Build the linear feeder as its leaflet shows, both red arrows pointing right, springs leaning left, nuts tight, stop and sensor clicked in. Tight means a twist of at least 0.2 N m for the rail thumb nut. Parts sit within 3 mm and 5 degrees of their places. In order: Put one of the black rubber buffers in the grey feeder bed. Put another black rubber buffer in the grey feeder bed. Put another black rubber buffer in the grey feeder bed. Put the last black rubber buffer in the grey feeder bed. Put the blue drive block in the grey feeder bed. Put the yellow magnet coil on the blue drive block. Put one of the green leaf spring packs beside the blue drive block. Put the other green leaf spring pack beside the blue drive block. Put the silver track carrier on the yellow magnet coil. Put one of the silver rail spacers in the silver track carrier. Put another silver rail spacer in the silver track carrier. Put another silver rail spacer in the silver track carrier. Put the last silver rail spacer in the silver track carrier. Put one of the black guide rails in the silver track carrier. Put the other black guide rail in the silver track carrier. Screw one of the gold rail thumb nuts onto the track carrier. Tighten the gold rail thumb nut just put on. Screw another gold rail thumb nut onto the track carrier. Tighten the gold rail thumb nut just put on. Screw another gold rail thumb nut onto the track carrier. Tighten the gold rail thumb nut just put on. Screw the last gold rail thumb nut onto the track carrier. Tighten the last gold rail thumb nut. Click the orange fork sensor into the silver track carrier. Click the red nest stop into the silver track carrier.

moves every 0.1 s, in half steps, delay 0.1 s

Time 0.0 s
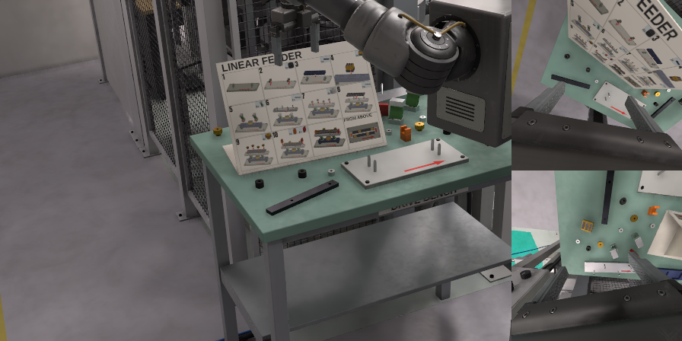C528 R615683788500600500424500435110e673606775 L507670709500600500576500565110e495595650

hold
R500494500 L500494500
R500482500e500484500 L500482500e500484500
R500472500e500472500 L500472500e500472500
R499472498e500470500 L501472498e498470501
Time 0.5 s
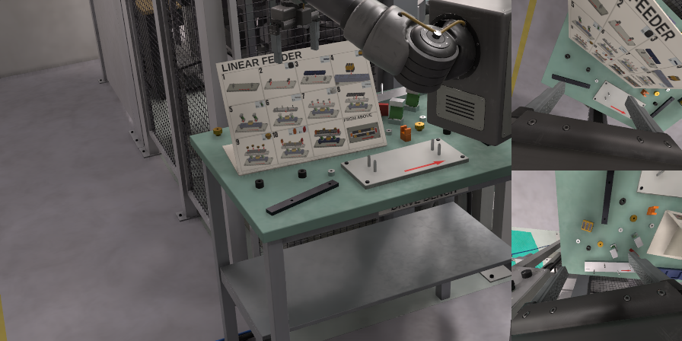C528 R615680788500600500424500435110e673603775 L507666710500600500576500565110e496592650

R501486498
L500496500
hold
hold
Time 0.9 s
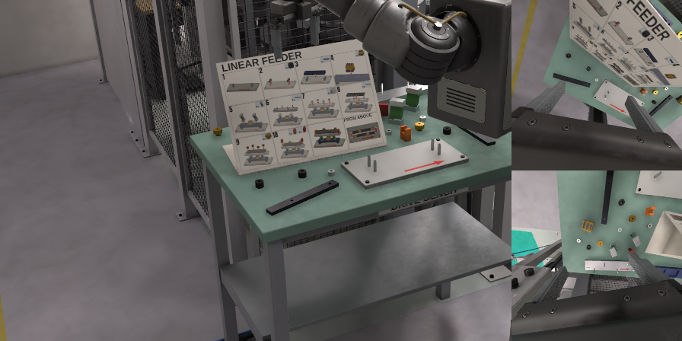C528 R615678788500600500424500435110e673601775 L507665709500600500576500565110e496590650

hold
hold
R500508492500494500500 L491500490
R497520482500488500500e498498501 L478500481e492488477
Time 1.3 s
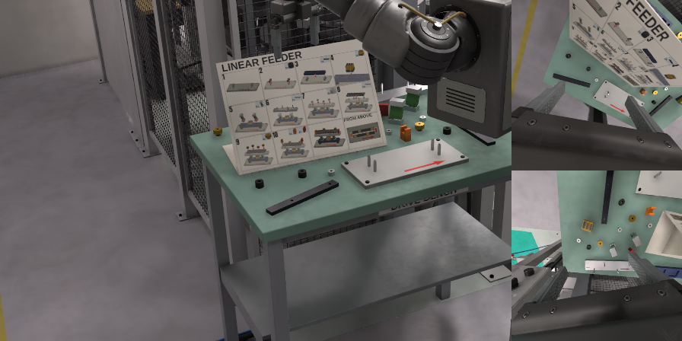C528 R615678787500600500425500434110e673601775 L507665709500600500576500565110e495590650

R494538464500476500500e495492497 L457498464e486476458
R490552449500464500460e491490498 L440496450e486466444
R490564436500456500460e484506502 L433500440e487466437
R491570430500452500460e479522508 L431500440e483478438
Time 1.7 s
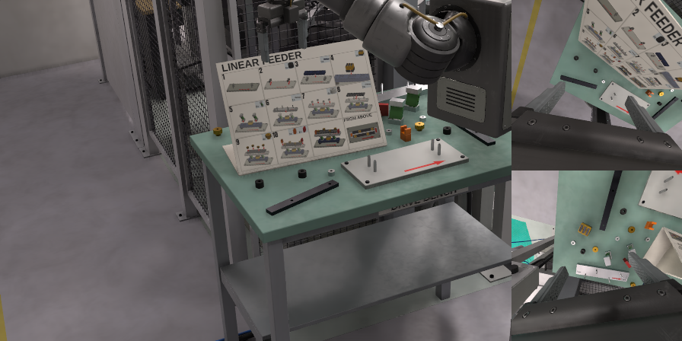C528 R613688778500600500441500419102e671600775 L496665700500600500576500565110e493585639

R490576426500448500460e472532512 L429500441e477492440
R488578427501448502460e464538512 L430500443
R488578427498448501466e458540512 L430500443
R488576429498450501500 L435500446
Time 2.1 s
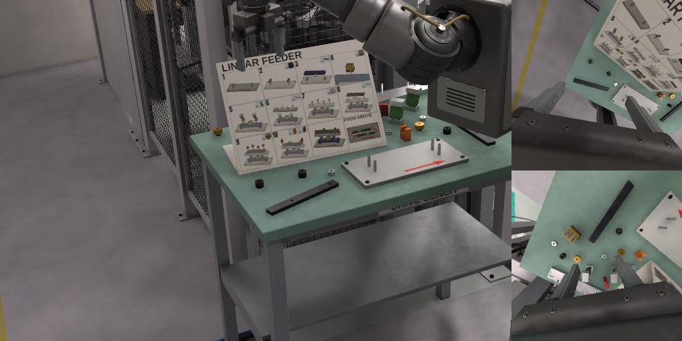C528 R611702765500600501470501405056e666605777 L484665690500600500576500565110e489584630

R489576432500450500500 L450498456
R489580437500452500500 L469498469
R489582447500460500500 L486498487
R493586458499468502500e450562499
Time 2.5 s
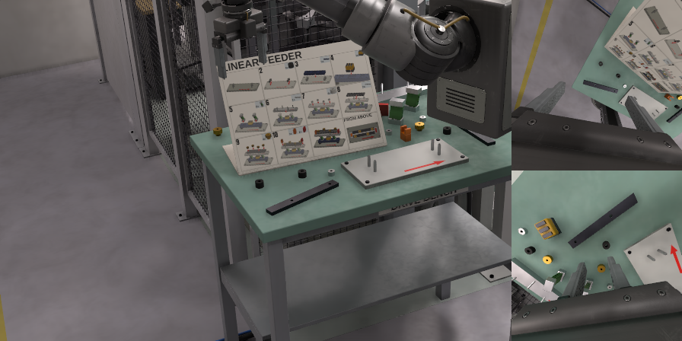C528 R609718752501600500504500400039e655615779 L475665682500600500576499565110e486585622

R496584472499478502500e462562498
R498576484500486500500e477562500 L502500499e501500504
R500560492e487552499 Le502498499
R501538496
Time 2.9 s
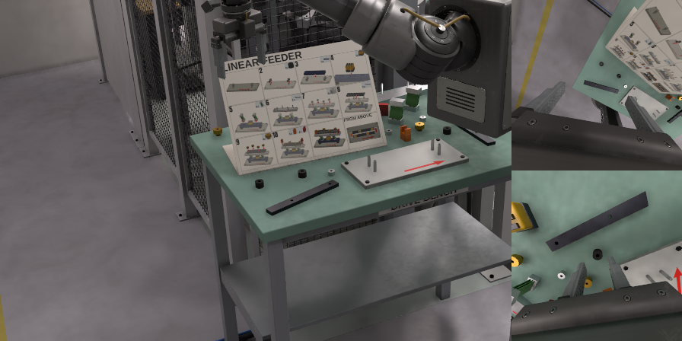C528 R608736747501600500518500402039e646631778 L474665682500600500576500565110e486584622

R502518499
R502506499
hold
hold
R500506500501500502500
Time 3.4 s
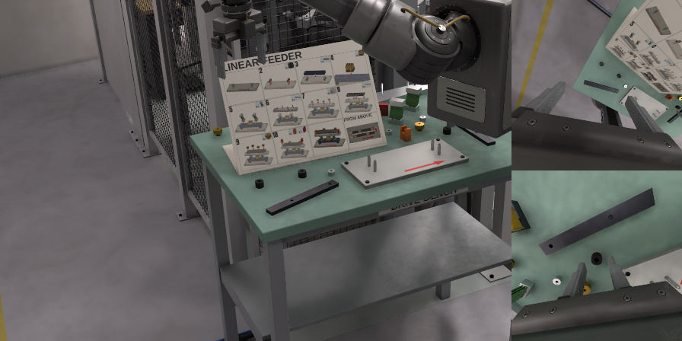C528 R608738746500600500518500402039e646633778 L474665682500600500576500565110e486584622

R499516498
R499526498e506532500
R500530500e510542499
R502528499e510538499
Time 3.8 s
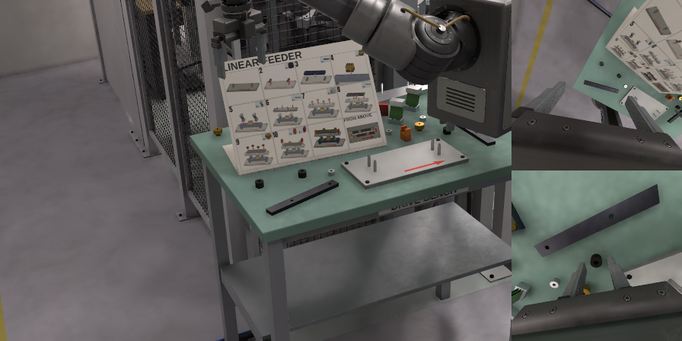C528 R608743746500600500518500402039e647638778 L474665682500600500576500565110e486584622

R502520499
R500510500
hold
hold
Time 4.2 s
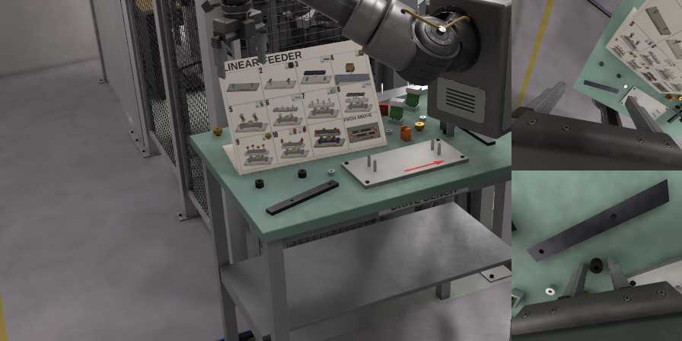C528 R608746746500600500518500402039e647641778 L474665682500600500576500565110e486584622

R502498499500500500461
hold
R500500500
hold
hold
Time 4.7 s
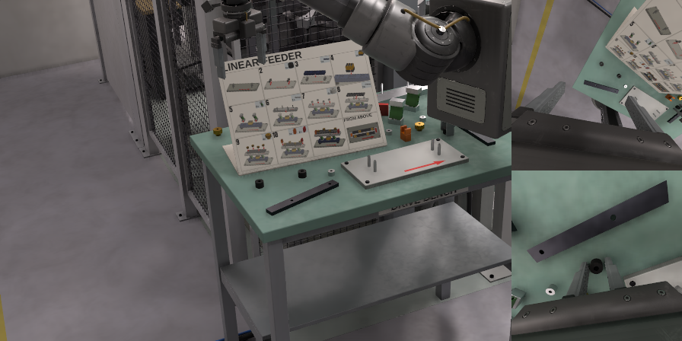C528 R608745746500600500518500402021e648641778 L475665682500600500576500565110e486584622

hold
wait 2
R500488500
R499474496500498500500
R495460483500486500500
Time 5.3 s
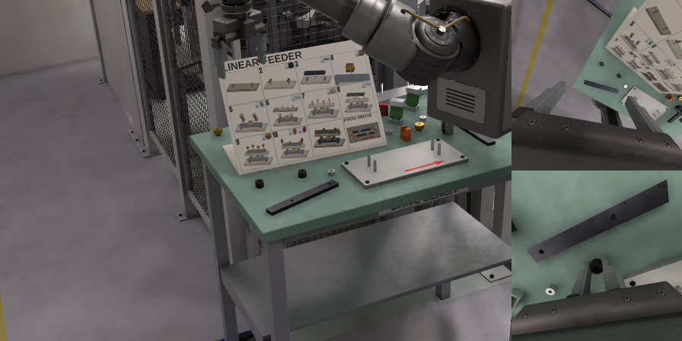C528 R608744746499600500518500402021e648640778 L474665682500600500576500565110e486584622

R491454467500470500500
R484460449500452500500
R480472437500442500500e435478483
R477480434499436498500e426484481
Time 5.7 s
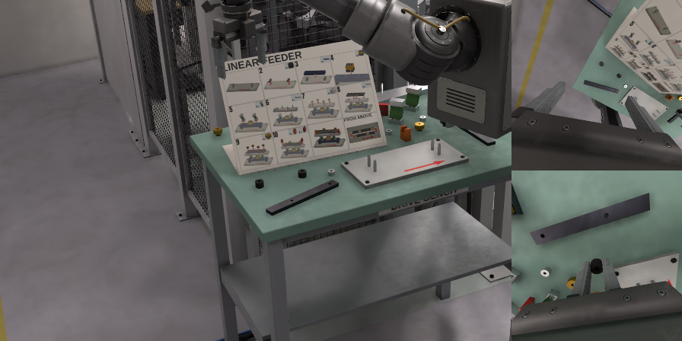C528 R606736739499600500541501409021e639635777 L475665682500600500576500565110e486584622

R478484436499436498500
R478484436500436500500
R477480434500436500500
R478482429500436500500
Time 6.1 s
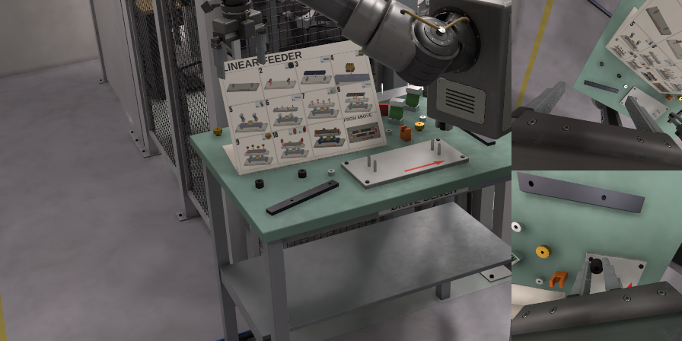C528 R601732726499600500577501436021e625633771 L474665682500600500576500565110e486584622

R478484429500436500500
R478490438500442500500
R481498445500450500500e437496460
R488510466500468500500e460508470
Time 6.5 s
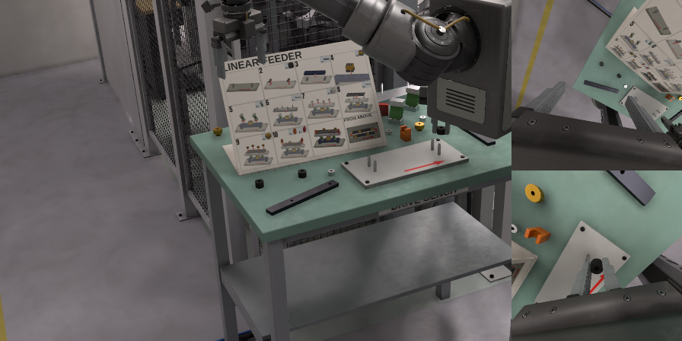C528 R597730712500600500597500474021e610632763 L474665682500600500576500565110e486584622

R496518485500484500500
R501518498
hold
R500500500501500502500
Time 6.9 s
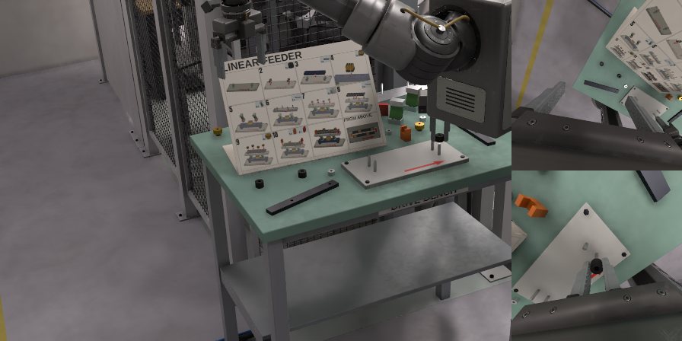C528 R596733709500600500599500485021e608635761 L474665682500600500576500565110e486584622

hold
hold
R500504500
R501508502499498498500
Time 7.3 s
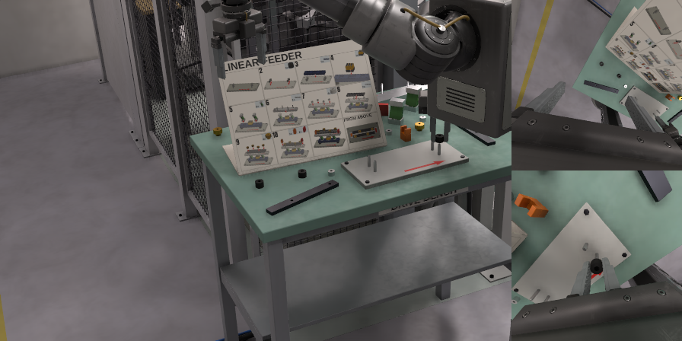C528 R596732709499600500599501485021e608635761 L474665682500600500576500565110e486584622

R503510503
R501510502
R500512500
R500512500
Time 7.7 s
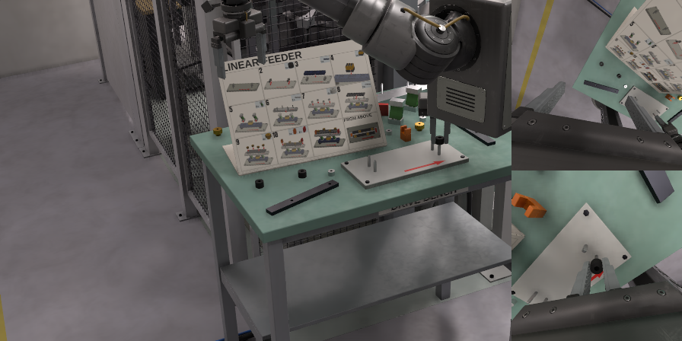C528 R596735709500600500599500486021e608637761 L474665682500600500576500565110e486584622

hold
R502502499
hold
hold
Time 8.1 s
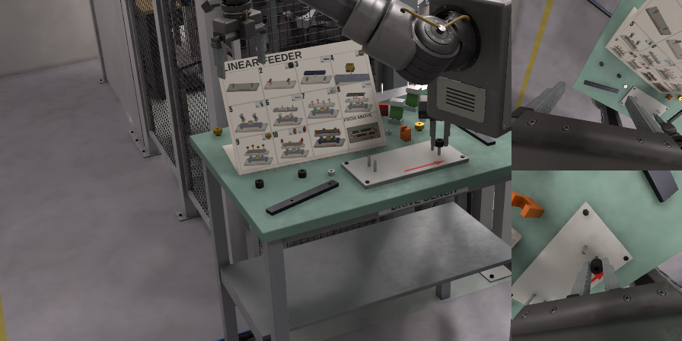C528 R596736709500600500599500486021e608638761 L474665682500600500576500565110e486584622

R500500500
R500504500
R500510500
R501518502
R502528499
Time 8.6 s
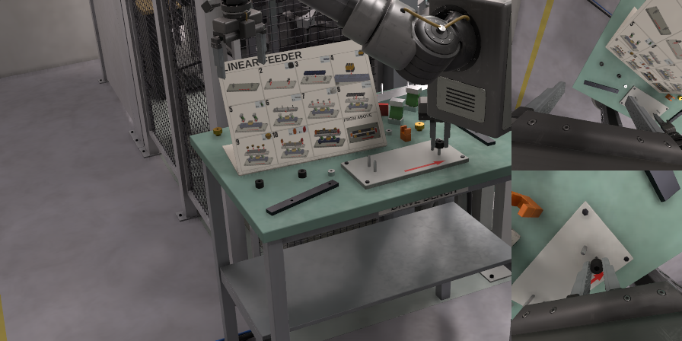C528 R596738709500600500599500486021e609640761 L474665682500600500576500565110e486584622

R502530499
R502524499
R502514499
hold
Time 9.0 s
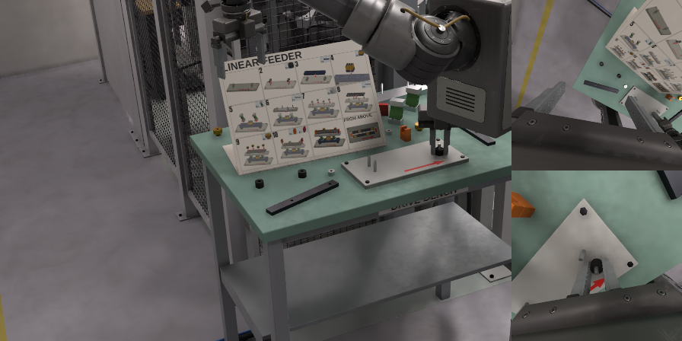C528 R596743709500600500599500486021e609645761 L474665682500600500576500565110e486584622

R500502500
hold
hold
R500502500500500500515
R500502500500500500510
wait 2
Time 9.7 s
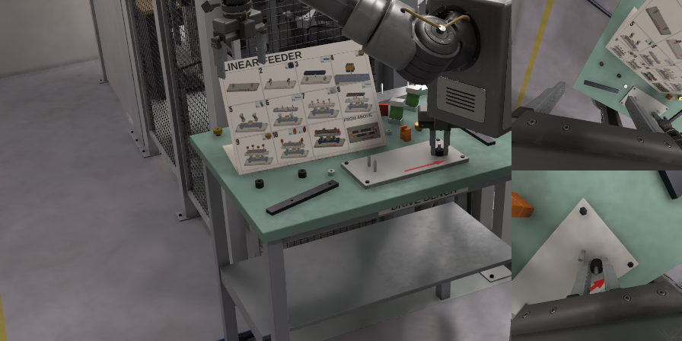C528 R596743709500600500599500486029e609645761 L474665682500600500576500565110e486584622

R500498500
R500486500
R500472500
R502448508
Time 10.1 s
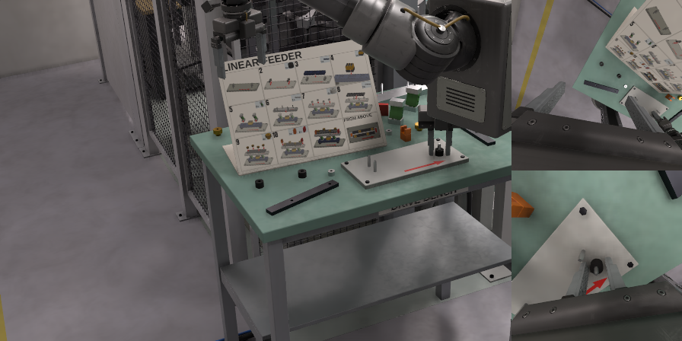C528 R596741709500600500599500486031e609643761 L474665682500600500576500565110e486584622

R506432521
R512434551e546428537
R520452578e576440549
R525474597
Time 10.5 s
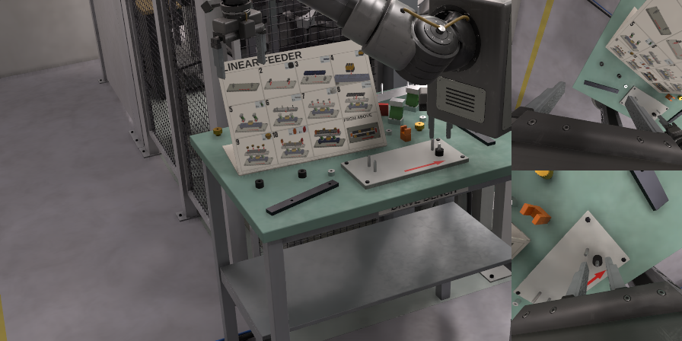C528 R597729716500600500599500486031e618630768 L474665681500600500576500565110e486584622

R527492605500500500508
R526502607
R522502608
R522502608
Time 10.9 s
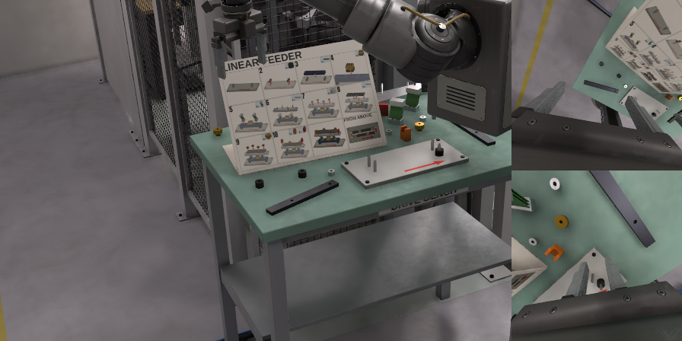C528 R603727737500600500599500486039e640627777 L475665682500600500576500565110e486584622

R523502606
R524502609e576492512
R523504612e567492508
R523504612e555494505
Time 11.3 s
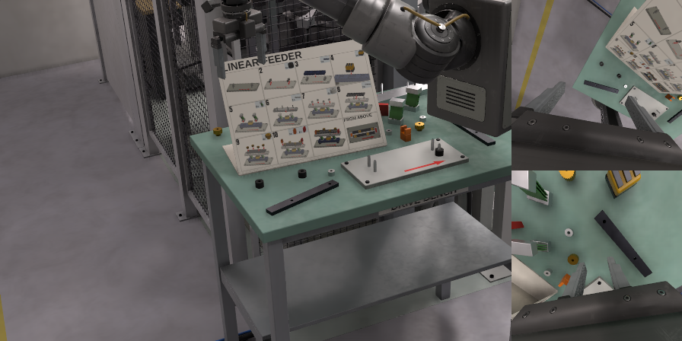C528 R607728759500600500599500486039e656626780 L475665682500600500576500565110e486584622

R524504614e547492504
R527504611
R526502607
R526502607
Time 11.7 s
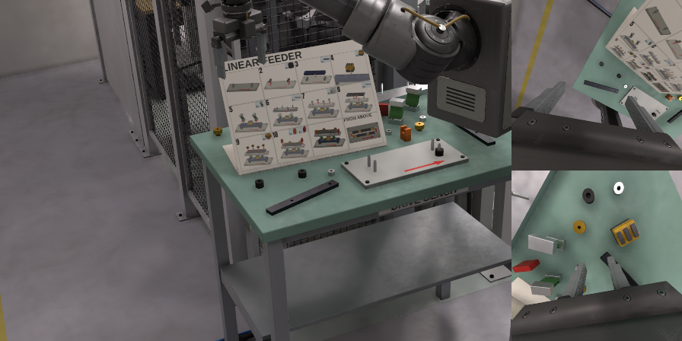C528 R612729781500600500599500486039e664625780 L474665682500600500576500565110e486584622

R523508606
R518526586e501534502
R514544565
R508546537
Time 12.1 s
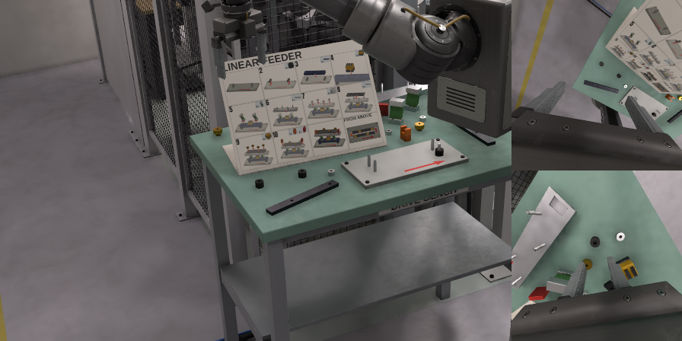C528 R616731799500600500599500486039e664628780 L475665682500600500576500565110e486584622

R502534514
R500518500
hold
hold
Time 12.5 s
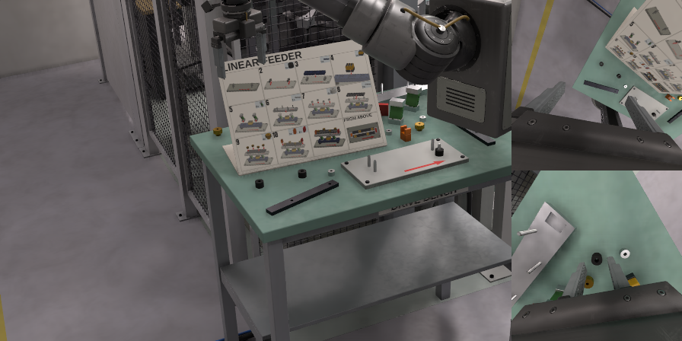C528 R618738804500600500599500486039e663634780 L474665682500600500576500565110e486584622

hold
hold
R498506501
R498514501500502500500
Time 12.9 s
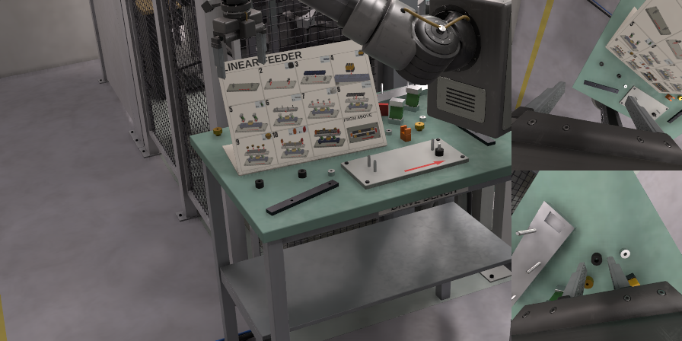C528 R618738804500600500599500486039e663634780 L475665682500600500576500565110e486584622

R499526498
R499530498
R502528499
R500520500
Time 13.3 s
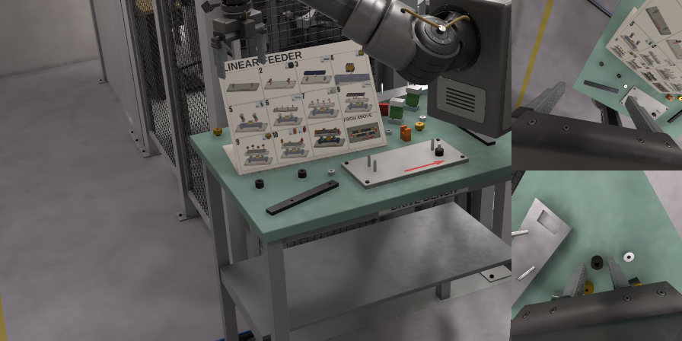C528 R617744804500600500599500485039e661638780 L474665682500600500576500565110e486584622

R500512500
hold
hold
R500498500500500500461
hold
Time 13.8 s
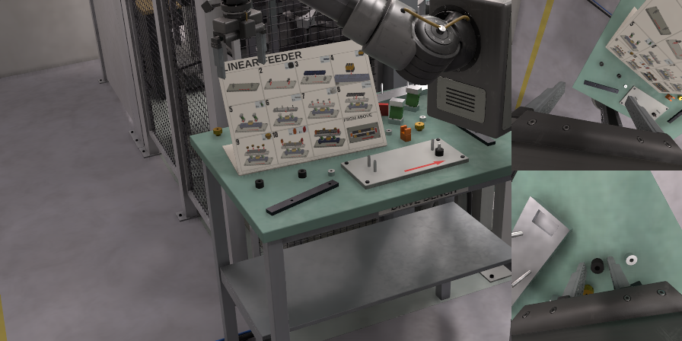C528 R617745804500600500599500485039e661639780 L474665682500600500576500565110e486584622

R500500500
hold
hold
hold
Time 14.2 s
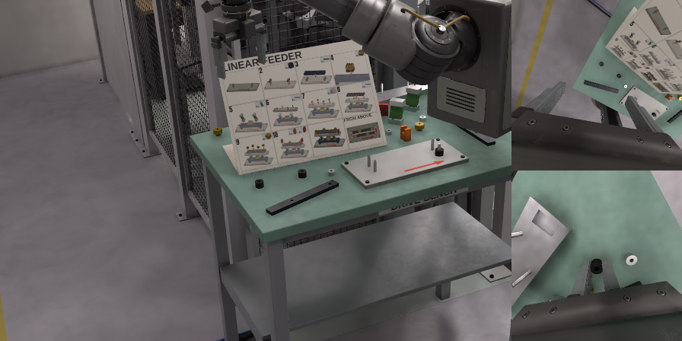C528 R617745804500600500599500485020e661639780 L474665682500600500576500565110e486584622

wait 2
R502486499
R501470498
R497446490
R493432475500498500500
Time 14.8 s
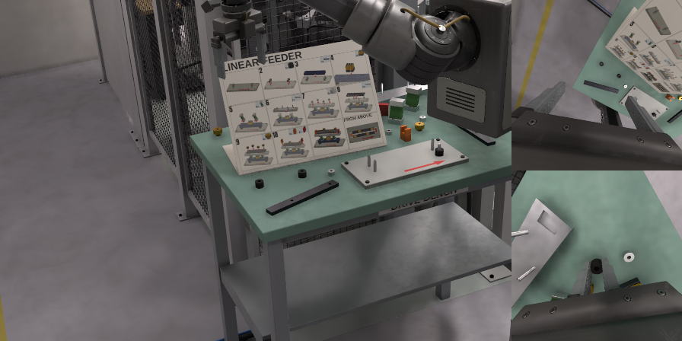C528 R617742804500600500599500485019e662637780 L474665682500600500576500565110e486584622

R486438444498496501500e517454501
R482460414498494501500
R476482399500494500500
R471494396499494498500
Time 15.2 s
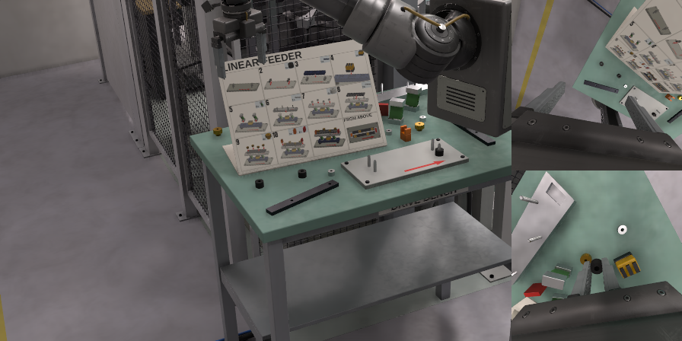C528 R614731788499600501599501488019e665629780 L475665682500600500576500565110e486584622

R466498393498494499500
R470500392498494501500
R470498392498494501500e456500498
R470496392500494500500
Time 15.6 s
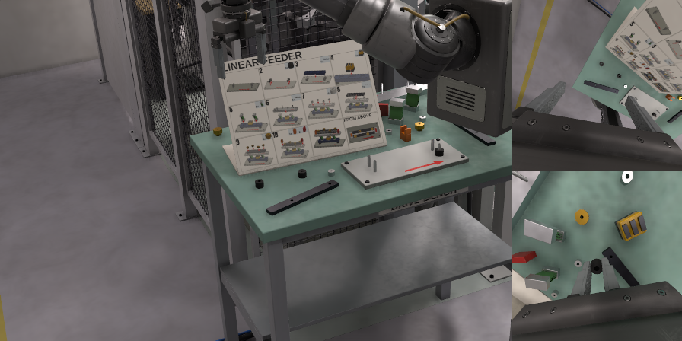C528 R607730767500600500600500493019e658630780 L474665682500600500576500565110e486584622

R468494395500494500500
R468496395500494500500
R466494393498494501500
R465494391498492499500e401502474
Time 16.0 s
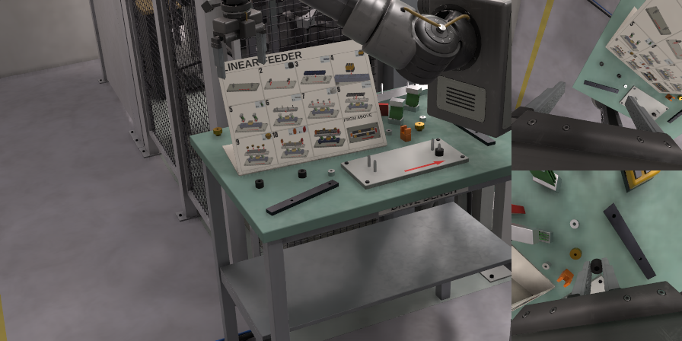C528 R600729745499600500600501497019e643631778 L474665682500600500576500565110e486584622

R469494390499492498500
R472494394500494500500
R476500401500496500500
R480508414500496500500
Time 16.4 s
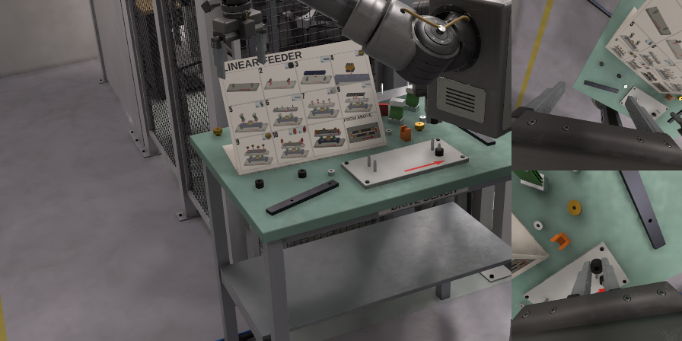C528 R595728724500600500600500501019e622632770 L474665682500600500576500565110e486584622

R487520446498496501500
R493524475
R499518496
hold
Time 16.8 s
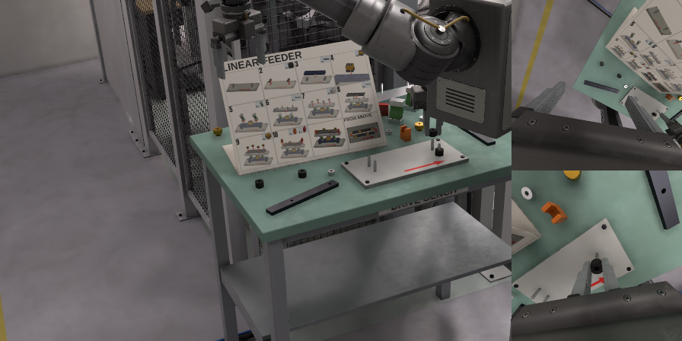C528 R593732717500600500600500503019e616637766 L474665682500600500576500565110e486584622

R502502499
hold
hold
hold
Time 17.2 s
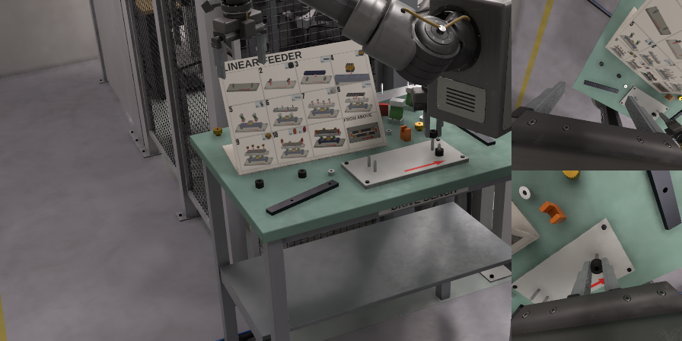C528 R593733716500600500600500503019e616637766 L474665682500600500576500565110e486584622

R499502502502500499500
R499506504
R499508502
R500510500
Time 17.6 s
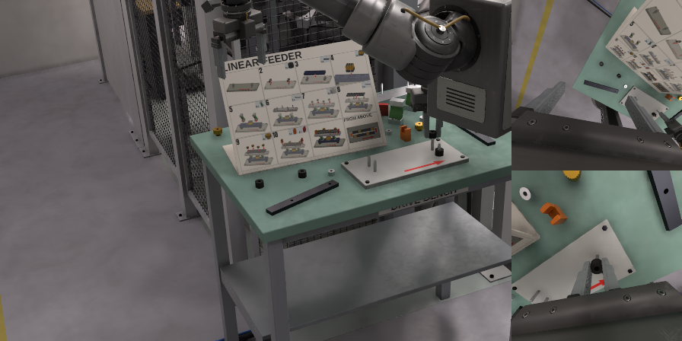C528 R593734717500600500600500503019e615638766 L474665682500600500576500565110e486584622

R499510498
R500510500
R500506500
R500504500500500500500
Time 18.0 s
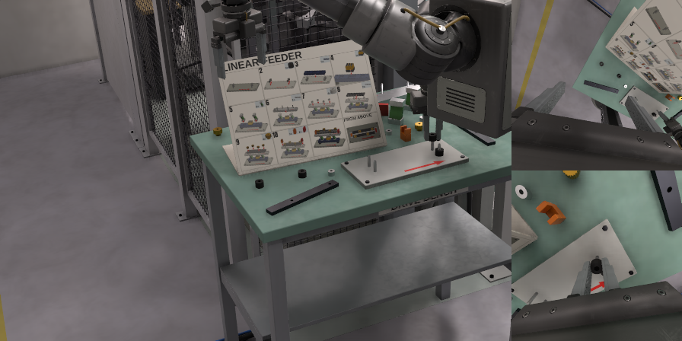C528 R593735717500600500600500503019e615639766 L475665682500600500576500565110e486584622

R498504501
hold
hold
R498506501
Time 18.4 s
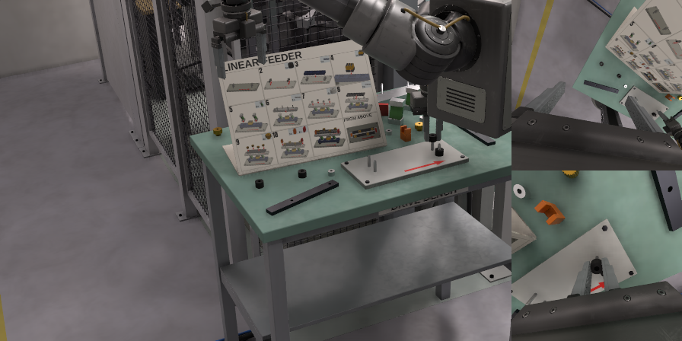C528 R593736717500600500600500503019e615639766 L475665682500600500576500565110e486584622

R499512502
R497522503
R496528501
R496528501
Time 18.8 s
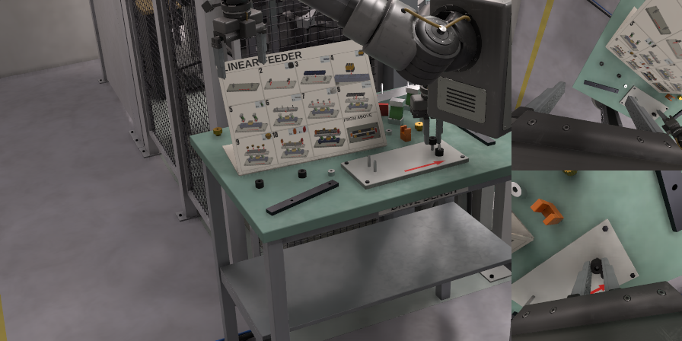C528 R593739717500600501600500503019e616643766 L475664682500600500576500565110e486584622

R498522501
hold
hold
hold
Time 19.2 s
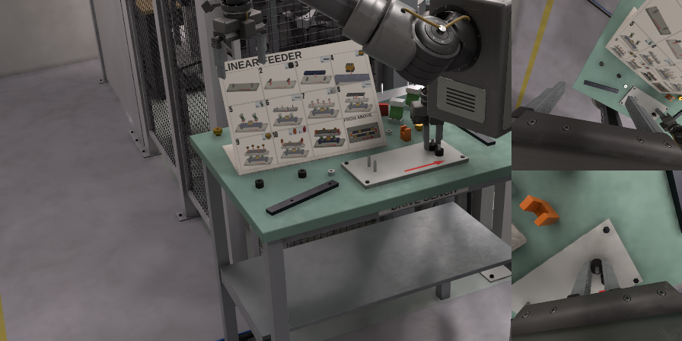C528 R593742717500600500600500503019e616645765 L475665682500600500576500565110e486584622

hold
R496500501500500500515
R496500501500500500511
R498500501
hold
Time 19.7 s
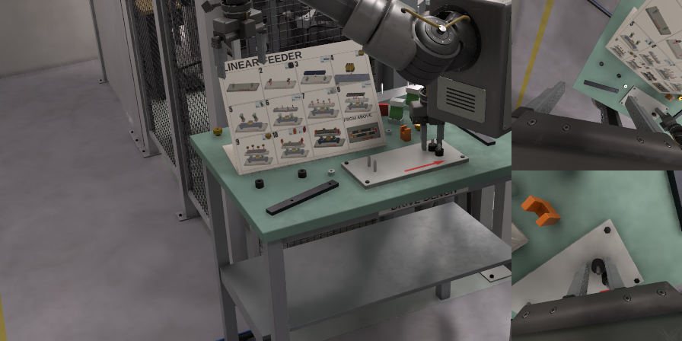C528 R592742717500600500600500503031e616645765 L474665682500600500576500565110e486584622

R502496499e499490502
R500488500
R500474500
R500458500
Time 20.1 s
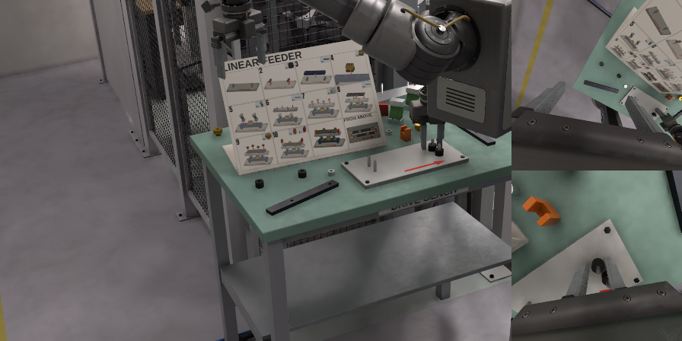C528 R592741717500600500600500503030e615642765 L475665682500600500576500565110e486584622

R500444500
R500438500
R500446500
R500464500
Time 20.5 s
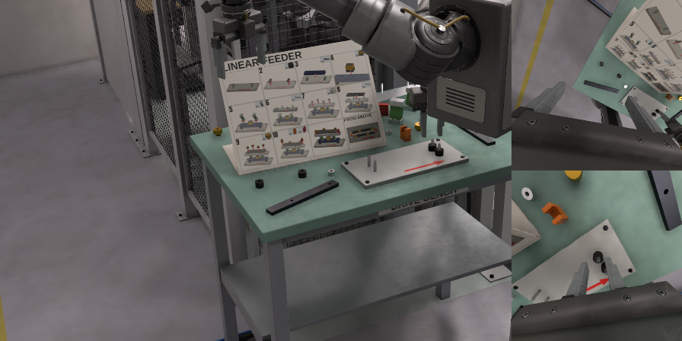C528 R592729717500600500600500503030e615633766 L474665682500600500576500565110e486584622

R500480500
hold
hold
hold
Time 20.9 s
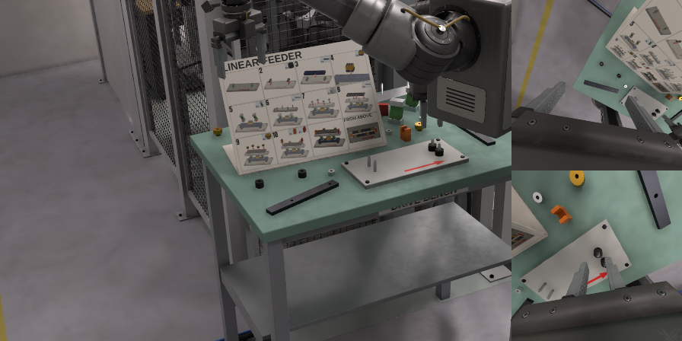C528 R592726717500600500600500503030e615631766 L474665682500600500576500565110e486584622

R502500499 B500500505
B500500516
B500500528
B500500529
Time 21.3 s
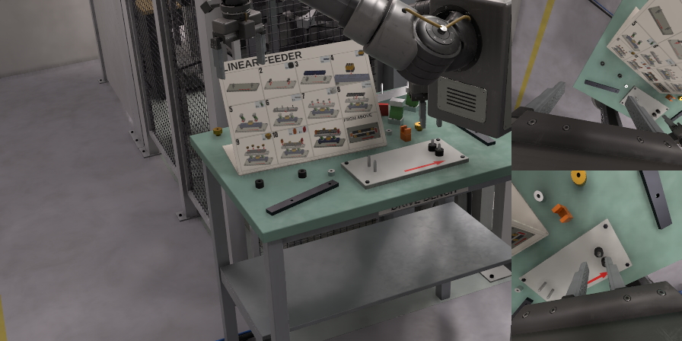C528 R590726716500600500600500506030e609631766 L473664678500600500574500567110e486584616

R497500497 L496500495 B500500517
R500500500 L500500500 B504500513
B512500525
L502500506 B521501543
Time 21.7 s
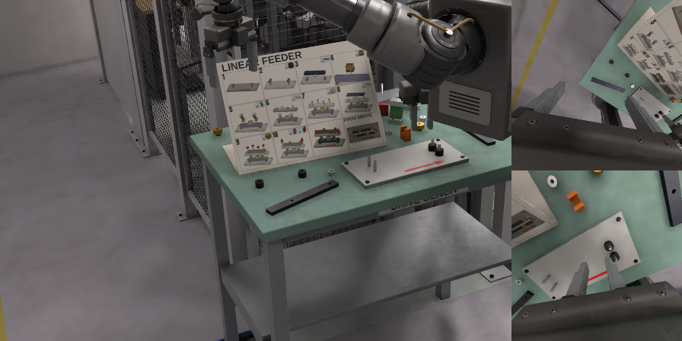C528 R584725714500600501599500512030e599631766 L470664668500600500570500572110e486584609

R492502502 B526501554
B528501556
R494500493 B525501551
B518501540
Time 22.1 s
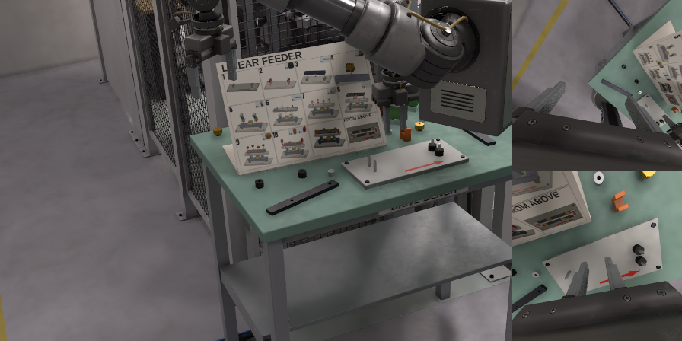C528 R562726714500600500596499528030e569631767 L456665650500600500558500582110e483584593

B509500521
R511498503
L510494506
hold
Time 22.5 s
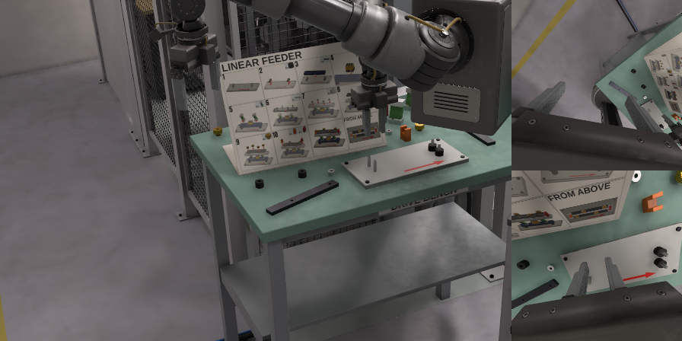C528 R556726712500600500594500533030e562631766 L454665643500600500553500585110e483584590

hold
hold
hold
L502498499
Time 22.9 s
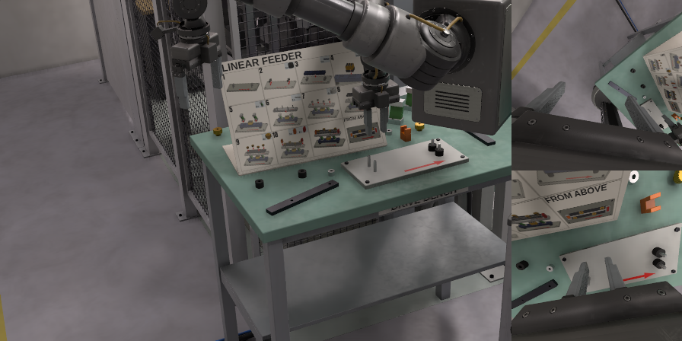C528 R555726713500600500594500533030e563631766 L453665644500600500553500585110e483584590

hold
hold
hold
R488502495500494500500
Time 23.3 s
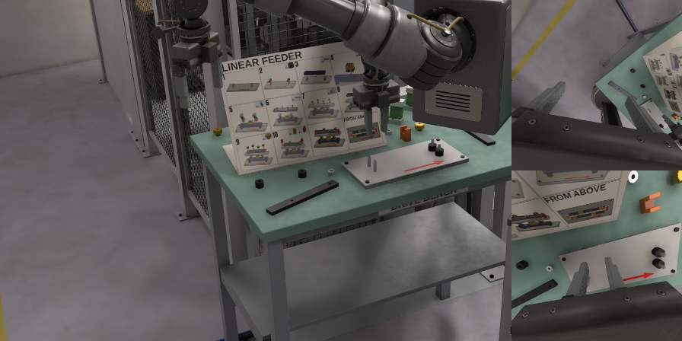C528 R556726713500600500594500533030e563631766 L454664644500600500553500585110e483584590

R475504491500484500500
R451508482500470500500
R431510476500460500508
R413516472500450500500
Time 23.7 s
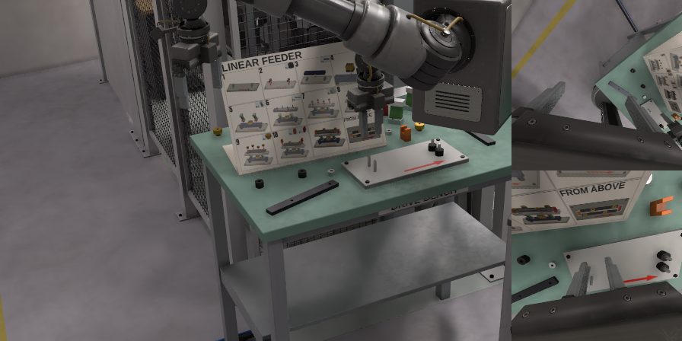C528 R549727710500600500589500546030e559632762 L454664644500600500553500585110e483584590

R405518471500444500500
R400518470500440500500
R398516468499438502500
R400514468499438502500e462494430
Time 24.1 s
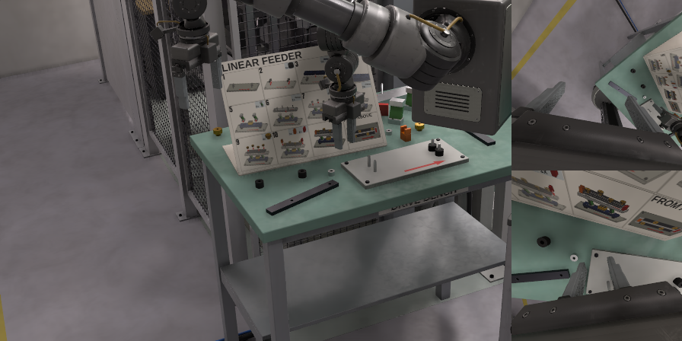C528 R529731704501600500564499577038e552633750 L454665644500600500553500585110e483584590

R404516469501440502500
R408518470501444502500
R422522474501452502500
R448524484501470502500
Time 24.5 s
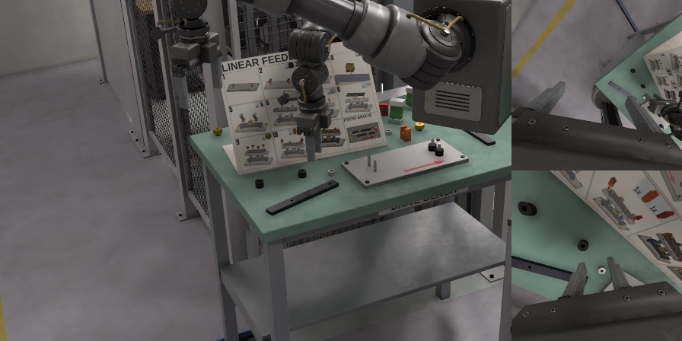C528 R510734698501600500528500596038e545634735 L454665644500600500553500585110e482584590

R478524494500486500500
R496516499
hold
hold
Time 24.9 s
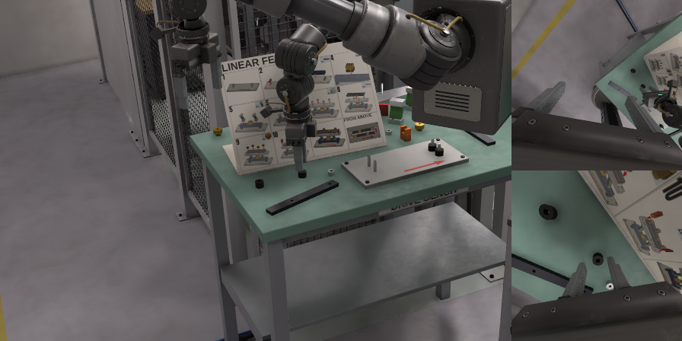C528 R505738696501600500518500598038e544636731 L454665644500600500553500585110e482584590

hold
R500500500
R501504502
R502510501
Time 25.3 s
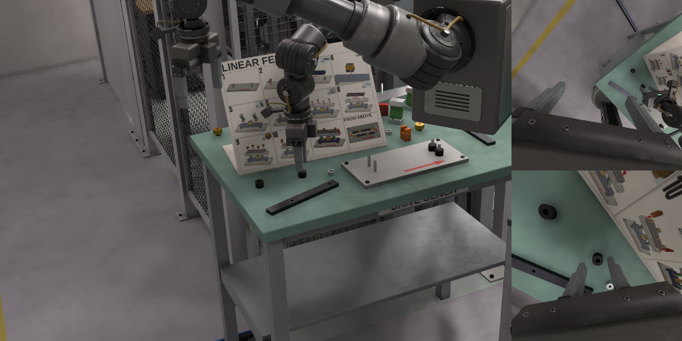C528 R505738696501600500519500598038e544636731 L454665644500600500553500585110e482584590

R502520501499502502500
R502528501
R501530502
R500524500
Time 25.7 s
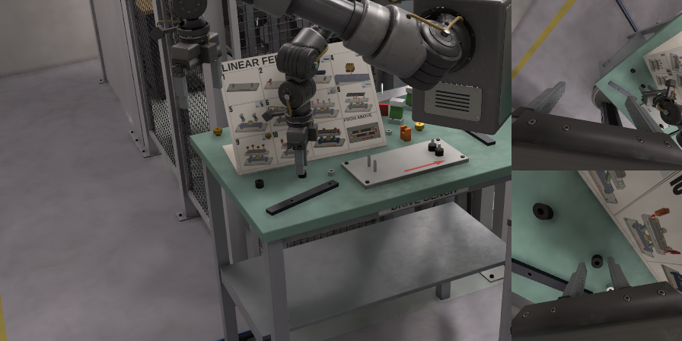C528 R506743697500600500519500598038e544640732 L454665644500600500553500585110e482584590

R499516498
hold
hold
hold
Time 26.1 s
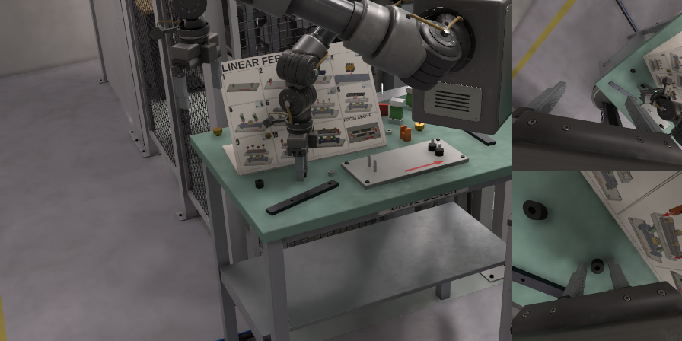C528 R506745696500600500519500598038e544642731 L454665644500600500553500585110e482584590

R501498502500500500461
hold
hold
hold
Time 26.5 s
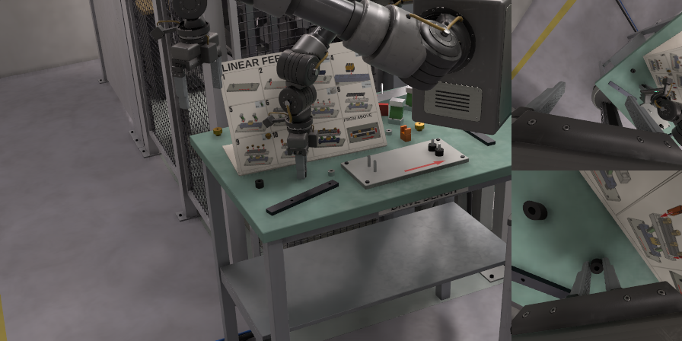C528 R506745697500600500519500598021e544641731 L454665644500600500553500585110e482584590

hold
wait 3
R502488499
R506476500
R523460500500506500500
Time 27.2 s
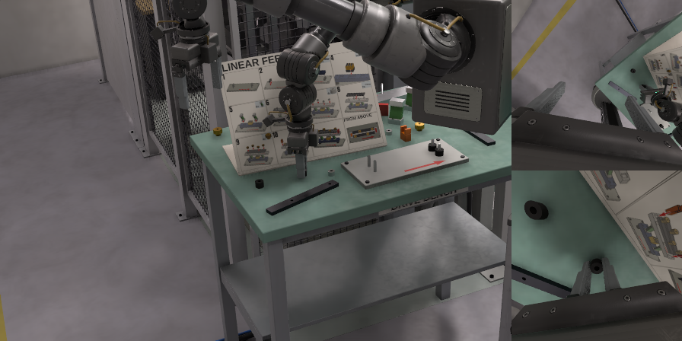C528 R506743697499600500519500598021e544640732 L454665644500600500553500585110e482584590

R546454495500514500500
R573460494500522500500
R596472494500526500500e518482549
R606478491499530498500
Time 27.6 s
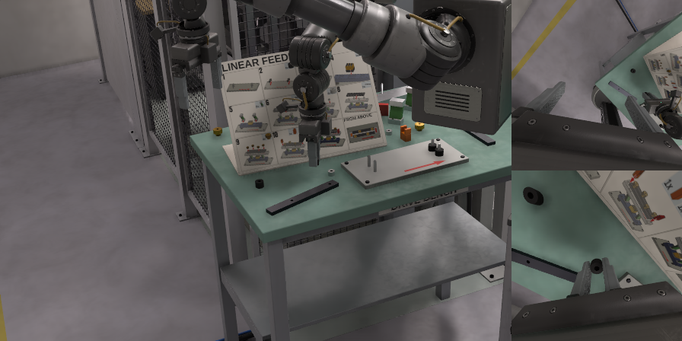C528 R519735696499600500532500595021e547635741 L454665644500600500553500585110e482584590

R607476489499532498500
R604478487499532498500
R602482486499530498500
R598488485499528498500
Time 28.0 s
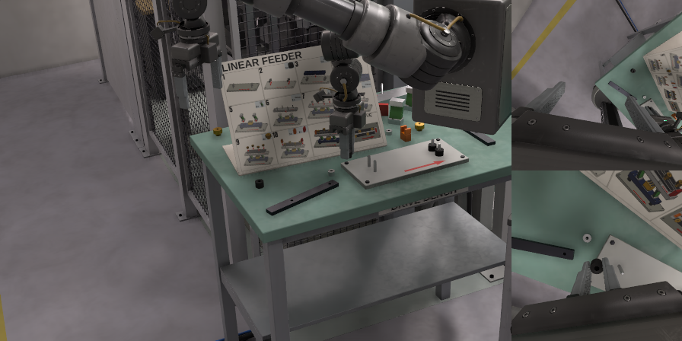C528 R538731694499600500550501587021e549634746 L454665644500600500553500585110e482584590

R586496488501524498500e496504495
R555510495501516498500
R524520497
R506516498500502500500
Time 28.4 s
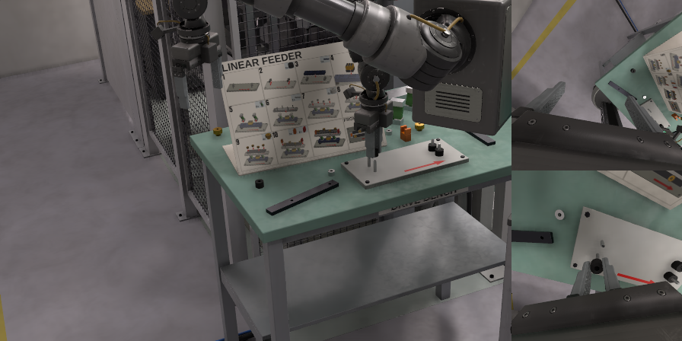C528 R552732692500600500562500579021e549636746 L454664644500600500553500585110e483584590

hold
hold
hold
R501502502499500498500
R499504502
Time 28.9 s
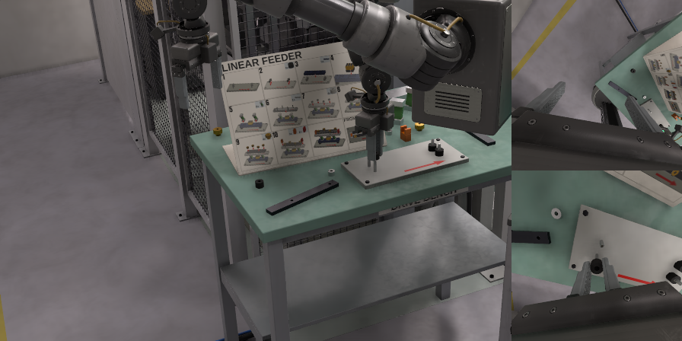C528 R552733692499600500562500578021e549637746 L454665644500600500553500585110e483584590

R501508502
R501510502
R502512501
R502510499
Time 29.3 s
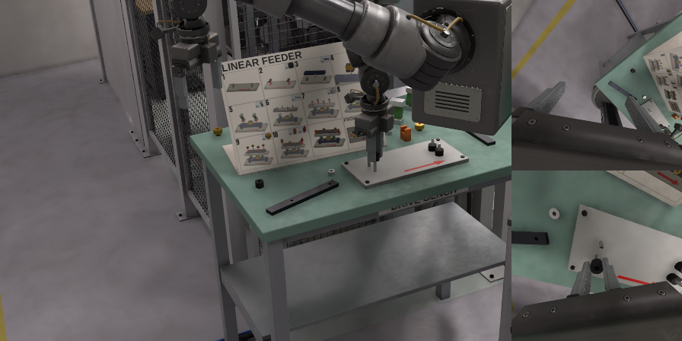C528 R552735692500600500562500578021e550639746 L454665644500600500553500585110e483584590

R502506499
hold
R502502501
hold
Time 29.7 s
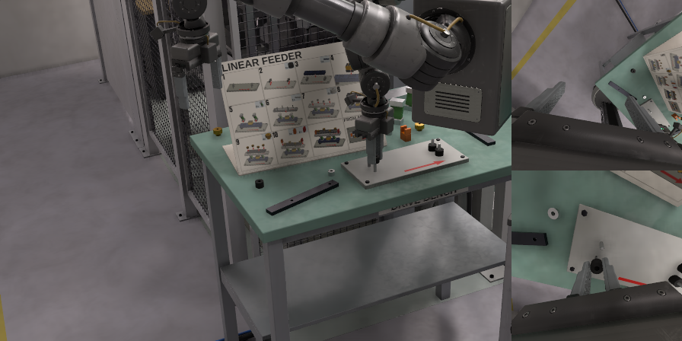C528 R552736692500600500562500578021e550640746 L454665644500600500553500585110e483584590

hold
R502508501
R501514502
R501524502
R501530502
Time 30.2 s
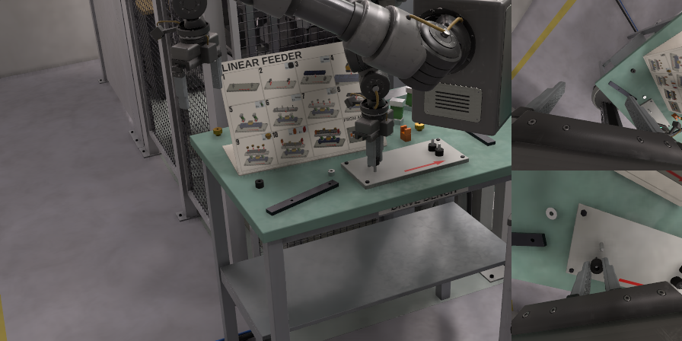C528 R552738692500600500562500578021e550642746 L454665644500600500553500585110e483584590

R501528502
R501520502
hold
hold
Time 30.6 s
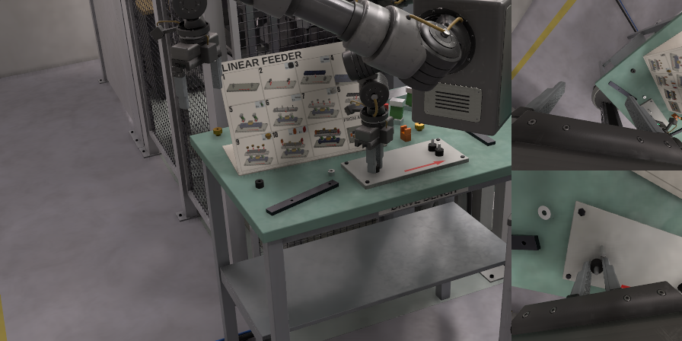C528 R552742692500600500562500578021e551646746 L454665644500600500553500585110e483584590

hold
R501502502500500500515
R501502502500500500510
hold
R501500502
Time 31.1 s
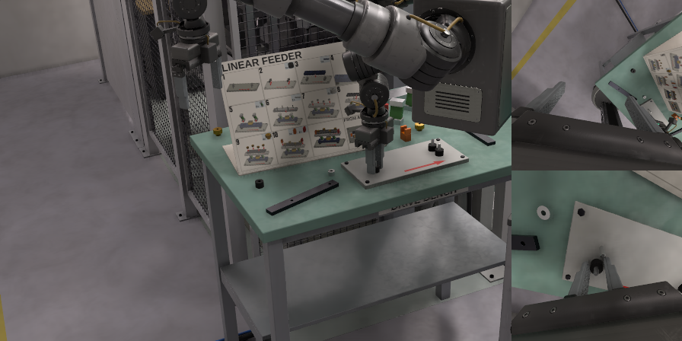C528 R552743692500600500562500578031e551646747 L454665644500600500553500585110e483584590

R500494500
R500488500
R499474498
R499454498
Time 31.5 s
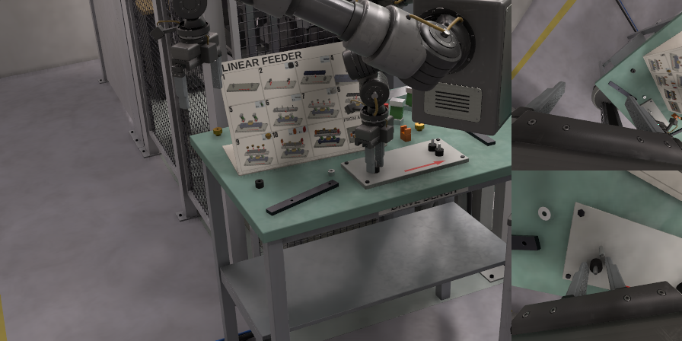C528 R552740692500600500562500578031e551644747 L454665644500600500553500585110e483584590

R501442498
R500438500
R501448502
R500462500
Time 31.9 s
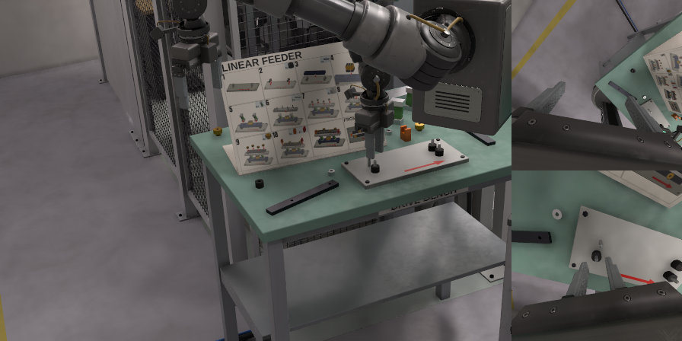C528 R552728692500600500562500578031e550634747 L454665644500600500553500585110e483584590

R502480499e496474495
Re496486495
R500498500
hold
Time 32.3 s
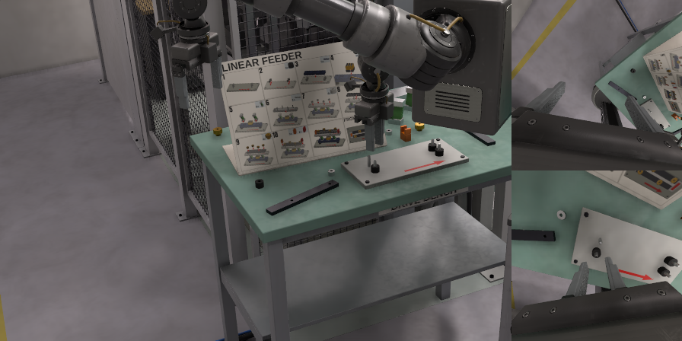C528 R552726692500600500562500578031e550631747 L454665644500600500553500585110e483584590

hold
B499500504
B497500516
B493500533
R500500494 L502498493 B490500549
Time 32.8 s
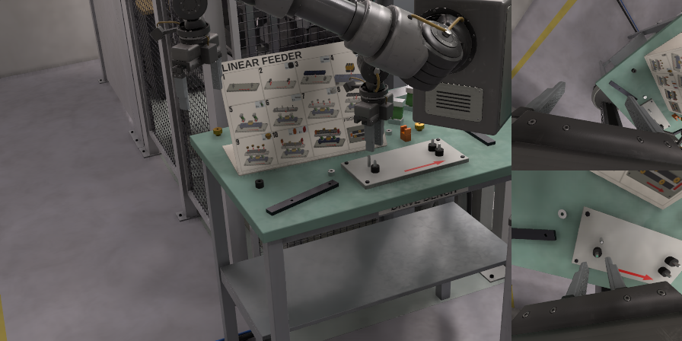C528 R552726691500600499561500580031e548631745 L454665641500600500552500586110e484584587

R500498492 L503498489 B487499560
B486499565
B486499566
B487499560
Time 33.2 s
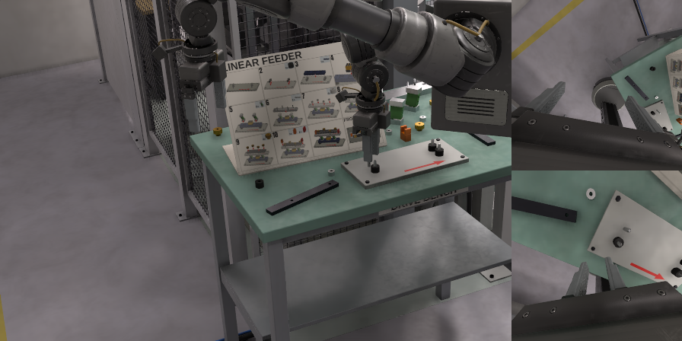C528 R548726674500600500544500590031e533631725 L462665605500600500534500594110e505584557

L499500504 B489499551
L499500504 B492500538
B496500521
L497500505
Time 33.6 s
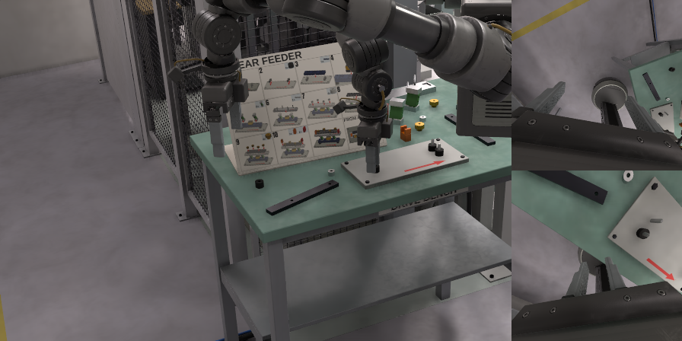C528 R548726663500600500531500595031e526631713 L473664583500600500521500598110e518584543

R500502506 L496500507
hold
R501500502 L501500502
hold
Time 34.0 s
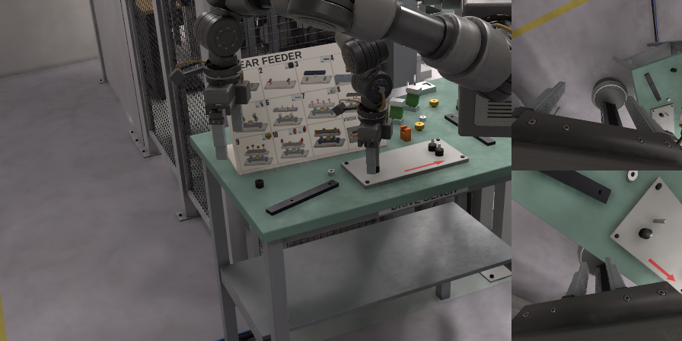C528 R548726664500600500531500595031e526631713 L472665584500600500521500598110e518584543

hold
hold
hold
hold
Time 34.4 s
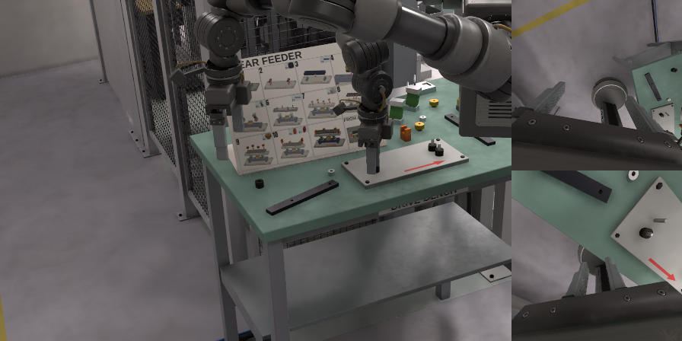C528 R548726663500600500531500595031e526631713 L472665583500600500520500598110e518584543

hold
hold
R490502503
R476504509
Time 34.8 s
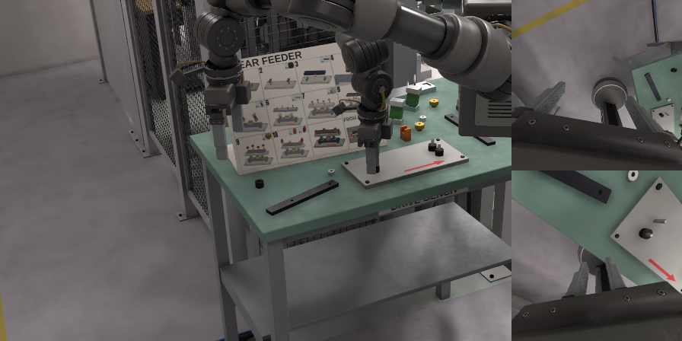C528 R548726663500600500531500595031e526631714 L472665583500600500520500598110e518584543

R453506517
R432506525500500500508
R415508530
R405510533
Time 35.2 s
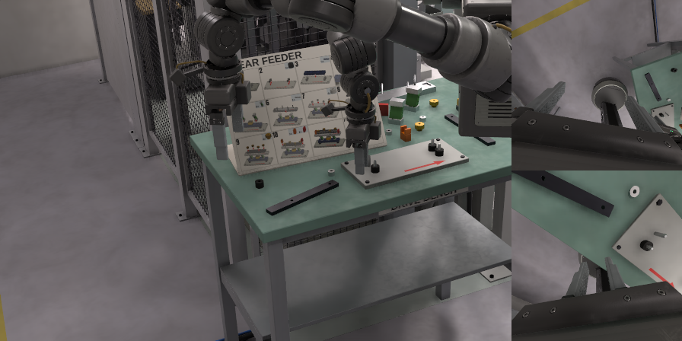C528 R537727667500600500531500595039e527631721 L472665583500600500520500598110e518584543

R400512534
R401512534e503496520
R401512534e502496508
R397512533
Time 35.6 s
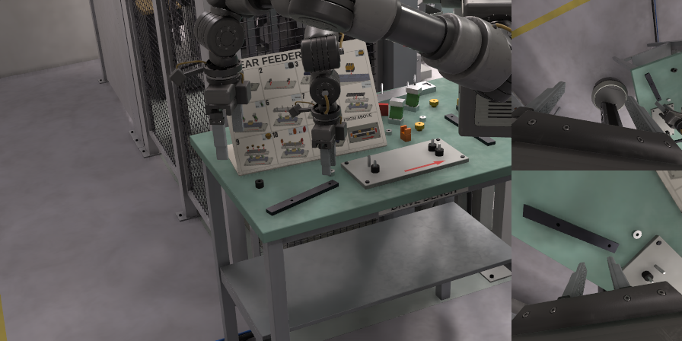C528 R517730674501600500531500595039e528631725 L472665583500600500520500598110e518584543

R400512534
R402512536
R400510536
R400512534
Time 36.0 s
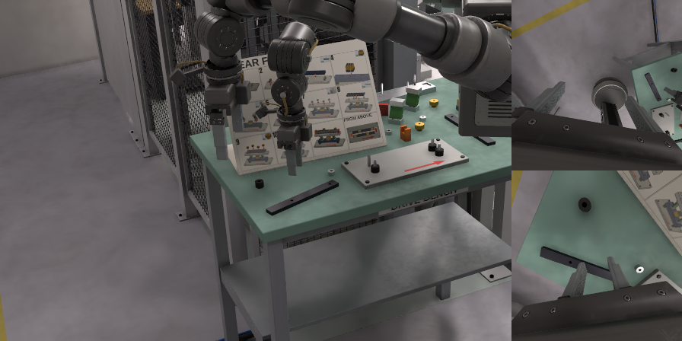C528 R497732681501600500531500595039e528633723 L472665583500600500520500598110e518584543

R409514530
R424518523
R454522513
R479524506
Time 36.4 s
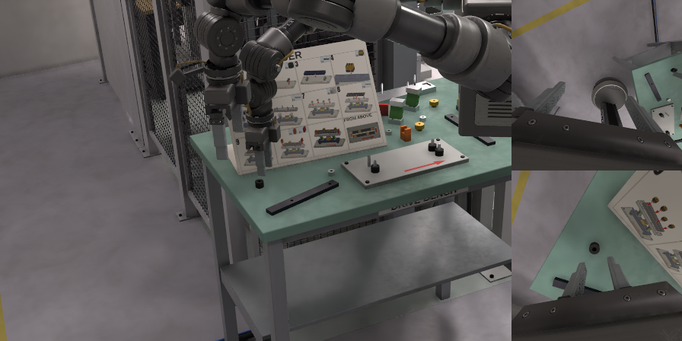C528 R480735687501600500531500595039e527637714 L472665583500600500520500598110e518584543

R496516501
hold
R500500500
hold
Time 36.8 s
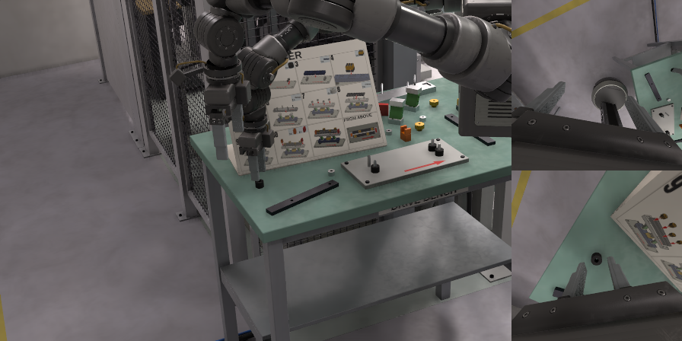C528 R478738687500600500531500595039e527639712 L472665583500600500520500598110e518584543

hold
R502508499
R501516498
R501526498
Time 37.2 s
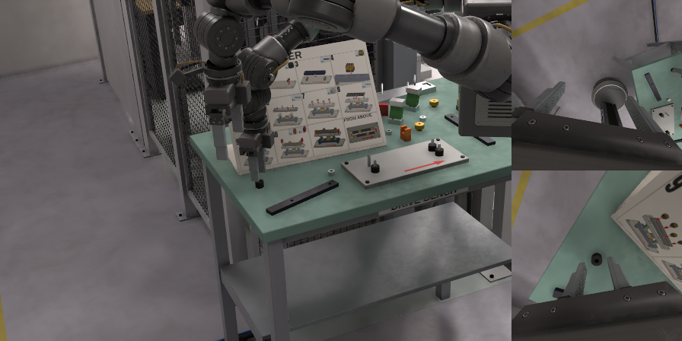C528 R478739687500600500531500595039e527640712 L472665583500600500520500598110e518584543

R500530500
R501528502
R500520500
R500512500
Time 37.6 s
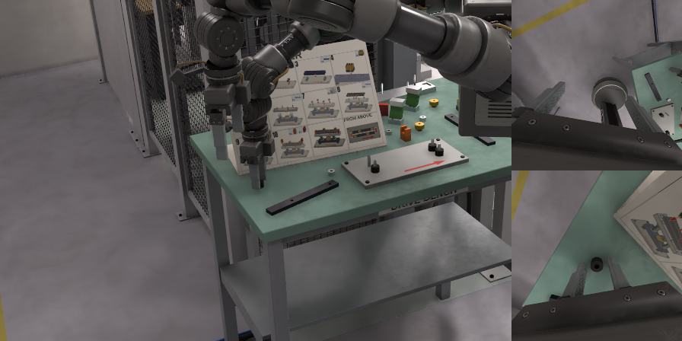C528 R478745687500600500531500595039e527645710 L472665583500600500520500598110e518584543

hold
hold
R500498500501500502461
hold
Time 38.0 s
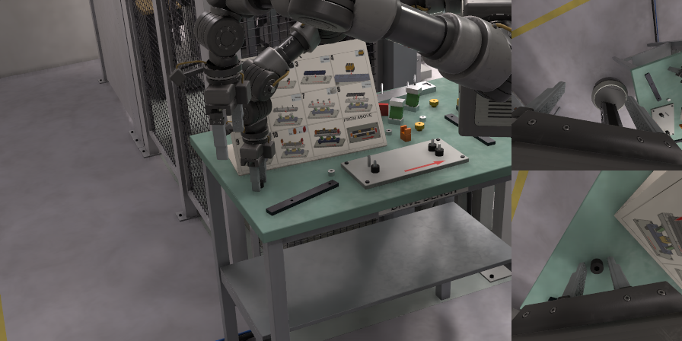C528 R478745687500600500531500595039e527645710 L472665583500600500520500598110e518584543

hold
hold
hold
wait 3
R502488499
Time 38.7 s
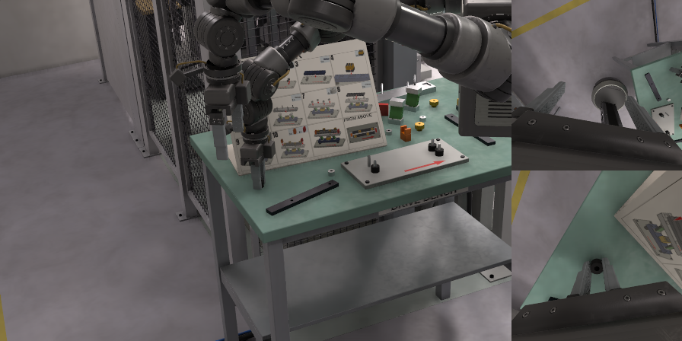C528 R478745687499600500531500595021e527645710 L472665583500600500520500598110e518584543

R506474500
R524460506501506498500
R549454511499512498500e504454565
R577462516500516500500e515456589
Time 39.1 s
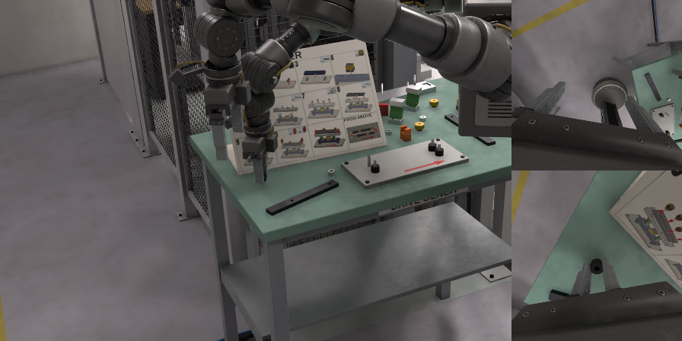C528 R483739687500600501534499594021e527638717 L472665583500600500520500598110e518584543

R597476521500520500500e518472593
R608484522499522498500e522486587
R610484521499524498500e524488578
R611484519499524498500
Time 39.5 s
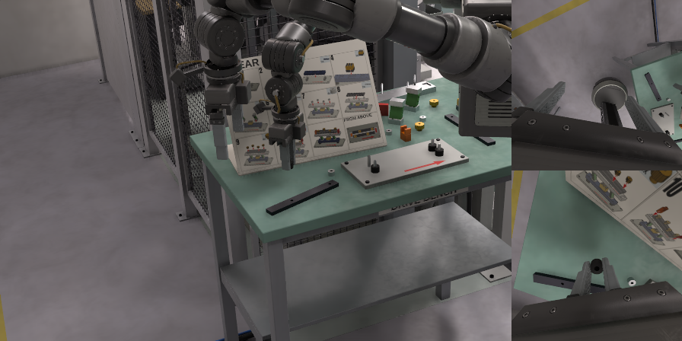C528 R503734692499600501548500588021e532634736 L472665583500600500520500598110e518585543

R613484516499524498500
R613484518499524498500
R612486521499524498500
R610488521499524498500
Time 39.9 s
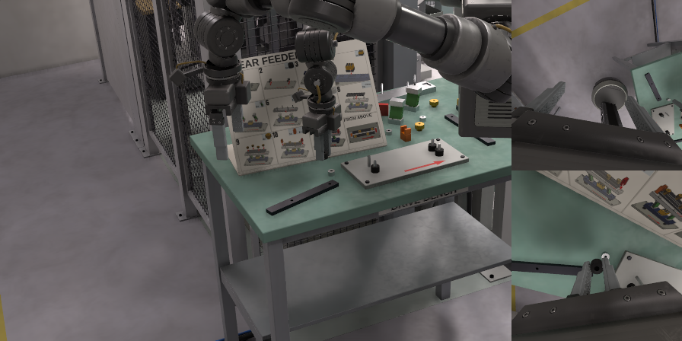C528 R525731695499600500562500579021e537633748 L472665583500600500520500598110e518585543

R610488521499524498500e519498532
R600494518499522498500
R585500516501518498500
R559514510501512498500
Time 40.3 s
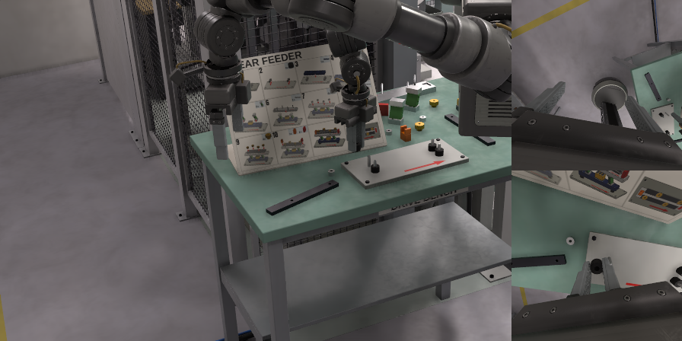C528 R545729699499600500573500568021e540634753 L472665583500600500520500598110e518584543

R528522505
R508518500
R502508499
hold
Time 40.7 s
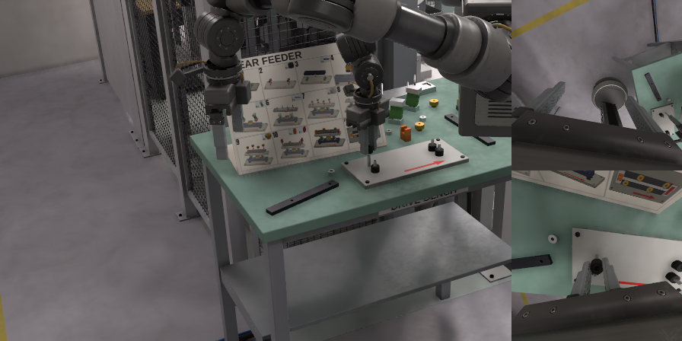C528 R549732699500600500575500567021e540637753 L472665583500600500520500598110e518584543

hold
hold
R500504500
R500508500
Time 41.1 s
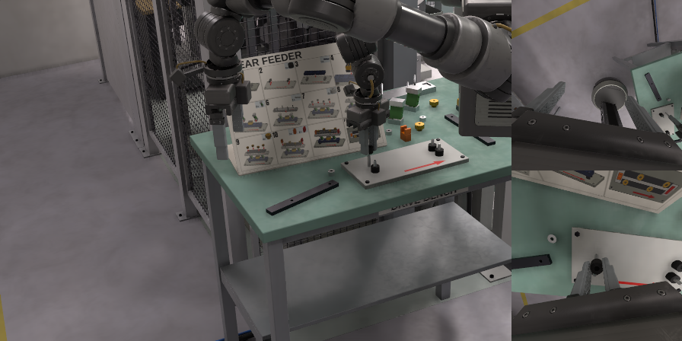C528 R549733699500600500575500567021e540638753 L472665583500600500520500598110e518584543

R500510500
R500510500
R502510499
R502510499
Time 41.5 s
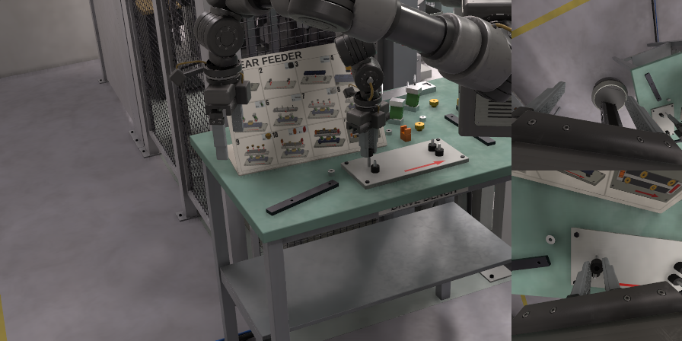C528 R549735699500600500574500567021e540640753 L472665583500600500520500598110e518584543

R500508500
hold
hold
hold
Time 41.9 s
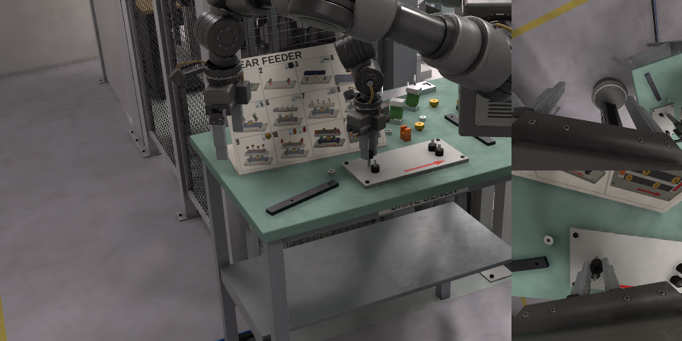C528 R549736699500600500575500567021e541641753 L472665583500600500520500598110e518584543

R500504500
R500512500
R501524502
R501530502
R502526499
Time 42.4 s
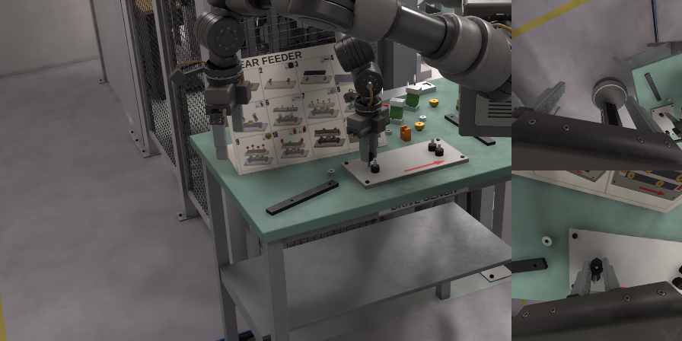C528 R549739699500600500574500567021e541644753 L472665583500600500520500598110e518584543

R500518500
R500510500
hold
hold
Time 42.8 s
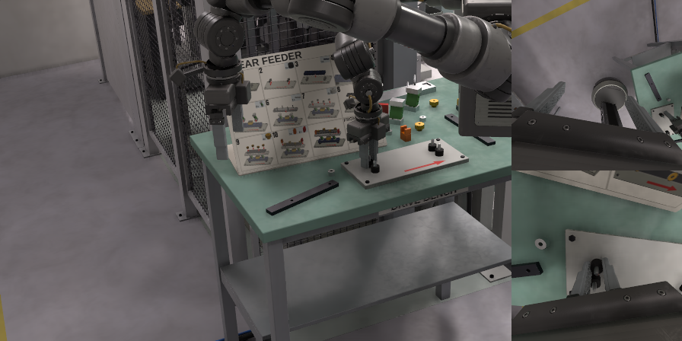C528 R549742699500600500575500567021e542646753 L472665583500600500520500598110e518584543

R500500500498500501515
R500500500498500501510
hold
hold
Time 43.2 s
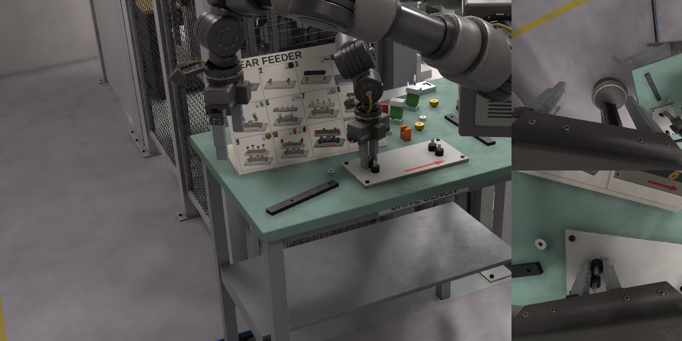C528 R549742699500600500575500567031e542647754 L472665583500600500520500598110e518584543

R500498500
R502486499
R502470501
R498444507e494444502
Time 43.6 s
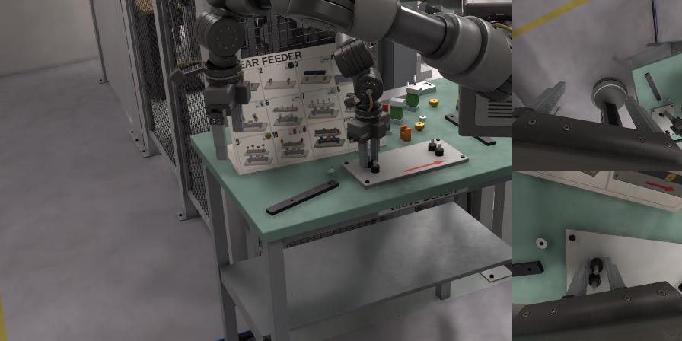C528 R549740700500600500575500567031e542644754 L472665583500600500520500598110e518584543

R493422512e498420509
R484406525e511408524
R479400535502500499540e526406541
R476404546502500499540
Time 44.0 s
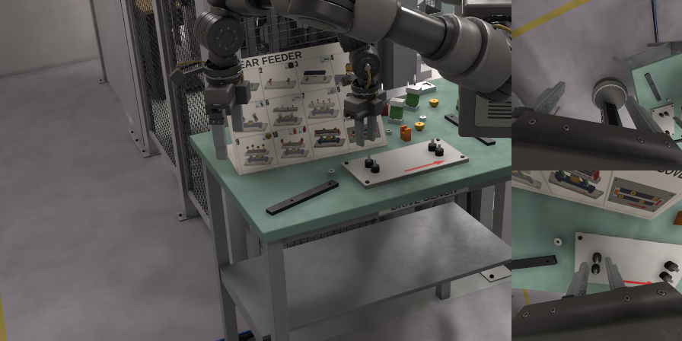C528 R547722704500600500574500567031e544627759 L472665583500600500520500598110e518584543

R471406552500500500540
R469410559499500498532e562412549
R469414561e563408540
R465416562e565422538
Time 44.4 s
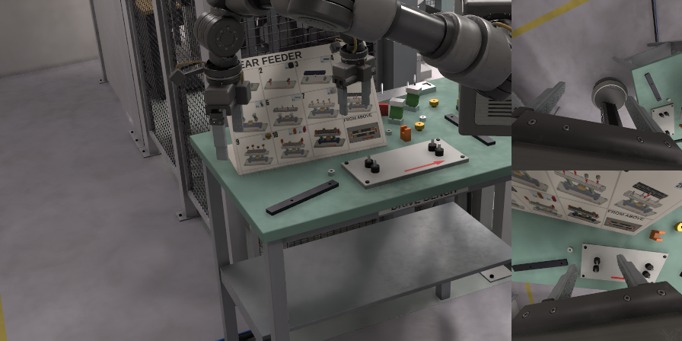C528 R541704715500600500575500567075e555609768 L472665583500600500520500598110e518585543

R462416565
R464422570e562444530
R463424575e560442521
R461430577e552452516
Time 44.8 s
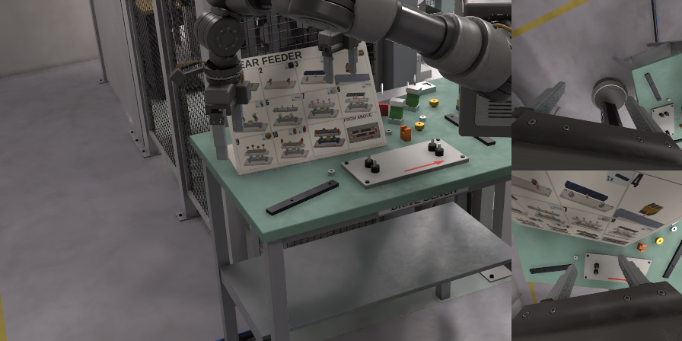C528 R533687729500600500574500567075e568597775 L472665583500600500520500598110e518584543

R461432582
R456436587500498500500e537466506
R453444592500496500500e526462495
R448456596502492501500e512470490
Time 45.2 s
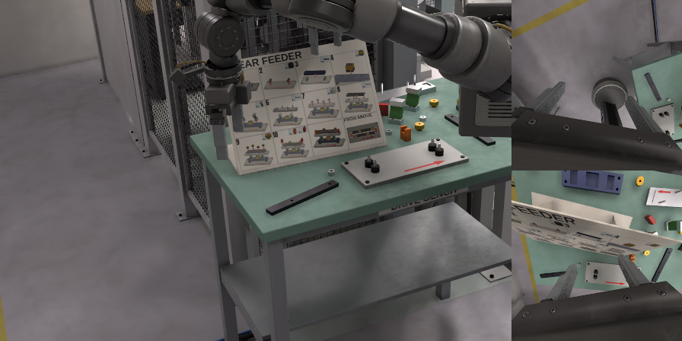C528 R524674747500600499574501568075e576590776 L472665583500600500520500598110e518584543

R448472596502486501500e495486489
R444496597502476501500
R445520592502468501500
R447550585502462499500
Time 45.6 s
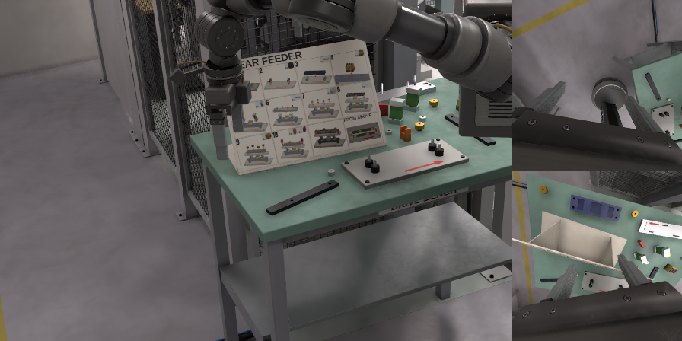C528 R514672766500600499563501578075e574590774 L472665583500600500520500598110e518584543

R450570574502456499500
R457586560502452501500e453560496
R462596548502448501500e457580504
R468606540502448501500e459588503
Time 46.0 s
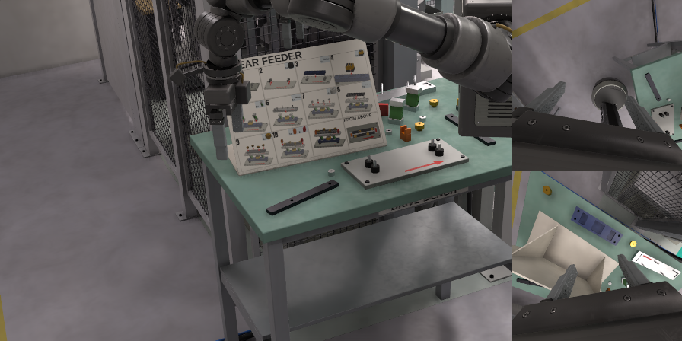C528 R505688779500600499535500594075e564601773 L472665583500600500520500598110e518584543

R472614533501446502500e461596501
R479616520501446502500e469596500
R486616510501446502500e474590497
R492614502502446501500e483586499
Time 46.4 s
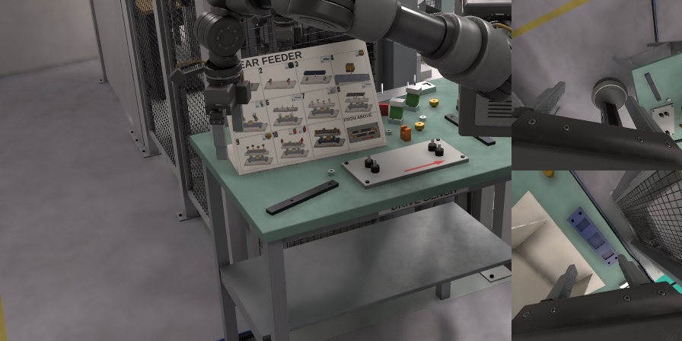C528 R500710784500600499498501600075e557619773 L472665583500600500520500598110e518584543

R497612497502448501500
R499608496500454500500e482578488
R498596499500464500500e483570482
R498572499501478502500
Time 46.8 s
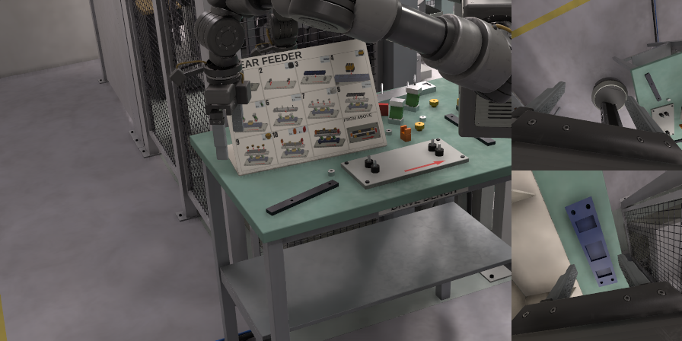C528 R499731784501600500467500594075e553635770 L472665583500600500520500598110e518585543

R498546499
R499522498
R501506498500500500500
hold
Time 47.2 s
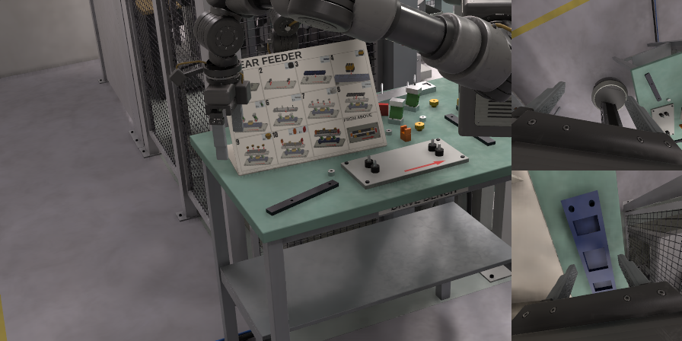C528 R499737784500600500463500593075e553639769 L472665583500600500520500598110e518584543

hold
hold
R498506501
R498514499
R499526498
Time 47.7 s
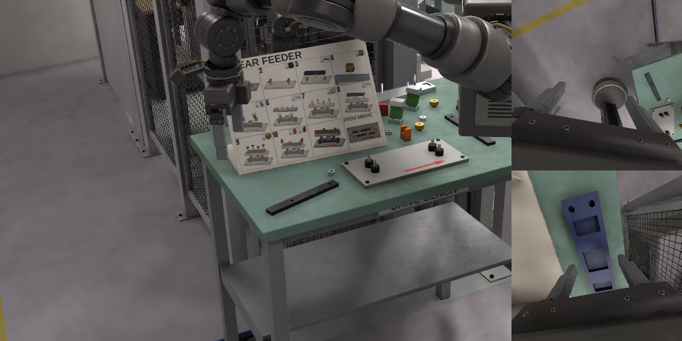C528 R499738784500600500463500593075e552639769 L472665583500600500520500598110e518584543

R501534498
R502532499
R500522500
R500510500
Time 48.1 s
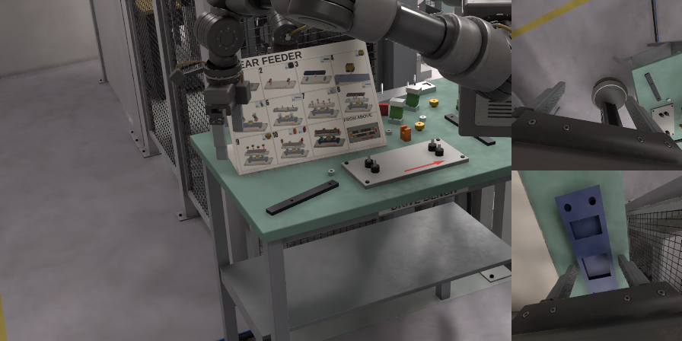C528 R499744784500600500463500593075e551644766 L472665583500600500520500598110e518584543

hold
hold
R500500500500500500460
R500500500500500500460
R500500500500500500460
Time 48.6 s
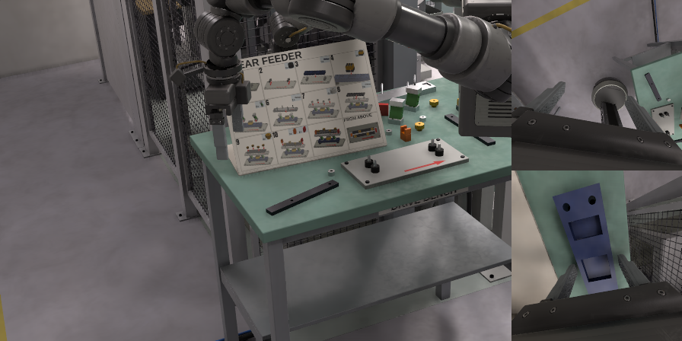C528 R499745784500600500463500593075e551645766 L472665583500600500520500598110e518584543

R500500500500500500460
R500500500500500500460
R500500500500500500490
R500500500500500500490
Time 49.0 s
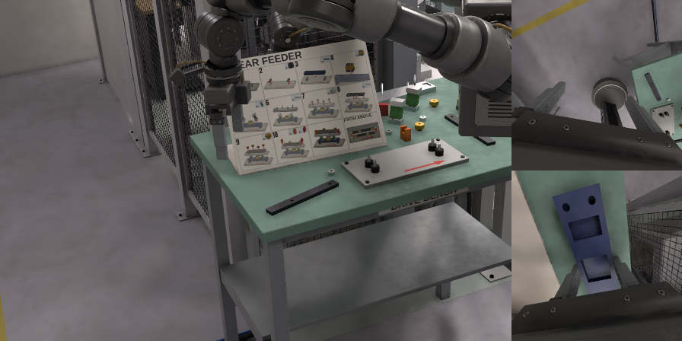C528 R499745784500600500463500593056e551645766 L472665583500600500520500598110e518584543

R500500500500500500490
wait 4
R500484500
R501466502
R501432502
R501404498
R501386496
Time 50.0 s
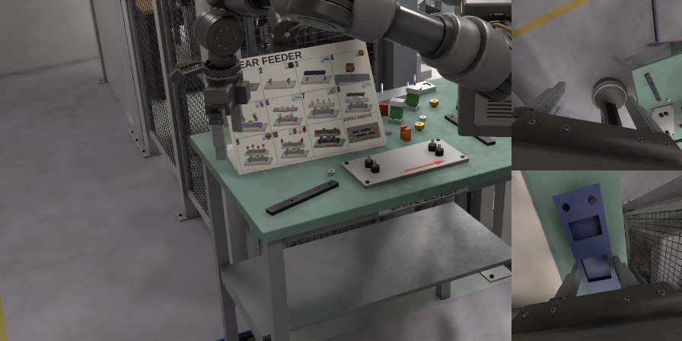C528 R499737784500600500463500593056e553636770 L472665584500600500520500598110e518584543

R500382492
R501382487
R501384483
R505380480
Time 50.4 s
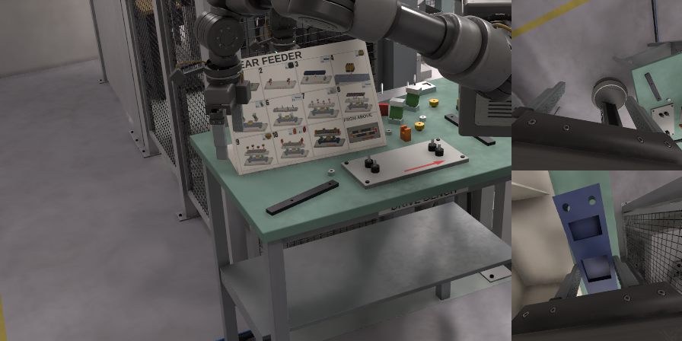C528 R499714782500600500463500593056e557622773 L472665583500600500520500598110e518584543

R506374476
R507376473e514416490
R508378471e515414486
R511384459500498500500e517410481
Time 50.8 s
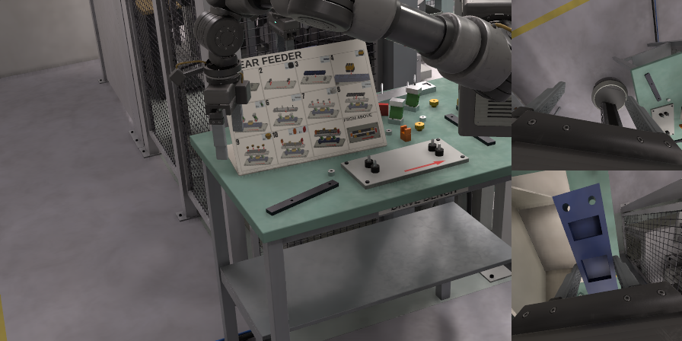C528 R500690778500600500463500593056e560606772 L472665584500600500520500598110e518584543

R513394444e521412478
R522412423500496500500e524422481
R528438407500494500500e524434483
R532466393500492500500e517452485
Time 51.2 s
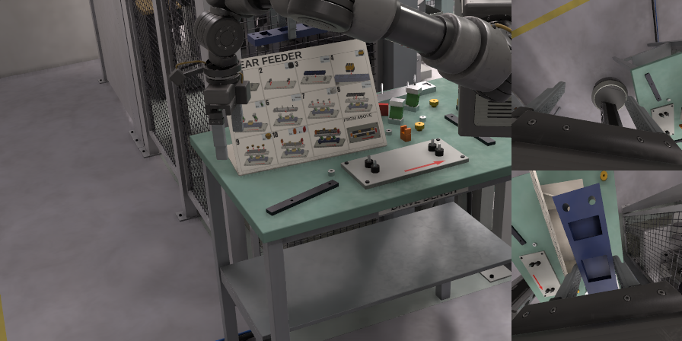C528 R503672766500600500461500592056e565590768 L472665583500600500520500598110e518584543

R533490387499492498500e507472488
R532512383498492499500e493492490
R528526384498492501500e484502486
R528536386500490500500e474508480
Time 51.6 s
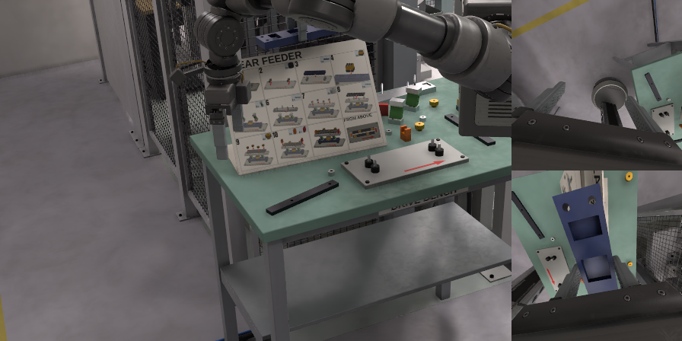C528 R510671743500600500456500590056e565587766 L472665583500600500520500598110e518584543

R529540388500490500500e463512473
R529546388498490499500e455516467
R528552391498492499500e449522460
R527556395500490500500e443536458
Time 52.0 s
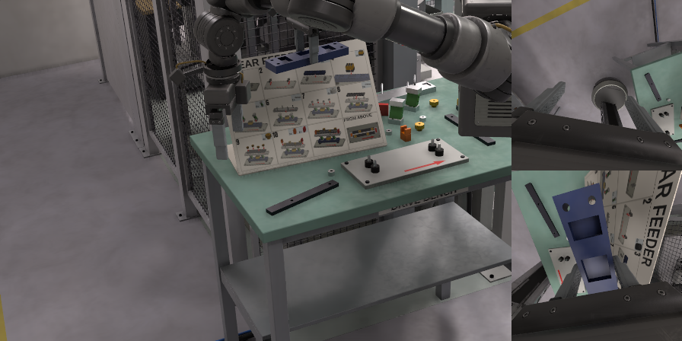C528 R515680721500600500450500587056e556590760 L472665583500600500520500598110e518584543

R526556401500490500500e441540454
R527560405498490501500e444538447
R526564408498490501500e443540439
R524574414499488498500e442550435
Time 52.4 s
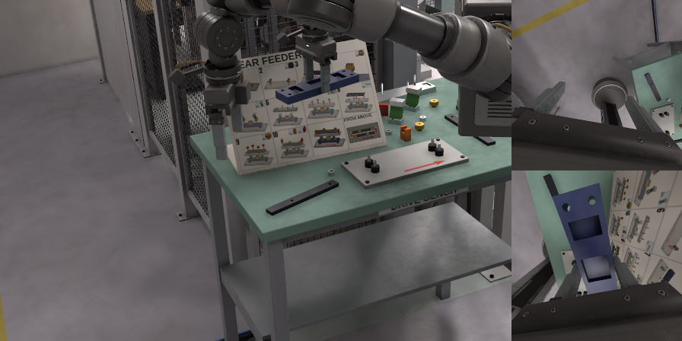C528 R520693702499600500445499583056e544599749 L472665583500600500520500598110e518584543

R516582423499488498500e444560435
R514588432500486500500e450570439
R513592436500486500500e456572438
R512588447500488500500e465570441
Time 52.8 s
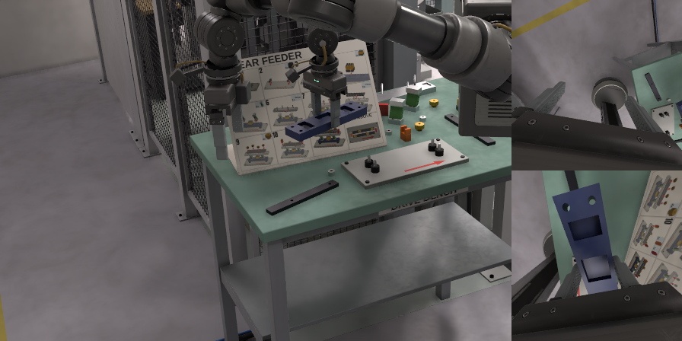C528 R523710686500600500437500578056e534613736 L472665583500600500520500598110e518584543

R510582456498492501500e474566453
R507562473499494502500e485550467
R501538489
R499516498
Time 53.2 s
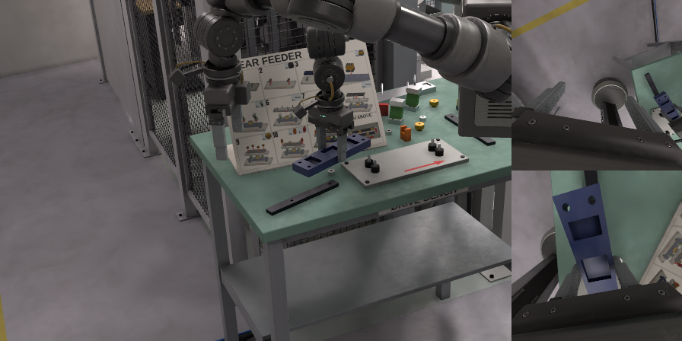C528 R525726678499600500433500574056e530623729 L472665583500600500520500598110e518585543

R501504502
hold
hold
hold
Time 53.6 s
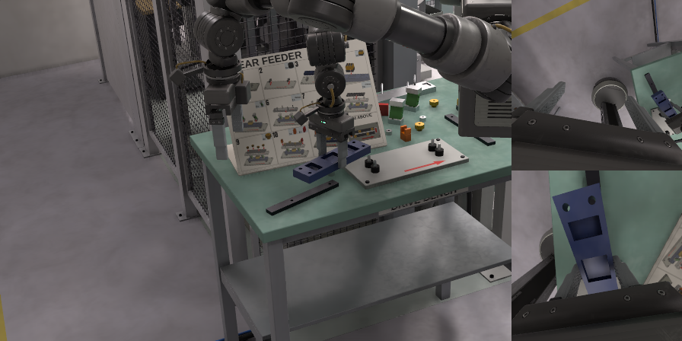C528 R525728678499600500433500574056e530624729 L472665583500600500520500598110e518584543

B496500499
B484500497
B468500495
B456500494
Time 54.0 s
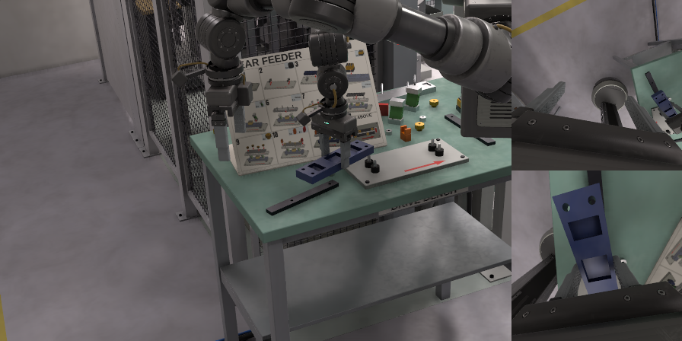C528 R530729678500600500434500575056e537624728 L476666584501600500521500598110e524585543

B451500493
B455500494
B464500495
B480500497
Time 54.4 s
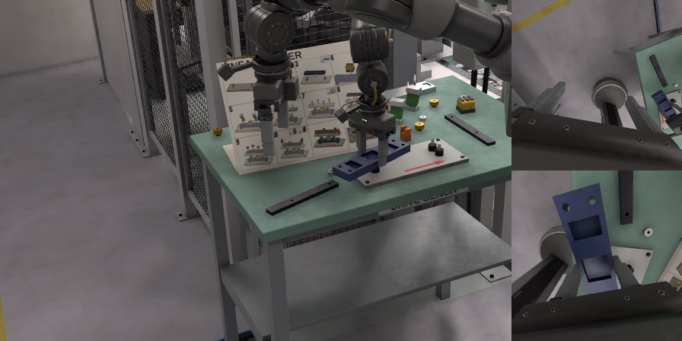C528 R553727675498600500435499576056e557624726 L499663581499600500523500597110e541584540

B494500493
B500500481
L495502504 B501500464
R507492504500500500500 L508494506 B501500448
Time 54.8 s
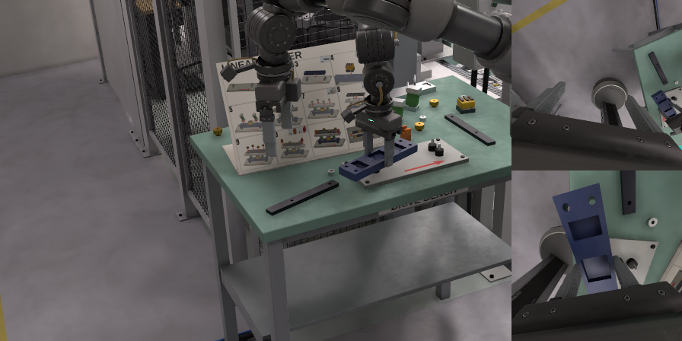C528 R554728680500600500439500580056e564624730 L493666589501600500528499596110e537585546

B500500438
B499500434
B500500436
B501500444
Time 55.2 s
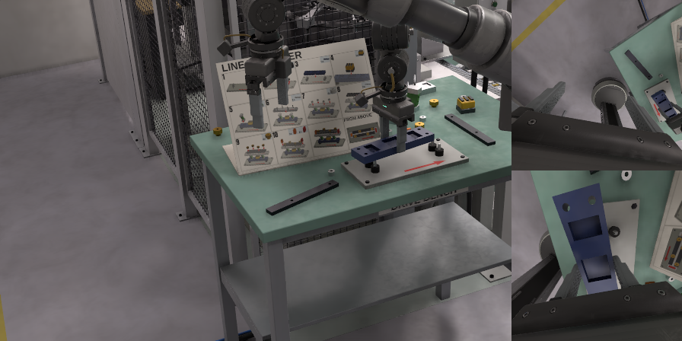C528 R567728698500600500455500589056e585624745 L491664621500600500546500589110e524585569

B500500456
B500500473
L505496495
R501496496 L502498493
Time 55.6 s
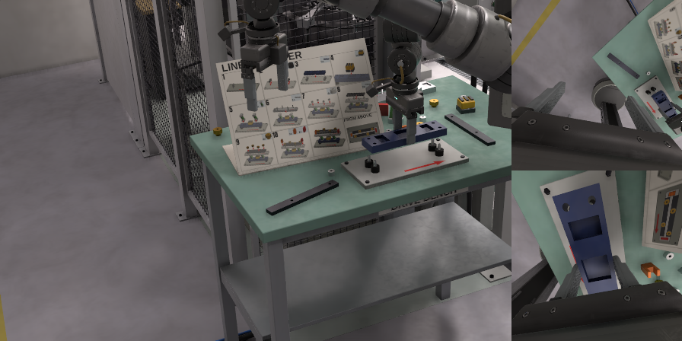C528 R573728706500600500464500593056e595624751 L490664636500600500554500584110e519584581

hold
R497498497
hold
R502496501
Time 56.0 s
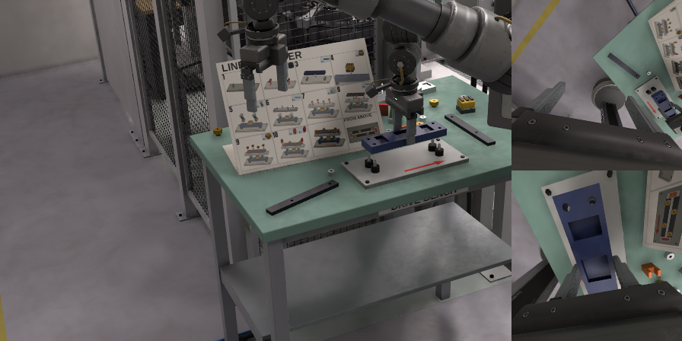C528 R572728705500600500463500593056e595624750 L490665634500600500554500584110e519585581

hold
hold
hold
hold
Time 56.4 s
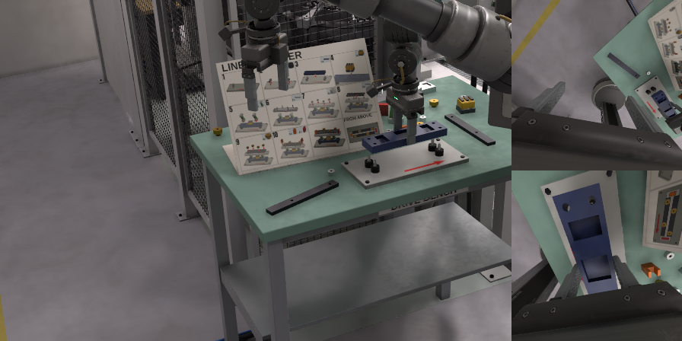C528 R572728705500600500463500593056e595624750 L490665634500600500554500584110e519585580

hold
R502504499
R501514498
R501520498
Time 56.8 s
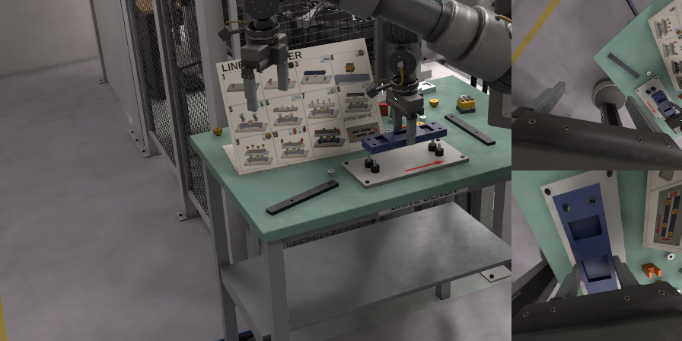C528 R572729705500600500463500593056e594625750 L490665634500600500554500584110e519585580

R499518498
hold
R502500499
R502496499
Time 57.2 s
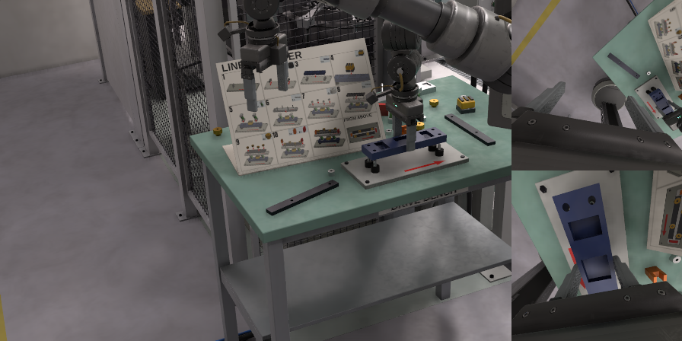C528 R572732704500600500463500593056e594628750 L490665634500600500554500584110e519585580

hold
hold
R499500498
R499504498499498498500
R501506498
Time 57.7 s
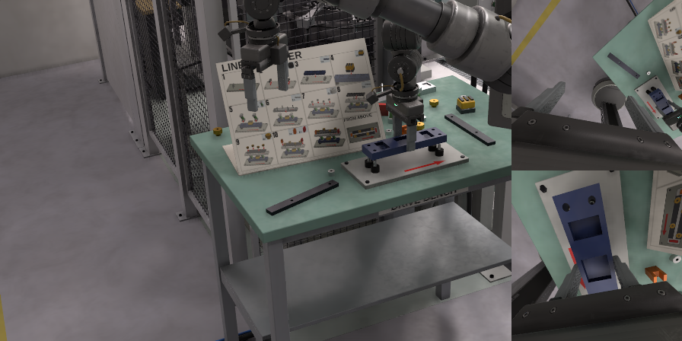C528 R572733704500600500463500593056e594628749 L490665634500600500554500584110e519585580

R501508498
R501508498
R502506499
hold
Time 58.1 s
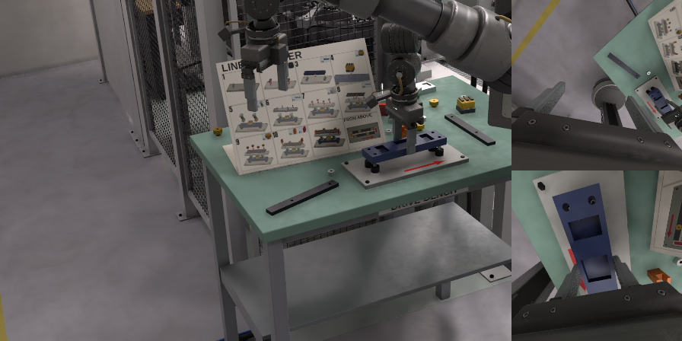C528 R572735704501600500463500593056e594630749 L490665634500600500554500584110e519585580

hold
R499496498
hold
hold
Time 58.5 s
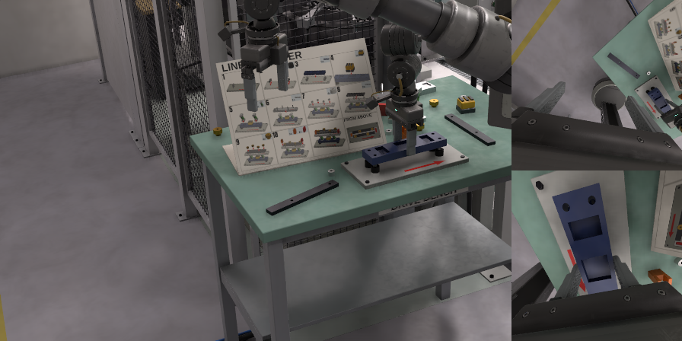C528 R572735704501600500463500593056e594630749 L490665634500600500554500584110e519585580

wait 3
R501496498
hold
hold
R502502499
R502506499
R502510499
R501510498
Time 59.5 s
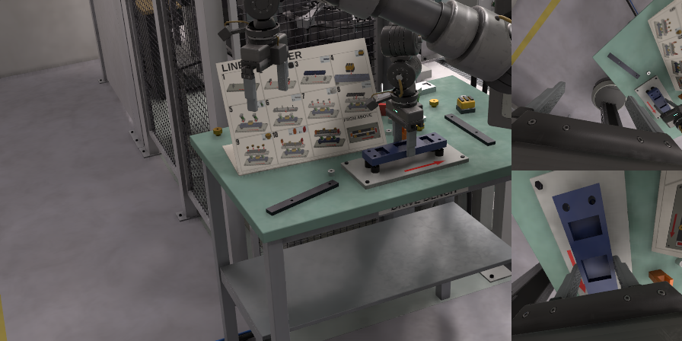C528 R572736704500600500463500593056e593632749 L490665634500600500554500584110e519585580

hold
hold
hold
R501500498500500500514
R501500498500500500510
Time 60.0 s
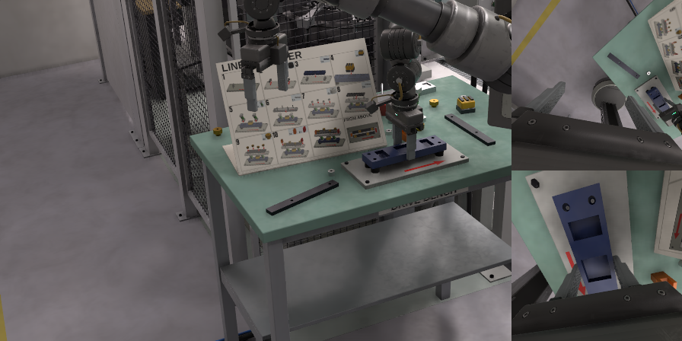C528 R572738704500600500463500593056e593633749 L490665634500600500554500584110e519585580

hold
hold
R501498502
R501486502
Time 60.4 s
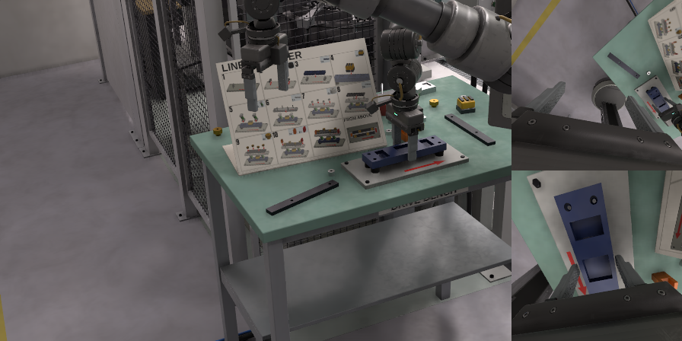C528 R572738704500600500463500593066e593633749 L490665634500600500554500584110e519585580

R502470506
R510448512
R520434526500502500500
R538446554500504500500
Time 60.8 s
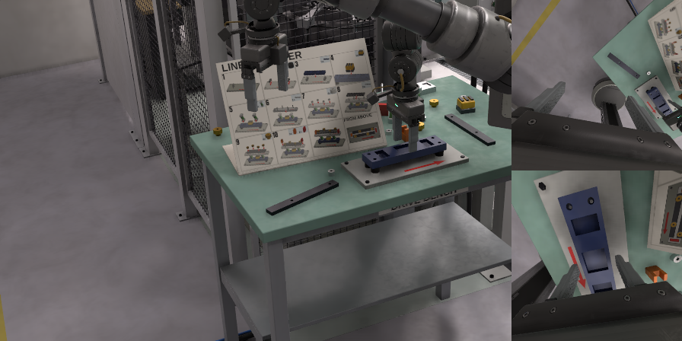C528 R574729706500600500464500593066e596625752 L490665634500600500554500584110e519585580

R555472578500506500493e562470566
R565492592500506500500e575482575
R568500593499508498500e584490576
R568502595499508498504e591494574
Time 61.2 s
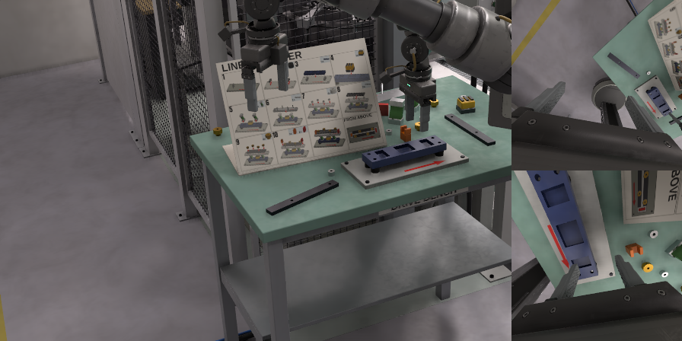C528 R586725723500600500468500595059e611621767 L490665634500600500554500584110e519585580

R570504593500508500500e598504568
R569504591502506499500e611520571
R571504590502506499500
R572502594500508500500
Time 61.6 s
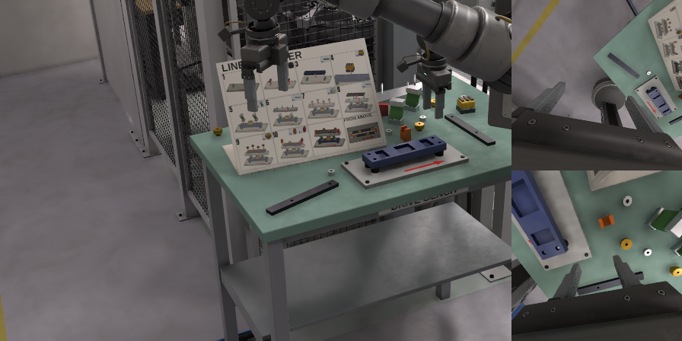C528 R600726741500600500472500596059e633623781 L490665634500600500554500584110e519585580

R573504596500508500500e631518546
R572506594500508500500e633526536
R572506594502508499500e625516525
R568504593502506499500
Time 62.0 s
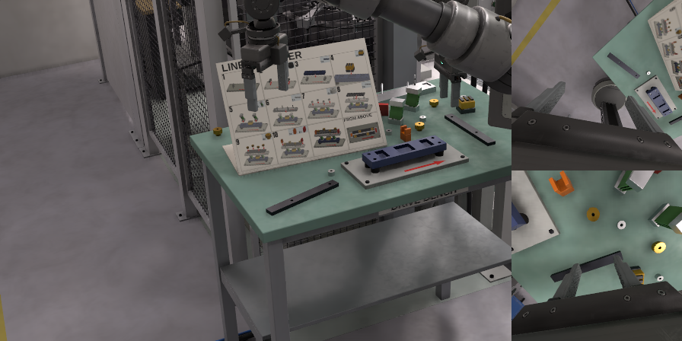C528 R615727761500600500478500598059e659627788 L490665634500600500554500584110e519585580

R564502594500506500500
R562506589500508500500e600518501
R555508576e582518498
R539516549502504499500
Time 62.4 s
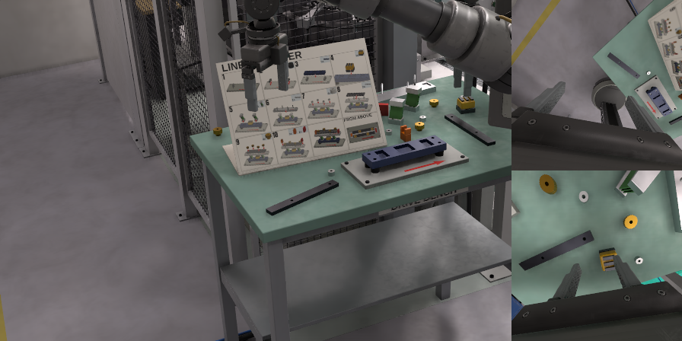C528 R627728778500600500482500598059e679629789 L490665634500600500554500584110e519585580

R517522524
R504518507
hold
hold
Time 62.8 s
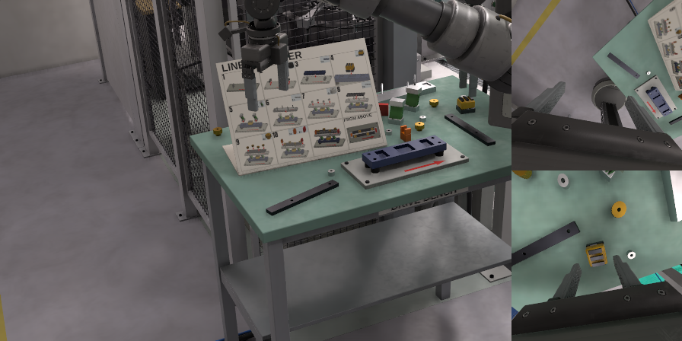C528 R629731782500600500483500599059e681631789 L490665634500600500554500584110e519585580

hold
hold
R498510501
R494522502
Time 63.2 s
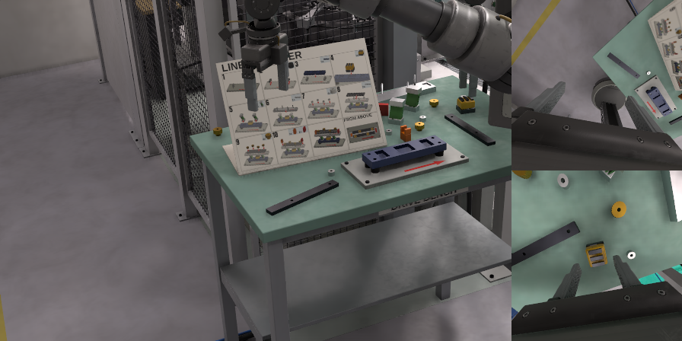C528 R629731782500600501483499599059e681631789 L490664634500600500554500584110e519585580

R494536502
R496544501498502501500
R500542500
R500532500
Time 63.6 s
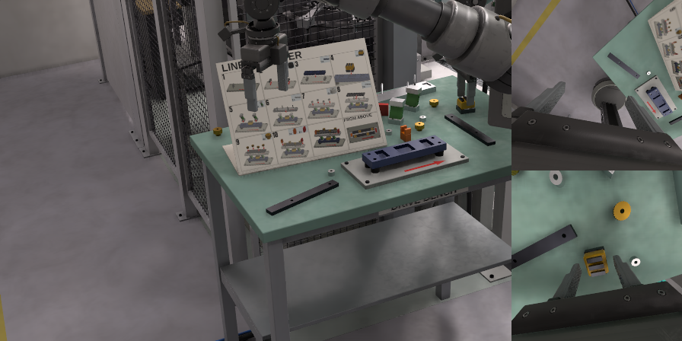C528 R628740782500600500484500599059e678635789 L490665634500600500554500584110e519585580

R500516500
hold
hold
R499500498500500500460
R500500500500500500460
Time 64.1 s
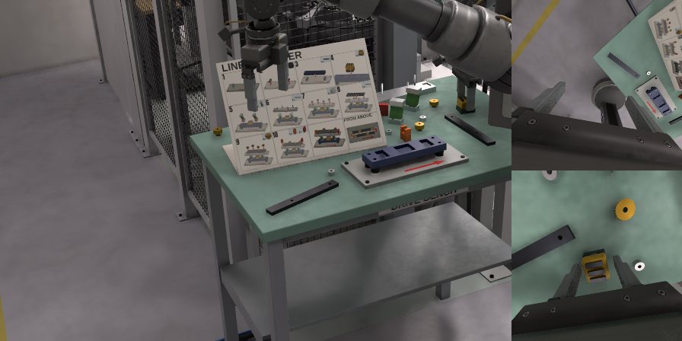C528 R628742782500600500484500599059e677636789 L490665634500600500554500584110e519585580

R500500500500500500460
R500500500500500500460
R500500500500500500461
hold
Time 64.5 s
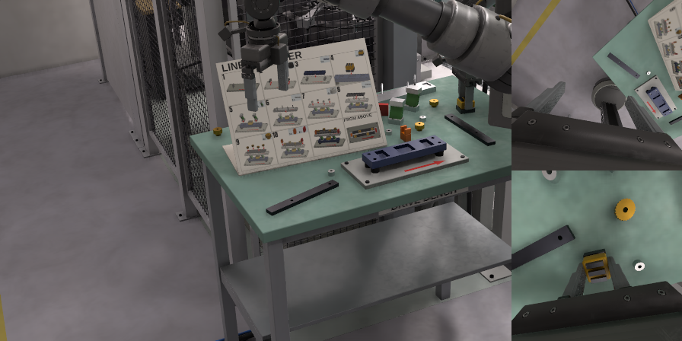C528 R628742782500600500484500599039e677636789 L490665634500600500554500584110e519585580

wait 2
R500486500
R498470499
R490444488500498500500
R480426472
R460434445502496499500e465468501
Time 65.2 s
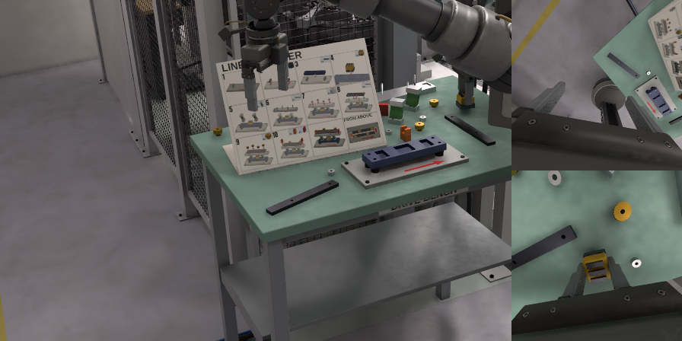C528 R628737781500600499483501599039e678634789 L490665635500600500554500584110e519585580

R442460421502494499500e423478501
R430480407500492500500e399486497
R429490408498492501500
R430494405498492501500
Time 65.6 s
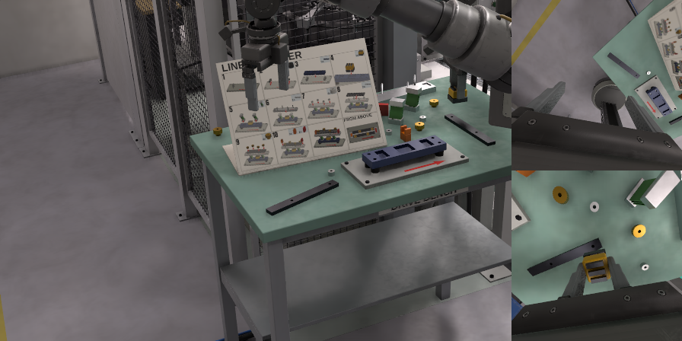C528 R616728765500600500479500598039e661629789 L490665634500600500554500584110e519585580

R432494407500492500500
R434496406500492500500
R432494405500492500500
R432494405500494500500e383496452
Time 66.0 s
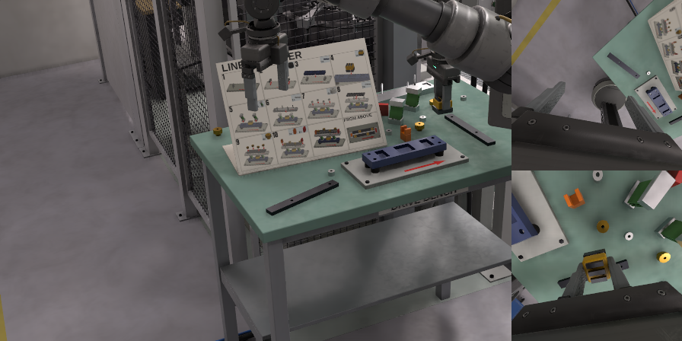C528 R602727746500600500474500596039e637630783 L490664634500600500554500584110e519585581

R429492403500494500500
R432490405500492500500
R433490400498492501500
R435490402498492501500
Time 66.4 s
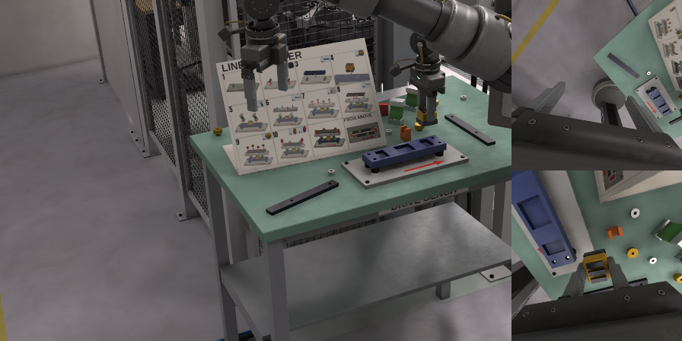C528 R588726727501600500469500595039e615630771 L490665634500600500554500584110e519584580

R437492408501494502500
R439498415501494502500e423500424 Le502500499
R446506426500494500500e435502431
R464514452
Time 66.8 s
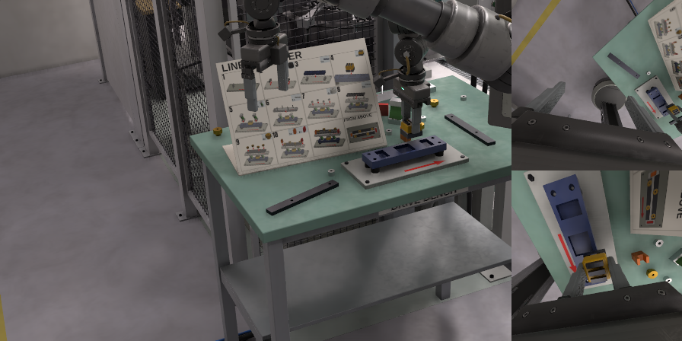C528 R575725709500600500465500594039e598631755 L490665634500600500554500584110e519584581

R484520480
R497516497
hold
hold
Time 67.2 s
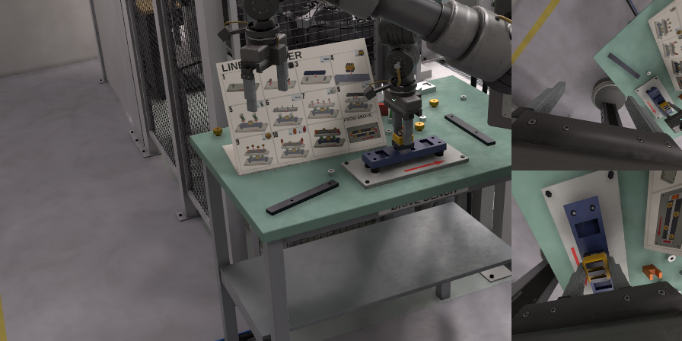C528 R571729704500600500464500593039e596633752 L490665634500600500554500584110e519584580

hold
hold
R503500497501498502500
R507500496
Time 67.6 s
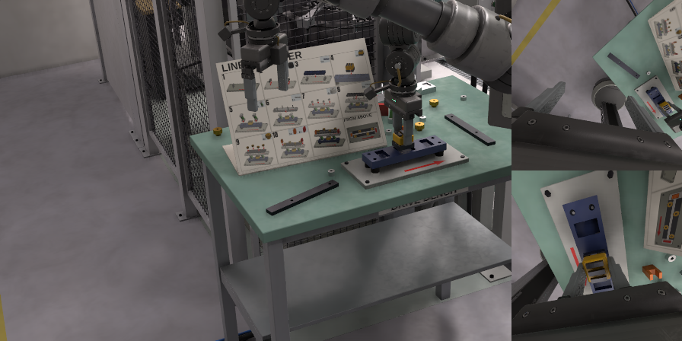C528 R571729704500600500464500593039e596633753 L490665634500600500554500584110e519584581

R505502496
hold
R499504498
R501506498
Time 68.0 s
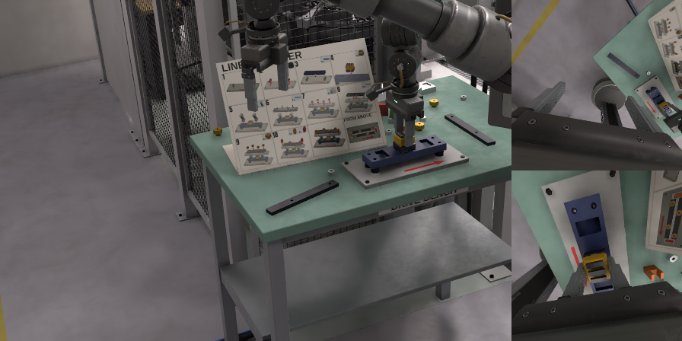C528 R572729704499600500463500593039e596634752 L490665634500600500554500584110e519584581

R501508498
R502506499
R501510498
R501514498
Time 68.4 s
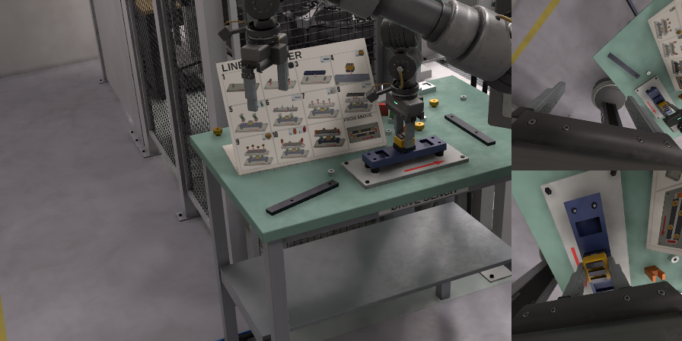C528 R572731704499600500463500593039e596635752 L490664634500600500554500584110e519584581

hold
hold
hold
R499498496500500500514
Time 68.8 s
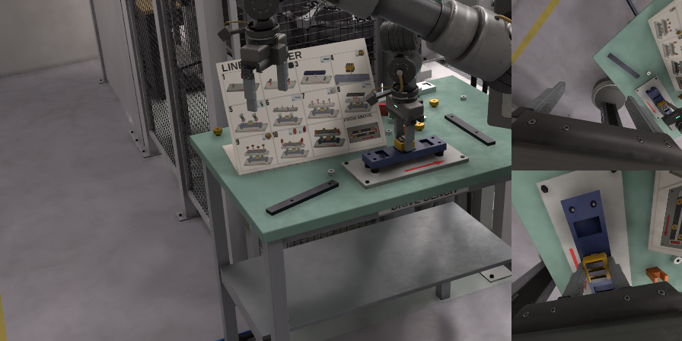C528 R572732704500600501463499593039e596636752 L490665634500600500554500584110e519584581

R499498496498500501511
hold
hold
R502498499
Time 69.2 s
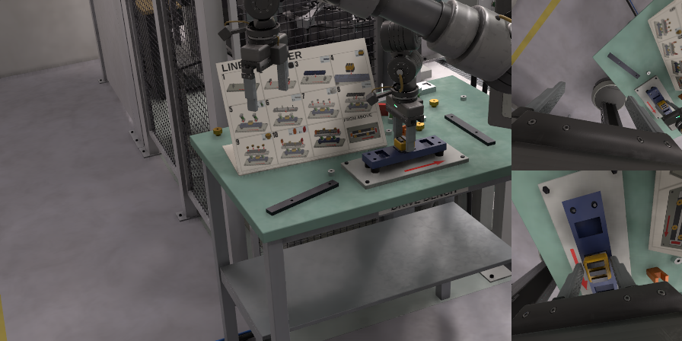C528 R572732703499600500463500593050e596636752 L490665634500600500554500584110e519584581

R502488501
R501472504500502500500
R503450512500518500500
R510436520502538499509e513440515
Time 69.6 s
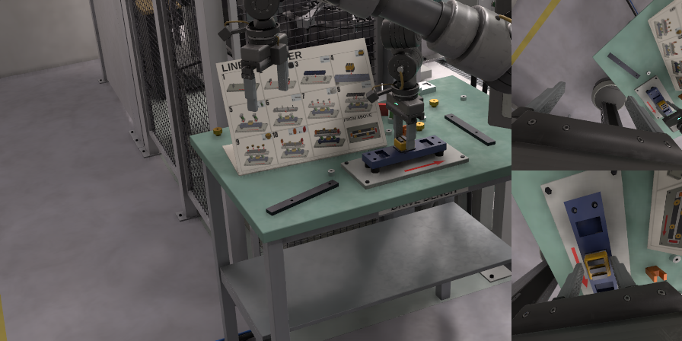C528 R572730703499600500463500593050e596634753 L490665634500600500554500584110e519584580

R514444529500556500500e520444521
R516458535499564498500e526462528
R518470543499568498500e531468531
R520472550500568500500e539460537
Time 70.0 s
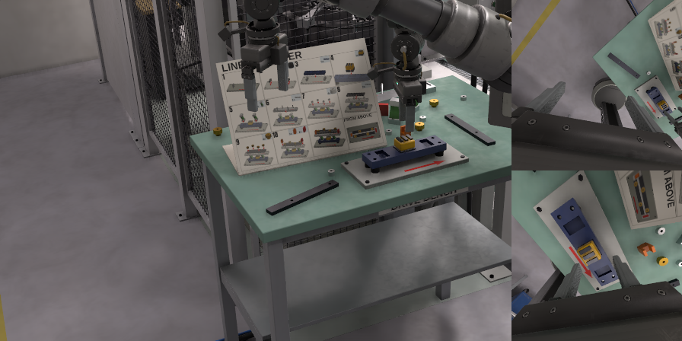C528 R575718710500600500503500600059e602623759 L490665634500600500553500584110e519584580

R524474562500568500500e549466542
R529476573500568500500e560478550
R530478585500570500500e572486557
R529480598500570500500e581488558
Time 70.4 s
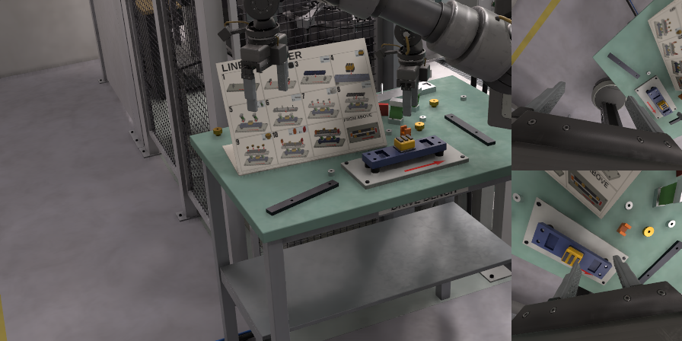C528 R580713723499600500549500587059e614617769 L490665634500600500554500584110e519584580

R528484608499570498500e589490558
R529488612499568498500
R527496611500568500500
R524502609500568500500
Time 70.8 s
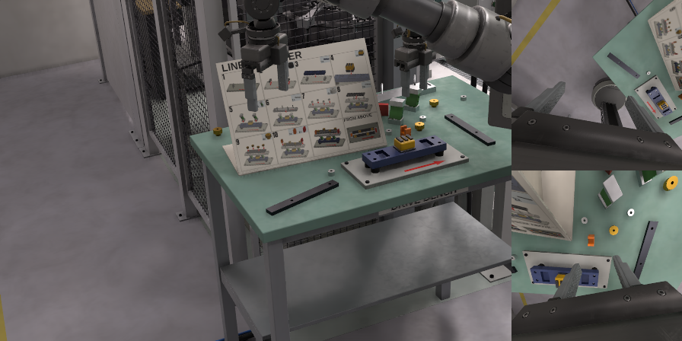C528 R585710742500600500581500558059e628616777 L490665634500600500554500584110e519585581

R524508614500570500500
R520514615502568499500
R515522612502568499500e544516517
R509528607500568500500e532516512
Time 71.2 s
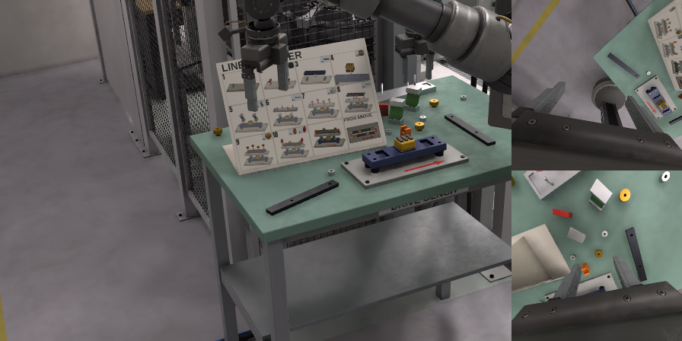C528 R590712767500600500600500508059e644620785 L490664634500600500554500584110e519584580

R507530598500568500500
R507532585502566499500
R506530565502564501500
R503530547502558501500
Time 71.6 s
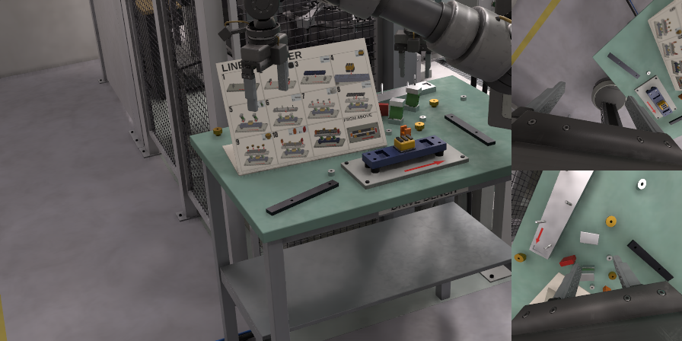C528 R592718787500600499592499461059e648625786 L490665634500600500554500584110e519584580

R502530529501540502500
R502532514500522500500
R499520504
R498508501502502499500
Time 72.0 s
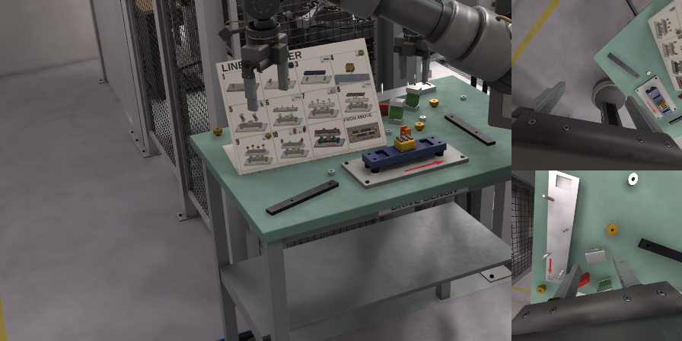C528 R592725792500600500579500439059e647630786 L490665634500600500554500584110e519584580

hold
R502500499500500500500
hold
hold
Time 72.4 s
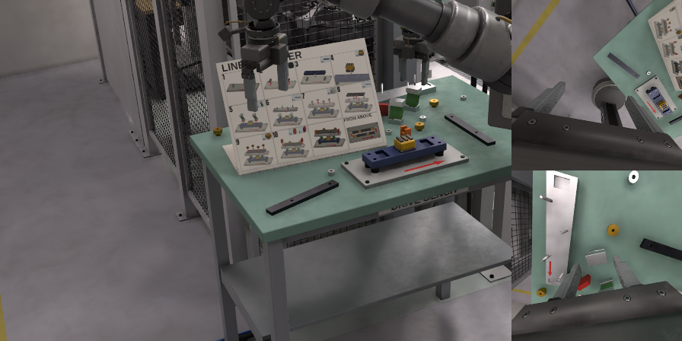C528 R592725792500600500579500439059e647630786 L490665634500600500554500584110e519584581

hold
R500508500
R500518500
R501530502500502500500
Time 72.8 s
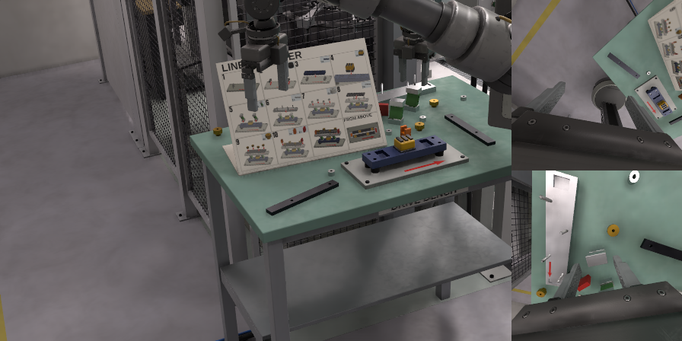C528 R592726792500600500579500439059e647630786 L490665634500600500554500584110e519584581

R501536502
R501534502
R500528500
R500516500
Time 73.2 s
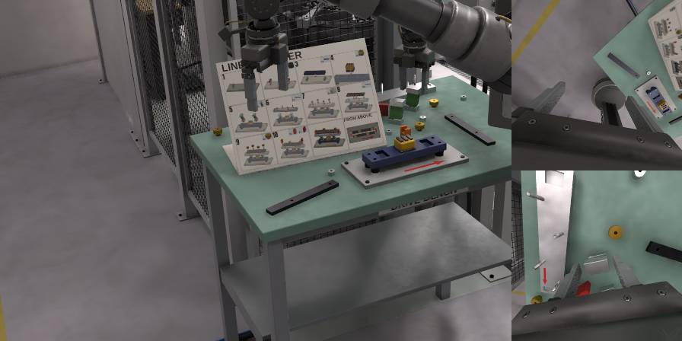C528 R592733792500600500579500438059e646635786 L490665634500600500554500584110e519584581

hold
hold
R500498500500500500460
R500498500500500500460
R500500500500500500460
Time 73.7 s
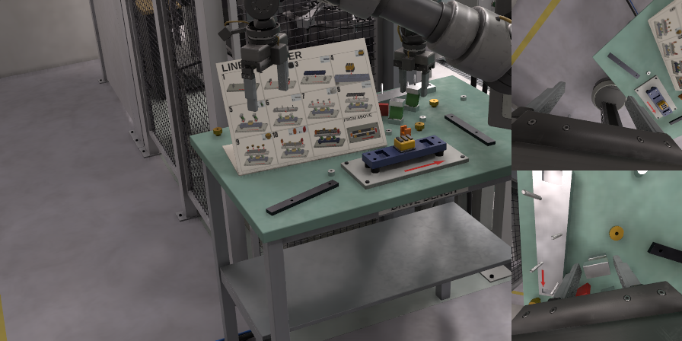C528 R592734792500600500579500438059e646635786 L490665634500600500554500584110e519584581

R500500500500500500460
R500500500500500500460
R500500500500500500490
R500500500500500500490
R500500500500500500490
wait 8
R500490500
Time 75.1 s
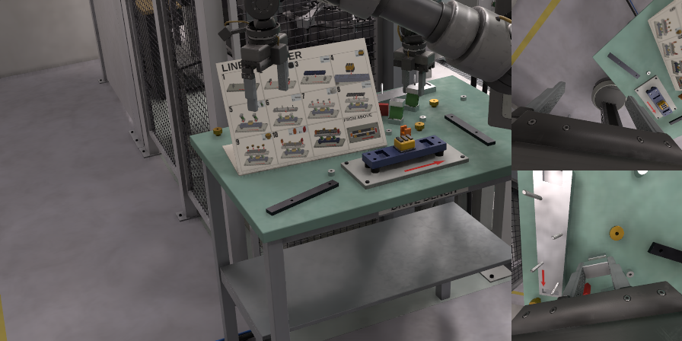C528 R592734792500600500579500438039e645635786 L490665634500600500554500584110e519584581

R499474498500498500500
R493448490500486500500e501462502
R490428478500472500500
R483420463500454500500
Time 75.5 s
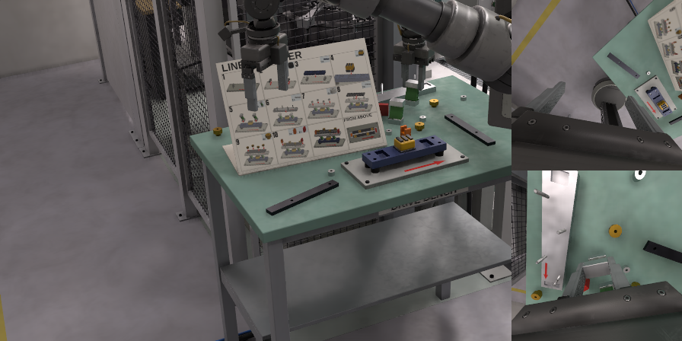C528 R591725791500600500584500446039e646629786 L490664635500600500554500584110e519584581

R480424450500442500500
R478434442500438500500
R476440438499436498500
R474446428499434498500
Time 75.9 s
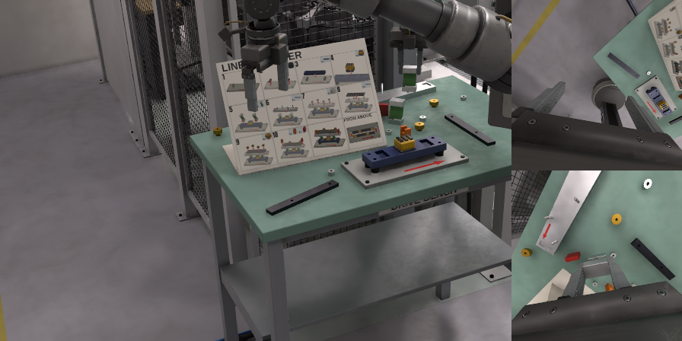C528 R587711780500600500599500485039e644620784 L490665634500600500554500584110e519584581

R471450417500434500500e461458480
R468458409500434500500e453450474
R468464407500436500500e447446467
R464472402500436500500e440456463
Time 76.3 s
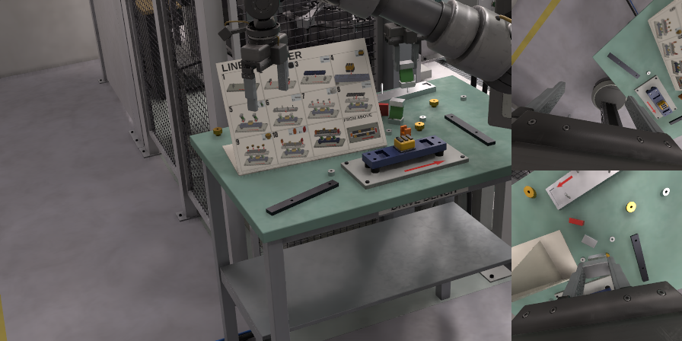C528 R581703762500600501595500531039e634611779 L490664634500600500554500584110e519584581

R463480398499436498500e435470460
R461488397498434499500e432482457
R461494397498434501500e431488453
R461502397500434500500e427492448
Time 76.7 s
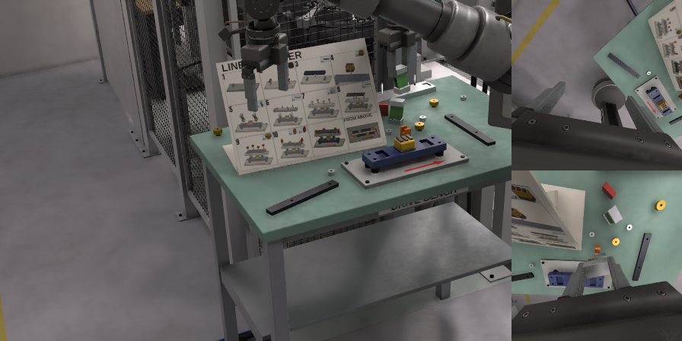C528 R573700742500600500571500570039e621606771 L490665634500600500554500584110e519584581

R459508397500434500500e424498442
R459516399500434500500e425504438
R459524399498434501500e428508435
R460532403498434501500e430526435
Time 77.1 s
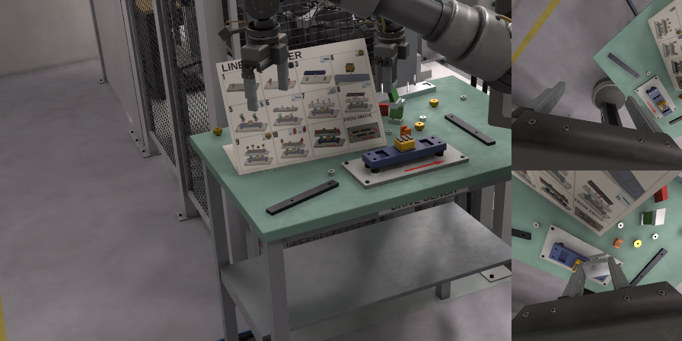C528 R565703721500600500532500595039e605606758 L490665634500600500554500584110e519584581

R463534411500436500500e437530439
R467536420500436500500e443530437
R471540427501436502500e449524437
R476548436500442500500
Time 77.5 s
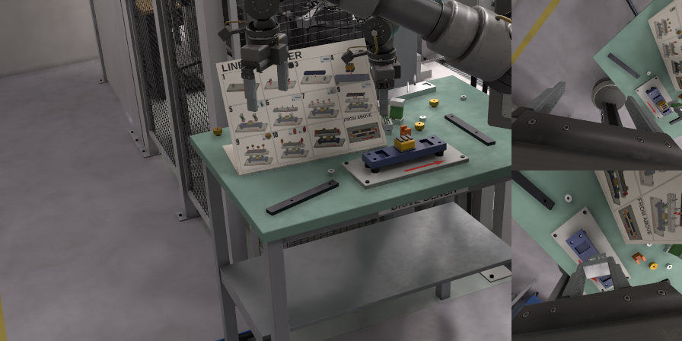C528 R558709706501600500493500600039e596611748 L490665634500600500554500584110e519584581

R479550448500450500500
R487544468498468501500
R494532487499484502500
R499518498
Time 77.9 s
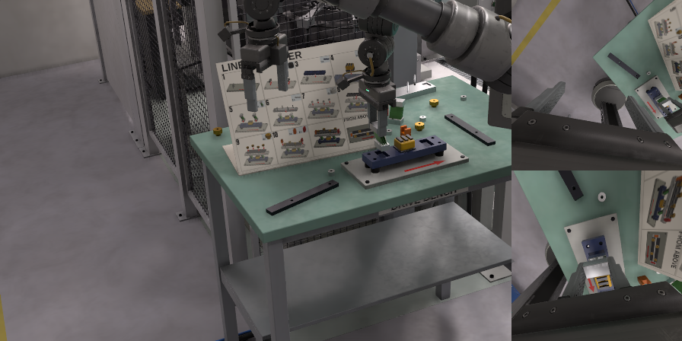C528 R554720697500600500463500593039e588618738 L490665634500600500554500584110e519584581

hold
R502500501
hold
hold
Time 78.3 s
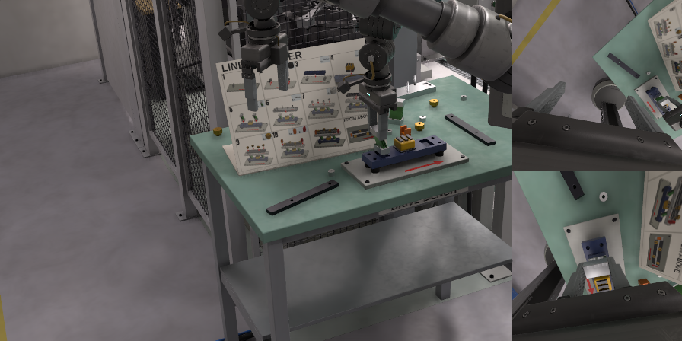C528 R555720697500600500463500593039e588619738 L490665634500600500554500584110e519584581

R499502498
R499504496501502498500
R499508496
R499510498
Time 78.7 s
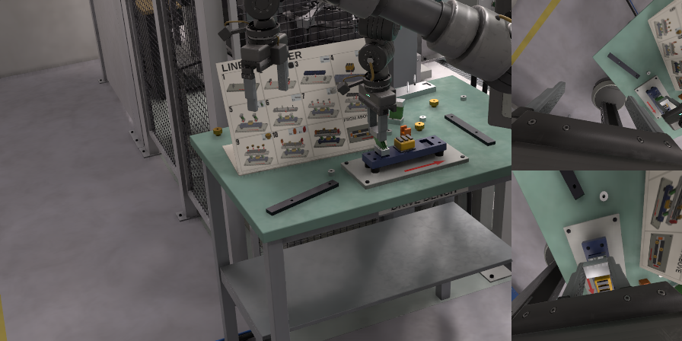C528 R555721697501600501464500593039e587620737 L490665634500600500554500584110e519584581

R499510498
R500510500
R500510500
R500514500
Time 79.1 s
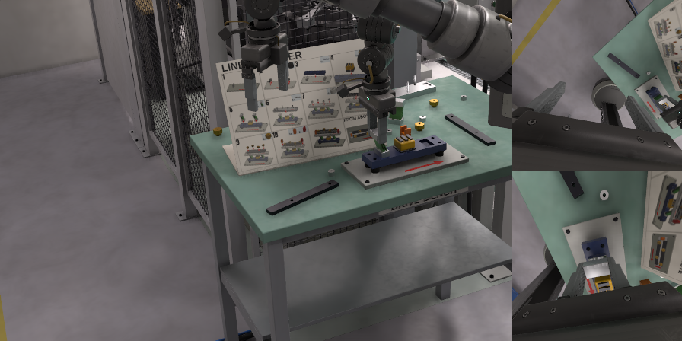C528 R555724697501600501463500593039e587621736 L490664634500600500554500584110e519584580

hold
R499502498
hold
hold
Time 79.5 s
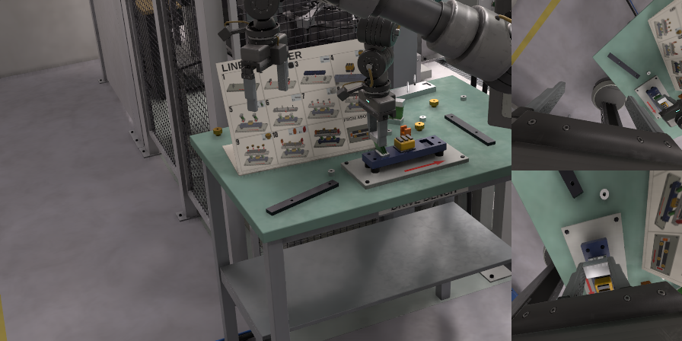C528 R555725697501600501463499593039e586622736 L490665634500600500554500584110e519584581

R500500500498500501514
R500500500498500501511
hold
hold
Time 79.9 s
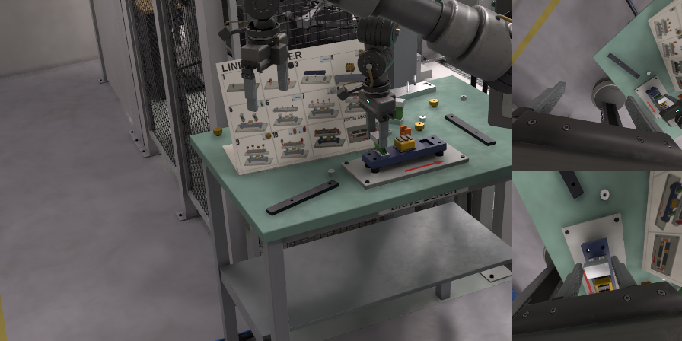C528 R554725697501600500463500593050e587622736 L490665634500600500554500584110e519584581

R502492499
R502480499
R506460507500508500500
R514440519500524500500
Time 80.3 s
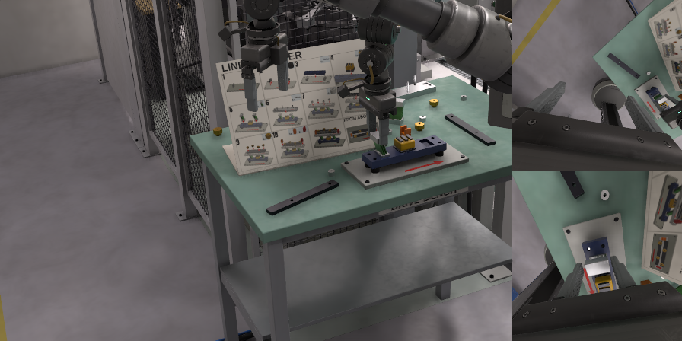C528 R555721697501600500465500594050e587619737 L490665634500600500554500584110e519584580

R526434534500542500509
R538444546500556500500
R544458554500566500500e542474555
R547466555500568500500e547476557
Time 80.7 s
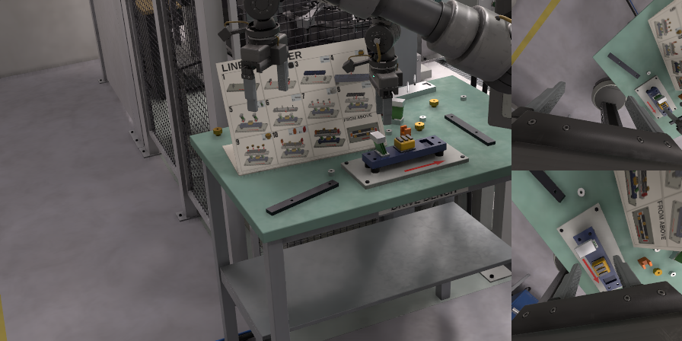C528 R561709705500600500500500600059e595612748 L490665634500600500554500584110e519584580

R547472557500568500500
R546474560499568498500
R545478564499570498500
R545484572501568498500
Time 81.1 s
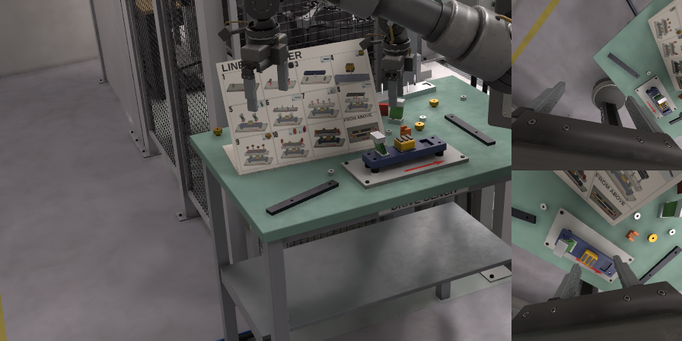C528 R571704717500600500547500588059e606609760 L490665634500600500554500584110e519584580

R545490579502568499500
R545496587502568499500e575498560
R543504594500568500500e578504557
R542510598500568500500
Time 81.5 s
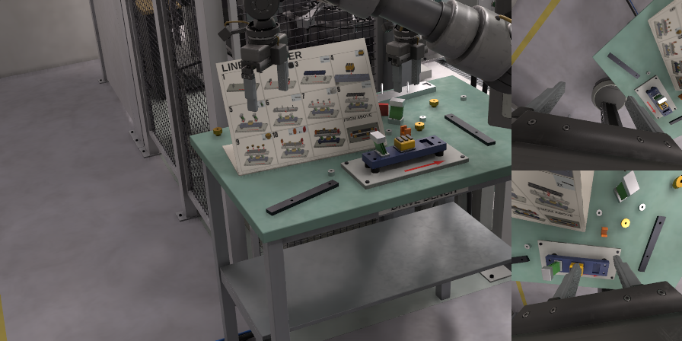C528 R580703734500600500582500557059e621610772 L490665634500600500554500584110e519584580

R536516598500568500500
R526522592502566499500
R514528587502568499500
R500532581502570499500
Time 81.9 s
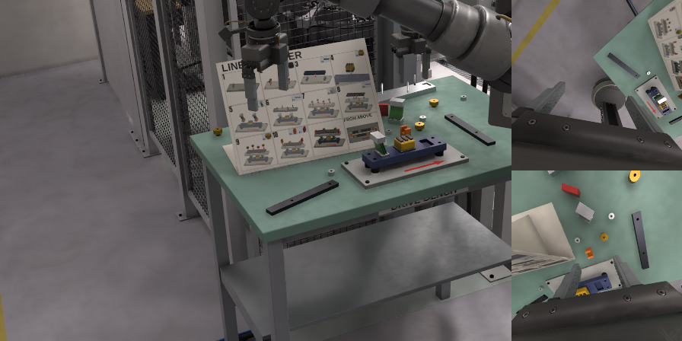C528 R585706751500600500598500518059e632613779 L490664634500600500554500584110e519584580

R489538574500568500500
R482542567500564500500e501526504
R476548556502558499500e487532499
R469552544502550501500e475534492
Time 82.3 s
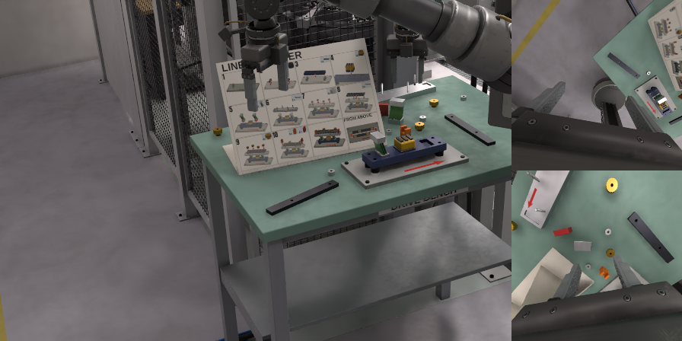C528 R582716767501600500594499467059e635621781 L490665634500600500554500584110e519584580

R471550529502536501500e475536492
R480544516501520502500
R491528505
R498514501
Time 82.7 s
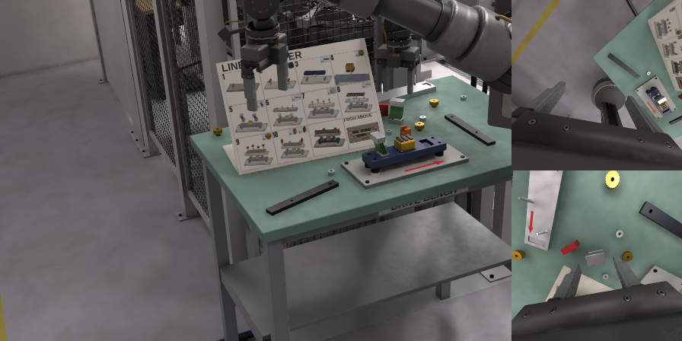C528 R578725772500600500587499451059e631627780 L490665634500600500554500584110e519584581

R500504500502500499500
hold
R500500500500500500500
hold
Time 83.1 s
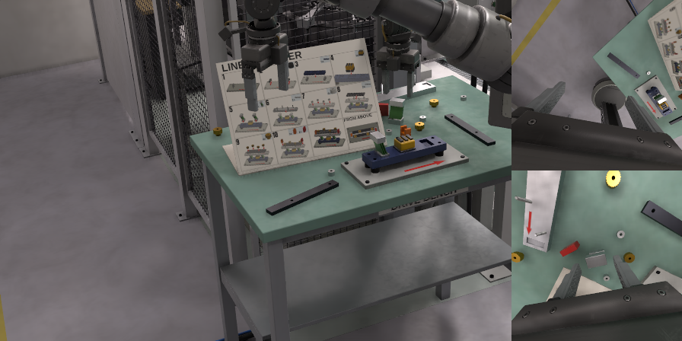C528 R578725772501600500587500451059e631628780 L490665634500600500554500584110e519584581

R499508498
R497518497
R497528497
R498534499501498502500
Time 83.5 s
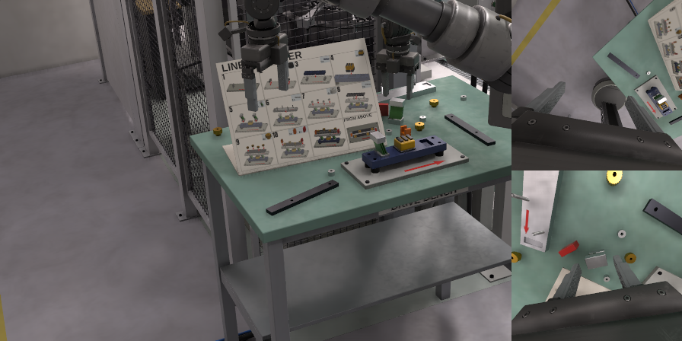C528 R577728771500600500587500451059e630630780 L490665634500600500554500584110e519584580

R498534499
R498528499
R500516500
hold
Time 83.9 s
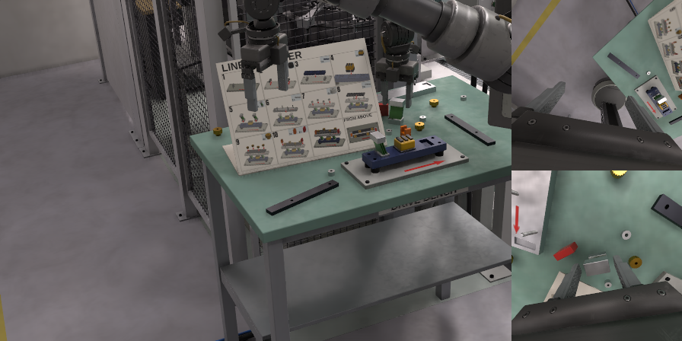C528 R577734771500600500588500452059e629634779 L490665634500600500554500584110e519584580

hold
R499500498500500500460
R499500498500500500460
R500500500500500500460
hold
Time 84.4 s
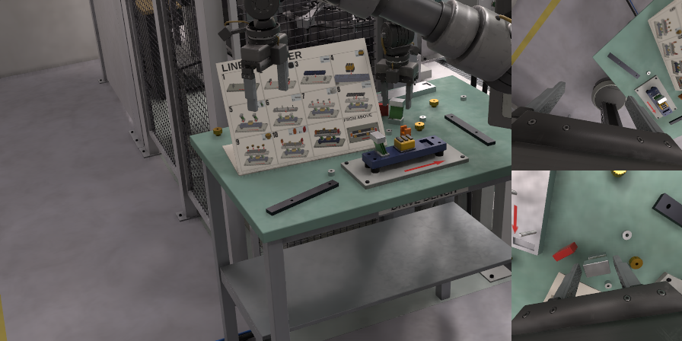C528 R577734771500600500588500452044e629634779 L490665634500600500554500584110e519584581

R502498499500502500460
R502498499500502500490
R500500500500500500490
R500500500500498500490
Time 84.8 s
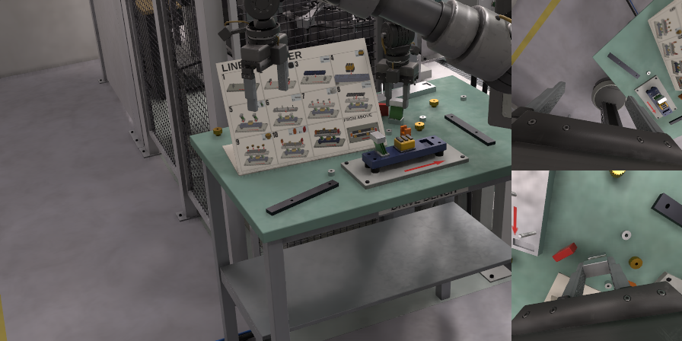C528 R577734771500600500587500451039e629634779 L490665634500600500554500584110e519584581

hold
hold
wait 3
R500488500
R504474501
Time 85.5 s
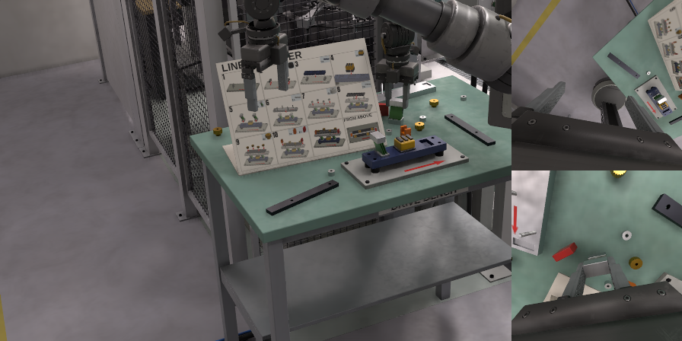C528 R577734771500600500588500452039e630633780 L490665634500600500554500584110e519584581

R518458503
R537448504500498500500
R551450496498480501500
R556460486498460499500e549464518
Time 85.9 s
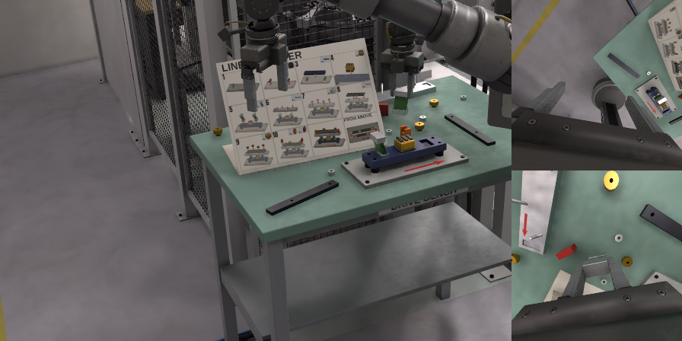C528 R583724771499600500590501456039e637628783 L490665634500600500554500584110e519584581

R551470475499444498500e536466511
R541474470500438500500
R533474464500434500500
R529474461500434500500
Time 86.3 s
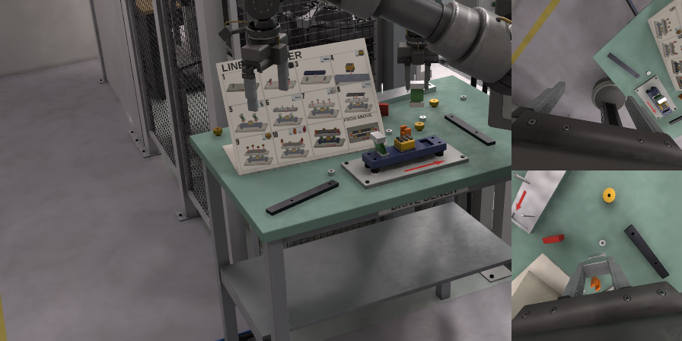C528 R592719766499600500600501496039e644622785 L490665634500600500554500584110e519585581

R524478454499434498500
R520480447499436498500
R514480438500436500500e478478489
R507478428500436500500
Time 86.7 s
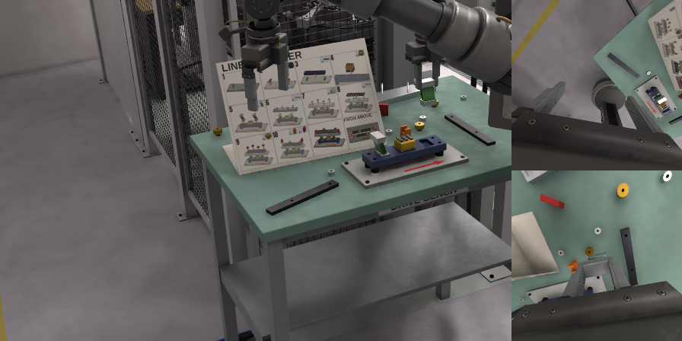C528 R596714755500600500591500541039e643618784 L490664634500600500554500584110e519585581

R501478421500436500500
R497480416500436500500
R493486415500434500500
R488490418500432500500
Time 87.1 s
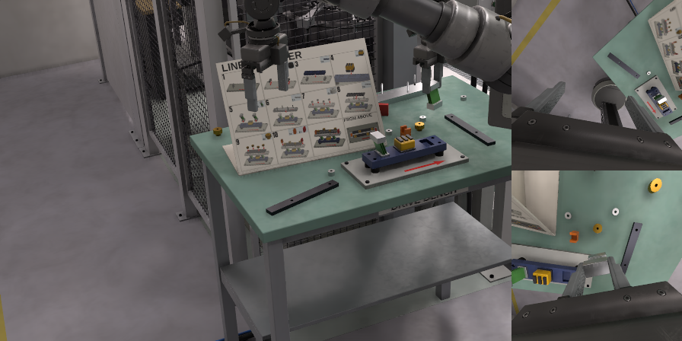C528 R596711741499600500568500573039e636615781 L490665634500600500554500584110e519584581

R483496426499434498500e432490463
R481500431500436500500e435492462
R480504435500436500500e437500460
R478508438500436500500e438506457
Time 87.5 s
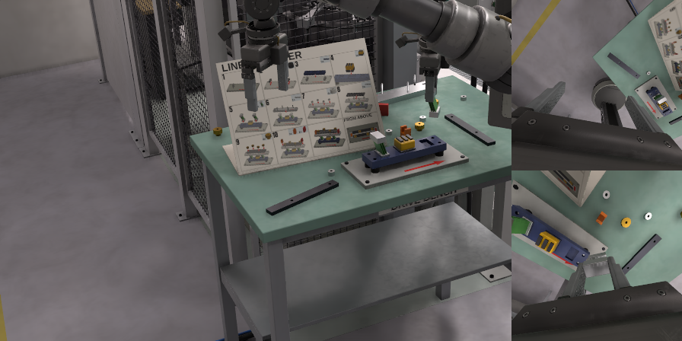C528 R592711724500600501522499598039e618614771 L490665634500600500554500584110e519584581

R475514441500436500500e441510458
R474518443498436501500e447514459
R472524445498440501500
R476528453500450500500
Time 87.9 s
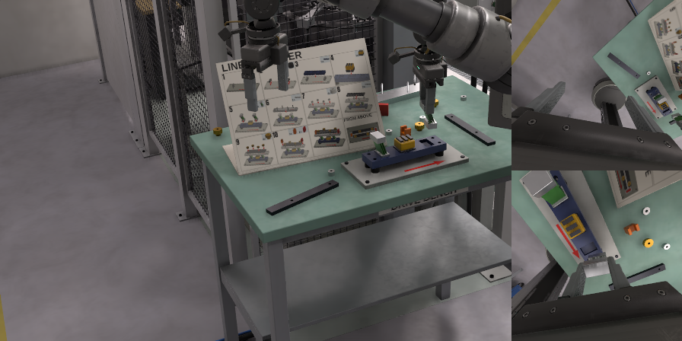C528 R587714713500600500478500598039e607616763 L490665634500600500554500584110e519585581

R485530469500468500500
R494528487500484500500
R499518498
hold
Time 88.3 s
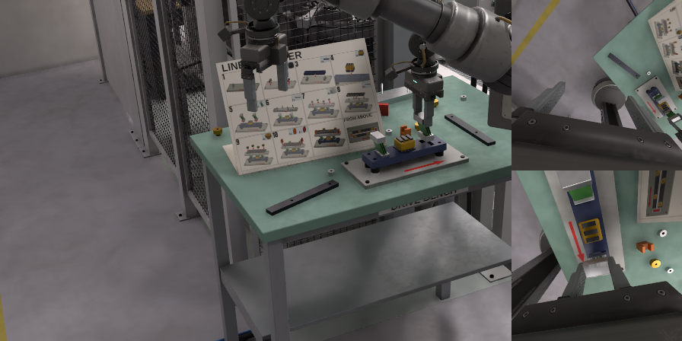C528 R585719708500600500463500593039e602620759 L490665634500600500554500584110e519584581

hold
R500498500
hold
R500502500
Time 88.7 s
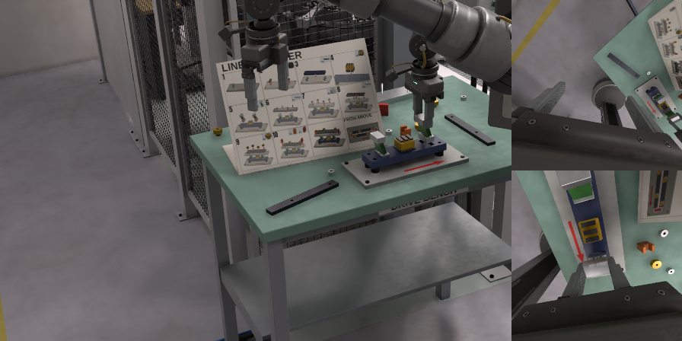C528 R585720709500600500463500593039e602621759 L490665634500600500554500584110e519585581

R501508502
R501512502
R501510502
R500510500
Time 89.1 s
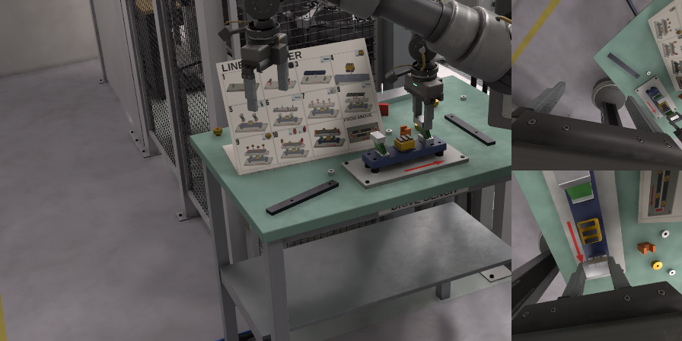C528 R585722709500600500463500593039e602623759 L490665634500600500554500584110e519585581

R502512499
R501512498
R499514498
hold
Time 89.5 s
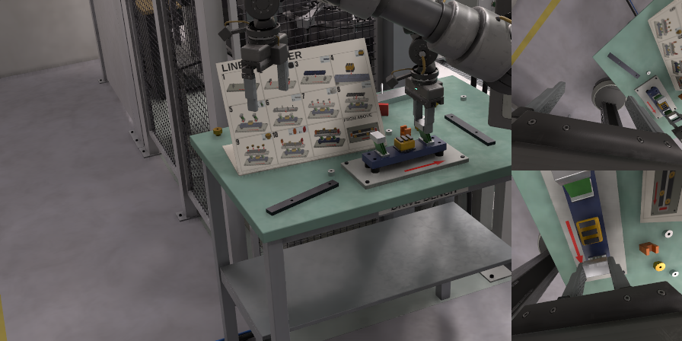C528 R585724709500600500463500593039e602625759 L490665634500600500554500584110e519585581

R500504500
hold
hold
R499502498501500502514
R499502498500500500511
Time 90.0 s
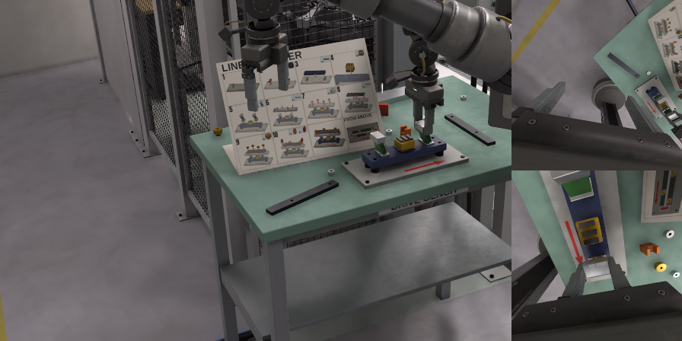C528 R585725709500600500463500593039e602626759 L490665634500600500554500584110e519585581

hold
hold
hold
hold
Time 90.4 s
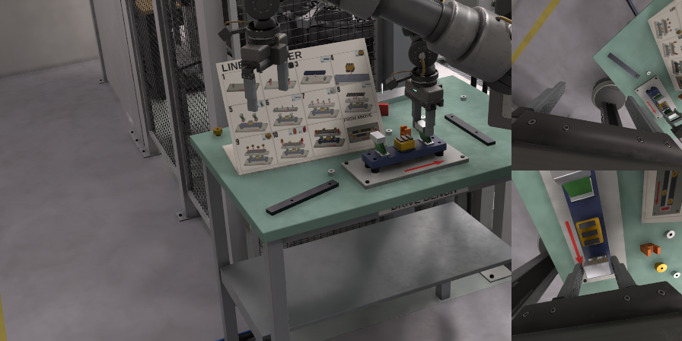C528 R585725709500600500463500593050e602626759 L490665634500600500554500584110e519585581

R501492502
R501480502
R503458510500500500525
R506434523
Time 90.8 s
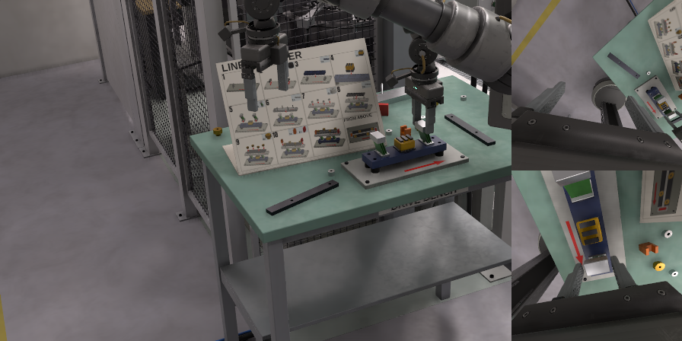C528 R585722709500600500463500593050e602624759 L490665634500600500554500584110e519585581

R514430550e553434539
R521446581500498500500e576448558
R523468604e591470566
R522482616500496500500e599486566
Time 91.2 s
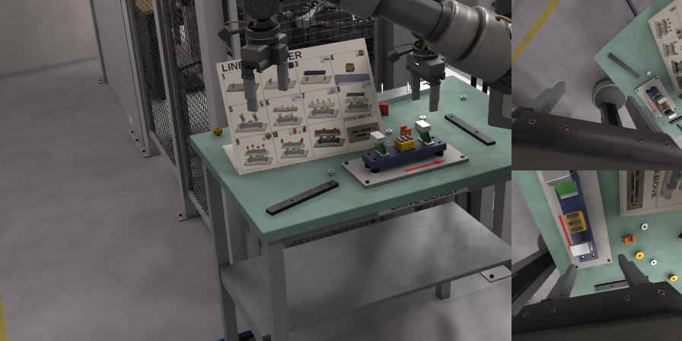C528 R588710724500600500462500593075e617612770 L490665634500600500553500584110e519584580

R521492621e603498563
R522498616500496500500e595502550
R520502615
R515506614500496500500
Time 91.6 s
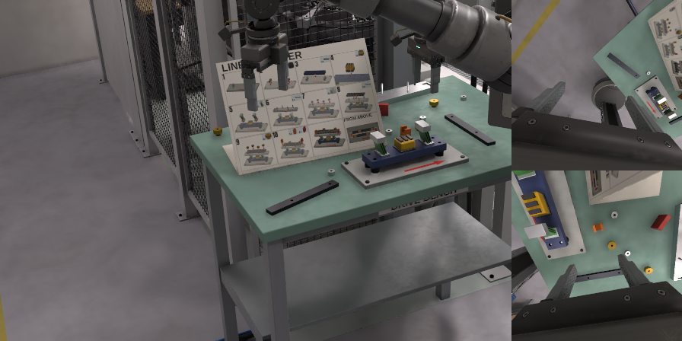C528 R593709747499600500460500592075e636612781 L490665634500600500554500584110e519584580

R508510616
R502514618502498499500
R494518614
R486522612e507512504
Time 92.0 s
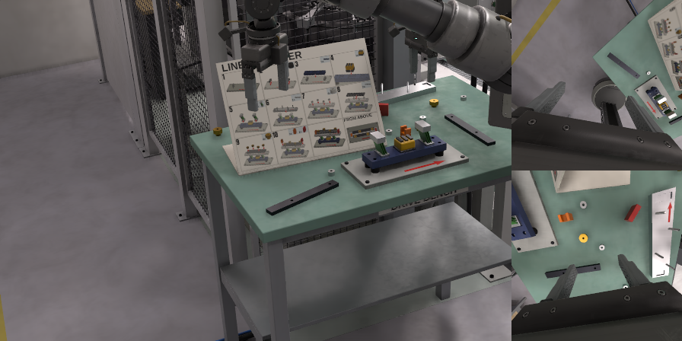C528 R593711771500600500459500591075e647615785 L490665634500600500554500584110e519584580

R477524610e489512499
R473524611e476520496
R469528611502498501500e470536496
R466536607
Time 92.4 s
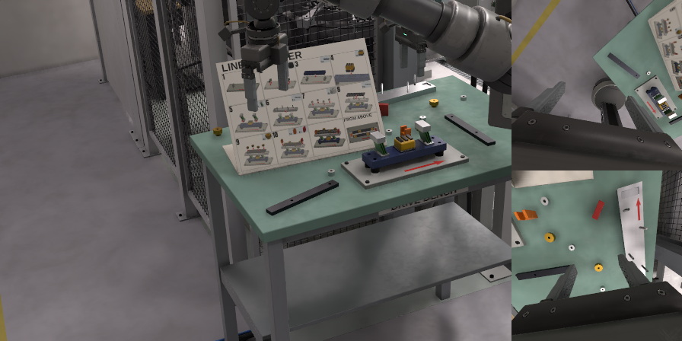C528 R589716793500600500458500591075e643620784 L490665634500600500554500584110e519584580

R464544601502498499500
R465548591502498499500e425560475
R470546564e436562472
R483540534
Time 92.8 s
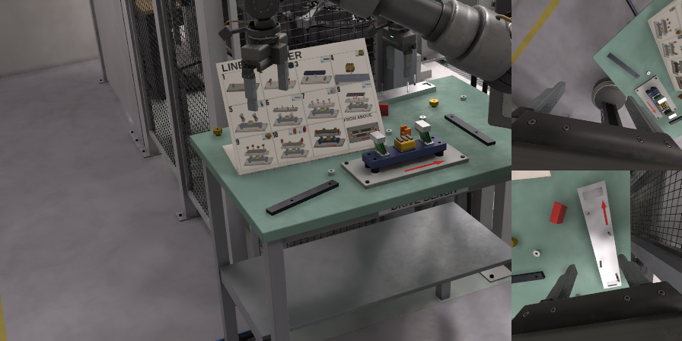C528 R583725812500600500457501590075e630631780 L490665634500600500554500584110e519584580

R491528511
hold
hold
hold
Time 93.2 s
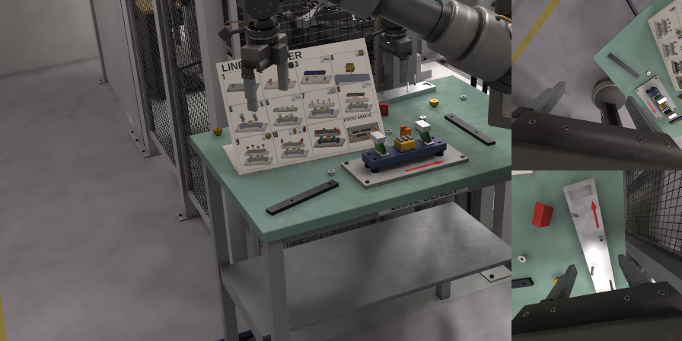C528 R582729813500600500457500590075e627634778 L490664634500600500554500584110e519584581

hold
hold
R500500500
R500506500
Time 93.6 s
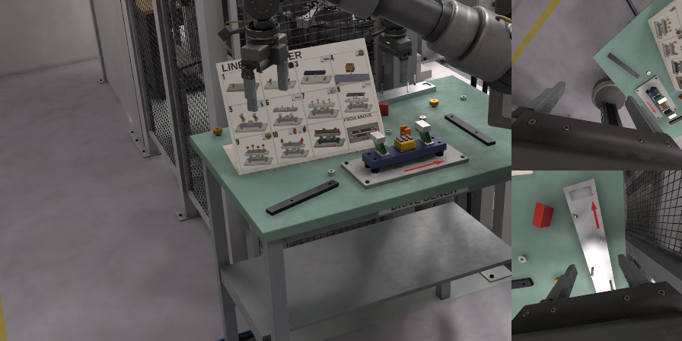C528 R582729813500600500457500590075e627634778 L490665634500600500554500584110e519584581

R500516500498498501500
R499530498
R499542498
R499550498
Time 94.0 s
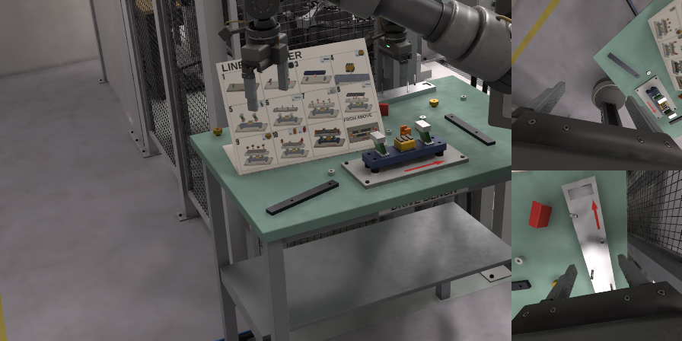C528 R581734813500600499456500590075e625638777 L490665634500600500554500584110e519584581

R498550501
R498546501
R500536500
R499524498
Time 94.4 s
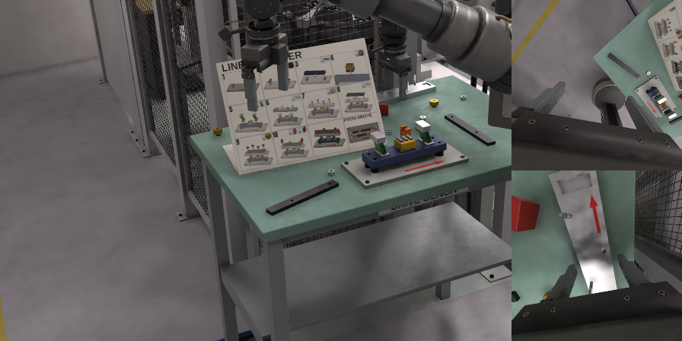C528 R581744813500600499456501590075e622646774 L490665634500600500554500584110e519584581

hold
R502502499
hold
R500500500500500500460
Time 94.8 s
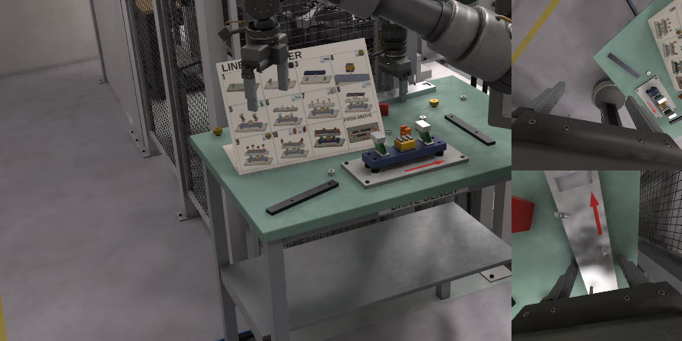C528 R581745813500600500456500590075e622647774 L490665634500600500554500584110e519584581

R500500500500500500460
R500500500500500500460
R500498500500500500460
R500498500500500500490
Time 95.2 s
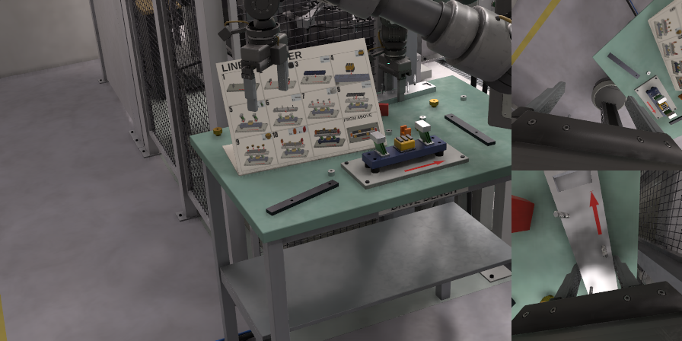C528 R581745813500600499456500590056e622647774 L490665634500600500554500584110e519584581

R500498500500500500490
R500498500500500500490
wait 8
R501484502
R500468500500504500500
R500450494500518500500
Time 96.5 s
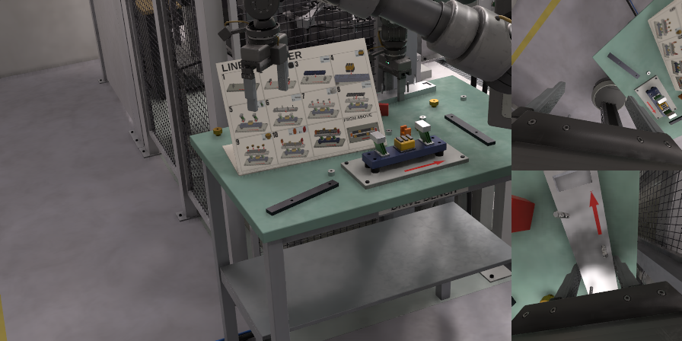C528 R581743814500600499457500590056e623645775 L490665635500600500554500584110e519584581

R502438479500536500500
R503442466500552500500
R503454458500562500500
R506462446500564500500
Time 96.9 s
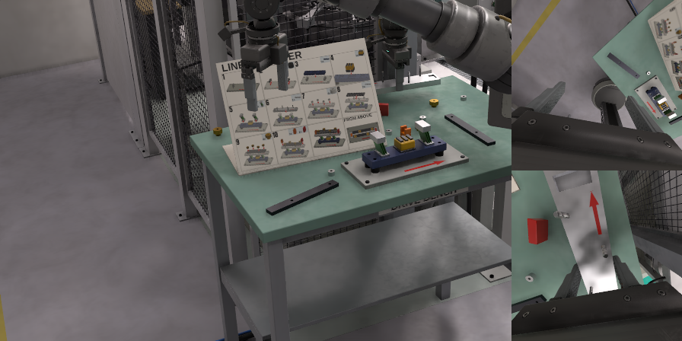C528 R582733808500600500490500599056e630638780 L490665634500600500554500584110e519584581

R506460434500564500500
R507456421498564501500
R506456411498564501500e533472514 Le500500500
R505454405500564500500e517456510
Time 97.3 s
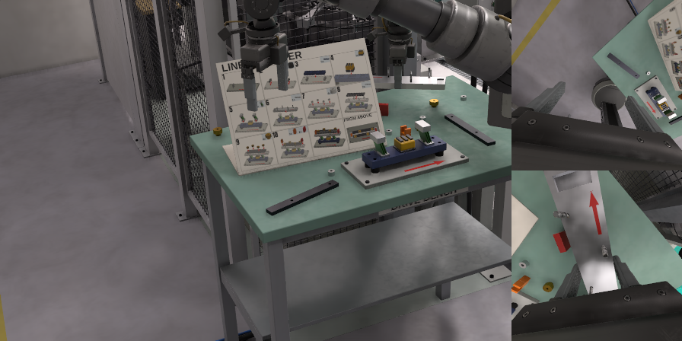C528 R583727796500600500530500595056e637636783 L490665635500600500554500584110e519584581

R501452398500566500500e504450501
R501452392498568501500e497454497
R502454387498566499500e488454493
R503460391498564499500e478464489
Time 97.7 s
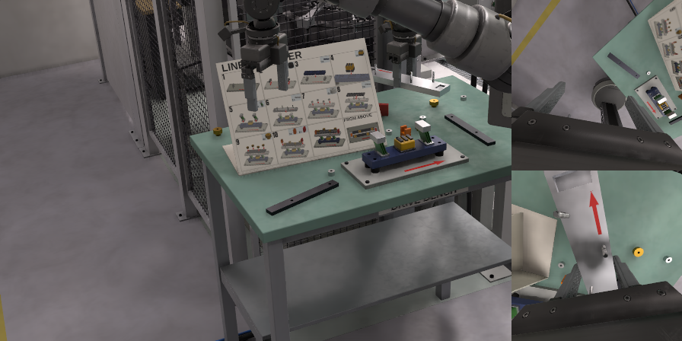C528 R583718775499600500571500571056e639627784 L490665634500600500553500584110e519584581

R501466398498564499500e468466484
R497472399498564499500e459468478
R495478400499564498500e449470473
R488480399499564498500e441472467
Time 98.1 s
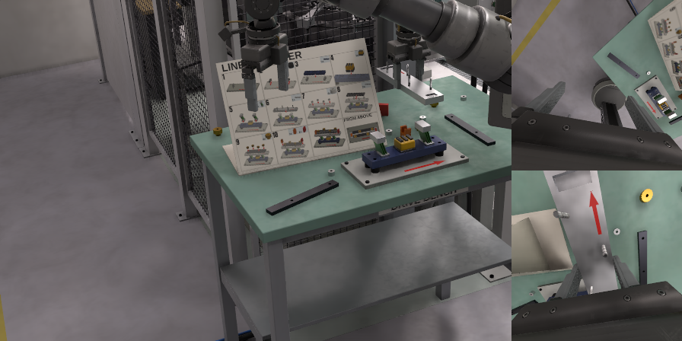C528 R583712753500600500596500526056e631619780 L490665634500600500554500584110e519584581

R486482398498564501500e440478465
R487488400498566499500e437492461
R485488400498568499500e434496456
R481490403499566498500e429482447
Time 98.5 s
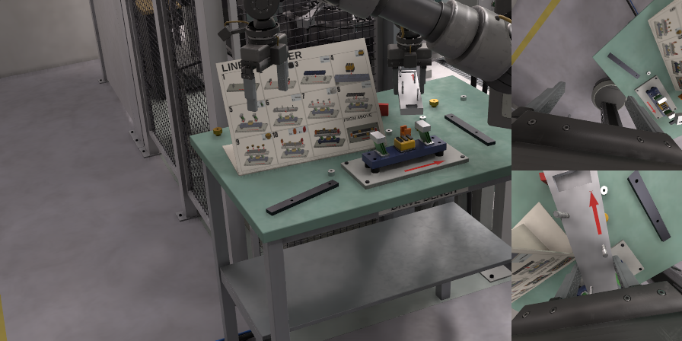C528 R579710733500600500598500479056e619617772 L490665634500600500554500584110e519584581

R480492408500564500500e432478442
R483492416500564500500e439490444
R484496421500564500500e447502452
R487500433498564501500e458508460
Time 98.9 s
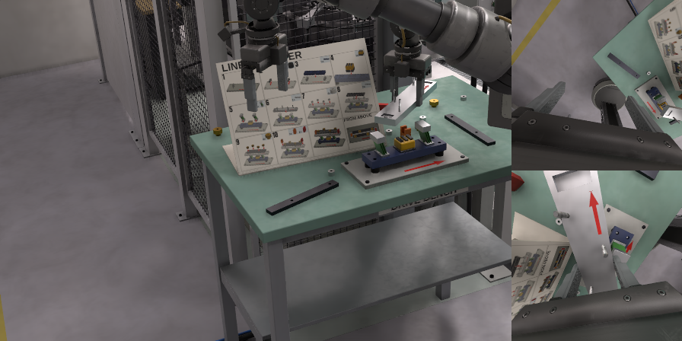C528 R575709715500600501578500437056e606615761 L490665634500600500554500584110e519584581

R490504443498566501500e463512463
R493510454500562500500e469514471
R494518462500552500500e471524471
R495524476500534500500e483526484
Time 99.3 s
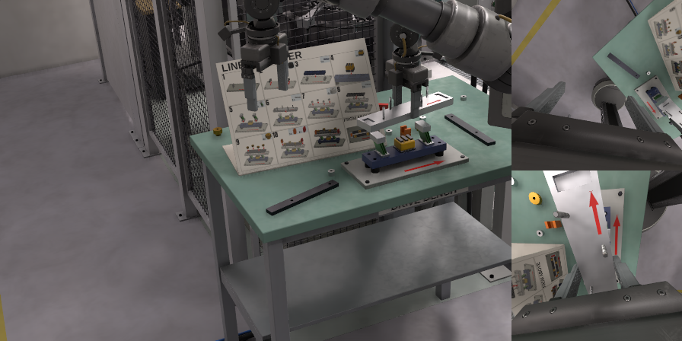C528 R574712705500600500544500410056e599619754 L490665634500600500554500584110e519584581

R496524487498518501500e492522494
R501514496e498512499
R502502499e500502500
Re498498499
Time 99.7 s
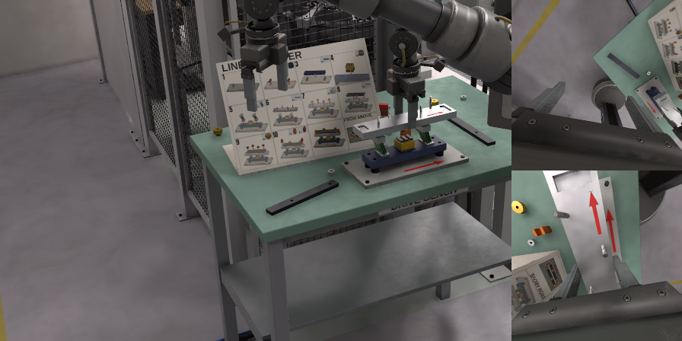C528 R573716704500600499537499407056e597622754 L490665634500600500554500584110e519584581

hold
hold
R498502499502500499500
R496508501503500497500
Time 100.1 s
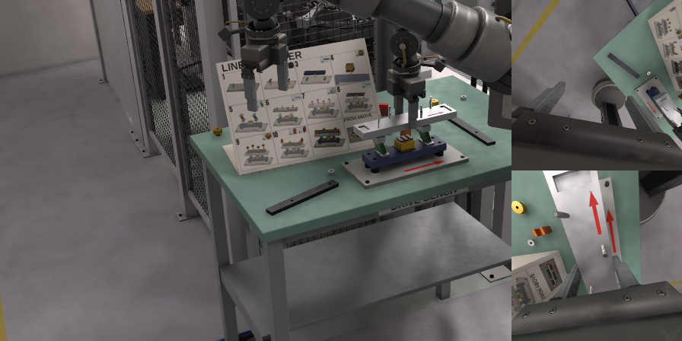C528 R573717704500600500537500407056e597622753 L490665634500600500554500584110e519585581

R498508501
R500502500
R502500499
R502502499
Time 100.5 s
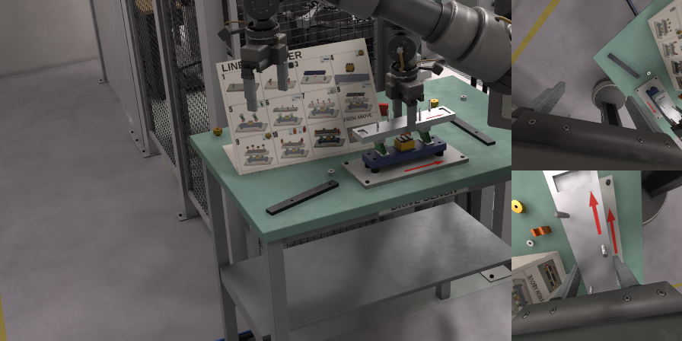C528 R572719704501600501537500407056e596624752 L490665634500600500554500584110e519585581

R502504499
R500504500
R499504498
R499504498
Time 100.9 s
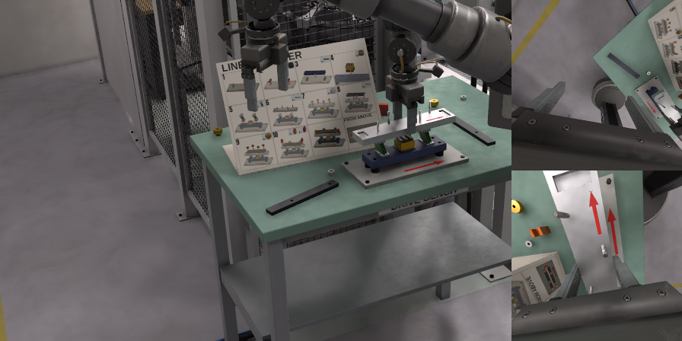C528 R572720704501600501537500407056e596625752 L490665634500600500554500584110e519585581

hold
R502500499
hold
hold
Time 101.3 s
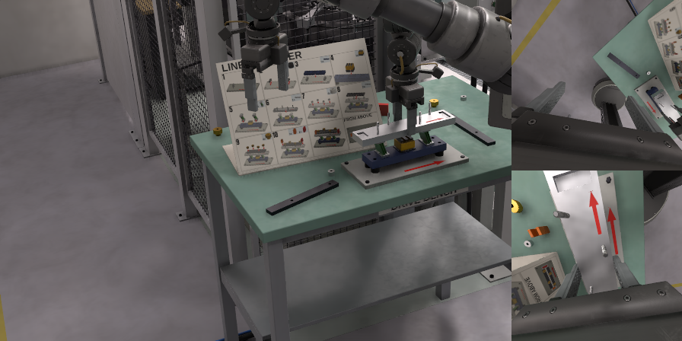C528 R572721704501600501537500407056e596626752 L490665634500600500554500584110e519585581

R501504498500500500514
R502504499500500500510
hold
R500502500
R500494500
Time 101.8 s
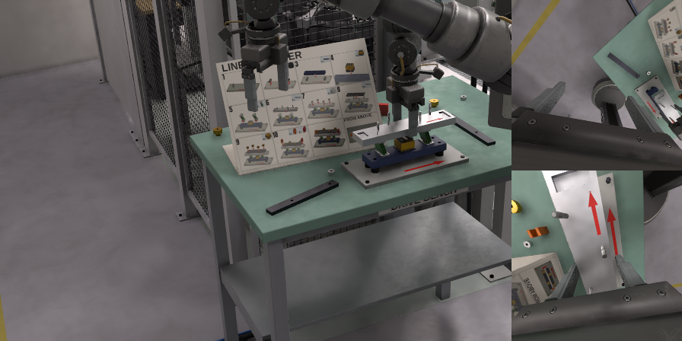C528 R573721704501600501537500407066e596626752 L490665634500600500554500584110e519585581

R500482500
R501460502
R502434506e510428499
R505416519500500500469e522406504
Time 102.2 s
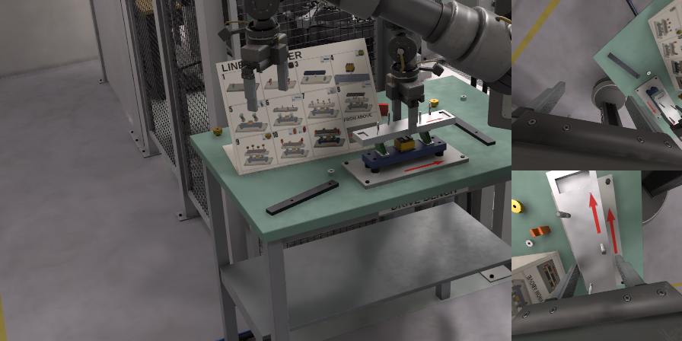C528 R573716704501600501537500407066e597619752 L490665634500600500554500584110e519585581

R508410537e542406524
R517430562
R524460587
R530494600
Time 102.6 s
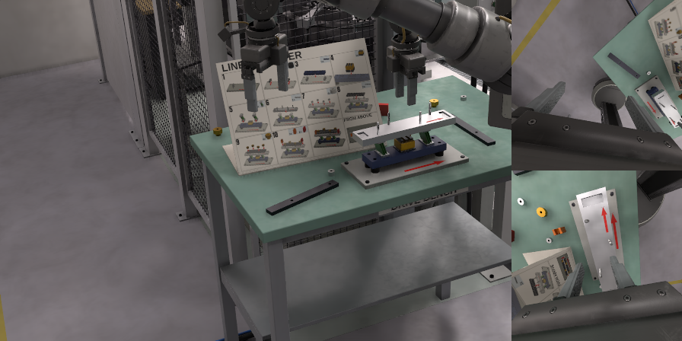C528 R575700713501600501537500407035e608606760 L490665634500600500554500584110e519584580

R530516600
R533532595
R534542592e562528551
R533550586e559534546
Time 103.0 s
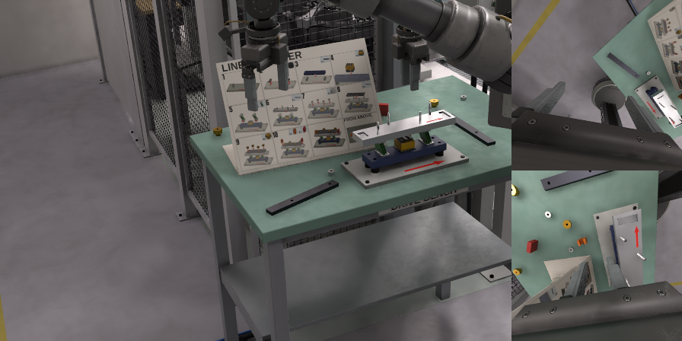C528 R581704733501600500537500407035e622610772 L490665634500600500554500584110e519584581

R532558585e555538541
R531564583501500502500e556544538
R531568583e555544534
R530568577
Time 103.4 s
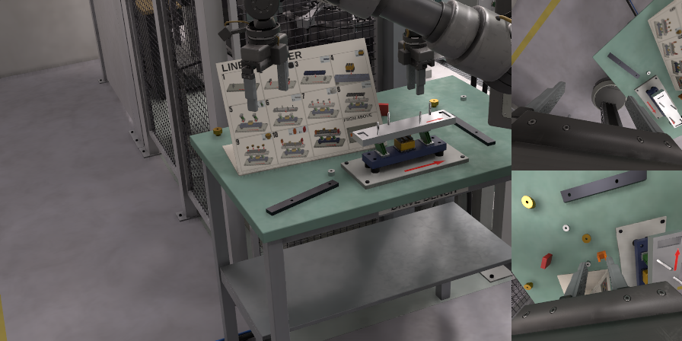C528 R588716750501600500537500407035e633619780 L490665634500600500554500584110e519584580

R529570575
R528570569
R525570561
R519560545
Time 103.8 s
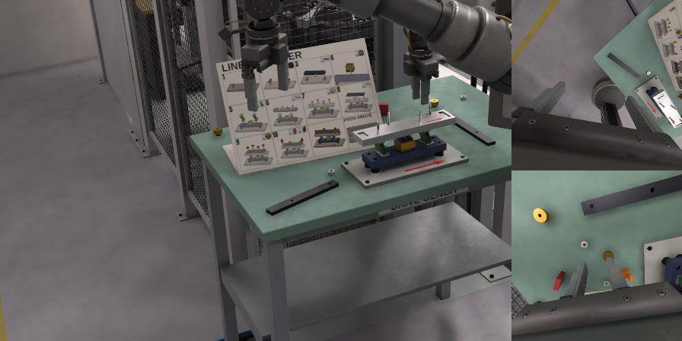C528 R593731765501600500537500407035e641628784 L490665634500600500554500584110e519584580

R509546524e516540506 Le499500498
R502526508e507532502
hold
hold
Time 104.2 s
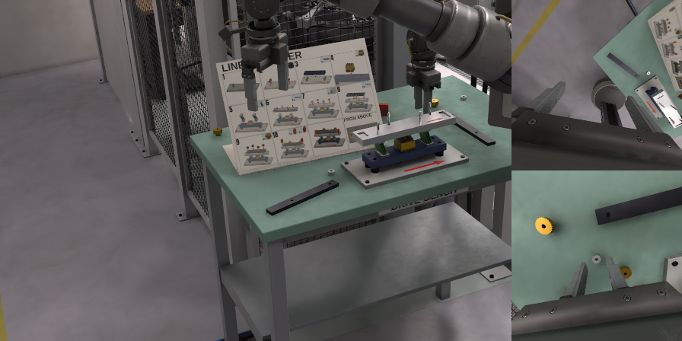C528 R595739769501600500537500407035e642634785 L490665634500600500554500584110e519584580

hold
R500500500
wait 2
R500500500
hold
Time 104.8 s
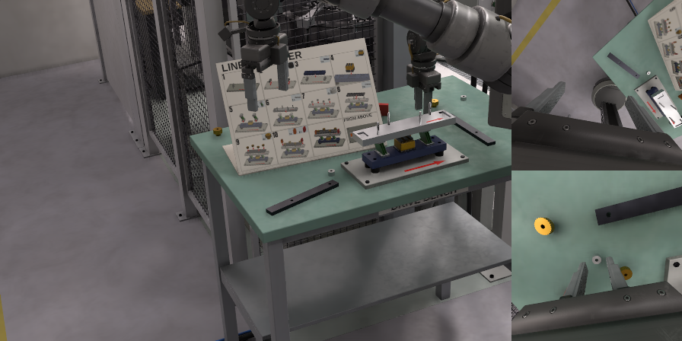C528 R595739769500600501537500407035e643634785 L490665634500600500554500584110e519585581

R500502500
hold
R500500500
hold
R500500500
R502512499
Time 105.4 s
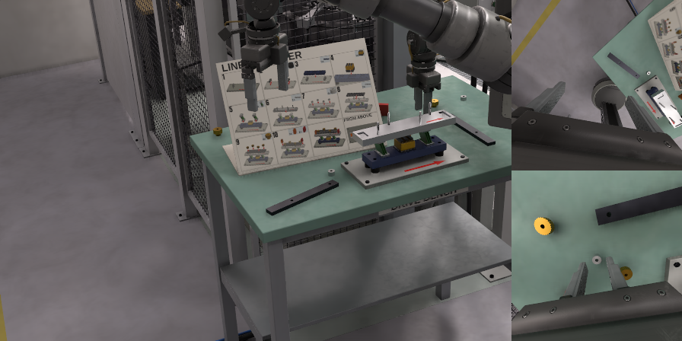C528 R595739769500600501537500407035e643635785 L490665634500600500554500584110e519585580

R504524499498502501500
R504530501
R502528501
R500518500
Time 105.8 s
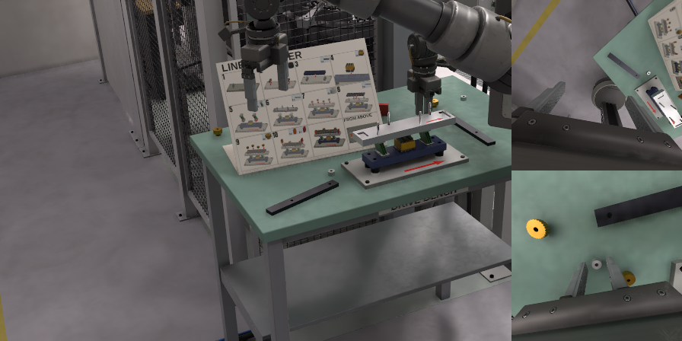C528 R596744770500600500536500407035e642638784 L490665634500600500554500584110e519585580

hold
hold
R500500500501500502465
hold
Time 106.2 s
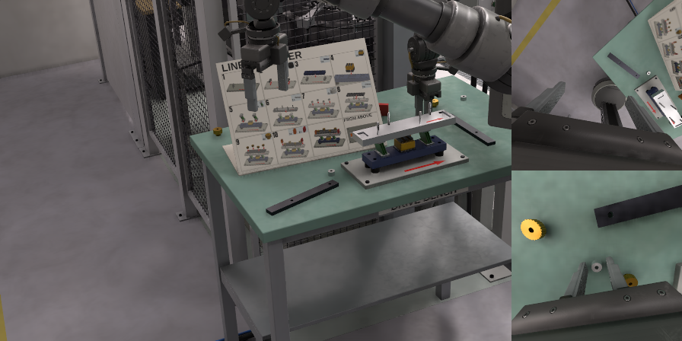C528 R596745769500600500536500407031e642639784 L490665634500600500554500584110e519585580

hold
hold
hold
hold
R500484500
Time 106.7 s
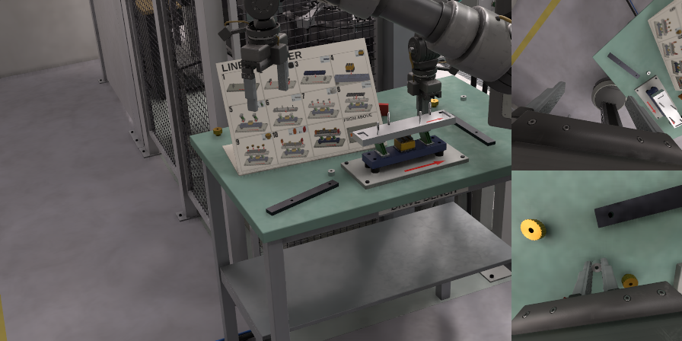C528 R596745770499600500536500407017e643639785 L490665634500600500554500584110e519585580

R499468498
R496444495500498500500
R494424485e501450502 Le499500498
R485412467499494498500e486442496
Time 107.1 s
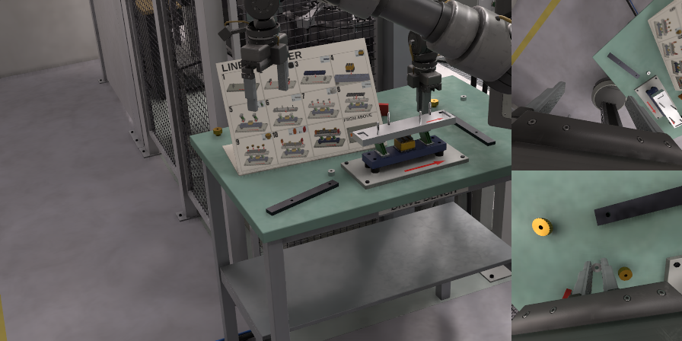C528 R595735768499600500537500407017e644633785 L490665634500600500554500584110e519585581

R473412447499492498500e473440491
R463426427499488498500
R456444417500486500500
R453456405500486500500
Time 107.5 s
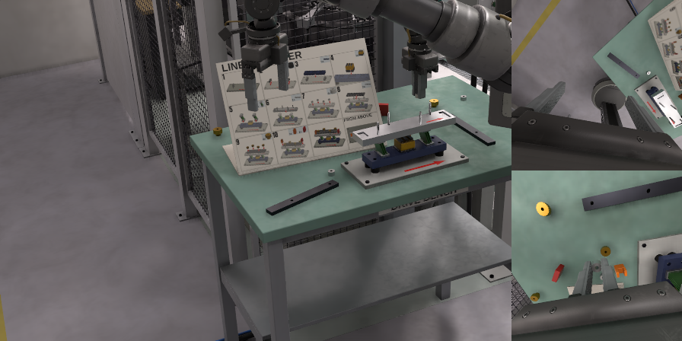C528 R588720755499600500544500410017e636623782 L490665634500600500554500584110e519584580

R452462403500486500500
R452464403499484498500e418474452
R452464403499484498500e418470446
R452464403500486500500e421470441
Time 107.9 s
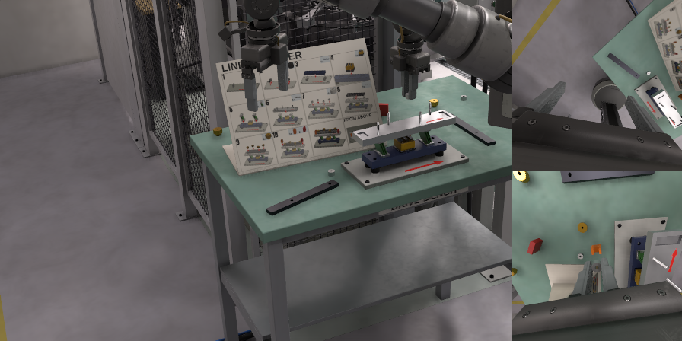C528 R578713736500600500553500415017e619618773 L490665634500600500554500584110e519585581

R452468403500486500500
R448468404498484501500
R448466404498484501500
R449470408500486500500e435474425
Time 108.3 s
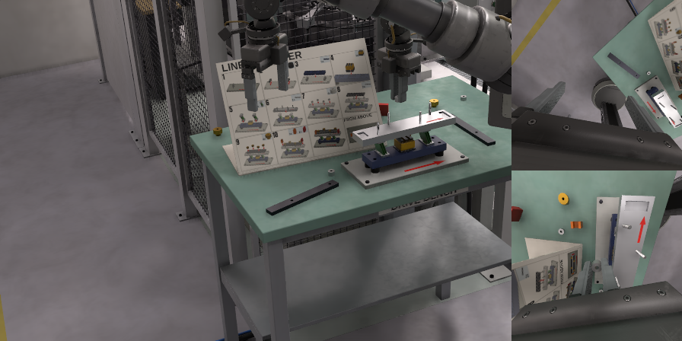C528 R568706717500600500562500421017e605613760 L490665634500600500554500584110e519585580

R458480416500488500500e442464421
R472498445e464476446
R489514476
R499516496498498501500
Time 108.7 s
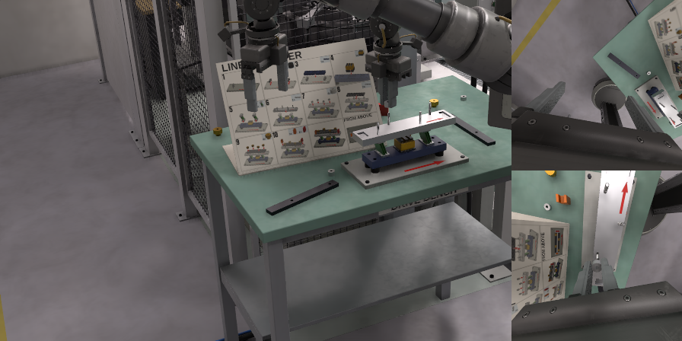C528 R562705704500600500566500425017e596609748 L490665634500600500554500584110e519585581

hold
hold
hold
hold
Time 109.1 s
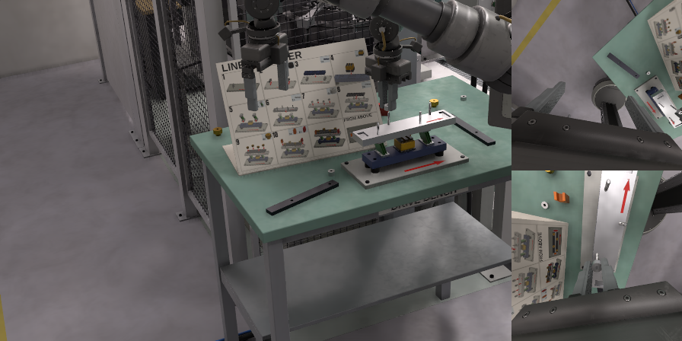C528 R562706705500600499566500425017e596610749 L490665634500600500554500584110e519585581

hold
R504506501
R507510502502500501500
R505512503
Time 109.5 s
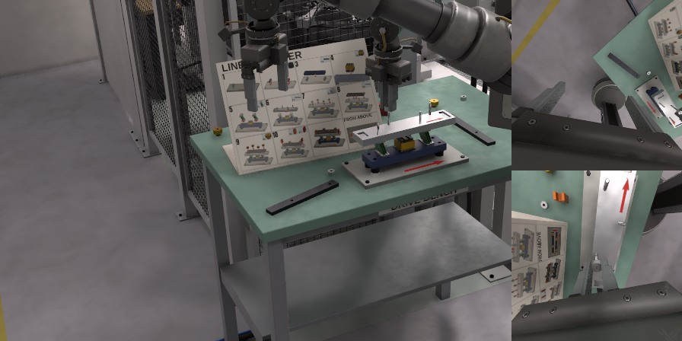C528 R563707705500600500566500425017e596611749 L490665634500600500554500584110e519585580

R502512499
R502512499
R500512500
hold
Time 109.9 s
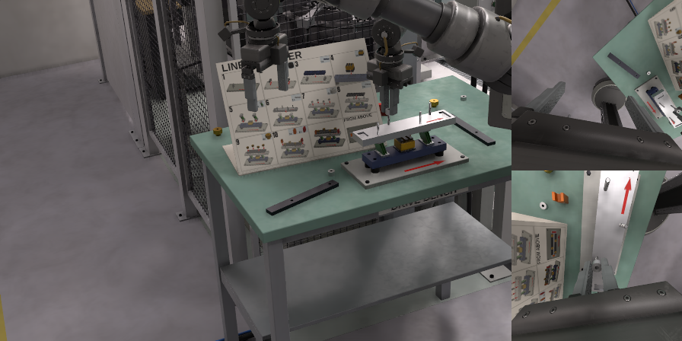C528 R563709705499600501566501425017e596613749 L490665634500600500554500584110e519585580

hold
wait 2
R502504499
R502512499
R502526501
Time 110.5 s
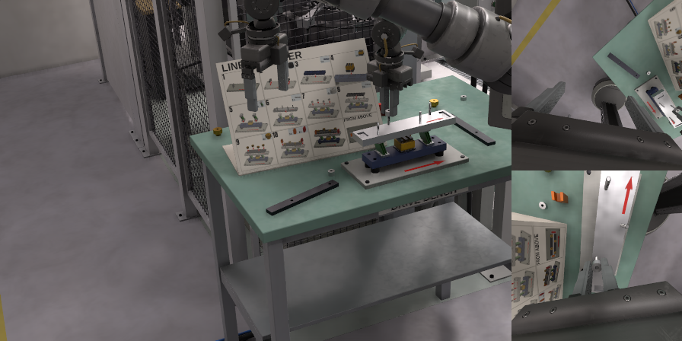C528 R563710705499600501566501425017e595614749 L490665634500600500554500584110e519585580

R501534502
R501532502
R501522502
hold
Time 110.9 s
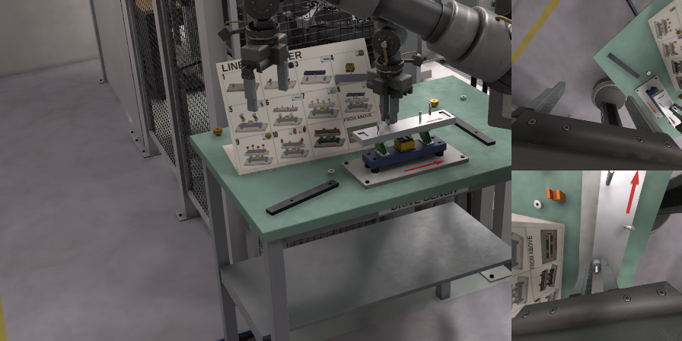C528 R563716705499600500566501425017e594618749 L490665634500600500554500584110e519585580

hold
hold
hold
R501502502500500500514
R501502502500500500510
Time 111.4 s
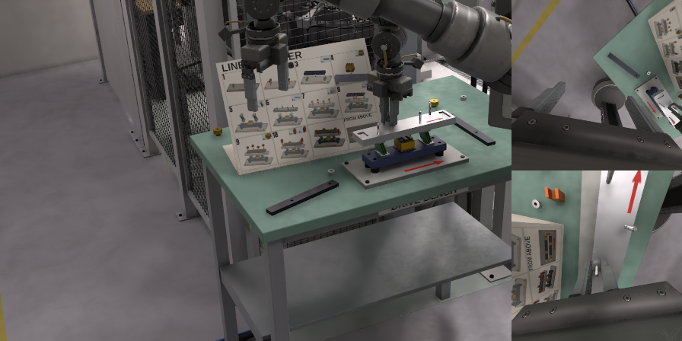C528 R563716705499600500566501425017e594618749 L490665634500600500554500584110e519585580

hold
R500500500
hold
hold
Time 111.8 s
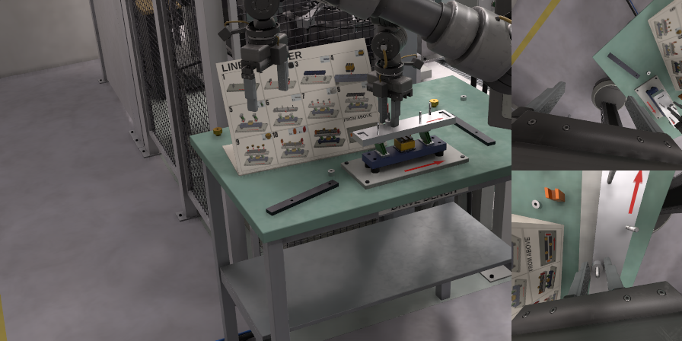C528 R563717705499600500566501425027e594619749 L490665634500600500554500584110e519585580

R502492499
R502482499
R509466510
R521452530e528458525
R538462554e546462547
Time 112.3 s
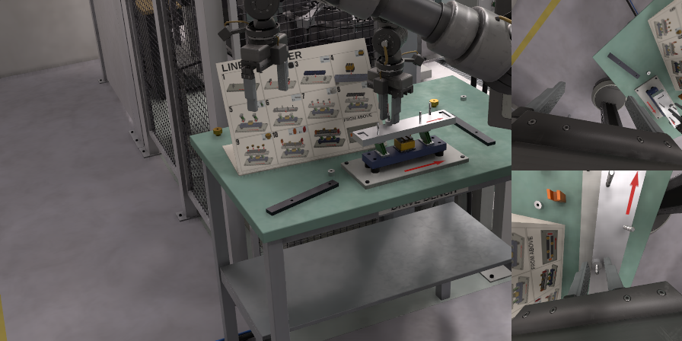C528 R564712706499600501566501425027e597614751 L490665634500600500554500584110e519585580

R552492573
R562518587
R564526596
R564528596499500498508
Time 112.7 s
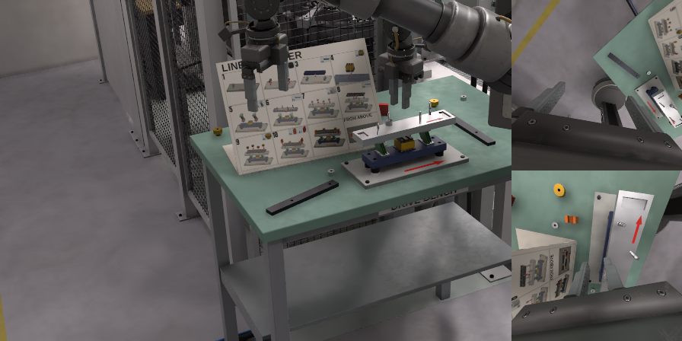C528 R573710719499600500566501425027e607613761 L490665634500600500554500584110e519585580

R567526591e582512562
R567526589
R567524591
R566528594
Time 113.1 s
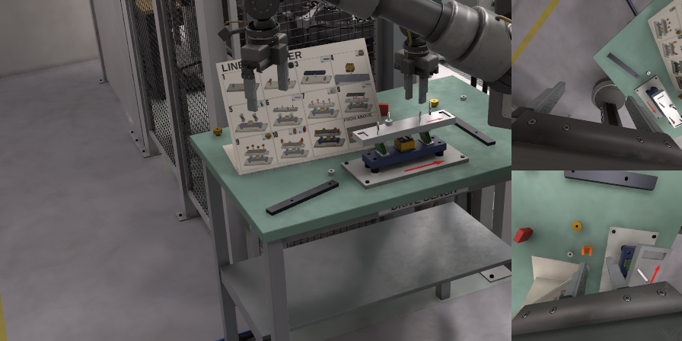C528 R588716740500600500566500425035e629617778 L490665634500600500554500584110e519585580

R566530596
R566530596
R566528594e603532534
R567526589
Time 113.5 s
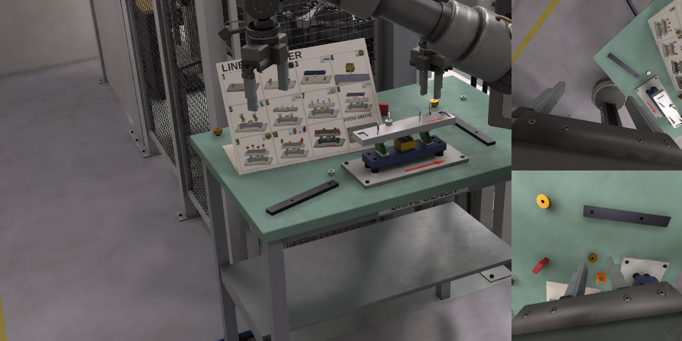C528 R601722760500600500566500425035e649623786 L490665634500600500554500584110e519585580

R566526587
R567528589e593530513
R568526589e587530507
R569526591
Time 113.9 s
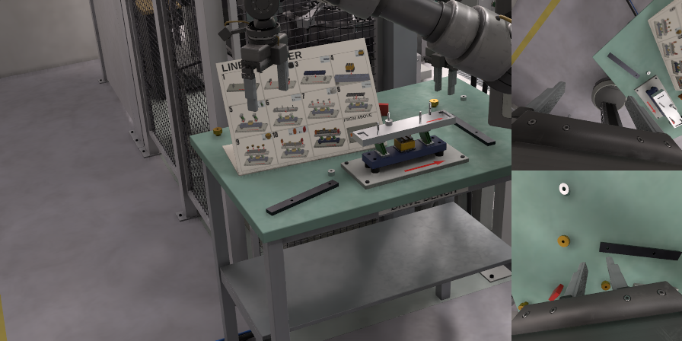C528 R615728777500600500566500425035e668628789 L490665634500600500554500584110e519585580

R565526592
R560528587
R556530580
R544532562
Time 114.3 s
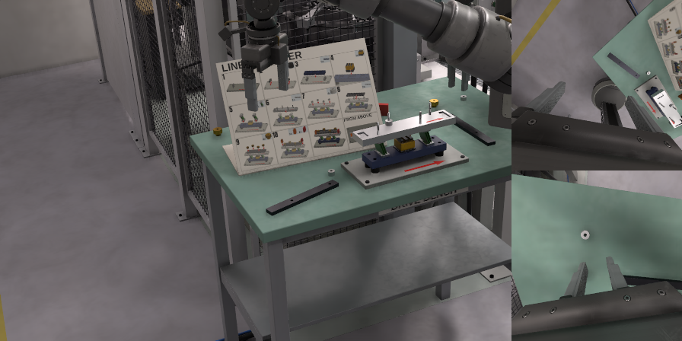C528 R627733795500600500566500425035e680632789 L490664634500600500554500584110e519585580

R524530535
R510524512
R501512502
hold
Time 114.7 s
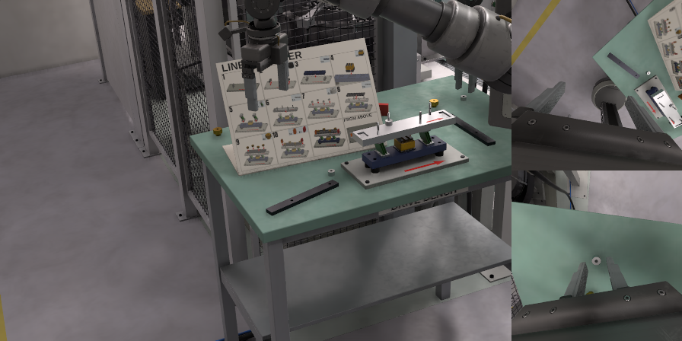C528 R632739802500600500566500425035e680634789 L490665634500600500554500584110e519585580

hold
hold
R498512499
R495524497
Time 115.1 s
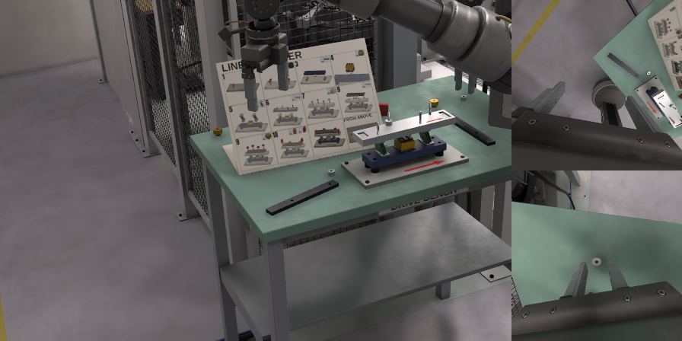C528 R632740802500600500566500425035e680635789 L490665634500600500554500584110e519585580

R495532497
R498528499
R500518500
hold
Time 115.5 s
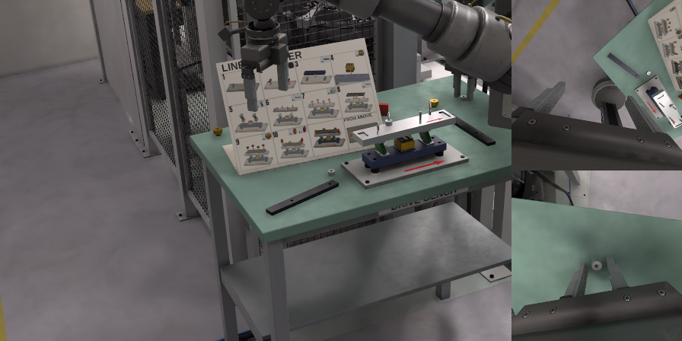C528 R631745802500600500566500425035e678637789 L490665634500600500554500584110e519585580

hold
R499498498500500500465
hold
hold
hold
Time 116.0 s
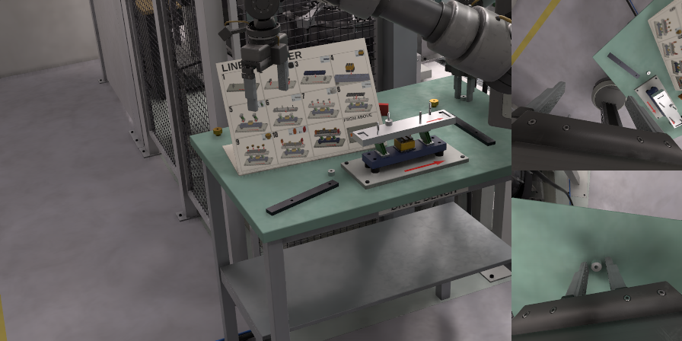C528 R631745801500600500566500425018e678637789 L490665634500600500554500584110e519585580

hold
hold
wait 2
R500486500
R499470498
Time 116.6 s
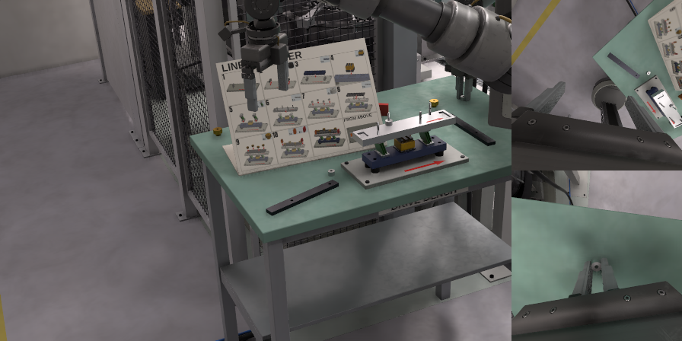C528 R631745801500600500566500425017e678637789 L490665634500600500554500584110e519585580

R495444489
R489426474
R473426449500498500500
R462438423500496500500
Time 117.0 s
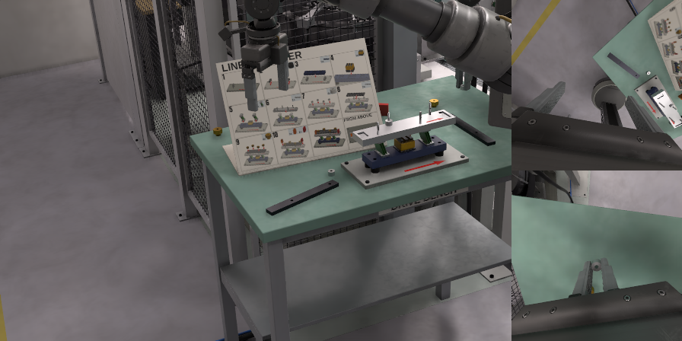C528 R629732796499600501567501425017e681632789 L490664634500600500554500584110e519585581

R453454407500494500500
R451462399499494498500
R449466398498494499500
R449466400498494499500
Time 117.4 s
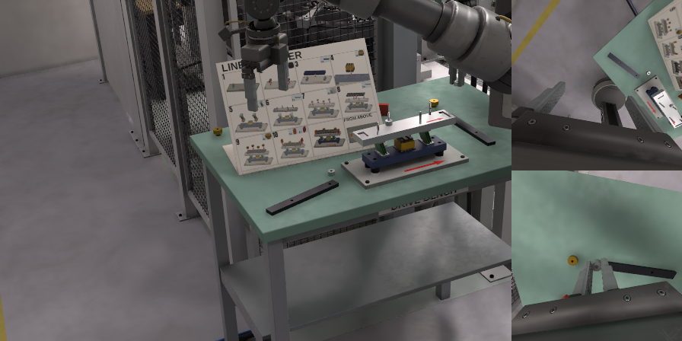C528 R619723777500600501569501428017e673629789 L490665634500600500554500584110e519585580

R450466404498494501500e424478496
R450466402e415472493
R452466401500496500500e404466485
R449464400500494500500e394456476
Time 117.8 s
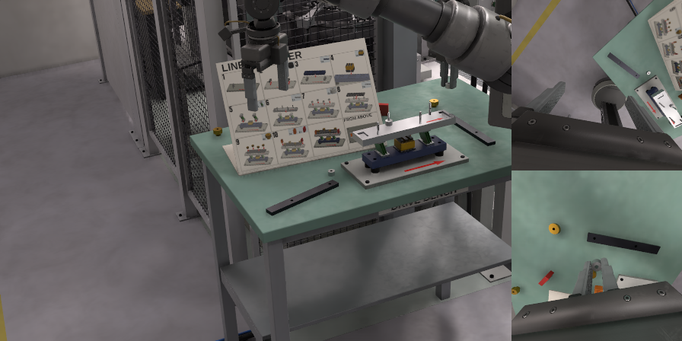C528 R609716758499600501572501430017e656624788 L490665634500600500554500584110e519585581

R453462399498494499500e393456468
R454460396498494499500e394460461
R453462393e392466455
R450466396500494500500e392468447
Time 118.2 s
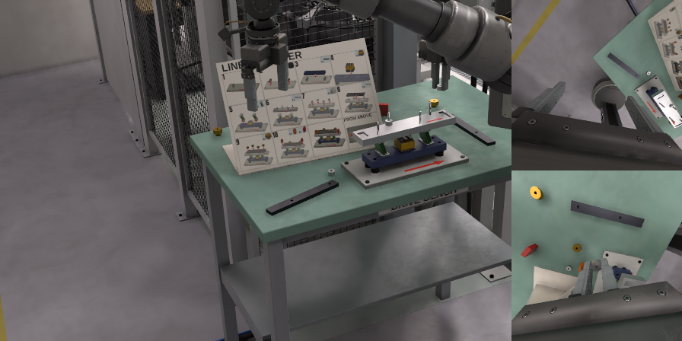C528 R599709737500600501574501433017e634615780 L490665634500600500554500584110e519584581

R449466400e396454434
R449462400498494501500e403444421
R449462400e413446418
R447466401498494501500
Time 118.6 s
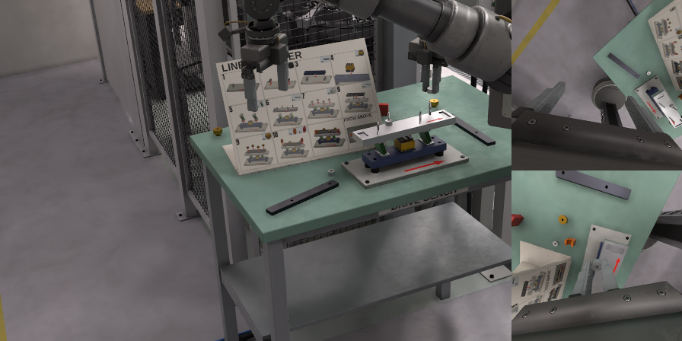C528 R589701717500600500577500436017e613605765 L490665634500600500554500584110e519584581

R455492415
R465518433500496500500
R479536462
R492534488
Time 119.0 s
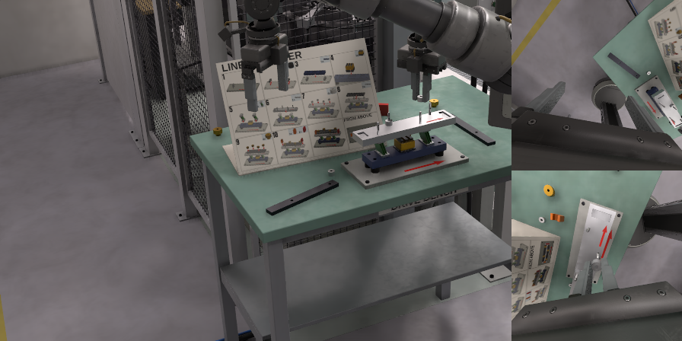C528 R581703702500600501578500438017e601607753 L490665634500600500554500584110e519585580

R500520500
hold
R502500499
hold
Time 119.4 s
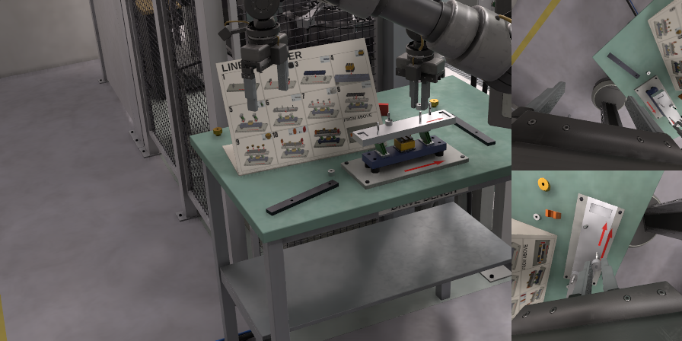C528 R582706702500600500578500438017e600609753 L490664634500600500554500584110e519585580

R500500500
R501502502
R505508503
R507510502
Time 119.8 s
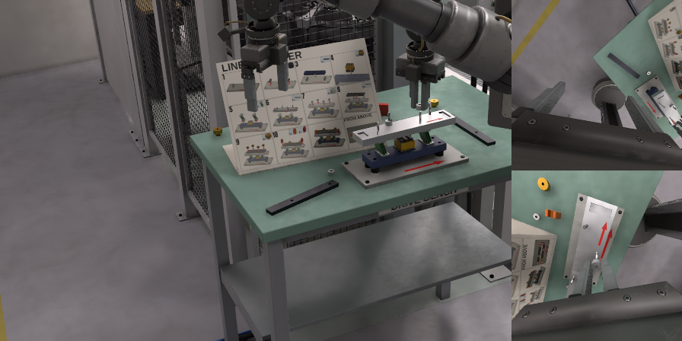C528 R581706702500600500578500438017e600609753 L490665634500600500554500584110e519585580

R504508501
R500506500
R499508498
R499510498
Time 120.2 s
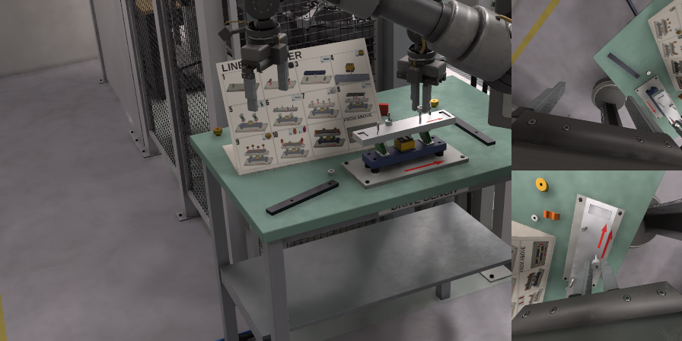C528 R582708703500600500578500438017e600611754 L490665634500600500554500584110e519585580

R500510500
hold
R502502499
hold
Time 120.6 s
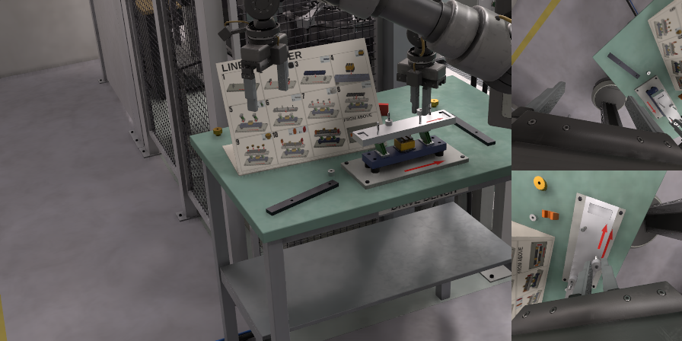C528 R582710703500600500578500438017e599612754 L490665634500600500554500584110e519585580

hold
R500506500
R500512500
R500524500
R500532500
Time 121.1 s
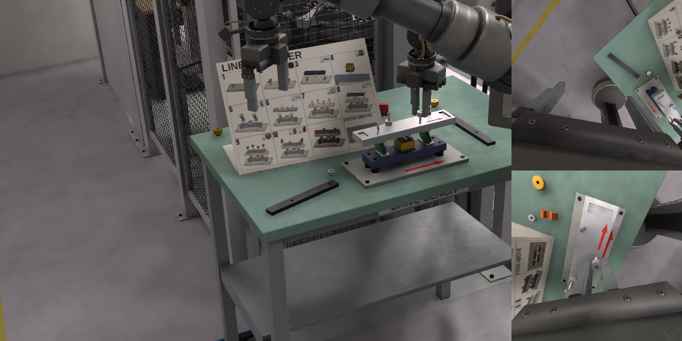C528 R582712703500600500578500438017e599615754 L490665634500600500554500584110e519585580

R502530499
R502522499e495512497
hold
hold
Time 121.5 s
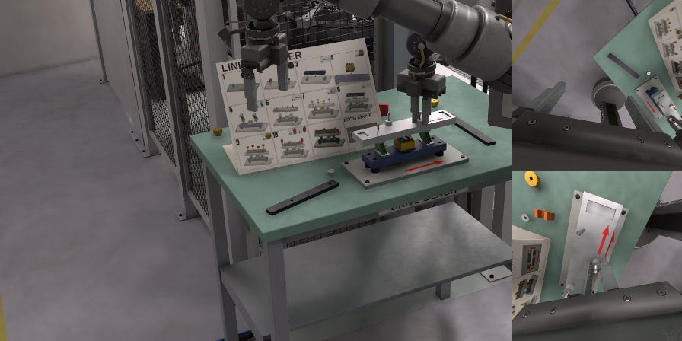C528 R582716703500600500578500438017e598618753 L490665634500600500554500584110e519584580

hold
hold
R500502500500500500515
R500502500500500500510
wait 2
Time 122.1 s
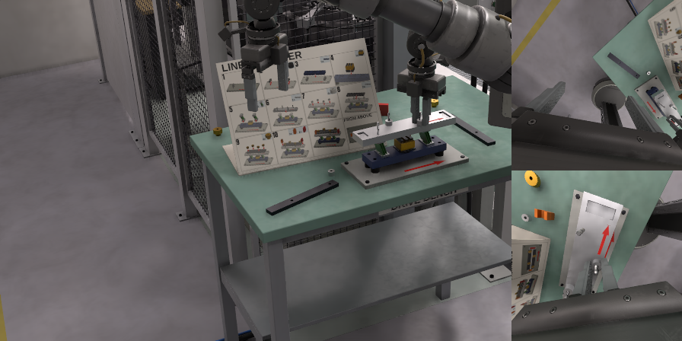C528 R582717703500600500578500438025e598618753 L490665634500600500554500584110e519584580

R500498500
R500488500
R501472502
R500450508498502501500
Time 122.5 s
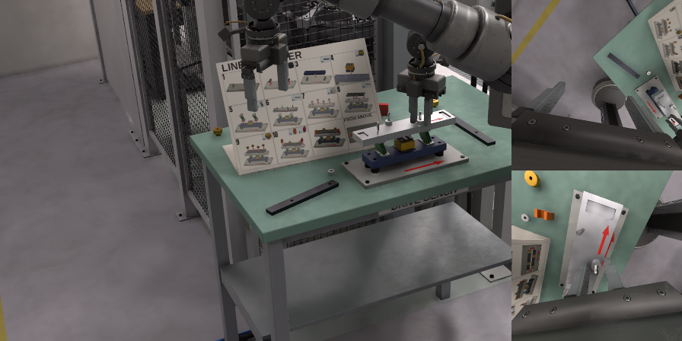C528 R582715703500600500578500438027e598616753 L490665634500600500554500584110e519584580

R500438521495504504500
R493448550490514509500
R489472578485524513508
R486502597482530516500
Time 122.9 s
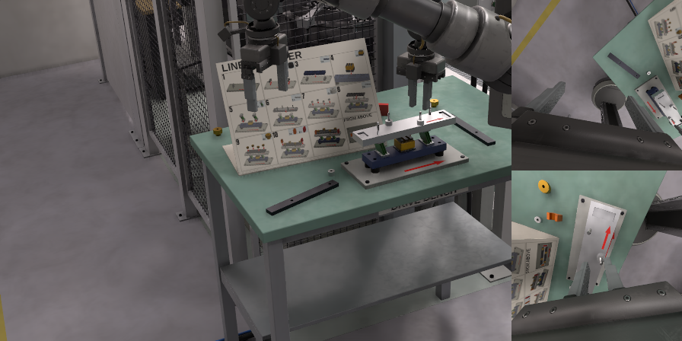C528 R581705709496600496574500433027e611610765 L490665634500600500554500584110e519584580

R486524599482530517500
R486536597485530519500e608550576
R483536596487530520500e604548560
R483536596488528522500e603550550
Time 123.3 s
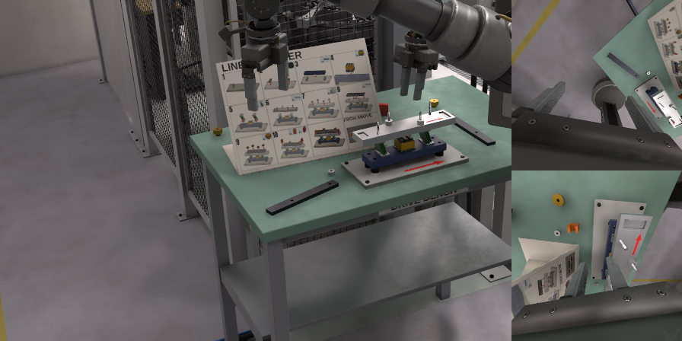C528 R578710729482597486558499419035e632620780 L490665635500600500554500584110e519585580

R481540597488528522500
R485552587491526519500
R489564574492522517500
R493572550495514512500
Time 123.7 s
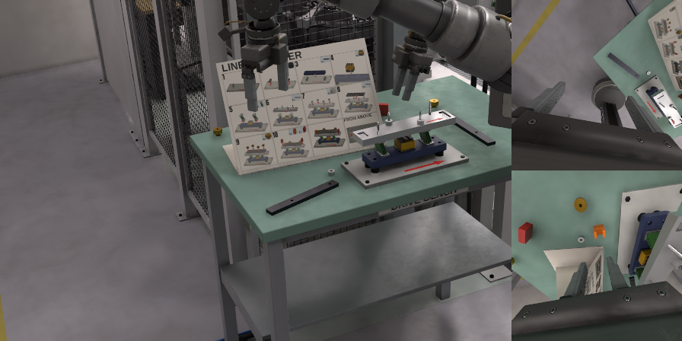C528 R575719747466593484542500409035e649631787 L490664634500600500554500584110e519584580

R495572528498510509500
R496560509
R498540501
R499518498
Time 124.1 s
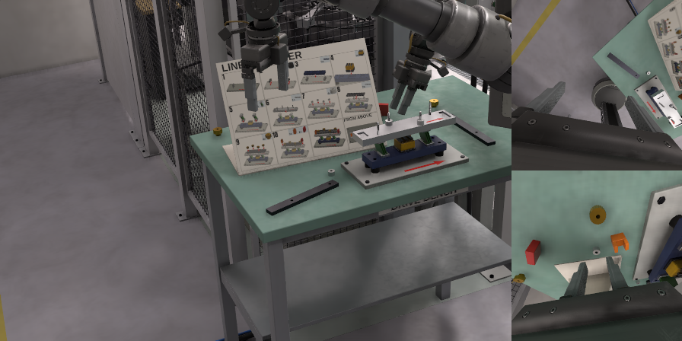C528 R574732753461591485537500407035e651640787 L490665634500600500554500584110e519584580

R499506498
hold
hold
hold
R495506497
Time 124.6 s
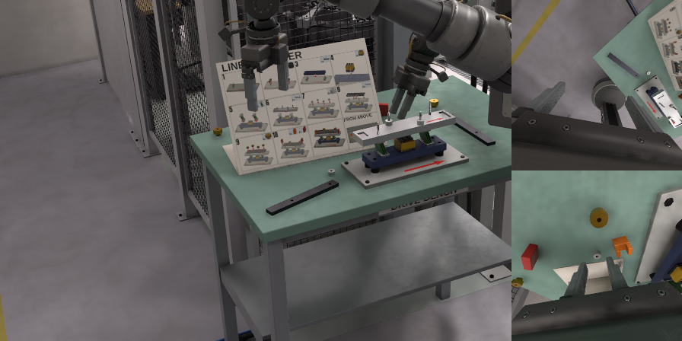C528 R574733753460591485537500407035e651640787 L490665634500600500554500584110e519584580

R491514496e484504496
R486524496e478508494
R484528494
R483534492
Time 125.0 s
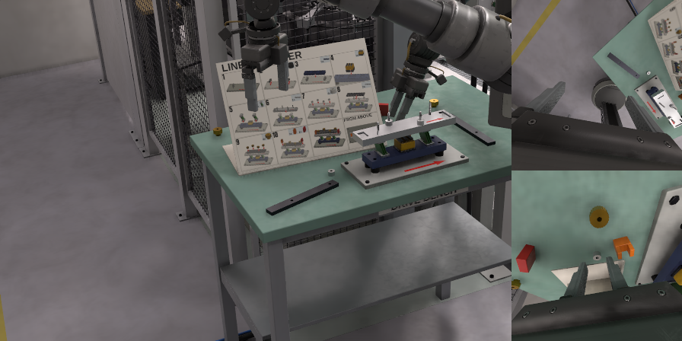C528 R572737752460591485537500407035e647642785 L490665634500600500554500584110e519585580

R484534494498500501500
R488530495
R493520496500500500500
R497510497
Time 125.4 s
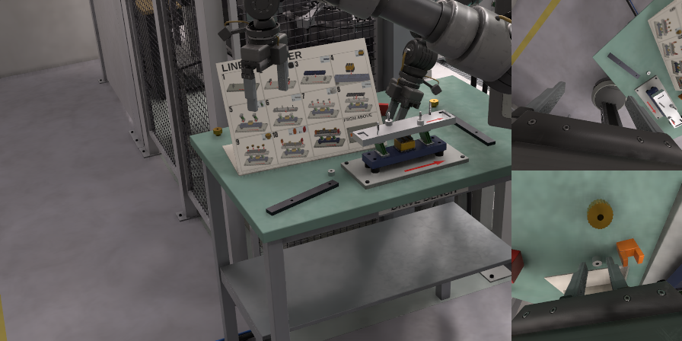C528 R569743751461590484537499407035e644646784 L490665634500600500554500584110e519585580

hold
hold
R500500500500500500465
hold
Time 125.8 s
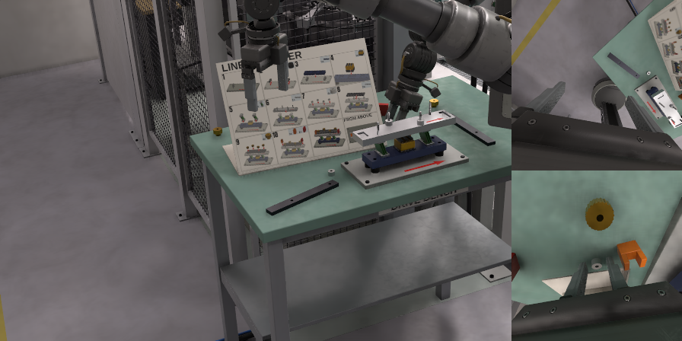C528 R569744751461591484537500407035e644647784 L490665634500600500554500584110e519585580

hold
hold
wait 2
R500488500
R501474498
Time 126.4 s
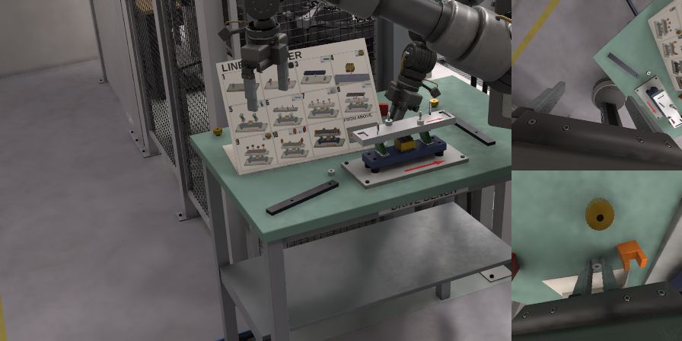C528 R569744751461591484537500407017e644646784 L490665634500600500554500584110e519585580

R507450488500496500500
R515432473500492500500
R525422456500488500500e510450507
R536422442499484498500e505446505
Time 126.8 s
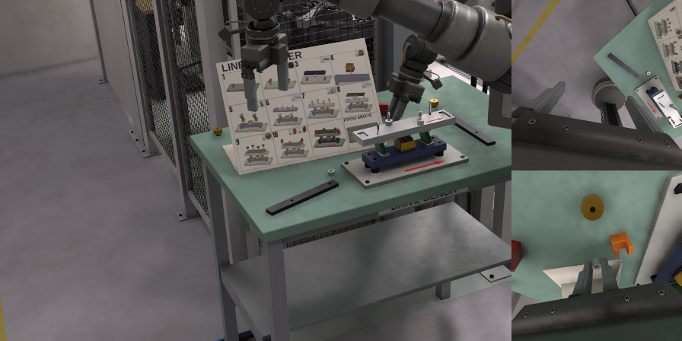C528 R571733747461590483540500408017e646639786 L490665634500600500554500584110e519584580

R540422437499482498500
R542420434501480498500
R541420432501480498500
R541424430499480496500
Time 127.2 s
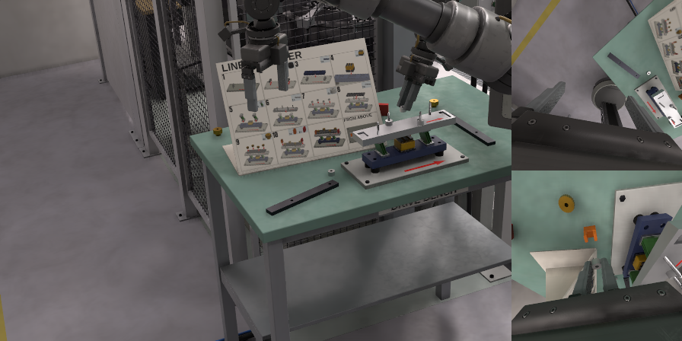C528 R579717735464591479551501414017e647629786 L490665634500600500554500584110e519585580

R539424431499480496500
R537426433499480498500e482440488
R537452438499482498500
R535484447499484498500
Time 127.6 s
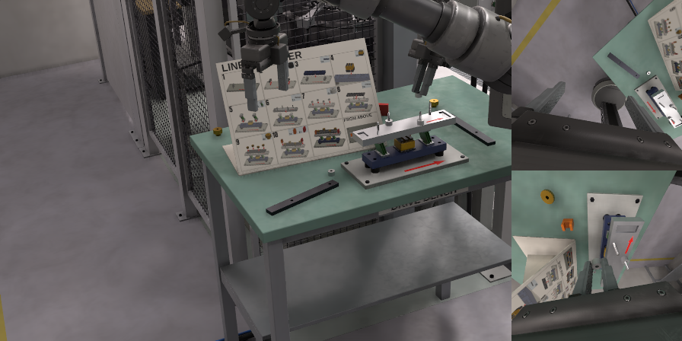C528 R585704723468591475561500421017e645621785 L490665634500600500554500584110e519585581

R524510466
R511520487500496500500
R502516499
hold
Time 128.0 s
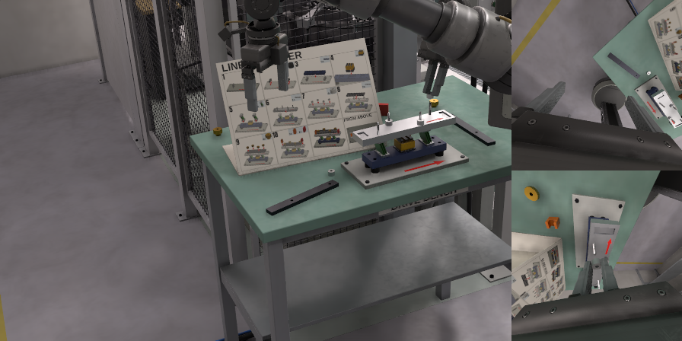C528 R591704715470592473567500425017e642620784 L490665634500600500554500584110e519585580

R500500500
hold
hold
R500506500
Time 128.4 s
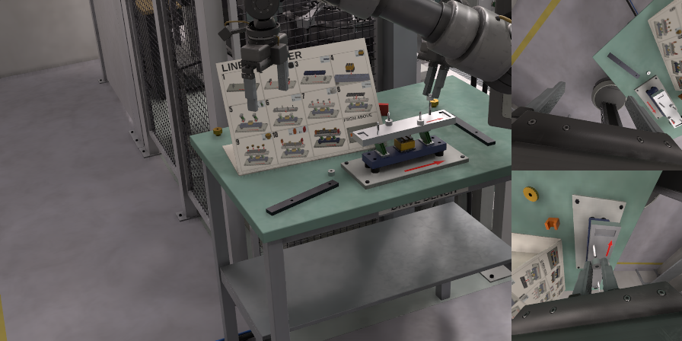C528 R590704715470592473567500425017e642621784 L490665634500600500554500584110e519585580

R501512502501500498500
R502514501
R502512501
R502510499
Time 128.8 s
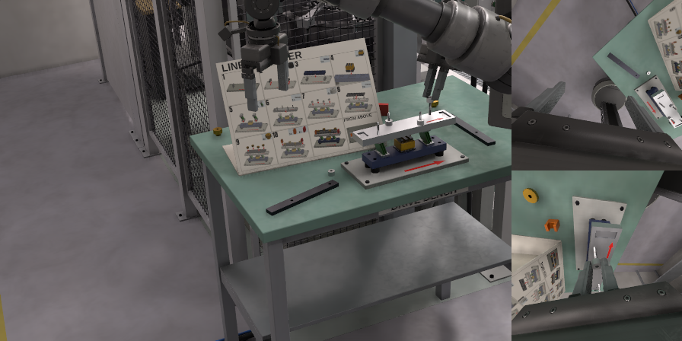C528 R591706716471592473567499425017e641622784 L490665634500600500554500584110e519585580

R500510500
hold
hold
hold
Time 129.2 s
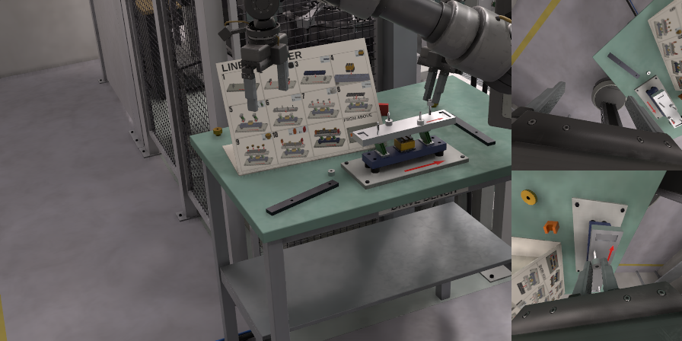C528 R591708716471592473567499425017e641623784 L490665634500600500554500584110e519585580

R500506500
R500514500
R500526500
R500534500
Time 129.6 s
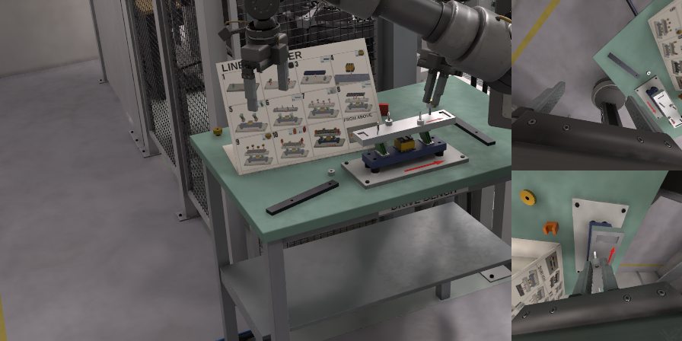C528 R590711716471592473567499425017e640626784 L490665634500600500554500584110e519585580

R500530500
R499520498
R501508498
hold
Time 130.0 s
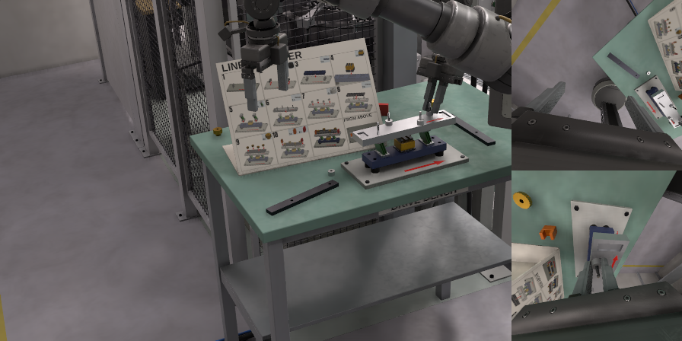C528 R590715716471592473567499425017e640630784 L490665634500600500554500584110e519585580

hold
hold
R500502500500500500514
R500502500500500500510
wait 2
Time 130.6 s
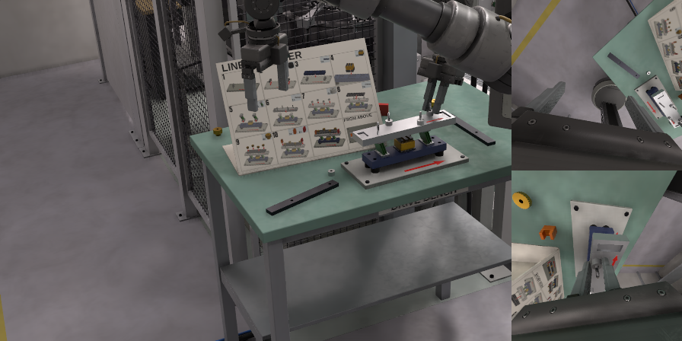C528 R591715716471592473567500425027e640630784 L490665634500600500554500584110e519585580

hold
hold
R499494498
R501486498
R502470499
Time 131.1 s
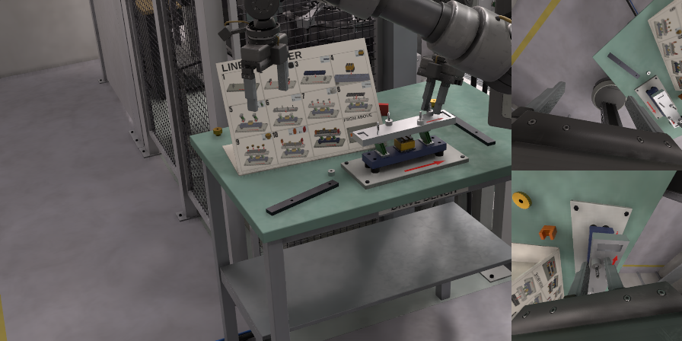C528 R591714715471592473567500425027e640629784 L490665634500600500554500584110e519585580

R501454502e504456499
R499442502e506444498
R501438502
R500448500
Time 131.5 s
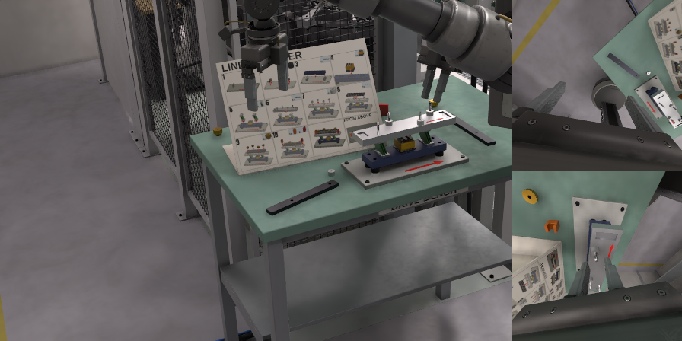C528 R591704716471592474567500425027e642619784 L490665634500600500554500584110e519584580

R499462498
R499478498
hold
hold
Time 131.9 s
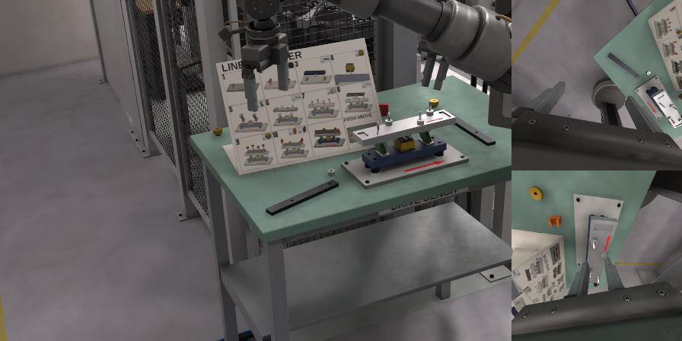C528 R591698716471592474567500425027e642615783 L490665634500600500554500584110e519584580

hold
B500500504
B500500515
B500500531
L498500494 B500500546
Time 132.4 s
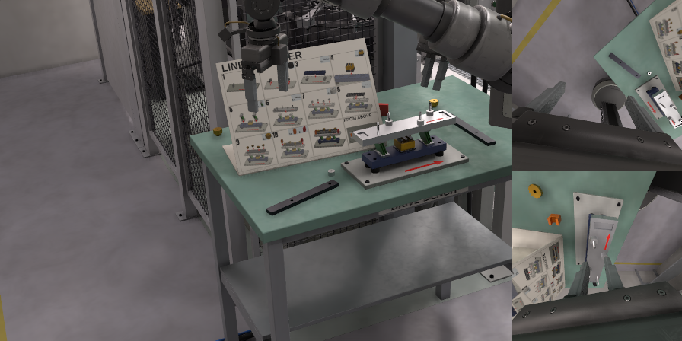C528 R589698715471592473568500427027e639615783 L490664632500600500552500585110e520584578

R496498495 B500500559
B500500566
L501500496 B500500570
B500500568
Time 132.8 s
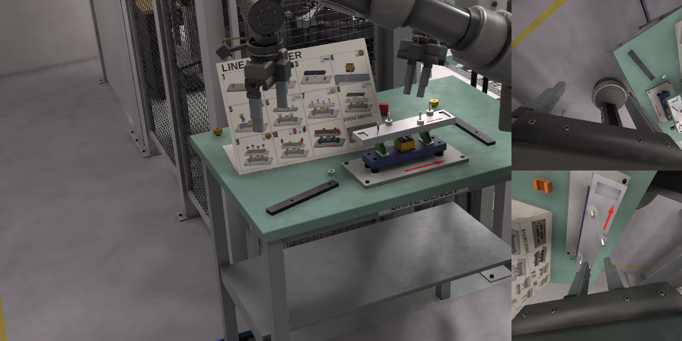C528 R574698701477592468581499441027e607615777 L493665600500600500535500594110e534584551

B500500564
B500500556
L501500502 B500500543
R501500502 B500500527
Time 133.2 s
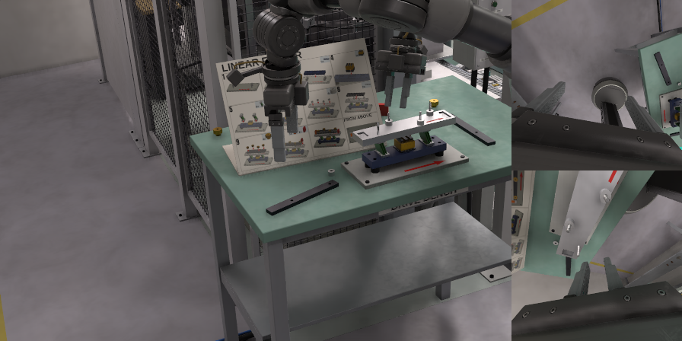C528 R562698686483592465590500456027e583615767 L501665572500600500517500598110e549584532

L499500504 B500500512
R502500506 L500498508
hold
hold
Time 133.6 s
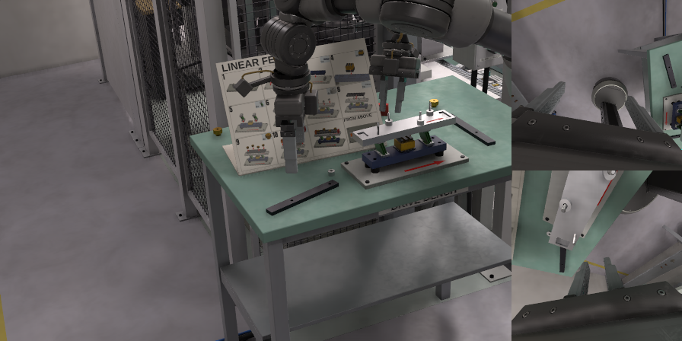C528 R561698683484592464591500459027e580615766 L503665568500600500514500599110e551584530

hold
hold
hold
hold
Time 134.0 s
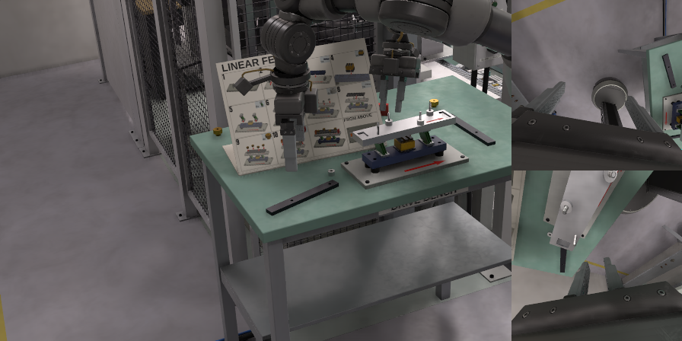C528 R561698683484592464591500459027e580615766 L503665568500600500514500599110e551584531

hold
R494506493502492499500
R484512482504482499500
R469522463506468498500
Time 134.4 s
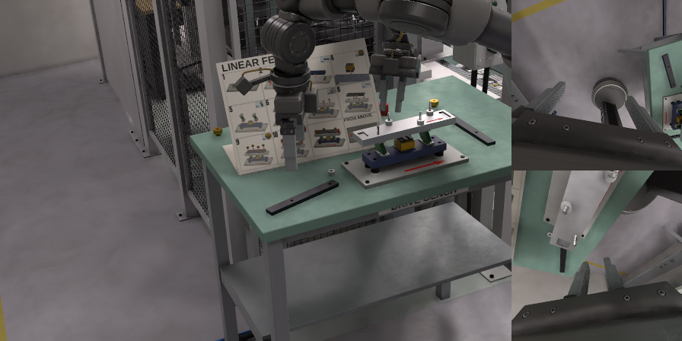C528 R560699683486592464593500463027e578616764 L503664568500600500514500599110e551584531

R455532450510456497508
R445540445512444499500
R441544446515438500500
R444546457515436502500e437506401
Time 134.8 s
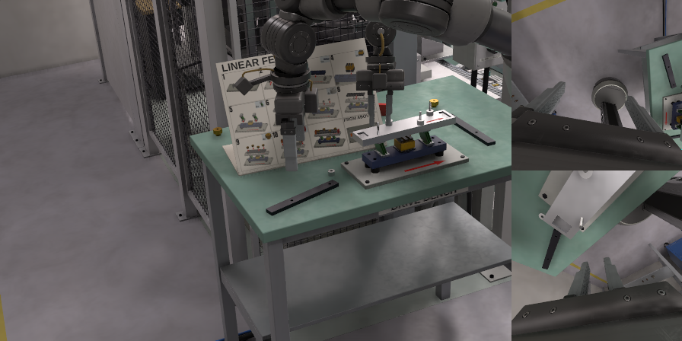C528 R552705674497594467599500489027e568618753 L503664568500600500514500599110e551584531

R447546467514434504500e446502405
R448544479514434504500
R450546493514436506500
R451548510513436509500
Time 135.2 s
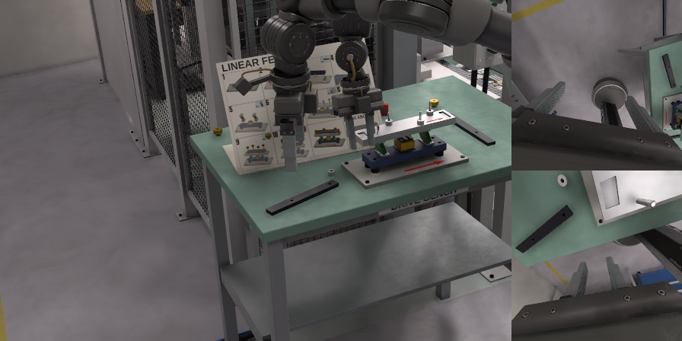C528 R541714667508597478594500534035e556619734 L503664568500600500514500599110e551584531

R453548526511434509500
R458544549511434511500
R466542572510434512500e497496490
R471542589508434514500e505506519
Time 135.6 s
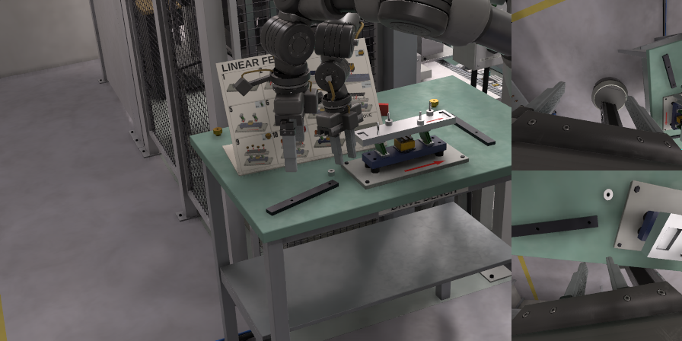C528 R532724672510599491569500572035e552622723 L502665568500600500514500599110e551584530

R473544597508436514500e510522537
R478546591506442513500e515536552
R480542578503448512500e515534548
R487538551502466508500e512538536
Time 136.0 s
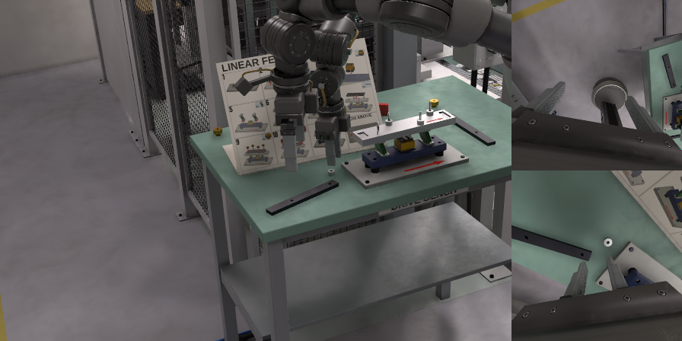C528 R526733690504600499531500595035e554625729 L503665568500600500514500599110e551585531

R496532522501484504500e506542521
R499520504
hold
hold
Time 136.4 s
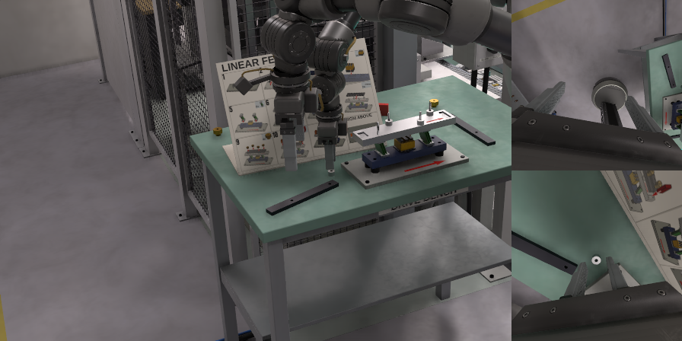C528 R524739697500600500516500599035e556632734 L503664568500600500514500599110e551584531

hold
hold
R502510501
R502522501501500502500
R502530499
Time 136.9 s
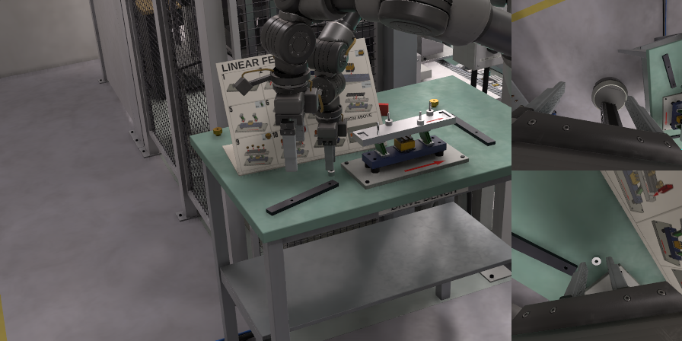C528 R525741697500600500516500599035e556634734 L503665568500600500514500599110e551584530

R500530500
R500520500
R500508500
hold
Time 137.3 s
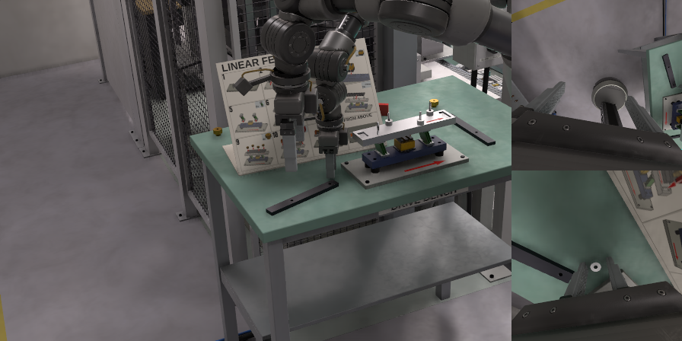C528 R525745697500600500516500599035e556637733 L503665568500600500514500599110e551584530

R502500499500500500465
hold
hold
hold
hold
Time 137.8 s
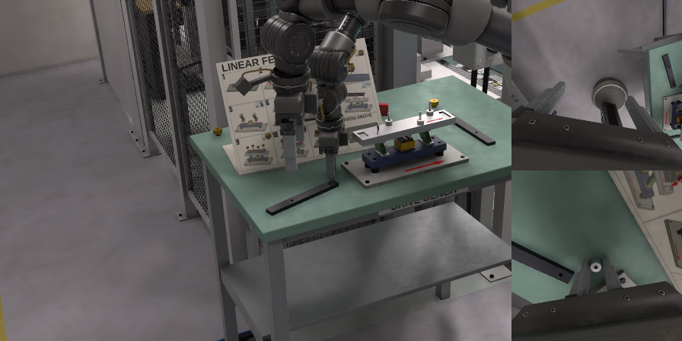C528 R525746697500600500516500599017e556637733 L503665568500600500514500599110e551584530

hold
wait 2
R500488500
R500472500
R502448499
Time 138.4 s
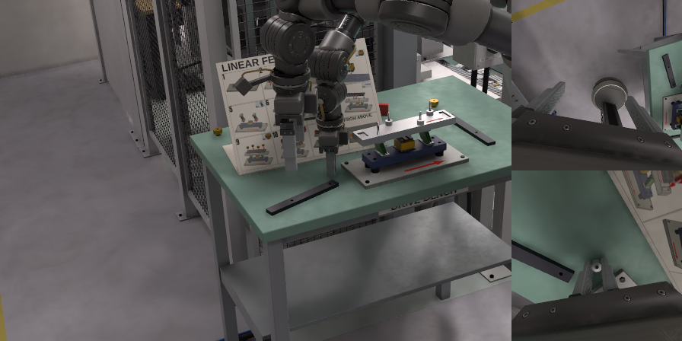C528 R525743697499600500516500599017e556635734 L502665568500600500514500599110e551584530

R504428499
R504412499
R504404499
R510398497e514420513
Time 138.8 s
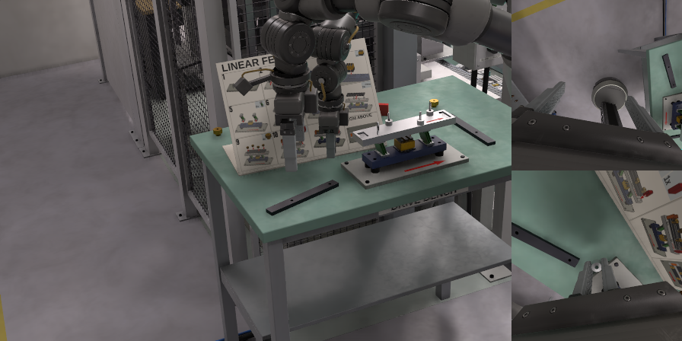C528 R525726696499600500516500599017e557624737 L503665568500600500514500599110e551584530

R522398496e518420514
R545408491
R570424489
R590448487501498498500
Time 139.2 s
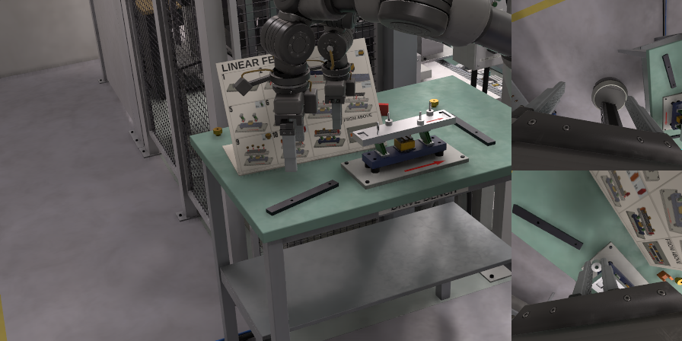C528 R534708695499600500516500599017e562610741 L503665568500600500514500599110e551584531

R598466485
R593484484
R580496488
R550512492
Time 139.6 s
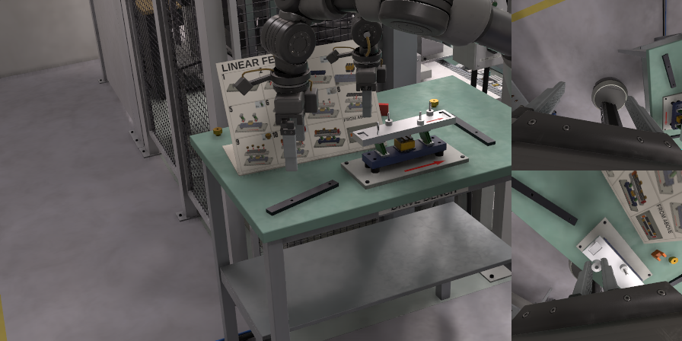C528 R551703692499600501515499599017e565606744 L503664568500600500514500599110e551584531

R526522495
R508518498e495508497
R502508499e498502499
Re500496500
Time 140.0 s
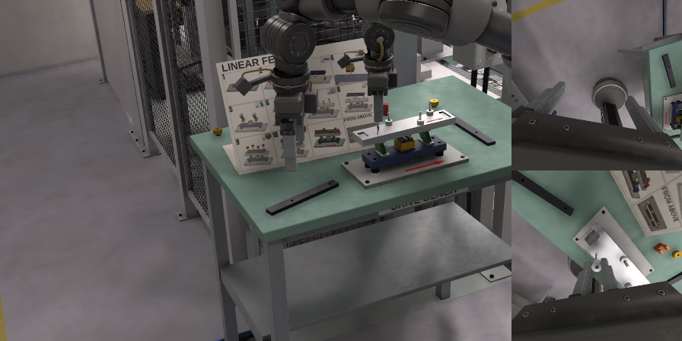C528 R555706692500600500515500599017e564608744 L502665568500600500514500599110e551584531

hold
hold
R498502501500498500500
R495504504
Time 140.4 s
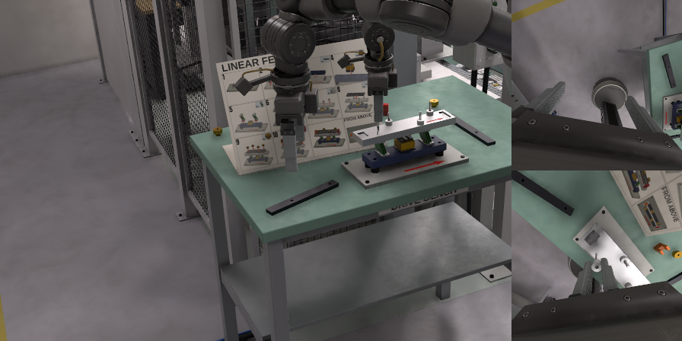C528 R555706692500600500515500599017e564608744 L503665568500600500514500599110e551584531

R497508503
R499508502498500501500
R500510500
R500510500
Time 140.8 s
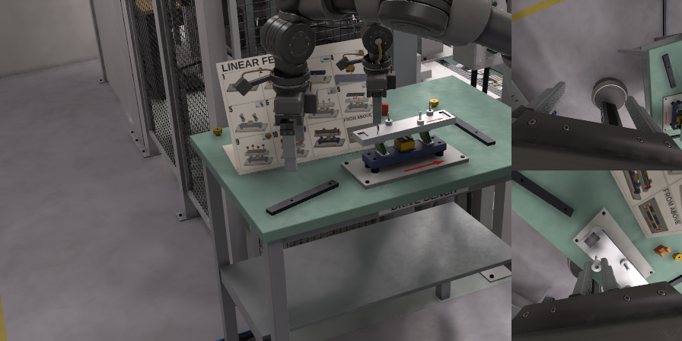C528 R554708692500600500514500599017e564609745 L503665568500600500514500599110e551584530

hold
hold
hold
R502502499
R502496499
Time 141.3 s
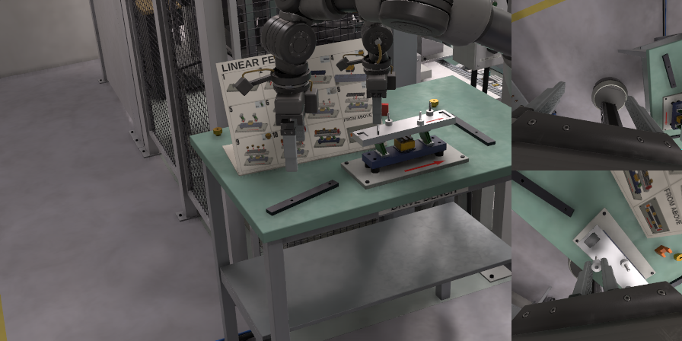C528 R554708692500600500514500599017e564609745 L503665568500600500514500599110e551584530

R502490499
R502488499
R502492499
R500496500
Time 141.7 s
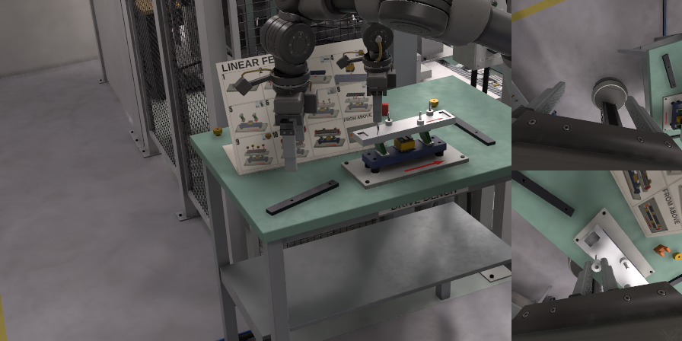C528 R554707692500600500514500599017e564608745 L503665568500600500514500599110e551584531

hold
hold
hold
R500502500
R500504500502500499500
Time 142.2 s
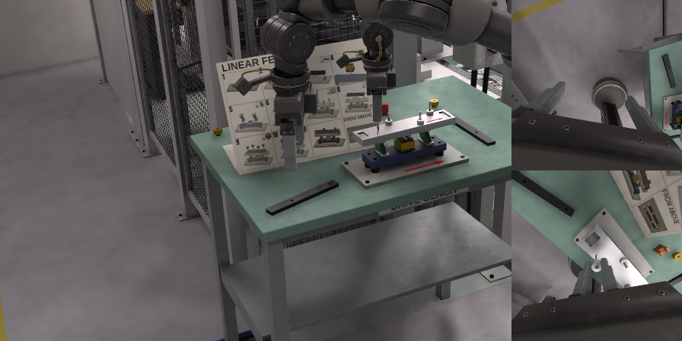C528 R554706692500600500514500599017e564608745 L503665568500600500514500599110e551584531

R500508500
R499510498
R500512500
R502512499
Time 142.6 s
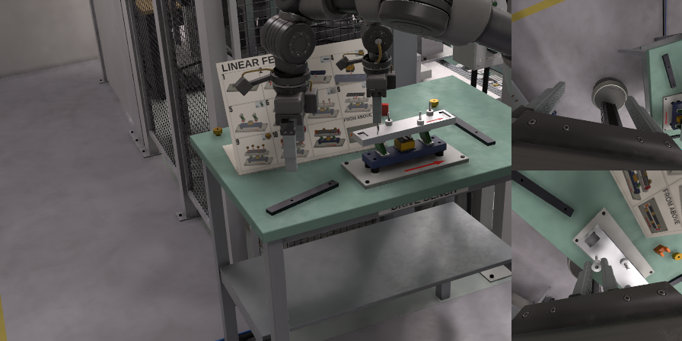C528 R554708692500600501514499599017e563609744 L503665568500600500514500599110e551584531

hold
hold
hold
R502504501
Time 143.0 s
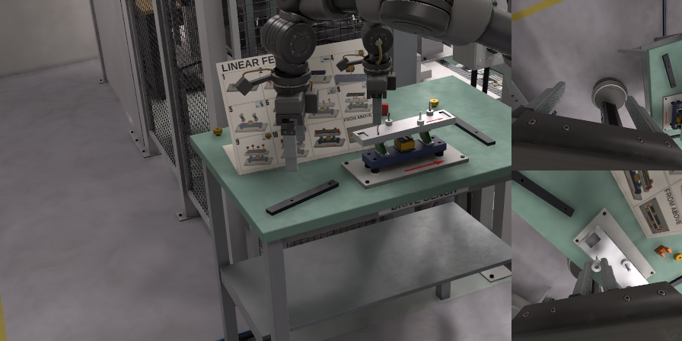C528 R554708692500600501514500599017e563610744 L503665568500600500514500599110e551584530

R502500501
R502494501
R502490501
hold
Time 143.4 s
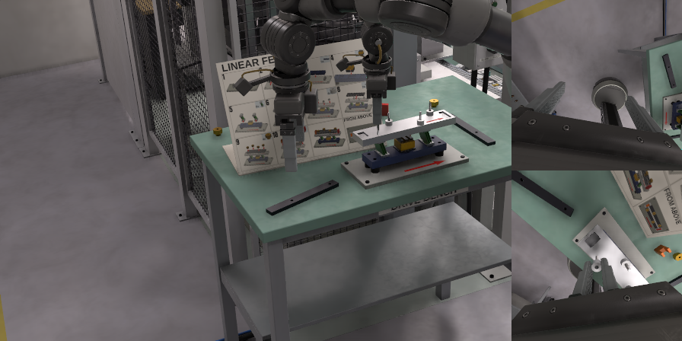C528 R554708692500600500514500599017e564609744 L502665568500600500514500599110e551584531

R500496500
hold
hold
hold
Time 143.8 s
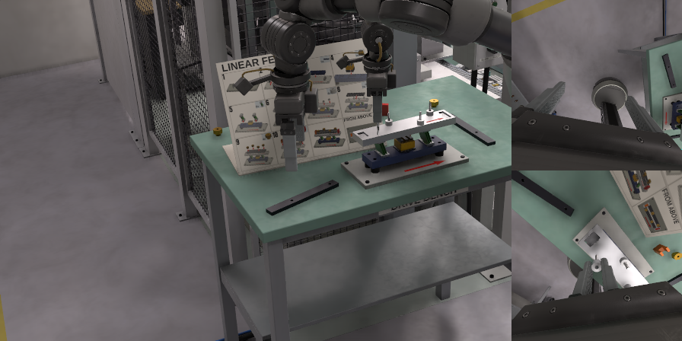C528 R554707692500600500514500599017e564609744 L503665568500600500514500599110e551584531

R498500501
R498502501
R498506501498502501500
R498510501
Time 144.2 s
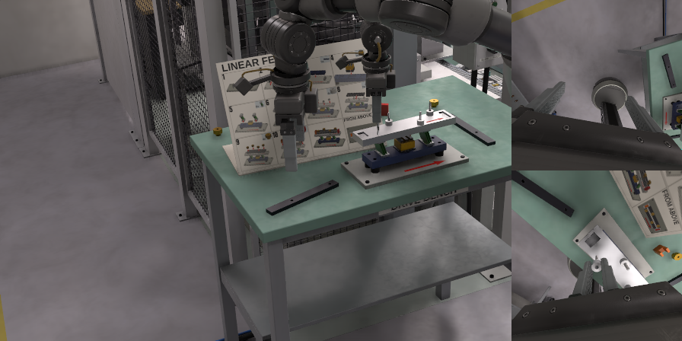C528 R554707692500600500514500599017e564609744 L503665568500600500514500599110e551584531

R500510500
R502510499
hold
hold
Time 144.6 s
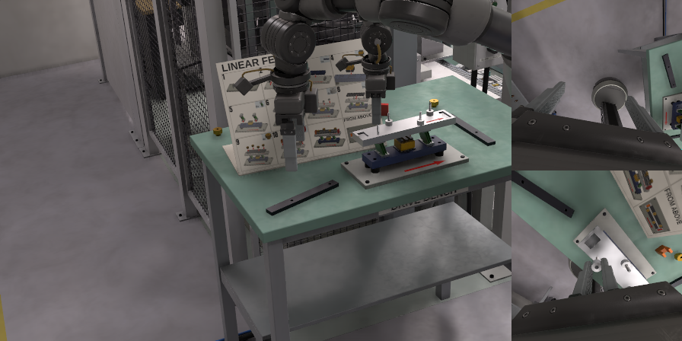C528 R553708692499600500515500599017e564610745 L503664568500600500514500599110e551584531

hold
R502502501
R502498501
R502494501
R500490500
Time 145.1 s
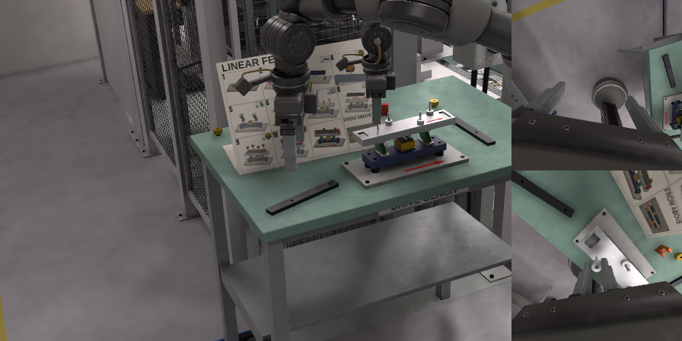C528 R554708692500600500515500599017e564610745 L502665568500600500514500599110e551584530

hold
R500496500
hold
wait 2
R504500499502498499500
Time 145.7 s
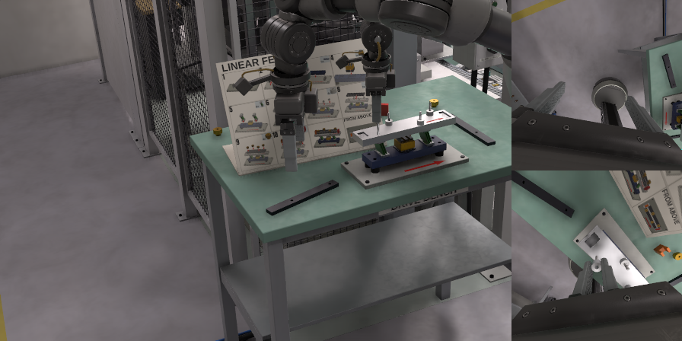C528 R554707692500600500515500599017e564609745 L503665568500600500514500599110e551584531

R505502496
hold
R502502499
R501504502
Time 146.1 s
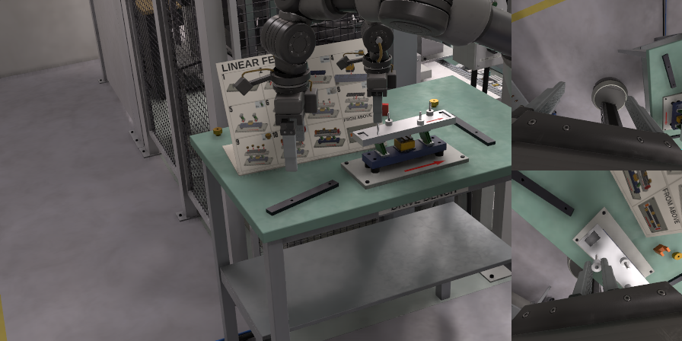C528 R554707692500600501514499599017e564609744 L503665568500600500514500599110e551584531

R501508502
R500508500
R500508500
hold
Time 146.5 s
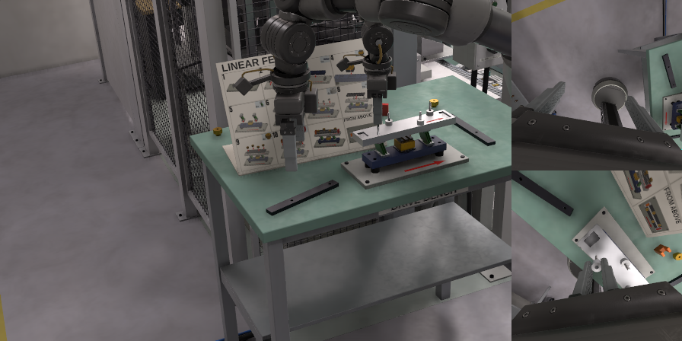C528 R554709692500600500514500599017e563610744 L503665568500600500514500599110e551584531

hold
hold
R500506500
R500514500
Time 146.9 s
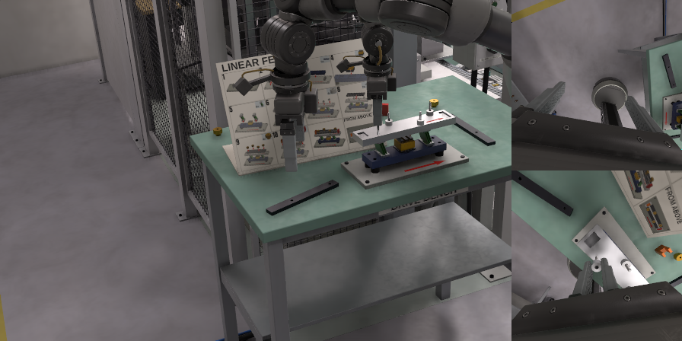C528 R554709692500600500514500599017e563611744 L503665568500600500514500599110e551584530

R499526498e493512491
R499532498e492520494
R499530498e493522496
R500520500
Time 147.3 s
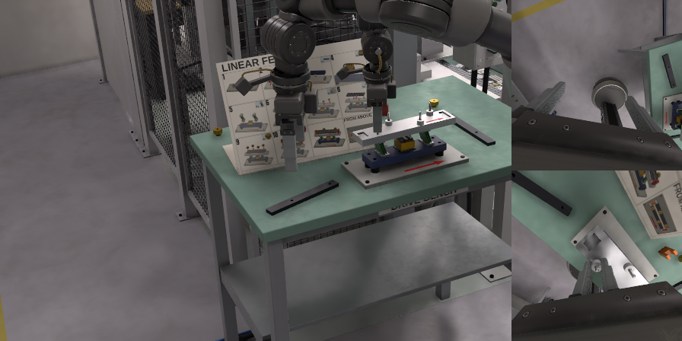C528 R554715692500600501514499599017e562615743 L503664568500600500514500599110e551584531

R500510500
hold
hold
R500500500500500500514
R500500500500500500510
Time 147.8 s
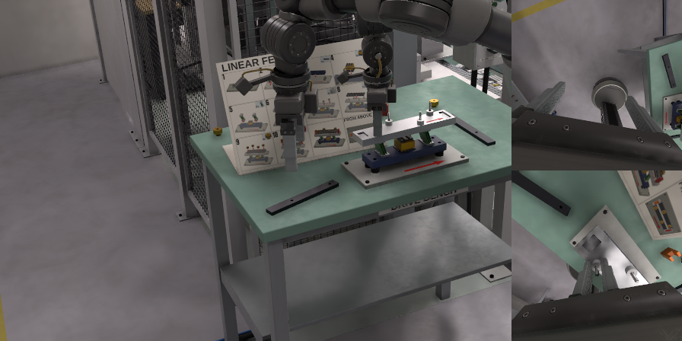C528 R554716692500600501514499599017e561616743 L503665568500600500514500599110e551584531

hold
hold
R500498500
R500486500
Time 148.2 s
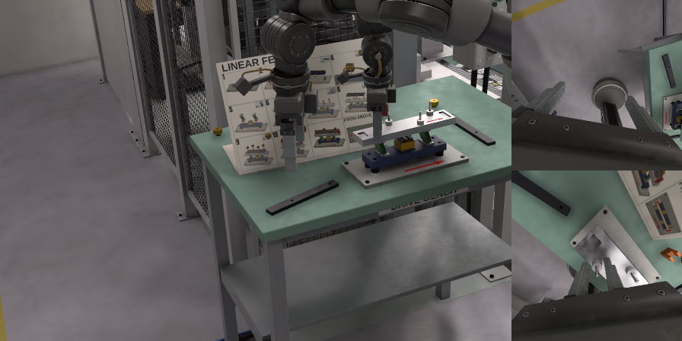C528 R554716692500600501514499599027e561616743 L503665568500600500514500599110e551584531

R500470500
R493448496500496500500
R478436488500488500516
R449456473500476500500
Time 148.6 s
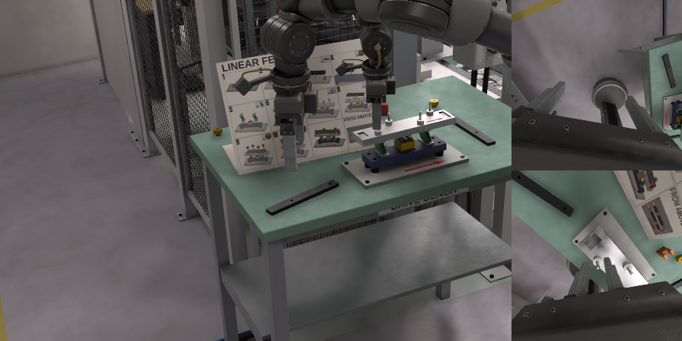C528 R552707691500600500510500599027e563609743 L503664568500600500514500599110e551584531

R424492459500464500500
R407524451500458500500e464512429
R405540450500456500500e461522421
R406546454500458500500e464532425
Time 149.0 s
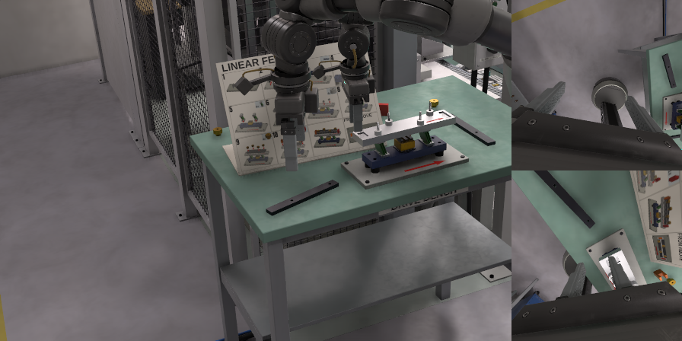C528 R535709682500600501484499599043e557610730 L502665568500600500514500599110e551585531

R407548456500458500500
R407548457501458502500
R409550457499458502500
R418558461499464502500
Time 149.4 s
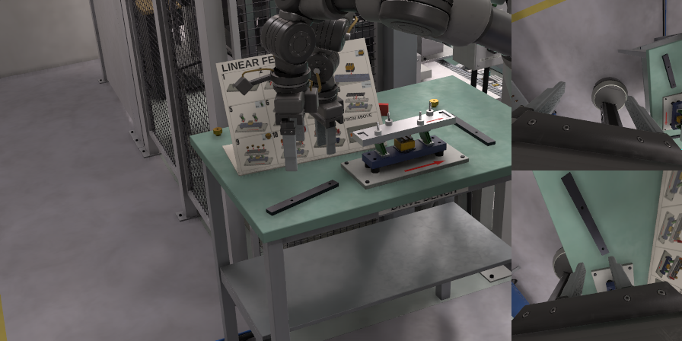C528 R519718674501600501459500591043e552616718 L503664568500600500514500599110e551585531

R431568467501470502500
R452578478501478502500
R471582487499486502500e493576460
R488566495499494502500e499562482
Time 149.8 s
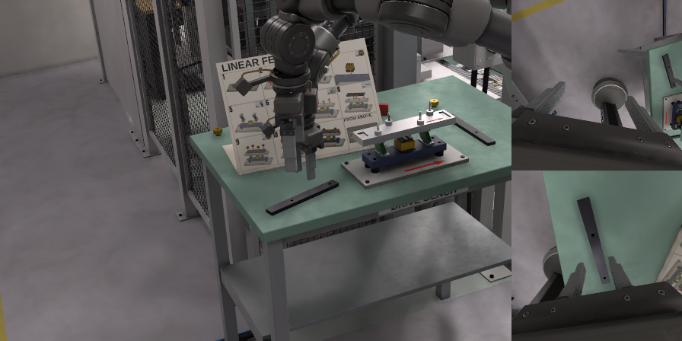C528 R506733668501600500441500581043e548631700 L502665568500600500514500599110e551585531

R498546499501498502500e503540489
R500522500e500520494
hold
R500500500
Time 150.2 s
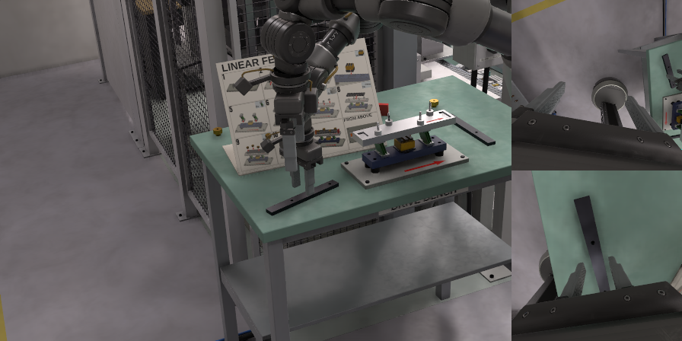C528 R506740667500600501440500580043e548637698 L503665568500600500514500599110e551584531

hold
hold
hold
R498510501
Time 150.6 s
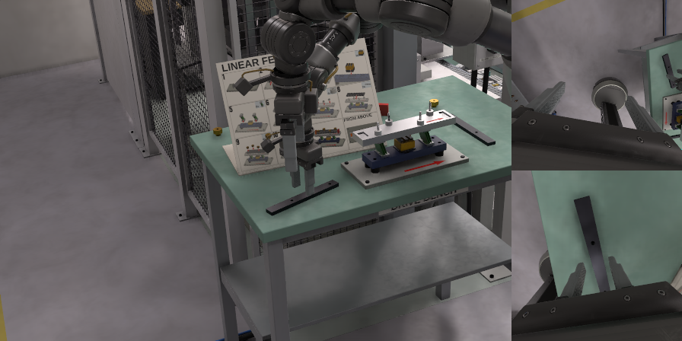C528 R506740668500600501441500580043e548637698 L503665568500600500514500599110e551585531

R499520502498500501500
R499530502e499532498
R499528502e504534501
R500520500
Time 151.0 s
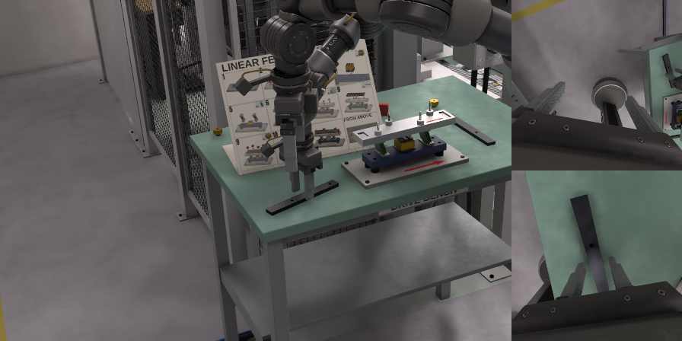C528 R505744668500600500441500580043e549642698 L503665568500600500514500599110e551584531

hold
R500500500
R500498500500500500460
R501498502500500500460
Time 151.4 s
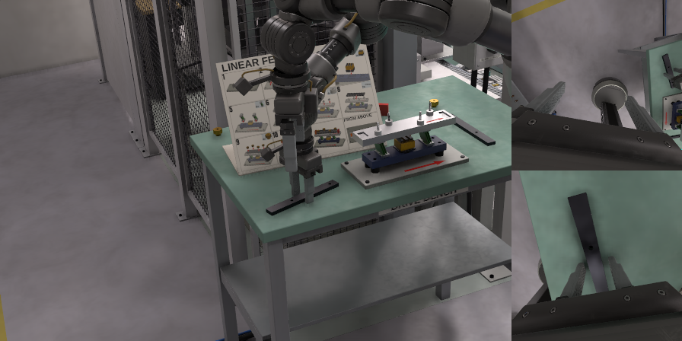C528 R505745668500600500441500580043e549643698 L503665568500600500514500599110e551584531

R501500502500500500460
R500500500500500500468
hold
hold
hold
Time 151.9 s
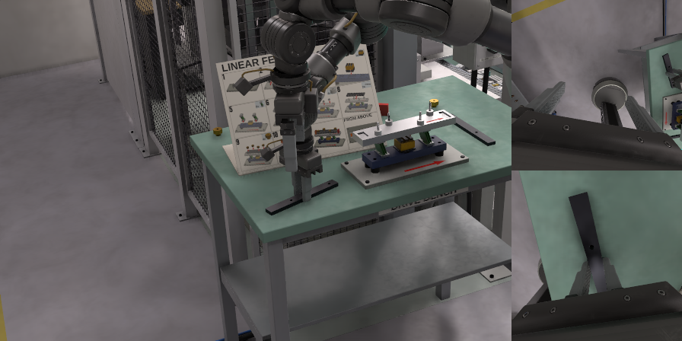C528 R505745668500600500441500580024e549643698 L503665568500600500514500599110e551584531

hold
R502488499
R500474500
R498446499
R499422496
R500402500
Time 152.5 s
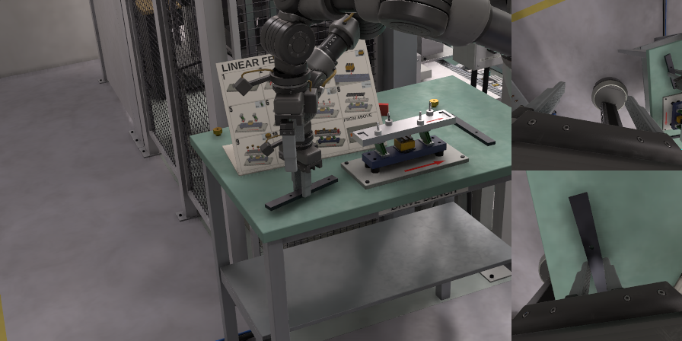C528 R505738668500600500440500580024e548636700 L502665568500600500514500599110e551584531

R502394501
R504398501
R503410497
R501434498
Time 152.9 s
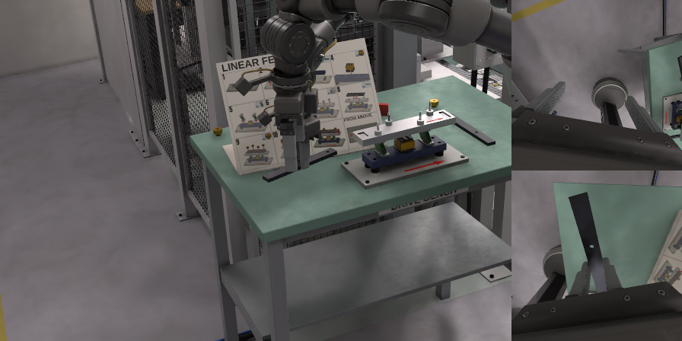C528 R505718668500600500441500580024e549622704 L503665568500600500514500599110e551584531

R498460501
R499482502
hold
R500498500
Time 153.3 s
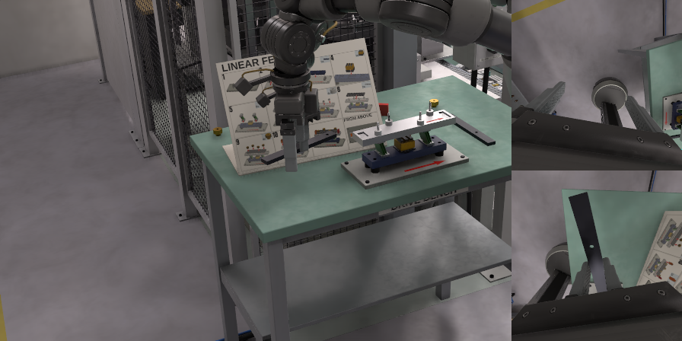C528 R505711668500600500441500580024e549618705 L503665568500600500514500599110e551584531

hold
hold
B499500496
B497500485
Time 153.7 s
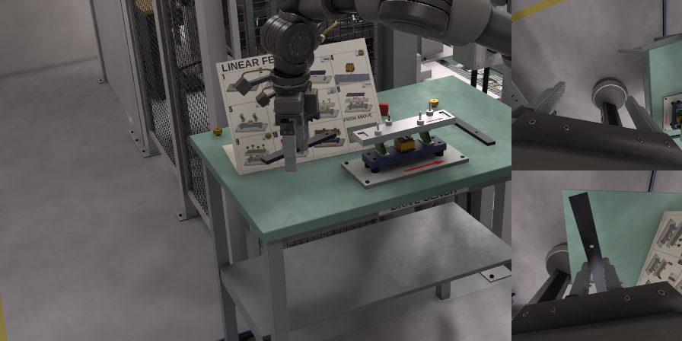C528 R505711668500600500441500581024e550618705 L502665568500600500514500599110e551584531

B494500469
R504498505 L502498506 B491500454
R504498507 B488501441
R504498507 L503496510 B486501433
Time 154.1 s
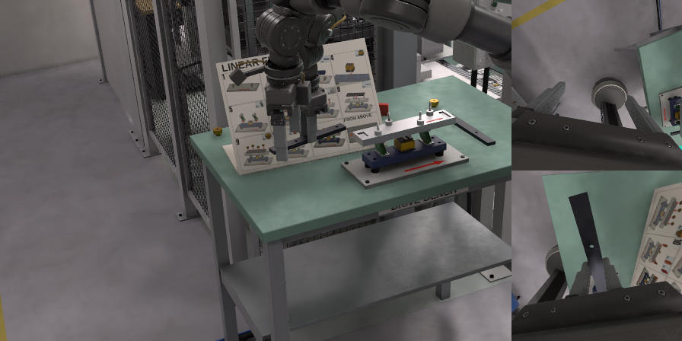C528 R515711685500600500452500587024e564618717 L499665587500600500527500596110e542585544

R504498505500502500500 B485501431
B485501430
B487501436
B489501445
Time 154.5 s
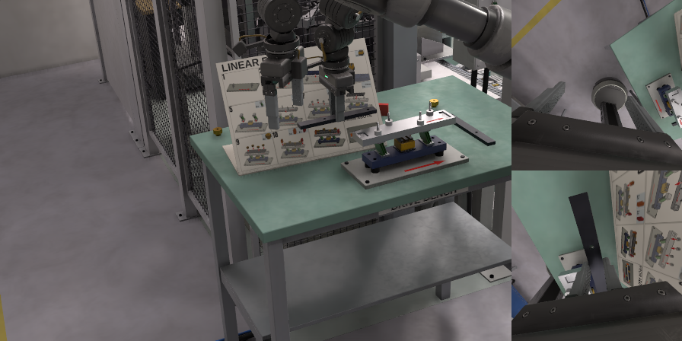C528 R535711711500600500471500596024e589618731 L500664618500600500546500589110e533584567

B491500457
R498498499 L499502496 B494500472
R497498497 B497500488
R496498493 L498502492
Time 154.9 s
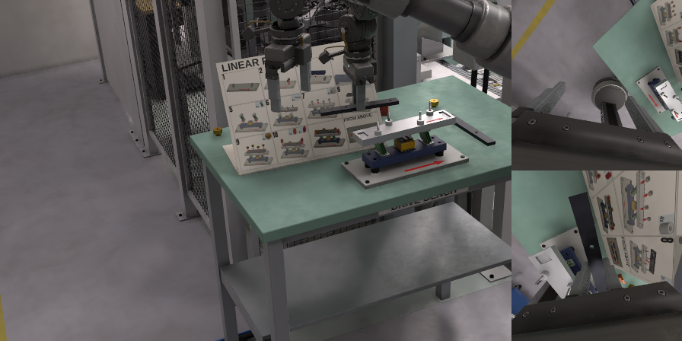C528 R546710721500600500480500598024e601618736 L502664631500600500554500584110e530585577

hold
L499500496
hold
hold
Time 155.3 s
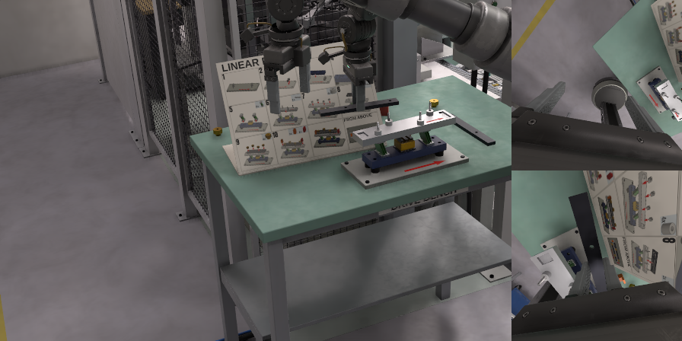C528 R545711720500600500480500598024e601618735 L502665630500600500554500584110e530585576

hold
hold
hold
hold
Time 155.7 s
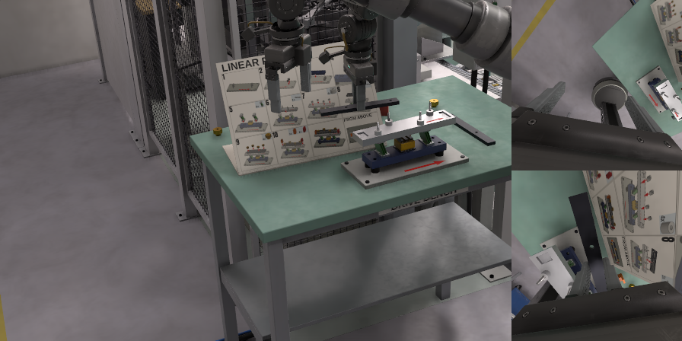C528 R545711720500600500480500598024e601618735 L502665630500600500554500584110e530585576

hold
R502486499
R508474498500498500500
R530464488500494500500
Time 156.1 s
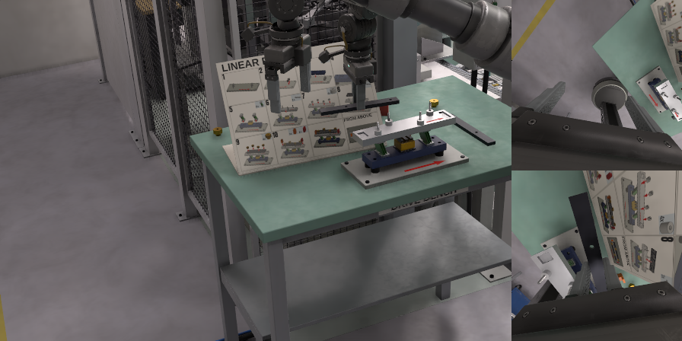C528 R546708720500600500479500598024e601616736 L502665630500600500554500584110e530585576

R555466474500490500500
R579472463500486500500
R594482457500482500500
R593494460498482501500
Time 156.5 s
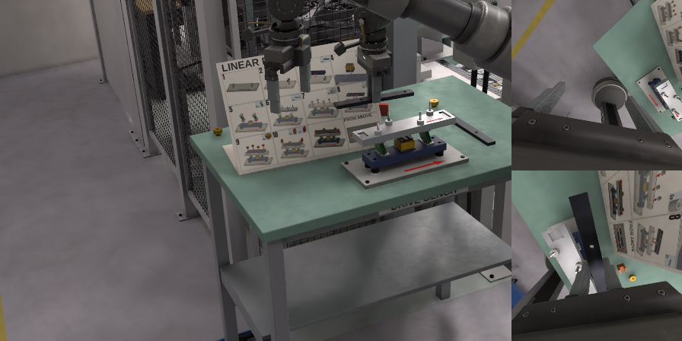C528 R560703713499600500470499595024e608611744 L502665630500600500554500584110e530585576

R578504466498484499500
R550516478499490498500
R522522490
R505518496
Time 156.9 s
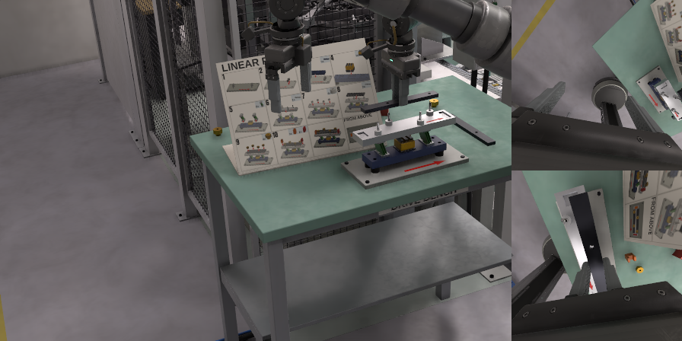C528 R570705708499600500463500593024e611611748 L502665630500600500554500584110e530585576

hold
hold
hold
hold
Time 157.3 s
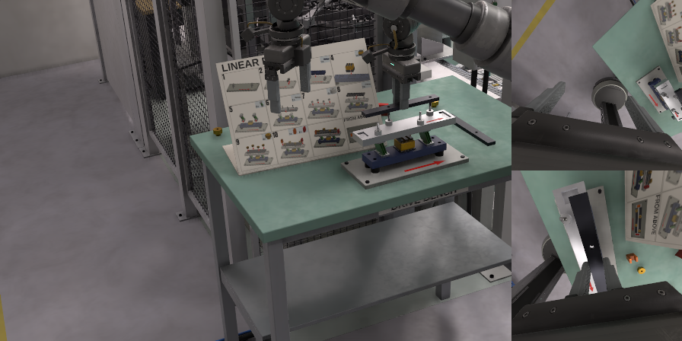C528 R571706708500600500463500593024e610612748 L502665630500600500554500584110e530585576

hold
R500502500
R500506500
R502508499
R502508499
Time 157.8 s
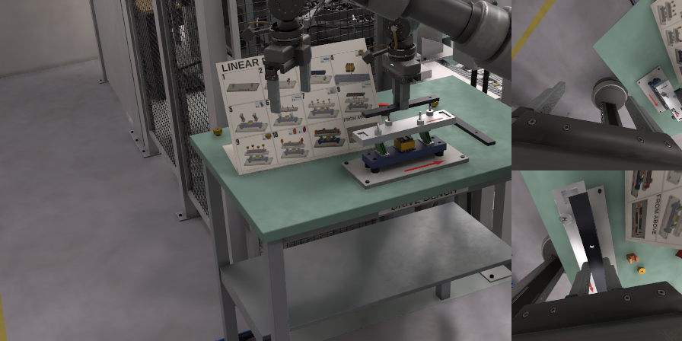C528 R571707708500600500463500593024e610613748 L502665630500600500554500584110e530585576

R502510499
R500510500
hold
hold
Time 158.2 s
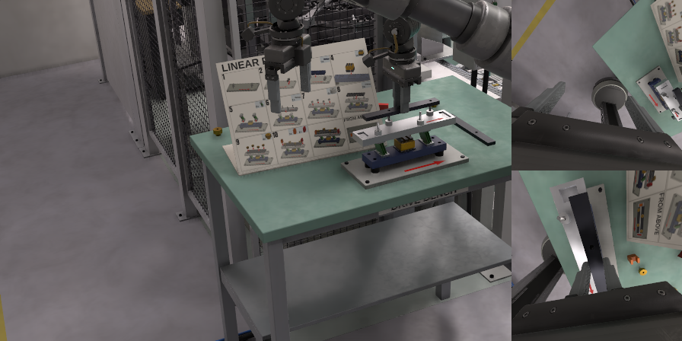C528 R571709708500600500463500593024e610615748 L502665630500600500554500584110e530585576

hold
R502502499
R502506499
R500514500
R500518500
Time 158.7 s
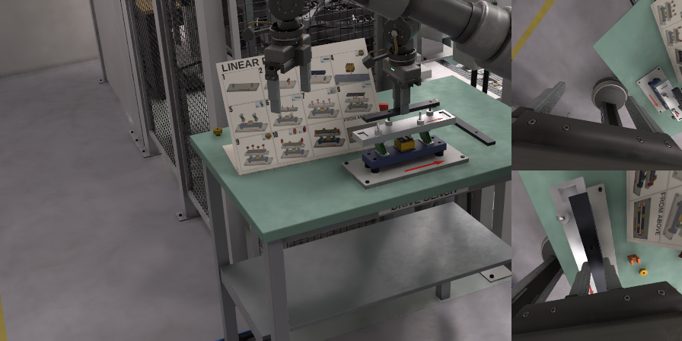C528 R571710708500600500463500593024e610615748 L502665630500600500554500584110e530585576

R500516500
R501510502
hold
hold
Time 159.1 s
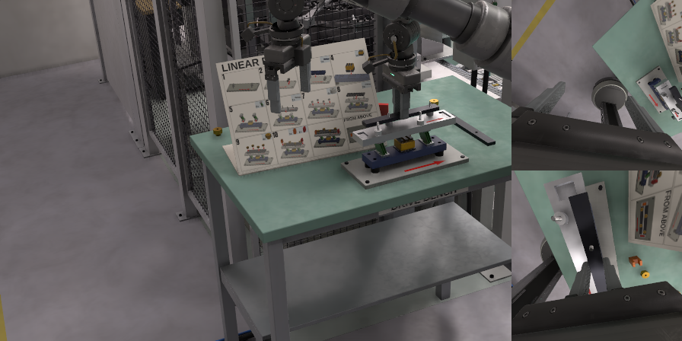C528 R571713708500600500463500593024e609618748 L502665630500600500554500584110e530585576

hold
R502500499500500500515
R502500499500500500504
hold
R500500500
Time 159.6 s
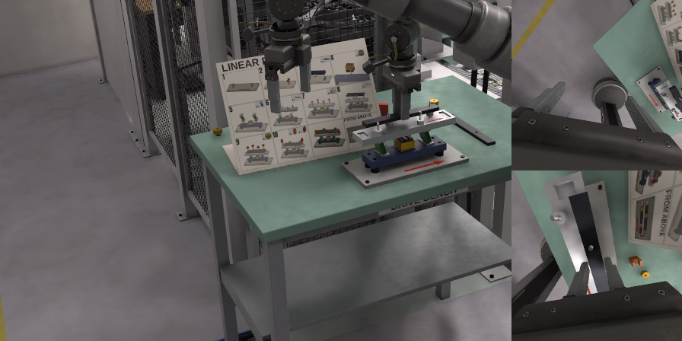C528 R571713708500600500463500593039e609618748 L502665630500600500554500584110e530585576

hold
hold
R500494500
R500482500
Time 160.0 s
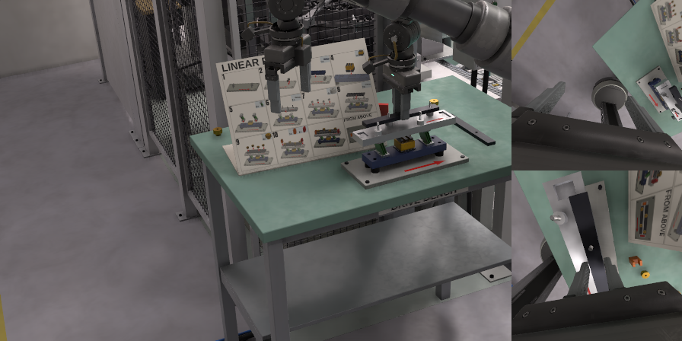C528 R571713708500600500463500593028e609618748 L502665630500600500554500584110e530585576

R501460510500504500500
R504440528500514500500e523454514
R511450553500532500515e538460533
R517486583500548500500
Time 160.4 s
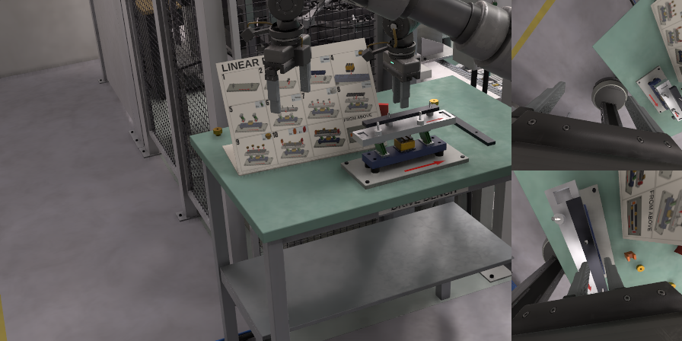C528 R571704713499600500473500596028e614610751 L502665630500600500554500584110e530584576

R529522596500560500500
R543542596500566500500
R561548578500568500500
R576548564500568500500
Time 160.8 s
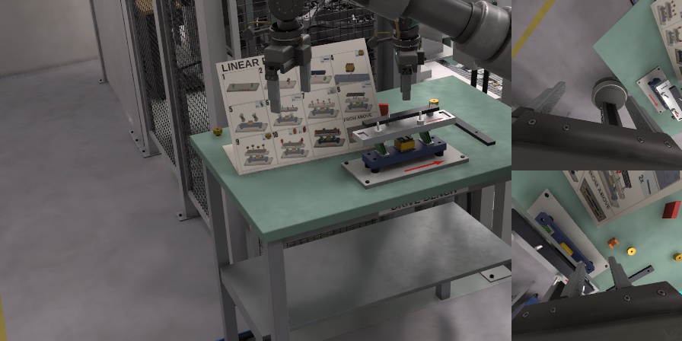C528 R580710732500600500517500599043e625617764 L502665630500600500554500584110e530585576

R587546550500566500500
R592544541500564500500
R597544533499564498500e577528547
R600544530499562498500
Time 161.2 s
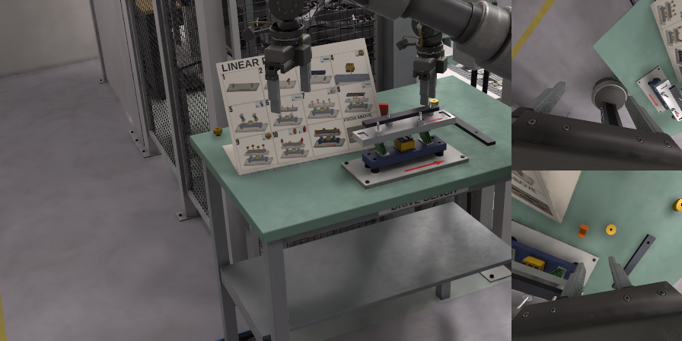C528 R598719741499600500559500580043e641624775 L502665630500600500554500584110e530585576

R603544527499562498500
R606544529500562500500
R592548526500556500500
R573560523500544500500
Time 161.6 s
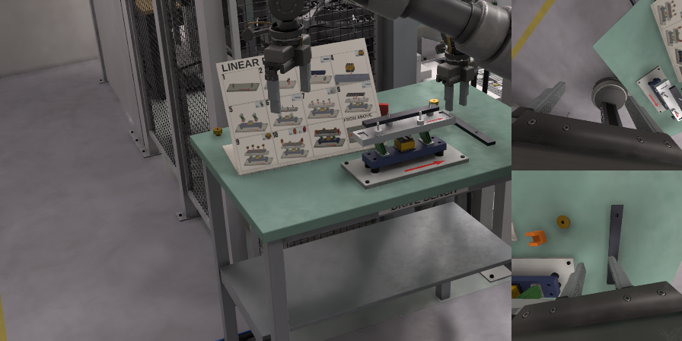C528 R616727746500600500585500553043e654629780 L502665630500600500554500584110e530585576

R544562517500526500500
R521552507500512500500
R504532501
R499514498
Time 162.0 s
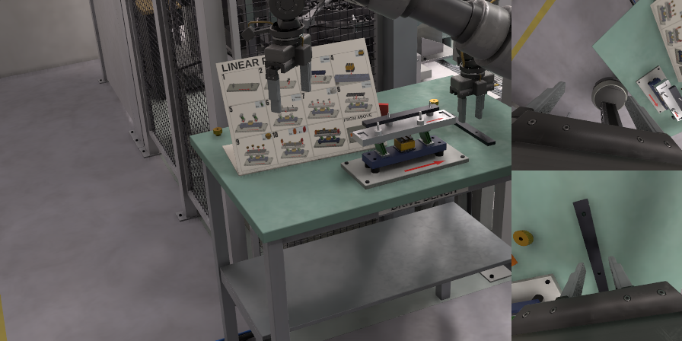C528 R624739748500600500593500537043e665638783 L502665630500600500554500584110e530584576

hold
hold
hold
R498510501
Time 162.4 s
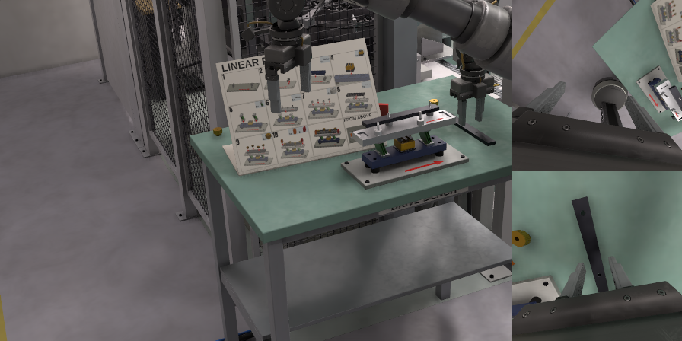C528 R624740748500600500593500537043e664639783 L502665630500600500554500584110e530584576

R496522499501502498500
R496528499
R498526499
Re496504499
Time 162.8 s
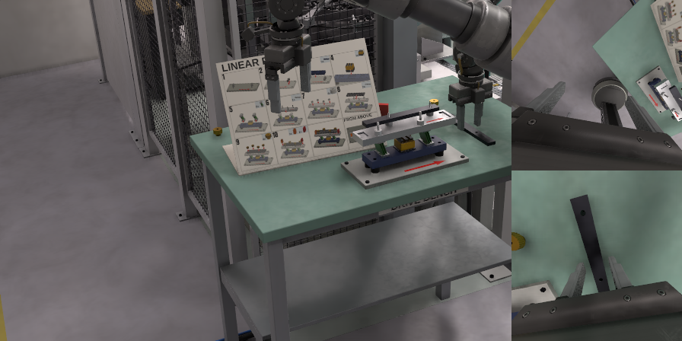C528 R624744748501600500593499536043e662642782 L502665630500600500554500584110e530584576

hold
R500500500
R499500498500500500460
R499500498500500500460
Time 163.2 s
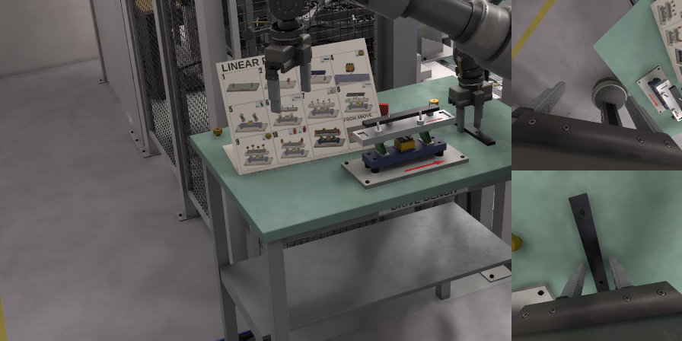C528 R624745748501600500593499537038e662642782 L502665630500600500554500584110e530584576

R500500500500500500462
hold
hold
hold
R500488500
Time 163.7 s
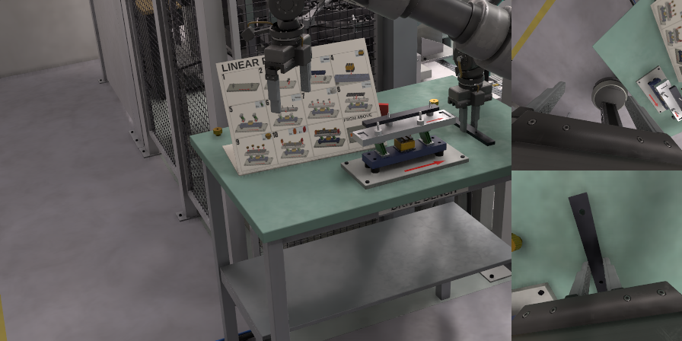C528 R624745748501600500593499537024e662642782 L502665630500600500554500584110e530584576

R498474499500498500500
R487448491500488500500
R474430482500474500500
R454418469500458500500
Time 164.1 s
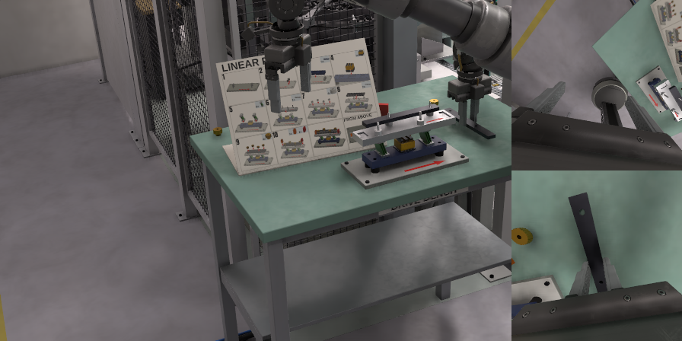C528 R621736747500600500590500544024e660637782 L502665630500600500554500584110e530584576

R439414459500446500500e434438481
R434416450500442500500e424436473
R435420446500440500500e424440467
R436426443500438500500e425442461
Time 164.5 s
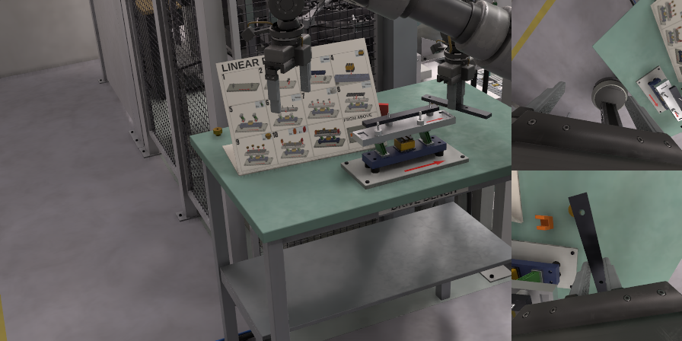C528 R609720737500600501566500575024e646625777 L502665630500600500554500584110e530584576

R436430441500438500500e426440456
R433432438500440500500e422426443
R432440436499440498500e428432441
R430450428498438499500e428446435
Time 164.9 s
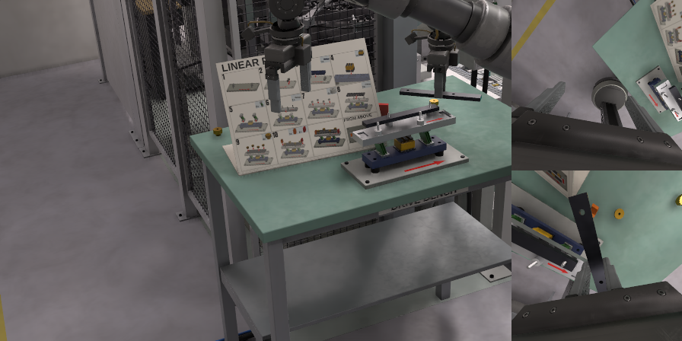C528 R595706725501600501528499596024e631611766 L502665630500600500554500584110e530585576

R430460422498438501500
R429474418501440502500
R429488416501440502500
R435506423500446500500
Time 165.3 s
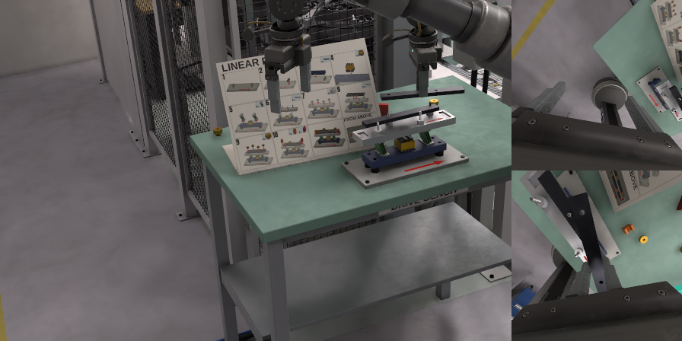C528 R581701709500600501485499599024e616606752 L502665630500600500554500584110e530584576

R446518432498454501500
R468526459498472501500
R487526485
R500516500501498502500
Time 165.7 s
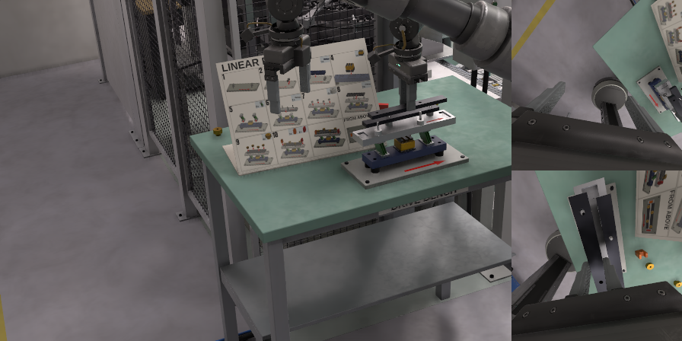C528 R573705699501600500464500593024e607610743 L502665630500600500554500584110e530584576

hold
R502500499500500500500
hold
hold
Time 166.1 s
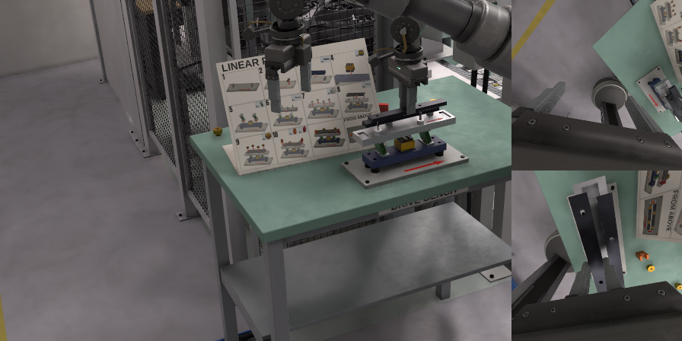C528 R573706699500600500463500593024e607610743 L502665630500600500554500584110e530584576

R502502499
R504506501
R504510501
R500510500
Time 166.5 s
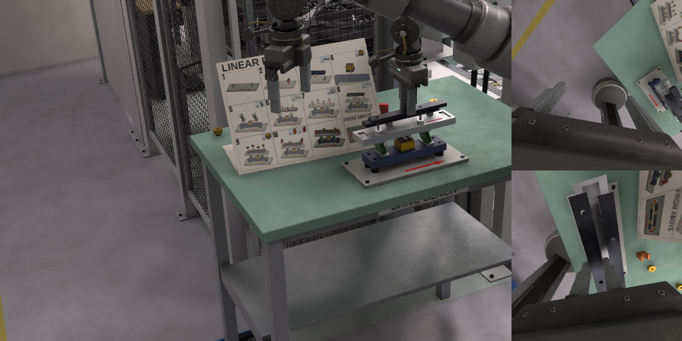C528 R574707699500600500463500593024e607611743 L502665630500600500554500584110e530584576

R499510498
R499510498
hold
hold
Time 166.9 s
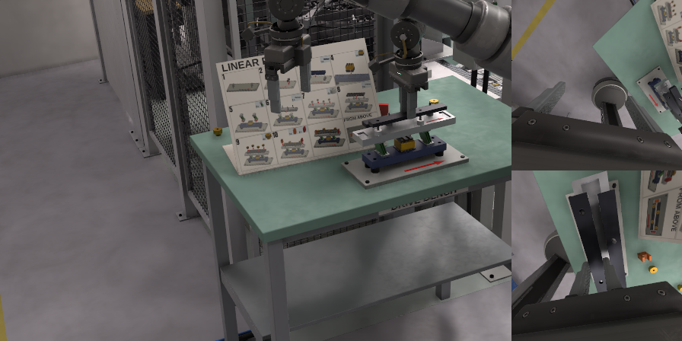C528 R574709699501600500463500593024e606613743 L502665630500600500554500584110e530584576

hold
R500502500
R500506500
R500514500e497506497
R500518500e498506499
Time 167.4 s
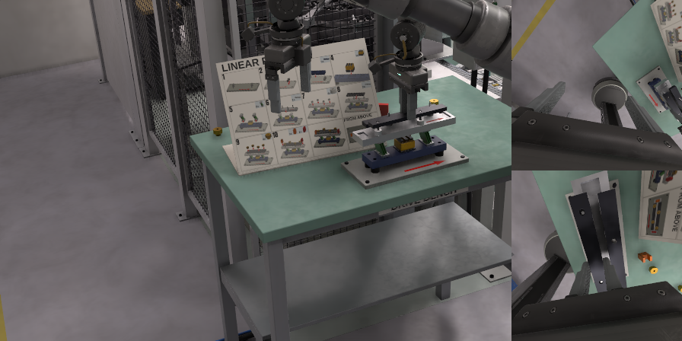C528 R574710699500600500464500593024e606614743 L502665630500600500554500584110e530584576

R498516501
R498510501
hold
hold
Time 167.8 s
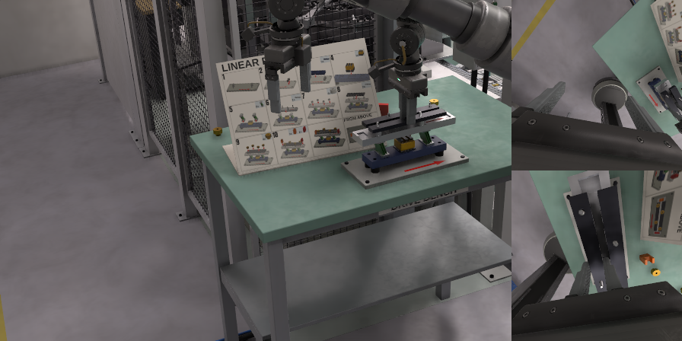C528 R574713700500600500463500593024e606615742 L502665630500600500554500584110e530584576

hold
R499502498500500500515
R499502498500500500504
hold
hold
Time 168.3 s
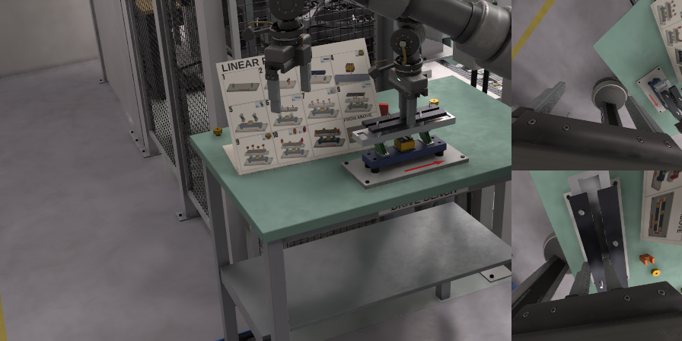C528 R574713699500600500463500593028e605615742 L502665630500600500554500584110e530585576

R500494500
R502482499
R503466512500496500515
R506450528500488500500
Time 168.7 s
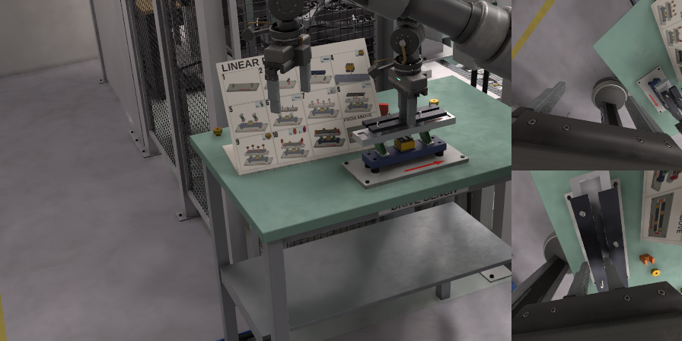C528 R574711699500600500463500593028e606613743 L502665630500600500554500584110e530585576

R509450556500480500500
R512468582500470500500
R516494601500462500500
R521518606500460500500
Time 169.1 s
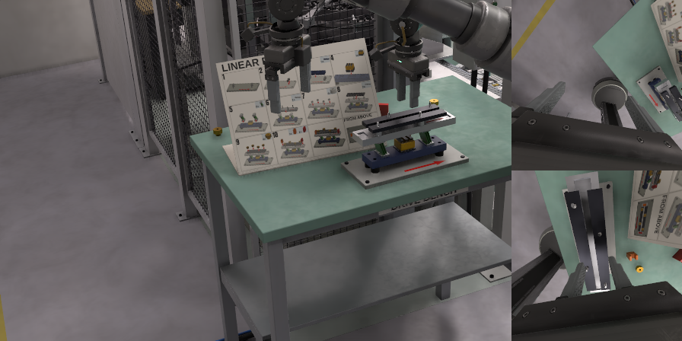C528 R575703712500600500448500586043e616607752 L502665630500600500554500584110e530585576

R525534603500460500500e551512554
R529546596500462500500e547520549
R531558587500464500500e541528543
R531566581500466500500e536540538
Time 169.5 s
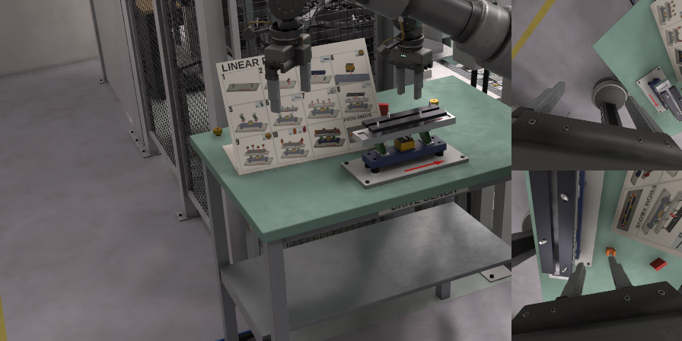C528 R581711732500600500427500569043e625611762 L502665630500600500554500584110e530585576

R529570575500466500500e533546535
R530574570500468500500e535562536
R530576564500470500500e534564532
R528572555500474500500e527558523
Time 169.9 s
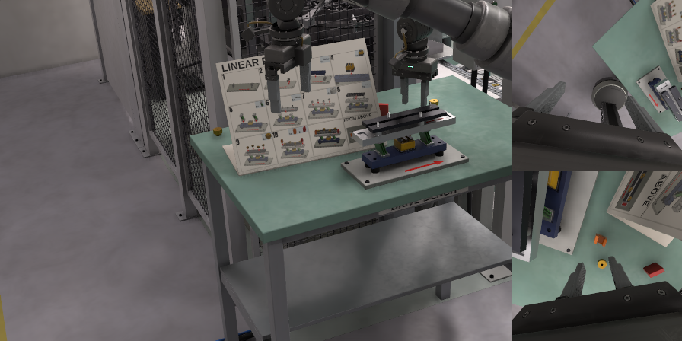C528 R587725747501600500413501550043e632622770 L502665630500600500554500584110e530585576

R520560540501480502500e524550518
R510544522e515544510 Le498502501
R504526505e507528504
R500510500502500499500e500516500
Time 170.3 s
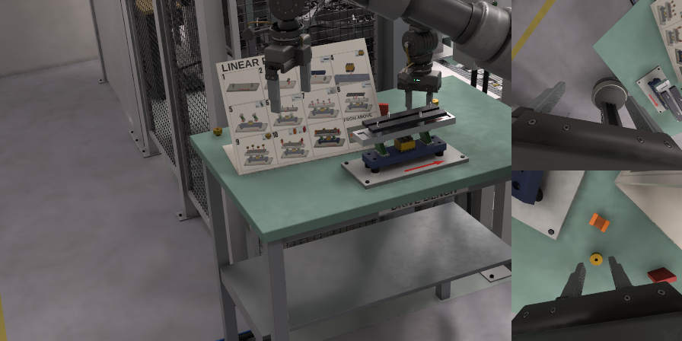C528 R590737754500600500408500540043e636630772 L502665630500600500554500584110e530585576

Re498508501
R500500500500500500500
hold
hold
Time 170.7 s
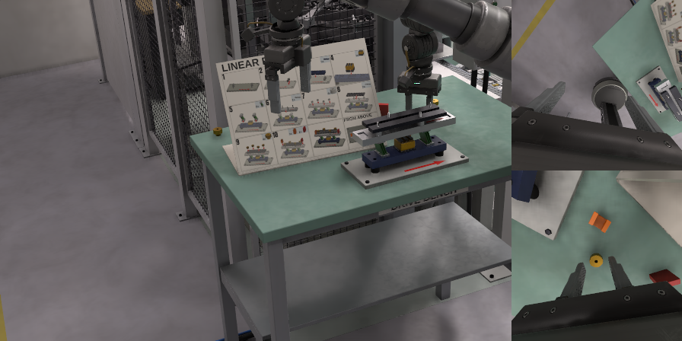C528 R590737754500600500408500540043e636631772 L502665630500600500554500584110e530585576

R502504499
R502512499
R502524501
R502530501
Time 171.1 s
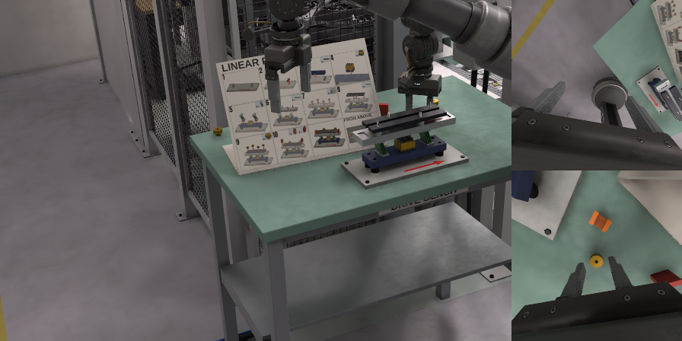C528 R590739754500600500408500540043e636633772 L502665630500600500554500584110e530585576

R504528501
R502520499
R500512500
hold
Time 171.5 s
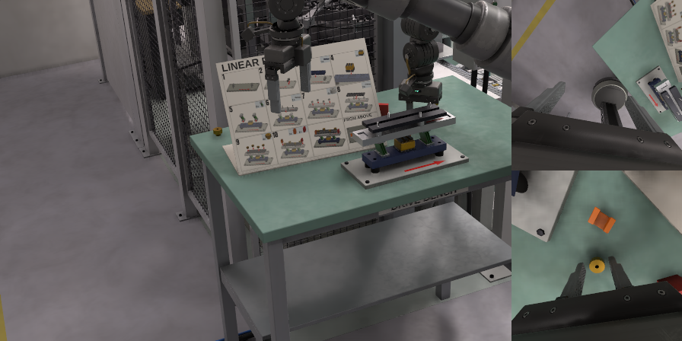C528 R591744754500600500408500540043e635636772 L502665630500600500554500584110e530585576

hold
R499498498500500500460
R500498500500500500460
R500500500500500500460
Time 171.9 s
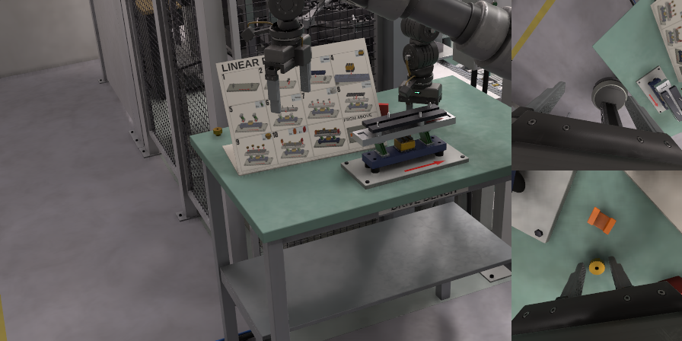C528 R591744754500600500408500540032e635636772 L502665630500600500554500584110e530585576

R502500499500500500468
hold
hold
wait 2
R501486502
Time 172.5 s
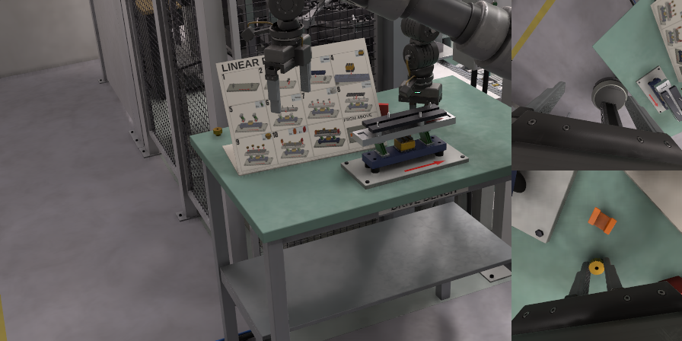C528 R591744754500600500408500540024e635636772 L502665630500600500554500584110e530585576

R501468502
R501442502
R501420498500498500500
R496400487500490500500
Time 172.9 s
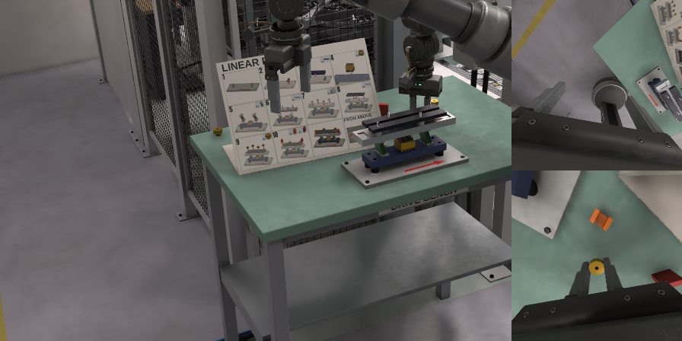C528 R591734754500600500408500539024e637629773 L502665630500600500554500584110e530585576

R491396469500478500500e498422492
R489406447500464500500
R489418424499452498500
R489434408499442498500
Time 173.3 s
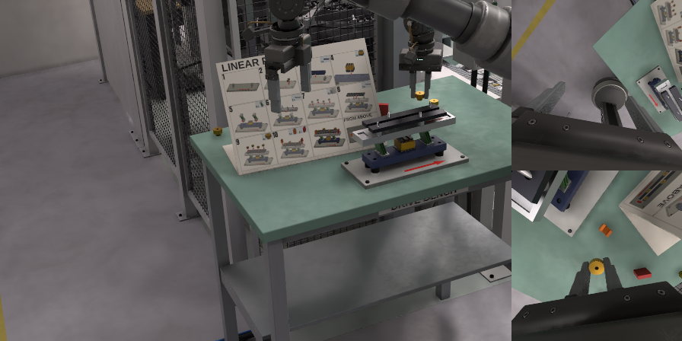C528 R589715744500600500402500517024e636615770 L502665630500600500554500584110e530585576

R485444400499436498500
R486454398499432498500
R484456397500430500500
R483458395500430500500
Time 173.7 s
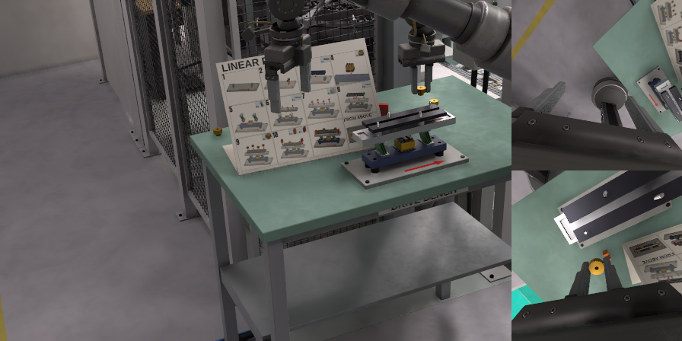C528 R586704724500600500404500471024e625606761 L502665630500600500554500584110e530585576

R482462397500434500500e444462433
R485486409498440501500e450478441
R490510426498452501500
R493528454498470501500
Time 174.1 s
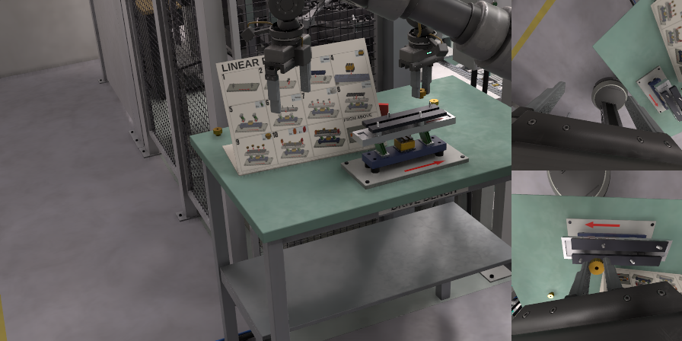C528 R583701705500600500425500434024e615602749 L502665630500600500554500584110e530585576

R497530480500488500500
R499520496
R500506500500500500500
hold
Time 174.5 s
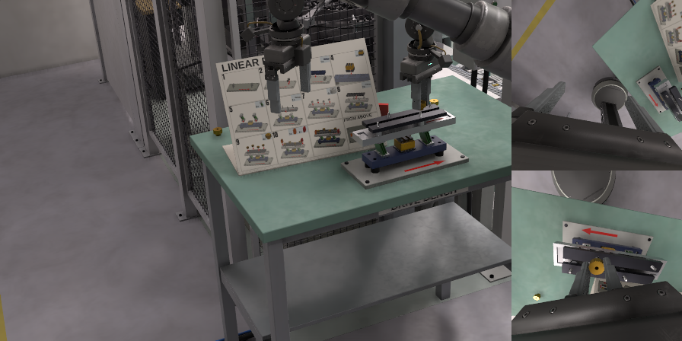C528 R582705703500600500428500430024e612605747 L502665630500600500554500584110e530585576

hold
R502500499
R501502502
R501506502
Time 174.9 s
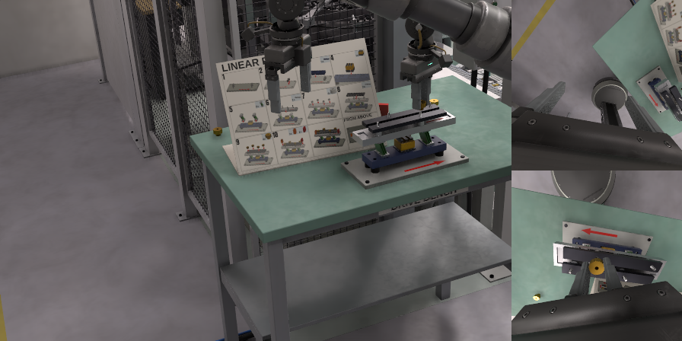C528 R582705703500600500428500430024e612605747 L502665630500600500554500584110e530585576

R500508500
R501508498
R501508498
R501508498
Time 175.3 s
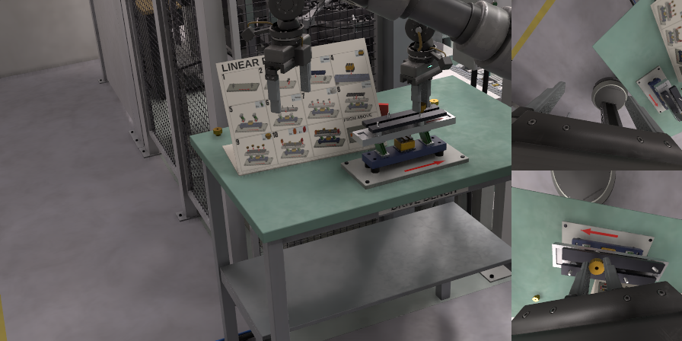C528 R582707703500600500428500430024e611606747 L502665630500600500554500584110e530585576

R500508500
R502510499
R502508499
hold
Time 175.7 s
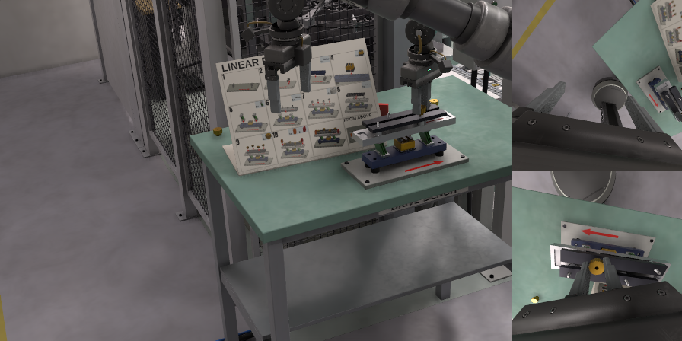C528 R582709703500600500428500430024e611608747 L502665630500600500554500584110e530585576

hold
R502502499
R502506499500508500500
R502506499500546500500
R502506499500588500500
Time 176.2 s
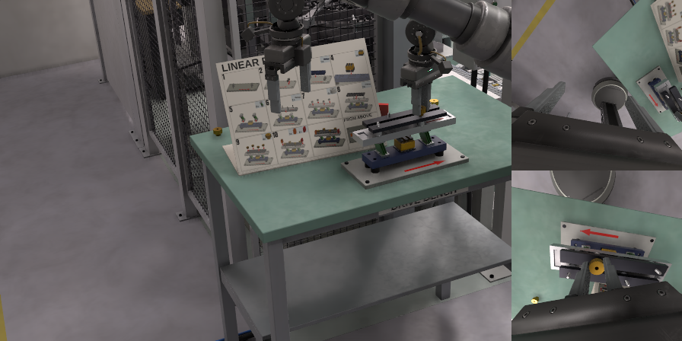C528 R582709703500600500425500434024e611609747 L502665630500600500554500584110e530585576

R500504500499614498500
R501504502498620499500e502516508
R501504502500620500500
R502504501500620500500
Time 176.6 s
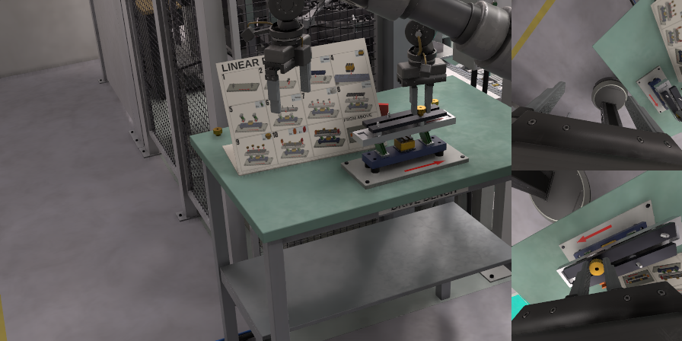C528 R582709703500600500400500494023e611611748 L502665630500600500554500584110e530585576

R502504501500622500500
R502504501500620500500
R502504501500620500500e502512506
R502504501499620498500
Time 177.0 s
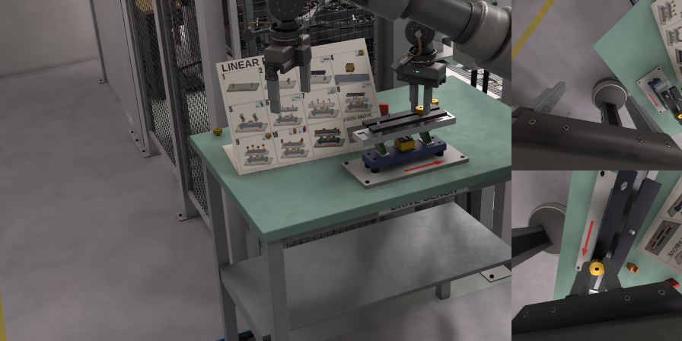C528 R582709703500600500428500569023e611614750 L502665630500600500554500584110e530585576

R502504499499620498500e501498502
R502504499500622500500e496494495
R502504499500620500500
R502504499499620498500
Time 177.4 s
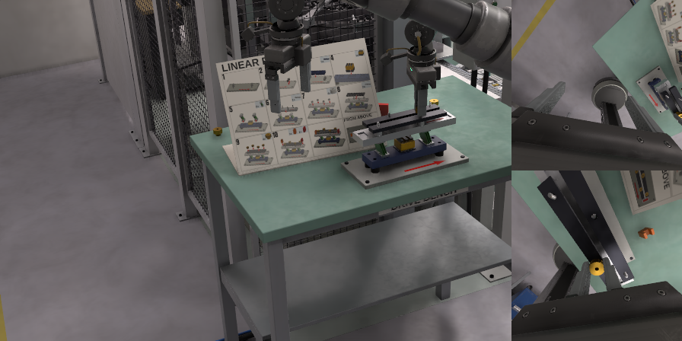C528 R582709703499600500514500599023e611614749 L502665630500600500554500584110e530585576

R502504499498620499500e501510502
R502502499498622501500e501490498
R504504499500620500500
R504504499499618498500e501506502
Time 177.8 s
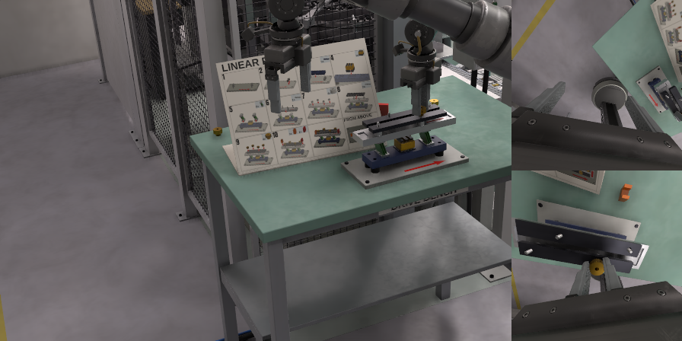C528 R582709703500600500577500564023e611614750 L502665630500600500554500584110e530585576

R502504499498620499500
R501504498498620499500e500500500
R501504498500622500500e496492495
R501504498500620500500
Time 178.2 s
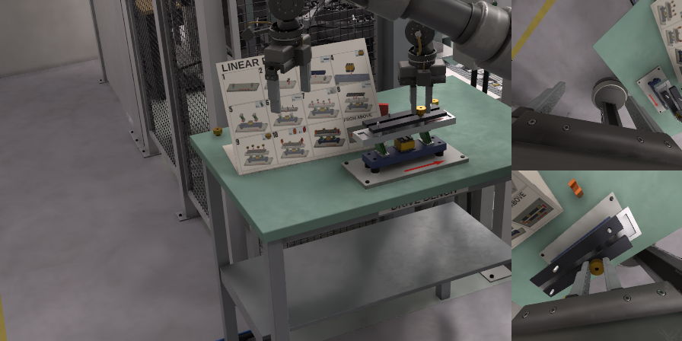C528 R582709703500600500597500477023e611614749 L502665630500600500554500584110e530585576

R501504498499620498500e502508506
R500504500498620499500
R500504500498622499500e500502500
R500502500499612498500e496492493
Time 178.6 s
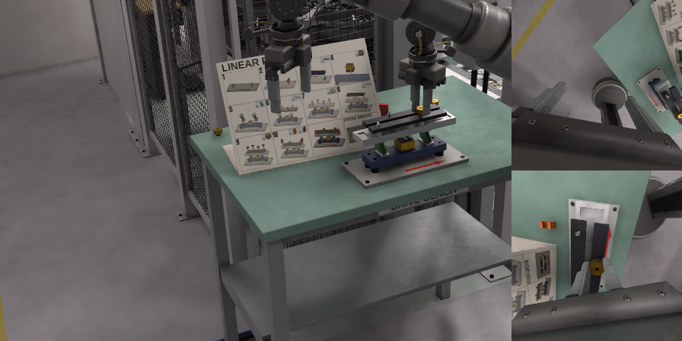C528 R583709703500600500549500413023e612615750 L502665630500600500554500584110e530585576

R499502498500574500500
R498502501500532500500
R498502501
hold
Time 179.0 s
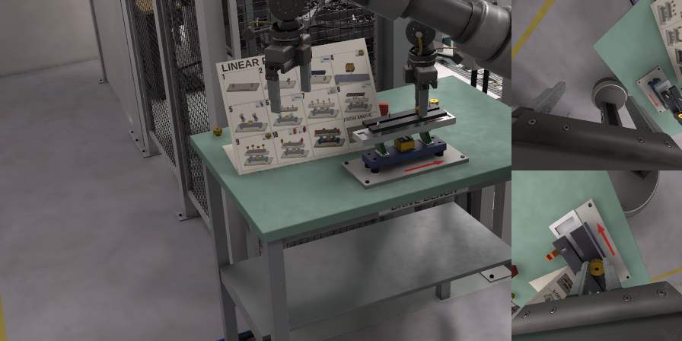C528 R582709703500600500508500400023e611614750 L502665630500600500554500584110e530585576

hold
R498502501500496500515
R498502501500486500510
R498502499500448500500
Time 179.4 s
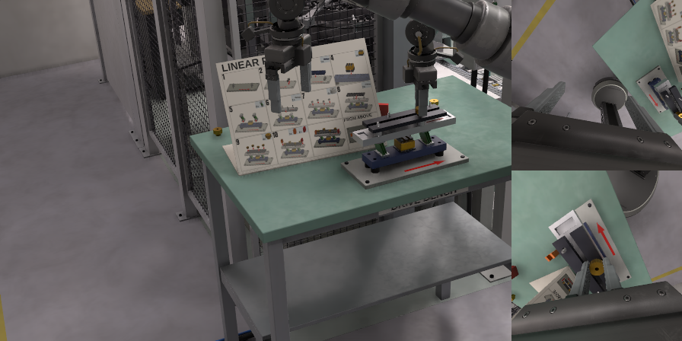C528 R583709703500600500510500400023e611614750 L502665630500600500554500584110e530585576

R499502498500408500500e498486492
R500500500500386500500
R502498499500380500500
R500498500500380500500e498482492
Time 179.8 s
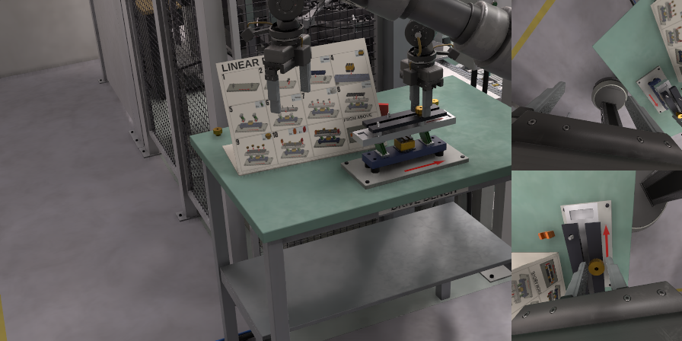C528 R582710703500600500566500425033e611612749 L502665630500600500554500584110e530585576

R500500500500382500500
R500500500500382500500
R500500500500380500500e500482494
R500500500500380500500
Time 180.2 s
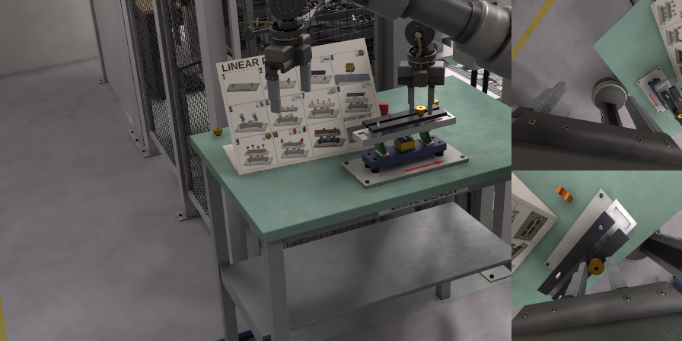C528 R582710703500600500599500488033e611610747 L502665630500600500554500584110e530585576

R501498502500378500500
R502498499500380500500e497484490
R500498500498380501500
R500500500498380501500
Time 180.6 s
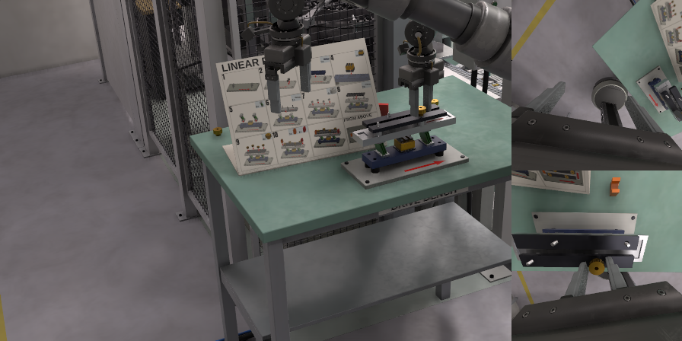C528 R582709703500600500568500574033e610605745 L502664630500600500554500584110e530585576

R500502500500380500500e499482490
R502500499501382502500
R502498499501382502500
R500498500500380500500e500482492
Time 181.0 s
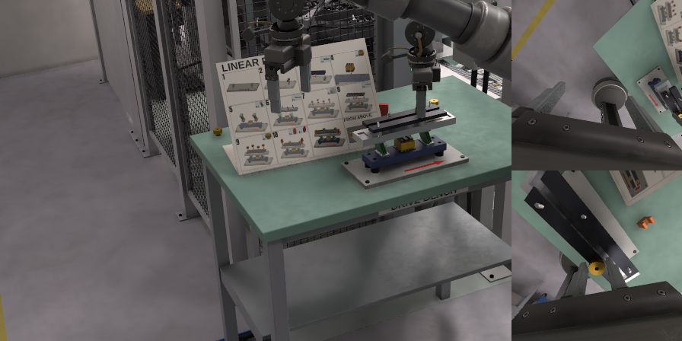C528 R582709703500600500491500600033e610602743 L502665630500600500554500584110e530585576

R500500500500380500500
R500500500500380500500
R500502500500380500500e499482490
R500500500500380500500
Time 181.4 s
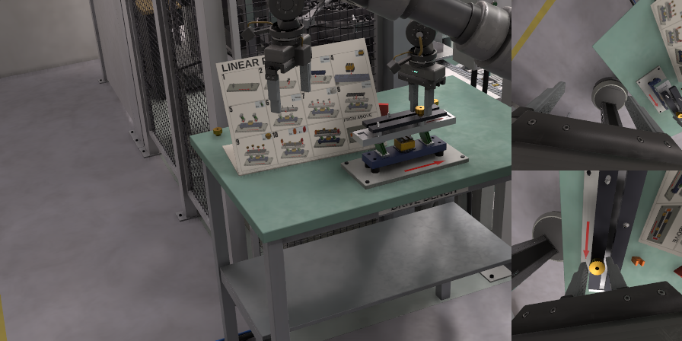C528 R582709703500600500420500559033e610599741 L502665630500600500554500584110e530585576

R500500500500382500500e500498500
R502498499500380500500
R502500501500380500500
R501500502500382500500
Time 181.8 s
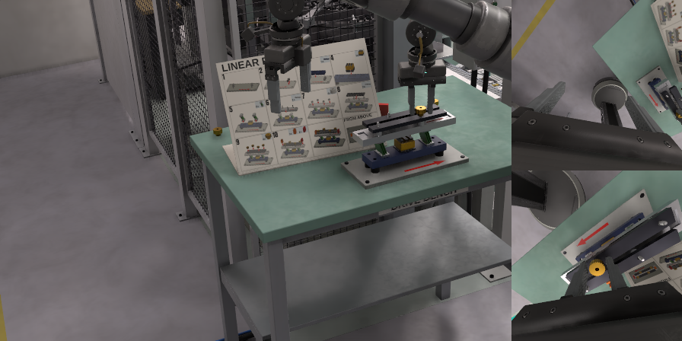C528 R582709703500600500402500480033e610598740 L502665630500600500554500584110e530585576

R499500498500390500500
R499500498500428500500
R500500500500470500467
hold
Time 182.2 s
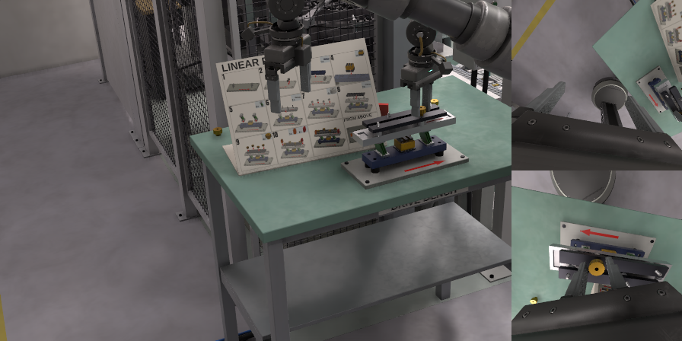C528 R582709703500600500432500426033e609597739 L502665630500600500554500584110e530585576

hold
R502500499500502500500
R502500499500510500500
R500500500500548500500
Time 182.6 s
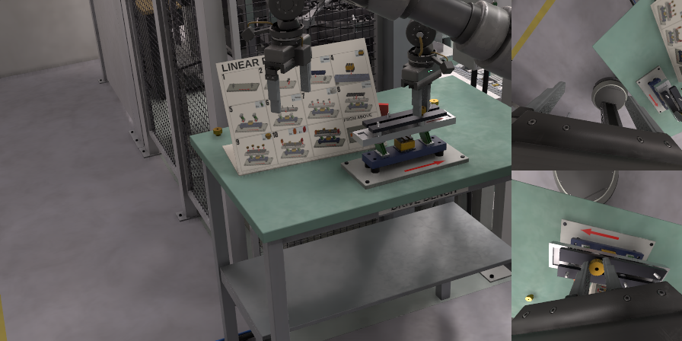C528 R582709703500600500432500426023e609597739 L502665630500600500554500584110e530585576

R500500500499590498500
R502500499500614500500e501512510
R502500499500618500500
R502500499500618500500
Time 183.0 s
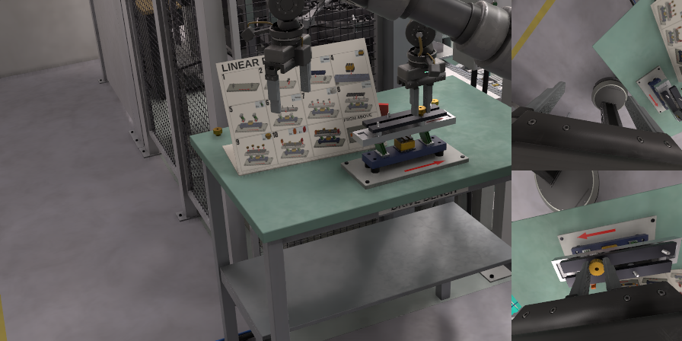C528 R582709703500600500402500479023e609599741 L502665630500600500554500584110e530585576

R500500500500620500500
R502500499500620500500e503512512
R502500499500620500500
R502500499500618500500
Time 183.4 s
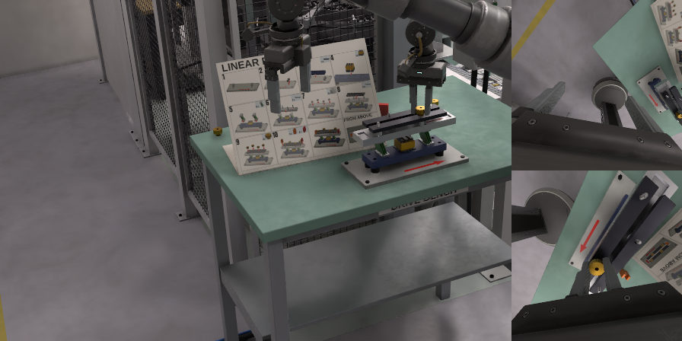C528 R582710703500600500419500558023e610603743 L502665630500600500554500584110e530585576

R502500499500620500500
R502500499498620501500e503512510
R502500499498620501500
R502500499500620500500
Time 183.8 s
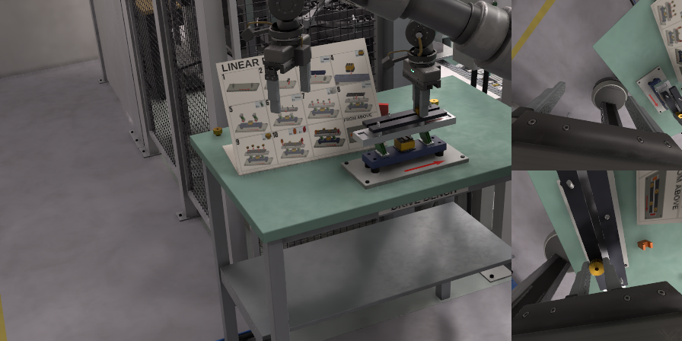C528 R582710703500600500489500599023e610605745 L502665630500600500554500584110e530585576

R502500499499620498500
R502500499498620499500
R501498498500620500500e503510510
R501498498500618500500
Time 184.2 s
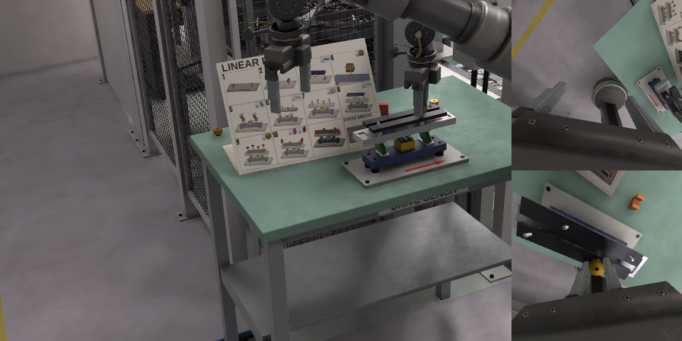C528 R582710703500600500566500575023e611609747 L502665630500600500554500584110e530585576

R501498498500620500500
R501498498500620500500e502514508
R501498498500620500500
R499498498500620500500
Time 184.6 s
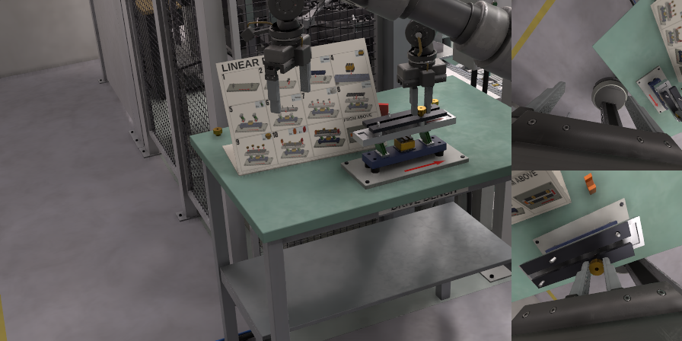C528 R582710703500600500600500501023e611612748 L502665630500600500554500584110e530585576

R499498498498620501500e502512506
R499500498498620501500
R501500498500620500500
R501500498500620500500
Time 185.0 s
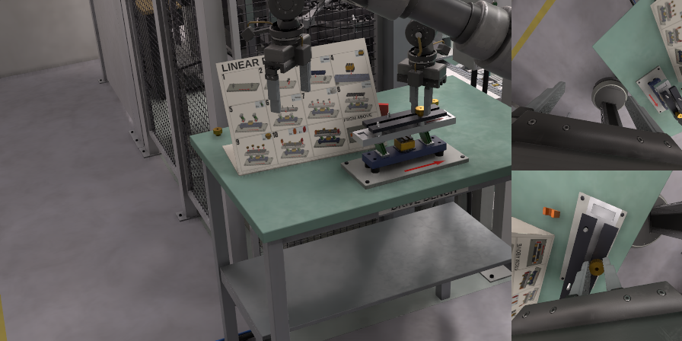C528 R582710703500600500568500426023e611615750 L502665630500600500554500584110e530585576

R501500498498612501500e504510507
R500500500498574499500
hold
hold
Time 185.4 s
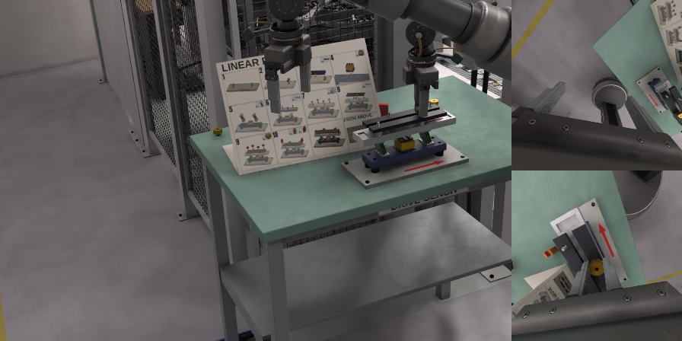C528 R582710703500600500511500401023e611617750 L502665630500600500554500584110e530585576

R501500498500500500500
hold
hold
R499500498500496500514
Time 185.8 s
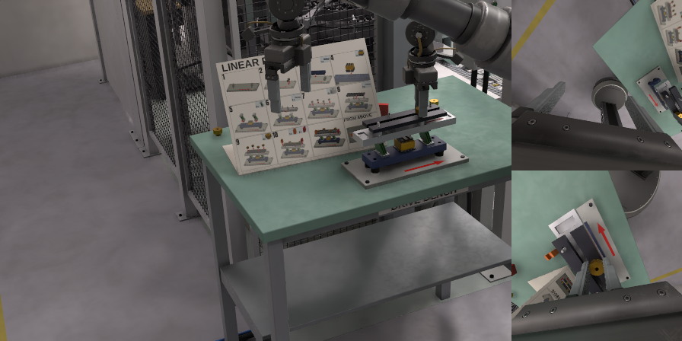C528 R582710703500600500510500401023e611617750 L502665630500600500554500584110e530585576

R499498498500486500510
R500498500500448500500
R500498500498408499500
R500500500499386498500
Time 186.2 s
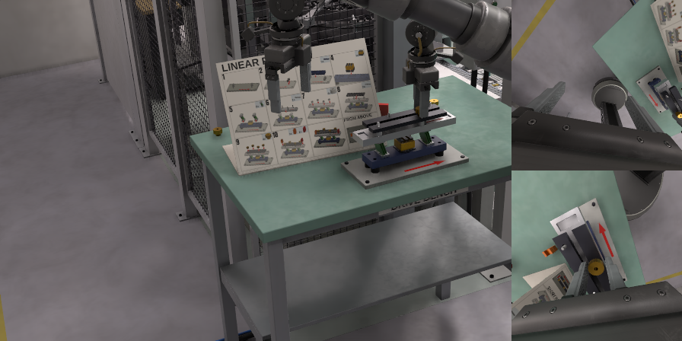C528 R582709703500600500534500406033e611616750 L502665630500600500554500584110e530585576

R500500500500380500500e498482494
R502500499500380500500
R502500501500380500500
R502500501500380500500e501482498
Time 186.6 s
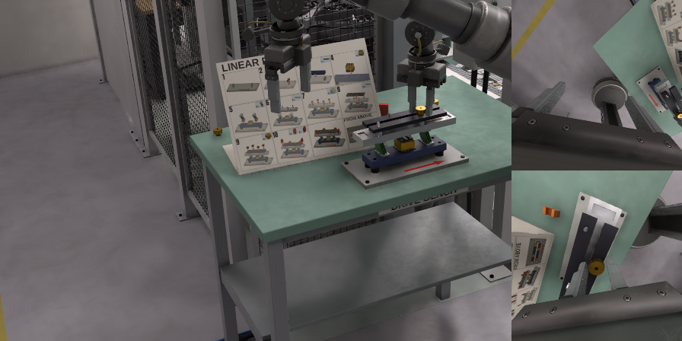C528 R582710703500600500592500461033e611613749 L502665630500600500554500584110e530585576

R501500502500380500500
R500498500500382500500
R499498498500380500500
R499498498498380501500e500482492
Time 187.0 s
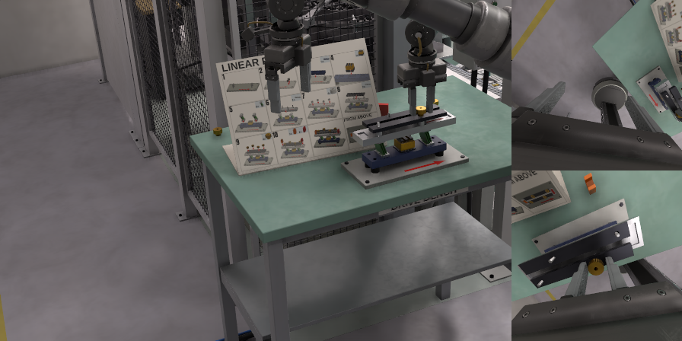C528 R583709703500600500590500543033e611610748 L502665630500600500554500584110e530585576

R500500500498380501500
R500500500500382500500
R500500500500382500500e497484490
R500500500500380500500
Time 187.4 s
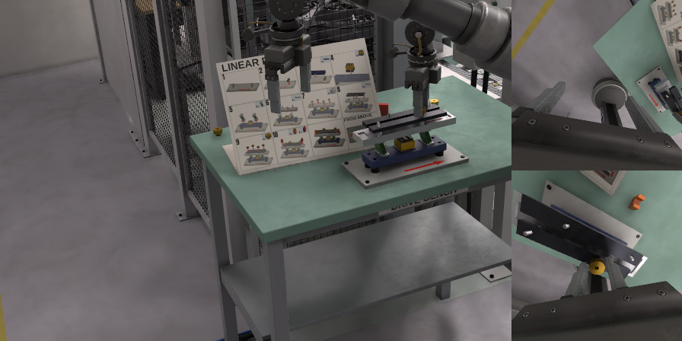C528 R583710703501600500529500596033e610607746 L502665630500600500554500584110e530585576

R500500500500380500500
R502500499500380500500e500480494
R500498500498382501500
R500498500498380501500
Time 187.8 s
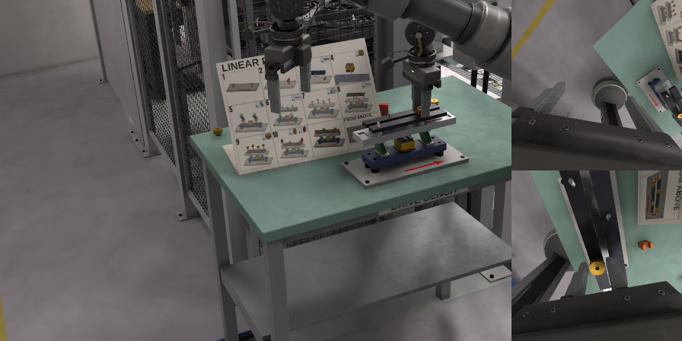C528 R583710703500600500448500585033e610603744 L502665630500600500554500584110e530585576

R500498500500382500500
R502500501500380500500e499482488
R500500500500380500500
R500500500500380500500
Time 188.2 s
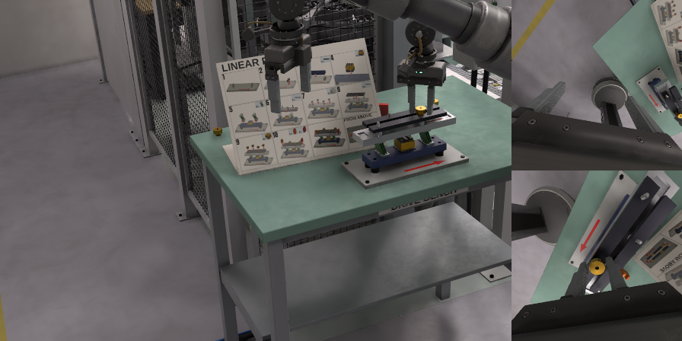C528 R582709703500600500404500529033e610601742 L502665630500600500554500584110e530585576

R499500498498380501500e499484488
R502502499498380501500
R500500500500388500500
R501500502500428500500
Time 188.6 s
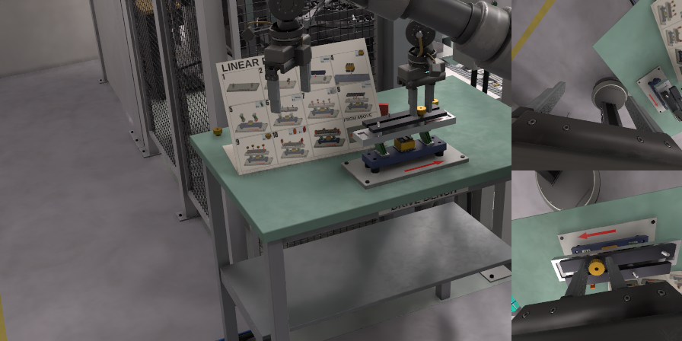C528 R582710703500600500414500448033e610598740 L502665630500600500554500584110e530585576

R500498500500470500467
R500500500500496500500
hold
hold
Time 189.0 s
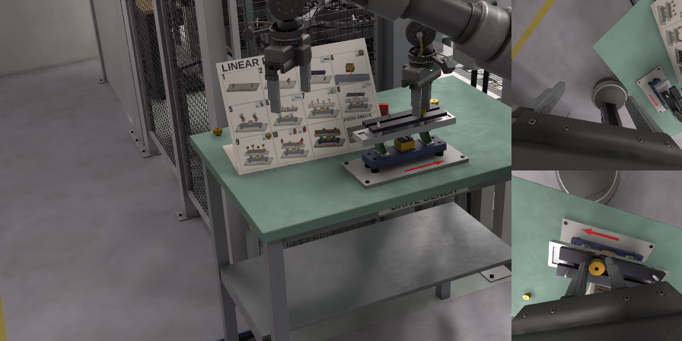C528 R582710703500600500435500424024e609597739 L502665630500600500554500584110e530585576

R500500500500508500500
R500500500500548500500
R500500500500590500500e500510508
R500500500500614500500
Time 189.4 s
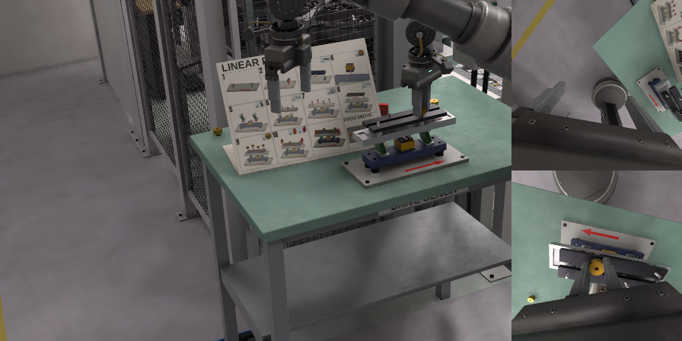C528 R582710703500600500420500440023e609598740 L502665630500600500554500584110e530585576

R500500500500618500500
R500500500500618500500e503512512
R500500500500618500500
R500500500500620500500
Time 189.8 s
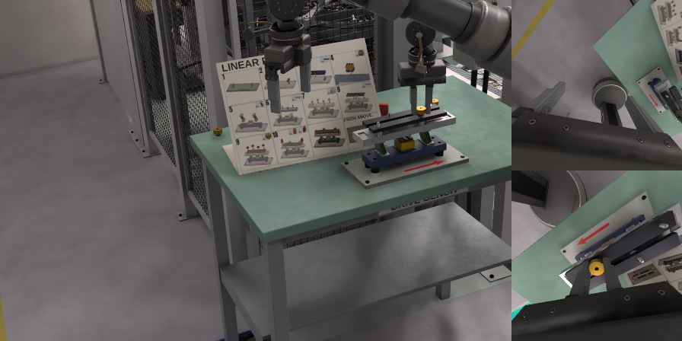C528 R582710703500600500401500517023e610601742 L502665630500600500554500584110e530585576

R500500500500620500500
R500500500500620500500e500514508
R502500499500618500500
R502500499500620500500
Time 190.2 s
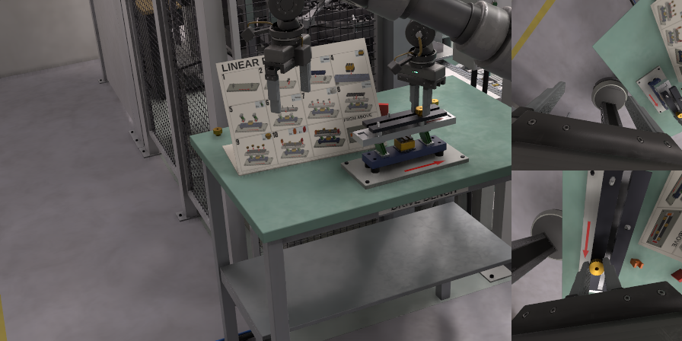C528 R582710703500600500447500585023e610604744 L502665630500600500554500584110e530585576

R502500499499620498500
R502500499499620498500e502512508
R502500499500620500500
R501500498500620500500
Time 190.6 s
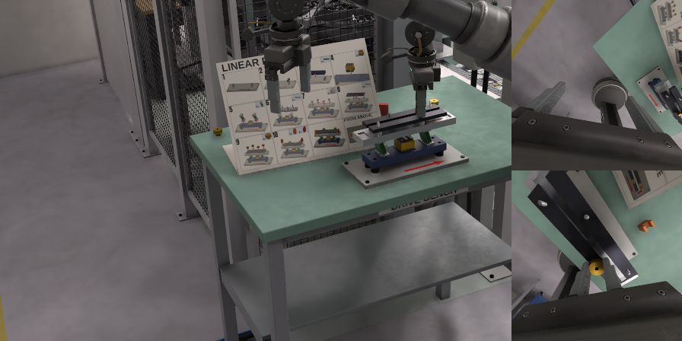C528 R582710703500600500527500596023e611607746 L502665630500600500554500584110e530585576

R502500499500618500500
R502500499498620501500e502512508
R501500498498620501500
R501500498500620500500
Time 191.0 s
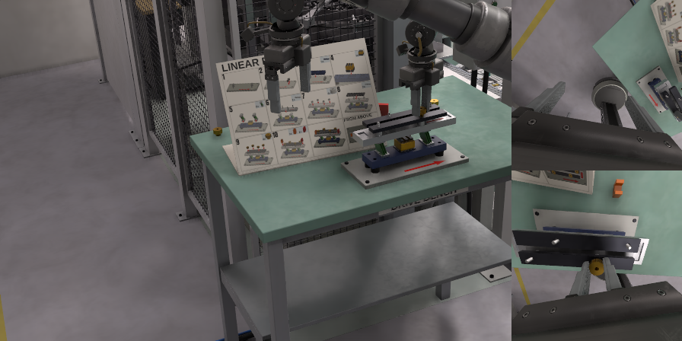C528 R582710703500600500590500544023e611610748 L502665630500600500554500584110e530585576

R501500498500620500500
R501498498498620501500e502516506
R500498500498620501500
R499498498498620501500
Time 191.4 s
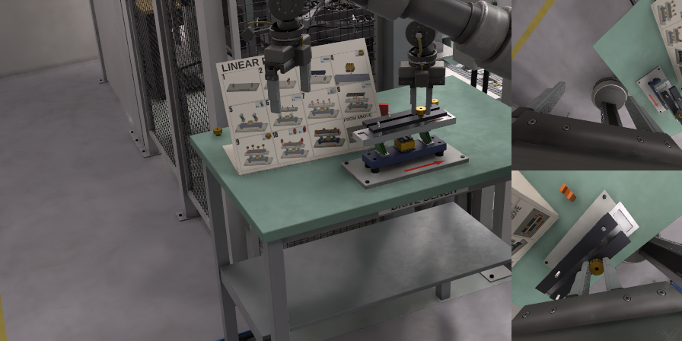C528 R582710703500600500593500463023e611614749 L502665630500600500554500584110e530585576

R499498498498620501500e504512507
R499498498500620500500
R499498498500610500500
R500498500500574500500
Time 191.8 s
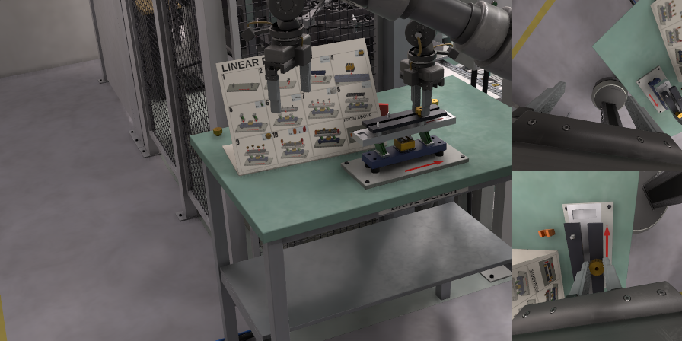C528 R582710703500600500536500407023e611617750 L502665630500600500554500584110e530585576

hold
hold
R499498498500500500500
hold
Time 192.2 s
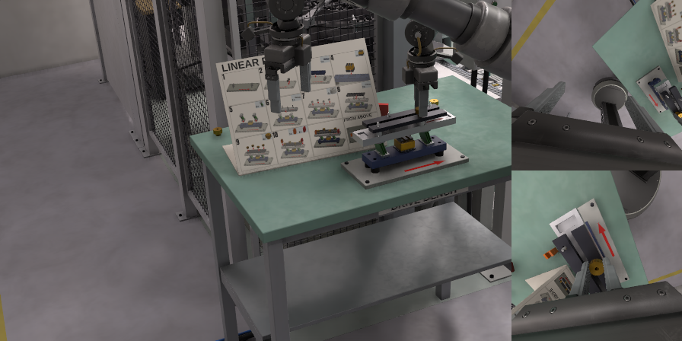C528 R582710703500600500514500401023e611617751 L502665630500600500554500584110e530585576

R500498500500498500514
R502498499500494500510
R502498499500468500500
R500498500500426500500e499486496
R500500500500394500500
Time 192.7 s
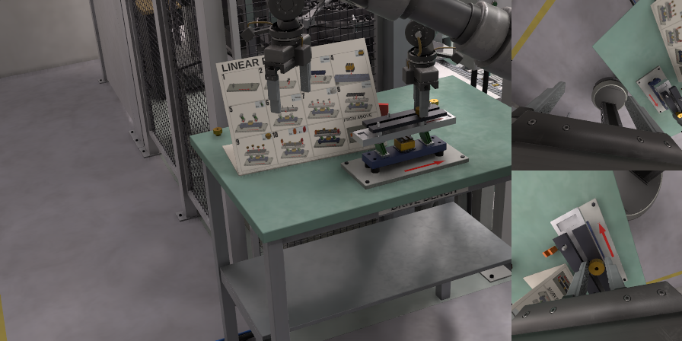C528 R582709703500600500529500404033e611616750 L502665630500600500554500584110e530585576

R500500500500382500500
R502500499500382500500e498486492
R502500501500380500500
R500500500500380500500
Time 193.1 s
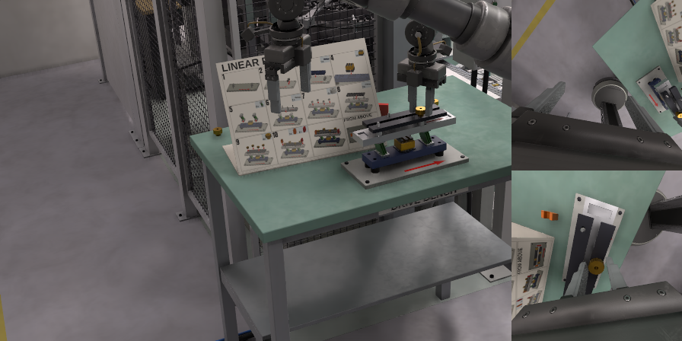C528 R582710703500600500589500454033e611613749 L502665630500600500554500584110e530585576

R500500500500380500500e497484490
R500500500500382500500
R502500499500380500500
R502500499500380500500e500480494
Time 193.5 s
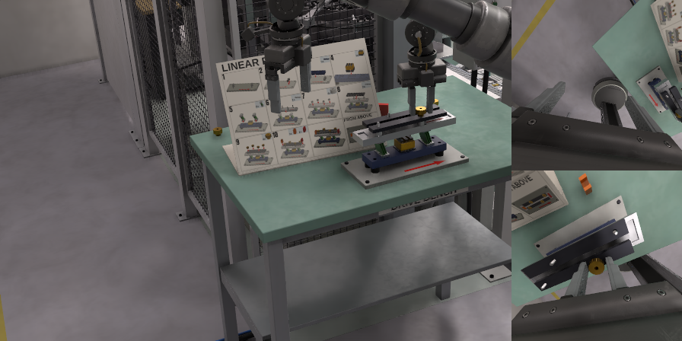C528 R582710703500600500594500535033e611611748 L502665630500600500554500584110e530585576

R500500500500380500500
R500498500500380500500
R500498500500380500500
R500498500498380501500e500482492
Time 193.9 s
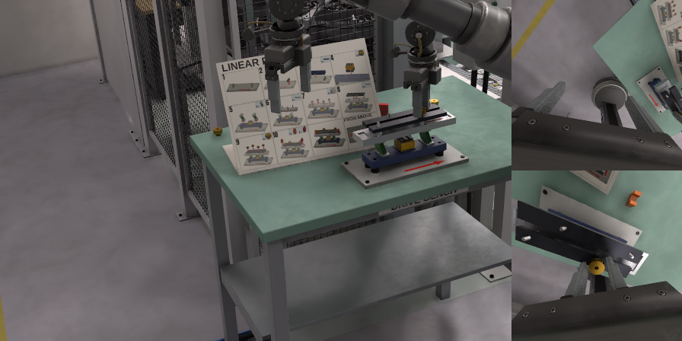C528 R582709703500600500536500593033e610607746 L502665630500600500554500584110e530585576

R500500500498382501500
R500498500500380500500
R502500499500380500500
R500500500500380500500e499482490
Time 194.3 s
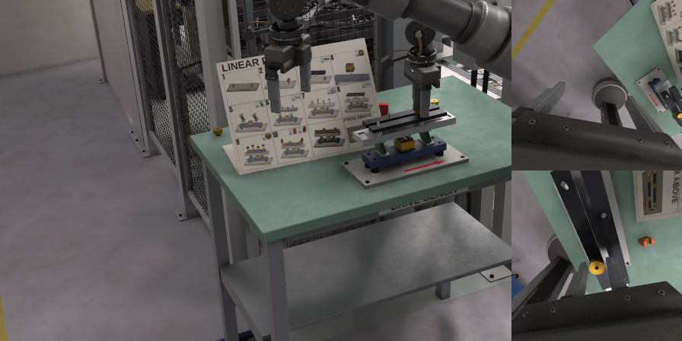C528 R582709703500600500455500589033e610604744 L502665630500600500554500584110e530585576

R500500500500380500500
R500500500500378500500
R502500499500380500500
R500500500498382501500e499482488
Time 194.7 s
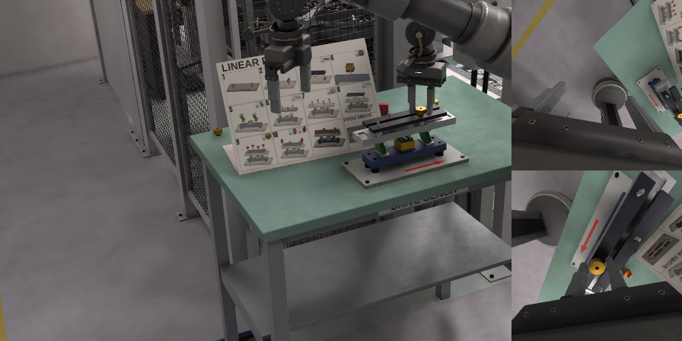C528 R582710703500600500407500535033e610602742 L502665630500600500554500584110e530585576

R500500500498382501500
R500500500500380500500
R500500500500380500500
R500498500500406500500
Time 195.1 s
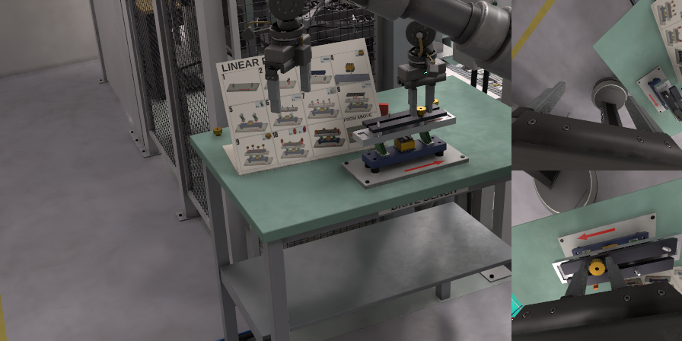C528 R582710703500600500416500445033e609598740 L502665630500600500554500584110e530585576

R500498500500452500500
R502498499500486500467
R500500500500500500500
R500500500
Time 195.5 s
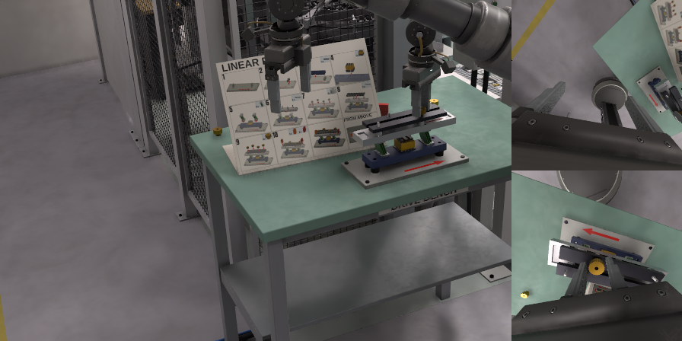C528 R582709703500600500438500422033e609597739 L502665630500600500554500584110e530585576

hold
R500500500500526500500e500498500
R500500500500570500500
R502500499500604500500
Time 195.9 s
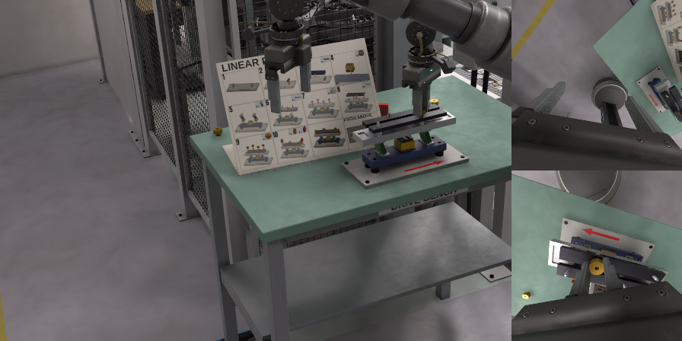C528 R582709703500600500428500430023e609597739 L502665630500600500554500584110e530585576

R502500499500618500500
R502500499500620500500e501516510
R502500499500622500500
R502500499500620500500
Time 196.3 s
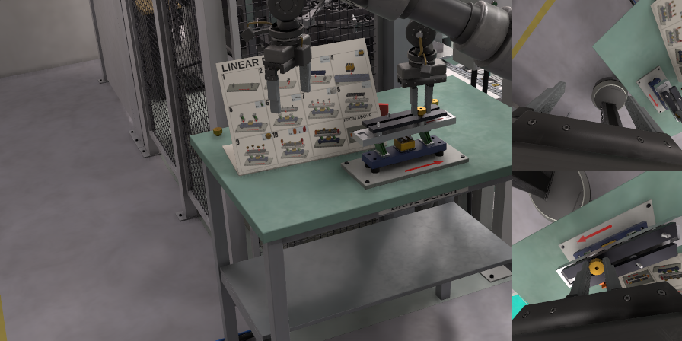C528 R582709703500600500400500504023e610601742 L502665630500600500554500584110e530585576

R502500499500618500500e503512512
R502500499500620500500
R502500499500620500500
R502500499500620500500e500516508
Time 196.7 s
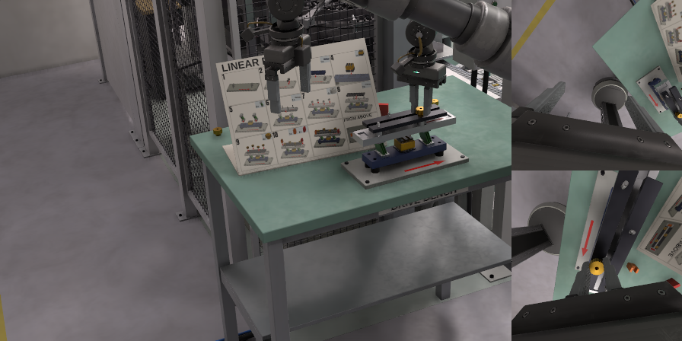C528 R582710703500600500436500577023e610604744 L502665630500600500554500584110e530585576

R502500499499618498500
R502500499500620500500
R502500499500620500500e503512510
R502500499500620500500
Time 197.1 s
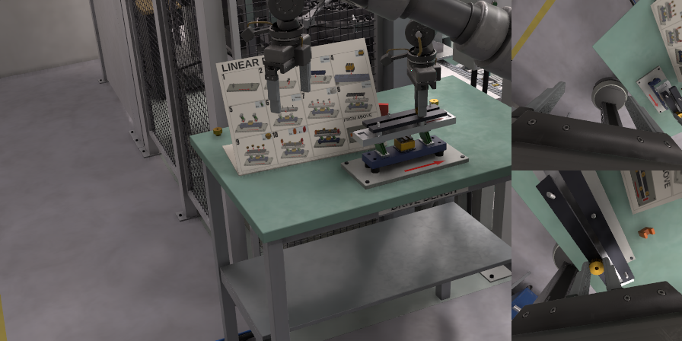C528 R582710703500600500514500599023e610607746 L502665630500600500554500584110e530585576

R501498498500620500500
R501500498500620500500
R501500498498620501500e502514508
R502500499498620499500
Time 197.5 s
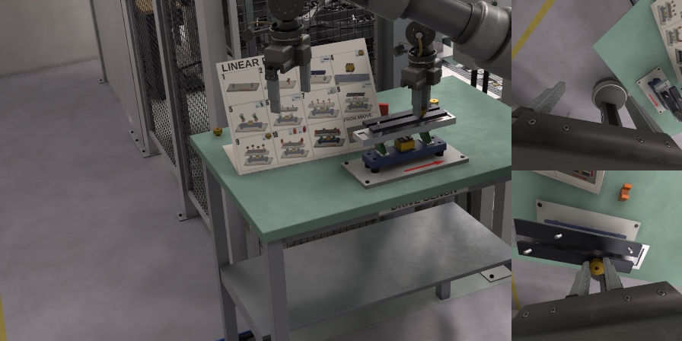C528 R582710703500600501583500556023e611610748 L502665630500600500554500584110e530585576

R501500498498620499500
R501500498500620500500e503512510
R501500498500618500500
R499500498500620500500
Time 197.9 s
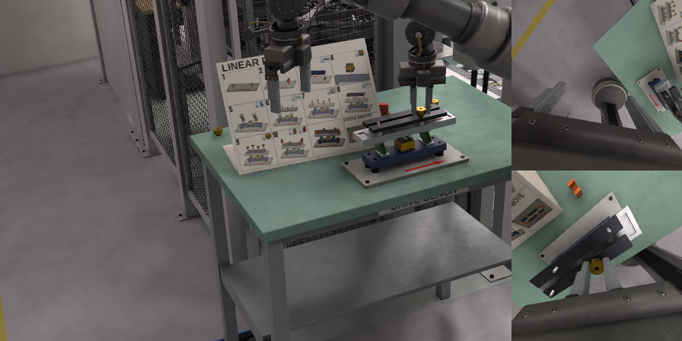C528 R582710703500600500599500487023e611612749 L502665630500600500554500584110e530585576

R499500498500620500500
R500500500498618501500e501514504
R500500500498620501500
R499498498499596498500
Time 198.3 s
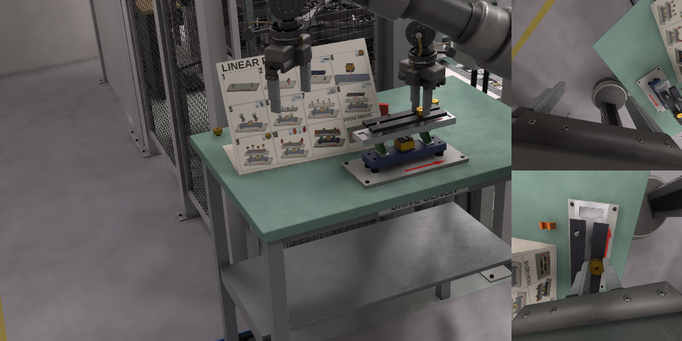C528 R582710703500600500548500412023e611616750 L502665630500600500554500584110e530585576

R499498498500550500500
hold
hold
hold
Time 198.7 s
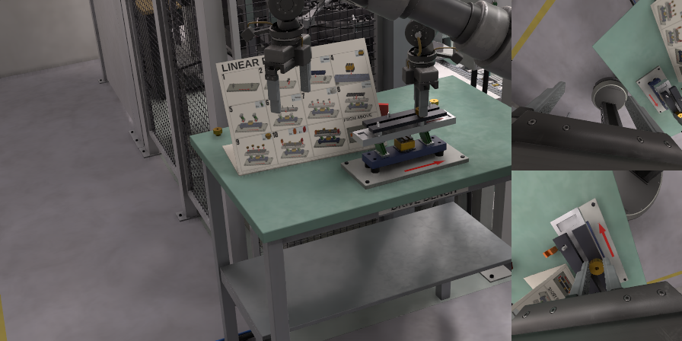C528 R582710703500600500516500401023e611617750 L502665630500600500554500584110e530585576

R500500500500496500514
R500500500500486500510
R501500498500450500500
R502500499500414500500e498484494
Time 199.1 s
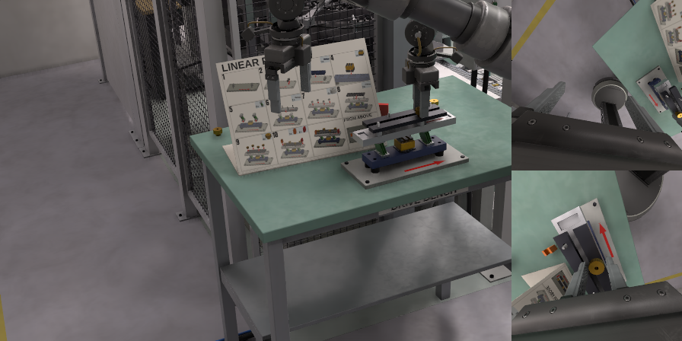C528 R582710703500600500531500405033e611617750 L502665630500600500554500584110e530585576

R500500500500392500500
R500498500500388500500
R500500500500388500500
R500498500500388500500e501484498
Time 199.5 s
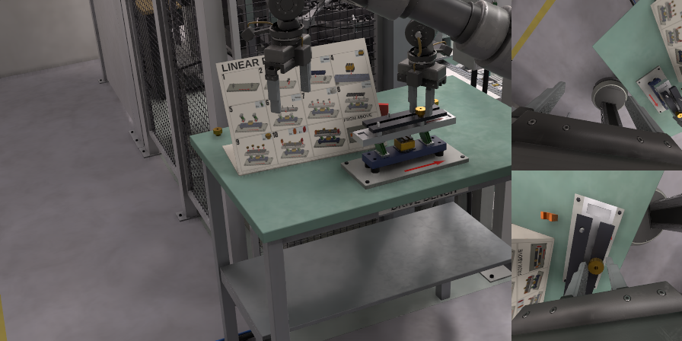C528 R582710703500600500588500452033e611614749 L502665630500600500554500584110e530585576

R500498500500388500500
R501498502500388500500
R500500500500388500500e501480496
R501500502500390500500
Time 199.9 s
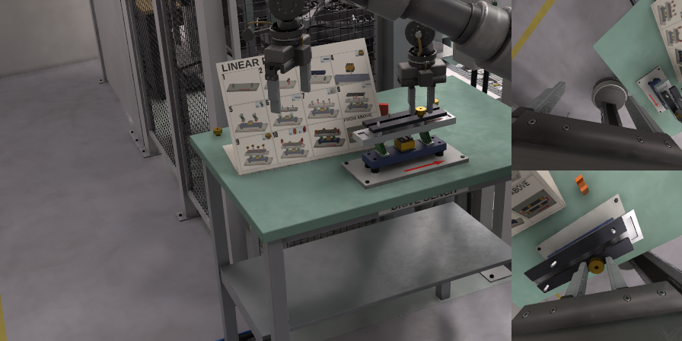C528 R582709703500600500596500528033e611611748 L502665630500600500554500584110e530585576

R500500500500388500500
R502500499500390500500
R500500500500390500500e498484494
R501498502500388500500
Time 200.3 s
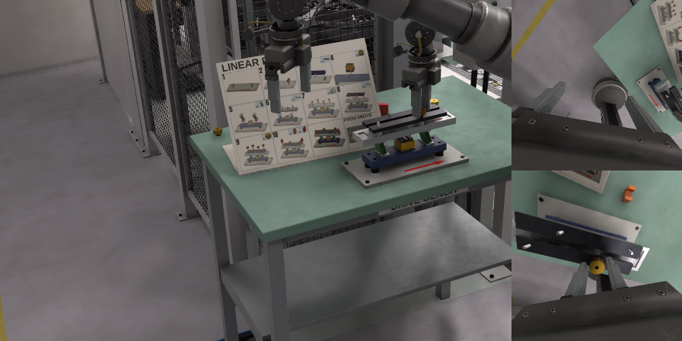C528 R582710703500600500549500587033e611608747 L502665630500600500554500584110e530585576

R500498500500386500500
R502500499500388500500e500484492
R500500500500390500500
R500498500498388501500
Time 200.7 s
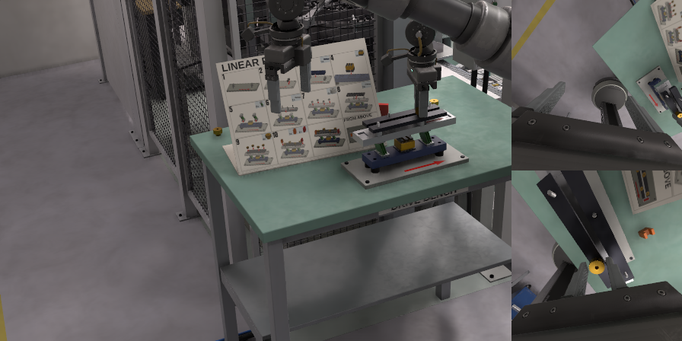C528 R582709703500600500473500596033e610605745 L502665630500600500554500584110e530585576

R500500500498388501500e500484492
R502500501500388500500
R502500499500388500500
R501500498500388500500
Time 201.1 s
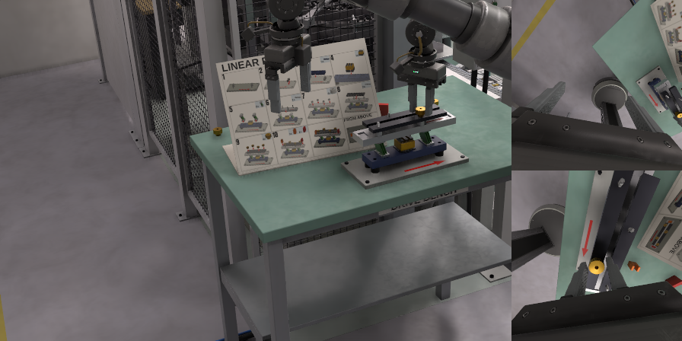C528 R583709703500600500412500548033e610602743 L502665630500600500554500584110e530585576

R499500498500390500500
R500500500500388500500e498482486
R501500502500388500500
R500500500500388500500
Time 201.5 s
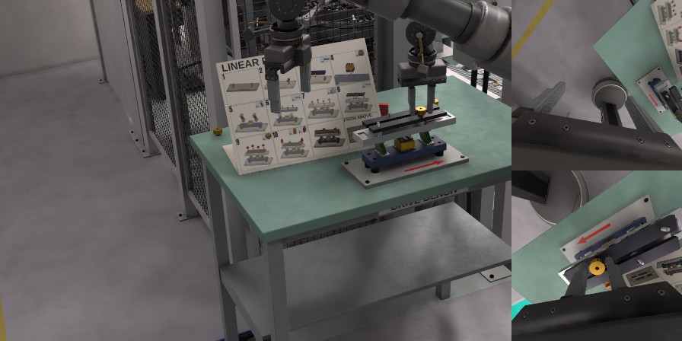C528 R582710703500600500404500473033e610599741 L502665630500600500554500584110e530585576

R500498500500388500500
R500498500500394500500e499484488
R500500500500432500500
hold
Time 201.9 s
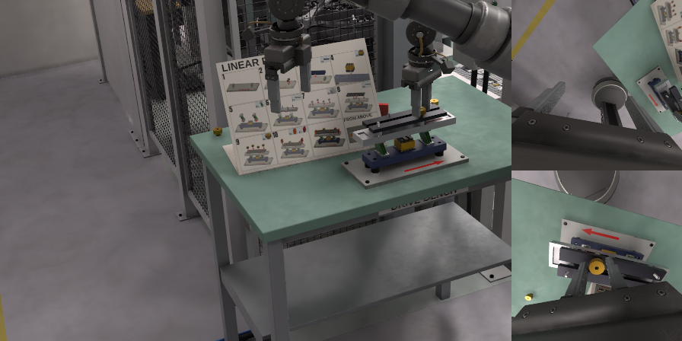C528 R582709703500600500442500419033e609597738 L502665630500600500554500584110e530585576

hold
hold
R501500502500500500483
hold
hold
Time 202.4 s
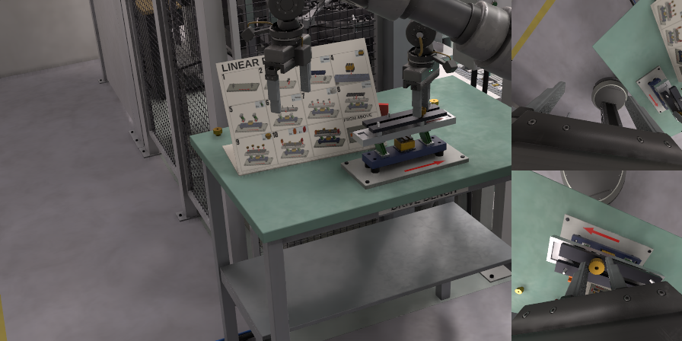C528 R582710703500600500444500417024e609597739 L502665630500600500554500584110e530585576

hold
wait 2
R500500500500542500490
R502500499500586500500
R502500499500608500500e501512512
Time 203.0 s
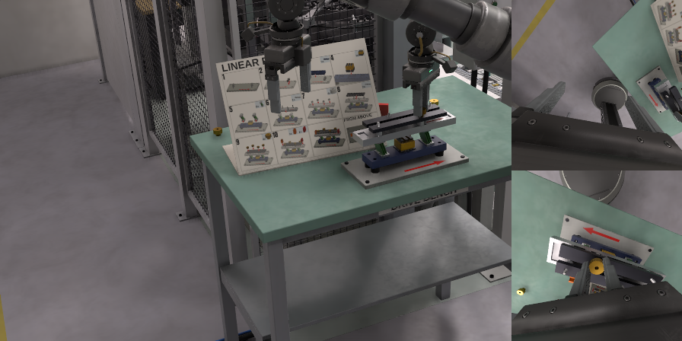C528 R582710703500600500430500429023e609598740 L502665630500600500554500584110e530585576

R500500500500610500500
R500500500500608500500
R500500500500610500500
R500500500500608500500e503510510
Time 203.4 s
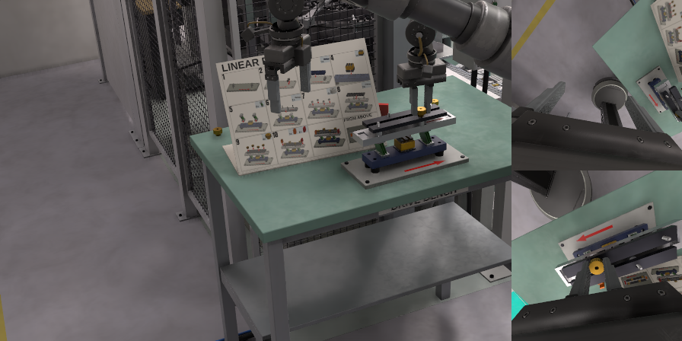C528 R582710703500600500400500497023e610601742 L502665630500600500554500584110e530585576

R500500500500608500500
R500500500500608500500
R499500498500608500500
R499500498500610500500e500514508
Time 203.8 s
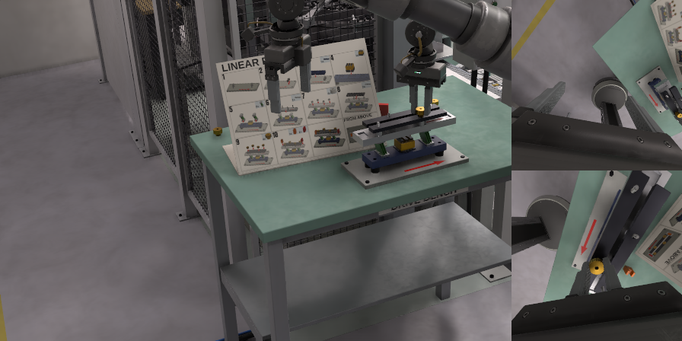C528 R582710703500600500425500567023e610604744 L502665630500600500554500584110e530585576

R500498500500610500500
R500498500500610500500
R500498500500610500500e502510508
R500498500500608500500
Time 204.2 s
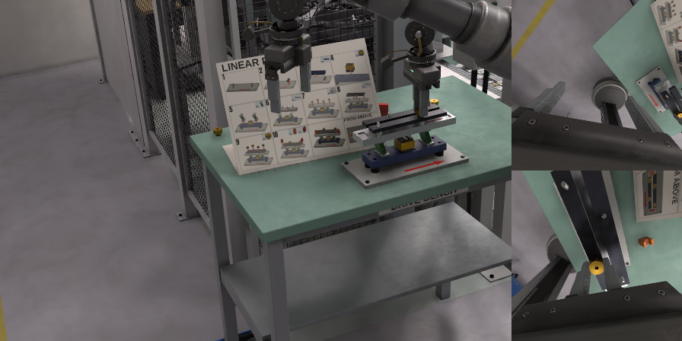C528 R582710703500600500493500600023e610607746 L502665630500600500554500584110e530585576

R500498500500608500500
R500498500500608500500
R502498499500608500500e502510506
R502498499500610500500
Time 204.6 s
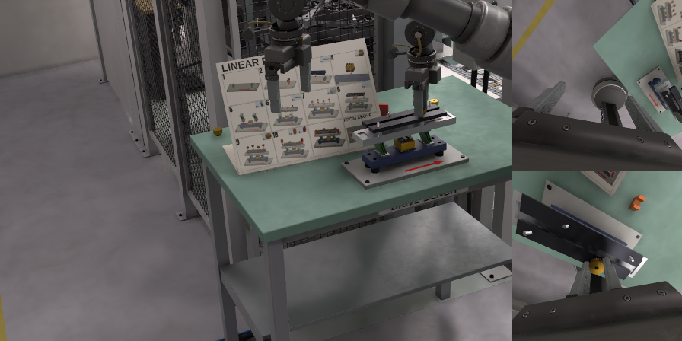C528 R582710703500600500563500578023e611609748 L502665630500600500554500584110e530585576

R502498499500610500500
R502498499500608500500
R502500499500604500500e501510502
R501500498500568500500
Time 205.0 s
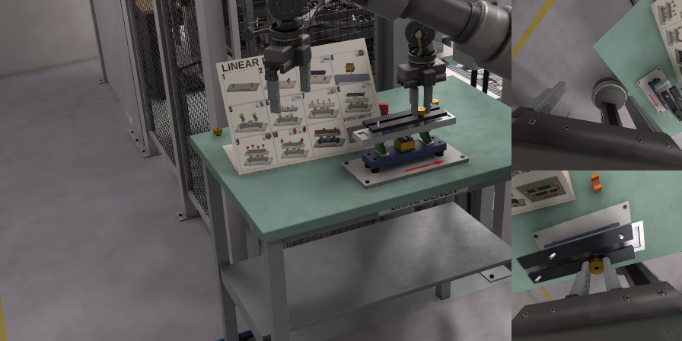C528 R582710703500600500599500514023e611612749 L502665630500600500554500584110e530585576

R502498499500530500500
hold
hold
hold
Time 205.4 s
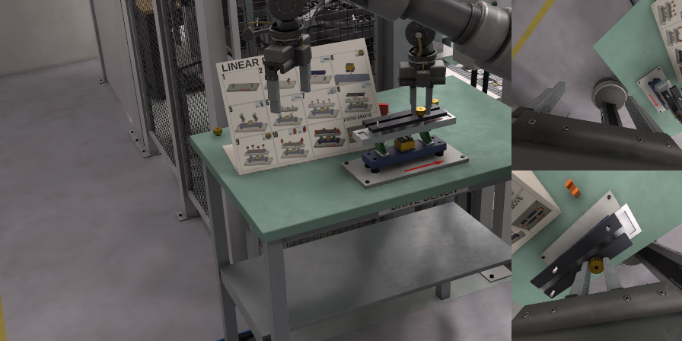C528 R582710703500600500600500493024e611612749 L502665630500600500554500584110e530585576

hold
R502500499500544500500
R502500499500578500500
R502500499499564498490
R502500501499528498500
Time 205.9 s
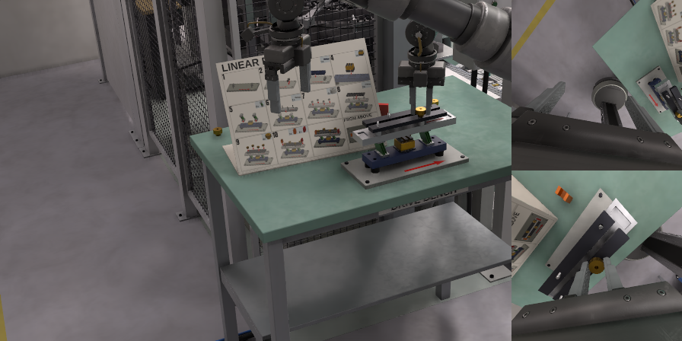C528 R582710703500600500593500462026e611614749 L502665630500600500554500584110e530585576

hold
R502500499
hold
hold
hold
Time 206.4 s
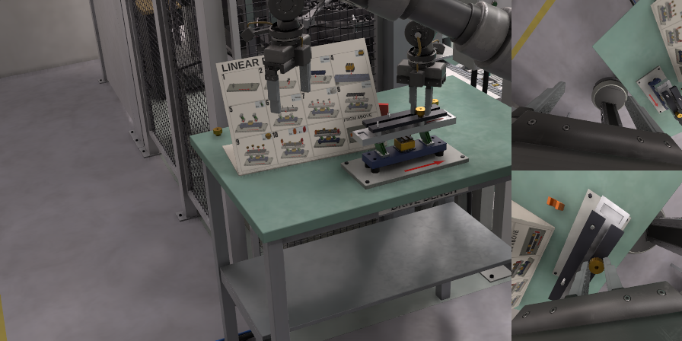C528 R582710703500600500590500457025e611614749 L502665630500600500554500584110e530585576

R502500499500500500514
R502500499500500500509
hold
hold
R500492500
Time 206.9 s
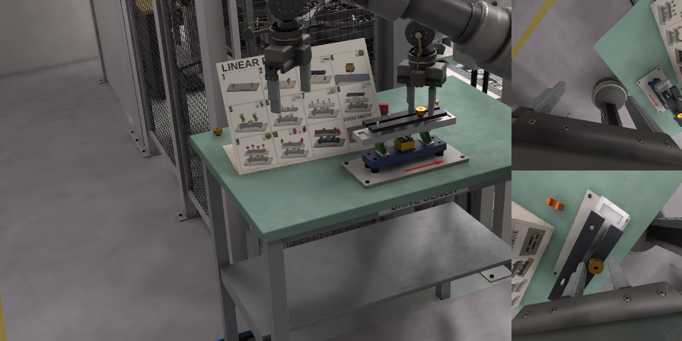C528 R583710703500600500590500457034e611614749 L502665630500600500554500584110e530585576

R500480500
R503462510500494500500
R508446527500484500500
R517448553500468500509e547452535
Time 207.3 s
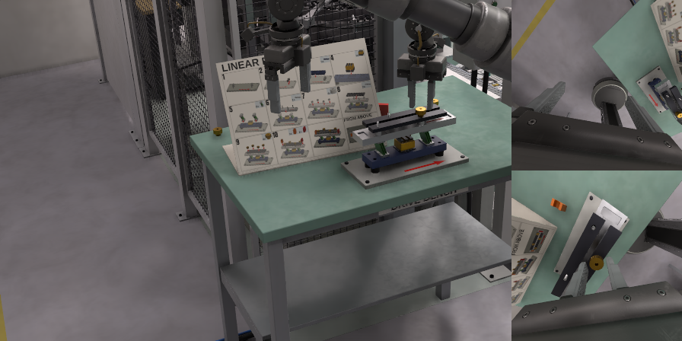C528 R583703705500600500592500461034e614609751 L502665630500600500554500584110e530585576

R527468582500452500500e565464553
R532490601500442500500
R534504607500436500500
R534512607500434500500
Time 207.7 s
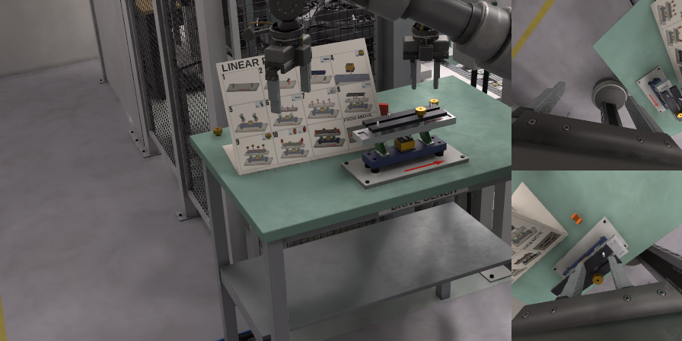C528 R589699723500600500600500498043e628605763 L502665630500600500554500584110e530585576

R537520602500434500500
R536528598502436499500e569512547
R534532599502436499500e563514539
R528534600500436500500e559516533
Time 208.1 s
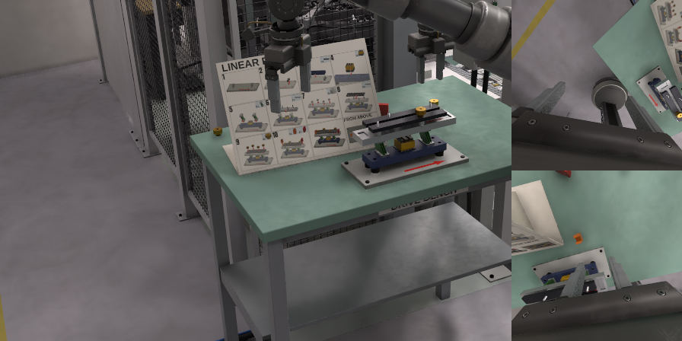C528 R596704744500600500591500542043e642608772 L502665630500600500554500584110e530585576

R527536603500434500500e556520530
R526540601501434502500
R523546595501436502500e544538525
R521552592502436501500e538548523
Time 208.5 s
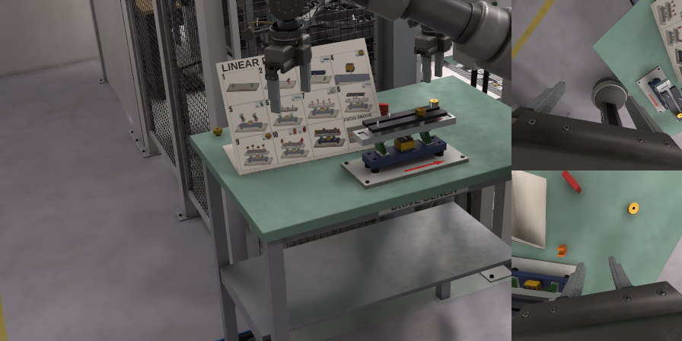C528 R601712764500600499563501577043e653613778 L502665630500600500554500584110e530585576

R521558592502434499500e533556520
R523560589500434500500
R522562585500436500500e520548511
R520562578502438501500e512548507
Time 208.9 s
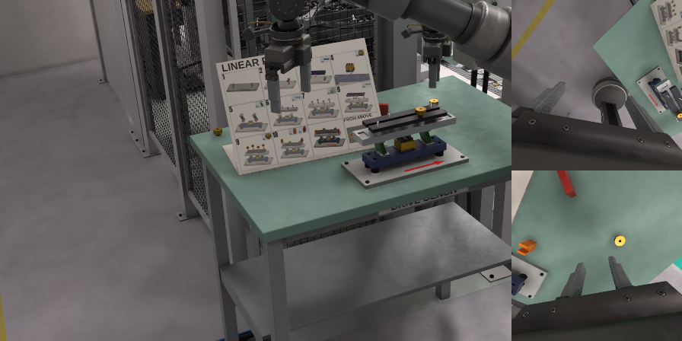C528 R606725782501600499523501597043e658623781 L502665630500600500554500584110e530585576

R517560568502444501500e505544505
R512552551501458502500e503542503
R506542529501476502500e501536502
R503528510e501526502
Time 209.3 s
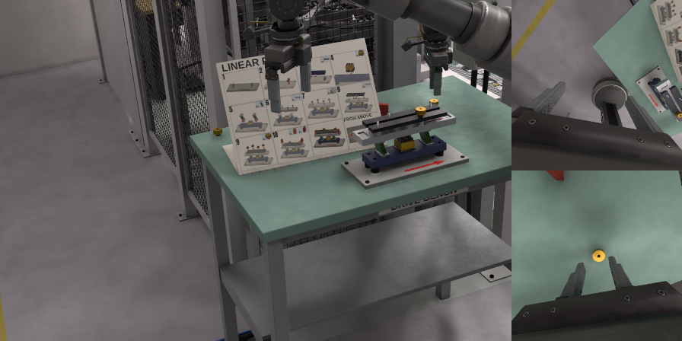C528 R608736793500600499493501600043e658632781 L502665630500600500554500584110e530585576

R501512502
R499502498500500500500
hold
hold
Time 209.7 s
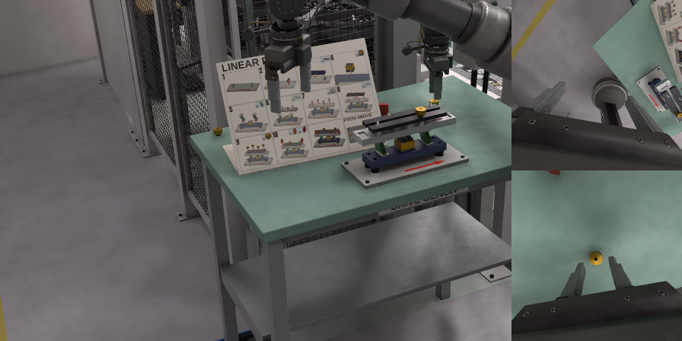C528 R608737793500600500492500600043e658633781 L502665630500600500554500584110e530585576

R498506501
R498514499
R498526499
R498532499
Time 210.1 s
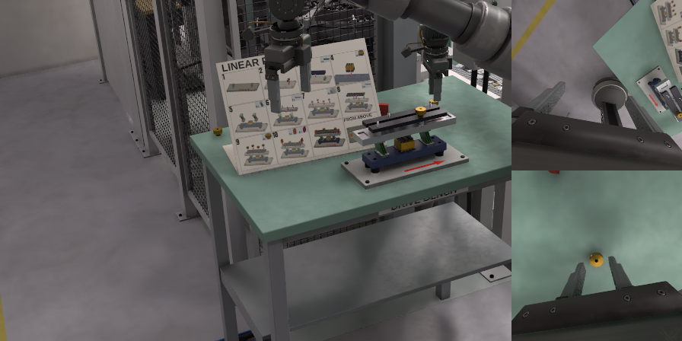C528 R608739793500600500492500600043e658634781 L502665630500600500554500584110e530585576

R498530499
R498520501
R498510501
hold
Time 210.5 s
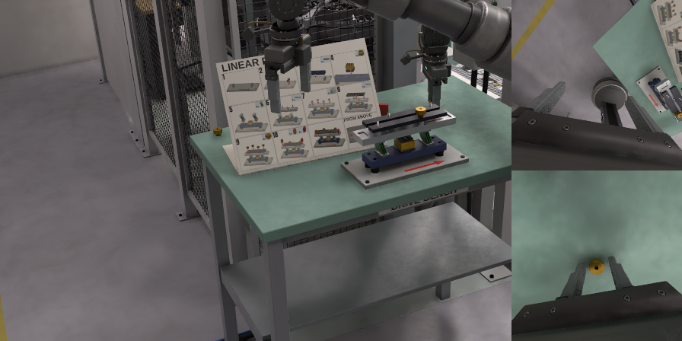C528 R608745793500600500493500600043e656638780 L502665630500600500554500584110e530585576

hold
R500498500502500499460
R500500500500500500460
R500500500500500500460
R502500499500500500469
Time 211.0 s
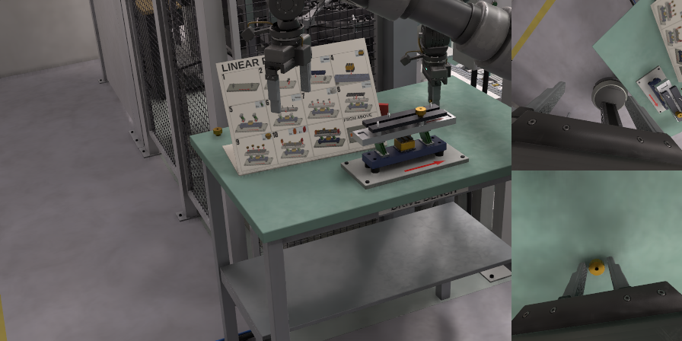C528 R608745793500600500492500600024e655638780 L502665630500600500554500584110e530585576

hold
hold
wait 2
R500488500
R499472496500496500500
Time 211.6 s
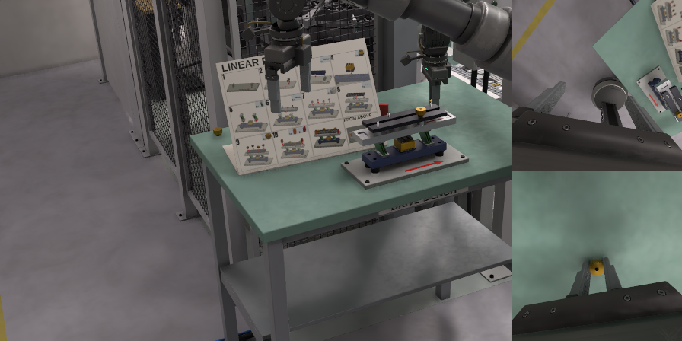C528 R608745793500600500492500600023e656638780 L502665630500600500554500584110e530585576

R495452481500484500500
R491442459500470500500
R487444437500454500500
R485454423500442500500
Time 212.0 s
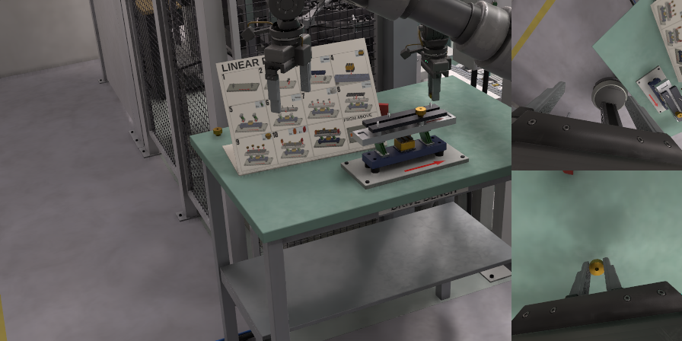C528 R607737789500600500482500598023e657633781 L502665630500600500554500584110e530585576

R482462420500436500500
R482464420499436498500
R482464420498434499500e470464488
R481462418498434499500e465464485
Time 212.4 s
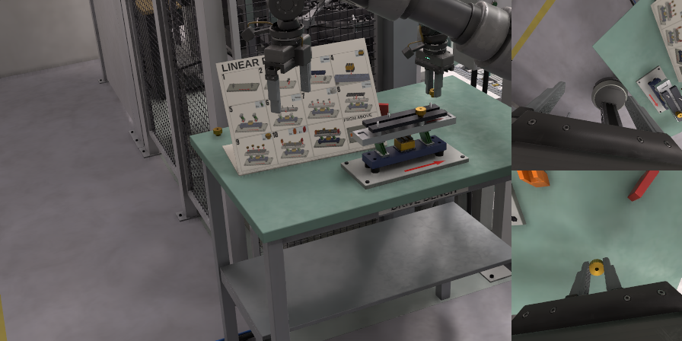C528 R603727772500600501439499579023e653624780 L502665630500600500554500584110e530585576

R483460417500434500500e464464483
R485462417500434500500e464466481
R485462417500434500500
R484464419498436499500
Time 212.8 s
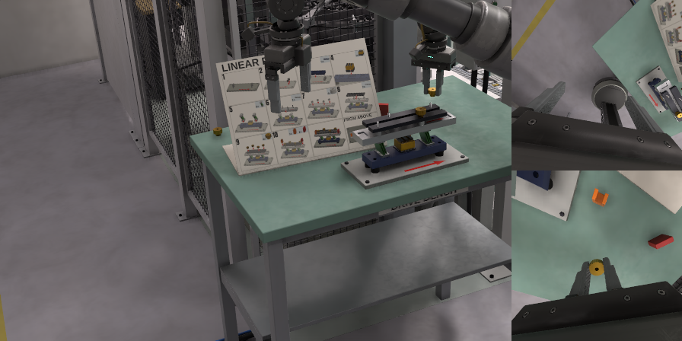C528 R599719755500600501409499542023e646617776 L502665630500600500554500584110e530585576

R482464420499436498500
R484466419500436500500
R482464420500436500500
R482462420498436501500
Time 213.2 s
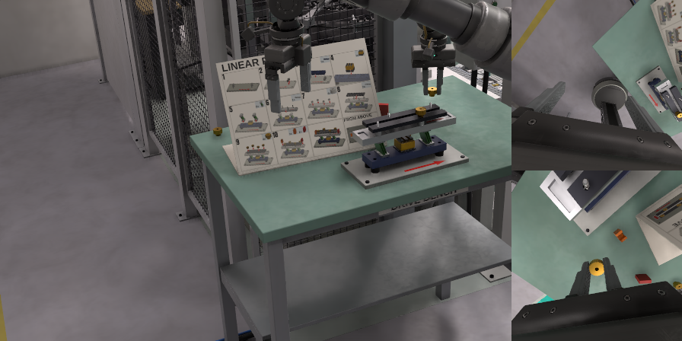C528 R596712739500600501400500498023e636611770 L502665630500600500554500584110e530585576

R481462418499434498500e449462458
R483462417500434500500e450460454
R483470424500440500500e452468453
R484480436500448500500e460480459
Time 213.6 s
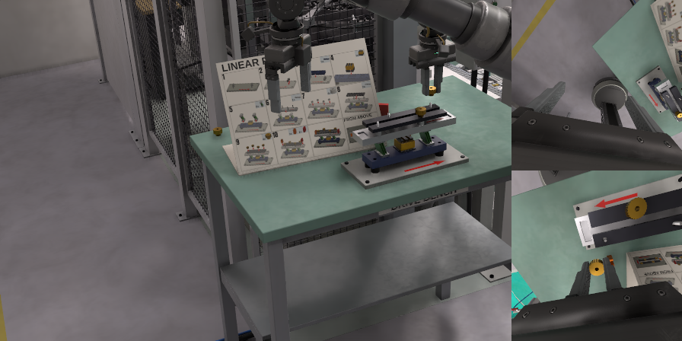C528 R592705722500600500411500454023e626604761 L502665630500600500554500584110e530585576

R493498460499466498500e472496475
R499514482498484499500e485508490
R501514496498496501500e493512498
hold
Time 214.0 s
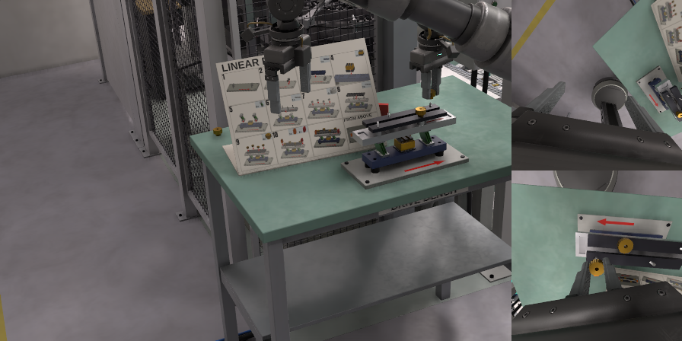C528 R591705715500600500423500436023e622604757 L502665630500600500554500584110e530585576

R501500502
hold
hold
R501504502
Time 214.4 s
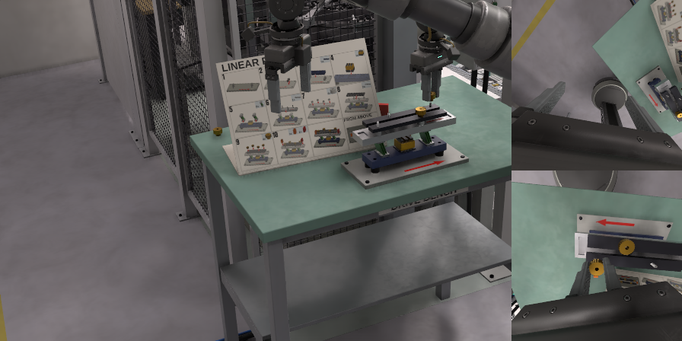C528 R591705715500600500423500436023e622605758 L502665630500600500554500584110e530585576

R501506504
R501508502
R500508500
R502510499
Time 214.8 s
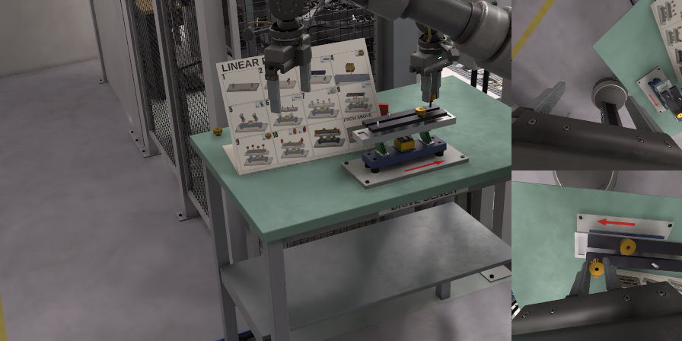C528 R591707716500600500423500436023e622606758 L502665630500600500554500584110e530585576

R502508499
R502510499
R502514499
hold
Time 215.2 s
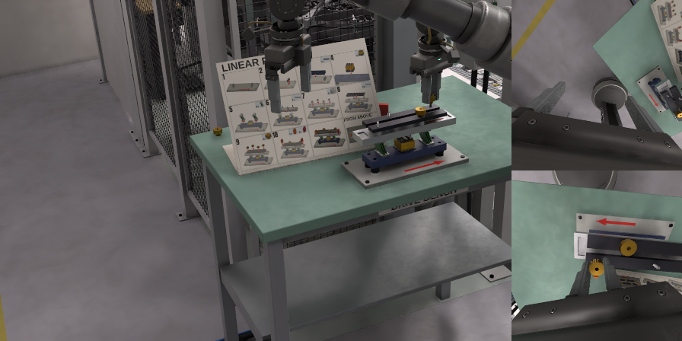C528 R591707715499600500423500436023e621606758 L502664630500600500554500584110e530585576

hold
R502506499
R502500499
R500496500
R500492500
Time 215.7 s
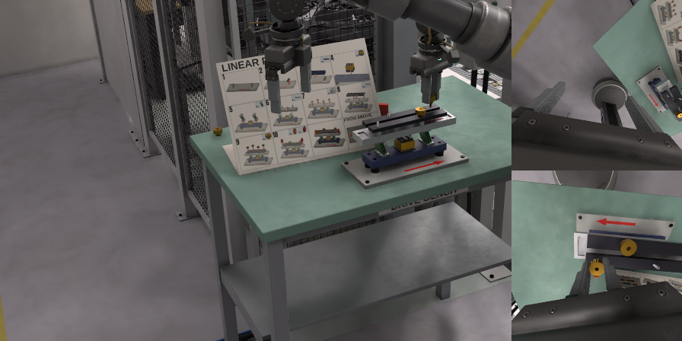C528 R591707715500600500423500436023e622606758 L502665630500600500554500584110e530585576

R500490500
hold
hold
R500500500
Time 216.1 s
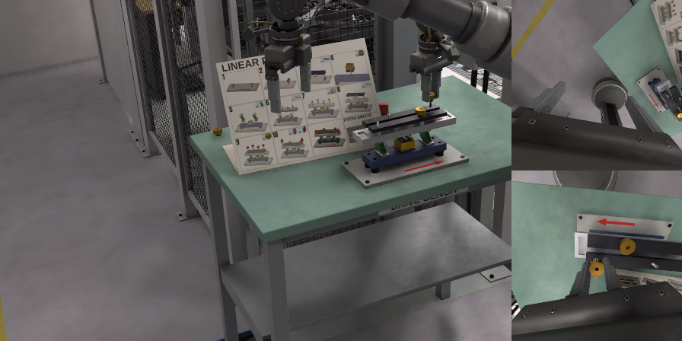C528 R591706715500600500423500436023e622605758 L502665630500600500554500584110e530585576

hold
R502500499
R504502499502502499500
R504504499
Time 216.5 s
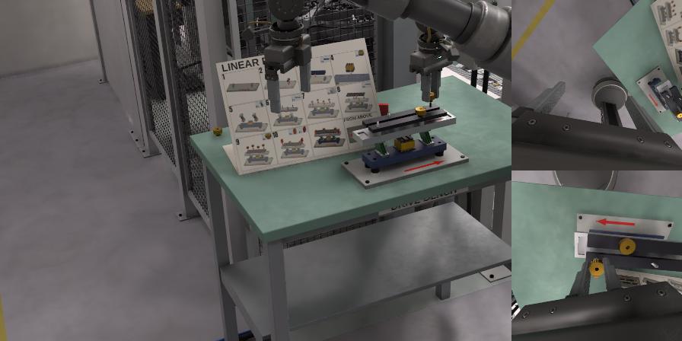C528 R591706715500600500423500437023e622605758 L502665630500600500554500584110e530585576

R502506499
R501506502
R501508502
R501508502
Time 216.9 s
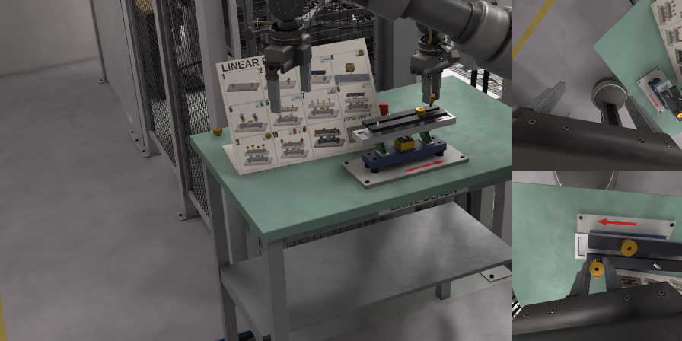C528 R591707716500600501422501437023e621606758 L502665630500600500554500584110e530585576

R501508502
R500506500
hold
hold
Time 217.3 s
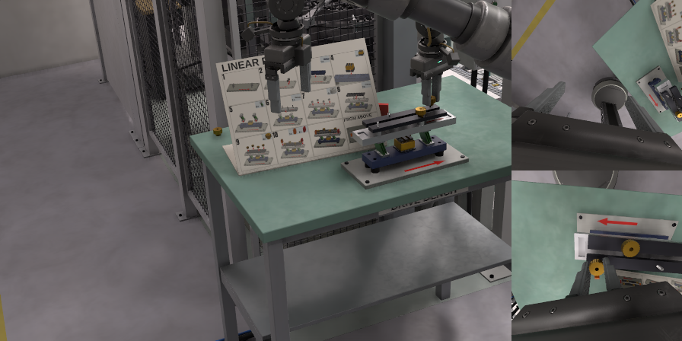C528 R591709716500600501422500437023e621607758 L502665630500600500554500584110e530585576

hold
R502502499
R502504499500506500500
R502504499500546500500
R502504499500588500500
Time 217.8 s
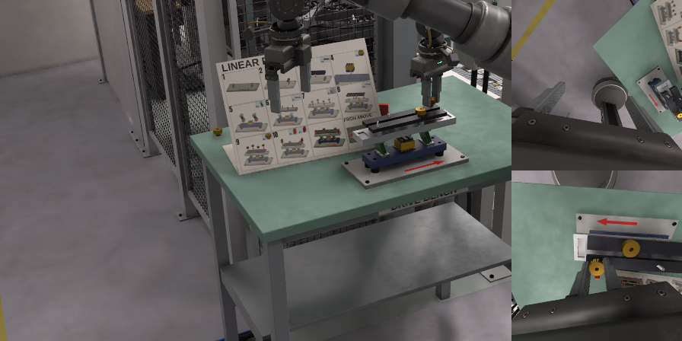C528 R591709716500600500416500446023e621608758 L502665630500600500554500584110e530585576

R502504499500614500500e498510501
R502504499500620500500
R502504499500620500500
R502504499500620500500
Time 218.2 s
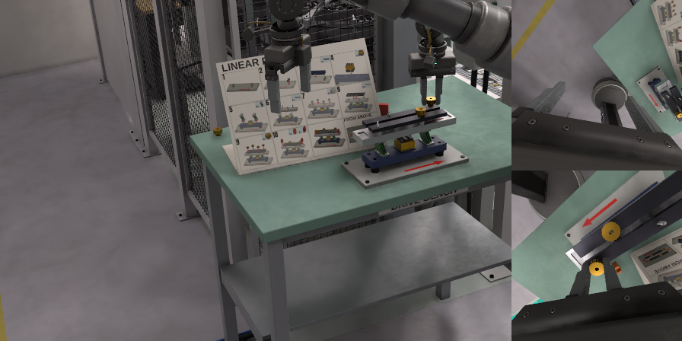C528 R591709716500600500403500523023e621610759 L502665630500600500554500584110e530585576

R502504501500622500500e501510502
R502504501500620500500
R504504501500620500500
R504504499502620499500
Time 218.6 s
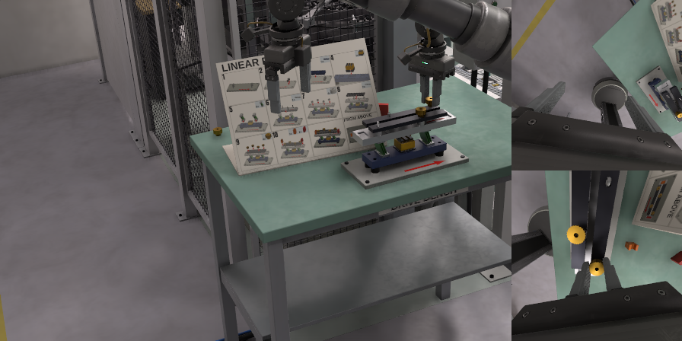C528 R591709716500600500451500587023e622612760 L502665630500600500554500584110e530585576

R504504499500620500500e498510501
R504504501500620500500
R504504499500618500500
R504504499500620500500
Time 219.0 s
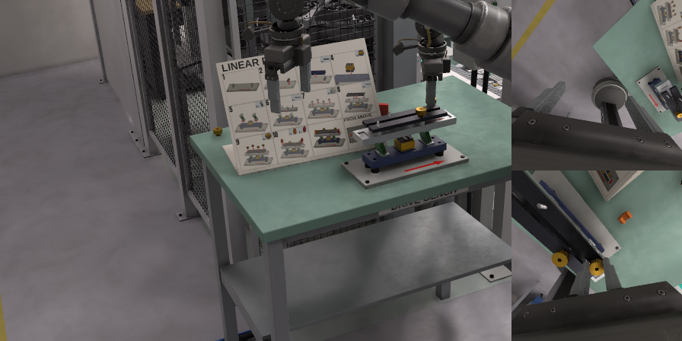C528 R591709716500600501531500595023e622614761 L502665630500600500554500584110e530585576

R504502499500622500500e498510499
R504502499500620500500
R504504499499618498500e497496497
R502504499500620500500e496488495
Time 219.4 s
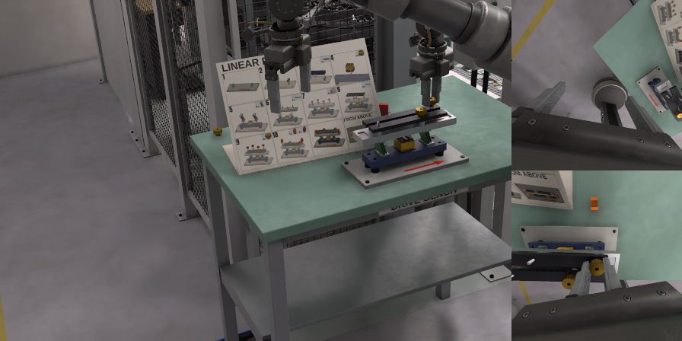C528 R591709716500600501591500540023e622615761 L502665630500600500554500584110e530585576

R501504498500620500500
R501504498500620500500e498504499
R501504498500620500500
R501504498500620500500
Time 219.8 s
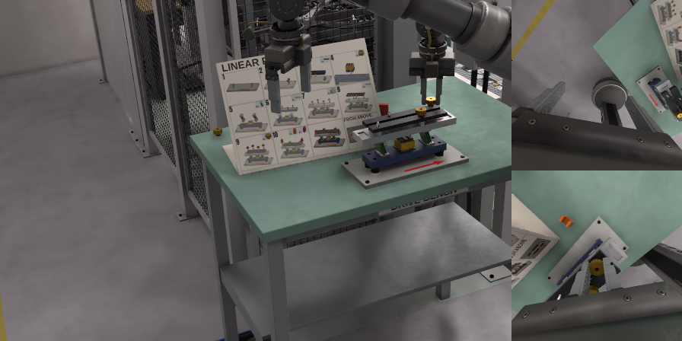C528 R591709716500600501595501470023e622614761 L502665630500600500554500584110e530585576

R501504498500620500500
R499504498500620500500e497490497
R499502498500620500500e496482493
R499502498500612500500
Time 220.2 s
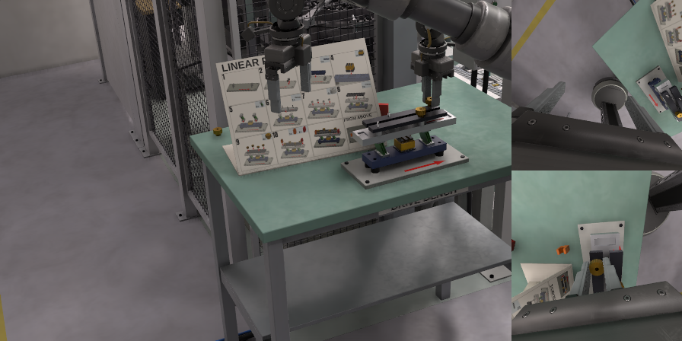C528 R591709716500600500542500409023e622615761 L502664630500600500554500584110e530585576

R499502498500574500500
R500502500
R500502500500506500500
hold
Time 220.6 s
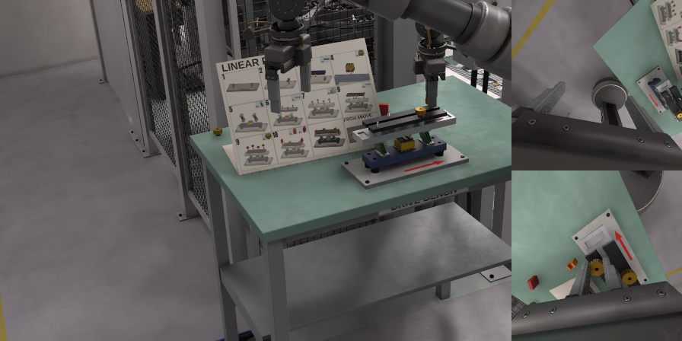C528 R591709716500600500500500400023e622614761 L502665630500600500554500584110e530585576

hold
R500502500500496500514
R500502500500486500510
R500502500500448500500e496492495
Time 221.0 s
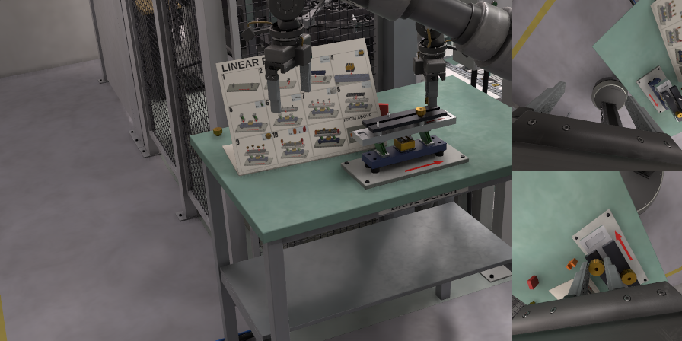C528 R591710716500600500504500400037e622615761 L502665630500600500554500584110e530585576

R500500500500408500500
R499498498500386500500
R501500498500382500500e499488496
R500500500500380500500
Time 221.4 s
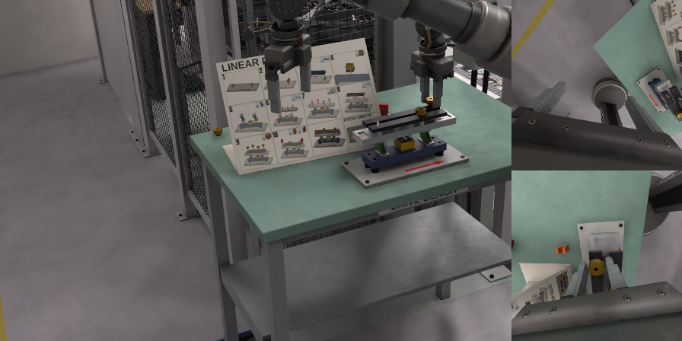C528 R591710716500600500560500420033e622613760 L502665630500600500554500584110e530585576

R500500500499380498500
R500500500499380498500
R500500500500380500500e495488491
R500500500500378500500
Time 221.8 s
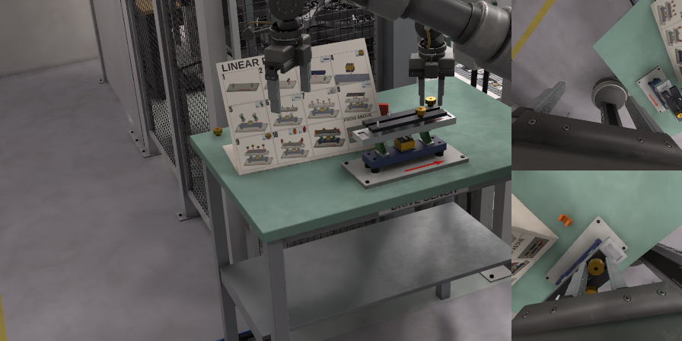C528 R591710716501600500600499502033e621611759 L502665630500600500554500584110e530585576

R499498498500380500500
R500498500500382500500e498488494
R501498502500380500500
R501500502500380500500
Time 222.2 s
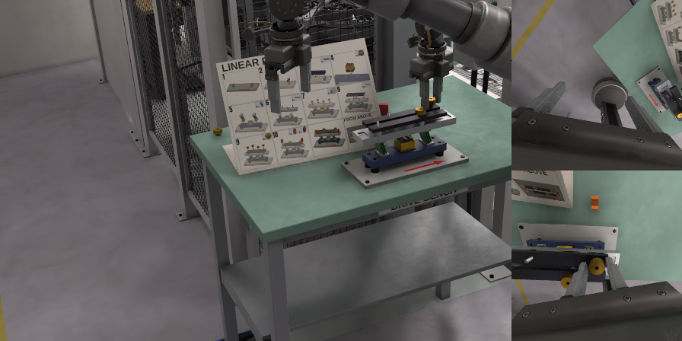C528 R591709716500600501566499575033e621608758 L502665630500600500554500584110e530585576

R502500499500380500500e499488496
R502500499500380500500
R500500500499380498500
R500500500499380498500e498488494
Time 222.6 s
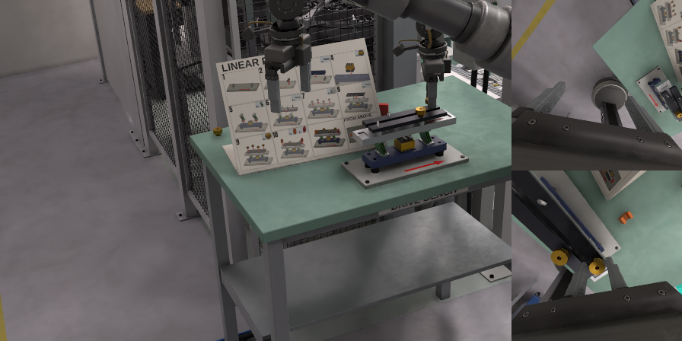C528 R591710716500600501488499599033e620606757 L502665630500600500554500584110e530585576

R500500500500380500500
R500500500498382501500
R500500500499380498500e498488494
R501500502499380498500
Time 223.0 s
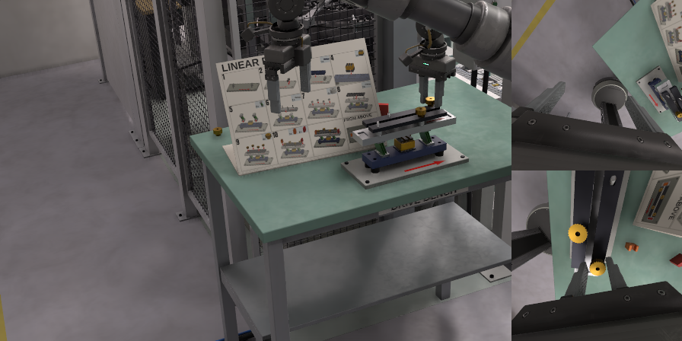C528 R591710716500600501418500557033e620604756 L502665630500600500554500584110e530585576

R500500500500380500500
R502500499500380500500e498488494
R502500499499382498500
R500500500499380498500
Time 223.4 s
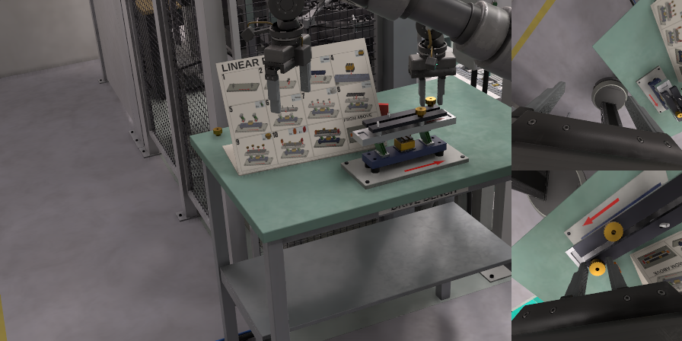C528 R591710716500600501403500477033e619602754 L502665630500600500554500584110e530585576

R500500500500388500500e498488492
R500500500500426500500
R500500500500472500467
hold
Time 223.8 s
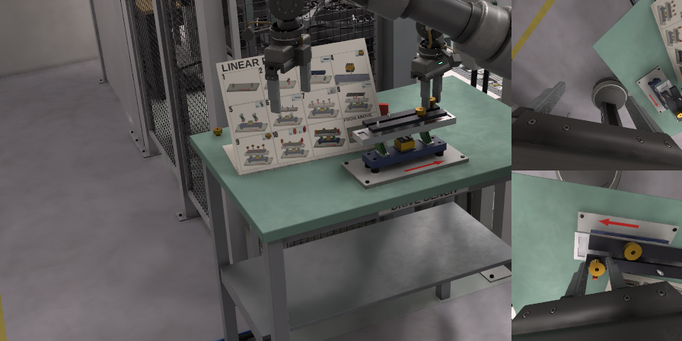C528 R591710716500600501428501431028e619600753 L502665630500600500554500584110e530585576

hold
R502500499
R502500499500510500500
R502500499500548500500
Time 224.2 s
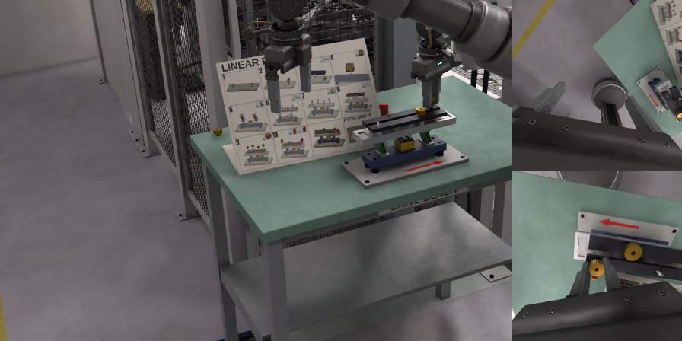C528 R591710716500600501426501433023e619600753 L502665630500600500554500584110e530585576

R500500500500590500500
R502500499500614500500
R502500499500618500500e505506509
R502500499500618500500
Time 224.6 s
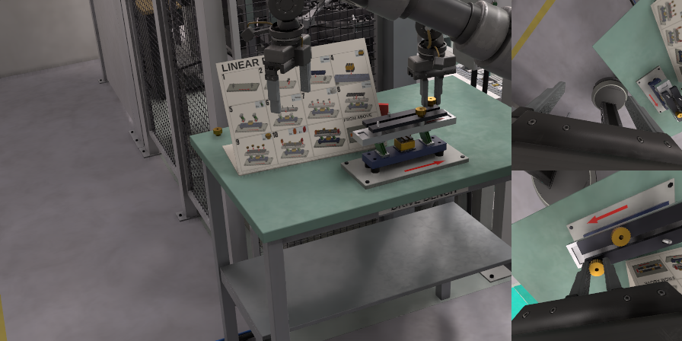C528 R591710716500600501400500497023e620603754 L502665630500600500554500584110e530585576

R502500499501620502500
R502500499501620502500e505508509
R502500499501618502500
R502500499501620502500
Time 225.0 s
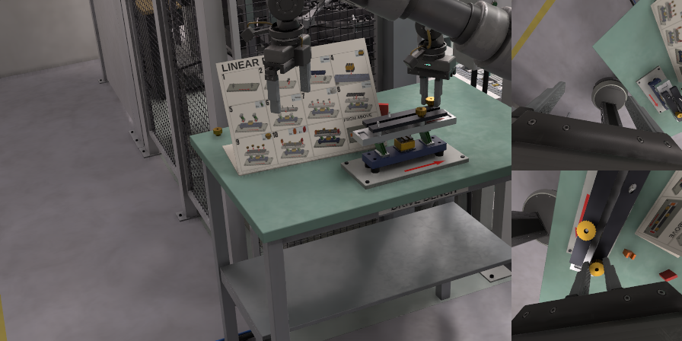C528 R591710716500600501430500571023e620604756 L502665630500600500554500584110e530585576

R502500499501620502500
R502500499500620500500e502508506
R502500499500620500500
R502500499500620500500
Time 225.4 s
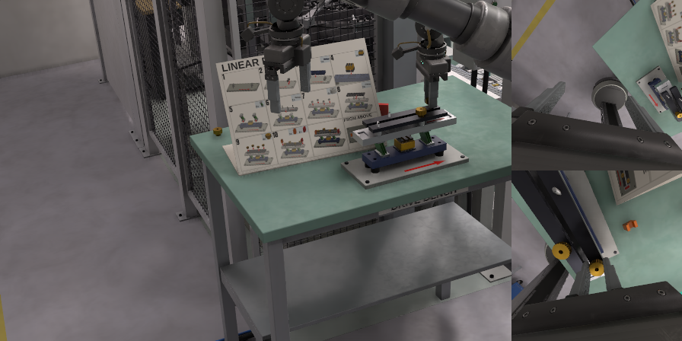C528 R591710716500600500507500600023e620607757 L502665630500600500554500584110e530585576

R502498499500620500500e501510502
R502498499500620500500
R504498499500620500500
R504498499500618500500e501506502
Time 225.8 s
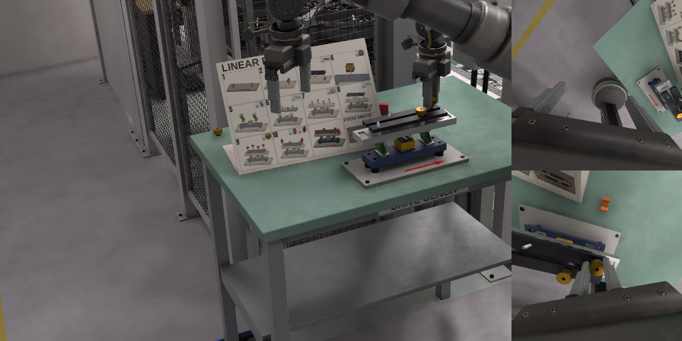C528 R591710716500600500572500569023e621608758 L502665630500600500554500584110e530585576

R502498499500618500500
R502498499499620498500
R502498499499620498500
R502498499499618498500e501506502
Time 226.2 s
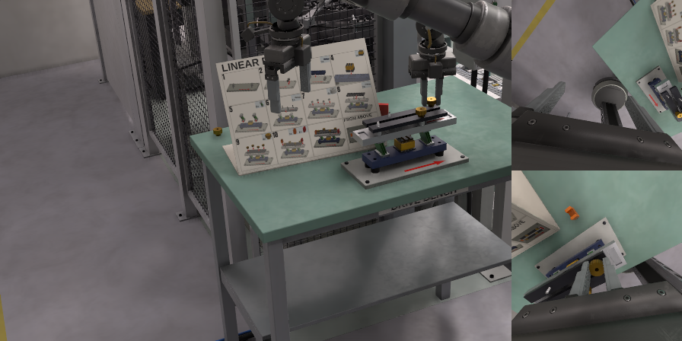C528 R591710716500600500599500483023e622611760 L502665630500600500554500584110e530585576

R502498499500618500500
R502498499500620500500
R501498498500620500500e498510499
R499498498499620498500
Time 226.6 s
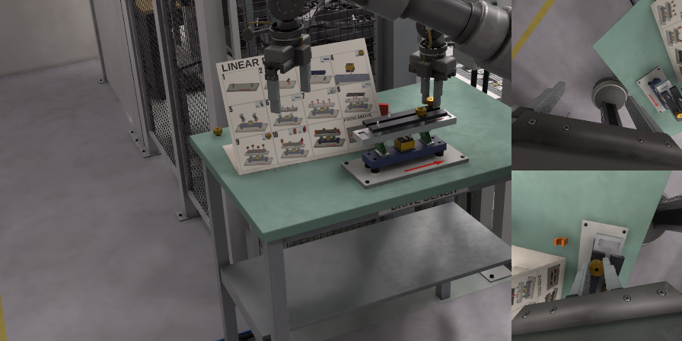C528 R591710716499600500553501415023e622613760 L502665630500600500554500584110e530585576

R499498498499612498500
R500498500500572500500
R499498498500532500500
hold
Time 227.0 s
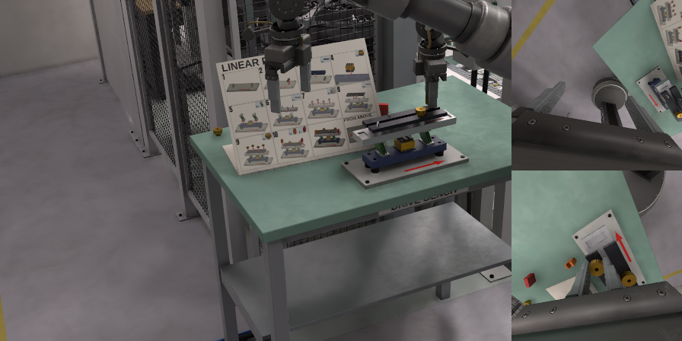C528 R591710716500600500503500400023e622615761 L502665630500600500554500584110e530585576

hold
hold
R500498500500494500514
R500496500500484500510e499490496
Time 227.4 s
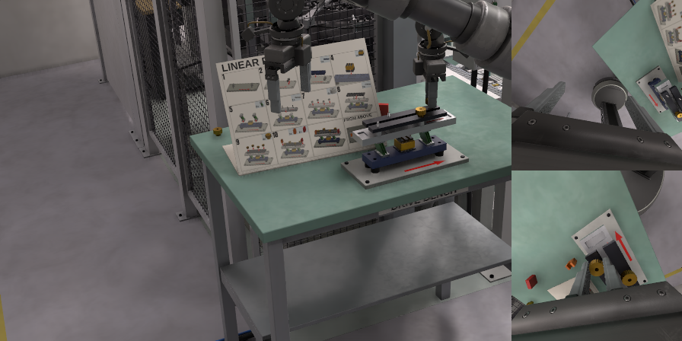C528 R591710716500600500504500400023e622615761 L502665630500600500554500584110e530585576

R502498499500448500500
R499498498500408500500
R501502498499386498500e496490495
R500500500499380498500
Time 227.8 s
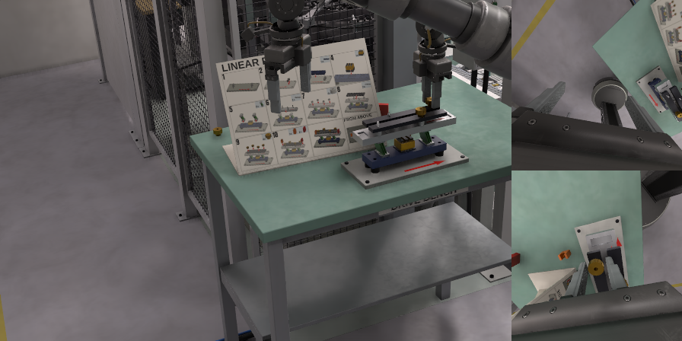C528 R591710715500600500555500416033e621613760 L502665630500600500554500584110e530585576

R501500502500380500500
R500500500500380500500
R502500499500380500500e498486494
R502498499500380500500
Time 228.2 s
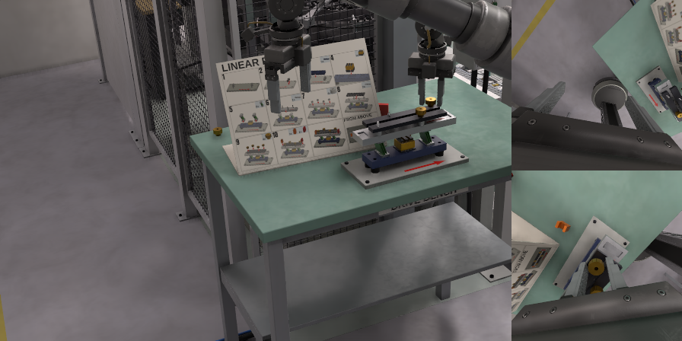C528 R591710716500600500599500485033e621611759 L502665630500600500554500584110e530585576

R500498500500380500500
R500500500500382500500e498488494
R501500502500382500500
R501500502500380500500
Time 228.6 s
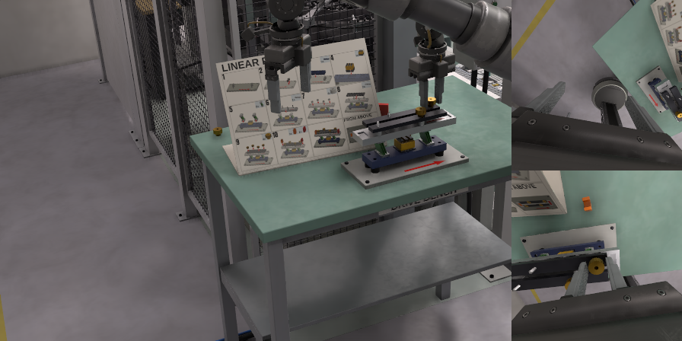C528 R591710716500600501578500563033e621609758 L502665630500600500554500584110e530585576

R500500500499380498500
R500500500499380498500e496486493
R500498500500380500500
R499498498500382500500
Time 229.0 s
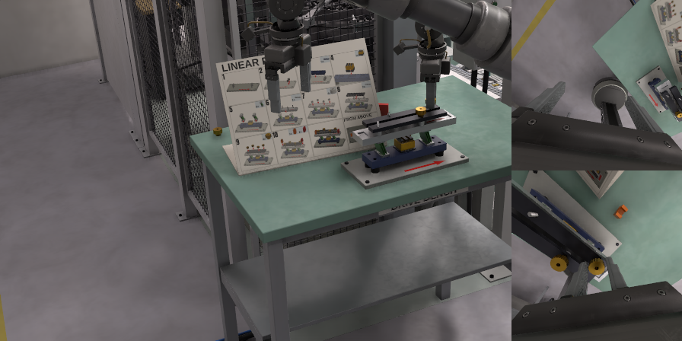C528 R591710716500600501506499600033e620606757 L502665630500600500554500584110e530585576

R502500499500380500500
R500500500500380500500e498488494
R500500500500380500500
R500500500499380498500
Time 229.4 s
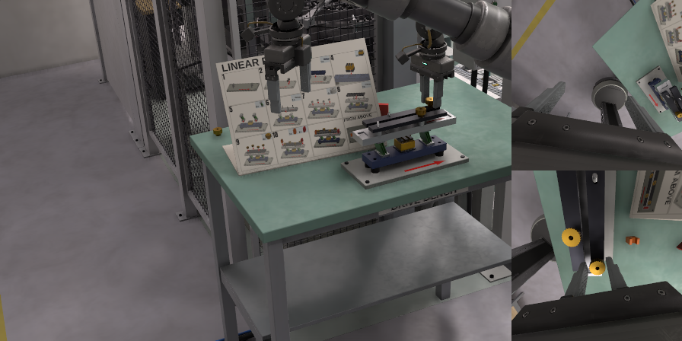C528 R591710716500600501430499571033e620604756 L502665630500600500554500584110e530585576

R500500500499380498500e498488494
R500500500498380499500
R502500499500380500500
R500500500500380500500e498488492
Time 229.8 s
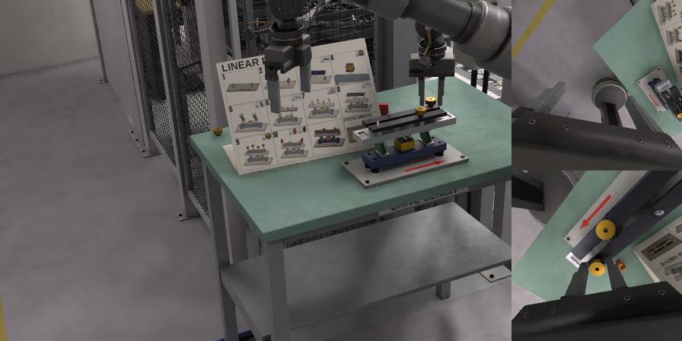C528 R591710716500600501400500495033e620603755 L502665630500600500554500584110e530585576

R500500500500382500500
R500498500499388498500
R500498500499426498500
R500500500500470500467
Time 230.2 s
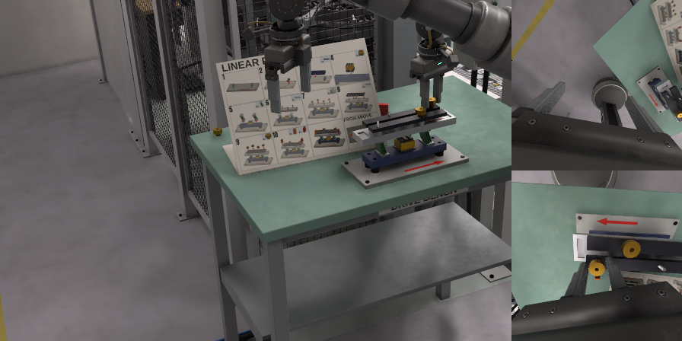C528 R591710716500600501428501430033e619601753 L502665630500600500554500584110e530585576

R501500502500496500500
R502500501
hold
R502500499500510500500
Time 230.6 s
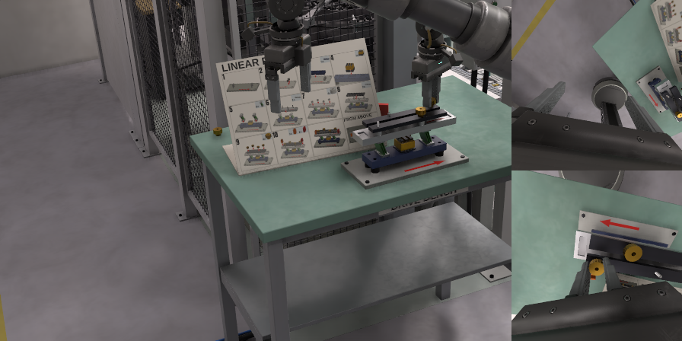C528 R591710716500600501430500429023e619601753 L502665630500600500554500584110e530585576

R502500499500548500500e499498498
R502500499500590500500
R502500499500614500500
R502500499500618500500
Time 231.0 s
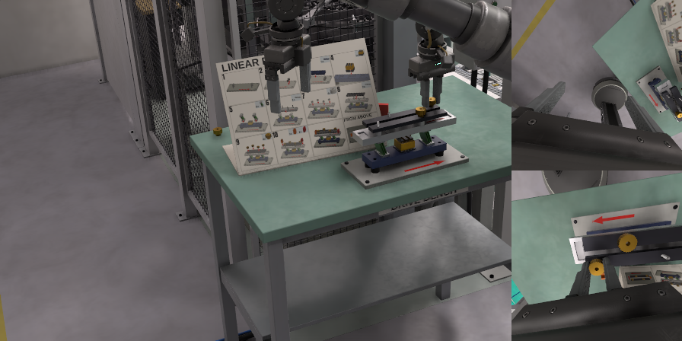C528 R591710716500600501404500473023e620602754 L502665630500600500554500584110e530585576

R502500499500620500500e502508506
R502500499501620502500
R502500499501620502500
R502500499501620502500
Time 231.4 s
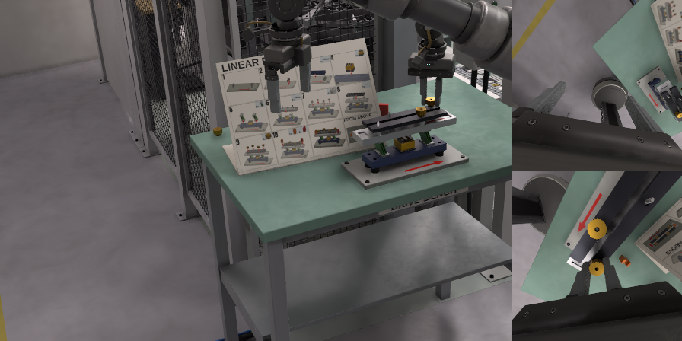C528 R591710716500600501415500553023e620604755 L502665630500600500554500584110e530585576

R502500499500620500500e501508504
R502498499500618500500
R502500499500620500500
R504500499500620500500
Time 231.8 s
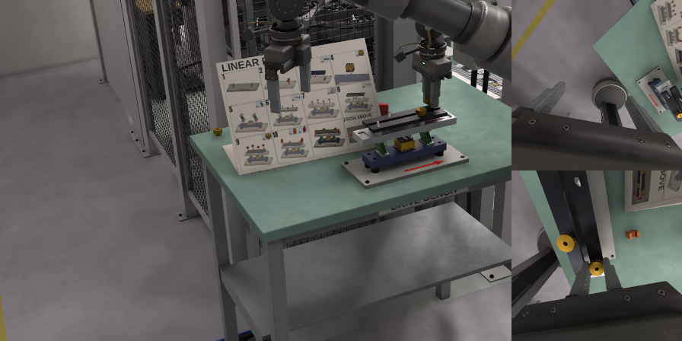C528 R591710716500600500482500598023e621606757 L502665630500600500554500584110e530585576

R502500499500620500500e501508502
R502500499500620500500
R502500499500620500500
R502500499502620499500
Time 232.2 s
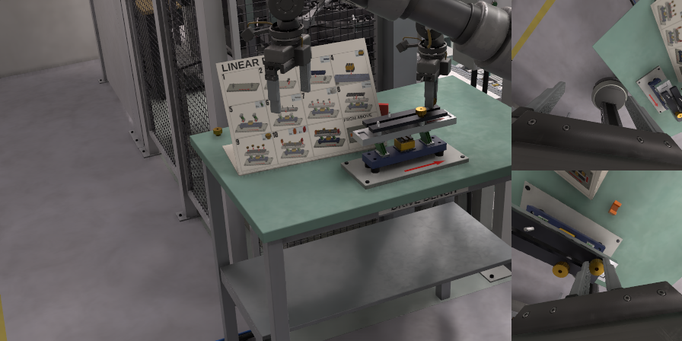C528 R591710716500600500561500579023e621608758 L502665630500600500554500584110e530585576

R502500499500620500500e498510501
R502500499500620500500
R502498499499620498500
R502498499499620498500e501508502
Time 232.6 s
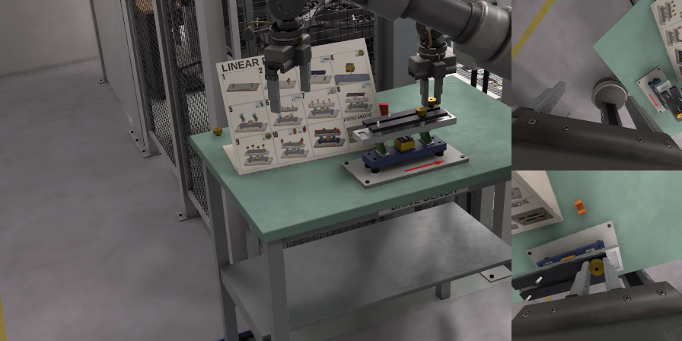C528 R591710716500600501600500507023e621611759 L502665630500600500554500584110e530585576

R502498499500620500500
R501498498500620500500
R501498498500620500500e498508501
R501500498500618500500
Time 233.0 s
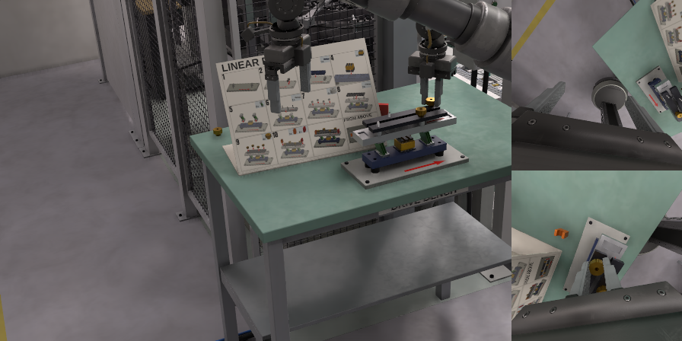C528 R591710716500600501579501438023e622612760 L502665630500600500554500584110e530585576

R499498498500620500500
R499498498500614500500e501508504
R500498500500574500500
R500498500499532498500
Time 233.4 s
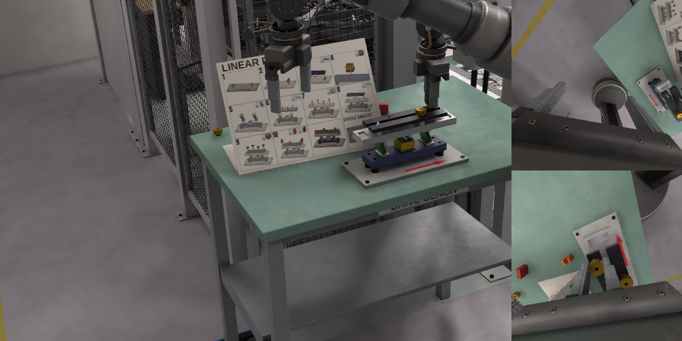C528 R591710716500600501509501400023e622614760 L502665630500600500554500584110e530585576

hold
R501498498500500500500
R501498498
hold
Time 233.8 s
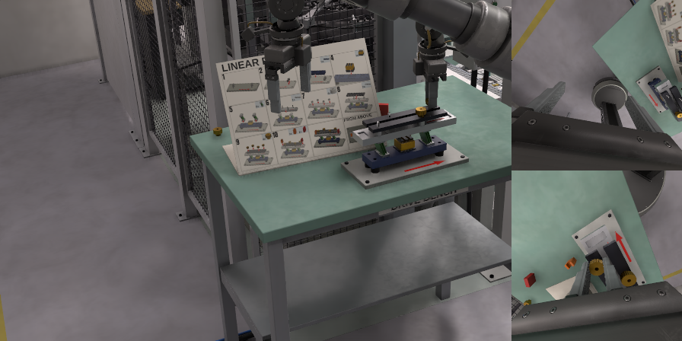C528 R591710716500600501506501400023e622614760 L502665630500600500554500584110e530585576

R500498500500498500515
R500498500500496500510
R499498498500486500500
R502498499500448500500
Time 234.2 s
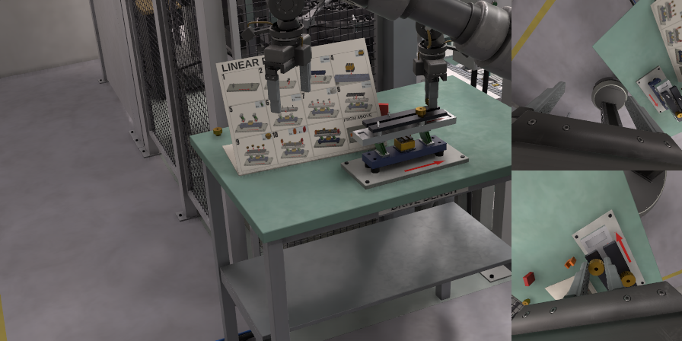C528 R591710716500600501510501401034e622614760 L502665630500600500554500584110e530585576

R502500499499408498500e499490498
R501500502499386498500
R501500502500380500500
R502500501500380500500e498490494
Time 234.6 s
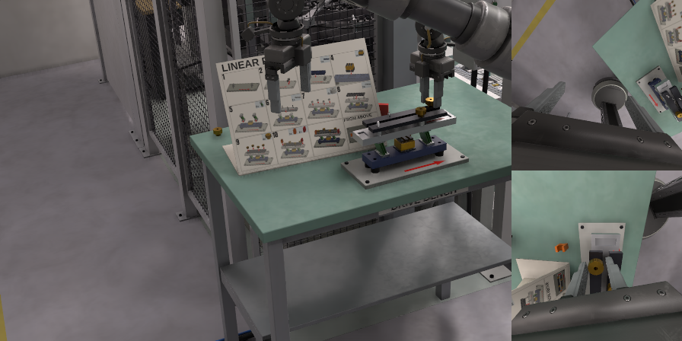C528 R591710716500600500573500432033e622613760 L502665630500600500554500584110e530585576

R502500499500380500500
R499500498499380498500
R500500500499380498500e499484496
R500498500500380500500
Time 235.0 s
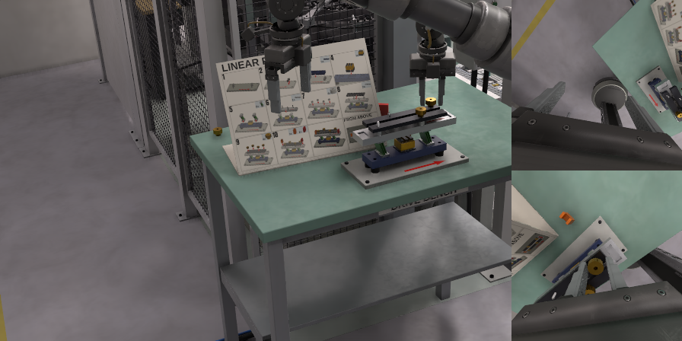C528 R591710716501600500600499508033e621610759 L502665630500600500554500584110e530585576

R500498500500380500500
R500500500500382500500
R500500500500380500500e498488494
R500500500500380500500
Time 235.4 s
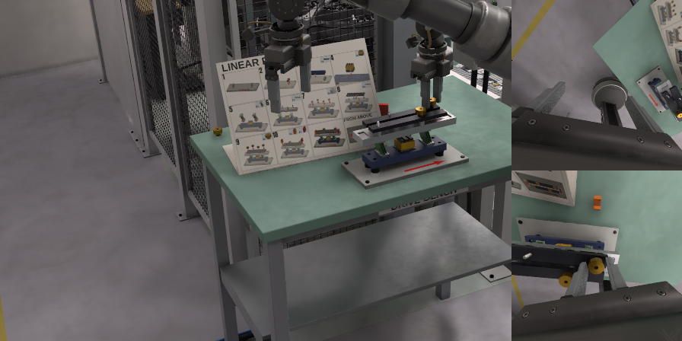C528 R591710716500600501560499580033e621608758 L502665630500600500554500584110e530585576

R500500500500380500500
R500498500499380498500e498488494
R500498500499382498500
R500500500500380500500
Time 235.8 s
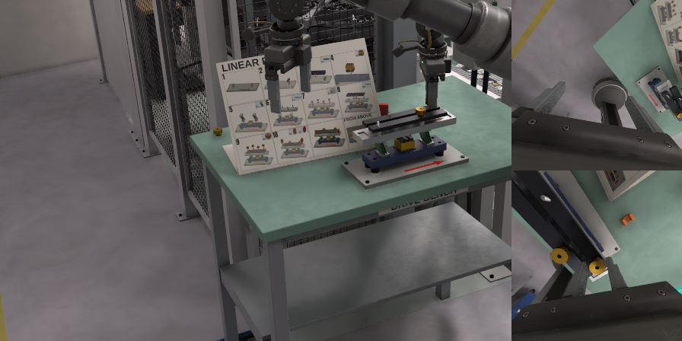C528 R591709716501600501481499598033e620606756 L502665630500600500554500584110e530585576

R500500500498380501500e498490492
R500500500499382498500
R500500500499380498500
R500500500500382500500
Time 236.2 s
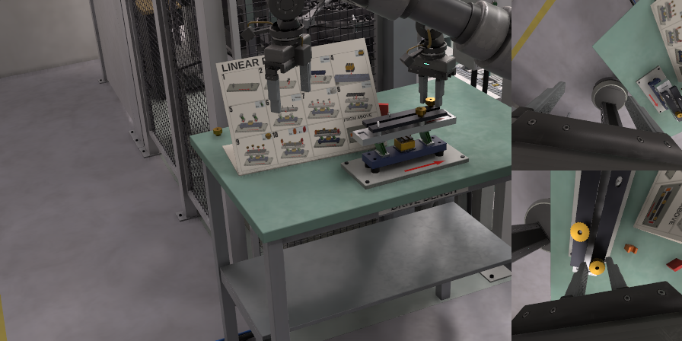C528 R591710716501600501414500551033e620604755 L502665630500600500554500584110e530585576

R500498500498382501500e500486494
R500500500499382498500
R500500500499380498500
R500500500500380500500
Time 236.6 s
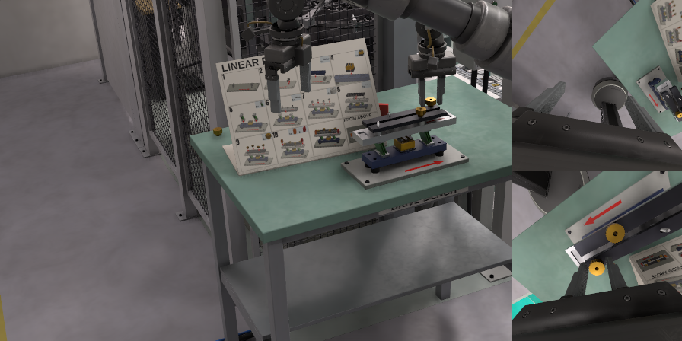C528 R591710716500600501402501481033e620602754 L502665630500600500554500584110e530585576

R500500500500388500500e498488492
R502500499500428500500
R502500499500472500467
hold
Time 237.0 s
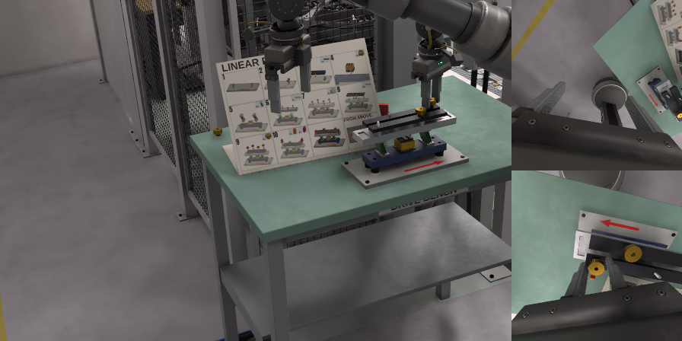C528 R591710716500600501432500427033e619600753 L502665630500600500554500584110e530585576

hold
R500498500
R499498498500508500500
R500498500500548500500
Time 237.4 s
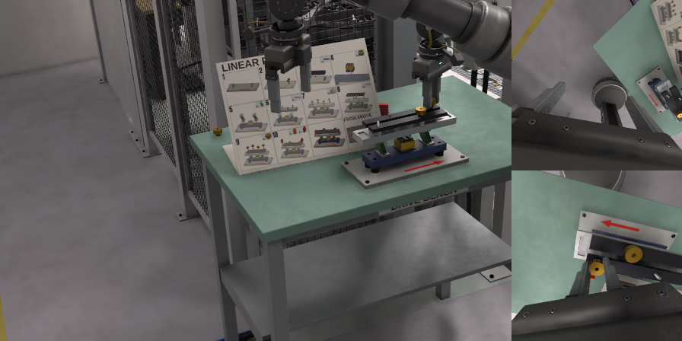C528 R591710716500600501431500428023e619600753 L502665630500600500554500584110e530585576

R500500500500590500500
R500500500500614500500e502508506
R502498499500618500500
R502498499500620500500
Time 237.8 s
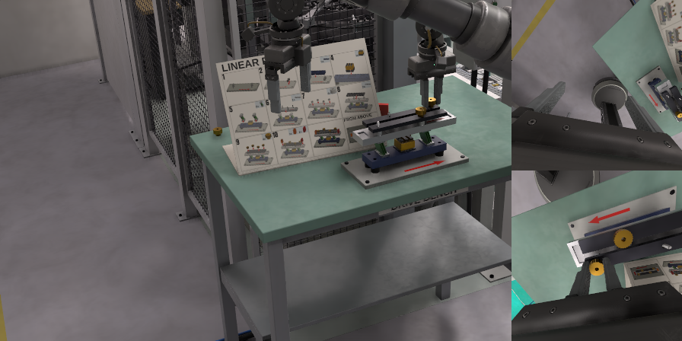C528 R591710716500600501400500490023e619602754 L502665630500600500554500584110e530585576

R502498499500620500500
R502498499501620502500e504506507
R502498501501620502500
R502500501501620502500
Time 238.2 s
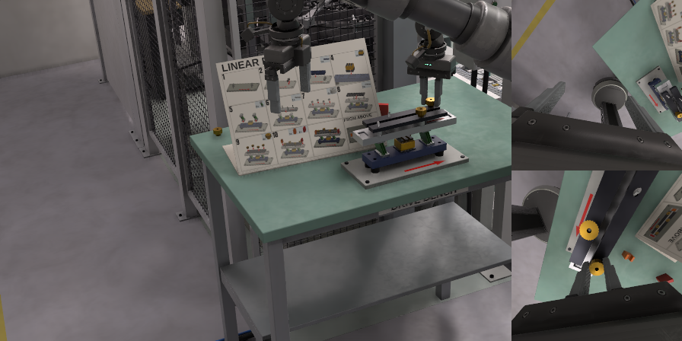C528 R591710716500600501426500567023e620604756 L502665630500600500554500584110e530585576

R502500501500620500500
R502500499500620500500e501506504
R502500499500620500500
R502498499502620499500
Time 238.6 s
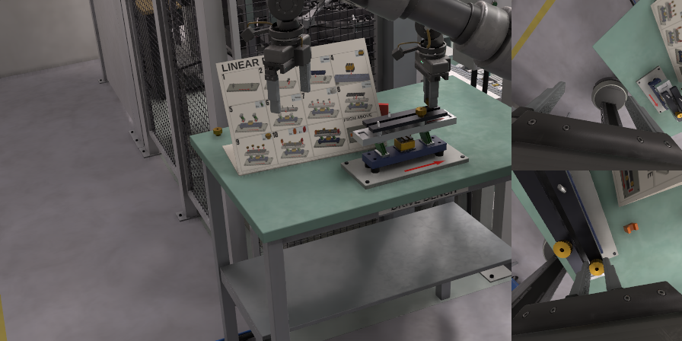C528 R591710716500600500500500600023e621606757 L502665630500600500554500584110e530585576

R502498499502620499500
R504498499500618500500e501508502
R502498499500618500500
R502498499500620500500
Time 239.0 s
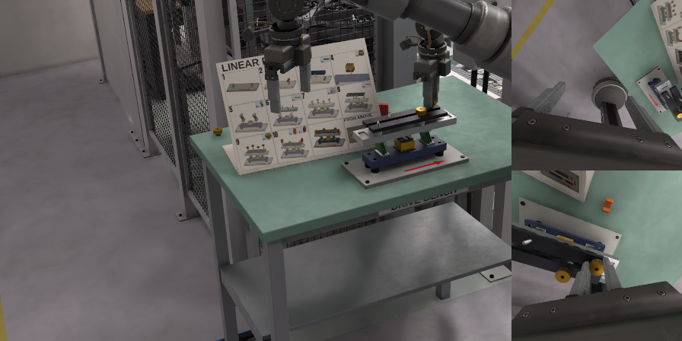C528 R591710716500600501574500567023e621609758 L502665630500600500554500584110e530585576

R501498498500620500500e501508504
R501498498500622500500
R501498498500620500500
R501498498500620500500e501506504
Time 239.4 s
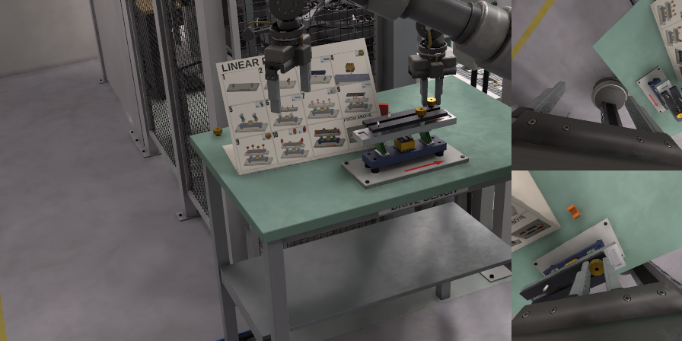C528 R591710716500600501599501489023e622611759 L502665630500600500554500584110e530585576

R501498498499618498500
R501498498499618498500
R499498498500618500500
R499498498500620500500e501506502
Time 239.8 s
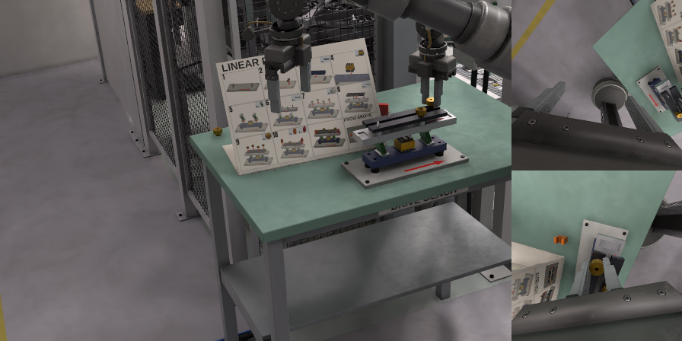C528 R591710716500600501567500426023e622612760 L502665630500600500554500584110e530585576

R500498500500612500500
R500498500500572500500
R500498500500530500500
hold
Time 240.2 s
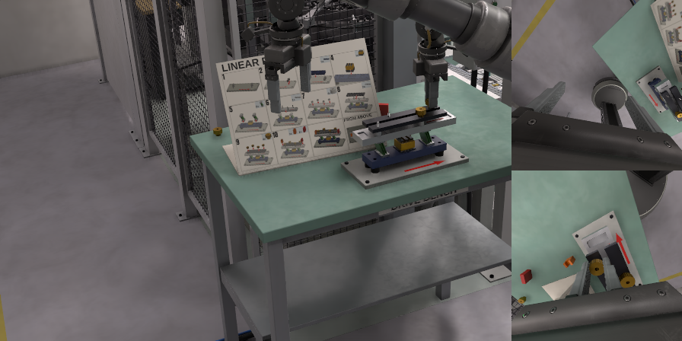C528 R591710716500600500510500400023e622614760 L502665630500600500554500584110e530585576

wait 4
R499496498
hold
hold
R502494499500496500514
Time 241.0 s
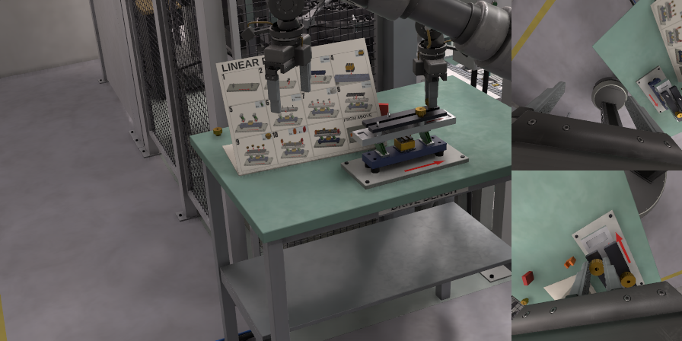C528 R591710716500600500509500400023e622614760 L502665630500600500554500584110e530585576

R502494499500486500510
R499496498500450500500
R500500500500412500500e499490496
R500500500500392500500
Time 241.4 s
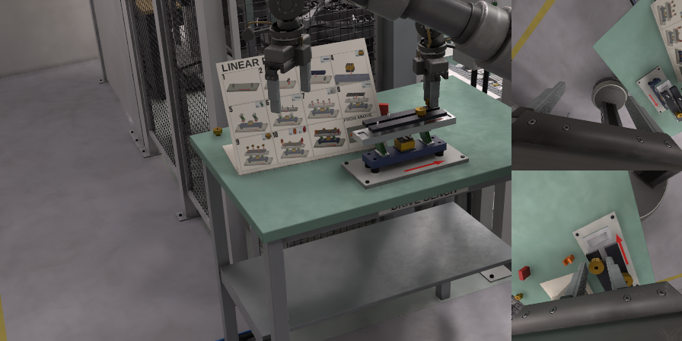C528 R591709715500600501532500405033e622613760 L502665630500600500554500584110e530585576

R502500499499388498500
R502500499499388498500e496488493
R502500499500386500500
R500500500500386500500
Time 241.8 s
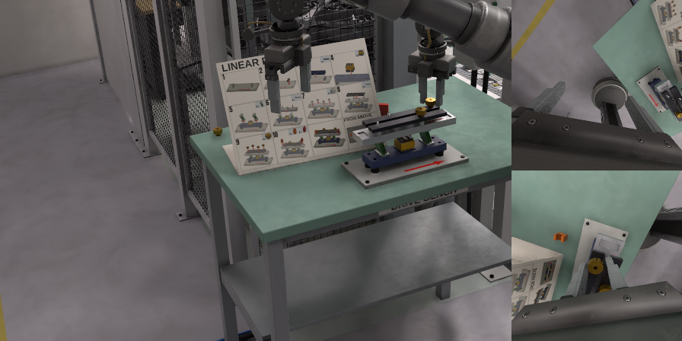C528 R591709715501600500589500455033e621611759 L502665630500600500554500584110e530585576

R500502500500388500500
R500500500500388500500e498488494
R500500500500386500500
R500498500500388500500
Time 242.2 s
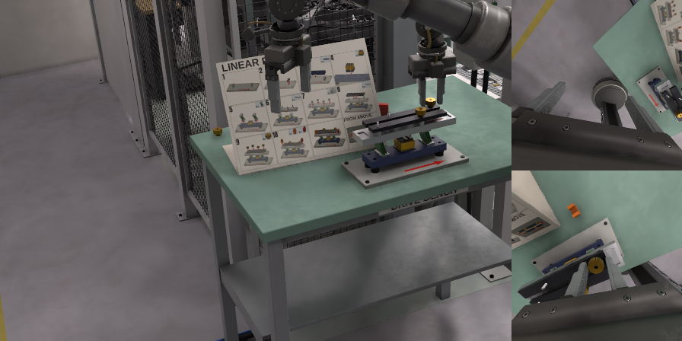C528 R591709715500600501595500531033e621609758 L502665630500600500554500584110e530585576

R500498500499388498500
R500500500499388498500e499486496
R500500500500388500500
R500500500500386500500
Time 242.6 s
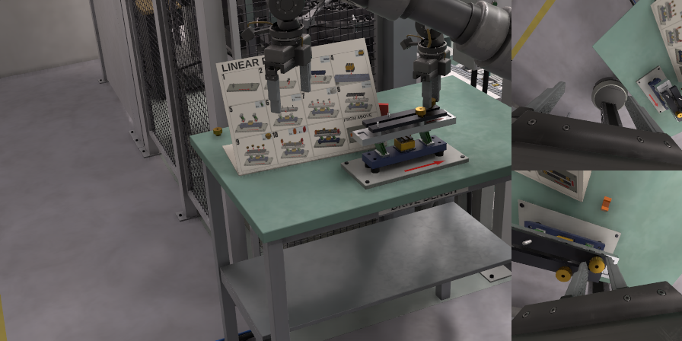C528 R591709716501600501544499590033e621607757 L502665630500600500554500584110e530585576

R502500499500388500500
R502500499500388500500e498488494
R500500500500388500500
R500498500499388498500
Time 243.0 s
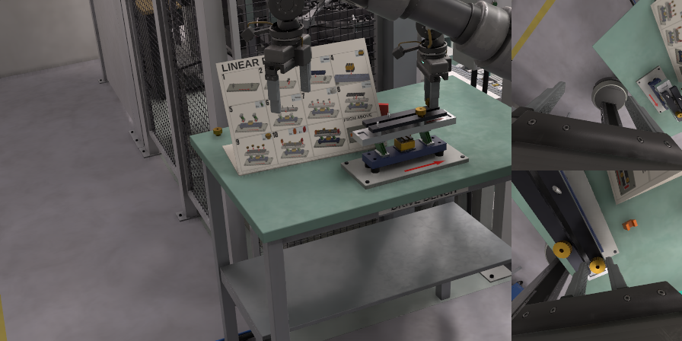C528 R591709716500600501468499595033e620605756 L502665630500600500554500584110e530585576

R500498500499388498500e498488494
R501500502499388498500
R501500502500388500500
R500500500498388501500e500490494
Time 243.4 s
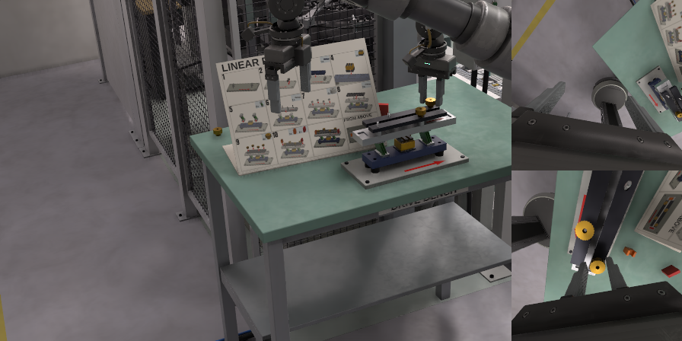C528 R591709716500600501410500544033e620603755 L502665630500600500554500584110e530585576

R500500500499396498500
R502500499499432498500
R499498498500472500500
hold
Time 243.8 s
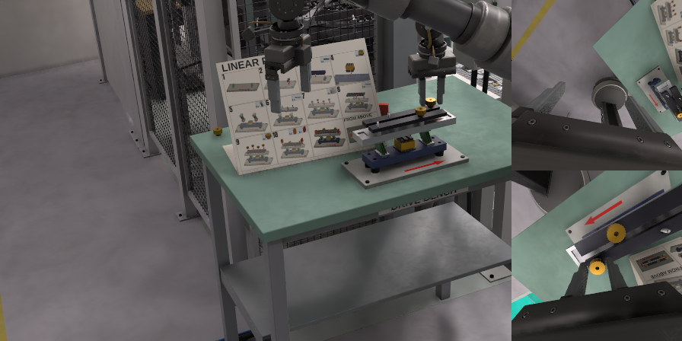C528 R591709716500600501401501488033e620602754 L502665630500600500554500584110e530585576

hold
R501500502500502500483
hold
hold
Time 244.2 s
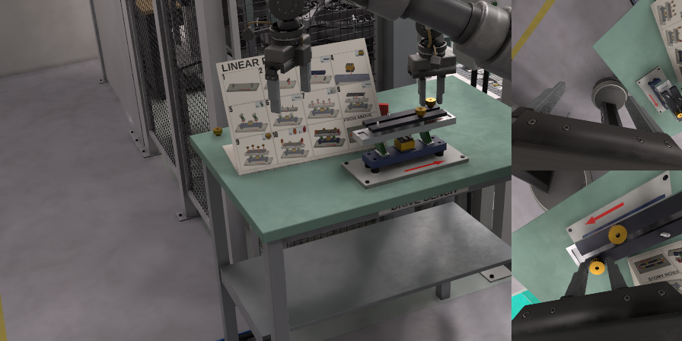C528 R591709716500600501401500486031e620602754 L502665630500600500554500584110e530585576

hold
R502500499
hold
hold
R502500499500500500490
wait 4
R502500499500542500500
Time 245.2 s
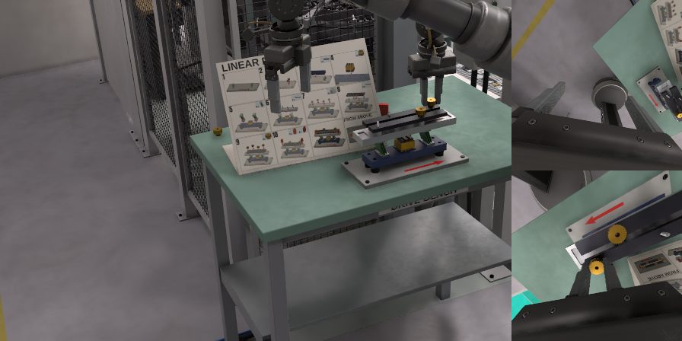C528 R591709716500600501401500486023e620602754 L502665630500600500554500584110e530585576

R502500499500584500500
R502500499500606500500e502508506
R502500499500610500500
R502500499500608500500
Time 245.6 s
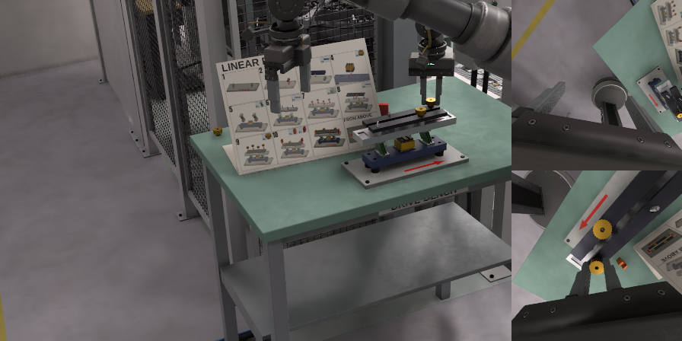C528 R591709716500600501409500541023e620603755 L502665630500600500554500584110e530585576

R502500499500608500500e502510506
R502500499500610500500
R502500499501610502500
R502500499501610502500e501510504
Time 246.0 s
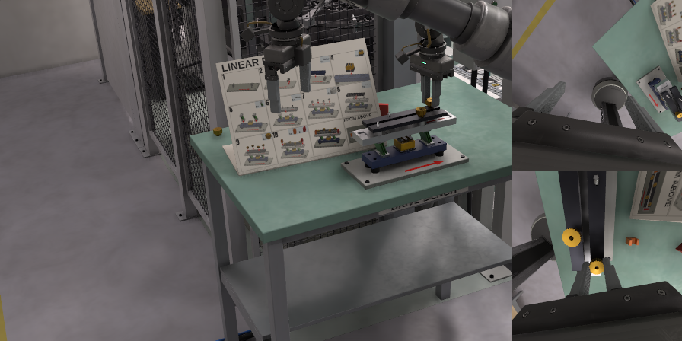C528 R591709716500600501462500593023e621606757 L502665630500600500554500584110e530585576

R502500499500608500500
R502500499500610500500
R502500499500612500500e501508504
R502500499500610500500
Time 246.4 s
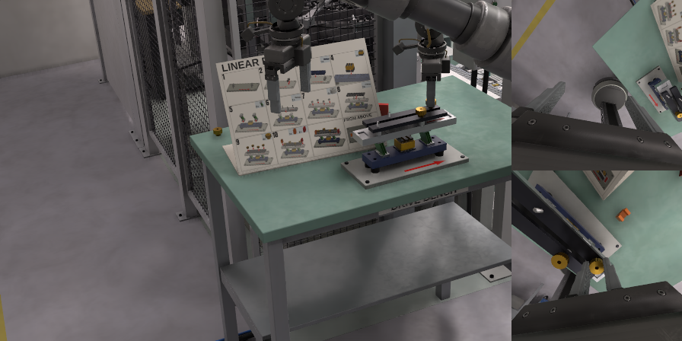C528 R591709716500600500537499593023e621608758 L502665630500600500554500584110e530585576

R502500499500608500500
R502500499500610500500
R502500499500610500500e500506500
R502500499500610500500
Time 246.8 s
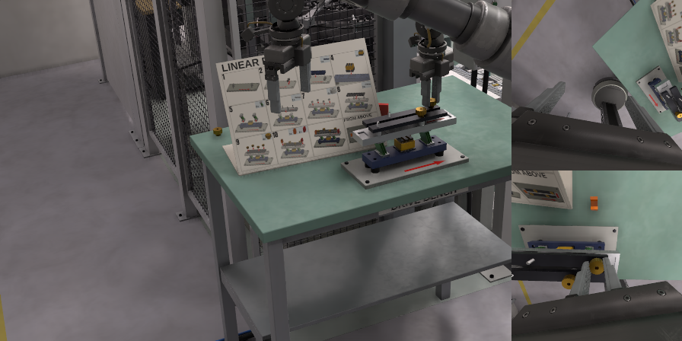C528 R591709716500600500591500542023e622610759 L502665630500600500554500584110e530585576

R501500498500610500500
R501500498500610500500
R501500498499608498500e498506501
R501500498499608498500
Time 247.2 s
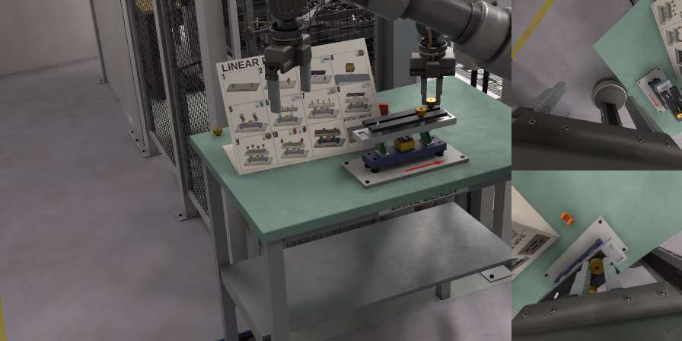C528 R591709716499600501594501467023e622611759 L502665630500600500554500584110e530585576

R501500498500602500500
R499500498500570500500
R500500500500532500490
hold
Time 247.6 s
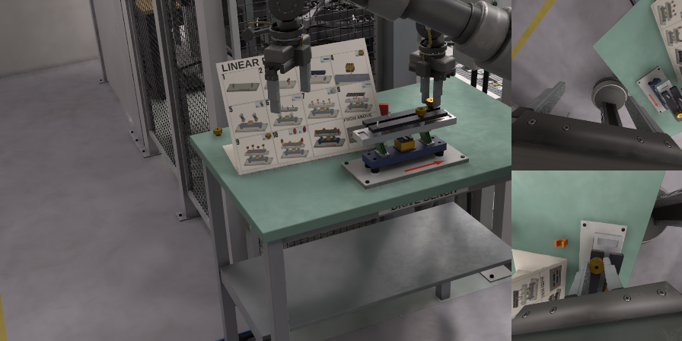C528 R591709715500600501562501421025e622613760 L502665630500600500554500584110e530585576

hold
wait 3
R502500499500502500515
R502500499500502500509
hold
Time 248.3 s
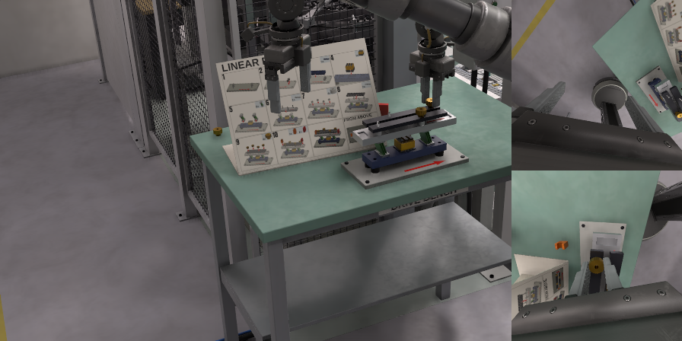C528 R591709715500600501561501421025e622613760 L502665630500600500554500584110e530585576

hold
hold
hold
R500492500
R498478501
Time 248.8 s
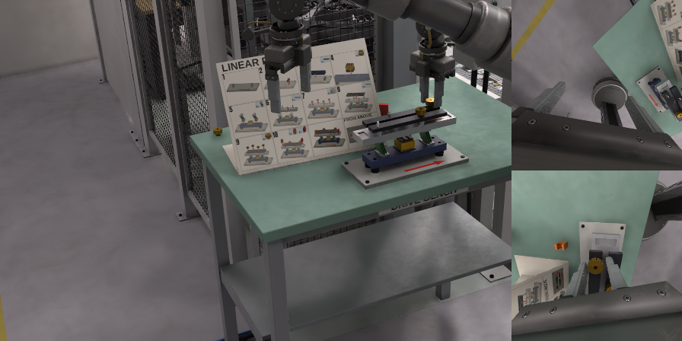C528 R591709715500600501561500420034e622612760 L502665630500600500554500584110e530585576

R501460510500492500500
R506448529500478500500
R511458555499462498500e549462528
R516492581499446498500e559484540
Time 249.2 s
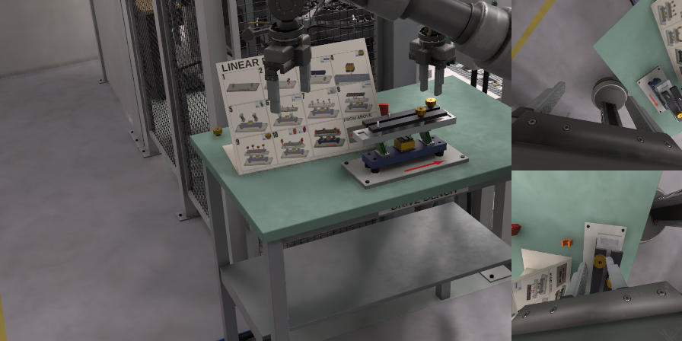C528 R592700721500600501571500429034e628606763 L502665630500600500554500584110e530585576

R519520598500434500509
R521532604500430500500
R521534606500430500500
R521536606500430500500
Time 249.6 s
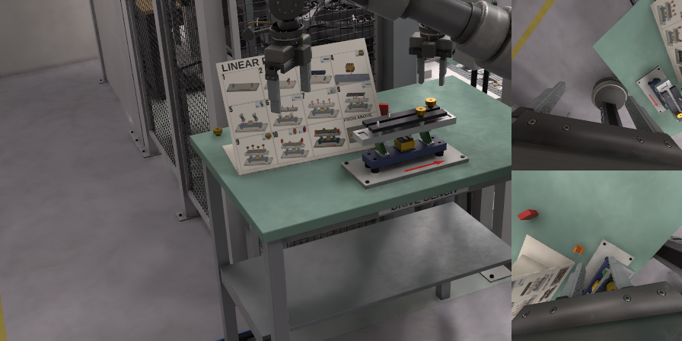C528 R596705741500600500595500469043e641609772 L502665630500600500554500584110e530585576

R523538604502430499500
R523538604502428499500
R522540602500428500500
R520540602500430500500e541534522
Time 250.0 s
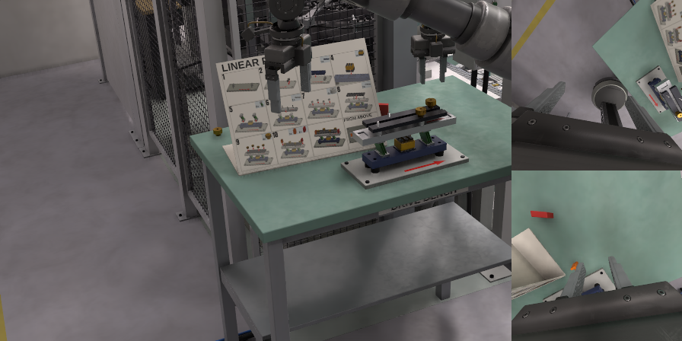C528 R600713762501600500598499518043e651614777 L502665630500600500554500584110e530585576

R520538600501430502500e538536518
R517534597501432502500e533534516
R517532599502432501500e522536511
R516534603502430499500e515534508
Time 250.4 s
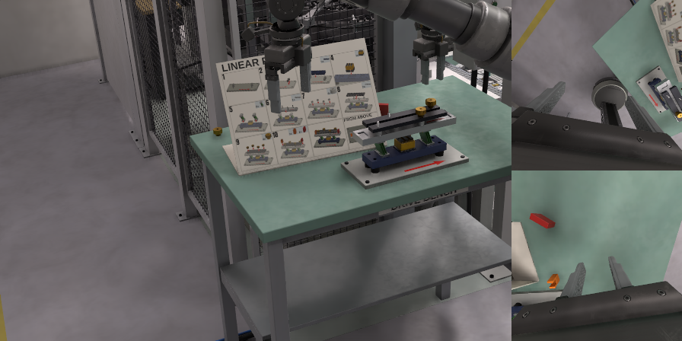C528 R604721782500600500579500561043e657621781 L502664630500600500554500584110e530585576

R519536605502428499500e505534505
R521536604500428500500e501534504
R519534598501432502500e497538503
R518532593501436502500e487544497
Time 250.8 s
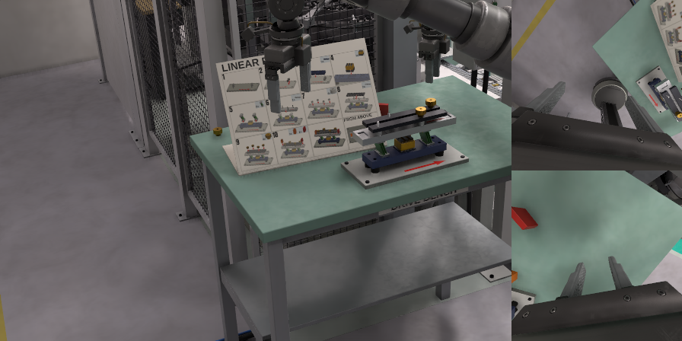C528 R608728803500600500541500591043e657629781 L502665630500600500554500584110e530585576

R511524576502448499500e475538492
R509518554502462499500
R502510529502478499500
hold
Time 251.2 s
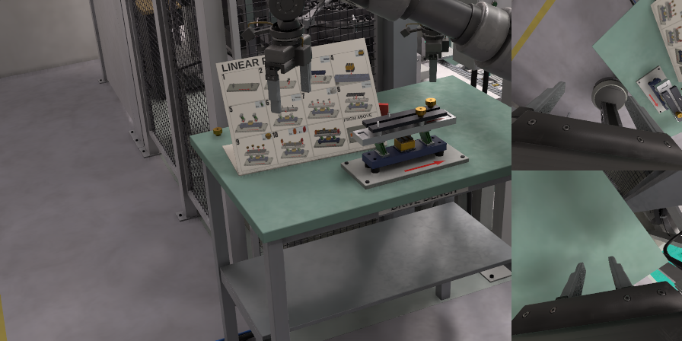C528 R611732815501600500515500599043e654634780 L502665630500600500554500584110e530585576

hold
hold
hold
hold
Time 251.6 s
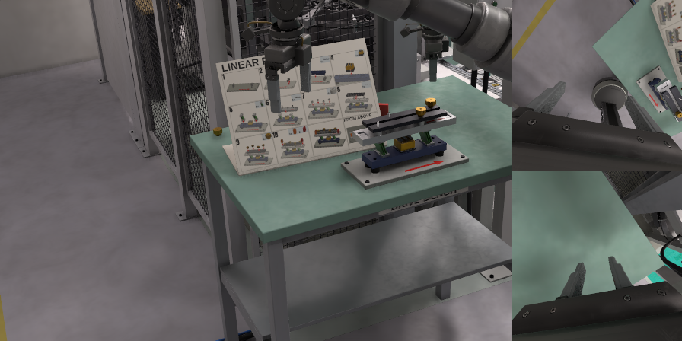C528 R610732816501600501513499599043e653634780 L502665630500600500554500584110e530585576

hold
R500500500
R500502500
hold
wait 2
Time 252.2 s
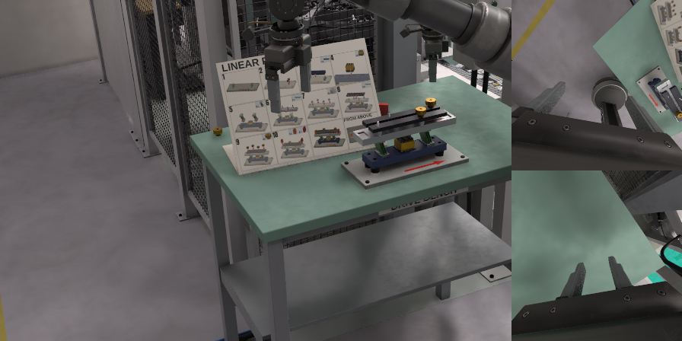C528 R610732816501600501513499599043e653634780 L502665630500600500554500584110e530585576

B503500505
B511500518
L498500499 B522501536
R489502499 L491504498 B532501552
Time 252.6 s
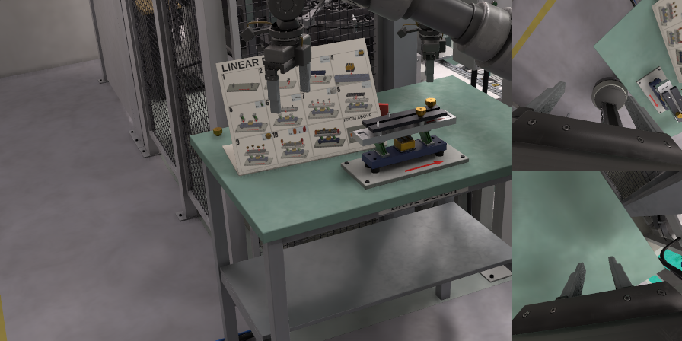C528 R602732815500600501510499599043e641634782 L501664626499600500551500586110e529585572

L486508496 B538502560
B539502562
B535502557
B528501545
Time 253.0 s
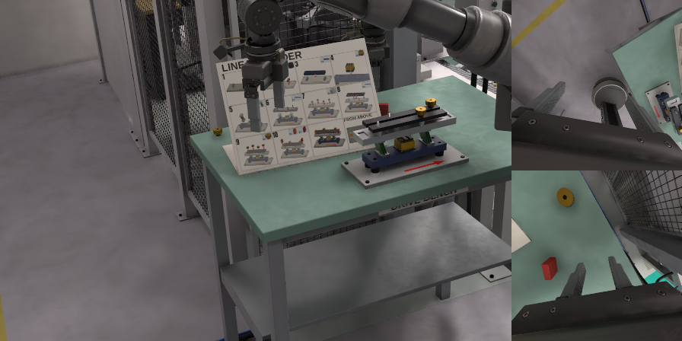C528 R559733810501600501494499600043e609635783 L488665607500600500537500593110e527585559

L511494501 B517501527
R509496504
R510498506 L508496506
L505496505
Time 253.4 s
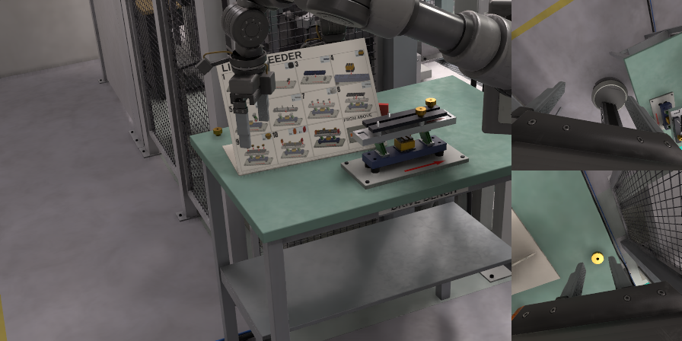C528 R536733804501600501485499599043e587635781 L484665595500600500528500596110e527585552

hold
hold
hold
hold
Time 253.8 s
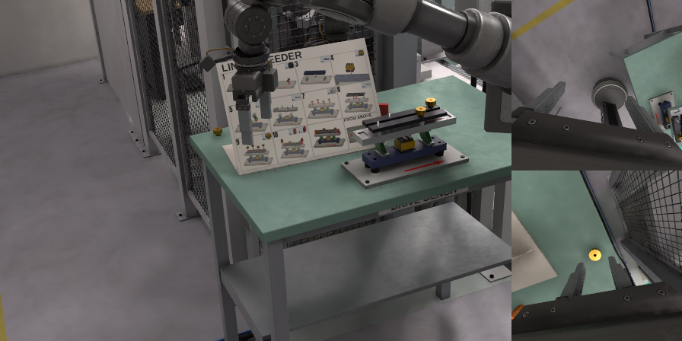C528 R537733804500600501486499599043e588634781 L484665596500600500528500596110e526585552

hold
hold
hold
hold
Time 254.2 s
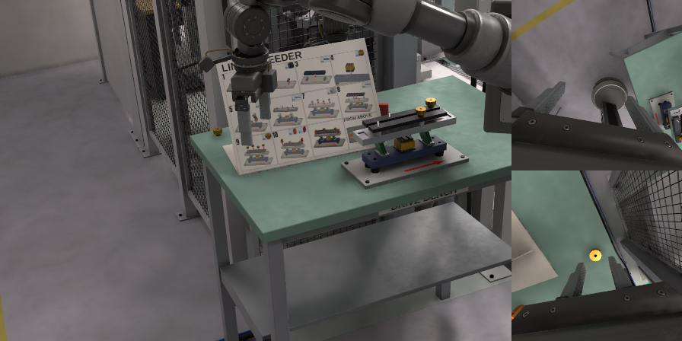C528 R538732804500600501486499599043e588634781 L485664596500600500528500596110e526585552

R497508497
R499518496498500501500
R499524496
R500522500
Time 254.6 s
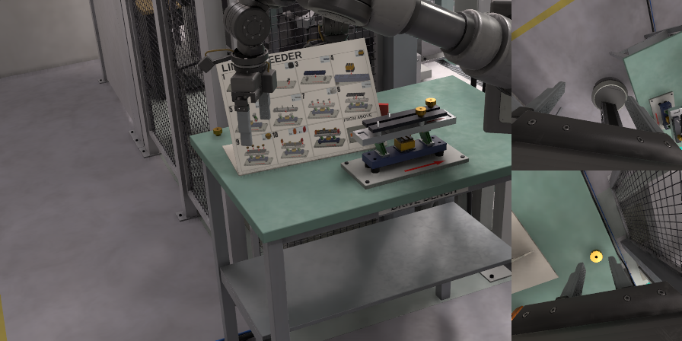C528 R537735804500600500486500599043e587637781 L484665596500600500528500596110e526585552

R500514500
hold
hold
hold
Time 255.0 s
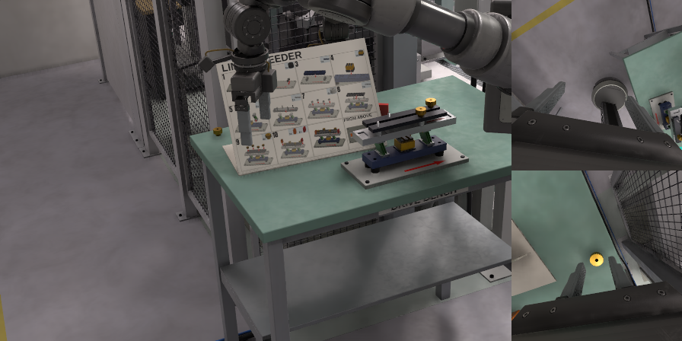C528 R537737804500600500486500599043e587638780 L484665596500600500528500596110e526585552

R500508500
R500516500
R499526498
R498532499
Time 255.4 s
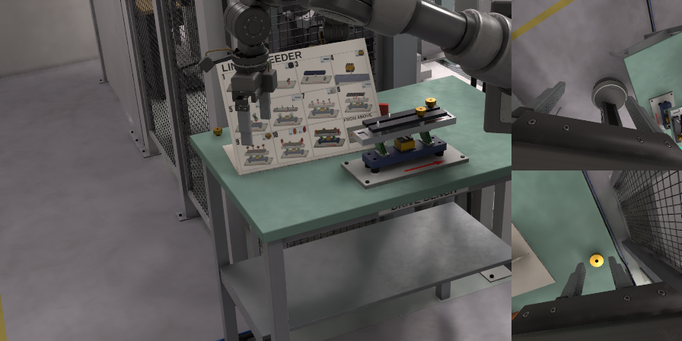C528 R537739804500600500486500599043e586640780 L484665596500600500528500596110e526585552

R499528498
R502522499
R500510500
hold
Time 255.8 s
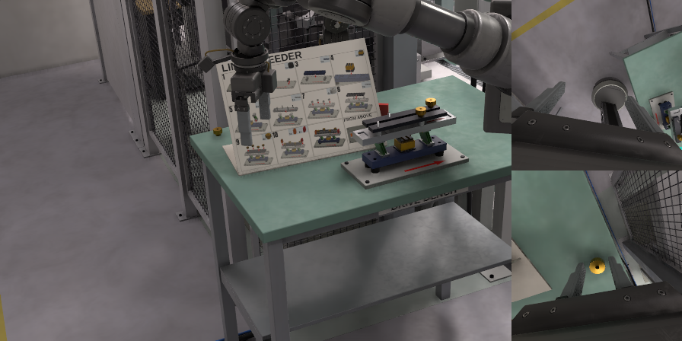C528 R537745804500600500486500599043e585643778 L484665596500600500528500596110e526585552

hold
R500500500500500500460
R500500500500500500460
R500500500500500500460
R500500500500500500469
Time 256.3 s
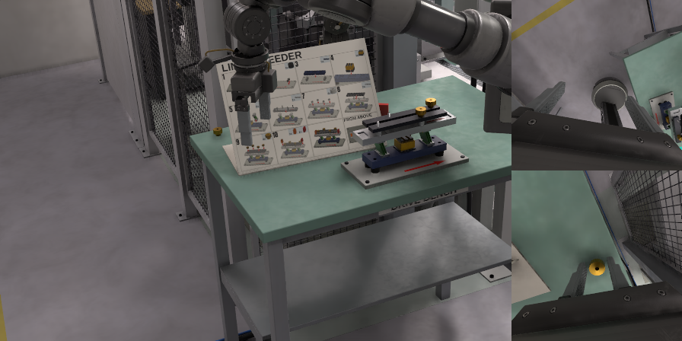C528 R537745804500600500486500599025e585644778 L484665596500600500528500596110e526585552

hold
hold
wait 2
R500486500
R504472499500498500500
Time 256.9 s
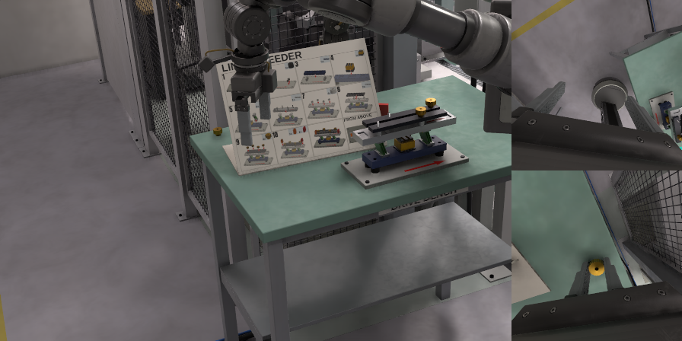C528 R537744804500600500486500599025e585643779 L484665596500600500528500596110e526585552

R525456499500488500500
R549448499500476500500e565454546
R578450503498460501500e589456558
R597460506498448501500
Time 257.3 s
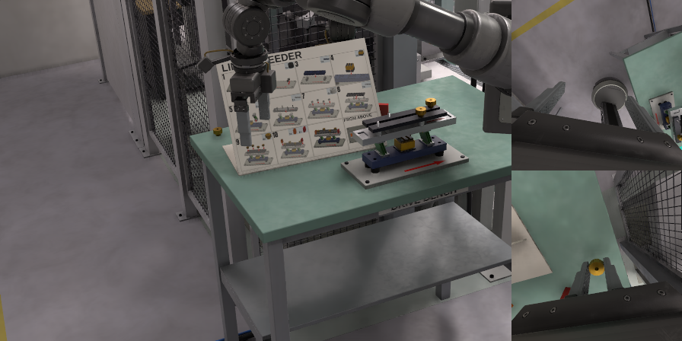C528 R546735804500600501470499595025e597634787 L484665596500600500528500596110e526585552

R609468503498440499500
R611468496499438498500e616476542
R604464487499438498500e615486534
R597458477500436500500e613488525
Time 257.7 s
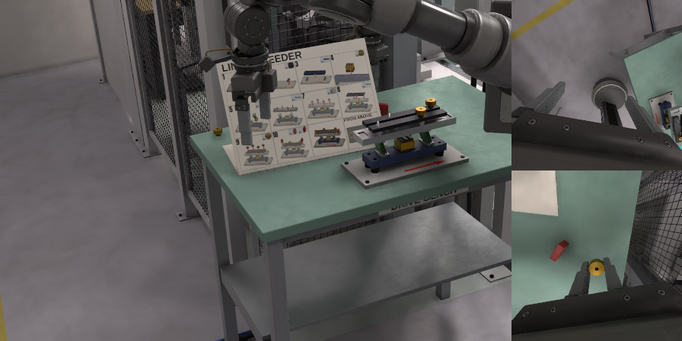C528 R567728803500600500433500574025e620629796 L484665596500600500528500596110e526585552

R588454459500434500500e597482514
R577450441499434498500
R559448421499436498500
R541450410498438499500
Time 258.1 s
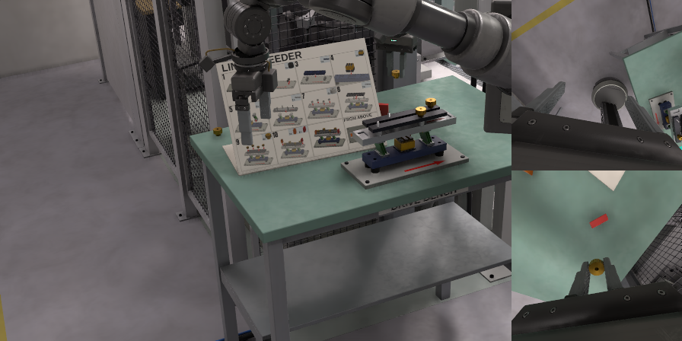C528 R582720794499600501409499542025e636627798 L485664596500600500528500596110e527585552

R522452400498440499500
R510456395499442498500e476474496
R495458391499440498500e448464494
R485462394499442498500e428458489
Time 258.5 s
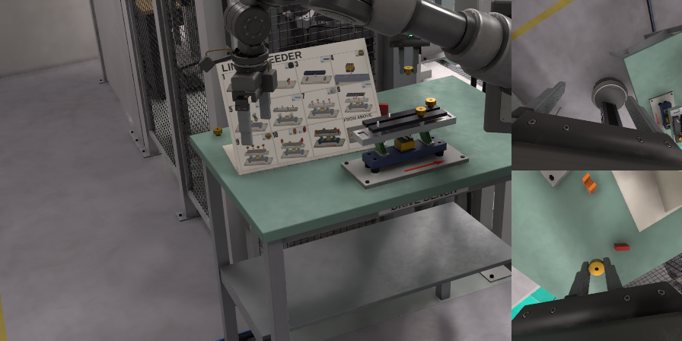C528 R586709772499600501400499496025e637622798 L485664596500600500528500596110e526585552

R471464396499442498500
R459466397498444499500
R451472398498446499500
R444476397499446498500
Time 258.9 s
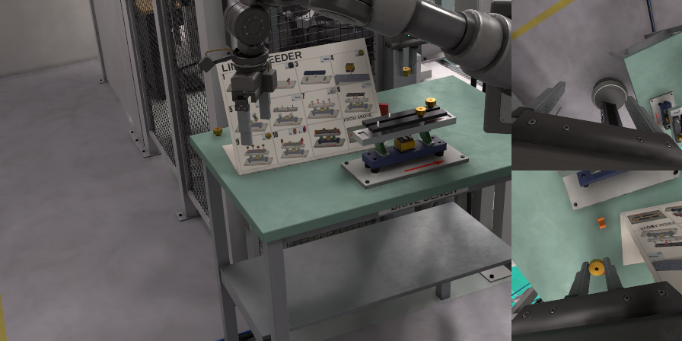C528 R578702751499600500409500458025e617614793 L484665596500600500528500596110e527585552

R442478398499448498500e377458445
R444482397498450499500e385462437
R448484396498454501500
R454488396500456500500
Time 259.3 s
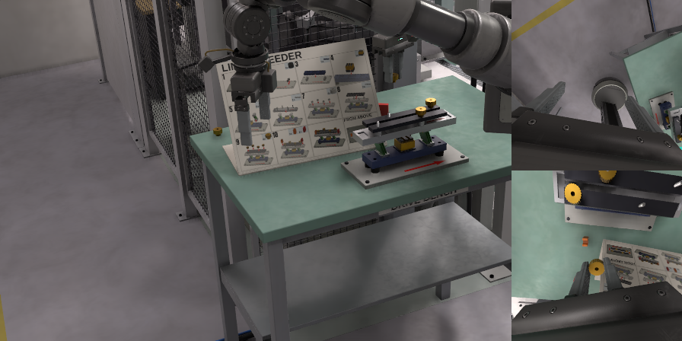C528 R567699731500600500430500429025e593606780 L484665596500600500528500596110e526585552

R457494398500460500500
R461500399498466501500
R469506397498470501500e417494411
R475510395498474501500
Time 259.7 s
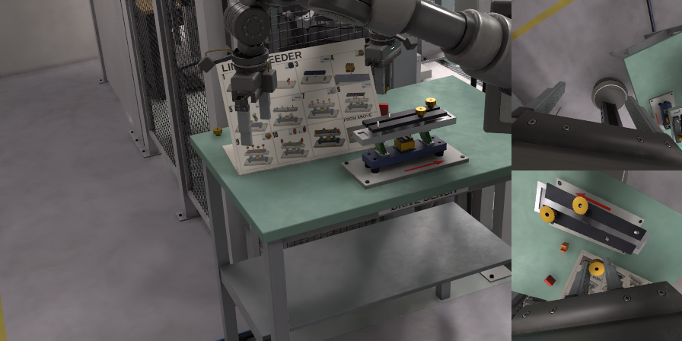C528 R559698710500600500450500414025e574604763 L484665596500600500528500596110e526585552

R480516400500478500500
R482522412500482500500
R486526444499488502500
R494528477499494502500
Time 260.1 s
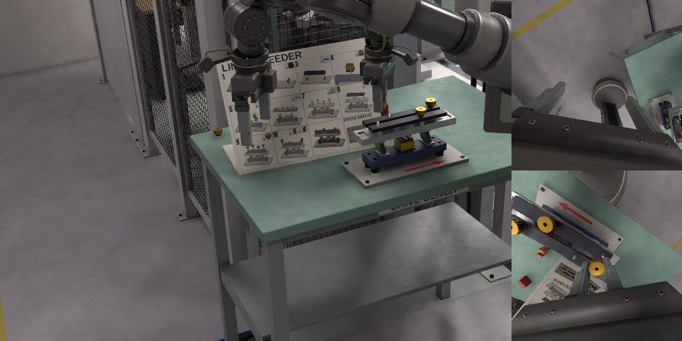C528 R555703692500600500462500408025e561607747 L484665596500600500528500596110e526585552

R499518496
R501508502
hold
hold
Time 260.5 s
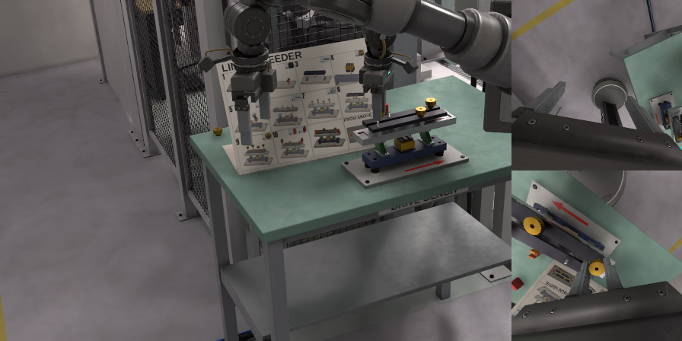C528 R555705692500600500462500407025e560609746 L484665596500600500528500596110e526585552

hold
R498502501
R497508503499500498500
R497508503
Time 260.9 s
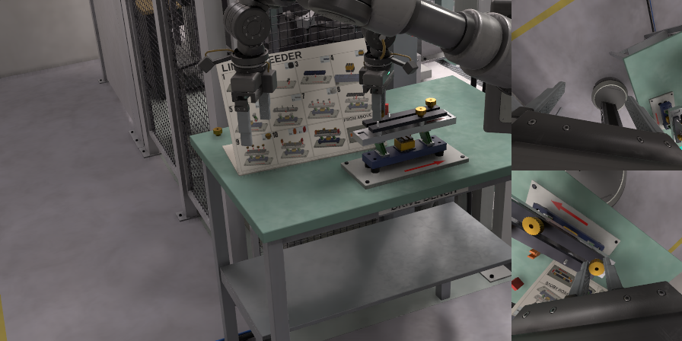C528 R555706692500600500462500407025e560610746 L484665596500600500528500596110e526585552

R498506501
R499506498
R501510498
R500510500
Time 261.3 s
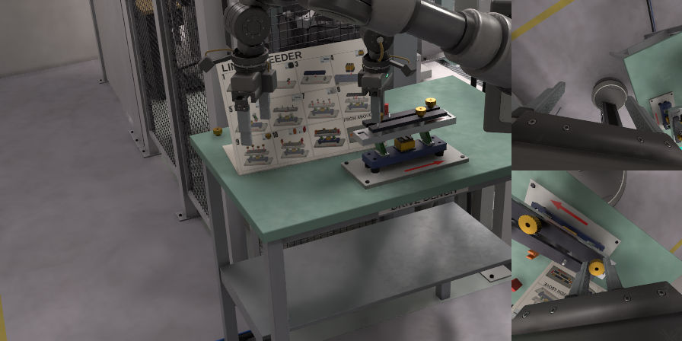C528 R554708692501600500462500407025e560612746 L484665596500600500528500596110e526585552

R500510500
R500506500
hold
hold
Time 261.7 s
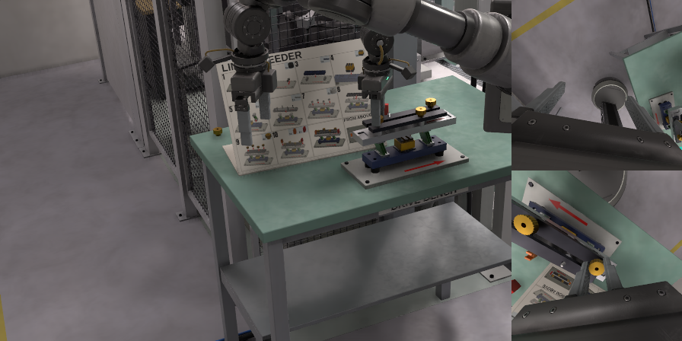C528 R554709692500600500462500407025e559613746 L484665596500600500528500596110e526585552

R500504500
R500508500500506500500
R500508500500546500500
R500506500500590500500e499504496
R500506500500614500500
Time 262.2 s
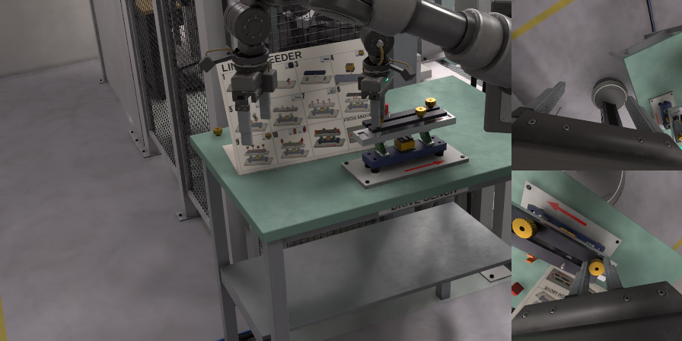C528 R554709692500600500444500417025e559613746 L485664596500600500528500596110e526585552

R500506500500618500500
R500506500500620500500
R500506500500620500500
R500506500500622500500e499508502
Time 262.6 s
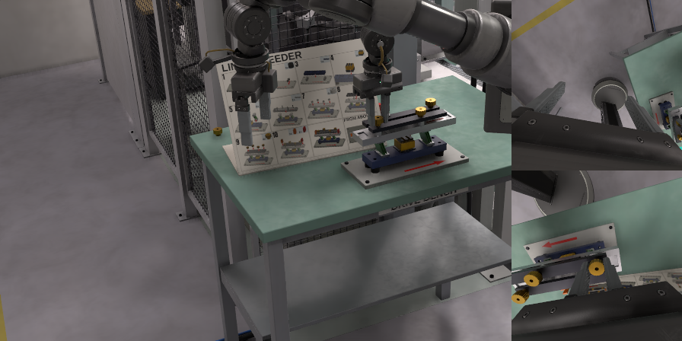C528 R554709692500600500401500484025e559615747 L485665596500600500528500596110e526585552

R500506500499620498500
R500506500499622498500
R500506500500622500500e499508496
R500506500502620499500
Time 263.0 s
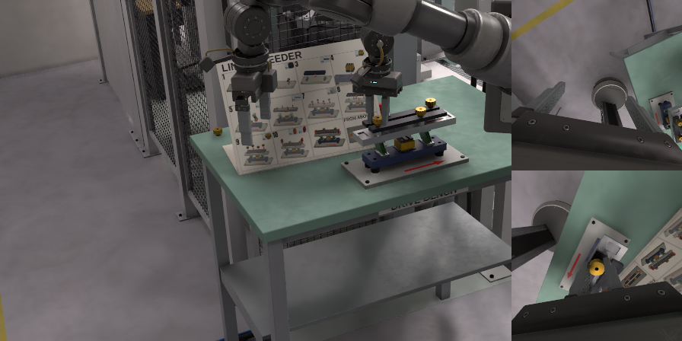C528 R554709692500600500422500563025e559616747 L485665596500600500528500596110e526585552

R500506500502620499500
R500506500500622500500e499504496
R500506500500622500500e499484490
R500506500500622500500
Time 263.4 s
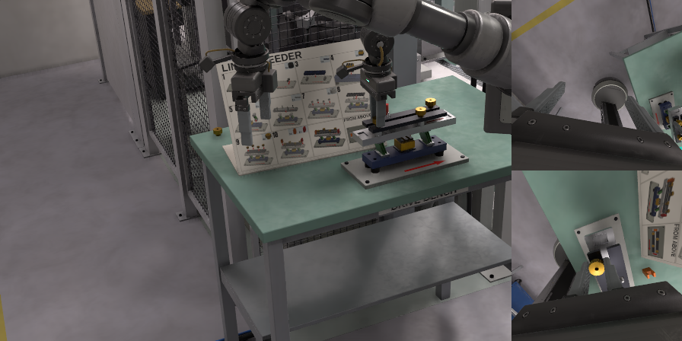C528 R554710692500600500494500600025e559614746 L485665596500600500528500596110e527585552

R500506500500620500500e498496494
R502506499500620500500
R502506499500622500500
R502506499499622498500
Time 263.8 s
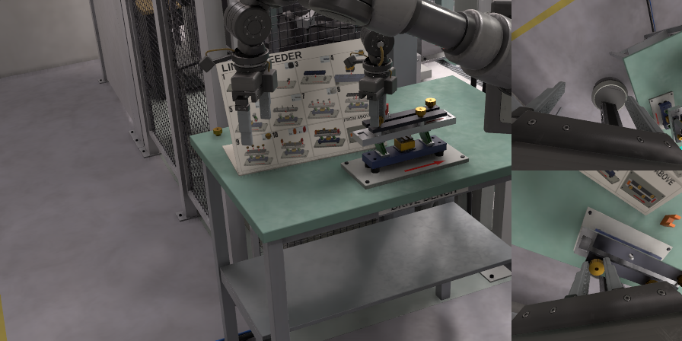C528 R554710692500600500570500572025e559614746 L484665596500600500528500596110e526585552

R500506500499622498500
R500506500500622500500e499510502
R500506500500622500500
R500506500500620500500
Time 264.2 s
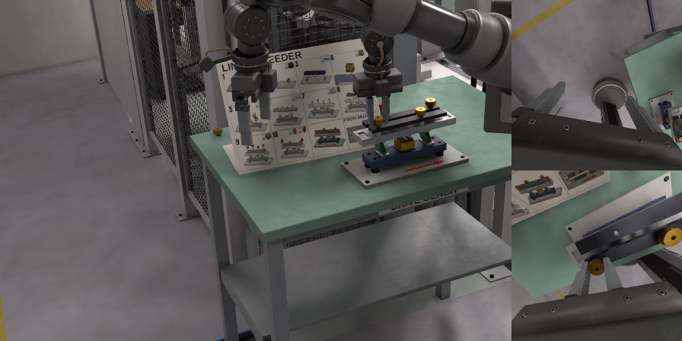C528 R554710692500600500600500495025e559616747 L485664596500600500528500596110e526585552

R500504500499620498500e500506500
R500504500499622498500
R500504500502614499500
R499504498502574499500
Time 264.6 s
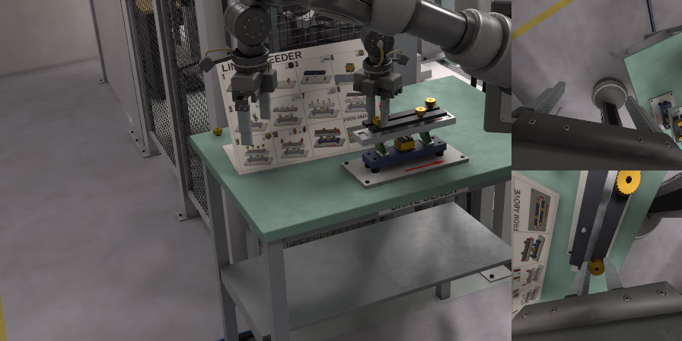C528 R554710692500600500564500423025e559616747 L484665596500600500528500596110e526585552

hold
hold
hold
R500504500500496500515
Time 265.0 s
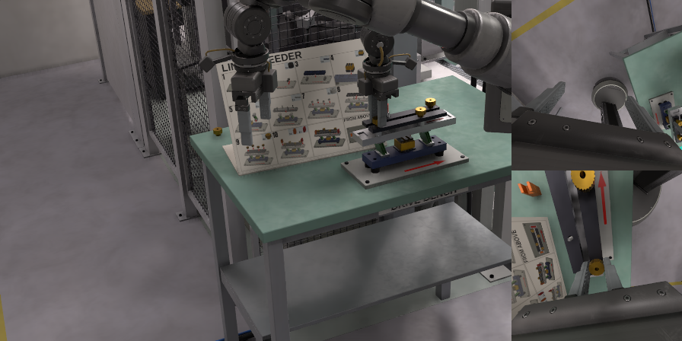C528 R554710692500600500545500411025e559617747 L485665596500600500528500596110e526585552

R498504501500486500508
R498504501500448500500e500498500
R500504500498408499500
R500500500498386499500e501492498
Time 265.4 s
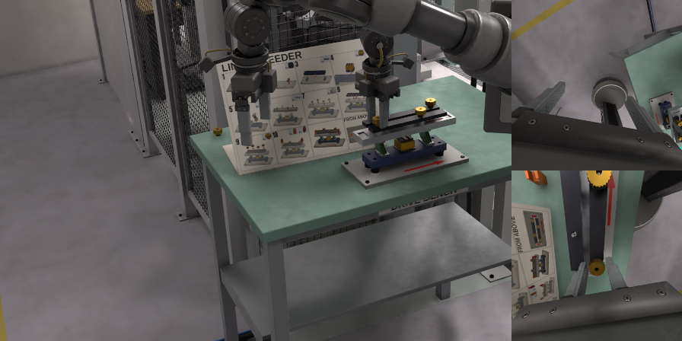C528 R554710692501600500572500431033e559617747 L484665596500600500528500596110e526585552

R500500500500382500500
R500500500501380502500
R502502499500380500500
R500500500500380500500e501492502
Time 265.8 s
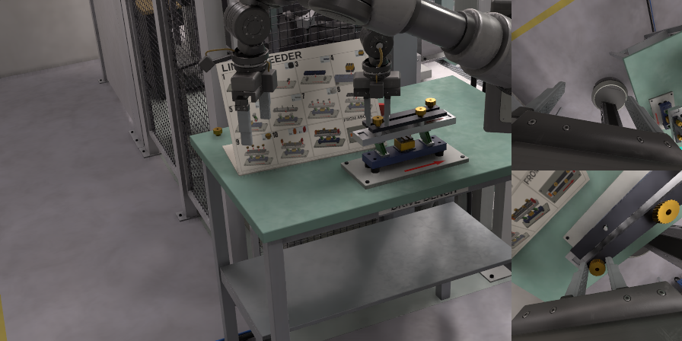C528 R554710692501600500600499507033e559616746 L484665596500600500528500596110e526585552

R500500500500380500500
R501500502500380500500
R502500499500382500500e499494498
R502500499498380501500
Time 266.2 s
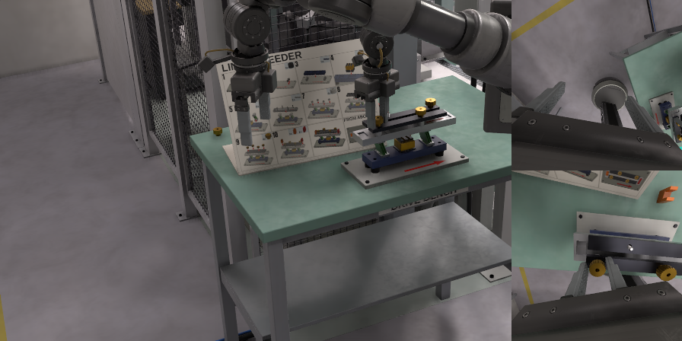C528 R554710692501600501562499579033e559615746 L484665596500600500528500596110e526585552

R500500500498380501500
R500500500500380500500e500490500
R500500500500382500500
R500498500500382500500
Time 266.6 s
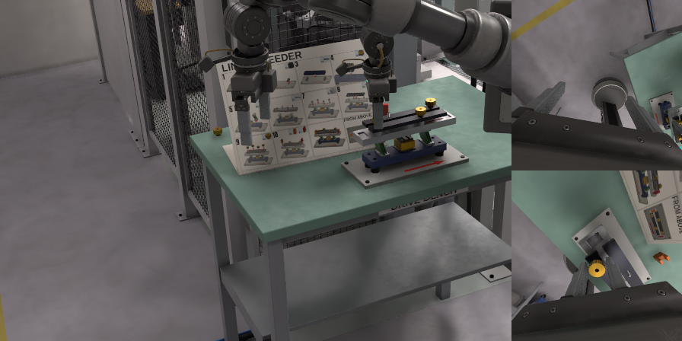C528 R554710692500600500483500598033e559613745 L484665596500600500528500596110e526585552

R500498500499380498500e501490496
R500498500500380500500
R500500500498380501500
R502500499498382501500
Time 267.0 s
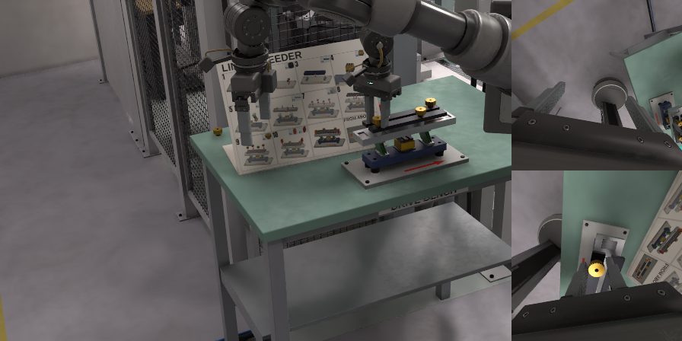C528 R554710692500600500421500562033e559612745 L484665596500600500528500596110e526585552

R502500501500380500500
R500500500500380500500e499492496
R500500500500380500500
R500500500500380500500
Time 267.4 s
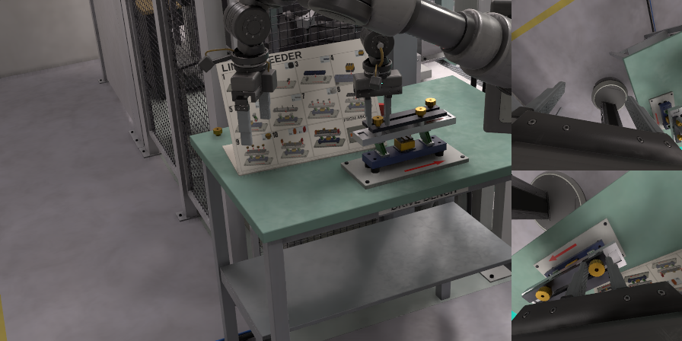C528 R554710692500600500404500472033e559611745 L484665596500600500528500596110e526585552

R502500499500382500500e500490494
R500500500499380498500
R500500500499388498500
R500500500500428500500
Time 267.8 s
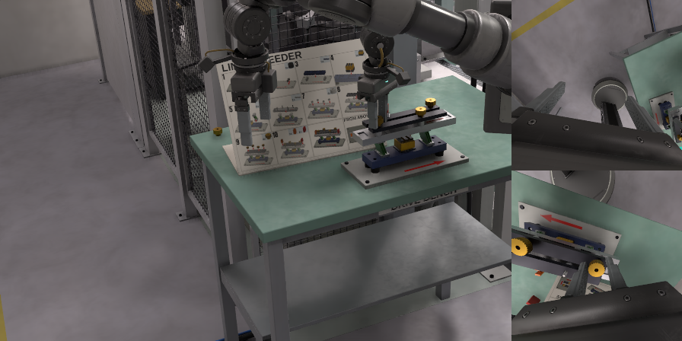C528 R554710692501600500454501411033e559610744 L484665596500600500528500596110e526585552

R500500500500472500467
hold
hold
hold
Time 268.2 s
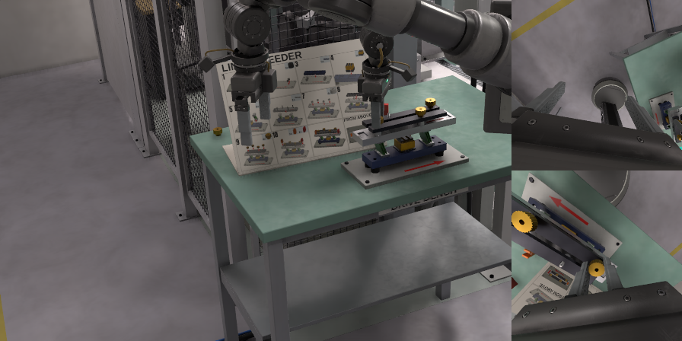C528 R554710692501600500466501406025e559610744 L484665596500600500528500596110e526585552

R500500500500508500500
R500498500500548500500
R500498500500590500500
R500498500501612502500e501500502
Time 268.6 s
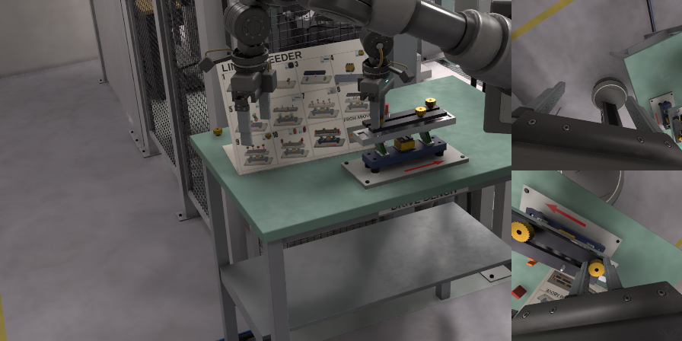C528 R554710692501600500439500421025e559611745 L484665596500600500528500596110e526585552

R500498500501618502500
R500498500502620499500
R500498500502622499500
R500498500500620500500e501504502
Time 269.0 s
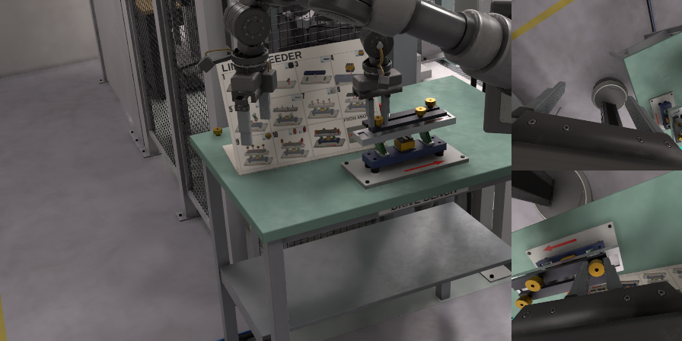C528 R554710692501600500400501492025e559612745 L484665596500600500528500596110e526585552

R500498500500620500500
R500498500500618500500
R500498500502620499500e499500498
R500498500502620499500
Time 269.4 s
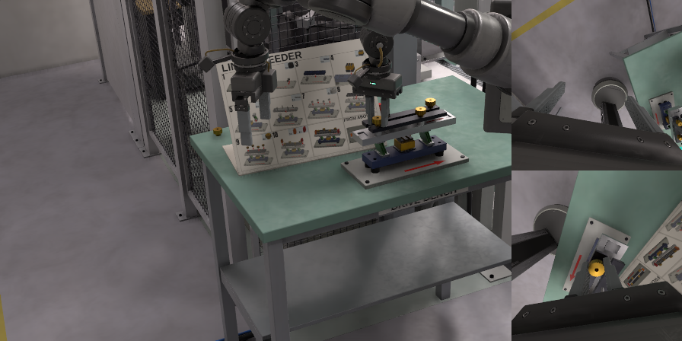C528 R554710692501600500427501569025e559613746 L484665596500600500528500596110e526585552

R499498498502618499500
R499498498501618502500
R500498500501618502500e500502500
R500498500502620499500
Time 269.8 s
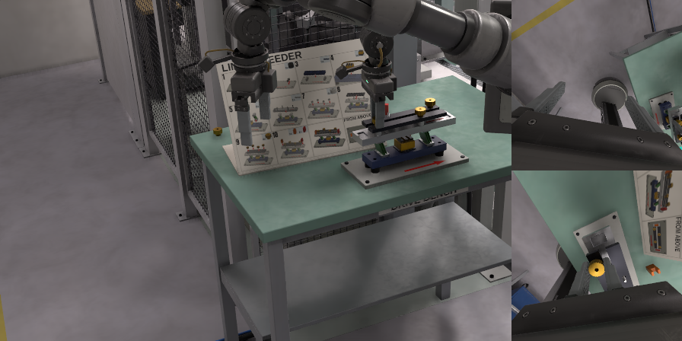C528 R554710692500600500501500600025e559614746 L484665596500600500528500596110e526585552

R500498500502622499500
R500498500502620499500e499500498
R500498500500620500500
R500498500500620500500
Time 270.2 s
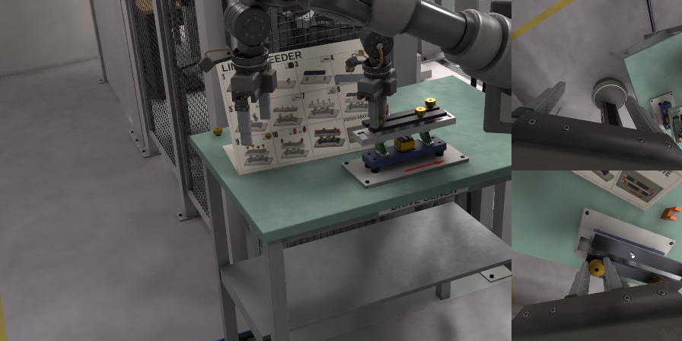C528 R554710692501600500575500566025e559614746 L484665596500600500528500596110e526585552

R502498499502620499500
R502498499502618499500e498504501
R502498499502620499500
R502498499502620499500e499498498
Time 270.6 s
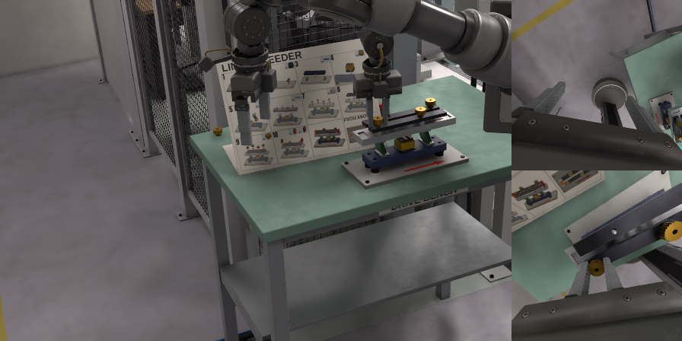C528 R554710692500600500599500489025e559616747 L484665596500600500528500596110e526585552

R502498499500620500500
R502498499500618500500
R502498499500614500500
R502498499500574500500
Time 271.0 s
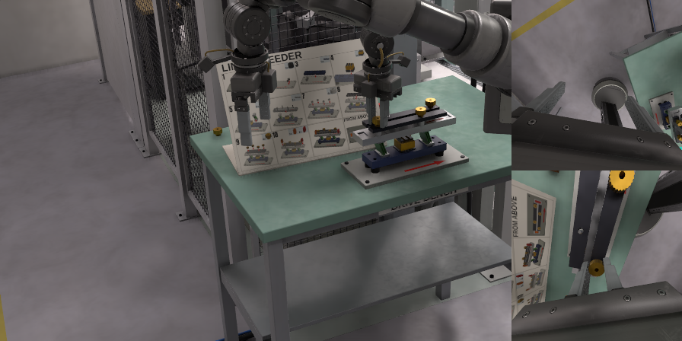C528 R554711692500600500560500420025e559617747 L484665596500600500528500596110e527585552

R502498499500532500500
hold
hold
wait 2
R501498502500496500514
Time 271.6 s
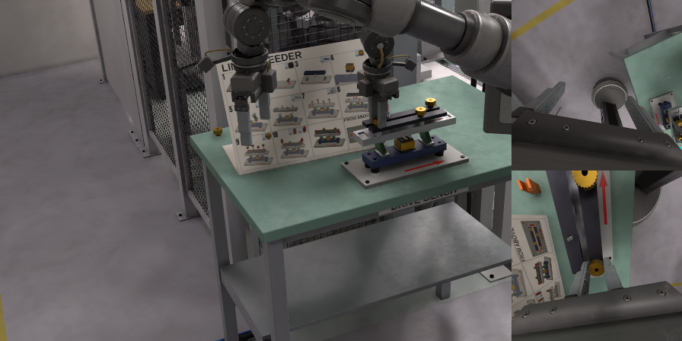C528 R554711692500600500548500412025e559618747 L484665596500600500528500596110e527585552

R501498502500486500508
R501498502500448500500e500490494
R500498500500408500500
R500498500500384500500
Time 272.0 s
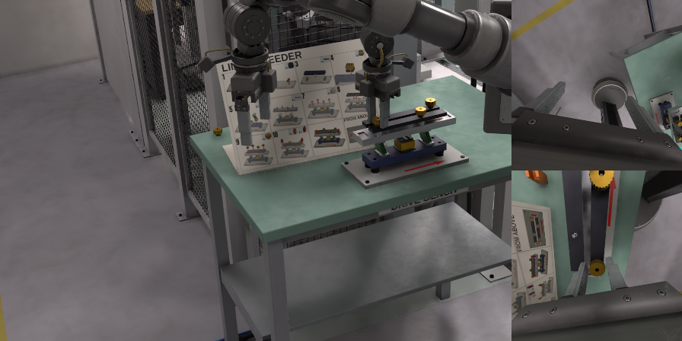C528 R554710692500600500574500433033e559616747 L484665596500600500528500596110e526585552

R500500500500380500500
R500500500500380500500e499492496
R500500500500380500500
R500500500500380500500
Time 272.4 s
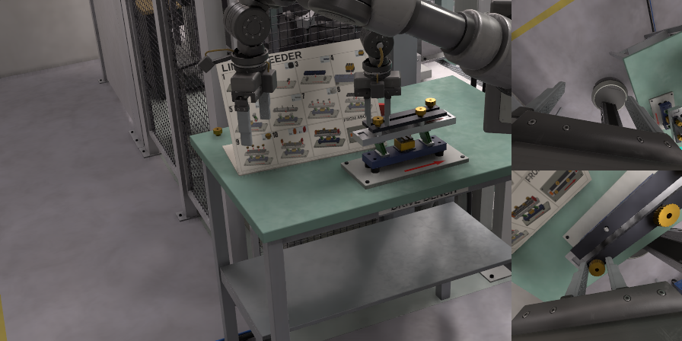C528 R554710692501600500600499510033e559615746 L484665596500600500528500596110e526585552

R500500500500380500500
R500500500500380500500e500492500
R500500500500380500500
R500500500500382500500
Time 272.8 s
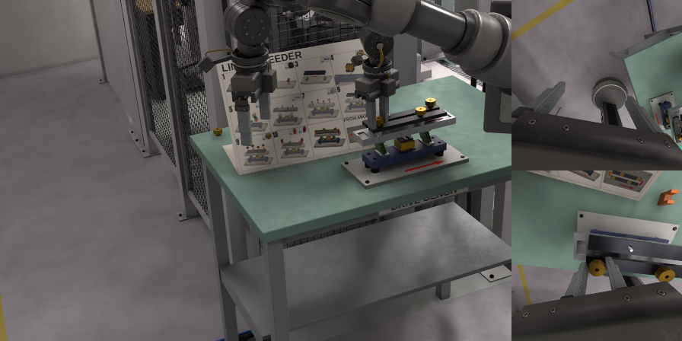C528 R554710692500600501559499581033e559614746 L484665596500600500528500596110e526585552

R502500499498382499500e501492498
R500500500498380499500
R500498500498380501500
R502500499500380500500
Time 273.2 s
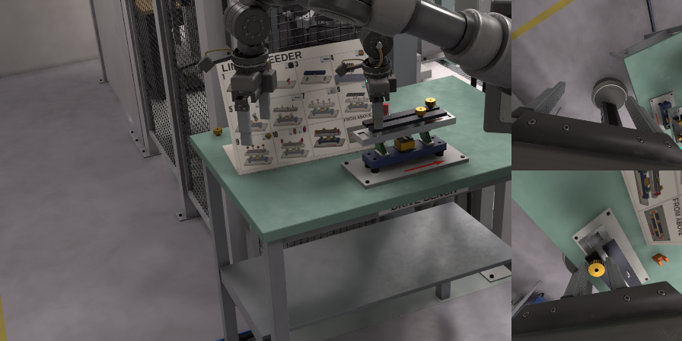C528 R554710692501600500480500598033e559613746 L484665596500600500528500596110e526585552

R502500499500378500500
R500500500500378500500e500490500
R498500501498380501500
R498500501498382501500
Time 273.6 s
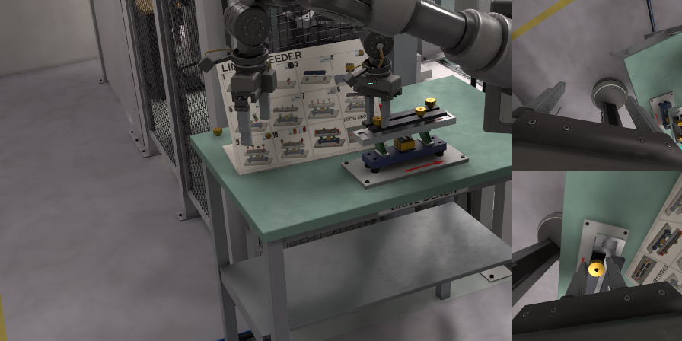C528 R554710692501600500419500559033e559613745 L484665596500600500528500596110e526585552

R501500502500380500500e501492496
R502500501500382500500
R502498499500382500500
R502498499499380498500
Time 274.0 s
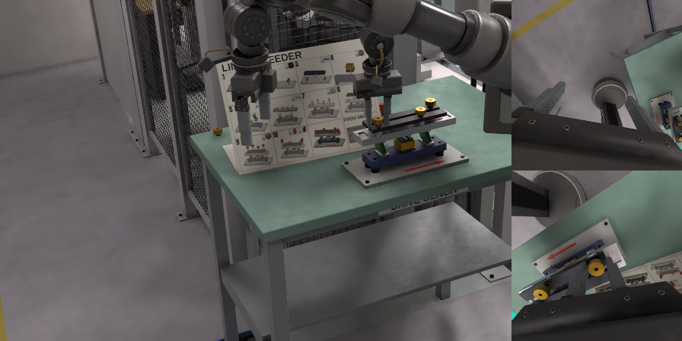C528 R554710692500600500405500470033e559611745 L484665596500600500528500596110e527585552

R500500500500380500500e499492496
R500500500498380501500
R500500500498390501500
R500500500500428500500
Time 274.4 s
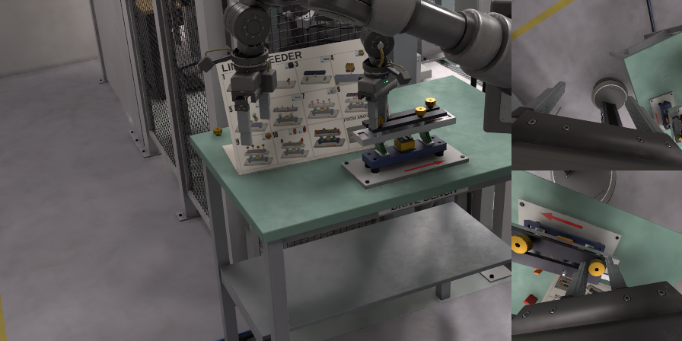C528 R554710692500600500449500414033e559610744 L484665596500600500528500596110e526585552

R500500500500470500467
hold
hold
hold
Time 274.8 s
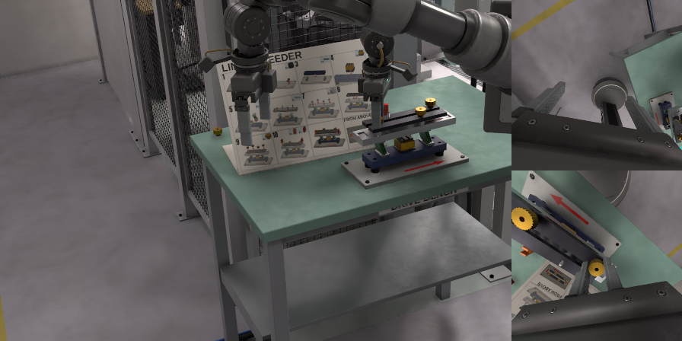C528 R554710692500600500469500405025e559610745 L484665596500600500528500596110e526585552

R500498500500510500500
R500498500502548499500e499496496
R500498500502590499500
R500498500500612500500
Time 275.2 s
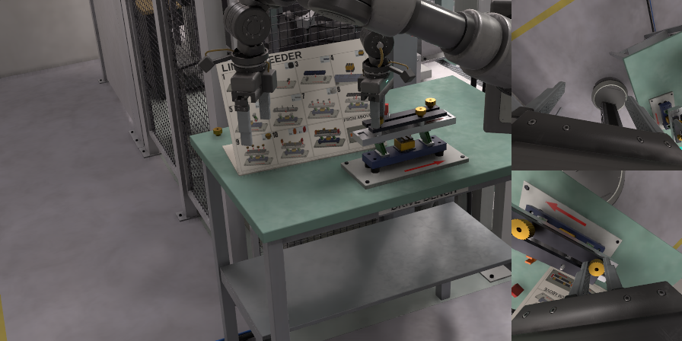C528 R554710692500600500441500419025e559610744 L484665596500600500528500596110e526585552

R500498500500618500500e501502502
R500498500500620500500
R499498498502620499500
R499498498502620499500
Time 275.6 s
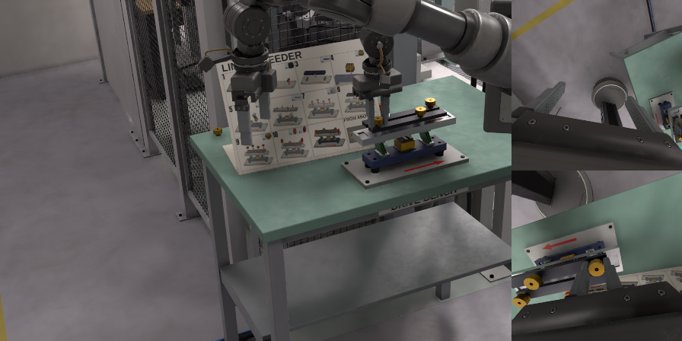C528 R554710692501600500401501488025e559611745 L484665596500600500528500596110e526585552

R499500498500620500500e500502500
R500500500500620500500
R500500500500620500500
R500500500502620499500
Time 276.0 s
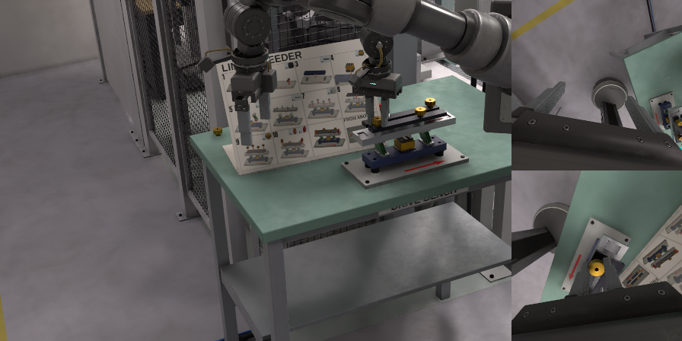C528 R554710692501600500425501566024e559613746 L484665596500600500528500596110e526585552

R500500500502620499500e499502502
R500498500502620499500
R500498500501620502500
R500500500501620502500
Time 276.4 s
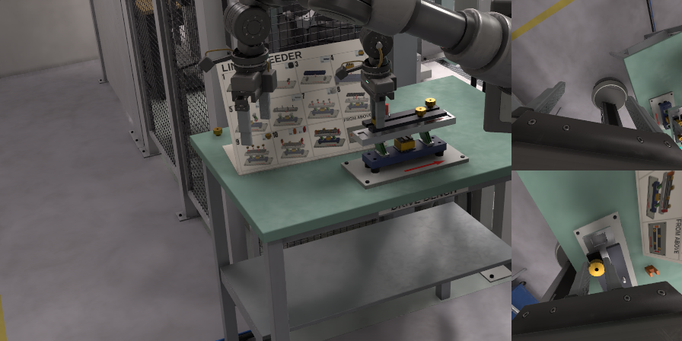C528 R554710692501600500499500600024e559614746 L484665596500600500528500596110e526585552

R500500500500618500500e501504502
R500500500502620499500
R500500500502620499500
R500500500502620499500e499502498
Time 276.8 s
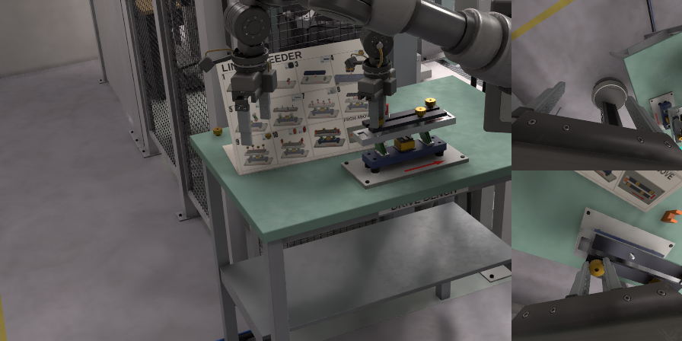C528 R554710692500600500573500568023e559615746 L484665596500600500528500596110e526585552

R500500500500620500500
R500500500502618499500
R500500500502620499500
R500500500502620499500e498502499
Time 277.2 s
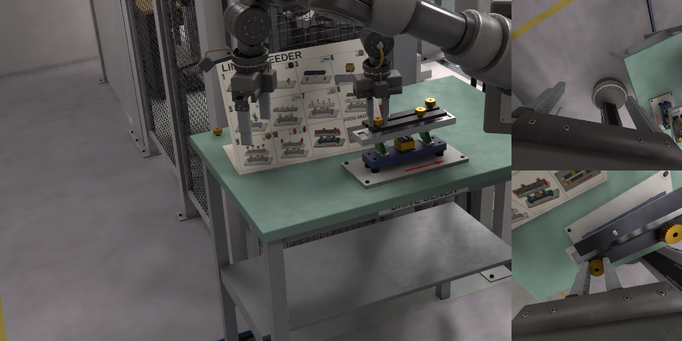C528 R554710692500600500600500492023e559616747 L484665596500600500528500596110e527585552

R500498500500620500500
R500498500500620500500
R500498500500612500500
R500498500500572500500e500500500
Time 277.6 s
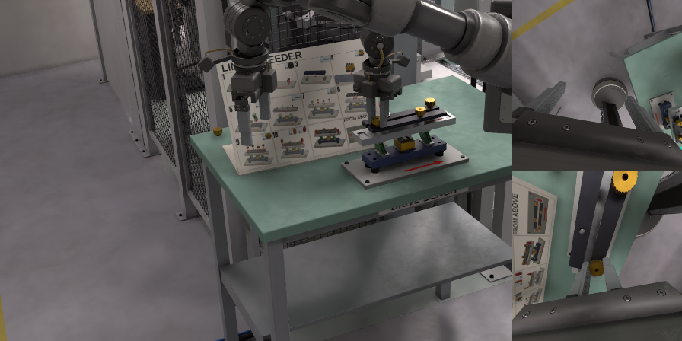C528 R554710692500600500562500421023e559617747 L484665596500600500528500596110e526585552

R500498500500530500500
hold
hold
hold
hold
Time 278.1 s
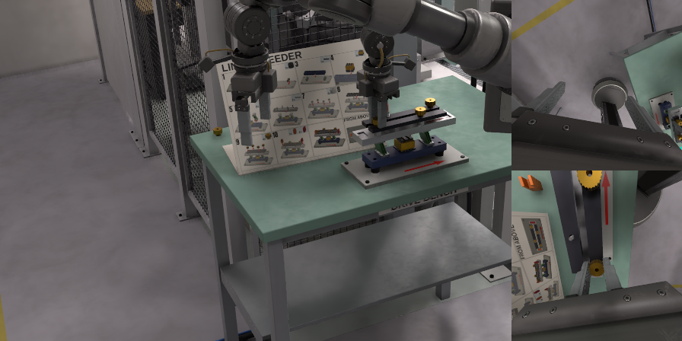C528 R554710692500600500551500414023e559617747 L484665596500600500528500596110e526585552

hold
R500496500
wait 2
R500496500502496499514
R500496500502486499510
R500496500500448500500
R500496500500408500500
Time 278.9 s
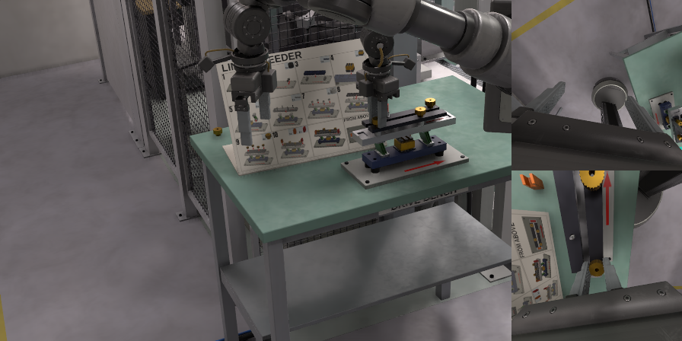C528 R554710692500600500557500418023e559617747 L484665596500600500528500596110e526585552

R500498500500384500500e500486494
R500498500500380500500
R501496498500380500500
R502498499500382500500
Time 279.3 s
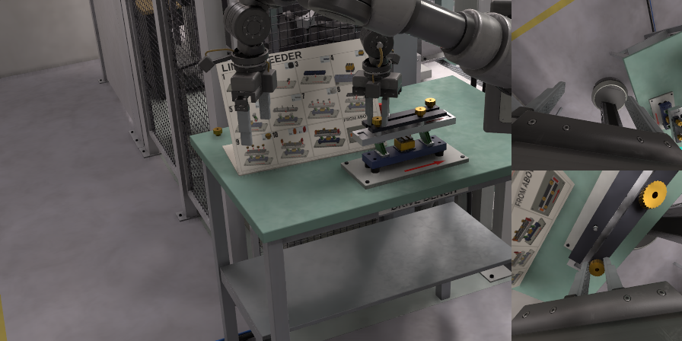C528 R554710692500600500598500482033e559615747 L484665596500600500528500596110e526585552

R502500499500380500500
R501502502500382500500e499494498
R500500500500380500500
R500500500500378500500
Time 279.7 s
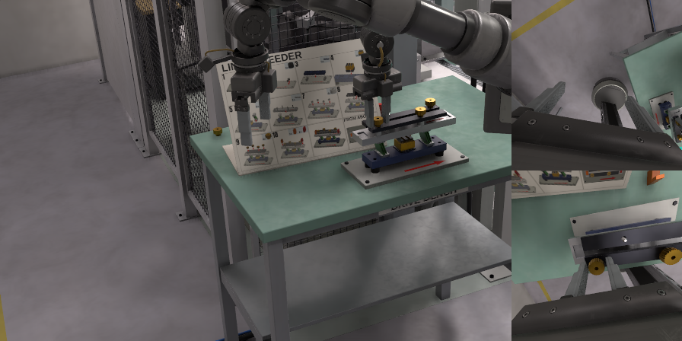C528 R554710692500600500580500560033e559614746 L484665596500600500528500596110e526585552

R499500498500378500500e500492500
R500500500500382500500
R500498500500380500500
R502500499499380498500
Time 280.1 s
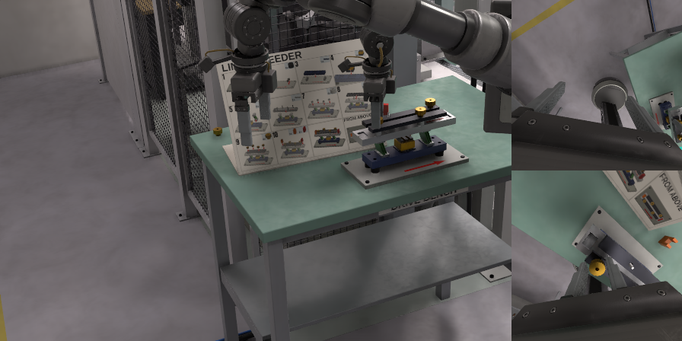C528 R554710692500600500508500600033e559613746 L484665596500600500528500596110e526585552

R500500500499382498500e500492500
R500500500498382501500
R500498500498382501500
R502498499500380500500e500490500
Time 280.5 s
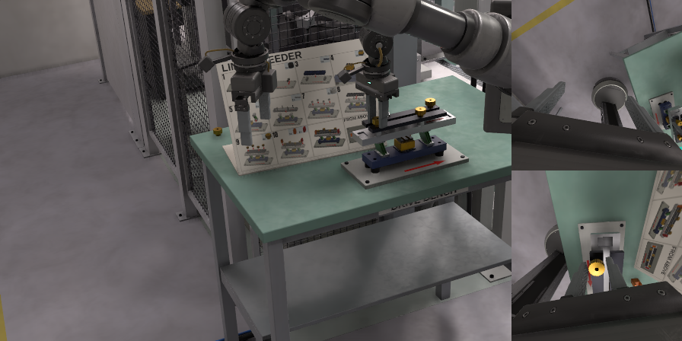C528 R554710692500600500431500573033e559613746 L484665596500600500528500596110e526585552

R500498500500380500500
R500500500500380500500
R501500502500380500500e501492498
R502500501500382500500
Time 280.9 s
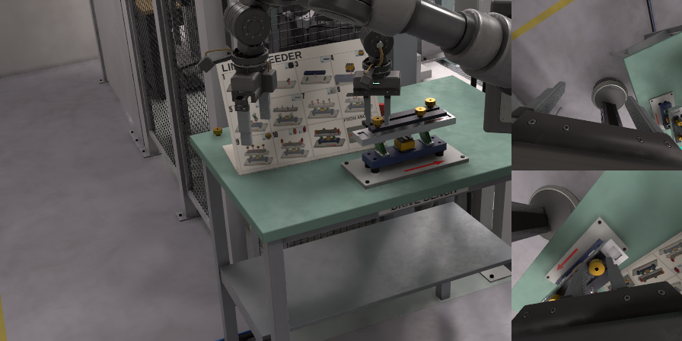C528 R554710692500600500400500497033e559611745 L484665596500600500528500596110e526585552

R500500500499380498500
R499500498498382499500
R500500500498380499500e501492498
R500500500500388500500
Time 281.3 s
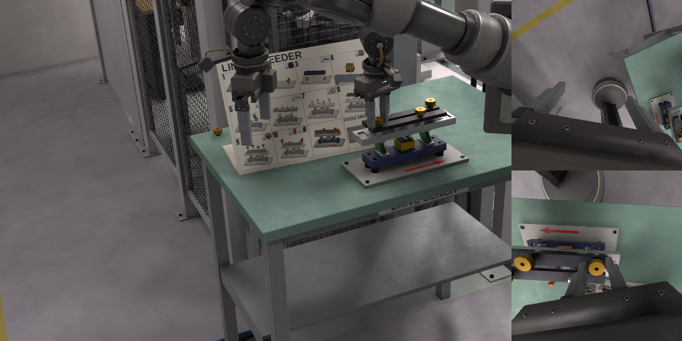C528 R554710692501600500435500424033e559610745 L484665596500600500528500596110e526585552

R500500500500426500500
R500500500500472500467
hold
hold
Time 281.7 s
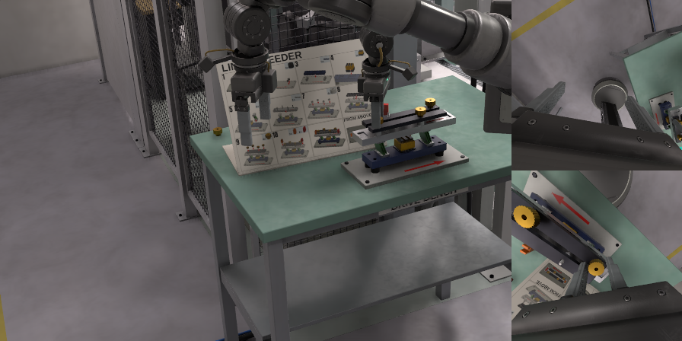C528 R554710692501600500472500404033e559609744 L484665596500600500528500596110e526585552

hold
R500498500500508500500
R500498500500548500500
R500500500500590500500
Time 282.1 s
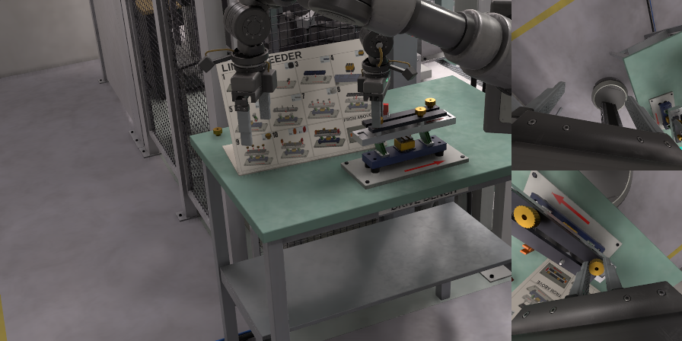C528 R554710692501600500467500406024e559610744 L484665596500600500528500596110e526585552

R500500500501614502500e500500500
R500498500501620502500
R500498500500618500500
R500498500500620500500
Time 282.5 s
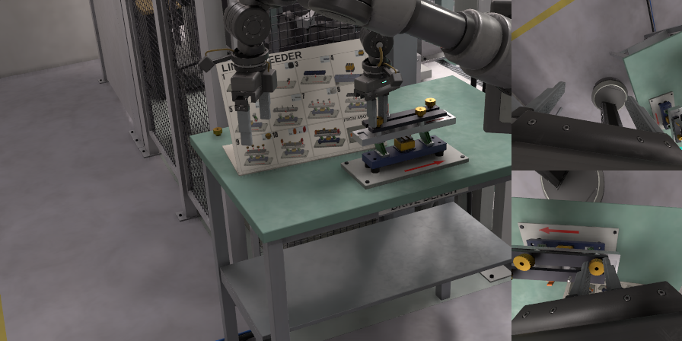C528 R554710692500600500410500456023e559611745 L484665596500600500528500596110e526585552

R500498500502620499500
R500500500502620499500e498502499
R500498500502620499500
R500498500502620499500
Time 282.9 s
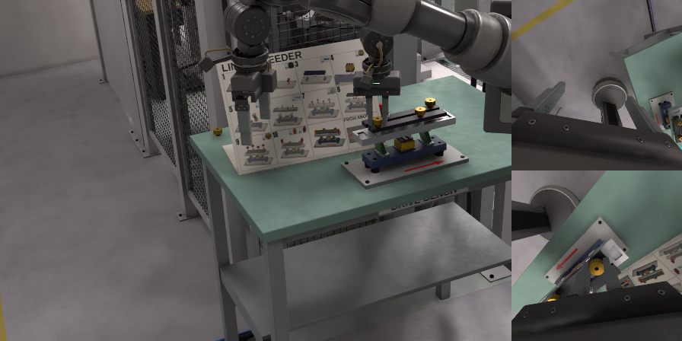C528 R554710692500600500407500537023e559612746 L484664596500600500528500596110e526585552

R500498500502618499500
R500498500502618499500e499502498
R500498500502618499500
R502498499502620499500
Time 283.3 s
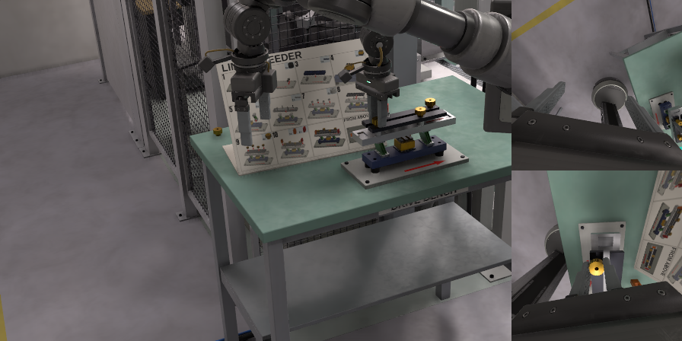C528 R554710692500600500465500594023e559613746 L484665596500600500528500596110e526585552

R499500498502620499500e498504499
R500500500502620499500
R500500500502618499500
R500500500502620499500e499502502
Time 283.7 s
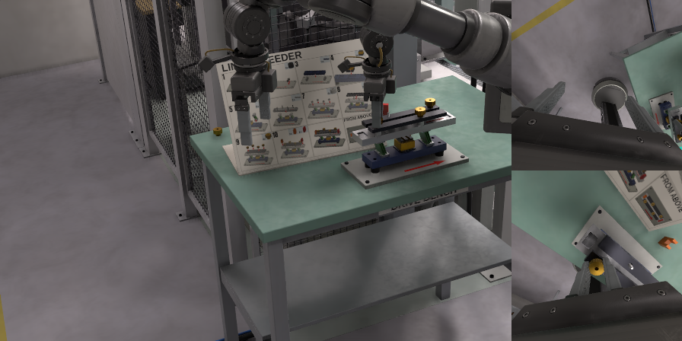C528 R554710692500600500546500589023e559615747 L484665596500600500528500596110e526585552

R500500500502620499500
R500498500502620499500
R500498500502620499500e499502498
R500498500502620499500
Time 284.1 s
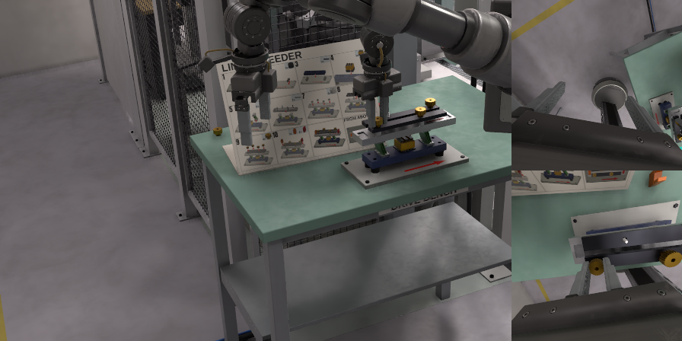C528 R554710692500600500597500526023e559616747 L484665596500600500528500596110e526585552

R500498500502620499500
R502500499500620500500e500502500
R502500499500620500500
R502500499500612500500
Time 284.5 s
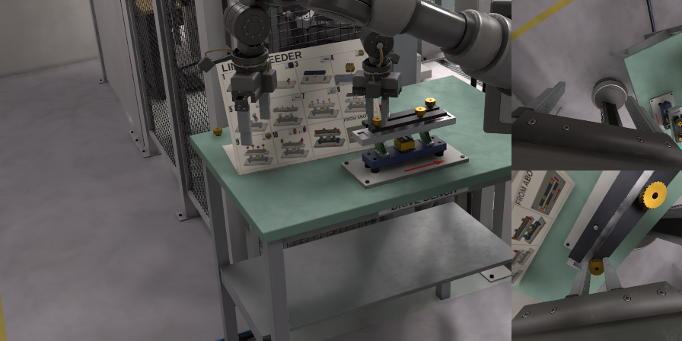C528 R554710692500600500584500446023e559616747 L484665596500600500528500596110e526585552

R502498499500574500500
R500498500500530500500
hold
hold
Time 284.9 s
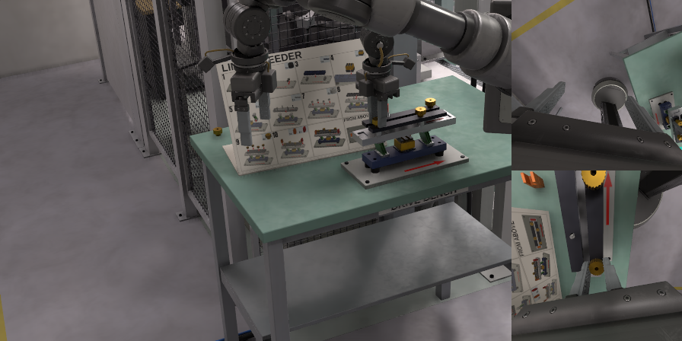C528 R554710692500600500553500415023e559617747 L484665596500600500528500596110e526585552

R502498499500496500515
R500498500500486500510
R500498500500450500500
R500498500500414500500e499494498
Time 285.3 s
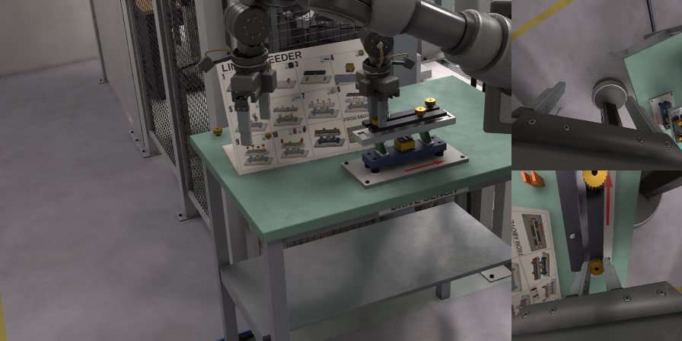C528 R554710692500600500559500419023e559617747 L484665596500600500528500596110e526585552

R500498500500394500500
R501500502500388500500e500490494
R500500500500386500500
R500498500500388500500
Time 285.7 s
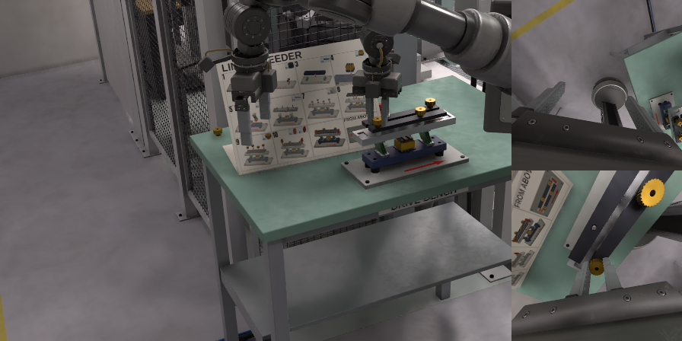C528 R554710692500600500598500480033e559616747 L484665596500600500528500596110e526585552

R500498500500388500500
R500500500500388500500e499492496
R502500499500390500500
R500500500500388500500
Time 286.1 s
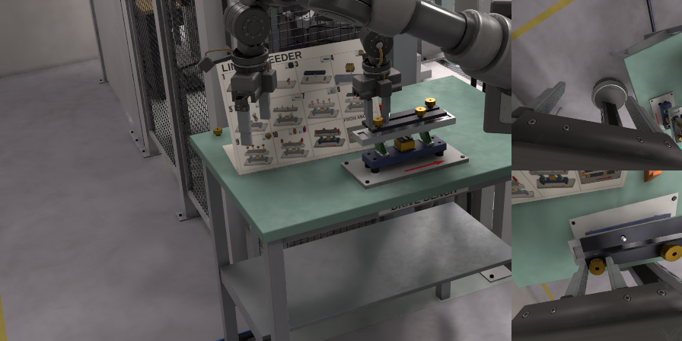C528 R554710692501600500584499555033e559614746 L484665596500600500528500596110e526585552

R500500500500388500500
R500500500500390500500e500494500
R502500501498388501500
R502500499498388499500e501490498
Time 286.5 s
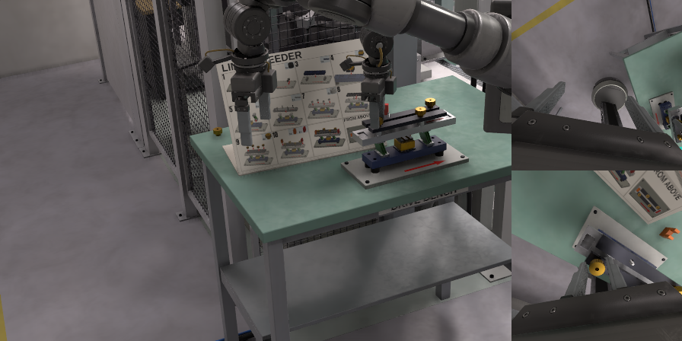C528 R554710692500600500521500598033e559614746 L484665596500600500528500596110e526585552

R502500501500388500500
R501498502500390500500
R500498500500388500500
R500500500500388500500
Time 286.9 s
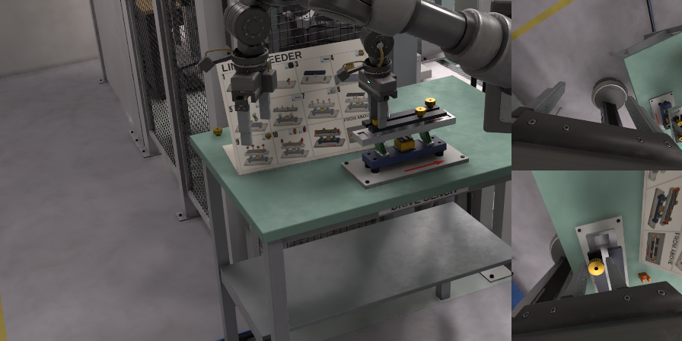C528 R554710692501600500446500584033e559612746 L484665596500600500528500596110e526585552

R500500500498388501500e501496498
R500500500498388501500
R499500498500388500500
R500500500500388500500e500492492
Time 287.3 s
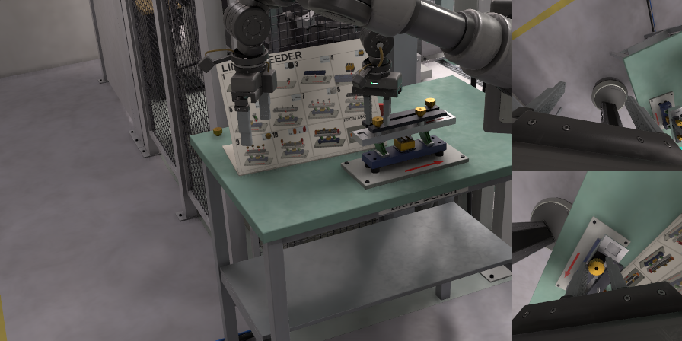C528 R554710692500600500402500521033e559612745 L484665596500600500528500596110e526585552

R500500500500388500500
R500498500499390498500
R502498499499388498500
R500500500500388500500e499492498
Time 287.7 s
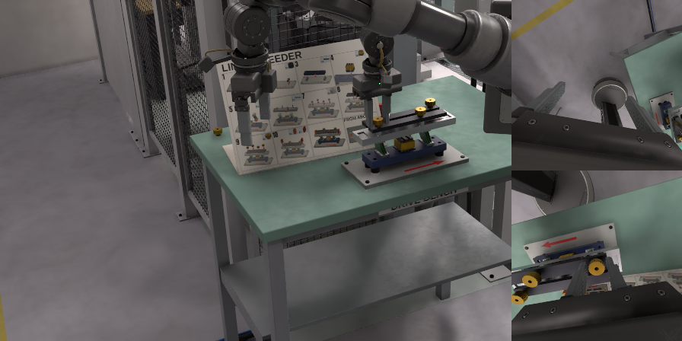C528 R554710692501600500416501446033e559611744 L484665596500600500528500596110e527585552

R500500500498388501500
R500500500500394500500
R501500502500434500500
R500500500500474500500
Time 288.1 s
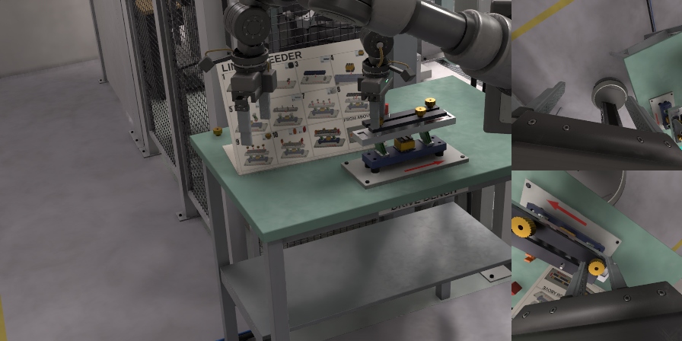C528 R554710692500600500474500403033e559610744 L484665596500600500528500596110e526585552

R500500500
R500500500500500500500
R500500500500500500483
hold
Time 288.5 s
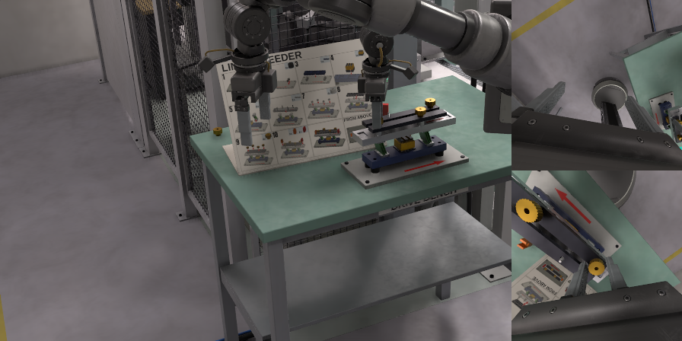C528 R554710692500600500479500402033e559610744 L484665596500600500528500596110e526585552

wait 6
R502502499
hold
hold
R502502499500546500500e499498498
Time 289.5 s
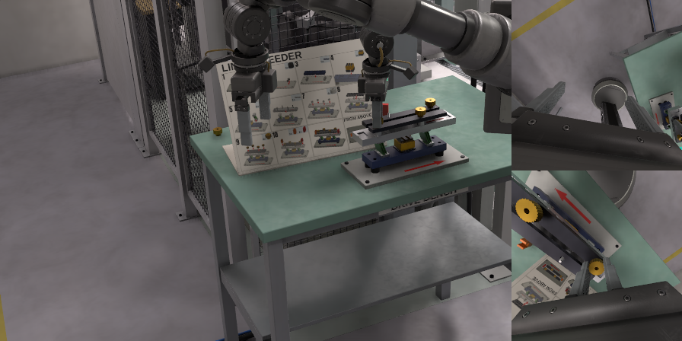C528 R554710692500600500479500402024e559610744 L484665596500600500528500596110e526585552

R502502499500592500500
R500502500500618500490
R500500500500618500500
R500500500500620500500e500502500
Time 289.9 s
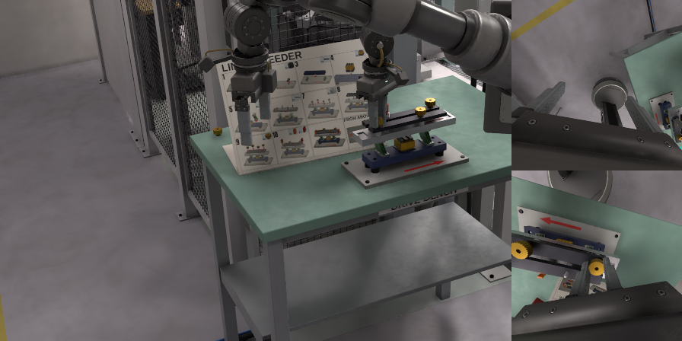C528 R554710692500600500420500440023e559611745 L484665596500600500528500596110e526585552

R500500500500620500500
R500500500502620499500
R500500500502618499500
R500500500500618500500
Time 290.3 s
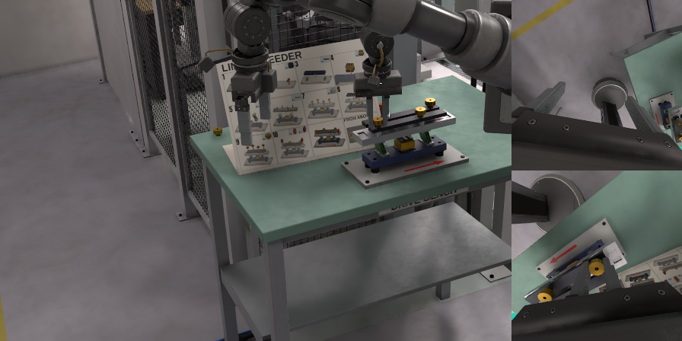C528 R554710692500600500402500518023e559612745 L484665596500600500528500596110e526585552

R500500500500620500500e500500500
R500500500500620500500
R502500499502620499500
R502500499502618499500
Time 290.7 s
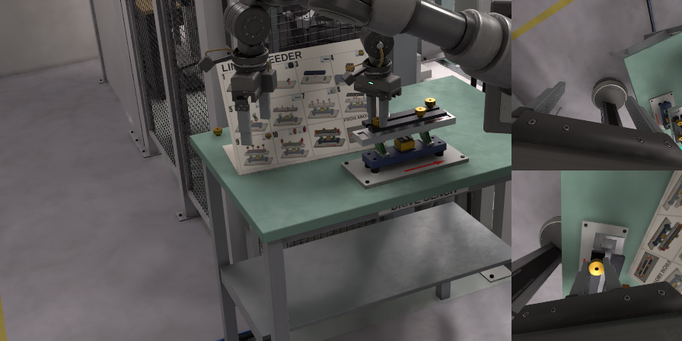C528 R554710692500600500448500585023e559613745 L484665596500600500528500596110e526585552

R500500500500620500500
R500500500500622500500e500502500
R500500500500620500500
R500500500500618500500
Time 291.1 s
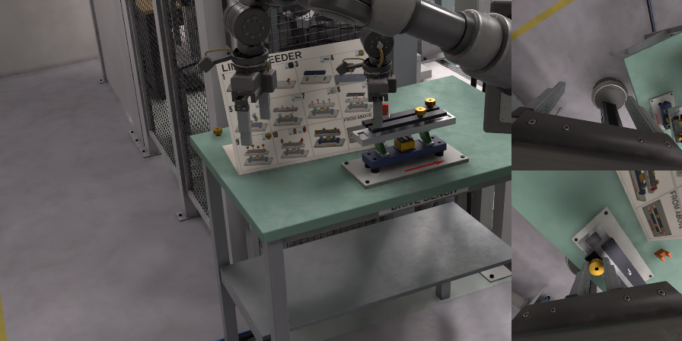C528 R554710692500600500518500598023e559614746 L484665596500600500528500596110e526585552

R500500500502618499500
R502500499502620499500
R502498501500612500500e501502502
R502498501500572500500
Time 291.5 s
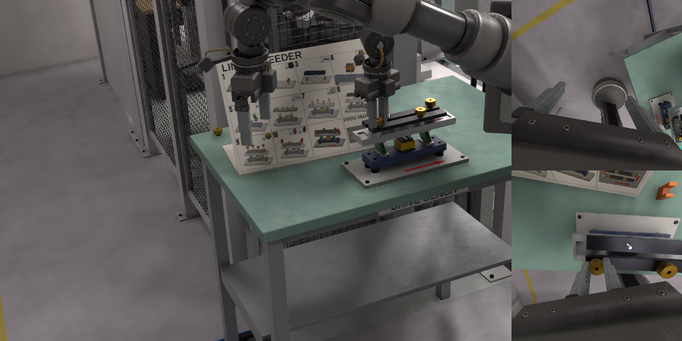C528 R554710692500600500589500545023e559615747 L484665596500600500528500596110e526585552

R501498502500530500500
hold
hold
hold
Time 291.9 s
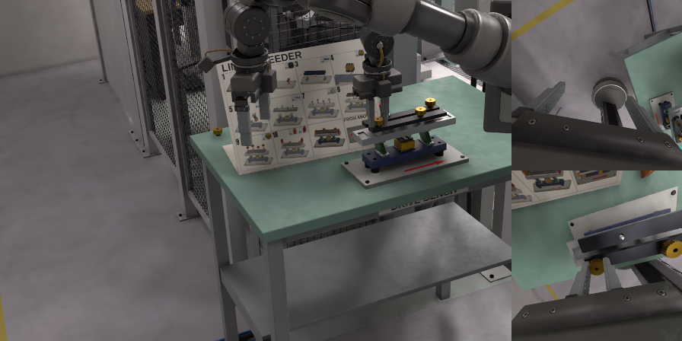C528 R554710692500600500595500532023e559615747 L484665596500600500528500596110e526585552

R502498499502540499500
R502498501502574499500
R502498501502562499500
hold
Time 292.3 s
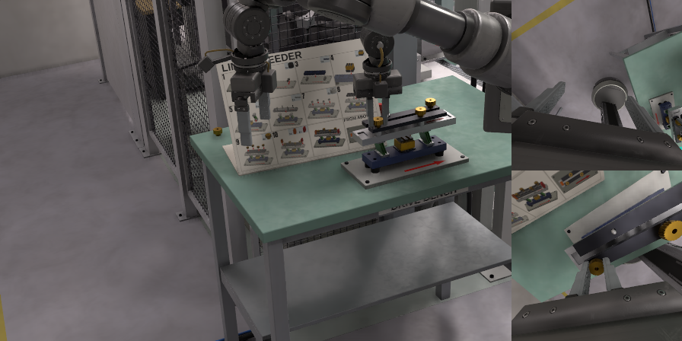C528 R554710692500600500600500499023e559616747 L484665596500600500528500596110e526585552

hold
hold
R502498499499540498500e501496496
R502498499500574500500
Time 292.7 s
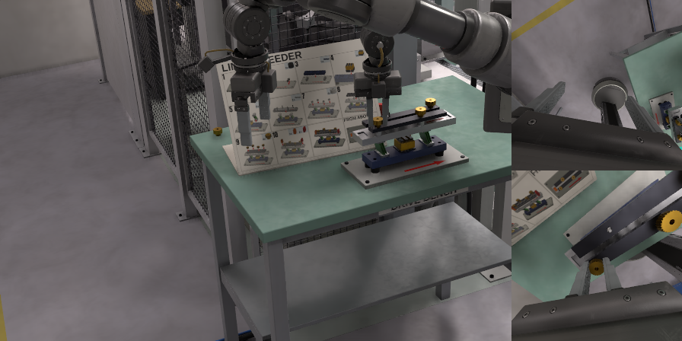C528 R554710692500600500599500488023e559616747 L484665596500600500528500596110e526585552

R502498499500562500500
hold
R500498500500506500500
hold
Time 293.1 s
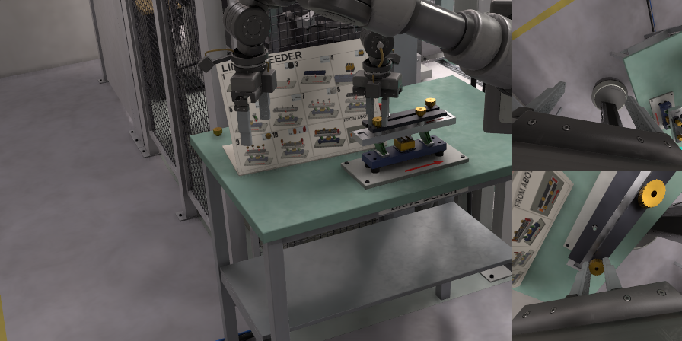C528 R554710692500600500592500461023e559616747 L484665596500600500528500596110e526585552

hold
R500498500500540500500
R500500500500574500500
R500500500500562500500
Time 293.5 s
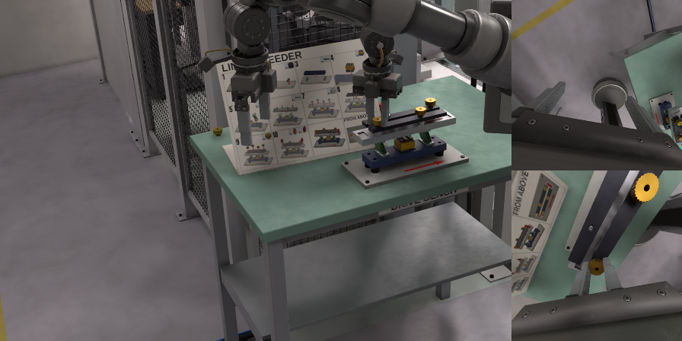C528 R554710692500600500580500440023e559617747 L484665596500600500528500596110e526585552

R500498500500526500500
hold
hold
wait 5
R500498500500540500500e500494500
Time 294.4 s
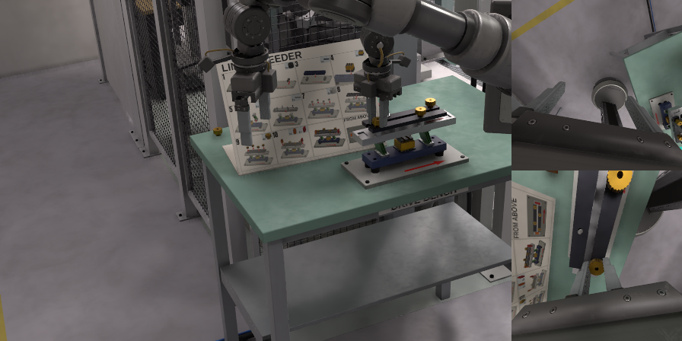C528 R554710692500600500572500431023e559617747 L484665596500600500528500596110e526585552

R500498500500576500500
R500498500500562500500
R502498499500526500500
hold
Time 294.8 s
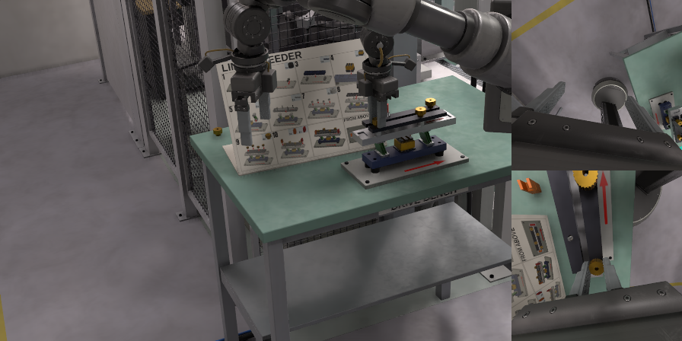C528 R554710692500600500545500411023e559617747 L484665596500600500528500596110e526585552

hold
R502498499500498500515
R502498499499488498510
R500498500500452500500
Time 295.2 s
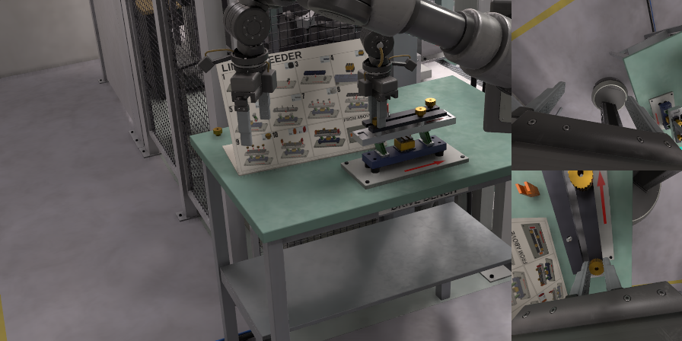C528 R554710692500600500546500411025e559617747 L484665596500600500528500596110e526585552

R500498500500414500500
R500500500500394500500e499494498
R501500502500390500500
R501500502500388500500
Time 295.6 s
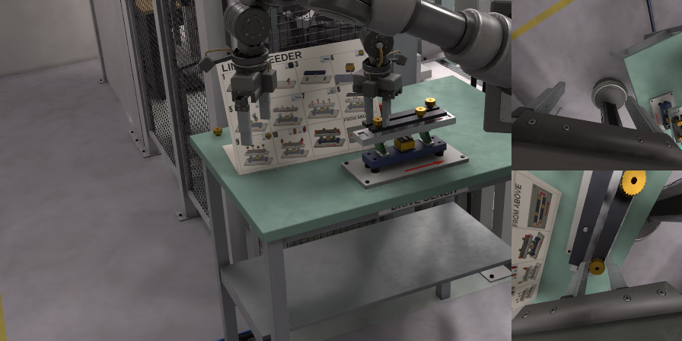C528 R554710692501600500591500458033e559616747 L484665596500600500528500596110e526585552

R500500500500386500500e499494498
R500500500500390500500
R500500500500390500500e499490498
R502500499500390500500
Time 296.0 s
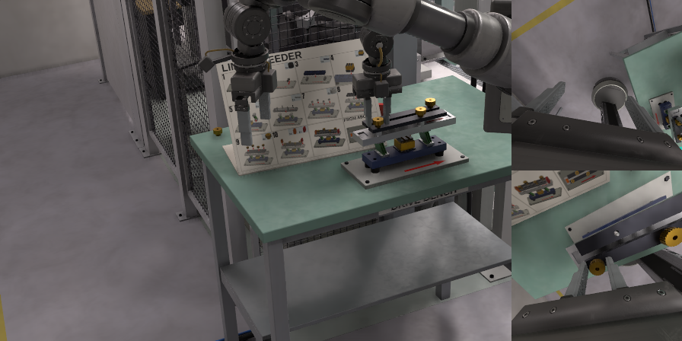C528 R554710692501600500594499535033e559615747 L484665596500600500528500596110e526585552

R502500499500388500500
R500498500500386500500e500492500
R500498500498396501500
R500500500500432500500
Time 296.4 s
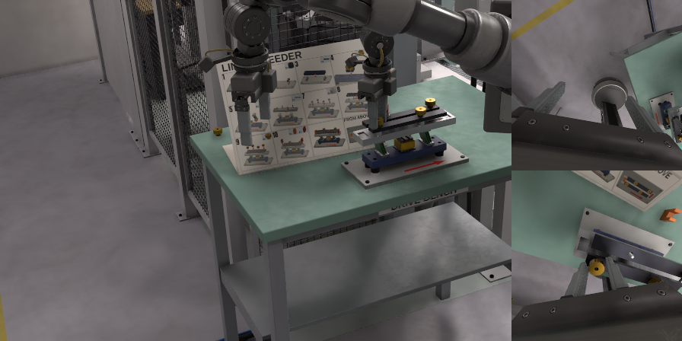C528 R554710692500600500543500590033e559614746 L484665596500600500528500596110e526585552

hold
R500500500500496500500
hold
R500500500500500500482
hold
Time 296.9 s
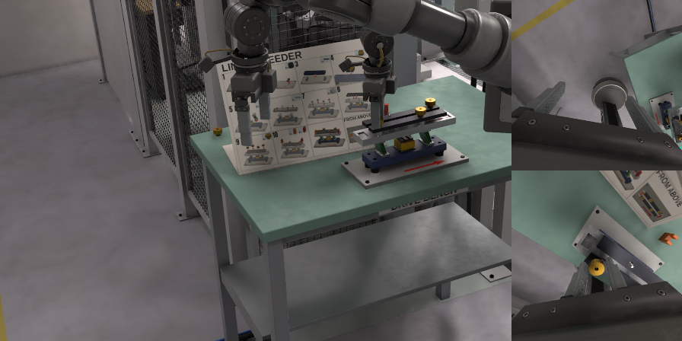C528 R554710692500600500532500595033e559614746 L484665596500600500528500596110e526585552

hold
hold
hold
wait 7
R502500501500544500500
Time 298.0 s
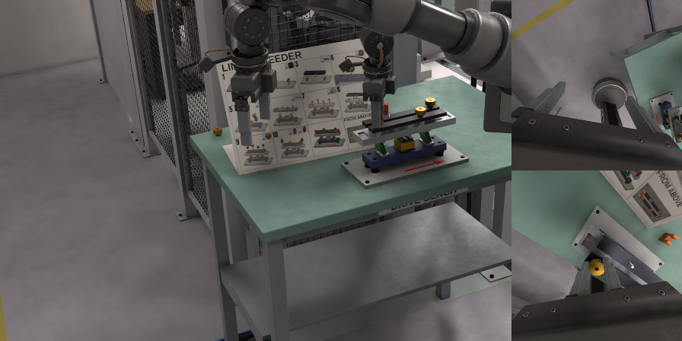C528 R554710692500600500532499595023e559614746 L484665596500600500528500596110e526585552

R502500501500588500500e501502504
R500500500500612500500
R500500500500606500500
R500500500500572500500
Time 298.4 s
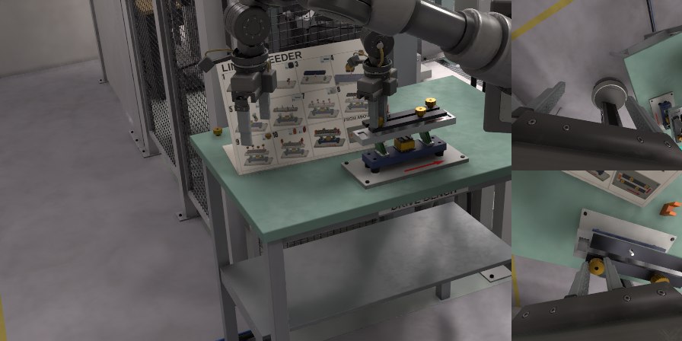C528 R554710692500600500578500563026e559615747 L484665596500600500528500596110e526585552

hold
hold
hold
R500500500500530500500e500496494
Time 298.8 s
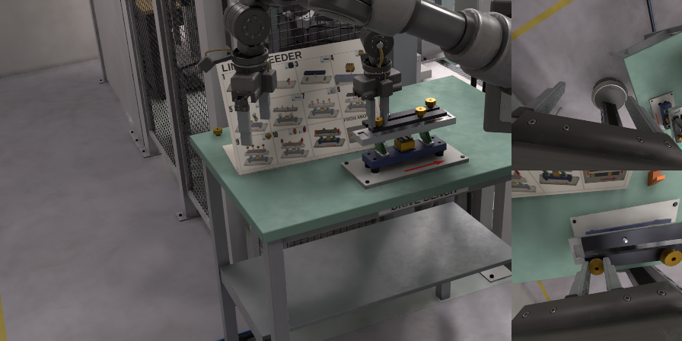C528 R554710692500600500590500544024e559616747 L484665596500600500528500596110e526585552

R500500500500556500500
R500500500500548500500
hold
hold
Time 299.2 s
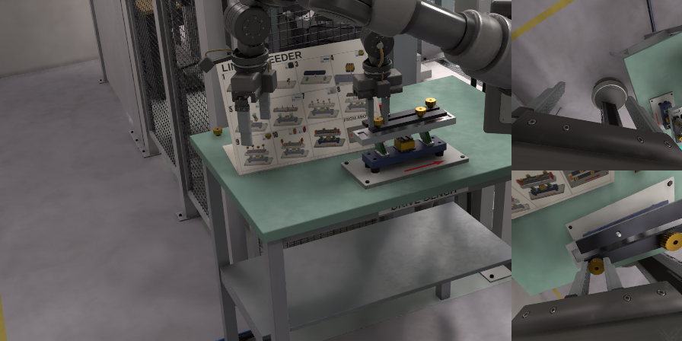C528 R554710692500600500598500520025e559615747 L484665596500600500528500596110e527585552

hold
R500500500500502500514
R500500500500502500510
hold
hold
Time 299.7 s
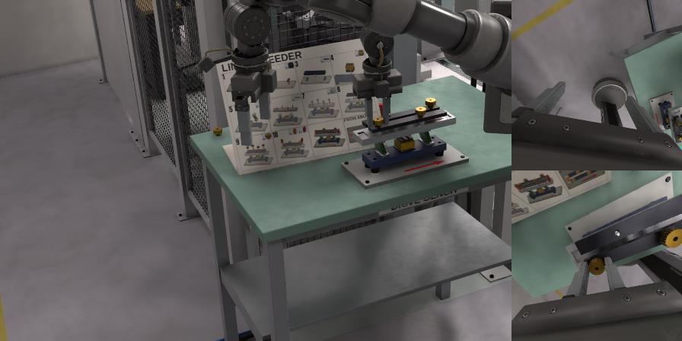C528 R554710692500600500598500518034e559615747 L484665596500600500528500596110e526585552

R500494500
R500484500
R500466500
R500444500
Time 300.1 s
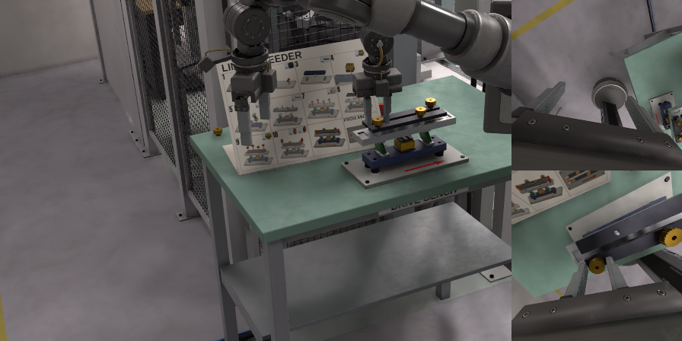C528 R554708692500600500598500517034e560613747 L484665596500600500528500596110e526585552

R500440500
R500454500
R500474500
hold
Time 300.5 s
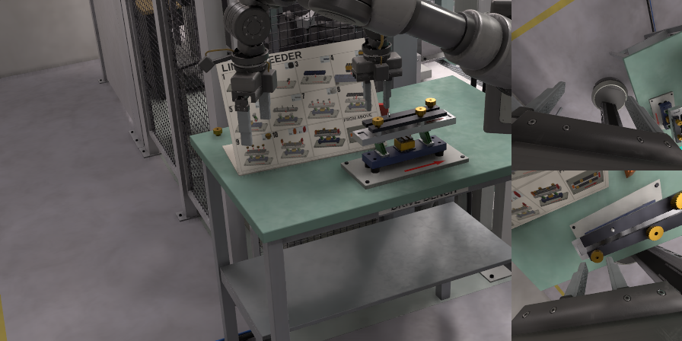C528 R554698692500600500598500518034e562605748 L485665596500600500528500596110e526585552

R500498500
hold
hold
B500500501
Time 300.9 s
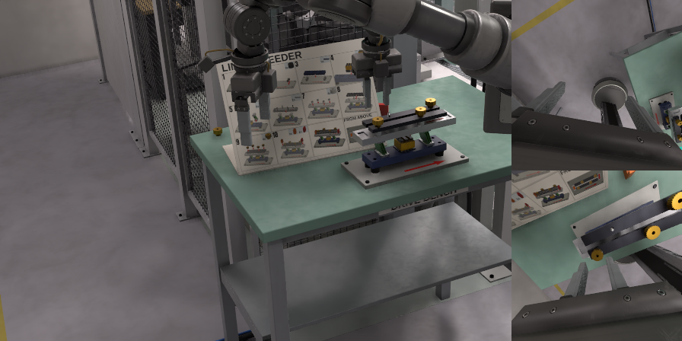C528 R554697692500600500598500517034e562605748 L484665596500600500528500596110e526585552

B504500508
B511500522
L497502497 B519501535
B526501544
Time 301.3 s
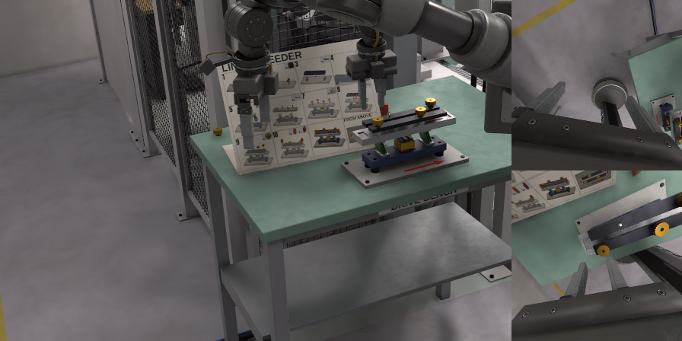C528 R546697687500600500597500525034e550605742 L485664586500600500521500598110e529585544

R492502494 L494506493 B531501551
L497502497 B534501557
B535501562
B534501562
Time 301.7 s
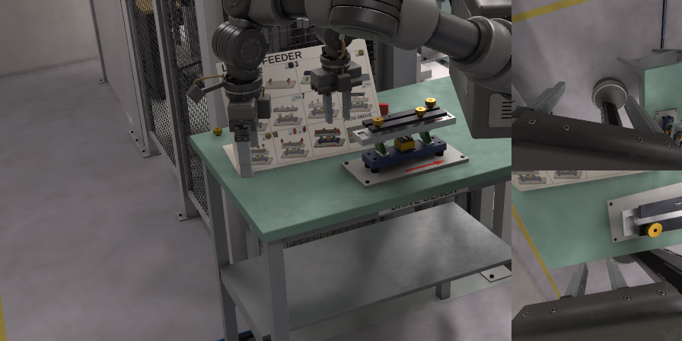C528 R523697670501600500590500543034e516605725 L482665558500600500502500600110e535585527

B531501559
B528500552
B522500540
B515500529
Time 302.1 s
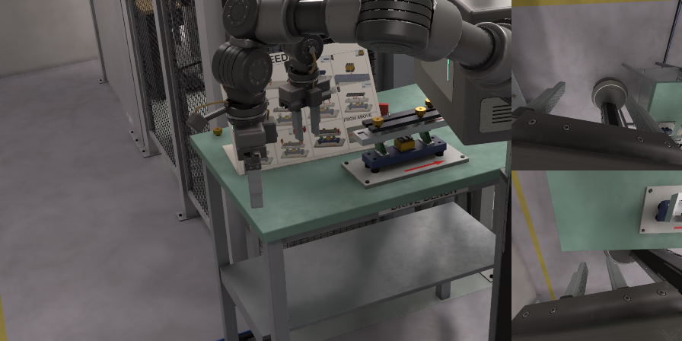C528 R507697652501600500582499557034e491605706 L485665535500600500485500599110e542585514

R504498507500500500500 L502496508 B507499515
hold
L504496507
hold
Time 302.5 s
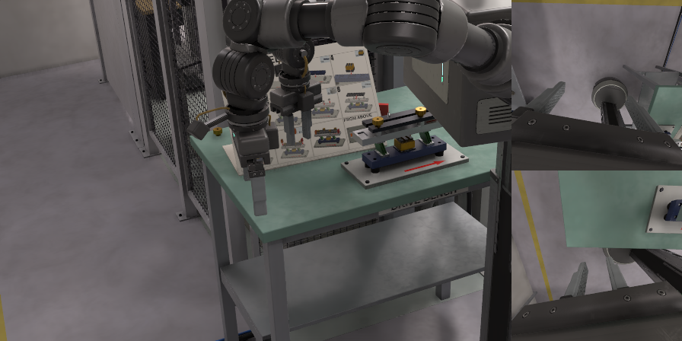C528 R505697650501600500581499559034e488605704 L485664533500600500483500599110e542585512

hold
hold
hold
R501500502
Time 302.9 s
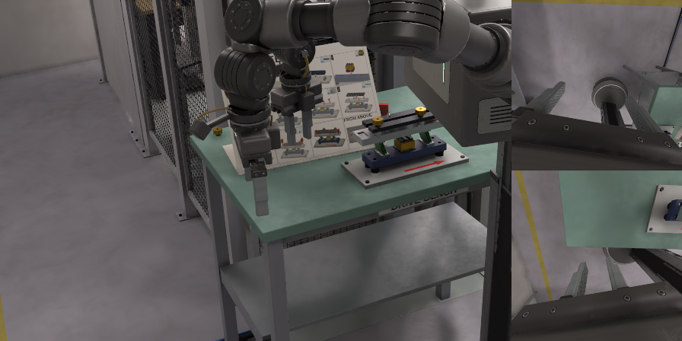C528 R505697649501600500580499559034e488605703 L485665532500600500483500599110e543585512

hold
hold
hold
R497488503 B500500500
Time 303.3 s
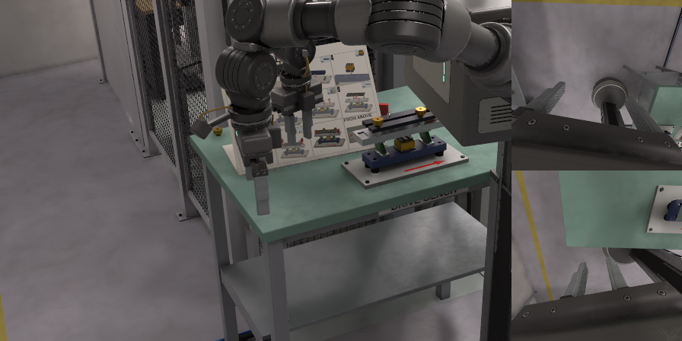C528 R505697650501600500580499560034e488605703 L486665533500600500483500599110e543585512

R488480510500496500500e510468514
R462482527500488500500e514464536
R436492547500482500509e512480557
R418500562500476500500e510500574
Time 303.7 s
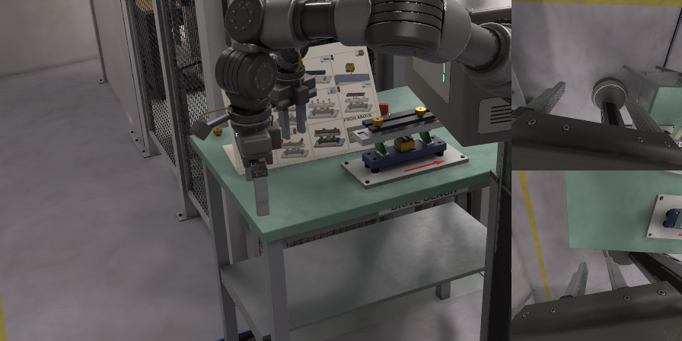C528 R498694654501600500576499565034e490600710 L486665532500600500483500598110e543585512

R412504570500474500500e510508574
R408506573500472500500e511510570
R406506574501472502500e511510561
R408512573501474502500e510512549
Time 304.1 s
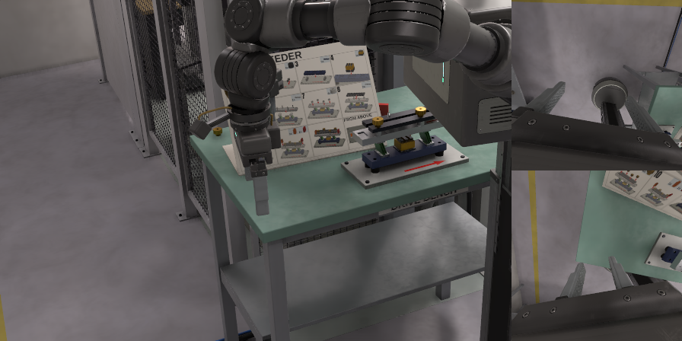C528 R480695669501600500562499578043e492602723 L486665533500600500483500599110e543585512

R410518573501474502500e507516540
R412522570500476500500e504516530
R412524570501476502500e502516520
R414526570501478502500
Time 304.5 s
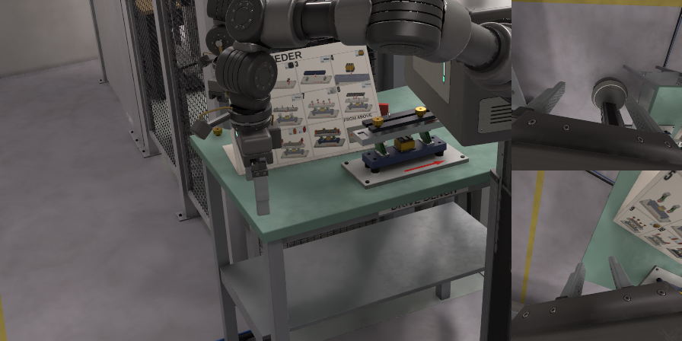C528 R462699684501600500548499588043e493605730 L486665533500600500483500599110e543585512

R416526571501478502500
R418528571501480502500e493536504
R420532572501480502500e489542497
R422534578501480502500e488546495
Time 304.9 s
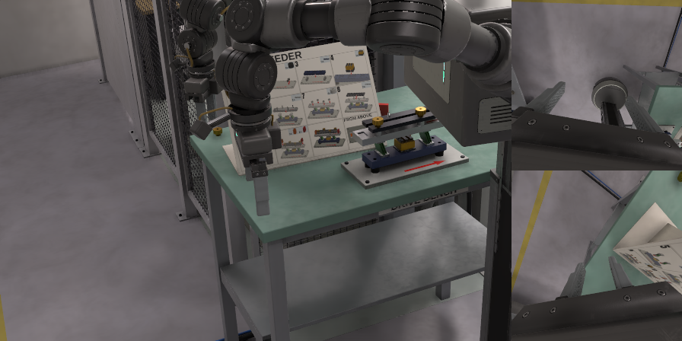C528 R446705698501600500535499594043e492612731 L486665533500600500483500598110e543585512

R426536583501482502500e487548489
R437538593501484502500e490550493
R448538598501488502500e490552494
R466536601501490502500e497552503
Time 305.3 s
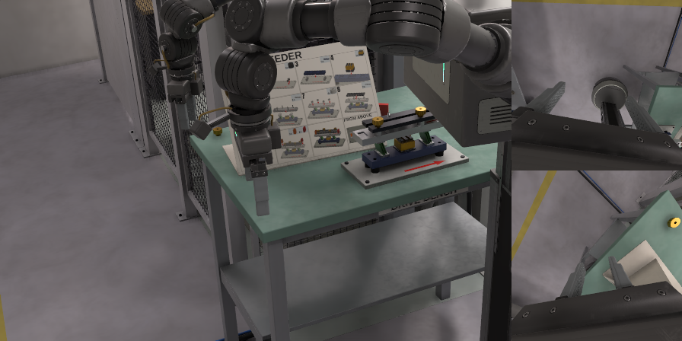C528 R432712717501600500524500597043e490622729 L486665533500600500483500599110e543585512

R482536605e499552513
R499540606500496500500e504546522
R509538607e510538528
R525542605500496500500e519538545
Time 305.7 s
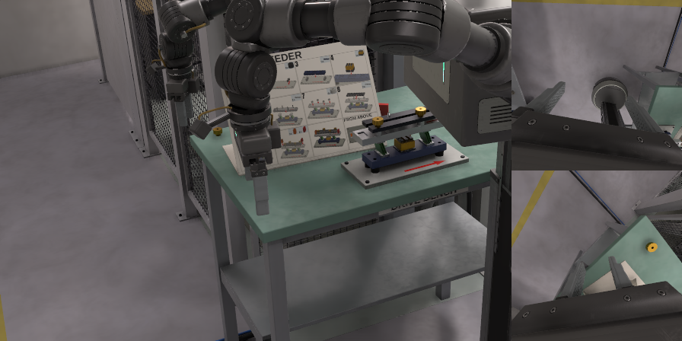C528 R431720738501600500521500598043e490631732 L486665533500600500483500599110e543585512

R534542600501496502500
R545542595501496502500
R553542593502494499500
R553540585500494500500
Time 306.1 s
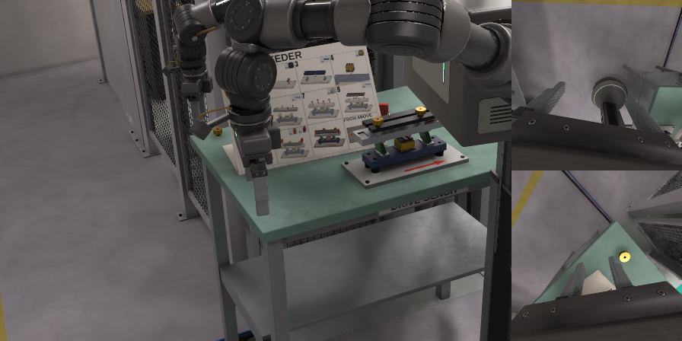C528 R440729758500600500517500599043e497636746 L486665533500600500483500599110e543585512

R547540572500496500500
R531538545
R514532519501498502500
R504518505
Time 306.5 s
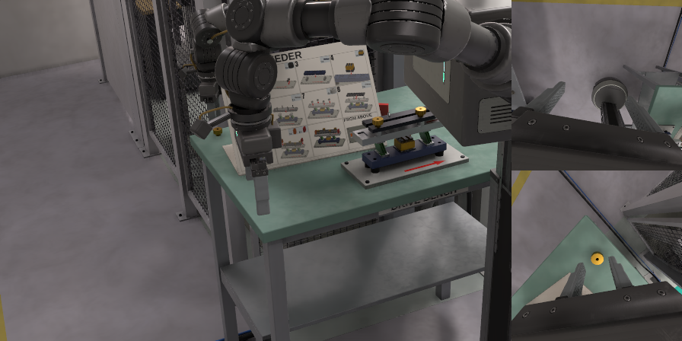C528 R446736768500600500515500599043e501640753 L486665533500600500483500599110e543585512

hold
hold
R500500500
hold
hold
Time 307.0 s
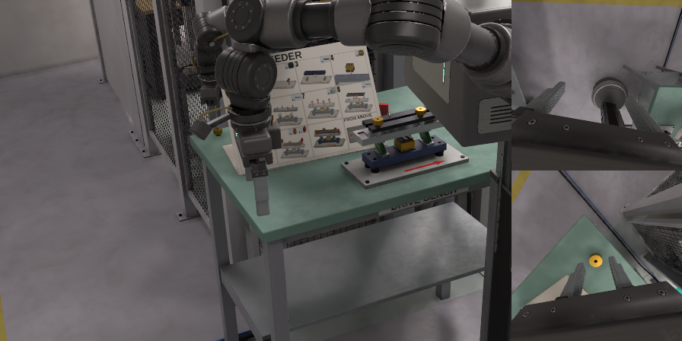C528 R446737769500600500515500599043e501640753 L486665533500600500483500599110e543585512

R501508498
R503516495
R503526495
R503530497
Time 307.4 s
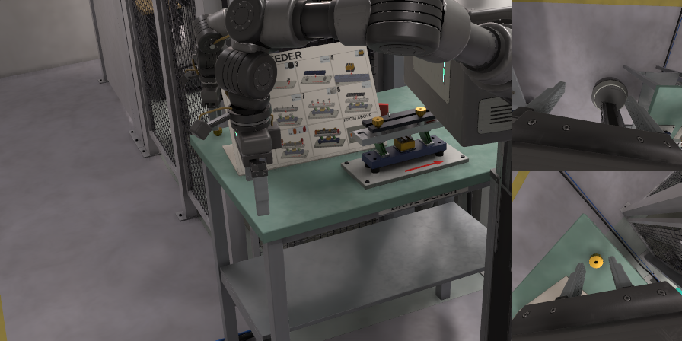C528 R447740768500600500515500599043e501642752 L486665533500600500483500599110e543585512

R504528499501500498500
R500520500
R500512500500500500500
hold
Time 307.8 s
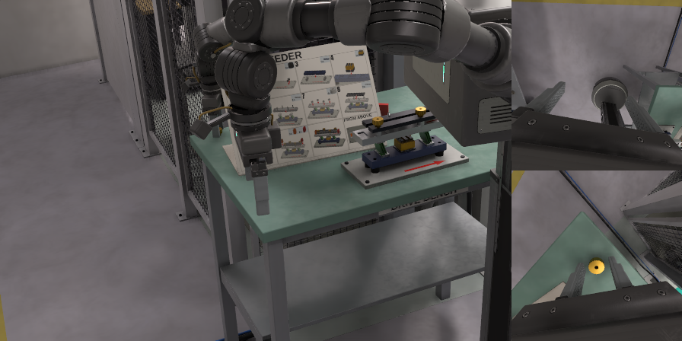C528 R447745768501600500515499599043e500646750 L486665533500600500483500599110e543585512

hold
R500498500500500500460
R500498500500500500460
R499500498500500500460
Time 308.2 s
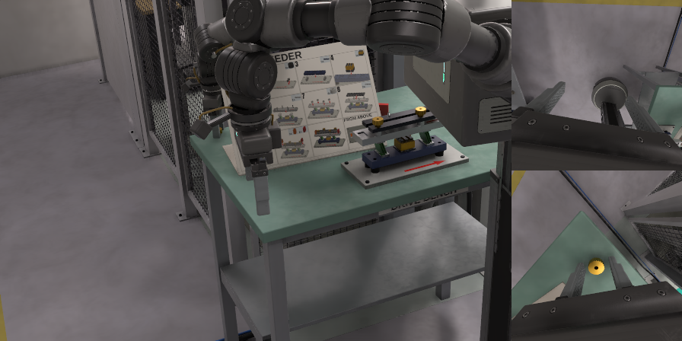C528 R447745768501600500515500599032e500646750 L486665533500600500483500599110e543585512

R500500500500500500467
R500500500
hold
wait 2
R500488500
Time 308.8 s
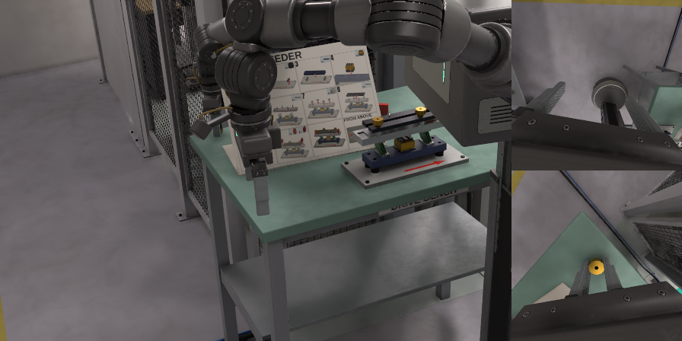C528 R447745768501600500515500599024e500646750 L486665533500600500483500599110e543585512

R497474497
R486454479
R471444456
R456444431
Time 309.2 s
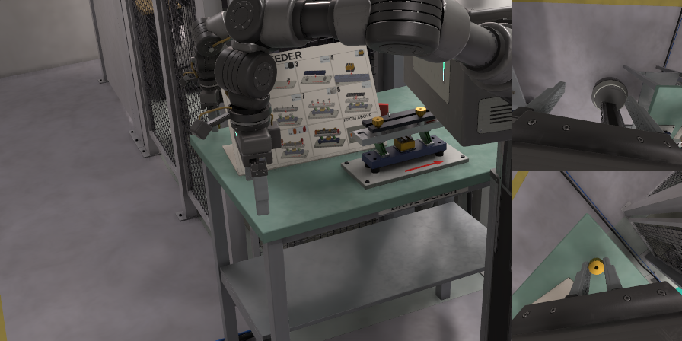C528 R444737764500600500515500599024e499641750 L486664533500600500483500599110e543585512

R449452415500498500500
R455458405500490500500
R466460400500478500500
R482460393500464500500
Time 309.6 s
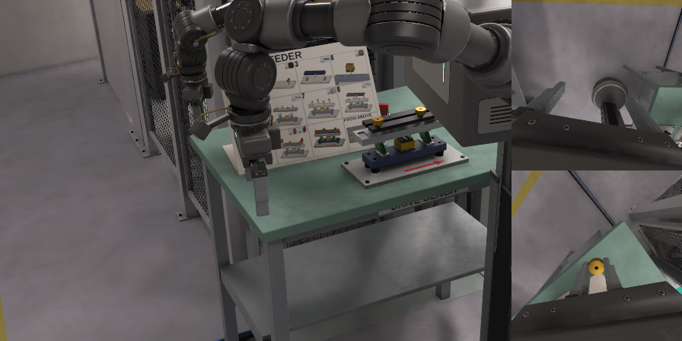C528 R435728746500600500508500600024e493636739 L486665532500600500483500598110e543585512

R498460390499452498500
R513458392500444500500
R522460394500440500500
R531460396498438499500
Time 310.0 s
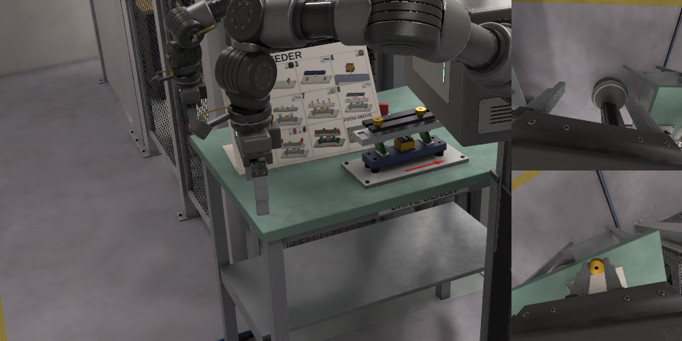C528 R437720724500600501471499596024e492626737 L486665533500600500483500599110e543585512

R538462398498436499500
R542462397499438498500
R546462396499438498500
R548462395499440498500
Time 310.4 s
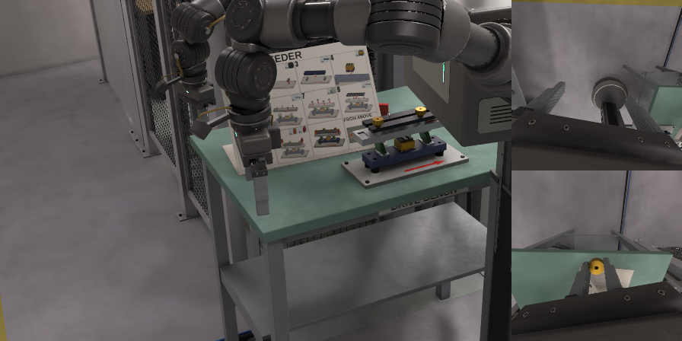C528 R445712703500600501433500574024e492618733 L486665533500600500483500599110e543585512

R548462397498440501500
R549464401499440498500
R548464405499440498500
R550466405499440498500
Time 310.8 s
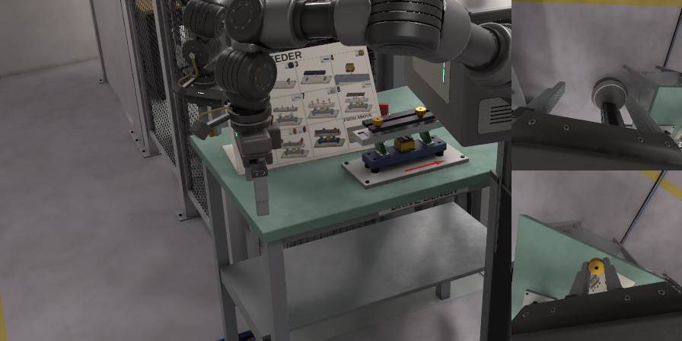C528 R454705683500600501408500540024e490612726 L486665533500600500483500599110e543585512

R550466403499440498500
R551468401499442498500
R551470401498444501500
R553474400498442501500
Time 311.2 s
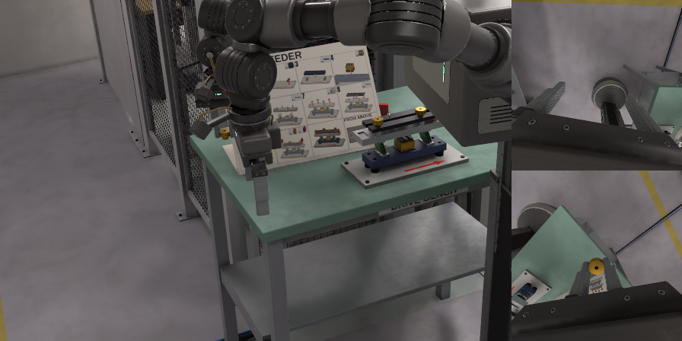C528 R464699663500600501400500499024e489606714 L486665533500600500483500599110e543585512

R552474398498442501500
R552480398499444498500
R553484400499446498500
R550490405500450500500
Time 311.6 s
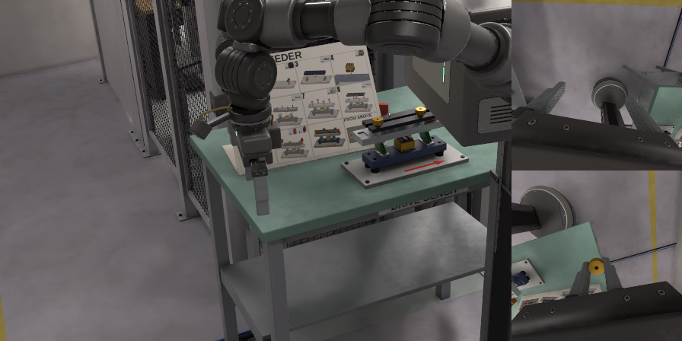C528 R474695645500600500406501465024e489602702 L486665533500600500483500599110e543585512

R546494410500454500500
R530506438500468500500
R516514467500484500500
R504512491
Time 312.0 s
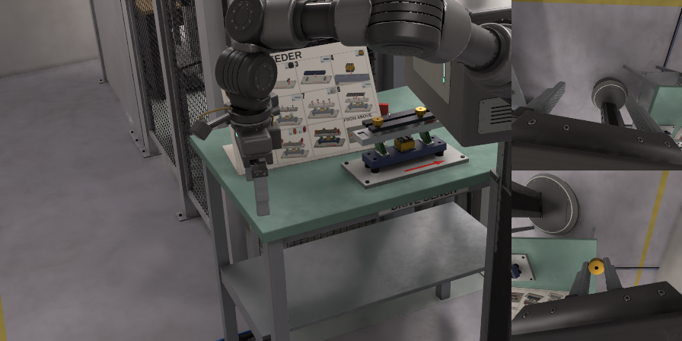C528 R482695629500600501420501440024e490602685 L486665532500600500483500599110e543585512

R500506500498498499500
hold
hold
hold
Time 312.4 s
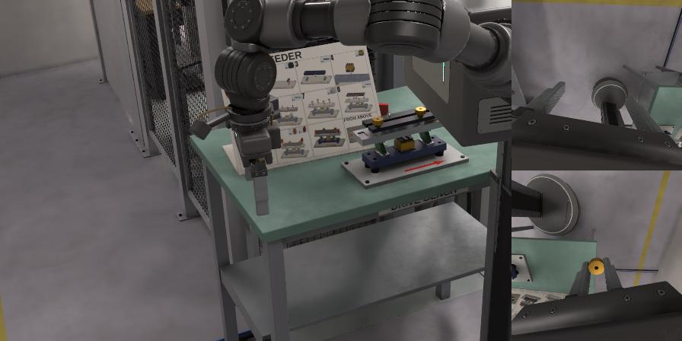C528 R481696629501600500421500439024e490602685 L486665533500600500483500599110e543585512

hold
hold
B497500494
B491500483
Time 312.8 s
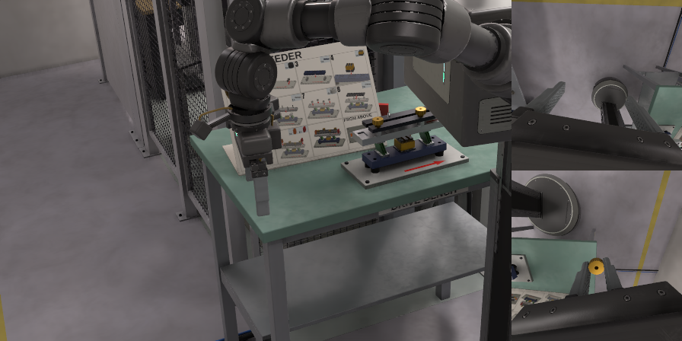C528 R482696629501600500420501440024e490602686 L485665533500600500483500599110e543585512

R502498501 B485500470
R505496505 L504496507 B479501459
R506496507 B474501449
B469502440
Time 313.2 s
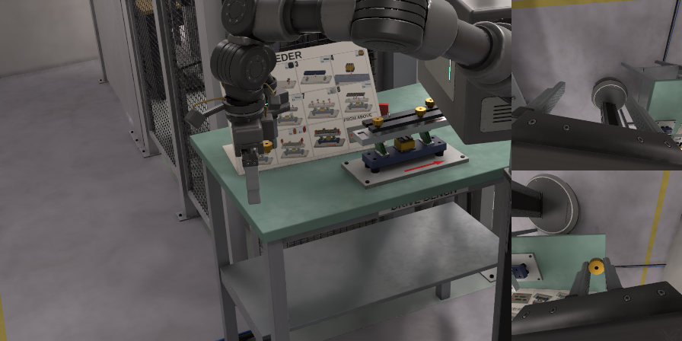C528 R490696645501600500414501449024e505602700 L483665549500600500495500600110e537585522

L501498502 B465502433
R502498501 B463502429
L502498499 B460503424
B459503420
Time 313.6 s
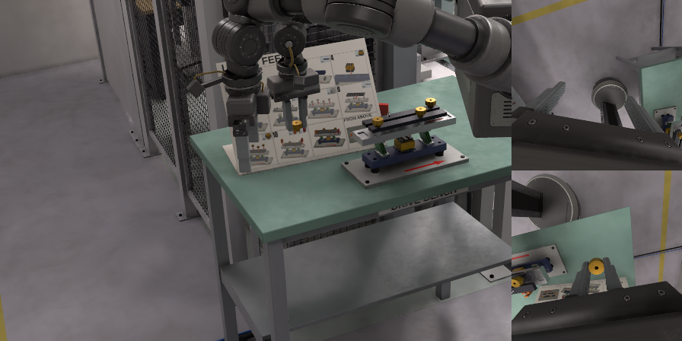C528 R510696671501600500405501469024e537602722 L482665579500600500516500599110e530585541

R502498501 B460503422
B461503425
B462503429
R499500498502502499500 B465502435
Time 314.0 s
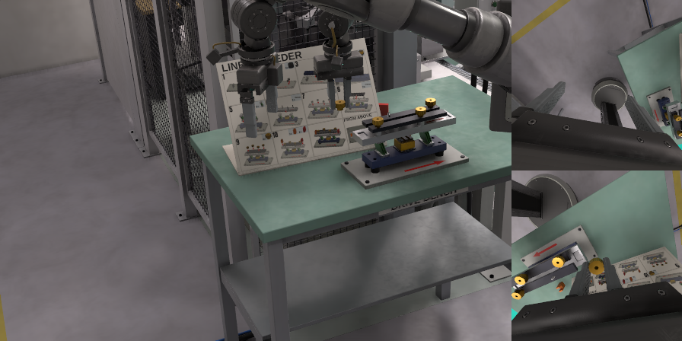C528 R538696694500600499400500491024e575602737 L490664611500600500538500592110e527585562

R499500496 B469502442
B474502450
L498502499 B479501460
R496500501500498500500 B485501472
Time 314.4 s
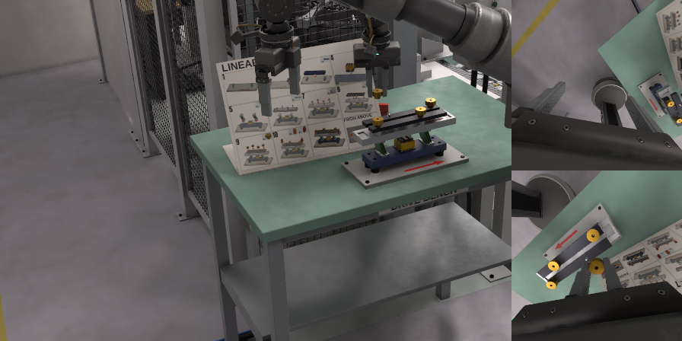C528 R559696705500600500400500508024e602602741 L499664630500600500552500585110e528585577

R495500497 L497502497 B491501483
L496502495
hold
hold
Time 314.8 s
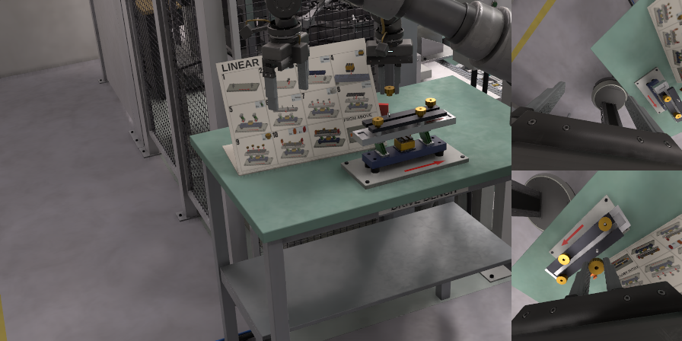C528 R563696706500600500400500510024e607602741 L500665633500600500554500584110e528585578

hold
hold
hold
hold
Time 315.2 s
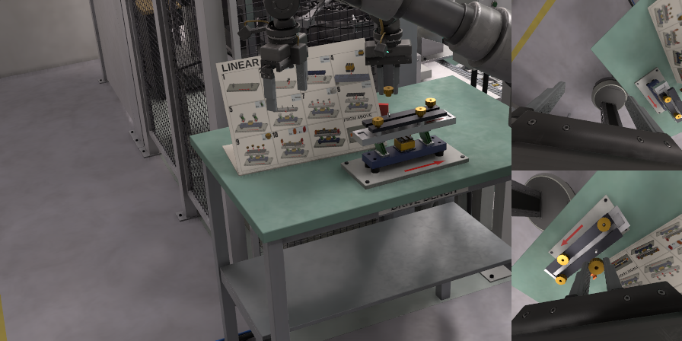C528 R563696706500600500401500510024e607602741 L500665633500600500555500584110e528585579

hold
R499502498500494500500 B500500500
R500504500500484500500
R500508500500468500500
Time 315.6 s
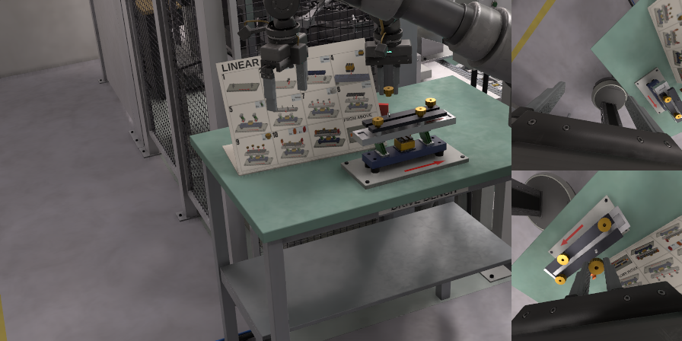C528 R563696706500600500400500505024e607602741 L500665633500600500555500584110e528585579

R499510498500456500500
R499514496500444500500
R499518496500438500500
R499524498500442500500
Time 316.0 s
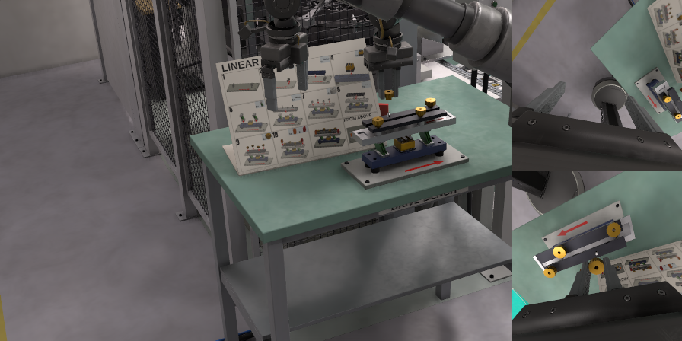C528 R562699706501600500405501469024e606602740 L500665633500600500555500584110e528585579

R499526498498450501500
R500526500498464501500
R500524500501478502500
R500516500
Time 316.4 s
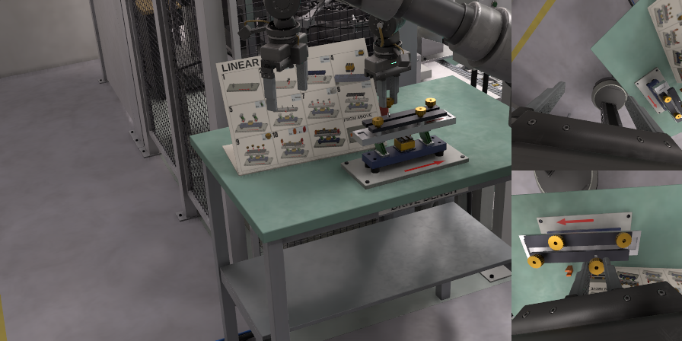C528 R562705705500600500417500445024e605605739 L500665633500600500555500584110e528585579

R500506500500498500500
hold
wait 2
R502502499
R502506499
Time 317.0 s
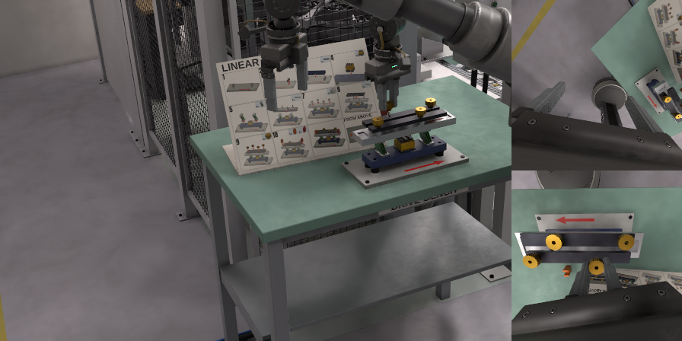C528 R562706705500600500417500444024e604605739 L500665633500600500555500584110e528585579

R502508499
R502510499
R502510499
R500508500
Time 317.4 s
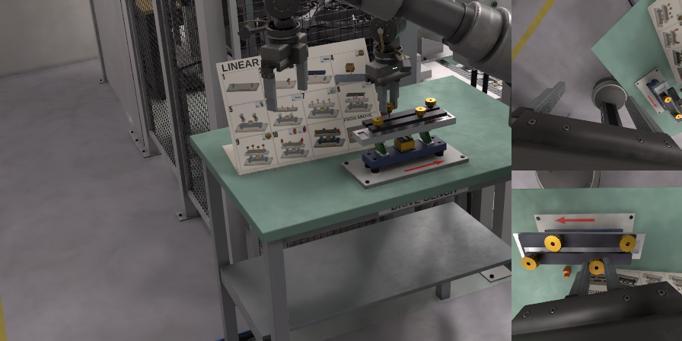C528 R563707705500600500417500444024e604607739 L500665633500600500555500584110e528585579

R500508500
R500508500
hold
hold
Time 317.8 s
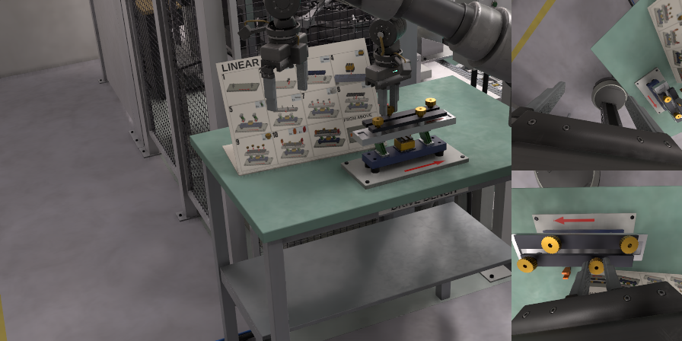C528 R562709705500600500417500444023e604608739 L500665633500600500555500584110e528585579

hold
R500502500
R500506500501508502500
R500506500501546502500
R500506500500588500500
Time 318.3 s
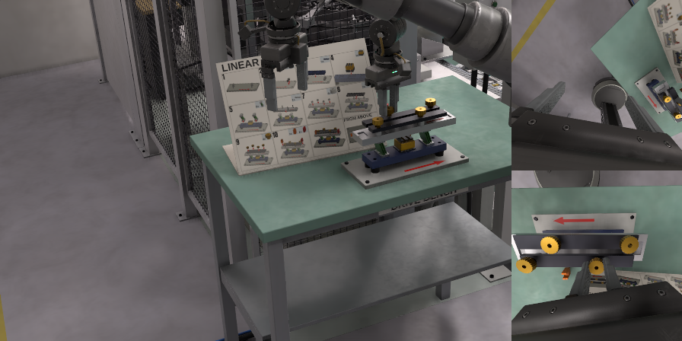C528 R562709705500600500415500448023e604609740 L500665633500600500555500584110e528585579

R500506500500612500500
R500506500500620500500
R500506500500620500500
R500506500500622500500e500524508
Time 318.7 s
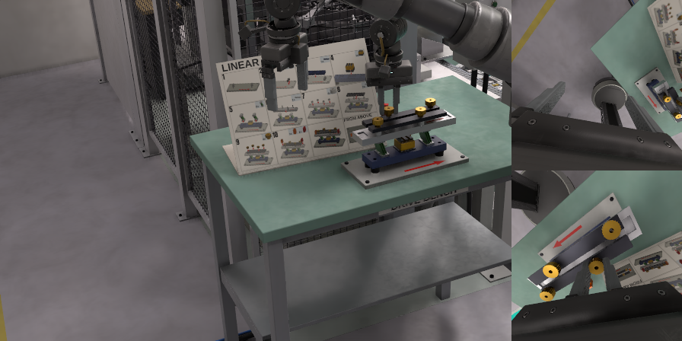C528 R563709705500600500402500521023e604614742 L501665633500600500555500584110e528585579

R498506501500620500500
R498506501500620500500e498512501
R498506501500620500500e498508499
R498506501502620499500e498506499
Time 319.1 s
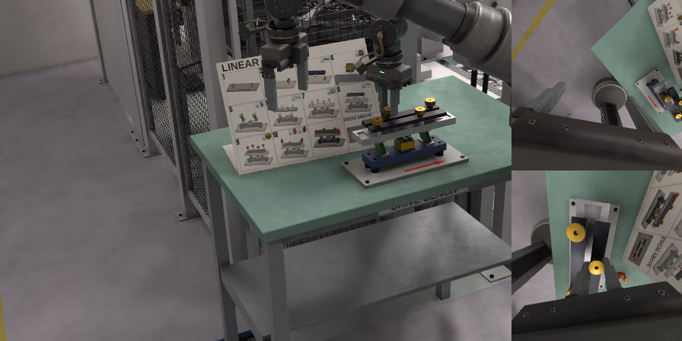C528 R563709705500600500441500581023e604616743 L501665633500600500555500584110e528585579

R498506501502622499500e497502497
R499506502500620500500
R499506502500620500500e499498498
R499506502502620499500
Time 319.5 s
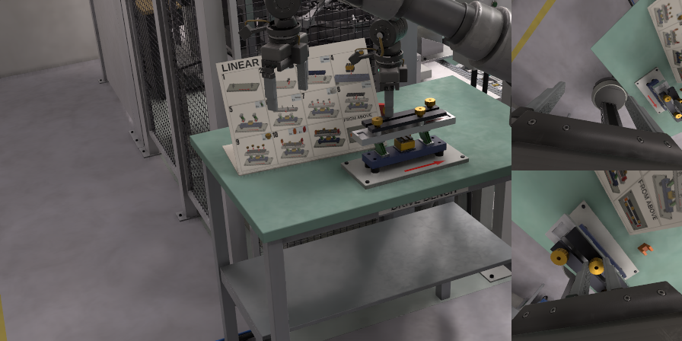C528 R563709705500600499530500595023e604617744 L501665633500600500555500584110e528585579

R499506502502620499500e499496498
R499504502502622501500e500500500
R499504504502622499500e501502502
R499504504500620500500e500500500
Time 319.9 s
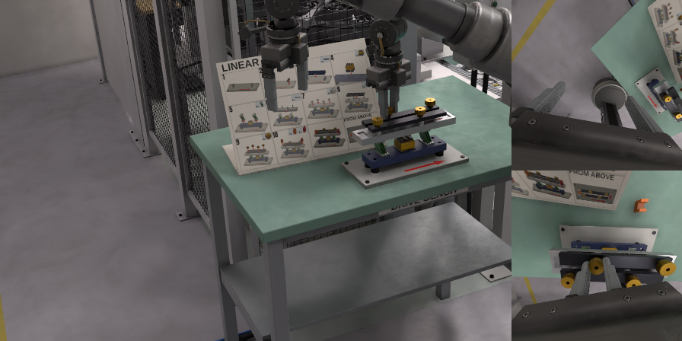C528 R563709705500600500591500542023e604617743 L500665633500600500555500584110e528585579

R499504504500620500500
R501504504502620501500e500498500
R501504502502620501500e500498500
R501504504500620500500e499496498
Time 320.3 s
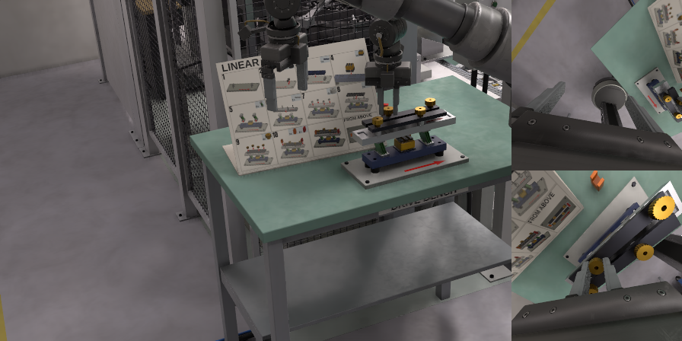C528 R562709705500600500592500461023e604616743 L500665633500600500555500584110e528585579

R501504504500620500500e500502500
R501504504500622500500
R503504503500622500500e501504502
R503504503500612500500e500500500
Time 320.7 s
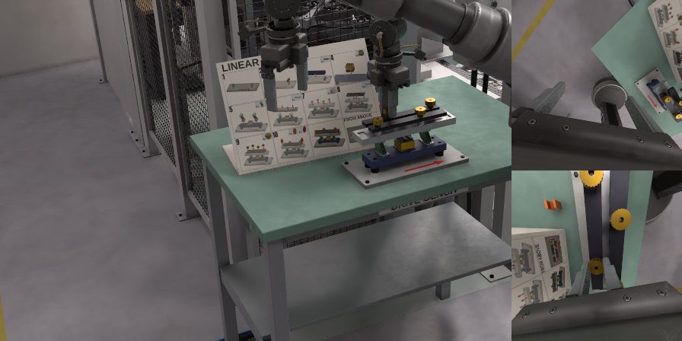C528 R562709705500600500543500410023e604617743 L500665633500600500555500584110e528585579

R502504501500574500500
hold
hold
R502504501500502500500
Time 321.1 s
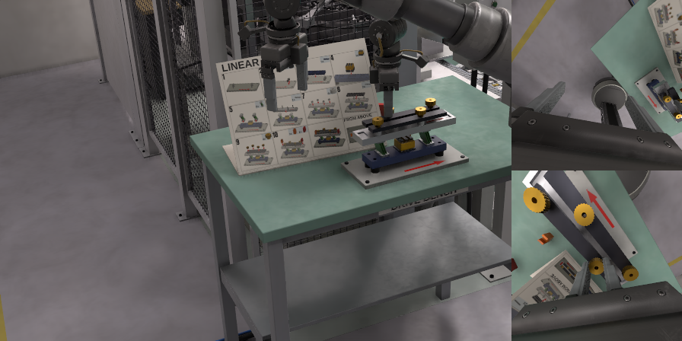C528 R562709705500600500491500400023e604617743 L500665633500600500555500584110e528585579

hold
hold
R502504501500496500515
R502504501500484500510
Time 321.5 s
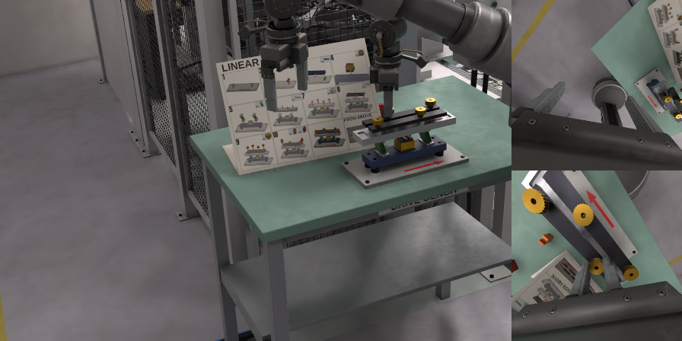C528 R562709705500600500490500400023e604617743 L500665633500600500555500584110e528585579

R502504501500446500500
R502504501500408500500e501480496
R500500500500388500500
R500500500500382500500
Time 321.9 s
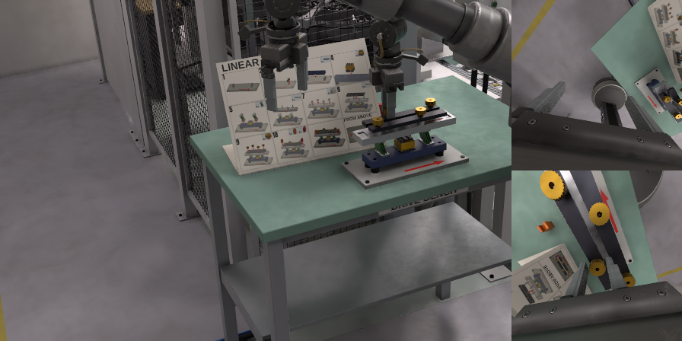C528 R563710705500600500525500403033e604615743 L500665633500600500555500584110e528585579

R502500499500380500500e499474488
R502498499500380500500
R500498500500380500500
R500500500500380500500e497474482
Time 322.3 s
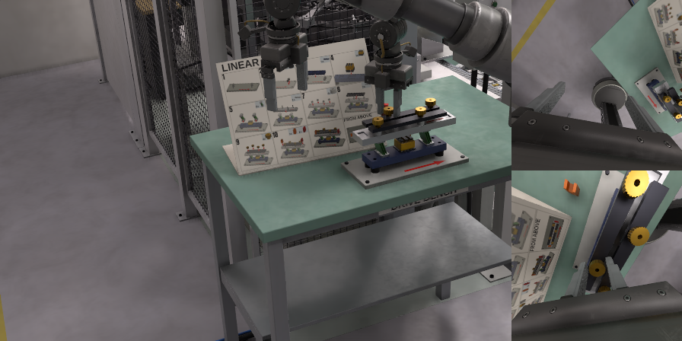C528 R563710705500600500593500462033e603609739 L500665633500600500555500584110e528585579

R500500500500380500500
R500498500500380500500
R502498499500380500500e499472482
R501500502500382500500e499482488
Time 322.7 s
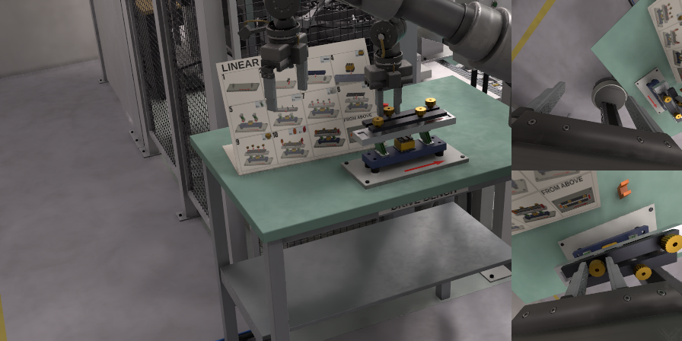C528 R563710705500600500590500544033e603604736 L500665633500600500555500584110e528585579

R500500500500380500500
R499500498500382500500e500502500
R500500500500382500500
R500500500500380500500e502508508
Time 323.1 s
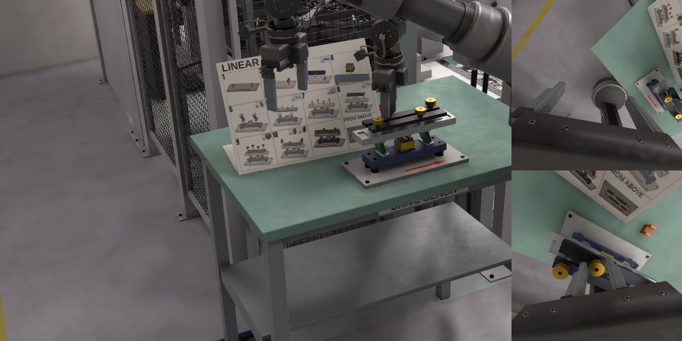C528 R563710705500600501528499596033e603603735 L500665633500600500555500584110e528585579

R500498500500378500500
R502500499500380500500e502504508
R500500500500380500500
R500500500500380500500e501502504
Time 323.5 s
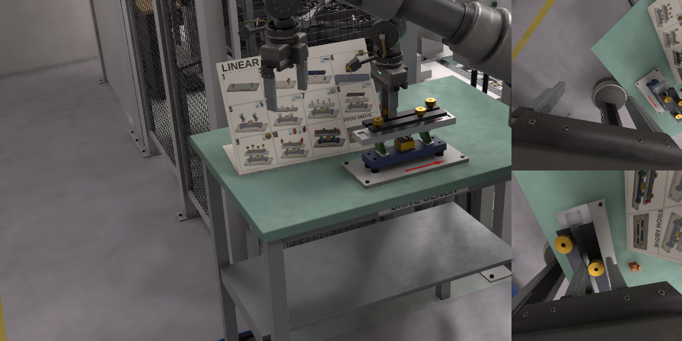C528 R563710705500600501457499590033e603603735 L500665633500600500555500584110e528585579

R500500500500380500500
R501500502500380500500e502504506
R500500500500380500500
R500500500500382500500e502504506
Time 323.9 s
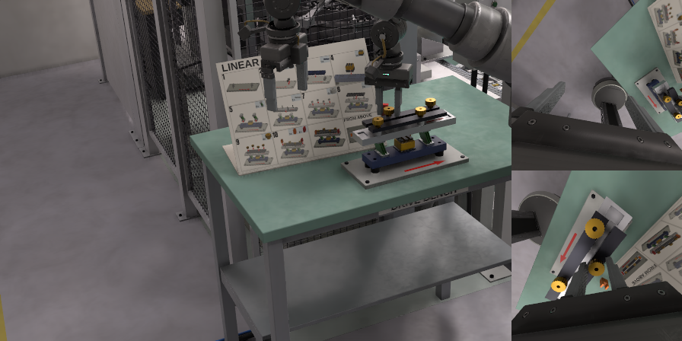C528 R563710705500600500404499528033e603602735 L500665633500600500555500584110e528585579

R500500500500382500500
R500500500500388500500
R500498500502428499500
R502498499500470500467
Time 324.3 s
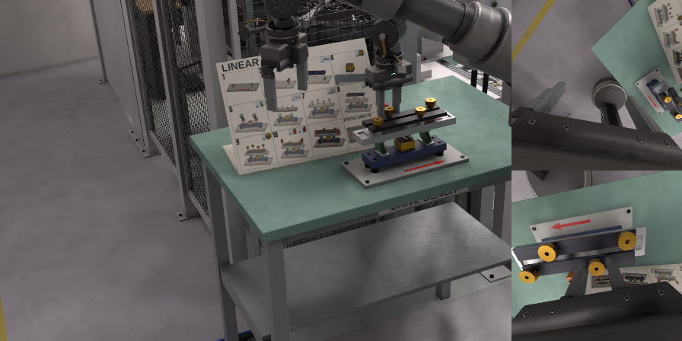C528 R562710705499600500414499449033e603601734 L500665633500600500555500584110e528585579

R502500499
hold
hold
R500500500500508500500
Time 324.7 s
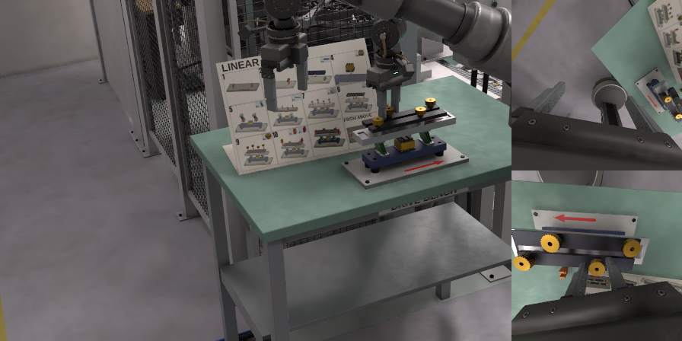C528 R563710705499600500421499438033e603601734 L500665633500600500555500584110e528585579

R500500500500548500500
R502500499500590500500
R502500499500614500500
R500500500500618500500
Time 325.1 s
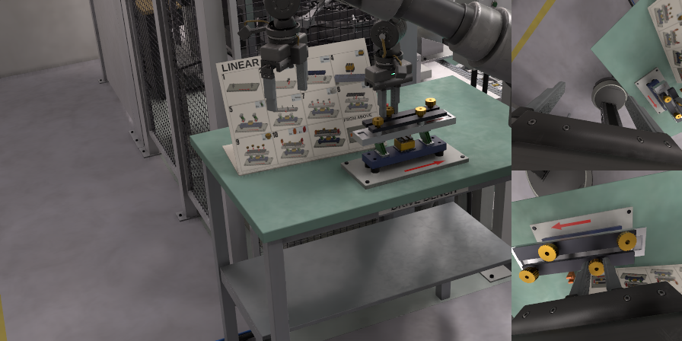C528 R563710705499600500403500475023e603604736 L500665633500600500555500584110e528585579

R500500500500620500500
R500500500500620500500
R500500500500620500500
R498500501500620500500
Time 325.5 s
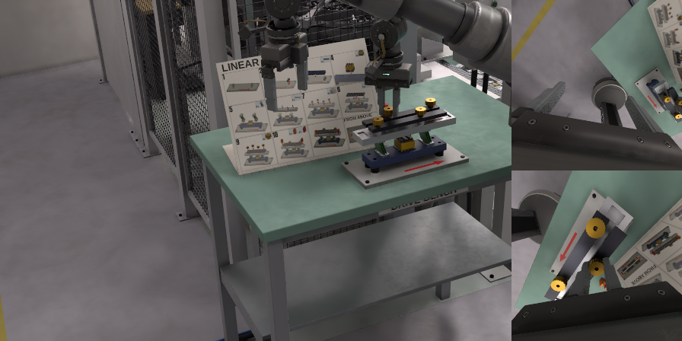C528 R563710705500600500416500555023e603610740 L500665633500600500555500584110e528585579

R498500501500620500500
R498500501500620500500e501522510
R500500500500620500500
R500500500500620500500
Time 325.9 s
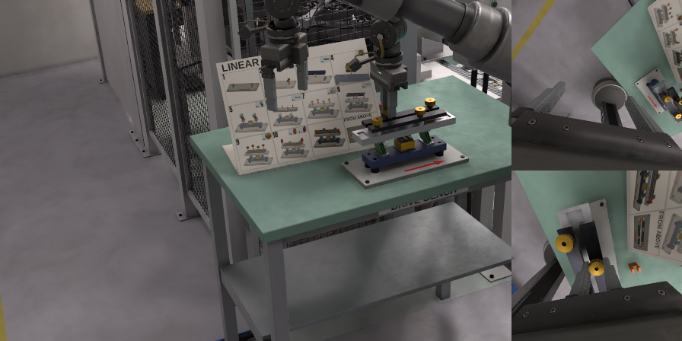C528 R563710705500600500485500599023e604615742 L500665633500600500555500584110e528585579

R500498500501618502500e502516508
R500500500500620500500e500502500
R500500500500620500500
R500498500500620500500e499494496
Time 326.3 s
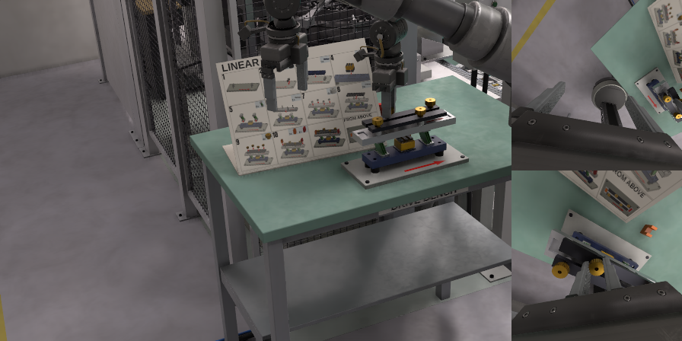C528 R563710705500600500564500577023e604617743 L500665633500600500555500584110e528585579

R501498502500618500500
R499498502500620500500e499494496
R501498502500620500500e499494496
R500498500501620502500
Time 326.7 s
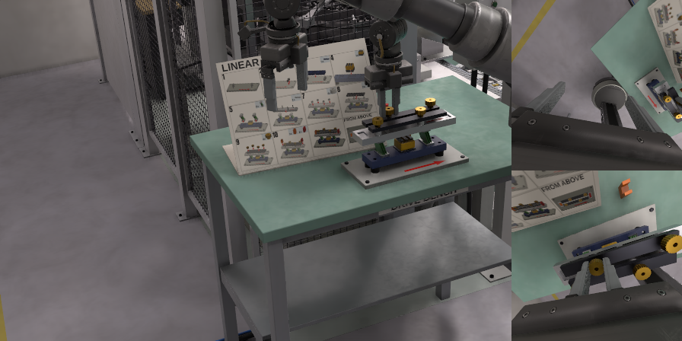C528 R563710705500600500599500516023e604617743 L500665633500600500555500584110e528585579

R501498502502618501500e499496498
R501498502500618500500
R501498502500620500500e499492496
R501498502500620500500e499496498
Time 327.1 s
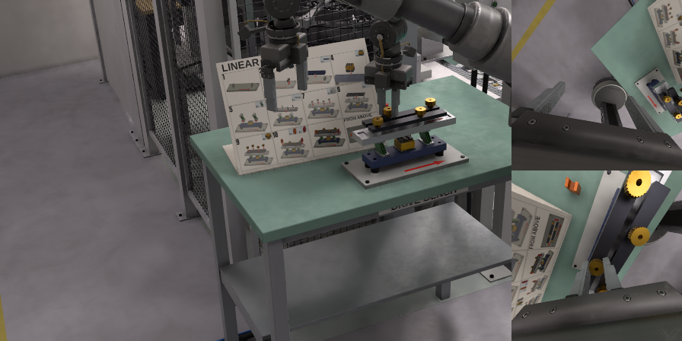C528 R563710705500600500571500429023e604617743 L500665633500600500555500584110e528585579

R500498500500620500500e500500500
R500498500500614500500e499498498
R500498500500572500500
R500498500500530500500
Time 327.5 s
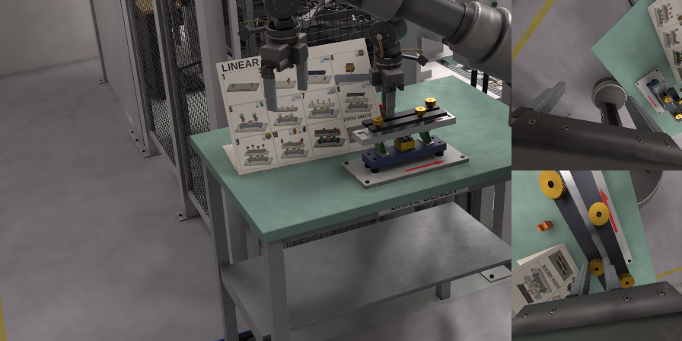C528 R562710705500600500500500400023e604617743 L500665633500600500555500584110e528585579

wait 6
R500496500
hold
hold
R500496500500496500515
R502496499500486500510
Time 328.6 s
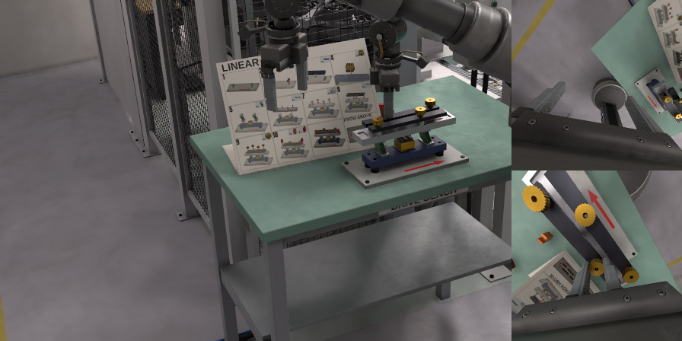C528 R562710705500600500495500400023e604617743 L500665633500600500555500584110e528585579

R500496500500448500500
R500496500500408500500e499472490
R500500500500386500500
R502500499500380500500
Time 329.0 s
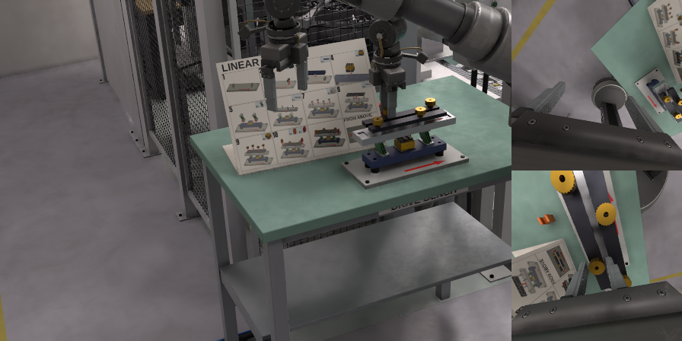C528 R562710705500600500546500411033e604613741 L500665633500600500555500584110e528585579

R502500499500380500500
R500500500500382500500e498472484
R500500500500380500500
R500498500500382500500
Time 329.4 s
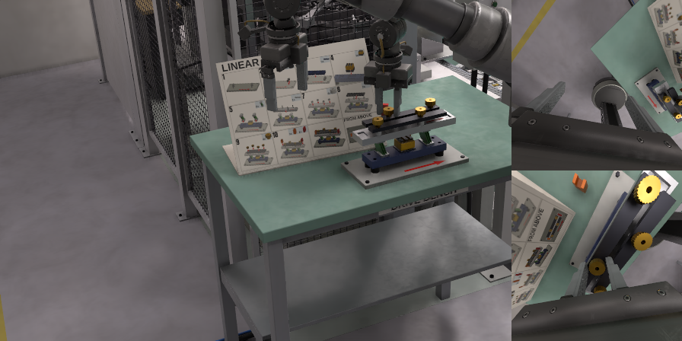C528 R562710705500600500597500475033e603608738 L500665633500600500555500584110e528585579

R501500502500380500500e500474484
R501500502500382500500
R502500499500380500500
R502498499500380500500e501488496
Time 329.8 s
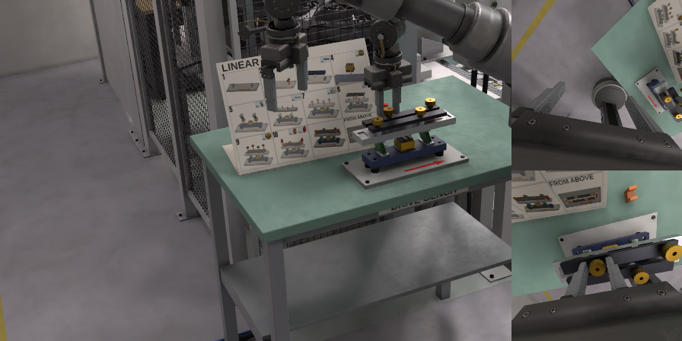C528 R562710705500600500583500555033e603603735 L500665633500600500555500584110e528585579

R500500500500380500500
R500500500500380500500e501500502
R500500500500382500500
R501500502500380500500e502504506
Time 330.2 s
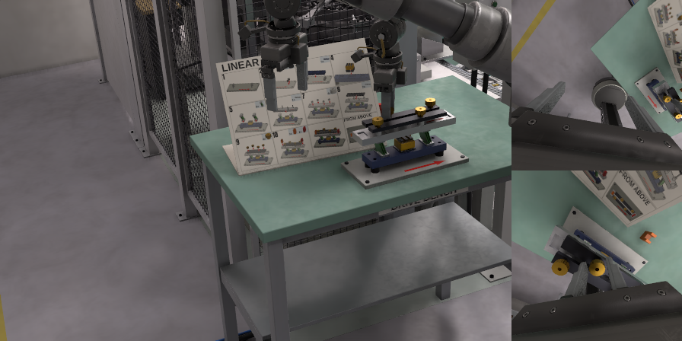C528 R562710705500600500515500599033e603602734 L500665633500600500555500584110e528585579

R500500500500380500500e502506508
R500500500500380500500
R500500500500382500500e501500502
R502498499500382500500
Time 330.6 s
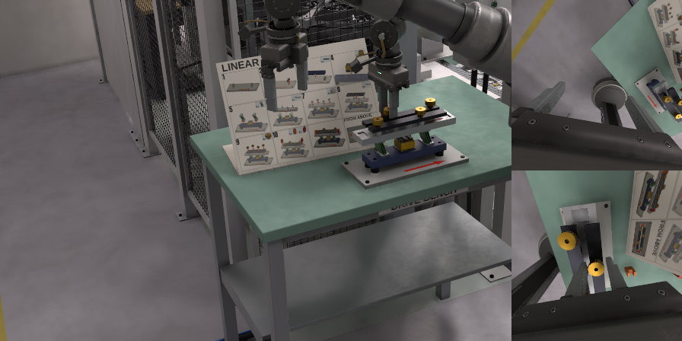C528 R562710705500600501436499577033e603602735 L500665633500600500555500584110e528585579

R502500499500380500500e502504506
R502500499500380500500
R500500500500380500500e501504504
R500498500500380500500
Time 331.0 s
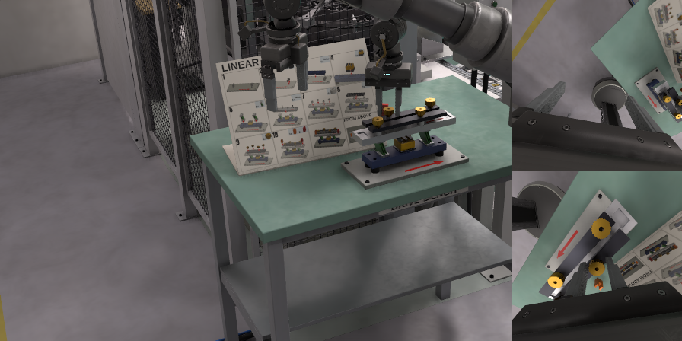C528 R563710705499600500400499504033e603602735 L500665633500600500555500584110e528585579

R500500500500382500500
R500500500500388500500
R502500499499428498500
R502498499500472500467
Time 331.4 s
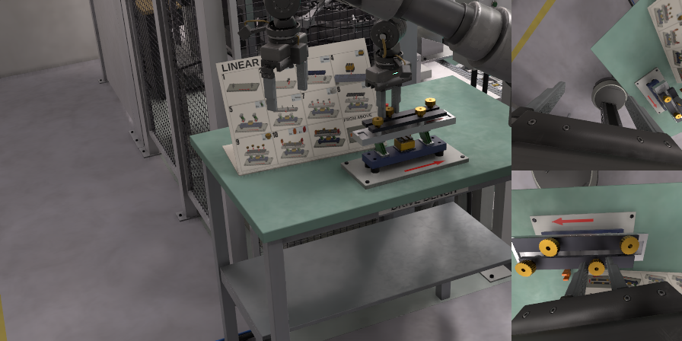C528 R563710705500600500422500437033e603600732 L500665633500600500555500584110e528585579

hold
R500500500500502500500
hold
R500500500500508500500
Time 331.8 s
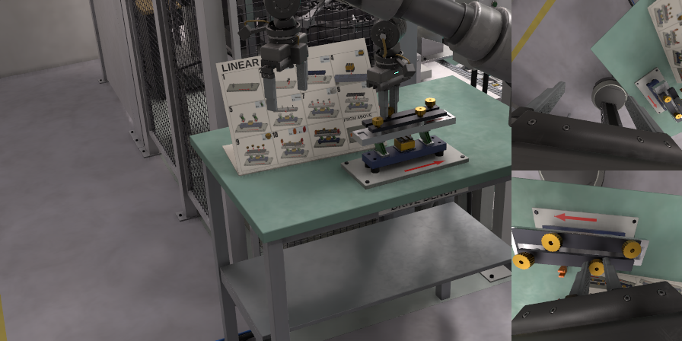C528 R563710705500600500423500436023e603599732 L500665633500600500555500584110e528585579

R500500500500546500500
R500500500500590500500
R501500502500614500500
R501500502500620500500
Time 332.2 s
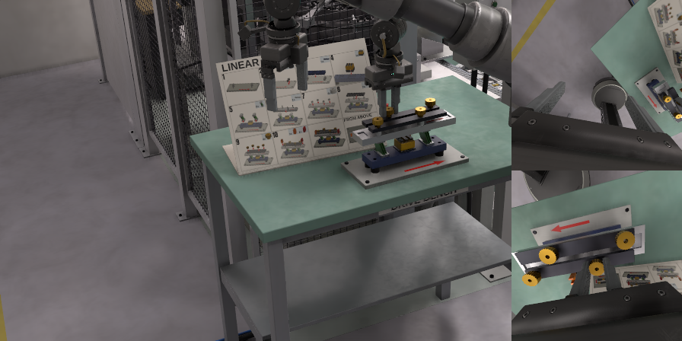C528 R563710705500600500402500482023e603603735 L500665633500600500555500584110e528585579

R500500500500620500500
R500500500500618500500
R501500502500618500500
R500500500500620500500
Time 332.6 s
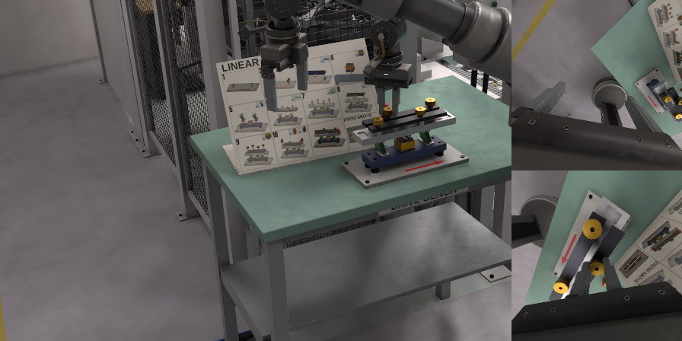C528 R563710705500600500421500561023e603609739 L500665633500600500555500584110e528585579

R500500500500620500500
R500500500500620500500
R500500500500620500500e504520513
R500498500501618502500
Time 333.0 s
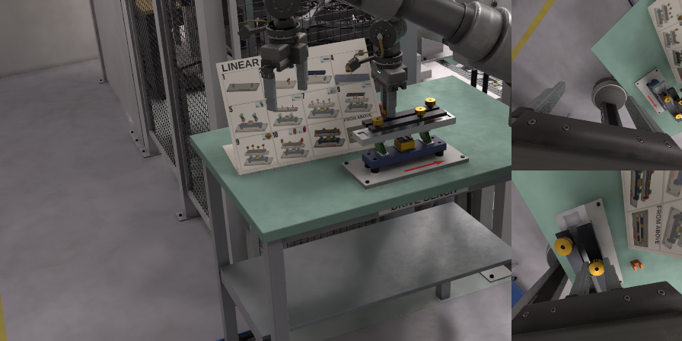C528 R563710705500600500493500600023e604614742 L500665633500600500555500584110e528585579

R500498500501618502500
R500498500501620502500e502512506
R500498500500620500500e501500502
R500498500500618500500e500498500
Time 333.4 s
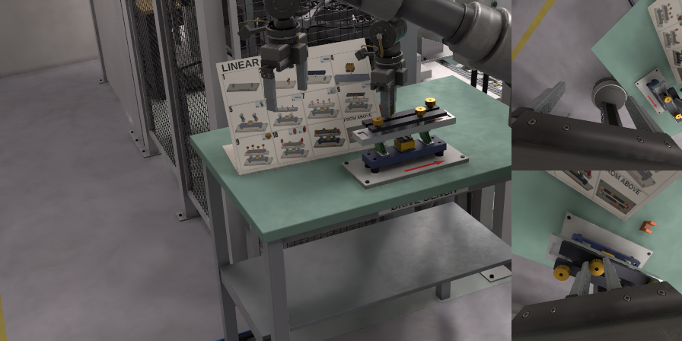C528 R563710705500600500569500573023e604617743 L500665633500600500555500584110e528585579

R500498500500620500500e499496498
R500498500500620500500
R500498500501620502500e499498498
R500498500500618500500e499496498
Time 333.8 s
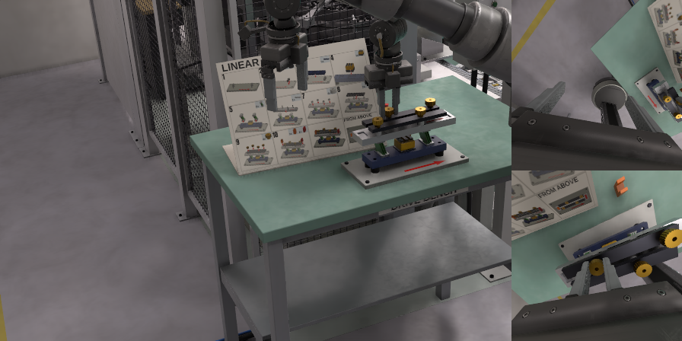C528 R563710705500600500600500498023e604617743 L500665633500600500555500584110e528585579

R498498501500620500500e499492496
R498498501500620500500e500500500
R498498501500620500500e500502500
R500500500500620500500e499496498
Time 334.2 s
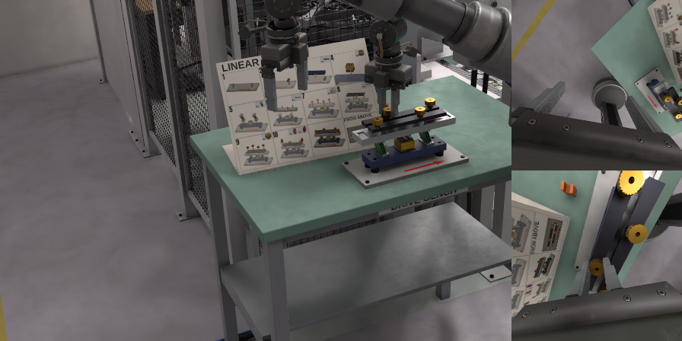C528 R562710705500600500573500432023e604617743 L500665633500600500555500584110e528585579

R500498500500622500500
R500498500502612499500
R499498502500572500500
R499498502500530500500
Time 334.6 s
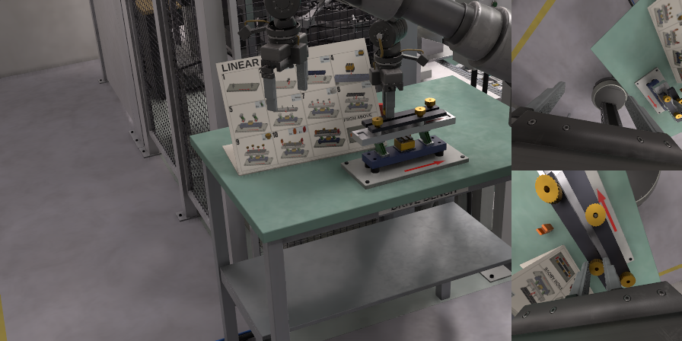C528 R562710705500600500500500400023e604619744 L500665633500600500555500584110e528585579

hold
hold
R500498500502496501515
R500498500500486500510
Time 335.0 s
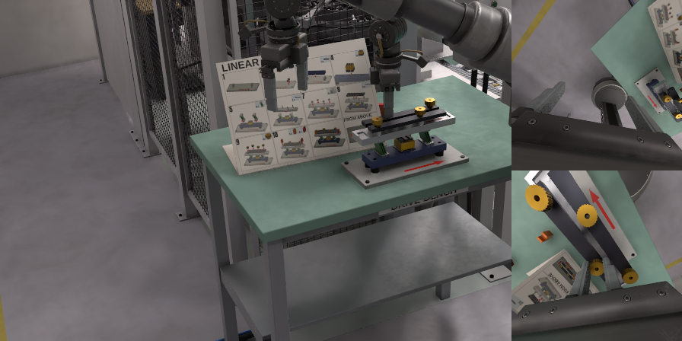C528 R562710705500600500497500400023e604619744 L500665633500600500555500584110e528585579

R500498500500448500500e501480496
R500500500500408500500
R502500499502384499500
R502500499500380500500
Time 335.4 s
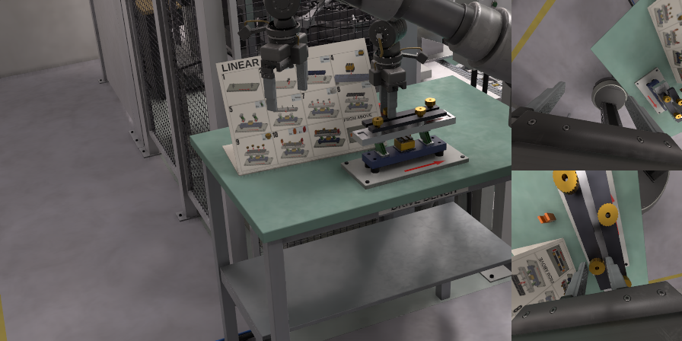C528 R562710705500600500548500413033e604616742 L500665633500600500555500584110e528585579

R502500499500378500500e499472490
R500500500500380500500
R500500500500380500500
R500500500500380500500e501470487
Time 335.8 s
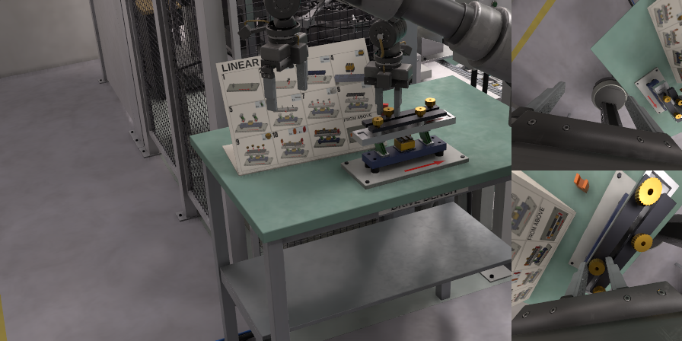C528 R562710705500600500598500478033e603611740 L500665633500600500555500584110e528585579

R502498499500380500500
R501498502500380500500
R500498500500382500500
R500498500500382500500e498470480
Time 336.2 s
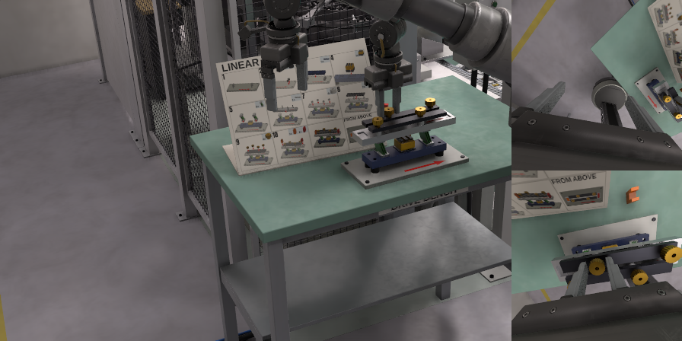C528 R562710705500600500587500549033e603606738 L500665633500600500555500584110e528585579

R500498500500380500500e501478487
R501500502500380500500
R502500499500380500500e501500502
R500500500500380500500
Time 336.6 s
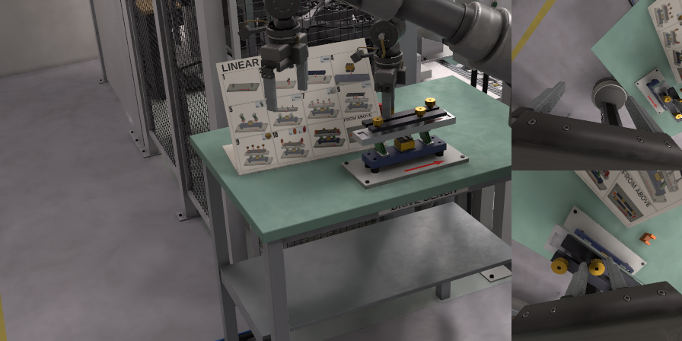C528 R562710705500600500512500599033e603602735 L500665633500600500555500584110e528585579

R500500500500380500500e501504504
R500500500500380500500
R500500500500380500500e502504506
R500500500500382500500
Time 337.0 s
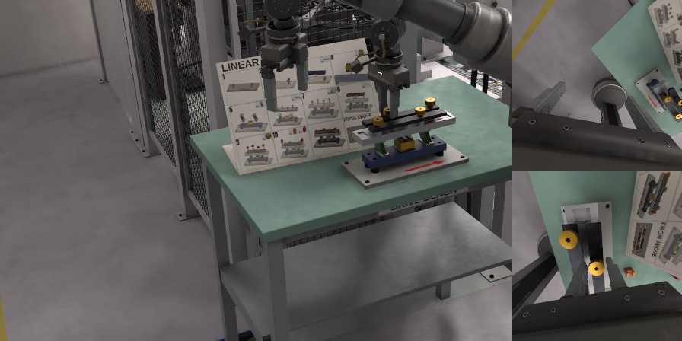C528 R562710705500600501434499575033e603602734 L500665633500600500555500584110e528585579

R500500500500382500500e501504504
R500498500500378500500
R502500499500378500500e501502504
R502498499500380500500e501500502
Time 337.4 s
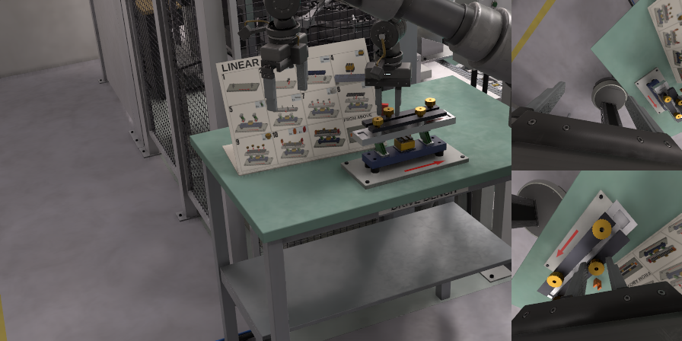C528 R562710705499600500400499501033e603602734 L500665633500600500555500584110e528585579

R502500499499380498500
R500500500500388500500
R500500500500426500500
R500500500500472500467
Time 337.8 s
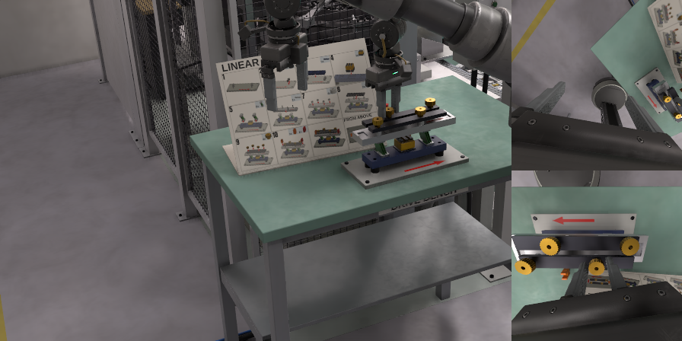C528 R563710705500600500424500435033e603600733 L500665633500600500555500584110e528585579

hold
R501500502500502500500
hold
R500500500500510500500
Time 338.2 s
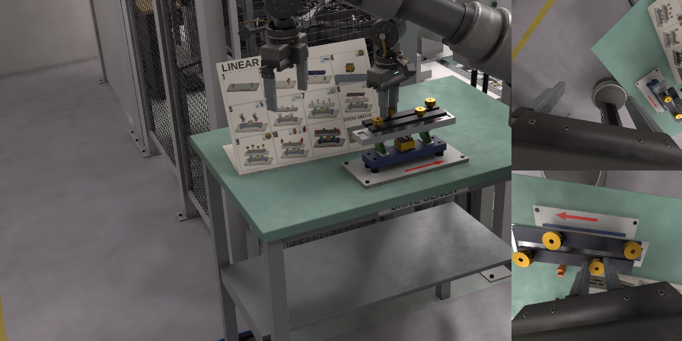C528 R563710705500600500425500434023e603600733 L500665633500600500555500584110e528585579

R500500500500548500500
R500500500500590500500
R500500500500614500500
R500500500500618500500
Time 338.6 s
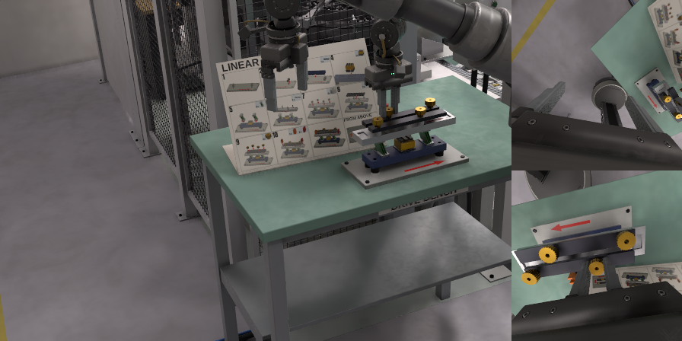C528 R563710705500600500402500479023e603603736 L500665633500600500555500584110e528585579

R498500501500620500500
R498500501500618500500e502520516
R500500500500620500500
R500500500500620500500
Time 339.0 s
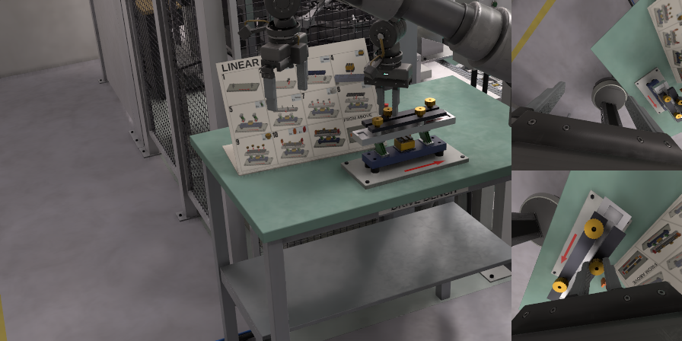C528 R562710705500600500419500559023e603608739 L500665633500600500555500584110e528585579

R500500500500620500500
R500500500500620500500
R500500500500618500500
R500498500500620500500e503518512
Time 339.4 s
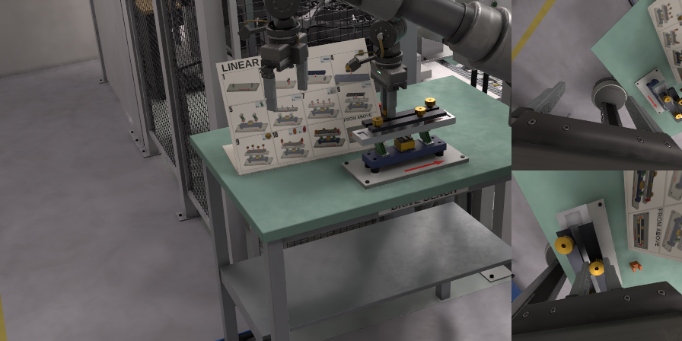C528 R562710705500600500489500599023e604614742 L500665633500600500555500584110e528585579

R500498500500620500500
R500498500500620500500e501508504
R500498500500618500500e501502502
R500498500500620500500e500500500
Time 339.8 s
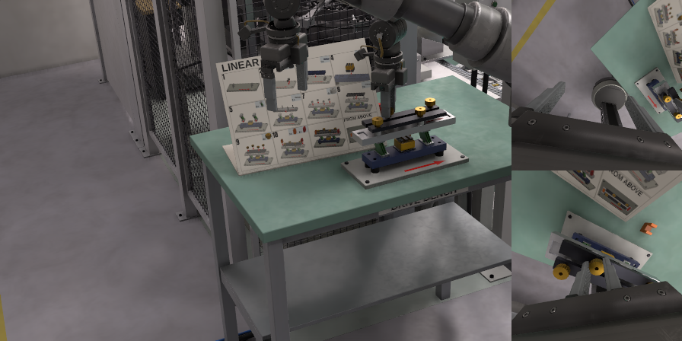C528 R562710705500600500558500581023e604617743 L500665633500600500555500584110e528585579

R500498500500620500500e499496498
R500498500500618500500
R500498500500620500500e499498498
R501498502500620500500e499498498
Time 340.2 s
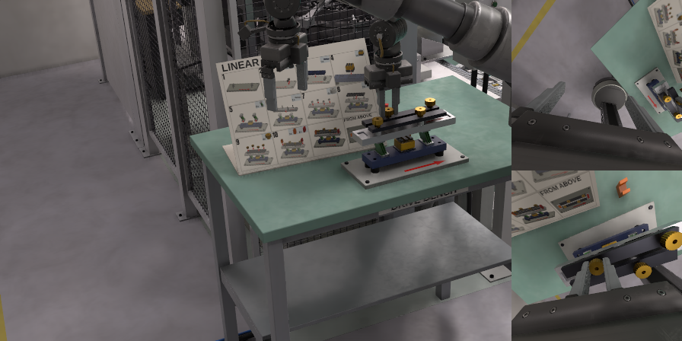C528 R563710705500600500600500502023e604617743 L500665633500600500555500584110e528585579

R500498500500622500500e499494496
R500498500500620500500e499498498
R500498500500620500500e500500500
R500498500500618500500e499496498
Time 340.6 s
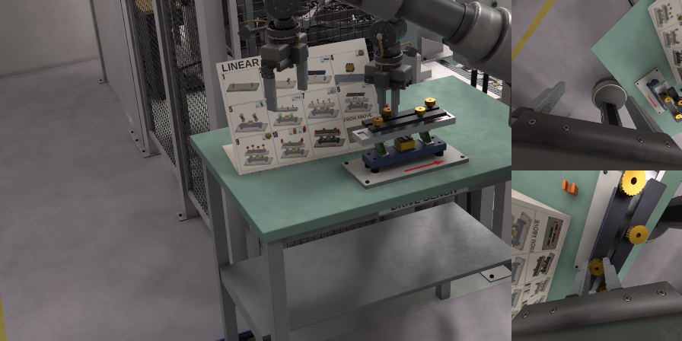C528 R562710705500600500568500426023e604616743 L500665633500600500555500584110e528585579

R500498500500620500500
R501498502500612500500
R501496502500572500500
R501496502500530500500
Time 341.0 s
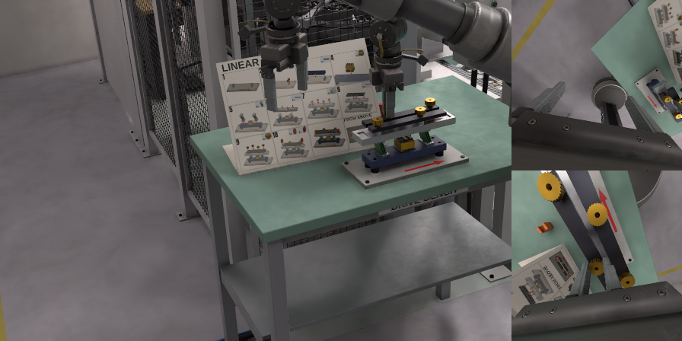C528 R562710705500600500503500400023e604619744 L500665633500600500555500584110e528585579

hold
hold
R500498500500496500515
R500498500500486500510e498488494
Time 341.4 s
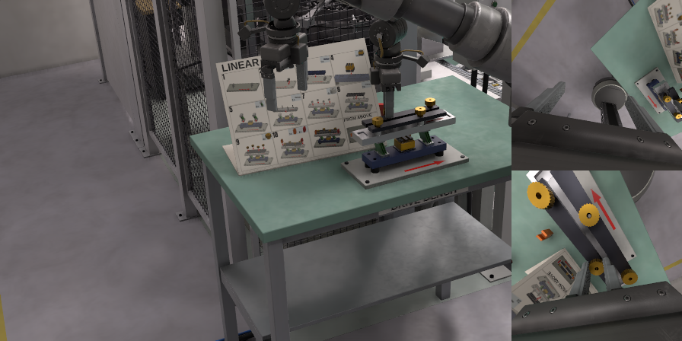C528 R562710705500600500501500400023e604619744 L500665633500600500555500584110e528585579

R500498500500450500500
R502498499502414499500
R501500498500394500500
R502500499500388500500e499474490
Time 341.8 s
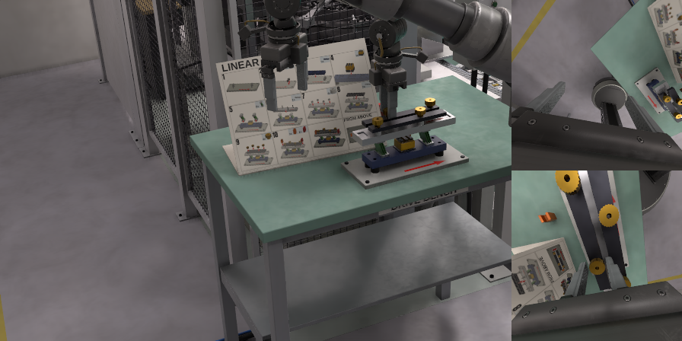C528 R562710705500600500549500413033e604616743 L500665633500600500555500584110e528585579

R500500500500390500500
R500498500500388500500
R500500500500388500500
R500500500500388500500e498474486
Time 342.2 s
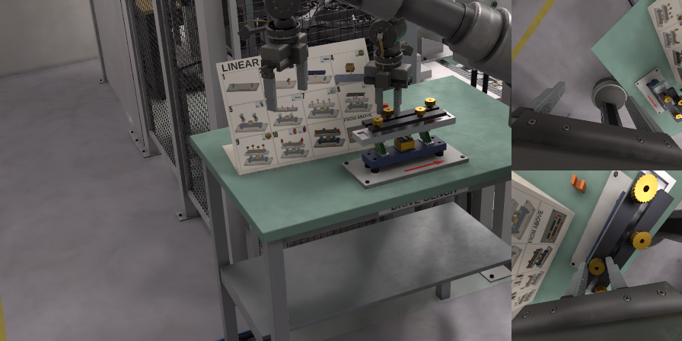C528 R562710705500600500596500472033e603611740 L500665633500600500555500584110e528585579

R502500499500388500500
R500498500500390500500
R500500500500390500500e497476482
R499500498500388500500
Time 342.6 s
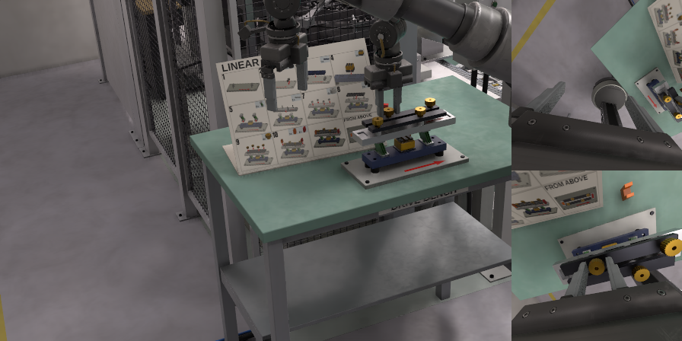C528 R562710705500600500592500539033e603607738 L500665633500600500555500584110e528585579

R500500500500388500500
R500498500498390501500
R500500500498388501500e501492496
R500500500500388500500e501502502
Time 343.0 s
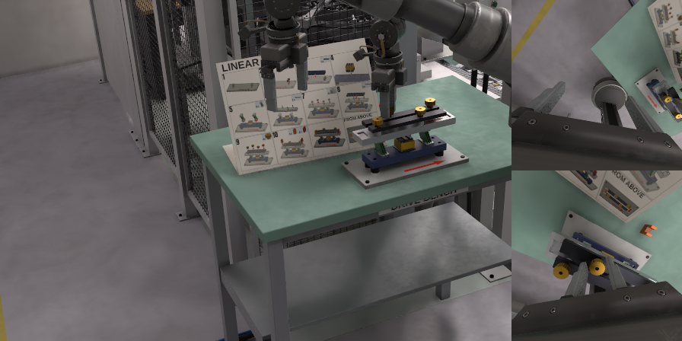C528 R562710705500600500529500596033e603602735 L500665633500600500555500584110e528585579

R501500502500388500500
R501498502500388500500e501502504
R502498499500388500500
R502500499500390500500e501504504
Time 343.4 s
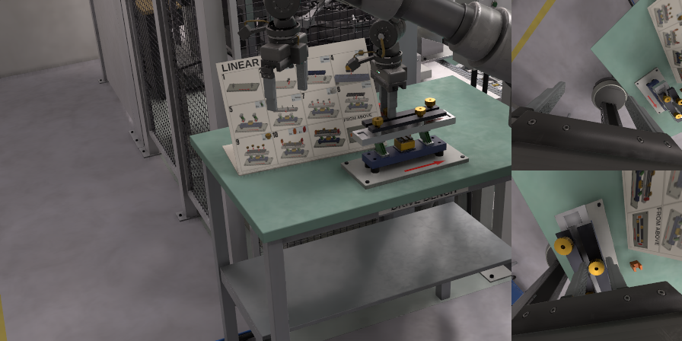C528 R562710705500600500453500588033e603602735 L500665633500600500555500584110e528585579

R500500500500388500500e501502502
R500500500500390500500
R500498500500388500500e500498500
R502498499500396500500
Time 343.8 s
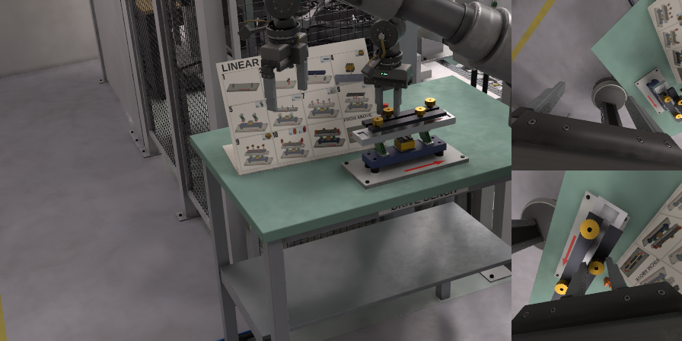C528 R562710705500600500405500530033e603602734 L500665633500600500555500584110e528585579

R501500502500432500500
R500500500500472500500
R500500500
R500500500
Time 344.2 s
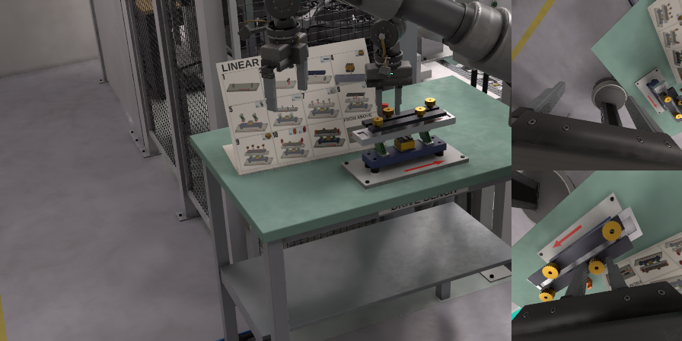C528 R562710705500600500400500500033e603602734 L500665633500600500555500584110e528585579

R500500500500500500483
hold
hold
hold
hold
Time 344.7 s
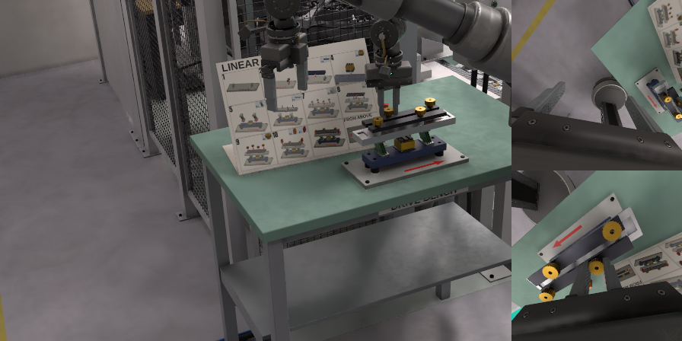C528 R562710705500600500400500500023e603602734 L500665633500600500555500584110e528585579

hold
R500500500500502500490
R500500500500508500500
R500500500500542500500
R500500500500580500500
R500500500498604501500
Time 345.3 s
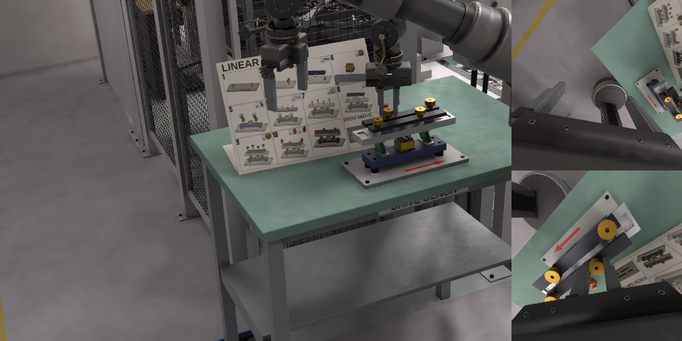C528 R562710705500600500402500519023e603602735 L500665633500600500555500584110e528585579

R500500500500608500500
R500500500500608500500
R500500500501608502500
R500500500501608502500e504518515
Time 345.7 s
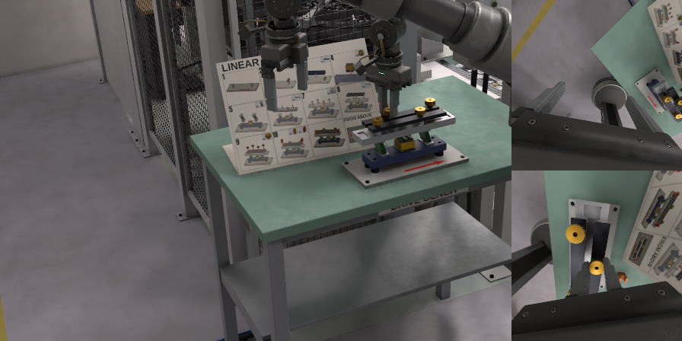C528 R563710705500600500449500586023e603609739 L500665633500600500555500584110e528585579

R500500500500608500500
R500500500500610500500
R500500500500610500500
R500500500500608500500
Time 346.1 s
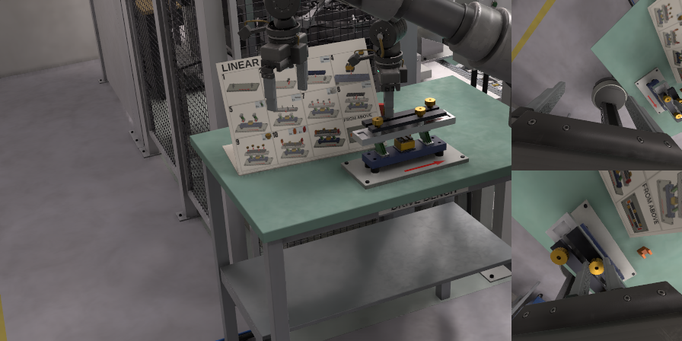C528 R563710705500600500523500597023e604613742 L500665633500600500555500584110e528585579

R500500500500608500500e503516510
R500498500500610500500
R500498500500610500500e501502502
R500498500500608500500
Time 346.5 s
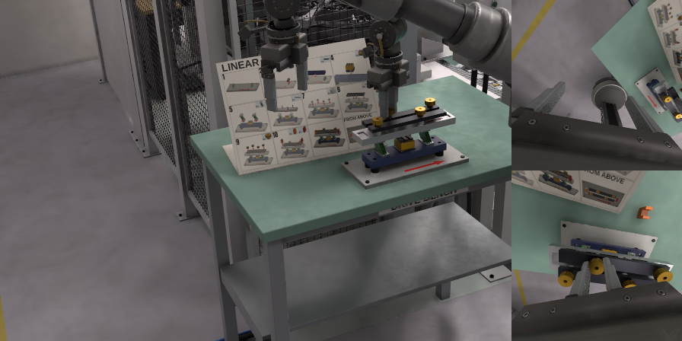C528 R563710705500600500584500554023e604617743 L500665633500600500555500584110e528585579

R500498500500608500500e500500500
R500500500500610500500e499494496
R501500502500608500500
R501500502500610500500e500500500
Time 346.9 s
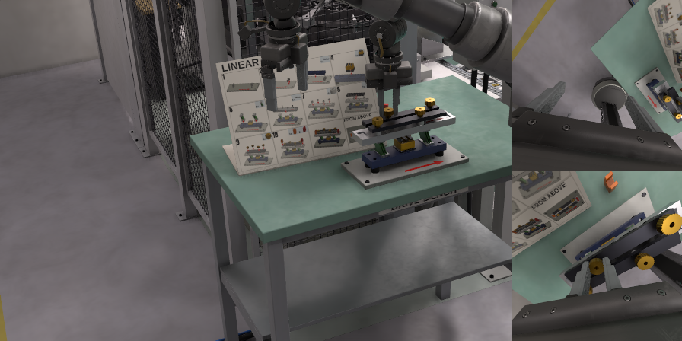C528 R562710705500600500600500491023e604616743 L500665633500600500555500584110e528585579

R501500502500610500500e499498498
R501500502500610500500
R501500502502604499500e499496498
R500500500500568500500
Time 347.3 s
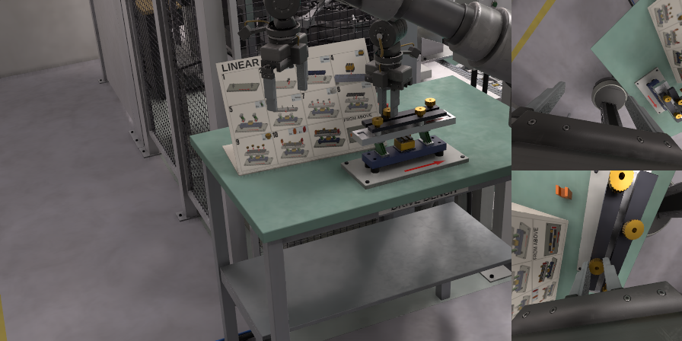C528 R563710705500600500561500420025e604617743 L500665633500600500555500584110e528585579

R500500500500530500490
hold
hold
hold
hold
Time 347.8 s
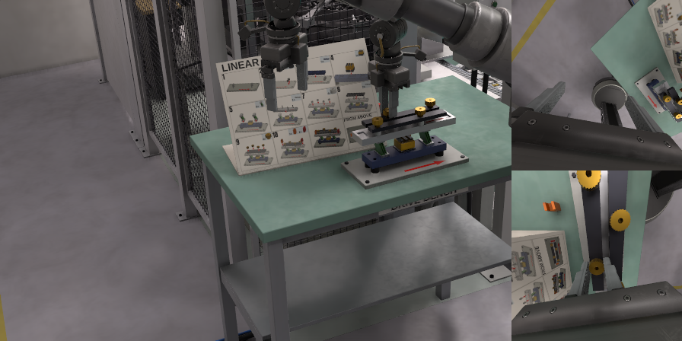C528 R563710705500600500550500413025e604616743 L500665633500600500555500584110e528585579

R500500500500502500515
R500500500500502500509
R500500500500500500500
hold
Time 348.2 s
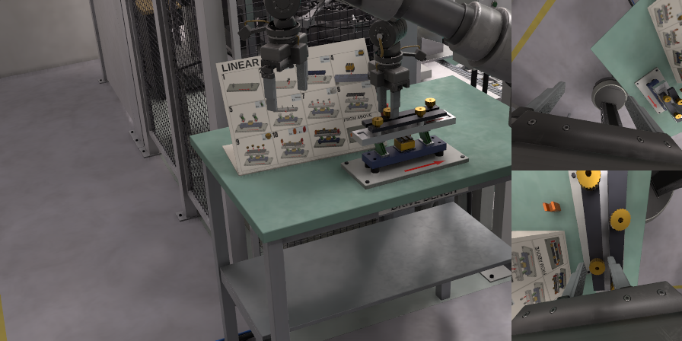C528 R562710705500600500549500413034e604616743 L500665633500600500555500584110e528585579

R500492500
R502482499
R506462507
R512444521499502502500e527454522
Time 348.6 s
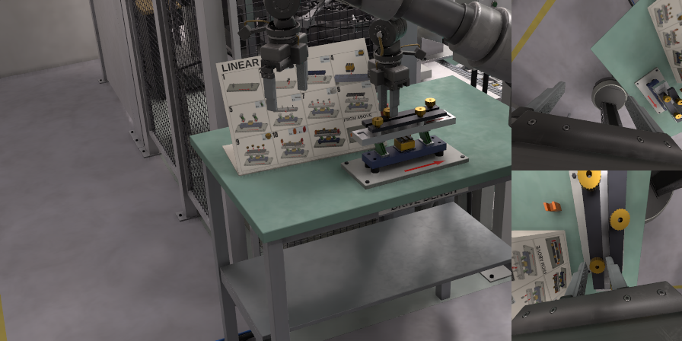C528 R563708705500600500549500413034e605614744 L500665633500600500555500584110e528585579

R521450546498504507513
R535482571496506509500
R543514588494508510500
R547530595493508510500
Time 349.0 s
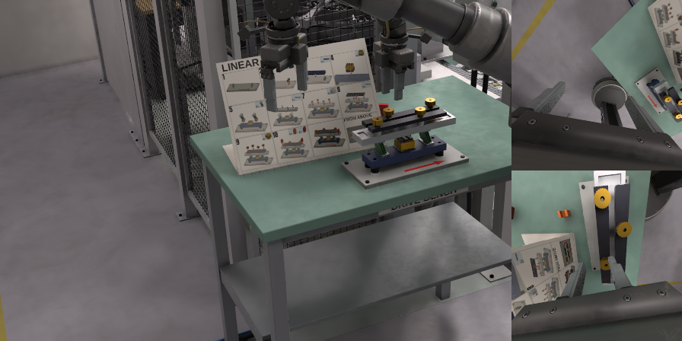C528 R568701715495600498547501412047e616610756 L500665633500600500555500584110e528585579

R544538591493506510500
R541546586494506510500e582534570
R535560573496506509500
R527580559496506507500
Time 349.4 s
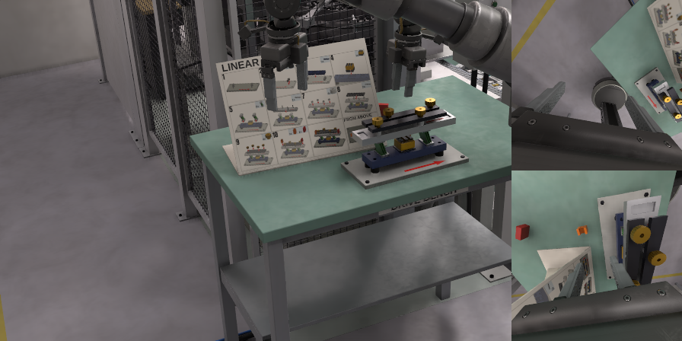C528 R576709734488599494543500410047e633618771 L500665633500600500555500584110e528585579

R517592539497504505500
R510592520
R504576505501500502500
R502554499e493532498
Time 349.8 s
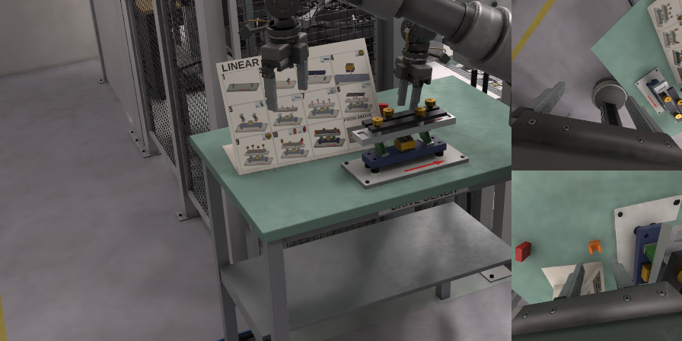C528 R580727741485599493540499409047e636631774 L500665633500600500555500584110e528585579

R501528498
R501510498
hold
hold
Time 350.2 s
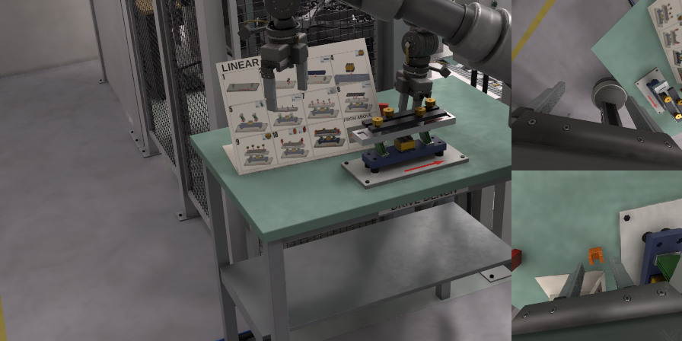C528 R580733740484598493541500409047e635633774 L500665633500600500555500584110e528585579

hold
R501508502
R501516502
R498528501
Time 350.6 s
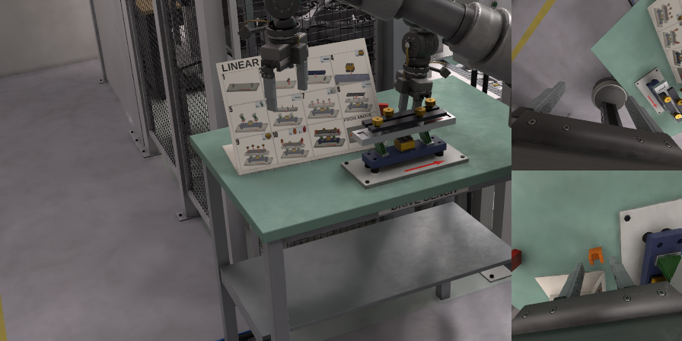C528 R580734741484598493541500409047e635634774 L500665633500600500555500584110e528585579

R496534499
R498534499
R498524499
R498512499
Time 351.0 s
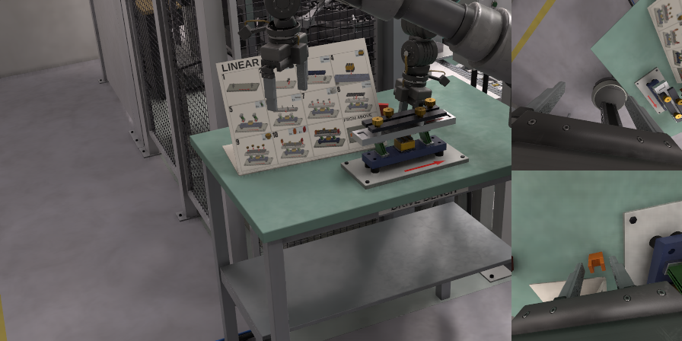C528 R579740741484598493541500409047e634639773 L500665633500600500555500584110e528585579

R499504498
hold
R500500500500500500460
R500500500500500500460
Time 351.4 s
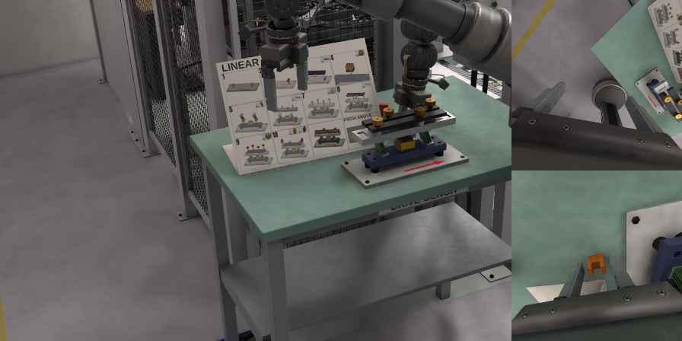C528 R579741740484598493541500409047e634639773 L500665633500600500555500584110e528585579

R500500500500500500460
R500500500500500500460
R500498500500500500471
hold
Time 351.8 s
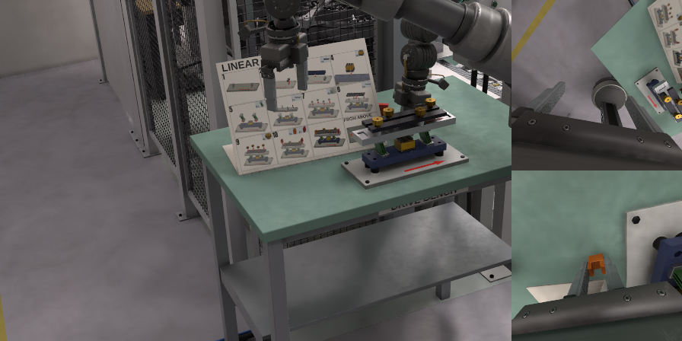C528 R579741740484598493541500409027e634639773 L500665633500600500555500584110e528585579

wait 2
R502486499
R502470499
R498444499
R493426496500502500500e501444502
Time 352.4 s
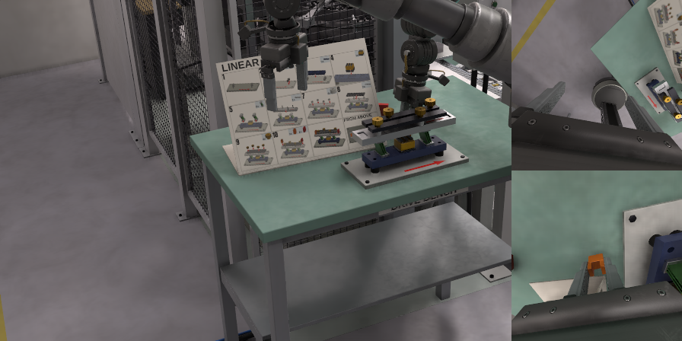C528 R579735740484598493541500409027e635636773 L500665633500600500555500584110e528586579

R480418487
R468420474500502500500
R455432459499502498500
R445438451
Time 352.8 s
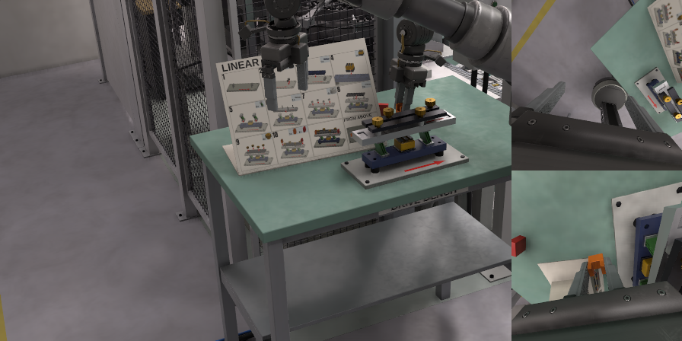C528 R573720736484598493539500408027e631625771 L500665633500600500555500584110e528585579

R439442444500502500500
R435440439
R434440435e440456440
R434440433
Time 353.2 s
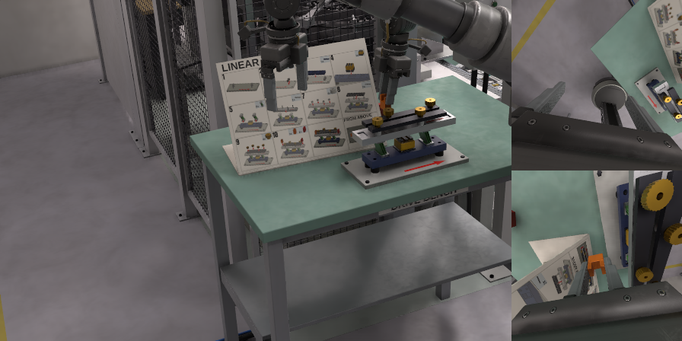C528 R560708724484598493538500408027e619618761 L500665633500600500555500584110e528585579

R439446422
R444456412500502500500
R454476401
R464498400500504500500
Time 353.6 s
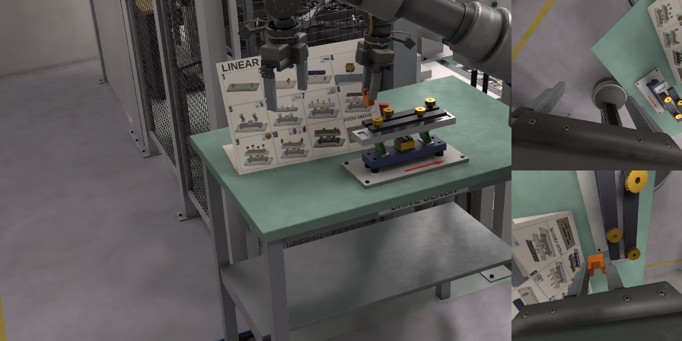C528 R549699707484598493538500407027e607613746 L500665633500600500555500584110e528585579

R477530419
R488554443e468534459
R496556472
R499542490
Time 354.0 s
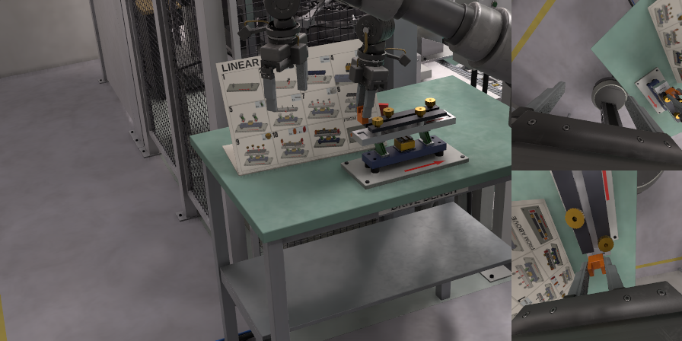C528 R545707694484599494536500407027e599618736 L500665633500600500555500584110e528585579

R502522499
R502508499
R500500500
R500500500500502500500
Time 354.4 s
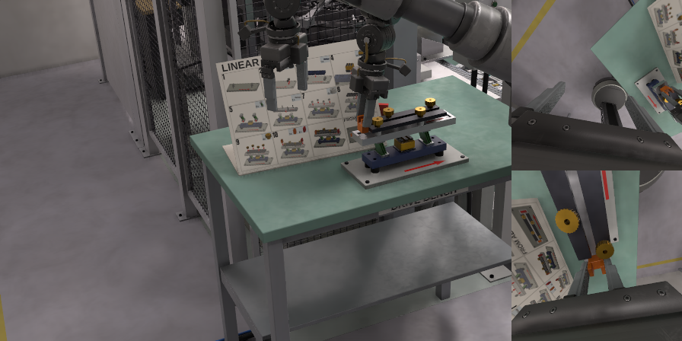C528 R545710694484598494536500407027e599621736 L500665633500600500555500584110e528585579

hold
hold
R500504500
R498508499
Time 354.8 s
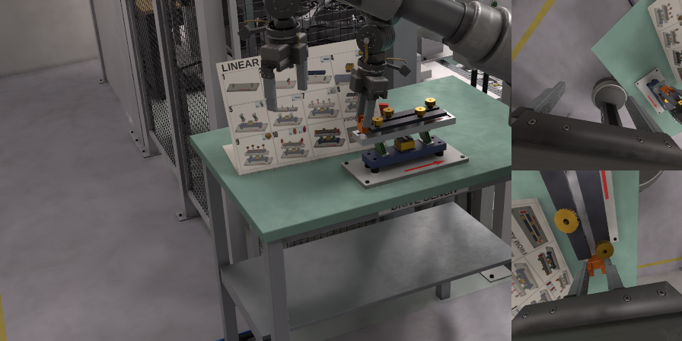C528 R545710694484598494535500406027e599621736 L500665633500600500555500584110e528585579

R498510499
R499510498
R502510499
R502510499
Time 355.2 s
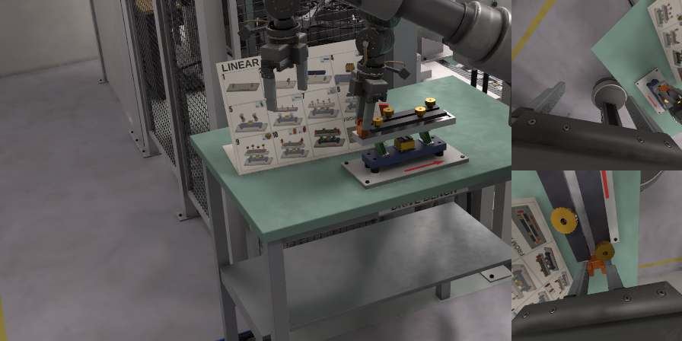C528 R545713693484598494535500407027e599622736 L500665633500600500555500584110e528585579

hold
R500502500
hold
hold
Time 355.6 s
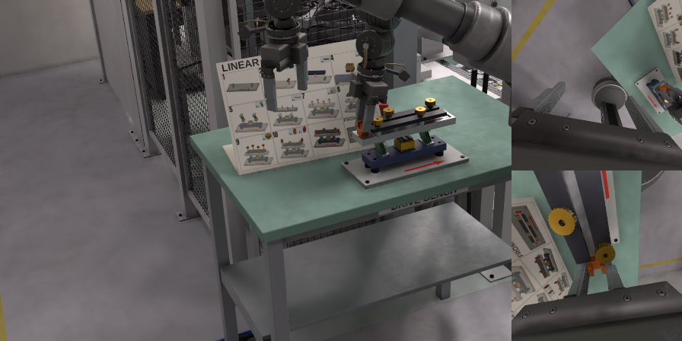C528 R545713693484598494536500407027e599623736 L500665633500600500555500584110e528585579

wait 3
R502502501
hold
hold
R501504502
R501506502
R501508502
R500510500
hold
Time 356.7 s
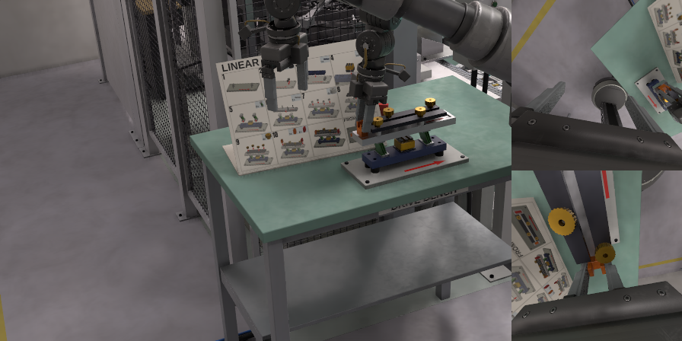C528 R545713693484598494536500407027e598623736 L501665633500600500555500584110e528585579

hold
R501508502500500500508
R502506501
R502504499499500498508
R502502499
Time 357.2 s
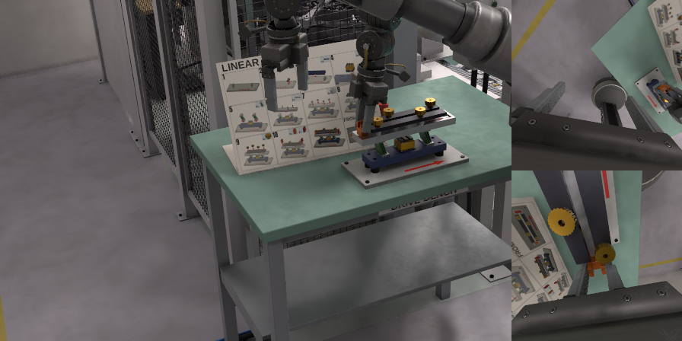C528 R545714693483598494536500407028e599623736 L500665633500600500555500584110e528585579

R502500499
R502498501500500500500
hold
R502496501
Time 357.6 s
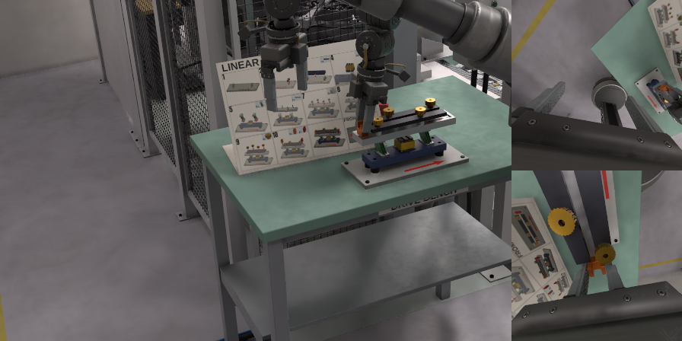C528 R545714693484599494536500407028e599623736 L500665633500600500555500584110e528585579

hold
hold
R502496501500500500515
R502496501500500500510
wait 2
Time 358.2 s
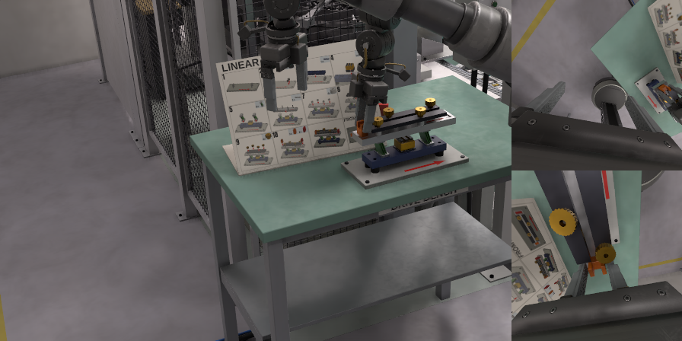C528 R545713694484598494536500407038e599623736 L500665633500600500555500584110e528585579

hold
hold
R502494499
R500484500
R505464505500498500500
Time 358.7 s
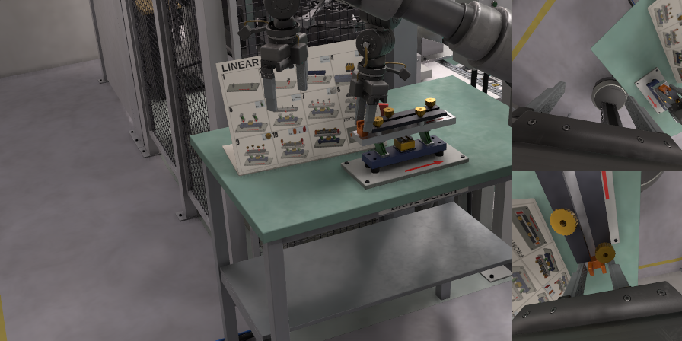C528 R545712694484598494536500407038e599622736 L500665633500600500555500584110e528585579

R513442515500496500500
R527440538501494498521e531450537
R543456565501488498500e545458556
R557476586501486498500e558472573
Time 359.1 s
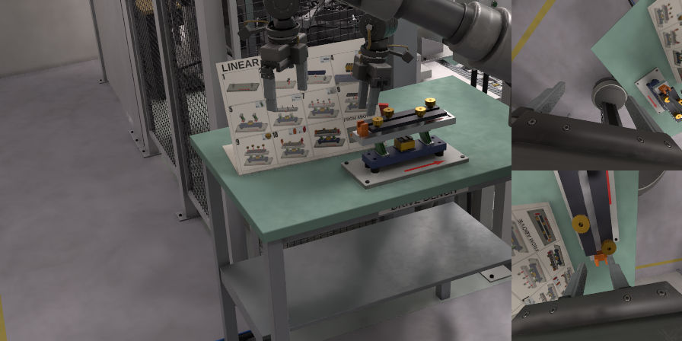C528 R549702698485599494539500408038e602616740 L500665633500600500555500584110e528585579

R563486592501484498500e566482579
R564494594501486496500e569488576
R563500592501486496500e569490568
R561506593501490498500
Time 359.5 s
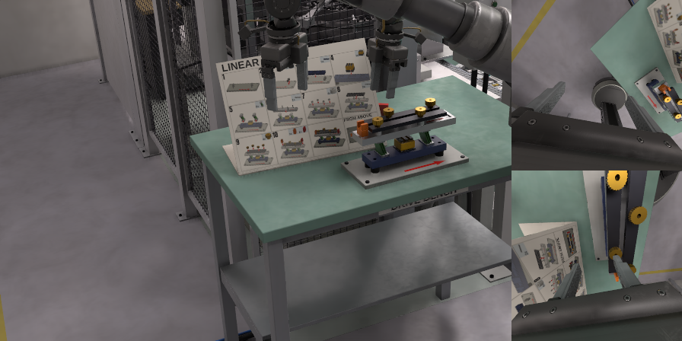C528 R563700719487599493549500413059e618611758 L500665633500600500555500584110e528585579

R557510592501492498500
R553516593499494498500
R551520594
R548526597500496500500
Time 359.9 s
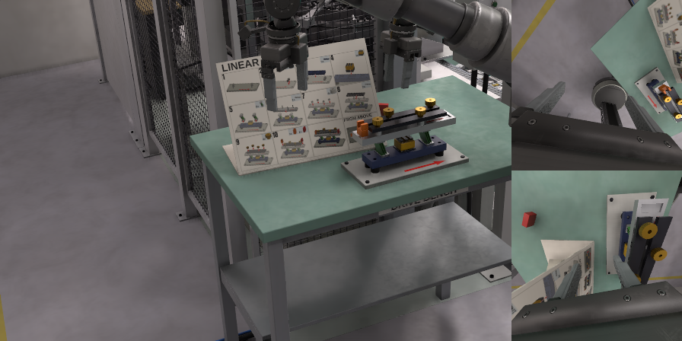C528 R574703738488599492553499415059e633613770 L500665633500600500555500584110e528585579

R542530598502492499500e557510534
R531534597503484497500e542510524
R517538597505476496500
R499546592505464495500
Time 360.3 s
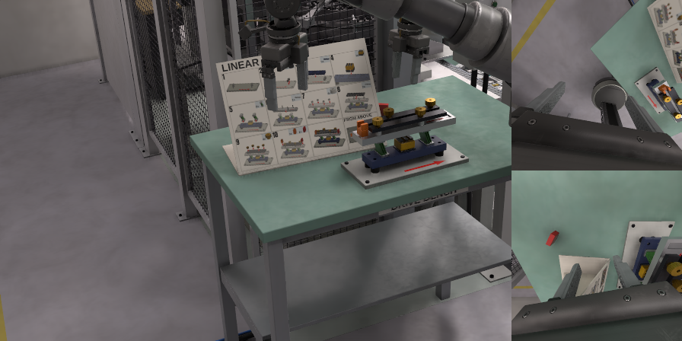C528 R580709758491599492562500421059e642616776 L501665633500600500555500584110e528585579

R482552590507454494500
R465558584509446493500
R454564579511440495500
R449566570511440495500e419562454
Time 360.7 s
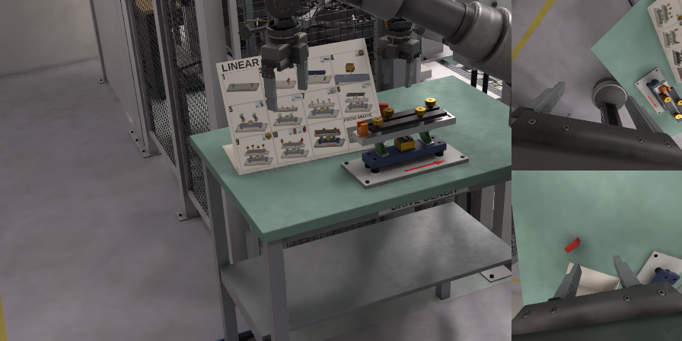C528 R575721776497600495585499448059e631623771 L500665633500600500555500584110e528585579

R452566559510446497500e428574450
R465556539508462498500e446570457
R483542519506480500500e471548477
R495528504504492501500
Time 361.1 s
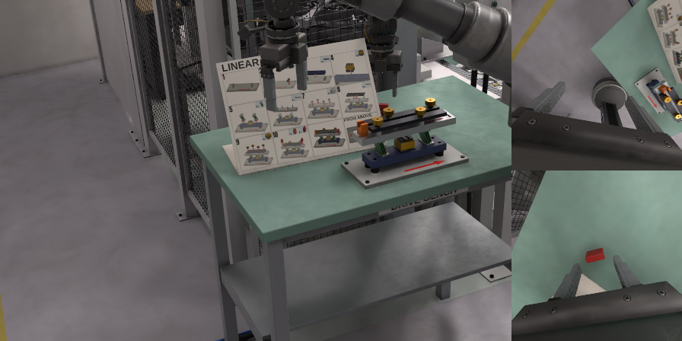C528 R568732784500600499597499474059e620636763 L500665633500600500555500584110e528585579

hold
hold
R498500499500500500500
R498500501
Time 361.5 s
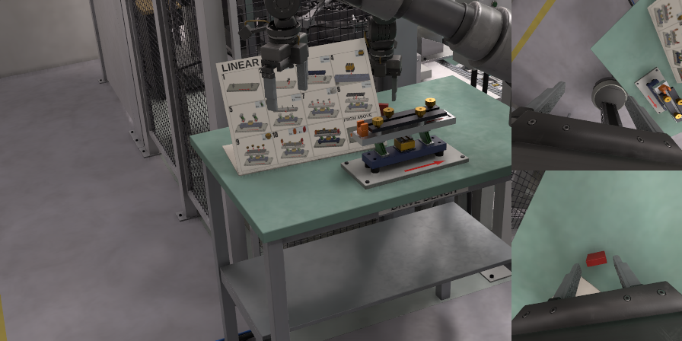C528 R568734785500600500597500475059e620637763 L500665633500600500555500584110e528585579

hold
R500500500
R501506498
R501516496
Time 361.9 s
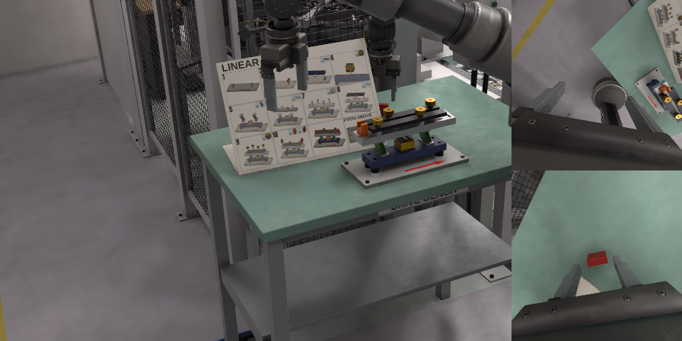C528 R568734784500600500597500475059e619637762 L500665633500600500555500584110e528585579

R501528496
R499534498
R500532500
R500524500
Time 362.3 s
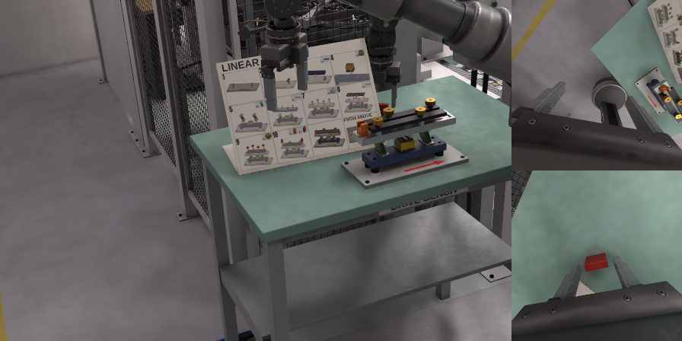C528 R568740784500600500597500475059e618642761 L500665633500600500555500584110e528585579

hold
R500504500
hold
R500500500500500500460
R500500500500500500460
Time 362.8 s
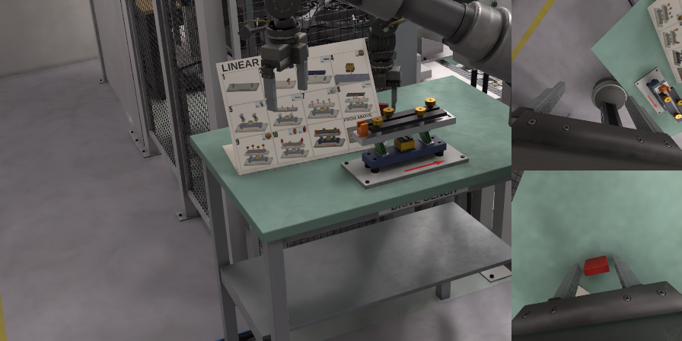C528 R568742784500600500597500475059e618643760 L500665633500600500555500584110e528585579

R500500500500500500460
R500500500500500500460
R500500500500500500490
R500500500500500500490
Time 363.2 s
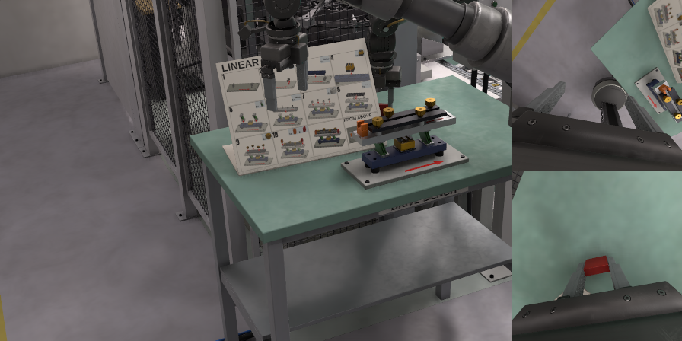C528 R568742784500600500597500475039e618643760 L500665633500600500555500584110e528585579

R500500500500500500490
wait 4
R500488500
R502474499
R509452493501510502500
R522440483500520500500
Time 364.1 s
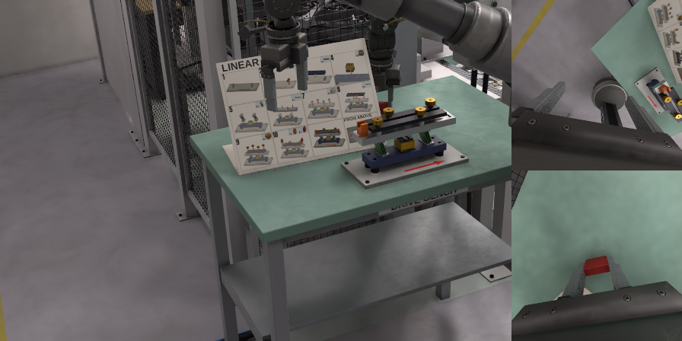C528 R568739784500600500597500474039e620639763 L500665633500600500555500584110e528585579

R534442472498532501500
R545452460498540499500
R553456452498544501500
R555456445500542500500e563470539
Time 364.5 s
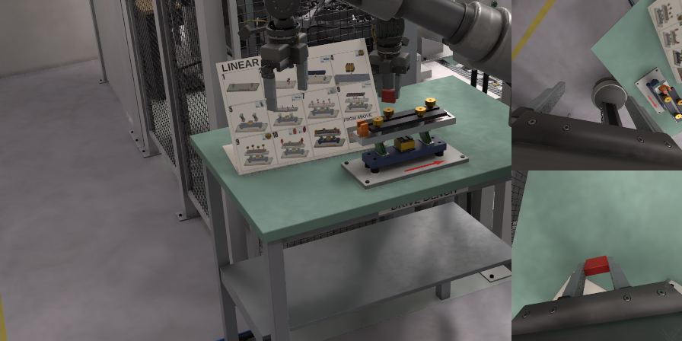C528 R575728778500600500588500453039e632632772 L500665633500600500555500584110e528585579

R556456432499538498500e552470529
R551454423498532499500e538464518
R549452414498526499500e523458508
R544454407498520499500e516456504
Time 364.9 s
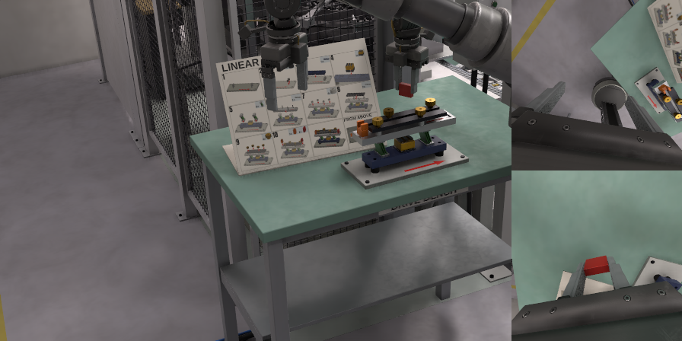C528 R584720766499600501575501434039e640627776 L500664633500600500555500584110e528585579

R543456403498516499500e503452495
R543458403498514499500e495454491
R539460402499514498500
R534466399499516498500
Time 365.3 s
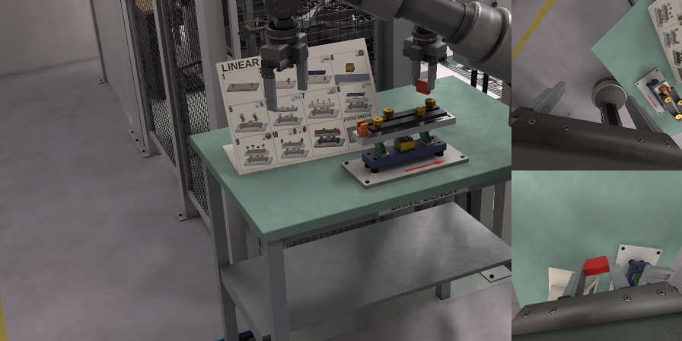C528 R594710745499600500565501424039e641616775 L500665633500600500555500584110e528585579

R527476395498522499500e455462467
R520484393498530499500e440464455
R512502401499538496500e431484453
R505518415499540498500e435508460
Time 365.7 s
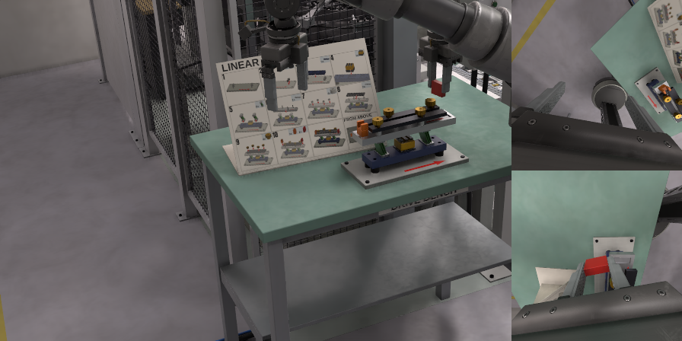C528 R599705727499600500554501416039e634610770 L500665633500600500555500584110e528585579

R501528446498528499500
R501528475498512501500
R502520493
hold
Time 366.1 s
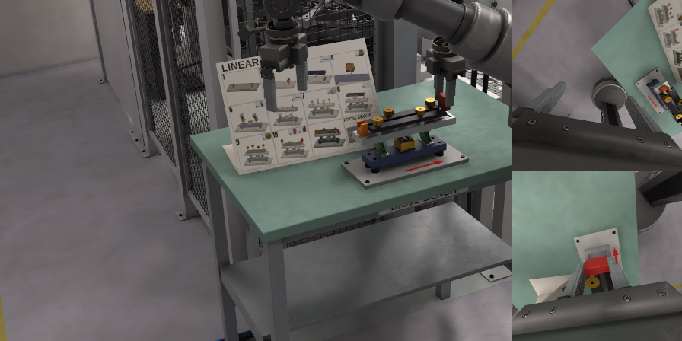C528 R599710715500600500536500407039e623614764 L500665633500600500555500584110e528585579

hold
hold
hold
hold
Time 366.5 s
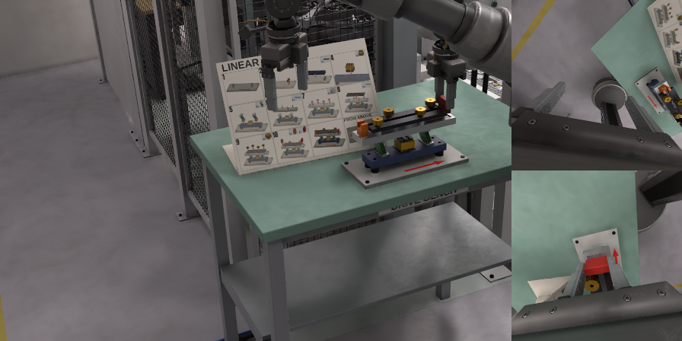C528 R599711715500600500536500407039e623614764 L500665633500600500555500584110e528585579

R502506501500502500500
R504510499
R505510496
R503506497
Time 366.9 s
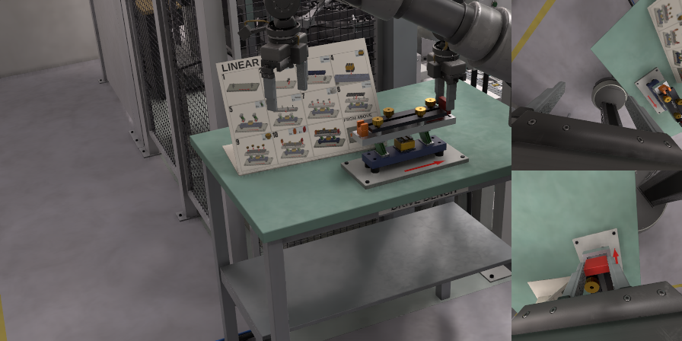C528 R600712715500600500535500406039e623615764 L500665633500600500555500584110e528585579

R502506499
R502508499
R502508499
R499508498
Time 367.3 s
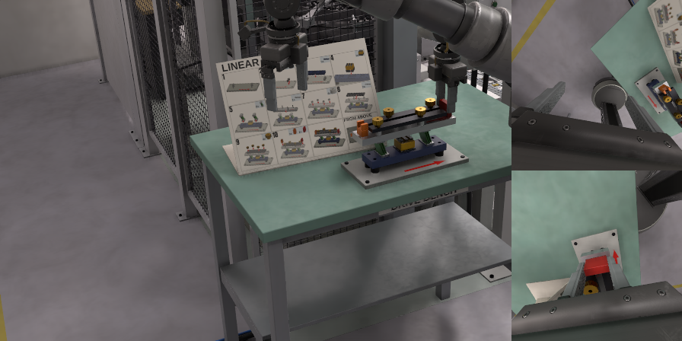C528 R600713714500600500535500406039e623617764 L500665633500600500555500584110e528585579

hold
hold
hold
R501502498
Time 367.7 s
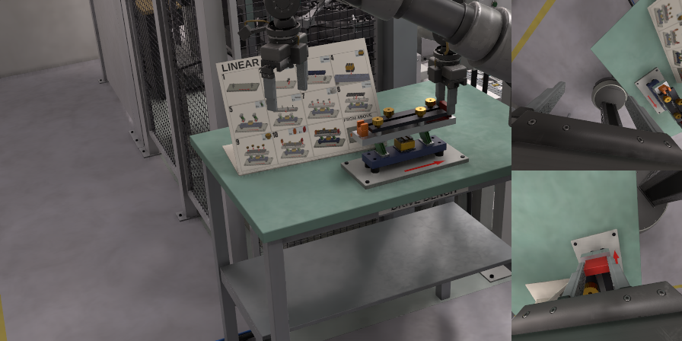C528 R600714714500600500535500406039e622617764 L500665633500600500555500584110e528585579

R501504498
R501506498
R501508498
hold
hold
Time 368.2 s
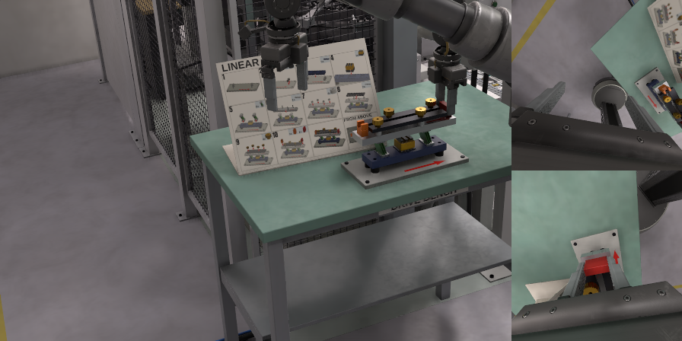C528 R600714714499600500535500406039e622618763 L500665633500600500555500584110e528585579

R501506498498500501508
R502504499
R502502499
R502500501
R502500501500500500508
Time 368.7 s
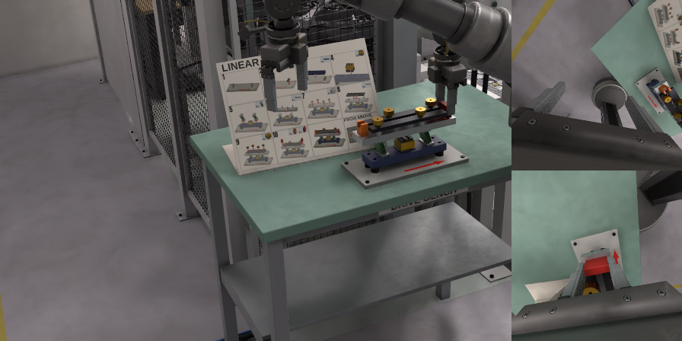C528 R600714714499600500535500406039e623618764 L500665633500600500555500584110e528585579

hold
R502498501
R502496501
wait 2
R502496501500500500514
R502496501500500500510
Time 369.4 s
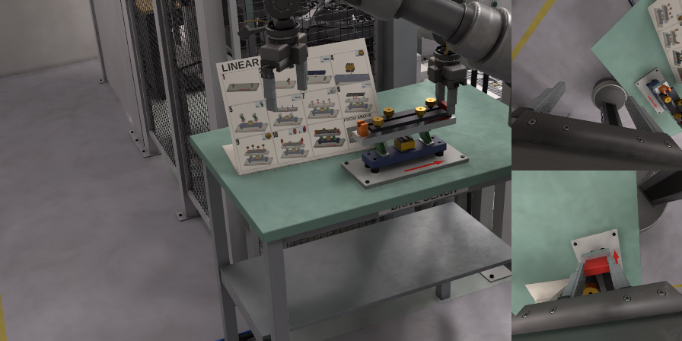C528 R600714715499600500535500406040e623618764 L500665633500600500555500584110e528585579

hold
hold
R500500500
hold
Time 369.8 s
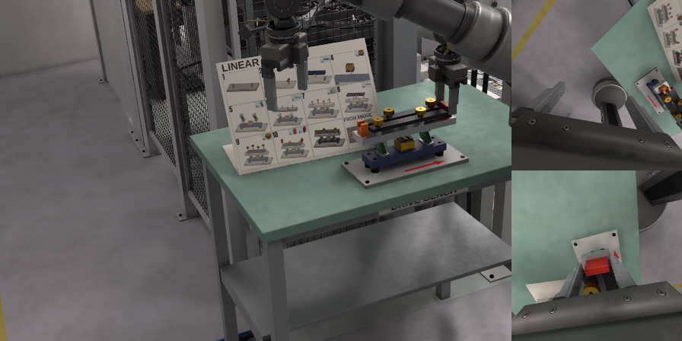C528 R600714715499600500535500406050e623617764 L500665633500600500555500584110e528585579

R500494500
R500482500
R495464497
R488442493
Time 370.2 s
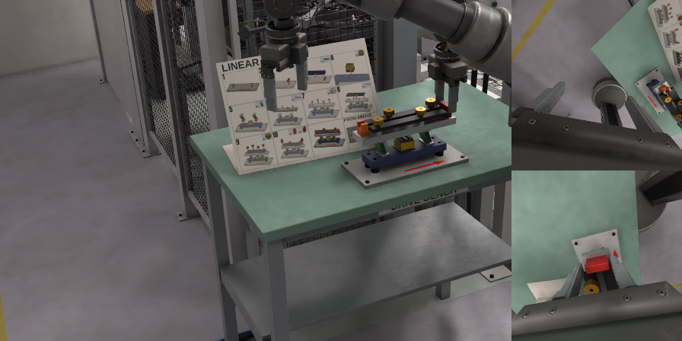C528 R600711715499600500535500406050e624615764 L500665633500600500555500584110e528585579

R470426488500500500530e498434478
R449420481
R435424477
R437432476
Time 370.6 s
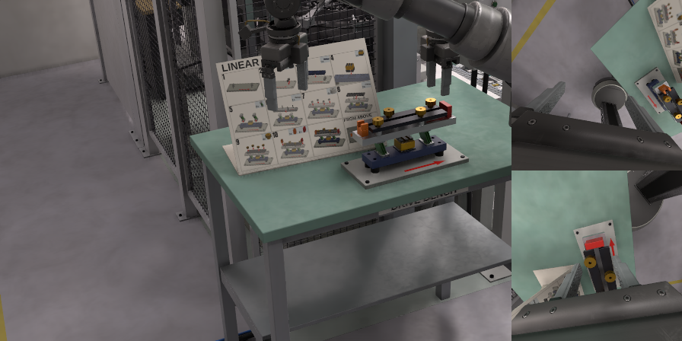C528 R591695711499600500535500406070e622602759 L500665633500600500555500584110e528585579

R451448481
R470464488
R483478492
hold
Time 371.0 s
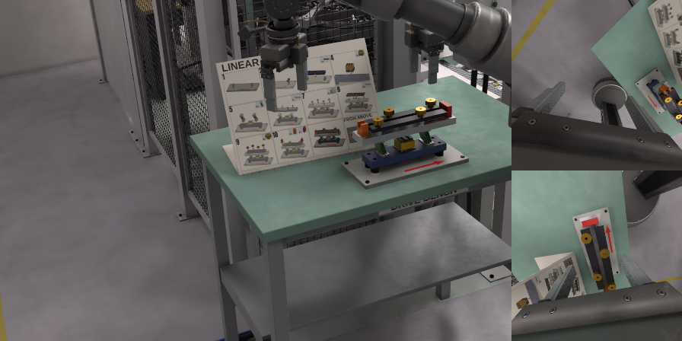C528 R584687708499600500535500406080e620597754 L500665633500600500555500584110e528585579

hold
hold
hold
hold
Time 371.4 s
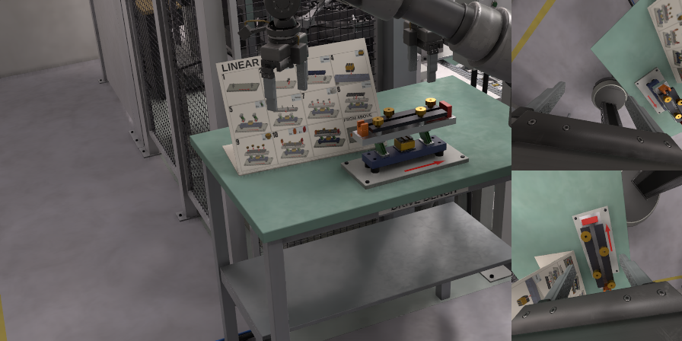C528 R583687708499600500535500406080e620597754 L500665633500600500555500584110e528585579

hold
hold
hold
hold
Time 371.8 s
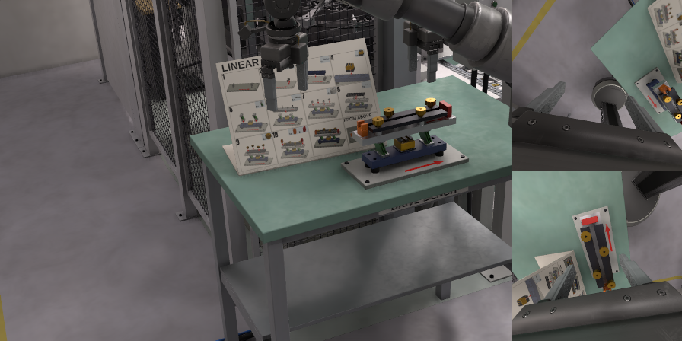C528 R583687708499600500535500406080e620597754 L500665633500600500555500584110e528585579

done
